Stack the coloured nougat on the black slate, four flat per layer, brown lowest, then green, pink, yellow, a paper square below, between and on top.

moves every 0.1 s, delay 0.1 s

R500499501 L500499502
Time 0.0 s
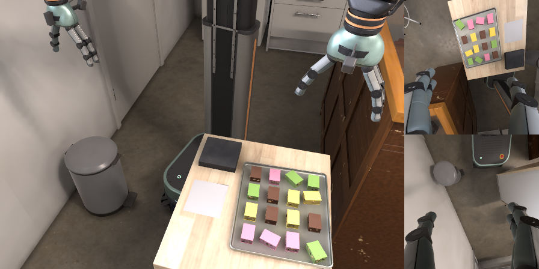C543 R406616462501600501586500449126t500425646i512574647m488574647e445583528 L565598379500600500414500551126t500575645i512426647m488426647e617534440

R500501501 L500500502
R500506502e500507500 L500505502e499508500
R500514502e499515500 L500512502e499515500
R499520502e499521500 L500519502e499522500
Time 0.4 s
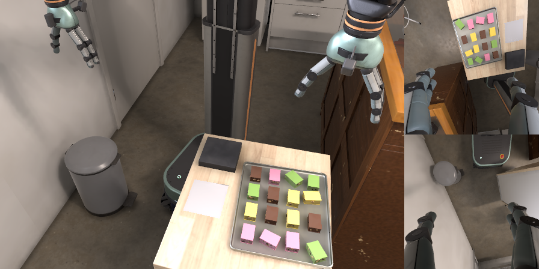C543 R406619462501600502586500449126t500425646i512574647m488574647e445585528 L565601379500600501414500551126t500575645i512426647m488426647e617537440

R499524501e500522500 L500524501e498528501
R499526501e500522501 L500526501e497530502
R500525501e501522500 L499524502e498527501
R500520501e500521500 L500519502e499522500
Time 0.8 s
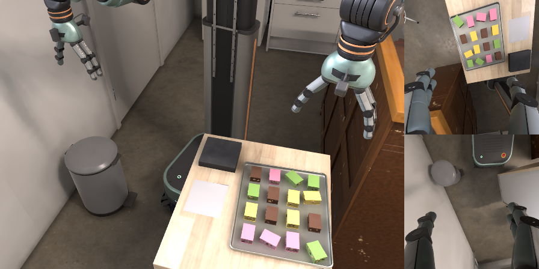C543 R406631462501600502586500449126t500425646i512574647m488574647e445594528 L565613379500600501414500551126t500575645i512426647m488426647e617548440

R500520502e500521499 L500519502e499522500
R500520502e500521500 L500520502e499523500
R500521501e500521500 L500520502e499523500
R500520501e500521499 L500520501e499523500
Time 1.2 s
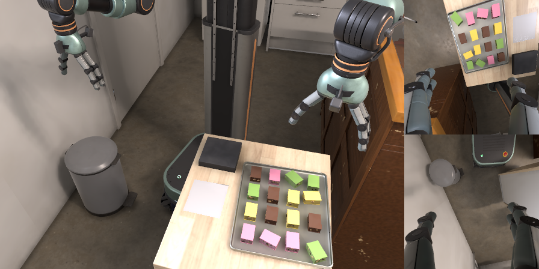C543 R406640462501600501586500449126t500425646i512574647m488574647e445603528 L565622379500600501414500551126t500575645i512426647m488426647e617557440

R500520501e499521499 L500520501e499523500
R499520501e499521499 L499519501e499523500
R499520501e499521499 L499519502e500522500
R499520502e499522500 L500519502e500521500
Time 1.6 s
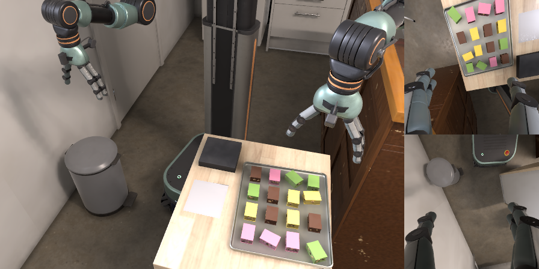C543 R406647462501600502586500449126t500425646i512574647m488574647e445612528 L565629379500600501414500551126t500575645i512426647m488426647e616566440

R500517502e499522499 L500516502e501518499
R500512501e499518498 L500511501e502513498
hold
hold
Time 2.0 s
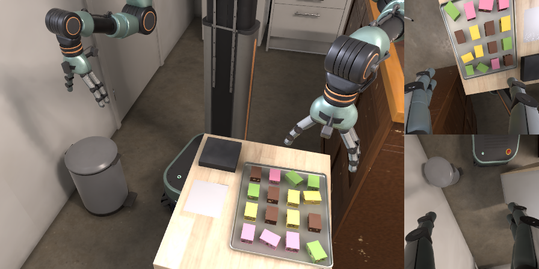C543 R406653461501600501586500449126t500425646i512574647m488574647e445619528 L565635379500600501414500551126t500575645i512426647m488426647e617571440

hold
hold
R500500502 L500499502
L498500502t500495500i500505500m500505500
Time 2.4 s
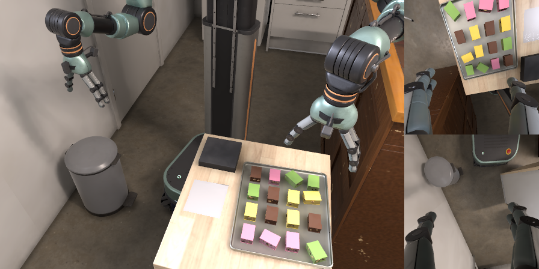C543 R406652462501600501586500449126t500425646i512574647m488574647e445619528 L565634379500600501414500551126t500575645i512426647m488426647e617571440

L491502501500499500500t500488500i500512500m500512500
L482505501500498500500t500488500i500512500m500512500
L471509501500497500500t500490500i500511500m500511500
L463512502499496500500t500493500i500511500m500511500
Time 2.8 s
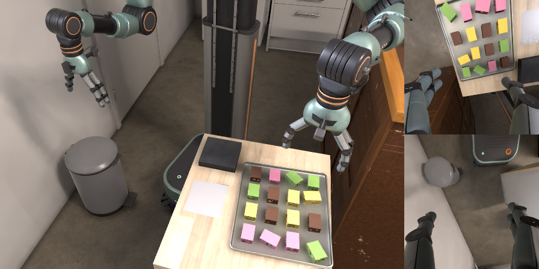C543 R406652462501600502586500449126t500425646i512574647m488574647e445619528 L559637379500600501413499549105t500562646i512440647m488440647e609584440

L457513501499495499500t500495500i500511500m500511500
L453512500500495499500t500495500i500511500m500511500
L451513500500495500500t500494500i500504500m500504500
L450514500500494500500t500492500i500504500m500504500
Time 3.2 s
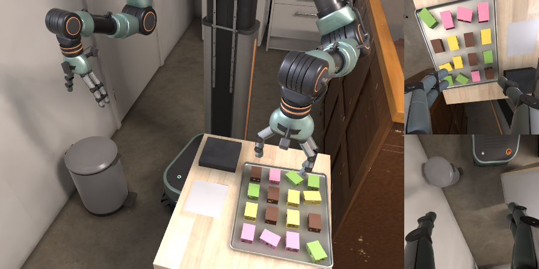C543 R406653462501600502586500449126t500425646i512574647m488574647e445619528 L540643379500600501410500543086t500555646i512451647m488451647e584604442

L453514500499494500500t500492500i500503500m500503500
L453514499499495500500t500495500i500508500m500508500
L457513498499495499500t500500499i500502500m500502500
L458512498500495500500t500500499
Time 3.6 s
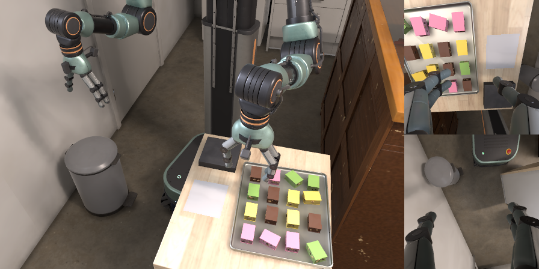C543 R406653462501600502586500449126t500425646i512574647m488574647e445619528 L520649378500600501406500535074t500548646i512457647m488457647e560611444

L462510499499496500500t500489499i500507499m500507499
L467509500499496500500t500498500i500499500m500499500
L473508500
L478506498500497500500
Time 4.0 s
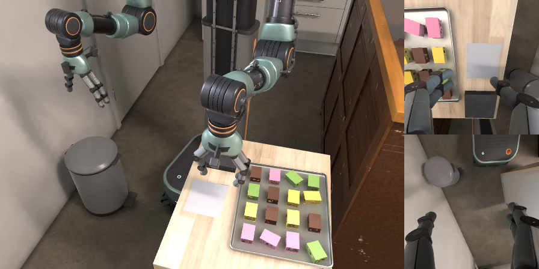C543 R406653462501600501586500449126t500425646i512574647m488574647e445619528 L506653378501600501405500530071t500545645i512457647m488457647e545612445

L482505499
L486504499
L493503500499499500500
hold
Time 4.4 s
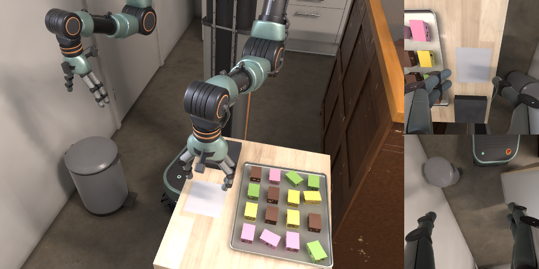C543 R406653462501600501586500449126t500425646i512574647m488574647e445619528 L500655377501600501404501528074t500546645i512455647m488455647e540610445

hold
hold
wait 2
L501498501
hold
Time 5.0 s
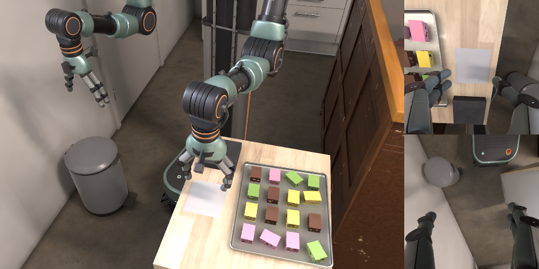C543 R406653462501600502586500449126t500425646i512574647m488574647e445619528 L500655377501600500404501528074t500546645i512455647m488455647e540611445

hold
L501500501t500499500i500501500m500501500
L501507501t500491500i500509500m500509500
L501514501t500488500i500512500m500512500
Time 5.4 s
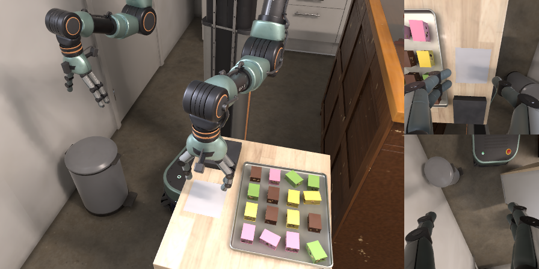C543 R406653462501600501586500449126t500425646i512574647m488574647e445619528 L501657377501600500404501528065t500542645i512460647m488460647e540611445

L500519502t500496500i500503500m500503500
L500520502t500485497i500511498m500511498
L500520502t500498500i500502500m500502500
L500517501t500488498i500511498m500511498
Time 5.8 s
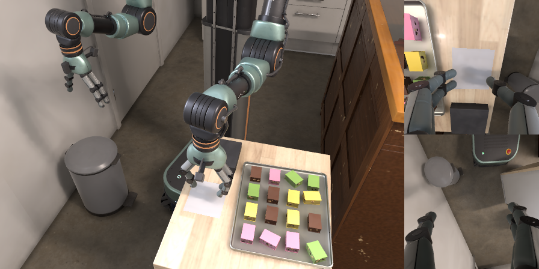C543 R406653462501600501586500449126t500425646i512574647m488574647e445619528 L501665377501600500404501528046t500531644i512468646m488468646e540611447

L500513501t500503501i500499500m500499500
L500510501
Li500496501m500496501
hold
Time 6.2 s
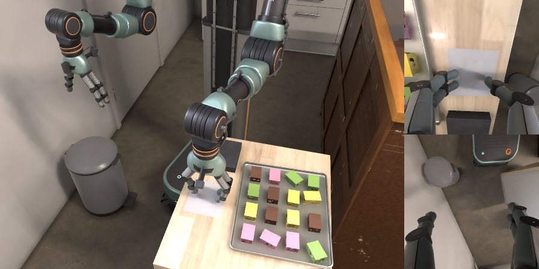C543 R406653462501600501586500449126t500425646i512574647m488574647e445619528 L500669377501600500404501528048t500533645i512468646m488468646e540611447

L501499501
hold
hold
L500501501
L499503501
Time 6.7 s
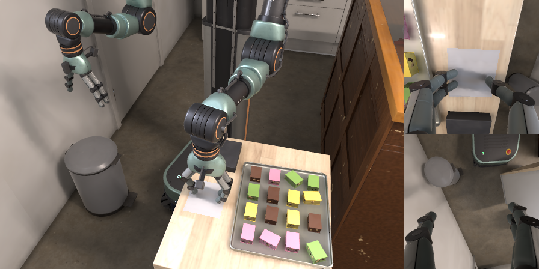C543 R406653462501600501586500449126t500425646i512574647m488574647e445619528 L501670377501600500404501528049t500534645i512467647m488467647e540612447

L499504501
L498503501
hold
L499502501500500500500
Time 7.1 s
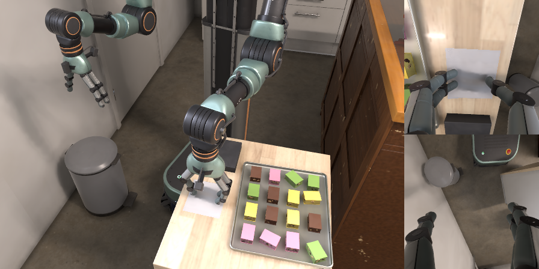C543 R406653462501600501586500449126t500425646i512574647m488574647e445619528 L500671377501600500404501528050t500534645i512467646m488467646e539611447

L500502501
hold
hold
hold
hold
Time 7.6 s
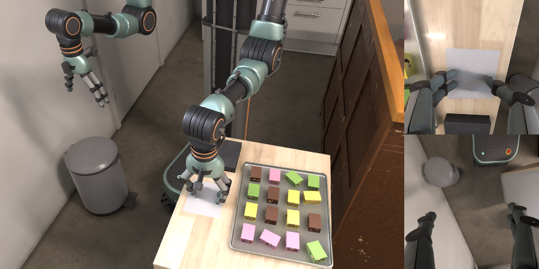C543 R406653462501600501586500449126t500425646i512574647m488574647e445619528 L500671377501600500404501528050t500534645i512467646m488467646e539611447

hold
Lt500496500i500505500m500505500
hold
Lt500495500
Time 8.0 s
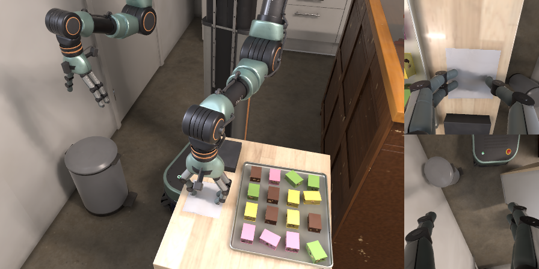C543 R406653462501600501586500449126t500425646i512574647m488574647e445619528 L500671377501600500404501528045t500532645i512469646m488469646e539611447

Lt500495500i500505500m500505500
Li500505500
Lt500495500i500505500m500505500
Lt500495500i500505500m500505500
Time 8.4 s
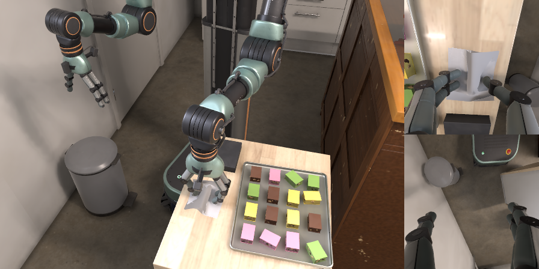C543 R406653462501600501586500449126t500425646i512574647m488574647e445619528 L500671377501600500404501528037t500528645i512475646m488472646e539611447

Lt500495500i500504500m500505500
Lt500495500i500504500m500505500
Lt500495500i500504500
Lt500494499i500504500m500505500
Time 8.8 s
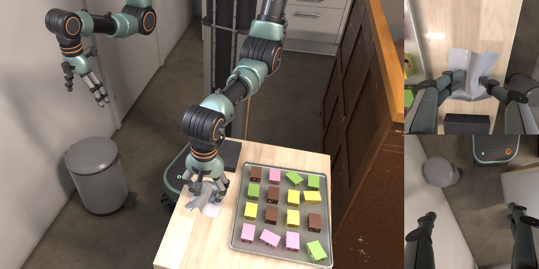C543 R406653462501600501586500449126t500425646i512574647m488574647e445619528 L500670377501600500404501528029t500524646i512480646m488476646e539611447

Li500504500
Lt500495500i500504500m500505500
Lt500495500i500504500
Lt500495500i500504500m500505500
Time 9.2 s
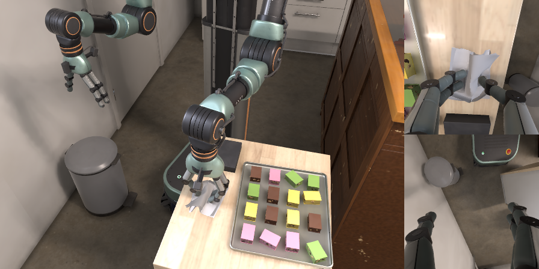C543 R406653462501600501586500449126t500425646i512574647m488574647e445619528 L500670377501600500404501528022t500520646i512483646m488478647e539611447

Lt500499500i500504500m500505500
Li500505500m500505500
Li500505500m500506500
Lt500505500i500490500m500496500
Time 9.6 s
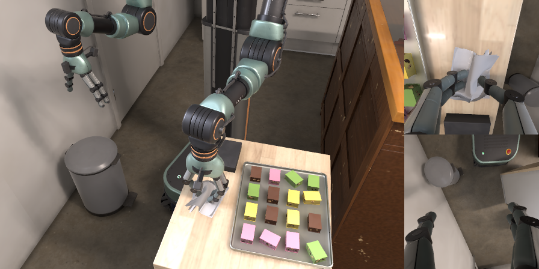C543 R406653462501600501586500449126t500425646i512574647m488574647e445619528 L500670377501600500404501528019t500520646i512487647m488481647e539611447

Lt500515499i500477499m500485499
Lt500518499i500474499m500481499
Lt500516498i500478498m500483499
Lt500511499i500486498m500488499
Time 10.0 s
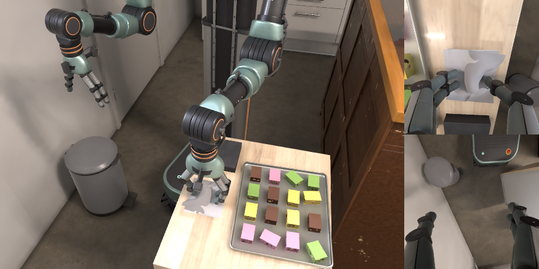C543 R406653462501600501586500449126t500425646i512574647m488574647e445619528 L500671377501600500404501528053t500535645i512463646m488466646e539611447

Li500491499
Lt500496501i500504501m500502501
Lt500490500i500511501m500508500
Lt500489500i500512501m500510501
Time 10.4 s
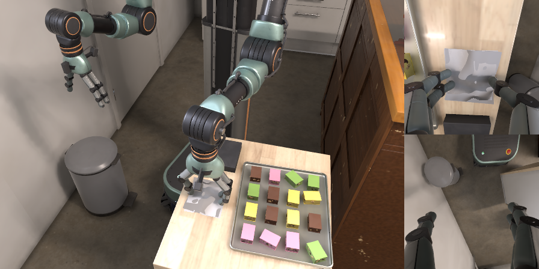C543 R406653462501600501586500449126t500425646i512574647m488574647e445619528 L500671377501600500404501528056t500536645i512461646m488464646e539611447

hold
Lt500494500i500506500m500506500
hold
hold
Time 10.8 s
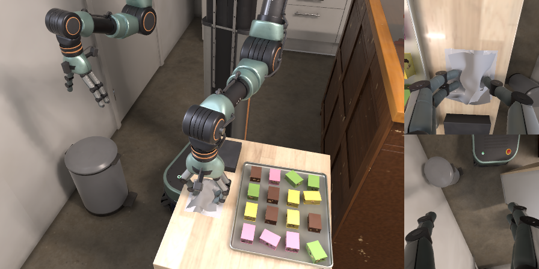C543 R406653462501600501586500449126t500425646i512574647m488574647e445619528 L500671377501600500404501528040t500528644i512470646m488472646e539611447

Lt500499500m500502500
hold
Lt500500501i500500501
Lt500501501
Lm500501501
L501500501
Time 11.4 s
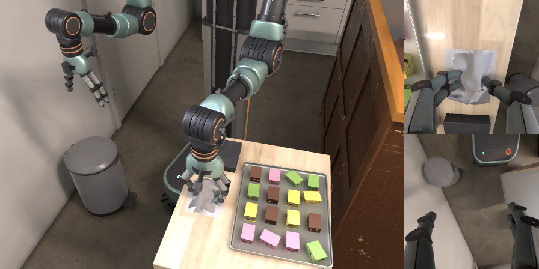C543 R406653462501600501586500449126t500425646i512574647m488574647e445619528 L500671377501600500404501528040t500528645i512470646m488472646e539611447

L501498501
L501496501
L501495501
hold
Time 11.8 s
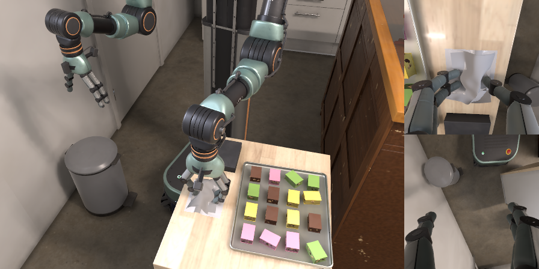C543 R406653462501600502586500449126t500425646i512574647m488574647e445619528 L500670377501600500404501528040t500529645i512470647m488473647e539611447

L500497501t500502500m500497500
Lt500505500i500497500m500494500
Lt500505500
hold
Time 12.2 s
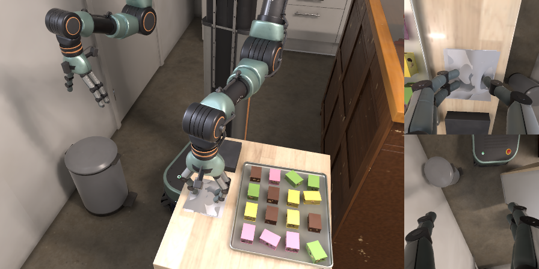C543 R406653462501600501586500449126t500425646i512574647m488574647e445619528 L500669377501600500404501528045t500532645i512469647m488469647e539611447

hold
L501496501
L501491501
L501488501
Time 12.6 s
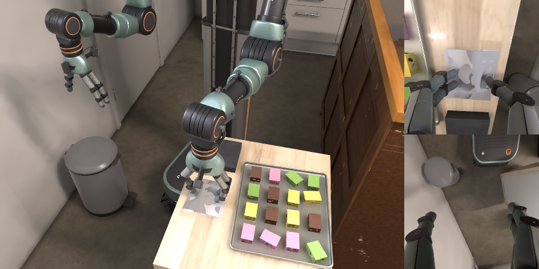C543 R406653462501600501586500449126t500425646i512574647m488574647e445619528 L500668377501600500404501528049t500534645i512468647m488467647e539611447

L500487501
L500487501
L500488501
L500492501
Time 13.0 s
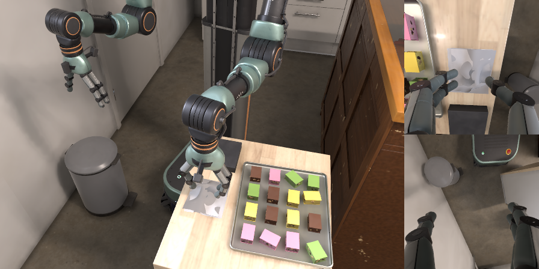C543 R406653462501600501586500449126t500425646i512574647m488574647e445619528 L500663377501600500404501528049t500534645i512467647m488467647e539611447

hold
hold
L500499501
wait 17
L494500497497500501500t500507500i500493500m500493500
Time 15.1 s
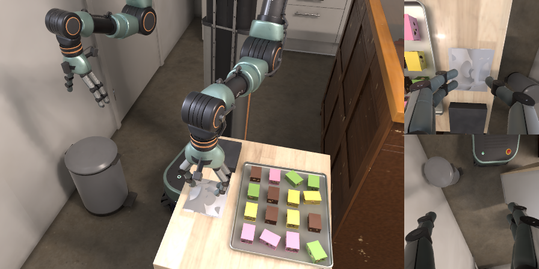C543 R406653462501600501586500449126t500425646i512574647m488574647e445619528 L500662377501600500404501528050t500534645i512467647m488467647e539611447

L486502494494500502500t500515500i500485500m500485500
L480502492492500502500t500522500i500478500m500478500
L478503491491500502500t500527500i500474500m500474500
L480503492491500503500t500527500i500476500m500474500
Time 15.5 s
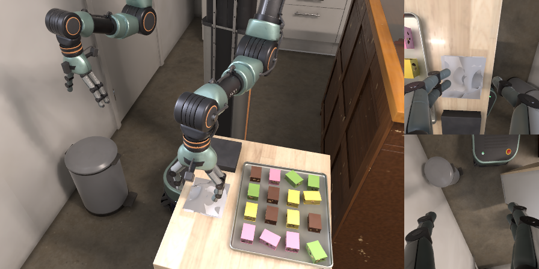C543 R406653462501600501586500449126t500425646i512574647m488574647e445619528 L492663374498600491404501528094t500556646i512446647m488445647e535611448

L483505493493500503500t500516500i500480499m500484500
L489508496496500502500t500507500i500489499m500490499
L493510498t500504499
L497511500499500500500
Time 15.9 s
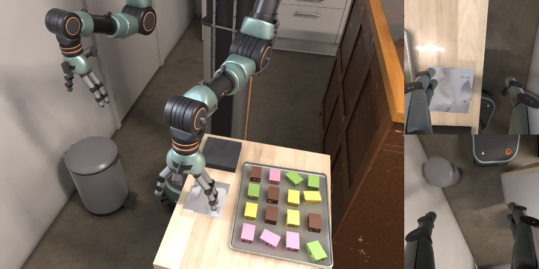C543 R406653462501600501586500449126t500425646i512574647m488574647e445619528 L487667371496599484404500528126t500574646i512426646m488426647e532610449

L499508500t500502500
L500504500
hold
hold
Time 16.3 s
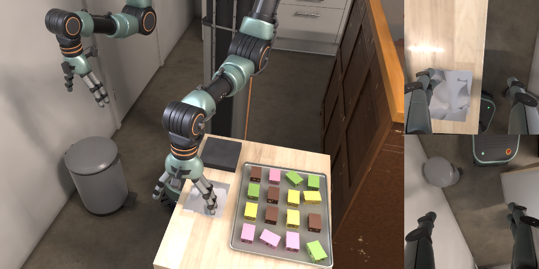C543 R406653462501600501586500449126t500425646i512574647m488574647e445619528 L486669371496599484404500528126t500575646i512426646m488426647e532610449

hold
L500501500
hold
L500500500
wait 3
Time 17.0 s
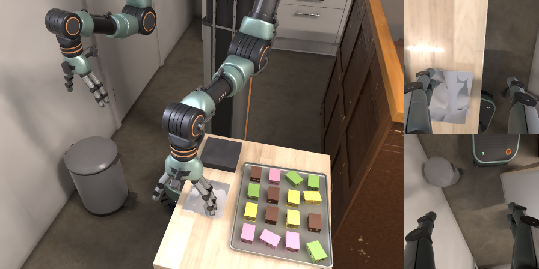C543 R406653462501600501586500449126t500425646i512574647m488574647e445619528 L486670371496599484404500528126t500575646i512426646m488426647e531610449

hold
L500500499
L500500498
L500499497
L500499497
L499498496
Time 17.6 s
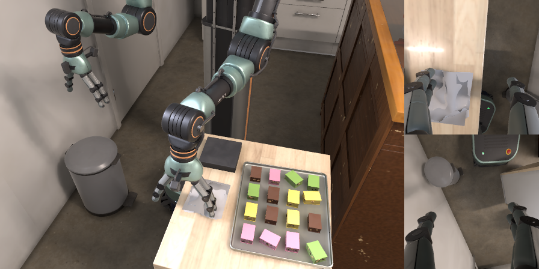C543 R406653462501600501586500449126t500425646i512574647m488574647e445619528 L486670370496599484404501528126t500575646i512426646m488426647e531609447

L499498497
hold
hold
L501499500
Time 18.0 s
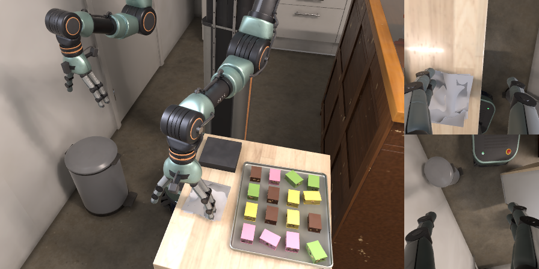C543 R406653462501600501586500449126t500425646i512574647m488574647e445619528 L486670368496599484404500528126t500575646i512426646m488426647e531609446

hold
L501498501
L501495501
L501491501
L501487501
L502484501
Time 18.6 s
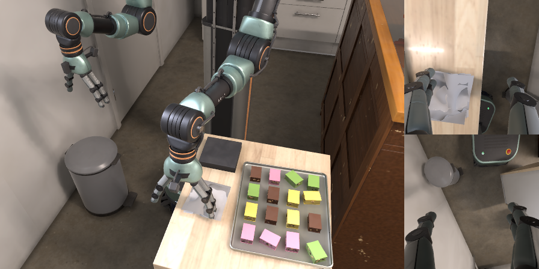C543 R406653462501600501586500449126t500425646i512574647m488574647e445619528 L486668368496599484404500528126t500575646i512426646m488426647e531609447

L502484501
L501486501
hold
L500496501
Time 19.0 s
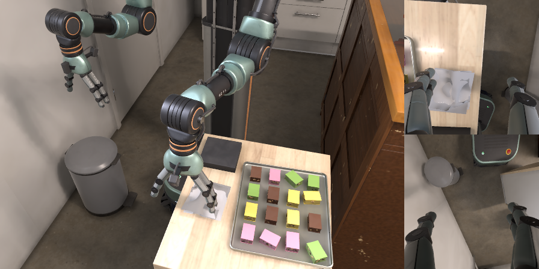C543 R406653462501600501586500449126t500425646i512574647m488574647e445619528 L486662368496599483404500528126t500575646i512426646m488426647e531609447

hold
hold
L501499501500504500500t500496500i500505500m500504500
L502499502501508499500t500488500i500513500m500512500
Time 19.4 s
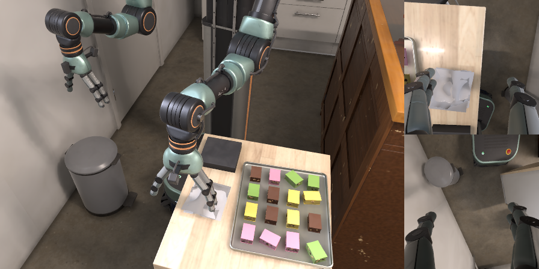C543 R406653462501600501586500449126t500425646i512574647m488574647e445619528 L486662368496599484404500528126t500575646i512426646m488426647e531609446

L503499504501512499500i500512500m500512500
L503499505501514499500t500491499i500511499m500511499
L503499506501517498500t500493500i500511500m500511500
L503499506501518498500t500494500i500512500m500511500
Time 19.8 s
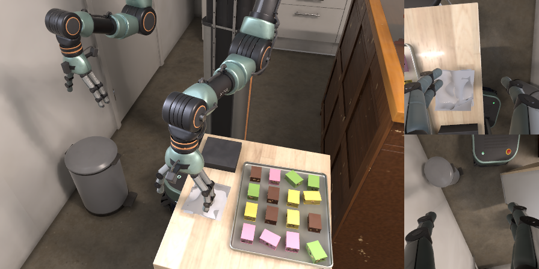C543 R406653462501600501586500449126t500425646i512574647m488574647e445619528 L487662370495599486410501545103t500562646i512442646m488441647e532609447

L503499505501518498500t500494500i500513500m500512500
L503499505501517498500t500493499i500512500m500511500
L503498505501517498500t500492499i500512500m500512500
L503498506501517498500t500492500i500512500m500512500
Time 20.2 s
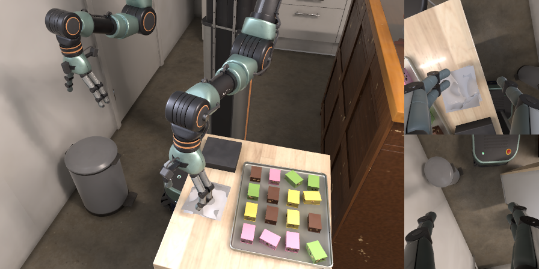C543 R406653462501600501586500449126t500425646i512574647m488574647e445619528 L488662372494599489425503566080t500554646i512457646m488455647e533610447

L503498506501517498500t500491500i500512500m500512500
L503498505501518498500t500490500i500512500m500512500
L503499505501518498500t500490500i500505500m500505500
L503499506501517498500t500489500i500505500m500505500
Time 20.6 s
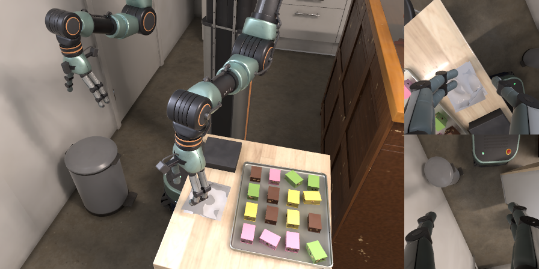C543 R406653462501600501586500449126t500425646i512574647m488574647e445619528 L489661374495599491444504583055t500542645i512471647m488469647e534610447

L503499506501517499500t500488500m500504500
L503498505502517499500t500499500i500501500m500502500
L504499505502517498500t500492498i500508498m500509498
L503499506501518498500t500496500i500501500m500501500
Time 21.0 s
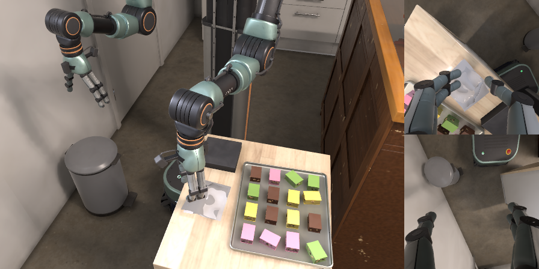C543 R406653462501600501586500449126t500425646i512574647m488574647e445619528 L490661376495600495466503594043t500533646i512474647m488473647e534610447

L503499506501518498500
L503498506501517498500t500497500i500501500m500501500
L503498505501517498500t500498500i500498500m500499500
L503499506501517498500t500499500
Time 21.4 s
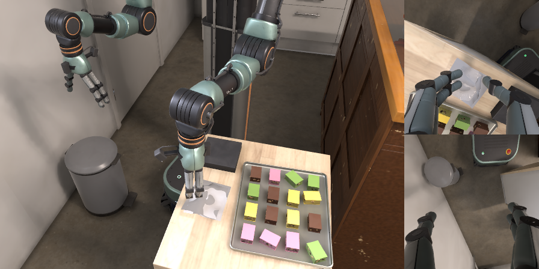C543 R406653462501600501586500449126t500425646i512574647m488574647e445619528 L491661379497600497491503600035t500528645i512476646m488475646e534611448

L503500506501517498500
L503500506501516498500
L502500505501515499500
L501500504501513499500
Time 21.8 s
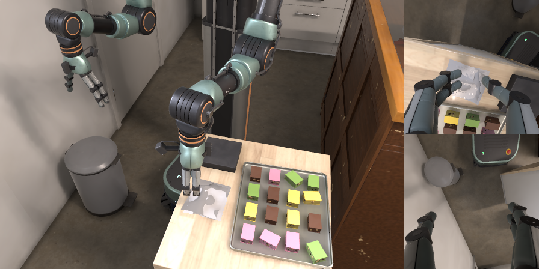C543 R406653462501600501586500449126t500425646i512574647m488574647e445619528 L493661381499600499515501599036t500527645i512474646m488474646e534611449

L501502503501510499500
L502504502500507499500
L501506502
L500508502500501500500
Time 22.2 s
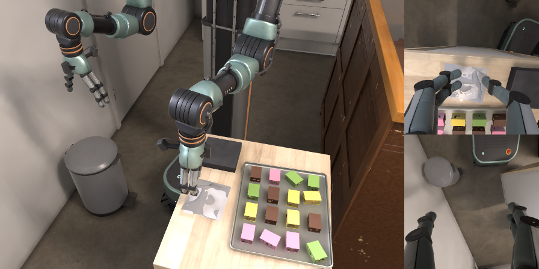C543 R406653462501600501586500449126t500425646i512574647m488574647e445619528 L493663382501600500528500596036t500527645i512474646m488474646e534611449

hold
L500501501
hold
hold
L502502501
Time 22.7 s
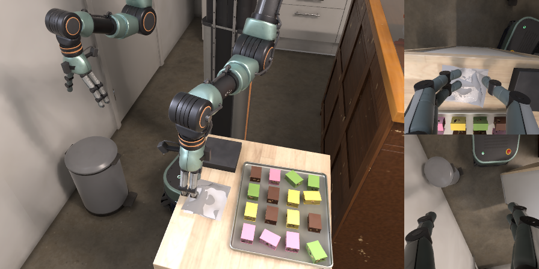C543 R406653462501600501586500449126t500425646i512574647m488574647e445619528 L493665382501600500528500596036t500527645i512474646m488474646e534611449

L503506501
L504508501
L504508501
L504507501
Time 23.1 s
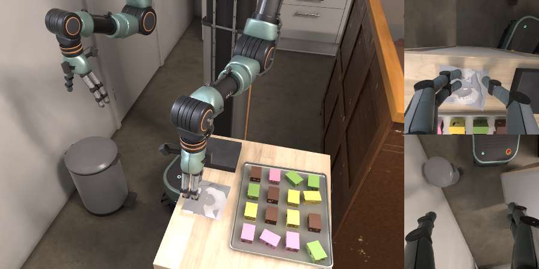C543 R406653462501600501586500449126t500425646i512574647m488574647e445619528 L494668382500600500528500596036t500527645i512474646m488474646e535611450

L503506500
L501503500
hold
hold
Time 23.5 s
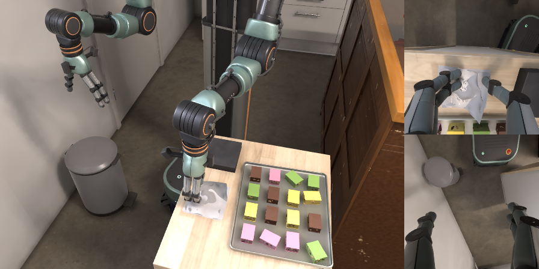C543 R406653462501600501586500449126t500425646i512574647m488574647e445619528 L495670382501600500528500596036t500527645i512474646m488474646e536612450

L501499501
Lt500496500i500503500m500504500
Li500504500
L501499501t500496500m500505500
L502499502t500496500i500504500m500505500
Lt500501500i500504500
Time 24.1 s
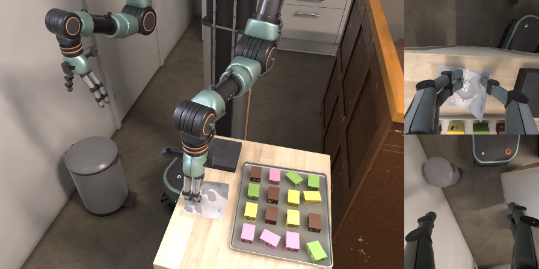C543 R406653462501600501586500449126t500425646i512574647m488574647e445619528 L495670382500600500528500596028t500523645i512477646m488478646e536612450

L501499502i500504500m500505500
L501499502i500504500m500505500
Li500504500m500505500
L501499502i500504500m500505500
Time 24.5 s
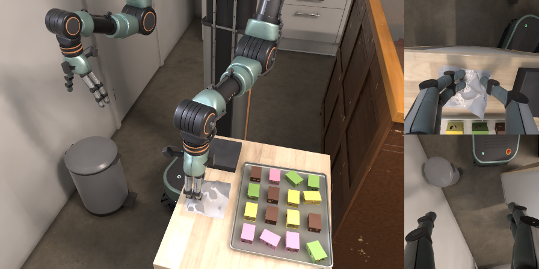C543 R406653462501600501586500449126t500425646i512574647m488574647e445619528 L495670382501600500528500596024t500525645i512482646m488484647e536612450

Li500504500m500505500
L501500502i500504500m500505500
L501500502i500504500m500505500
L501499503i500504500m500505500
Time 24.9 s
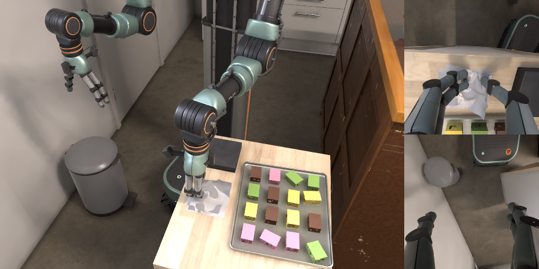C543 R406653462501600501586500449126t500425646i512574647m488574647e445619528 L495670383501600500528500596020t500525645i512487646m488489647e536612451

Li500504500m500505500
Li500504500m500505500
Li500504500m500505500
Li500504500m500506499
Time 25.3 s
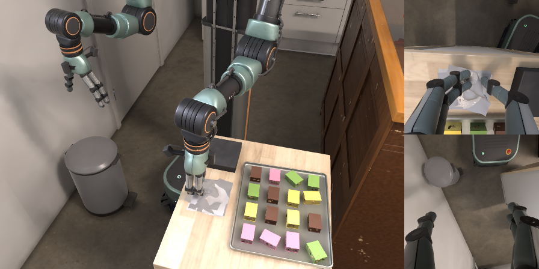C543 R406653462501600501586500449126t500425646i512574647m488574647e445619528 L496670383501600500528500596014t500525645i512492646m488495647e537613451

Li500504500
Li500504500m500503500
Li500505500
Li500505500
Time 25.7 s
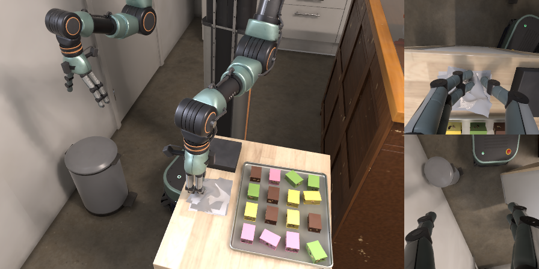C543 R406653462501600501586500449126t500425646i512574647m488574647e445619528 L496670383501600500528500596010t500525645i512496646m488499647e536613451

Lt500497499i500501499m500502499
Lt500492498i500503497m500506497
Lt500488497i500506497m500508496
hold
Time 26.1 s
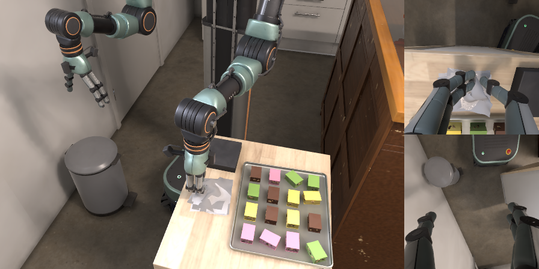C543 R406653462501600501586500449126t500425646i512574647m488574647e445619528 L496670383501600500528500596002t500520644i512500645m488503645e536612451

hold
Lt500494498i500504498
hold
hold
Li500504498
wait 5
L500496501
L500493501
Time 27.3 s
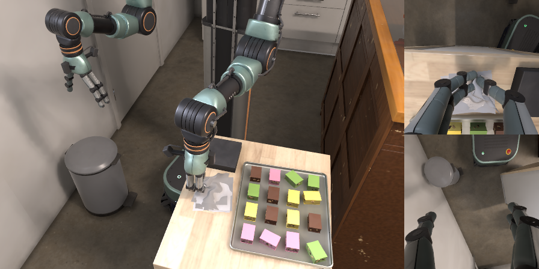C543 R406653462501600501586500449126t500425646i512574647m488574647e445619528 L496670383501600500528500596000t500517644i512502644m488504644e536612451

L500491500
L501490500
L501490501
L501490501
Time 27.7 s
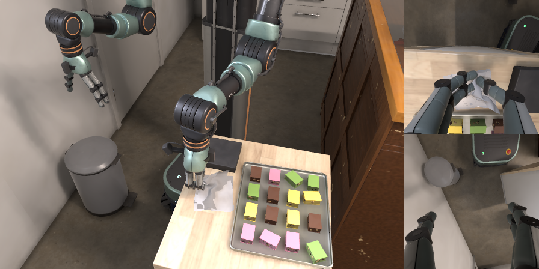C543 R406653462501600501586500449126t500425646i512574647m488574647e445619528 L496666383500600500528500596000t500517644i512502644m488504644e536612451

L501490501
L501490500
L500491500
L500492500
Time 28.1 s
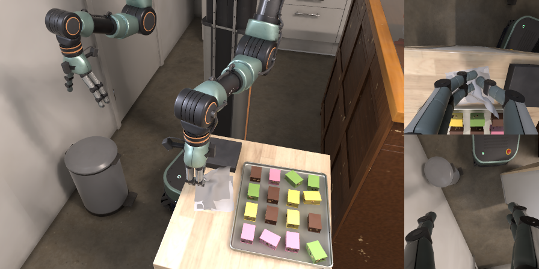C543 R406653462501600501586500449126t500425646i512574647m488574647e445619528 L496663383500600500528500596000t500517644i512502644m488504644e536612451

hold
L500498500
hold
hold
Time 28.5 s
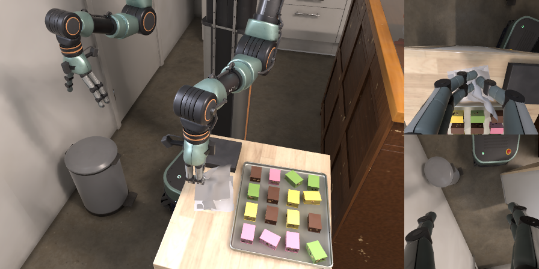C543 R406653462501600501586500449126t500425646i512574647m488574647e445619528 L495661383501600500528500596000t500517644i512502644m488504644e536612450

L500492501
L501486503
L501483505
L502485509500502500500
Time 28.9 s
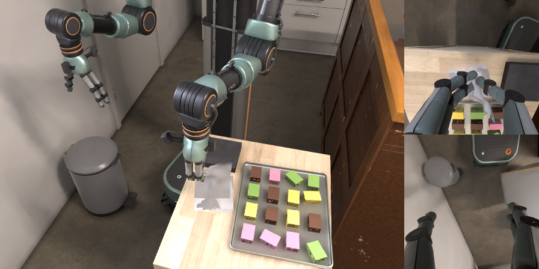C543 R406653462501600501586500449126t500425646i512574647m488574647e445619528 L496657384500600500528500596000t500517644i512502644m488504644e536612451

L504488516500503500500
L506494522500504500500
L506497524500505500500
L506498524500506500500
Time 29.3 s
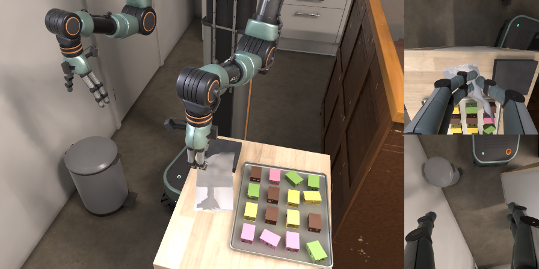C543 R406653462501600501586500449126t500425646i512574647m488574647e445619528 L498654391500600499533501594000t500517644i512502644m488504644e537615457

L507499525500506500500
L507500526501505500500
L506499524501505499500
L505498521500504499500
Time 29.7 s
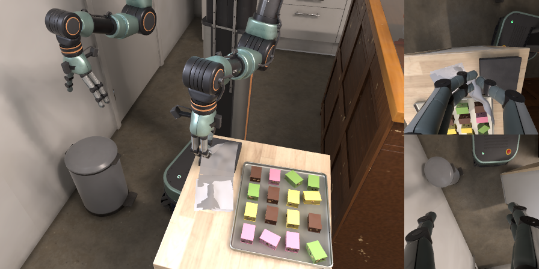C543 R406653462501600502586500449126t500425646i512574647m488574647e445619528 L500654401500600500541500591000t500517644i512502644m488504644e538617467

L504498516500503500500
L504499513500503500500
L502499508
L501499503
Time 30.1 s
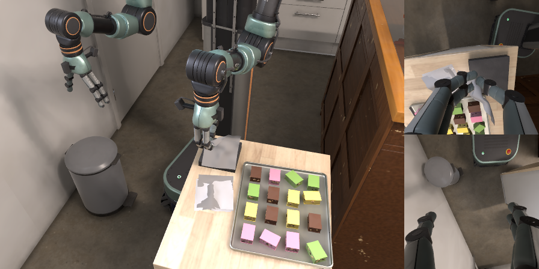C543 R406653462501600501586500449126t500425646i512574647m488574647e445619528 L502654406500600499544500590000t500517644i512502644m488504644e538618472

hold
hold
hold
L500498506
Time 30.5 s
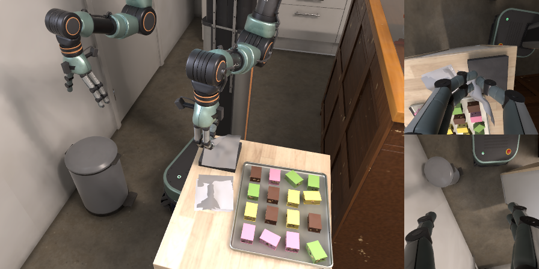C543 R406653462501600501586500449126t500425646i512574647m488574647e445619528 L502654406501600500544500590000t500517644i512502644m488504644e538618472

L500498511
L499498513
L500499510
hold
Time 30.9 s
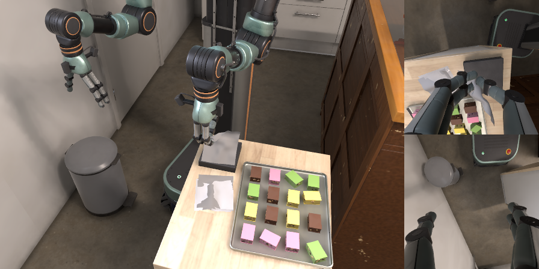C543 R406653462501600501586500449126t500425646i512574647m488574647e445619528 L501653410501600499544500590000t500517644i512502644m488504644e537618477

hold
L500499500
hold
hold
hold
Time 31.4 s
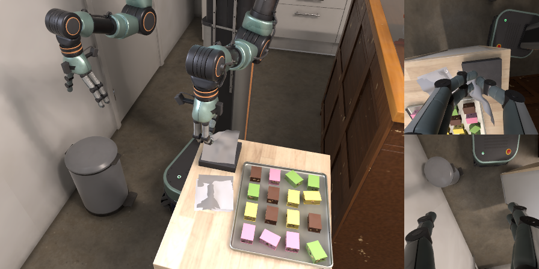C543 R406653462501600501586500449126t500425646i512574647m488574647e445619528 L501653410501600500544500590000t500517644i512502644m488504644e537618477

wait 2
L503499500 B500500498
L506499500500499500500 B499500494
L509499499500497500500 B499500490
L511499499500497500500 B499500486
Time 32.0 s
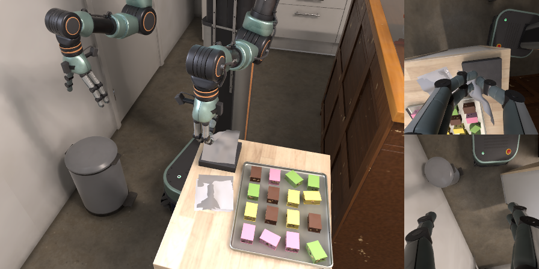C543 R405653463501600502585500448126t500425646i512574647m488574647e445619529 L502653410501600500544500590000t500517644i512502644m488504644e538619476

L514499498500497500500 B498500483
L516500498500496500500 B498500480
L517499498500495500500 B498500479
L517499498500495500500 B498500478
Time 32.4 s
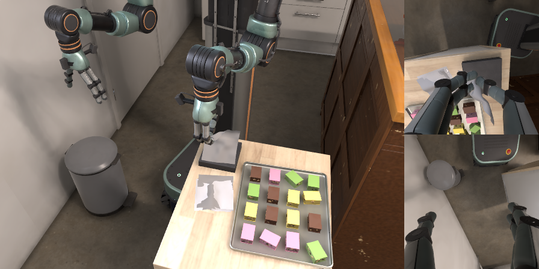C543 R402653469501600501583500444126t500425646i512574647m488574647e446619533 L502653410501600500544500590000t500517644i512502644m488504644e543620473

L517499497500496500500 B497500478
L517499498500496500500 B497500478
L516499498500496500500 B498500480
L513499499500497500500 B498500483
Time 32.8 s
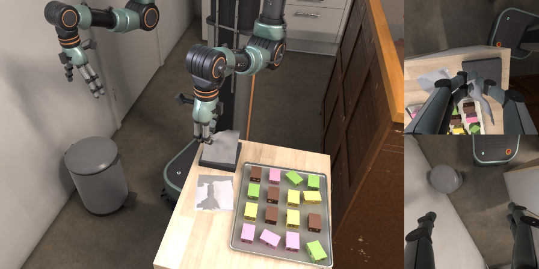C543 R399653478501600501578500438126t500425646i512574647m488574647e447619538 L502653410501600500544500590000t500517644i512502644m488504644e549620468

L510500498500498500500 B499500487
L507500499500498500500 B499500491
L504499500 B500500495
hold
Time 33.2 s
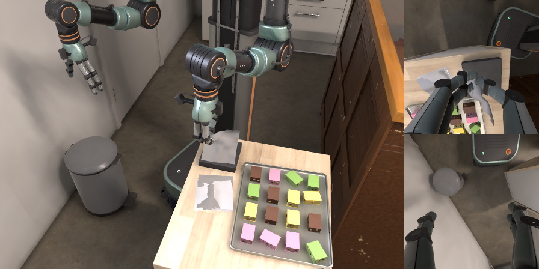C543 R398653482502600501577500436126t500425646i512574647m488574647e447619540 L501653410501600500544500590000t500517644i512502644m488504644e551620466

hold
hold
R501498501 L501500501
R501494501e500495500 Le500495502
R500489501e499490500 Le501490503
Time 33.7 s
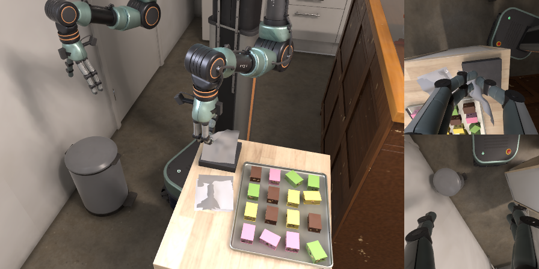C543 R398652482502600501577500436126t500425646i512574647m488574647e448618540 L501654410501600500544500590000t500517644i512502644m488504644e552619466

R500487501e499487500 L500499501e500487503
R500489501e500489500 L500499501e500489503
R501493501
hold
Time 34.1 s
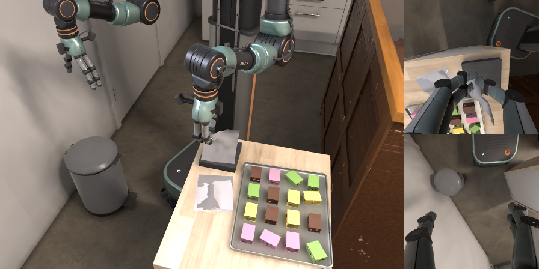C543 R398648482501600501577500436126t500425646i512574647m488574647e447614540 L501653410501600500544500590000t500516644i512502644m488504644e552615467

hold
hold
hold
L500499505
L501500510
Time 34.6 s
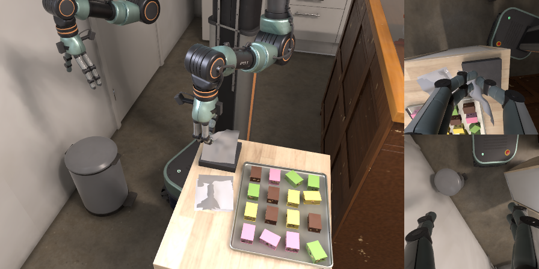C543 R398648482502600501577500436126t500425646i512574647m488574647e447614540 L501653410501600500544500590000t500516644i512502644m488504644e552615468

L501503513
L501506511
L502510509
L502512507500500501500
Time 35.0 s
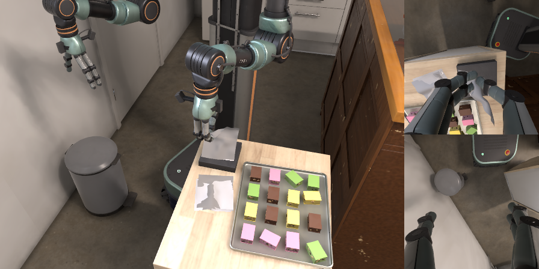C543 R398647482501600501577500436126t500425646i512574647m488574647e447614540 L501655415501600500544500590000t500516644i512502644m488504644e552615473

L502513507
L502512506
L501512505
L501512505
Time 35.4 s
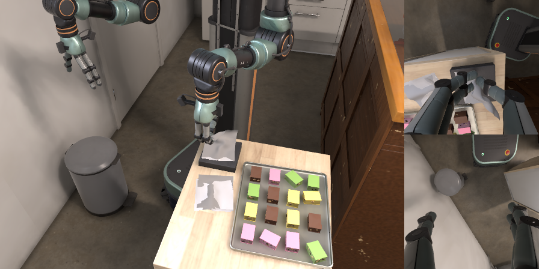C543 R398647482502600501577500436126t500425646i512574647m488574647e447614540 L502661417500600500544500590000t500516644i512502644m488504644e553615477

L501511504
L501508503
L501504503
L501501502
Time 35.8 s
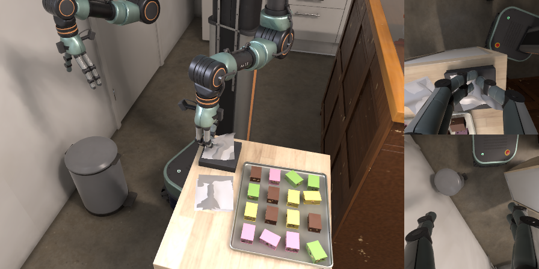C543 R398647482502600501577500436126t500425646i512574647m488574647e447614540 L502665418500600500544500590000t500516643i512502644m488504644e554615478

hold
hold
L501498498500502500500
L502496496500504500500
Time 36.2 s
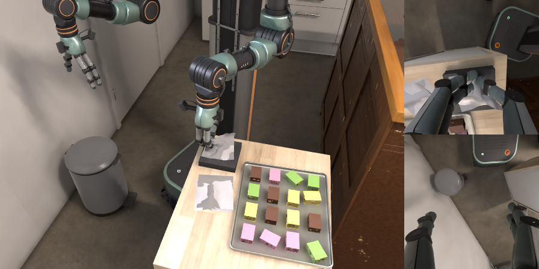C543 R398648482502600501577500436126t500425646i512574647m488574647e447614540 L502665418500600500545500589000t500516644i512502644m488504644e554615478

L502496494500505500500
L502498494500506500500
L502500494500506500500
L501501495500506500500
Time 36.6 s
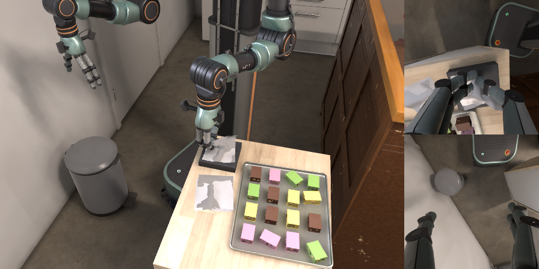C543 R398647482502600501577500436126t500425646i512574647m488574647e447614540 L503665416500600500552500585000t500516643i512502644m488504644e555615475

hold
L501500500
hold
hold
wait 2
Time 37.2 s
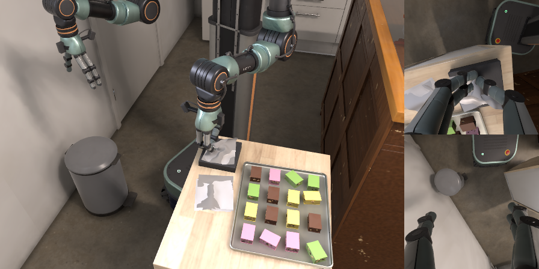C543 R398647482501600501577500436126t500425646i512574647m488574647e447614540 L503665415500600500555500584000t500516643i512503644m488504644e555615474

Lt500510502
Lt500511503
Lt500511502
Lt500509501
Lt500508500
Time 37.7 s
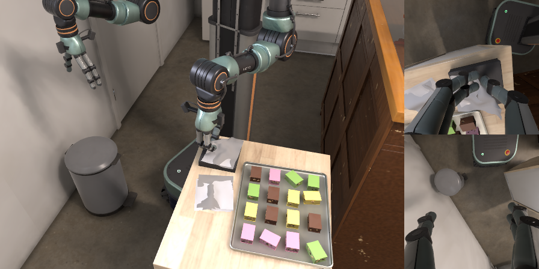C543 R398647482502600501577500436126t500425646i512574647m488574647e447614540 L503665415500600500554500584004t500527646i512505643m488507643e555615474

Lt500508500
Lt500508500
Lt500508500
Lt500506499
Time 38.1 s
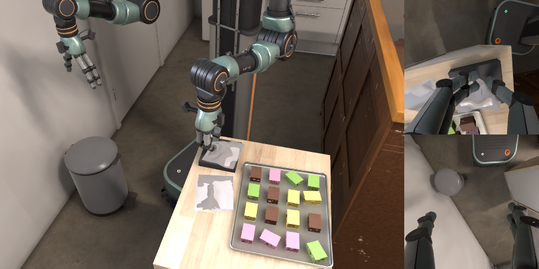C543 R398647482502600501577500436126t500425646i512574647m488574647e447614540 L503665415500600500554500584013t500537646i512506643m488508643e555615474

hold
Lt500502500
hold
hold
L501494501500498500500
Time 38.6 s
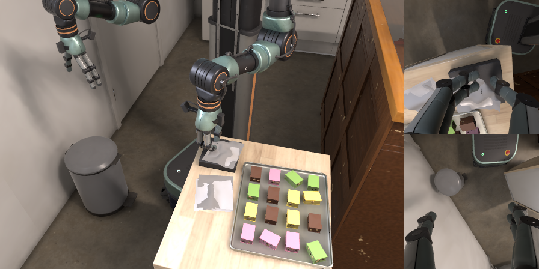C543 R398647482502600501577500436126t500425646i512574647m488574647e447614540 L503665415500600500554500584019t500542646i512506643m488508643e555615474

L501489502500496500500
L501485502499494500500
L501485502500493500500
L500487502500494500500
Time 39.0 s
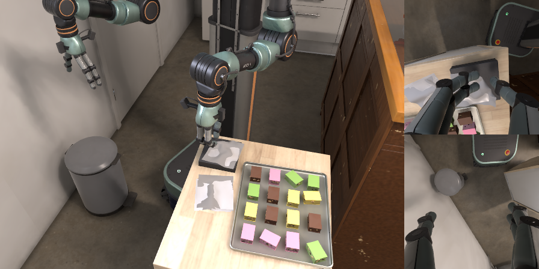C543 R398647482501600501577500436126t500425646i512574647m488574647e447614540 L503660415500600500548500588019t500542646i512506643m488508643e555615474

L500490501500495500500
hold
L501497501
L501499501
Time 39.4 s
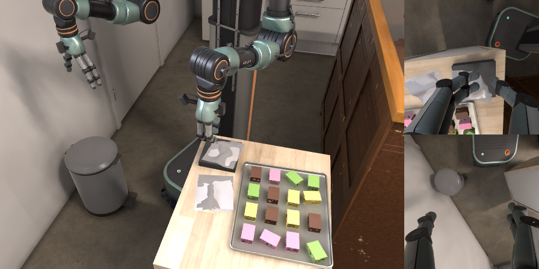C543 R398648482502600501577500436126t500425646i512574647m488574647e447614540 L503658415500600500544500590019t500542646i512506643m488508643e555615474

hold
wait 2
Lt500490500i500496501m500496500
hold
Li500496501
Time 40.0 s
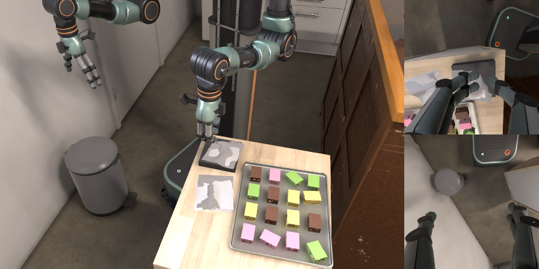C543 R398647482502600501577500436126t500425646i512574647m488574647e447614540 L503658415500600500544500590014t500535646i512503643m488505643e555615474

Li500495501m500496501
Li500495501m500495501
Li500495501m500495501
Li500495502m500495502
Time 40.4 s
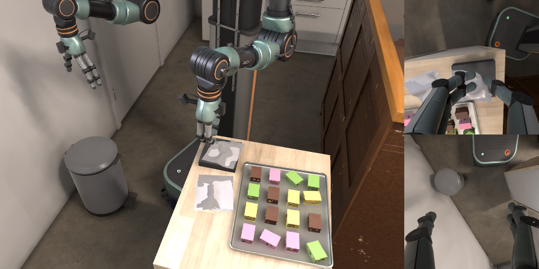C543 R398647482502600501577500436126t500425646i512574647m488574647e447614540 L503658415500600500544500590016t500533646i512498644m488500644e555615474

Li500496501m500494502
hold
hold
L503500497500494500500m500498500
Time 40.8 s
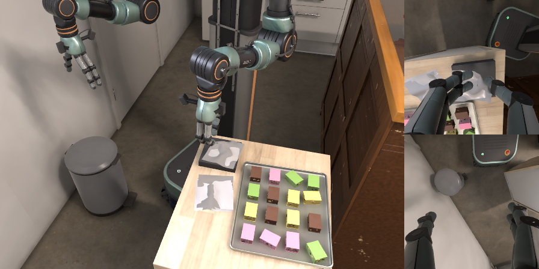C543 R398647482502600501577500436126t500425646i512574647m488574647e447614540 L503658415500600500544500590021t500533646i512494645m488495645e555615474

L506500493500488500500
L508501490500484500500
L508501490501483500500
L508501491501483500500
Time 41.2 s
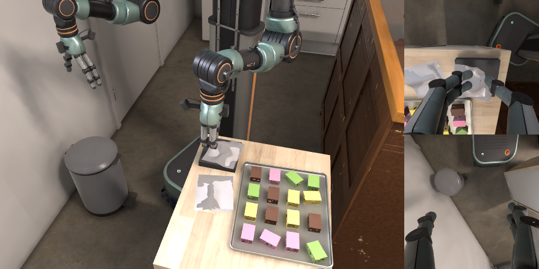C543 R398647482502600501577500436126t500425646i512574647m488574647e447614540 L506658412501600500525500597021t500533646i512494645m488494645e558615469

L508501491501483500500
R500500501 L508501492500483500500
L508502492500484500500
L507505493500487500500
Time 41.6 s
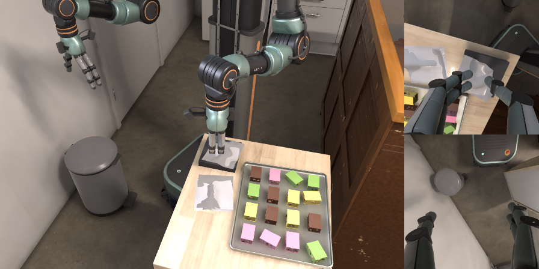C543 R398648482502600501577500436126t500425646i512574647m488574647e447614540 L509659408501600501501499600022t500533646i512494645m488494645e563613464

L506508494500490500500
L503511496500494500500
L501513498
L500511500
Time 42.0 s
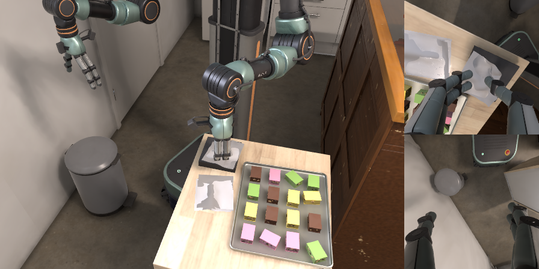C543 R398648482501600501577500436126t500425646i512574647m488574647e447614540 L510664406501600502491498600022t500533646i512494645m488494645e564613462

L501508501
L501504502
hold
L501501501
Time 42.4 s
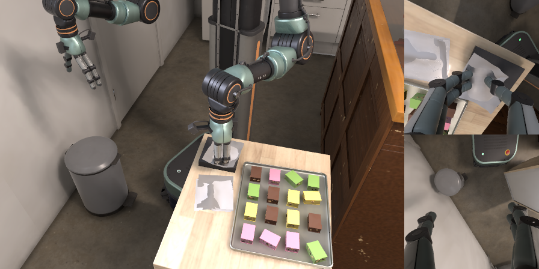C543 R398648482501600501577500436126t500425646i512574647m488574647e447614540 L510666406500600502492498600021t500532645i512494645m488494645e564613463

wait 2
Lt500510500
hold
Lt500510500
Lt500510500
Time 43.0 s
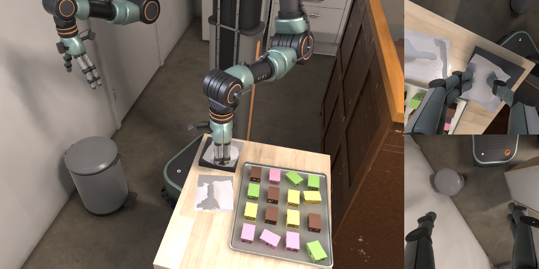C543 R398648482501600501577500436126t500425646i512574647m488574647e447614540 L510666405500600502492498600026t500537645i512495645m488494645e564613463

Lt500510500
Lt500510500
Lt500510500
Lt500507500
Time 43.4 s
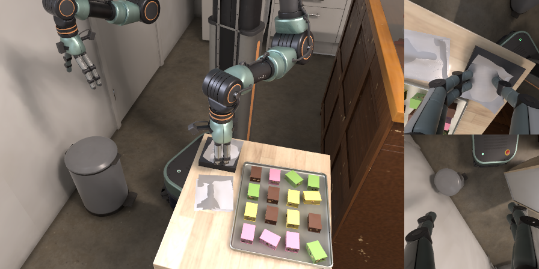C543 R398648482501600501577500436126t500425646i512574647m488574647e447614540 L510666405501600501492499600037t500548645i512494645m488494645e564613463

Lt500505500
Lt500505500
hold
Lt500505500
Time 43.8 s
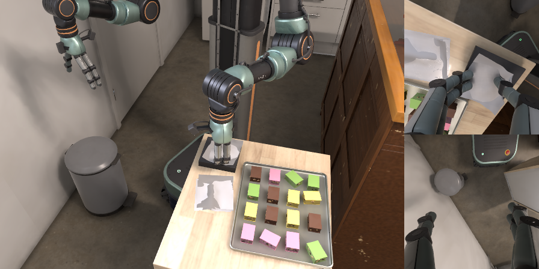C543 R398648482501600501577500436126t500425646i512574647m488574647e447614540 L510666405501600502492499600038t500550645i512495645m488495645e564613463

Lt500505500
Lt500506500
Lt500498502
Lt500498502
Lt500499502
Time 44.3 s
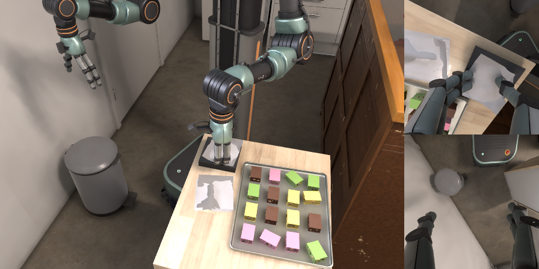C543 R398648482501600501577500436126t500425646i512574647m488574647e447614540 L510666406500600502492498600039t500551646i512495645m488494645e564613463

Lt500501501
Lt500503500
hold
Lt500503500
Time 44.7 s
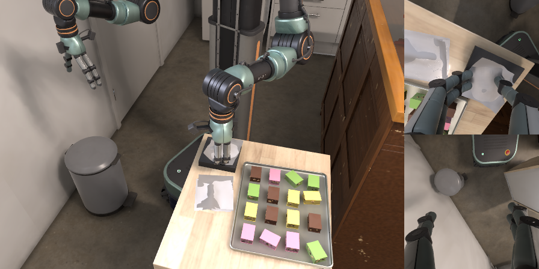C543 R398648482501600501577500436126t500425646i512574647m488574647e447614540 L510666406500600502492498600040t500551648i512494645m488494645e564613463

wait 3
Lt500503500
hold
Lt500498499
hold
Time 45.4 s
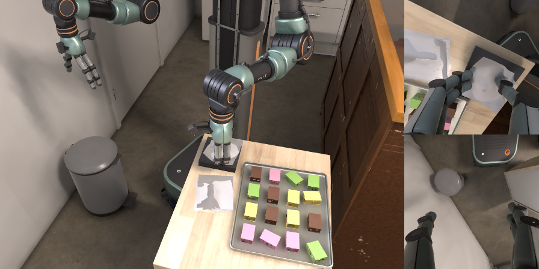C543 R398648482501600501577500436126t500425646i512574647m488574647e447614540 L510666405500600502492498600040t500551647i512494645m488494645e564613462

Lt500497499
Lt500496499
Lt500495499
hold
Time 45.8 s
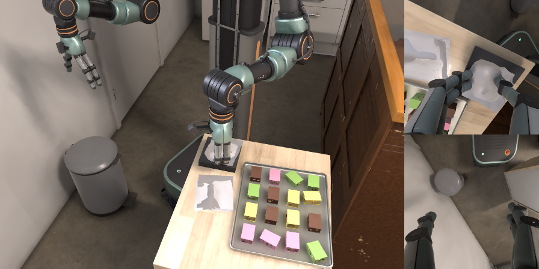C543 R398648482501600501577500436126t500425646i512574647m488574647e447614540 L510666406501600502492498600037t500548646i512494645m488494645e564613463

hold
hold
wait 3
L500496501
L500490501
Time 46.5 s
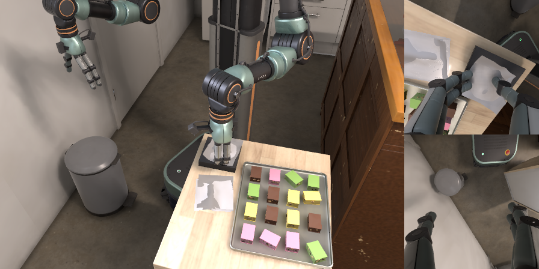C543 R398648482501600501577500436126t500425646i512574647m488574647e447614540 L510666406501600502492498600035t500546646i512494645m488494645e564613463

L500485501
L500484501
L500486501
L501489501
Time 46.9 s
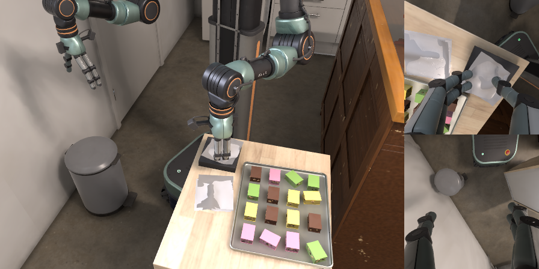C543 R398648482501600501577500436126t500425646i512574647m488574647e447614540 L510661406501600501492499600035t500546646i512494645m488494645e564613462

L501493501
hold
hold
hold
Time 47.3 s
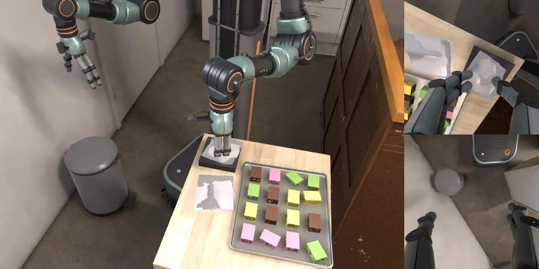C543 R398648482501600501577500436126t500425646i512574647m488574647e447614540 L510658406501600502492498600035t500546646i512494645m488494645e565612461

hold
hold
L499499501
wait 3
Lt500490500i500496500m500496500
hold
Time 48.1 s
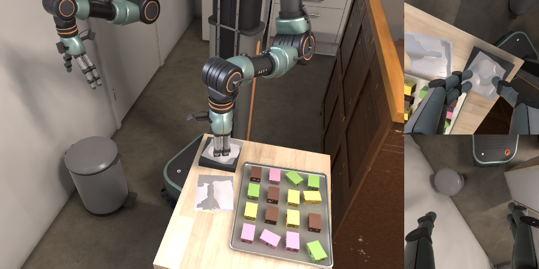C543 R398648482501600501577500436126t500425646i512574647m488574647e447614540 L510658406501600502492498600034t500544646i512493645m488493645e564613461

Lt500492500
Li500496500m500496500
Li500496500m500495500
Li500495500m500495500
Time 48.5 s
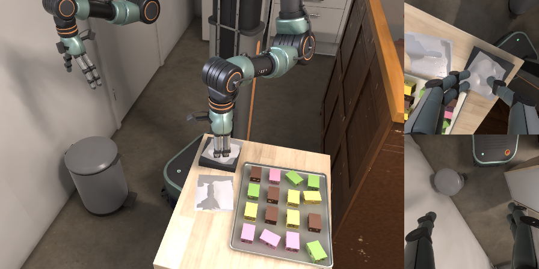C543 R398648482501600501577500436126t500425646i512574647m488574647e447614540 L510658406501600502492498600031t500536646i512488645m488488645e564613461

Li500495501m500495501
Li500494501m500494501
Li500494501m500494501
Li500494501m500494501
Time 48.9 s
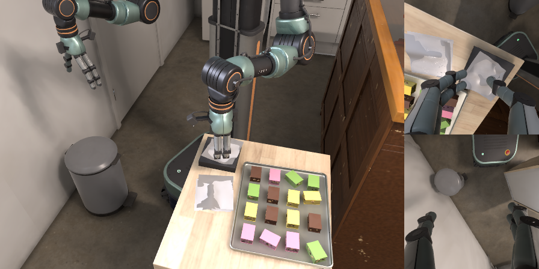C543 R398648482501600501577500436126t500425646i512574647m488574647e447614540 L510658406501600502492498600037t500536646i512482646m488482646e564613461

Li500494501m500494501
Li500495500m500494500
L501500502i500495500
L501501508500501501500i500497500
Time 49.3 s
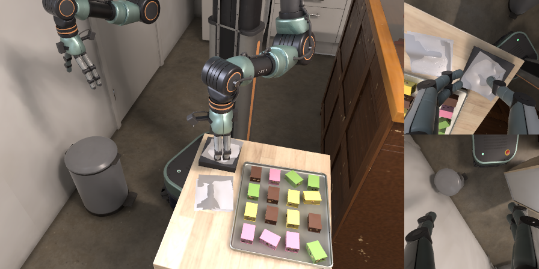C543 R398648482501600501577500436126t500425646i512574647m488574647e447614540 L510659406501600502492498600043t500536646i512476647m488475646e564613461

L501503514501503501500
L501504517502504500500
L500506516502503500500
L500510512501502500500
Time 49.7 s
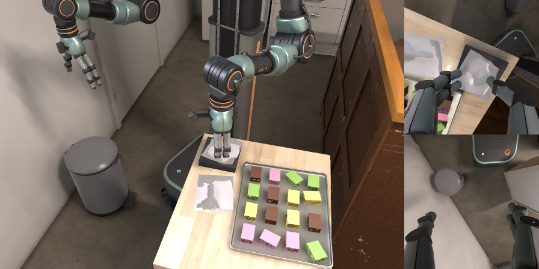C543 R398648482501600501577500436126t500425646i512574647m488574647e447614540 L510660412500600504496496600045t500536646i512474647m488474646e565613466

L501513507
L501512503
L500509502
hold
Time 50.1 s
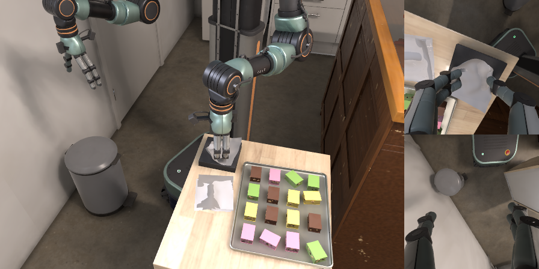C543 R398648482501600501577500436126t500425646i512574647m488574647e447614540 L510665413500600504497496600045t500536646i512474647m488474646e565614469

L500501501
hold
hold
Lt500511500
hold
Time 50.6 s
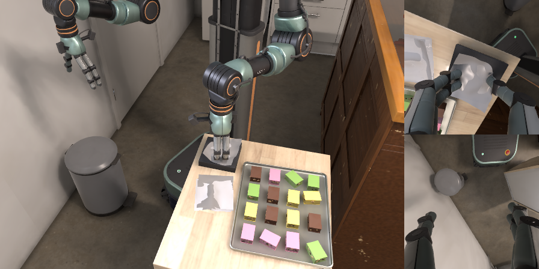C543 R398648482501600501577500436126t500425646i512574647m488574647e447614540 L510665413500600503497497600047t500538646i512475646m488474646e565614469

Lt500511500
Lt500507499
Lt500504500
hold
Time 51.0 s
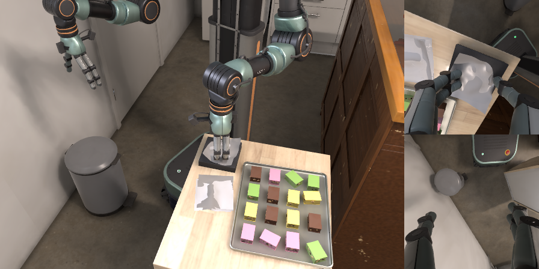C543 R398648482501600501577500436126t500425646i512574647m488574647e447614540 L510665413500600503497497600059t500550646i512475646m488474646e565614469

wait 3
Lt500502500
Lt500496502
Lt500496502
Lt500497502
Lt500501501
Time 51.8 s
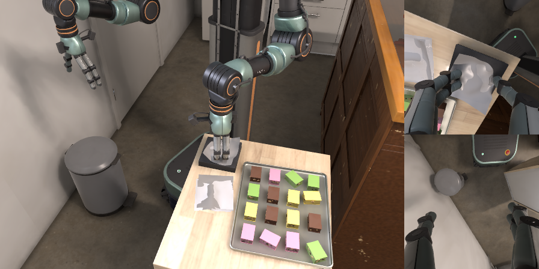C543 R398648482501600501577500436126t500425646i512574647m488574647e447614540 L510665413500600503497497600057t500549648i512475646m488474646e565614469

Lt500503500
Lt500503500
Lt500503500
hold
Lt500502500
Lt500502500
hold
Lt500499498
Lt500499499
Lt500498499
Lt500496499
hold
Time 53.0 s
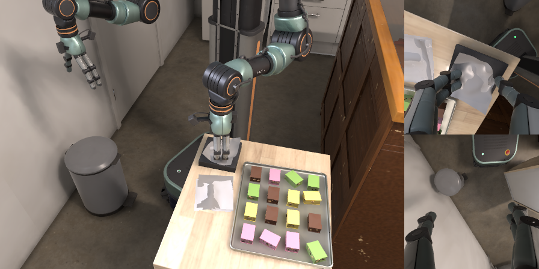C543 R398648482501600501577500436126t500425646i512574647m488574647e447614540 L510665413500600503497497600058t500550647i512475646m488474646e564614469

Lt500496499
Lt500497499
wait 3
L500497501500500500500
L501492501499500500500
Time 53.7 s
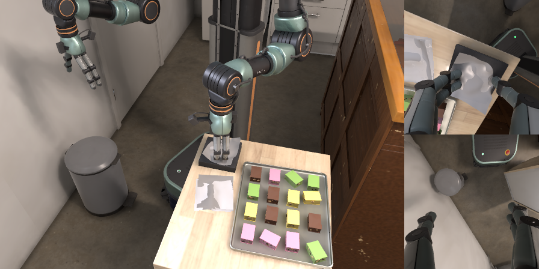C543 R398648482501600501577500436126t500425646i512574647m488574647e447614540 L510665413500600503497497600054t500545645i512475646m488474646e564614469

L501488500
L502486500499500500500
L501485500498500500500
L501486501
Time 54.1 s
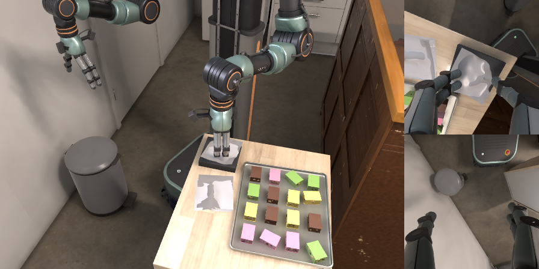C543 R398648482501600501577500436126t500425646i512574647m488574647e447614540 L511661413500600502497498600054t500545645i512474647m488474646e566613469

L500489500499500500500
L501491500499500500500
hold
hold
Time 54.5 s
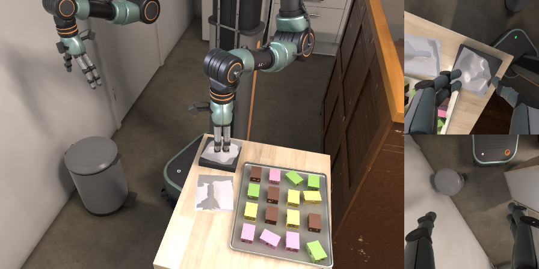C543 R398648482502600501577500436126t500425646i512574647m488574647e447614540 L511657413500600500497500600054t500545645i512474647m488474646e566613468

hold
L501501502500494499500t500491500
L503503503499488499500t500488500
L504505504499485500500t500488500
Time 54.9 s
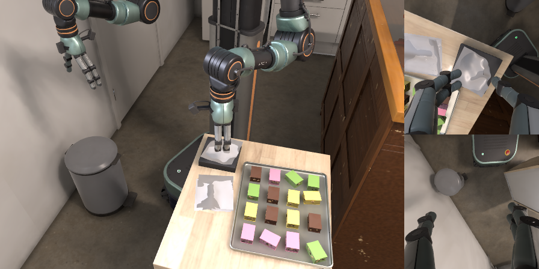C543 R398648482501600501577500436126t500425646i512574647m488574647e447614540 L511657413501600500491500600050t500541645i512474647m488474646e566613469

L504506505499484501500t500489500
L504506505500484500500t500494499i500506499m500505499
L504506504500486500500t500498500i500500499m500499500
L502509503500491500500t500495499i500503499m500503500
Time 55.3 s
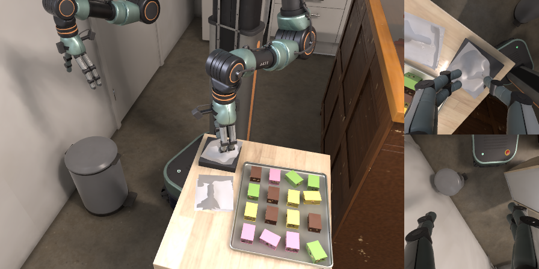C543 R398648482501600501577500436126t500425646i512574647m488574647e447614540 L513660415501600499469501595036t500529645i512476646m488476646e568613471

L502512502t500488497i500507498m500507498
L501511501t500499500i500500501m500500501
L501508500i500496501m500496501
Lt500505502
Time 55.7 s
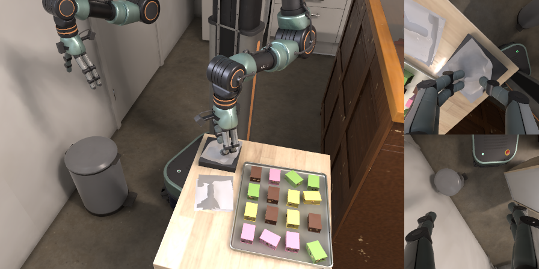C543 R398648482502600501577500436126t500425646i512574647m488574647e447614540 L513664415501600499464501593028t500524644i512479646m488479646e568613472

hold
L500499501
hold
hold
L501500501
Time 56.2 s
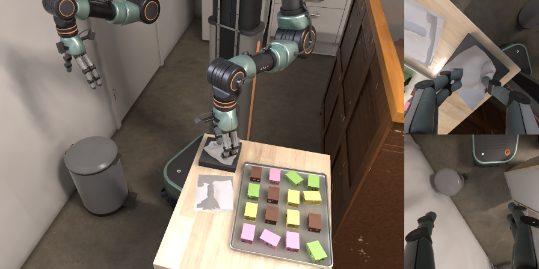C543 R398648482501600501577500436126t500425646i512574647m488574647e447614540 L513665415501600499465501594035t500527645i512474646m488474646e568613472

L501501501
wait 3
L500500501t500506500i500495500m500495500
L500500502t500510500i500492500m500493500
L499500504t500511500
L499500505t500509500m500496500
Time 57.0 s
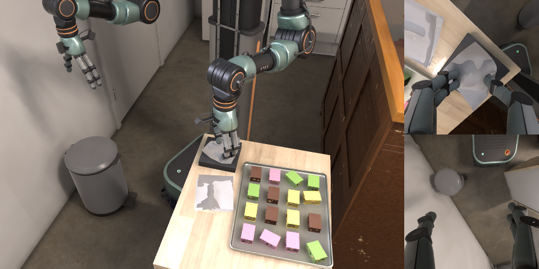C543 R398648482501600501577500436126t500425646i512574647m488574647e447614540 L513666415501600499465501593049t500534645i512468646m488469647e567613473

Lt500502500i500499500
L500500503
Lt500498500i500502500m500502500
Lt500494499i500505499m500506499
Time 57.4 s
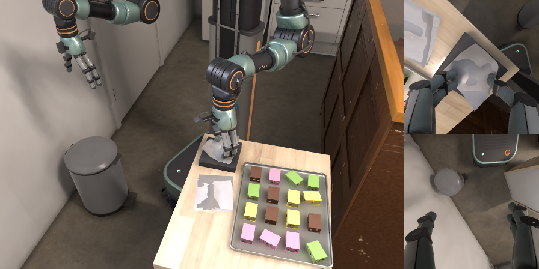C543 R398648482501600501577500436126t500425646i512574647m488574647e447614540 L513666416501600499465501593052t500536645i512467646m488467647e567613474

Lt500490499i500508499m500509499
Lt500492499
hold
Lt500498500i500503500m500503500
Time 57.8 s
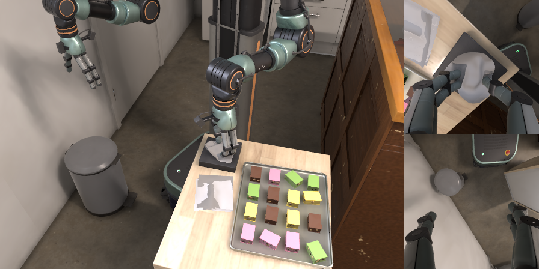C543 R398648482502600501577500436126t500425646i512574647m488574647e447614540 L513666416501600499465501594036t500527644i512474646m488475646e567613474

Lt500500501
Li500501501
hold
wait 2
L500494501
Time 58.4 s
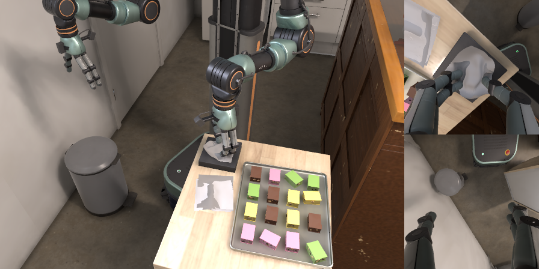C543 R398648482501600501577500436126t500425646i512574647m488574647e447614540 L513666416501600499465501593034t500527645i512476646m488477646e567613474

L500489501
L500486500m500500501
L500485501t500507501i500491500m500490501
L500485501
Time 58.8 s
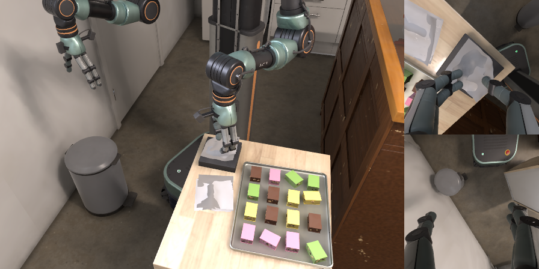C543 R398648482502600501577500436126t500425646i512574647m488574647e447614540 L512661416501600499465501594037t500529645i512474647m488475646e567613473

L501486501
L501488501t500502500
L500490501
hold
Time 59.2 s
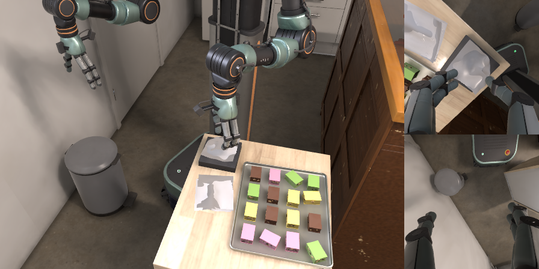C543 R398648482501600501577500436126t500425646i512574647m488574647e447614540 L512656416501600499465501593050t500534646i512467647m488467647e568613472

hold
L501499501
hold
L500500501500499500500t500495500i500504500m500504500
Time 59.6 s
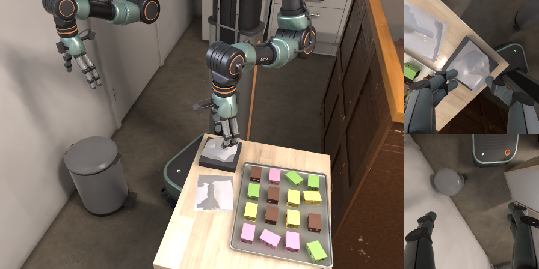C543 R398648482501600501577500436126t500425646i512574647m488574647e447614540 L512655416501600499465501594050t500534646i512467647m488467647e568613471

L498505502500496500500i500505500m500505500
L497510502500493500500t500494500i500505500m500505500
L497514502499493500500t500499500i500501500m500501500
L497514502499494500500t500493498i500504499m500504499
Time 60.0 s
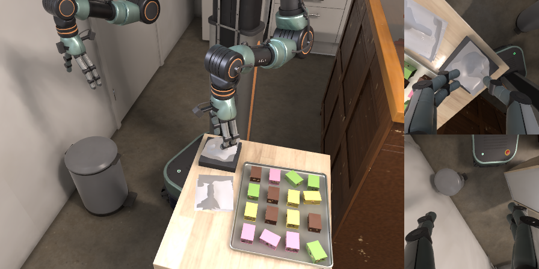C543 R398648482501600501577500436126t500425646i512574647m488574647e447614540 L511659417501600499458501591040t500529646i512471647m488472647e566614474

L498513502t500499500i500503500m500502500
L499512501t500495499i500503500m500504500
L500510501t500502500i500501500m500501500
L500508501
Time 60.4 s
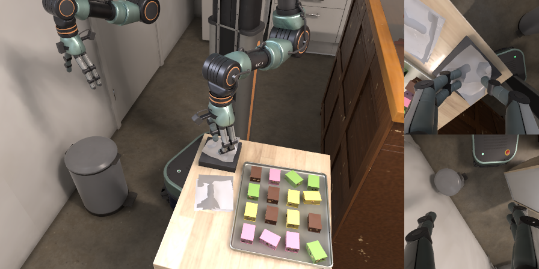C543 R398648482501600501577500436126t500425646i512574647m488574647e447614540 L511665417501600499455501589034t500526645i512474646m488475646e564614476

Lm500499500
L500501501
Lt500501501
hold
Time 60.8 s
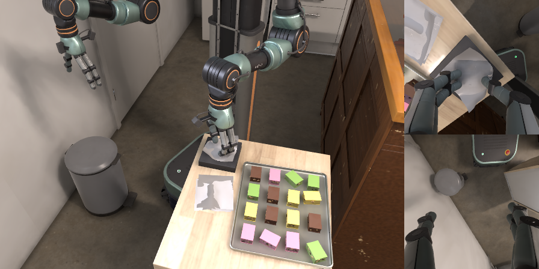C543 R398648482501600501577500436126t500425646i512574647m488574647e447614540 L510666417501600499455501589035t500526645i512475646m488474646e564614476

hold
Lt500502501
hold
Lt500508501i500494500m500495500
Lt500518500i500486500m500487500
Lt500520500
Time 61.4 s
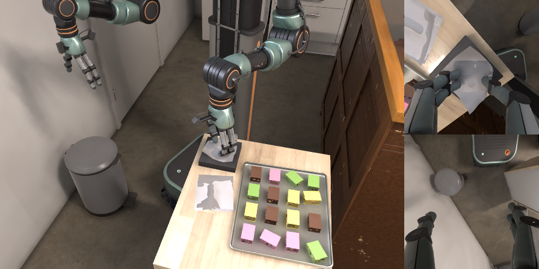C543 R398648482501600501577500436126t500425646i512574647m488574647e447614540 L510666417501600499455501589044t500531645i512469646m488469646e564614476

Lt500518500i500492500m500491500
Lt500512500m500496500
hold
Lt500502500i500501500m500502500
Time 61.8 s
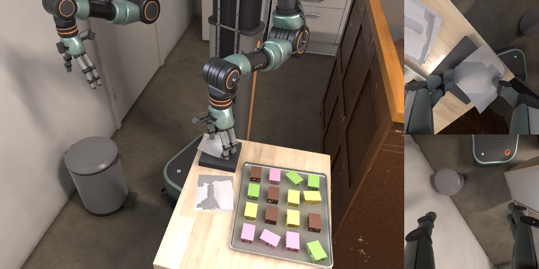C543 R398648482501600501577500436126t500425646i512574647m488574647e447614540 L510666417501600499455501589069t500548645i512462646m488461646e564614476

Lt500490500i500507500m500507500
Lt500480498i500513498m500513498
Lt500474496i500517497m500517497
Lt500481497i500513498m500513498
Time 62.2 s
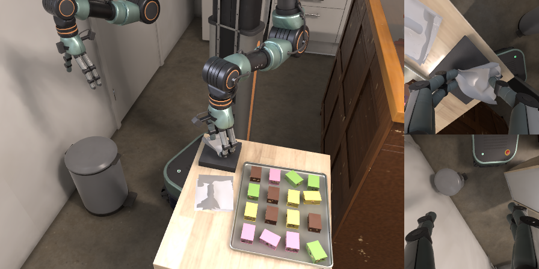C543 R398648482502600501577500436126t500425646i512574647m488574647e447614540 L510666417501600499455501589041t500531644i512473645m488473645e564614476

Lt500491499i500509500m500509500
Lt500497501
Lt500501502i500503501m500502501
Lm500501501
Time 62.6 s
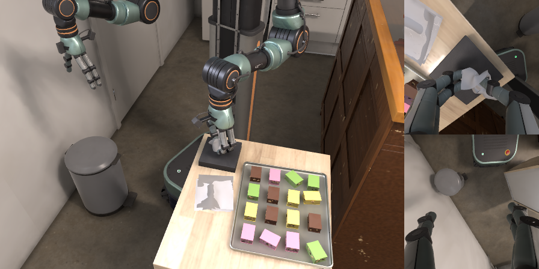C543 R398648482501600501577500436126t500425646i512574647m488574647e447614540 L510666417501600499455502589025t500523643i512480645m488481645e564614476

Lt500502501i500501501m500500501
hold
Lt500501501
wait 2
L501497501
L502494501
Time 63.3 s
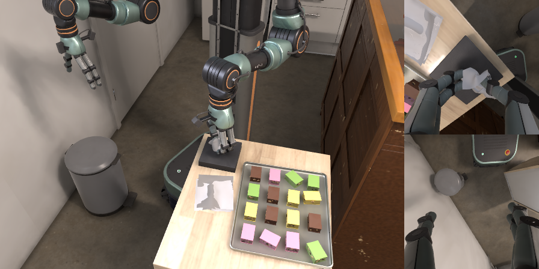C543 R398648482502600501577500436126t500425646i512574647m488574647e447614540 L511665417501600499455501589026t500524645i512481646m488481646e564614476

hold
L501497501t500501500
hold
hold
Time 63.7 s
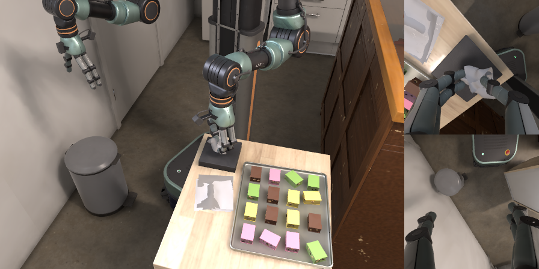C543 R398648482501600501577500436126t500425646i512574647m488574647e447614540 L511664417501600499455502589027t500525645i512481646m488481646e565614476

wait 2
L501495501
L501490501
L501486501
L500485501
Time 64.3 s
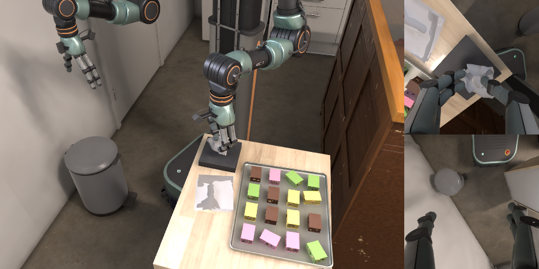C543 R398648482501600501577500436126t500425646i512574647m488574647e447614540 L511662417501600499455502589027t500525645i512481646m488481646e565614475

L500485501t500506501i500489501m500489501
L500486501t500515501i500480501m500480501
L500489500t500514500
L500491500
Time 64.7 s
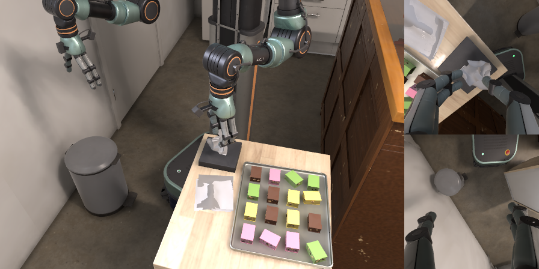C543 R398648482502600501577500436126t500425646i512574647m488574647e447614540 L511656417501600499455502589049t500534646i512468647m488468647e565614474

hold
hold
L500499501
hold
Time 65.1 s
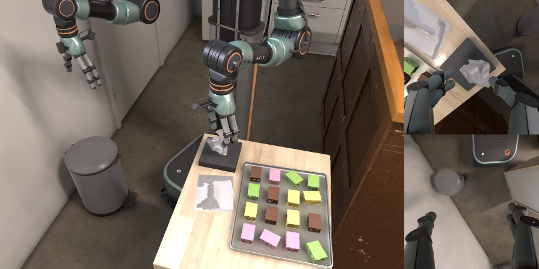C543 R398648482501600501577500436126t500425646i512574647m488574647e447614540 L511655417501600499455502589061t500540645i512462647m488462647e565614473

hold
hold
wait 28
L499498494500496500500t500504500i500496500m500496500
L498497487500491500500t500512500i500487500m500487500
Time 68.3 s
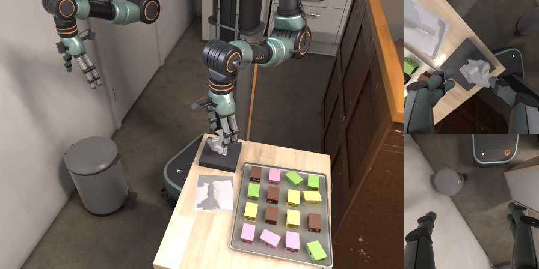C543 R398648482501600501577500436126t500425646i512574647m488574647e447614540 L510654416501600499453501588063t500541645i512461647m488461647e564614472

L496497481501487501500t500520500i500480500m500480500
L493498479501485501500t500525500i500475499m500475499
L490499476499484501500t500521501i500479500m500479500
L487501475498483501500i500486500
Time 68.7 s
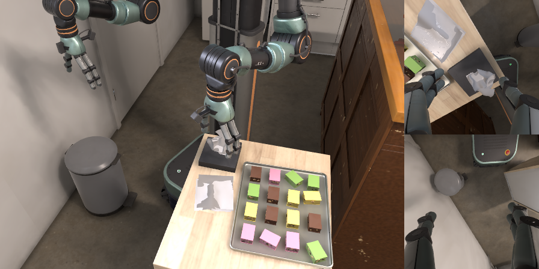C543 R398648481501600501577500436126t500425646i512574647m488574647e447614540 L507654407500600500437500577116t500568646i512434647m488434647e562614463

L485502473497483502500t500506500i500492500m500492500
L483503472496483502500t500505499
L483503473496482502500t500503499
L482503474496482502500
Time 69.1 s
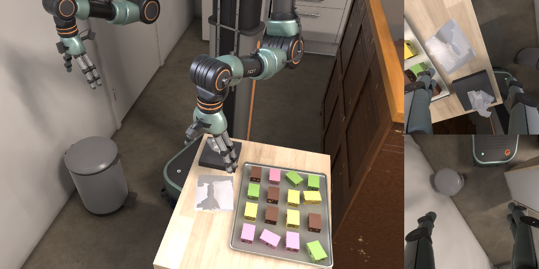C543 R398648482501600501577500436126t500425646i512574647m488574647e447614540 L500655396499600495419502559126t500575646i512426647m488426647e554613457

L482503474496483502500
L482502473496483502500
L483502474496483502500
L483501474496482502500
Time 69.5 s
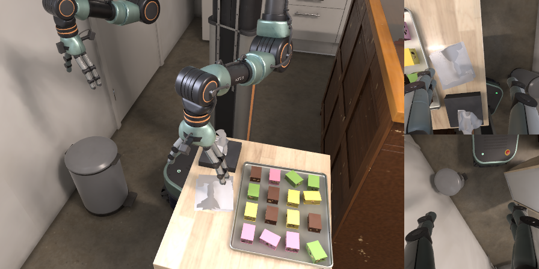C543 R398648482501600501577500436126t500425646i512574647m488574647e447614540 L493657384498599490407502537126t500575646i512426647m488426647e545611451

L483502475496482501500
L483502475496483501500
L487502479496486502500
L490503483497488502500
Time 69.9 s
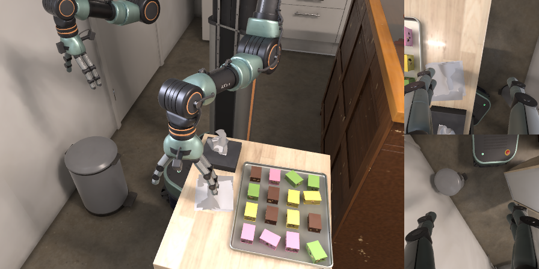C543 R398648482501600501577500436126t500425646i512574647m488574647e447614540 L486658374499599485401501514126t500575646i512426647m488426647e536608445

L493507488498491501500
L496511491
L499514496499498500500
L500515499
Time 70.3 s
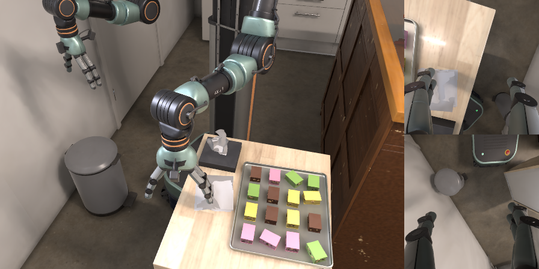C543 R398648482501600501577500436126t500425646i512574647m488574647e447614541 L484664369500599483400501505126t500575646i512426647m488426647e533607443

L500513501
L500509501
L500504501
hold
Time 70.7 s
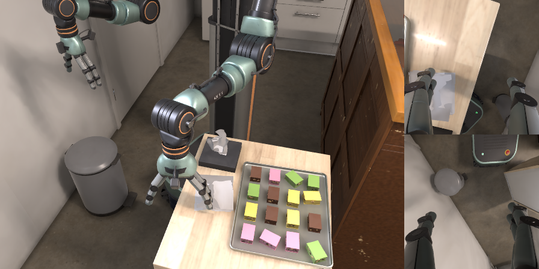C543 R398648482501600501577500436126t500425646i512574647m488574647e447614541 L483667369500599483400501505126t500575646i512426647m488426647e533607443

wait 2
L500499499
L500499496
L500498495
L501498496
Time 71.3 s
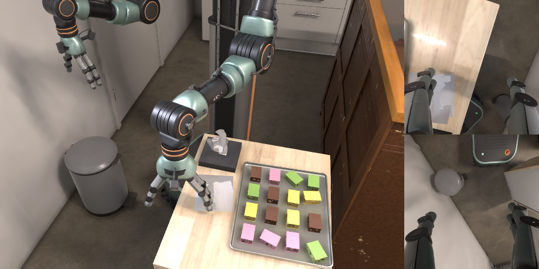C543 R398648482501600501577500436126t500425646i512574647m488574647e447614541 L483667368500599483400500505126t500575646i512426647m488426647e532606442

L501499497
L501500497
L500499496
L500499496
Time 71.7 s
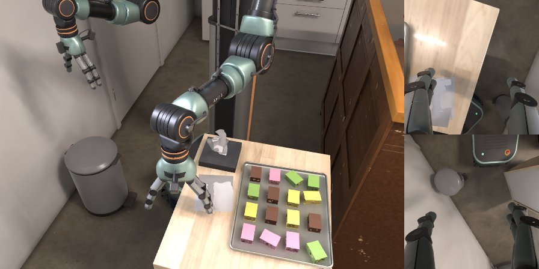C543 R398648482501600501577500436126t500425646i512574647m488574647e447614541 L483667366500599483400501505126t500575646i512426647m488426647e532605441

L500499496
L500499497
L500499498
hold
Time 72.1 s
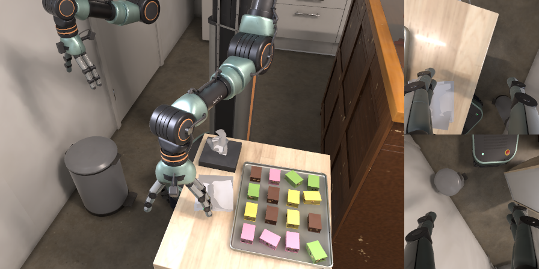C543 R398648482501600501577500436126t500425646i512574647m488574647e447614541 L483667364500599483400500505126t500575646i512426647m488426647e531604439

L501499501
hold
L501498501
L501493502
L503489504500501500500
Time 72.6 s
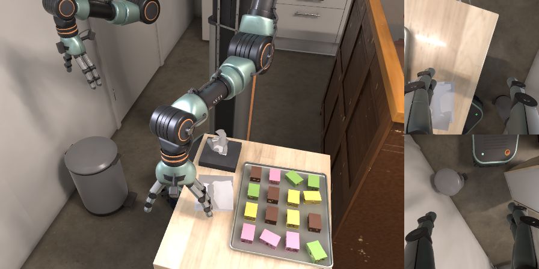C543 R398648482502600501577500436126t500425646i512574647m488574647e447614541 L483666364500599483400500505126t500575646i512426647m488426647e531605439

L506490509500505500500
L509494515500508500500
L511496519500510500500
L512498521500511500500
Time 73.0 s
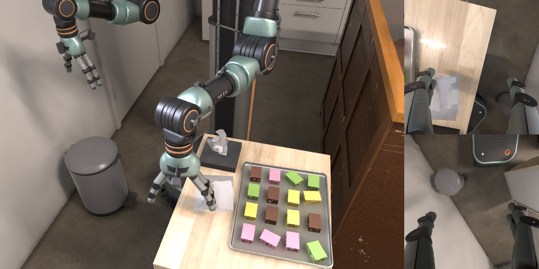C543 R398648482502600501577500436126t500425646i512574647m488574647e447614541 L486664370498599483401500515126t500575646i512426647m488426647e537608444

L513499522500512500500
L513501522500512500500
L511501520500511500500
L509502517500509500500
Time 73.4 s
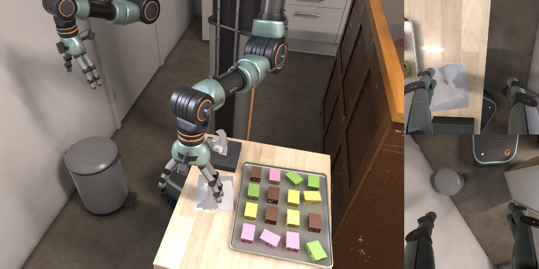C543 R398648482502600501577500436126t500425646i512574647m488574647e447614540 L492664379495598483405501533126t500575646i512426647m488426647e544611451

L506507511500506500500
L503512505
L501512501
L500508500
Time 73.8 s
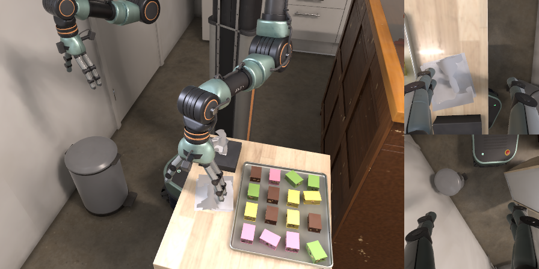C543 R398648482501600501577500436126t500425646i512574647m488574647e447614540 L493668381494598484407501536126t500575646i512426647m488426647e547612453

L500503500
hold
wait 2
L500499500
hold
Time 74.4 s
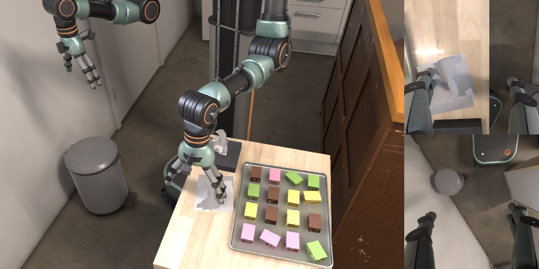C543 R398648482501600501577500436126t500425646i512574647m488574647e447614540 L493669381494598484407501536126t500575646i512426647m488426647e546612453

hold
hold
hold
L501499500
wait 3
L500499500
hold
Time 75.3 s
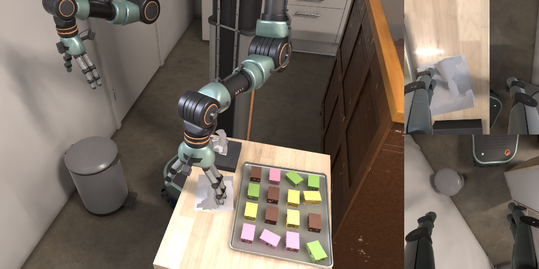C543 R398648482501600501577500436126t500425646i512574647m488574647e447614540 L493669380494598484407501536126t500575646i512426647m488426647e546612453

L499499500
hold
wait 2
L501499500
hold
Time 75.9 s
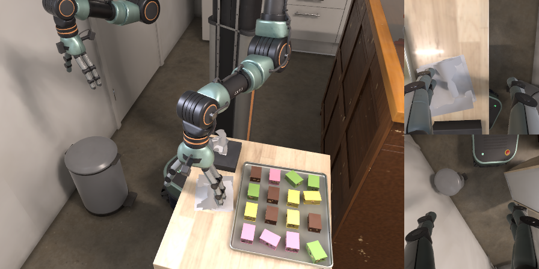C543 R398648482501600501577500436126t500425646i512574647m488574647e447614540 L492669380494598484407501536126t500575646i512426647m488426647e546612452

hold
hold
L500499500
L499499499
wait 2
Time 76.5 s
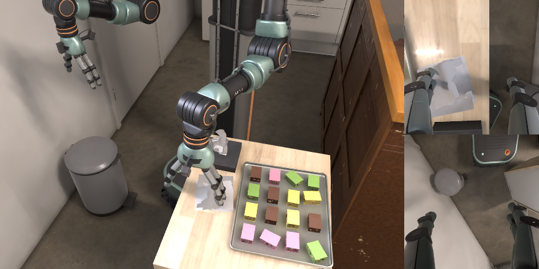C543 R398648482501600501577500436126t500425646i512574647m488574647e447614540 L492669379494598484407501536126t500575646i512426647m488426647e546612452

hold
hold
L500499500
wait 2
L501499500
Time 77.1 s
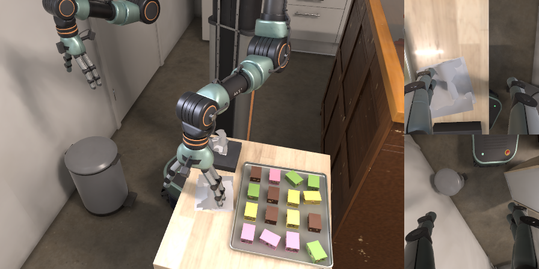C543 R398648482501600501577500436126t500425646i512574647m488574647e447614540 L492669379494598484407501536126t500575646i512426647m488426647e545612452

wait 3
L500499500
hold
L500499500
hold
hold
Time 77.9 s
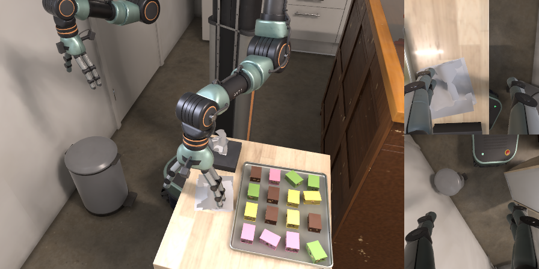C543 R398648482501600501577500436126t500425646i512574647m488574647e447614540 L492669378494598484407501536126t500575646i512426647m488426647e545612451

L500499500
hold
hold
L500499501
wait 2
L500500500
hold
L499499500
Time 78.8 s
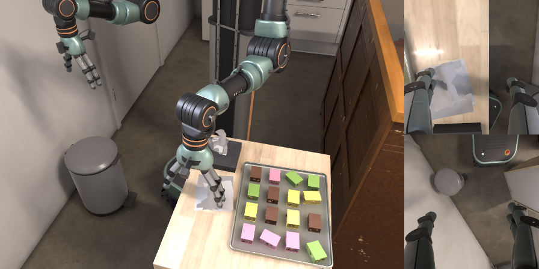C543 R398648482501600501577500436126t500425646i512574647m488574647e447614540 L492670378494598484407501536126t500575646i512426647m488426647e545611451

hold
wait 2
L501499500
L500499499
hold
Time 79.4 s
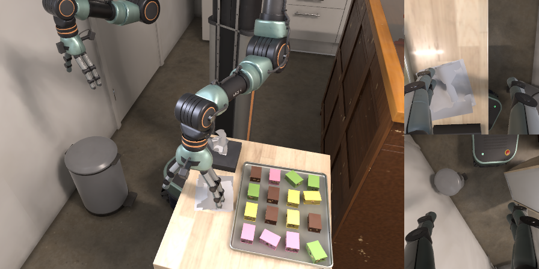C543 R398648482501600501577500436126t500425646i512574647m488574647e447614540 L492670378494598484407501536126t500575646i512426647m488426647e545611451

hold
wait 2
L500500500
hold
hold
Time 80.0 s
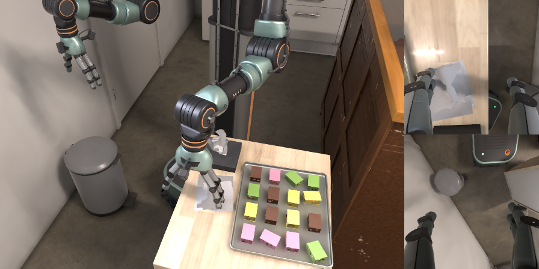C543 R398648482501600501577500436126t500425646i512574647m488574647e447614540 L491670377494598484407501536126t500575646i512426647m488426647e544611450

hold
hold
L500499500
hold
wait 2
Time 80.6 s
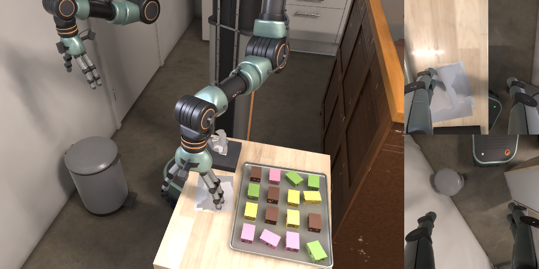C543 R398648482501600501577500436126t500425646i512574647m488574647e447614540 L491670377494598484407501536126t500575646i512426647m488426647e544611450

hold
L500499500
hold
L500499499
L499498499
L499498498
hold
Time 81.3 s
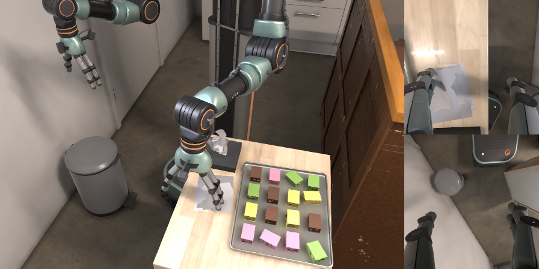C543 R398648482501600501577500436126t500425646i512574647m488574647e447614540 L491670376494598484407501536126t500575646i512426647m488426647e543611449

L500499499
L500499499
L500499499
hold
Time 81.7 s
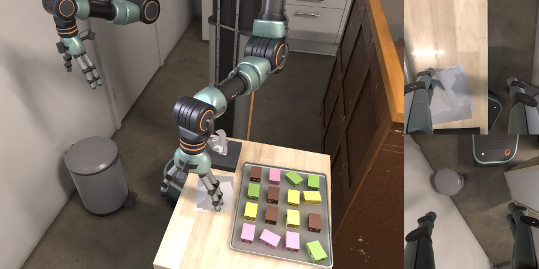C543 R398648482501600501577500436126t500425646i512574647m488574647e447614540 L490670375494598484407501536126t500575646i512426647m488426647e543611449

hold
L500499500
L500500499
hold
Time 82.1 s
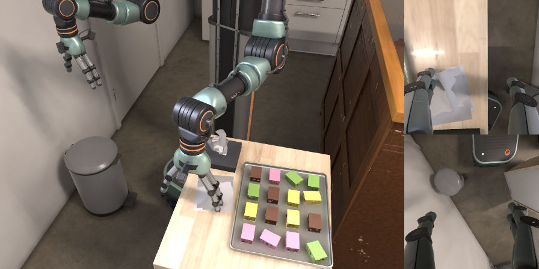C543 R398648482501600501577500436126t500425646i512574647m488574647e447614540 L490670375494598484407501536126t500575646i512426647m488426647e543610448

hold
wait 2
L500499500
hold
hold
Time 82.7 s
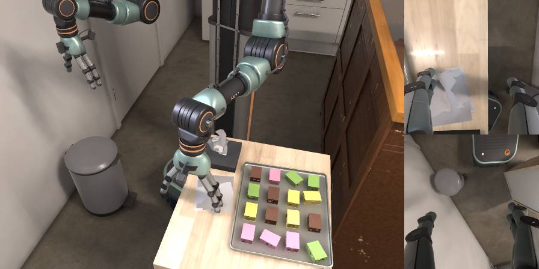C543 R398648482501600501577500436126t500425646i512574647m488574647e447614540 L490670375494598484407501536126t500575646i512426647m488426647e543610448

hold
L501492501
L501486501
L500480501
L500480501
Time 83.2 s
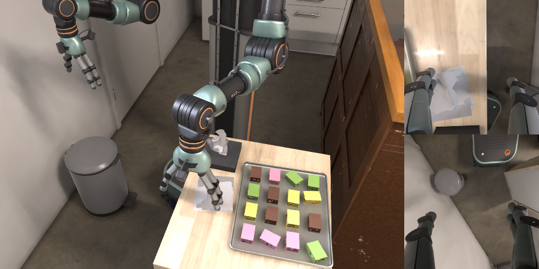C543 R398648482501600501577500436126t500425646i512574647m488574647e447614540 L490666375494598483407500536126t500575646i512426647m488426647e543610448

L500486500
hold
hold
hold
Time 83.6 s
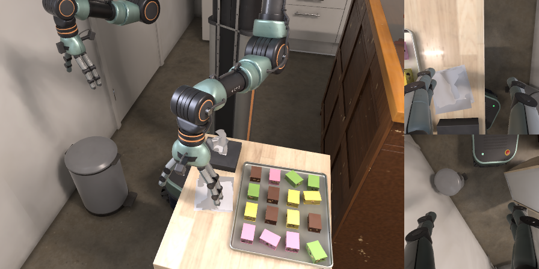C543 R398648482502600501577500436126t500425646i512574647m488574647e447614540 L490662375494598484407501536126t500575646i512426647m488426647e543610447

L502499503501504500500t500491500i500508500m500508500
L503498505501508499500t500488500i500512500m500512500
L504498506501511499500t500489499i500510499m500510499
L504498508501514498500t500492499i500509499m500509499
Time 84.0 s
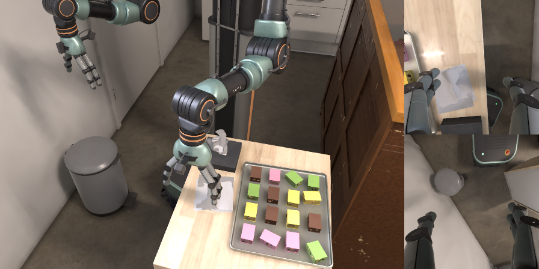C543 R398648482501600501577500436126t500425646i512574647m488574647e447614540 L491662376494599485410501545109t500564646i512437647m488437647e544610447

L505499509501516498500t500493499i500510499m500510499
L505498509501516498500t500494500i500511500m500511500
L505498508502517498500t500494500i500512500m500512500
L505498508502517498500t500493500i500512500m500512500
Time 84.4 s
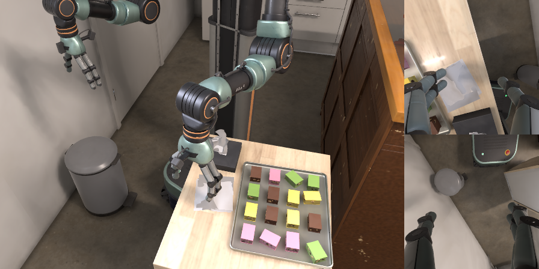C543 R398648482501600501577500436126t500425646i512574647m488574647e447614540 L493662379494599489424502564089t500556645i512450647m488450647e547611448

L505498508501517498500t500492500i500512500m500512500
L504497508501517498500t500492500i500512500m500512500
L504497508502517498500t500492500i500512500m500512500
L505498509502517498500t500491500i500512500m500512500
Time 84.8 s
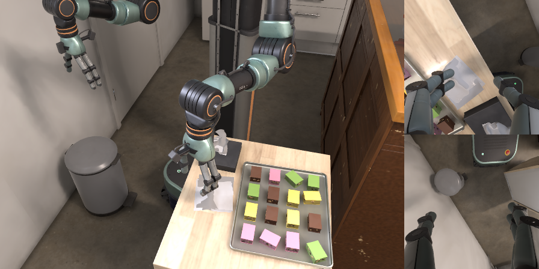C543 R398648482501600501577500436126t500425646i512574647m488574647e447614540 L495661383494600492442503581065t500547645i512464647m488464647e548611449

L505498509501517498500t500491500i500512500m500512500
L505497510501517498500t500488500i500512500m500512500
L504497509501516498500t500488500i500505500m500505500
L504497509502517498500t500488500i500505500m500505500
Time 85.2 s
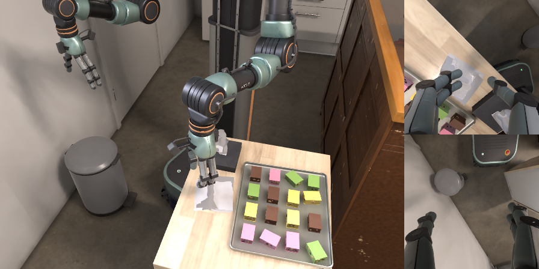C543 R398648482501600501577500436126t500425646i512574647m488574647e447614540 L497660386496600495463503593039t500533645i512477647m488477647e550611450

L505497509502517498500t500488500
L506497509501517498500t500497499i500505499m500504499
L505498510501516498500t500489497i500511497m500511497
L504498509501515498500t500499500i500501500m500501500
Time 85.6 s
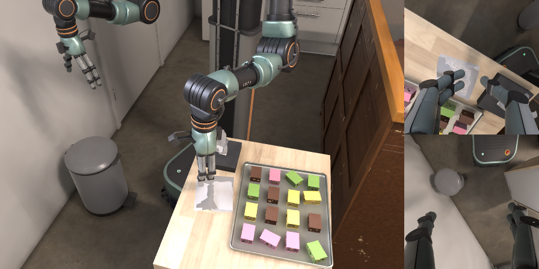C543 R398648482501600501577500436126t500425646i512574647m488574647e447614540 L499660390497600498487502599023t500523644i512483646m488482646e551612451

L504498508501514498500t500491498i500505499m500505499
L503499506501512498500t500501501i500495501m500495501
L502502504501509499500t500501501m500496501
L501504503501506499500i500495501
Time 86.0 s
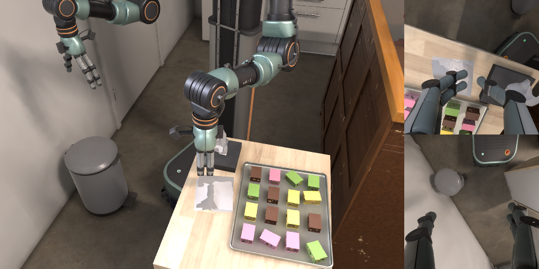C543 R398648482501600501577500436126t500425646i512574647m488574647e447614540 L500660392500600499504501600020t500520644i512483646m488482646e551612453

L501507503
L500508502500501500500
L500506501
hold
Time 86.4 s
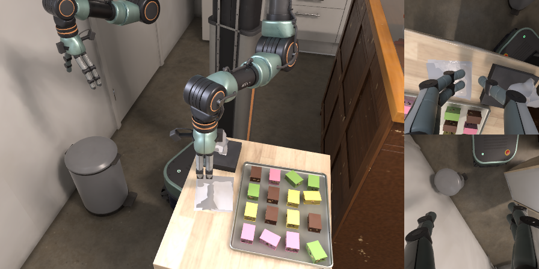C543 R398648482501600501577500436126t500425646i512574647m488574647e447614540 L500663393500600500507500600023t500521645i512480646m488481646e551612453

hold
L501499500
L501500500
L501506500
L500512500
L500513501
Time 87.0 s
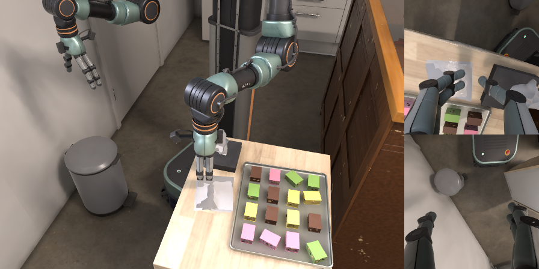C543 R398648482501600501577500436126t500425646i512574647m488574647e447614540 L500665393500600500507500600023t500521645i512480646m488480646e551612454

L500510501
L501505501
hold
hold
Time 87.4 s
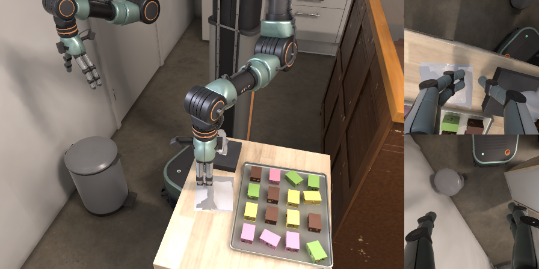C543 R398648482501600501577500436126t500425646i512574647m488574647e447614540 L500669393500600500507500600023t500521645i512480646m488480646e551612454

L500499501
hold
L500500501
L501501501
L501501500
hold
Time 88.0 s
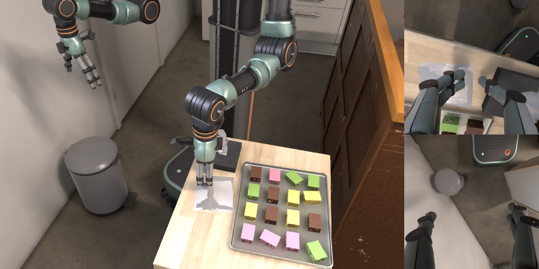C543 R398648482502600501577500436126t500425646i512574647m488574647e447614540 L500669393500600500507500600023t500521645i512480646m488480646e551612454

hold
hold
Lt500480496
Lt500478494
Lt500481494
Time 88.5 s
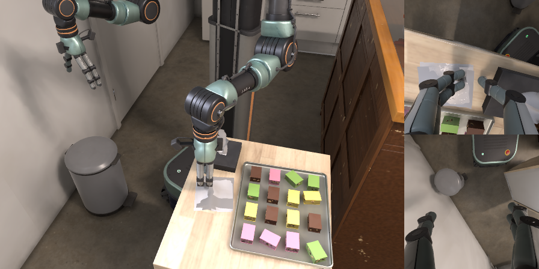C543 R398648482501600501577500436126t500425646i512574647m488574647e447614540 L500669392500600500507500600013t500511644i512480646m488480646e551612454

hold
hold
hold
hold
hold
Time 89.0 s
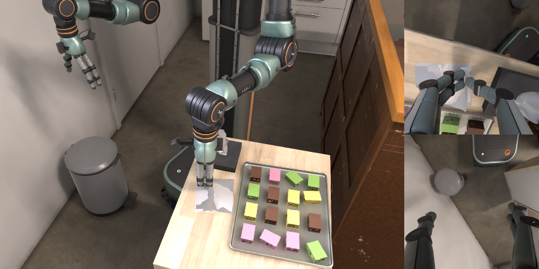C543 R398648482501600501577500436126t500425646i512574647m488574647e447614540 L500669392500600500507500600000t500498639i512480646m488480646e551612454

hold
Li500510500m500510500
hold
hold
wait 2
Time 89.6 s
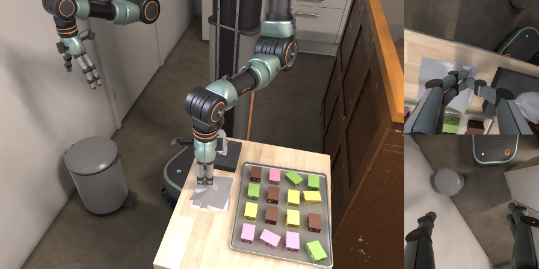C543 R398648482501600501577500436126t500425646i512574647m488574647e447614540 L500669392500600500507500600000t500499639i512487647m488488647e551612454

hold
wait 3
L500495501
L500491500
L500489499
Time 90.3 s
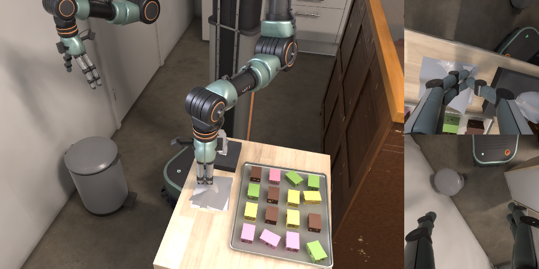C543 R398648482501600501577500436126t500425646i512574647m488574647e447614540 L500668392500600500507500600000t500499639i512488647m488488647e551612454

L500489499
L500488498
L500487498
L501488499
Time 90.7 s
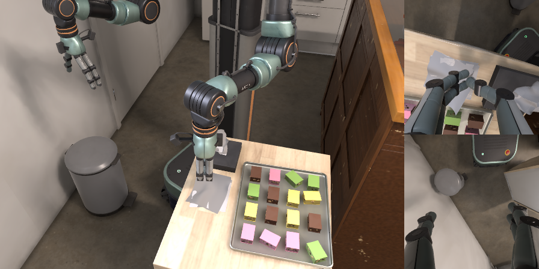C543 R398648482501600501577500436126t500425646i512574647m488574647e447614540 L500664391500600500507500600000t500499639i512488647m488488647e551612452

L500490500
L500494501
hold
hold
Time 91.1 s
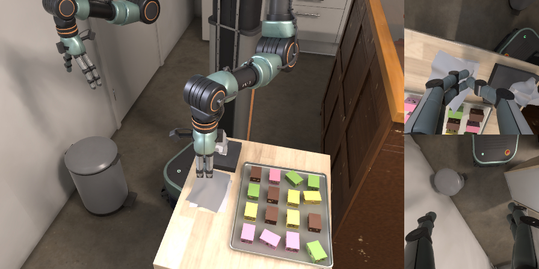C543 R398648482501600501577500436126t500425646i512574647m488574647e447614540 L500661391500600500507500600000t500499639i512488647m488488647e551612452

L501499501
hold
hold
hold
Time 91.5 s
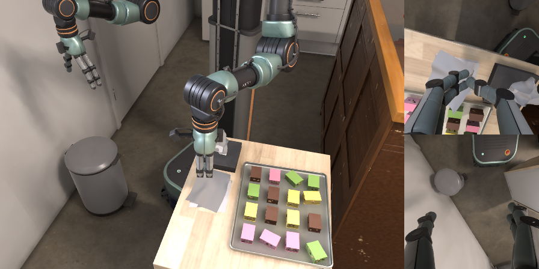C543 R398648482501600501577500436126t500425646i512574647m488574647e447614540 L500661391500600500507500600000t500499639i512488647m488488647e551612452

hold
hold
hold
hold
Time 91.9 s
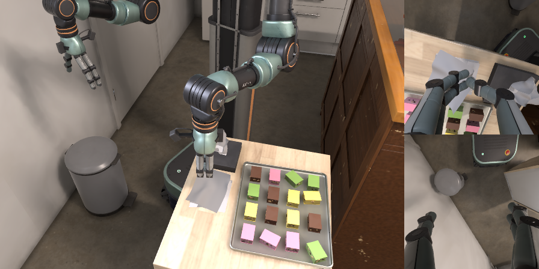C543 R398648482501600501577500436126t500425646i512574647m488574647e447614540 L500661391500600500507500600000t500499639i512488647m488488647e551612452

hold
hold
hold
hold
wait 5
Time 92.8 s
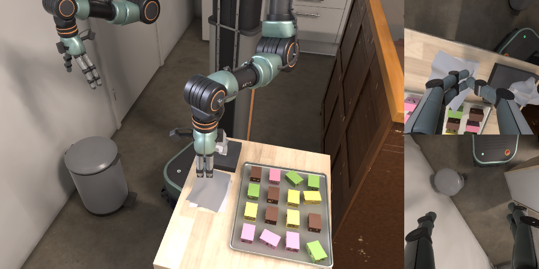C543 R398648482501600501577500436126t500425646i512574647m488574647e447614540 L500661391500600500507500600000t500499639i512488647m488488647e551612452

hold
hold
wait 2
Li500508497m500508497
hold
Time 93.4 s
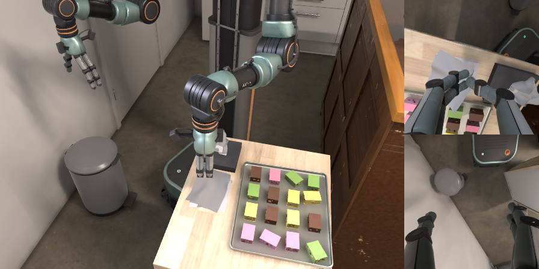C543 R398648482501600501577500436126t500425646i512574647m488574647e447614540 L500661391500600500507500600000t500499639i512488647m488488647e551612452

Li500508497m500508497
Li500508497m500508497
hold
Lm500508497
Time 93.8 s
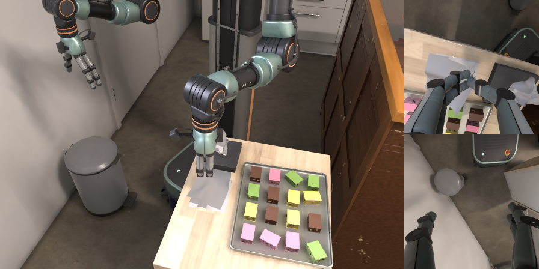C543 R398648482501600501577500436126t500425646i512574647m488574647e447614540 L500661391500600500507500600000t500500640i512490647m488490647e551612452

Li500508497
hold
hold
Lt500502502m500508497
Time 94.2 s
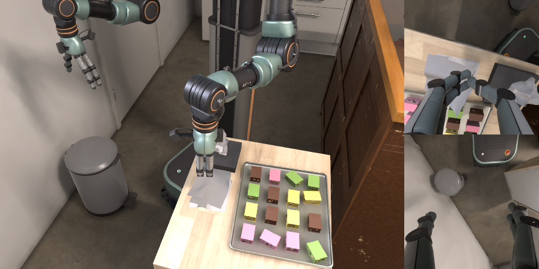C543 R398648482501600501577500436126t500425646i512574647m488574647e447614540 L500661391500600500507500600000t500501640i512491647m488491647e551612452

Lt500503503
Li500508497
Li500505497m500506497
Lm500505497
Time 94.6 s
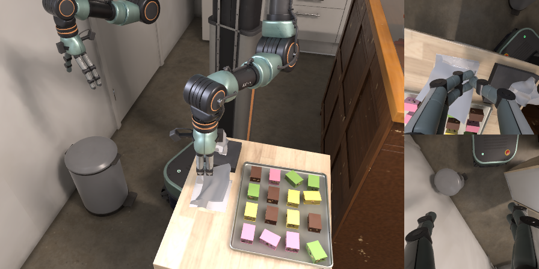C543 R398648482501600501577500436126t500425646i512574647m488574647e447614540 L500661391500600500507500600000t500504643i512496645m488496645e551612452

hold
Li500504497
Li500505497m500504497
hold
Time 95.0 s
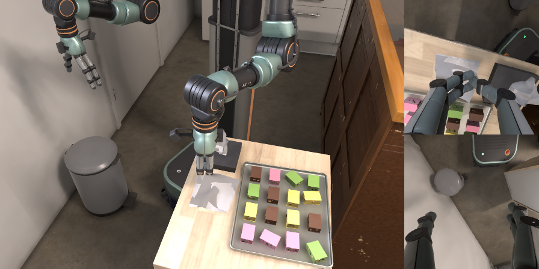C543 R398648482501600501577500436126t500425646i512574647m488574647e447614540 L500661391500600500507500600000t500504643i512497644m488498643e551612452

Li500505497
Lm500504497
hold
Lm500504497
Lm500504497
Lm500505497
hold
Lm500505497
Li500505497
hold
Lt500510502i500489503m500487505
Lt500518502i500481503m500479505
Lt500521502i500479503m500478505
Li500485502m500484502
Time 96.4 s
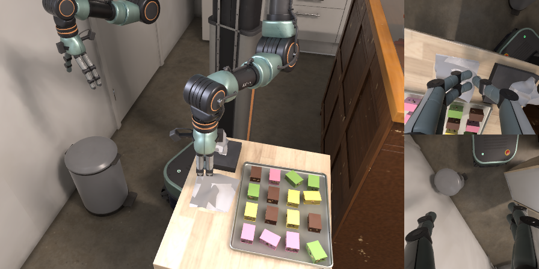C543 R398648482501600501577500436126t500425646i512574647m488574647e447614540 L500661391500600500507500600014t500517645i512485646m488486646e551612452

hold
Li500496500
hold
hold
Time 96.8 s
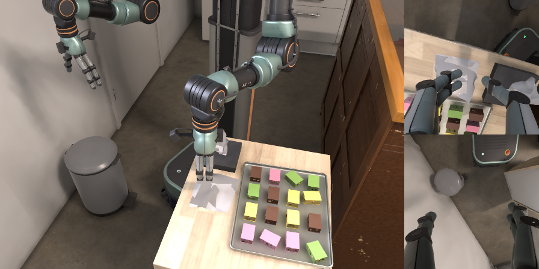C543 R398648482501600501577500436126t500425646i512574647m488574647e447614540 L500661391500600500507500600036t500527646i512474647m488474647e551612452

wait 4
L504502504
L507505507
L508509507
L506512505
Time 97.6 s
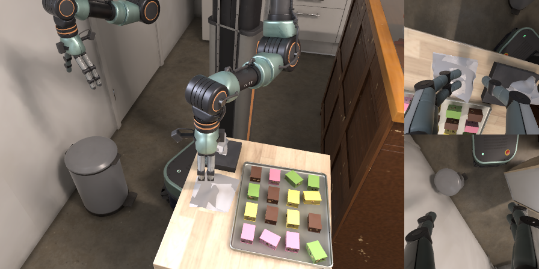C543 R398648482502600501577500436126t500425646i512574647m488574647e447614540 L502663393500600500507500600036t500527646i512474647m488474647e553612453

L503513503
L501510501
L500505501
hold
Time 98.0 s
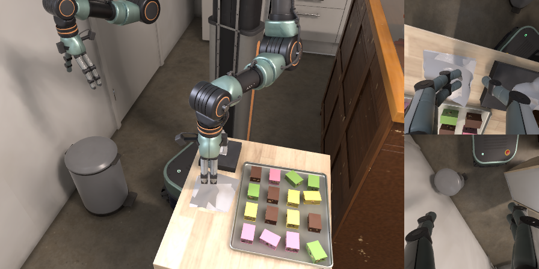C543 R398648482502600501577500436126t500425646i512574647m488574647e447614540 L503668393500600500507500600036t500527646i512474647m488474647e554612454

hold
L501499501
Lt500491500i500508500m500510500
Lt500478496i500512501m500512501
Lt500478495i500512501m500512500
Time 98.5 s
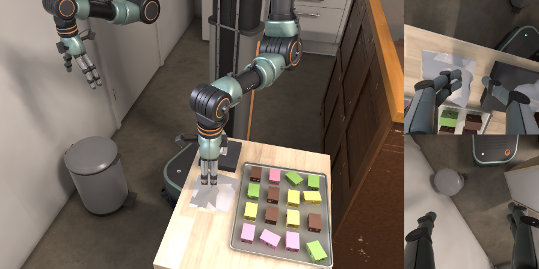C543 R398648482501600501577500436126t500425646i512574647m488574647e447614540 L503668393500600500507500600027t500522646i512477647m488478647e554612455

Lt500479494i500511500m500510500
Li500507499m500506499
hold
hold
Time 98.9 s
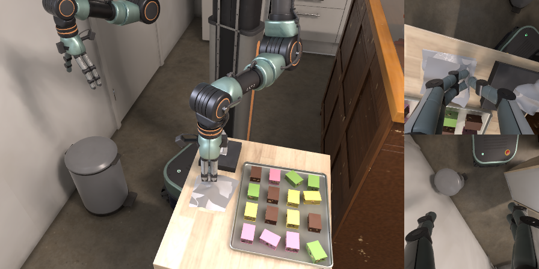C543 R398648482501600501577500436126t500425646i512574647m488574647e447614540 L503668393500600500507500600000t500499640i512488647m488489647e554612455

hold
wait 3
L500496500
L499492500
L499490500
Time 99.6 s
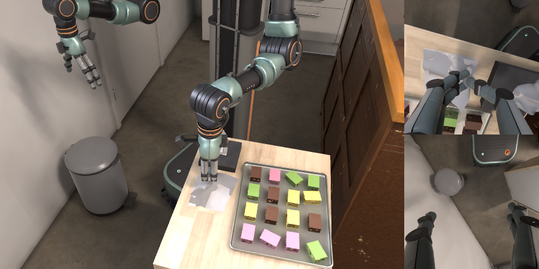C543 R398648482501600501577500436126t500425646i512574647m488574647e447614540 L503667393500600500507500600000t500499640i512488647m488489647e554612454

L499490500
L499491499
L499492499
L499495499
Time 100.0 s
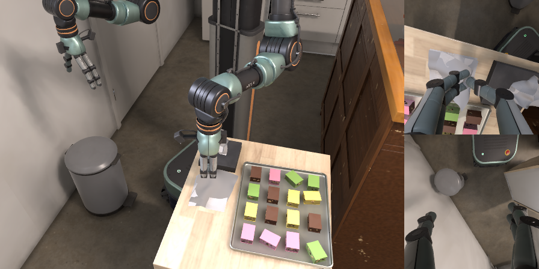C543 R398648482501600501577500436126t500425646i512574647m488574647e447614540 L502663393500600500507500600000t500499640i512488647m488489647e553612453

L500497500
hold
hold
hold
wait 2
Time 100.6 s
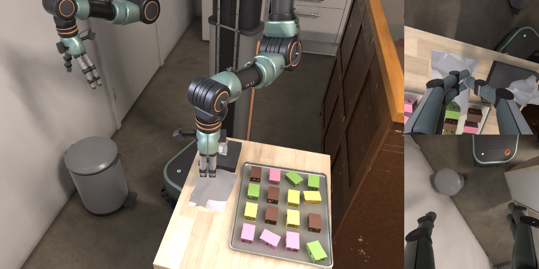C543 R398648482501600501577500436126t500425646i512574647m488574647e447614540 L502663393500600500507500600000t500499640i512488647m488489647e553612453

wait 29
Li500508497m500508497
hold
Li500508497m500508497
Li500508497m500508497
hold
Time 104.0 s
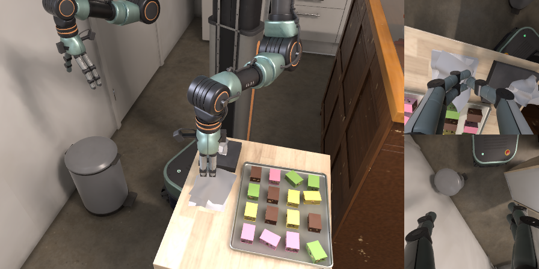C543 R398648482501600501577500436126t500425646i512574647m488574647e447614540 L502663393500600500507500600000t500500640i512491647m488491647e553612453

Li500508497m500508497
hold
hold
hold
hold
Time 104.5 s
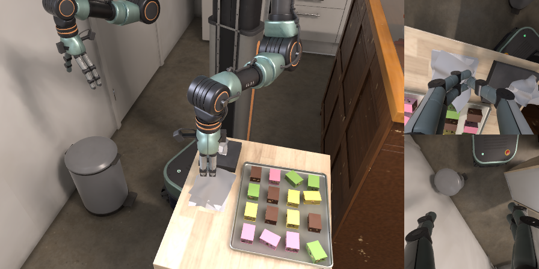C543 R398648482501600501577500436126t500425646i512574647m488574647e447614540 L502663393500600500507500600000t500500640i512491647m488492647e553612453

hold
Lt500500501
hold
Li500508497m500508497
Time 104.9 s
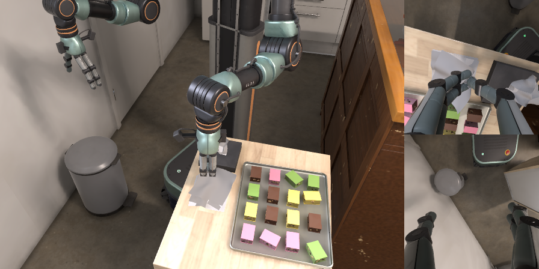C543 R398648482501600501577500436126t500425646i512574647m488574647e447614540 L502663393500600500507500600000t500501641i512492647m488492647e553612453

hold
hold
hold
hold
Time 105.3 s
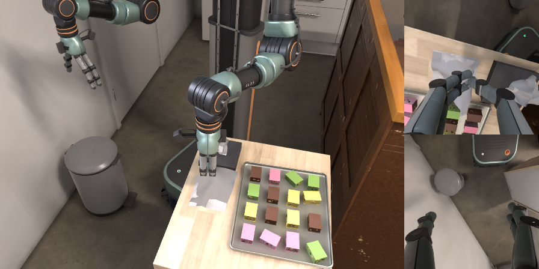C543 R398648482501600501577500436126t500425646i512574647m488574647e447614540 L502663393500600500507500600000t500502642i512493647m488493647e553612453

hold
hold
hold
Lt500502501
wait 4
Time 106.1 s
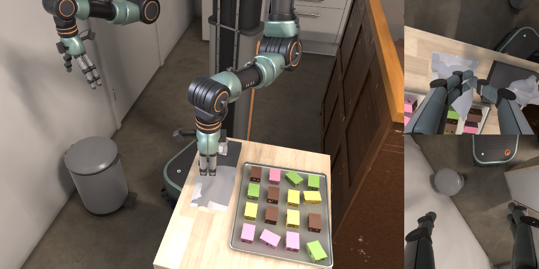C543 R398648482501600501577500436126t500425646i512574647m488574647e447614540 L502663393500600500507500600000t500505643i512495646m488495646e553612453

hold
hold
hold
hold
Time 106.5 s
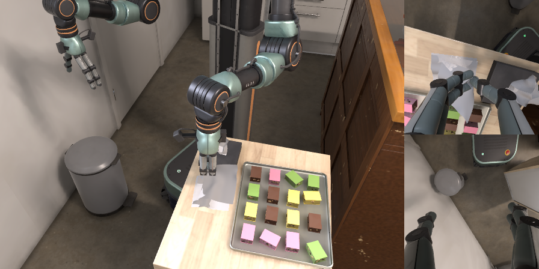C543 R398648482501600501577500436126t500425646i512574647m488574647e447614540 L502663393500600500507500600000t500505643i512495646m488495646e553612453

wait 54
L501494501
L501489500500501500500
L503486499500503500500
L503486499500506500500
L503487499500510500500
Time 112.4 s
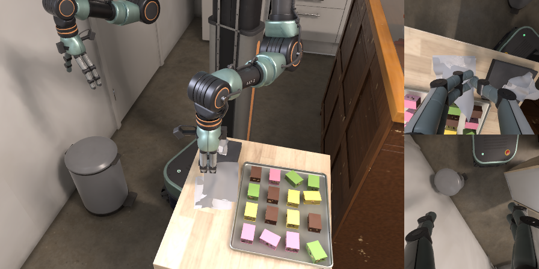C543 R398648482502600501577500436126t500425646i512574647m488574647e447614540 L503659392500600500510500600000t500505643i512495646m488495646e554611451

L503488499500514500500
L503489498500515500500
L503490498500515500500
L502491498500514500500
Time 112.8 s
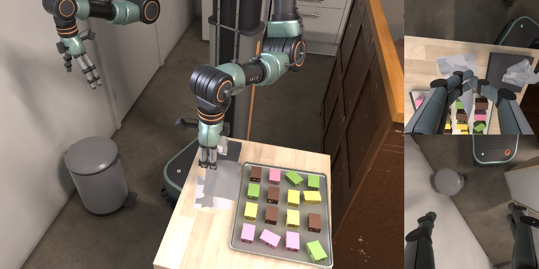C543 R398648482501600501577500436126t500425646i512574647m488574647e447614540 L504654391500600500529500596000t500505643i512495646m488495646e556611449

L502492499500511500500
L502494499500506500500
L501497500
hold
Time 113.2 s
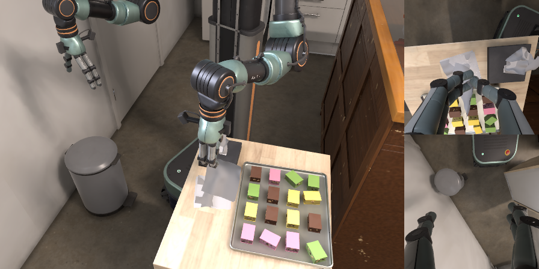C543 R398648482501600501577500436126t500425646i512574647m488574647e447614540 L505652390500600500541500591000t500505643i512496646m488495646e556610448

hold
hold
hold
hold
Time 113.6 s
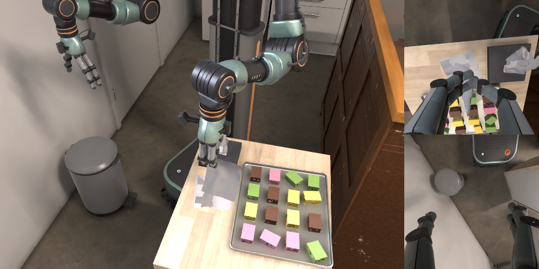C543 R398648482501600501577500436126t500425646i512574647m488574647e447614540 L505652391500600500541500591000t500505643i512496646m488495646e556610448

hold
hold
hold
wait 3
L501498501500504500500
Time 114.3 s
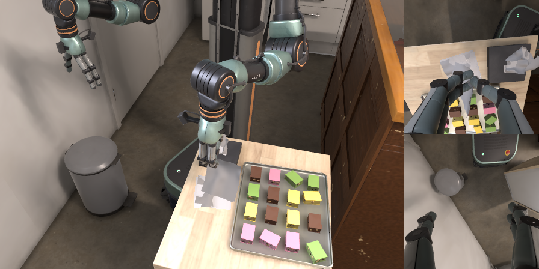C543 R398648482501600501577500436126t500425646i512574647m488574647e447614540 L505652391500600500540500591000t500505643i512496646m488495646e556610448

L501498500500508500500
L502497499499512500500
L503497499499515500500
L504497499500517500500
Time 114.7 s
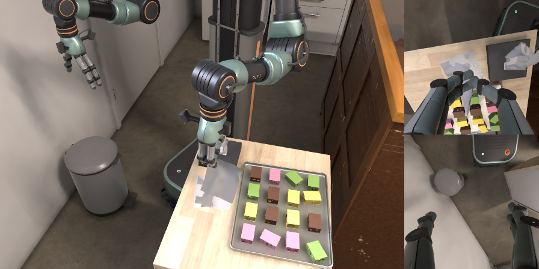C543 R398648482501600501577500436126t500425646i512574647m488574647e447614540 L505651390500600499552501586000t500505643i512496646m488495646e557610448

L504497500500517500500
L504497500500517500500
L505498500500517500500
L505498499500517500500
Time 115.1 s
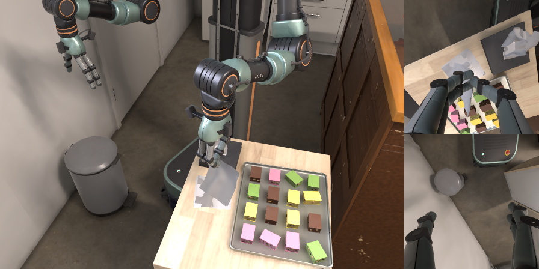C543 R398648482501600501577500436126t500425646i512574647m488574647e447614540 L507650389500600500573500568000t500505643i512496646m488495646e559609447

L504498499500517500500
L503497499500517500500
L503497499500518500500
L503497499500517500500
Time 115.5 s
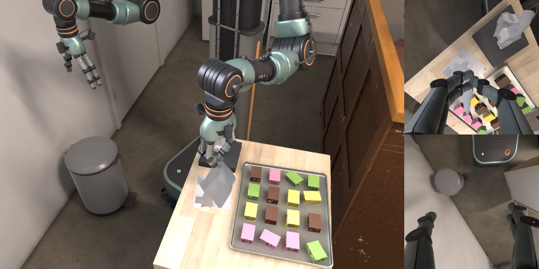C543 R398648482501600501577500436126t500425646i512574647m488574647e447614540 L509650389500600500588500548000t500506643i512496645m488495646e561609446

L504497499500517500500
L504497500500517500500
L503498500500517500500
L503498501500517500500
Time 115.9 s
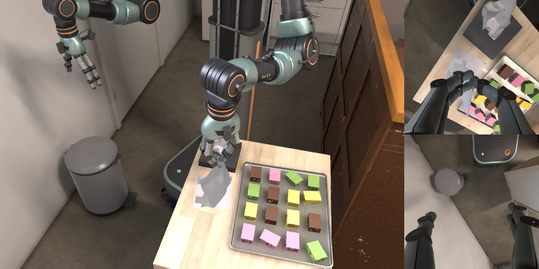C543 R398648482501600501577500436126t500425646i512574647m488574647e447614540 L510649388500600500596500528000t500506643i512496645m488495646e562608445

L503498501500517500500
L504498501500518500500
L504499500499517500500
L503499501499517500500
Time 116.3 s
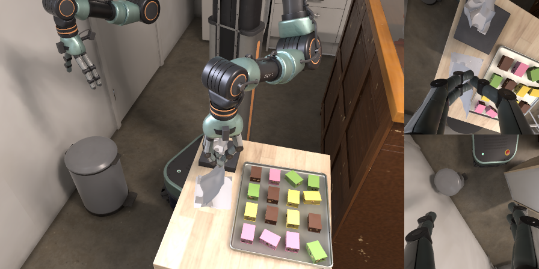C543 R398648482501600501577500436126t500425646i512574647m488574647e447614540 L511649388500600500600500503000t500506643i512496645m488495646e564607444

L503499501500517500500
L503499501500518500500
L504499500500517500500i500504497
L504499500500517500500
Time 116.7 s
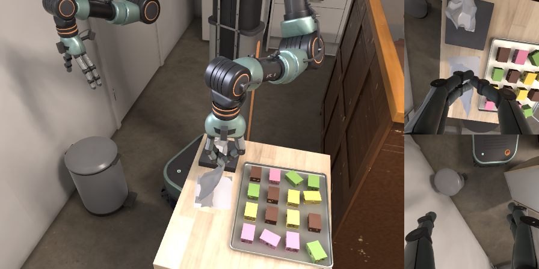C543 R398648482501600501577500436126t500425646i512574647m488574647e447614540 L513649387500600499597500476000t500506643i512496645m488495646e566607444

L504498501500517500500
L503499502500518500500i500505497m500504497
L502499502500517500500
L503499501500517500500m500505497
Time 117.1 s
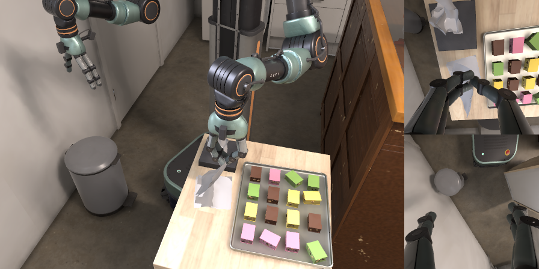C543 R398648482501600501577500436126t500425646i512574647m488574647e447614540 L514649387499600500588500453000t500506643i512497644m488496645e567606444

L503498502500517500500i500505497
L503498502500517500500
L503499502500517500500m500505497
L503499501500517500500i500505497
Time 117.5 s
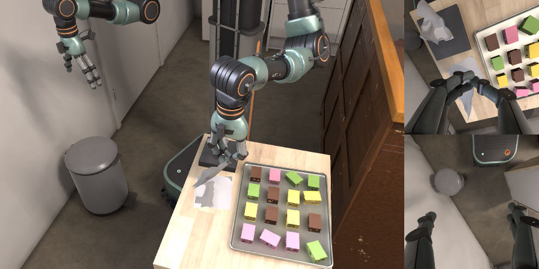C543 R398648482501600501577500436126t500425646i512574647m488574647e447614540 L515649387499600500574500432000t500506644i512497644m488496645e569606444

L503499501500517500500
L503499501499518500500m500505497
L503499501499517500500i500505497
L503499501500516500500
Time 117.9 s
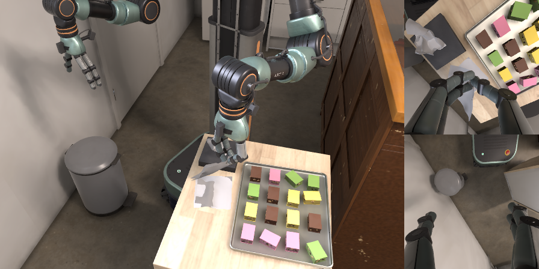C543 R398648482501600501577500436126t500425646i512574647m488574647e447614540 L516649387499600500555500416000t500506644i512498643m488496644e570605444

L503499501500516500500m500506497
L503499501500514500500
L503499501500512500500i500505497
L502499502500509500500
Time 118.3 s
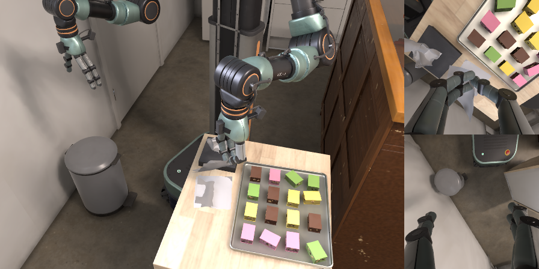C543 R398648482501600501577500436126t500425646i512574647m488574647e447614540 L517649387499600500538500408000t500507644i512498643m488497644e572605443

L501500502500507500500
hold
hold
hold
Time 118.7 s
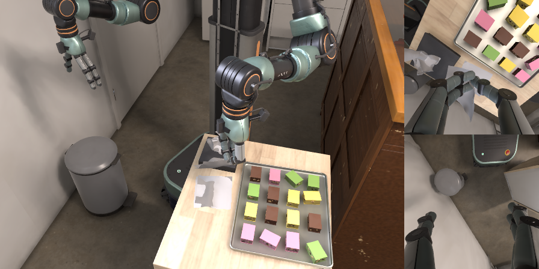C543 R398648482501600501577500436126t500425646i512574647m488574647e447614540 L518649387499600500531500405000t500507644i512498643m488497644e572605443

hold
hold
hold
hold
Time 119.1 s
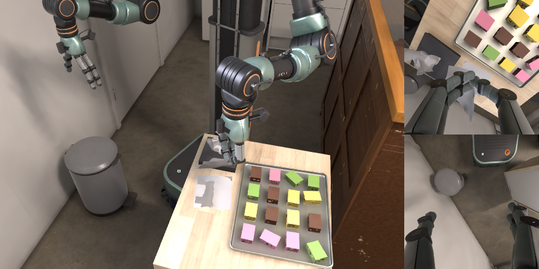C543 R398648482501600501577500436126t500425646i512574647m488574647e447614540 L518649387499600500531500405000t500507644i512498643m488497644e572605443

hold
hold
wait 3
L502500499
L504502497
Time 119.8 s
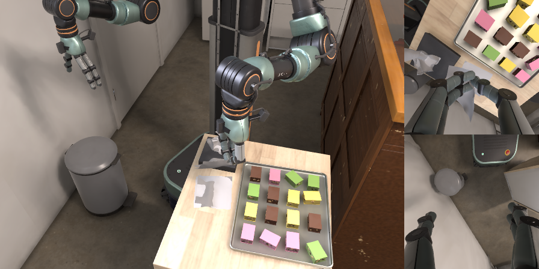C543 R398648482501600501577500436126t500425646i512574647m488574647e447614540 L518649387499600500531500405000t500507644i512498643m488497644e572605443

L505504496
L505505496
L505504496
L504503497
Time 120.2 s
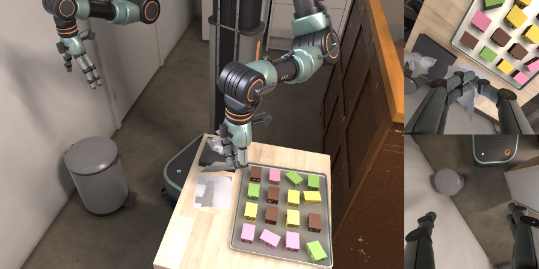C543 R398648482501600501577500436126t500425646i512574647m488574647e447614540 L520651385499600500531500405000t500507644i512498643m488497644e573604442

L503501499
hold
hold
hold
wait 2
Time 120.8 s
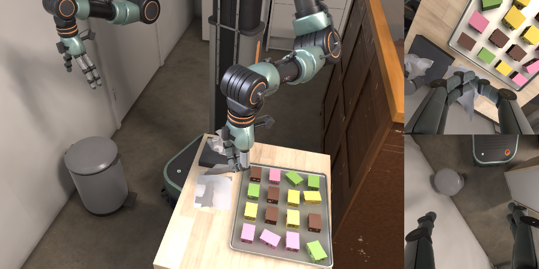C543 R398648482501600501577500436126t500425646i512574647m488574647e447614540 L520652384499600500531500405000t500507644i512498643m488497644e574604442

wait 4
L500500501
L500502501
L500503501
L500504501
L500504501
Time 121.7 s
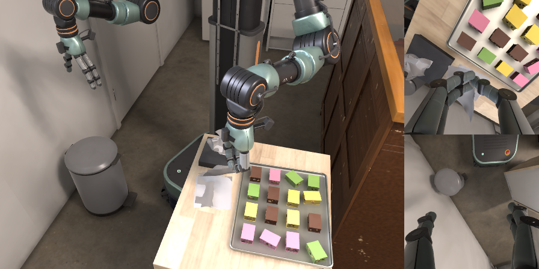C543 R398648482501600501577500436126t500425646i512574647m488574647e447614540 L520653384499600500531500405000t500507644i512498643m488497644e573604443

L500503501
L500503501
L500503501
hold
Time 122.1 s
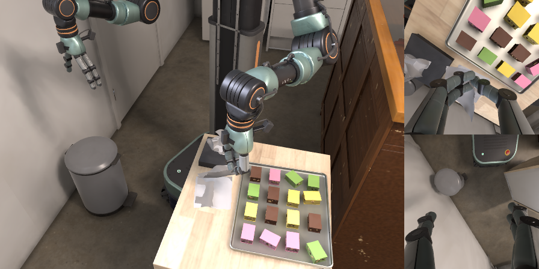C543 R398648482501600501577500436126t500425646i512574647m488574647e447614540 L520655384499600500531500405000t500507644i512498643m488497644e573604443

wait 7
L501499502
L501500504
L502500507
L502499508
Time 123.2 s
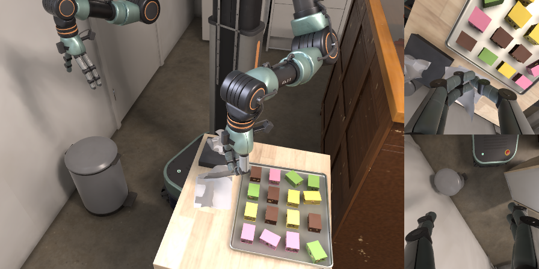C543 R398648482501600501577500436126t500425646i512574647m488574647e447614540 L520656385500600500531500405000t500507644i512498643m488497644e574605444

L502498507
L502498507
L502498507
L502497507
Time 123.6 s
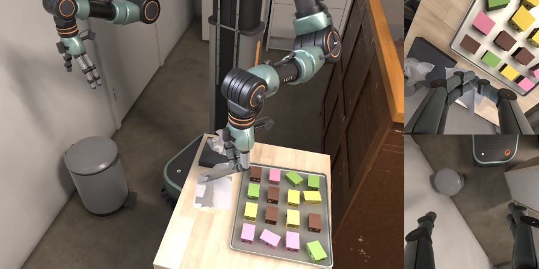C543 R398648482501600501577500436126t500425646i512574647m488574647e447614540 L521655388499600500531500405000t500507644i512498643m488497644e576604445

L501498506
hold
L500499502
hold
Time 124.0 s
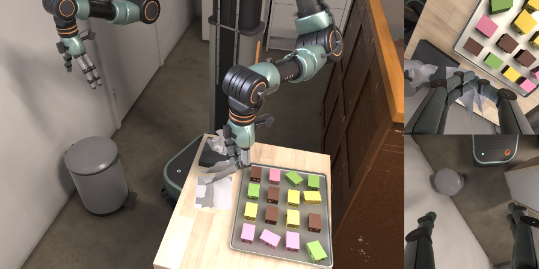C543 R398648482501600501577500436126t500425646i512574647m488574647e447614540 L522655389499600500531500405000t500507644i512498643m488497644e577604446

hold
hold
L501498503
L502497505
L503497507
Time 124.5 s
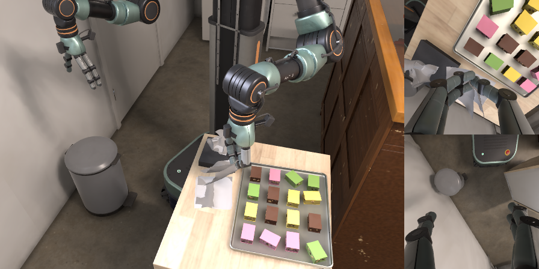C543 R398648482501600501577500436126t500425646i512574647m488574647e447614540 L522655390499600500531500405000t500507644i512498643m488497644e577604446

L503497507
L503498507
L503499506
L503499506
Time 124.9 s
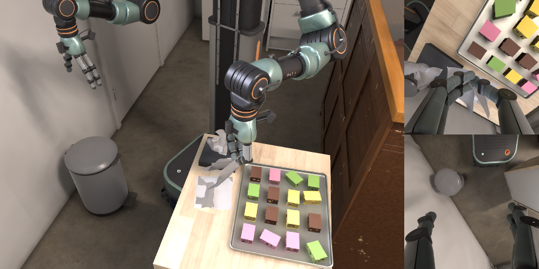C543 R398648482501600501577500436126t500425646i512574647m488574647e447614540 L523654392500600500531500405000t500507644i512498643m488497644e580603447

L503497505
L503497506
L503498506
hold
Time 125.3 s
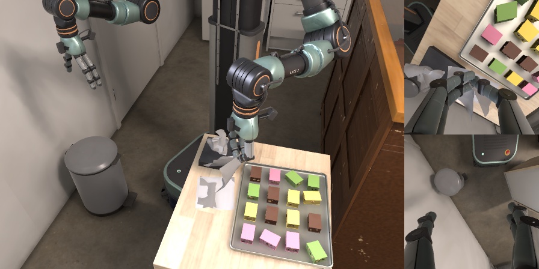C543 R398648482501600501577500436126t500425646i512574647m488574647e447614540 L524654394499600500531500405000t500507644i512498643m488497644e582603448

hold
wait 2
L498500500500501500500
L496501499500502500500
L495501498499503500500
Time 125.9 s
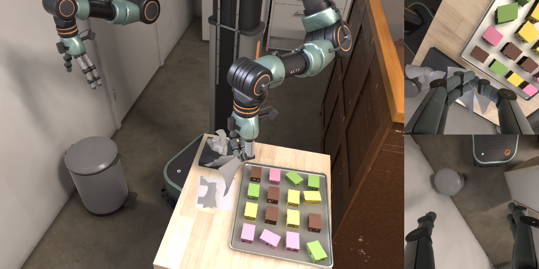C543 R398648482501600501577500436126t500425646i512574647m488574647e447614540 L524654394499600500530500405000t500507644i512498643m488497644e581603448

L495501498499503500500
L495501499500504500500
L494501501500504500500
L493500502500505500500
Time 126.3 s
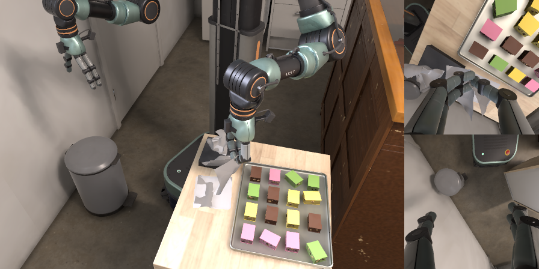C543 R398648482501600501577500436126t500425646i512574647m488574647e447614540 L522655393499600500525500403000t500507644i512498643m488497644e578605449

L493500503500505500500
L493500503500505500500
L494501503500504500500
Li500505497
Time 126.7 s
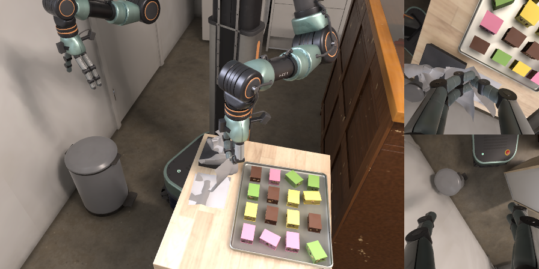C543 R398648482501600501577500436126t500425646i512574647m488574647e447614540 L519655394499600500518500402000t500507644i512498643m488497644e574607450

L499499501
hold
hold
L500499501
hold
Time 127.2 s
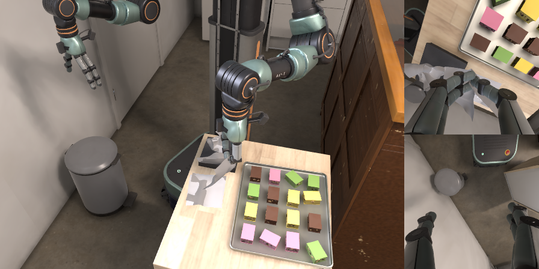C543 R398648482501600501577500436126t500425646i512574647m488574647e447614540 L518655394499600500517500402000t500507644i512498643m488497644e573607450

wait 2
Lt500509502i500486504m500488503
Lt500520502i500474505m500476503
Lt500530500i500464503m500467502
Lt500518500i500480501m500481501
Lt500507500i500493500m500493500
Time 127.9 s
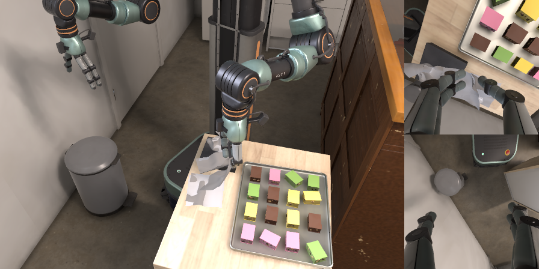C543 R398648482501600501577500436126t500425646i512574647m488574647e447614540 L518655394499600500517500402041t500530645i512471647m488472647e573607450

Lt500499500i500502500
Lt500498500
hold
hold
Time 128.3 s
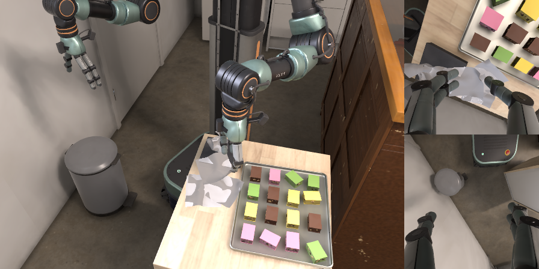C543 R398648482501600501577500436126t500425646i512574647m488574647e447614540 L518655394499600500517500402045t500532645i512469647m488469647e573607450

hold
hold
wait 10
L499503496500496500500t500496500i500505500m500504500
L497507492500491500500t500495500m500505500
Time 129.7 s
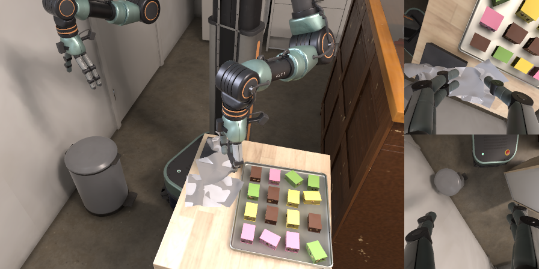C543 R398648482501600501577500436126t500425646i512574647m488574647e447614540 L518657393499600500521500402041t500529645i512472647m488471647e573607450

L497510491500489500500t500499500i500501500m500501500
L498511493499490500500t500493499i500506499m500506499
L499511495499494500500t500499500i500501500m500501500
L499511497t500494499i500505499m500505499
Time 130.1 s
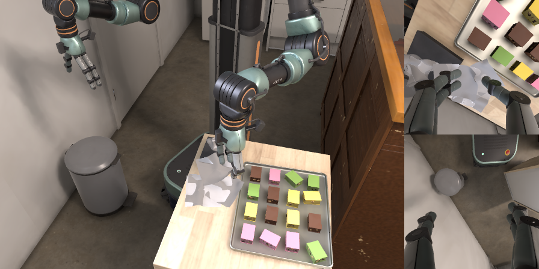C543 R398648482501600501577500436126t500425646i512574647m488574647e447614540 L517661390499600500532500405032t500525645i512476647m488475646e569608450

L499510499t500501500i500499500m500500501
L499508500i500499500
L500504500m500499500
hold
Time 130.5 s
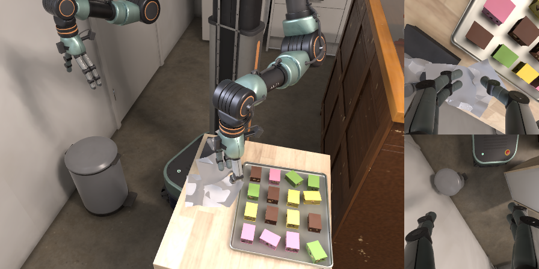C543 R398648482501600501577500436126t500425646i512574647m488574647e447614540 L516664389500600500532500405033t500525645i512475646m488475647e568609450

hold
hold
Lt500484500i500512500m500513499
Lt500483500i500513500
Lt500483499i500514499m500513499
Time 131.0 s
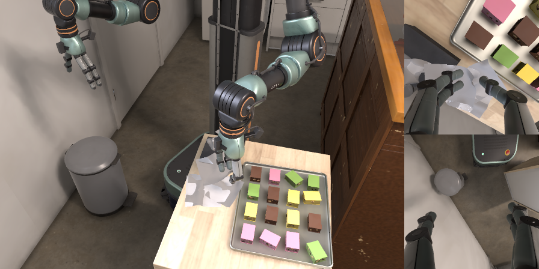C543 R398648482501600501577500436126t500425646i512574647m488574647e447614540 L516664389499600500532500405009t500512645i512485647m488486646e568609450

Li500513497m500512498
Lt500496499i500509498
hold
hold
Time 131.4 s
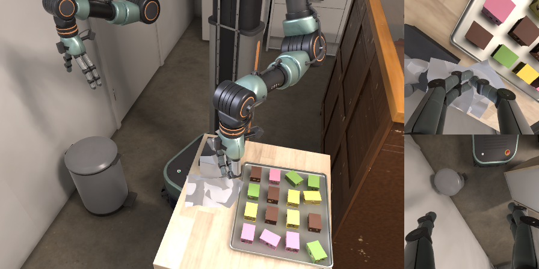C543 R398648482501600501577500436126t500425646i512574647m488574647e447614540 L516664389499600500532500405000t500506644i512494645m488494644e568609450

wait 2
L500493500
L500486500
L500479499
L500474498500499500500
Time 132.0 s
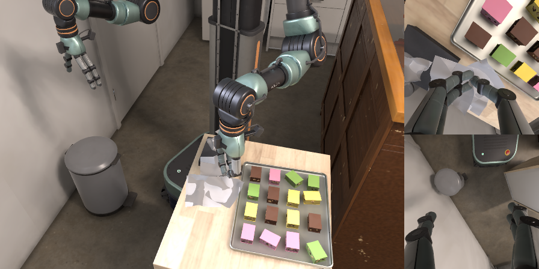C543 R398648482501600501577500436126t500425646i512574647m488574647e447614540 L516661389499600500532500405000t500507644i512495645m488495644e569608449

L500474494500498500500
L498477491500495500500
L497484489500490500500
L496490488501485500500
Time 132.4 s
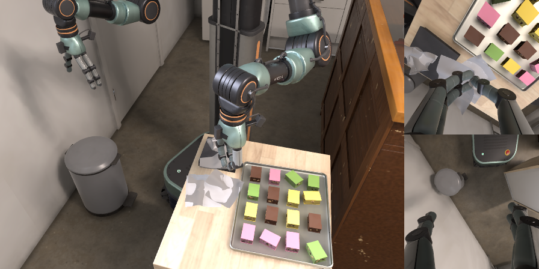C543 R398648482501600501577500436126t500425646i512574647m488574647e447614540 L516652386499600499537500407000t500507644i512495645m488495644e569606443

L495494485500483500500
L495495484500483500500
L494497485500483500500
L493497485500482500500
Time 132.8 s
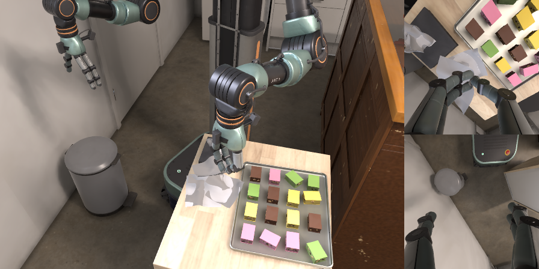C543 R398648482501600501577500436126t500425646i512574647m488574647e447614540 L513649379500600500560500420000t500507644i512495645m488495644e563605439

L492498485499482500500
L491498484499482500500
L491500483500483500500
L492501481500483500500
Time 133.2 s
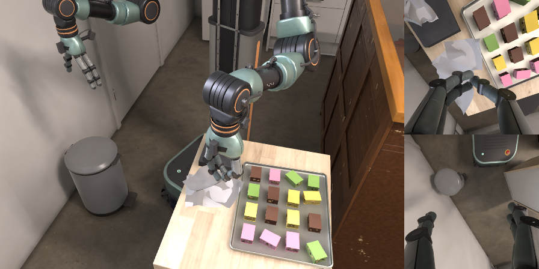C543 R398648482501600501577500436126t500425646i512574647m488574647e447614540 L510649373500600500576500436000t500507644i512495645m488495644e556604435

L493502481499483500500
L492502482499484500500
L493502484500486500500
L493502486500488500500
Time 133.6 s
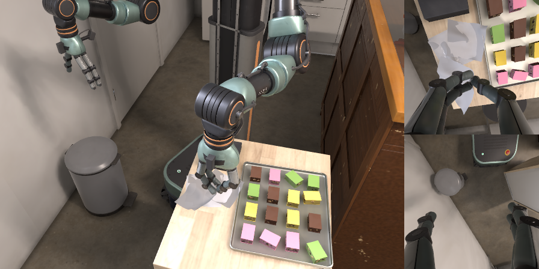C543 R398648482501600501577500436126t500425646i512574647m488574647e447614540 L507651365500600500589500455000t500507644i512495645m488495644e550601430

L495501490499491500500
L496500493499493500500
L498499497
hold
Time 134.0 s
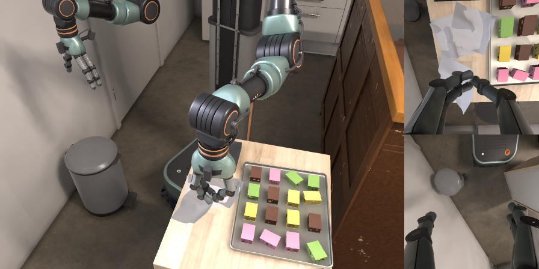C543 R398648482501600501577500436126t500425646i512574647m488574647e447614541 L505651361500600500594500467000t500507644i512495645m488495644e546599428

hold
hold
hold
hold
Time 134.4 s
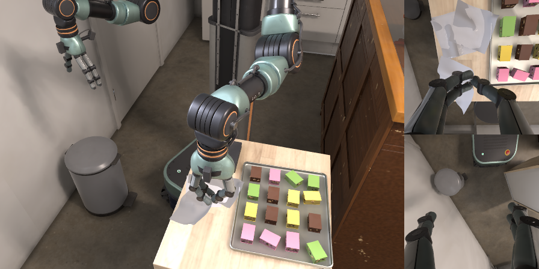C543 R398648482501600501577500436126t500425646i512574647m488574647e447614541 L504651361500600499594500467000t500507644i512495645m488495644e546599428

hold
hold
hold
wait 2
L502501500500495500500
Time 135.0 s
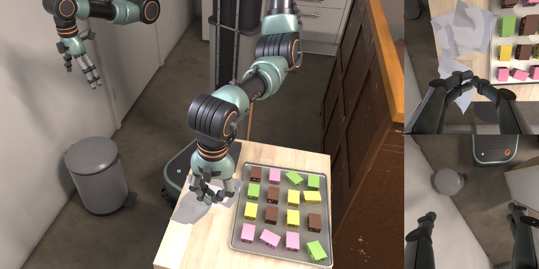C543 R398648482501600501577500436126t500425646i512574647m488574647e447614541 L504651361500600499595500467000t500507644i512495645m488495644e546599428

L504504499500491500500
L505506498500487500500
L506508497500485500500
L505510497500486500500
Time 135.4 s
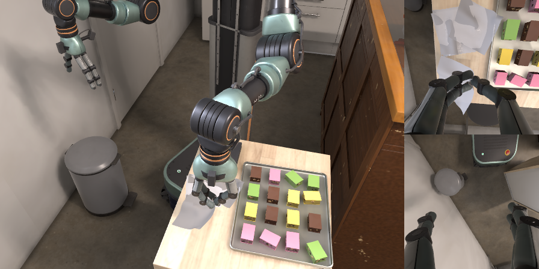C543 R398648482501600501577500436126t500425646i512574647m488574647e447614541 L506654360500600500599500483000t500507644i512495645m488495644e547599428

L505511498500487500500
L505513499500491500500
L505514499499494500500
L504515499499496501500
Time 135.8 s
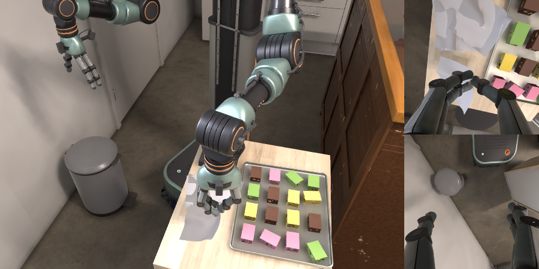C543 R398648482501600501577500436126t500425646i512574647m488574647e447614541 L508660358500600500600500497000t500507644i512495645m488495644e547599427

L504516500500497500500
L504513500500497500500
L502509500
hold
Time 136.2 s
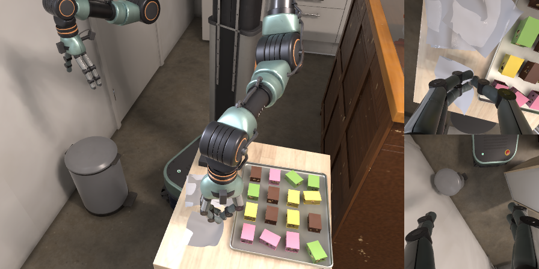C543 R398648482501600501577500436126t500425646i512574647m488574647e447614541 L510666358500600500600500501000t500507644i512495645m488495644e547599428

hold
hold
hold
Lt500508501i500492502m500492502
Lt500519501i500481502m500481503
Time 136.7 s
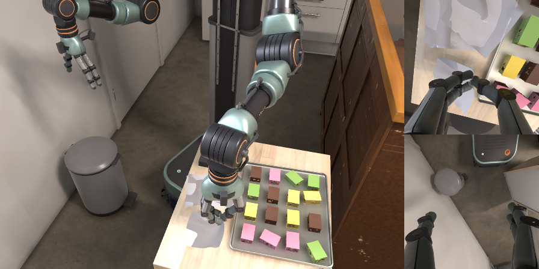C543 R398648482501600501577500436126t500425646i512574647m488574647e447614541 L510666358500600499600500501000t500508645i512494645m488494645e547599428

Lt500518501i500481502m500481502
Lt500510500i500489500m500489500
Lm500496500
hold
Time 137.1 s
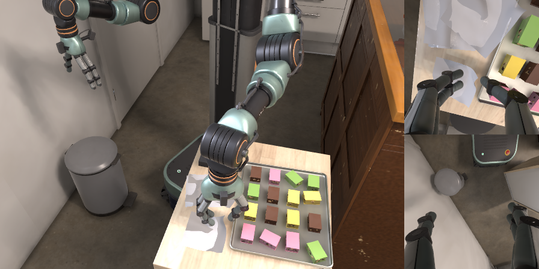C543 R398648482501600501577500436126t500425646i512574647m488574647e447614541 L510666358500600499600500501031t500524645i512477646m488476647e547599428

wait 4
L501494501m500501500
L502488501
L502483501
L501482502500499500500
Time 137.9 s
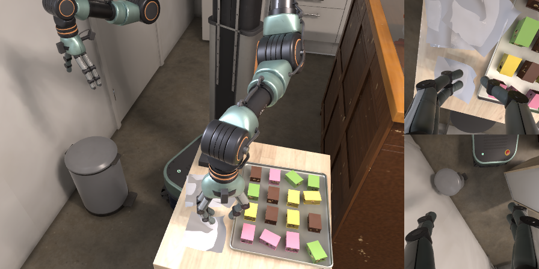C543 R398648482501600501577500436126t500425646i512574647m488574647e447614541 L510662358500600499600500501030t500524645i512477646m488477647e548599428

L500481506500496500500
L500483510500492500500
L501485513500491500500
L501486513500491500500
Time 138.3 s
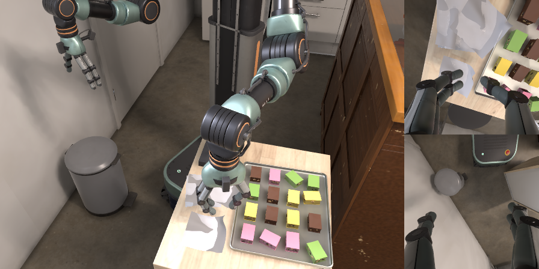C543 R398648482501600501577500436126t500425646i512574647m488574647e447614541 L510656361500600499600500510030t500524645i512477646m488477647e551600429

L501487511500492500500
L501490509501494500500
L501494506501497500500
hold
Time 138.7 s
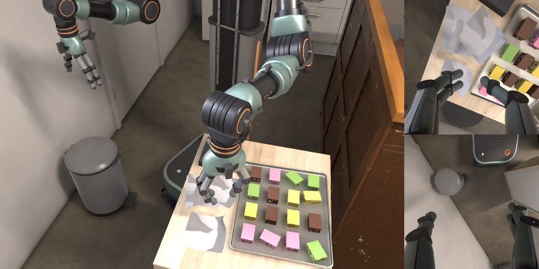C543 R398648482501600501577500436126t500425646i512574647m488574647e447614541 L510652364500600500598500518030t500524645i512477646m488477647e554601430

hold
hold
L501498506500503500500
L502497511500506500500
L504497518500510500500
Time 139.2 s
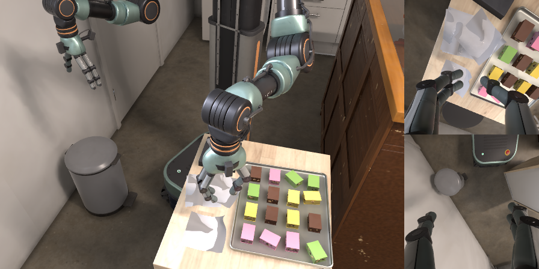C543 R398648481501600501577500436126t500425646i512574647m488574647e447614540 L511652366500600500599500515030t500524645i512477646m488477647e555602431

L505496522499514500500
L505496525500516500500
L504496526500516500500
L504497528500517500500
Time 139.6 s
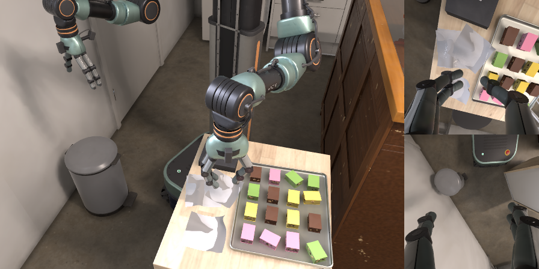C543 R398648482501600501577500436126t500425646i512574647m488574647e447614541 L513650376500600499600500493030t500524645i512477646m488477647e561604437

L504498530500517500500
L504498534501517500500
L504499536501516500500
L504500534500515500500
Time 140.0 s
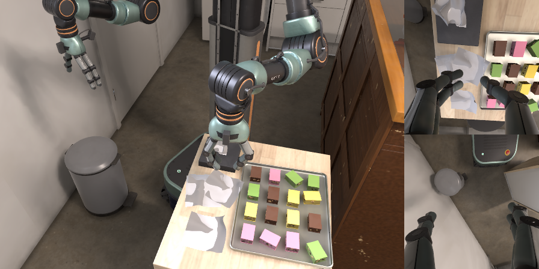C543 R398648482501600501577500436126t500425646i512574647m488574647e447614540 L515650389500600499595500470030t500524645i512477646m488477647e568607445

L504501530500514500500
L503500525500512500500
L502499520501510500500
L501499516501508500500
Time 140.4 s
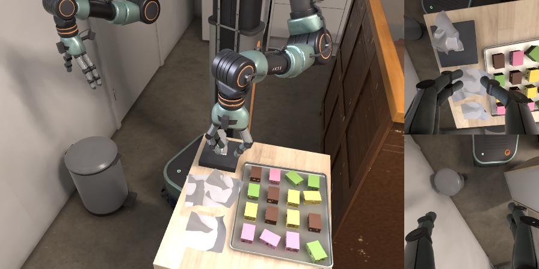C543 R398648482501600501577500436126t500425646i512574647m488574647e447614540 L516650399500600499588500453030t500524645i512477646m488477647e572608452

L500499512500506500500
L499499508
L500499503500501500500
L500499501
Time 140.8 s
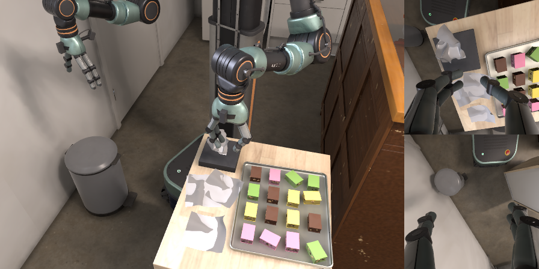C543 R398648482501600501577500436126t500425646i512574647m488574647e447614540 L516650402500600499586500448030t500524645i512477646m488477647e573609455

hold
L500499501t500496500i500504500m500505500
L500499501500496500500t500488500i500511500m500511500
L500500502500492500500i500511500m500507500
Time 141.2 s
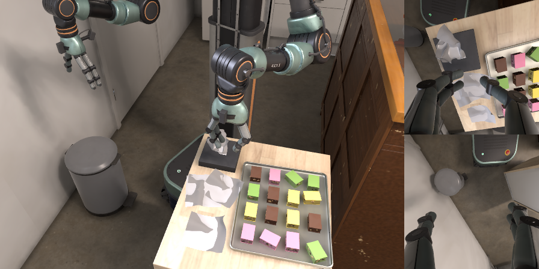C543 R398648482501600501577500436126t500425646i512574647m488574647e447614540 L516650402500600500587500450022t500520645i512480647m488482647e573609455

L500500502500488500500t500493498i500506499m500507498
L500500502500484500500t500498500i500502500m500504500
L500499503500482500500t500494498i500505498m500506498
L500499503500481500500t500485494i500511496m500511496
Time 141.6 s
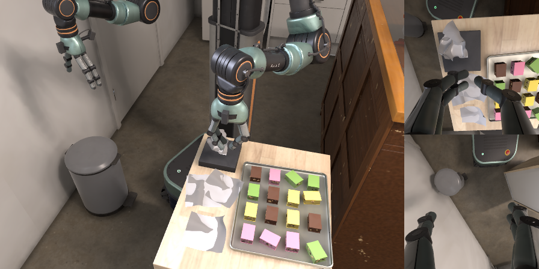C543 R398648482501600501577500436126t500425646i512574647m488574647e447614540 L516651403500600500595500469007t500512645i512488646m488489646e572609455

L500499503500480500500t500499500i500501500m500501500
L500500503500480500500t500496499i500504499m500505499
L500500503500480500500t500508504i500496503m500495503
L500499503500481500500m500496502
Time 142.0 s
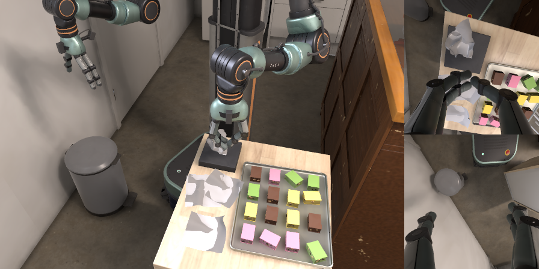C543 R398648482501600501577500436126t500425646i512574647m488574647e447614540 L516651404500600500600500497000t500507643i512492645m488493645e572609456

L500499503500481500500
L501500503500481500500
L501500503499481500500i500499500
L500499503499481500500
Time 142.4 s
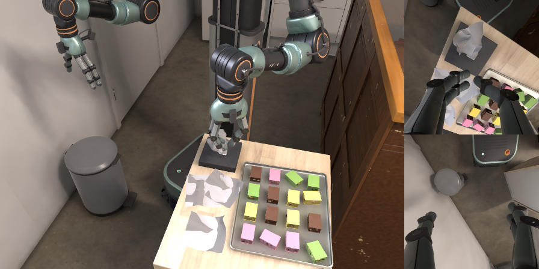C543 R398648482501600501577500436126t500425646i512574647m488574647e447614540 L516651405500600500597500524006t500512646i512489647m488489647e572610457

L500498503500480500500
L500498502500480500500
L500499502500481500500
L500500503500481500500
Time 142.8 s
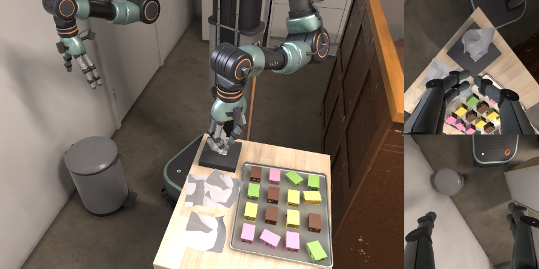C543 R398648482501600501577500436126t500425646i512574647m488574647e447614540 L515651405500600499586500550006t500512646i512489647m488489647e572610457

L500500503500481500500
L500499503500480500500
L500499504500480500500
L500499504500480500500
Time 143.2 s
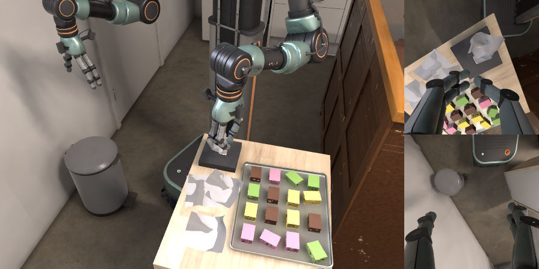C543 R398648482501600501577500436126t500425646i512574647m488574647e447614540 L515651407501600500566500575006t500512646i512489647m488489647e572610458

L500500504500481500500
L500499504500481500500
L500499505500481499500
L500499506500480499500
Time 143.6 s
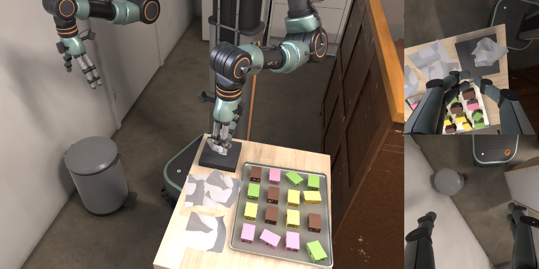C543 R398648482501600501577500436126t500425646i512574647m488574647e447614540 L515651408501600500543499590006t500512646i512489647m488489647e571611459

L499499506500481499500
L500499506500481498500
L500499506501481498500
L500499506501481499500
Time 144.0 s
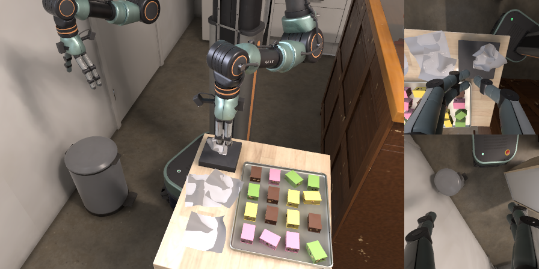C543 R398648482501600501577500436126t500425646i512574647m488574647e447614540 L514651410503600501520498598006t500512646i512489647m488489647e569612461

L500500506500481499500
L500500506500480499500
L499499505500480499500
L499498505500481498500
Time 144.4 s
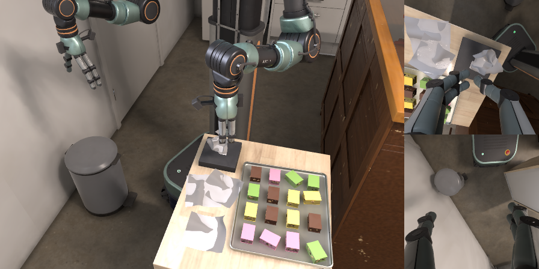C543 R398648482501600501577500436126t500425646i512574647m488574647e447614540 L514651412504600503492498600006t500512646i512489647m488489647e568612463

L500499505500481498500
L500499506501481499500
L500499506501481499500
L500499506500481499500
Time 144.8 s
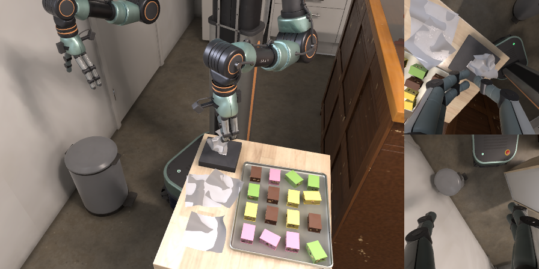C543 R398648482502600501577500436126t500425646i512574647m488574647e447614540 L514651414505600505465497594006t500512646i512489647m488489647e567613464

L499499505500480499500
L499500504500481499500
L500500503500483499500
L500501503500485499500
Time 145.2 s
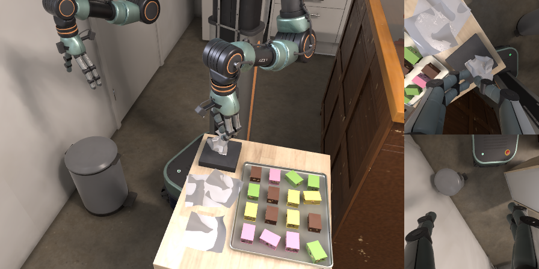C543 R398648482501600501577500436126t500425646i512574647m488574647e447614540 L513651415505600506441498581006t500512646i512489647m488489647e566613465

L500503504501488499500
L500505504501490499500
L500506503501492499500
L500506502501493499500
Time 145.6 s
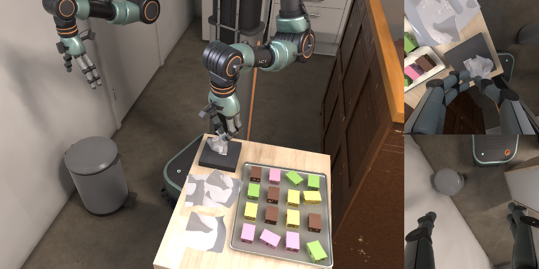C543 R398648482501600501577500436126t500425646i512574647m488574647e447614540 L513653416506599508430498571006t500512646i512489647m488489647e565613466

L500504501
hold
hold
hold
L501502500
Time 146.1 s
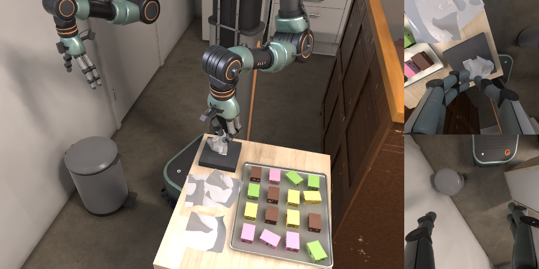C543 R398648482501600501577500436126t500425646i512574647m488574647e447614540 L513654416506599509427498569006t500512646i512489647m488489647e565613466

L501505500
L502508499
L502508499
L502509499
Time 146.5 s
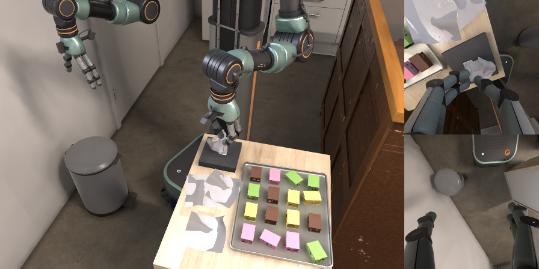C543 R398648482501600501577500436126t500425646i512574647m488574647e447614540 L514658416506599509427498569006t500512646i512489647m488489647e565613466

L500509500
L499508501
L500509502
L500509502
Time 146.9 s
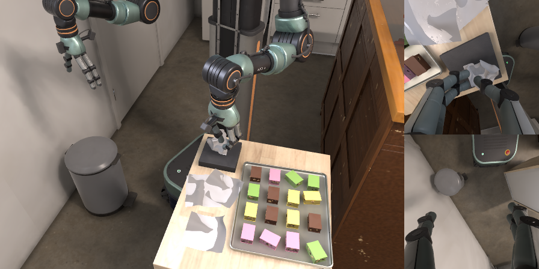C543 R398648482501600501577500436126t500425646i512574647m488574647e447614540 L514662416506599509427498569006t500512646i512489647m488489647e565614468

L499509503
L498508503
L499506502
hold
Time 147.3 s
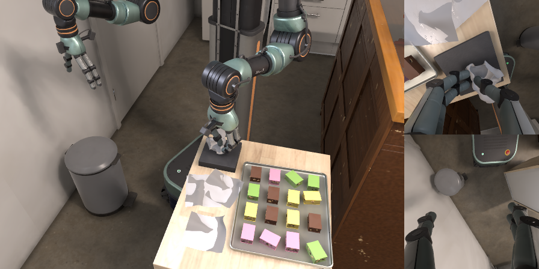C543 R398648482501600501577500436126t500425646i512574647m488574647e447614540 L513665416506599509427498569006t500512646i512489647m488489647e564614469

L500500501
L500500501
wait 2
L500498500
L499496499
hold
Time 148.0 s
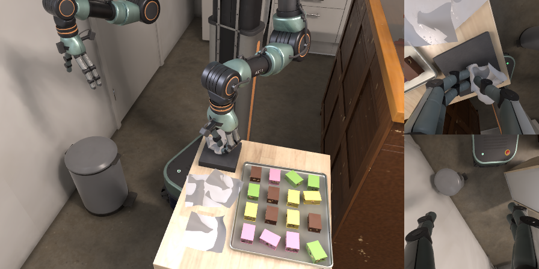C543 R398648482502600501577500436126t500425646i512574647m488574647e447614540 L513665416506599509427498569006t500512646i512489647m488489647e563614469

hold
hold
Lt500490496m500488500
L501499501
Lm500489500
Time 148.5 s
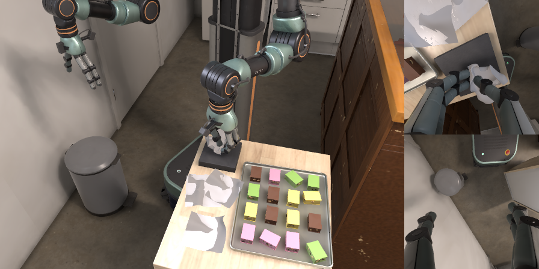C543 R398648482501600501577500436126t500425646i512574647m488574647e447614540 L513664416506599509427498569004t500508644i512489647m488484647e563614469

Lm500494500
hold
hold
hold
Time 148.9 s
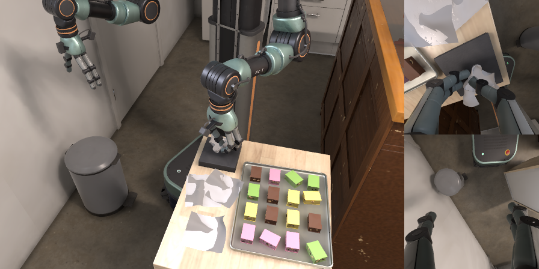C543 R398648482501600501577500436126t500425646i512574647m488574647e447614540 L513664416506599509427498569003t500503642i512489647m488476647e563614469

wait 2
L501498499499495500500
L501498497498490501500
L501498496497486501500
L502499496496485501500
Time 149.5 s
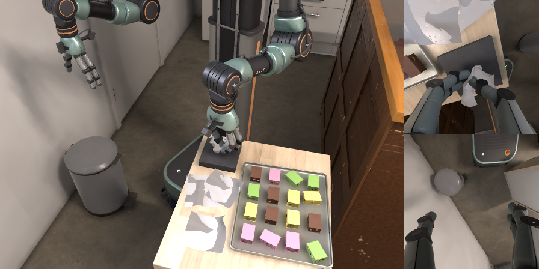C543 R398648482502600501577500436126t500425646i512574647m488574647e447614540 L513664414504600508420499560003t500503642i512489647m488476647e565614468

L501499496496485501500
L501499497497486501500
L501498496497486501500
L501499496497486502500
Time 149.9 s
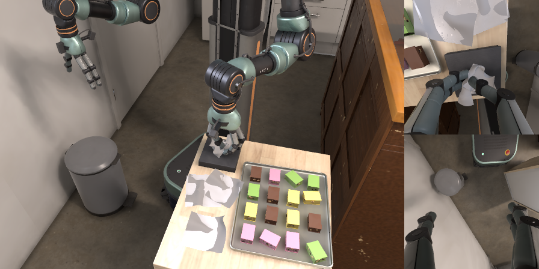C543 R398648482501600501577500436126t500425646i512574647m488574647e447614540 L513664412502600503409500541003t500503642i512489647m488476647e567613468

L501499497497488501500
L502500498498490501500
L501499499498494501500
L501499500499498500500
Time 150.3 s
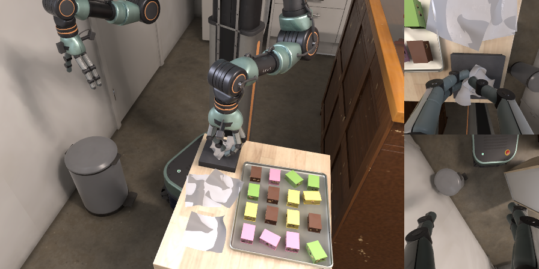C543 R398648482501600501577500436126t500425646i512574647m488574647e447614540 L513664411500600500404500528003t500503642i512489647m488476647e569613468

hold
hold
L499496501t500511504i500499500m500505500
L499493502m500512500
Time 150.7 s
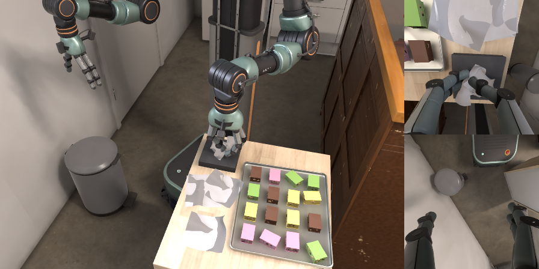C543 R398648482501600501577500436126t500425646i512574647m488574647e447614540 L513664411500600500404500528005t500505643i512489647m488477647e569613468

L499490502500504500500t500502502i500503499m500502499
L499490503500507500500t500493498i500506498m500501498
L499489503500509500500t500502500i500499500m500505500
L500490503500510500500
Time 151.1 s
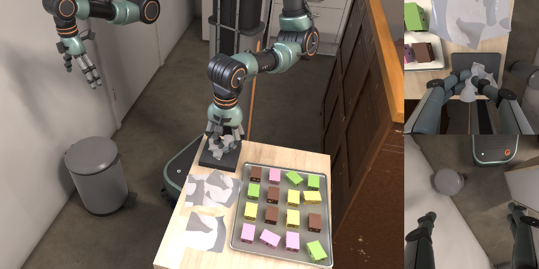C543 R398648482501600501577500436126t500425646i512574647m488574647e447614540 L513660412500600500407500536003t500507644i512491646m488482646e568613468

L500490503500510500500
L500490503500509500500
L500491504500509500500
L500492503500508500500
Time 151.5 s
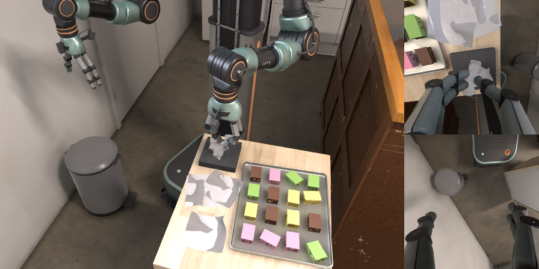C543 R398648482501600501577500436126t500425646i512574647m488574647e447614540 L513656413500600500412500548008t500513645i512488646m488488647e569613468

L500495502500505500500
L500497501
hold
hold
hold
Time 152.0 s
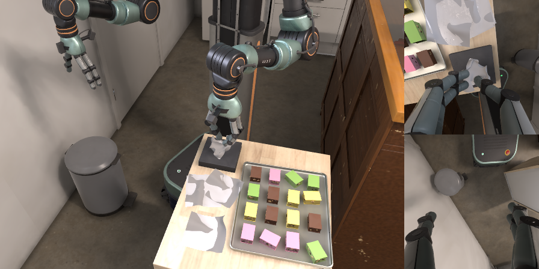C543 R398648482501600501577500436126t500425646i512574647m488574647e447614540 L512655413500600500415500552008t500513645i512488646m488488647e569613468

Lt500494499i500506499m500506499
hold
hold
hold
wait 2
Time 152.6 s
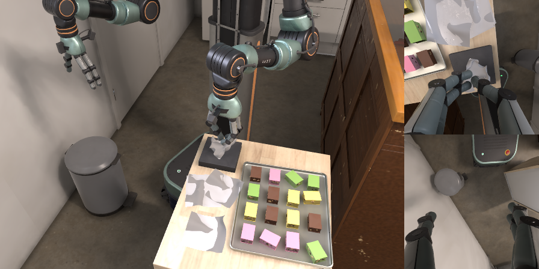C543 R398648482501600501577500436126t500425646i512574647m488574647e447614540 L512655413500600500415500552000t500507644i512494645m488494646e569613468

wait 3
L498500500502503503500
L495501498504507506500
L494502496506510508500
L494503495506510509500
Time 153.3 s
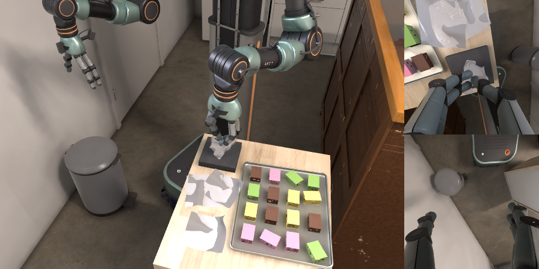C543 R398648482502600501577500436126t500425646i512574647m488574647e447614540 L510656412494600505419492559000t500507644i512494645m488494646e571611463

L495504497505508507500
L497506499503505505500
L498507500501503503500
L500508501
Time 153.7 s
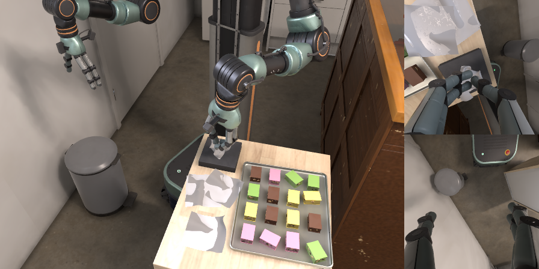C543 R398648482501600501577500436126t500425646i512574647m488574647e447614540 L509658411487599511426483565000t500507644i512494645m488494646e574610460

L499508501
L499507501
hold
hold
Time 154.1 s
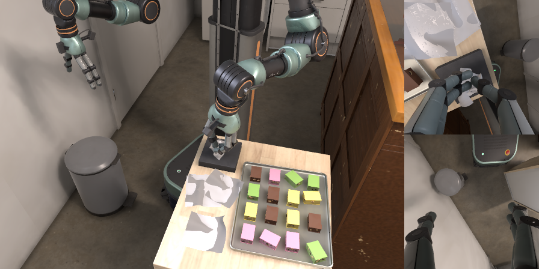C543 R398648482501600501577500436126t500425646i512574647m488574647e447614540 L508661411487598511426483565000t500507644i512494645m488494646e573610461

L501499501
L501500501
hold
L500502501498499498500
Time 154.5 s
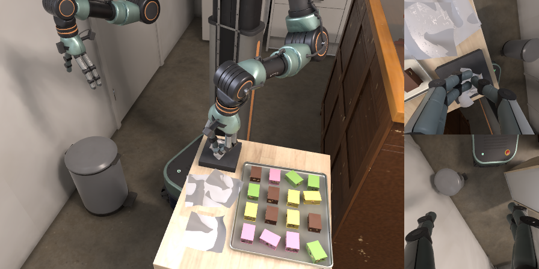C543 R398648482501600501577500436126t500425646i512574647m488574647e447614540 L508661411487598511426483565000t500507644i512494645m488494646e573610461

L500504501497498495500
L500505501496498494500
R500499501 L500505502495498494500
L500505502495497494500
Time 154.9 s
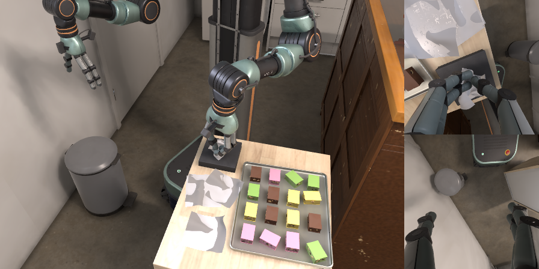C543 R398648482501600501577500436126t500425646i512574647m488574647e447614540 L508663411494600506423491564000t500507644i512494645m488494646e568613465

L500505501495497494500
hold
L500501500
hold
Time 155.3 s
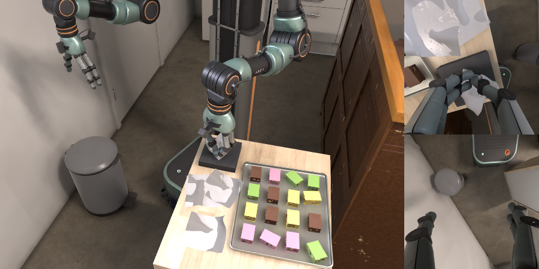C543 R398648482502600501577500436126t500425646i512574647m488574647e447614540 L508665411499600501421498562000t500507644i512495645m488494646e564614469

hold
L500500501
Lt500507501i500492502m500493501
L501499501t500514501i500483502m500487501
Lt500515501i500481502
Lt500514502i500481502m500491501
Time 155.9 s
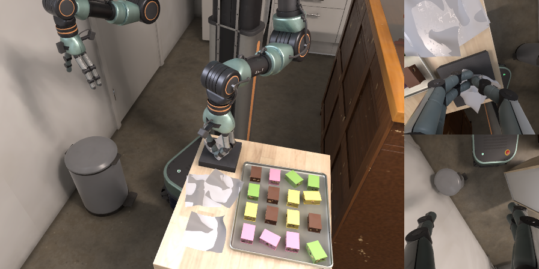C543 R398648482501600501577500436126t500425646i512574647m488574647e447614540 L509665411499600501421498562016t500517645i512483646m488484646e564614469

Li500495500m500496500
Lt500501500i500502500m500499500
Lt500496499i500504499m500503499
Lt500490497i500507498m500508498
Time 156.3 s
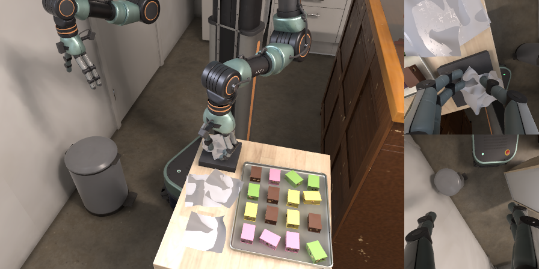C543 R398648482501600501577500436126t500425646i512574647m488574647e447614540 L509665411499600501421498562026t500523645i512478647m488481647e564614469

Lt500485495i500510497m500512496
L501499500
Lt500495499i500505499m500505499
Lt500501502i500501501m500500502
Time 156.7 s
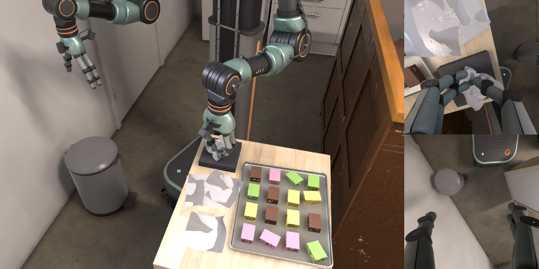C543 R398648482501600501577500436126t500425646i512574647m488574647e447614540 L509665411499600501421498562002t500509641i512487644m488492643e564614469

Lt500512505i500493503m500489504
hold
L500499501t500508502
Lm500496500
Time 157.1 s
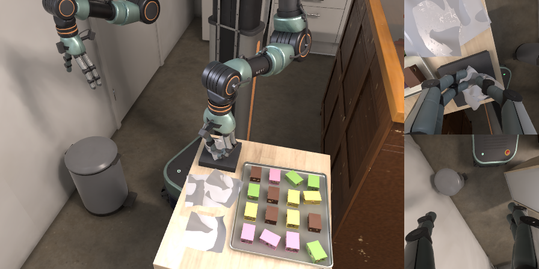C543 R398648482501600501577500436126t500425646i512574647m488574647e447614540 L509665411499600501421498562018t500518645i512482646m488483647e564614469

hold
hold
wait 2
L500495501
L500491501
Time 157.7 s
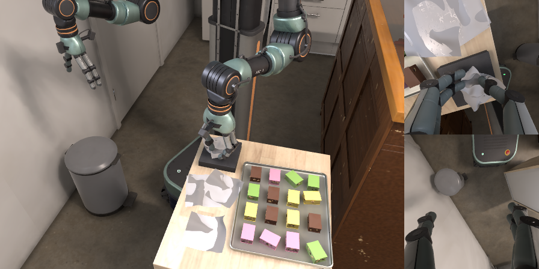C543 R398648482501600501577500436126t500425646i512574647m488574647e447614540 L509665411499600501421498562022t500520646i512481647m488481646e564614469

L501487501
L502486500
L502485498500503500500
L503486496500506499500
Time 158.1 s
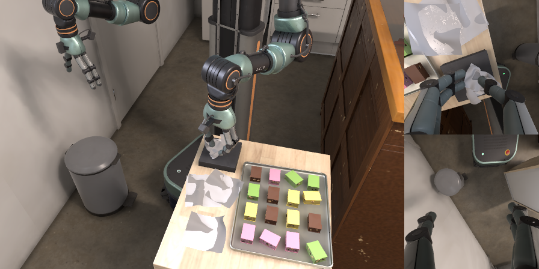C543 R398648482502600501577500436126t500425646i512574647m488574647e447614540 L509660411499600501422498562022t500520646i512481647m488481646e565613467

L503487494499507499500
L503487494499507499500
L502489495500507499500
L501492496500505500500
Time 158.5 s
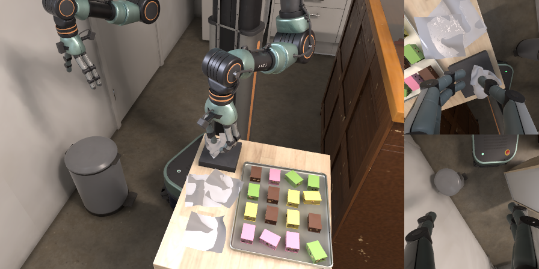C543 R398648482502600501577500436126t500425646i512574647m488574647e447614540 L510654408500600500428500570022t500520646i512481647m488481646e565613463

L501495498
L501497500500501500500
hold
L500500501
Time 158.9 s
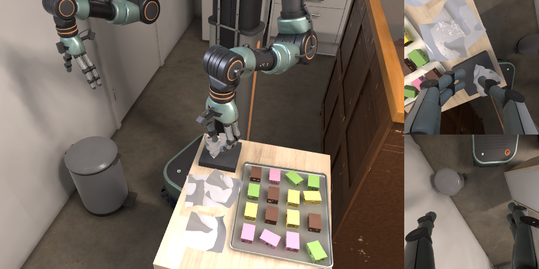C543 R398648482501600501577500436126t500425646i512574647m488574647e447614540 L510653407500600500431500572022t500520646i512481647m488481646e566612462

Lt500504500i500496500m500496500
L498499505501503502500t500513500i500488500m500488500
L496498509503507504500t500520500i500480500m500480500
L494497513505510506500t500525500i500475500m500475500
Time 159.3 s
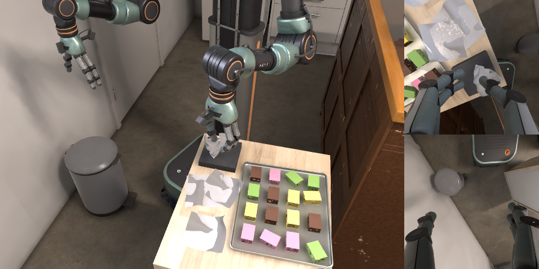C543 R398648482502600501577500436126t500425646i512574647m488574647e447614540 L509653408499600502433498574037t500528646i512474647m488474647e566612462

L493496515506512507500t500526500i500473500m500473500
L492496516506514507500t500520500i500480500m500479500
L492496515507514507500i500488499
L492496516507513507500
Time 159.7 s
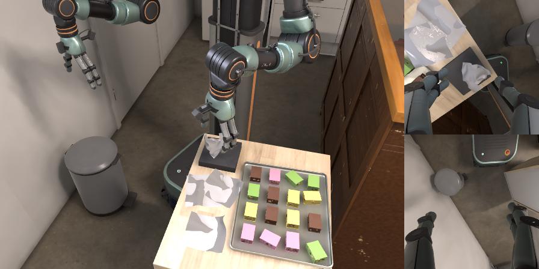C543 R398648482501600501577500436126t500425646i512574647m488574647e447614540 L506652415491599511448486584095t500557646i512445647m488445647e568612462

L493496516507513507500
L493497517507514508500
L493499515507513507500
L494501512506511506500
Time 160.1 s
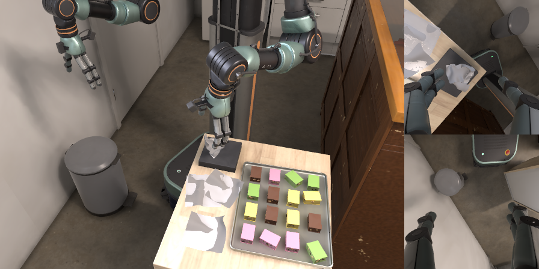C543 R398648482501600501577500436126t500425646i512574647m488574647e447614540 L503651421484596523467473590100t500559646i512442647m488442647e569612461

L494502509504508505500
L497502505502505503500
L499500503
hold
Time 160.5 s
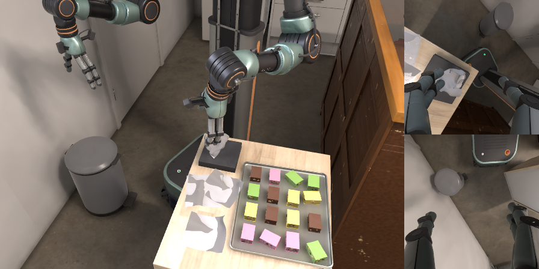C543 R398648482501600501577500436126t500425646i512574647m488574647e447614540 L501651425482594530478466592100t500559646i512442647m488442647e568612461

hold
L500503501
L499507501
L500509501
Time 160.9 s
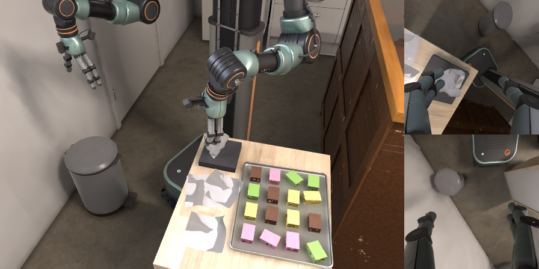C543 R398648482501600501577500436126t500425646i512574647m488574647e447614540 L501652425482594530478466592100t500559646i512442647m488442647e568612462

L500509500
L500509500
L500508501
L501508501
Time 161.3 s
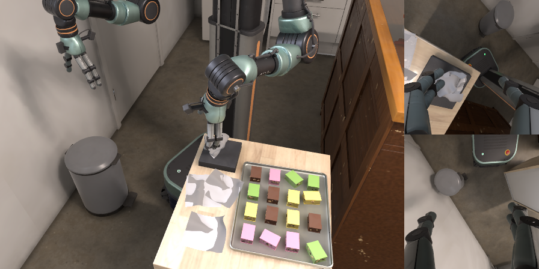C543 R398648482501600501577500436126t500425646i512574647m488574647e447614540 L501656424482594530478466592100t500559646i512442647m488442647e567612463

L501508501
L501506501
L501504501
L501502501
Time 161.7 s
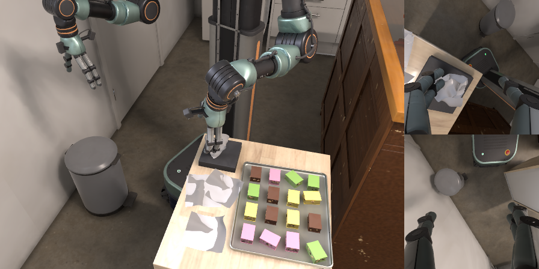C543 R398648482501600501577500436126t500425646i512574647m488574647e447614540 L501659425482594530478466592100t500559646i512442647m488442647e567613464

hold
hold
hold
hold
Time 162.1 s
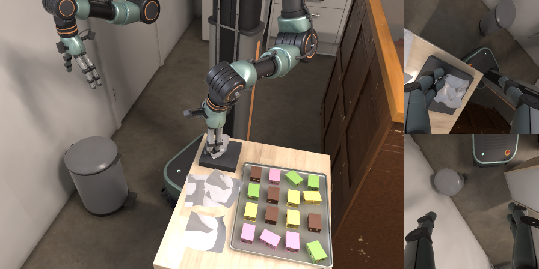C543 R398648482501600501577500436126t500425646i512574647m488574647e447614540 L501660425482594530478466592100t500559646i512442647m488442647e567613464

L500499499500496500500
L500499497500493500500
L501499496500492500500
L501499496500492501500
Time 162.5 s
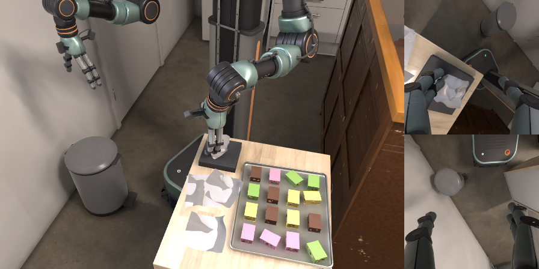C543 R398648482502600501577500436126t500425646i512574647m488574647e447614540 L501660424480594529472466590100t500559646i512442647m488442647e568612463

L501500497500492501500
L502500497500493500500
L501500499500495500500
hold
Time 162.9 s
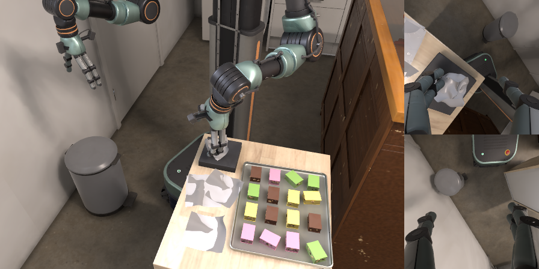C543 R398648482501600501577500436126t500425646i512574647m488574647e447614540 L501660422477593527463466586100t500559646i512442647m488442647e571611463

hold
hold
hold
L501500501
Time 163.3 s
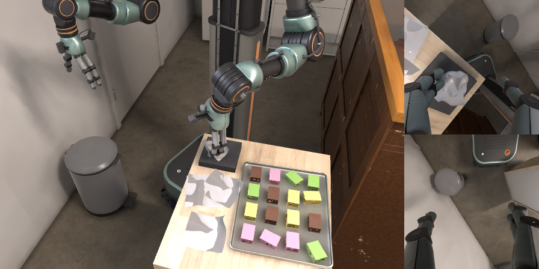C543 R398648482501600501577500436126t500425646i512574647m488574647e447614540 L501660422476593526462466586100t500559646i512442647m488442647e571611463

hold
Lm500500499
hold
L501500501500500500500
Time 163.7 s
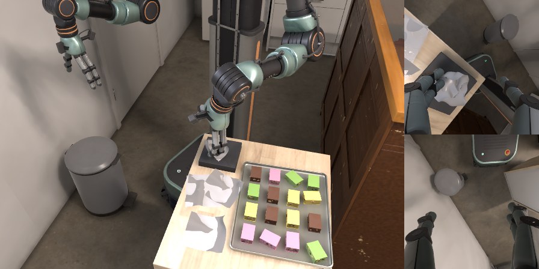C543 R398648482501600501577500436126t500425646i512574647m488574647e447614540 L501660422476593526462466586100t500559646i512442647m488442646e571611463

hold
hold
hold
Lm500500501
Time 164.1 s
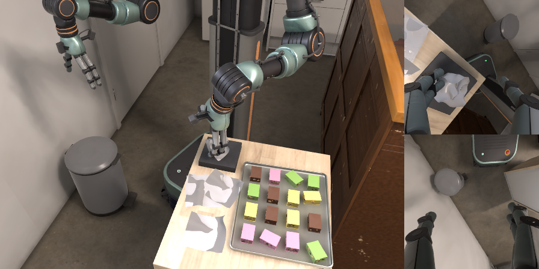C543 R398648482501600501577500436126t500425646i512574647m488574647e447614540 L501660422476594526462466586100t500559646i512442647m488442646e571611463

hold
hold
L501499498500495500500
L502499494500490500500m500499500
L503499492500487500500
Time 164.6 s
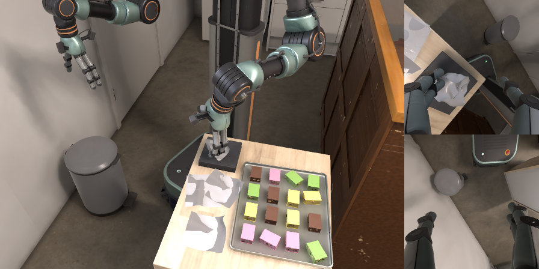C543 R398648482502600501577500436126t500425646i512574647m488574647e447614540 L501660420475594525457466584100t500559646i512442647m488443647e573611462

L503499492500487500500
L503499492500487500500
L502499492500487501500
L502499492500486501500
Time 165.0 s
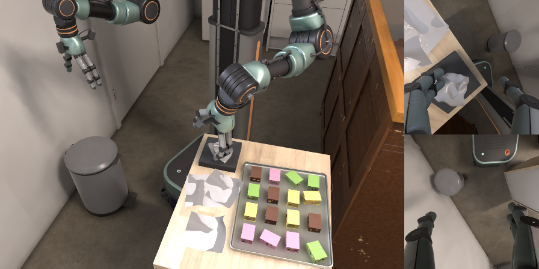C543 R398648482501600501577500436126t500425646i512574647m488574647e447614540 L502660416471594520442466574100t500559646i512442647m488442647e577609461

L503499492500486500500
L503500492500488500500
L503500493499490500500
hold
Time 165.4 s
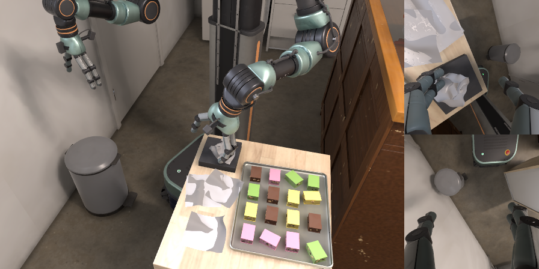C543 R398648482501600501577500436126t500425646i512574647m488574647e447614540 L503660413468594514430466562099t500559646i512442647m488443647e580607460

L501499500500498500500
L500499501
hold
hold
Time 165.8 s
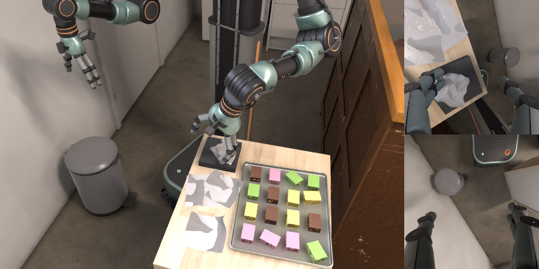C543 R398648482501600501577500436126t500425646i512574647m488574647e447614540 L503660412467594514428466561100t500559646i512442647m488443647e581607460

hold
L500500500500499500500m500498499
L500500498500495500500
L500500497500491500500
L500499496499490500500
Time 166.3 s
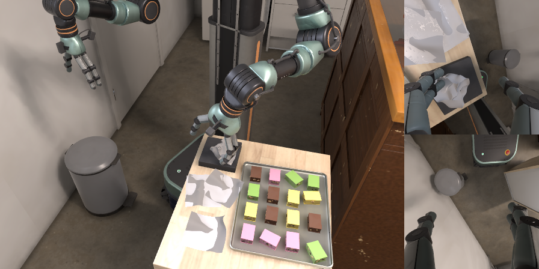C543 R398648482501600501577500436126t500425646i512574647m488574647e447614540 L503660411467594511423466555100t500559646i512442647m488443646e581607460

L499499497499490500500
L499499498500494501500
Lm500500501
L500499501500500500500m500501501
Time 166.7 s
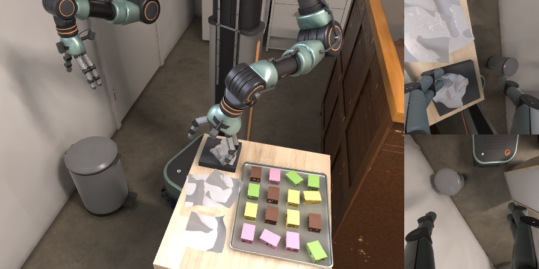C543 R398648482501600501577500436126t500425646i512574647m488574647e447614540 L503660410465593508420466549101t500559646i512442647m488441646e581607460

L500500501
L500500501
Lm500501500
Lm500501500
L500499501
L501494501
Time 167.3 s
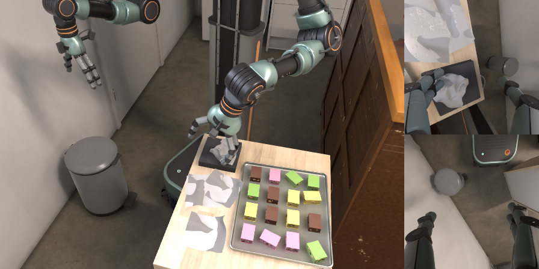C543 R398648482501600501577500436126t500425646i512574647m488574647e447614540 L503660410466594508420466549100t500559646i512442647m488441646e581607460

L503487500
L505480499
L507477499500499500500
L512481496500497497500
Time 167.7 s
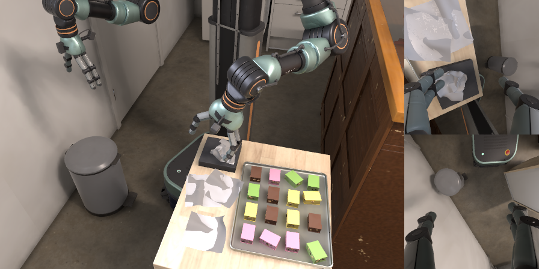C543 R398648482501600501577500436126t500425646i512574647m488574647e447614540 L504653409466594508420466549100t500559646i512442647m488442647e586604456

L517487493499495494500
L523492490499494492500
L526496489499493491500
L519499492500495493500
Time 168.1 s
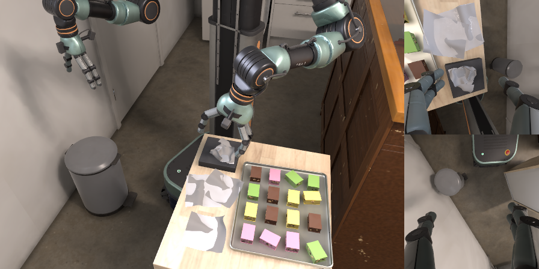C543 R398648482502600501577500436126t500425646i512574647m488574647e447614540 L513650405475597504413476542100t500559646i512442647m488442647e592598450

hold
hold
hold
hold
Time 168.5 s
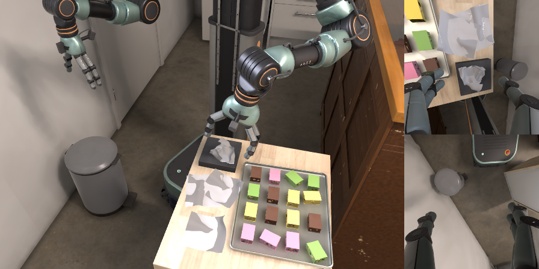C543 R398648482501600501577500436126t500425646i512574647m488574647e447614540 L515650404478597504411478541100t500559646i512442647m488442647e593597450

hold
L500498501
hold
hold
hold
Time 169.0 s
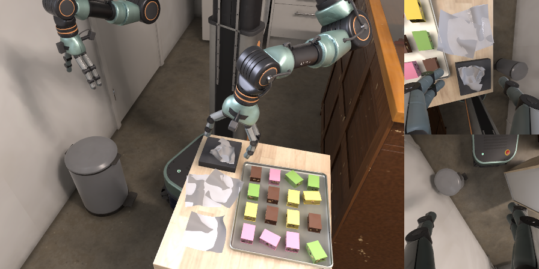C543 R398648482501600501577500436126t500425646i512574647m488574647e447614540 L515650404478597504411478541100t500559646i512442647m488442647e593597449

L512499495499496496500t500492499i500509500m500509500
L525500489499493491500t500489499i500512500m500512500
L531504486499491489500t500490500i500512500m500512500
L528507487500491490500t500493500i500512500m500512500
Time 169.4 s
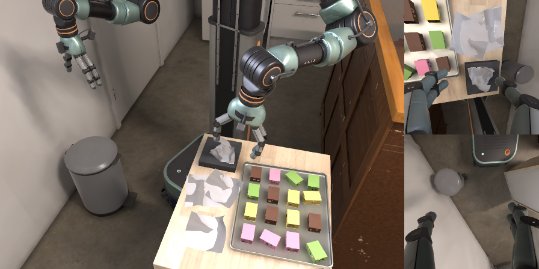C543 R398648482501600501577500436126t500425646i512574647m488574647e447614540 L523651400487599502407487534080t500550645i512453646m488452647e595594447

L524509489500491491500i500512500m500512500
L520509490499492492500t500495500i500512500m500512500
L516508493499494494500t500493500i500512500m500512500
L512506496500495495500t500492500i500512500m500512500
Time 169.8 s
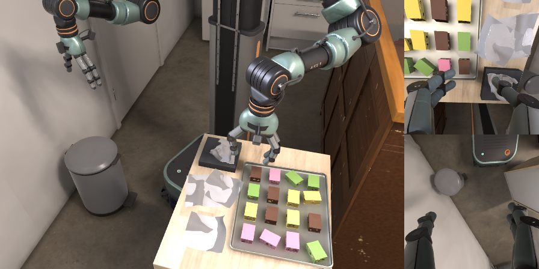C543 R398648481501600501577500436126t500425646i512574647m488574647e447614540 L532655395498600500403498523060t500543646i512466647m488466647e595593446

L507503498t500489500i500505500m500505500
Lt500488500i500505500m500505500
Lt500488500i500504500m500504500
Lt500497499i500504499m500504499
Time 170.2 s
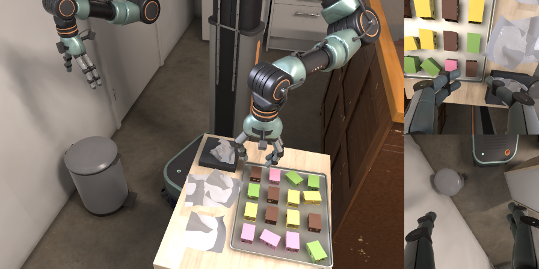C543 R398648481501600501577500436126t500425646i512574647m488574647e447614540 L534656394500600501402500521039t500530646i512474647m488474647e595593446

Lt500489496i500512497m500512497
Lt500497500i500502500m500502500
L500502501t500490498i500505499m500505499
L499508501t500502501i500497501m500497501
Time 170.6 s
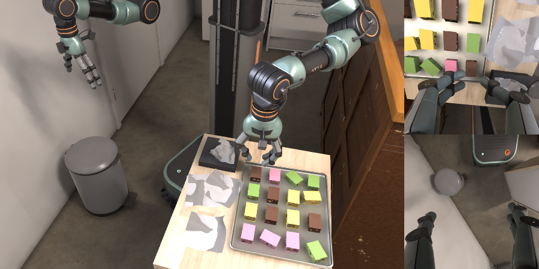C543 R398648482501600501577500436126t500425646i512574647m488574647e447614540 L534657394500600501402500521025t500523644i512480645m488480645e595594446

L499513500t500503501i500496501m500496501
L500516499t500504502
L501517499
L501518500
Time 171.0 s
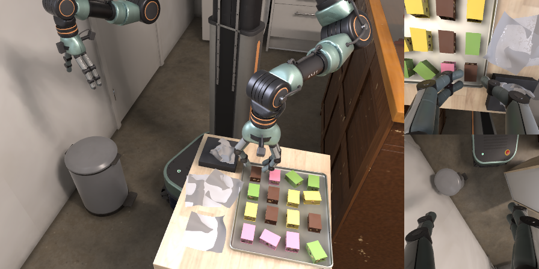C543 R398648482501600501577500436126t500425646i512574647m488574647e447614540 L534663394500600501402500521031t500525645i512477646m488477646e591598449

L500515501
L500510501
L500506500
hold
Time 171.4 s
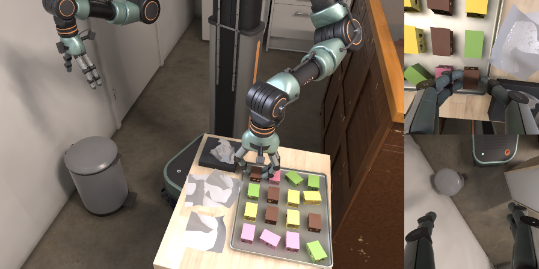C543 R398648482501600501577500436126t500425646i512574647m488574647e447614540 L534668393500600501402500521031t500525646i512477646m488477646e589600451

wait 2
Lt500499500i500501500m500501500
Lt500495498i500503499m500503499
Lt500499500i500501500m500501500
Lt500497499i500502499m500502499
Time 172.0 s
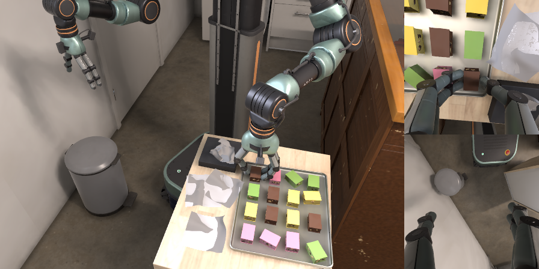C543 R398648482501600501577500436126t500425646i512574647m488574647e447614540 L534668393500600501402500521027t500522645i512478646m488478646e589600451

Lt500494499i500504499m500504499
Lt500492498i500506499m500506499
hold
Li500506499m500506499
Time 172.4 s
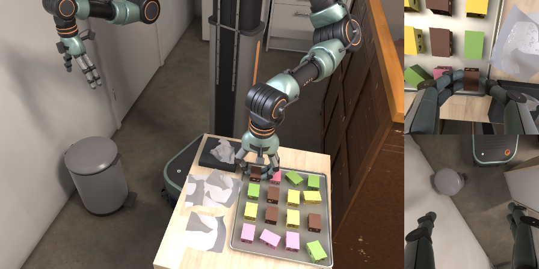C543 R398648482501600501577500436126t500425646i512574647m488574647e447614540 L534668393500600501402500521024t500521645i512479646m488479646e589600451

Lt500493498
Lm500506498
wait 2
L500494501
L500488501
L499481501
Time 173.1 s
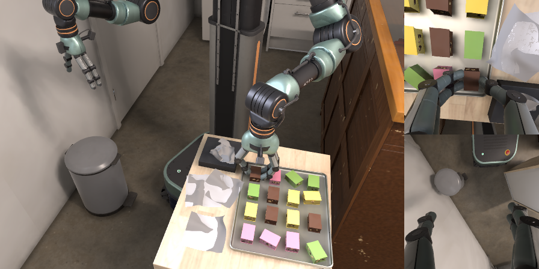C543 R398648482501600501577500436126t500425646i512574647m488574647e447614540 L534667393500600501402500521024t500521645i512479646m488480646e590599450

L499477501
L497478503500503500500
L494481505500507500500
L491486508500512500500
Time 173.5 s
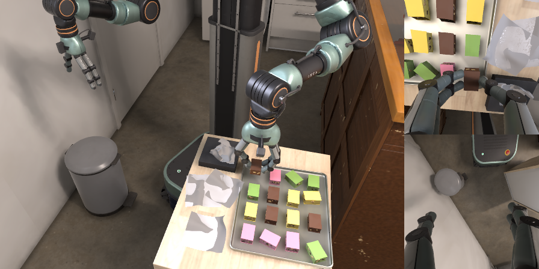C543 R398648481501600501577500436126t500425646i512574647m488574647e447614540 L532658394500600500403500525024t500521645i512479646m488480646e592596447

L489490508500515500500
L487492510500516500500
L486493510500516500500
L486494510500517500500
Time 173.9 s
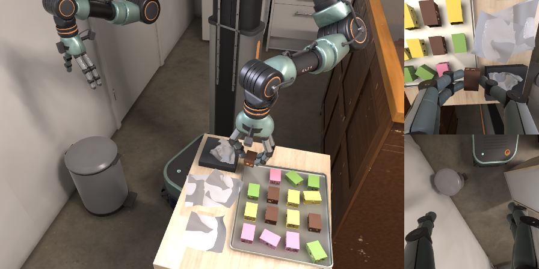C543 R398648482501600501577500436126t500425646i512574647m488574647e447614540 L527655398500600500411500546024t500521645i512479646m488480646e588600449

L487494510500517500500
L488495510500516500500
L488496510500516500500
L488500510500515500500
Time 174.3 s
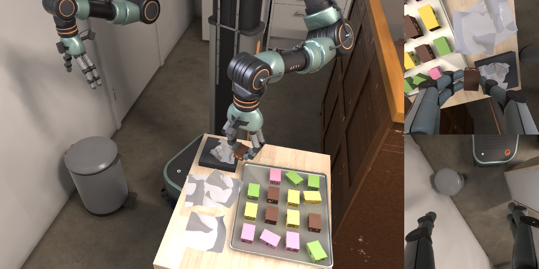C543 R398648482501600501577500436126t500425646i512574647m488574647e447614540 L522653401500600500422500563024t500521645i512479646m488480646e582604453

L489504509500514500500
L492507507500512500500
L495509505500508500500
L498509504500504500500
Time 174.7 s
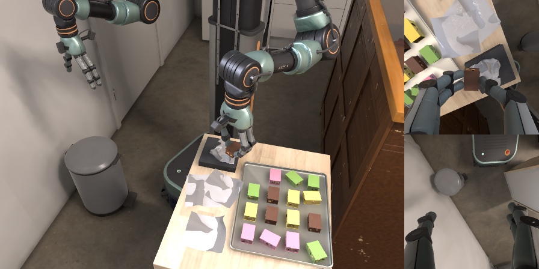C543 R398648482501600501577500436126t500425646i512574647m488574647e447614540 L518656404500600500436500577024t500521645i512479646m488480646e577608457

L499508503
L500505501
L500501501499500500500
L501499501
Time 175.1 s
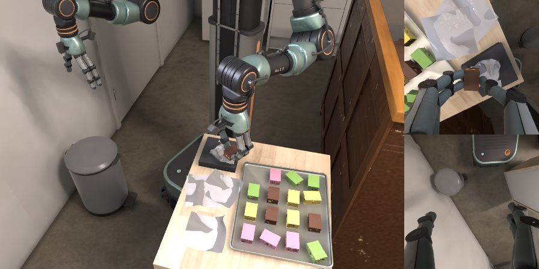C543 R398648482501600501577500436126t500425646i512574647m488574647e447614540 L518659405500600501437500578024t500521645i512479646m488480646e576609459

hold
hold
L500499501
hold
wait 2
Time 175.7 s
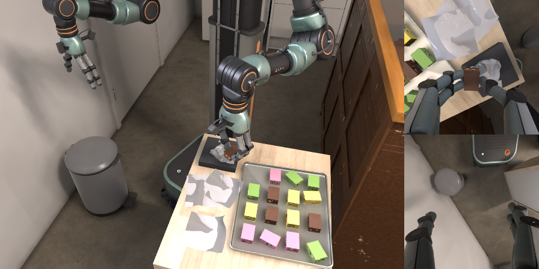C543 R398648482501600501577500436126t500425646i512574647m488574647e447614540 L518659405500600500437500578024t500521645i512479646m488480646e576609459

L500503501
L500507501
L499509501
L498508501
L498507501
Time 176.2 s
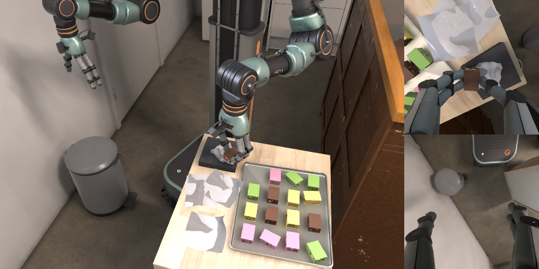C543 R398648482501600501577500436126t500425646i512574647m488574647e447614540 L518662405500600500437500578024t500521645i512479646m488480646e575610460

L498506502
L499504502
hold
hold
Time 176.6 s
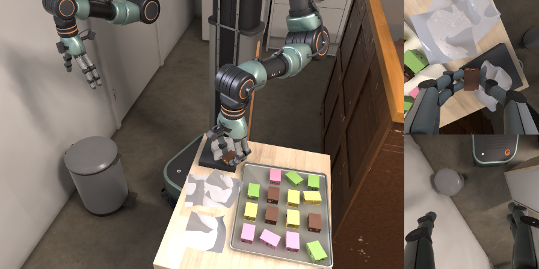C543 R398648482501600501577500436126t500425646i512574647m488574647e447614540 L517664405500600500437500578024t500521645i512479646m488480646e573610462

hold
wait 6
Lm500506499
Lt500495498i500504499m500504499
Lt500500499i500500499m500501500
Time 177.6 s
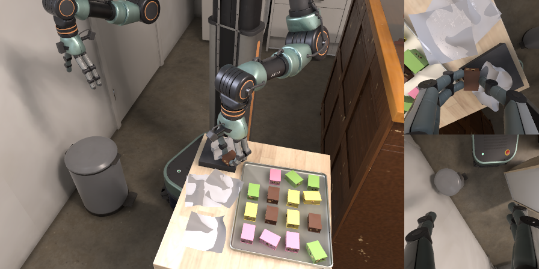C543 R398648482501600501577500436126t500425646i512574647m488574647e447614540 L517664405500600500437500578024t500521645i512479646m488479646e573610462

Lt500504500i500497500m500497500
Lt500504501i500496501m500496501
Lt500504501m500496500
Lm500498500
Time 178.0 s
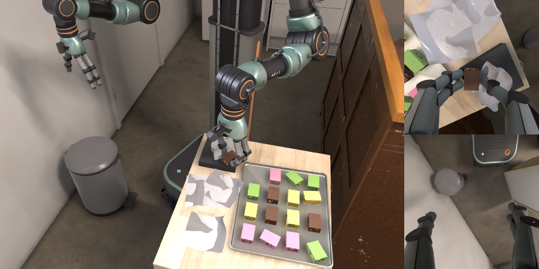C543 R398648482501600501577500436126t500425646i512574647m488574647e447614540 L517664405500600500437500578033t500525645i512476647m488476647e573610462

Lt500501500
hold
hold
hold
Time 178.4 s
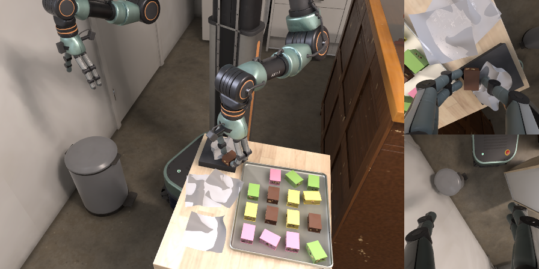C543 R398648482501600501577500436126t500425646i512574647m488574647e447614540 L517664405500600500437500578033t500526645i512476647m488475646e573610462

L501492501
L501485500
L504478498
L506476496
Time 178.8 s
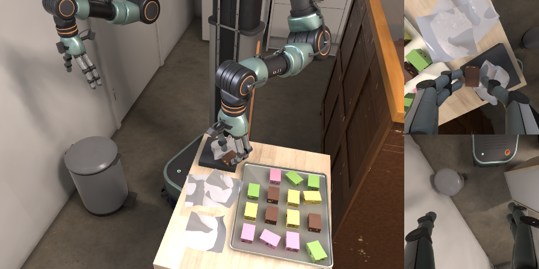C543 R398648482501600501577500436126t500425646i512574647m488574647e447614540 L518659405500600500437500578033t500526645i512476647m488475646e575609459

L507475494
L506477493
L506481494
L504486496
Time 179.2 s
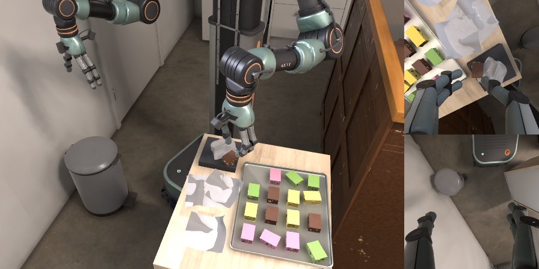C543 R398648482501600501577500436126t500425646i512574647m488574647e447614540 L520650402500600500437500578033t500526645i512476647m488475646e581605452

L503492498
L501496500
hold
hold
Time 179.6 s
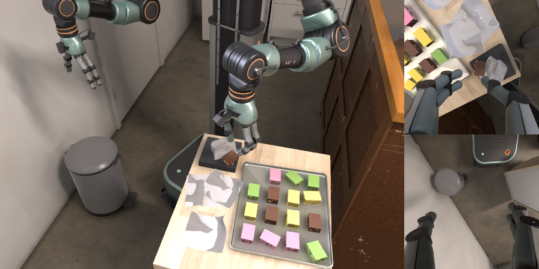C543 R398648482501600501577500436126t500425646i512574647m488574647e447614540 L521648401500600500437500578033t500526645i512476647m488475646e582604450

hold
hold
hold
hold
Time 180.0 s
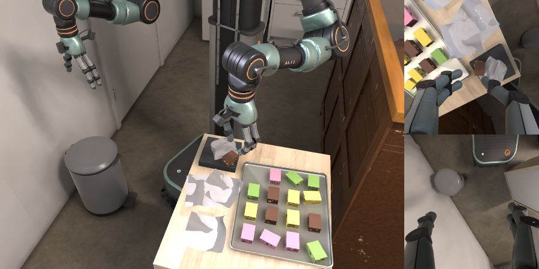C543 R398648482501600501577500436126t500425646i512574647m488574647e447614540 L521648401500600500437500578033t500526645i512476647m488475646e582604450

hold
hold
hold
hold
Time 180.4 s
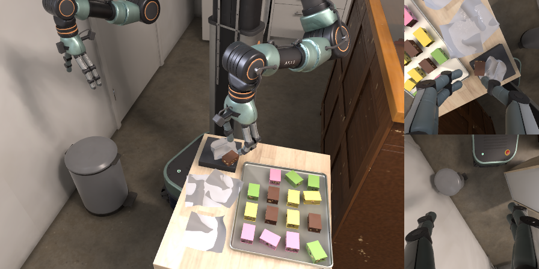C543 R398648482501600501577500436126t500425646i512574647m488574647e447614540 L521648401500600500437500578033t500526645i512476647m488475646e582604450

hold
L502499500500503500500t500499500i500501499
L503500498500507500500m500501500
L504500496500511500500
L505499496500514500500
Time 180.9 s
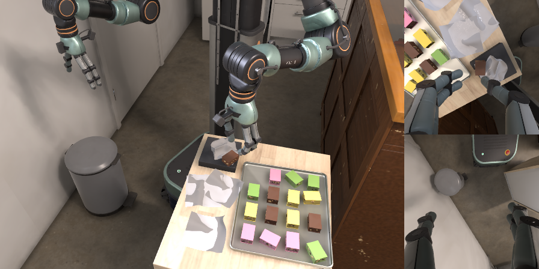C543 R398648482501600501577500436126t500425646i512574647m488574647e447614540 L522648400500600500445500583032t500525645i512477646m488476646e583603449

L506499495500517500500
L507499494500519500500
L508498494500519500500
L508498494500519500500
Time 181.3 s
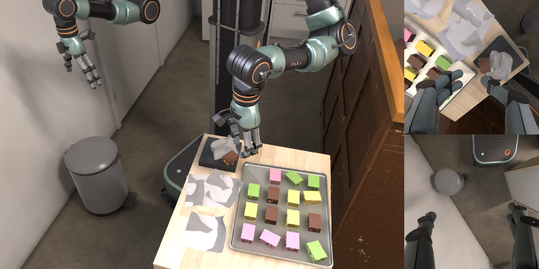C543 R398648482501600501577500436126t500425646i512574647m488574647e447614540 L524648397500600500468500595031t500525645i512477646m488476646e586600446

L507499495500519500500
L507500495500520500500
L507500495499519500500
L507500494499519500500
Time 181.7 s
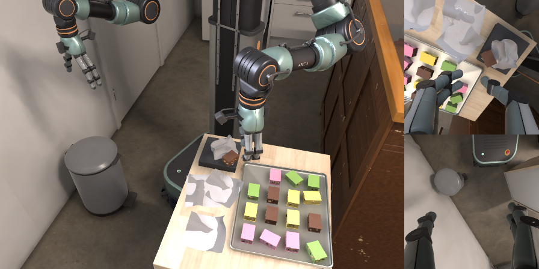C543 R398648482501600501577500436126t500425646i512574647m488574647e447614540 L527648395501600500491500600031t500525645i512477646m488476646e589597444

L507500494500519500500
L508500494500520500500
L508500495500519500500
L508500495500519500500
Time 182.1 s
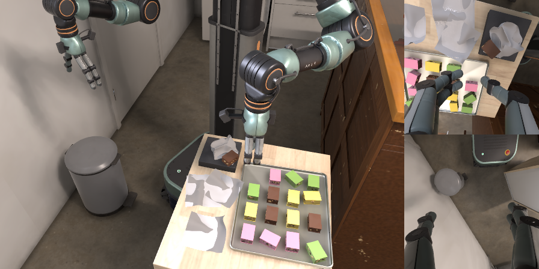C543 R398648482501600501577500436126t500425646i512574647m488574647e447614540 L530649392500600500520500598031t500525645i512477646m488476646e592594442

L507501494500519500500
L507501494500519500500
L506501494500519500500
L506502494500520500500
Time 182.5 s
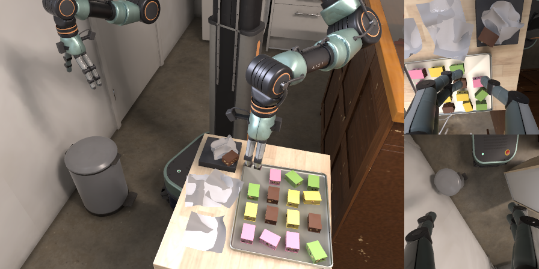C543 R398648482501600501577500436126t500425646i512574647m488574647e447614540 L533650389500600500545500589031t500525645i512477646m488476646e594591440

L506501494500519500500
L506501495499519500500
L505501495499519500500
L505501495500519500500
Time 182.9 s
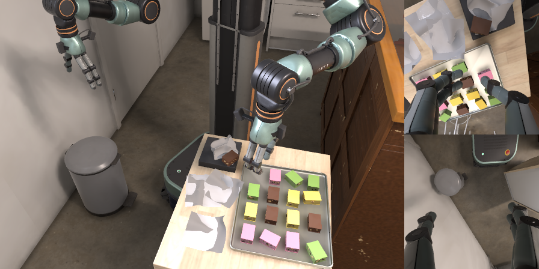C543 R398648481501600501577500436126t500425646i512574647m488574647e447614540 L536651387500600499568500573031t500525645i512477646m488476646e595590439

L505500495500520500500
L505501496500519500500
L505502496500519500500
L505502495500520500500
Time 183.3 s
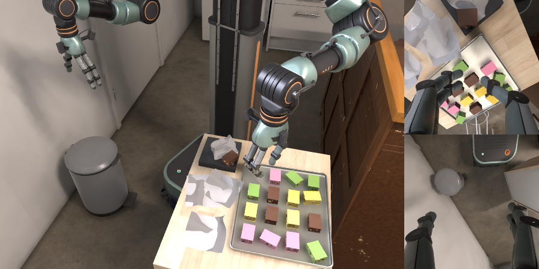C543 R398648481501600501577500436126t500425646i512574647m488574647e447614540 L538652384500600500586500552031t500525645i512477646m488476646e595589438

L505502496500519500500
L505502496500519500500
L505502496499519500500
L504502495499519500500
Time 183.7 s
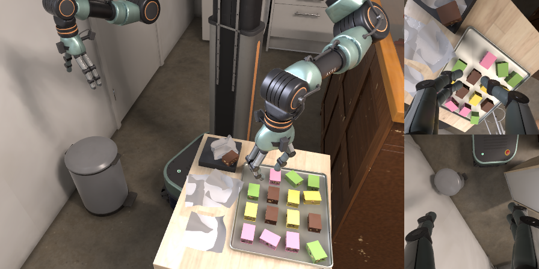C543 R398648481501600501577500436126t500425646i512574647m488574647e447614540 L540653382500600500597500526031t500525645i512477646m488476646e595588438

L505502496500520500500
L505502496500519500500
L505502496500518500500
L504502496500516500500
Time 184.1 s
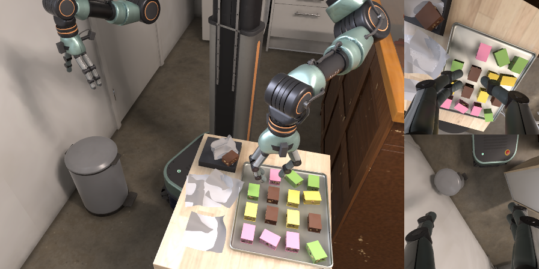C543 R398648481501600501577500436126t500425646i512574647m488574647e447614540 L542654379500600500600500499031t500525645i512477646m488476646e595588437

L502501497499515500500
L501501498499513500500
L502503499500509500500
L503506498500506500500
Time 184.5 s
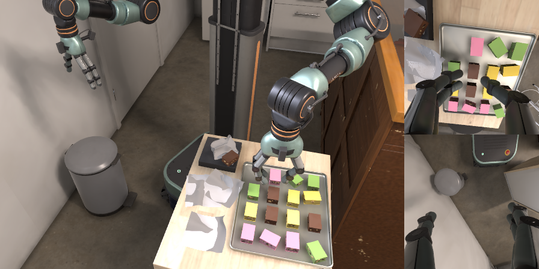C543 R398648481501600501577500436126t500425646i512574647m488574647e447614540 L543656377500600500597500478031t500525645i512477646m488476646e595588437

L502509499
L501510500
L500507501
hold
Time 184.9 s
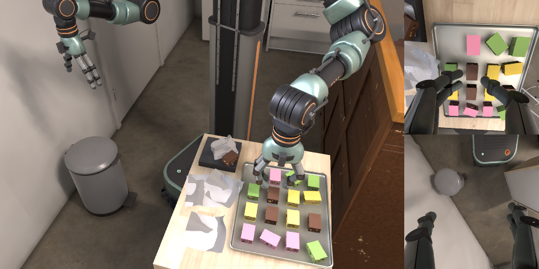C543 R398648481501600501577500436126t500425646i512574647m488574647e447614540 L544660377500600500597500475031t500525645i512477646m488476646e593590438

hold
hold
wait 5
L500505501
L500511501
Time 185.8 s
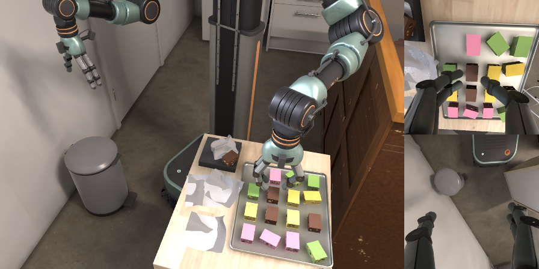C543 R398648481501600501577500436126t500425646i512574647m488574647e447614540 L544661377500600500597500475031t500525645i512477646m488476646e592591438

L499514501
L499513501
L499511501
L500508501
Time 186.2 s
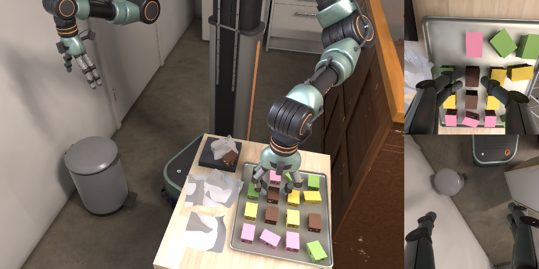C543 R398648481501600501577500436126t500425646i512574647m488574647e447614540 L543667377499600500597500475031t500525645i512477646m488476646e589594440

L500504501
hold
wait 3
Lt500496499i500502500m500503499
Lt500497500m500503500
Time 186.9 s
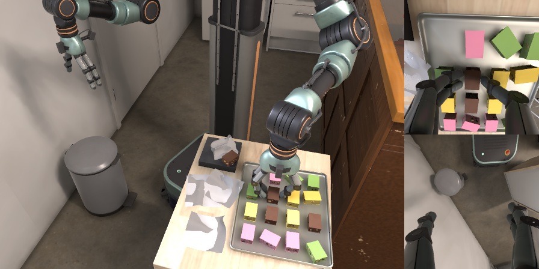C543 R398648481501600501577500436126t500425646i512574647m488574647e447614540 L543668376500600499597500475030t500524645i512477646m488477646e589595440

Lt500499500i500501500m500501500
Lt500496499i500503499m500503499
Lt500493498i500506499m500506499
Lt500493498
Lt500493498i500506499m500506499
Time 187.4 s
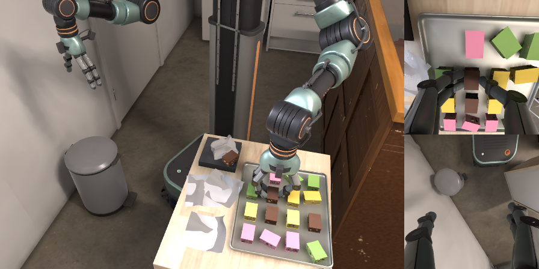C543 R398648481501600501577500436126t500425646i512574647m488574647e447614540 L543668376500600500597500475024t500521645i512479646m488480646e589595440

hold
Lt500492498
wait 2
L500493501
L500486501
L499479502
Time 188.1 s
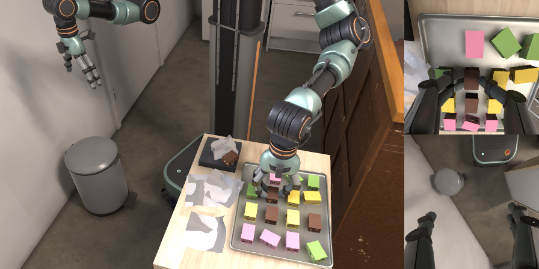C543 R398648481501600501577500436126t500425646i512574647m488574647e447614540 L543666376500600500597500475024t500521645i512479646m488480646e590594440

L497476504500501500500
L493478508500504500500
L488484512500508500500
L482488519500512500500
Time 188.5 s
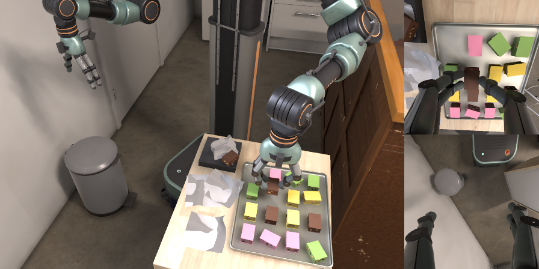C543 R398648481501600501577500436126t500425646i512574647m488574647e447614540 L542658378500600499596500472024t500521645i512479646m488480646e593591439

L477489525500514500500
L474490528500516500500
L473491528500517500500
L472491528500517500500
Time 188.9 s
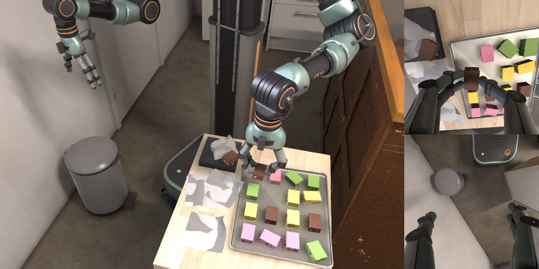C543 R398648482501600501577500436126t500425646i512574647m488574647e447614540 L532654388500600499588500452024t500521645i512479646m488480646e589597444

L472490528500517500500
L473491528501517500500
L474493529501516500500
L476496530500515500500
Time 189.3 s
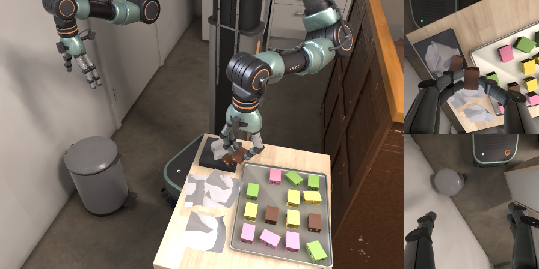C543 R398648482501600501577500436126t500425646i512574647m488574647e447614540 L521651399499600500574500432024t500521645i512479646m488480646e578606452

L479498529500514500500
L483500527500513499500
L485502523500511500500
L488504519500510500500
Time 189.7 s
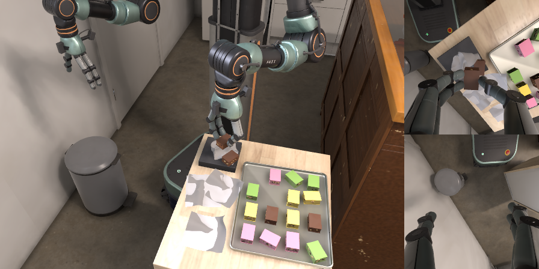C543 R398648482501600501577500436126t500425646i512574647m488574647e447614540 L513651410500600500559500419024t500521645i512479646m488480646e567613465

L490505515500508500500
L494507511
L498509507500502500500
L500506503
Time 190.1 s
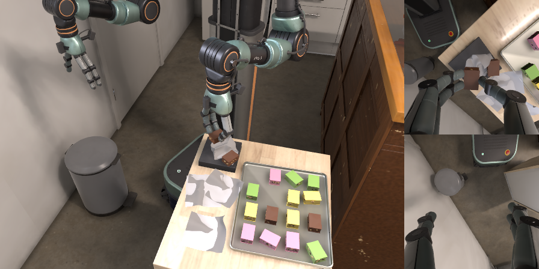C543 R398648482502600501577500436126t500425646i512574647m488574647e447614540 L509653416500600500552500414024t500521645i512479646m488480646e562614472

hold
hold
hold
hold
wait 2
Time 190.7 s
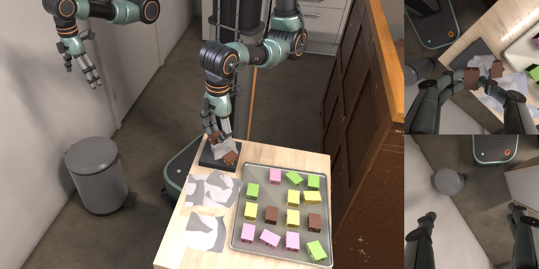C543 R398648482501600501577500436126t500425646i512574647m488574647e447614540 L509655416500600500551500414024t500521645i512479646m488480646e562614472

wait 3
L500503502
L499507502
L499509503
L498508503
L498506505
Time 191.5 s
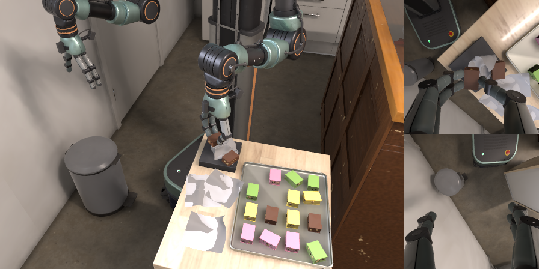C543 R398648482501600501577500436126t500425646i512574647m488574647e447614540 L509658417500600500551500414024t500521645i512479646m488480646e561615474

L498505506
L498505507
L498506506
L498506506
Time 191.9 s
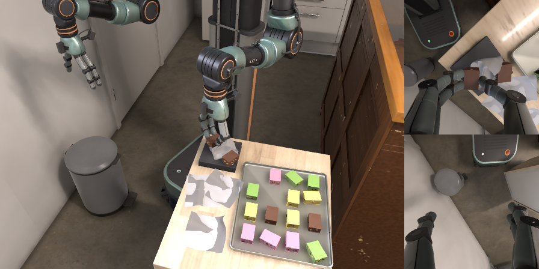C543 R398648482501600501577500436126t500425646i512574647m488574647e447614540 L508660419500600500551500414024t500521645i512479646m488480646e559615478

L498505505
L499502504
hold
hold
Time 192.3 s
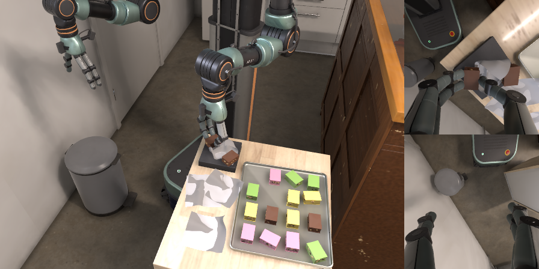C543 R398648482502600501577500436126t500425646i512574647m488574647e447614540 L507662420500600500551500414024t500521645i512479646m488480646e558615480

hold
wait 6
L501502500
L502504499
L502505498
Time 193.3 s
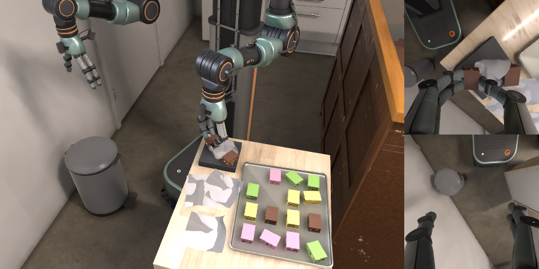C543 R398648482502600501577500436126t500425646i512574647m488574647e447614540 L507663420499600500551500414024t500520645i512479646m488480646e558615480

L502504499
L502503499
L502502500
hold
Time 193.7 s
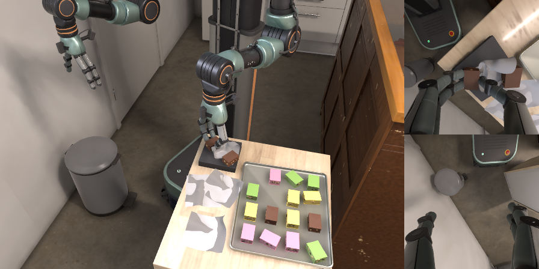C543 R398648482502600501577500436126t500425646i512574647m488574647e447614540 L507664419499600500551500414024t500520645i512479646m488480646e559615479

hold
hold
L500500502
L498500504
L497500505
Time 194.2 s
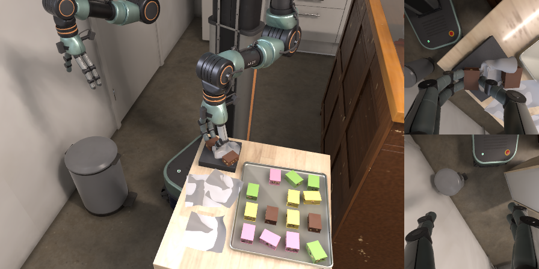C543 R398648482502600501577500436126t500425646i512574647m488574647e447614540 L507664420500600500551500414024t500521645i512479646m488480646e558615480

L497500506
L498500506
L497500506
L497500506
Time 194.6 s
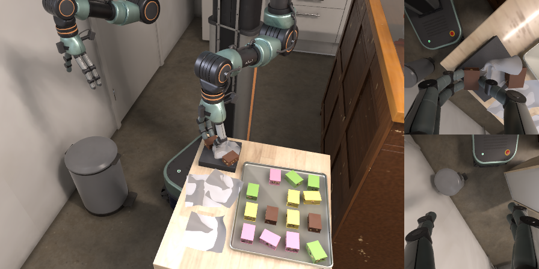C543 R398648482501600501577500436126t500425646i512574647m488574647e447614540 L506664421500600500551500414024t500521645i512479646m488480646e556615482

L497500505
L498500504
hold
hold
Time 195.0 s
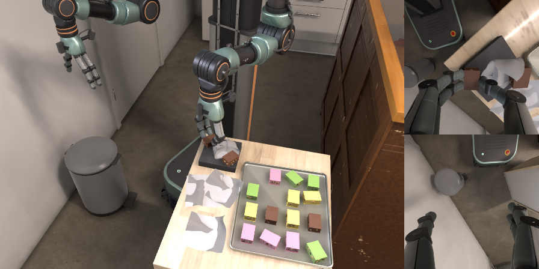C543 R398648482501600501577500436126t500425646i512574647m488574647e447614540 L505664423500600500551500414024t500521645i512479646m488480646e555615484

hold
hold
hold
hold
hold
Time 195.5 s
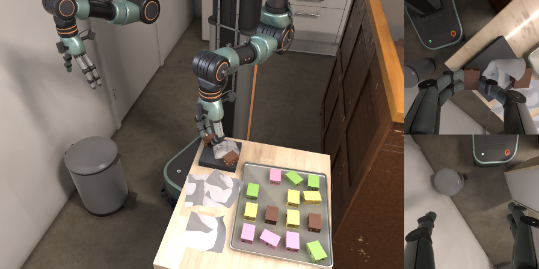C543 R398648482502600501577500436126t500425646i512574647m488574647e447614540 L505664423500600500551500414024t500521645i512479646m488480646e555615484

hold
hold
hold
hold
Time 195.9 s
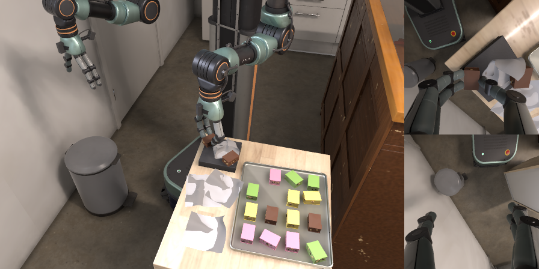C543 R398648482501600501577500436126t500425646i512574647m488574647e447614540 L505664423500600500551500414024t500521645i512479646m488480646e555615484

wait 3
L501499500
L502495500
L503489500
L504486500
L505486499
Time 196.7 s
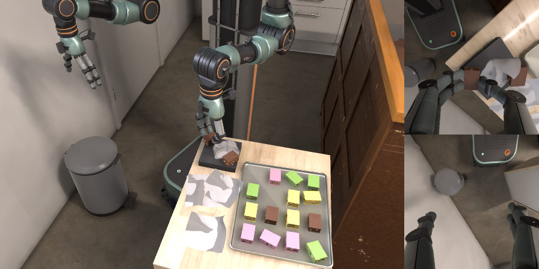C543 R398648482502600501577500436126t500425646i512574647m488574647e447614540 L506661423499600500551500414024t500521645i512479646m488480646e556615483

L507486497
L509487496
L510488495
L511490494
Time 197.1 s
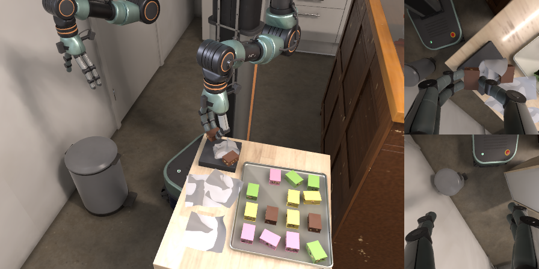C543 R398648482502600501577500436126t500425646i512574647m488574647e447614540 L509656421499600500551500414024t500521645i512479646m488480646e560615479

L511492491
L510495490
L508500489
L506504490
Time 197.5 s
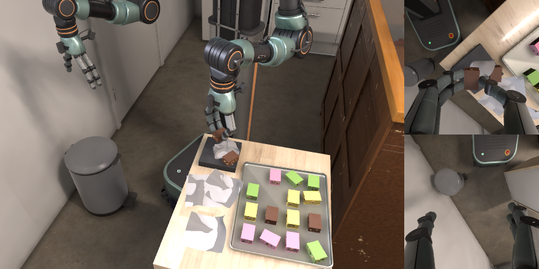C543 R398648482502600501577500436126t500425646i512574647m488574647e447614540 L513654417500600500551500414024t500521645i512479646m488480646e567613472

L502508492
L497510494
L492510495
L490508495
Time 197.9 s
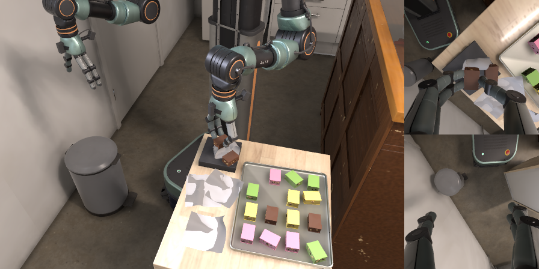C543 R398648482501600501577500436126t500425646i512574647m488574647e447614540 L511659413500600500551500414024t500521645i512479646m488480646e566614470

L491505497
L493504497
hold
L499500500
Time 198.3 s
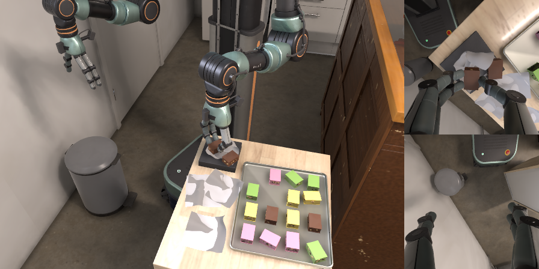C543 R398648482501600501577500436126t500425646i512574647m488574647e447614540 L509660412500600500551500414024t500521645i512479646m488480646e562614470

L500499501
hold
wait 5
L498501500500496500500
L496503500500493500500
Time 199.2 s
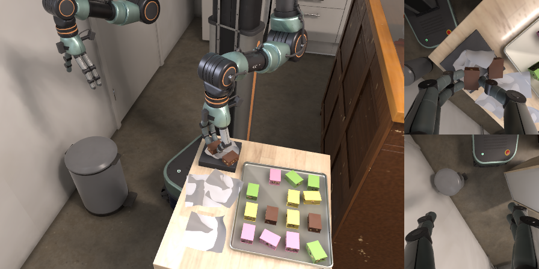C543 R398648482502600501577500436126t500425646i512574647m488574647e447614540 L509660412500600500551500414024t500521645i512479646m488480646e561614470

L495504500500490500500
L496504501500489500500
L497503501499488500500
L499502500499488500500
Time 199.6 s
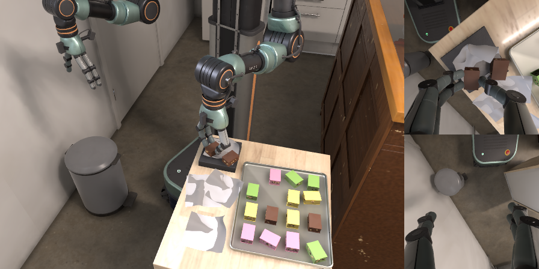C543 R398648482502600501577500436126t500425646i512574647m488574647e447614540 L507662412500600500563500422024t500521645i512479646m488480646e558615471

L500501501500488500500
L499501501500488500500
L499501501500488500500
L499500501500490500500
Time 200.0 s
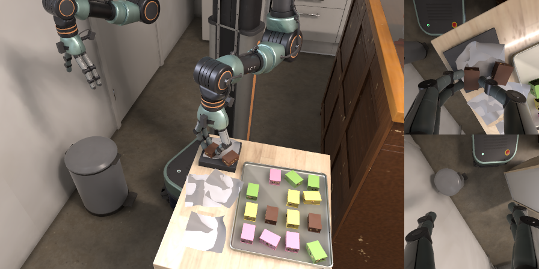C543 R398648482501600501577500436126t500425646i512574647m488574647e447614540 L506663412500600499576500435024t500521645i512479646m488480646e557615471

L500499500500493500500
L500499501
hold
hold
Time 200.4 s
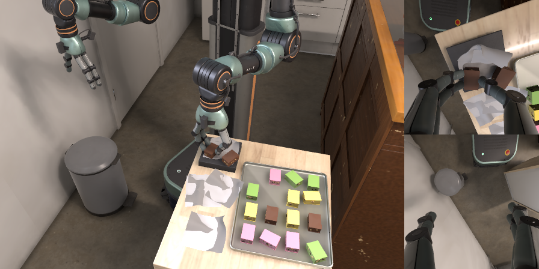C543 R398648482502600501577500436126t500425646i512574647m488574647e447614540 L506663412500600500581500441024t500521645i512479646m488480646e557615471

hold
hold
hold
hold
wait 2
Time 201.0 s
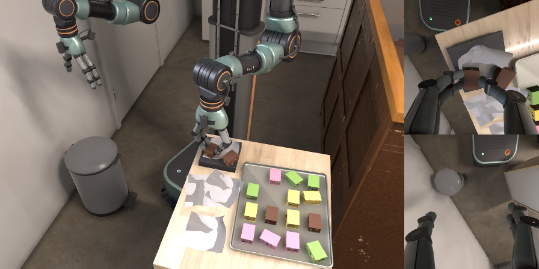C543 R398648482501600501577500436126t500425646i512574647m488574647e447614540 L506663412500600500581500441024t500521645i512479646m488480646e557615471

hold
hold
hold
L500500501500495500500
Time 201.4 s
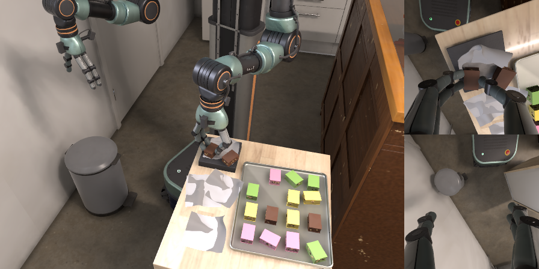C543 R398648482501600501577500436126t500425646i512574647m488574647e447614540 L506663412500600500581500441024t500521645i512479646m488480646e557615471

L500500501500489500500
L500499501500485501500
L501499502500485501500
L501500503500485500500
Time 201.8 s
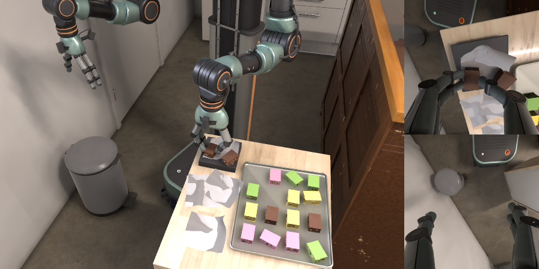C543 R398648482502600501577500436126t500425646i512574647m488574647e447614540 L506663413499600500590500457024t500521645i512479646m488480646e558615472

L501501503500486500500
L500502503500489500500
L500502502500493500500
hold
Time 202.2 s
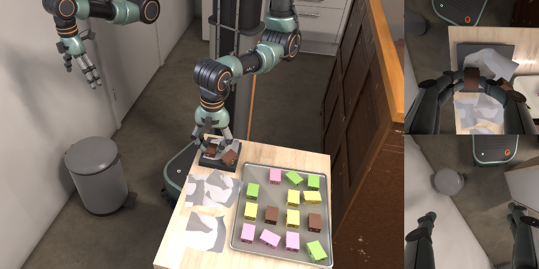C543 R398648482501600501577500436126t500425646i512574647m488574647e447614540 L506664414500600500596500471024t500521645i512479646m488480646e557615473

L500501501
hold
hold
hold
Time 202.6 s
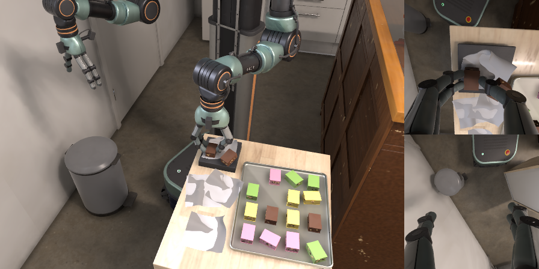C543 R398648482501600501577500436126t500425646i512574647m488574647e447614540 L506664414500600500596500472024t500521645i512480646m488480646e557615473

L500501499
L500501497
L499501496
L498501497
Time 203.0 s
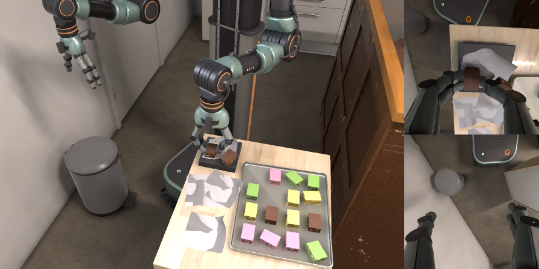C543 R398648482501600501577500436126t500425646i512574647m488574647e447614540 L505664413500600500596500472024t500521645i512480646m488480646e557615471

L498501498
hold
L500501500
hold
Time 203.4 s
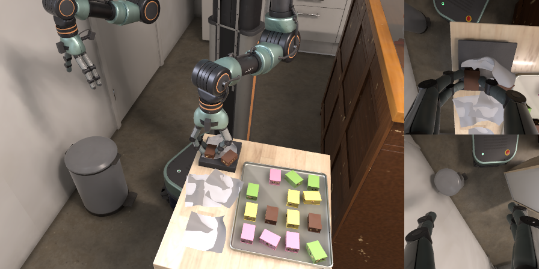C543 R398648482501600501577500436126t500425646i512574647m488574647e447614540 L505664412500600500596500472023t500521645i512480646m488480646e556615471

hold
hold
hold
hold
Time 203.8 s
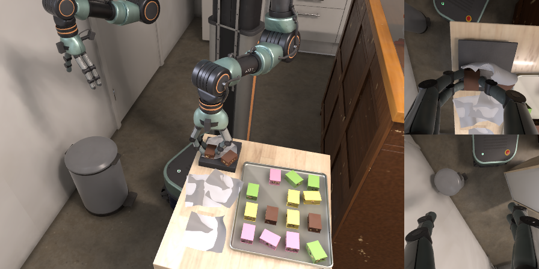C543 R398648482502600501577500436126t500425646i512574647m488574647e447614540 L505665412500600500596500472023t500520645i512480646m488480646e557615471

hold
hold
hold
hold
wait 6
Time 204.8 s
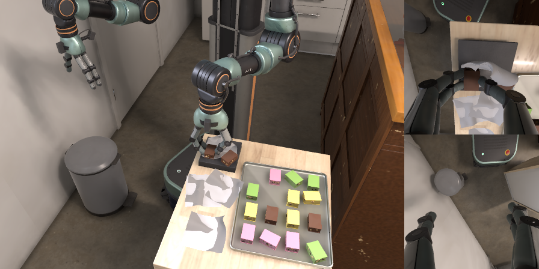C543 R398648482502600501577500436126t500425646i512574647m488574647e447614540 L505665412500600500596500472023t500520645i512480646m488480646e557615471

Lm500506499
Lt500494498
hold
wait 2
Lt500495499m500505499
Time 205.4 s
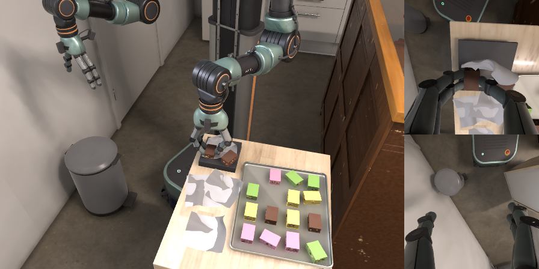C543 R398648482502600501577500436126t500425646i512574647m488574647e447614540 L505665412500600500596500472023t500520645i512480646m488480647e557615471

hold
Li500504499
Lt500496499m500503499
hold
Lt500497499i500503500m500502499
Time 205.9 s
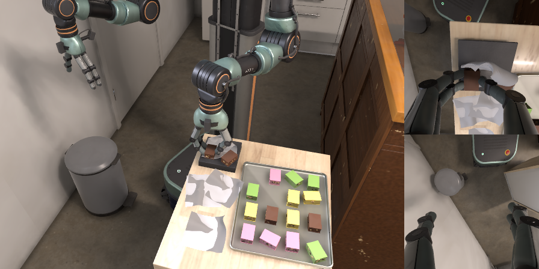C543 R398648482502600501577500436126t500425646i512574647m488574647e447614540 L505665412500600500596500472023t500520645i512480646m488481647e557615471

hold
Lm500503499
hold
hold
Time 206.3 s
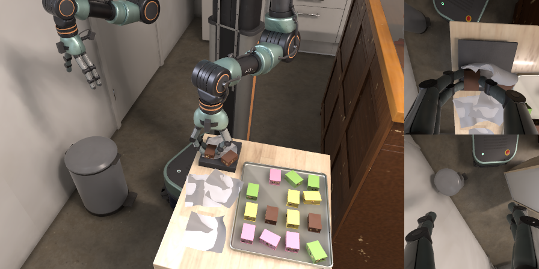C543 R398648482502600501577500436126t500425646i512574647m488574647e447614540 L505665412500600500596500472023t500520645i512480647m488480646e557615471

hold
hold
Lt500497499
hold
L501497502
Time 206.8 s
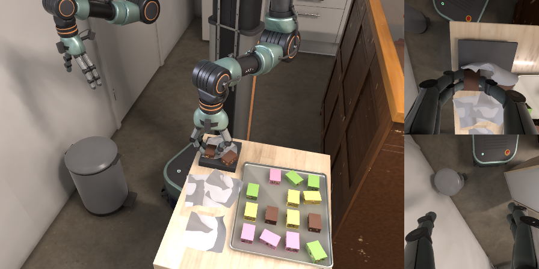C543 R398648482501600501577500436126t500425646i512574647m488574647e447614540 L505665412500600500596500472023t500520645i512480647m488480646e557615471

L501495503
L502495505
L502497507
L502499507
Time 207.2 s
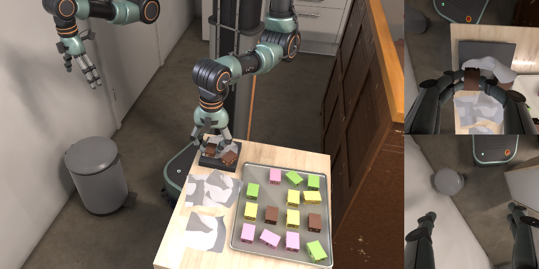C543 R398648482502600501577500436126t500425646i512574647m488574647e447614540 L505663413500600500596500472023t500520645i512480647m488480646e557615472

L502499507
L502499507
L502499507
L502499508
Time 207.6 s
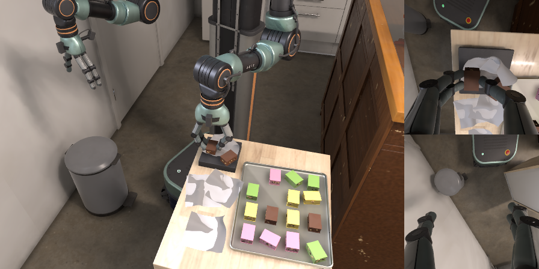C543 R398648482502600501577500436126t500425646i512574647m488574647e447614540 L506663416500600500596500472023t500520645i512480647m488480646e558615475

L502499507
hold
L501499502
hold
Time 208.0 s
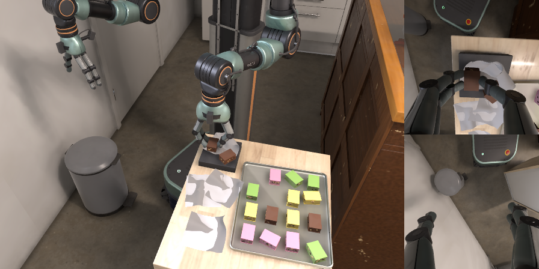C543 R398648482502600501577500436126t500425646i512574647m488574647e447614540 L507663418500600500596500472023t500520645i512480647m488480646e558615477

hold
hold
hold
hold
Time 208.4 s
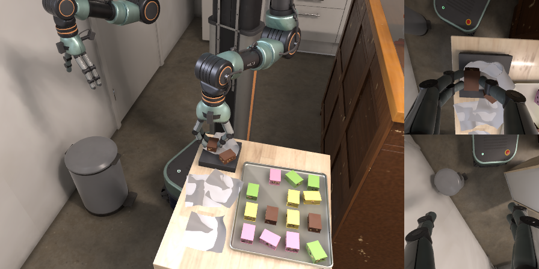C543 R398648482502600501577500436126t500425646i512574647m488574647e447614540 L507663418500600500596500472023t500520645i512480647m488480646e558615477

hold
hold
hold
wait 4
L501500501500504500500
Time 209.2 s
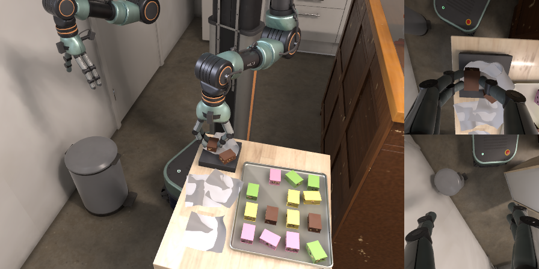C543 R398648482501600501577500436126t500425646i512574647m488574647e447614540 L507663418500600500596500472023t500520645i512480647m488480646e558615477

L501500501500508500500
L501501501500510501500
L501501500500510501500
L502501500500511501500
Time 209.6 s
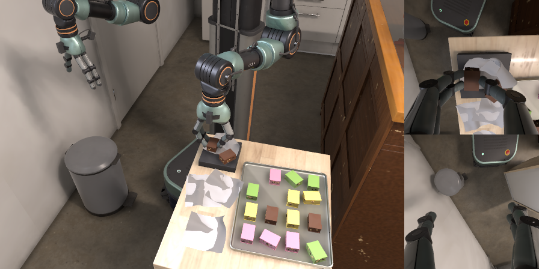C543 R398648482502600501577500436126t500425646i512574647m488574647e447614540 L507664418499600500592501462023t500520645i512480647m488480646e559615477

L502500500500511501500
L502500500500510500500
L502500500500509500500
L501500501500506500500
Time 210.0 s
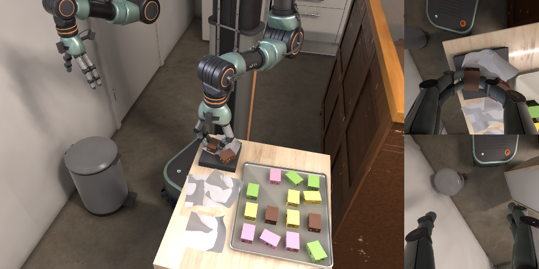C543 R398648482501600501577500436126t500425646i512574647m488574647e447614540 L507664417499600500586501448023t500520645i512480647m488480646e560615476

L501500501
hold
hold
hold
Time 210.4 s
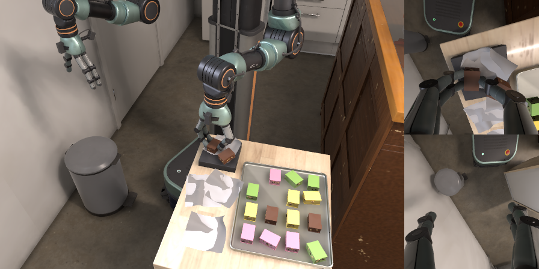C543 R398648482501600501577500436126t500425646i512574647m488574647e447614540 L508664417499600500584501445023t500520645i512480647m488480646e560615476

hold
Lt500498500i500502500m500502500
Lt500499500i500501500m500501500
Lt500501500i500499500m500499500
Lt500502500i500498500m500498500
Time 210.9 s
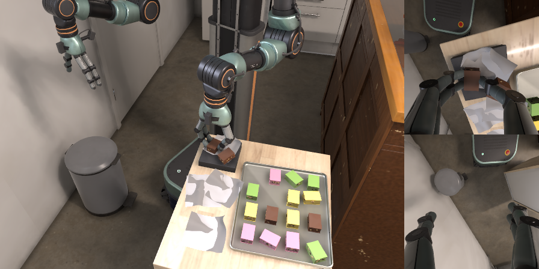C543 R398648482502600501577500436126t500425646i512574647m488574647e447614540 L508664417499600500584501445024t500521646i512479647m488480647e560615476

Lt500502500i500498500m500498500
Lm500498500
Li500499500
Lt500501500
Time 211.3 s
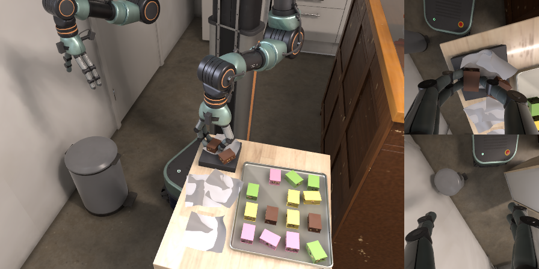C543 R398648482502600501577500436126t500425646i512574647m488574647e447614540 L508664417499600500584501445029t500523646i512477647m488478647e560615476

hold
hold
hold
L500501501i500500499
L500502501
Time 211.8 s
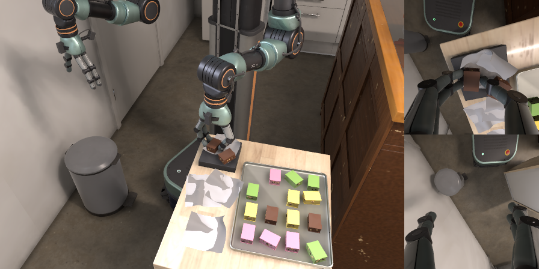C543 R398648482501600501577500436126t500425646i512574647m488574647e447614540 L508664417499600500584501445029t500524646i512477647m488477647e560615476

L500503502
L501503502
hold
hold
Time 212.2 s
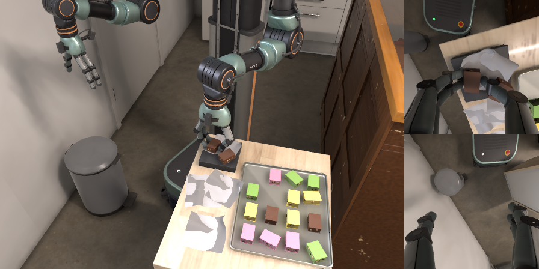C543 R398648482501600501577500436126t500425646i512574647m488574647e447614540 L508666417499600500584501445029t500524645i512477646m488477647e560615476

hold
hold
hold
Lt500501500
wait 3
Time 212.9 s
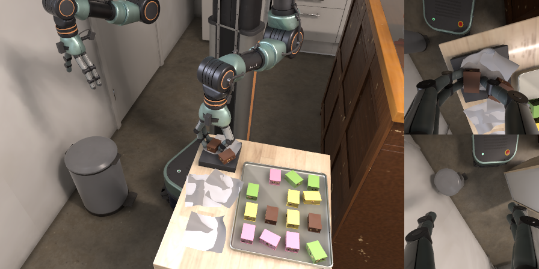C543 R398648482502600501577500436126t500425646i512574647m488574647e447614540 L507666418499600500584501445029t500524645i512477646m488477647e560615477

L500501499500498501500
L499501497500495501500
L498501495500493500500t500501501
L497501493501493500500
L497501493500493500500
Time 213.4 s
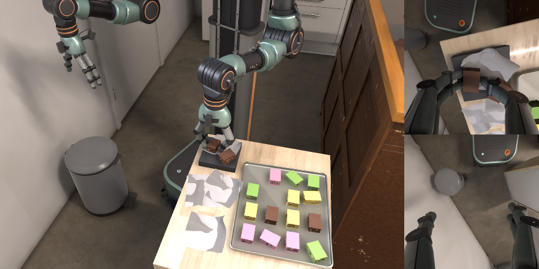C543 R398648482501600501577500436126t500425646i512574647m488574647e447614540 L507666416499600500587501451029t500523645i512477646m488477647e559615475

L498501493500492501500
L499501494500492501500t500502501
L499501493500493501500
L498501493500493500500
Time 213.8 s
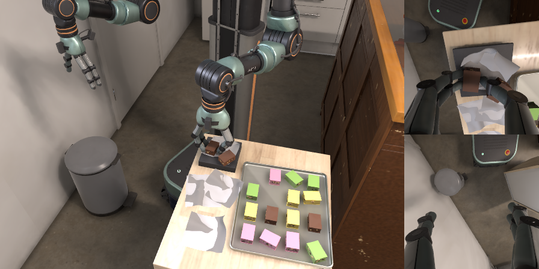C543 R398648482501600501577500436126t500425646i512574647m488574647e447614540 L506666414498600500592502462029t500523645i512477646m488477647e559615472

L498501493500493500500t500503501
L499501494500493501500
L499501494500494501500
hold
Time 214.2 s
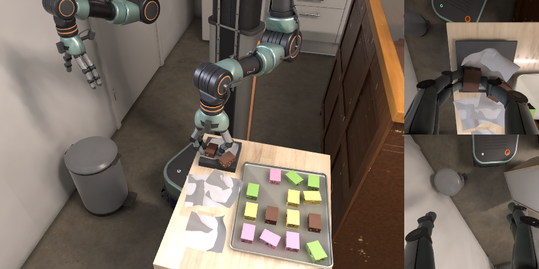C543 R398648482502600501577500436126t500425646i512574647m488574647e447614540 L505666412498600500595502470029t500524645i512477646m488477647e558615470

hold
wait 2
L501501499
hold
hold
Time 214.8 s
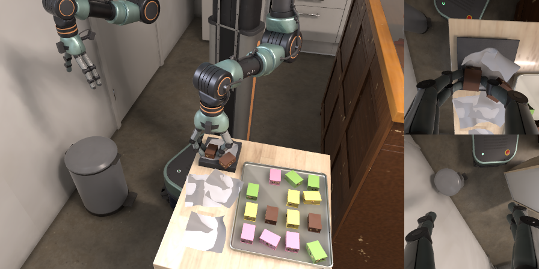C543 R398648482502600501577500436126t500425646i512574647m488574647e447614540 L505666411498600500596502472029t500524645i512477646m488477647e558615469

Lt500503501
hold
hold
L501500500t500504501i500499500m500499500
L501495501t500505501i500498500m500498500
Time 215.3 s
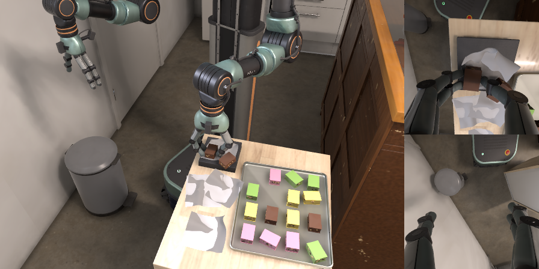C543 R398648482502600501577500436126t500425646i512574647m488574647e447614540 L505665411498600500596502472030t500524646i512477646m488477647e558615469

L501488502
L501478501t500501500
L502473499t500498499
L504474495
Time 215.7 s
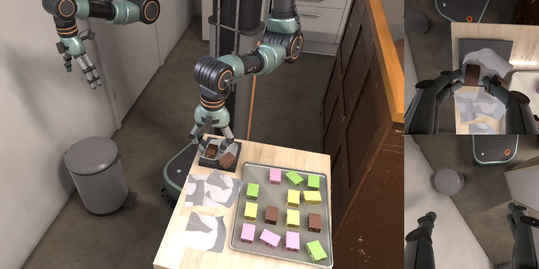C543 R398648482501600501577500436126t500425646i512574647m488574647e447614540 L505658411498600500596502471035t500528646i512475646m488476647e559615468

L507480491500499500500
L513489484t500499500
L517496478
L522499471
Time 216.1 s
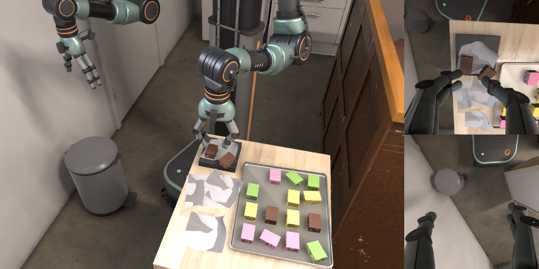C543 R398648482502600501577500436126t500425646i512574647m488574647e447614540 L510653405498600500596502472033t500526646i512475646m488475647e565612459

L524501466
L526502464
L527502463499500499500
L528501463
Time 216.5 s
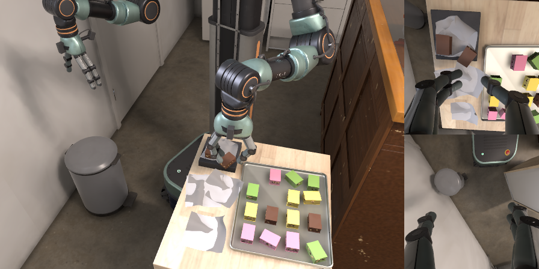C543 R398648481501600501577500436126t500425646i512574647m488574647e447614540 L520654390499600500596501472033t500526646i512475646m488475647e575605446

L528501463
L528501463500499500500
L527502463
L524502466
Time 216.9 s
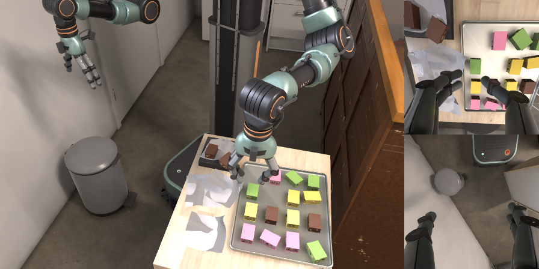C543 R398648482501600501577500436126t500425646i512574647m488574647e447614540 L531655374499600501596501473033t500526646i512475646m488475647e580597436

L521503472
L516504478499500499500
L512507485
L508512491
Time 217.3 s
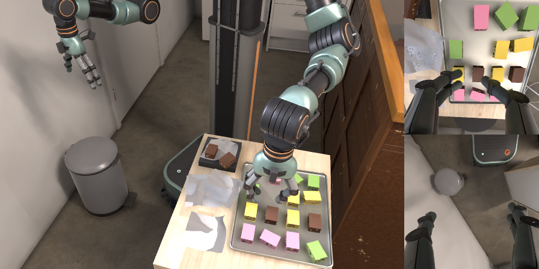C543 R398648481501600501577500436126t500425646i512574647m488574647e447614540 L538658363500600500596500473033t500526646i512475646m488475647e578595431

L505516496
L502517499
L501516500
L500514501
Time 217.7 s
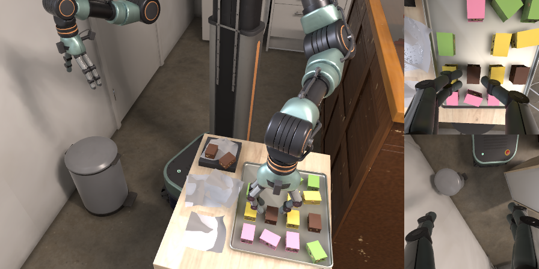C543 R398648481501600501577500436126t500425646i512574647m488574647e447614540 L540665362500600500596500473033t500526646i512475646m488475647e576596431

L500510501
L501505502
hold
hold
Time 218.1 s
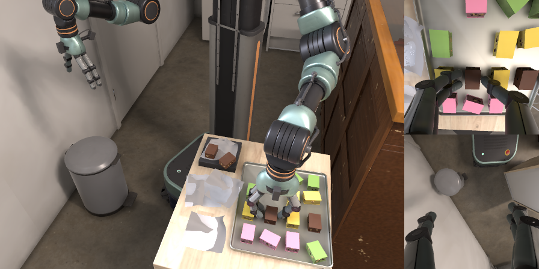C543 R398648481501600501577500436126t500425646i512574647m488574647e447614540 L540668362500600500596500473033t500526646i512475646m488475647e575597432

L500499501
Lt500496500i500504500m500504500
Lt500495500m500505500
Li500504500
Lt500497499m500502499
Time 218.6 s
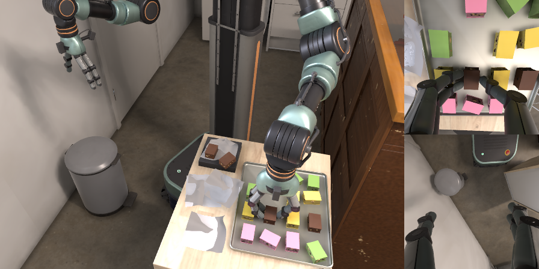C543 R398648481501600501577500436126t500425646i512574647m488574647e447614540 L540668362500600500596500473026t500522646i512478646m488479647e574597432

Lt500494498i500504499m500504499
Lt500491497i500506498m500506498
hold
Li500506498m500507498
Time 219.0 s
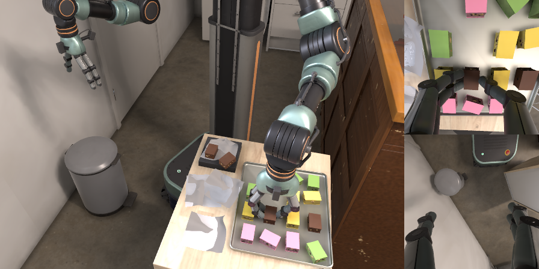C543 R398648481501600501577500436126t500425646i512574647m488574647e447614540 L540668362500600500596500473024t500521645i512479646m488479646e574597432

hold
hold
L500492502
L500485502
L499479503
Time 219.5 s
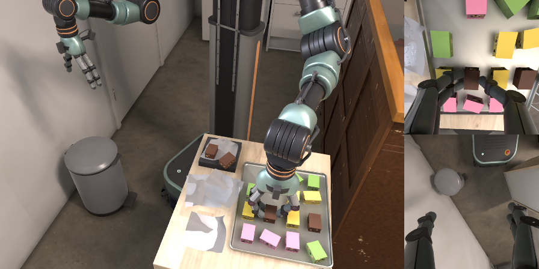C543 R398648481501600501577500436126t500425646i512574647m488574647e447614540 L540665362500600500596500473024t500521645i512479646m488480646e576596432

L497476506
L494479512
L491485519500501500500
L486489528
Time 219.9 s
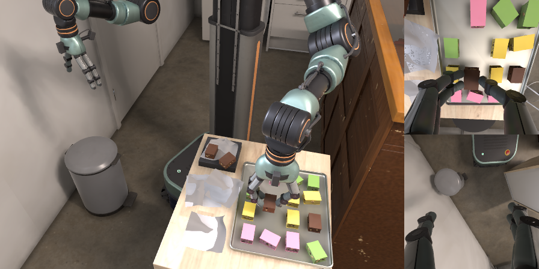C543 R398648481501600501577500436126t500425646i512574647m488574647e447614540 L537658366500600499596500473024t500521645i512479646m488480646e580595433

L483491533500502500500
L481492538500503500500
L479492540
L478491541501502500500
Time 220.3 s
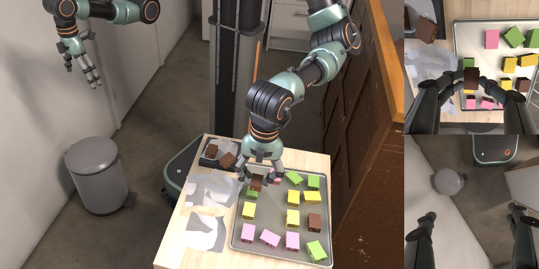C543 R398648482501600501577500436126t500425646i512574647m488574647e447614540 L530655381500600499595500470024t500521645i512479646m488480646e583598440

L477491542501503500500
L479493542500503500500
L480495542500502500500
L480497542500502500500
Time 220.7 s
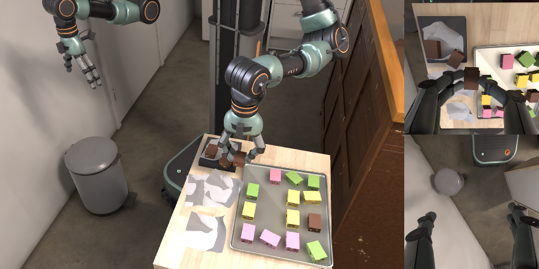C543 R398648482501600501577500436126t500425646i512574647m488574647e447614540 L520652400500600499594500466024t500521645i512479646m488480646e579605450

L479499542
L479500540
L480500536
L483502531
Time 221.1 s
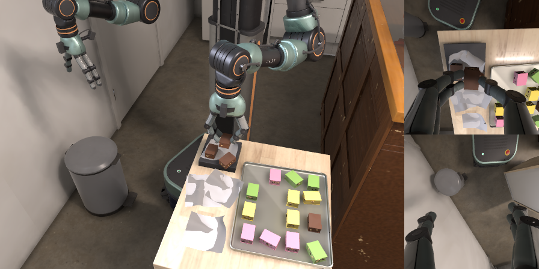C543 R398648482501600501577500436126t500425646i512574647m488574647e447614540 L513652414500600499594500465024t500521645i512479646m488480646e568613467

L487506525
L491511518
L496516510
L499518504
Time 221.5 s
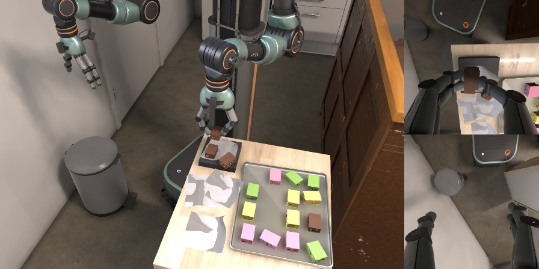C543 R398648482502600501577500436126t500425646i512574647m488574647e447614540 L509656421500600499594500465024t500521645i512479646m488480646e560615479

L500518502
L500514502
L500510502
L500505501
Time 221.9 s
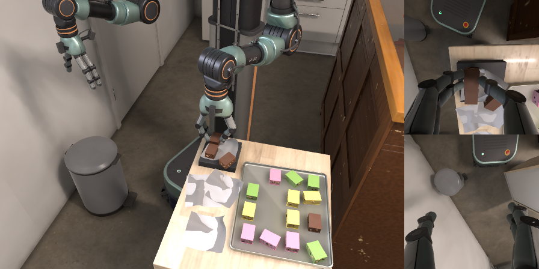C543 R398648482502600501577500436126t500425646i512574647m488574647e447614540 L509663422500600499594500465024t500521645i512480646m488480646e560615481

hold
hold
L501499501
hold
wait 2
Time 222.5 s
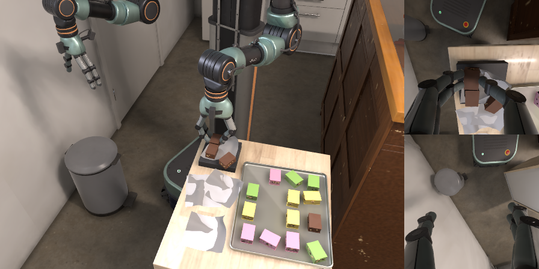C543 R398648482501600501577500436126t500425646i512574647m488574647e447614540 L509663422500600499594500465024t500521645i512480646m488480646e560615482

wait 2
Lt500493498i500505499m500505499
Lt500497500i500502500m500502500
Lt500501500i500499500m500499500
Lt500502500i500498500m500498500
Lt500503500i500497500m500497500
hold
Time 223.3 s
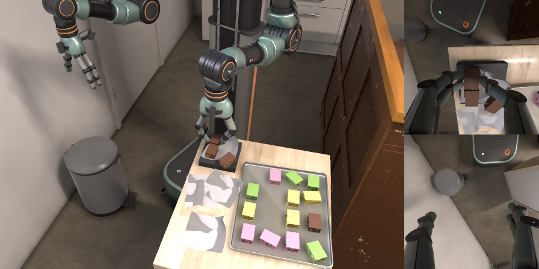C543 R398648482502600501577500436126t500425646i512574647m488574647e447614540 L509663422500600499594500465028t500523646i512477646m488477647e560615482

Li500499500
Lt500501500
Lt500501500
Lt500501500
Li500499500
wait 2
L500494501
L500489501
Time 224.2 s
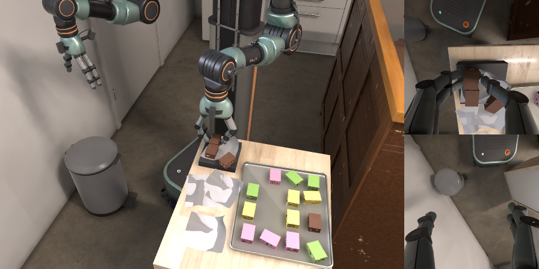C543 R398648482502600501577500436126t500425646i512574647m488574647e447614540 L509663422500600499594500465032t500525646i512475646m488476647e560615482

L501483500
L502480498
L504482494500504500500
L505486489500509500500
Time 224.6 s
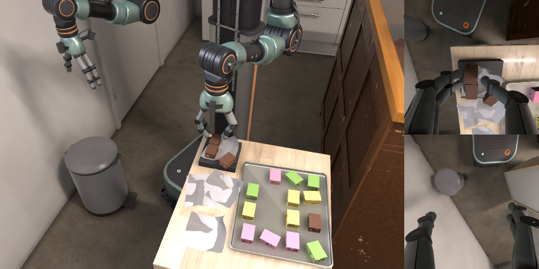C543 R398648482502600501577500436126t500425646i512574647m488574647e447614540 L509656422500600499594500465032t500525646i512475646m488476647e561615478

L505490486501513500500
L506492483501515500500
L507495483500516500500
L508497483500516500500
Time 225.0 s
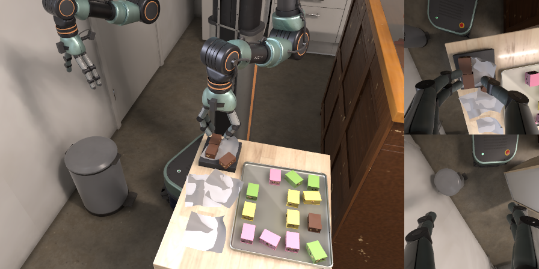C543 R398648482502600501577500436126t500425646i512574647m488574647e447614540 L511653415500600500585500448032t500525646i512475646m488476647e565613468

L507499485500515500500
L506501485500514500500
L505503488500513500500
L504503491500511500500
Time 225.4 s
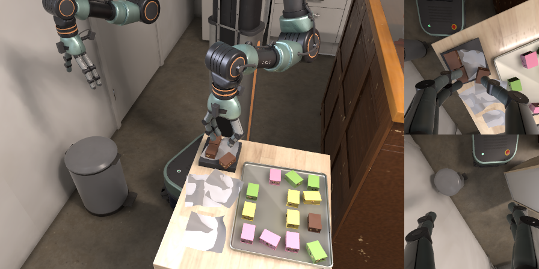C543 R398648482501600501577500436126t500425646i512574647m488574647e447614540 L514653408500600500573500431032t500525646i512475646m488476647e569612461

L504502493499508501500
L503500494499506501500
L502500497500504500500
L501499499
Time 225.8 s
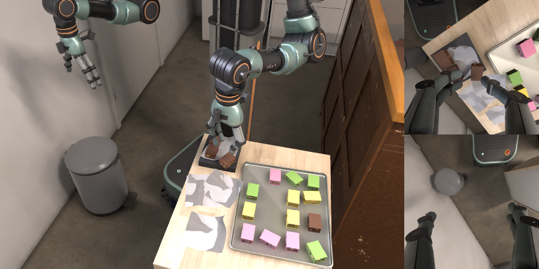C543 R398648482501600501577500436126t500425646i512574647m488574647e447614540 L515654405499600500564500424032t500525646i512475646m488476647e571610459

hold
hold
hold
hold
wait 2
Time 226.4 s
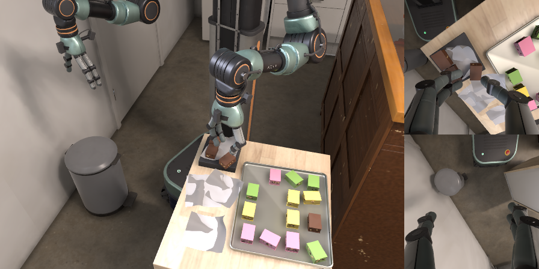C543 R398648482501600501577500436126t500425646i512574647m488574647e447614540 L515654405500600500564500423032t500525646i512475646m488476647e571610459

hold
L501504499502500498500
L502509497504499495500
L502512495505499494500
L502513496504499495500
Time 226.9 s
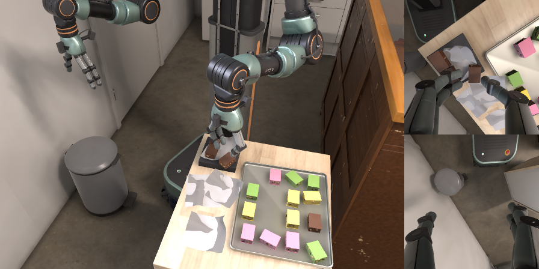C543 R398648482501600501577500436126t500425646i512574647m488574647e447614540 L516657404505600505564500424032t500525646i512475646m488476647e566611457

L502513499502500497500
L501513502
L501510503
L502507502
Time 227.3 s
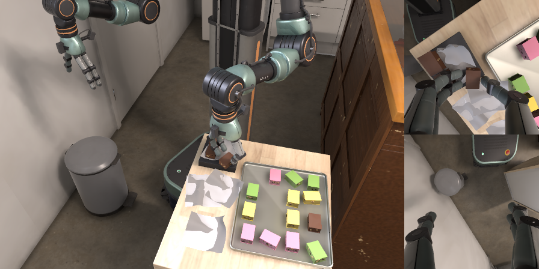C543 R398648482501600501577500436126t500425646i512574647m488574647e447614540 L516663403508599507564500424032t500525646i512475646m488476647e564612458

L501504501
Lm500499500
hold
hold
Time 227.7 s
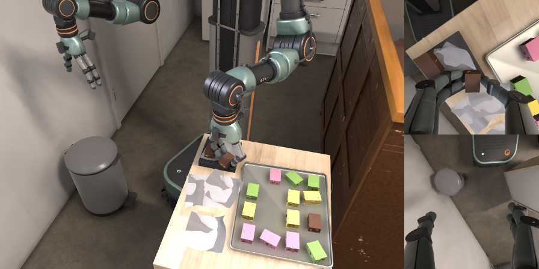C543 R398648482502600501577500436126t500425646i512574647m488574647e447614540 L516664403508599507564500424032t500525646i512475646m488476647e564612458

hold
Lt500495500i500504500m500504500
Li500505500m500505500
Lt500499500i500501500m500501500
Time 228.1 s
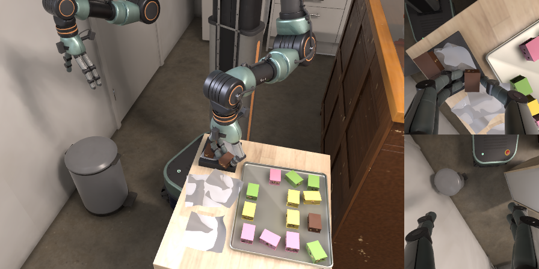C543 R398648482501600501577500436126t500425646i512574647m488574647e447614540 L516664403508600506564500424027t500522646i512478647m488478647e564612458

Lt500496499i500502499m500503499
Lt500493497i500505498m500505498
Lt500491497i500507498m500507498
hold
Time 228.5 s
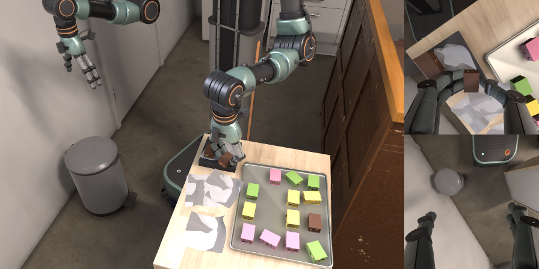C543 R398648482501600501577500436126t500425646i512574647m488574647e447614540 L516664403508600506564500424024t500520645i512479646m488479646e564612458

hold
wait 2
L501494500
L502489500500499500500
L502488503499496501500
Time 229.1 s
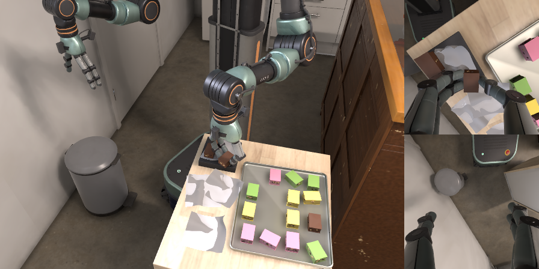C543 R398648482501600501577500436126t500425646i512574647m488574647e447614540 L517662403508600507565500424024t500520645i512479646m488480646e565612458

L503490508498492502500
L503492512496488504500
L504494514495486504500
L504496515496485504500
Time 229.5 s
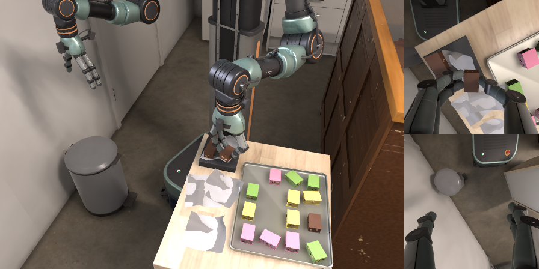C543 R398648482502600501577500436126t500425646i512574647m488574647e447614540 L518659407503600502576500435024t500520645i512479646m488480646e572611461

L504498514497485503500
L504499513498484501500
L505500513499485500500
L504502513500488500500
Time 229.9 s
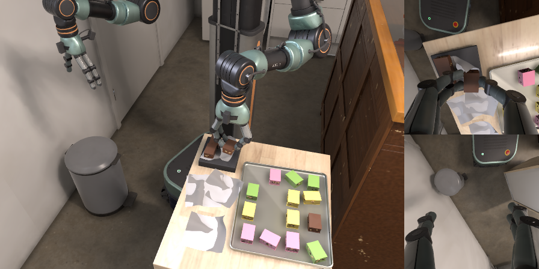C543 R398648482501600501577500436126t500425646i512574647m488574647e447614540 L519659412500600499588500453024t500520645i512479646m488480646e576610466

L504503514500491500500
L503504512500495500500
L502504509
L501503505
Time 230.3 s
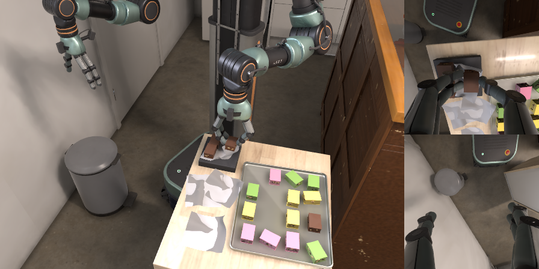C543 R398648482501600501577500436126t500425646i512574647m488574647e447614540 L520660417500600499592500460024t500520645i512479646m488480646e578610470

hold
hold
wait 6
L502501503500498500500
L503503505500496500500
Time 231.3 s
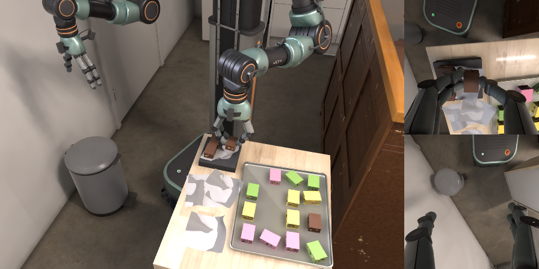C543 R398648482501600501577500436126t500425646i512574647m488574647e447614540 L521661417500600500592500461024t500520645i512479646m488480646e578610471

L503505505500495500500
L502505504500496501500
L501505503
L501505502
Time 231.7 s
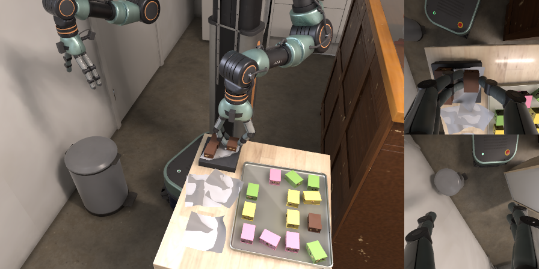C543 R398648482501600501577500436126t500425646i512574647m488574647e447614540 L522663419500600500594500466024t500520645i512479646m488480646e579610473

L500503501
hold
hold
hold
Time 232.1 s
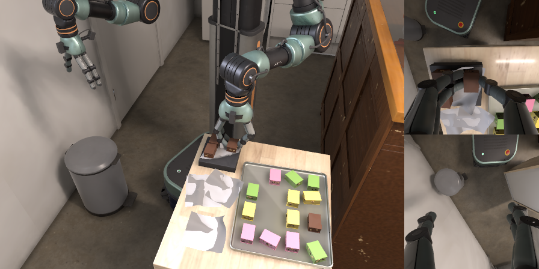C543 R398648482501600501577500436126t500425646i512574647m488574647e447614540 L521664419499600500594501466024t500520645i512479646m488480646e579610473

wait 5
Lt500493498i500505499m500505499
Lt500497499i500502500m500502500
Lt500502500i500499500m500498500
Lt500504500i500498500m500497500
Lt500504500i500498500m500497500
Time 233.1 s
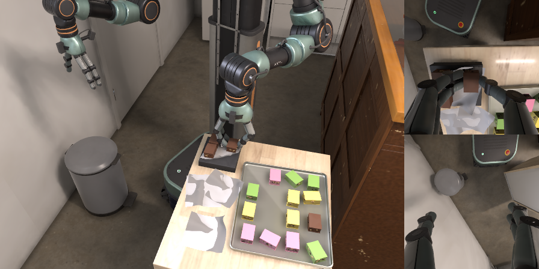C543 R398648482501600501577500436126t500425646i512574647m488574647e447614540 L521664419499600500594501466027t500522645i512478646m488478646e579610473

hold
Li500498500m500499500
hold
hold
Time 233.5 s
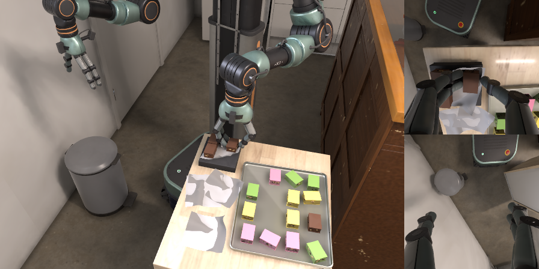C543 R398648482501600501577500436126t500425646i512574647m488574647e447614540 L521664419499600500594501466032t500525645i512476646m488476646e579610473

Li500499501
hold
hold
hold
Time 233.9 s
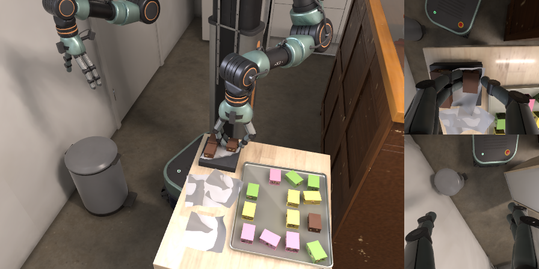C543 R398648482501600501577500436126t500425646i512574647m488574647e447614540 L521664419499600500594501466032t500525645i512476647m488476646e579610473

L500494501
L500488501
L498482501i500501500
L495480501
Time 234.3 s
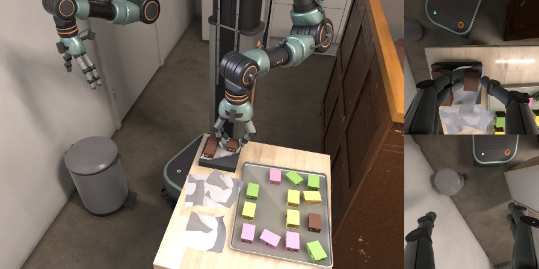C543 R398648482501600501577500436126t500425646i512574647m488574647e447614540 L521661419499600500594501466032t500525645i512475647m488476646e579609472

L490483503
L485489505
L481494506
L481497506
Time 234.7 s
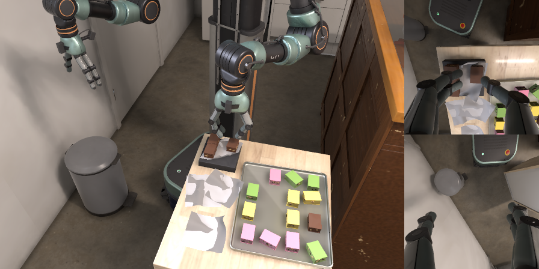C543 R398648482501600501577500436126t500425646i512574647m488574647e447614540 L515656420499600500594501466032t500525645i512476647m488476646e571612474

L483498505
L487498504
hold
L498499501
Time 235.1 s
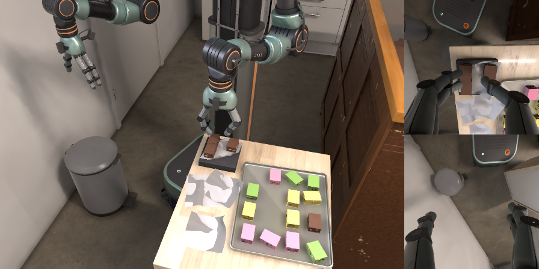C543 R398648482501600501577500436126t500425646i512574647m488574647e447614540 L510655422499600500594501466032t500525645i512476647m488476646e562614478

hold
hold
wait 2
L501500501
L502500500
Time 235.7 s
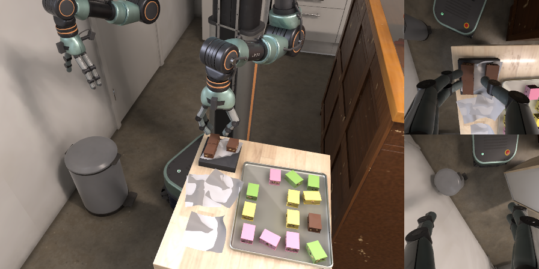C543 R398648482502600501577500436126t500425646i512574647m488574647e447614540 L510655422499600500594500466032t500525645i512476647m488476646e562615479

hold
hold
hold
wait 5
L495505501501499495500
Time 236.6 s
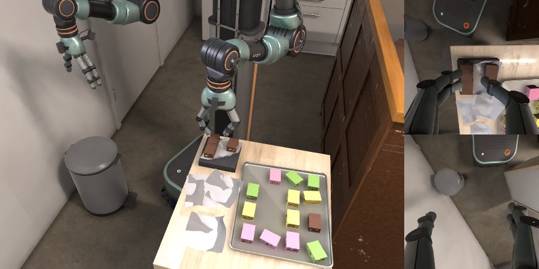C543 R398648482501600501577500436126t500425646i512574647m488574647e447614540 L510655421499600500594500466032t500525645i512476647m488476646e562614478

L491510501502499491500
L489513503502499491500
L494514503501500494500
L498513503
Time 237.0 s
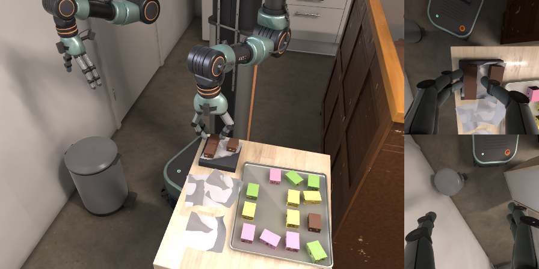C543 R398648482502600501577500436126t500425646i512574647m488574647e447614540 L507660422510599502594491467032t500525645i512476647m488476646e550615481

L502510502
hold
hold
hold
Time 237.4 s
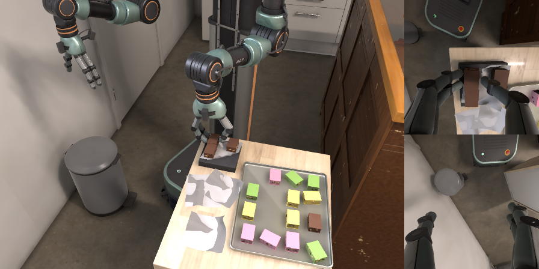C543 R398648482501600501577500436126t500425646i512574647m488574647e447614540 L507663422511599502594491467032t500525645i512476647m488476646e550615482

hold
hold
Lt500496500i500504499m500504500
L501500501
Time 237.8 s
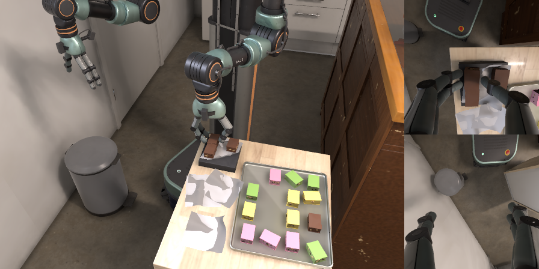C543 R398648482502600501577500436126t500425646i512574647m488574647e447614540 L507663422511599502594491467028t500523645i512478647m488478646e550615482

Lt500499500i500501499m500501500
Lt500498499i500503499m500502499
Lt500495499i500505499m500504499
Lt500492498i500507499m500506499
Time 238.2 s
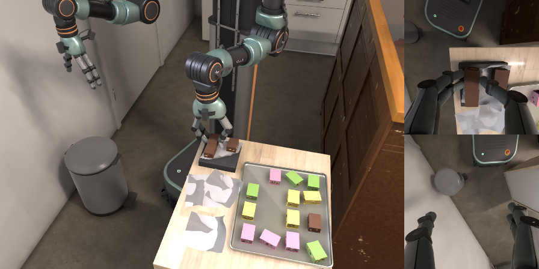C543 R398648482502600501577500436126t500425646i512574647m488574647e447614540 L507663422511599502594491467026t500522645i512479646m488479646e550615482

Lm500505499
Lt500493498i500507499m500506499
Lt500492498i500507498m500506498
hold
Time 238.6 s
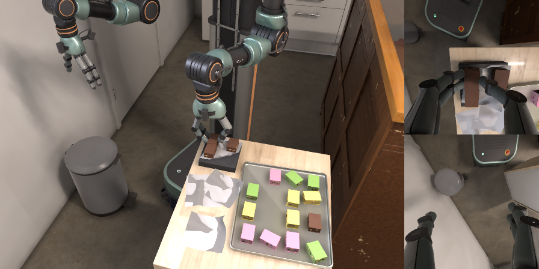C543 R398648482502600501577500436126t500425646i512574647m488574647e447614540 L507663422511599502594491467024t500521645i512480647m488480646e550615482

hold
L501494501
L501489501
L503485500
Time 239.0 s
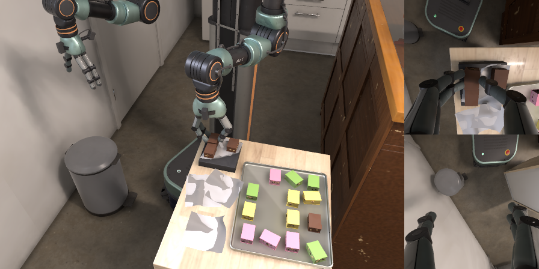C543 R398648482502600501577500436126t500425646i512574647m488574647e447614540 L507661423511599502594491467024t500521645i512480646m488480646e550615482

L505485497500500501500
L510488493500500502500t500493498m500505499
L513492488499500504500i500506498
L515495486499500505500
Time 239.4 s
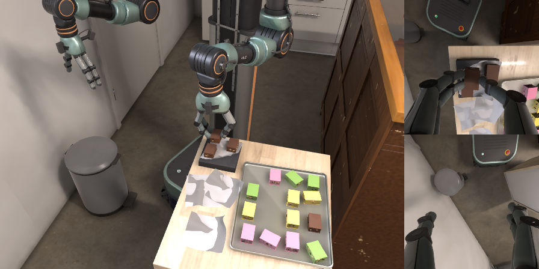C543 R398648482502600501577500436126t500425646i512574647m488574647e447614540 L510657420508600501594493467024t500521645i512480646m488480646e556615477

L515496485499500505500
L514498486499500505500
L513500486499500505500
L510503484t500494498m500504499
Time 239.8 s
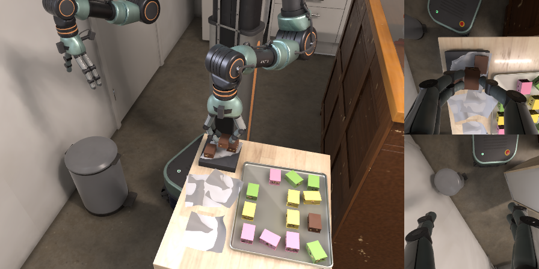C543 R398648482502600501577500436126t500425646i512574647m488574647e447614540 L516656413501600500594499467024t500521645i512480646m488480646e571612467

L506508484
L503511488
L501512493
L501510497
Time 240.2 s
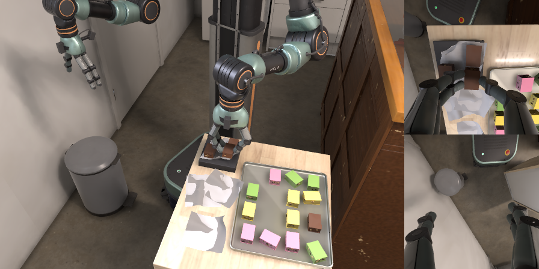C543 R398648481501600501577500436126t500425646i512574647m488574647e447614540 L517661408500600500594500467024t500522645i512480646m488480646e573611462

L500508500
L500504501
L500501501
L501499501499500500500
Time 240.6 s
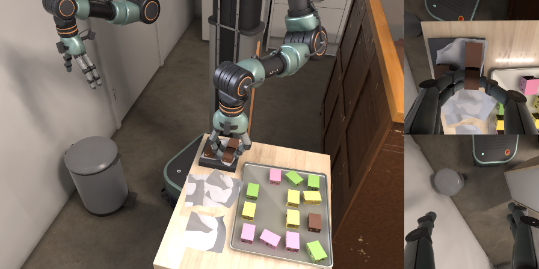C543 R398648482501600501577500436126t500425646i512574647m488574647e447614540 L517663407500600500594500467024t500522645i512480646m488480647e573611463

hold
L500499501
hold
hold
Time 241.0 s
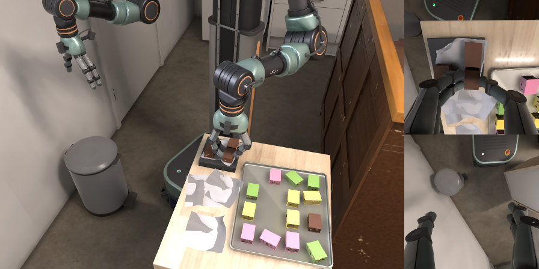C543 R398648482501600501577500436126t500425646i512574647m488574647e447614540 L517663407500600499594500467024t500522645i512480646m488480646e573611463

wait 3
L500500502
L500501502
L500502503
L499502503
hold
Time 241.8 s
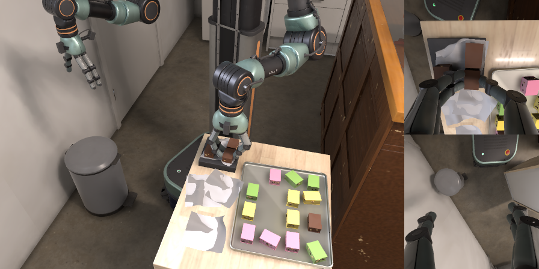C543 R398648482501600501577500436126t500425646i512574647m488574647e447614540 L517664408500600499594500467024t500522645i512480646m488480646e572611464

hold
hold
Lt500492498m500505499
Lt500496499i500503499m500502499
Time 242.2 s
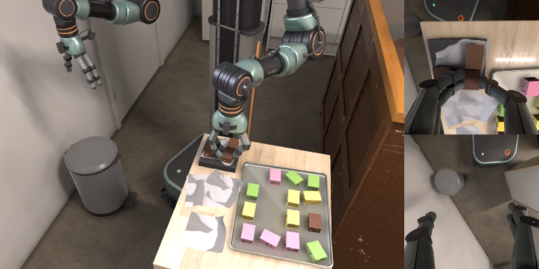C543 R398648482501600501577500436126t500425646i512574647m488574647e447614540 L517664408500600499594500467024t500522645i512481646m488480646e572611465

Lt500501500i500501500m500499500
Lt500502500i500498500m500498500
Lt500503500i500497500m500497500
hold
Lt500501500i500498500m500498500
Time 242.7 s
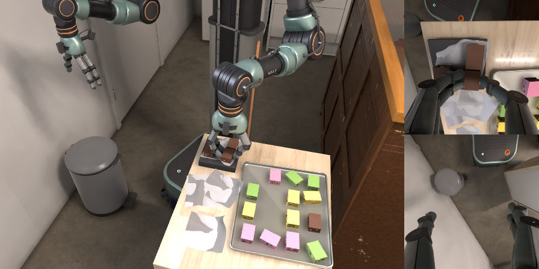C543 R398648482501600501577500436126t500425646i512574647m488574647e447614540 L517664408500600499594500467030t500525645i512478646m488478646e572611465

hold
Lt500499500i500499500m500499500
hold
Li500499500
hold
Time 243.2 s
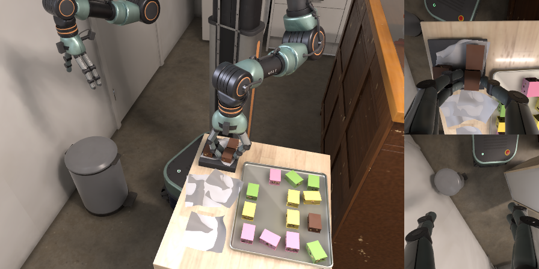C543 R398648482501600501577500436126t500425646i512574647m488574647e447614540 L517664408500600499594500467031t500525645i512477646m488477647e572611465

Lt500501500
hold
L501496501
L501489501
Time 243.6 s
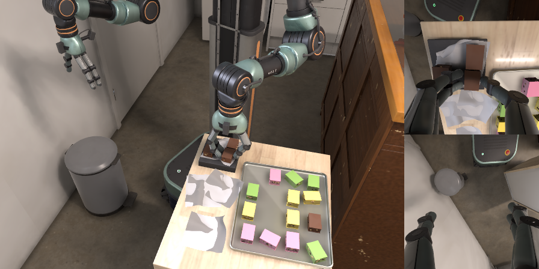C543 R398648482501600501577500436126t500425646i512574647m488574647e447614540 L517664408500600499594500467032t500525645i512477646m488476647e572611465

L502483500
L503478498
L507480494500499500500
L511486487
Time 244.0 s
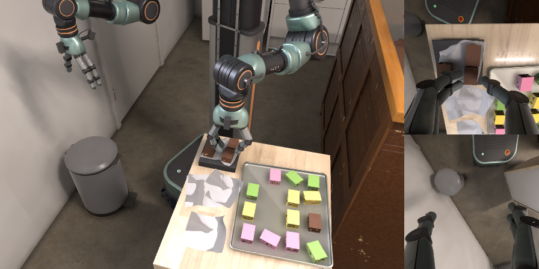C543 R398648482502600501577500436126t500425646i512574647m488574647e447614540 L518657407500600499594500467032t500525645i512476646m488476647e575609460

L518493480500498500500
L526498473
L531500469500498500500
L533500468500498500500
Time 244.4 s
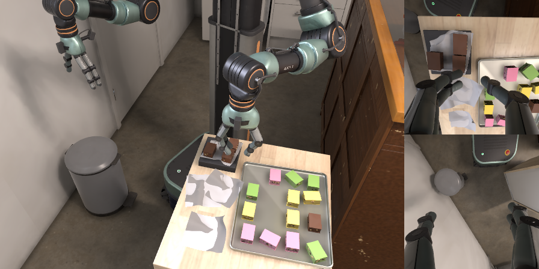C543 R398648482502600501577500436126t500425646i512574647m488574647e447614540 L528655396500600499595500469032t500525645i512476646m488476647e587601449

L534499468500498500500
L535498466500498500500
L535498465500498501500
L534498464500497501500
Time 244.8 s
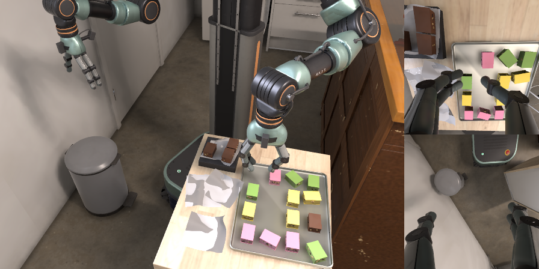C543 R398648482501600501577500436126t500425646i512574647m488574647e447614540 L540655384500600500596500472032t500525645i512476646m488476647e596588438

L535500465
L535501466499498500500
L533501468499498499500
L529499468499498499500
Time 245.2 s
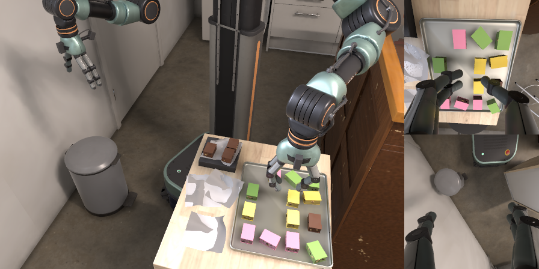C543 R398648481501600501577500436126t500425646i512574647m488574647e447614540 L555656367500600500597500475032t500525645i512476646m488476647e598581432

L524500472500498500500
L518502480
L512508487499499500500
L508514493
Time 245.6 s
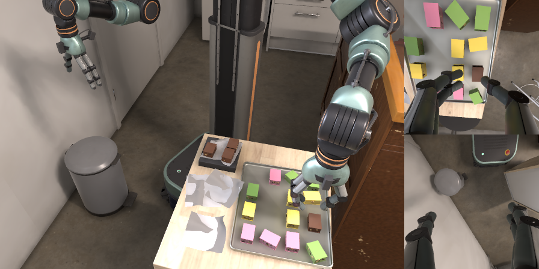C543 R398648481501600501577500436126t500425646i512574647m488574647e447614540 L563657357499600500597501477032t500525645i512476646m488476647e593582429

L504518498
L502520500
L500518502
L500513502
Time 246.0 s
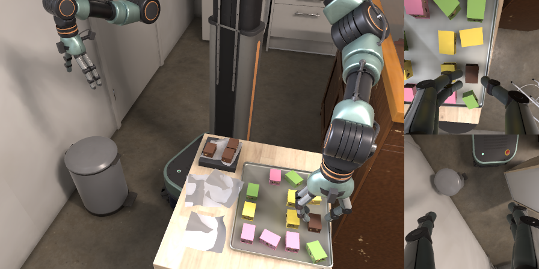C543 R398648482501600501577500436126t500425646i512574647m488574647e447614540 L565665356499600500597501478032t500525645i512476646m488476647e589587429

L500507501
L500503501
hold
hold
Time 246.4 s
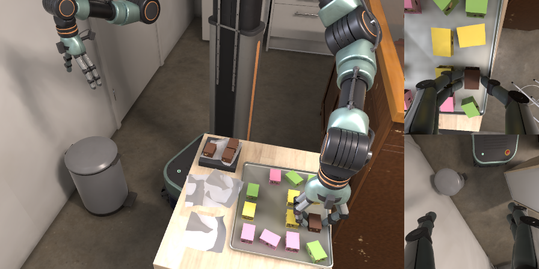C543 R398648481501600501577500436126t500425646i512574647m488574647e447614540 L565668356499600500597501478032t500525645i512476646m488476646e587588429

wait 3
L499497502
hold
L500498501
hold
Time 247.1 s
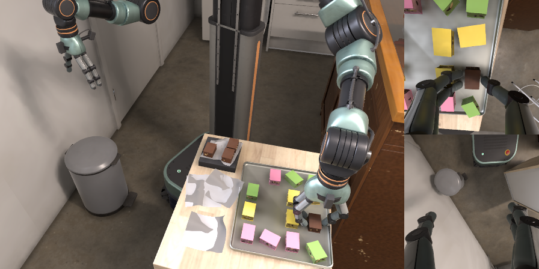C543 R398648481501600501577500436126t500425646i512574647m488574647e447614540 L565668356499600499597500478032t500525645i512476646m488476646e588588429

hold
Lt500496500i500504500m500504500
Lt500497500i500502500m500502500
Lt500494498i500504499m500504499
Lt500499500i500501500m500501500
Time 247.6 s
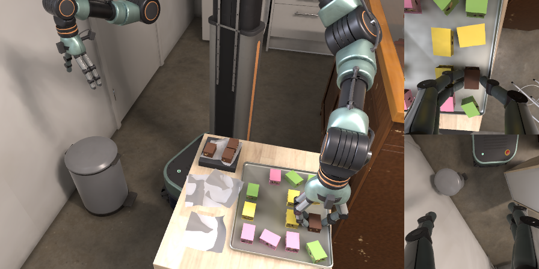C543 R398648481501600501577500436126t500425646i512574647m488574647e447614540 L565668356499600500597501478027t500522645i512479646m488479646e587588429

Lt500497499i500503499m500503499
Lt500494499i500505499m500505499
Lt500492497i500506498m500506498
hold
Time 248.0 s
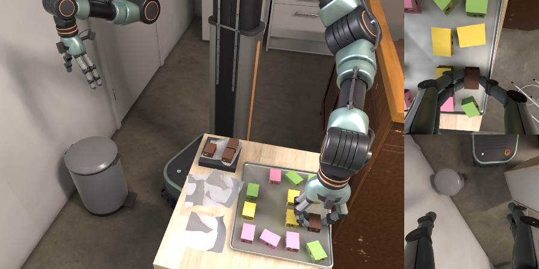C543 R398648481501600501577500436126t500425646i512574647m488574647e447614540 L565668356499600500597501478024t500521645i512479646m488480646e587588429

Lt500492498i500506499m500506499
hold
hold
hold
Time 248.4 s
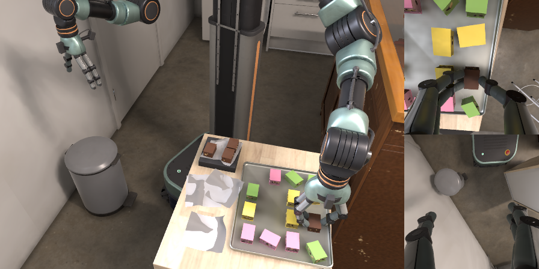C543 R398648481501600501577500436126t500425646i512574647m488574647e447614540 L565668356499600500597501478024t500521645i512480647m488480647e587588429

hold
Lt500497499i500503499m500503499
Lt500500499i500501500m500501500
Lt500501500i500498500m500498500
Lt500502500i500497500m500497500
Lt500502500i500497500m500497500
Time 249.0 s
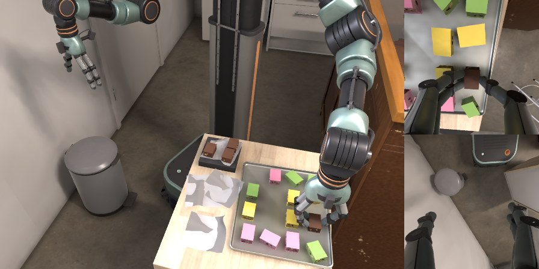C543 R398648481501600501577500436126t500425646i512574647m488574647e447614540 L565668356499600500597501478027t500523645i512478647m488479647e587588429

hold
hold
Lt500501500
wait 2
L500492502
L500484502
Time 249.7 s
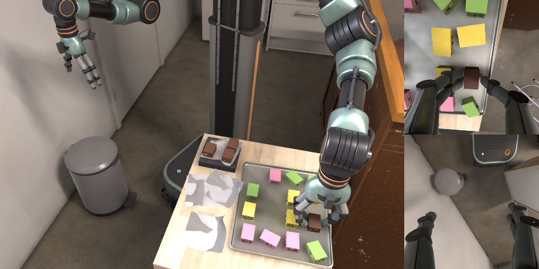C543 R398648481501600501577500436126t500425646i512574647m488574647e447614540 L565668356499600500597501478032t500525645i512476647m488476647e588587429

L500477503
L499473503
L496475507500502500500
L491481511501504500500
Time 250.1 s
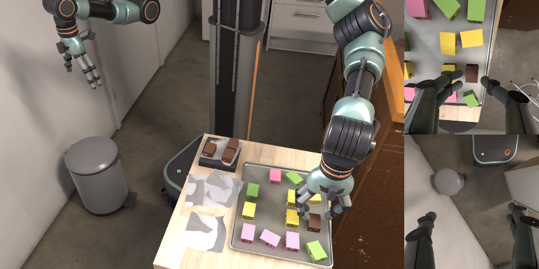C543 R398648481501600501577500436126t500425646i512574647m488574647e447614540 L564659356500600499597500477032t500525645i512476647m488476647e594582429

L483489518501506501500
L477494524501508501500
L472496531501510501500
L469496535501512502500
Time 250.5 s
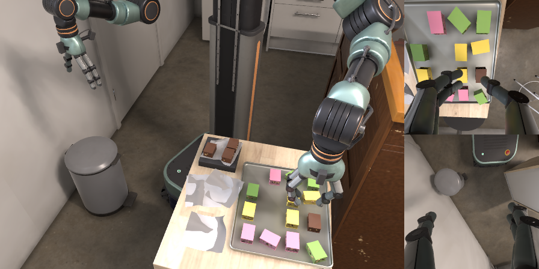C543 R398648481501600501577500436126t500425646i512574647m488574647e447614540 L557655364499600500595501468032t500525645i512476647m488476647e597581432

L468496537501512502500
L469497537501512502500
L469496537501513502500
L468496539501513502500
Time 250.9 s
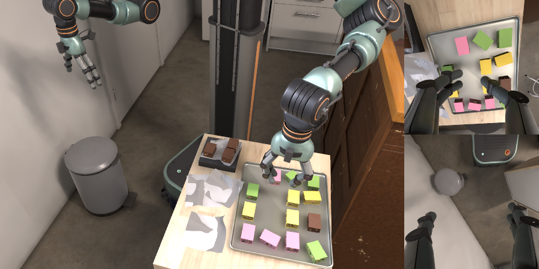C543 R398648482501600501577500436126t500425646i512574647m488574647e447614540 L544654379497600502588504452032t500525645i512476647m488476647e599584437

L467495539502513502500
L466494540502513502500
L466494540501513502500
L469497540501512502500
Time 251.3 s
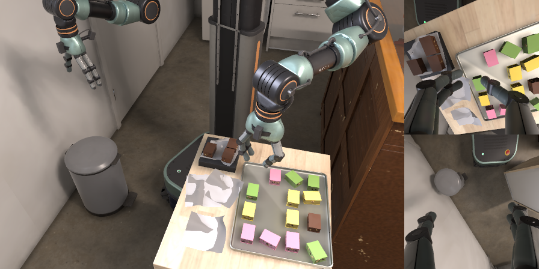C543 R398648481501600501577500436126t500425646i512574647m488574647e447614540 L531652395495600504577507436032t500525645i512476647m488476647e593594445

L470499539502512502500
L471501539502512502500
L474503534502511502500
L476504532502510501500
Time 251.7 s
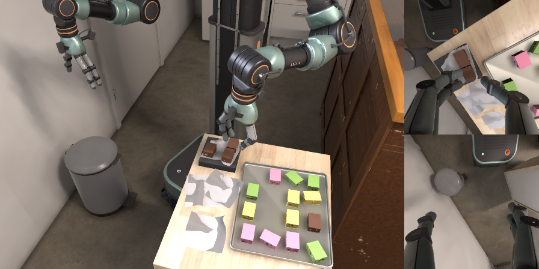C543 R398648482501600501577500436126t500425646i512574647m488574647e447614540 L519652411493599507565510424032t500525645i512476647m488476647e581606458

L479503527502509501500
L482502524502508501500
L487502519501506501500
L490502514501505501500
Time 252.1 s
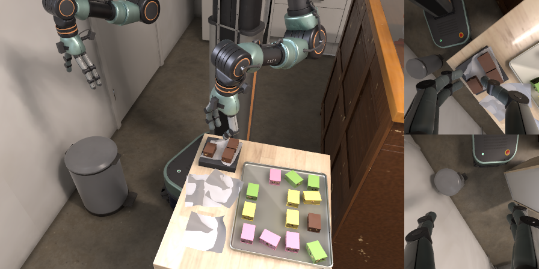C543 R398648482501600501577500436126t500425646i512574647m488574647e447614540 L510654422492599511555513417032t500525645i512476647m488476647e569613470

L495501508
hold
hold
hold
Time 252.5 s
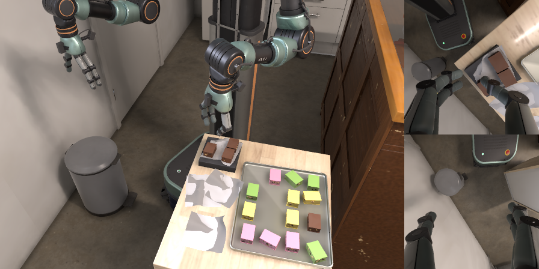C543 R398648482501600501577500436126t500425646i512574647m488574647e447614540 L508654424492599512552514416032t500525645i512476647m488476647e567613472

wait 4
L501505500t500507500i500493500m500493500
L501509500
L501511501t500505500i500495500
L501510501
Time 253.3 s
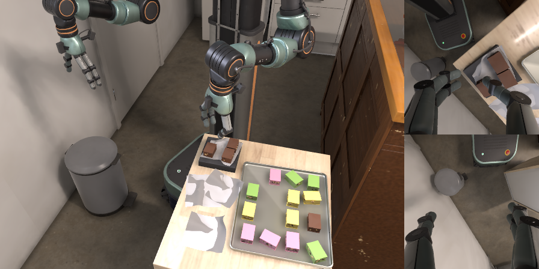C543 R398648482501600501577500436126t500425646i512574647m488574647e447614540 L509657424492599512552514416043t500531645i512471647m488471647e567613473

L500509501
L500507501
hold
hold
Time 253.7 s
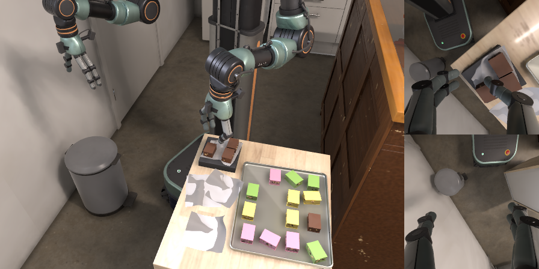C543 R398648482501600501577500436126t500425646i512574647m488574647e447614540 L509661424492599512552514416045t500531645i512470647m488469647e567614474

hold
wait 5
L500502500
L499505500
L499507501
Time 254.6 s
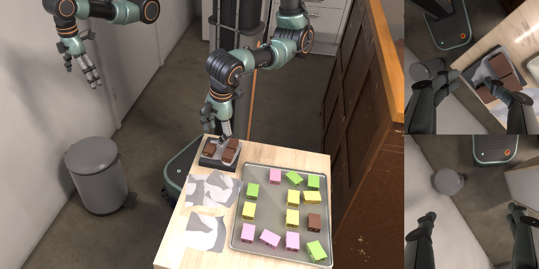C543 R398648482501600501577500436126t500425646i512574647m488574647e447614540 L508661424492599512552514416045t500531645i512470647m488469647e566614474

L499506502
L499505503
L498503503
L498501504
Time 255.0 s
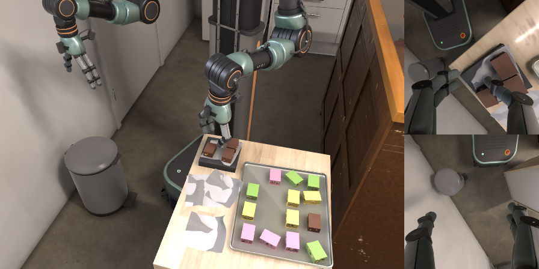C543 R398648482501600501577500436126t500425646i512574647m488574647e447614540 L508664424492599512552514416045t500531645i512470647m488469647e565614476

L497500505
L497499507
L497498508
L498497507
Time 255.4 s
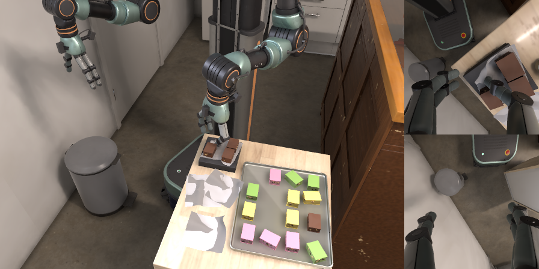C543 R398648482501600501577500436126t500425646i512574647m488574647e447614540 L506664426492599512552514416045t500531645i512470647m488469647e563614479

L498496507
L499496507
L500497508
L500497508
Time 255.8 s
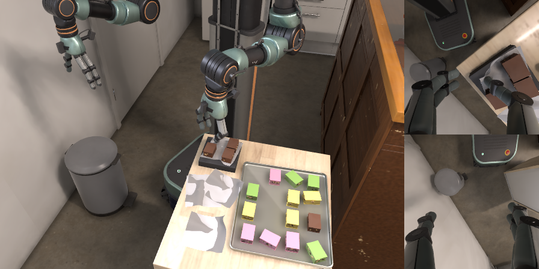C543 R398648482502600501577500436126t500425646i512574647m488574647e447614540 L506663429492599512552514416045t500531645i512470647m488469647e562614482

L499497507
L499498504
hold
hold
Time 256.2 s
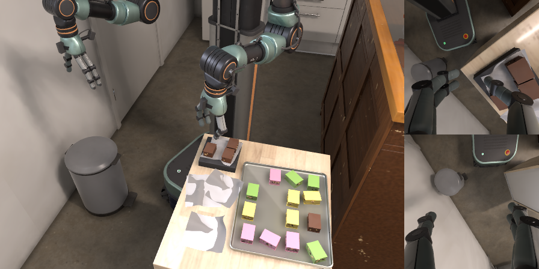C543 R398648482502600501577500436126t500425646i512574647m488574647e447614540 L505662431492599512552514416045t500531645i512470647m488469647e561614484

hold
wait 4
L499500502
L499502503
L499503503
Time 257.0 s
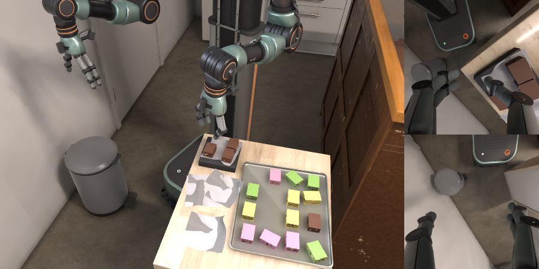C543 R398648482501600501577500436126t500425646i512574647m488574647e447614540 L505663431492599512552514416045t500531645i512470647m488469647e560614485

L500503502
L500503502
L501503502
L501502502
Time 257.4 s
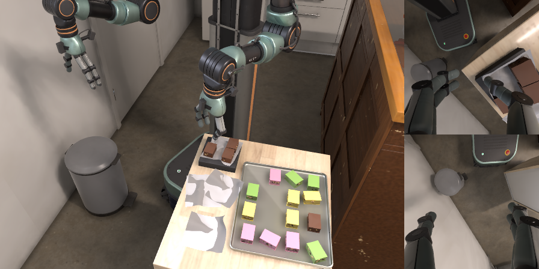C543 R398648482502600501577500436126t500425646i512574647m488574647e447614540 L505664432492599512552514416045t500531645i512470647m488469647e560614486

hold
hold
L500495500
L500490500
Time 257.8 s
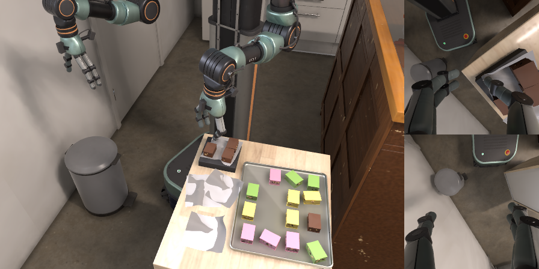C543 R398648482502600501577500436126t500425646i512574647m488574647e447614540 L505665432492599512552514416044t500531645i512470647m488469647e560614486

L500485499
L501482499
L504482496
L507484493
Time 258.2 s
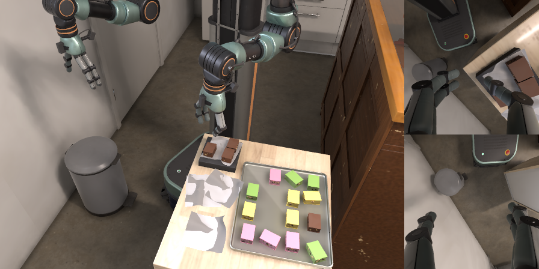C543 R398648482502600501577500436126t500425646i512574647m488574647e447614540 L505658432492599512552514416044t500531645i512470647m488469647e561614483

L509487490
L509490489
L508492490
L507493492
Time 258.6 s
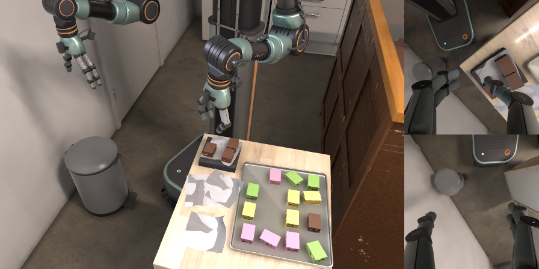C543 R398648482502600501577500436126t500425646i512574647m488574647e447614540 L508654427492599512552514416044t500531645i512470647m488469647e567614475

L505495496
hold
hold
hold
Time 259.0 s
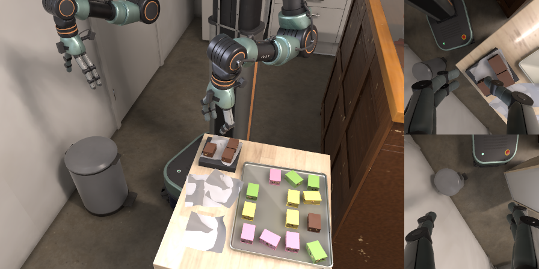C543 R398648482501600501577500436126t500425646i512574647m488574647e447614540 L510652426492599512552514416044t500531645i512470647m488469647e569613473

hold
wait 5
L504500496500498500500t500497500i500504500m500504500
L509500490499496499500t500495500i500505500m500505500
L515499483499494499500i500505500m500505500
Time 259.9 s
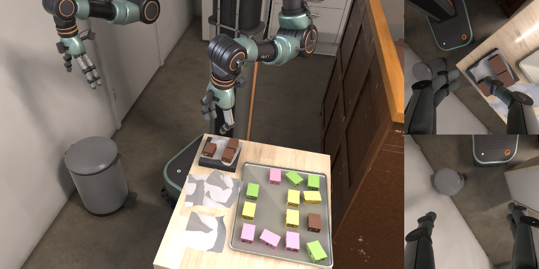C543 R398648482502600501577500436126t500425646i512574647m488574647e447614540 L510653425492599512554514417041t500530645i512472647m488471647e571612470

L519499478499493499500t500499500i500501500m500502500
L525499471499491499500t500496499i500504499m500504499
L529500465499489499500t500499500i500502500m500502500
L531500462499488498500t500496499i500504499m500504499
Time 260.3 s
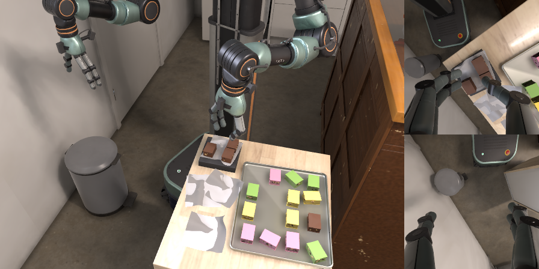C543 R398648482502600501577500436126t500425646i512574647m488574647e447614540 L519652414493599509563512423033t500526645i512476646m488475646e586604456

L530499462498487498500t500501500i500499500m500499500
L530499462498487498500t500500501i500499500m500499500
L530500463498488499500t500501501
L532500464498488498500
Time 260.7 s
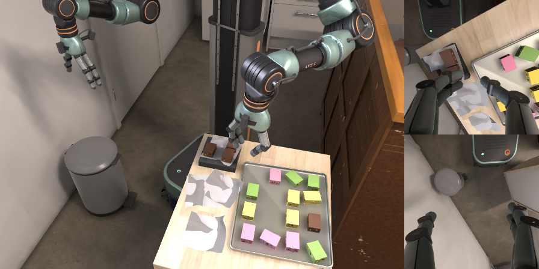C543 R398648481501600501577500436126t500425646i512574647m488574647e447614540 L531653398494600506576509436032t500525645i512476646m488476646e596590443

L532500466498488498500
L531500466499487498500
L530499464499487498500
L529498463498488498500
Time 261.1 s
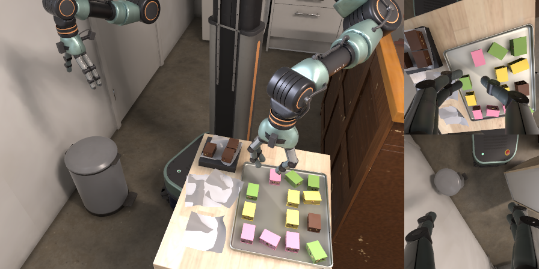C543 R398648482501600501577500436126t500425646i512574647m488574647e447614540 L545653380496600504588505452032t500525646i512476646m488476646e600581435

L529498463498488498500
L529500465498488498500
L527500468498489498500
L524501473498490498500
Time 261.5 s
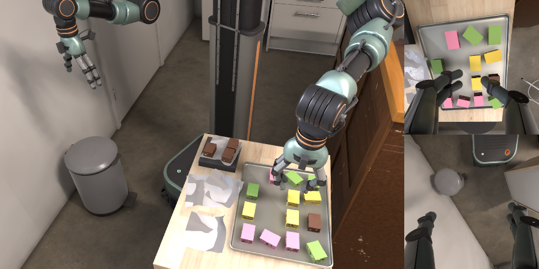C543 R398648481501600501577500436126t500425646i512574647m488574647e447614540 L557654365498600501595502468032t500525646i512476646m488476646e598579431

L519501478498491498500
L514505483498494499500
L510509489499496499500
L506517495
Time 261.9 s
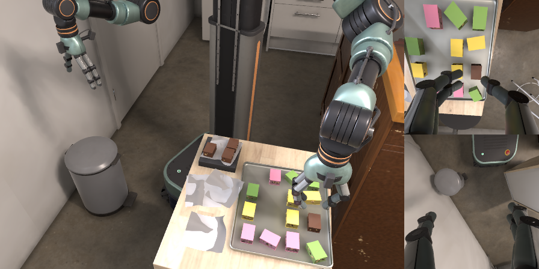C543 R398648481501600501577500436126t500425646i512574647m488574647e447614540 L563655357499600500597501476032t500525646i512476646m488476646e594581428

L502521499
L501523501
L501520501
L501515500
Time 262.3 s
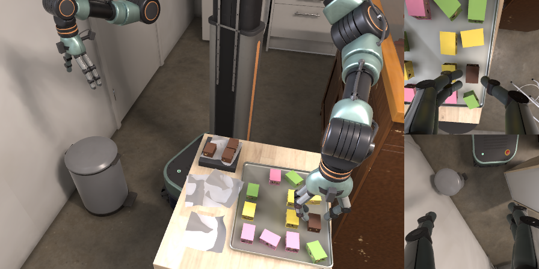C543 R398648481501600501577500436126t500425646i512574647m488574647e447614540 L564664356500600500597500478032t500525646i512476646m488476646e589587429

L500510500
L500505501
hold
hold
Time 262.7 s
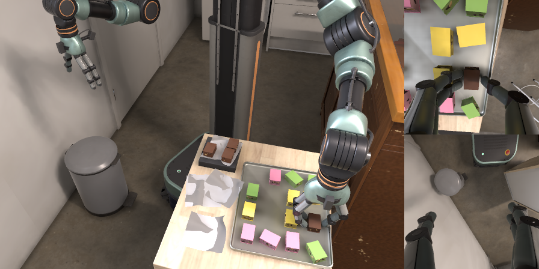C543 R398648481501600501577500436126t500425646i512574647m488574647e447614540 L565669356500600500597500477032t500525646i512476646m488476646e587588429

hold
L500498501
hold
L500497501
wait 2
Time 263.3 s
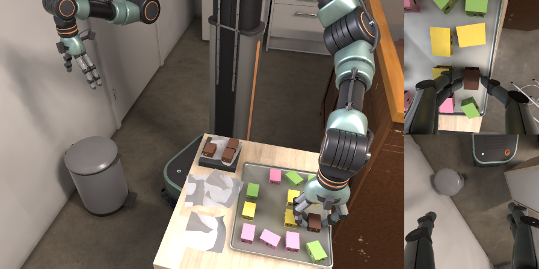C543 R398648481501600501577500436126t500425646i512574647m488574647e447614540 L565668356500600500597500477032t500525646i512476646m488476646e587588429

hold
Lt500495500i500504500m500504500
hold
Lt500499500i500500501m500500501
L499498501t500497499i500502500m500502500
Lt500493498i500505499m500505499
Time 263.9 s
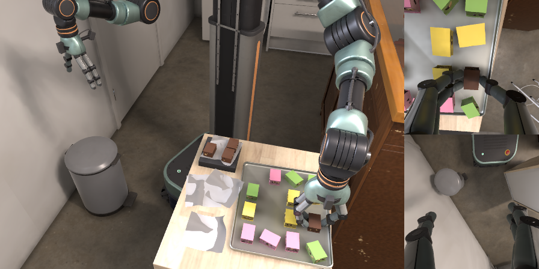C543 R398648481501600501577500436126t500425646i512574647m488574647e447614540 L565668356500600500597500477027t500522646i512478647m488478647e587588429

Lt500490497i500507498m500507498
Lt500492497i500507498m500507498
Li500507498m500507498
Lt500493498
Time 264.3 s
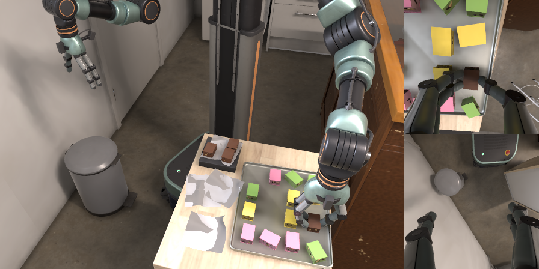C543 R398648481501600501577500436126t500425646i512574647m488574647e447614540 L564668356500600500597500477024t500520645i512479647m488479647e587588429

hold
hold
L500492502
L500485503m500506498
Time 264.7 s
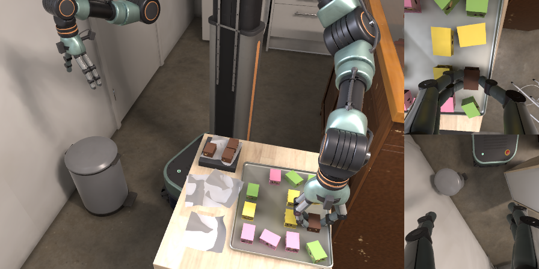C543 R398648481501600501577500436126t500425646i512574647m488574647e447614540 L564668356500600500597500477024t500520645i512479647m488479647e587588429

L500478503
L499476503t500493498i500506498
L494477506m500505499
L489482512500501500500i500505499
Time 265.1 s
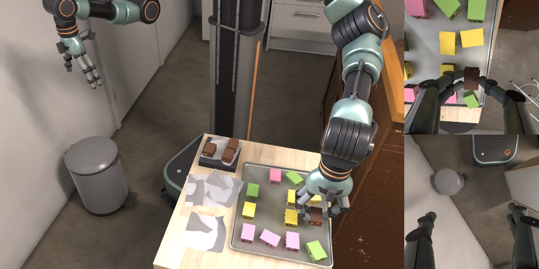C543 R398648482501600501577500436126t500425646i512574647m488574647e447614540 L564660356500600499597500478024t500521645i512480646m488479646e593583429

L482488520500502500500
L478493526500502500500
L473495531500503501500
L469496533500503501500t500495498
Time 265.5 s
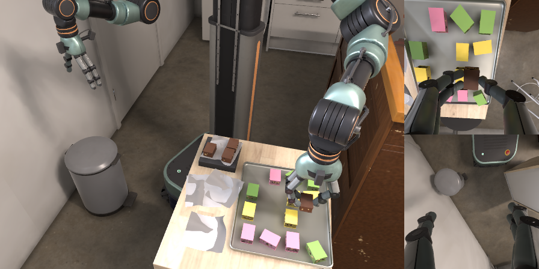C543 R398648481501600501577500436126t500425646i512574647m488574647e447614540 L555655366500600499597500474024t500520645i512479647m488479647e597582432

L467496535501503500500m500505499
L467496536501503500500t500495499i500505499m500504499
L469496535500503500500
L470497534500503500500
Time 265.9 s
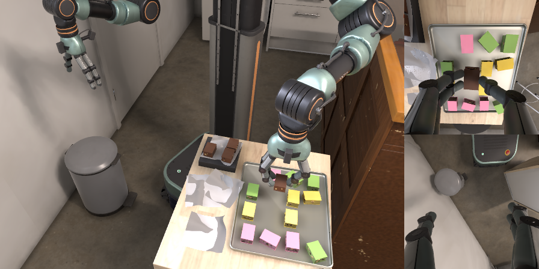C543 R398648481501600501577500436126t500425646i512574647m488574647e447614540 L543654379500600499596500470024t500521645i512479647m488479647e596588438

L468497535501503500500i500504499
L466496536501503501500t500496499i500503499m500503499
L466495536500503500500
L467496537500503500500t500497499i500502499m500502499
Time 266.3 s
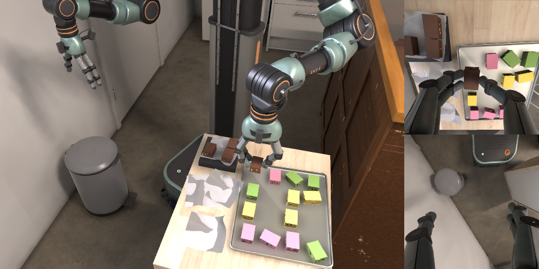C543 R398648481501600501577500436126t500425646i512574647m488574647e447614540 L530653393500600500594500466025t500521646i512479647m488479647e588599447

L468498539500503500500
L472500540
L476500537i500503499
L477500535t500495498i500504499m500504499
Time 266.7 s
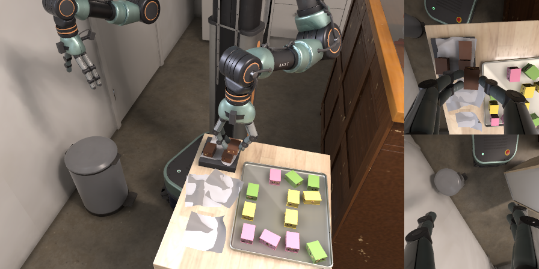C543 R398648482501600501577500436126t500425646i512574647m488574647e447614540 L518653409500600500593500464025t500521646i512479647m488479647e574610463

L480502530
L484504524t500494498i500505499
L488507518t500494498m500505499
L492510513t500493498i500506499m500506499
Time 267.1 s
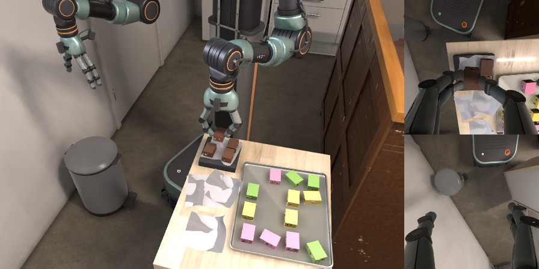C543 R398648482502600501577500436126t500425646i512574647m488574647e447614540 L510654420500600500593500464024t500521645i512479647m488479647e562615477

L497515508i500506498
L500516504
L501515501t500494498i500505498m500504498
L500510500t500495499i500504499m500504499
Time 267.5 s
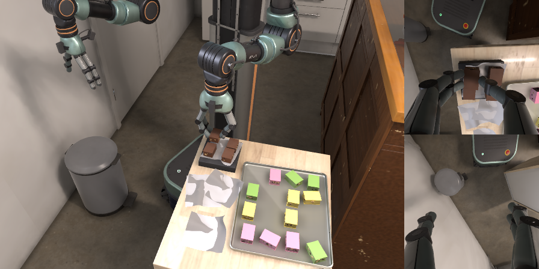C543 R398648482502600501577500436126t500425646i512574647m488574647e447614540 L509661423500600500593500464024t500521645i512480646m488479647e560615482

L501505500
L500501501t500494498
hold
Lt500495498i500504499m500504499
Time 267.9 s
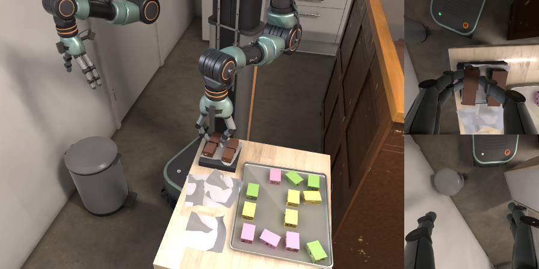C543 R398648482502600501577500436126t500425646i512574647m488574647e447614540 L509663423500600500593500464024t500521646i512479647m488479647e560615482

hold
Lt500496499m500503499
L501500501t500495499m500504499
hold
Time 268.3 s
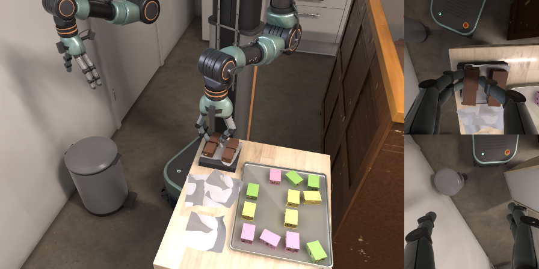C543 R398648482501600501577500436126t500425646i512574647m488574647e447614540 L509663423500600500593500464025t500521646i512479647m488479647e560615482

hold
hold
Lt500496499i500503499m500503499
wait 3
Lm500502499
L501500500
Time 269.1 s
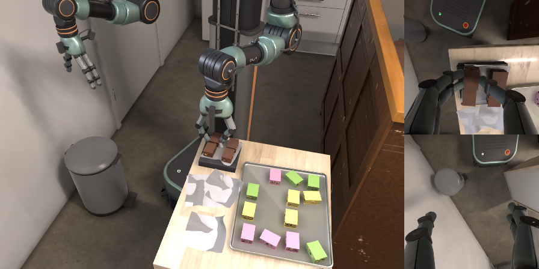C543 R398648482502600501577500436126t500425646i512574647m488574647e447614540 L509663423500600500593500464025t500521646i512479647m488479647e560615482

L501502500
L501502501m500503499
Lt500495498i500504499m500504499
hold
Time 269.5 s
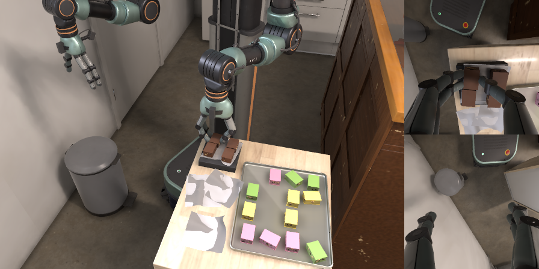C543 R398648482502600501577500436126t500425646i512574647m488574647e447614540 L509664423500600500593500464025t500521646i512479647m488479646e560615482

hold
Lt500497499i500502499m500502499
Lt500500501i500501500m500501500
Lt500501500i500499500m500499500
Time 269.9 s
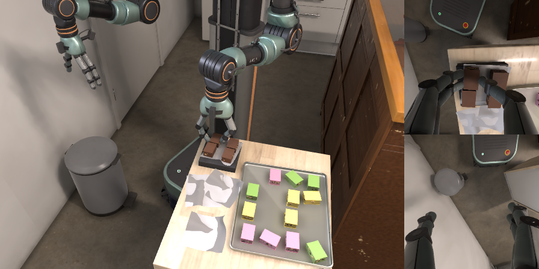C543 R398648482502600501577500436126t500425646i512574647m488574647e447614540 L509664423500600500593500464025t500521645i512479647m488479646e560615482

Lt500503500i500497500m500497500
Li500497500m500497500
hold
Lt500502500m500499500
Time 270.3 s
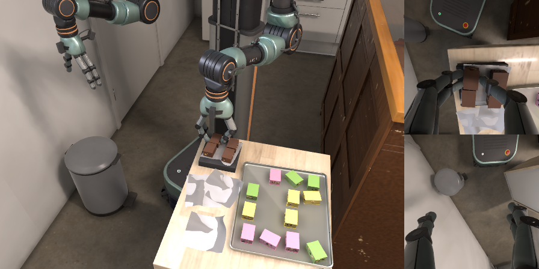C543 R398648482502600501577500436126t500425646i512574647m488574647e447614540 L509664423500600500593500464031t500524646i512476647m488476647e560615482

hold
hold
Lm500501500
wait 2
L501494501
L501487500
L501479499
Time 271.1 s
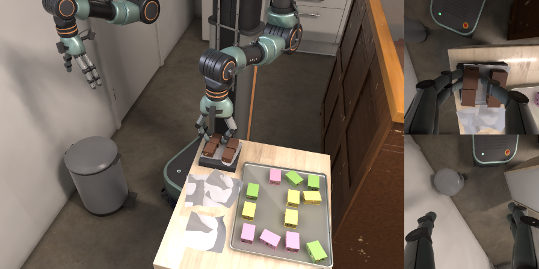C543 R398648482502600501577500436126t500425646i512574647m488574647e447614540 L509662423500600500593500464032t500525646i512476647m488476647e560615482

L501476497
L501480491500499500500
L501487482
L501494472500498500500
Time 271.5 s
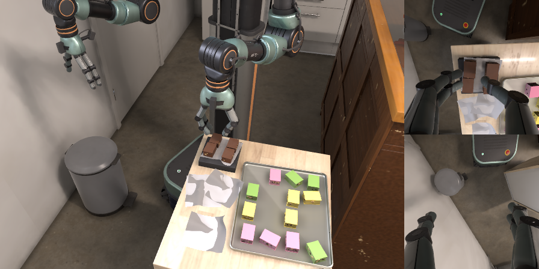C543 R398648482502600501577500436126t500425646i512574647m488574647e447614540 L509654419500600500593500464032t500525646i512476647m488476647e561615475

L501498464500498500500
L501501458500498500500
L501502453500498500500
L502501453500497500500
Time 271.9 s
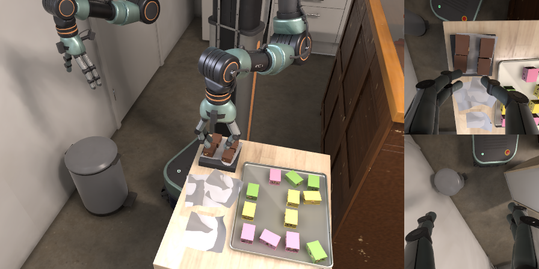C543 R398648481501600501577500436126t500425646i512574647m488574647e447614540 L509654402500600500594500467032t500525646i512476647m488476647e562612458

L502499452499497501500
L502499452499497501500
L502500451499497500500
L503500451
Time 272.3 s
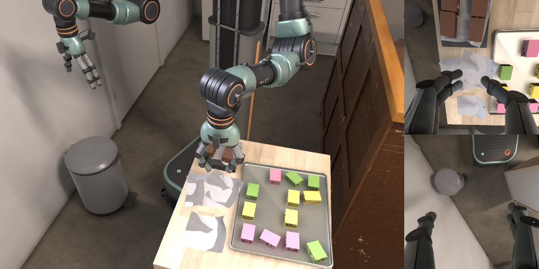C543 R398648482501600501577500436126t500425646i512574647m488574647e447614540 L510655382500600500596500471032t500525646i512476647m488476647e559607442

L502500453500498500500
L501499459500498500500
L500498465499498500500
L500501475
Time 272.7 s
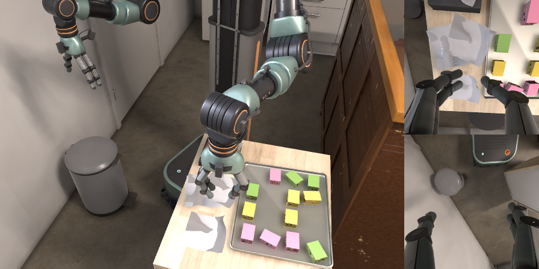C543 R398648481501600501577500436126t500425646i512574647m488574647e447614540 L510655364500600501597500474032t500525646i512476647m488476647e552601430

L500506483499499500500
L500513491
L500519495
L500522498
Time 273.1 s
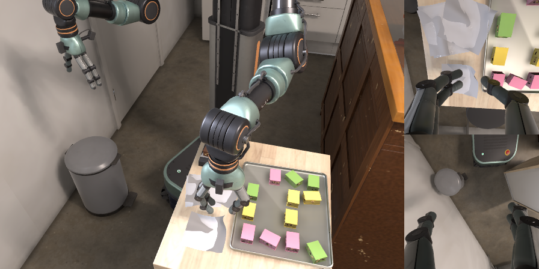C543 R398648482501600501577500436126t500425646i512574647m488574647e447614540 L510660358500600500597500475032t500525646i512476647m488476647e548599427

L500520500
L500515502
L500510502
L500505501
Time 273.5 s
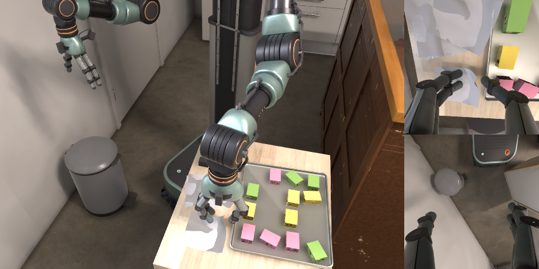C543 R398648482501600501577500436126t500425646i512574647m488574647e447614540 L510667358500600500597500475032t500525646i512476647m488476647e546599428

L500501501
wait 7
Lt500497501i500503501m500503501
Lt500496501
Lt500495500i500504500m500503500
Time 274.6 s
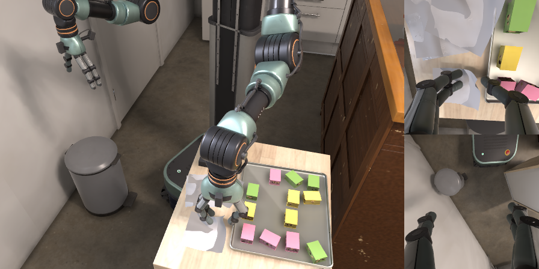C543 R398648482501600501577500436126t500425646i512574647m488574647e447614540 L509668358500600500597500475028t500523647i512477647m488478647e546599428

Lt500494500i500505500m500505500
Lt500494499i500505499
Lt500494499i500505499m500505499
Lt500494499i500505499m500505499
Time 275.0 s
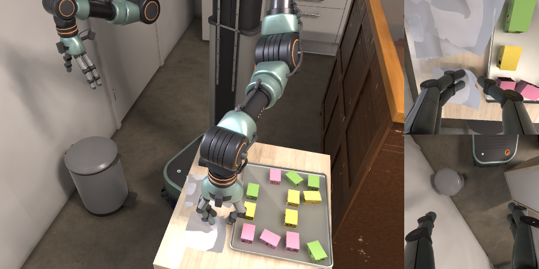C543 R398648482501600501577500436126t500425646i512574647m488574647e447614540 L510668358500600500597500475016t500516646i512483647m488483647e546599428

Lt500494499i500505499m500505499
Lt500494499i500504499m500505499
Lt500494499i500504499m500505499
Lt500495499i500504499m500505499
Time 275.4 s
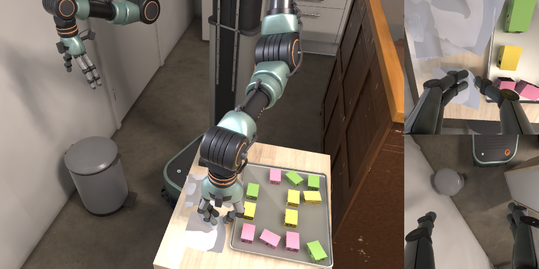C543 R398648482501600501577500436126t500425646i512574647m488574647e447614540 L510668358500600500597500475005t500510645i512487646m488488646e546599428

Li500504499m500505499
Li500504499m500505499
Li500504500m500504499
Li500504500
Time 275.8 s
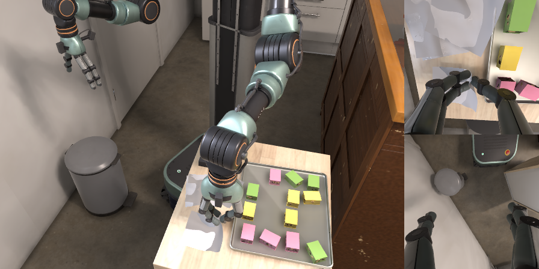C543 R398648482501600501577500436126t500425646i512574647m488574647e447614540 L510668358500600500597500475000t500506644i512492645m488494645e546599428

L500496501500500502500
L501491501501500504500i500503499
L502484502501499507500
L501480503502500509500
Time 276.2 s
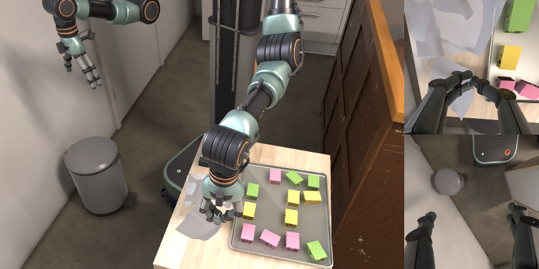C543 R398648482502600501577500436126t500425646i512574647m488574647e447614540 L509666358496600501597504475000t500507644i512494645m488495645e549599428

L503477505503500511500
L504477508503501512500
L505478512503502512500
L504480514503502512500
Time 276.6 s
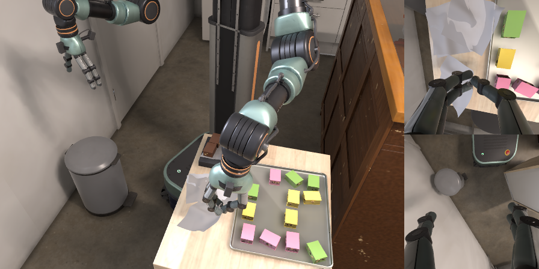C543 R398648481502600501577500436126t500425646i512574647m488574647e447614540 L510656361479598505594521474000t500507644i512494645m488495645e561598428

L504484513503502511500
L504488511503502509500
L502492508502501506500
hold
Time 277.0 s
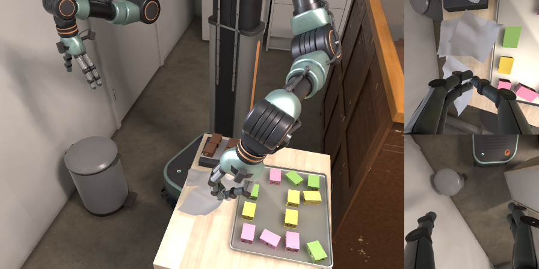C543 R398648482501600501577500436126t500425646i512574647m488574647e447614540 L511651365467594509590534473000t500507644i512494645m488495645e570596428

hold
L500499501
hold
hold
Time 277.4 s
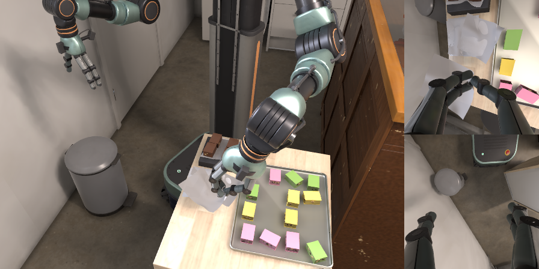C543 R398648481501600501577500436126t500425646i512574647m488574647e447614540 L511651365467594509590534474000t500507644i512494645m488495645e571596428

hold
hold
hold
hold
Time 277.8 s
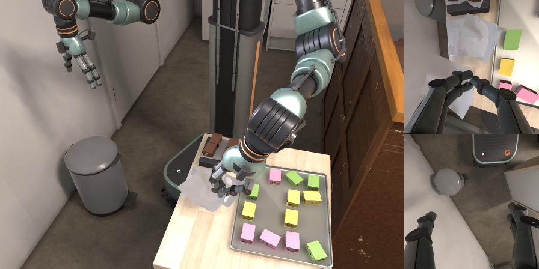C543 R398648481501600501577500436126t500425646i512574647m488574647e447614540 L511651365467594509590534474000t500507644i512494645m488495645e571596428

hold
hold
hold
L500498508500499499500
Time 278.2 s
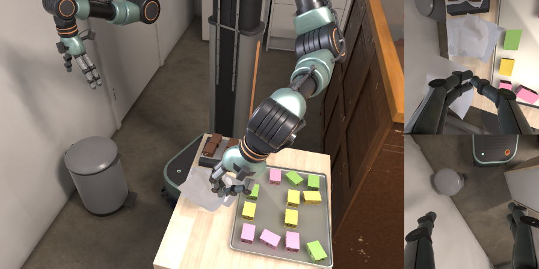C543 R398648481501600501577500436126t500425646i512574647m488574647e447614540 L511651365467594509590534474000t500507644i512494645m488495645e571596428

L501498516499498498500
L504499526499497496500
L506500532499495495500
L506500535499495495500
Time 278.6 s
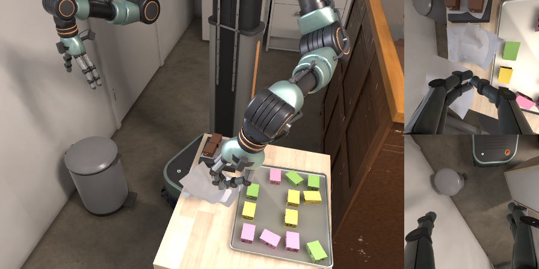C543 R398648481501600501577500436126t500425646i512574647m488574647e447614540 L513651374471596507593530477000t500507644i512494645m488495645e577598434

L504500535499495495500
L504500536500495495500
L505500537500494495500
L507500536499494495500
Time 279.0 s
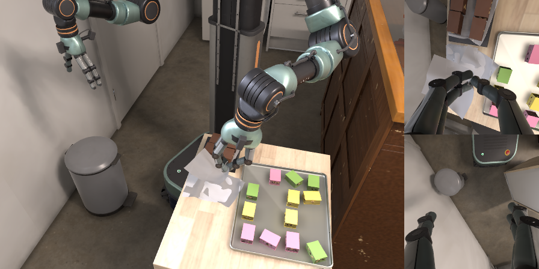C543 R398648482501600501577500436126t500425646i512574647m488574647e447614540 L515652388478597503596522484000t500507644i512494645m488495645e584599442

L507499535499495494500
L506499534500495494500
L505500535500495495500
L505502536500494495500
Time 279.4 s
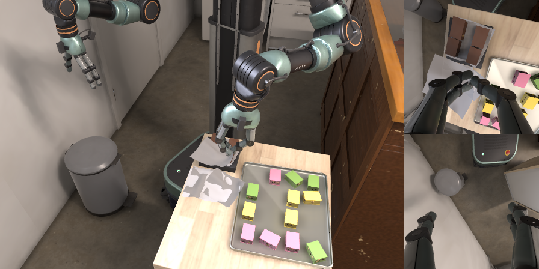C543 R398648482501600501577500436126t500425646i512574647m488574647e447614540 L518652402485599500599515492000t500507644i512494645m488495645e588600451

L505502537500494494500
L503502534500494494500
L502503529500495494500
L502505523501496495500
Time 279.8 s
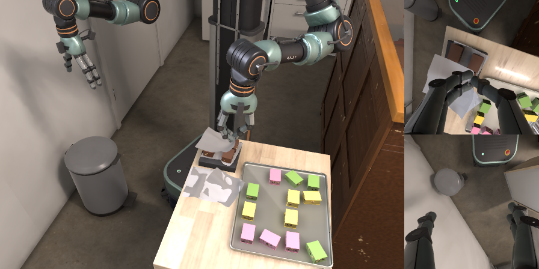C543 R398648482501600501577500436126t500425646i512574647m488574647e447614540 L520653416493600499600507500000t500507644i512494645m488495645e586605464

L502507517501497497500
L501509509
L501510504500499499500
hold
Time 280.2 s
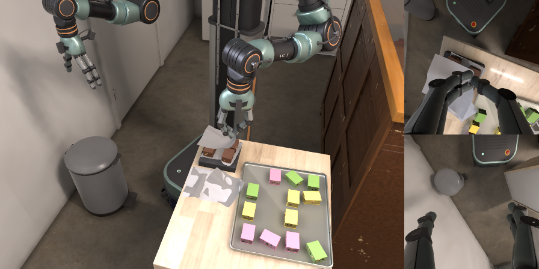C543 R398648482501600501577500436126t500425646i512574647m488574647e447614540 L521657420496600500600504503000t500507644i512494645m488495645e583608470

L500501500
hold
hold
hold
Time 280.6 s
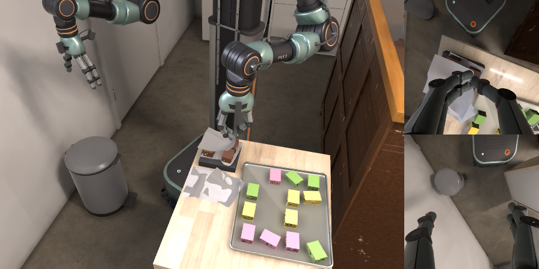C543 R398648482501600501577500436126t500425646i512574647m488574647e447614540 L521657420497600500600503503000t500507644i512494645m488495645e582608471

hold
hold
hold
hold
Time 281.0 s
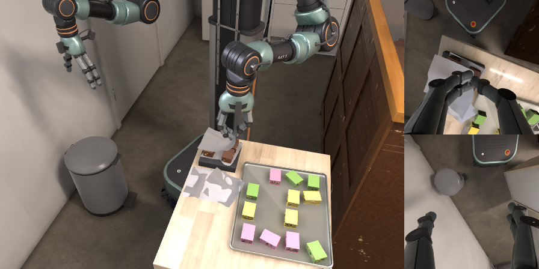C543 R398648482501600501577500436126t500425646i512574647m488574647e447614540 L521657420497600500600503503000t500507644i512494645m488495645e582608471

hold
L502502502
L503505503
L504506503
L503506503
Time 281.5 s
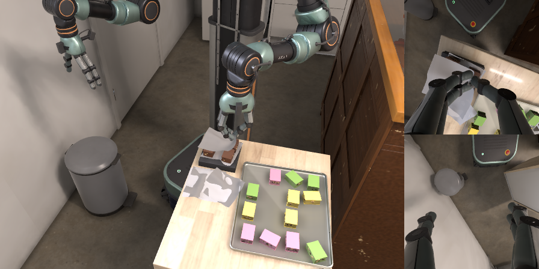C543 R398648482501600501577500436126t500425646i512574647m488574647e447614540 L521659421497600500600503503000t500507644i512494645m488495645e583608472

hold
hold
hold
hold
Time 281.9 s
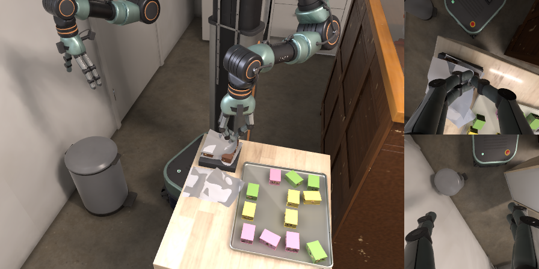C543 R398648482501600501577500436126t500425646i512574647m488574647e447614540 L522660421497600500600503503000t500507644i512494645m488495645e583608472

Lt500503499i500496502m500495502
hold
Lt500504500m500496502
Lt500506501
Lt500506501
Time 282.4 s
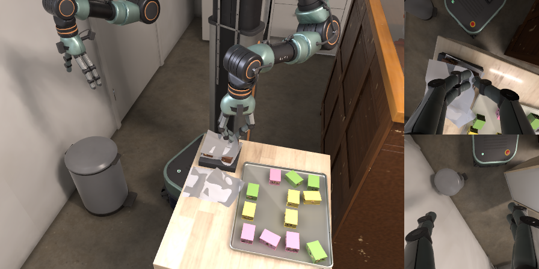C543 R398648482501600501577500436126t500425646i512574647m488574647e447614540 L522660421497600500600503503003t500511644i512491647m488490647e583608472

Lt500506501
Lt500506501
Lt500506501
Lt500506501
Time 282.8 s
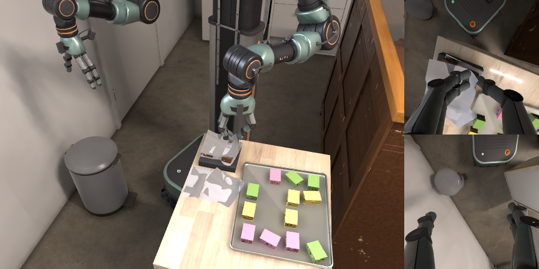C543 R398648482501600501577500436126t500425646i512574647m488574647e447614540 L522660421497600500600503503011t500519645i512491647m488490647e583608472

Lt500505500
hold
Lt500502500
L501498501t500498500i500490500m500490500
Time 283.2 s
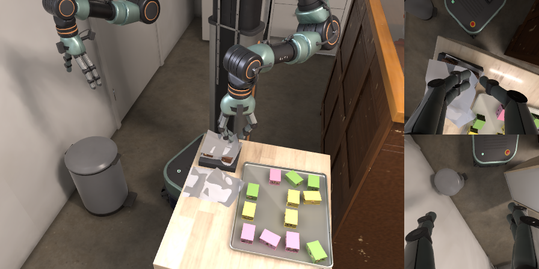C543 R398648482501600501577500436126t500425646i512574647m488574647e447614540 L522660421497600500600503503016t500524645i512491647m488490647e583608472

L501493501t500502500i500485500m500486500
L502486501t500502500
L503481499
L507480496
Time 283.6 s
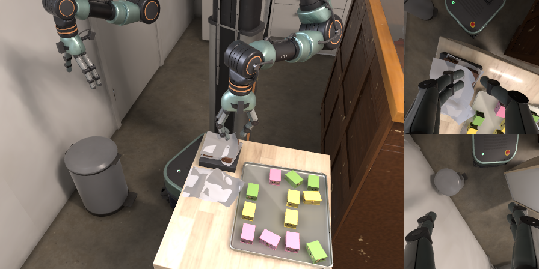C543 R398648482502600501577500436126t500425646i512574647m488574647e447614540 L522655421497600500600503503031t500525645i512477647m488477647e586606469

L512486491500497500500
L518493486500493500500
L525499480500489499500
L532501476500487499500
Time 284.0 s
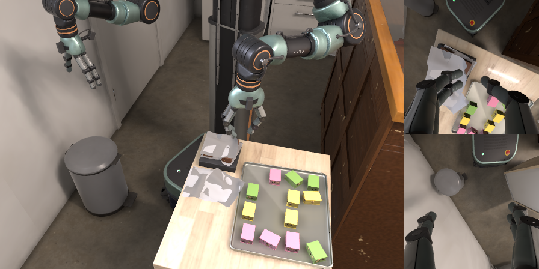C543 R398648482502600501577500436126t500425646i512574647m488574647e447614540 L529652415497600499599503512032t500525645i512476647m488476647e598596457

L537503473500486499500
L538504472500485500500
L537504471500485500500
L537503470500485499500
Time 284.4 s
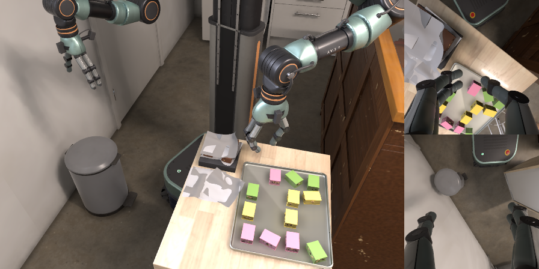C543 R398648481501600501577500436126t500425646i512574647m488574647e447614540 L544654403499600499595502532032t500525645i512476647m488476647e611570440

L533502473500487499500
L529502477500488499500
L522503482500490500500
L516506487500493500500
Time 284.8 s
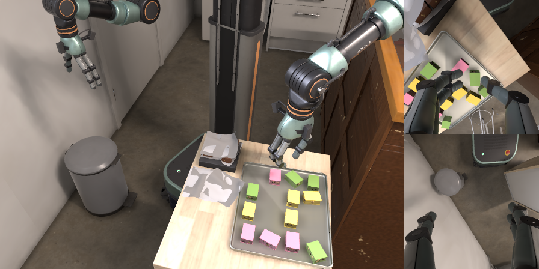C543 R398648481501600501577500436126t500425646i512574647m488574647e447614540 L556656392500600499587500548032t500525645i512476647m488476647e612554430

L511512492500496500500
L506519497
L503521500
L501519501
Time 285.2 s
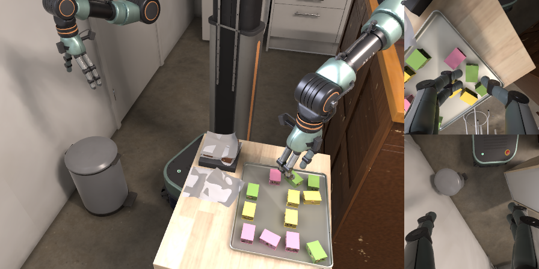C543 R398647482501600501577500436126t500425646i512574647m488574647e447614540 L559663390499600500586500552032t500525645i512476647m488476647e611567437

L500516501
L499511501
L500506502
hold
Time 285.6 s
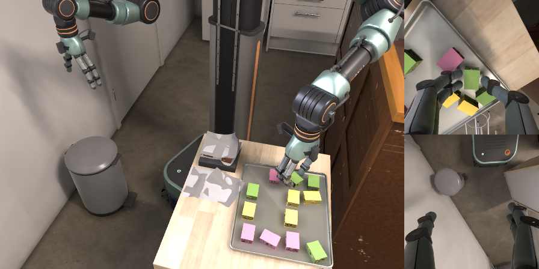C543 R398648481501600501577500436126t500425646i512574647m488574647e447614540 L559668390500600500586500552032t500525645i512476647m488476647e609576442

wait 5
L499498501
hold
hold
hold
Lt500499500i500501500m500501500
Lt500496499i500504499m500504499
Lt500497500i500504500m500504500
Lt500498500i500502500m500502500
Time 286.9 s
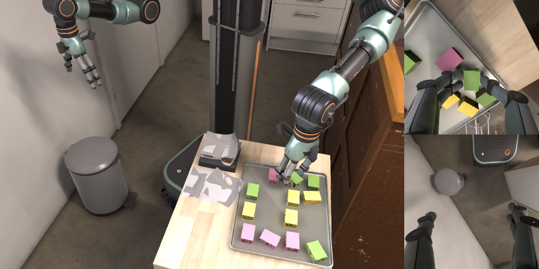C543 R398648481501600501577500436126t500425646i512574647m488574647e447614540 L559668390500600500586500552026t500522645i512479647m488479647e609576442

Lt500496499i500503499m500503499
Lt500492498i500506498m500506498
hold
Lt500492497i500506498m500506498
Lm500507498
Lt500493498
hold
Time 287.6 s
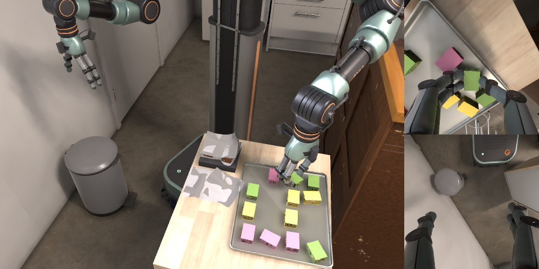C543 R398648481501600501577500436126t500425646i512574647m488574647e447614540 L559668390500600500586500552024t500521645i512480646m488480646e609576442

hold
L500492501
L501484501
L501474501
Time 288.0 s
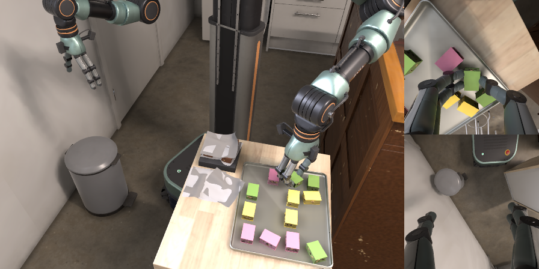C543 R398648481501600501577500436126t500425646i512574647m488574647e447614540 L559667390500600499586500551024t500521645i512480646m488480646e610572440

L499469501
L494471503500502500500
L489477505500504500500e497464478
L484484509501509500500
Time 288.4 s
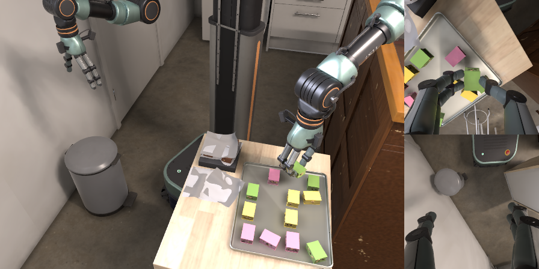C543 R398648481501600501577500436126t500425646i512574647m488574647e447614540 L558656390500600499587500550024t500521645i512480646m488480646e611552429

L479489511501514500500
L473493513500517500500
L468495515500519500500
L466497516500520500500
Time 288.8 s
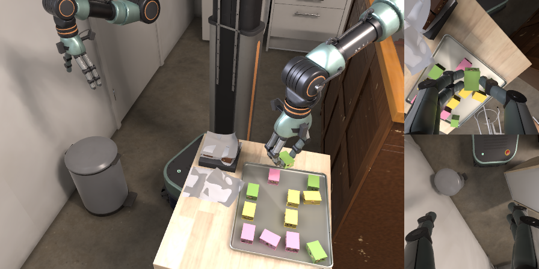C543 R398647482501600501577500436126t500425646i512574647m488574647e447614540 L549652394500600500595500532024t500521645i512480646m488480646e610569436

L465497516499520500500
L464496515499520500500
L463495515500520500500
L461496517500519500500
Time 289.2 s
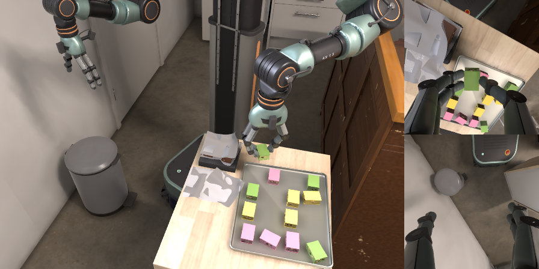C543 R398648481501600501577500436126t500425646i512574647m488574647e447614540 L532651401500600500600500500024t500521645i512480646m488480646e597592447

L459497518500517500500
L457498519500515500500
L459499518500513499500
L463500518499511499500
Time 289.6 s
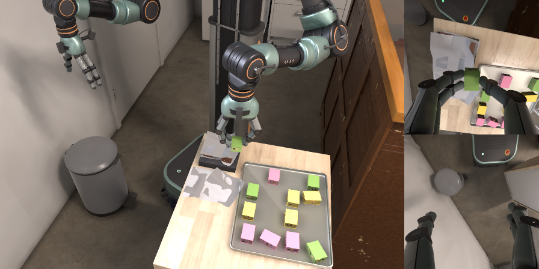C543 R398648482501600501577500436126t500425646i512574647m488574647e447614540 L515650408500600500597500478024t500521645i512480646m488480646e572610459

L470500516499509500500
L478504511500507500500
L485509506500505500500
L492515503
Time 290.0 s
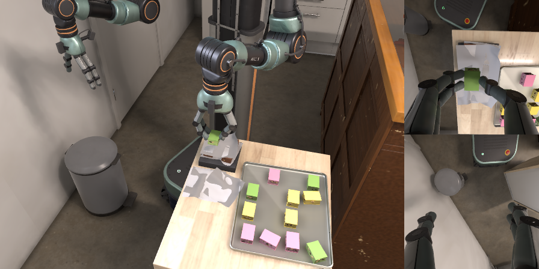C543 R398648482501600501577500436126t500425646i512574647m488574647e447614540 L506652413500600500595500468024t500521645i512480646m488480646e556615469

L497517501
L500515500
L501511500
L500506500
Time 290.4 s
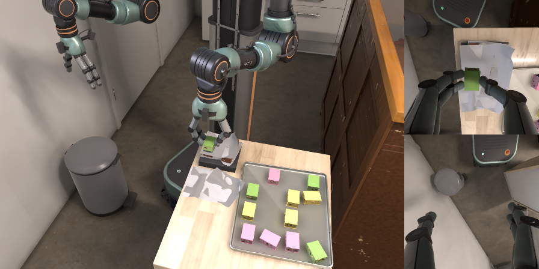C543 R398648482502600501577500436126t500425646i512574647m488574647e447614540 L504658413500600500594500467024t500521645i512480646m488480646e555615471

hold
hold
Lt500492497i500505499
hold
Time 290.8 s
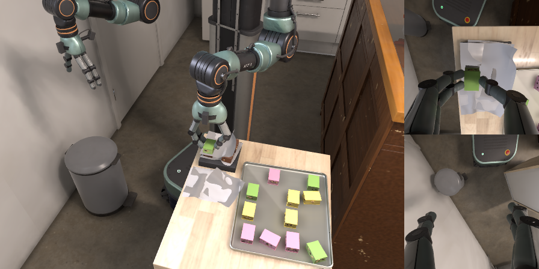C543 R398648482502600501577500436126t500425646i512574647m488574647e447614540 L504659413500600500594500467024t500521645i512480646m488480646e555615471

L501499501
hold
Lt500494498i500504499m500505499
Lt500498500i500502500m500502500
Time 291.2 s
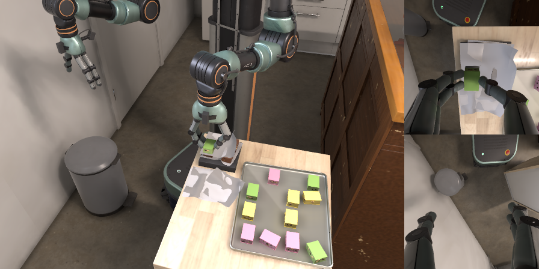C543 R398648482501600501577500436126t500425646i512574647m488574647e447614540 L504659413500600500594500467024t500521645i512480646m488480646e555615471

Lt500501500i500499500m500499500
Lt500502500i500498500m500498500
hold
hold
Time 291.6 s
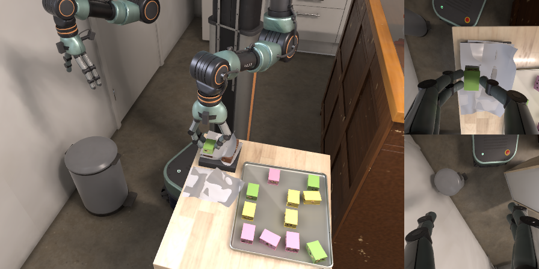C543 R398648482501600501577500436126t500425646i512574647m488574647e447614540 L504659413500600500594500467027t500523645i512478646m488478647e555615471

hold
Lt500501500i500499500m500499500
hold
Lt500502500i500499500m500499500
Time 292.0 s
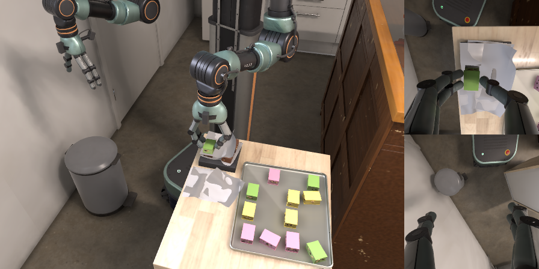C543 R398648482501600501577500436126t500425646i512574647m488574647e447614540 L504659413500600500594500467029t500523645i512477646m488477647e555615471

Lm500499500
hold
hold
hold
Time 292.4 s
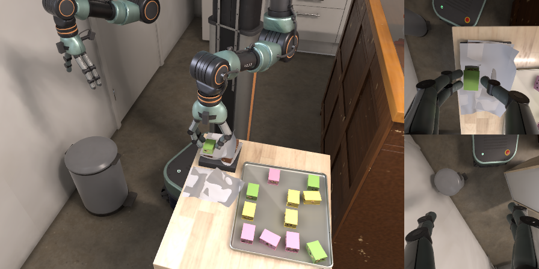C543 R398648482502600501577500436126t500425646i512574647m488574647e447614540 L504659413500600500594500467031t500525645i512476647m488477647e555615471

hold
hold
hold
hold
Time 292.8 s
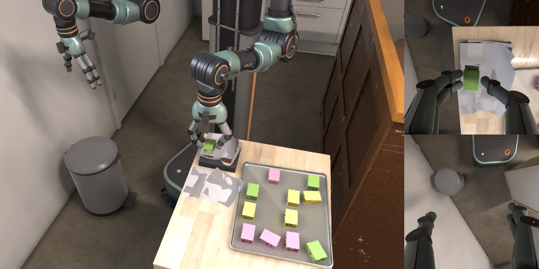C543 R398648482502600501577500436126t500425646i512574647m488574647e447614540 L504659413500600500594500467032t500525645i512476647m488476647e555615471

L501493500
L501486499
L502481498
L504480497
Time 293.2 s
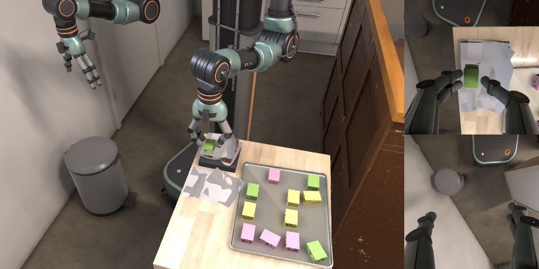C543 R398648482502600501577500436126t500425646i512574647m488574647e447614540 L504656412500600499594500467032t500525645i512476647m488476647e556615469

L508484491500498500500
L513492485500496500500
L519499478500495500500
L523502472500494500500
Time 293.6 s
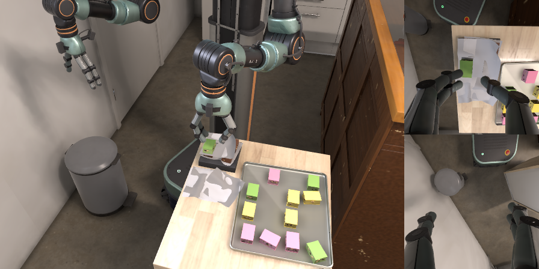C543 R398648482502600501577500436126t500425646i512574647m488574647e447614540 L508651407500600499595500470032t500525645i512476647m488476647e563612460

L527502469500492500500
L529501467500491500500
L530500465500491501500
L529501463500492501500
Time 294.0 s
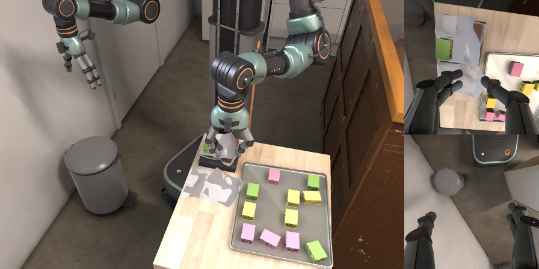C543 R398648482501600501577500436126t500425646i512574647m488574647e447614540 L519652394500600500598500481032t500525645i512476647m488476647e576604447

L528501463500492500500
L527501464500492500500
L527500463499491500500
L528500464499491500500
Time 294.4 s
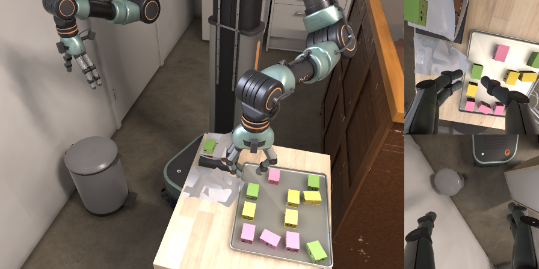C543 R398648481501600501577500436126t500425646i512574647m488574647e447614540 L530653378500600500600500493032t500525645i512476647m488476647e582596437

L531501462499492500500
L532502462500492500500
L532501461500492500500
L531500462499491500500
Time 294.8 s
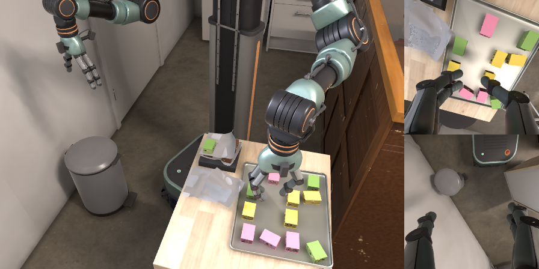C543 R398648482501600501577500436126t500425646i512574647m488574647e447614541 L544654359499600501600501507032t500525645i512476646m488476647e582590428

L530501464499492499500
L528502467499492499500
L524501471499493499500
L519502475499494500500
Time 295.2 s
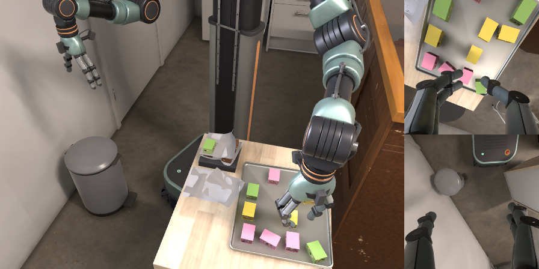C543 R398648481501600501577500436126t500425646i512574647m488574647e447614541 L555655346500600500598500517032t500525645i512476647m488476647e576586420

L514505481499495500500
L510508487499496499500
L507513493
L504518497
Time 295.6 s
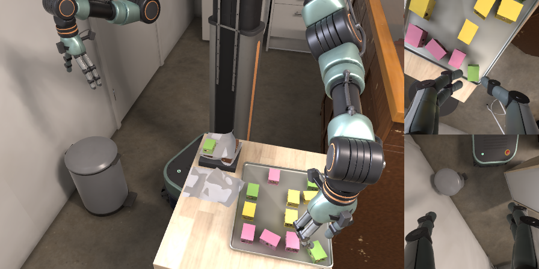C543 R398648481501600501577500436126t500425646i512574647m488574647e447614541 L560658338500600500597500524032t500525645i512476647m488476647e569583415

L502520499
L501518500
L500514501
L499510501
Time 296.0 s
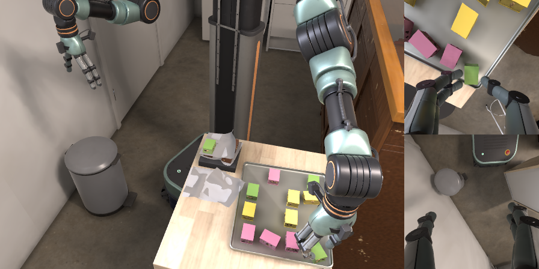C543 R398648481501600501577500436126t500425646i512574647m488574647e448614541 L561666337500600500597500524032t500525645i512476647m488476647e563581412

hold
hold
hold
Lt500497501i500504500m500502501
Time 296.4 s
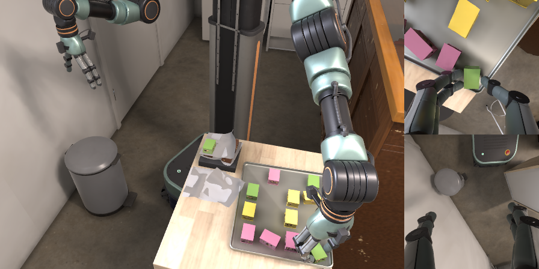C543 R398648482501600501577500436126t500425646i512574647m488574647e448614541 L561668337500600499597500524030t500525645i512477646m488479646e561580411

Lt500496501
Lt500499500i500501500m500499500
Lt500497499i500502500m500502500
Lt500494498i500504499m500504499
Lt500492497i500506498m500506499
hold
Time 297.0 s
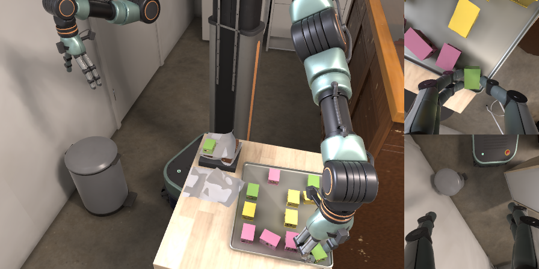C543 R398648482501600501577500436126t500425646i512574647m488574647e447614540 L561668337500600499597500524025t500522645i512480646m488481646e561581411

Lt500492497i500506498m500506498
Lt500492498
hold
Lt500495499i500504499m500504499
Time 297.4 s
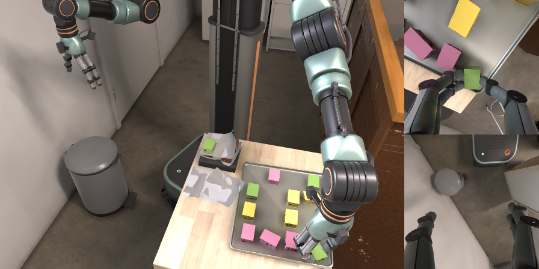C543 R398648481501600501577500436126t500425646i512574647m488574647e448614540 L561668337500600499597500524024t500522645i512480646m488481646e561581411

hold
hold
hold
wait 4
L499492501
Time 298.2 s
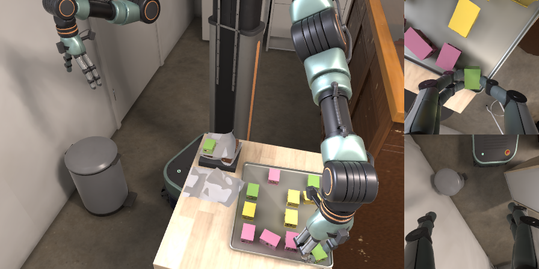C543 R398648482501600501577500436126t500425646i512574647m488574647e448614541 L561668337500600499597500524024t500522645i512480646m488481646e561581411

L499484501
L499476502
L498471504
L495472509500501501500
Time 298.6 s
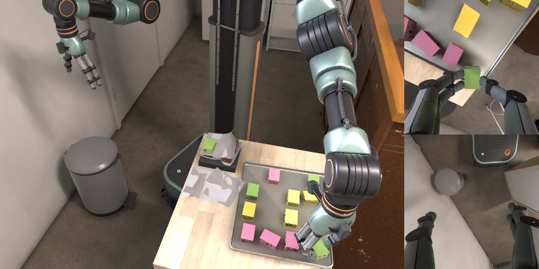C543 R398648481501600501577500436126t500425646i512574647m488574647e447614541 L560660337501600499597500524024t500522645i512480646m488481646e567583414

L492478515500503501500
L487487523500505500500t500493498i500505499m500505499
L482493530500506500500t500492498m500506499
L478497537501508500500t500492497i500506498
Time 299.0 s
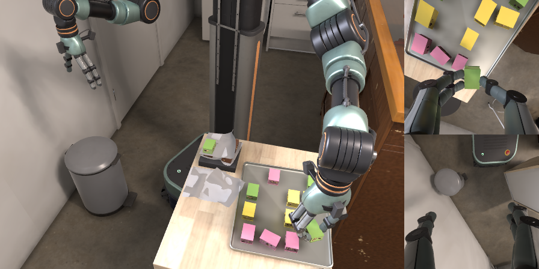C543 R398648481501600501577500436126t500425646i512574647m488574647e447614541 L555654345500600499598500518024t500522645i512480646m488481646e578586421

L476496542501509500500t500492497m500507498
L474495544501510501500t500492498
L474494543500509501500
L474495542500509500500
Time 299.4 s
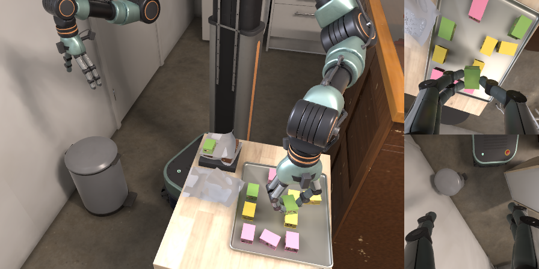C543 R398648482501600501577500436126t500425646i512574647m488574647e447614541 L545653363500600499600500504024t500522645i512480646m488481646e587589430

L474497541501509500500
L474497541501510500500t500493498i500505499
L474495543501510501500t500494498i500504499m500505499
L474495544500510501500t500496499i500503500m500504499
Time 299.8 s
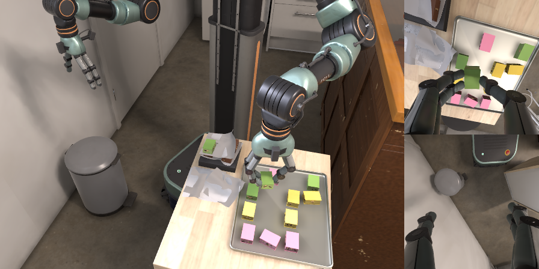C543 R398648481501600501577500436126t500425646i512574647m488574647e447614540 L535652380500600499600500491024t500522646i512480646m488481646e589593438

L473497543500509500500
L473499542500509500500m500504499
L474498540501509500500t500496499i500503499m500503499
L474498541501508500500t500497499
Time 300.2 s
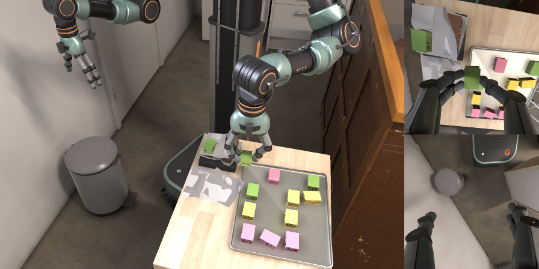C543 R398648482501600501577500436126t500425646i512574647m488574647e447614540 L524651397500600499597500478025t500522646i512480647m488481647e583602448

L474499541500507500500
L474499540500505500500
L475498538500503500500i500502499
L479498534500502500500
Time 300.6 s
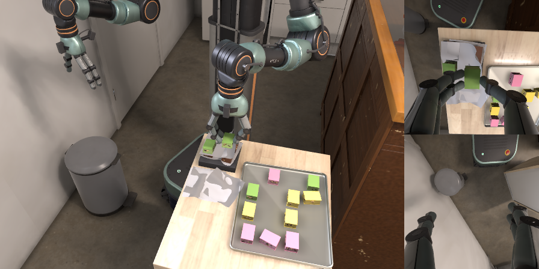C543 R398648482501600501577500436126t500425646i512574647m488574647e447614540 L514651413500600499596500470025t500522646i512480647m488481646e569612466

L484499528
L489504520501501500500
L493509514t500496498i500503499
L496515506500501500500
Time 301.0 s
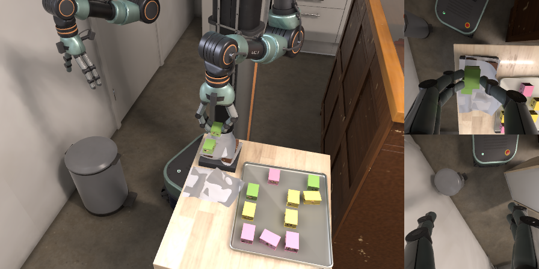C543 R398648482502600501577500436126t500425646i512574647m488574647e447614540 L508653422500600500595500469025t500522646i512480646m488481646e559614478

L499517502t500495499m500504499
L501515500t500494499i500504499m500505499
L501510500
hold
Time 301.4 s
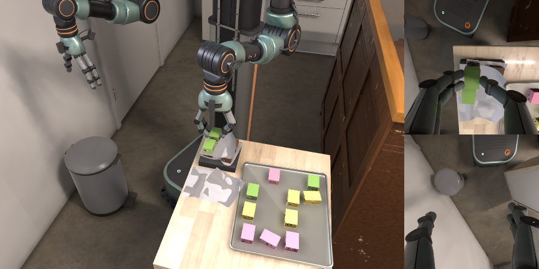C543 R398648482502600501577500436126t500425646i512574647m488574647e447614540 L508659422500600500595500468024t500522646i512480646m488481647e559614481

L500501501m500504499
hold
Lt500495498
Lm500503499
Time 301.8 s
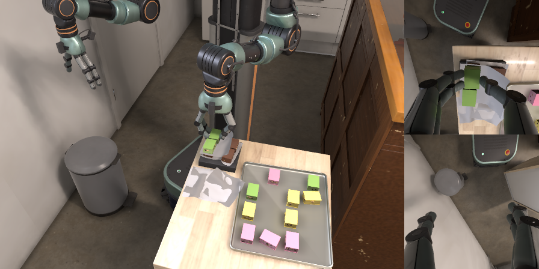C543 R398648482502600501577500436126t500425646i512574647m488574647e447614540 L508659422500600500595500468024t500522646i512480646m488481647e559614481

Lt500496499i500503499
hold
Lt500495499i500504499m500504499
hold
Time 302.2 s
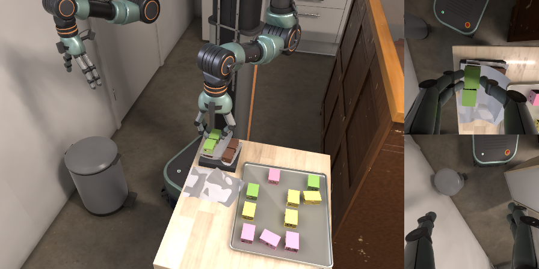C543 R398648482502600501577500436126t500425646i512574647m488574647e447614540 L508659422500600500595500468025t500522646i512480646m488481647e559614481

hold
Lt500497499i500501500m500501499
Lt500501500i500498500m500498500
Lt500503500i500496500m500496500
Lt500503500m500496500
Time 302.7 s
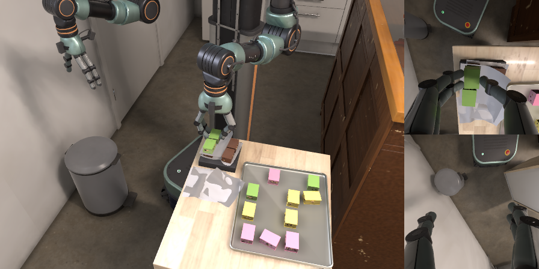C543 R398648482502600501577500436126t500425646i512574647m488574647e447614540 L508659422500600500595500468028t500523646i512478647m488478647e559614481

hold
Lm500499500
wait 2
R501498501 L501498500
R501493501e500494500 L501493500e500494499
R501484501e500485500 L500484501e499485500
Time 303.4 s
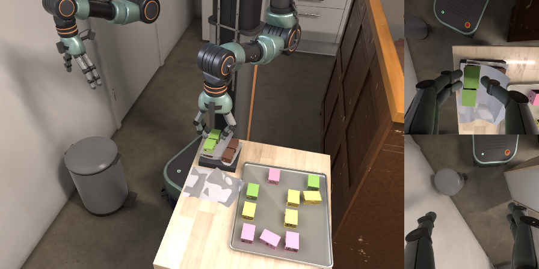C543 R398647482501600501577500436126t500425646i512574647m488574647e447613540 L508659422500600500595500468032t500525646i512476647m488476647e559614481

R500477501e499478499 L500477501e499479500
R500476501e499477499 L501476501e499478500
R500480501e500478500 L501480501e500479500
R501486500 L501486501
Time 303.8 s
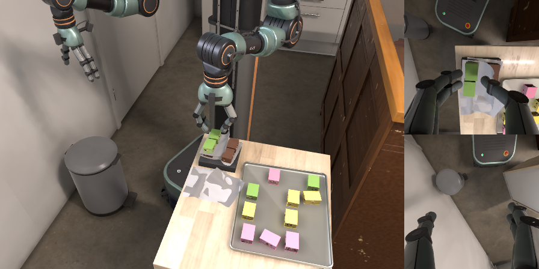C543 R398638482501600501577500436126t500425646i512574647m488574647e447604540 L508649422500600500595500468032t500525646i512476647m488476647e559605481

hold
R501499501
L500499500
R500499501
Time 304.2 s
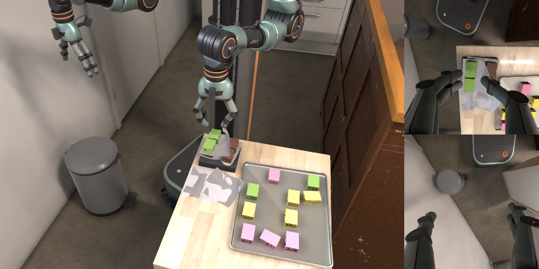C543 R398636482501600501577500436126t500425646i512574647m488574647e447603540 L508648422500600500595500468032t500525646i512476647m488476647e559604481

hold
hold
hold
hold
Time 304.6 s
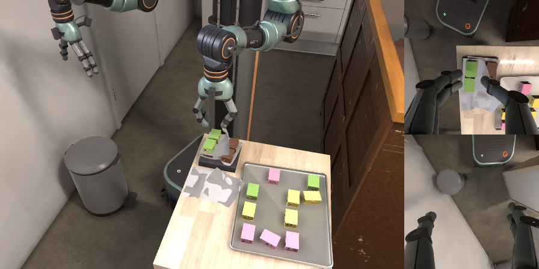C543 R398636482502600501577500436126t500425646i512574647m488574647e447603540 L508648422500600500595500468032t500525646i512476647m488476647e559604481

hold
hold
hold
hold
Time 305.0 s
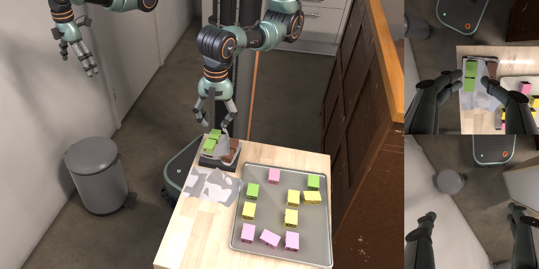C543 R398636482502600501577500436126t500425646i512574647m488574647e447603540 L508648422500600500595500468032t500525646i512476647m488476647e559604481

hold
hold
hold
L505496498
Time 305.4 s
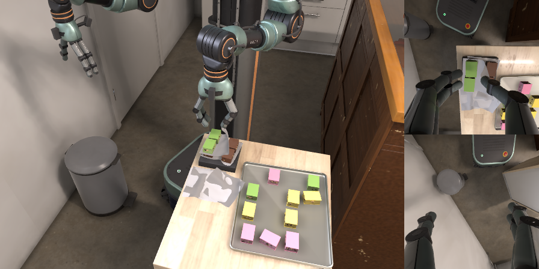C543 R398636482501600501577500436126t500425646i512574647m488574647e447603540 L508648422500600500595500468032t500525646i512476647m488476647e559604481

L510493494
L518494489
L523497485500499500500
L530500479500498500500
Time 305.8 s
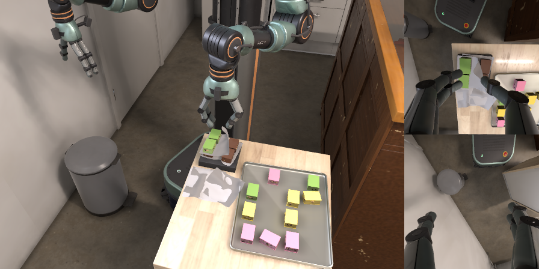C543 R398636482502600501577500436126t500425646i512574647m488574647e447603540 L514646418500600499595500469032t500525646i512476647m488476647e569602473

L534503475500497500500
L538504473500497500500
L540504473
L541504474500498500500
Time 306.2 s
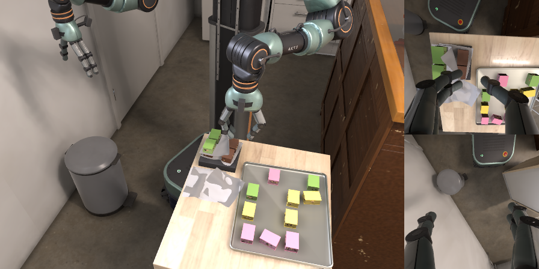C543 R398636481502600501577500436126t500425646i512574647m488574647e447603540 L529648406500600500596500472032t500525646i512476647m488476647e590590456

L543506476
L544507478
L546508479
L544507480
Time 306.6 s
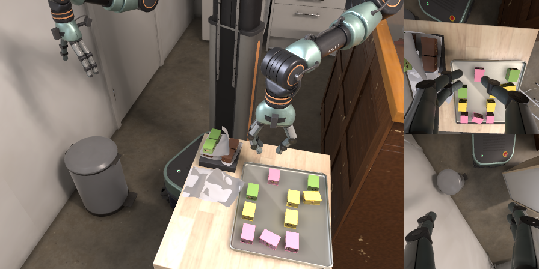C543 R398636481501600501577500436126t500425646i512574647m488574647e447603540 L547651396500600500596500473032t500525646i512476647m488476647e606571445

L544507482
L543508483
L539508484
L531508487
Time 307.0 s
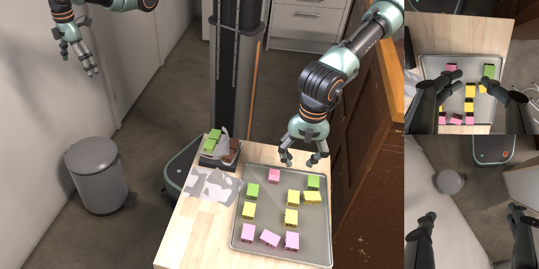C543 R398636481501600501577500436126t500425646i512574647m488574647e447603540 L564655388500600500596500473032t500525646i512476647m488476647e612557438

L524509491
L516513495
L508517498
L503519500
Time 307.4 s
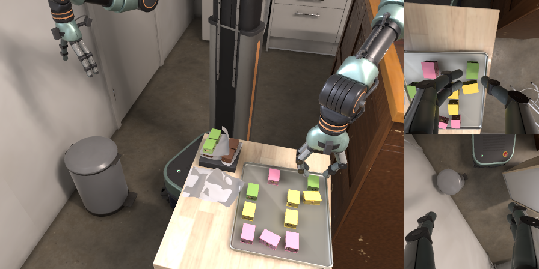C543 R398636481501600501577500436126t500425646i512574647m488574647e447603540 L572662385500600500596500473032t500525646i512476647m488476647e611560440

L501519500
L500516501
L499511501
L500505501
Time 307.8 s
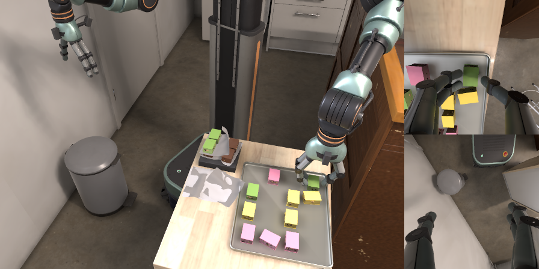C543 R398636481501600501577500436126t500425646i512574647m488574647e447603540 L572668385500600500596500473032t500525646i512476647m488476647e607569444

L500501501
hold
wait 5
L500498502
hold
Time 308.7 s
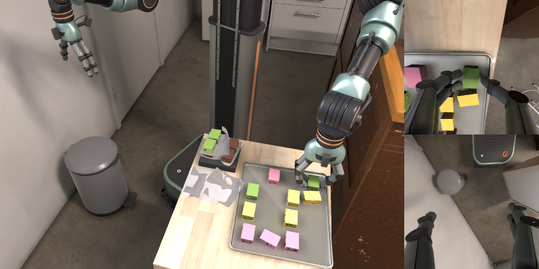C543 R398636481501600501577500436126t500425646i512574647m488574647e447603540 L572668384500600500596500473032t500525646i512476647m488476647e607570444

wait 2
Lt500498500i500501500m500501500
Lt500495498i500503499m500503499
Lt500496500i500503500m500503500
Lt500498500i500501500m500501500
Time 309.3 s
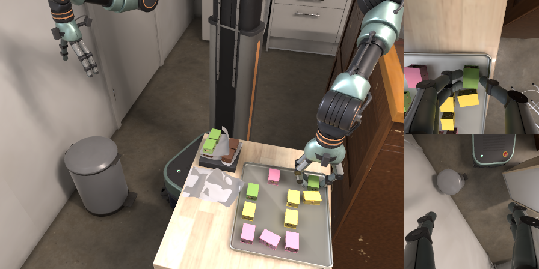C543 R398636481501600501577500436126t500425646i512574647m488574647e447603540 L572668385500600500596500473027t500522645i512478646m488478646e607570444

Lt500496499i500503499m500503499
Lt500493497i500505498m500506498
hold
Lt500493498i500506499m500506499
hold
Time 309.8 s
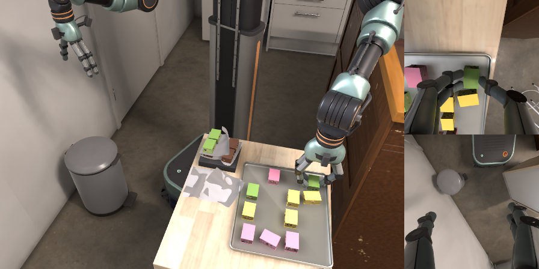C543 R398636481501600501577500436126t500425646i512574647m488574647e447603540 L572668385500600500596500473024t500520644i512479646m488479646e607570444

hold
hold
Lt500493498
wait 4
L499492502
L499483502
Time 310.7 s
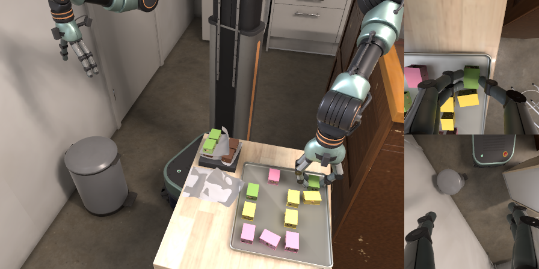C543 R398636481501600501577500436126t500425646i512574647m488574647e447603540 L572668385500600500596500473024t500520645i512479646m488479646e607569444

L499474502
L497471502
L491472504
L483478506500501501500
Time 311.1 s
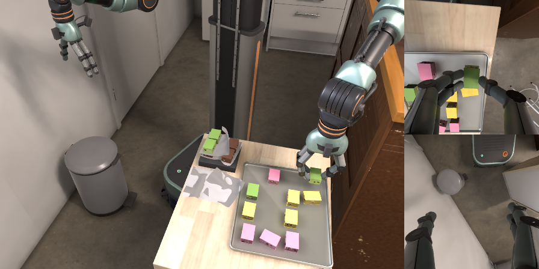C543 R398636481501600501577500436126t500425646i512574647m488574647e447603540 L571658385500600499596500473024t500520645i512479646m488479646e612555438

L474484509
L466489511500502500500
L458492515
L455492517500502500500
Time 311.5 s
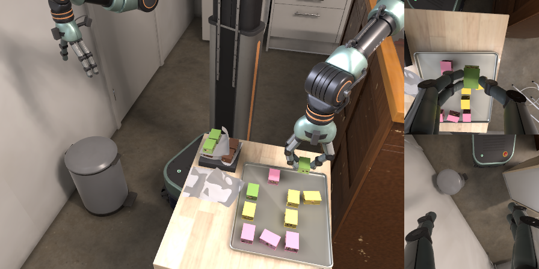C543 R398636481501600501577500436126t500425646i512574647m488574647e447603540 L559653389500600499596500471024t500520645i512479646m488479646e610561439

L452493518500502500500
L452493517500502500500
L452492517500502500500
L453492517500502500500
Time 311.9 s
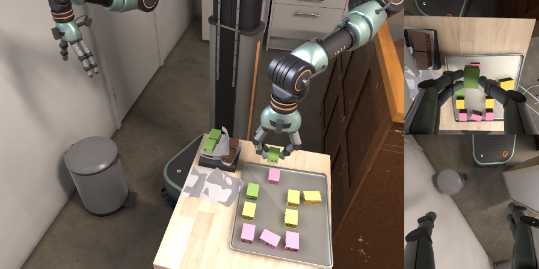C543 R398636481501600501577500436126t500425646i512574647m488574647e447603540 L540650396500600500595500469024t500520645i512479646m488479646e597582448

L453493519500502500500
L454494520
L460496519
L466499518
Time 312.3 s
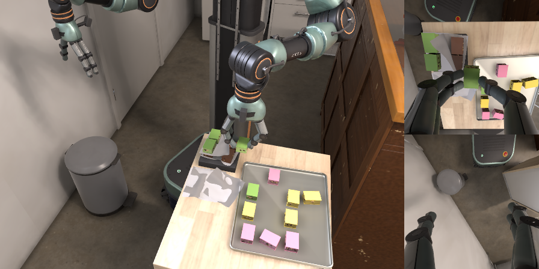C543 R398636481501600501577500436126t500425646i512574647m488574647e447603540 L521648403500600500594500467024t500520645i512479646m488479646e576598458

L476503514
L484506511
L496511506
L504516503
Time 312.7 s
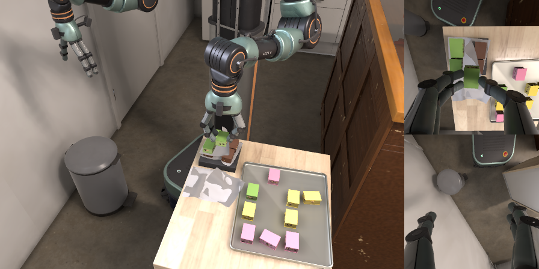C543 R398636482501600501577500436126t500425646i512574647m488574647e447603540 L511649409500600500594500467024t500520645i512479646m488479646e566602465

L510517500
L512514498
L511511498
L508508499
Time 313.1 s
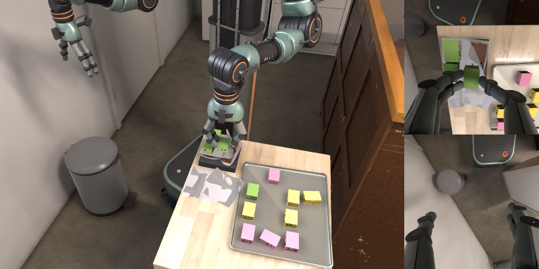C543 R398636482501600501577500436126t500425646i512574647m488574647e447603540 L515656408500600500594500467024t500520645i512479646m488479646e570601466

L503504500
hold
hold
hold
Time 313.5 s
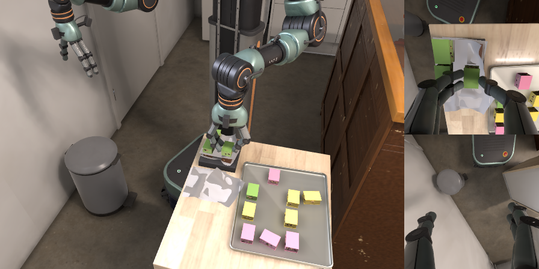C543 R398636482501600501577500436126t500425646i512574647m488574647e447603540 L516658408500600500594500467024t500520645i512479646m488479646e570601465

hold
hold
hold
hold
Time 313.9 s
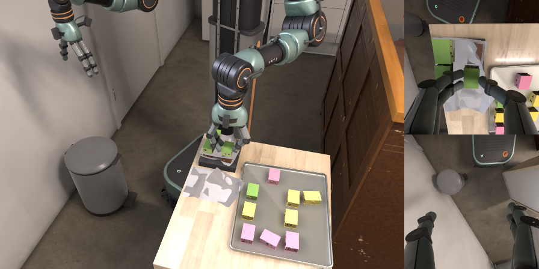C543 R398636482501600501577500436126t500425646i512574647m488574647e447603540 L516658408500600500594500467024t500520645i512479646m488479646e570601466

hold
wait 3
L501500501
L500502501
L500502500
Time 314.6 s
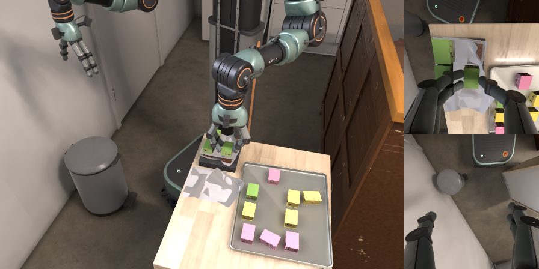C543 R398636482501600501577500436126t500425646i512574647m488574647e447603540 L517659408500600500594500467024t500520645i512479646m488479646e570601466

L500502500
hold
hold
hold
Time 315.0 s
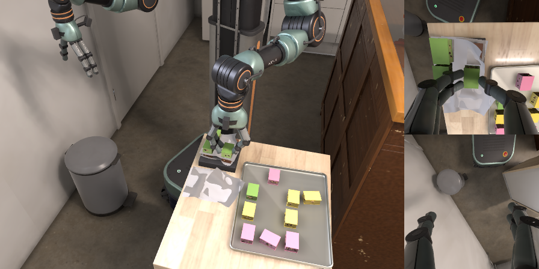C543 R398636482501600501577500436126t500425646i512574647m488574647e447603540 L516659407500600500594500467024t500520645i512479646m488479646e570601466

hold
Lt500497499i500503499m500503499
Lt500501500i500499500m500499500
Lt500502500i500498500m500498500
Lt500502500i500498500m500498500
hold
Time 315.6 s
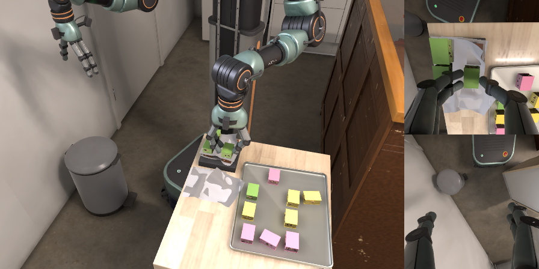C543 R398636482501600501577500436126t500425646i512574647m488574647e447603540 L516659407500600500594500467028t500522645i512477646m488477646e570601466

hold
Lt500501500m500499500
Lt500502500
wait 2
Li500499500
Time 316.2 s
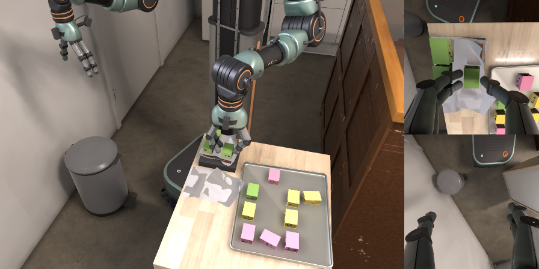C543 R398636482501600501577500436126t500425646i512574647m488574647e447603540 L516659407500600500594500467032t500525645i512476646m488476646e570601466

hold
L500498501
L500493501
L500487500
L501482499
L503482497
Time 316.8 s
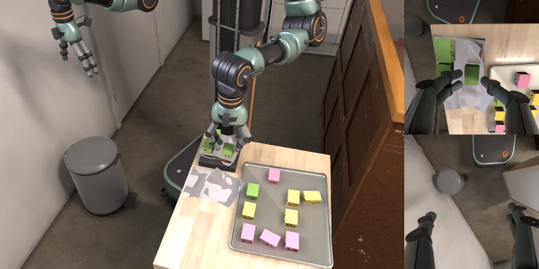C543 R398636482501600501577500436126t500425646i512574647m488574647e447603540 L516655407500600500594500467032t500525645i512476646m488476646e571601464

L506487492500499500500
L509494486500498500500
L513499479500498500500
L516502474500497500500
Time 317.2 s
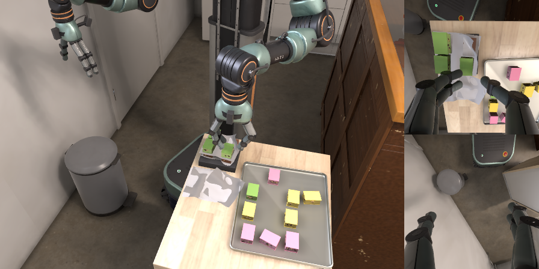C543 R398636482502600501577500436126t500425646i512574647m488574647e447603540 L520652401500600500595500469032t500525645i512476646m488476646e575598458

L519504468500497500500
L522505464500496500500
L520505465500496500500
L516505468500497500500
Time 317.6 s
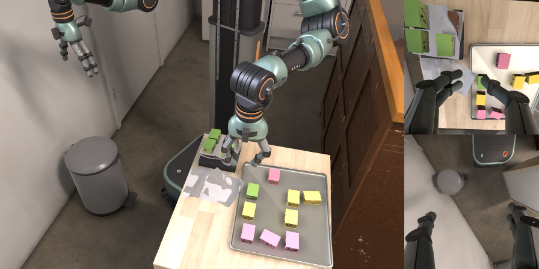C543 R398636481501600501577500436126t500425646i512574647m488574647e447603540 L528654387500600500597500474032t500525645i512476646m488476646e579593447

L512507476499498500500
L509510485499498500500
L505515492
L502518496
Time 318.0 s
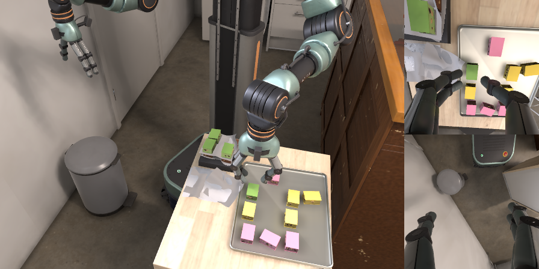C543 R398636481501600501577500436126t500425646i512574647m488574647e447603540 L531659379500600500597500476032t500525645i512476646m488476646e577592443

L500519500
L500517501
L500513501
L499509501
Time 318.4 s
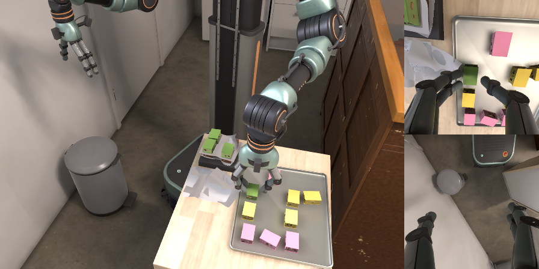C543 R398636481501600501577500436126t500425646i512574647m488574647e447603540 L531667379500600500597500476032t500525645i512476646m488476646e574593444

L499504501
L500501501
hold
hold
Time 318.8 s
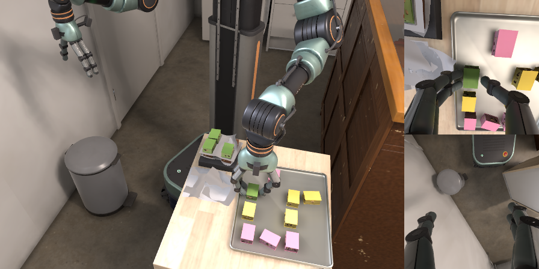C543 R398636482501600501577500436126t500425646i512574647m488574647e447603540 L531668379500600500597500476032t500525645i512476646m488476646e573594444

hold
Lt500496500i500504500m500504500
hold
Li500504500
Li500502500
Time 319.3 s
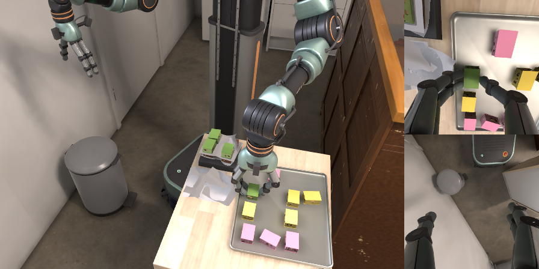C543 R398636481501600501577500436126t500425646i512574647m488574647e447603540 L531668379500600500597500476026t500522645i512479647m488479647e573594444

Lt500495499i500504499m500504499
Lt500492497i500505498m500506498
hold
Lt500492498i500506498m500507498
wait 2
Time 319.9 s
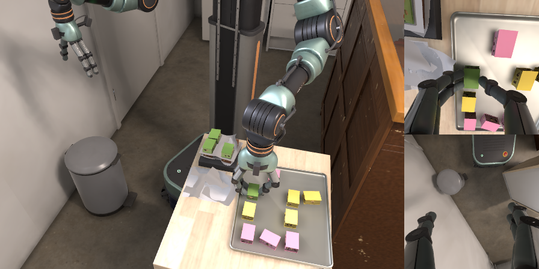C543 R398636481501600501577500436126t500425646i512574647m488574647e447603540 L531668379500600500597500476024t500521645i512480646m488480646e573594444

hold
hold
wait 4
L500492501
L500485501
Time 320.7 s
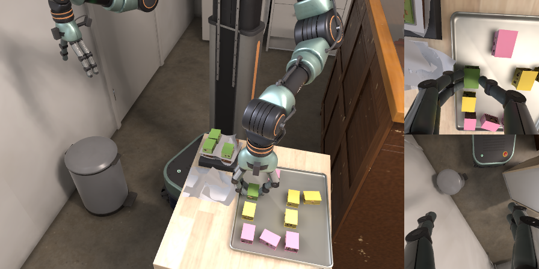C543 R398636481501600501577500436126t500425646i512574647m488574647e447603540 L531667379500600500597500476024t500521645i512480646m488480646e574594444

L501478501
L500474503
L497474509
L495478515500501500500
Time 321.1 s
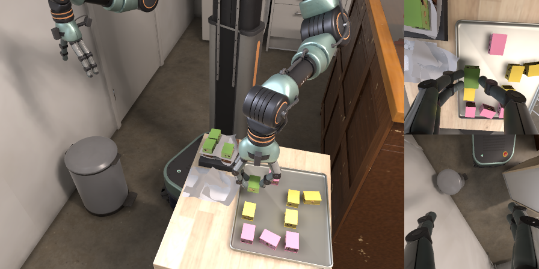C543 R398636481501600501577500436126t500425646i512574647m488574647e447603540 L531658380500600499597500476024t500521645i512480646m488480646e578592443

L491483523500503500500
L489488531501504500500
L486491537501504500500
L486493540500504500500
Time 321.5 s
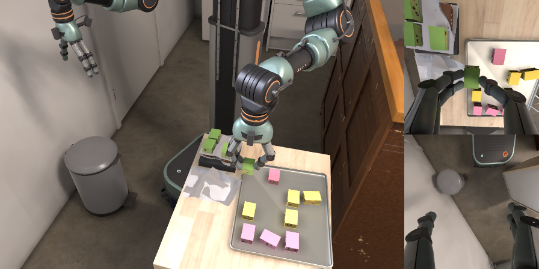C543 R398636482501600501577500436126t500425646i512574647m488574647e447603540 L526652393500600500596500471024t500521645i512480646m488480646e581593449

L485494543500504500500
L486495543500504500500
L487497539500503500500
L489500536
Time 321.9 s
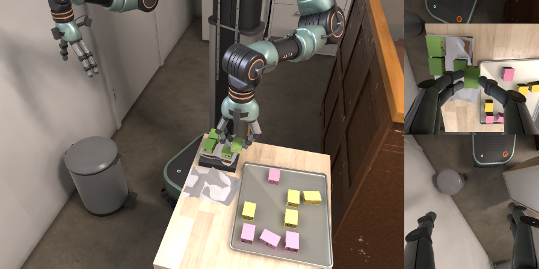C543 R398636482501600501577500436126t500425646i512574647m488574647e447603540 L521651408500600499594500467024t500521645i512480646m488480646e578598462

L491501530
L493502523
L498506513
L502510507
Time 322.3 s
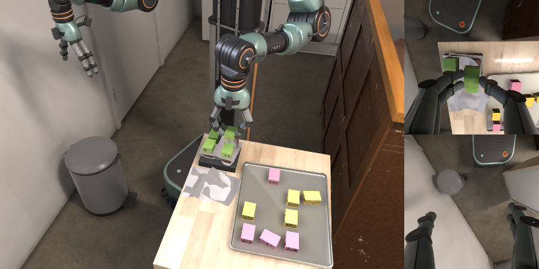C543 R398636482502600501577500436126t500425646i512574647m488574647e447603540 L518652418500600499594500466024t500521645i512480646m488480646e574601473

L505514502
L506515500
L504513500
L502510501
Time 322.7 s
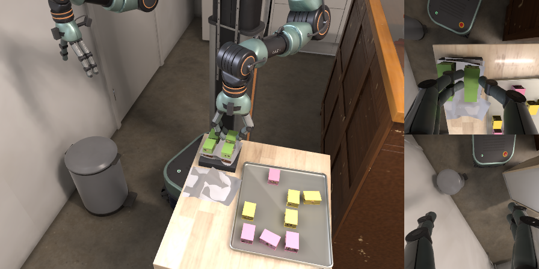C543 R398636481501600501577500436126t500425646i512574647m488574647e447603540 L520658418500600499594500466024t500521645i512480646m488480646e575600474

L500505502
hold
hold
hold
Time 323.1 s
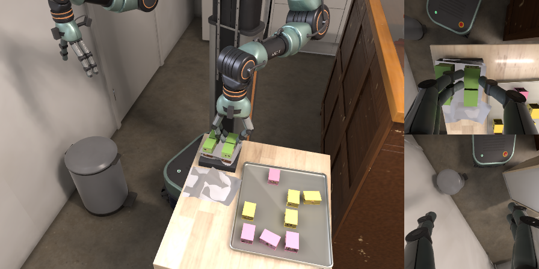C543 R398636482501600501577500436126t500425646i512574647m488574647e447603540 L520659418500600499594500466024t500521645i512480646m488480646e575600475

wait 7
Lt500494498i500504499m500505499
Lt500498500i500501500m500501500
Lt500501500i500499500m500499500
Lt500502500i500498500m500498500
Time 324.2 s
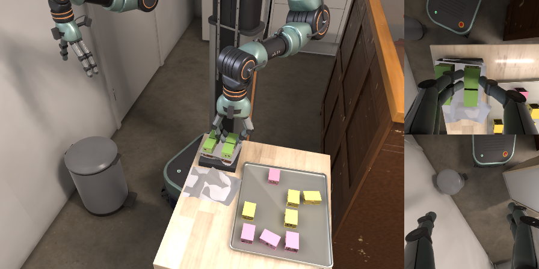C543 R398636482501600501577500436126t500425646i512574647m488574647e447603540 L520659418500600499594500466025t500521645i512479646m488479647e575600475

hold
Lt500501500
hold
hold
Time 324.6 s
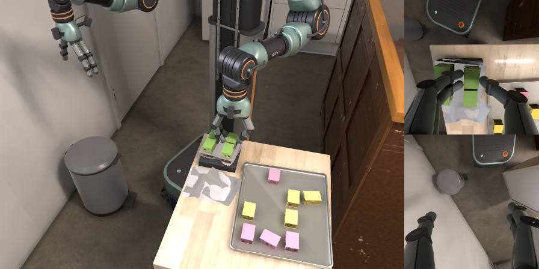C543 R398636482501600501577500436126t500425646i512574647m488574647e447603540 L520660418500600499594500466028t500523645i512477646m488477647e575600475

hold
hold
hold
L501494501
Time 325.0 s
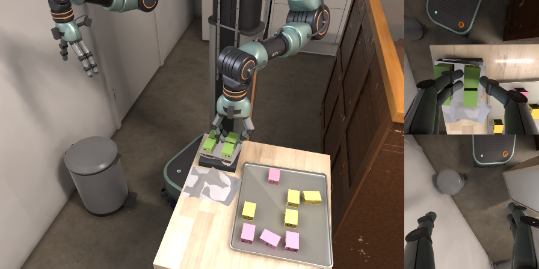C543 R398636482501600501577500436126t500425646i512574647m488574647e447603540 L520659418500600499594500466028t500523645i512477646m488477647e575600475

L501487502
L501482500t500501500
L501481498m500499500
L501485491500501499500t500501500
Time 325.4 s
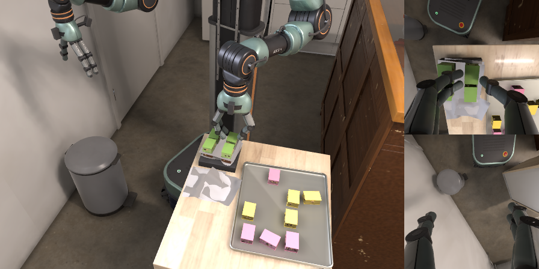C543 R398636482501600501577500436126t500425646i512574647m488574647e447603540 L520654418500600499594500466029t500523645i512477646m488477647e577600473

L502491484t500501500i500499500
L502497476500501498500
L502502470499501498500
L502504466499501497500
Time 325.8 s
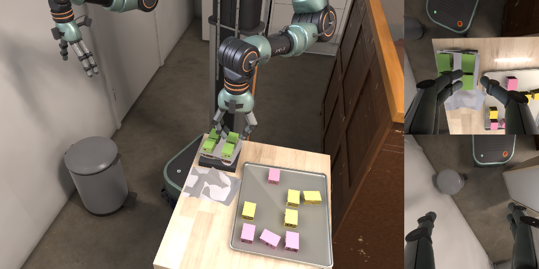C543 R398636482501600501577500436126t500425646i512574647m488574647e447603540 L521652410502600499594498465031t500524645i512477646m488477647e576599464

L504504463498501497500
L504504464498501497500
L504504468499501497500
L502506475499500498500
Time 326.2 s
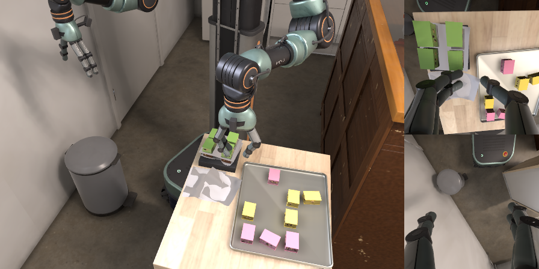C543 R398636481501600501577500436126t500425646i512574647m488574647e447603540 L522654395506600497593493464031t500525645i512476646m488477647e571598454

L500509482499500499500
L499515490
L500519495
L500518499
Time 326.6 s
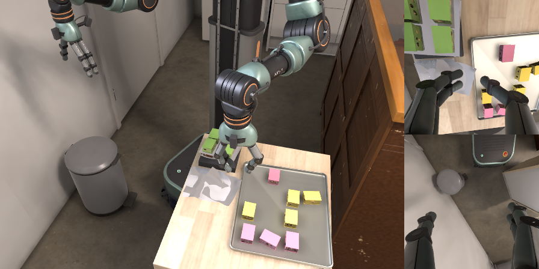C543 R398636482501600501577500436126t500425646i512574647m488574647e447603540 L522660388508600497593492464031t500525645i512476646m488477647e567599451

L500515500
L500508501
L500503501
hold
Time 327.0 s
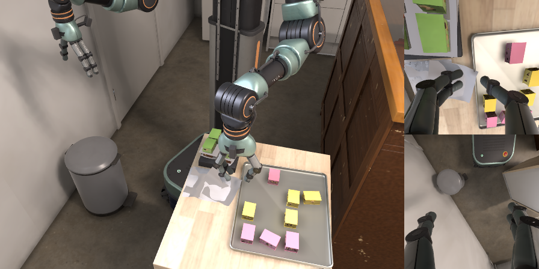C543 R398636482501600501577500436126t500425646i512574647m488574647e447603540 L522664387508600497593492464031t500525645i512476646m488477647e565599452

hold
L501502501t500504500i500496500m500496500
L501506501t500505500
L501509502t500504500m500496500
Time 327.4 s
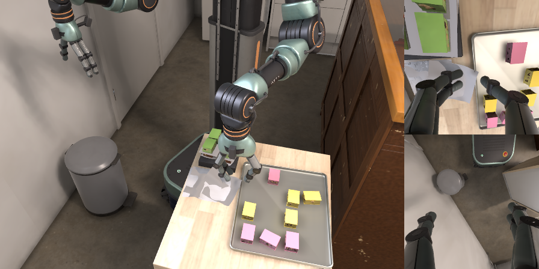C543 R398636482501600501577500436126t500425646i512574647m488574647e447603540 L522665387508600497593492464035t500526645i512475646m488475647e565599452

L501508501i500498500
L501507500
L500505500
L500503500
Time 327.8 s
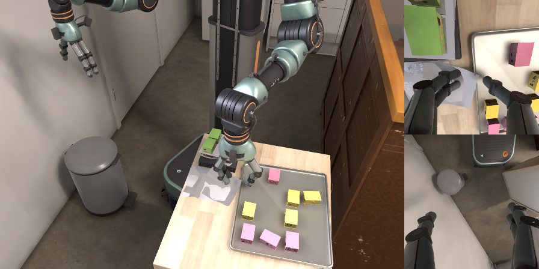C543 R398636482501600501577500436126t500425646i512574647m488574647e447603540 L522669387508600497593492464040t500529645i512472646m488472647e564600452

hold
hold
hold
hold
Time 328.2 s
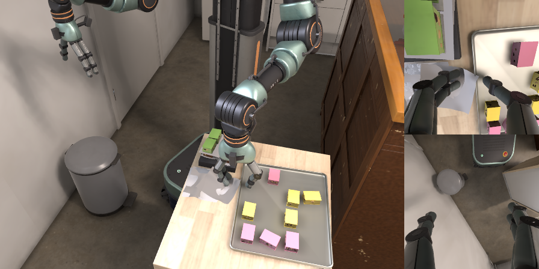C543 R398636482501600501577500436126t500425646i512574647m488574647e447603540 L522670387508600497593492464040t500529645i512472646m488472647e564600452

Li500503501m500503501
hold
hold
Li500503501m500503501
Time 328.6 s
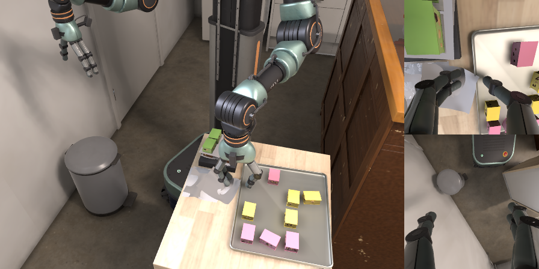C543 R398636482501600501577500436126t500425646i512574647m488574647e447603540 L522670387508600497593492464037t500529645i512475647m488475648e564600452

Li500503501m500503501
Li500503500m500504500
Li500504500m500505500
Li500504500m500505500
Li500504500m500505500
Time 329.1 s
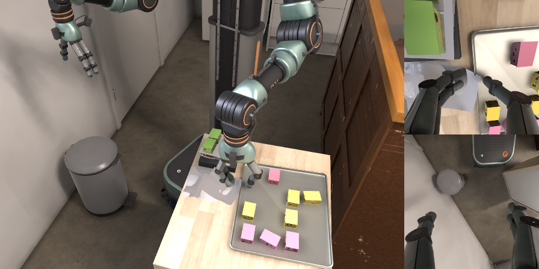C543 R398636482501600501577500436126t500425646i512574647m488574647e447603540 L522670387508600497593492464033t500529645i512479648m488479648e564600452

Li500505499m500505499
Li500505499m500506499
Li500505499m500505499
Li500504499m500504499
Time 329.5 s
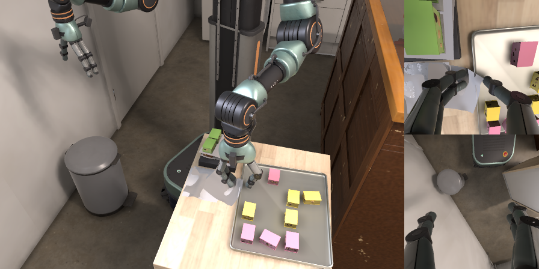C543 R398636482501600501577500436126t500425646i512574647m488574647e447603540 L522670387508600497593492464027t500529645i512484647m488486647e564600452

Li500504499
Li500503500
hold
hold
hold
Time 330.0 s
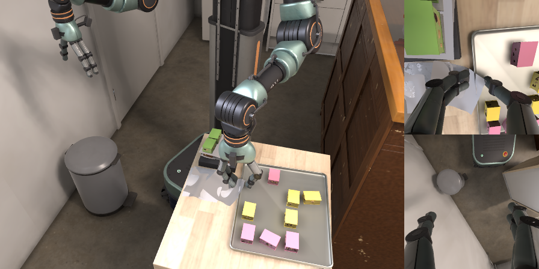C543 R398636482501600501577500436126t500425646i512574647m488574647e447603540 L522670387508600497593492464024t500529645i512489647m488488647e564600452

hold
L500497501
L499496501500500501500
L499495500501500502500
L499495500501500503500
L499495500501500503500
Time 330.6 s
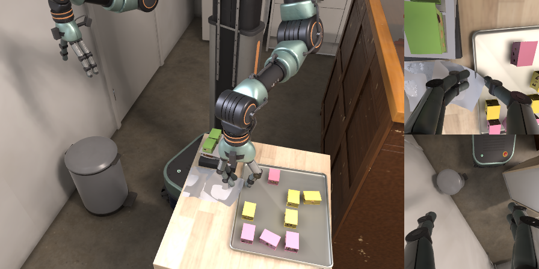C543 R398636482501600501577500436126t500425646i512574647m488574647e447603540 L522669387506600498593494464024t500529645i512489647m488488647e565599451

L500496501
L500497501500500501500
hold
hold
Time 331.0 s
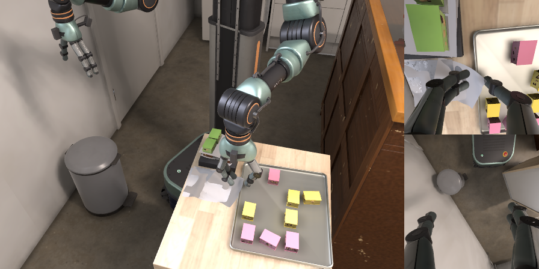C543 R398636482501600501577500436126t500425646i512574647m488574647e447603540 L521668387503600498593496464024t500529645i512489647m488488647e566599451

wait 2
Lt500497501i500507497m500507497
hold
Lt500497501i500507497m500506497
Lt500497501i500506497m500506497
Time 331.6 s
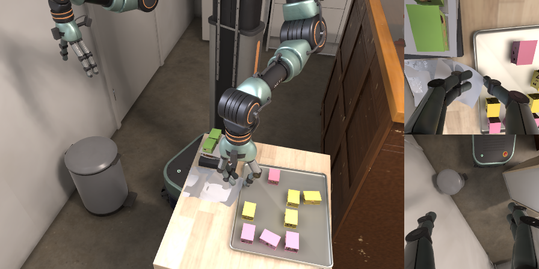C543 R398636482501600501577500436126t500425646i512574647m488574647e447603540 L521668387503600498593496464015t500527646i512495644m488495644e566599451

Lt500496501i500505497m500506497
Lt500495500i500504497m500506497
Lt500494500i500503498
Lt500494500i500503498m500503498
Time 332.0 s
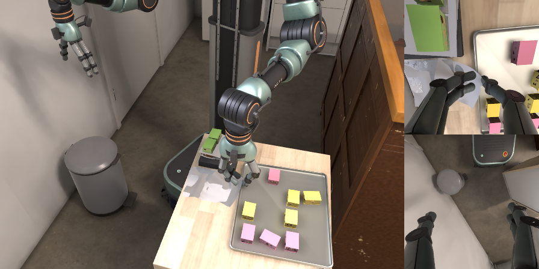C543 R398636482501600501577500436126t500425646i512574647m488574647e447603540 L521668387503600498593496464003t500521647i512500641m488501641e566599451

Lt500494499
Lt500493499
Lt500493498
Lt500495499
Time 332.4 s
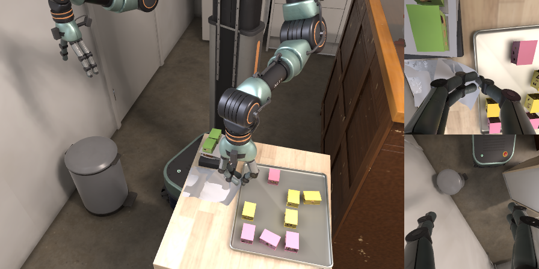C543 R398636482501600501577500436126t500425646i512574647m488574647e447603540 L521668387503600498593496464000t500514646i512502640m488502640e566599451

hold
hold
hold
hold
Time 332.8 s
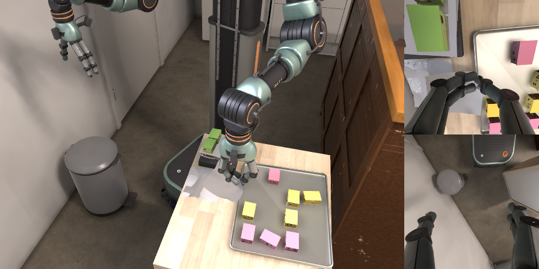C543 R398636482501600501577500436126t500425646i512574647m488574647e447603540 L521668387503600498593496464000t500513646i512502640m488502640e566599451

hold
hold
hold
Lt500496499
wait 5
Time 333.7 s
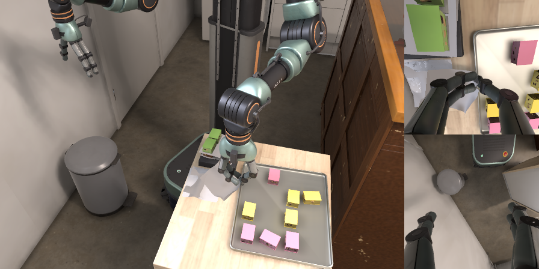C543 R398636482501600501577500436126t500425646i512574647m488574647e447603540 L521668387503600498593496464000t500512646i512501640m488501640e566599451

hold
hold
hold
hold
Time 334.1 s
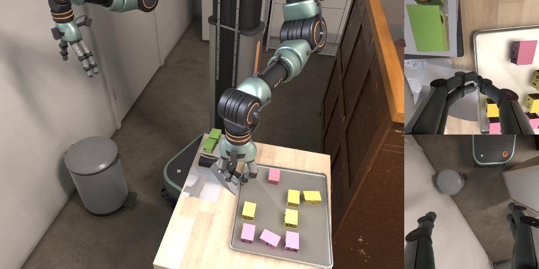C543 R398636482501600501577500436126t500425646i512574647m488574647e447603540 L521668387503600498593496464000t500512646i512501640m488501640e566599451

hold
L501495501
L501490501500500499500
L500484501499500498500
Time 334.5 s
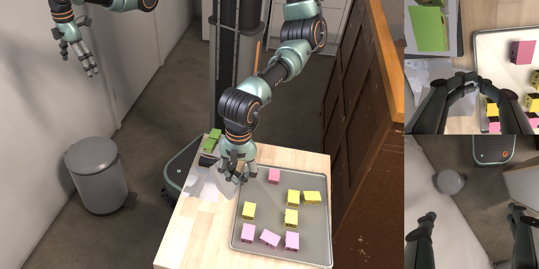C543 R398636482501600501577500436126t500425646i512574647m488574647e447603540 L522666387504600498593496464000t500512646i512501640m488501640e567599451

L499481501499499498500
L499478503499499497500
L498477506499499497500
L498479511499498496500
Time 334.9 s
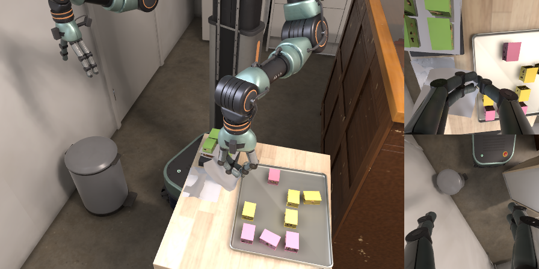C543 R398636482501600501577500436126t500425646i512574647m488574647e447603540 L521658388507600497593492465000t500512646i512501640m488501640e567599451

L499482516499498496500
L499488522499497496500
L500494525499497496500
L500497527499497496500
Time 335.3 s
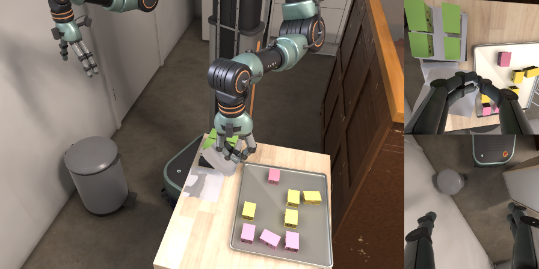C543 R398636482501600501577500436126t500425646i512574647m488574647e447603540 L521653396513599495594486469000t500512646i512501640m488501640e566600457

L500497527499497496500
L500498526499497497500
L500499526499498497500
L499499525499498498500
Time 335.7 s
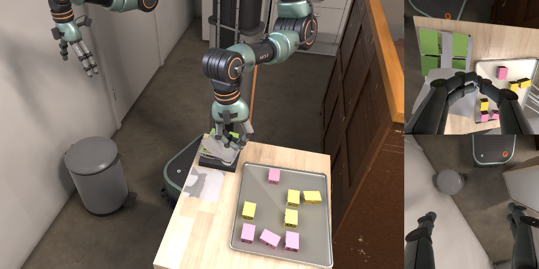C543 R398636482501600501577500436126t500425646i512574647m488574647e447603540 L521652406518598494594481472000t500512646i512501640m488501640e564603467

L499500524
L499501521500499499500
L499501519500499499500
L499501516
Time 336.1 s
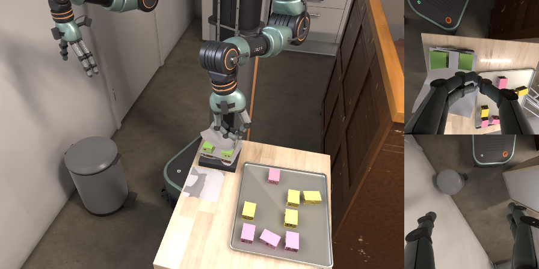C543 R398636482501600501577500436126t500425646i512574647m488574647e447603540 L521652415519598494594480474000t500512646i512501640m488501640e561604477

L500500513500499500500
L500501511
L500501509500499499500
hold
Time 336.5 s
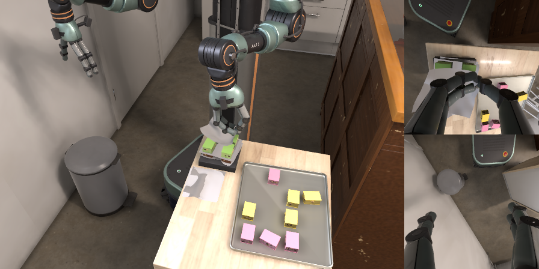C543 R398636482501600501577500436126t500425646i512574647m488574647e447603540 L521653419520598494595479475000t500512646i512501640m488501640e560604482

hold
hold
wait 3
L501500500
hold
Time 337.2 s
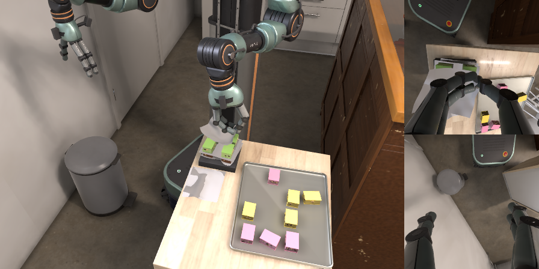C543 R398636482501600501577500436126t500425646i512574647m488574647e447603540 L521653420520598495595479476000t500512646i512501640m488501640e559604482

hold
L501499501
hold
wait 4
L500502501500496500500
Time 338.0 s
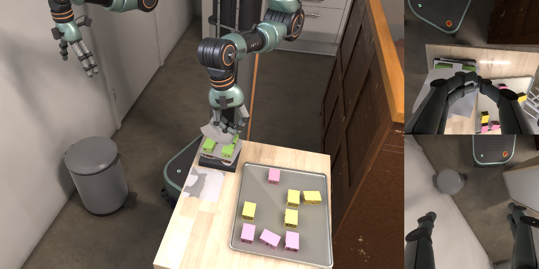C543 R398636482502600501577500436126t500425646i512574647m488574647e447603540 L521653420520598494595479476000t500512646i512501640m488501640e560604482

L499504502500492499500
L499505502500490498500
L499504501500490498500
L499504501499491499500
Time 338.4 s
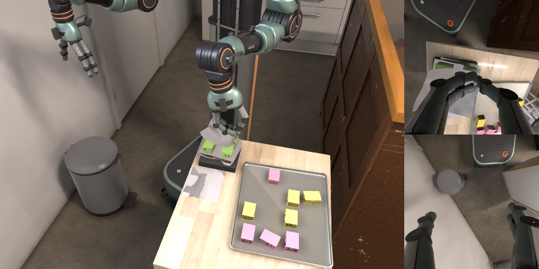C543 R398636482502600501577500436126t500425646i512574647m488574647e447603540 L520655420523597498597477489000t500512646i512501640m488501640e558604482

L500503501499493499500
L500502501500496499500
hold
hold
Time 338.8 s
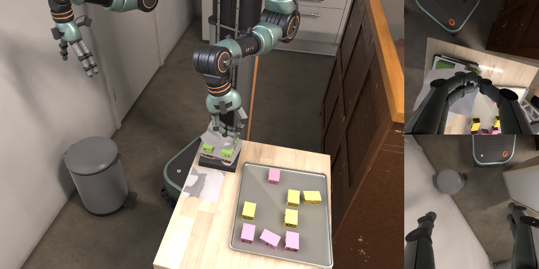C543 R398636482501600501577500436126t500425646i512574647m488574647e447603540 L520656420524597499597475494000t500512646i512501640m488501640e556604481

hold
hold
L501499501t500500499i500500501m500499500
hold
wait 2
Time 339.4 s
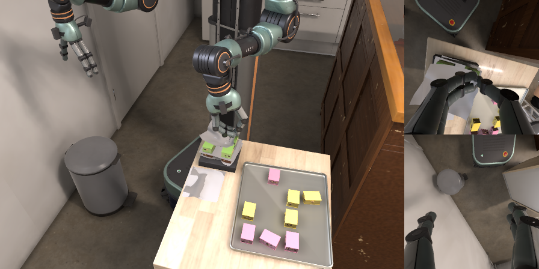C543 R398636482502600501577500436126t500425646i512574647m488574647e447603540 L520656420524597498597476494000t500512646i512501641m488501640e556604481

hold
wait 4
L500497501500499501500
L500494500500498502500
L501494500500496502500
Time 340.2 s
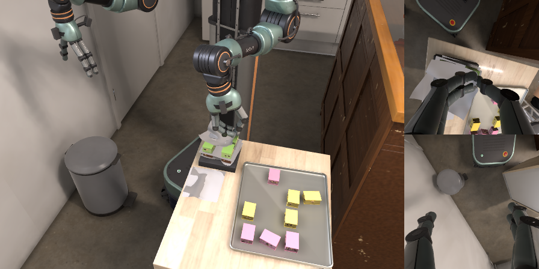C543 R398636482502600501577500436126t500425646i512574647m488574647e447603540 L520655420523597499597477496000t500512646i512501641m488501640e557604481

L501495500500495502500
L501497500500494501500
L500498500500494501500
L500499501500494501500
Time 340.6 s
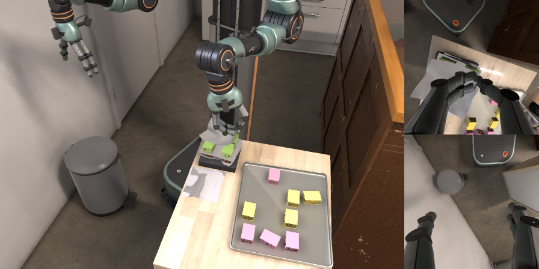C543 R398636482501600501577500436126t500425646i512574647m488574647e447603540 L520654420522598501598478503000t500512646i512501641m488501640e559604479

L500500501500495501500
L500500501500496500500
L500499501499497500500
hold
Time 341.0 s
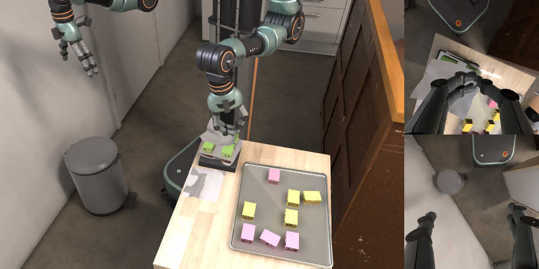C543 R398636482501600501577500436126t500425646i512574647m488574647e447603540 L520654420521598502597479509000t500512646i512501641m488501640e559604478

hold
hold
L502500499500497500500
L502500499500494500500
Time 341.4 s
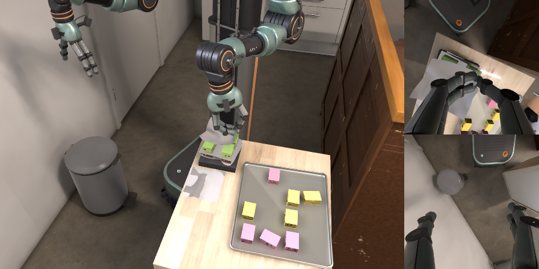C543 R398636482502600501577500436126t500425646i512574647m488574647e447603540 L520655420521598502597479512000t500512646i512501641m488501640e559604478

L502500499500493500500
L501501500500494500500
L501503500500496500500
L501504500
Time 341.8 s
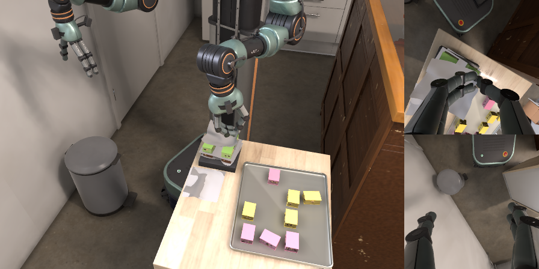C543 R398636482501600501577500436126t500425646i512574647m488574647e447603540 L520655420521598503596479519000t500512646i512501641m488501640e560604477

L501502500500499501500
L501500501
L501499501500500500500
hold
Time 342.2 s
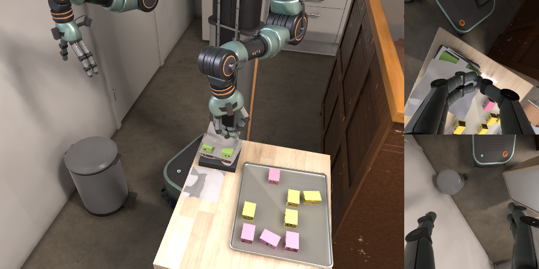C543 R398636482501600501577500436126t500425646i512574647m488574647e447603540 L520656420520598504596480520000t500512646i512501641m488501640e561604476

hold
hold
Lt500503499i500498501m500499502
hold
Lt500504500
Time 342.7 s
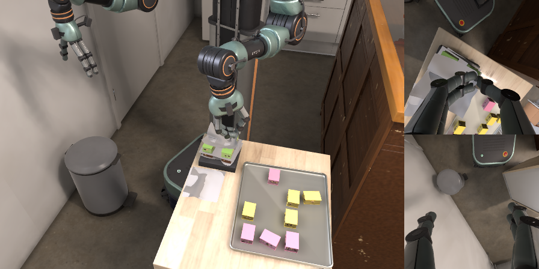C543 R398636482502600501577500436126t500425646i512574647m488574647e447603540 L520656420520598504596479520000t500514645i512500641m488499641e560604476

Lt500506500
Lt500506501
Lt500506501
Lt500506501
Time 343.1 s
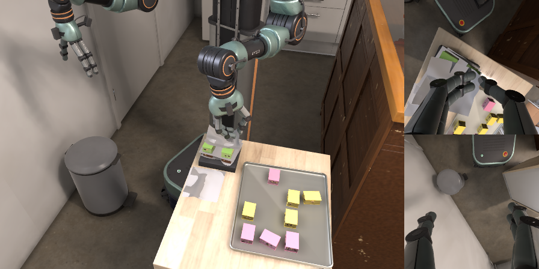C543 R398636482502600501577500436126t500425646i512574647m488574647e447603540 L520656420520598504596479520004t500521646i512499642m488499642e560604476

Lt500506500
Lt500506500
Lt500506500
Lt500506500
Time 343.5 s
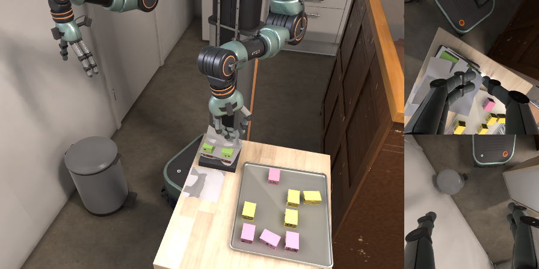C543 R398636482501600501577500436126t500425646i512574647m488574647e447603540 L520656420520598504596479520013t500529646i512499642m488499642e560604476

Lt500506500
Lt500506500
Lt500505500
hold
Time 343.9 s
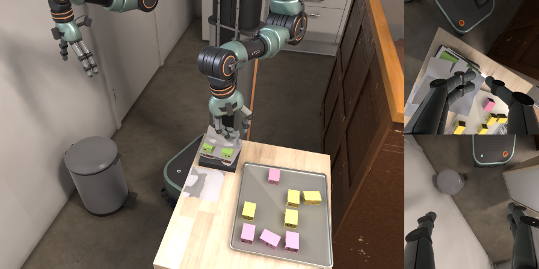C543 R398636482501600501577500436126t500425646i512574647m488574647e447603540 L520656420520598504596479520020t500536646i512499642m488499642e560604476

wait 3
L501496501
L501492500500501501500
L500489499500502502500
L500487498499503503500
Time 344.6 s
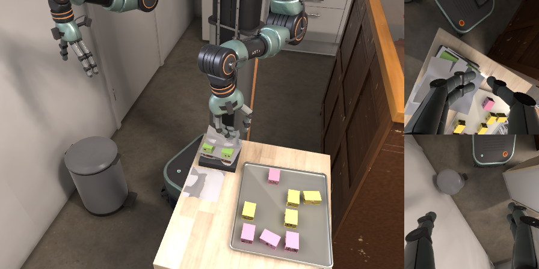C543 R398636482502600501577500436126t500425646i512574647m488574647e447603540 L521654419520598504596480519020t500537646i512499642m488499642e562604475

L502486497499504504500
L505486496499504504500
L506487495500505504500
L506488495500505503500
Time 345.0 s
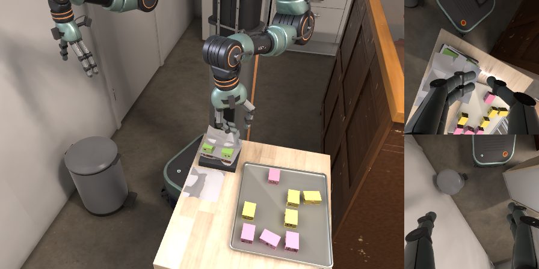C543 R398636482502600501577500436126t500425646i512574647m488574647e447603540 L521649418515599501598485514020t500537646i512499642m488499642e568602472

L505492497500503502500
L502497500
hold
hold
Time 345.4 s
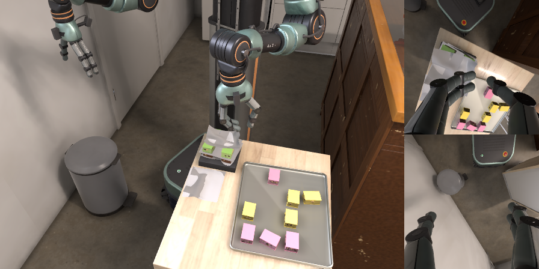C543 R398636482501600501577500436126t500425646i512574647m488574647e447603540 L523646416512599501599488510020t500537646i512499642m488499642e571601470

hold
hold
L505500496500502501500t500489500i500477505m500477505
L509500490500505502500
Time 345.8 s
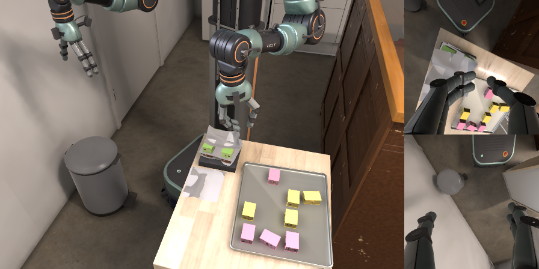C543 R398636482502600501577500436126t500425646i512574647m488574647e447603540 L523647416512599501599488509022t500534646i512495643m488495643e572601469

L516500484500508503500
L521501479500510504500i500492501
L527503472499512504500
L529505469500513505500
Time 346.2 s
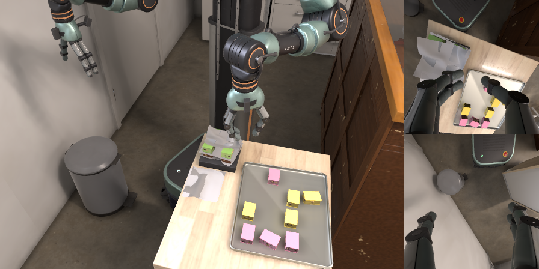C543 R398636482501600501577500436126t500425646i512574647m488574647e447603540 L532648405507600499600493493032t500526646i512477647m488477647e587593458

L532510469500513505500m500499500
L533514472500512505500
L529518479500511504500
L522519484500509503500
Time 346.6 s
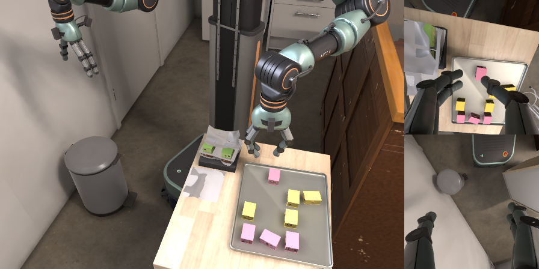C543 R398636481501600501577500436126t500425646i512574647m488574647e447603540 L544655394500600500597500477032t500526646i512476647m488476647e600579447

L513522491
L506523495
L501522499
L500519501
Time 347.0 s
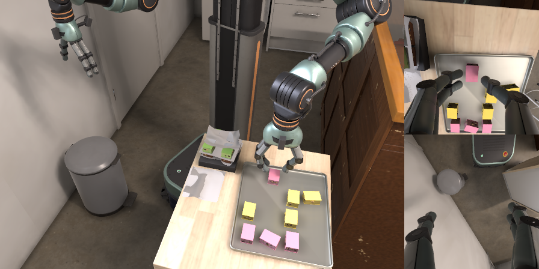C543 R398636481501600501577500436126t500425646i512574647m488574647e447603540 L547663391499600500597501474032t500526646i512476647m488476647e597583449

L499515501
L500511501
hold
L500501502
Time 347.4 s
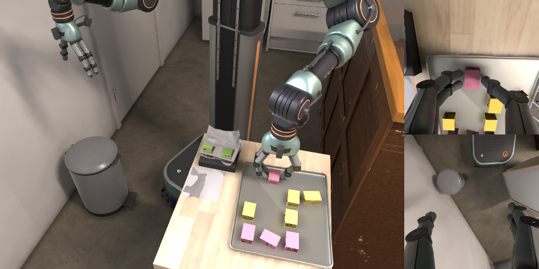C543 R398636481501600501577500436126t500425646i512574647m488574647e447603540 L547668391500600500597500474032t500526646i512476647m488476647e594586451

hold
hold
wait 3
L500498501
hold
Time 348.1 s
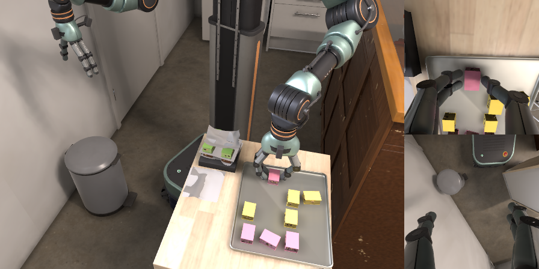C543 R398636481501600501577500436126t500425646i512574647m488574647e447603540 L547668392500600500597500474032t500526646i512476647m488476647e594586451

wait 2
Lt500498500i500501500m500501500
Lt500494498i500504499m500504499
Lt500498500i500501500m500501500
Lt500496499i500503499m500503499
Lt500494498i500505499m500505499
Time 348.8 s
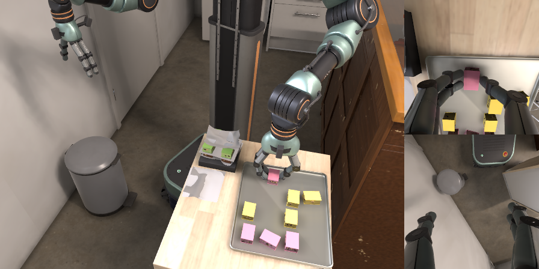C543 R398636481501600501577500436126t500425646i512574647m488574647e447603540 L547668392500600500597500474027t500523645i512478646m488478646e594586451

Lt500492497i500507498m500507498
hold
Lt500493498
hold
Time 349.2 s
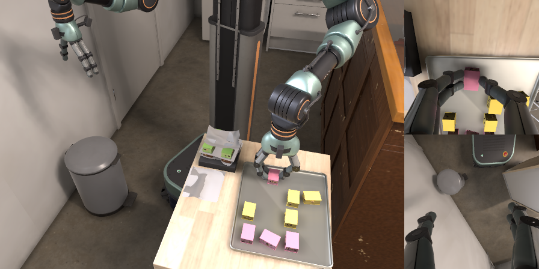C543 R398636481501600501577500436126t500425646i512574647m488574647e447603540 L547668392500600500597500474024t500521645i512480646m488479646e594586451

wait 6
L500492501
L500483501
L500474501
L499468502
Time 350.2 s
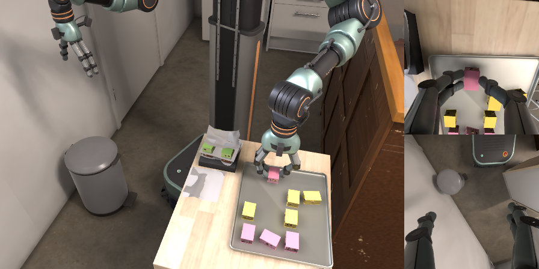C543 R398636481501600501577500436126t500425646i512574647m488574647e447603540 L546664391500600500597500474024t500521645i512480646m488479646e597583449

L493466505500501500500
L487469510500502500500
L478476515500504500500
L470480519500505500500
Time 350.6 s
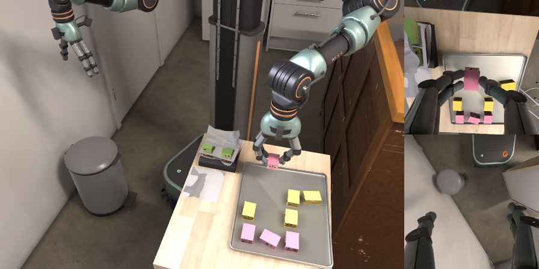C543 R398636481501600501577500436126t500425646i512574647m488574647e447603540 L542650395500600499596500471024t500521645i512480646m488479646e601578446

L463485524500504500500
L460487528500503500500
L458492529
L457496528
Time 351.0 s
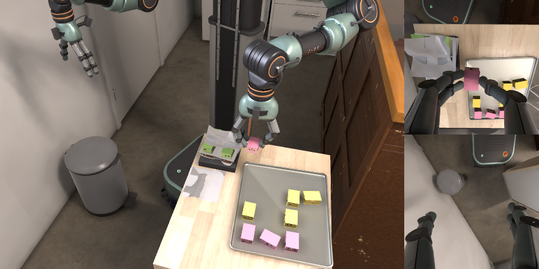C543 R398636481501600501577500436126t500425646i512574647m488574647e447603540 L528646404499600499594500467024t500521645i512480646m488479646e587592456

L460499524
L462500521
L468501517
L476502513
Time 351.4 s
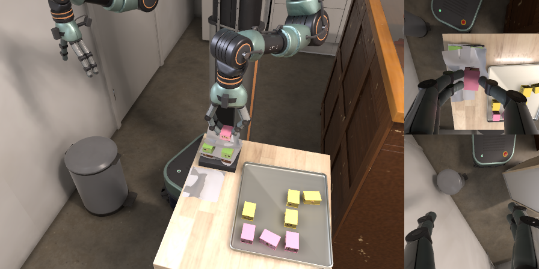C543 R398636482501600501577500436126t500425646i512574647m488574647e447603540 L512646413499600499594500467024t500521645i512480646m488479646e564603470

L485506507
L491511502
L496514497
L499515494
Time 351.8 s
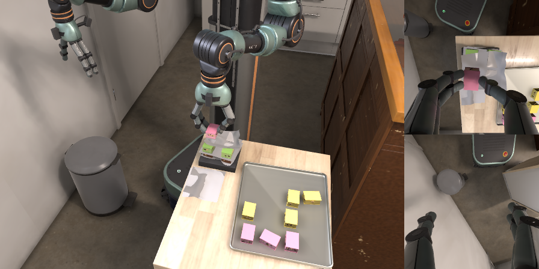C543 R398636482501600501577500436126t500425646i512574647m488574647e447603540 L506649415500600499594500467024t500521645i512480646m488479646e557604474

L500513494
L500510496
L500505498
hold
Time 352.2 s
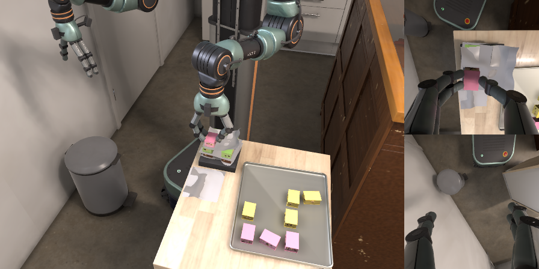C543 R398636482501600501577500436126t500425646i512574647m488574647e447603540 L505654413500600499594500467024t500521645i512480646m488479646e557604473

hold
hold
hold
hold
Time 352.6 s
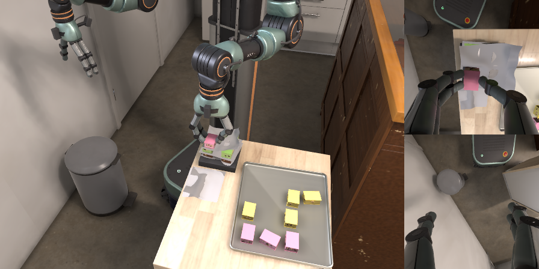C543 R398636482501600501577500436126t500425646i512574647m488574647e447603540 L505655413500600499594500467024t500521645i512480646m488479646e557604473

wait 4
Lt500494499
Lt500497499i500503499m500503499
Lt500500499i500499500m500499500
Lt500501500i500498500m500498500
Lt500501500
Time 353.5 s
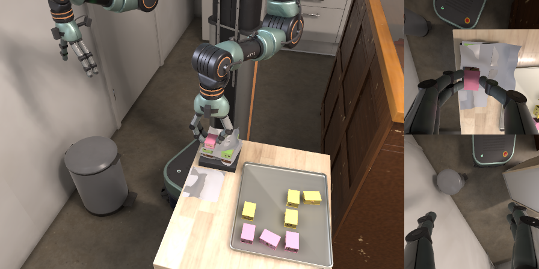C543 R398636482501600501577500436126t500425646i512574647m488574647e447603540 L505655413500600499594500467026t500522645i512479646m488479646e557604473

hold
hold
hold
hold
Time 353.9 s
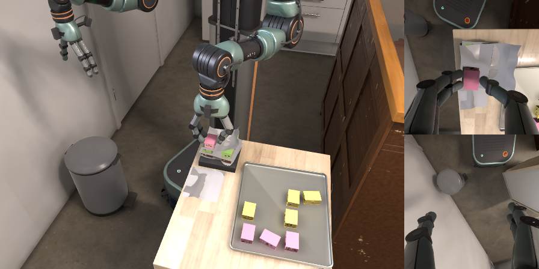C543 R398636482501600501577500436126t500425646i512574647m488574647e447603540 L505655413500600499594500467028t500523645i512478646m488477646e557604473

L500493501
L500486501
L500480500
L501478498t500501500i500499500m500499500
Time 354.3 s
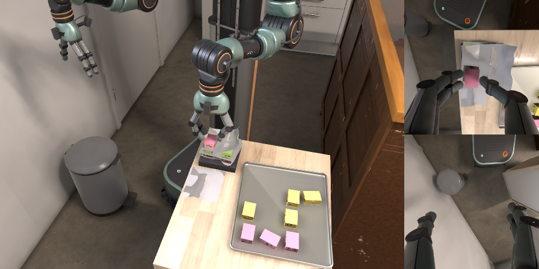C543 R398636482502600501577500436126t500425646i512574647m488574647e447603540 L505650413500600499594500467028t500523645i512478646m488477646e557604472

L504481493500497500500t500502500
L507487488501493500500
L511494481501489500500
L513498475500486500500
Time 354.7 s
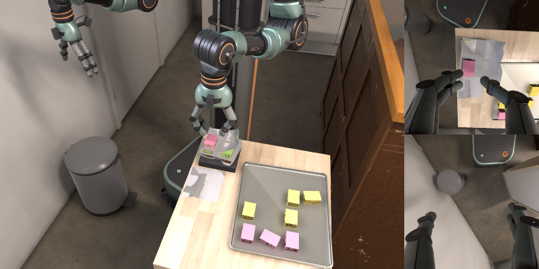C543 R398636482502600501577500436126t500425646i512574647m488574647e447603540 L508645408500600500597500476031t500524645i512477646m488477646e560603464

L516500470500483500500t500501501
L517501467500482500500
L519501465500481500500
L520501466499480500500
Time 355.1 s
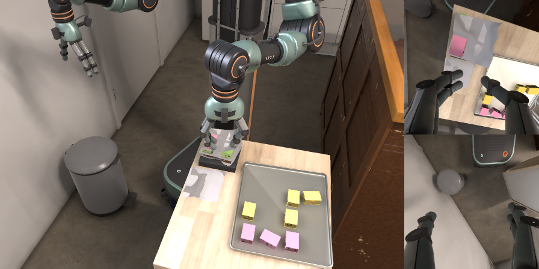C543 R398636482501600501577500436126t500425646i512574647m488574647e447603540 L514645395500600500600500501032t500525646i512477646m488477646e568598451

L520501466499480500500
L519503468500481500500
L517504467500481500500
L515506468499481500500
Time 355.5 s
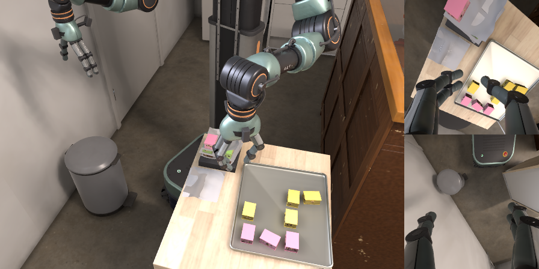C543 R398636482501600501577500436126t500425646i512574647m488574647e447603540 L522647378500600500595500532032t500525646i512477646m488477646e571593441

L515506467499481500500
L515506468499481500500
L516506468499481500500
L516507468499481500500
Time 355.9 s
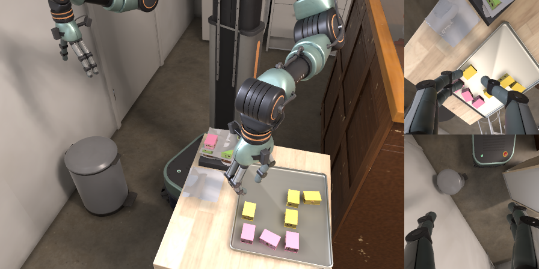C543 R398636481501600501577500436126t500425646i512574647m488574647e447603540 L527650366500600500584500554032t500525646i512477646m488477646e569589433

L515508467500481500500
L513508468500481500500
L512507471499482500500
L511506475499484500500
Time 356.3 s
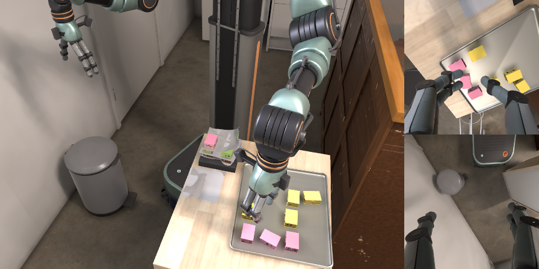C543 R398636481501600501577500436126t500425646i512574647m488574647e447603540 L533654353500600501567500574032t500525646i512477646m488477646e563584425

L509506482499488500500
L506508488499491500500
L504515493
L502520496
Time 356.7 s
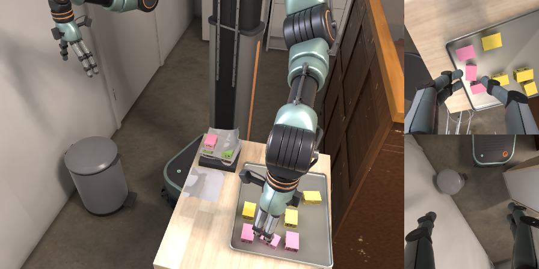C543 R398636481501600501577500436126t500425646i512574647m488574647e447603540 L536658346500600500556500583032t500525646i512477646m488477646e558581420

L500521500e482493493
L500519501
L500515501
L500510501
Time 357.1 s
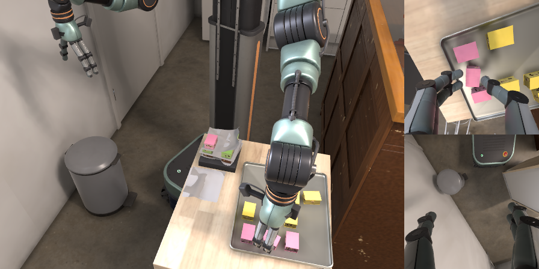C543 R398636481501600501577500436126t500425646i512574647m488574647e448602541 L536667346500600500556500583032t500525646i512477646m488477646e552578417

L501504501
hold
hold
hold
hold
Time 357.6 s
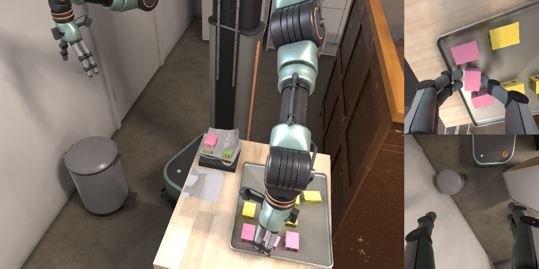C543 R398636481501600501577500436126t500425646i512574647m488574647e448603541 L536669345500600500556500583032t500525646i512477646m488477646e551578417

hold
L499498502
hold
L500498502
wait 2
Lt500498499
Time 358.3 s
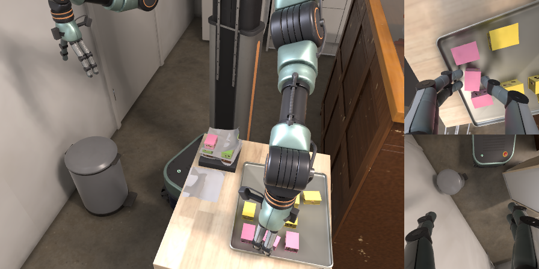C543 R398636481501600501577500436126t500425646i512574647m488574647e448603541 L536668346500600500556500583031t500524645i512477646m488477646e551578417

Lt500495499i500502500m500502500
Lt500496500
Lt500498500i500501500m500501500
Lt500496499i500503500m500503500
Lt500493498i500506499m500506499
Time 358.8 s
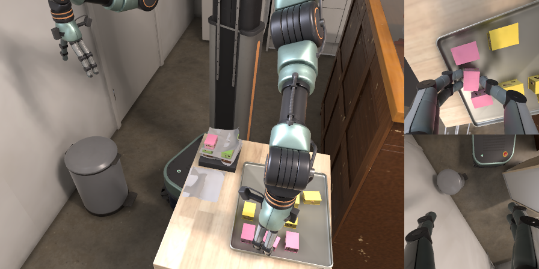C543 R398636481501600501577500436126t500425646i512574647m488574647e448603541 L536668346500600500556500583026t500521645i512478646m488478646e551578417

Lt500493497
Lt500492497i500507498m500506498
hold
Lm500506498
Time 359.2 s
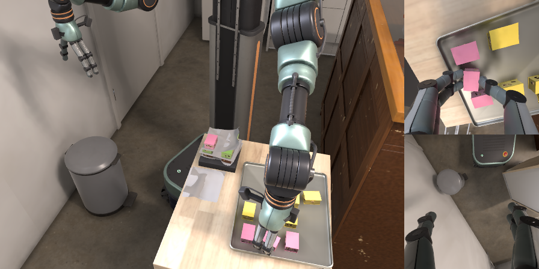C543 R398636481501600501577500436126t500425646i512574647m488574647e448603541 L536668346500600500556500583024t500520645i512479646m488479646e551578417

hold
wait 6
L500491502
L501483502
L501476503
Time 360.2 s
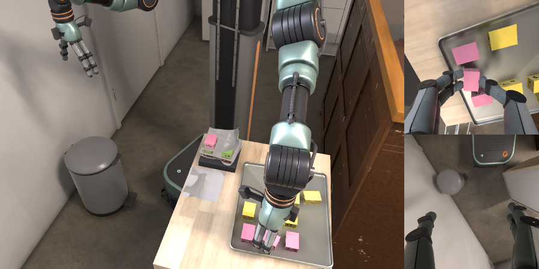C543 R398636481501600501577500436126t500425646i512574647m488574647e448603541 L536666346500600500556500583024t500520645i512479646m488479646e553579418

L500472505
L498473508500502500500
L497477511500505500500
L494483517500510500500
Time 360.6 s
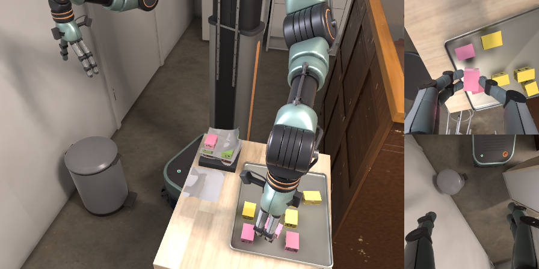C543 R398636482501600501577500436126t500425646i512574647m488574647e448603541 L535656348500600499559500581024t500520645i512479646m488479646e561582422

L492487523500514500500
L492491529501517500500
L491492532501519500500
L490493534500519500500
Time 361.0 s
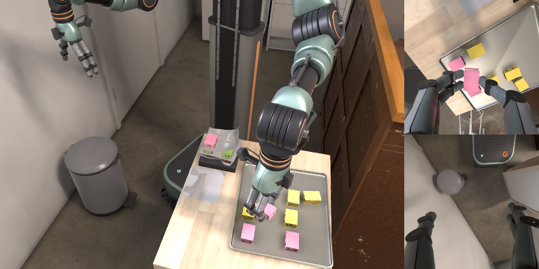C543 R398636481501600501577500436126t500425646i512574647m488574647e447603541 L532651359500600499576500565024t500520645i512479646m488479646e568586429

L488494534500519500500
L488494534501519500500
L488493533501519500500
L489492533500519500500
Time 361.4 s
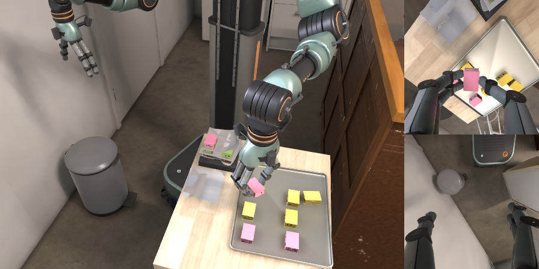C543 R398636482501600501577500436126t500425646i512574647m488574647e447603540 L528649372500600500591500542024t500520645i512479646m488479646e574589437

L489491533500519500500
L489491533501520500500
L489492532501519500500
L489494532500519500500
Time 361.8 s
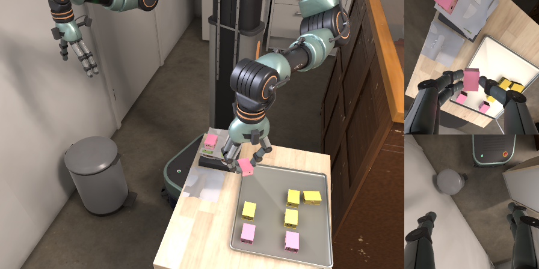C543 R398636482501600501577500436126t500425646i512574647m488574647e447603540 L524646385500600499599500516024t500520645i512479646m488479646e576592444

L489495533500518500500
L486495538501517501500
L483496542501515500500
L480497546500514500500
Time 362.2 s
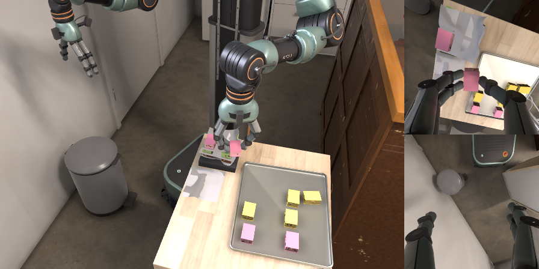C543 R398636481501600501577500436126t500425646i512574647m488574647e447603540 L518645400500600500600500491024t500520645i512479646m488479646e575596454

L479498546500513500500
L481498543500512500500
L483499537500511500500
L488501529500509500500
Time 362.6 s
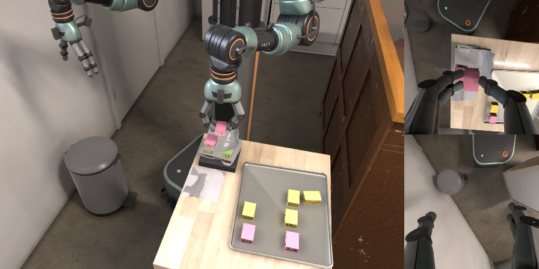C543 R398636482501600501577500436126t500425646i512574647m488574647e447603540 L510644419499600499596500472024t500520645i512479646m488479646e564602473

L492504523500507500500
L495510513500504500500
L497516507
L499520502
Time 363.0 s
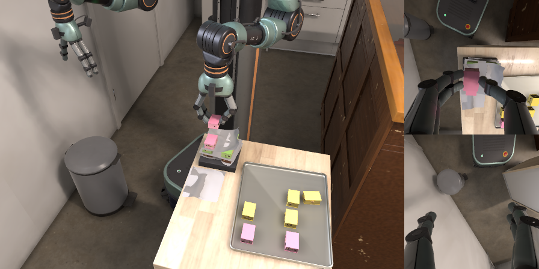C543 R398636482502600501577500436126t500425646i512574647m488574647e447602540 L508648424500600499595500468024t500520645i512479646m488479646e559603483

L500519500
L501515500
L501509500500500500500
L502504501t500493499i500507498
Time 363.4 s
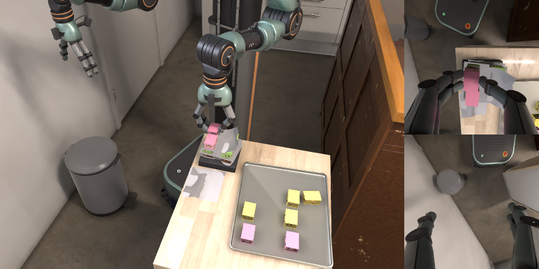C543 R398636482502600501577500436126t500425646i512574647m488574647e447602540 L508655423500600500595500468024t500520645i512479646m488479646e559603484

hold
hold
hold
hold
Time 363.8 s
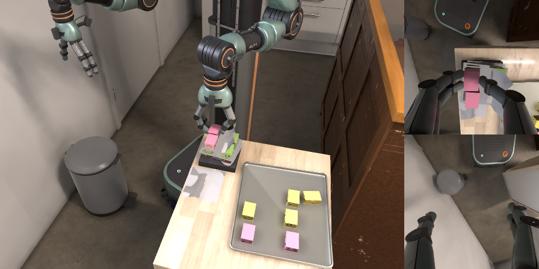C543 R398636482501600501577500436126t500425646i512574647m488574647e447603540 L508655424500600500595500468024t500520646i512480646m488480646e559603484

Lt500494498i500506498m500505499
L501500500
L501501499t500495498i500505499
Lm500504499
Lt500493498m500505499
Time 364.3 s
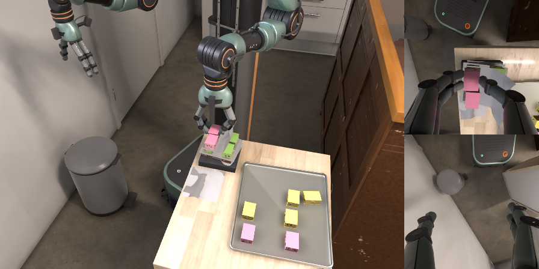C543 R398636482502600501577500436126t500425646i512574647m488574647e447602540 L508655423500600500595500468024t500521646i512480646m488480646e559603483

hold
Lt500492498i500506499m500506499
hold
hold
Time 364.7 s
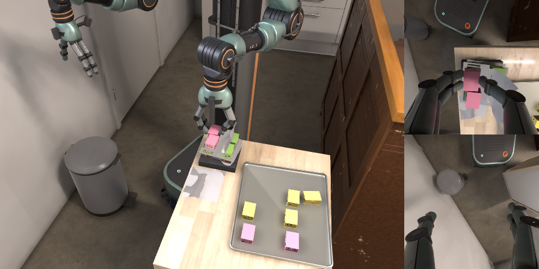C543 R398636482502600501577500436126t500425646i512574647m488574647e447602540 L508655423500600500595500468024t500520645i512479646m488479646e559603483

Lt500493498m500506499
Lt500494498i500505499m500505499
Lt500495498i500504499m500504499
Lt500496499
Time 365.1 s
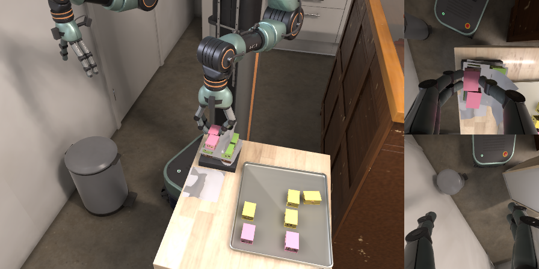C543 R398636482502600501577500436126t500425646i512574647m488574647e447603540 L508655423500600500595500468024t500520646i512479647m488479647e559603483

Li500503499
Lt500496499
Lm500503499
hold
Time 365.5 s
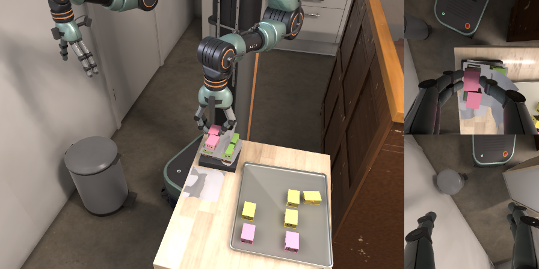C543 R398636482502600501577500436126t500425646i512574647m488574647e447602540 L508655423500600500595500468025t500521646i512479647m488479647e559603483

hold
hold
Lt500495498i500504499m500504499
hold
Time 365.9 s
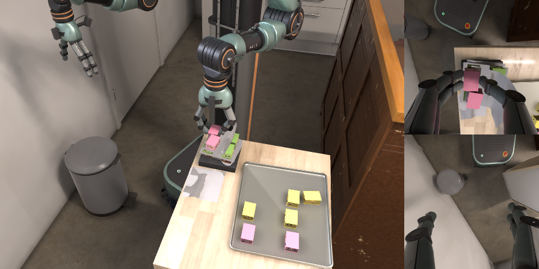C543 R398636482502600501577500436126t500425646i512574647m488574647e447603540 L508655423500600500595500468025t500521646i512479647m488479647e559603483

Lm500505499
Lt500494498i500505499
Lt500493498i500506499m500506499
hold
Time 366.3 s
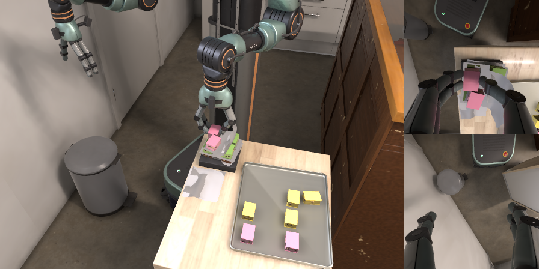C543 R398636482502600501577500436126t500425646i512574647m488574647e447603540 L508655423500600500595500468024t500521645i512479647m488479647e559603483

hold
hold
Lt500494499i500505499m500505499
L501497501t500495499i500504499m500504499
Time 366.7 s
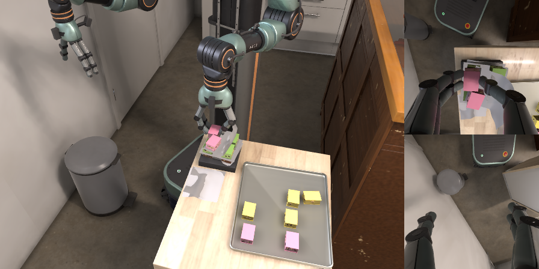C543 R398636482502600501577500436126t500425646i512574647m488574647e447603540 L508655423500600500595500468024t500521645i512479647m488479647e559603483

L501492500
L501485500t500496499i500503499m500503499
L500476500t500497499
L501471500i500502499m500502499
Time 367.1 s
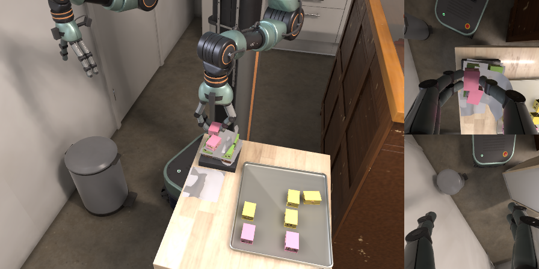C543 R398636482502600501577500436126t500425646i512574647m488574647e447603540 L508650423500600500595500468025t500521646i512479647m488479647e559603482

L503471498t500497499
L506477494
L511486489t500496498i500503499m500504499
L518493484500499500500t500495498i500504499
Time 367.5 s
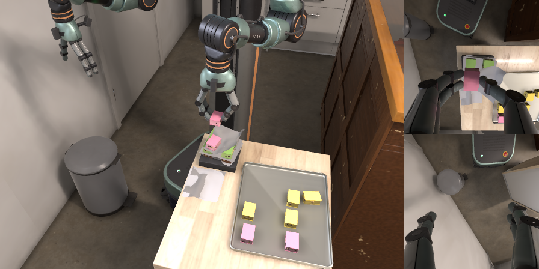C543 R398636482502600501577500436126t500425646i512574647m488574647e447603540 L510641420500600499595500468025t500521646i512479647m488479647e563603476

L525497478t500494498i500505499m500505499
L529498473t500492498i500506499m500506499
L532499470500499500500
L533502470m500506498
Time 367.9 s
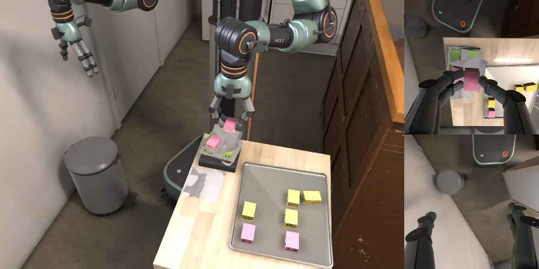C543 R398636482502600501577500436126t500425646i512574647m488574647e447603540 L522640409500600499595500469024t500520645i512479647m488479647e582595459

L529508472500498500500t500494498i500505498m500505498
L525515474t500496499i500504499m500504499
L519524476500499501500
L514530479t500496499
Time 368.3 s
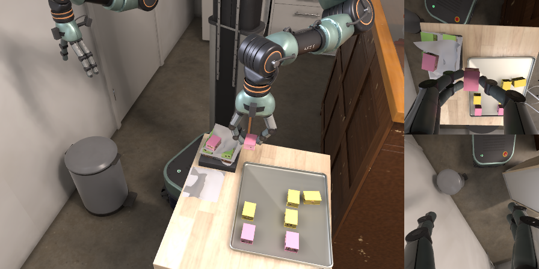C543 R398636481501600501577500436126t500425646i512574647m488574647e447603540 L532646398500600500596500471025t500521646i512479647m488479647e592586449

L511532481500499500500t500496499i500503499m500503499
L508529486
L506526492t500497499
L504523497
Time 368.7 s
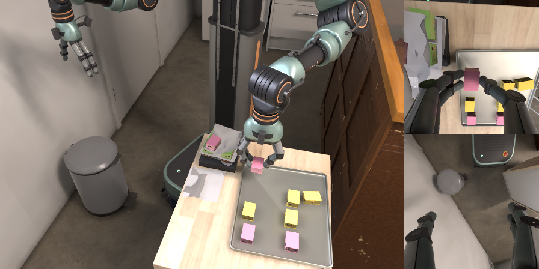C543 R398636481501600501577500436126t500425646i512574647m488574647e447603540 L536659391500600501596500472025t500521646i512479647m488479647e587589450

L502519501
L501517502t500496499
L500513502
L500509501
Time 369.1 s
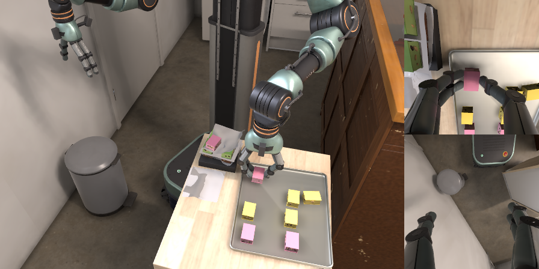C543 R398636482501600501577500436126t500425646i512574647m488574647e447603540 L536667391500600500596500472025t500521646i512479647m488479647e584592452

hold
hold
L500499501499500500500
hold
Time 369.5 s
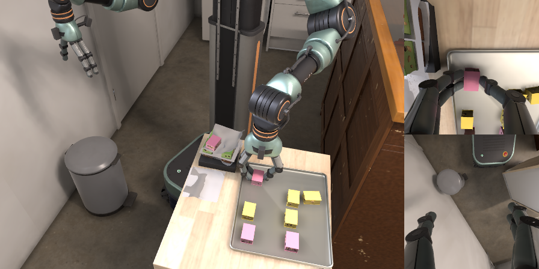C543 R398636481501600501577500436126t500425646i512574647m488574647e447603540 L536668391500600500596500472025t500521646i512479647m488479647e583592452

hold
hold
hold
Lt500498500i500501500m500501500
Lt500501500i500499500m500499500
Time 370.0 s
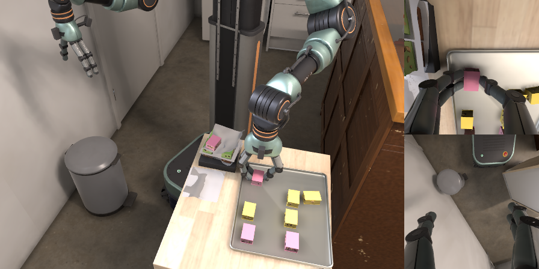C543 R398636481501600501577500436126t500425646i512574647m488574647e447603540 L536668391500600500596500472025t500522646i512479647m488479647e583592453

Lt500502500i500498500m500498500
Lt500503500i500497500m500497500
Li500497500m500497500
Lt500502500i500498500m500499500
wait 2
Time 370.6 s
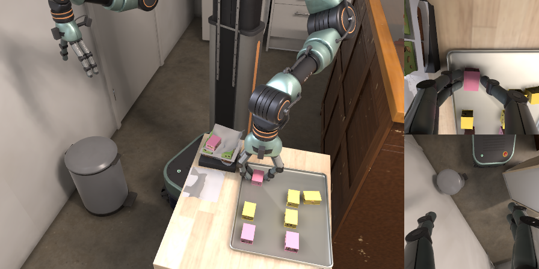C543 R398636482501600501577500436126t500425646i512574647m488574647e447603540 L536668391500600500596500472032t500525646i512476647m488476647e583592453

hold
L500491501
L500482501
L500473500500501500500
L500469501
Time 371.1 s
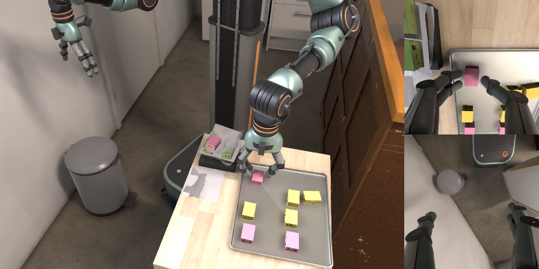C543 R398636482501600501577500436126t500425646i512574647m488574647e447603540 L536662391500600499596500471033t500525646i512476647m488476647e586590451

L498465503
L494463507500501500500
L487469512500504500500
L480475517500507500500
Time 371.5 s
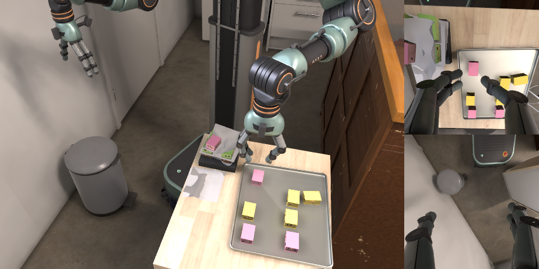C543 R398636481501600501577500436126t500425646i512574647m488574647e447602540 L533648393500600499595500469033t500525646i512476647m488476647e591586448

L471483523501509500500
L465488526500509500500
L461495528500510500500
L461499527500510500500
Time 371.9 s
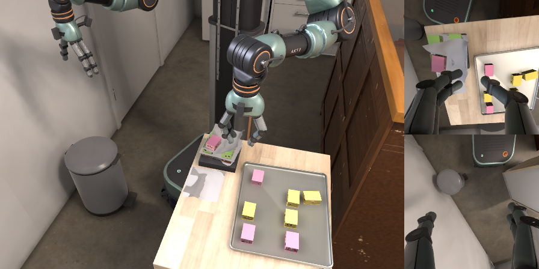C543 R398636481501600501577500436126t500425646i512574647m488574647e447603540 L520644403500600499590500456033t500525646i512476647m488476647e578596456

L465502523500509500500
L471504518500508500500
L481510512500506500500
L490517507
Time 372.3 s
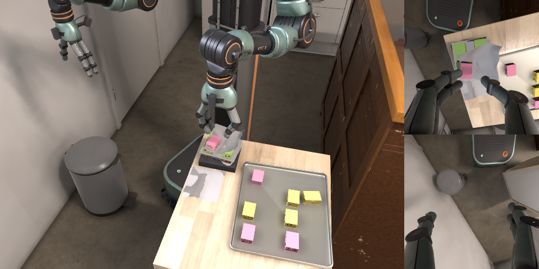C543 R398636482501600501577500436126t500425646i512574647m488574647e447603540 L508646411499600500584500446033t500525646i512476647m488476647e561603468

L497520503
L500520502
L500516501500500500500
L501511501
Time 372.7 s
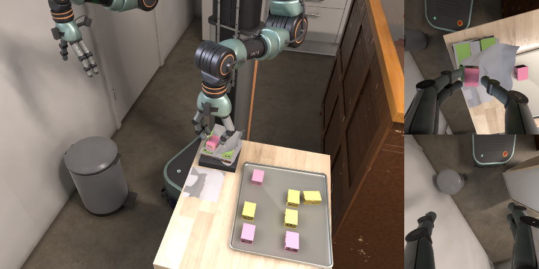C543 R398636482501600501577500436126t500425646i512574647m488574647e447603540 L507654412500600500584500446033t500525646i512476647m488476647e559603471

L501505501
hold
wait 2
Lt500497499i500502499m500502499
Lt500494498i500504499m500504499
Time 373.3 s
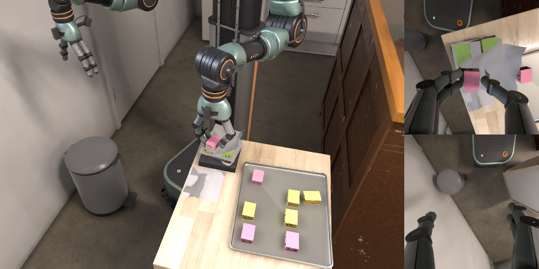C543 R398636482501600501577500436126t500425646i512574647m488574647e447603540 L507655412500600500584500446032t500525646i512476647m488476647e559603471

Lt500498500i500501500m500501500
Lt500496499i500503500m500503500
Lt500494498i500505499m500505499
Lt500492497i500507498m500507498
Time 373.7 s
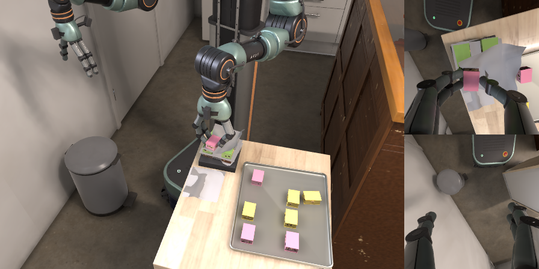C543 R398636482501600501577500436126t500425646i512574647m488574647e447603540 L507655412500600500584500446025t500521645i512478646m488479646e559603471

hold
Lt500493498
hold
hold
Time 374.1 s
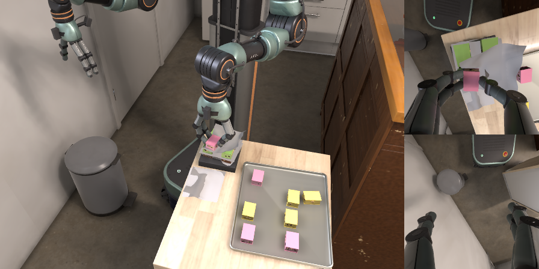C543 R398636482501600501577500436126t500425646i512574647m488574647e447603540 L507655412500600500584500446024t500520645i512479646m488479646e559603471

hold
L500494501500499500500
L500489501500497500500
L500485501500496500500
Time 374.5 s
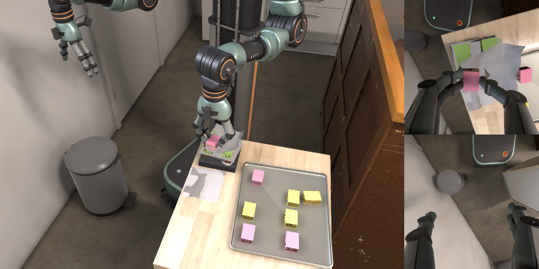C543 R398636482501600501577500436126t500425646i512574647m488574647e447603540 L507654412500600500585500447024t500520645i512479646m488479646e559603471

L501483501500495500500
L501482501500495500500
L500483501500495500500
L500485501500496500500
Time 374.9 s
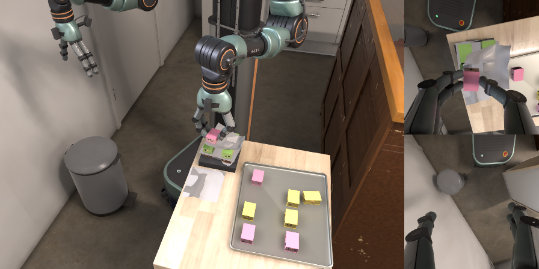C543 R398636482501600501577500436126t500425646i512574647m488574647e447603540 L507647412500600500588500453024t500520645i512479646m488479646e559603469

L500489501500497500500
L500493501
hold
hold
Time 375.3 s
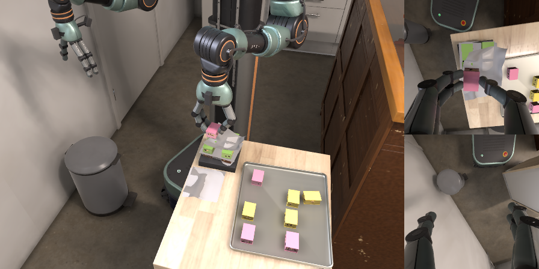C543 R398636482502600501577500436126t500425646i512574647m488574647e447603540 L507644412500600500590500456024t500520645i512479646m488479646e559603469

hold
L502499500500497500500
L504499500500494500500
L506499499500490500500
L508499499500487500500
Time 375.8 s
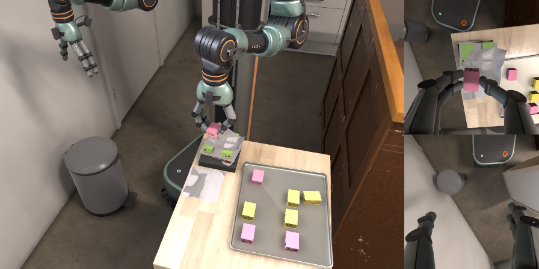C543 R398636482502600501577500436126t500425646i512574647m488574647e447603540 L508644412500600500592500461024t500520645i512479646m488479646e561603468

L510499498500484500500
L511498497500482500500
L512498496500481500500
L512498497500480500500
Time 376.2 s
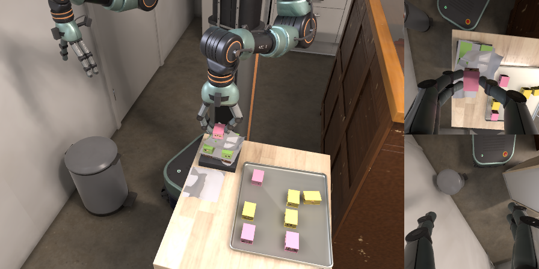C543 R398636482502600501577500436126t500425646i512574647m488574647e447603540 L512644410500600500599500483024t500520645i512479646m488479646e567601465

L512498497500480500500
L512498497500480500500
L512498497500480500500
L512498497500480500500
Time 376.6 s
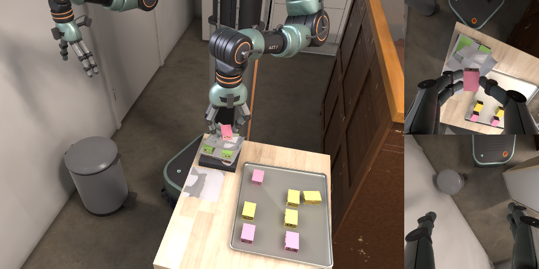C543 R398636482502600501577500436126t500425646i512574647m488574647e447603540 L516643409500600500599500513024t500520645i512479646m488479646e574598461

L511499497499480500500
L512499497499480500500
L512500498500480500500
L513500498500480501500
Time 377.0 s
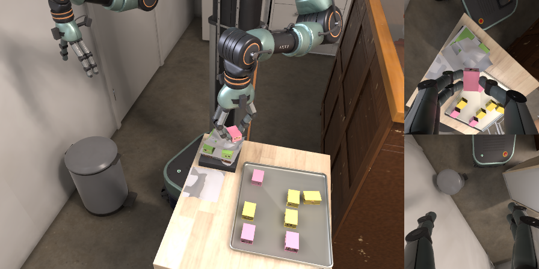C543 R398636482502600501577500436126t500425646i512574647m488574647e447603540 L521643407500600499592500540024t500520645i512479646m488479646e581595458

L513501497500480501500
L514501497500480500500
L514501498500480500500
L514500499500481500500
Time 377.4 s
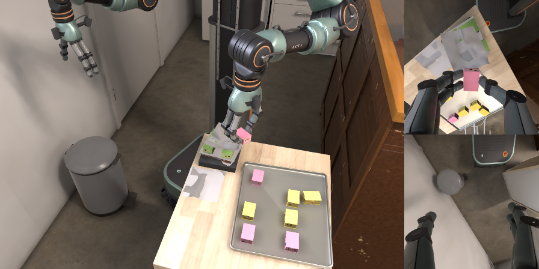C543 R398636482501600501577500436126t500425646i512574647m488574647e447603540 L526644406500600500576500565024t500520645i512479646m488479646e589590455

L512500500500482500500
L510501500500484500500
L508504500500488500500
L506506500500492500500
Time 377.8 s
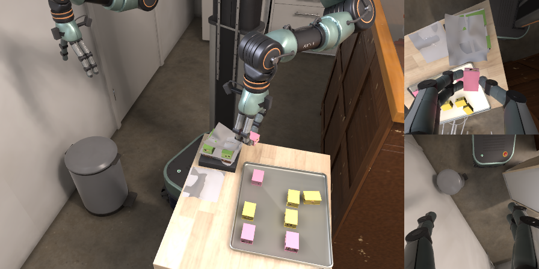C543 R398636482501600501577500436126t500425646i512574647m488574647e447603540 L531645405500600500557500582024t500520645i512479646m488479646e594585453

L503510500500495500500
L500514501
L499515502
L499513502
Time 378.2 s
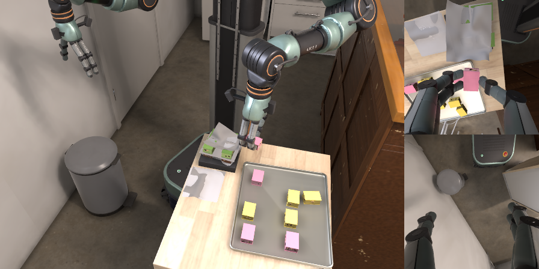C543 R398636481501600501577500436126t500425646i512574647m488574647e447603540 L531650405500600500553500585024t500520645i512479646m488479646e592588455

L497507502
L495502503
L495499504
L496499504
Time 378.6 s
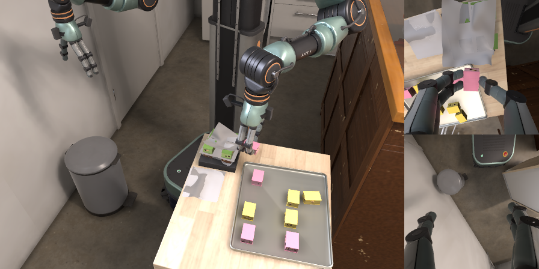C543 R398636481501600501577500436126t500425646i512574647m488574647e447603540 L530653405500600500553500585024t500520645i512479646m488479646e590590458

L497499504499498500500
L498499505500496500500
L499499506500496500500
L500499506500496500500
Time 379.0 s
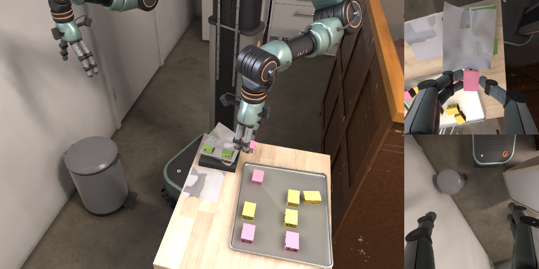C543 R398636482501600501577500436126t500425646i512574647m488574647e447603540 L529653407500600500551500586024t500520645i512479646m488479646e589591459

L499499505500495500500
L499499505500495500500
L498499506500495500500
L498499507500495500500
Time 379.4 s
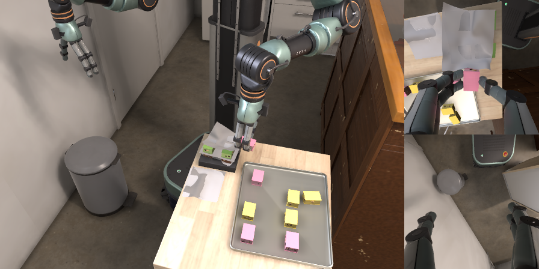C543 R398636482501600501577500436126t500425646i512574647m488574647e447603540 L529653409500600500545500589024t500520645i512479646m488479646e589592461

L498499506500496500500
L499500505500497500500
L500500504500498500500
hold
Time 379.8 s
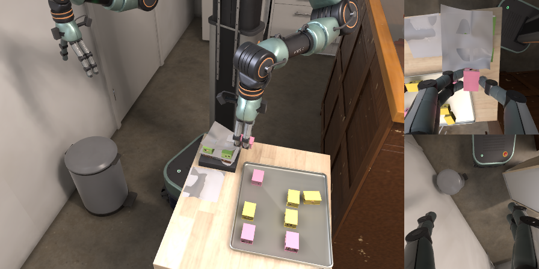C543 R398636482501600501577500436126t500425646i512574647m488574647e447603540 L528653411500600500540500592024t500520645i512479646m488479646e588592462

hold
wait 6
L501499502500499500500
L501499503500498500500
L500500504500497500500
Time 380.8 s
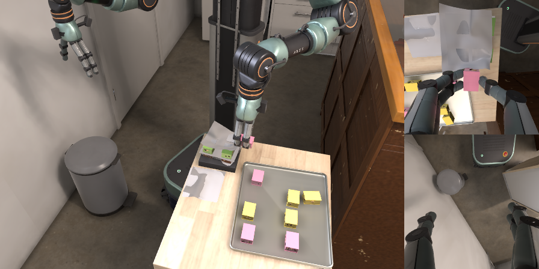C543 R398636482501600501577500436126t500425646i512574647m488574647e447603540 L528653411500600500538500592024t500520645i512479646m488479646e588592463

L500499504
L500499503499498500500
L500499503499497500500
L500499504500497500500
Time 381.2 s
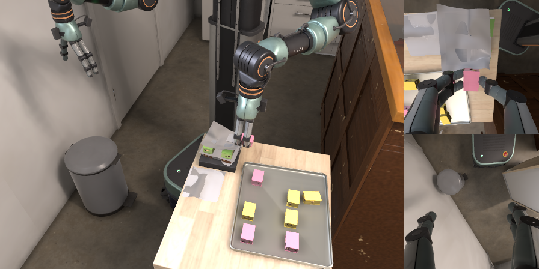C543 R398636482501600501577500436126t500425646i512574647m488574647e447603540 L528653412500600499535500594024t500520645i512479646m488479646e588592464

L500498504500498500500
L502498503500499500500
L503498501
L505498500
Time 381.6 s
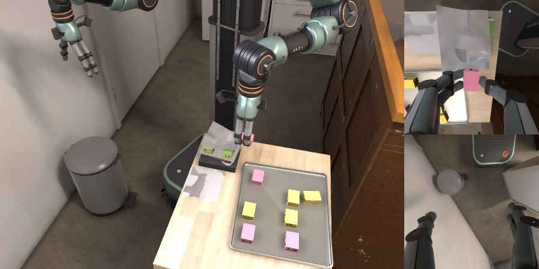C543 R398636482501600501577500436126t500425646i512574647m488574647e447603540 L528653413500600500533500594024t500520645i512479646m488479646e589592464

L505497499
L504497499
hold
hold
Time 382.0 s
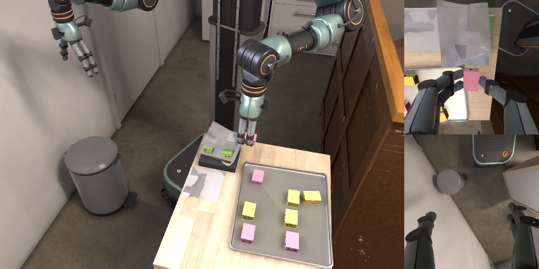C543 R398636481501600501577500436126t500425646i512574647m488574647e447603540 L530652412500600500533500594024t500520645i512479646m488479646e591590462

hold
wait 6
L501493502
L501487502
L499487501500502500500
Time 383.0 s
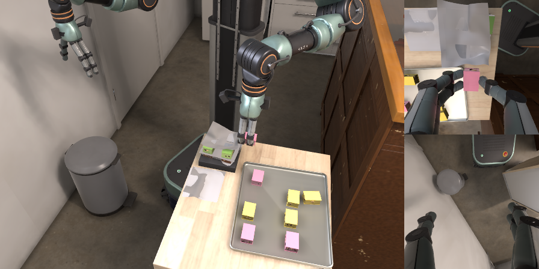C543 R398636482501600501577500436126t500425646i512574647m488574647e447602540 L530651412500600500533500594024t500520645i512479646m488479646e593589461

L496491500500505500500
L495494499500509500500
L495495499500512500500
L494496499500515500500
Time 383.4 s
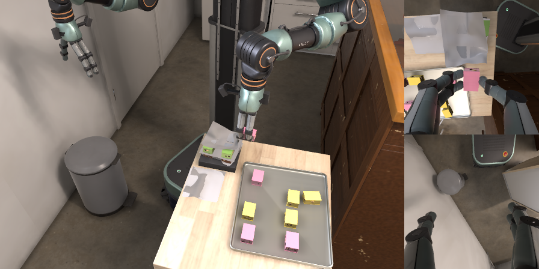C543 R398636482501600501577500436126t500425646i512574647m488574647e447603540 L529647412500600500541500591024t500520645i512479646m488479646e591590460

L493497499500517500500
L492497498500519500500
L492497498500519500500
L492498498500519500500
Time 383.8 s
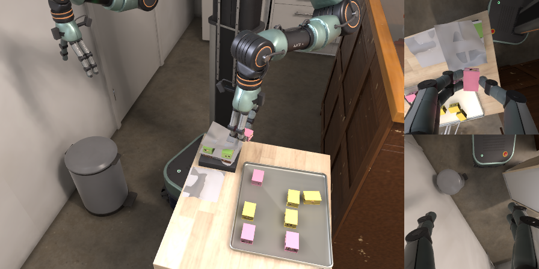C543 R398636482501600501577500436126t500425646i512574647m488574647e447603540 L526646411500600500563500578024t500520645i512479646m488479646e587593460

L492498498500519500500
L492498499500519500500
L492498500499519500500
L492498501499519500500
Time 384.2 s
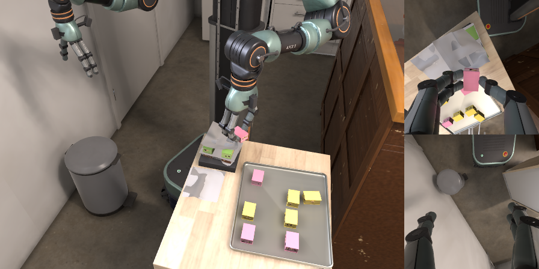C543 R398636481501600501577500436126t500425646i512574647m488574647e447603540 L522646410500600500581500558024t500520645i512479646m488479646e582595461

L492497501500519500500
L491497502500519500500
L490498503500519500500
L488499504500519500500
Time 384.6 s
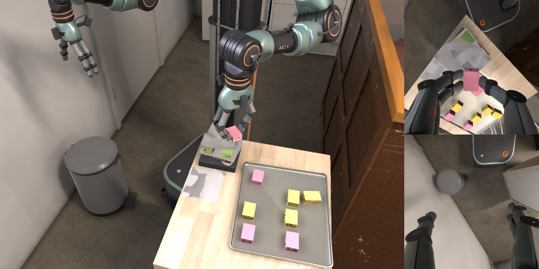C543 R398636482501600501577500436126t500425646i512574647m488574647e447603540 L519645410500600500594500534024t500520645i512479646m488479646e576598463

L488499504500519500500
L487500504500519500500
L488500504500519500500
L488500504499519500500
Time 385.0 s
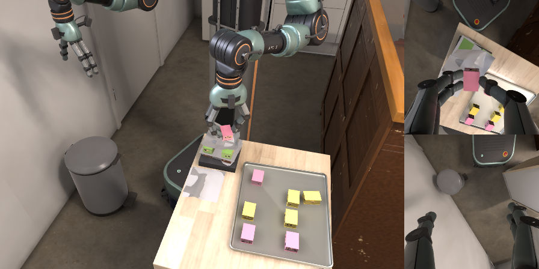C543 R398636482501600501577500436126t500425646i512574647m488574647e447603540 L514646411500600500600500507024t500520645i512479646m488479646e568601466

L489499504499519500500
L490500505500518500500
L491500505500516500500
L493501504500514500500
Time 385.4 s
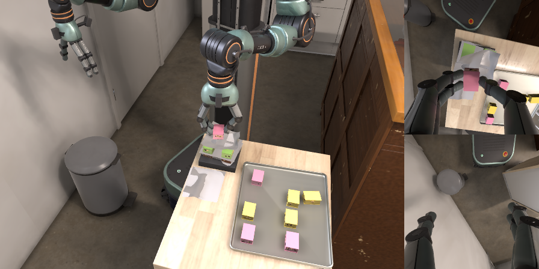C543 R398636482501600501577500436126t500425646i512574647m488574647e447603540 L509646413500600500598500481024t500520645i512479646m488479646e562603470

L494502503500511500500
L495506503500507500500
L495510503500503500500
L495513501
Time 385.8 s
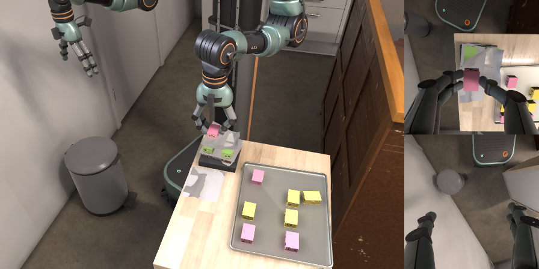C543 R398636482501600501577500436126t500425646i512574647m488574647e447603540 L507648414500600500595500467024t500520645i512479646m488479646e558603472

L496514499
L497513498
L499510498
L500505500
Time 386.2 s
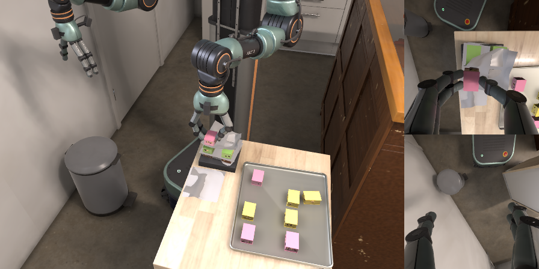C543 R398636482502600501577500436126t500425646i512574647m488574647e447603540 L505654413500600500594500467024t500520645i512479646m488479646e556604472

hold
hold
L500499501
hold
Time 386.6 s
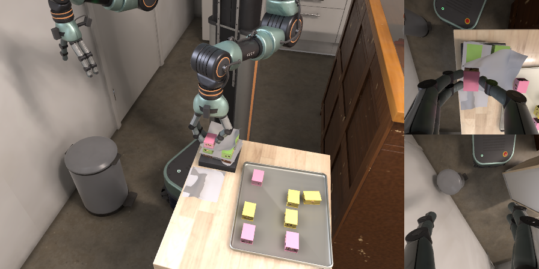C543 R398636482501600501577500436126t500425646i512574647m488574647e447603540 L505655413500600500594500467024t500520645i512479646m488479646e556604473

hold
L500500500
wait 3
Lt500496499i500503499m500503499
Lt500499500i500501500m500501500
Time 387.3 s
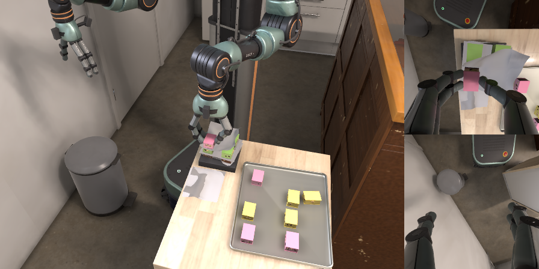C543 R398636482501600501577500436126t500425646i512574647m488574647e447603540 L505655413500600500594500467024t500521645i512479646m488479646e556604473

Lt500501500i500498500m500498500
Lt500502500
hold
hold
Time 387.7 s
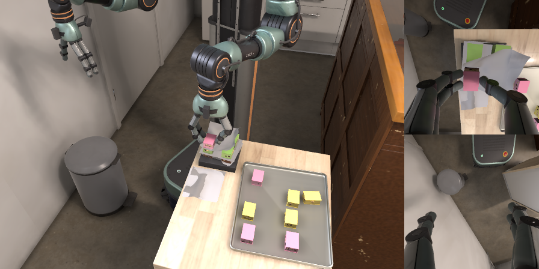C543 R398636482501600501577500436126t500425646i512574647m488574647e447603540 L505655413500600500594500467028t500523645i512477646m488477646e556604473

hold
Lt500501500i500499500m500499500
Lt500502500
hold
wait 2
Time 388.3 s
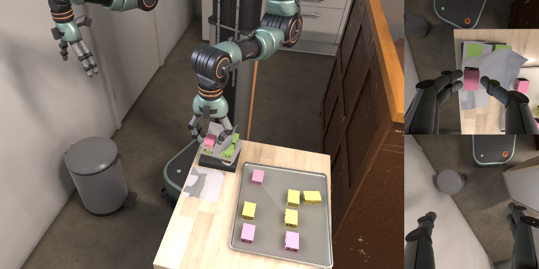C543 R398636482502600501577500436126t500425646i512574647m488574647e447603540 L505655413500600500594500467031t500525645i512476646m488477646e556604473

L500492501
L500485501
L501479500
L504477499
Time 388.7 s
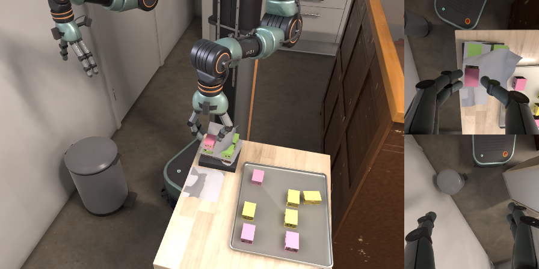C543 R398636482502600501577500436126t500425646i512574647m488574647e447603540 L505650413500600500594500467031t500525645i512476646m488477646e556604472

L509480496
L515487493
L524493488500499500500
L532496483
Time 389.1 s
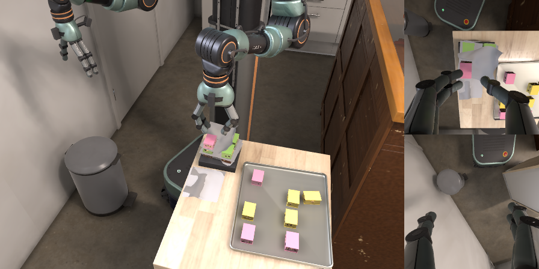C543 R398636482502600501577500436126t500425646i512574647m488574647e447603540 L510644410500600499595500468031t500525645i512476646m488477646e564602465

L539500479500498500500
L541503477
L539510475500498500500
L534517476
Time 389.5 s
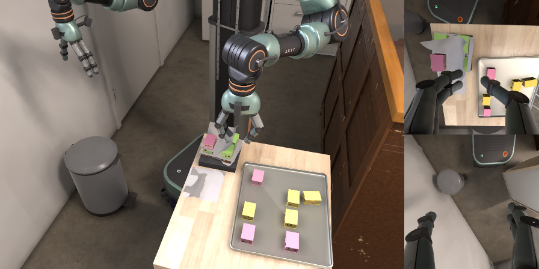C543 R398636481501600501577500436126t500425646i512574647m488574647e447603540 L526646400500600500595500470031t500525645i512476646m488477646e585591453

L528523479
L523525482
L515527488
L509527493
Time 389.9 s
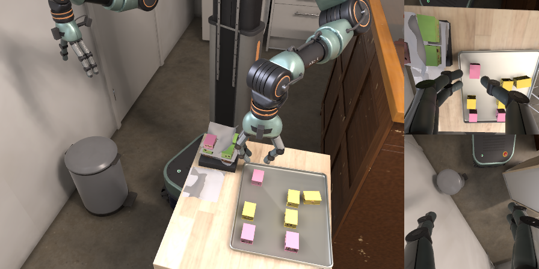C543 R398636481501600501577500436126t500425646i512574647m488574647e447603540 L536657392500600500596500470031t500525645i512476646m488477646e589588449

L503524499
L500521501
L499517501
L499512500
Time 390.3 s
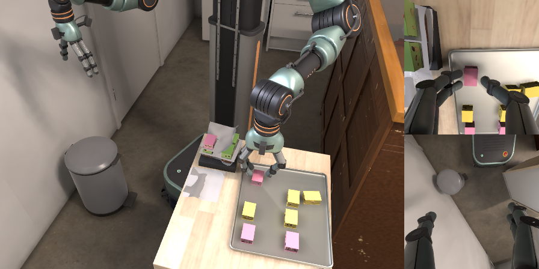C543 R398636482501600501577500436126t500425646i512574647m488574647e447603540 L536667391500600500595500470031t500525645i512476646m488477646e585591452

hold
L500501501
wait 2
Lt500496500i500504500m500504500
hold
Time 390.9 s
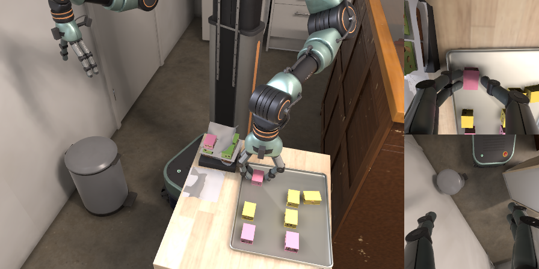C543 R398636482501600501577500436126t500425646i512574647m488574647e447603540 L536668391500600500595500470030t500524645i512477646m488477646e584592452

Lt500500501i500500501m500500501
Lt500497499i500502499m500502499
Lt500494498i500504499m500505499
Lt500491497i500507498m500507498
hold
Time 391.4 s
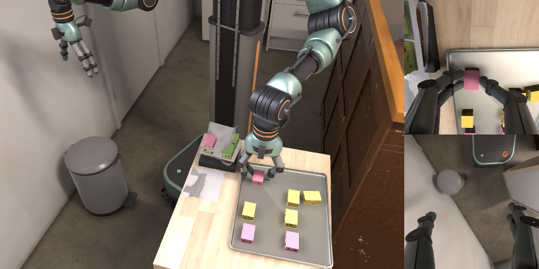C543 R398636481501600501577500436126t500425646i512574647m488574647e447603540 L536668391500600500595500470025t500521645i512479646m488480646e584592452

hold
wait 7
L499492501
L499485501
L499475500
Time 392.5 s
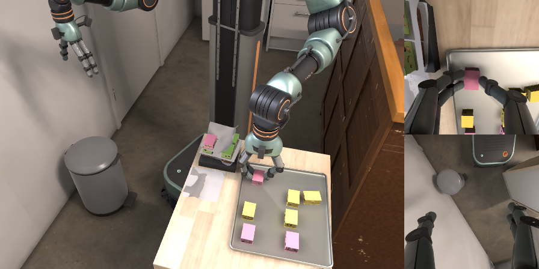C543 R398636481501600501577500436126t500425646i512574647m488574647e447603540 L536665391500600499595500470024t500521645i512480646m488480646e585591452

L500469501
L499464501
L497465504
L491468510
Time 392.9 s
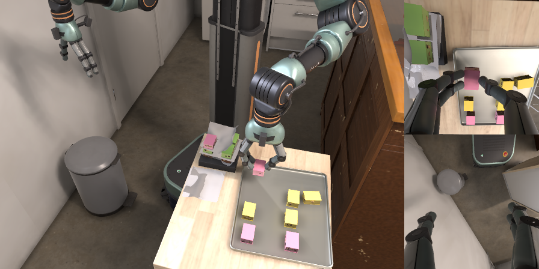C543 R398636481501600501577500436126t500425646i512574647m488574647e447603540 L536654391500600499595500470024t500521645i512480646m488480646e590586447

L484474516
L476480523501501500500
L468483527
L465489530500501500500
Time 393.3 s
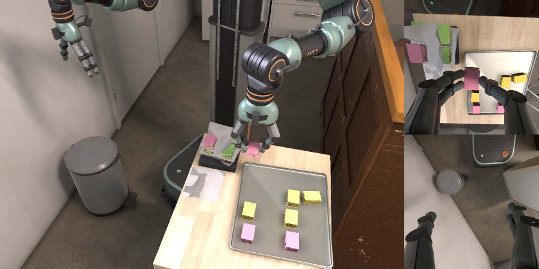C543 R398636481501600501577500436126t500425646i512574647m488574647e447603540 L528644398500600500595500470024t500521645i512480646m488480646e586590451

L463493531500501500500
L465496527500501500500
L468498523500501500500
L475502519
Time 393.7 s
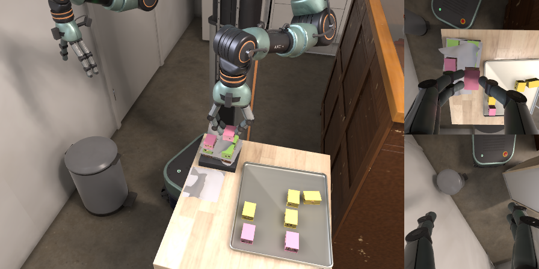C543 R398636482501600501577500436126t500425646i512574647m488574647e447603540 L514641409500600500595500468024t500521645i512480646m488480646e567601464

L481506515
L489511511
L495515509
L500514511
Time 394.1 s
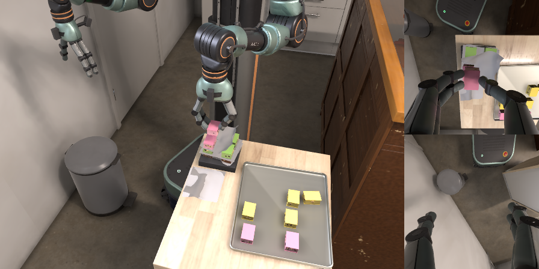C543 R398636482502600501577500436126t500425646i512574647m488574647e447603540 L507645415500600500595500468024t500521645i512480646m488480646e558603473

L501510515
L504506519
L505503520
L505505515
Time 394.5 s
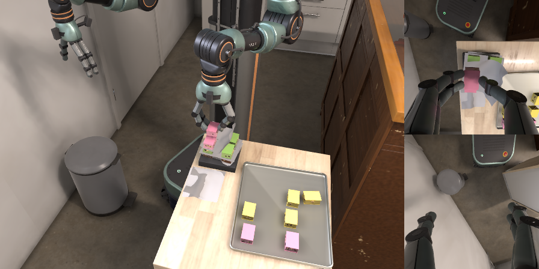C543 R398636482502600501577500436126t500425646i512574647m488574647e447603540 L507649421500600500595500468024t500521645i512480646m488480646e559603481

L503509509
L502511502
L501510500
hold
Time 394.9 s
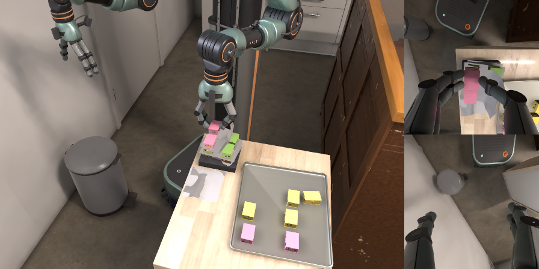C543 R398636482502600501577500436126t500425646i512574647m488574647e447602540 L508653424500600500595500468024t500521645i512480646m488480646e559603484

hold
hold
hold
hold
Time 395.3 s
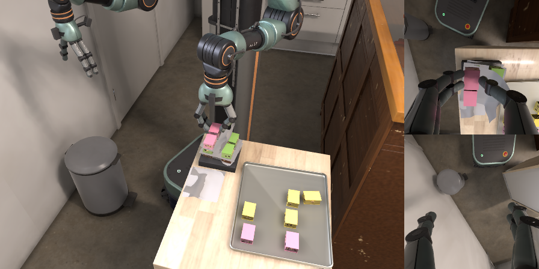C543 R398636482501600501577500436126t500425646i512574647m488574647e447603540 L508654424500600500595500468024t500521645i512480646m488480646e559603484

L500501500
L499502499
hold
hold
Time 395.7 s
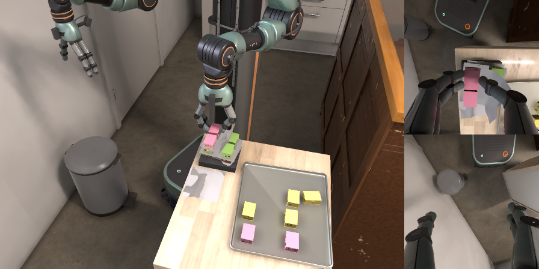C543 R398636482502600501577500436126t500425646i512574647m488574647e447603540 L508654423500600500595500468024t500521645i512480646m488480646e559603483

hold
hold
Lt500495499i500503499m500504499
Lt500501500i500499500m500499500
Lt500504500i500497500m500497500
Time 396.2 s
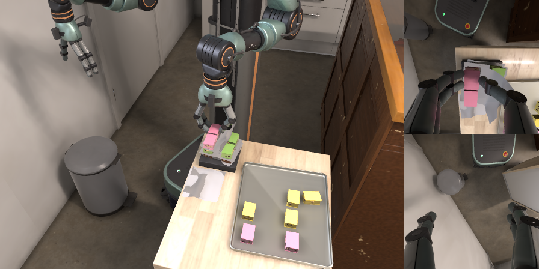C543 R398636482501600501577500436126t500425646i512574647m488574647e447603540 L508654423500600500595500468025t500521645i512479646m488480646e559603483

Lt500504500i500497500m500496500
L501499501
hold
hold
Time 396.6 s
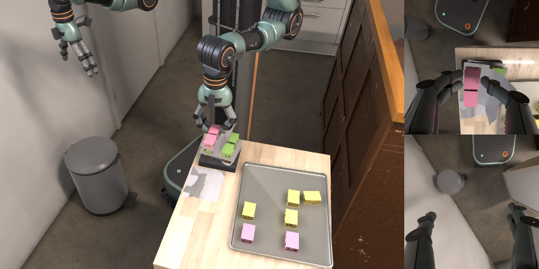C543 R398636482502600501577500436126t500425646i512574647m488574647e447603540 L508654423500600500595500468032t500525645i512476646m488476646e559603483

hold
L500493501
L500486500
L500478500
L500473499
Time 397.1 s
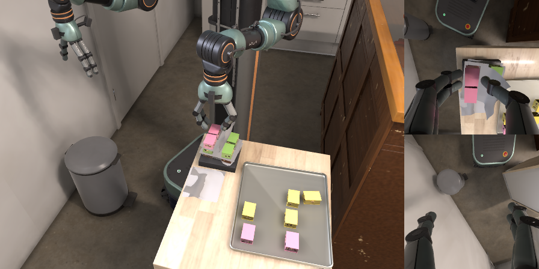C543 R398636482502600501577500436126t500425646i512574647m488574647e447603540 L508649423500600500595500468032t500525645i512476646m488476646e559603483

L501476495
L502481490
L503491482
L502496473
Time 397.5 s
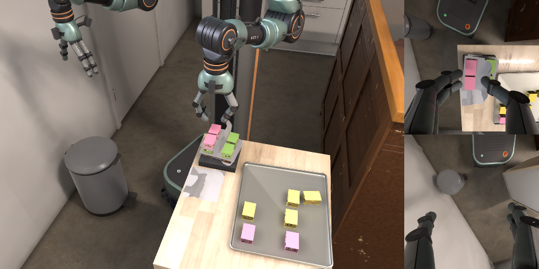C543 R398636482502600501577500436126t500425646i512574647m488574647e447603540 L508642418500600500595500468032t500525645i512476646m488476646e560603475

L503499466500499500500
L503498461
L504499457500499500500
L504501455500499500500
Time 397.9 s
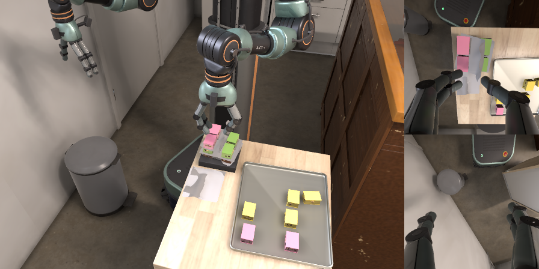C543 R398636481501600501577500436126t500425646i512574647m488574647e447603540 L509642403500600500595500469032t500525645i512476646m488476646e562601459

L507503455
L509506455499499501500
L513509456
L515510457499499500500
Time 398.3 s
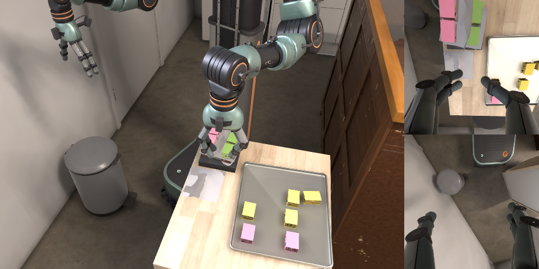C543 R398636481501600501577500436126t500425646i512574647m488574647e447603541 L512645384500600500595500470032t500525645i512476646m488476646e563596444

L516510458499499500500
L515511458499498500500
L515512458
L515512458
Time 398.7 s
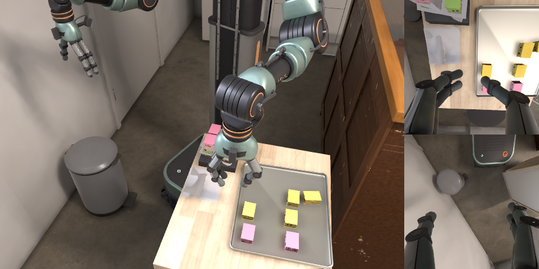C543 R398636482501600501577500436126t500425646i512574647m488574647e447603541 L518650366500600500596500472032t500525645i512476646m488476646e560590433

L515512464
L514512470499499500500
L511511478
L508511485
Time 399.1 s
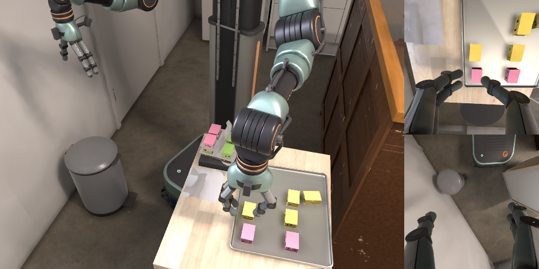C543 R398636481501600501577500436126t500425646i512574647m488574647e448603541 L524655352499600500596501473032t500525645i512476646m488476646e555585425

L504516492
L500520497
L499520499
L499518500
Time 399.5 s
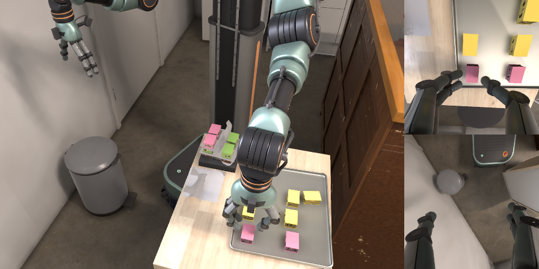C543 R398636482501600501577500436126t500425646i512574647m488574647e448603541 L524663350500600500596500473032t500525645i512476646m488476646e550583422

L500515501
L501510502
L501504502
hold
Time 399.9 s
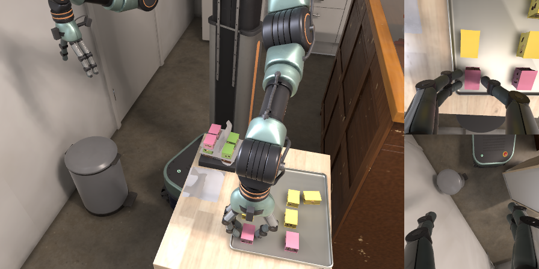C543 R398636481501600501577500436126t500425646i512574647m488574647e448603541 L525668349500600499596500473032t500525645i512476646m488476646e547582421

hold
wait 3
L499498501
hold
hold
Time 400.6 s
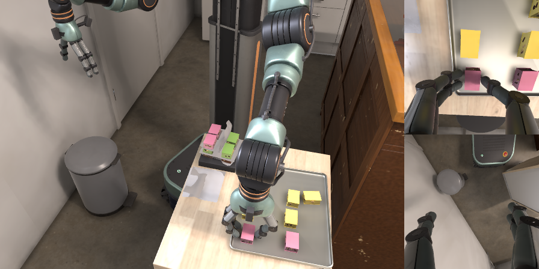C543 R398636481501600501577500436126t500425646i512574647m488574647e448603541 L524668349500600499596500473032t500525645i512476646m488476646e547582421

hold
Lt500496500i500504500m500505500
hold
Lt500496500
Lt500499500i500501500m500501500
Lt500496499i500503499m500503499
Lt500492497i500506498m500506498
hold
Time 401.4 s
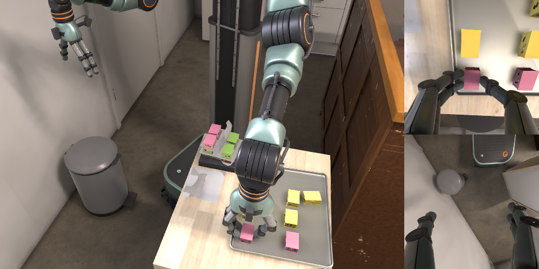C543 R398636481501600501577500436126t500425646i512574647m488574647e448603541 L524668349500600499596500473025t500522645i512479646m488479646e547582421

Lt500492498i500506499
Lt500493498m500506498
hold
hold
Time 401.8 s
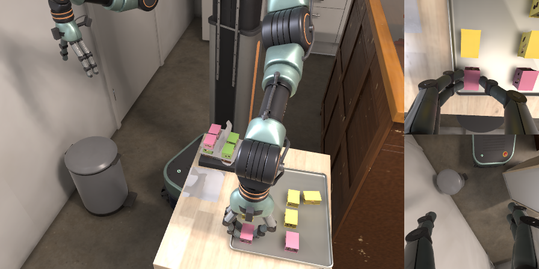C543 R398636481501600501577500436126t500425646i512574647m488574647e448603541 L524668349500600499596500473024t500521645i512480646m488480646e547582421

hold
hold
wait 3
L500492502
L499483502
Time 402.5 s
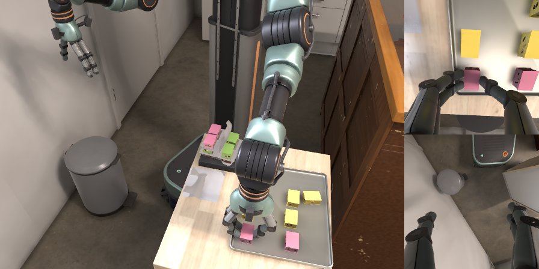C543 R398636481501600501577500436126t500425646i512574647m488574647e448603541 L524667349500600499596500473024t500521645i512480646m488480646e548582421

L499474502
L498469503
L496470509
L494474517
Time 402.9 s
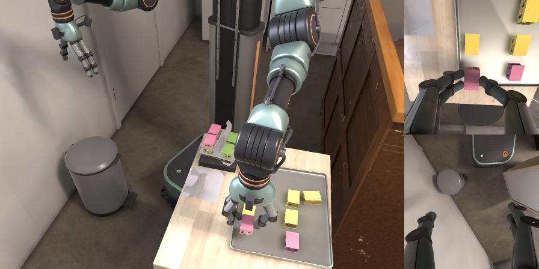C543 R398636481501600501577500436126t500425646i512574647m488574647e448603541 L523657351500600499596500473024t500521645i512480646m488480646e553584424

L491479528
L488483538501501500500
L485484544
L484484545500501500500
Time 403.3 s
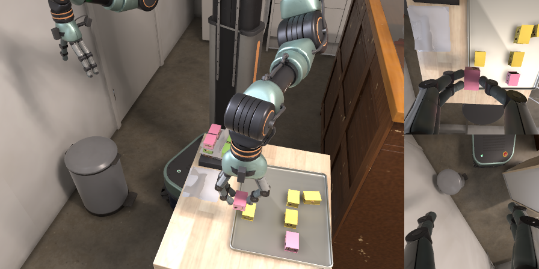C543 R398636481501600501577500436126t500425646i512574647m488574647e448603541 L519649365500600499596500472024t500521645i512480646m488480646e560590432

L483486545500501500500
L482488546
L483488545501501500500
L484487545
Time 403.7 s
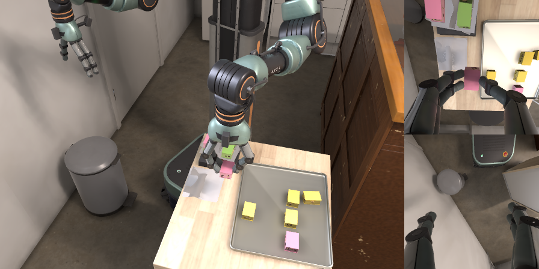C543 R398636482501600501577500436126t500425646i512574647m488574647e447603540 L511643385500600499596500471024t500521645i512480646m488480646e562596444

L487489546501501500500
L490492547501502500500
L493497543
L494500539500502500500
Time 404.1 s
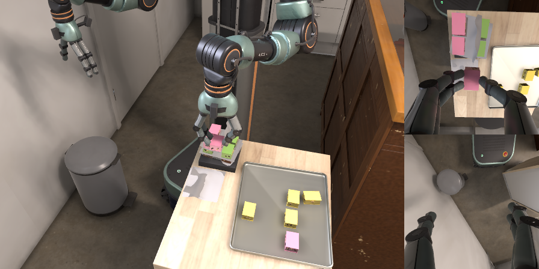C543 R398636482501600501577500436126t500425646i512574647m488574647e447603540 L508641401500600499595500469024t500521645i512480646m488480646e561601457

L497503530
L500505520
L503510510501501500500
L507514503i500507498m500505499
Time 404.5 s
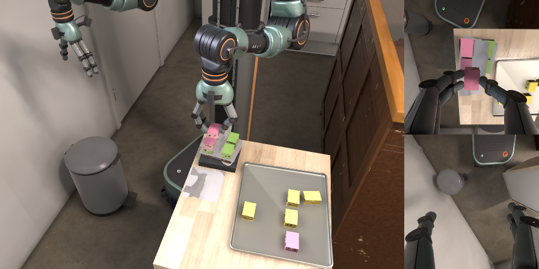C543 R398636482502600501577500436126t500425646i512574647m488574647e447603540 L507643410500600499595500468024t500521645i512480646m488480646e560603467

L513516498
L518515496
L520514496t500492498i500506498m500506498
L518513498
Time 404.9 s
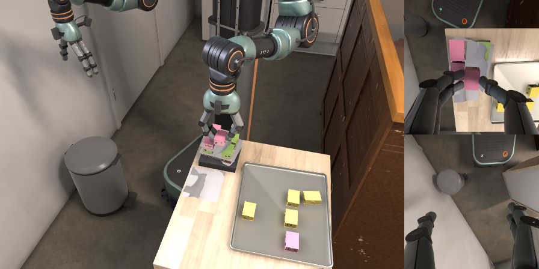C543 R398636481501600501577500436126t500425646i512574647m488574647e447603540 L514650409500600500594500467024t500521645i512480646m488480646e568601465

L511511499
L506509500
L502505500
hold
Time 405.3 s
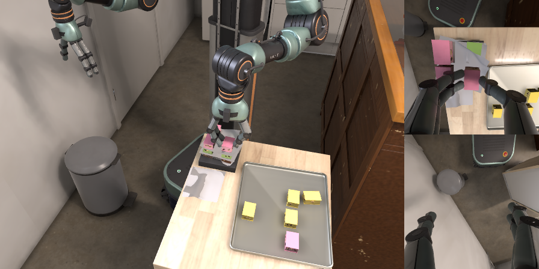C543 R398636482501600501577500436126t500425646i512574647m488574647e447603540 L517654408500600500595500467024t500521645i512480646m488480646e571600465

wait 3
L500499502
L500500502
hold
hold
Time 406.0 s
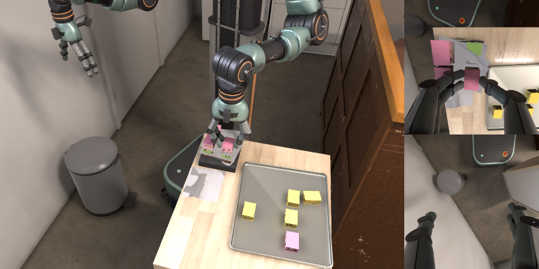C543 R398636482501600501577500436126t500425646i512574647m488574647e447603540 L517654408500600500594500467024t500521645i512480646m488480646e571600465

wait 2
Lt500494498i500505499m500505499
Lt500498500i500502500m500502500
Lt500501500i500499500m500499500
Lt500502500i500498500m500498500
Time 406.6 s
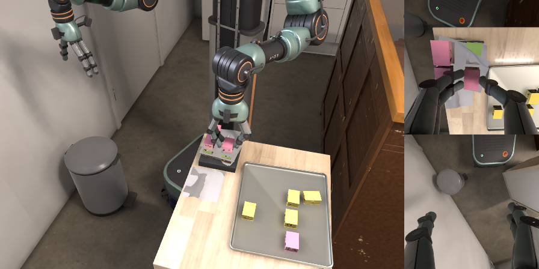C543 R398636482501600501577500436126t500425646i512574647m488574647e447603540 L517654408500600500595500467026t500522646i512479647m488479647e571600465

Lt500502500i500498500m500498500
hold
Li500499500
Lt500501500i500499500m500499500
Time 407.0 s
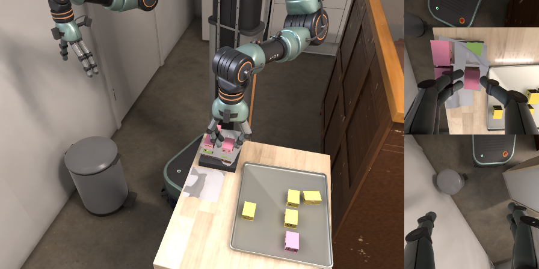C543 R398636482501600501577500436126t500425646i512574647m488574647e447603540 L517654408500600500595500467031t500525646i512477647m488477647e571600465

Li500499500
Lt500501500m500499500
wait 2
L500492502
L500485502
L501480501
L503479497
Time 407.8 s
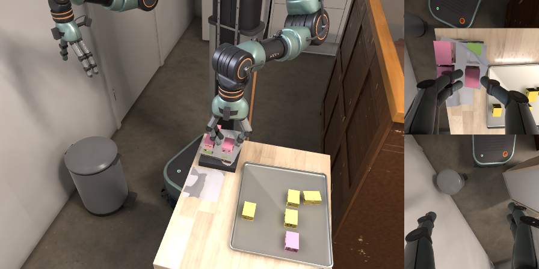C543 R398636482501600501577500436126t500425646i512574647m488574647e447603540 L517651409500600500595500467031t500525646i512477647m488476647e572599464

L506484490500499500500
L508491484
L513498477500499500500
L516502471500499500500
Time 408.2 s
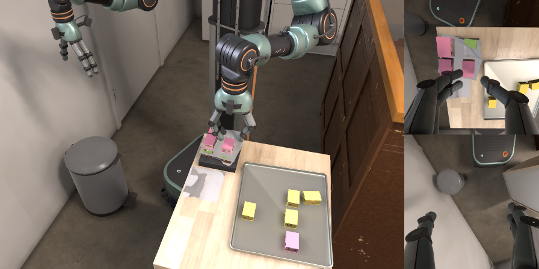C543 R398636482502600501577500436126t500425646i512574647m488574647e447603540 L519646404500600500595500468031t500525646i512477647m488476647e577596456

L519504465500498500500
L520505462
L520505459499499500500
L520505457499498500500
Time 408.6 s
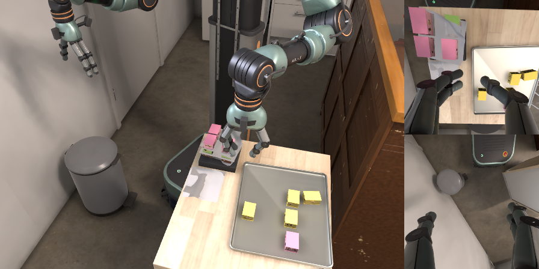C543 R398636481501600501577500436126t500425646i512574647m488574647e447603540 L528648386500600500595500470031t500525646i512477647m488476647e581590445

L521505457
L522505458499498500500
L522505459
L522504459499498500500
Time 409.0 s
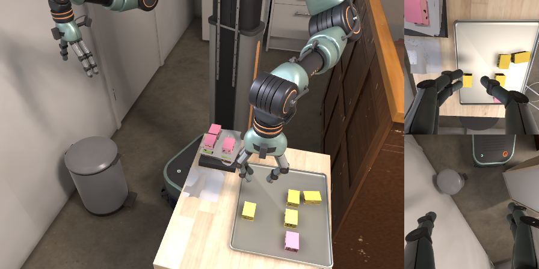C543 R398636481501600501577500436126t500425646i512574647m488574647e447603541 L535650370500600500596500473031t500525646i512477647m488476647e578586435

L521505461
L520505461499498500500
L517505465
L515504469
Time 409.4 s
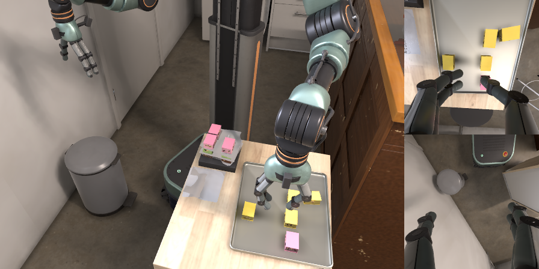C543 R398636481501600501577500436126t500425646i512574647m488574647e447603541 L543653353499600500597501475031t500525646i512477647m488476647e571581425

L512506478500499499500
L508510486
L505516492
L503520496
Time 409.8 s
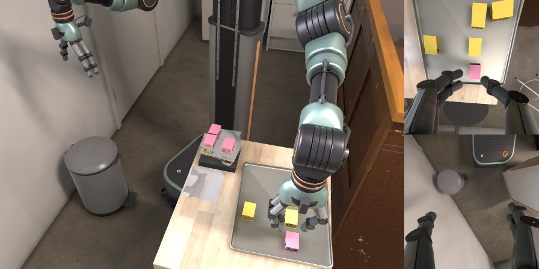C543 R398636481501600501577500436126t500425646i512574647m488574647e448603541 L548657344500600501597501476031t500525646i512477647m488476647e563578419

L502520500
L500519502499500500500
L501515502
L500510501
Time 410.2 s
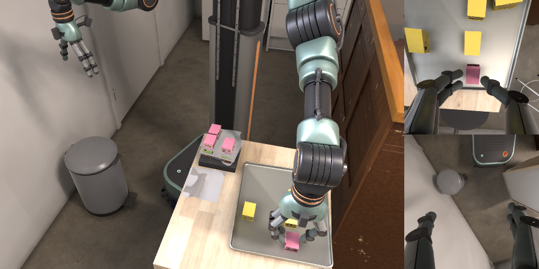C543 R398636481501600501577500436126t500425646i512574647m488574647e448603541 L548667344500600500597500476031t500525646i512477647m488476647e557576416

L500504501
hold
L501499502
hold
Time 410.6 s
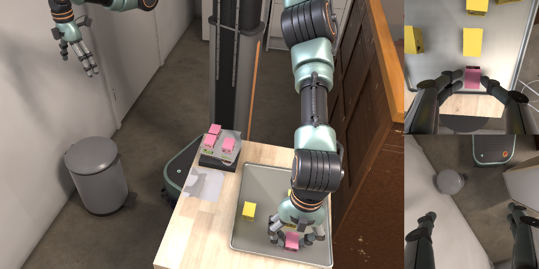C543 R398636481501600501577500436126t500425646i512574647m488574647e448603541 L548668343500600500597500476031t500525646i512477647m488476647e556576415

Lt500496500i500504500m500504500
Lt500497499i500503499m500502499
Lt500497500i500503500m500503500
Lt500498499i500502499
Lt500495499i500504499m500504499
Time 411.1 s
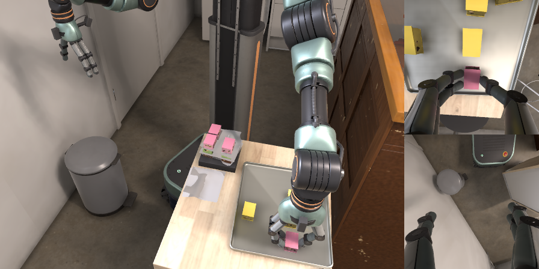C543 R398636481501600501577500436126t500425646i512574647m488574647e448603541 L548668343500600500597500476026t500522645i512479647m488479647e556576415

Lt500491497i500507498m500506498
Lm500506498
Lm500506498
hold
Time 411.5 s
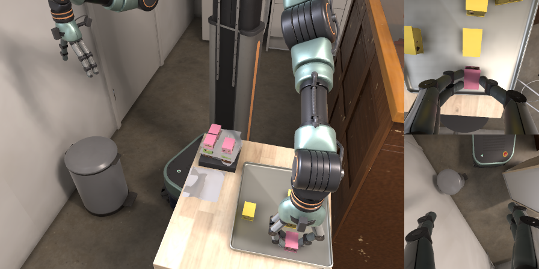C543 R398636481501600501577500436126t500425646i512574647m488574647e448603541 L549668343500600500597500476024t500521645i512480646m488480646e556576415

hold
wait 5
L499491501
L499484502
L500475502
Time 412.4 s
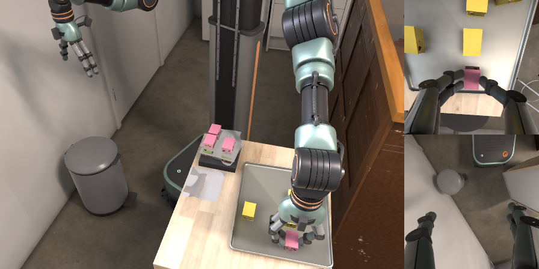C543 R398636481501600501577500436126t500425646i512574647m488574647e448603541 L548664343500600500597500476024t500521645i512480646m488480646e558577417

L500471504
L497471507
L492476514
L488483523
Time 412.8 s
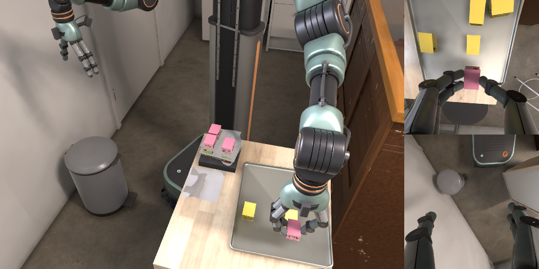C543 R398636481501600501577500436126t500425646i512574647m488574647e448603541 L547655346500600499597500476024t500521645i512480646m488480646e567579421

L483488531500501500500
L479490537500502500500
L476489539
L475490541501501501500
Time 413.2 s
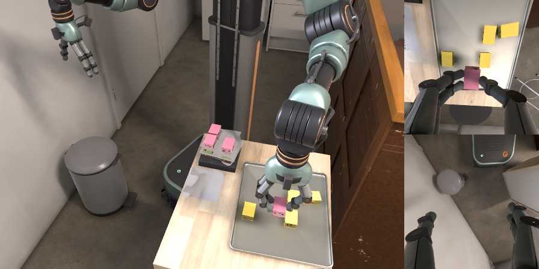C543 R398636482501600501577500436126t500425646i512574647m488574647e447603541 L538650362500600499597500474024t500521645i512480646m488480646e575584430

L474491543501502501500
L475491543
L476490543500501500500
L478490542500501500500
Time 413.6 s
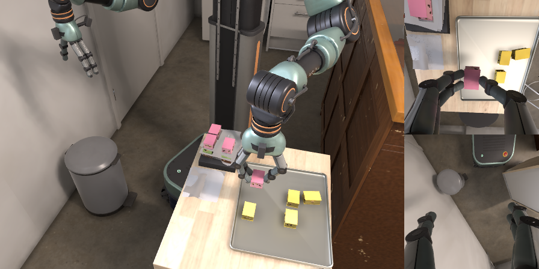C543 R398636481501600501577500436126t500425646i512574647m488574647e447603540 L529647377500600499596500472024t500521645i512480646m488480646e579588439

L478491542501502500500
L479493542501502500500
L479495542
L482497541500502500500
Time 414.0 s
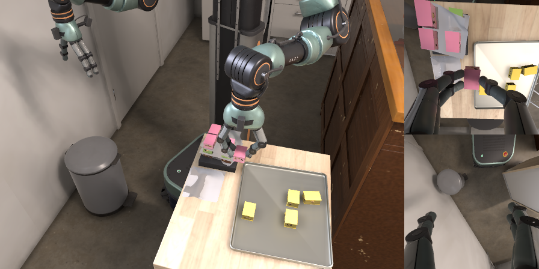C543 R398636481501600501577500436126t500425646i512574647m488574647e447603540 L521644394500600499596500470024t500521645i512480646m488480646e576594450

L485498541
L489500537501502500500
L492501531
L496504522
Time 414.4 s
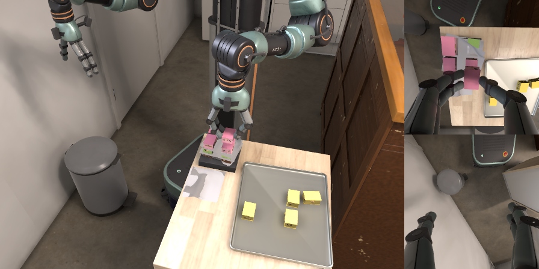C543 R398636482501600501577500436126t500425646i512574647m488574647e447603540 L516644409500600500595500468024t500521645i512480646m488480646e572599463

L499507516
L503509514
L507510514
L510507514
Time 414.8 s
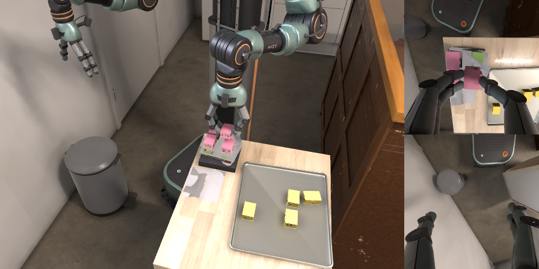C543 R398636481502600501577500436126t500425646i512574647m488574647e447603540 L517648415500600500595500468024t500521645i512480646m488480646e573600470

L511504514
L509506510
L505509505
L502510501
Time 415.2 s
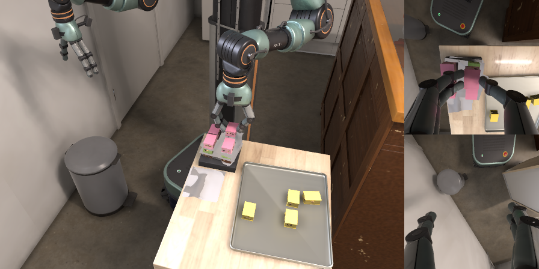C543 R398636482501600501577500436126t500425646i512574647m488574647e447603540 L520651419500600500595500468024t500521645i512480646m488480646e577599473

L501508501
L500505501
L500501501
hold
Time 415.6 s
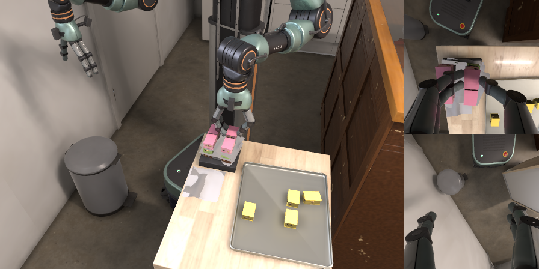C543 R398636482501600501577500436126t500425646i512574647m488574647e447602540 L520654419500600500595500468024t500521645i512480646m488480646e576599474

hold
L501501501
L501502501
hold
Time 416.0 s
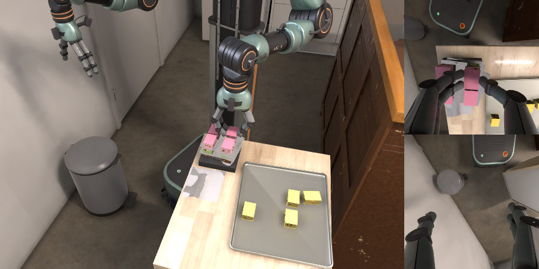C543 R398636482501600501577500436126t500425646i512574647m488574647e447603540 L520654419500600500595500468024t500521645i512480646m488480646e576599474

hold
hold
Lt500496499i500503499m500503499
Lt500499500i500501500m500501500
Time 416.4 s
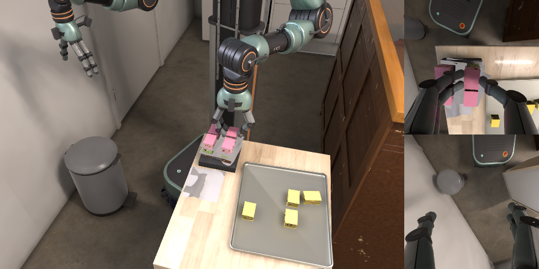C543 R398636482501600501577500436126t500425646i512574647m488574647e447603540 L520654419500600500595500468024t500521645i512480646m488480646e576599474

Lt500502500i500498500m500498500
Lt500502500i500498500m500498500
Li500498500
Lm500499500
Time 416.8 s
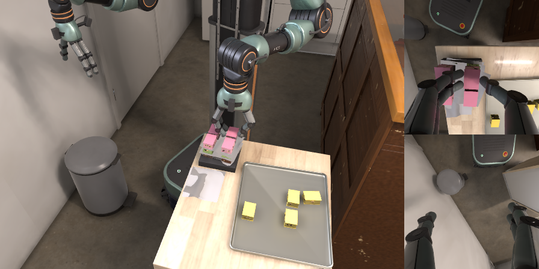C543 R398636482501600501577500436126t500425646i512574647m488574647e447603540 L520654419500600500595500468029t500523645i512478647m488478646e576599474

Lt500501500i500499500
Li500499500m500499500
Lt500501500i500499500
Lt500501500
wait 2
L500500501
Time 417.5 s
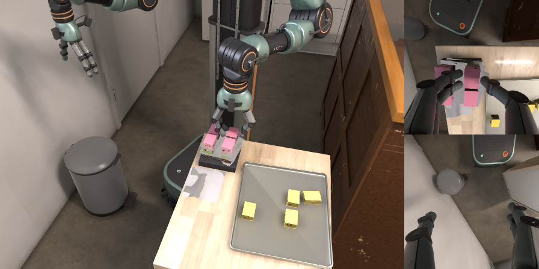C543 R398636482501600501577500436126t500425646i512574647m488574647e447603540 L520654419500600500595500468031t500525645i512476647m488477646e576599474

L501500501
hold
hold
hold
L500493501500499500500
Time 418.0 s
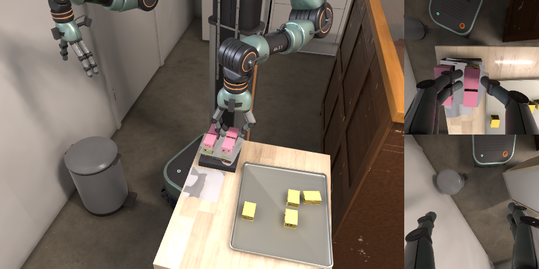C543 R398636482501600501577500436126t500425646i512574647m488574647e447603540 L520654419500600500595500468031t500525645i512476647m488477646e577599474

L500486500500496500500
L500481498499494500500
L499482497499492500500
L498487498500490500500
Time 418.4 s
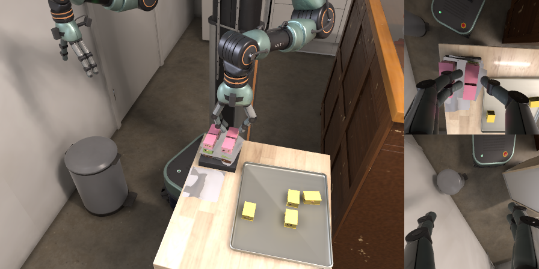C543 R398636482501600501577500436126t500425646i512574647m488574647e447602540 L520648418500600499597500475031t500525645i512476647m488477646e578598472

L498493498500487500500
L498496497500484500500
L498495497500482500500
L498495496500481500500
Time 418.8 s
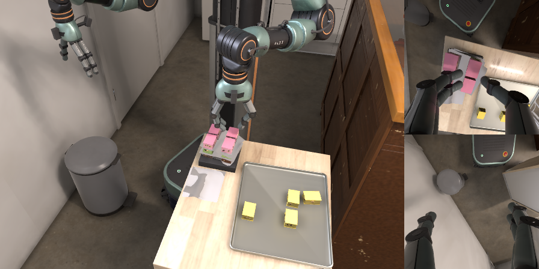C543 R398636482501600501577500436126t500425646i512574647m488574647e447603540 L519646417500600500600500497031t500525645i512476647m488477646e577599470

L497496495500480500500
L496497494500480500500
L496498495500480500500
L496497495500480500500
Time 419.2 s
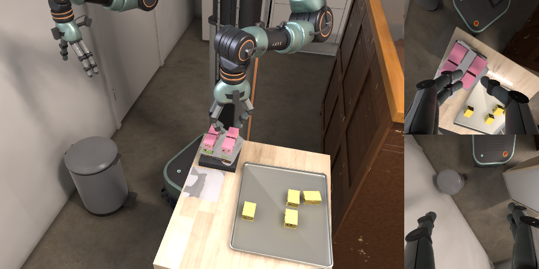C543 R398636482501600501577500436126t500425646i512574647m488574647e447603540 L517645414500600500596500529031t500525645i512476647m488477646e574599467

L497497495500480500500
L496498495500480500500
L496498495500480500500
L495499495500480501500
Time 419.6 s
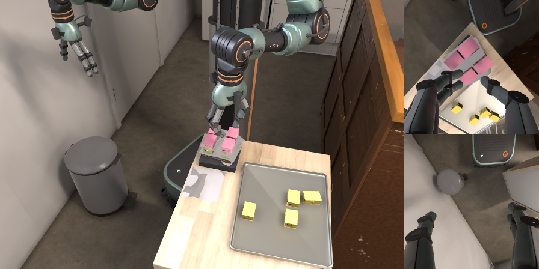C543 R398636482501600501577500436126t500425646i512574647m488574647e447603540 L515644412501600500585500552031t500525645i512476647m488477646e572600465

L495499495499480501500
L495499495499481500500
L495499494500481500500
L496500493500480500500
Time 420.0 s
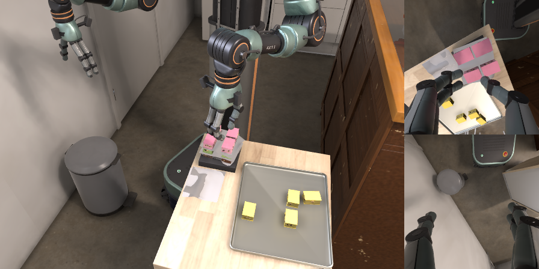C543 R398636482501600501577500436126t500425646i512574647m488574647e447603540 L513644410500600500567500574031t500525645i512476647m488477646e569600464

L497501493500480500500
L496501494500480500500
L495501494500480500500
L495501494500480500500
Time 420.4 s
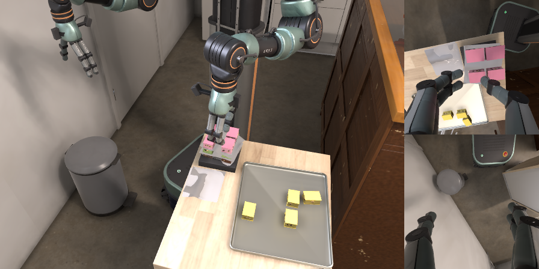C543 R398636482501600501577500436126t500425646i512574647m488574647e447603540 L511645406500600500543500590031t500525645i512476647m488477646e566601462

L496501494500480500500
L495502494499480500500
L495502493499480500500
L494501493500480500500
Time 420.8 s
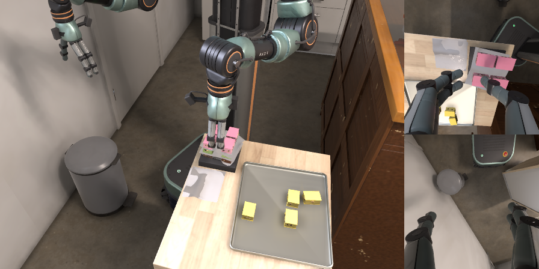C543 R398636482501600501577500436126t500425646i512574647m488574647e447603540 L508646403500600500516500599031t500525645i512476647m488477646e562601460

L495501494500480500500
L494502494500481500500
L494503494500480500500
L494502494500480500500
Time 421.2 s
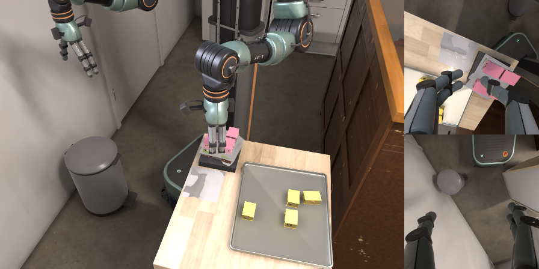C543 R398636482501600501577500436126t500425646i512574647m488574647e447603540 L506647400501600500487500599031t500525645i512476647m488477646e559601458

L495501495499480500500
L495502495499480500500
L494503494500480500500
L494503494500480500500
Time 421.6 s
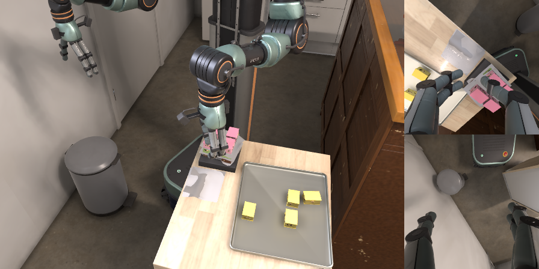C543 R398636482501600501577500436126t500425646i512574647m488574647e447603540 L503649398501600500459500591031t500525645i512476647m488477646e555601457

L495503494500480500500
L495503494499480500500
L495504495499480500500
L495504495499480499500
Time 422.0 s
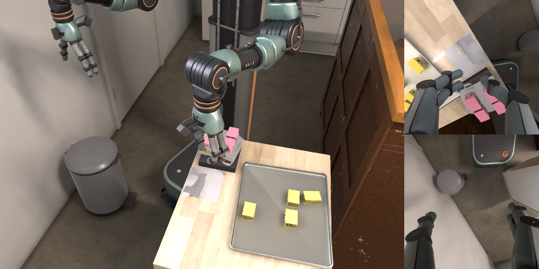C543 R398636482501600501577500436126t500425646i512574647m488574647e447603540 L501651395501600500435500576031t500525645i512476647m488477646e552601455

L495505494500480499500
L495505495500480499500
L495506496500481499500
L495505496499480499500
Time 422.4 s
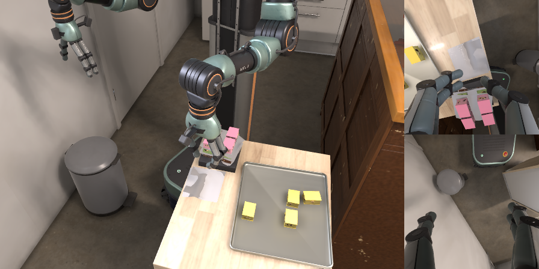C543 R398636482501600501577500436126t500425646i512574647m488574647e448603540 L499653392502600501416502555031t500525645i512476647m488477646e548601454

L495505496499480499500
L495505495499480499500
L496506495500480499500
L495507496500480499500
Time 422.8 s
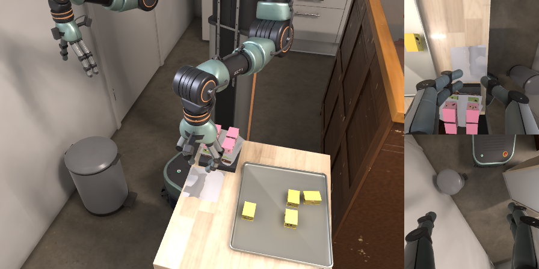C543 R398636482501600501577500436126t500425646i512574647m488574647e448603541 L497656390504600501404503528031t500525645i512476647m488477646e545600452

L494506496499480499500
L494506495499480499500
L495506495499480499500
L495505495500480499500
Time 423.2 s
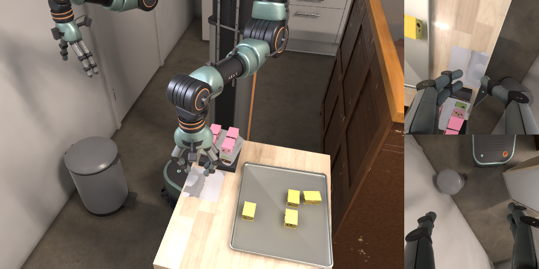C543 R398636482501600501577500436126t500425646i512574647m488574647e448603541 L494659387505600502400505500031t500525645i512476647m488477646e541599450

L496505495500481499500
L496505495499482500500
L496505496499483500500
L496504496500484499500
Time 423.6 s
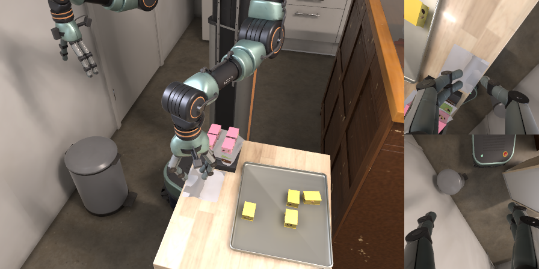C543 R398636482501600501577500436126t500425646i512574647m488574647e448603541 L492662385505600503405506471031t500525645i512476647m488477646e538598448

L497503496500486499500
L498503497500489499500
L499502498499490500500
L499501499499492500500
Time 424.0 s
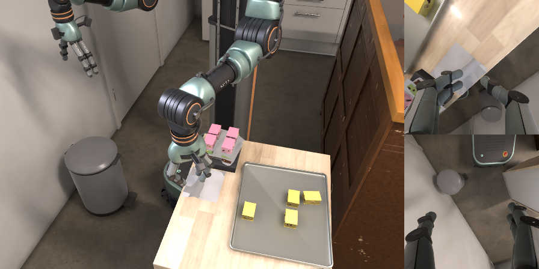C543 R398636482502600501577500436126t500425646i512574647m488574647e448603541 L491663383506600504410507457031t500525645i512476647m488477646e536597446

L500501500500494500500
hold
L500500501
hold
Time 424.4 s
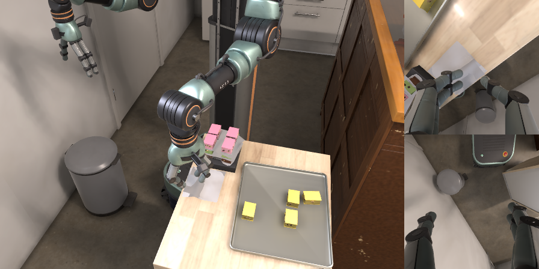C543 R398636482501600501577500436126t500425646i512574647m488574647e448603541 L491664383506600504412507452031t500525645i512476647m488477646e535596445

hold
Lt500507501i500503501m500503501
hold
Lt500507501
Lt500506500i500503501m500503501
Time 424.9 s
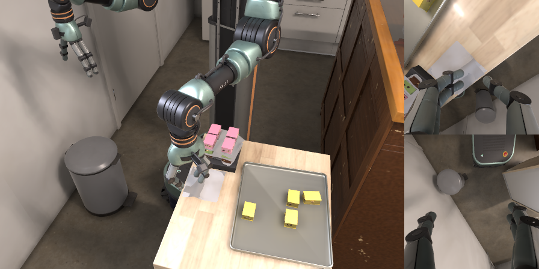C543 R398636482501600501577500436126t500425646i512574647m488574647e448603541 L491664383506600504412507452035t500531646i512479648m488479647e535596445

Lt500506500i500503501m500503501
Lt500505499i500504500m500503500
Lt500504499i500505499m500504499
Li500505499m500505499
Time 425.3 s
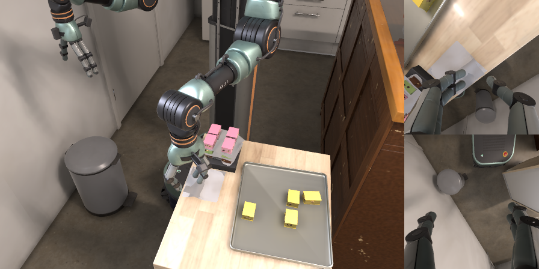C543 R398636482501600501577500436126t500425646i512574647m488574647e448603541 L491664383506600504412507452038t500538646i512483648m488482648e535596445

Li500505499
Li500505499m500504500
Li500505499m500504500
Lm500504499
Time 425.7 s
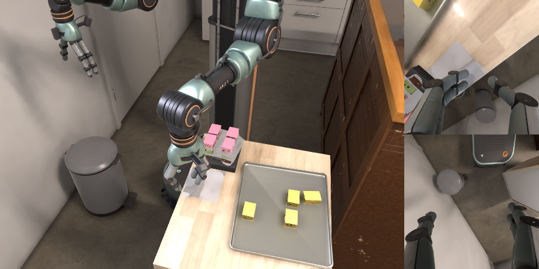C543 R398636482501600501577500436126t500425646i512574647m488574647e448603541 L491664383506600504412507452033t500539645i512489647m488488647e535596445

L501499500
L501502500500500499500
L500505500m500501500
L499507500500500499500
L499507500501500499500
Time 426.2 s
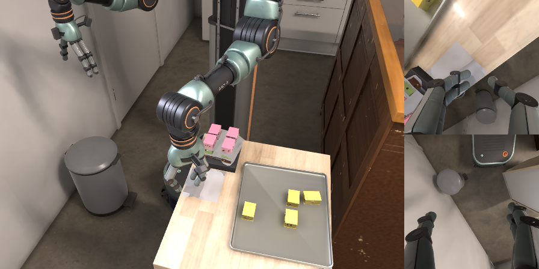C543 R398636482501600501577500436126t500425646i512574647m488574647e448603541 L491665383507600504412508452032t500539645i512490646m488490646e534596445

L499507501501500499500
L500506501
L500505501500500499500
L500503501
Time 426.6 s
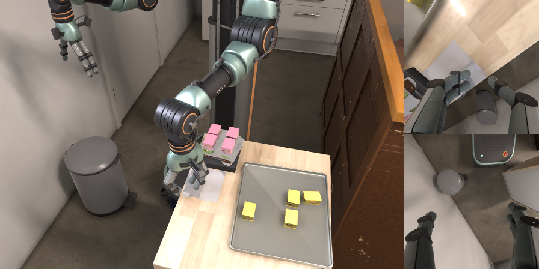C543 R398636482502600501577500436126t500425646i512574647m488574647e448603541 L491669383508600505413510452031t500539645i512490646m488490646e532595444

hold
hold
hold
Lt500494500
hold
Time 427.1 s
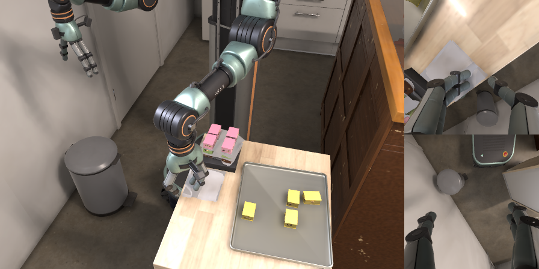C543 R398636482502600501577500436126t500425646i512574647m488574647e448603541 L490669383509599505413510452030t500538645i512490646m488490646e532595444

Lt500494500
Lt500496500
hold
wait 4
L499498500502500496500
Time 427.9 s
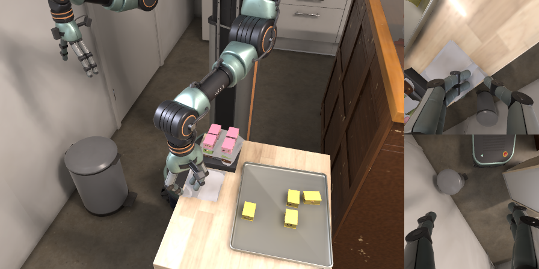C543 R398636482501600501577500436126t500425646i512574647m488574647e448603541 L490669383509599505413510452024t500531645i512490646m488490646e532595444

L497498499504500493500
L496498497505500492500
L497498497505500492500
L497497498503500493500
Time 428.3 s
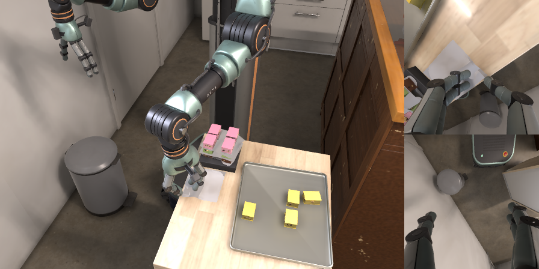C543 R398636482501600501577500436126t500425646i512574647m488574647e448603541 L489669382519597512414522453023t500531645i512490646m488490646e524590438

L498498499502500495500
L499499500
L500499500501500499500t500500501
hold
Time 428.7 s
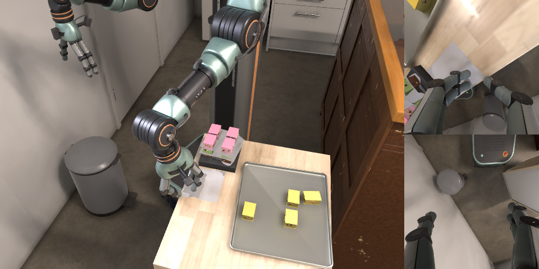C543 R398636482501600501577500436126t500425646i512574647m488574647e448603541 L489669381524596513416527454023t500530645i512490646m488490646e520586435

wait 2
Lt500501500
hold
Lt500502499
Lt500503499
hold
L501500501t500502500
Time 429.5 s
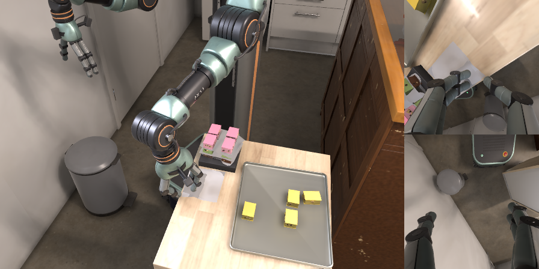C543 R398636482501600501577500436126t500425646i512574647m488574647e448603541 L489669381524596514416528454024t500531644i512490646m488490646e520586434

L501501501t500501501
L502501502t500500502
L503501502t500498502
L504502503t500498502
L505502504
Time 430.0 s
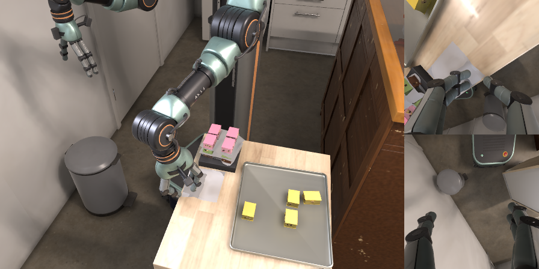C543 R398636482502600501577500436126t500425646i512574647m488574647e448603541 L489669381523596513415527454022t500529646i512490646m488490646e520586435

L506502504t500500501
L505502504t500502500
L505503504t500504499
L505503504
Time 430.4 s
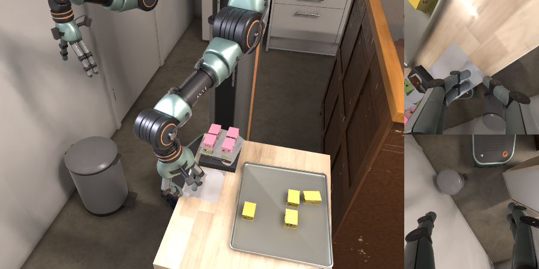C543 R398636482502600501577500436126t500425646i512574647m488574647e448603541 L490669382523596513415527454023t500531645i512490646m488490646e522587436

L505502504t500503498
hold
Lt500499500
Lt500497501
Lt500498502
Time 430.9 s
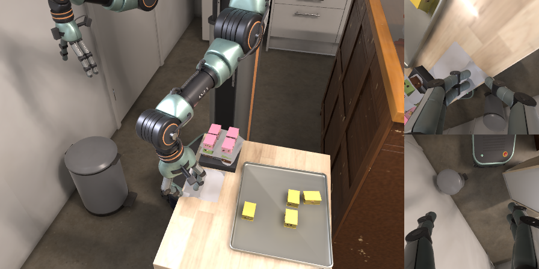C543 R398636482502600501577500436126t500425646i512574647m488574647e448603541 L490669382523596513415527454023t500531644i512490646m488490646e522588436

Lt500498502
L502500502t500498502
hold
L503500502
Lt500501500
Lt500503499
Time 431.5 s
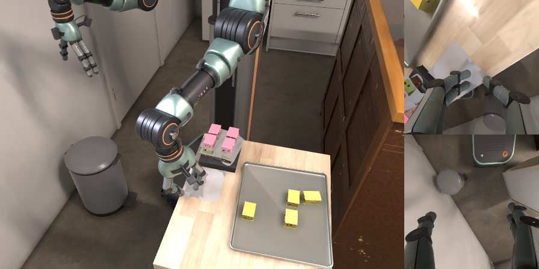C543 R398636482502600501577500436126t500425646i512574647m488574647e448603541 L490669382524596513415527454021t500529646i512490646m488490646e522588436

hold
Lt500503498
Lt500503499
hold
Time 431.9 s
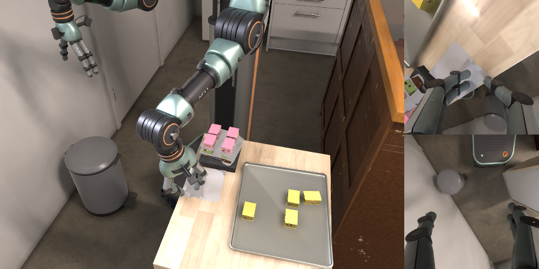C543 R398636482501600501577500436126t500425646i512574647m488574647e448603541 L491669383524596514416528454024t500531644i512490646m488490646e522588436

Lt500501501
Lt500500502
L500499501t500498502
Lt500498502
L501500502499500502500
L502501503497500505500
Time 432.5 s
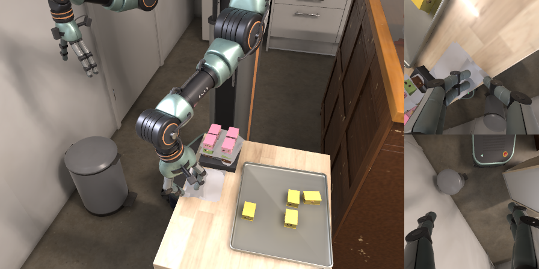C543 R398636482502600501577500436126t500425646i512574647m488574647e448603541 L490669382524596514416527454022t500529646i512490646m488490646e523589437

L504502503496500506500t500501499
L504501502496500507500t500503498
L504500502497500506500
L503500501497500506500t500503499
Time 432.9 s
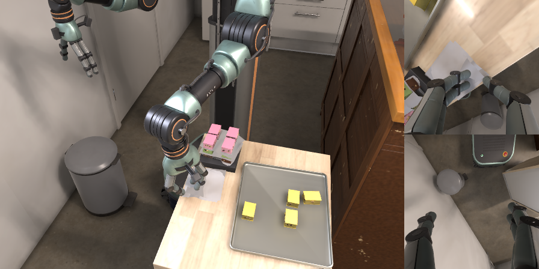C543 R398636482502600501577500436126t500425646i512574647m488574647e448603541 L491669383515599509414517453023t500530645i512490646m488490646e529594442

L501499501498500504500t500501500
Lt500499501
hold
hold
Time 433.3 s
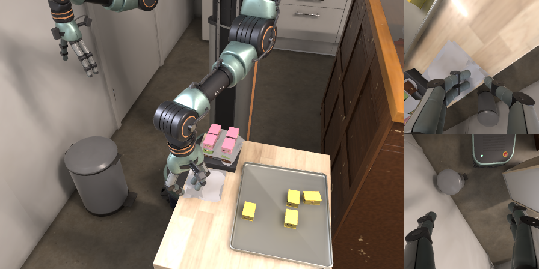C543 R398636482502600501577500436126t500425646i512574647m488574647e448603541 L491669383510599507413512452023t500531645i512490646m488490646e532595443

hold
Lt500495500
Lt500494500
hold
Lt500497500
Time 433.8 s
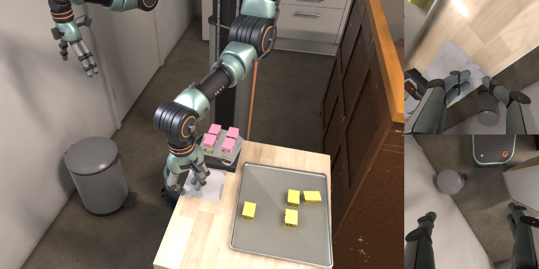C543 R398636482501600501577500436126t500425646i512574647m488574647e448603541 L491669383510599507413512452018t500526646i512490646m488490646e532595443

hold
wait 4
L500498500501499497500
L499497500503498494500
L497496499505497491500
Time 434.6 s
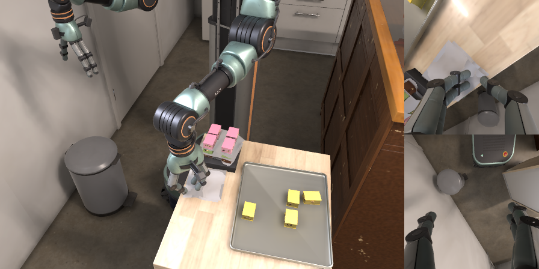C543 R398636482501600501577500436126t500425646i512574647m488574647e448603541 L491669383513599508414515452016t500524646i512490646m488490646e529593441

L496496498506497491500
L497496495505497492500
L500497494504497494500
L500498494503497495500
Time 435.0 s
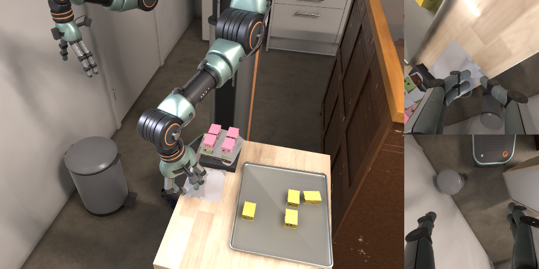C543 R398636481502600501577500436126t500425646i512574647m488574647e448603541 L490668381524596516419529450016t500524646i512490646m488490646e520585433

L501498495502497496500
L501499498501498498500
L502500500
hold
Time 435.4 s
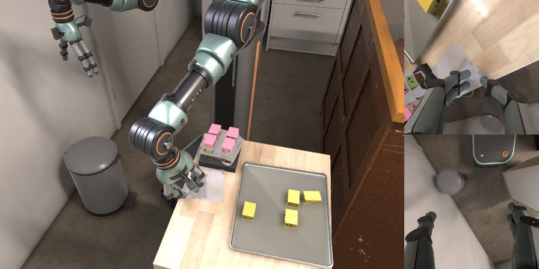C543 R398636482501600501577500436126t500425646i512574647m488574647e448603541 L491668380528594520422534448016t500524646i512490646m488490646e516579428

L501499501
hold
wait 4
L501498502
hold
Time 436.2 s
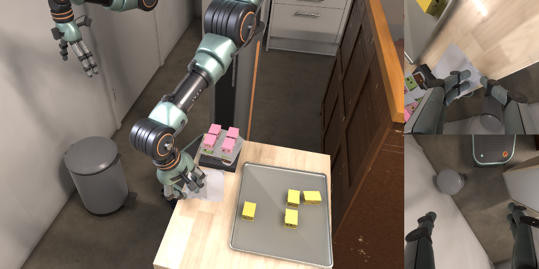C543 R398636482502600501577500436126t500425646i512574647m488574647e448603541 L491668379528594519422534448016t500524646i512490646m488490646e516579428

hold
hold
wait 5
L501498501497500503500
L502498502495500507500
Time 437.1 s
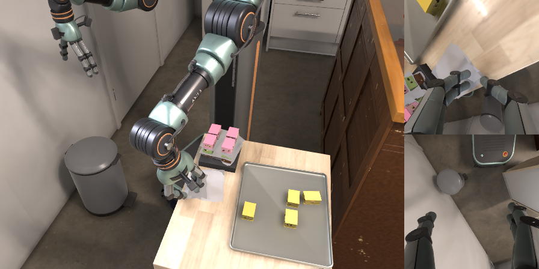C543 R398636481502600501577500436126t500425646i512574647m488574647e448603541 L490668379525595517421531447016t500524646i512490646m488490646e518581429

L503500503494500509500
L502499502494500509500
L499499501496501506500
L496499501499502502500
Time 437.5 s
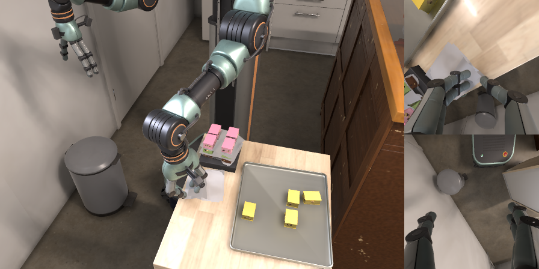C543 R398636482501600501577500436126t500425646i512574647m488574647e448603541 L490668380515598511418519446016t500524646i512490646m488490646e526590437

L492499500500503500500
L490499500500504500500
L490499500500505500500
L492499500500505500500
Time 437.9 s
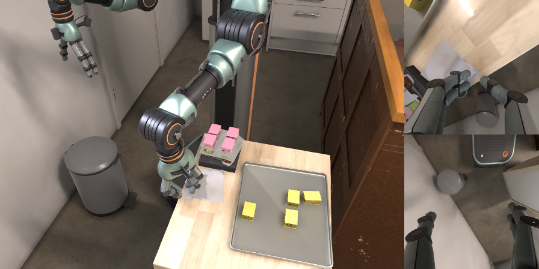C543 R398636481502600501577500436126t500425646i512574647m488574647e448603541 L487668379516598510415519451016t500524646i512490646m488490646e523588436

L495499501
hold
L500498501
hold
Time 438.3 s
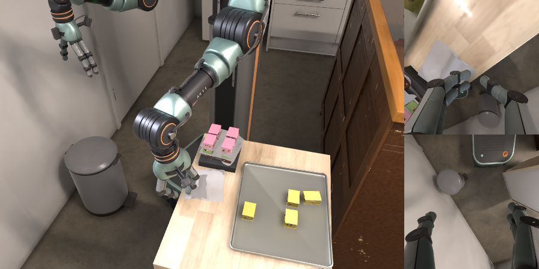C543 R398636482501600501577500436126t500425646i512574647m488574647e448603541 L485668379517598510414519453016t500524646i512490646m488490646e521587436

hold
L502496501500500501500
L505493500500500502500
L511494500499500505500
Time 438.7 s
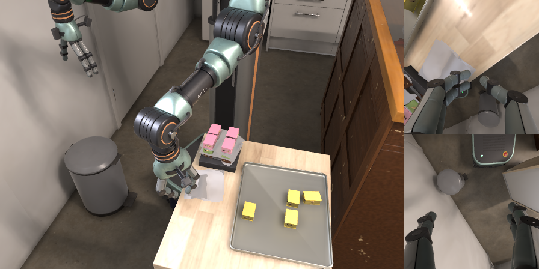C543 R398636482502600501577500436126t500425646i512574647m488574647e448603541 L486667379515598510414518453016t500524646i512490646m488490646e523588436

L518496500500499509500
L525497500500499513500
L528497499500499516500
L528497500500499516500
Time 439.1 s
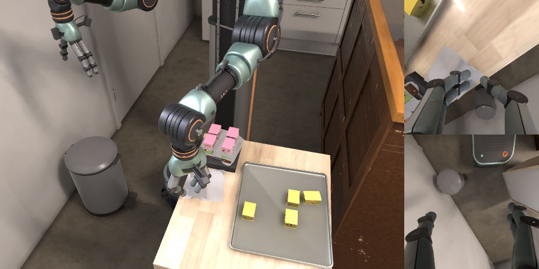C543 R398636482502600501577500436126t500425646i512574647m488574647e448603541 L494666379499600510412504452016t500524646i512490646m488490646e539594439

L527497499500498515500
L522498499500499513500
L518500500500499510500
L514503500501499506500
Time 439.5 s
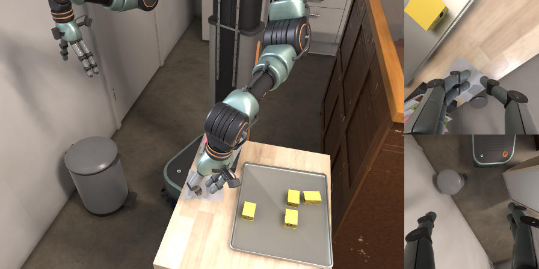C543 R398636482502600501577500436126t500425646i512574647m488574647e447603541 L503666378481598510414488451016t500524646i512490646m488490646e556595440

L511507500
L507507500
L505507500
hold
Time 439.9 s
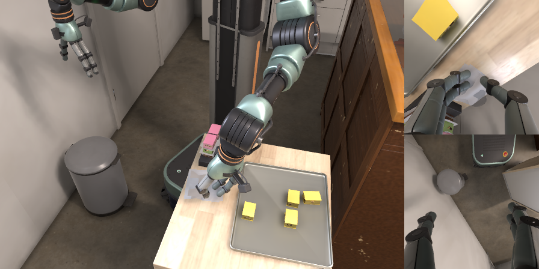C543 R398636481501600501577500436126t500425646i512574647m488574647e447603541 L506669377479597511415487450016t500524646i512490646m488490646e558594440

hold
hold
L500500500
L500502500
hold
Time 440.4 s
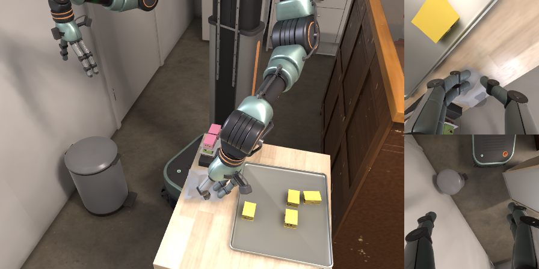C543 R398636482501600501577500436126t500425646i512574647m488574647e448603541 L506670377479597511415487450016t500524646i512490646m488490646e558594439

hold
Li500499501
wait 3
L501500501
L500500500i500498500
hold
hold
L501500501i500498501
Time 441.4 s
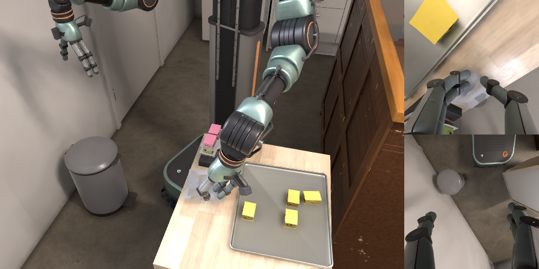C543 R398636482501600501577500436126t500425646i512574647m488574647e448603540 L506670377479597510415487450017t500524646i512490646m488490646e557594439

hold
L501500500i500500501
L500500497i500500501
L499500495i500500501
L499500494
L499500494i500498501
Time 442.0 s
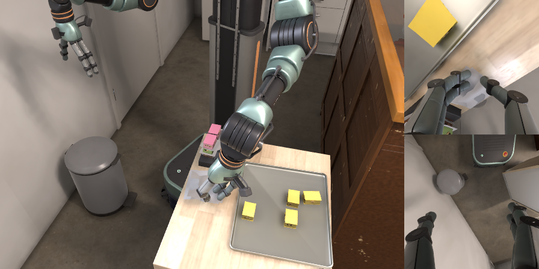C543 R398636482501600501577500436126t500425646i512574647m488574647e447603540 L506670375479597510415487450016t500524646i512492646m488490646e556594438

L499500493i500497501
L500500493i500496502
L500500494i500495502
L500500494i500494502
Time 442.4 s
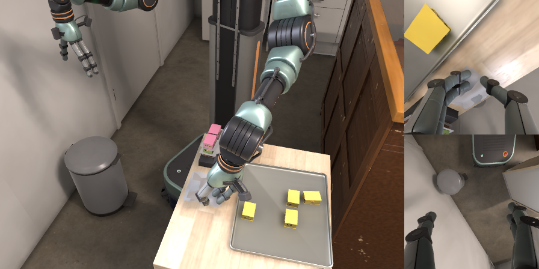C543 R398636482501600501577500436126t500425646i512574647m488574647e447603540 L506670372479597511415487450016t500524646i512491647m488490646e554592435

L500501494
L500501496
Li500497501
L501501500
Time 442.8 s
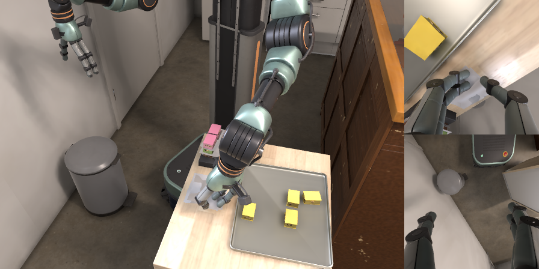C543 R398636482501600501577500436126t500425646i512574647m488574647e447603540 L505670370479597510415487450018t500524646i512488647m488490646e553592434

hold
hold
L498501501
L495501501
L492501501
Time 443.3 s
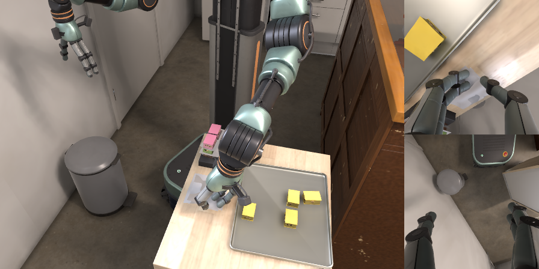C543 R398636482501600501577500436126t500425646i512574647m488574647e447603540 L505670370479597510415487450018t500524646i512488647m488490646e552592433

L490501501i500499501
L489501502
L490501502
L490501503
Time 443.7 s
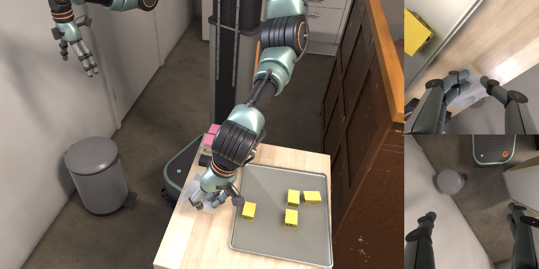C543 R398636482501600501577500436126t500425646i512574647m488574647e447603540 L501670370479597510414487450018t500524646i512488647m488490646e549591433

L490501503
L490501503
L491501503
L492500503
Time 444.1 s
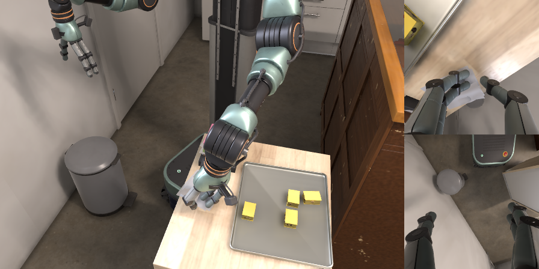C543 R398636482501600501577500436126t500425646i512574647m488574647e447603540 L497670370479597510414487450018t500524646i512488647m488490646e546591433

L493500503
hold
hold
hold
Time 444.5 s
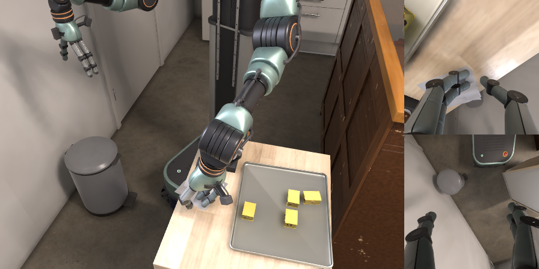C543 R398636482501600501577500436126t500425646i512574647m488574647e448603540 L495669371479597510414487450018t500524646i512488647m488490646e545591433

L499499502
L499498502
L500495502
L501492501
L501493501
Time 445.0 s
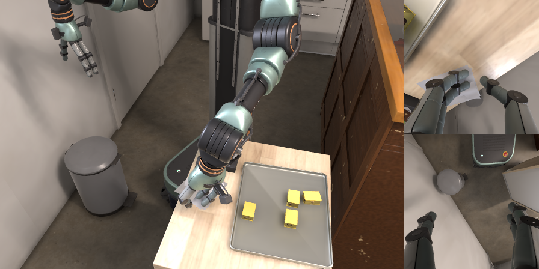C543 R398636481502600501577500436126t500425646i512574647m488574647e448603541 L495668371479597510415487450018t500524646i512487648m488490646e545592434

hold
hold
hold
L495497503499502497500t500501500i500489499m500486500
L491496505499505493500
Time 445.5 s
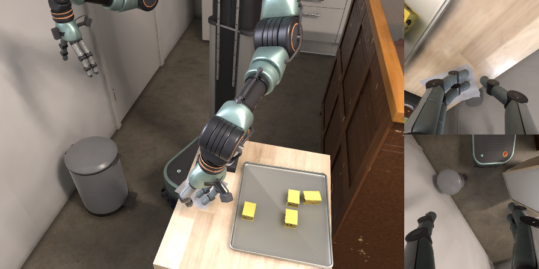C543 R398636482501600501577500436126t500425646i512574647m488574647e448603541 L495667371479597510414487450019t500524646i512487648m488490647e545592434

L487495507499507489500
L485496509500508486500
L484496510500508485500
L484496510499509485500
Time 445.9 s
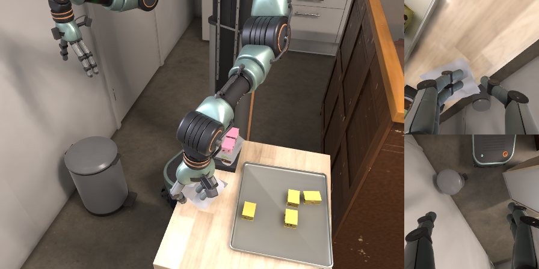C543 R398636482501600501577500436126t500425646i512574647m488574647e448603541 L490666374496599511409501459031t500525646i512476647m488477647e533590434

L485496510499509485500
L485495510500508485500
L487496509500507486500
L492500508500506489500
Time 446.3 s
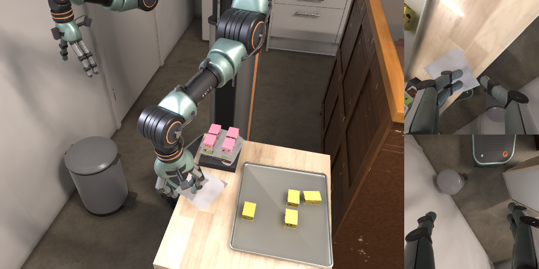C543 R398636482501600501577500436126t500425646i512574647m488574647e448603541 L484665377518598509407520470032t500525646i512476647m488476647e519585434

L496506507500504491500
L499509506501501493500
L501509505501500495500
L502506503
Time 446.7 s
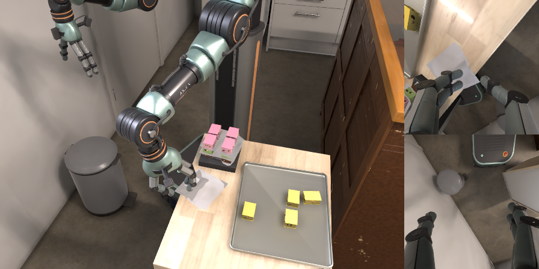C543 R398636482501600501577500436126t500425646i512574647m488574647e448603541 L483668380531595509409532474032t500525646i512476647m488476647e511579431

L502503502500500499500
hold
hold
hold
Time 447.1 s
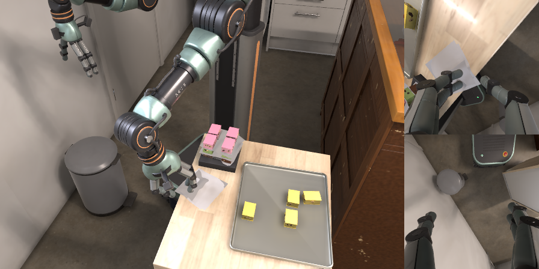C543 R398636482502600501577500436126t500425646i512574647m488574647e448603541 L483669380532594509409534475032t500525646i512476647m488476647e510577430

hold
hold
L501498502
L502498502
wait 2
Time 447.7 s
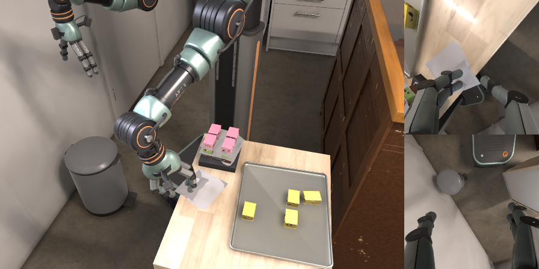C543 R398636482502600501577500436126t500425646i512574647m488574647e448603541 L484669380532594509409533475032t500525646i512476647m488476647e511578431

L501498502
hold
L502499503
L504499504
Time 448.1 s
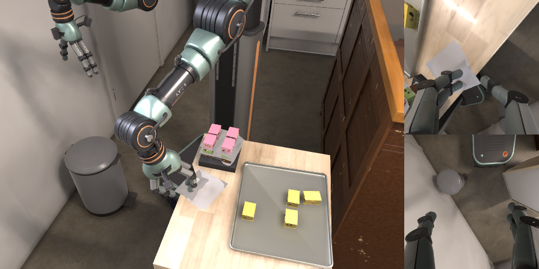C543 R398636482502600501577500436126t500425646i512574647m488574647e448603541 L484669380532594509409533475032t500525646i512476647m488476647e511578431

L505499505
L505499506
L505499506
L504498504
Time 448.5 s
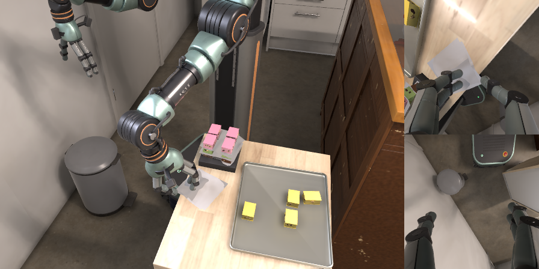C543 R398636482502600501577500436126t500425646i512574647m488574647e448603541 L485670382532594509409533475032t500525646i512476647m488476647e514583434

L503498503
L504497502
L505497503
L505496503
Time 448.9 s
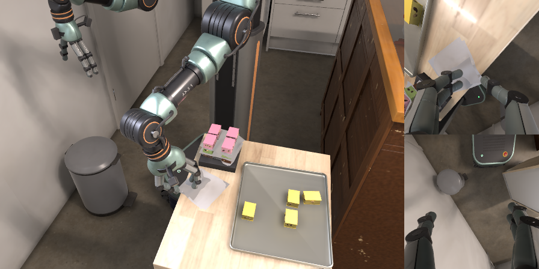C543 R398636482502600501577500436126t500425646i512574647m488574647e448603541 L487669383532594509409533475032t500525646i512476647m488476647e516585436

L504495503
L505495502
L504495501
hold
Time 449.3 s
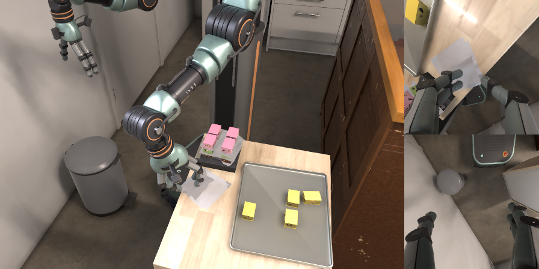C543 R398636482502600501577500436126t500425646i512574647m488574647e448603541 L488667383532594509409533475032t500525646i512476647m488476647e518587438

hold
hold
hold
hold
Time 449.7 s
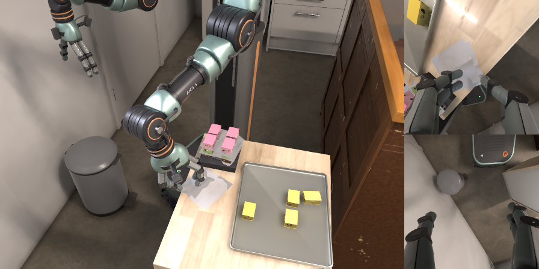C543 R398636482502600501577500436126t500425646i512574647m488574647e448603541 L488667383532594509409534475032t500525646i512476647m488476647e518587438

L500499500
hold
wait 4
L500499502m500499500
L499498502500503502500t500508500i500492500m500492500
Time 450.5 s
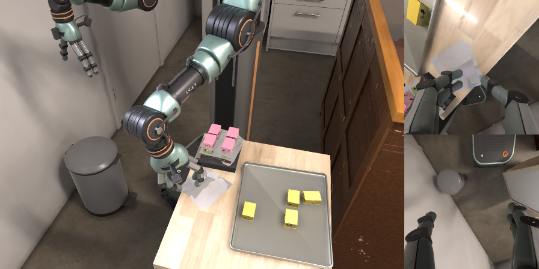C543 R398636482502600501577500436126t500425646i512574647m488574647e448603541 L488667383532594509409533475032t500525646i512476647m488476647e517587437

L497498503499507504500
L498499503498508506500
L499500501498507507500
L501501500499506507500
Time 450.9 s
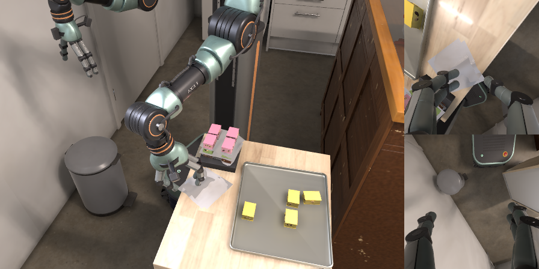C543 R398636482502600501577500436126t500425646i512574647m488574647e448603541 L487667384526597505405526483047t500533646i512468647m488469647e521591442

L502502499499505506500
hold
hold
hold
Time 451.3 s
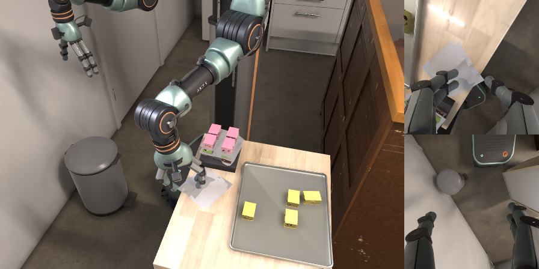C543 R398636482502600501577500436126t500425646i512574647m488574647e448603541 L487668383521598503403521487047t500533646i512468647m488469647e524592443

hold
L502500503500504501500
L503501504500508502500
L504502505500508503500
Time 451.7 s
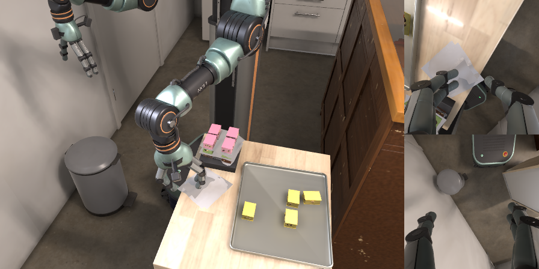C543 R398636482502600501577500436126t500425646i512574647m488574647e448603541 L487669384520598502402520492047t500533646i512468647m488469647e525593444

L503502503499505503500
L503504502499502503500
L501504501500501502500
hold
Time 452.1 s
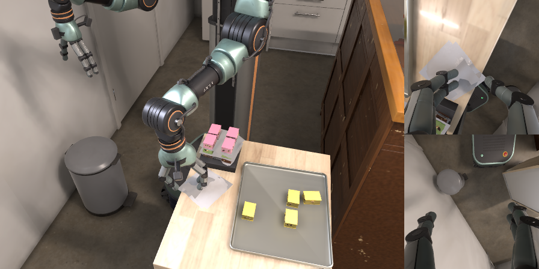C543 R398636482502600501577500436126t500425646i512574647m488574647e448603541 L488670385516599501401516497047t500533646i512468647m488469647e527595446

L500500501500500501500
hold
hold
hold
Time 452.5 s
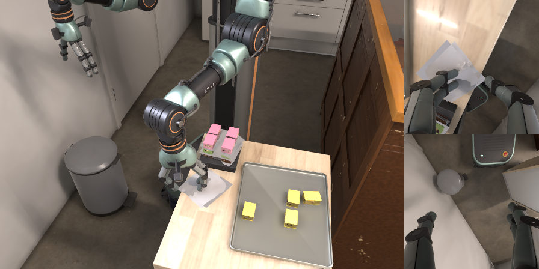C543 R398636482501600501577500436126t500425646i512574647m488574647e448603541 L488671385515599501401515497047t500533646i512468647m488469647e528595446

L501500501
L500502501
hold
hold
hold
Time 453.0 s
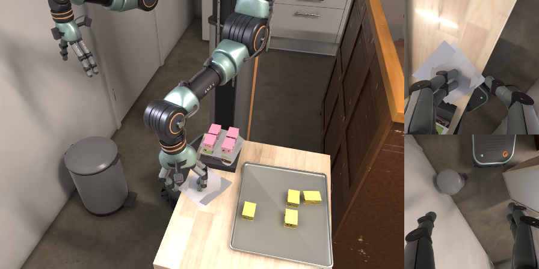C543 R398636482502600501577500436126t500425646i512574647m488574647e448603541 L488671385515599501401515497047t500533646i512468647m488469647e527595446

Li500501500
Li500504501m500503501
hold
Li500504500m500504501
Li500505500m500505500
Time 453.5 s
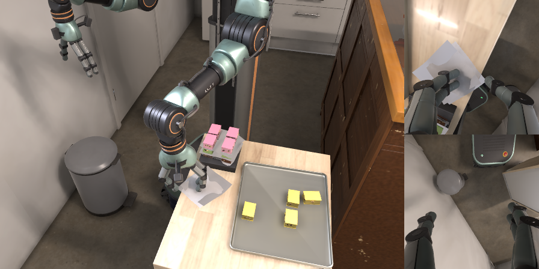C543 R398636482502600501577500436126t500425646i512574647m488574647e448603541 L488671385515599501401515497044t500533646i512472648m488471648e528595446

Li500506500m500505500
Li500505500m500505500
Li500506499m500505499
Li500506499m500505499
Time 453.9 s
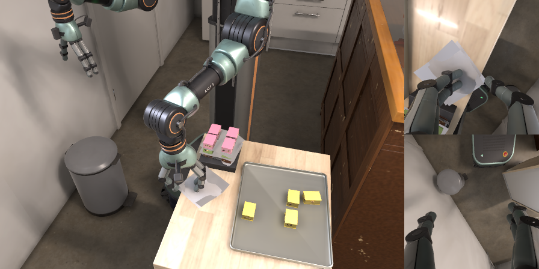C543 R398636482502600501577500436126t500425646i512574647m488574647e448603541 L488671385515599501401515497039t500533646i512478647m488477647e528595446

Lm500505499
hold
hold
hold
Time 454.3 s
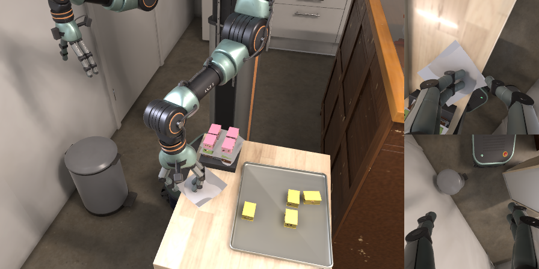C543 R398636482502600501577500436126t500425646i512574647m488574647e448603541 L488671385515599501401515497034t500533646i512482647m488481647e527595446

hold
L501499501498500498500
L500499501496500496500
hold
hold
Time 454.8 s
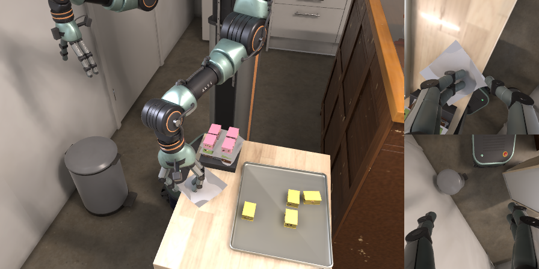C543 R398636482501600501577500436126t500425646i512574647m488574647e448603541 L488671385519598498402518497034t500533646i512482647m488481646e526595447

hold
hold
hold
Li500504500m500503501
hold
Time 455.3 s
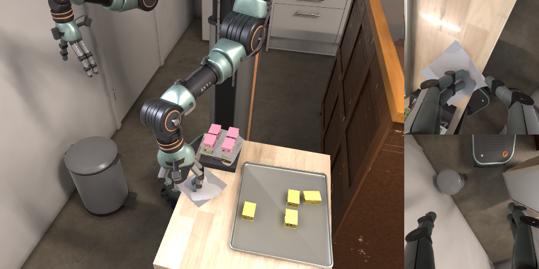C543 R398636482501600501577500436126t500425646i512574647m488574647e448603541 L488671385519598497402518497034t500533646i512482647m488482646e526595447

Li500503500
L501499501m500503501
Lm500503500
Lm500504500
Lm500505499
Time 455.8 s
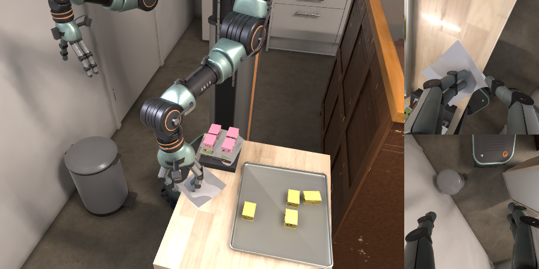C543 R398636482502600501577500436126t500425646i512574647m488574647e448603541 L488671385519598497402519497030t500533646i512486647m488486648e526595447

hold
Lm500505499
hold
hold
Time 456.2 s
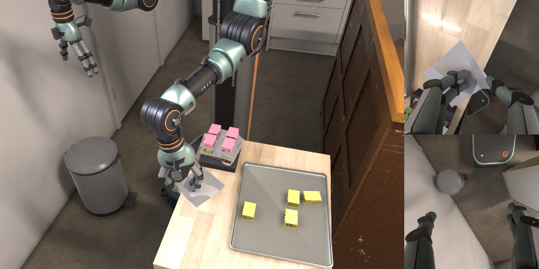C543 R398636482502600501577500436126t500425646i512574647m488574647e448603541 L488671385519598498402519497028t500533646i512486647m488491647e526595447

hold
hold
hold
hold
hold
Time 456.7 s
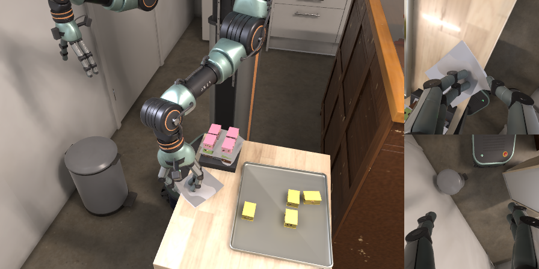C543 R398636482501600501577500436126t500425646i512574647m488574647e448603541 L488671385519598498402519497027t500533646i512486647m488491647e526595447

hold
L501499501500500503500
L501498501500500505500
L502498500500500507500
L502497500501500507500
L502497501501500507500
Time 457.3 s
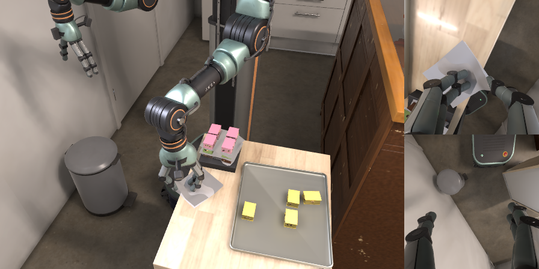C543 R398636482502600501577500436126t500425646i512574647m488574647e448603541 L488671385512599498401511497027t500533646i512486647m488492646e531597448

L501496501500500506500
L501498501500500504500
hold
hold
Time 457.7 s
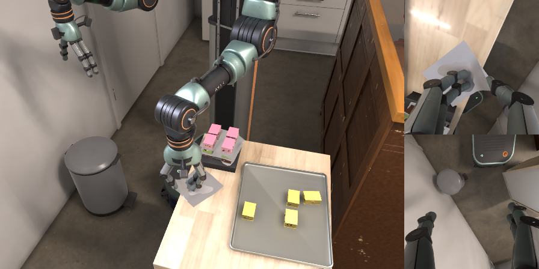C543 R398636482501600501577500436126t500425646i512574647m488574647e448603541 L488670385505600499400505497027t500533646i512486647m488492647e534597448

hold
Lt500498500i500501500
Lt500495501i500503500
hold
Lt500495500i500504500
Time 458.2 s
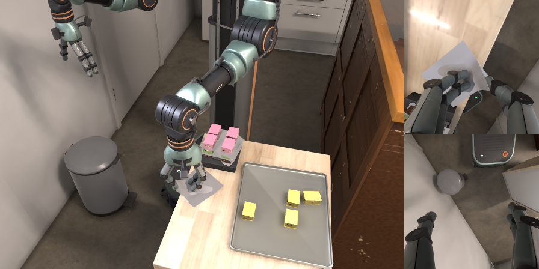C543 R398636482501600501577500436126t500425646i512574647m488574647e448603541 L488670385505600499400505497022t500529646i512488647m488492647e534597448

Lt500494500
Lt500494500
Lt500494500
Lt500494499
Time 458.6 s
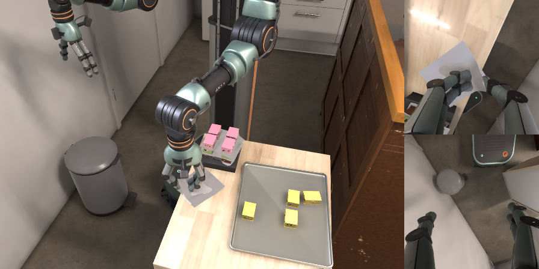C543 R398636482501600501577500436126t500425646i512574647m488574647e448603541 L488670385505600499400505497015t500523646i512490647m488492647e534597448

Lt500495499
hold
hold
Lt500498500i500502500m500502499
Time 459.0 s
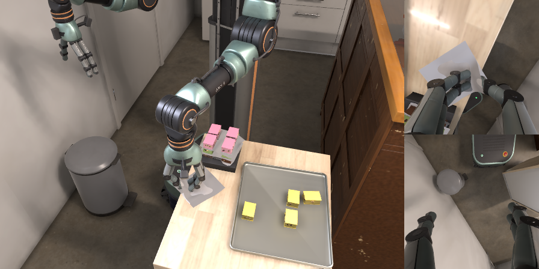C543 R398636482502600501577500436126t500425646i512574647m488574647e448603541 L488670385505600499400505497010t500518645i512490647m488492647e534597448

Lt500496500i500507497m500506497
Lt500496500
Lt500496500
Li500503498m500503498
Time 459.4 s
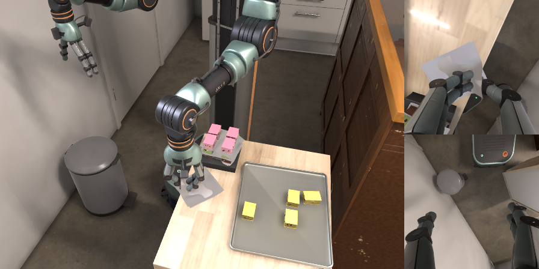C543 R398636482502600501577500436126t500425646i512574647m488574647e448603541 L488670385505600499400505497000t500514645i512496644m488497644e534597448

Li500503498
hold
Li500503498m500502498
hold
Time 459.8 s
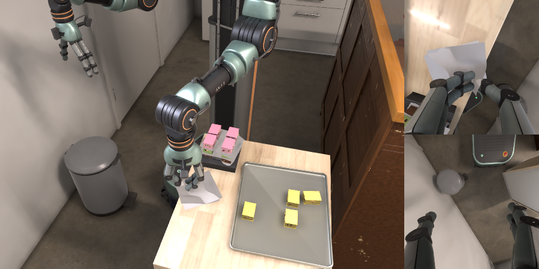C543 R398636482502600501577500436126t500425646i512574647m488574647e448603541 L488670385505600499400505497000t500513646i512499642m488499642e534597448

Li500502498m500502498
hold
hold
hold
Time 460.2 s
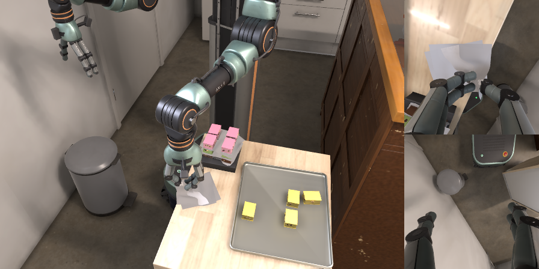C543 R398636482502600501577500436126t500425646i512574647m488574647e448603541 L488670385505600499400505497000t500513646i512500641m488500641e534597448

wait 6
L501497501500500499500
L501495501500500498500
L501492500500500496500
L502491500500500495500
L502491500501500495500
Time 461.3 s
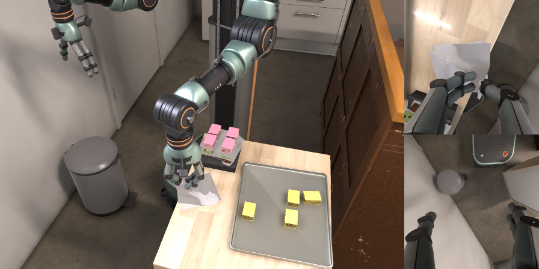C543 R398636482501600501577500436126t500425646i512574647m488574647e448603541 L488668384509600499400508497000t500513646i512500641m488500641e532597448

L503491500501500494500
L504491499501500494500
L504492499501500494500
L504494500501500494500
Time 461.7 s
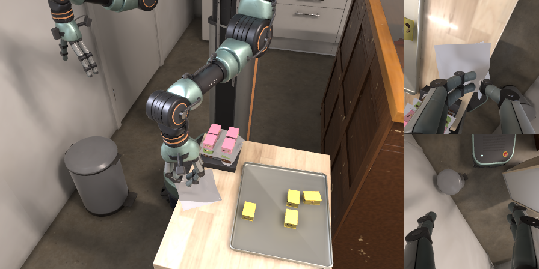C543 R398636482501600501577500436126t500425646i512574647m488574647e448603541 L490665384516599500401516497000t500513646i512500641m488500641e529596446

L503494500501500495500
L502494500500500496500
L502496500500500497500
L501497501
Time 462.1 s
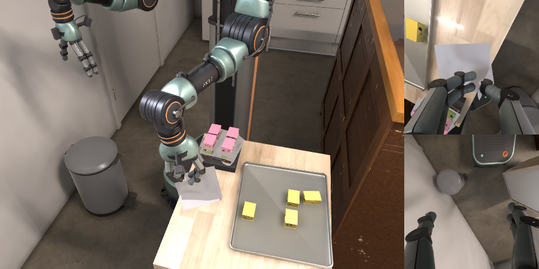C543 R398636482501600501577500436126t500425646i512574647m488574647e448603541 L491663384523597501403523497000t500513646i512500641m488500641e527595446

hold
hold
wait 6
L501496502500502500500
L502492502500505500500
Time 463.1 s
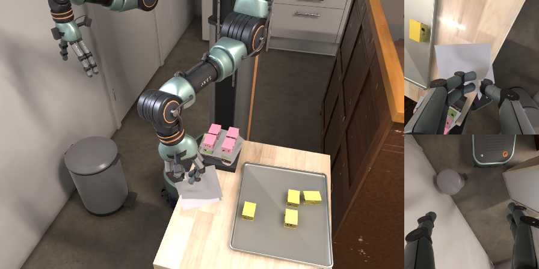C543 R398636482502600501577500436126t500425646i512574647m488574647e448603541 L491662384524597501403524497000t500513646i512500641m488500641e527595446

L504487503500507500500
L505483503500508500500
L506480502500510500500
L507479502500513499500
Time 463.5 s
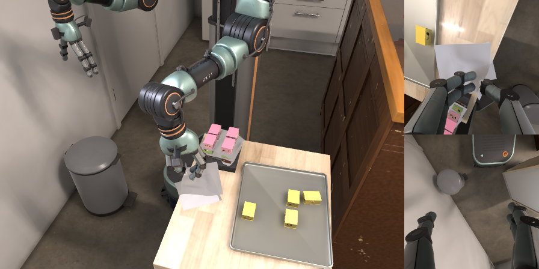C543 R398636482502600501577500436126t500425646i512574647m488574647e448603541 L492657384524597498403524507000t500513646i512500641m488500641e529596448

L508482503500515499500
L506487504500517500500
L506492505501518500500
L505495504500519500500
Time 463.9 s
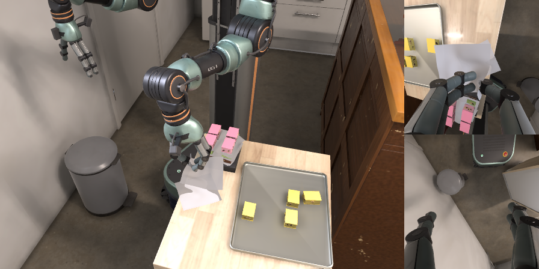C543 R398636482502600501577500436126t500425646i512574647m488574647e448603541 L495650386523597493408524532000t500513646i512500641m488500641e532598452

L505496504500519500500
L504496505500518500500
L505496505500518500500
L506497505500518500500
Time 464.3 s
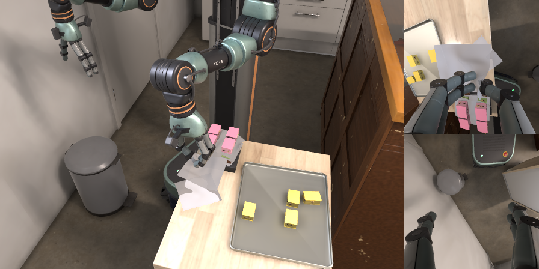C543 R398636482502600501577500436126t500425646i512574647m488574647e448603541 L496649387520597487418524552000t500513646i512500641m488500641e536600456

L506497504500518500500
L507497504500519500500
L507496504500519500500
L507497504500519500500
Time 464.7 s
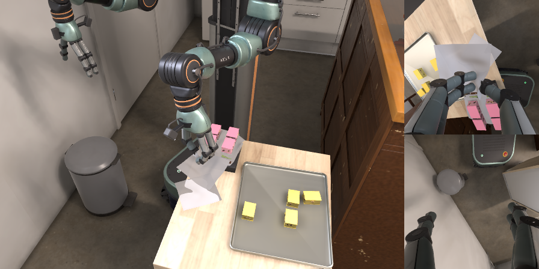C543 R398636482502600501577500436126t500425646i512574647m488574647e447603541 L499648388516597482435524572000t500513646i512500641m488500641e541602460

L506497505500518500500
L506497505500518500500
L506498506500518500500
L505498505500519500500
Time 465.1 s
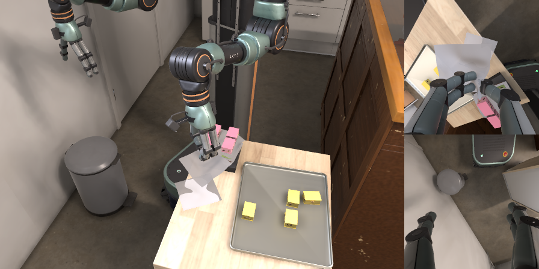C543 R398636482502600501577500436126t500425646i512574647m488574647e447603540 L501647390511597479456524587000t500513646i512500641m488500641e546603463

L505497505500519500500
L506497505500518500500
L506497505500518500500
L506498505500518500500
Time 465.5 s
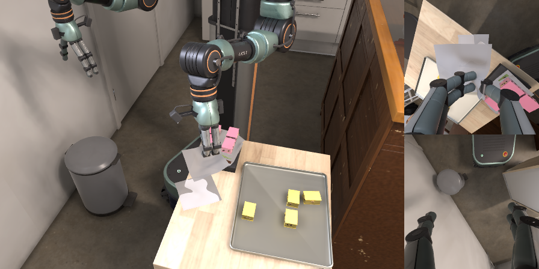C543 R398636482502600501577500436126t500425646i512574647m488574647e447603540 L503646392505597476484524596000t500513646i512500641m488500641e553603465

L505498505500518500500
L506498506500518500500
L506498505500519501500
L506499505500519501500
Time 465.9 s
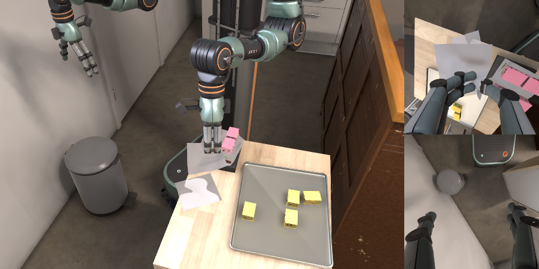C543 R398636482502600501577500436126t500425646i512574647m488574647e447603540 L505646394499597476506524597000t500513646i512500641m488500641e560602465

L505499505500519500500
L505499506500519500500
L505498506500518500500
L506499507500518500500
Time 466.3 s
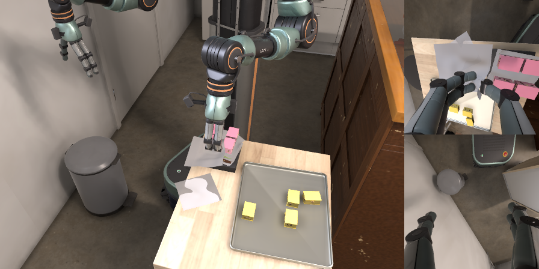C543 R398636482502600501577500436126t500425646i512574647m488574647e447603540 L507646396492597477535524590000t500513646i512500641m488500641e568601465

L505499506500519500500
L504500506500519500500
L504499505500518500500m500501500
L504499506500518500500
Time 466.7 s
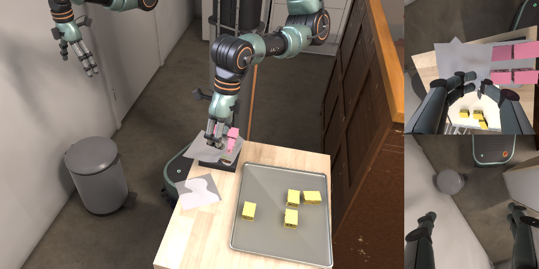C543 R398636482501600501577500436126t500425646i512574647m488574647e447603540 L509646398487597480555524580000t500513646i512500641m488500641e574599464

L505499507500519500500
L505499508500519501500
L505499507500518501500
L504499506500518500500
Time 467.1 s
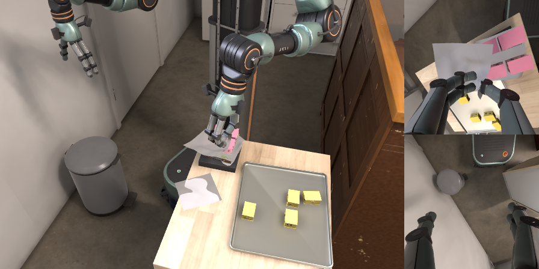C543 R398636482502600501577500436126t500425646i512574647m488574647e447603540 L510646401481597484574524562000t500513646i512500641m488501641e581596462

L504499505500519500500
L504499505500519500500
L503500506500518500500
L502499506500518500500
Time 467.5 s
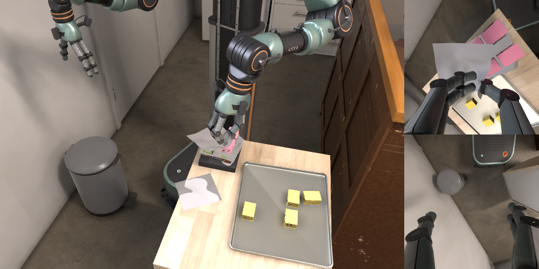C543 R398636482502600501577500436126t500425646i512574647m488574647e447603540 L512646403478597489588524540000t500513646i512500641m488501641e586593459

L503499506500519500500
L504500507500519500500
L504501508500518500500
L504500508500518500500
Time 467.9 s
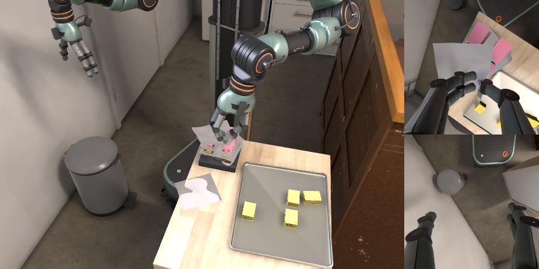C543 R398636482501600501577500436126t500425646i512574647m488574647e447603540 L513646405476597496596524516000t500513646i512500641m488501641e589591458

L504500507500518500500
L503501507500518500500
L502502507500517500500
L501501506500515500500
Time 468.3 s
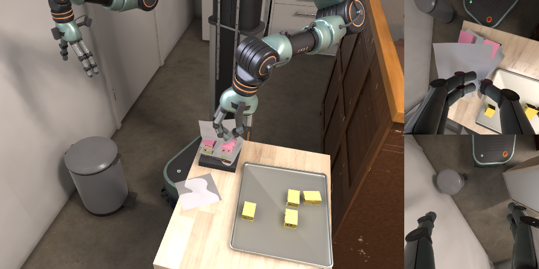C543 R398636482501600501577500436126t500425646i512574647m488574647e447603540 L515647408476597502597524491000t500513646i512500641m488501641e590590457

L501500505500514500500
L501500505500513500500
L501501504500511500500
L501501504500510500500
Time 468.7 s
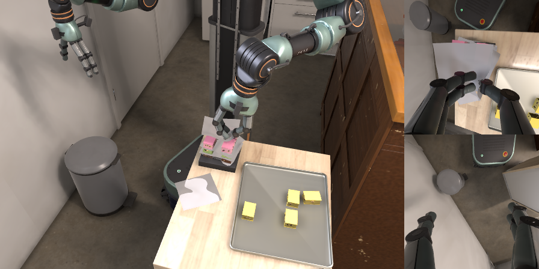C543 R398636482501600501577500436126t500425646i512574647m488574647e447603540 L515647410477597507593524472000t500513646i512500641m488501641e589590457

L501500504500508500500
L500500504500507500500
L500500503500506500500
L500500502500505500500
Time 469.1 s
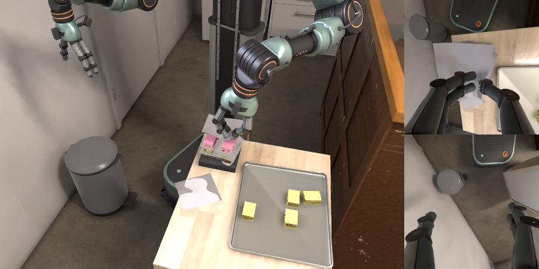C543 R398636482501600501577500436126t500425646i512574647m488574647e447603540 L516648411477597509589524462000t500513646i512500641m488501641e588591457

hold
hold
hold
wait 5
L500500501499500498500
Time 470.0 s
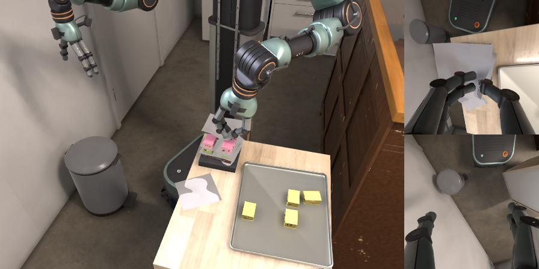C543 R398636482501600501577500436126t500425646i512574647m488574647e447603540 L515648411478597510588524459000t500513646i512500641m488501641e588591457

L499501501498500496500
L498502501497500495500
L498502501497499494500
L499502500497499493500
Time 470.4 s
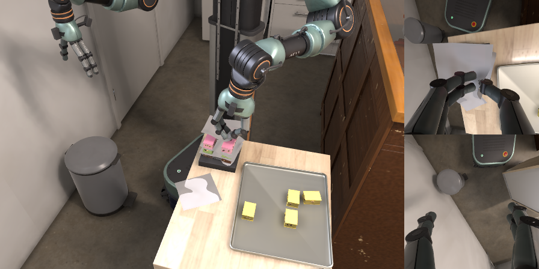C543 R398636482501600501577500436126t500425646i512574647m488574647e447603540 L515649411484598507589517458000t500513646i512500641m488501641e583594460

L499502500497499494500
L499502500497500494500
L499501500498500495500
L499500500498499496500
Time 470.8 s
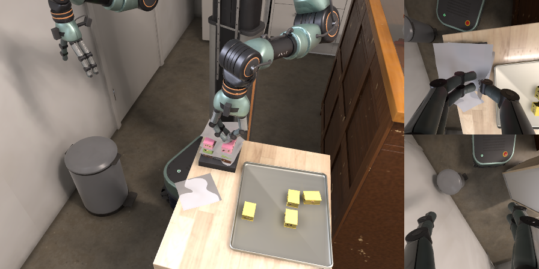C543 R398636482501600501577500436126t500425646i512574647m488574647e447603540 L515650410492600503591509458000t500513646i512500641m488501641e576598463

L500500500499499497500
L500500501499500498500
hold
hold
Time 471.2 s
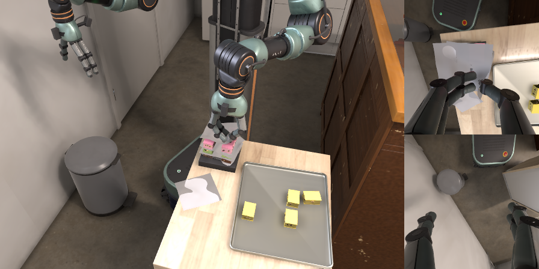C543 R398636482501600501577500436126t500425646i512574647m488574647e447603540 L515651410495600502591505459000t500513646i512500641m488501641e573599464

hold
Lt500503499i500498502m500497502
Lt500508502
Lt500508502i500498502
Lt500508502
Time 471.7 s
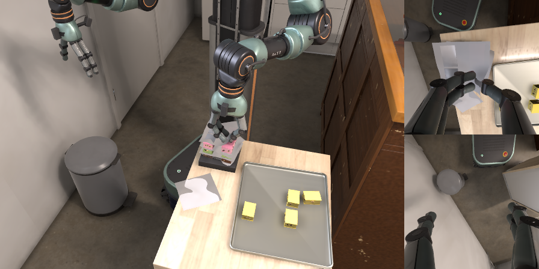C543 R398636482501600501577500436126t500425646i512574647m488574647e447603540 L515651410495600502591505459002t500517646i512499642m488499642e573599464

Lt500507501
Lt500507501
Lt500507501
Lt500507500
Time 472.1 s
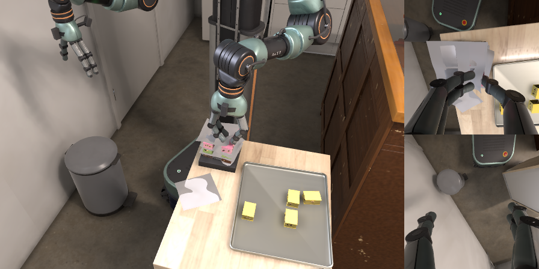C543 R398636482501600501577500436126t500425646i512574647m488574647e447603540 L515651410495600502591505459011t500526648i512498643m488498642e573599464

Lt500506500
Lt500506500
Lt500506500
Lt500506500
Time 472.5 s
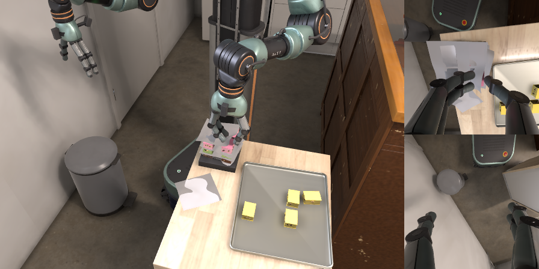C543 R398636482501600501577500436126t500425646i512574647m488574647e447603540 L515651410495600502591505459019t500534648i512498643m488498642e573599464

Lt500506499
Lt500506499
Lt500506499
Lt500506499
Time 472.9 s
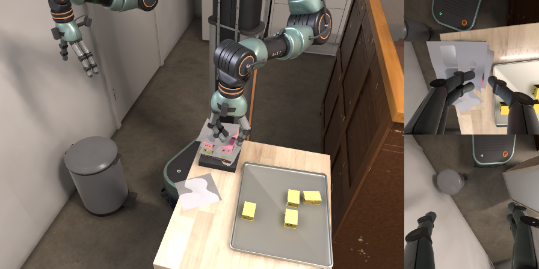C543 R398636482501600501577500436126t500425646i512574647m488574647e447603540 L515651410495600502591505459026t500541647i512498643m488498642e573599464

Lt500507499
Lt500507499
Lt500506499
Lt500504499
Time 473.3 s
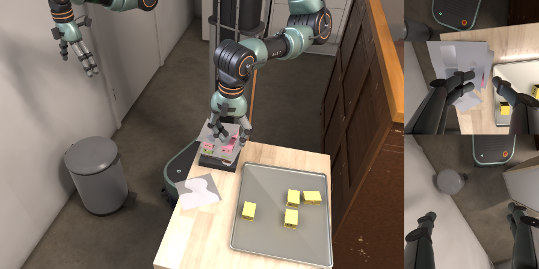C543 R398636482501600501577500436126t500425646i512574647m488574647e447603540 L515651410495600502591505459035t500550646i512498643m488498642e573599464

hold
L501500501
L502500501
L503501500
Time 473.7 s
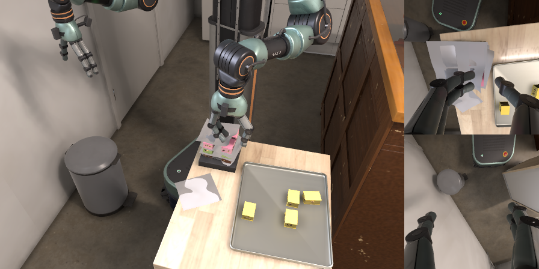C543 R398636482501600501577500436126t500425646i512574647m488574647e447603540 L515651410495600502591505459037t500552645i512498643m488498642e574599464

L504500500
L504500500
L504500500
L505500500
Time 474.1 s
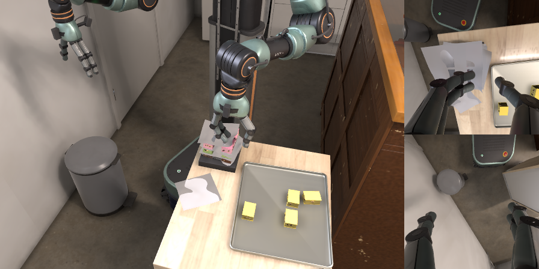C543 R398636482501600501577500436126t500425646i512574647m488574647e447603540 L516651409495600502591505459037t500552645i512498643m488498642e575598464

L504500500
L502499500
hold
hold
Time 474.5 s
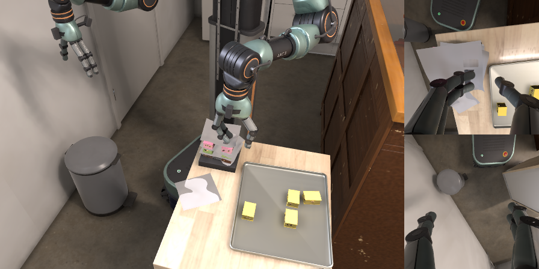C543 R398636482501600501577500436126t500425646i512574647m488574647e447603540 L517652409495600502591505459037t500552645i512498643m488498642e577598463

hold
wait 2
L500496501
L500492502
L501488500
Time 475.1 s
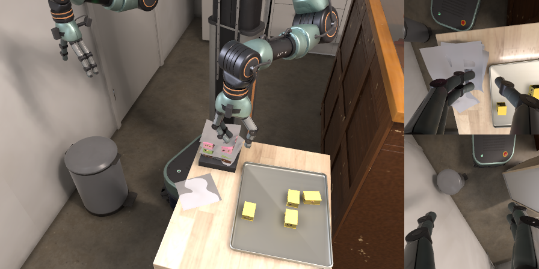C543 R398636482501600501577500436126t500425646i512574647m488574647e447603540 L517650409495600502591505459037t500552645i512498643m488498642e577598463

L502487499
L502486497
L503486496
L502490497
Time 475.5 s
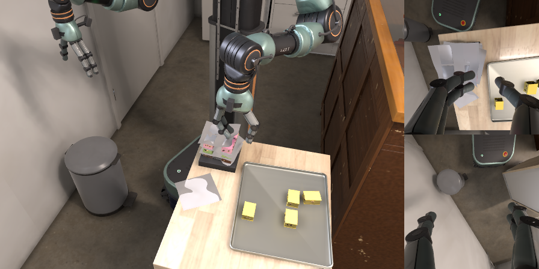C543 R398636482501600501577500436126t500425646i512574647m488574647e447603540 L518645408495600502591505459037t500552645i512498643m488498642e579596459

hold
hold
hold
L502499496500499500500t500489500i500478504m500478504
L503500488500498499500t500485500
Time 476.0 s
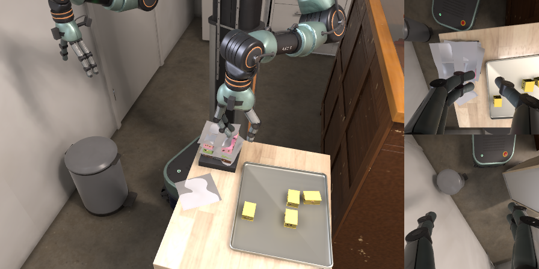C543 R398636482501600501577500436126t500425646i512574647m488574647e447603540 L518644407495600502591505459039t500550645i512494644m488494644e580595458

L505499478499497498500t500486500
L506499471499496498500t500488500
L508502463499495498500t500488500
L508507458499495499500t500498500i500500499
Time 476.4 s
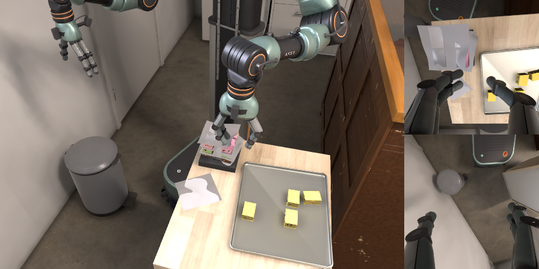C543 R398636482501600501577500436126t500425646i512574647m488574647e447603540 L521645395498600501593502464039t500532646i512476647m488477647e578593450

L508512456499496499500t500498499i500503499m500503499
L509515456499497499500t500496500i500499500m500499500
L510515457499497499500m500499500
L510513461499497499500t500496500
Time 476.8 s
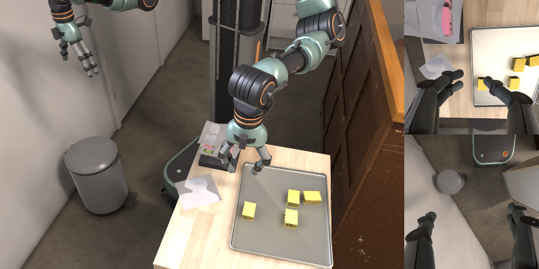C543 R398636481501600501577500436126t500425646i512574647m488574647e447603540 L524651374499600500595501470034t500527645i512476647m488476646e572591440

L509513468i500501500m500501500
L507515476499498499500t500496499i500504499m500504499
L504519487t500499500i500499500m500499500
L501522494i500499500
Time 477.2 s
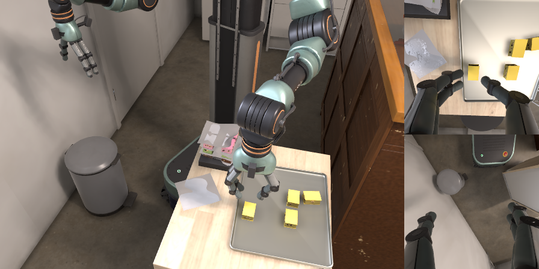C543 R398636481501600501577500436126t500425646i512574647m488574647e448603541 L527659365500600501596500472030t500525645i512477646m488477646e565590434

L500522498m500498501
L501520499
L501516501
L500511501
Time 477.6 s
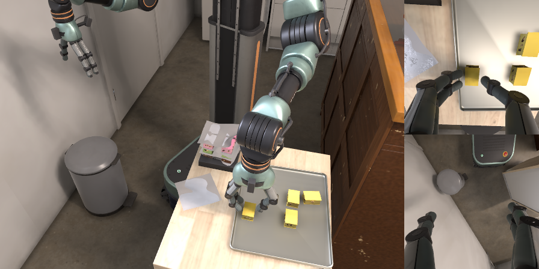C543 R398636482501600501577500436126t500425646i512574647m488574647e448603541 L527666365500600500596500472032t500525645i512477646m488476647e561591434

L499505502
hold
hold
hold
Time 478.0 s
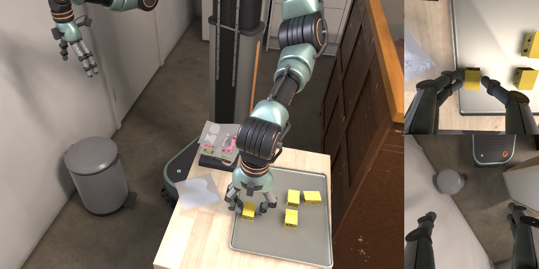C543 R398636482501600501577500436126t500425646i512574647m488574647e448603541 L527668365500600500596500472032t500525645i512477646m488476647e561591434

L501499501t500496500i500504500m500504500
hold
Lt500499500i500501500m500502500
Lt500496499i500503499m500504499
Lt500492498i500505499m500506498
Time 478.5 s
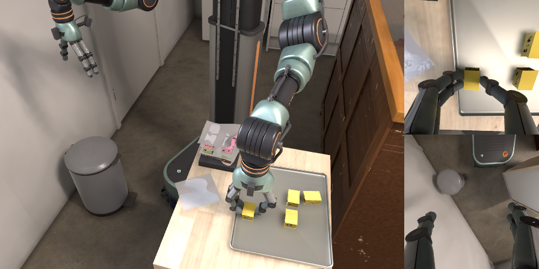C543 R398636481501600501577500436126t500425646i512574647m488574647e448603541 L527668365500600500596500472027t500523645i512479646m488479647e561591434

Lt500492497i500506498m500507498
Lt500492497i500507498m500507498
Lt500492498
hold
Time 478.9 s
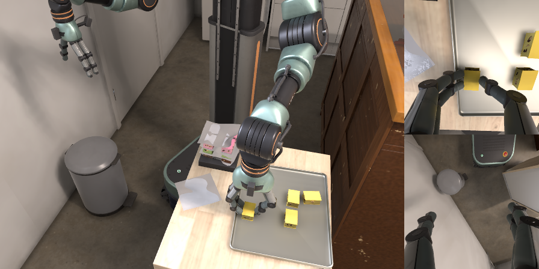C543 R398636481501600501577500436126t500425646i512574647m488574647e448603541 L527668365500600500596500472024t500521645i512480646m488480646e561591434

hold
hold
hold
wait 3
L501492500
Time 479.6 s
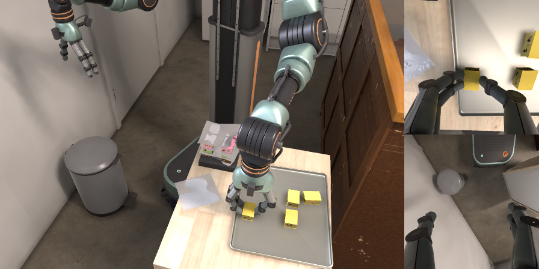C543 R398636481501600501577500436126t500425646i512574647m488574647e448603541 L527668365500600500596500472024t500521645i512480646m488480646e561591434

L501484500t500493498i500506499
L501475500m500506499
L500470502
L497469507t500494498
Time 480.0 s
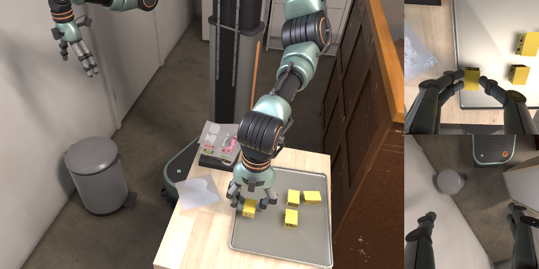C543 R398636481501600501577500436126t500425646i512574647m488574647e448603541 L527661364500600500596500472024t500521645i512480647m488480647e564590434

L492473514i500505498m500505498
L487477524500501500500t500495498i500504498m500504498
L484480532t500496499i500503499m500504499
L480482539t500495498i500504499m500504499
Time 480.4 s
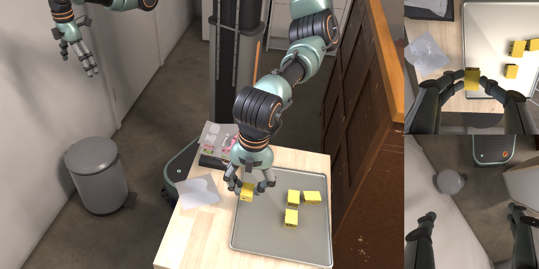C543 R398636481501600501577500436126t500425646i512574647m488574647e448603541 L523651371500600499596500471024t500522645i512480646m488480646e568591438

L477482541500501501500t500492498i500506499m500506499
L475484543m500506498
L476487544501501500500m500507498
L479491545m500506498
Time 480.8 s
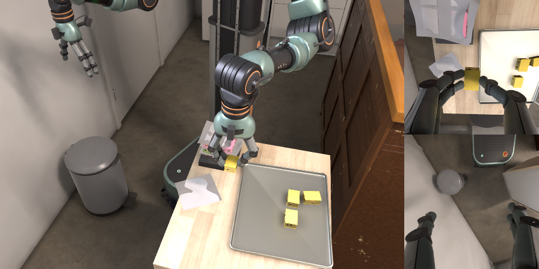C543 R398636482501600501577500436126t500425646i512574647m488574647e447603540 L514644388499600499595500470024t500521645i512480647m488480647e566597448

L481494544501501500500t500494498i500505499m500505499
L484496540500501500500t500495498i500504499m500504499
L487497536500501500500
L491500528t500496499m500504499
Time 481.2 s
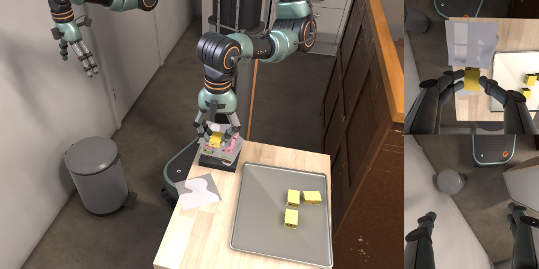C543 R398636482501600501577500436126t500425646i512574647m488574647e447603540 L507642405500600499595500469024t500521645i512480647m488480647e559602463

L494505521501501500500
L498511512t500495499
L501515506
L502514503
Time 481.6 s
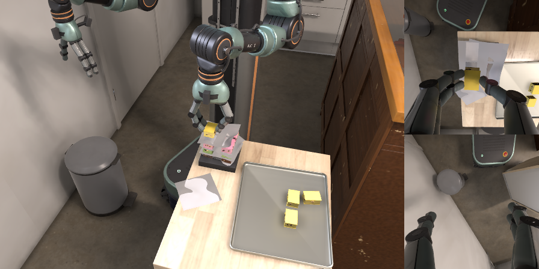C543 R398636482502600501577500436126t500425646i512574647m488574647e447603540 L505645413500600500595500468025t500522646i512480647m488480647e557603470

L501510501
L501505501t500496499i500503499m500503499
hold
L500499501t500497499
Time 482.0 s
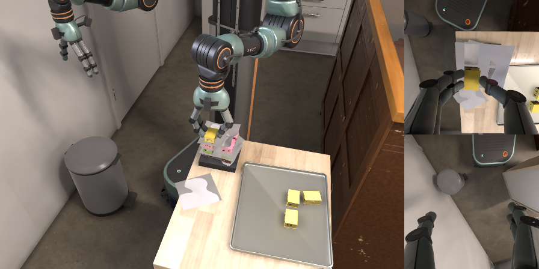C543 R398636482501600501577500436126t500425646i512574647m488574647e447603540 L505649413500600500595500468025t500522646i512480647m488480647e557603471

Lm500502499
L500500500
L499501500
L498503499t500495498m500503499
Lt500494498i500504499m500504499
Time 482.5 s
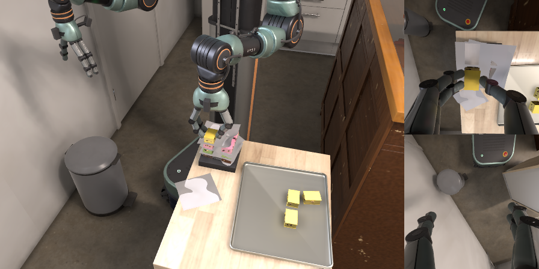C543 R398636482501600501577500436126t500425646i512574647m488574647e447603540 L505650413500600500595500468025t500522645i512480647m488480647e556603471

hold
Lt500494498i500505498m500505499
Lt500493498
hold
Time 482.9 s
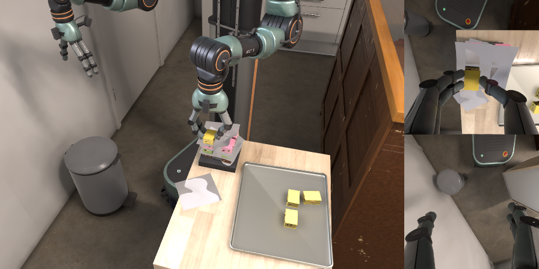C543 R398636482501600501577500436126t500425646i512574647m488574647e447603540 L504650413500600500595500468024t500521645i512480646m488480647e556603471

hold
Lt500496499i500504499m500503499
Lt500499500i500501500m500501500
Lt500501500i500499500m500499500
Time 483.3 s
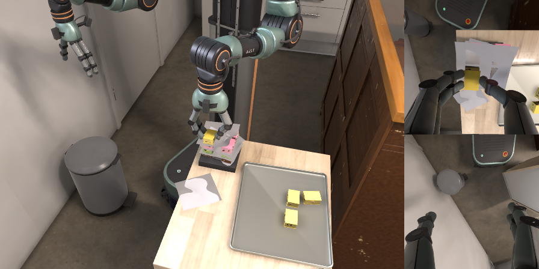C543 R398636482502600501577500436126t500425646i512574647m488574647e447603540 L504650413500600500595500468025t500522645i512480646m488480647e556603471

Lt500502500i500497500m500497500
Lt500502500
hold
Li500499500m500498500
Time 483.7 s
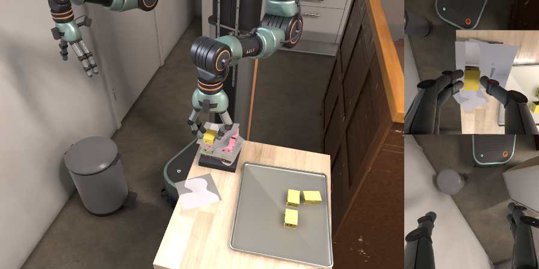C543 R398636482502600501577500436126t500425646i512574647m488574647e447603540 L504650413500600500595500468030t500524646i512477646m488477647e556603471

Li500499500
Lt500501500
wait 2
L500493501
L500486501
L502481498
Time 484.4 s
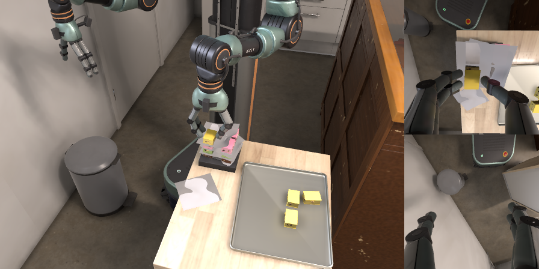C543 R398636482502600501577500436126t500425646i512574647m488574647e447603540 L504648413500600500595500468032t500525646i512476647m488476647e556603471

L505481495
L510486489
L515493482500499500500
L522499474
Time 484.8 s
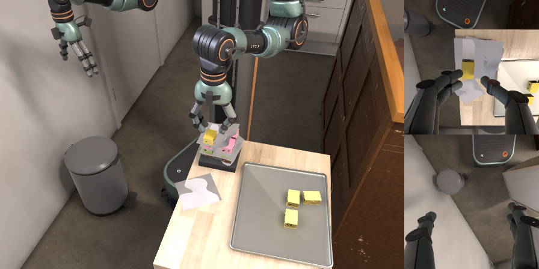C543 R398636482502600501577500436126t500425646i512574647m488574647e447603540 L508642408500600500595500468032t500525646i512476647m488476647e561602463

L529501468500499500500
L534502464500499500500
L535502464
L534504464500499500500
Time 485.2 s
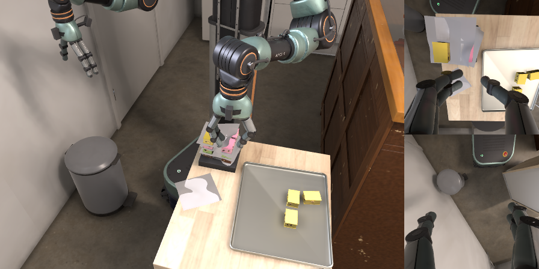C543 R398636481501600501577500436126t500425646i512574647m488574647e447603540 L520643393500600500595500469032t500525646i512476647m488476647e576594449

L533506465499498500500
L531509465499498500500
L530512465500498500500
L531513465500498500500
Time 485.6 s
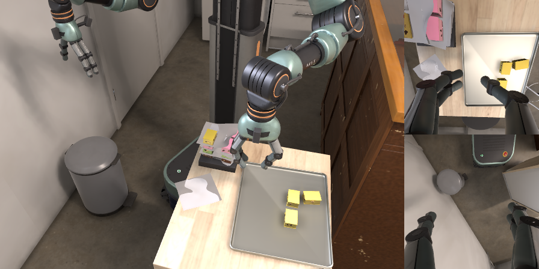C543 R398636482501600501577500436126t500425646i512574647m488574647e447603541 L533647378500600500596500472032t500525646i512476647m488476647e583586439

L532513466499498500500
L531511469499498500500
L528510472
L522511478499499500500
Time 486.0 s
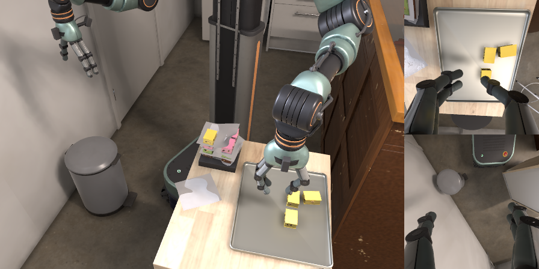C543 R398636481501600501577500436126t500425646i512574647m488574647e447603541 L547653363500600500597501475032t500525646i512476647m488476647e583582433

L516512483499499500500
L511516491
L507520496
L503521499
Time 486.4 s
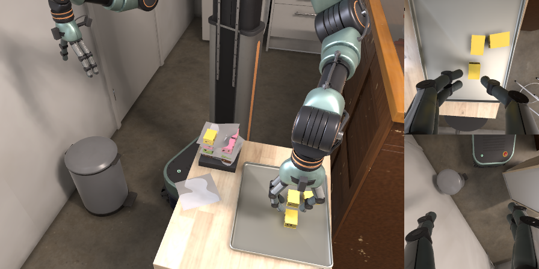C543 R398636481501600501577500436126t500425646i512574647m488574647e447603540 L551660359499600500597501476032t500525646i512476647m488476647e579582431

L501520501
L501516501
L500512502
L500506502
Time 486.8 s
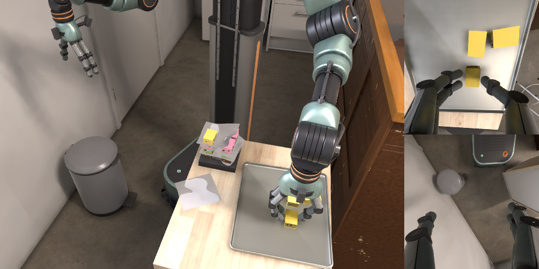C543 R398636481501600501577500436126t500425646i512574647m488574647e447603540 L551667359500600500597500476032t500525646i512476647m488476647e575584431

hold
hold
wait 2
Lt500495500i500504500m500505500
Lt500496499i500502499m500503499
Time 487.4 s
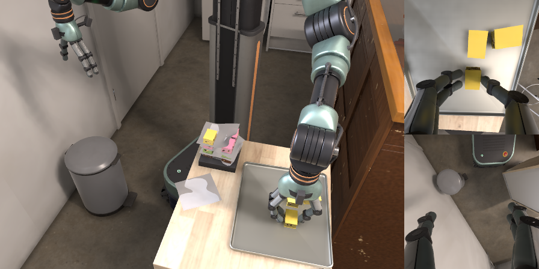C543 R398636481501600501577500436126t500425646i512574647m488574647e448603540 L551668359500600500597500475032t500525646i512476647m488476647e575585431

Lt500497500i500503500m500503500
Lt500498499m500502499
Lt500494498i500504499m500505499
Lt500491497i500506498m500507498
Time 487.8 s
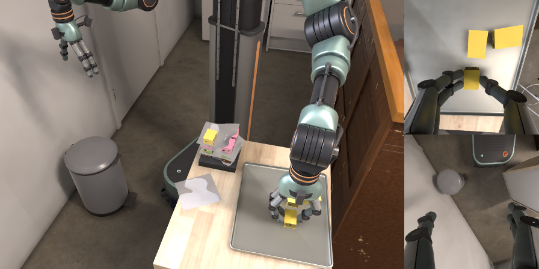C543 R398636481501600501577500436126t500425646i512574647m488574647e447603540 L551668359500600500597500475026t500522645i512479647m488479646e575585431

Li500506498
Li500506498
hold
hold
hold
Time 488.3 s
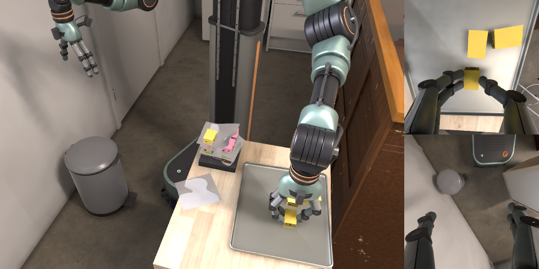C543 R398636481501600501577500436126t500425646i512574647m488574647e447603540 L551668359500600500597500475024t500521645i512480646m488480646e575585431

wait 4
L501492501
L501484501
L501475501
L500470503
L497471506
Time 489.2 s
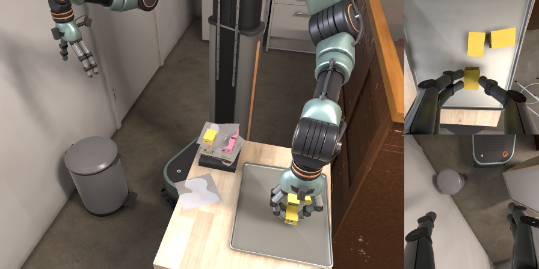C543 R398636481501600501577500436126t500425646i512574647m488574647e447603540 L551661359500600500597500475024t500521645i512480646m488480646e580582431

L493474511
L487479519
L481484527500501500500
L477487534
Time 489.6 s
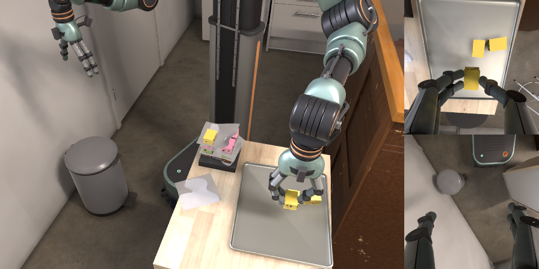C543 R398636481501600501577500436126t500425646i512574647m488574647e447603540 L548652364500600499597500475024t500521645i512480646m488480646e586581434

L474487538500502500500
L471488539
L469488539
L468487539501501500500
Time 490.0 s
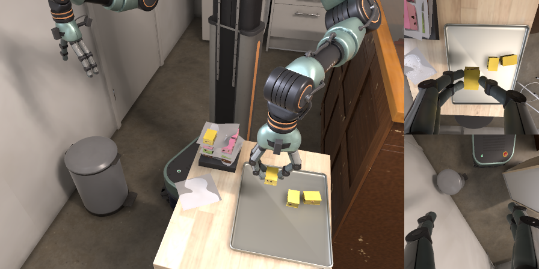C543 R398636482501600501577500436126t500425646i512574647m488574647e447603540 L535646381500600499596500473024t500521645i512480646m488480646e588584441

L468486539501502500500
L469488539
L471489539
L474493540500501500500
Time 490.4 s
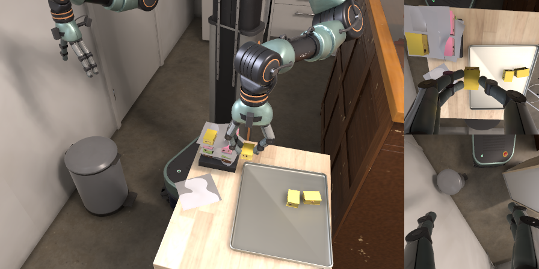C543 R398636481501600501577500436126t500425646i512574647m488574647e447603540 L523642397500600499596500472024t500521645i512480646m488480646e581593450

L477497540500502500500
L478500541501502500500
L479501539501502500500
L482501535
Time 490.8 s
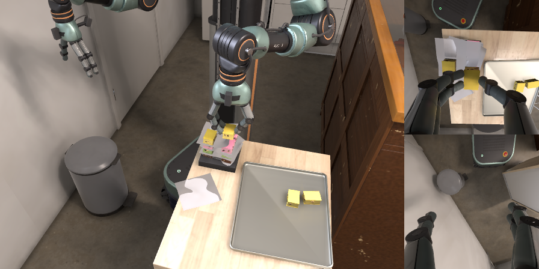C543 R398636482501600501577500436126t500425646i512574647m488574647e447603540 L515641411500600500595500470024t500521645i512480646m488480646e569601466

L484501529500501500500
L488504521
L492508513
L497513507
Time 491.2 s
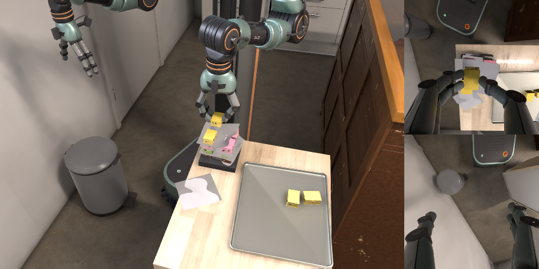C543 R398636482502600501577500436126t500425646i512574647m488574647e447603540 L508643422500600500595500468024t500521645i512480646m488480646e559603480

L499516503
L500514502
L501509501
L501504501
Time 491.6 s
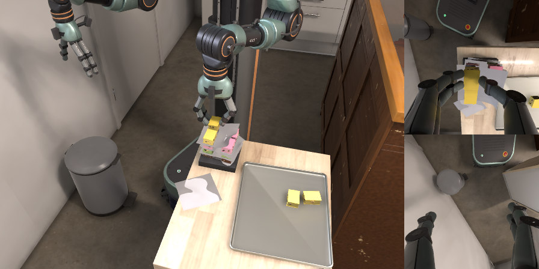C543 R398636482502600501577500436126t500425646i512574647m488574647e447603540 L508649423500600500595500468024t500521645i512480646m488480646e559603482

hold
hold
hold
L500499500
L500500499
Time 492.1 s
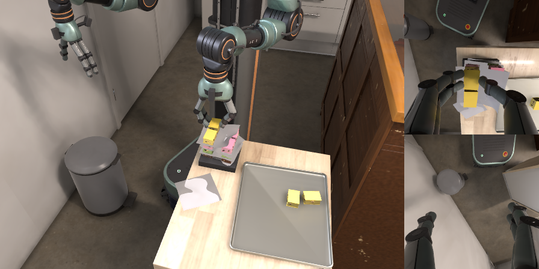C543 R398636482501600501577500436126t500425646i512574647m488574647e447603540 L508649423500600500595500468024t500521645i512480646m488480646e559603482

hold
L500500500
hold
hold
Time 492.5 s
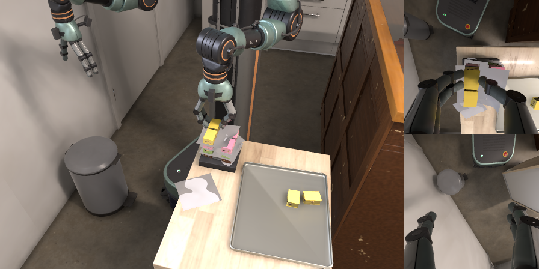C543 R398636482501600501577500436126t500425646i512574647m488574647e447603540 L508650423500600500595500468024t500521645i512480646m488480646e559603482

hold
Lt500495499i500505499m500505499
Lt500498500i500502500m500502500
Lt500501500i500499500m500499500
Lt500502500i500498500m500498500
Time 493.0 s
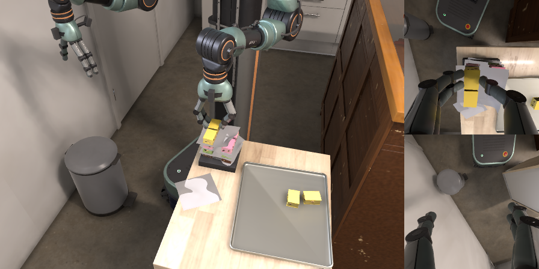C543 R398636482502600501577500436126t500425646i512574647m488574647e447603540 L508650423500600500595500468026t500522645i512479646m488479647e559603482

Li500498500m500498500
hold
Lm500499500
Lt500501500i500499500m500499500
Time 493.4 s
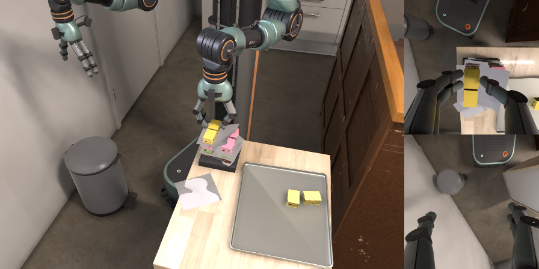C543 R398636482502600501577500436126t500425646i512574647m488574647e447603540 L508650423500600500595500468029t500523645i512477646m488477647e559603482

Lm500499500
Lt500501500
Lt500501500
L501498501
L501493501
L501487500
L502482499
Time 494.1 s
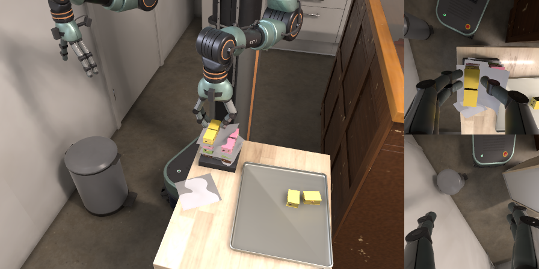C543 R398636482502600501577500436126t500425646i512574647m488574647e447603540 L508648423500600500595500468031t500525645i512477646m488476647e559603482

L504480497500501500500
L507484494500504500500
L511489490500508500500
L517495484500513500500
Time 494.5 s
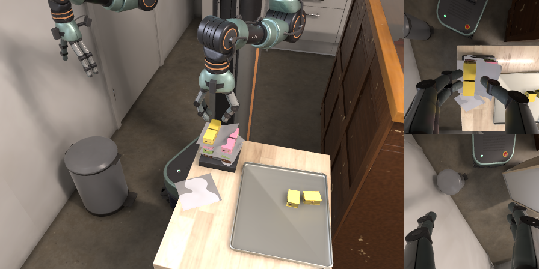C543 R398636482502600501577500436126t500425646i512574647m488574647e447603540 L510641421500600500594500465031t500525645i512477646m488476647e563603476

L523498480500515500500
L527499476500517500500
L529499475500518500500
L529499473500519501500
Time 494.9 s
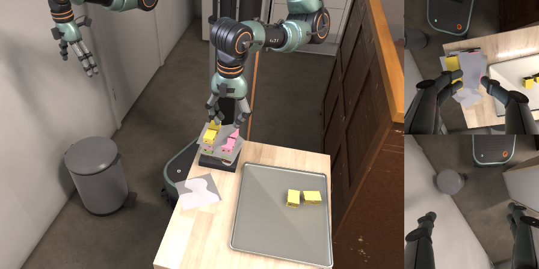C543 R398636482502600501577500436126t500425646i512574647m488574647e447603540 L519641411500600500583500445031t500525645i512477646m488476647e580596460

L529499473500519501500
L530501474500519500500
L530504476500519500500
L530507477500519500500
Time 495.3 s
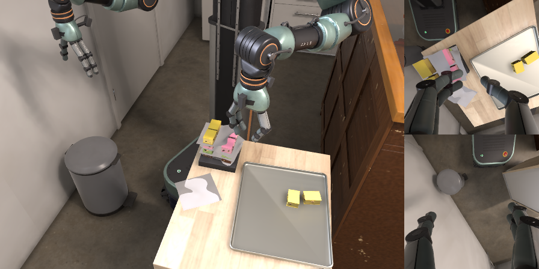C543 R398636481501600501577500436126t500425646i512574647m488574647e447603540 L531641400500600500566500424031t500525645i512477646m488476647e595582447

L530509477500519500500
L530510477499519500500
L532511478499519500500
L532512479499519500500
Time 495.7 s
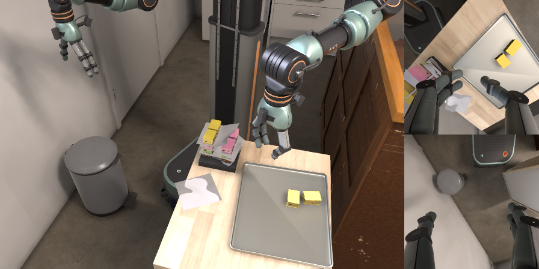C543 R398636481501600501577500436126t500425646i512574647m488574647e447603540 L543646390500600500543500409031t500525645i512477646m488476647e603572441

L532512479500519500500
L533512480500519500500
L532512481499518500500
L531511483499517500500
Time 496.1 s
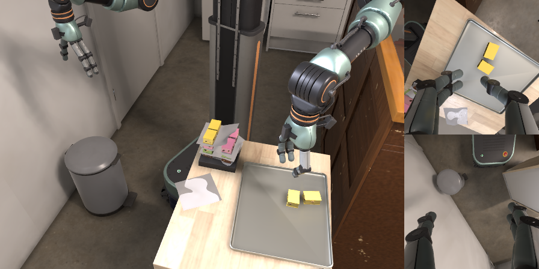C543 R398636481501600501577500436126t500425646i512574647m488574647e447603540 L557651380500600500517501401031t500525645i512477646m488476647e605566438

L525509486500515500500
L518509490500512500500
L512511493499509500500
L506516496
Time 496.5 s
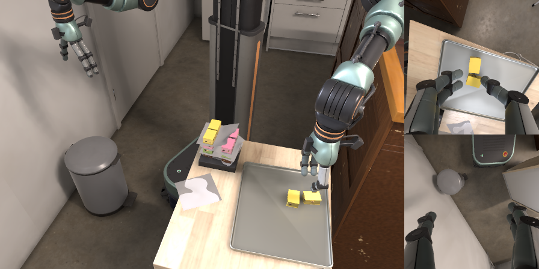C543 R398636481501600501577500436126t500425646i512574647m488574647e447603540 L566657374499600501496500400031t500525645i512477646m488476647e604567438

L503520498
L501521500
L501518501
L500514502
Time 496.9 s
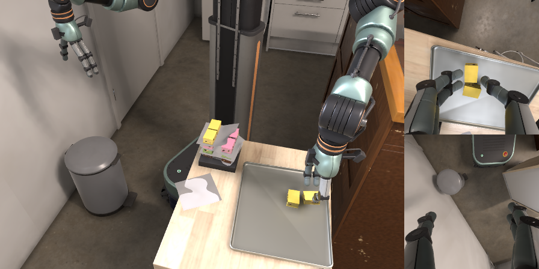C543 R398636481501600501577500436126t500425646i512574647m488574647e447603540 L567664373499600500495500400031t500525645i512477646m488476647e599575440

L499509501
L499505501
hold
hold
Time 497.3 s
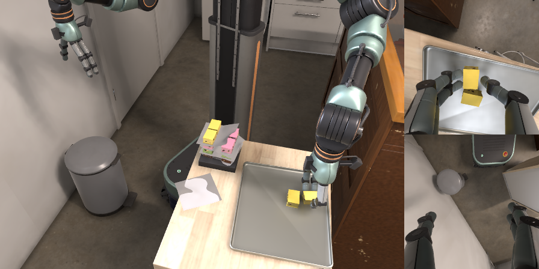C543 R398636481501600501577500436126t500425646i512574647m488574647e447603540 L567668373499600500495500400031t500525645i512477646m488476647e597577440

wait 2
Lt500496500i500504500m500504500
Lt500497499i500502499m500502499
Lt500494498i500504499m500505498
Lt500499500i500501500m500501500
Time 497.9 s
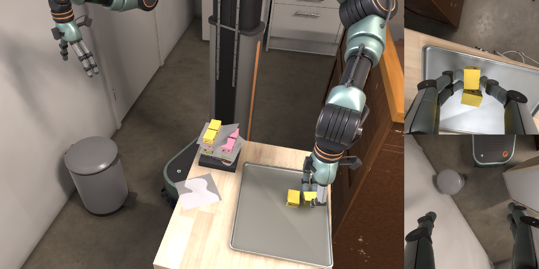C543 R398636481501600501577500436126t500425646i512574647m488574647e447603540 L567668373499600500495500400026t500522645i512479646m488479646e597577440

Lt500496500i500503500m500503500
Lt500493498i500505499m500506499
Lt500492497i500506498m500507498
Lt500492497i500507498m500507498
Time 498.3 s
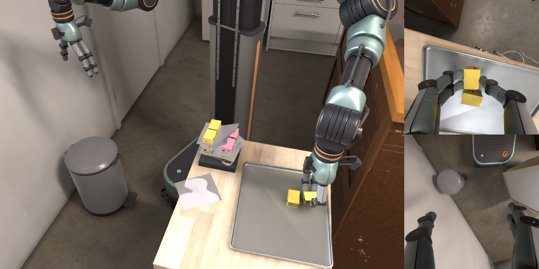C543 R398636481501600501577500436126t500425646i512574647m488574647e447603540 L567668373499600500495500400024t500521645i512479646m488479646e597577440

hold
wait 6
L500491501
L501484501
L501476502
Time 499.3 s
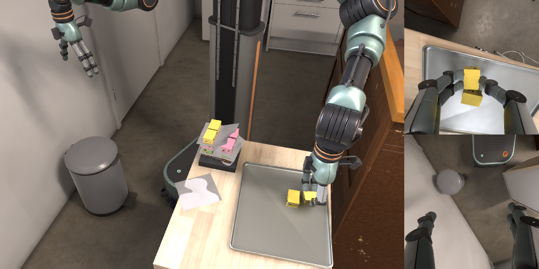C543 R398636481501600501577500436126t500425646i512574647m488574647e447603540 L567666373499600500495500400024t500521645i512480646m488480646e599575440

L499474503
L494475505500496500500
L489480509500492500500
L484483513501487500500
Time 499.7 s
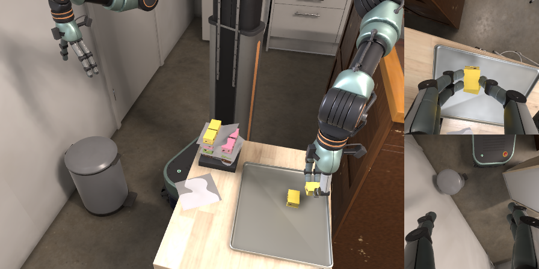C543 R398636481501600501577500436126t500425646i512574647m488574647e447603540 L566657374500600500499500400024t500521645i512480646m488480646e604567438

L480485516501484500500
L476485518500482500500
L475485519500481500500
L474486519500481500500
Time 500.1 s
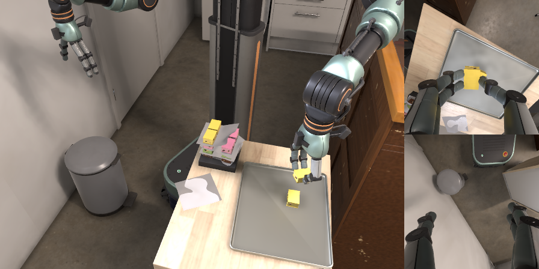C543 R398636481501600501577500436126t500425646i512574647m488574647e447603540 L556650381500600500524500403024t500521645i512480646m488480646e606566438

L473487519500481500500
L473488518500481500500
L474487519500480501500
L474487519500480501500
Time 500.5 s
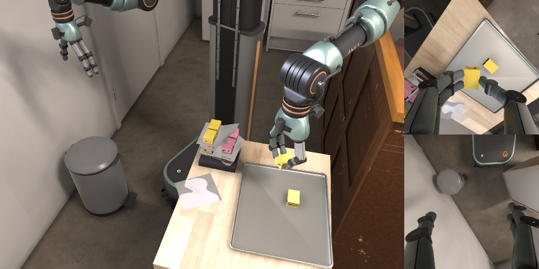C543 R398636481501600501577500436126t500425646i512574647m488574647e447603540 L547646388500600500547500412024t500521645i512480646m488480646e604570441

L475487518500481500500
L473488518500481500500
L472489519501481500500
L470491520500482500500
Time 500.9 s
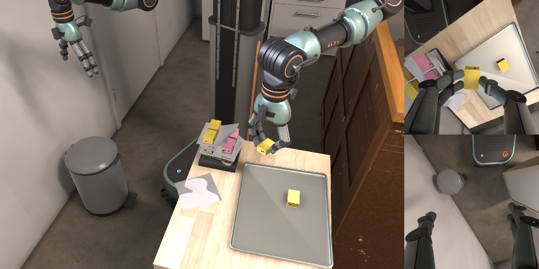C543 R398636481501600501577500436126t500425646i512574647m488574647e447603540 L535641396500600500572500431024t500521645i512480646m488480646e597579445

L468491521500482500500
L468494520500482500500
L469496518500482500500
L472498517500484500500
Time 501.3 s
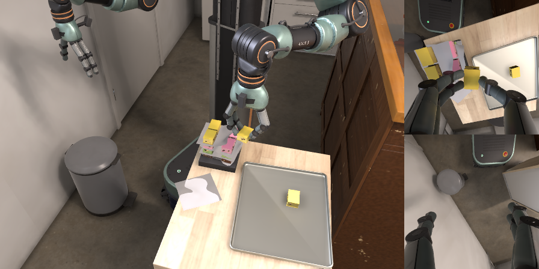C543 R398636481501600501577500436126t500425646i512574647m488574647e447603540 L523639403500600499586500449024t500521645i512480646m488480646e582593454

L475498515500486500500
L481500511500489500500
L487502507500492500500
L493507505
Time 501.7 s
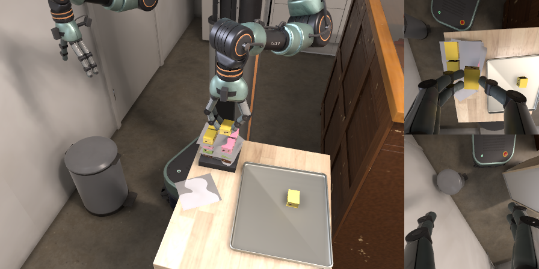C543 R398636482501600501577500436126t500425646i512574647m488574647e447603540 L513639409500600500594500467024t500521645i512480646m488480646e569600461

L497511504500498500500
L499512503
L500509501
L501505501
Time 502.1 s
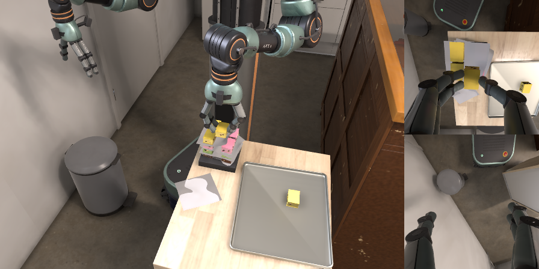C543 R398636482501600501577500436126t500425646i512574647m488574647e447603540 L512643410500600500595500468024t500521645i512480646m488480646e567601465

hold
hold
hold
L502501499
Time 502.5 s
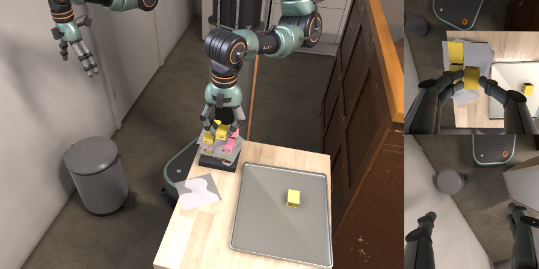C543 R398636482501600501577500436126t500425646i512574647m488574647e447603540 L512644410500600500595500468024t500521645i512480646m488480646e567601465

L505503498
L506505498
L506505498
L506506499
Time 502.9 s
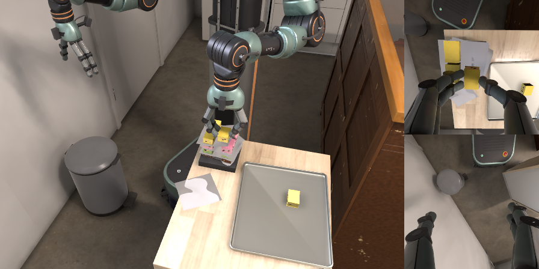C543 R398636482501600501577500436126t500425646i512574647m488574647e447603540 L515646408500600500595500468024t500521645i512480646m488480646e570600464

L506506500
L505505500
L504504500
L502502500
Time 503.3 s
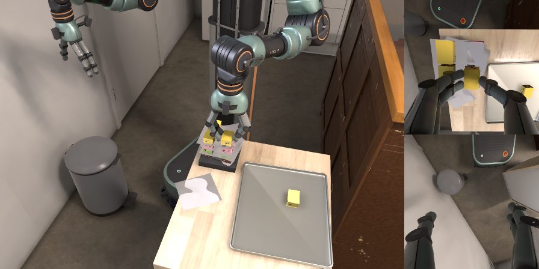C543 R398636482501600501577500436126t500425646i512574647m488574647e447603540 L516649408500600500595500468024t500521645i512480646m488480646e572599463

hold
hold
hold
L501501501
L501503500
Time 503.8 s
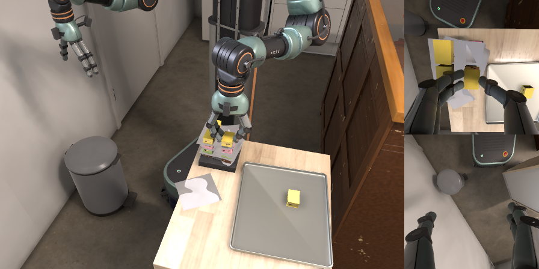C543 R398636482501600501577500436126t500425646i512574647m488574647e447603540 L516649408500600500595500468024t500521645i512480646m488480646e572599464

hold
L500500501
hold
hold
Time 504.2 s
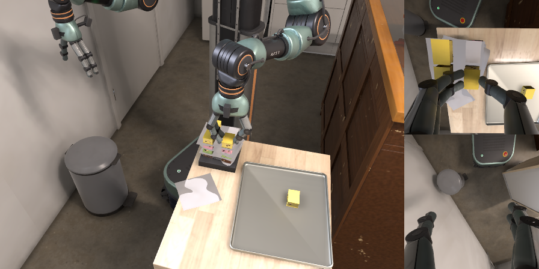C543 R398636482501600501577500436126t500425646i512574647m488574647e447603540 L517650408500600500595500468024t500521645i512480646m488480646e572599464

hold
Lt500495499i500505499m500505499
Lt500499500i500501500m500502500
Lt500501500i500499500m500499500
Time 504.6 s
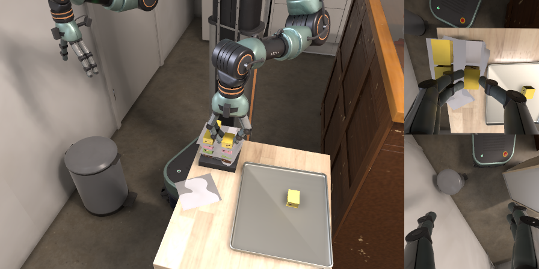C543 R398636482501600501577500436126t500425646i512574647m488574647e447603540 L516650408500600500595500468025t500522645i512479646m488479647e572599464

Lt500502500i500498500m500498500
hold
hold
Lm500499500
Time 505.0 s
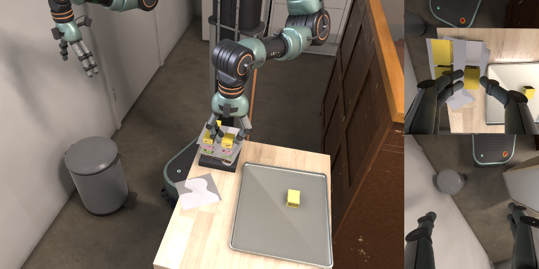C543 R398636482501600501577500436126t500425646i512574647m488574647e447603540 L516650408500600500595500468028t500523645i512478646m488478647e572599464

hold
Lt500501500i500499500m500499500
hold
hold
L501493500t500501500i500499500m500499500
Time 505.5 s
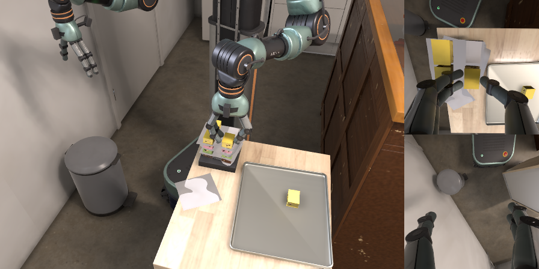C543 R398636482501600501577500436126t500425646i512574647m488574647e447603540 L516650408500600500595500468030t500524645i512477646m488477647e572599464

L501486500
L502482499
L504483499
L510488494
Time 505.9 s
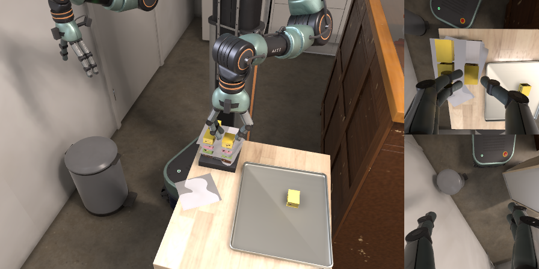C543 R398636482501600501577500436126t500425646i512574647m488574647e447603540 L517645407500600499595500468032t500525645i512476646m488476647e574598461

L516494489500499500500
L522499483
L526501478500499500500
L530503475500499500500
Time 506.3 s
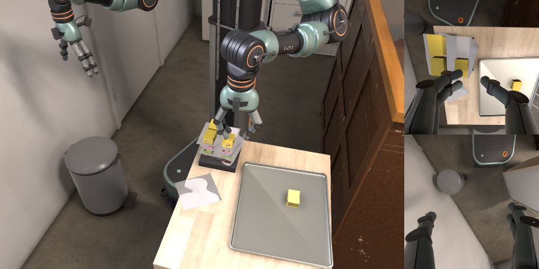C543 R398636482502600501577500436126t500425646i512574647m488574647e447603540 L524643402500600499595500469032t500525645i512476646m488476647e585591452

L533505474500498500500
L535509474
L535513474
L533515474500499501500
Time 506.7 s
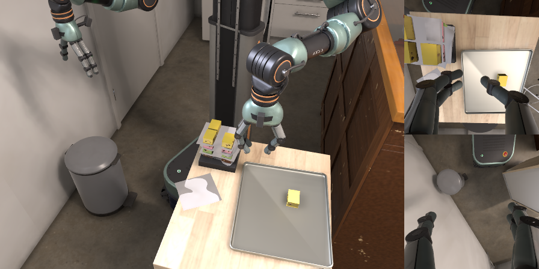C543 R398636481501600501577500436126t500425646i512574647m488574647e447603540 L537646390500600500596500471032t500525645i512476646m488476647e596580443

L531514474500498500500
L529512475
L527512477499499500500
L521513482
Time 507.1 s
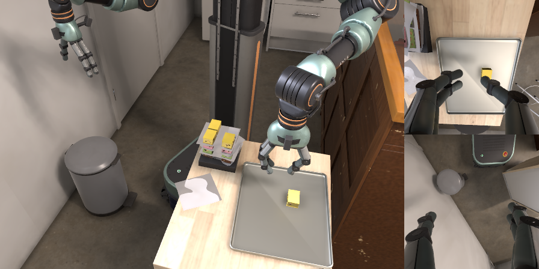C543 R398636481501600501577500436126t500425646i512574647m488574647e447603540 L551653378500600500596500473032t500525645i512476646m488476647e598576439

L516515488499499500500
L509518493
L505522496
L501521499
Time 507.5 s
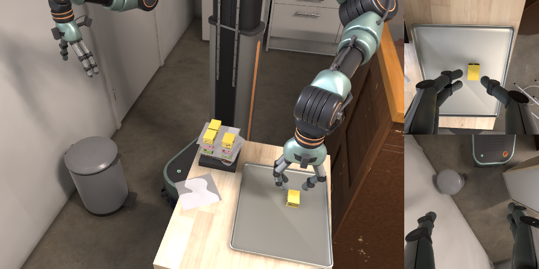C543 R398636481501600501577500436126t500425646i512574647m488574647e447603540 L556661374499600500597501474032t500525645i512476646m488476647e594579439

L501519501
L500514501
L500510501
L499505502
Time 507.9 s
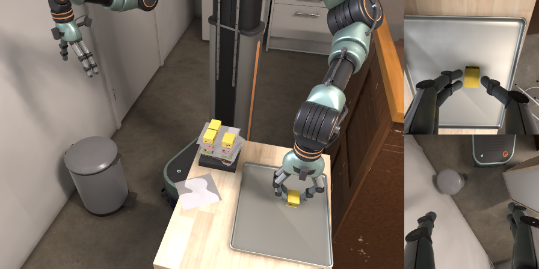C543 R398636481501600501577500436126t500425646i512574647m488574647e447603540 L556667373500600500597500474032t500525645i512476646m488476647e590583440

hold
hold
L500498501
hold
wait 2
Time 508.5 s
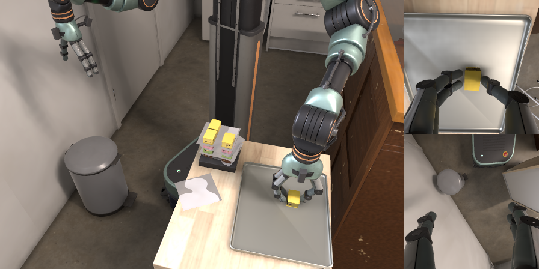C543 R398636481501600501577500436126t500425646i512574647m488574647e447603540 L556668374500600500597500474032t500525645i512476646m488476647e589583441

L500498500
hold
L500498501
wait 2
Lt500499500m500501500
Lt500496499i500503499m500504499
Lt500497500i500503500m500504500
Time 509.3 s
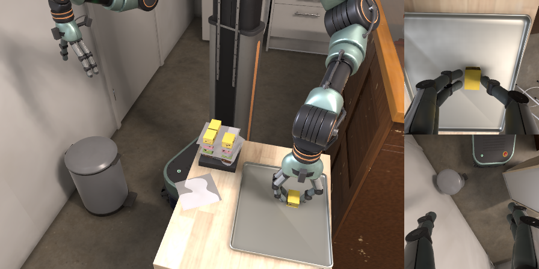C543 R398636481501600501577500436126t500425646i512574647m488574647e447603540 L556668373500600500597500474030t500524645i512477646m488477647e589583441

Li500501500m500502500
Lt500496499i500503499m500503499
Lt500493498i500505499m500506498
hold
Lt500493498i500506499m500506499
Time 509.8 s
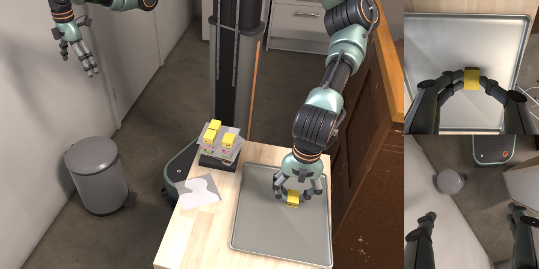C543 R398636481501600501577500436126t500425646i512574647m488574647e447603540 L556668373500600500597500474025t500521645i512479646m488480646e589583441

Lt500493498
Lt500492498
Lm500506498
hold
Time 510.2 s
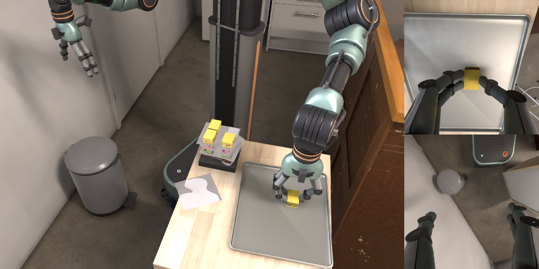C543 R398636481501600501577500436126t500425646i512574647m488574647e447603540 L556668373500600500597500474024t500521645i512479646m488480647e589583441

hold
hold
hold
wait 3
L500492501
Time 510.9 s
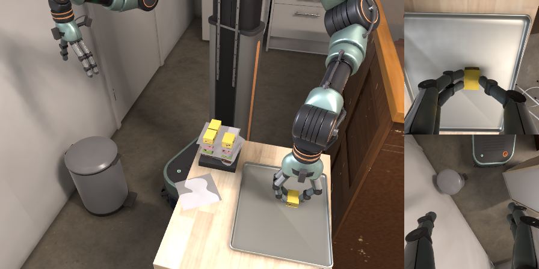C543 R398636481501600501577500436126t500425646i512574647m488574647e447603540 L556668373500600500597500474024t500521645i512479646m488480646e589583441

L500485501
L500477501
L500472503
L497472506
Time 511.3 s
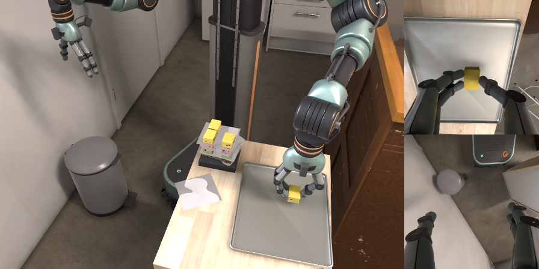C543 R398636481501600501577500436126t500425646i512574647m488574647e447603540 L556660373500600499597500474024t500521645i512479646m488480646e594578439

L492475511
L486480519500501500500
L481484526
L475486531501501500500
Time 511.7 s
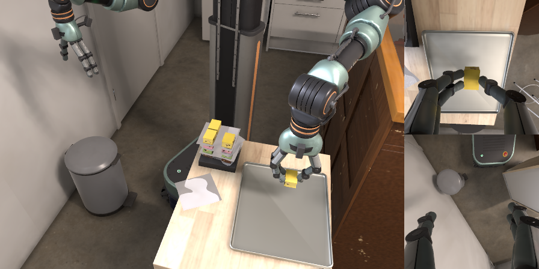C543 R398636481501600501577500436126t500425646i512574647m488574647e447603540 L551652380500600499596500473024t500521645i512479646m488480646e600574440

L472486534501502500500
L472485537
L473484539
L473485540500501500500
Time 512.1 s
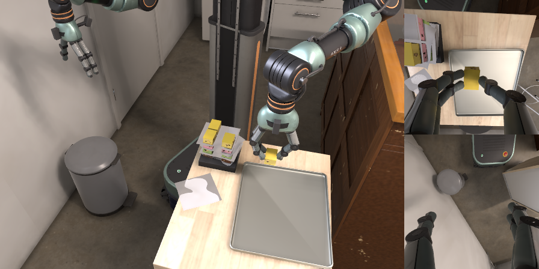C543 R398636481501600501577500436126t500425646i512574647m488574647e447603540 L539646395500600500596500471024t500521645i512479646m488480646e600577445

L473488539500502501500
L472492537
L472495532500501500500
L474497528
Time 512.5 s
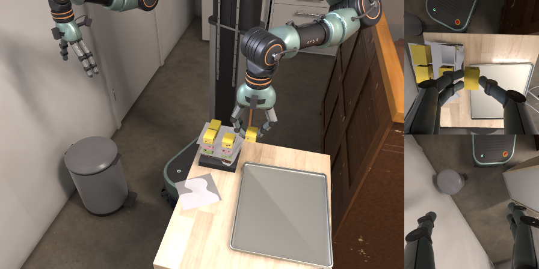C543 R398636482501600501577500436126t500425646i512574647m488574647e447603540 L528643410499600499595500469024t500521645i512479646m488480646e592588456

L478498525500501500500
L484501520
L489504515501501500500
L495510510
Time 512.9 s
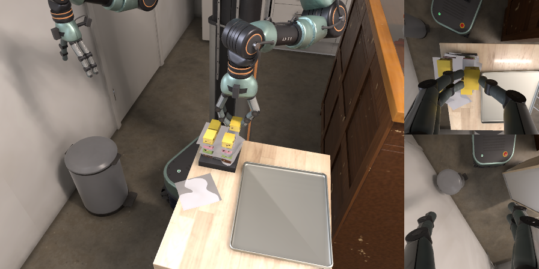C543 R398636482501600501577500436126t500425646i512574647m488574647e447602540 L521643418499600500595500468024t500521645i512479646m488480646e581597468

L498513505
L499513502
L499509501
L500504501499500500500
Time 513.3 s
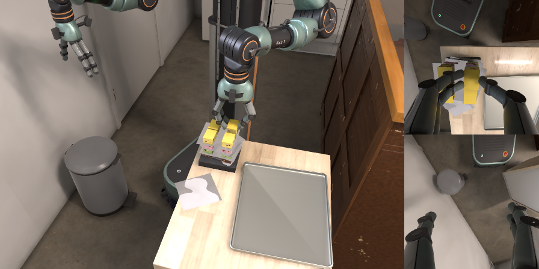C543 R398636482501600501577500436126t500425646i512574647m488574647e447603540 L520649419500600500595500468024t500521645i512479646m488480646e578598472

L500500501
hold
hold
L500502500
L500504500
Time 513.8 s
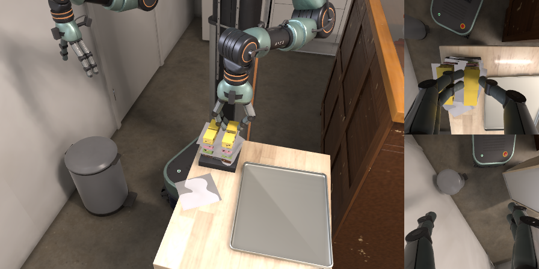C543 R398636482501600501577500436126t500425646i512574647m488574647e447602540 L520649419500600500595500468024t500521645i512479646m488480646e578598473

hold
hold
hold
hold
hold
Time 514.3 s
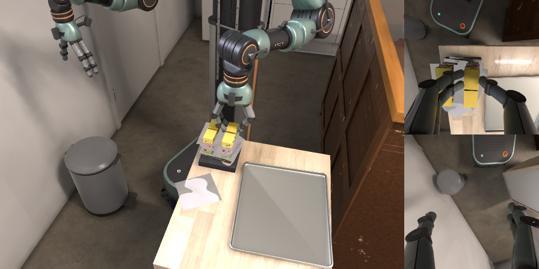C543 R398636482501600501577500436126t500425646i512574647m488574647e447603540 L520650419500600500595500468024t500521645i512479646m488480646e577599473

hold
L500500501
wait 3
Lt500496499i500503499m500503499
Lt500499500i500501500m500501500
Lt500501500i500498500m500499500
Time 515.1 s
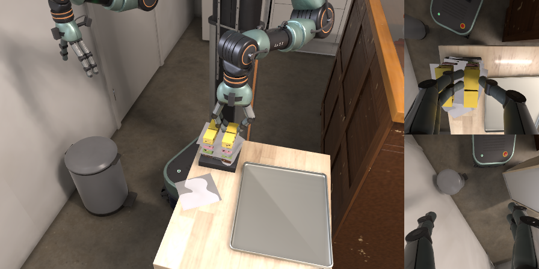C543 R398636482501600501577500436126t500425646i512574647m488574647e447603540 L520650419500600500595500468024t500521645i512479646m488480646e577599473

Lt500502500i500498500m500498500
Li500498500
hold
Lt500501500m500499500
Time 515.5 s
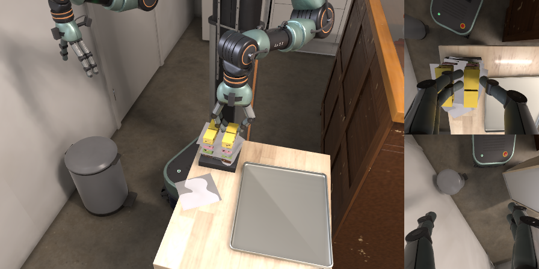C543 R398636482501600501577500436126t500425646i512574647m488574647e447602540 L520650419500600500595500468029t500523646i512477646m488478647e577599473

hold
Lt500501500
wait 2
L502493501
L502486501
L500481499
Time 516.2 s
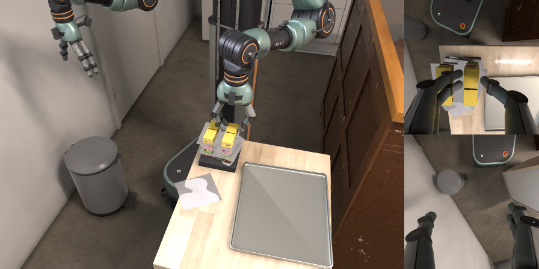C543 R398636482502600501577500436126t500425646i512574647m488574647e447602540 L520648419500600499595500468030t500524646i512477646m488477647e579598472

L498480498500498500500
L497485497500494500500
L496492497500490500500
L496496497500486500500
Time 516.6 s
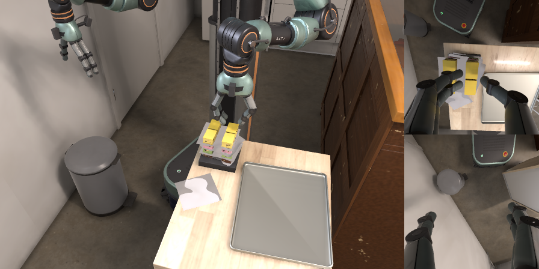C543 R398636482501600501577500436126t500425646i512574647m488574647e447603540 L519642417500600499597500475030t500524646i512477646m488477647e578598469

L495496495500482500500
L493496493500480500500
L492497492500480500500
L492498492500480500500
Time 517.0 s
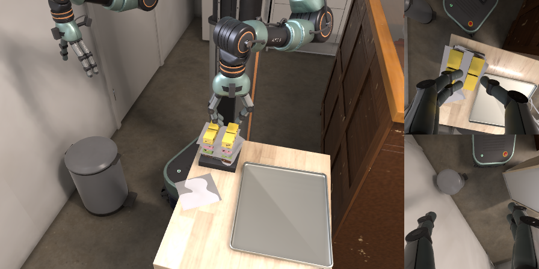C543 R398636482501600501577500436126t500425646i512574647m488574647e447603540 L516641415500600499600500502030t500524646i512477646m488477647e573599466

L493498492500480500500
L494497492500480500500
L495496492500480500500
L494496492500480500500
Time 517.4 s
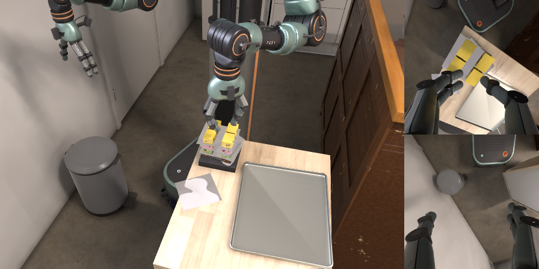C543 R398636482501600501577500436126t500425646i512574647m488574647e447603540 L513640411500600500595500530030t500524646i512477646m488477647e569600464

L493496492500480500500
L492497491500480500500
L493498491500480500500
L493499492499480500500
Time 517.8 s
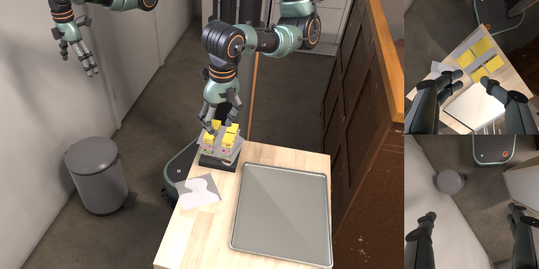C543 R398636482501600501577500436126t500425646i512574647m488574647e447603540 L510639407500600500583500556030t500524646i512477646m488477647e564601461

L493498492499480500500
L493498493500480500500
L493498493500480500500
L492499493498480500500
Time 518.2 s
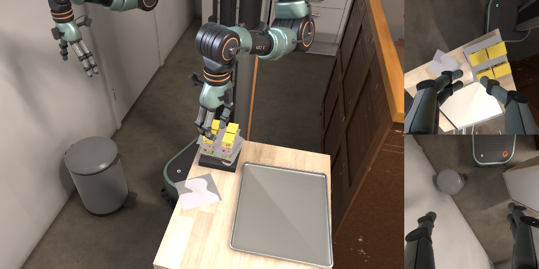C543 R398636482501600501577500436126t500425646i512574647m488574647e447603540 L507639404501600500563500577030t500524646i512477646m488477647e560601458

L492499494497480500500
L493499495497480500500
L494498496497481500500
L494498495497481500500
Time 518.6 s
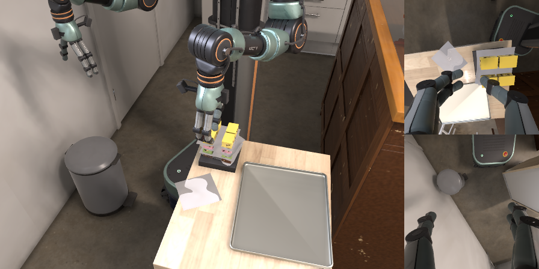C543 R398636482501600501577500436126t500425646i512574647m488574647e447603540 L503639401501600496539503592030t500524646i512477646m488477647e555602459

L494499495497480500500
L494499495497480500500
L494499495497480500500
L493499495497480500500
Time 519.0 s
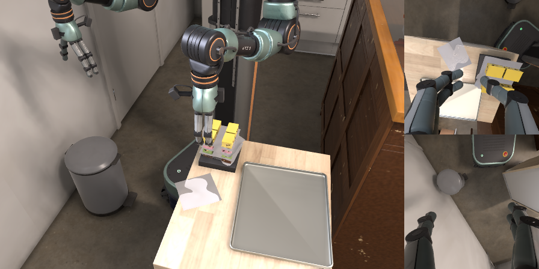C543 R398636482501600501577500436126t500425646i512574647m488574647e447603540 L501639399503600493511507599030t500524646i512477646m488477647e550602459

L492499495498481500500
L492499494497481500500
L492500494497480500500
L493500494497480500500
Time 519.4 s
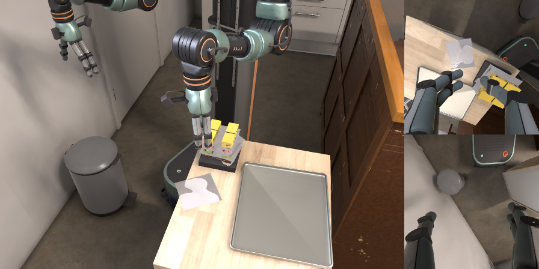C543 R398636482501600501577500436126t500425646i512574647m488574647e448603540 L497639395506599490479511597030t500524646i512477646m488477647e544602459

L494500494497480500500
L494500494497481500500
L494500495498481499500
L493500496498480500500
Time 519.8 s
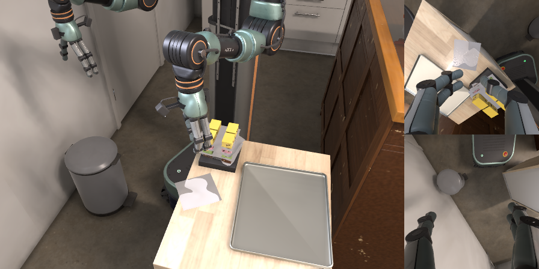C543 R398636482501600501577500436126t500425646i512574647m488574647e448603540 L494639393509599489456514589030t500524646i512477646m488477647e539601458

L493500497497480500500
L494500497497480500500
L494499496497480499500
L492499495496481496500
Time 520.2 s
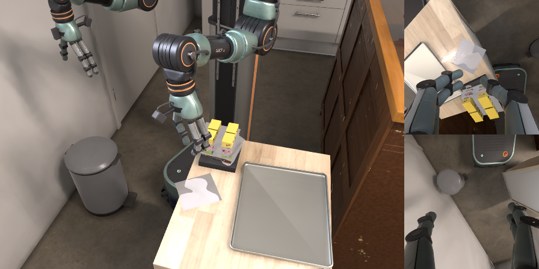C543 R398636482501600501577500436126t500425646i512574647m488574647e448603541 L491639391512599488433517572030t500524646i512477646m488477647e534600457

L489500495495482494500
L487500495495483492500
L488499495495483492500
L489500496495483491500
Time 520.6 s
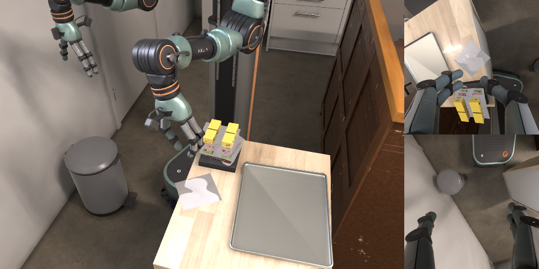C543 R398636482501600501577500436126t500425646i512574647m488574647e448603541 L487640388526596487419529551030t500524646i512477646m488477647e523597456

L491500497495483491500
L492501498496483492500
L492501498496483492500
L491502498496485490500
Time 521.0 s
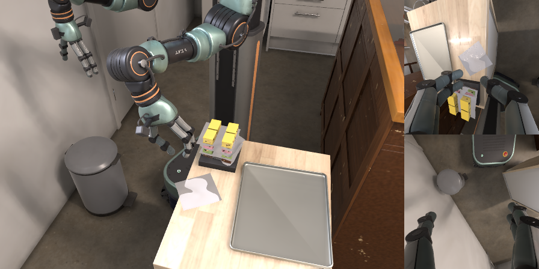C543 R398636482501600501577500436126t500425646i512574647m488574647e448603541 L483641387542590490414544525030t500524646i512477646m488477647e514592452

L491502498496488488500
L491502499497492488500
L492502500498494488500
L493501501498495490500
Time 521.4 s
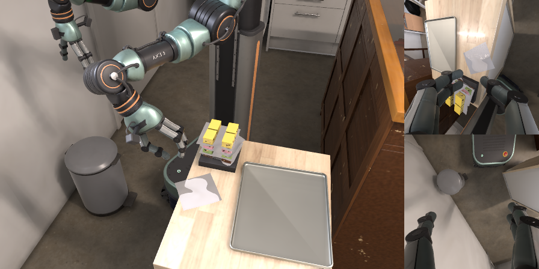C543 R398636482501600501577500436126t500425646i512574647m488574647e448603541 L480642386557582492420558514030t500524646i512477646m488477647e505584446

L495500501498496491500
L496500500499497493500
L498500500499498495500
hold
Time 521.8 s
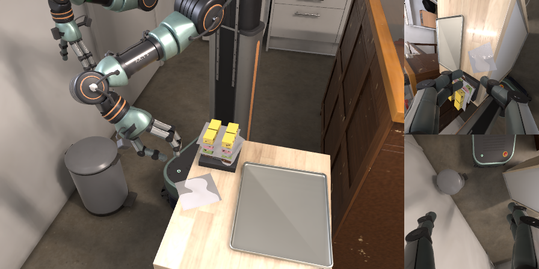C543 R398636482502600501577500436126t500425646i512574647m488574647e448603541 L478642386566575493426567509030t500524646i512477646m488477647e498575440

hold
L501498501500499500500
hold
L502498501500500500500
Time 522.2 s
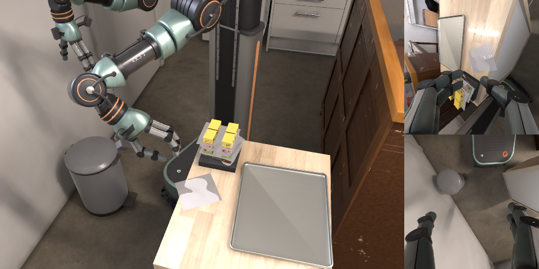C543 R398636482502600501577500436126t500425646i512574647m488574647e448603541 L478642386567574493426567508030t500524646i512477646m488477647e497573439

L502500501
Lt500496501i500495500m500495500
Lt500497501i500493501m500493501
Lt500496501i500493501m500493501
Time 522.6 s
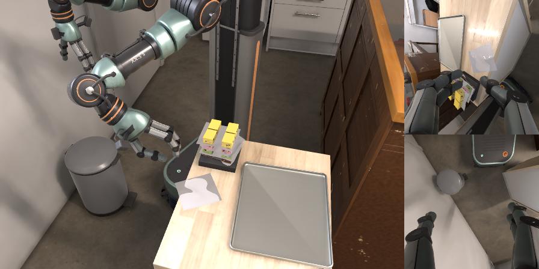C543 R398636482502600501577500436126t500425646i512574647m488574647e448603541 L478642386567574493426567508032t500522646i512472647m488472647e498573439

Lt500495500i500493501m500494501
Lt500494499i500494500m500494500
Lt500494499i500495500m500495500
Lt500495499i500495500m500495500
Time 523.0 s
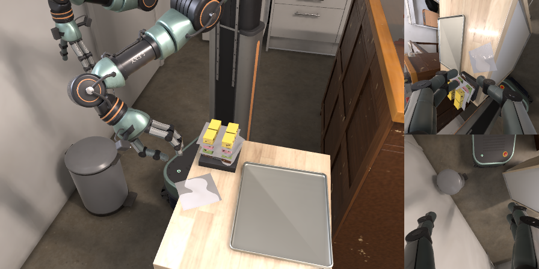C543 R398636482502600501577500436126t500425646i512574647m488574647e448603541 L478642386567574493426567508033t500516646i512466647m488466648e498573439

Li500495500m500495500
Li500495500m500495500
Li500495499m500495499
Li500495499m500496499
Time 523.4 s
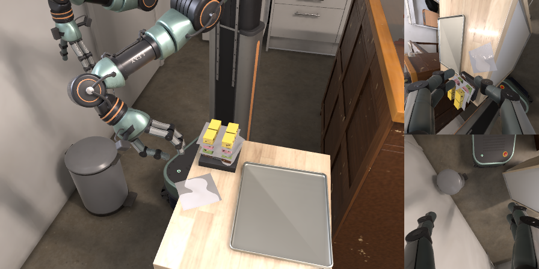C543 R398636482502600501577500436126t500425646i512574647m488574647e448603541 L478642386567574493426567508035t500513645i512460647m488461647e498573439

Li500496499m500495499
Li500497500
hold
hold
L502498501
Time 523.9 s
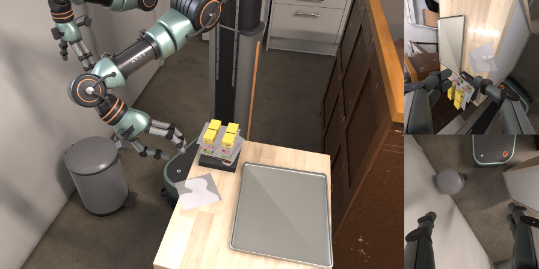C543 R398636482502600501577500436126t500425646i512574647m488574647e448603541 L478642386567574493426567508040t500513645i512456647m488456646e498573439

L502498502
hold
hold
hold
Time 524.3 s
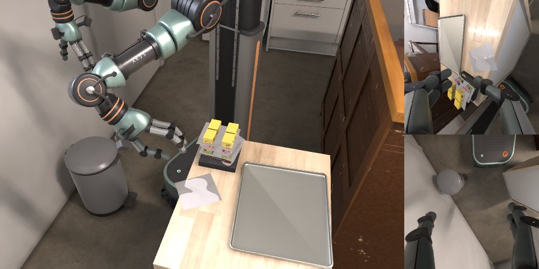C543 R398636482502600501577500436126t500425646i512574647m488574647e448603541 L478642386567574493426567508040t500513645i512456647m488456646e498574440

R501501501 L501500501
R501505501e499506499 L501505501e499505499
R501512501e499514498 L502512501e500514499
R501519500e499520498 L502519501e500519498
R500525500e500522499 L501524500e498517496
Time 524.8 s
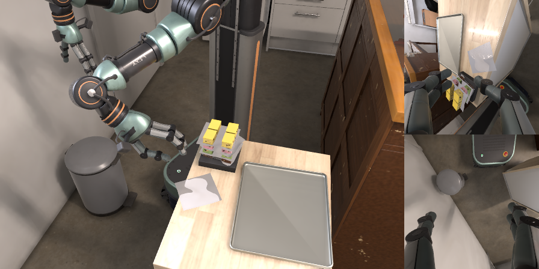C543 R398640482502600501577500436126t500425646i512574647m488574647e448607541 L478646386567574493426567508040t500513645i512456647m488456646e498579440

R501527500e500523500 L501526500e498517495
R501525501e500523500 L501525501e498518496
R501521501e499522499 L501521501e499520498
R501520501e499521499 L501519501e500521499
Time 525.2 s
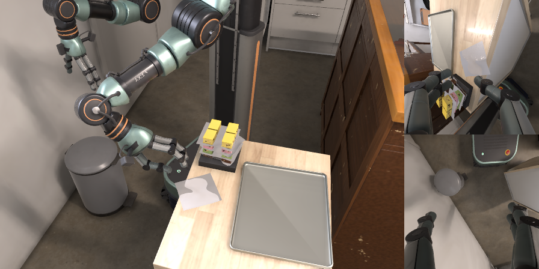C543 R398652482502600501577500436126t500425646i512574647m488574647e448617541 L478658386567574493426567508040t500513645i512456647m488456646e497587439

R501521501e499522499 L502521501e499521499
R501521500e499522498 L502521501e500521499
R500521500e499522498 L501521501e499521499
R500520500e499522499 L501520501e499520499
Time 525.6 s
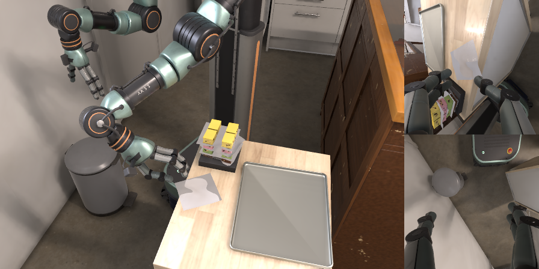C543 R398660482502600501577500436126t500425646i512574647m488574647e448626541 L478666386567574493426567508040t500513645i512456647m488456646e497597439

R501521501e499522499 L501521502e499520499
R501519501e499521499 L501519501e500521500
R501514501e498521497 L501514501e501524502
R500507500 L502507501
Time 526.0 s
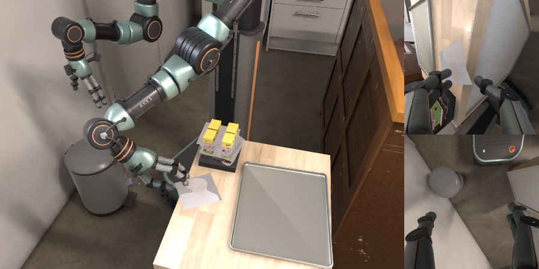C543 R398669482502600501577500436126t500425646i512574647m488574647e448635541 L478674386567574493426567508040t500513645i512456647m488456646e498606439

R501502500
hold
hold
hold
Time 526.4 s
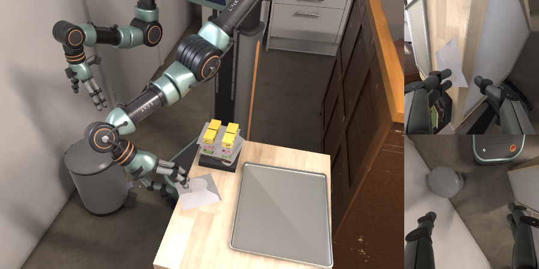C543 R398670482501600501577500436126t500425646i512574647m488574647e448636541 L478675386567574493426567508040t500513645i512456647m488456646e498608440

hold
L505499500
L510499499
L514498499
L514496500
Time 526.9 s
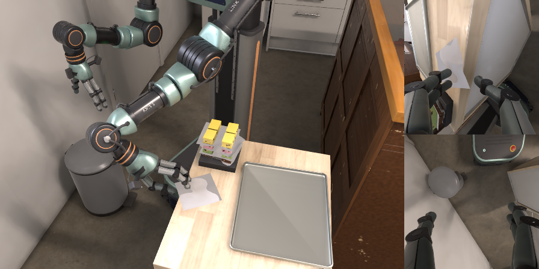C543 R398670482502600501577500436126t500425646i512574647m488574647e448636541 L481675386567574493426567508040t500513645i512456647m488456646e501611441

L509492500
L505489500
L502489501
L501492502
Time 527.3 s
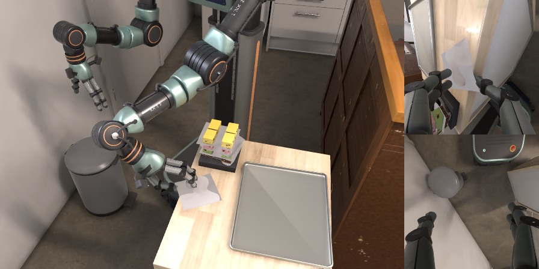C543 R398670482502600501577500436126t500425646i512574647m488574647e448636541 L484672385567574493426567508040t500513645i512456647m488456646e503614443

L501495502
hold
hold
hold
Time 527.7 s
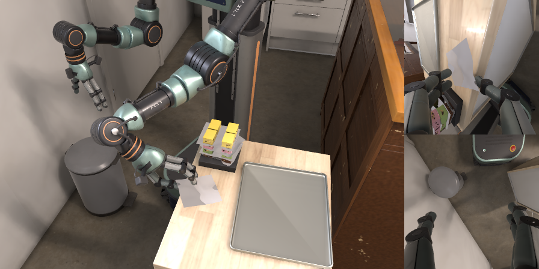C543 R398670482502600501577500436126t500425646i512574647m488574647e448636540 L484671386567574493426567508040t500513645i512456647m488456646e503615444

hold
hold
L500499500
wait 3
L501500501500498500500
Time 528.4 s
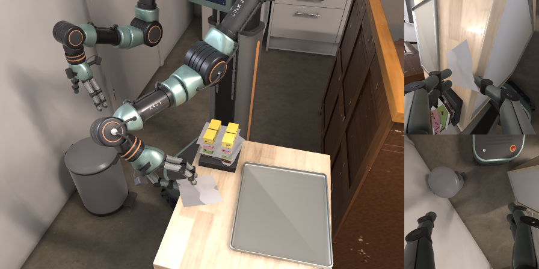C543 R398670482502600501577500436126t500425646i512574647m488574647e448636541 L484671385567574493426567508040t500513645i512456647m488456646e503614443

L501501501500496500500
L500500500500495500500
L500500500500494500500
L501500500500494501500
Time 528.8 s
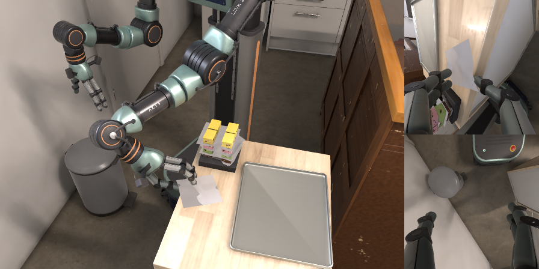C543 R398670482502600501577500436126t500425646i512574647m488574647e448636541 L483671385567574498426567504040t500513645i512456647m488456646e502612440

L501499500500494501500
L501499501500495500500
L501499501500497500500
R500499501
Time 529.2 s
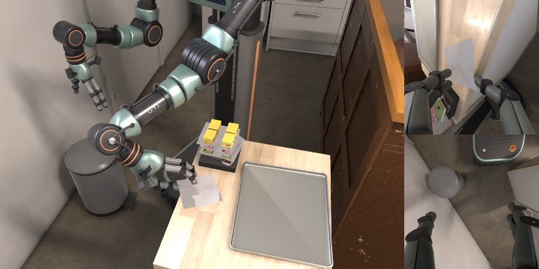C543 R398670482502600501577500436126t500425646i512574647m488574647e448636541 L483672385567574503426567498040t500513645i512456647m488456646e501609438

hold
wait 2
Li500507500m500506500
Li500505501m500504501
Li500505501m500504501
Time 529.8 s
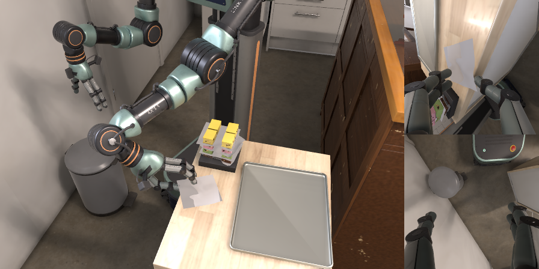C543 R398670482502600501577500436126t500425646i512574647m488574647e448636541 L483672385567574503426567498037t500513645i512459647m488458646e501609438

Li500504501m500504501
Li500505500m500505500
Li500506500m500505500
Li500505500m500505500
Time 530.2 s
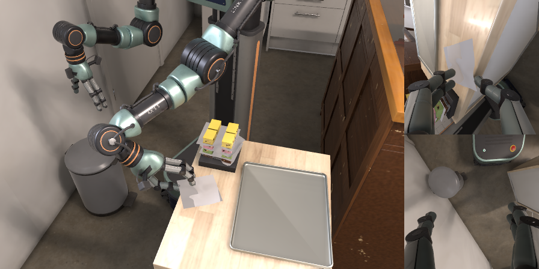C543 R398670482502600501577500436126t500425646i512574647m488574647e448636541 L483672385567574503426567498031t500513645i512465648m488464647e501609438

Li500505500m500504500
Li500505500m500504500
Li500505500m500504500
Li500505500m500504500
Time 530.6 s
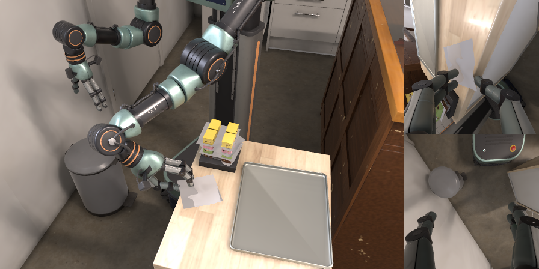C543 R398670482502600501577500436126t500425646i512574647m488574647e448636541 L483672385567574503426567498027t500513645i512470648m488468647e501609438

Li500505500m500504500
Li500505500m500504500
Li500505499m500504500
Li500505499m500504500
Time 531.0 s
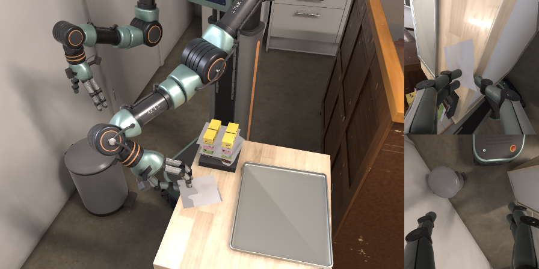C543 R398670482502600501577500436126t500425646i512574647m488574647e448636541 L483672385567574503426567498021t500513645i512476648m488473647e501609438

Li500505499m500504500
Li500504500m500504500
Li500504500m500504500
Li500504500m500504500
Li500505499m500505499
Li500505499m500505499
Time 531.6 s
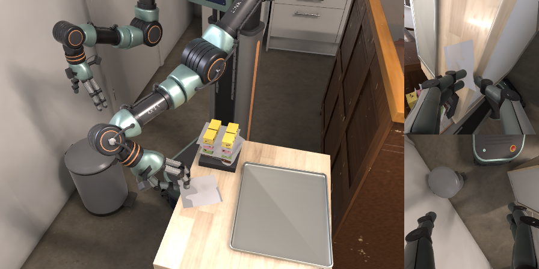C543 R398670482502600501577500436126t500425646i512574647m488574647e448636541 L483672385567574503426567498013t500513645i512484647m488480647e501609438

Li500505499m500505499
Li500505499m500504500
Li500505499m500504500
Li500505499m500504499
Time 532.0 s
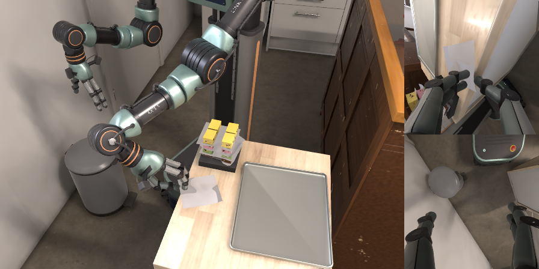C543 R398670482502600501577500436126t500425646i512574647m488574647e448636541 L483672385567574503426567498008t500513645i512490646m488486647e501609438

Li500505499m500505499
Li500504499m500505499
Lm500505499
Lm500505499
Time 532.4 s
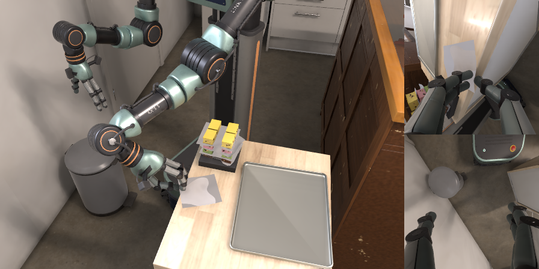C543 R398670482502600501577500436126t500425646i512574647m488574647e448636541 L483672385567574503426567498003t500513645i512495644m488491645e501609438

Lm500504499
Lm500503499
hold
hold
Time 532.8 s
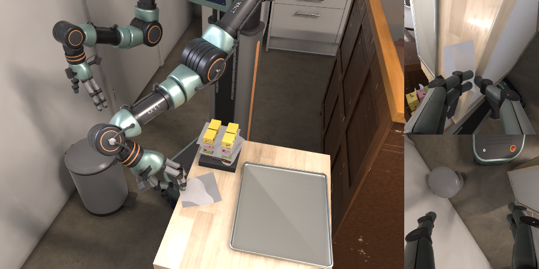C543 R398670482502600501577500436126t500425646i512574647m488574647e448636541 L483672385567574503426567498000t500513645i512495644m488495644e501609438

hold
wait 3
Li500496500m500496500
Li500497500
Li500496500
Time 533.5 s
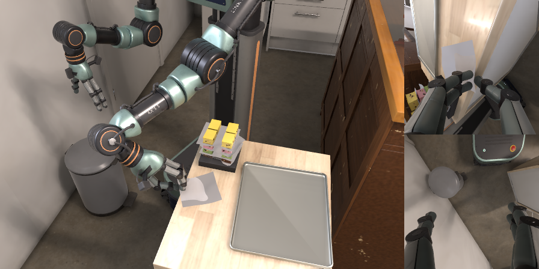C543 R398670482502600501577500436126t500425646i512574647m488574647e448636541 L483672385567574503426567498003t500513645i512493644m488493644e501609438

Li500496501m500495501
Li500495501m500495501
Li500495501m500495501
Li500495501m500495501
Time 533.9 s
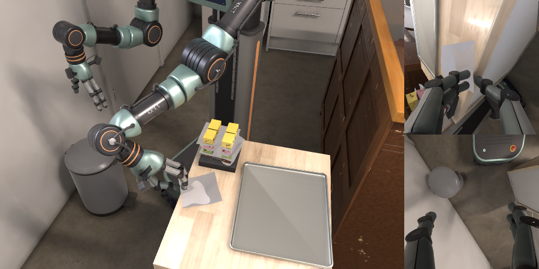C543 R398670482502600501577500436126t500425646i512574647m488574647e448636541 L483672385567574503426567498008t500513645i512488645m488488645e501609438

Li500495501m500495501
Li500495501m500495501
Li500495501m500495501
Li500495500m500495500
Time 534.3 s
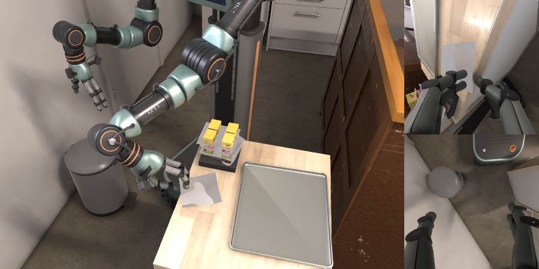C543 R398670482502600501577500436126t500425646i512574647m488574647e448636541 L483672385567574503426567498014t500513645i512482646m488481646e501609438

Li500496500m500495500
Li500496500
L501501501
L500504501
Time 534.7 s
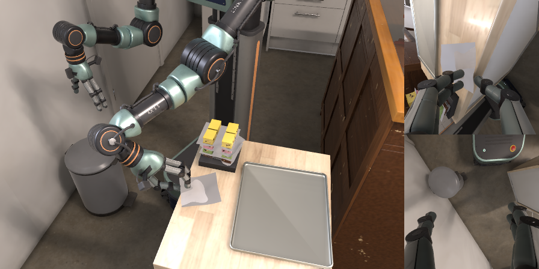C543 R398670482502600501577500436126t500425646i512574647m488574647e448636541 L483672385567574503426567498018t500513645i512478646m488477646e501609438

L500505501
L501504501
hold
hold
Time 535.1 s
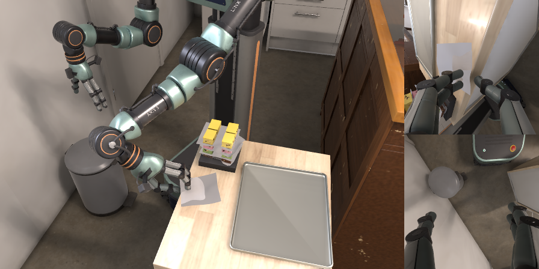C543 R398670482502600501577500436126t500425646i512574647m488574647e448636541 L483674385567574503426567498018t500513645i512477646m488477646e501608437

hold
L501501502
L500502502
L499502501
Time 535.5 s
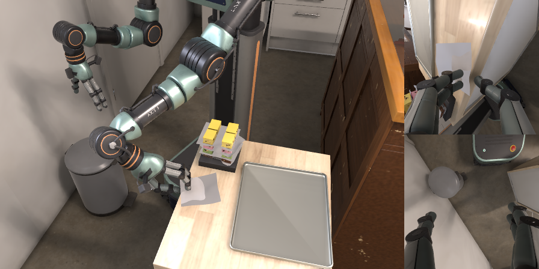C543 R398670482502600501577500436126t500425646i512574647m488574647e448636541 L483675386567574503426567498018t500513645i512477646m488477646e500608437

L498500501
L498499501
L497498501
L496498500
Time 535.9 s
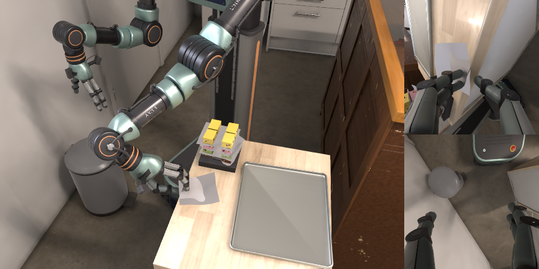C543 R398670482502600501577500436126t500425646i512574647m488574647e448636541 L481675386567574503426567498018t500513645i512477646m488477646e499605435

L496499501
L497499501
L498499501
hold
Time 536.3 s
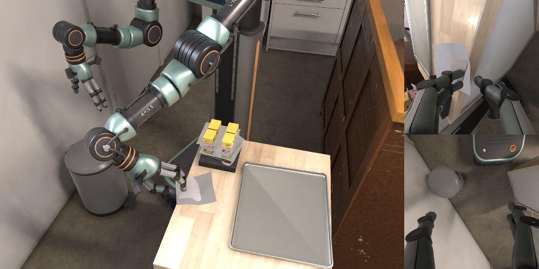C543 R398670482502600501577500436126t500425646i512574647m488574647e448636541 L480675385567574503426567498019t500513645i512477646m488477646e496600433

hold
hold
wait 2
L502498502
L503498503
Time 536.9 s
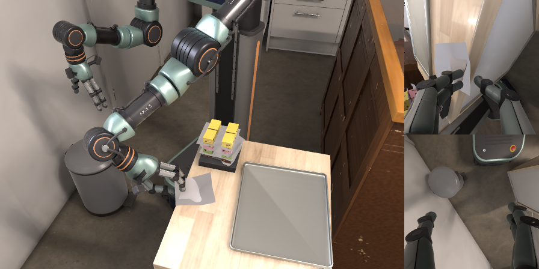C543 R398670482502600501577500436126t500425646i512574647m488574647e448636541 L480675385567574503426567498019t500513645i512477646m488477646e496600433

hold
hold
hold
hold
hold
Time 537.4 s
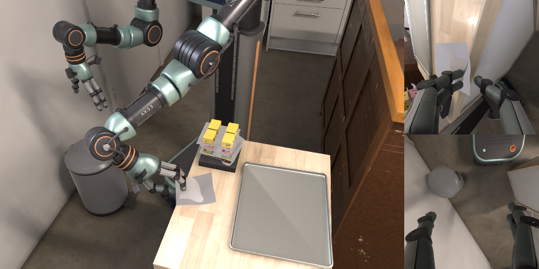C543 R398670482502600501577500436126t500425646i512574647m488574647e448636541 L480675386567574503426567498019t500513645i512477646m488477646e497602434

Li500495500m500495500
hold
Li500495500m500495500
Li500497500m500497500
Li500498500
hold
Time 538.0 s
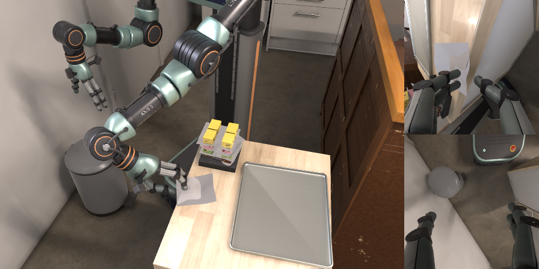C543 R398670482502600501577500436126t500425646i512574647m488574647e448636541 L480675386567574503426567498025t500513645i512471647m488471646e497602434

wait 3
L505499501
L509499501
L512499502
L511497502
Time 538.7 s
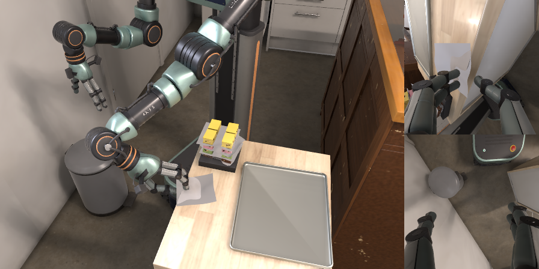C543 R398670482502600501577500436126t500425646i512574647m488574647e448636541 L482675386567574503426567498025t500513645i512471647m488471646e500607436

L508494502
L504491502
L502490501
L501491500
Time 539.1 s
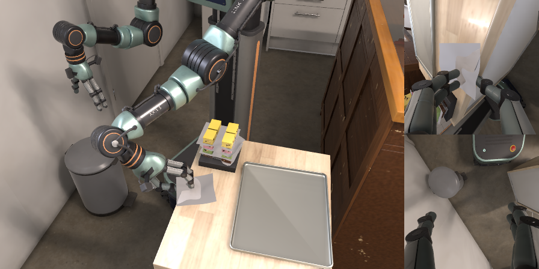C543 R398670482502600501577500436126t500425646i512574647m488574647e448636541 L484673386567575503426567498025t500513645i512471647m488471646e502611439

hold
hold
L501498501
hold
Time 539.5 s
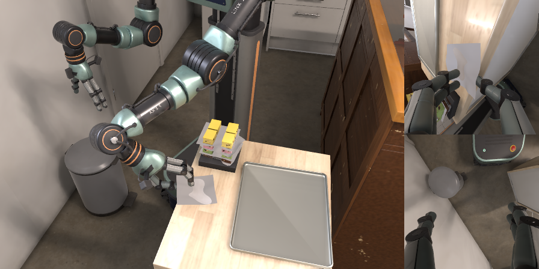C543 R398670482502600501577500436126t500425646i512574647m488574647e448636541 L484671386567574503426567498025t500513645i512471647m488471646e502611439

hold
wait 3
L500500501
hold
hold
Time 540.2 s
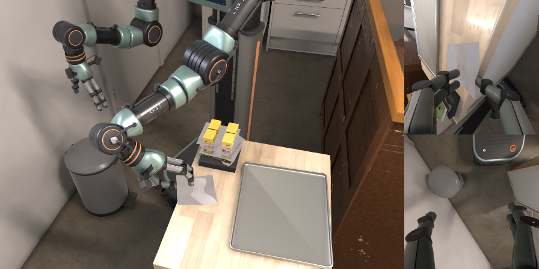C543 R398670482502600501577500436126t500425646i512574647m488574647e448636541 L484671386567574503426567498025t500513645i512471647m488471646e502610438

hold
Li500503501m500503501
Li500507499m500506499
Lm500507499
Li500507498m500507498
Li500506499m500506499
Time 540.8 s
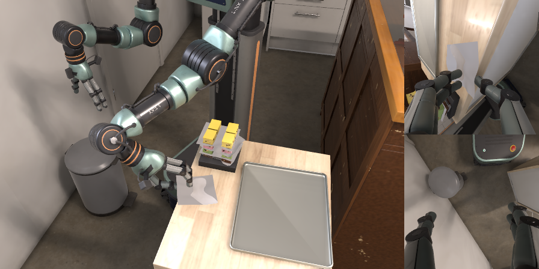C543 R398670482502600501577500436126t500425646i512574647m488574647e448636541 L484671386567574503426567498019t500513645i512477646m488477646e502610438

Li500505499m500505499
Li500505499m500505499
Li500505499m500505499
Li500505499m500504499
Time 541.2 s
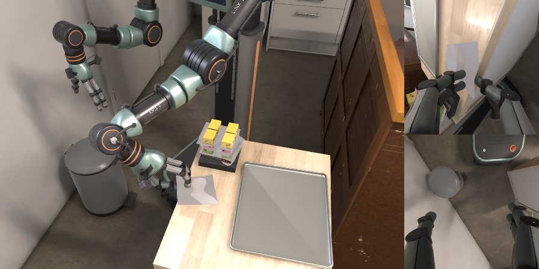C543 R398670482502600501577500436126t500425646i512574647m488574647e448636541 L484671386567574503426567498013t500513645i512483645m488483644e502610438

Li500505499m500504499
Li500505499m500504499
Li500505499m500504499
Li500505499m500504500
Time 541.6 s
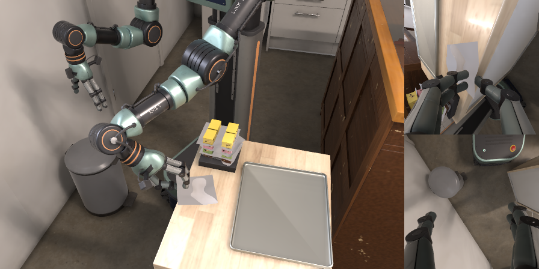C543 R398670482502600501577500436126t500425646i512574647m488574647e448636541 L484671386567574503426567498007t500513645i512489644m488488643e502610438

L501498500i500504499m500504500
R501496500 L501496500i500504499m500504499
R501493500e499495499 L501493501i500504499m500505499e499493498
R501494501 L501493501i500504499m500505499
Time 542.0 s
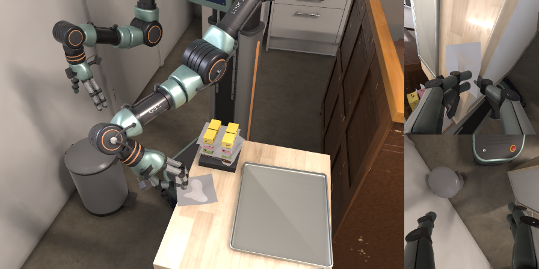C543 R398669482502600501577500436126t500425646i512574647m488574647e448636540 L484671386567574503426567498003t500513645i512494642m488492643e502610438

L501496501i500504499m500505499
Li500504498m500505498
Li500504499m500505498
hold
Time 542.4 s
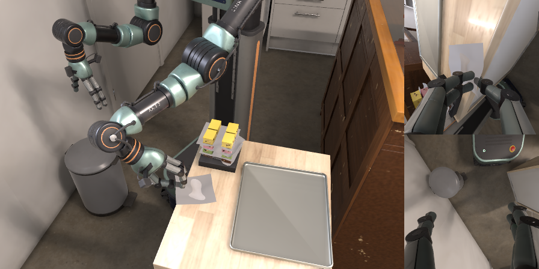C543 R398669482502600501577500436126t500425646i512574647m488574647e448635541 L484670386567574503426567498000t500513645i512498641m488498641e502609438

hold
hold
hold
R500497500 L501497501
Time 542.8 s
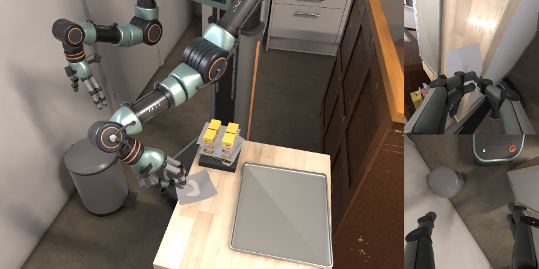C543 R398668482502600501577500436126t500425646i512574647m488574647e448635541 L484670386567574503426567498000t500513645i512500641m488500640e502609438

R500491500e499491499 L501491501e499489498
R501482500e499482499 L501483501e499480498
R501475501e499477499 L501475501e499475499
R501473501e499477498 L502472502e500477500
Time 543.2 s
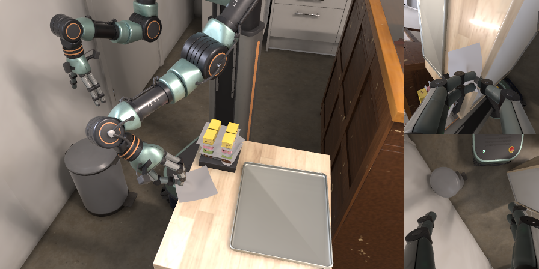C543 R398662482502600501577500436126t500425646i512574647m488574647e447629540 L484663386567574503426567498000t500513645i512500641m488500640e502604439

R501474501e498477498 L501473501e499477499
R501478500e499478499 L501479501e499476498
R501486500e500481500 L501486501e498477497
hold
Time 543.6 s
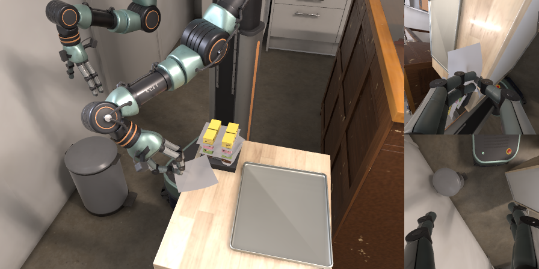C543 R398653481502600501577500436126t500425646i512574647m488574647e447620540 L484655386567574503426567498000t500513645i512500641m488500640e502595439

hold
hold
hold
hold
hold
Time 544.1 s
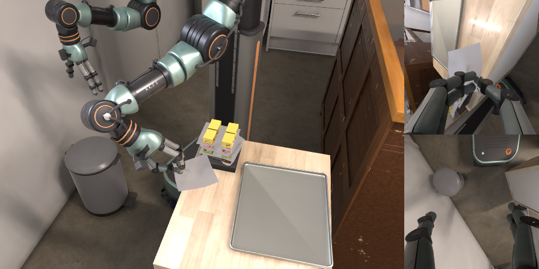C543 R398653482502600501577500436126t500425646i512574647m488574647e448620541 L484655386567574503426567498000t500513645i512500641m488500640e502594438

L501499501
R500498501 L501498501
R500492501e499493499 L501492501e499491498
R501483501e499484499 L501483501e499482498
R501476501e499478498 L501475501e499476499
R501472501e498477498 L501471501e499477499
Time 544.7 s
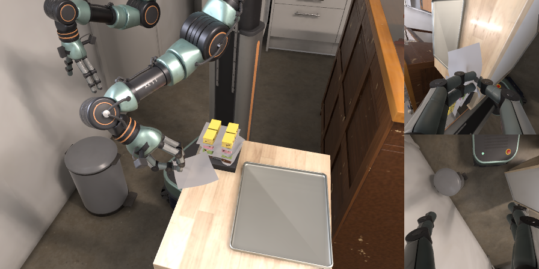C543 R398649482502600501577500436126t500425646i512574647m488574647e448614540 L484650386567574503426567498000t500513645i512500641m488500640e502589439

R501473501e498477498 L501472501e499477499
R501476500e499478498 L501476501e499477499
R501479500e499478499 L501480501e499476498
R500485500e500479500 L501485501e498475497
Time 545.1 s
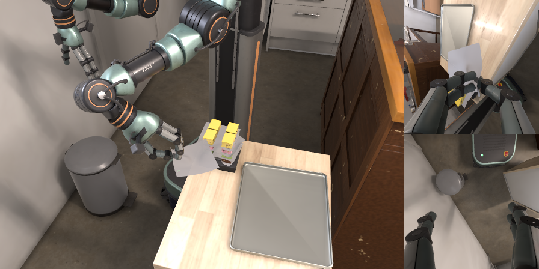C543 R398638482502600501577500436126t500425646i512574647m488574647e447605540 L484639386567574503426567498000t500513645i512500641m488500640e502580439

hold
hold
R501499501
hold
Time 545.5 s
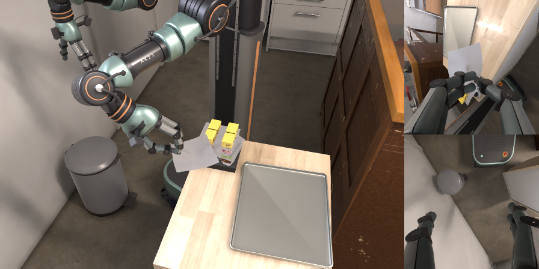C543 R398636482502600501577500436126t500425646i512574647m488574647e448602541 L484637386567574503426567498000t500513645i512500641m488500640e502576438

hold
hold
hold
L503499501500502500500
R501499501 L505499500500504500500
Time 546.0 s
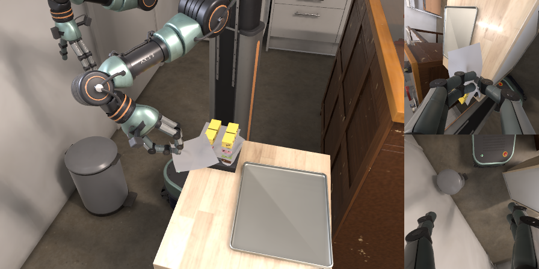C543 R398636482501600501577500436126t500425646i512574647m488574647e448602541 L484637386567574502426567499000t500513645i512500641m488500640e502577439

L508499500500507501500
L510499499500510501500
L511500497500513501500
L512500496500515501500
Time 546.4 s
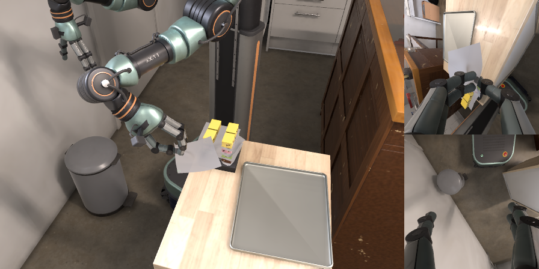C543 R398636482502600501577500436126t500425646i512574647m488574647e448602541 L487637385566575495425566507000t500513645i512500641m488500640e506583444

L514500495500516501500
L514500495500517501500
L515500495500518501500
L514500497500519501500
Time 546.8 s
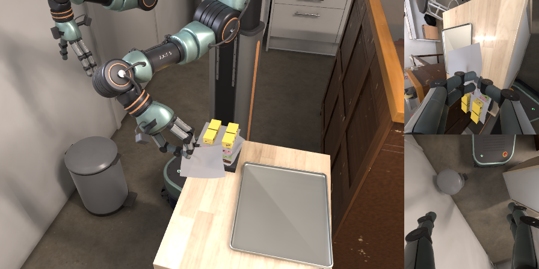C543 R398636482502600501577500436126t500425646i512574647m488574647e448602541 L492638382561576480428564525000t500513645i512500641m488501640e512591452

L514500497500519501500
L513500496500518501500
L512500495500518501500
L512499496500518501500
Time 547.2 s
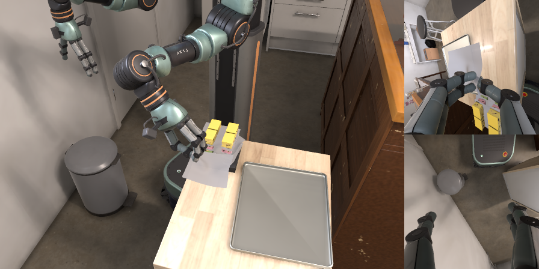C543 R398636482502600501577500436126t500425646i512574647m488574647e447602541 L497638380553578465436563543000t500513645i512500641m488501640e520597461

L512499496501518501500
L512499495501518501500
L511500495501518501500
L511501496501518501500
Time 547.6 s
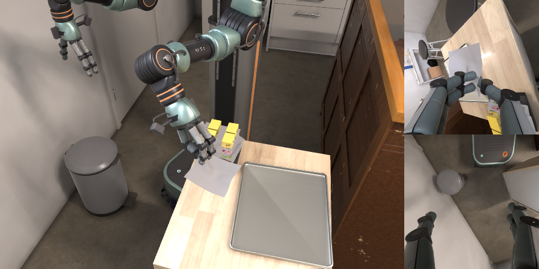C543 R398636482502600501577500436126t500425646i512574647m488574647e447602540 L501638377541579454448561559000t500513645i512500641m488501640e529601466

L510501496501518501500
L509501497501518501500
L509500497501518501500
L509499497501518501500
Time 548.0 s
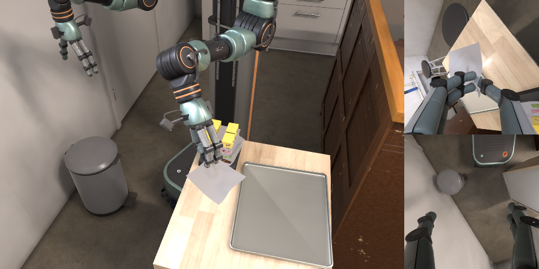C543 R398636482502600501577500436126t500425646i512574647m488574647e447602540 L504639375527580447465560572000t500513645i512500641m488501640e541603468

L508499497501518500500
L507500498501518500500
L506500498500518500500
L505499499500518501500
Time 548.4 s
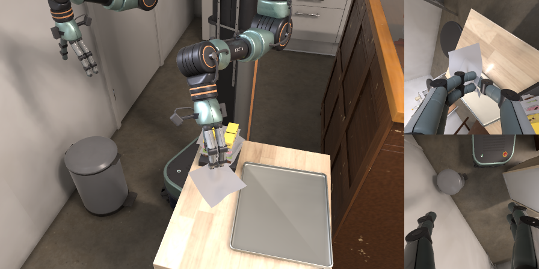C543 R398636482502600501577500436126t500425646i512574647m488574647e447602540 L507639374513581443484559579000t500513645i512500641m488501640e553603467

L505499500500518500500
L505500500500518500500
L505500500500518500500
L505500500500519500500
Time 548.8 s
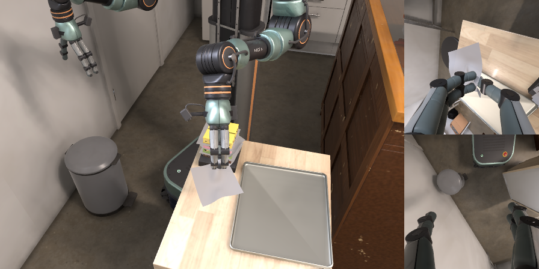C543 R398636482502600501577500436126t500425646i512574647m488574647e447602540 L508639373498581441505559581000t500513645i512500641m488501640e566601465

L505500501500518501500
L505500502500518501500
L505499503500518500500
L505499503500518500500
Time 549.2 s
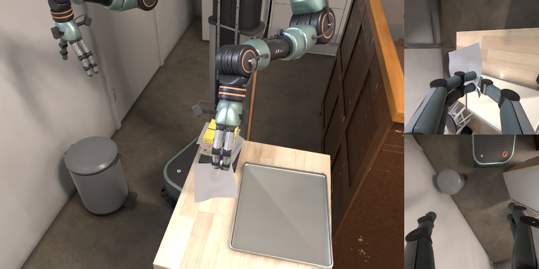C543 R398636482502600501577500436126t500425646i512574647m488574647e447602540 L510640374482581444526559577000t500513645i512500641m488501640e580596461

L504500503500518500500
L504500504500518500500
L504500504500518501500
L504500504500518501500
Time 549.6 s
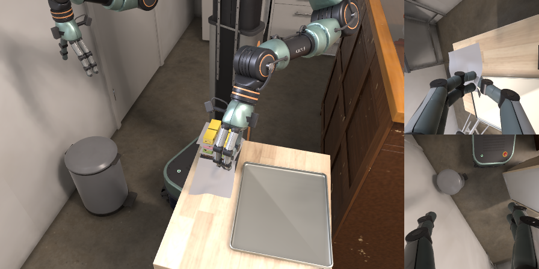C543 R398636482502600501577500436126t500425646i512574647m488574647e447602540 L511640375469581450545559567000t500513645i512500641m488501640e591588456

L504500505500518500500
L503499505500519500500
L503499505500519500500
L503499504500518500500
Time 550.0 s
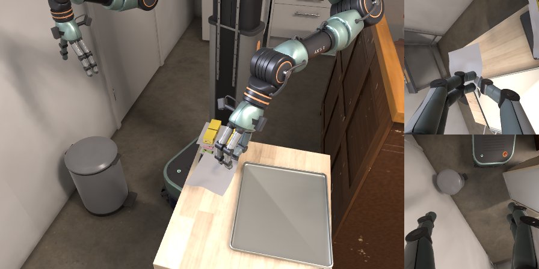C543 R398636482501600501577500436126t500425646i512574647m488574647e447602540 L512640377455581462562559551000t500513645i512500641m488501640e599580450

L503499505500518500500
L504499506500518500500
L504499508500519501500
L504498509500518501500
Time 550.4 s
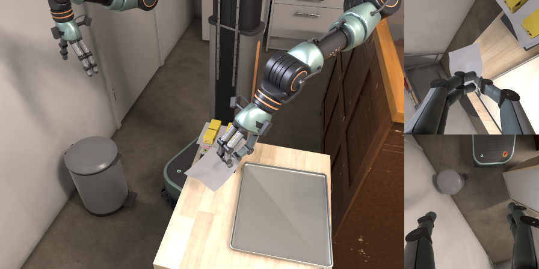C543 R398636481501600501577500436126t500425646i512574647m488574647e447602540 L513640379448581473572559536000t500513645i512500641m488501640e603574446

L503498510500519501500
L504498510499518501500
L504499512499518502500
L505499514500518502500
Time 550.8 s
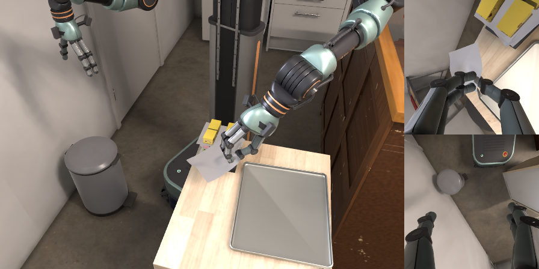C543 R398636481501600501577500436126t500425646i512574647m488574647e447602540 L515640383441580487578560516000t500513645i512500641m488501640e605570443

L505499515500519502500
L505499515500519502500
L505499516500518502500
L504499517500518502500
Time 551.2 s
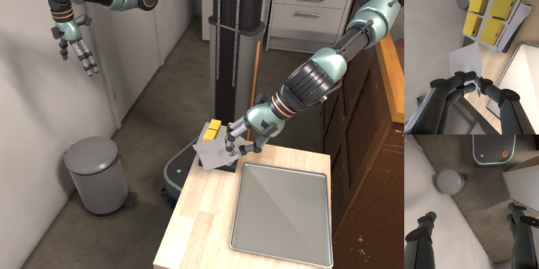C543 R398636481501600501577500436126t500425646i512574647m488574647e447602540 L517640390437578505577563493000t500513645i512500641m488501640e606568441

L504500519500519502500
L503500520500519502500
L502501521501517502500
L500501521501515501500
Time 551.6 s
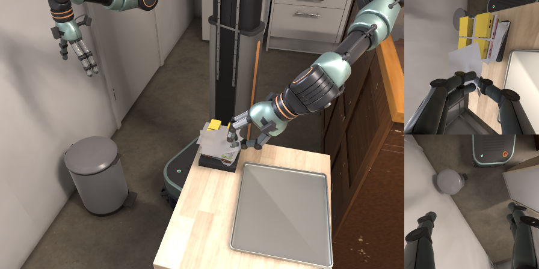C543 R398636481501600501577500436126t500425646i512574647m488574647e447602540 L519641398438576521571565474000t500513645i512500641m488501640e604570441

L499502522501514501500
L498502522500513501500
L498502520500511501500
L499501516500509500500
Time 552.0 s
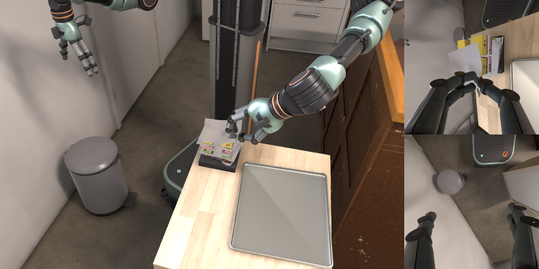C543 R398636481501600501577500436126t500425646i512574647m488574647e447602540 L518642406442575533564567462000t500513645i512500641m488501640e602573444

L499501512500506500500
L499500508501504500500
L500500505
L500499502500501500500
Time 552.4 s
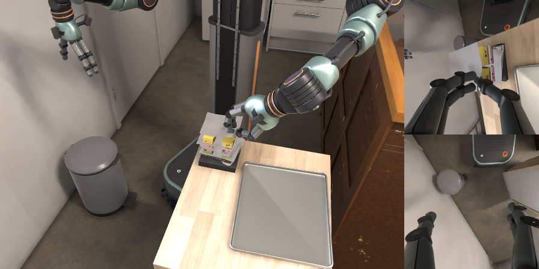C543 R398636481501600501577500436126t500425646i512574647m488574647e447602540 L518642409444574537562567459000t500513645i512500641m488501640e601575445

hold
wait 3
L499499501
hold
hold
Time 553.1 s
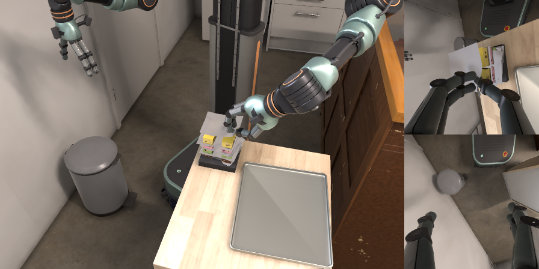C543 R398636481501600501577500436126t500425646i512574647m488574647e447602540 L518642410444574537561567458000t500513645i512500641m488501640e601576445

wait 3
L500501501500501500500
L501504501500502500500
L501506500500503500500
L502506500499503500500
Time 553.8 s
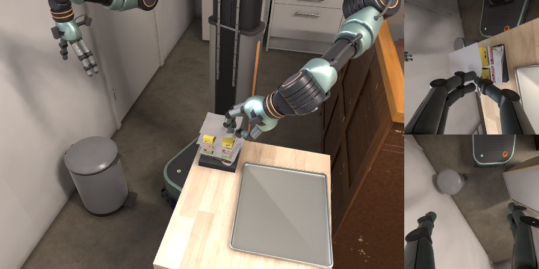C543 R398636481501600501577500436126t500425646i512574647m488574647e447602540 L518644410445574538561567457000t500513645i512500641m488501640e599578445

L501503500
hold
L500499501500500500500
hold
hold
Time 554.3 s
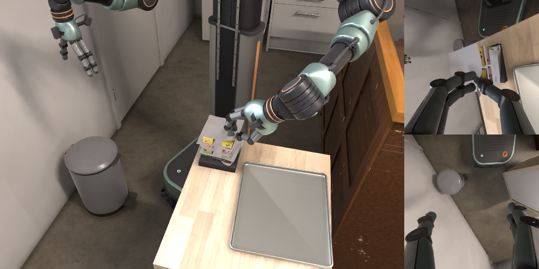C543 R398636481501600501577500436126t500425646i512574647m488574647e447602540 L519645409446574539560567456000t500513645i512500641m488501640e598579445

Li500494503m500494503
hold
Lm500494502
Li500495501m500495501
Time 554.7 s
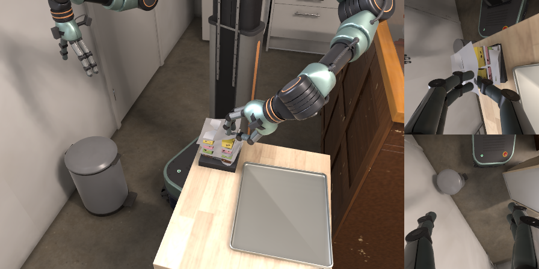C543 R398636481501600501577500436126t500425646i512574647m488574647e447602540 L519645409446574539560567456001t500513645i512495643m488495643e598579445

Li500496501m500495501
Li500496501m500495502
Li500495501m500495502
Lm500495501
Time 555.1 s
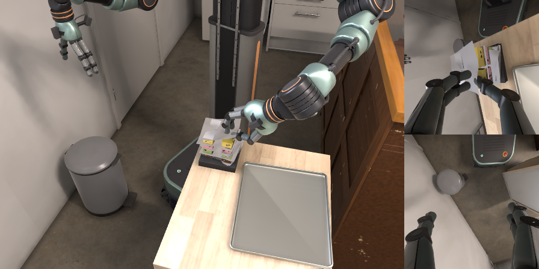C543 R398636481501600501577500436126t500425646i512574647m488574647e447602540 L519645409446574539560567456007t500513645i512489645m488489645e598579445

Li500495501m500496501
Li500495501m500496501
Li500495501m500495501
Li500495500
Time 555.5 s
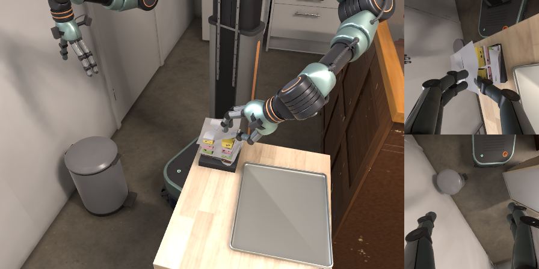C543 R398636481501600501577500436126t500425646i512574647m488574647e447602540 L519645409446574539560567456011t500513645i512485646m488485646e598579445

Li500495500m500496500
L503498498i500495500m500496500
L506498495i500495501m500496500
L508499492i500494501m500495500
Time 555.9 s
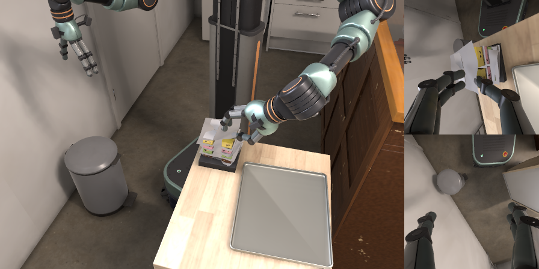C543 R398636482501600501577500436126t500425646i512574647m488574647e447602540 L520645408446574539560567456016t500513645i512479646m488480646e598578444

L507500492i500494501m500495501
L507500493i500495500m500495500
L507500493i500495500m500495500
L507501493i500495500m500495500
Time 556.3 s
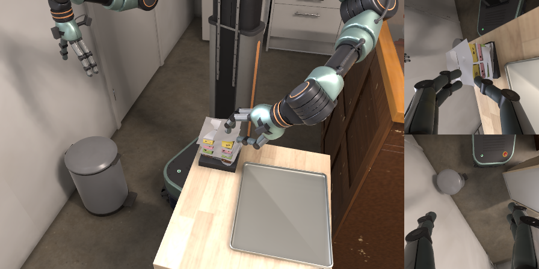C543 R398636481501600501577500436126t500425646i512574647m488574647e447602540 L523646404446574539560567456022t500513645i512473646m488474646e598577443

L506501494m500495500
hold
hold
hold
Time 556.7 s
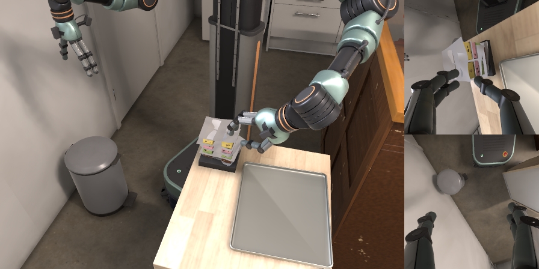C543 R398636481501600501577500436126t500425646i512574647m488574647e447602540 L524646402446574539560567456026t500513645i512469646m488469646e598577442

L503495497499500499500t500513500i500505500m500505500
L507492492498500498500t500522500i500497500m500497500
L511489485498500497500t500528500i500487500m500487500
L513487481497500496500t500528500i500478500m500478500
L514488474495500494500t500527500i500474500m500474500
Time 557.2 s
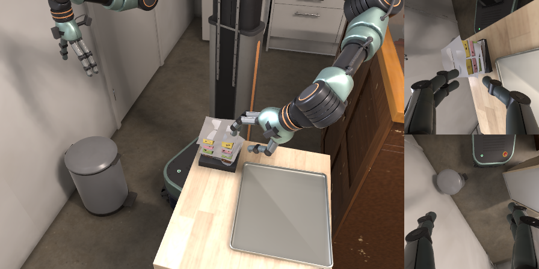C543 R398636482501600501577500436126t500425646i512574647m488574647e447602540 L527643398448577538562564454057t500537646i512463647m488463647e599573438

L515490470494500492500t500524500i500475500m500476500
L513493467494501491500t500526499i500475499m500475499
L510494467494501490500t500517499
L507495471494501492500
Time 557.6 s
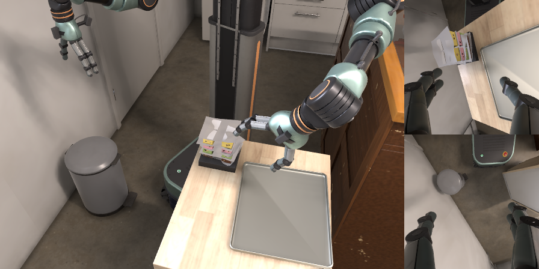C543 R398636481501600501577500436126t500425646i512574647m488574647e447602540 L534640383459586531568551448126t500573646i512428647m488428646e595572432

L507495474494501493500i500498500m500498500
L507496479495501493500
L506497483496501494500
L505497486496501496500
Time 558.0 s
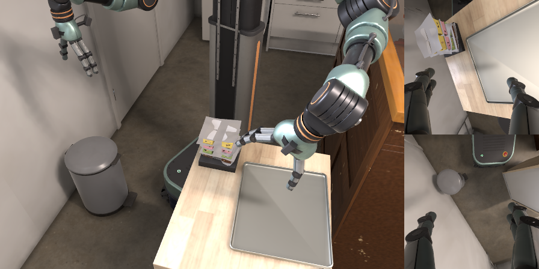C543 R398636481501600501577500436126t500425646i512574647m488574647e447602540 L536639373467591526572542444126t500575645i512426646m488426646e590573429

L504498490497501497500
L503499495
L501499499499500499500
hold
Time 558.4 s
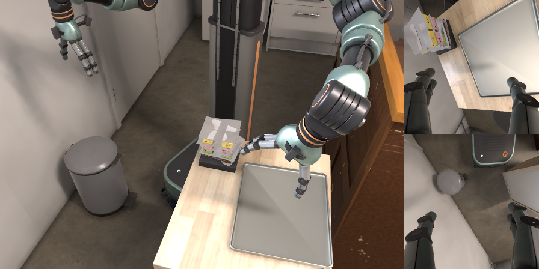C543 R398636481501600501577500436126t500425646i512574647m488574647e447602540 L538639369470592523572538442126t500575645i512426646m488426646e588574427

L500498502
hold
hold
hold
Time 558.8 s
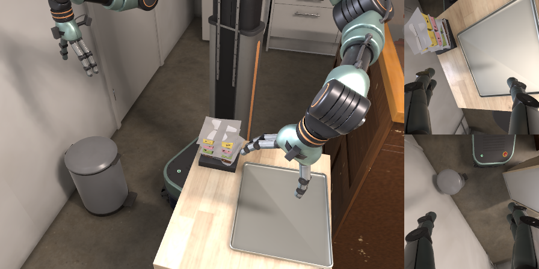C543 R398636481501600501577500436126t500425646i512574647m488574647e447602540 L538639369470593523573538442126t500575645i512426646m488426646e588574427

hold
hold
hold
hold
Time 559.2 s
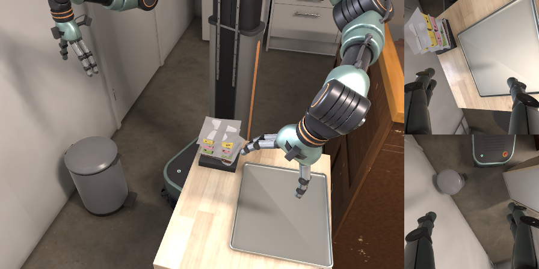C543 R398636481501600501577500436126t500425646i512574647m488574647e447602540 L538639369470593523573538442126t500575645i512426646m488426646e588574427

hold
hold
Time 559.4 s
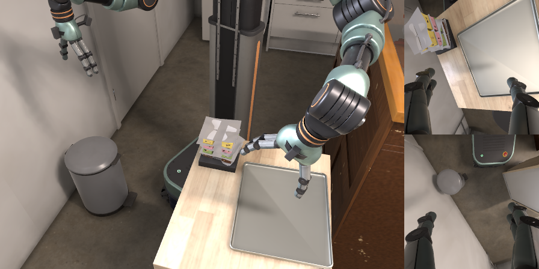C543 R398636481501600501577500436126t500425646i512574647m488574647e447602540 L538639369470593523573538442126t500575645i512426646m488426646e588574427

hold
hold
hold
hold
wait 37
done
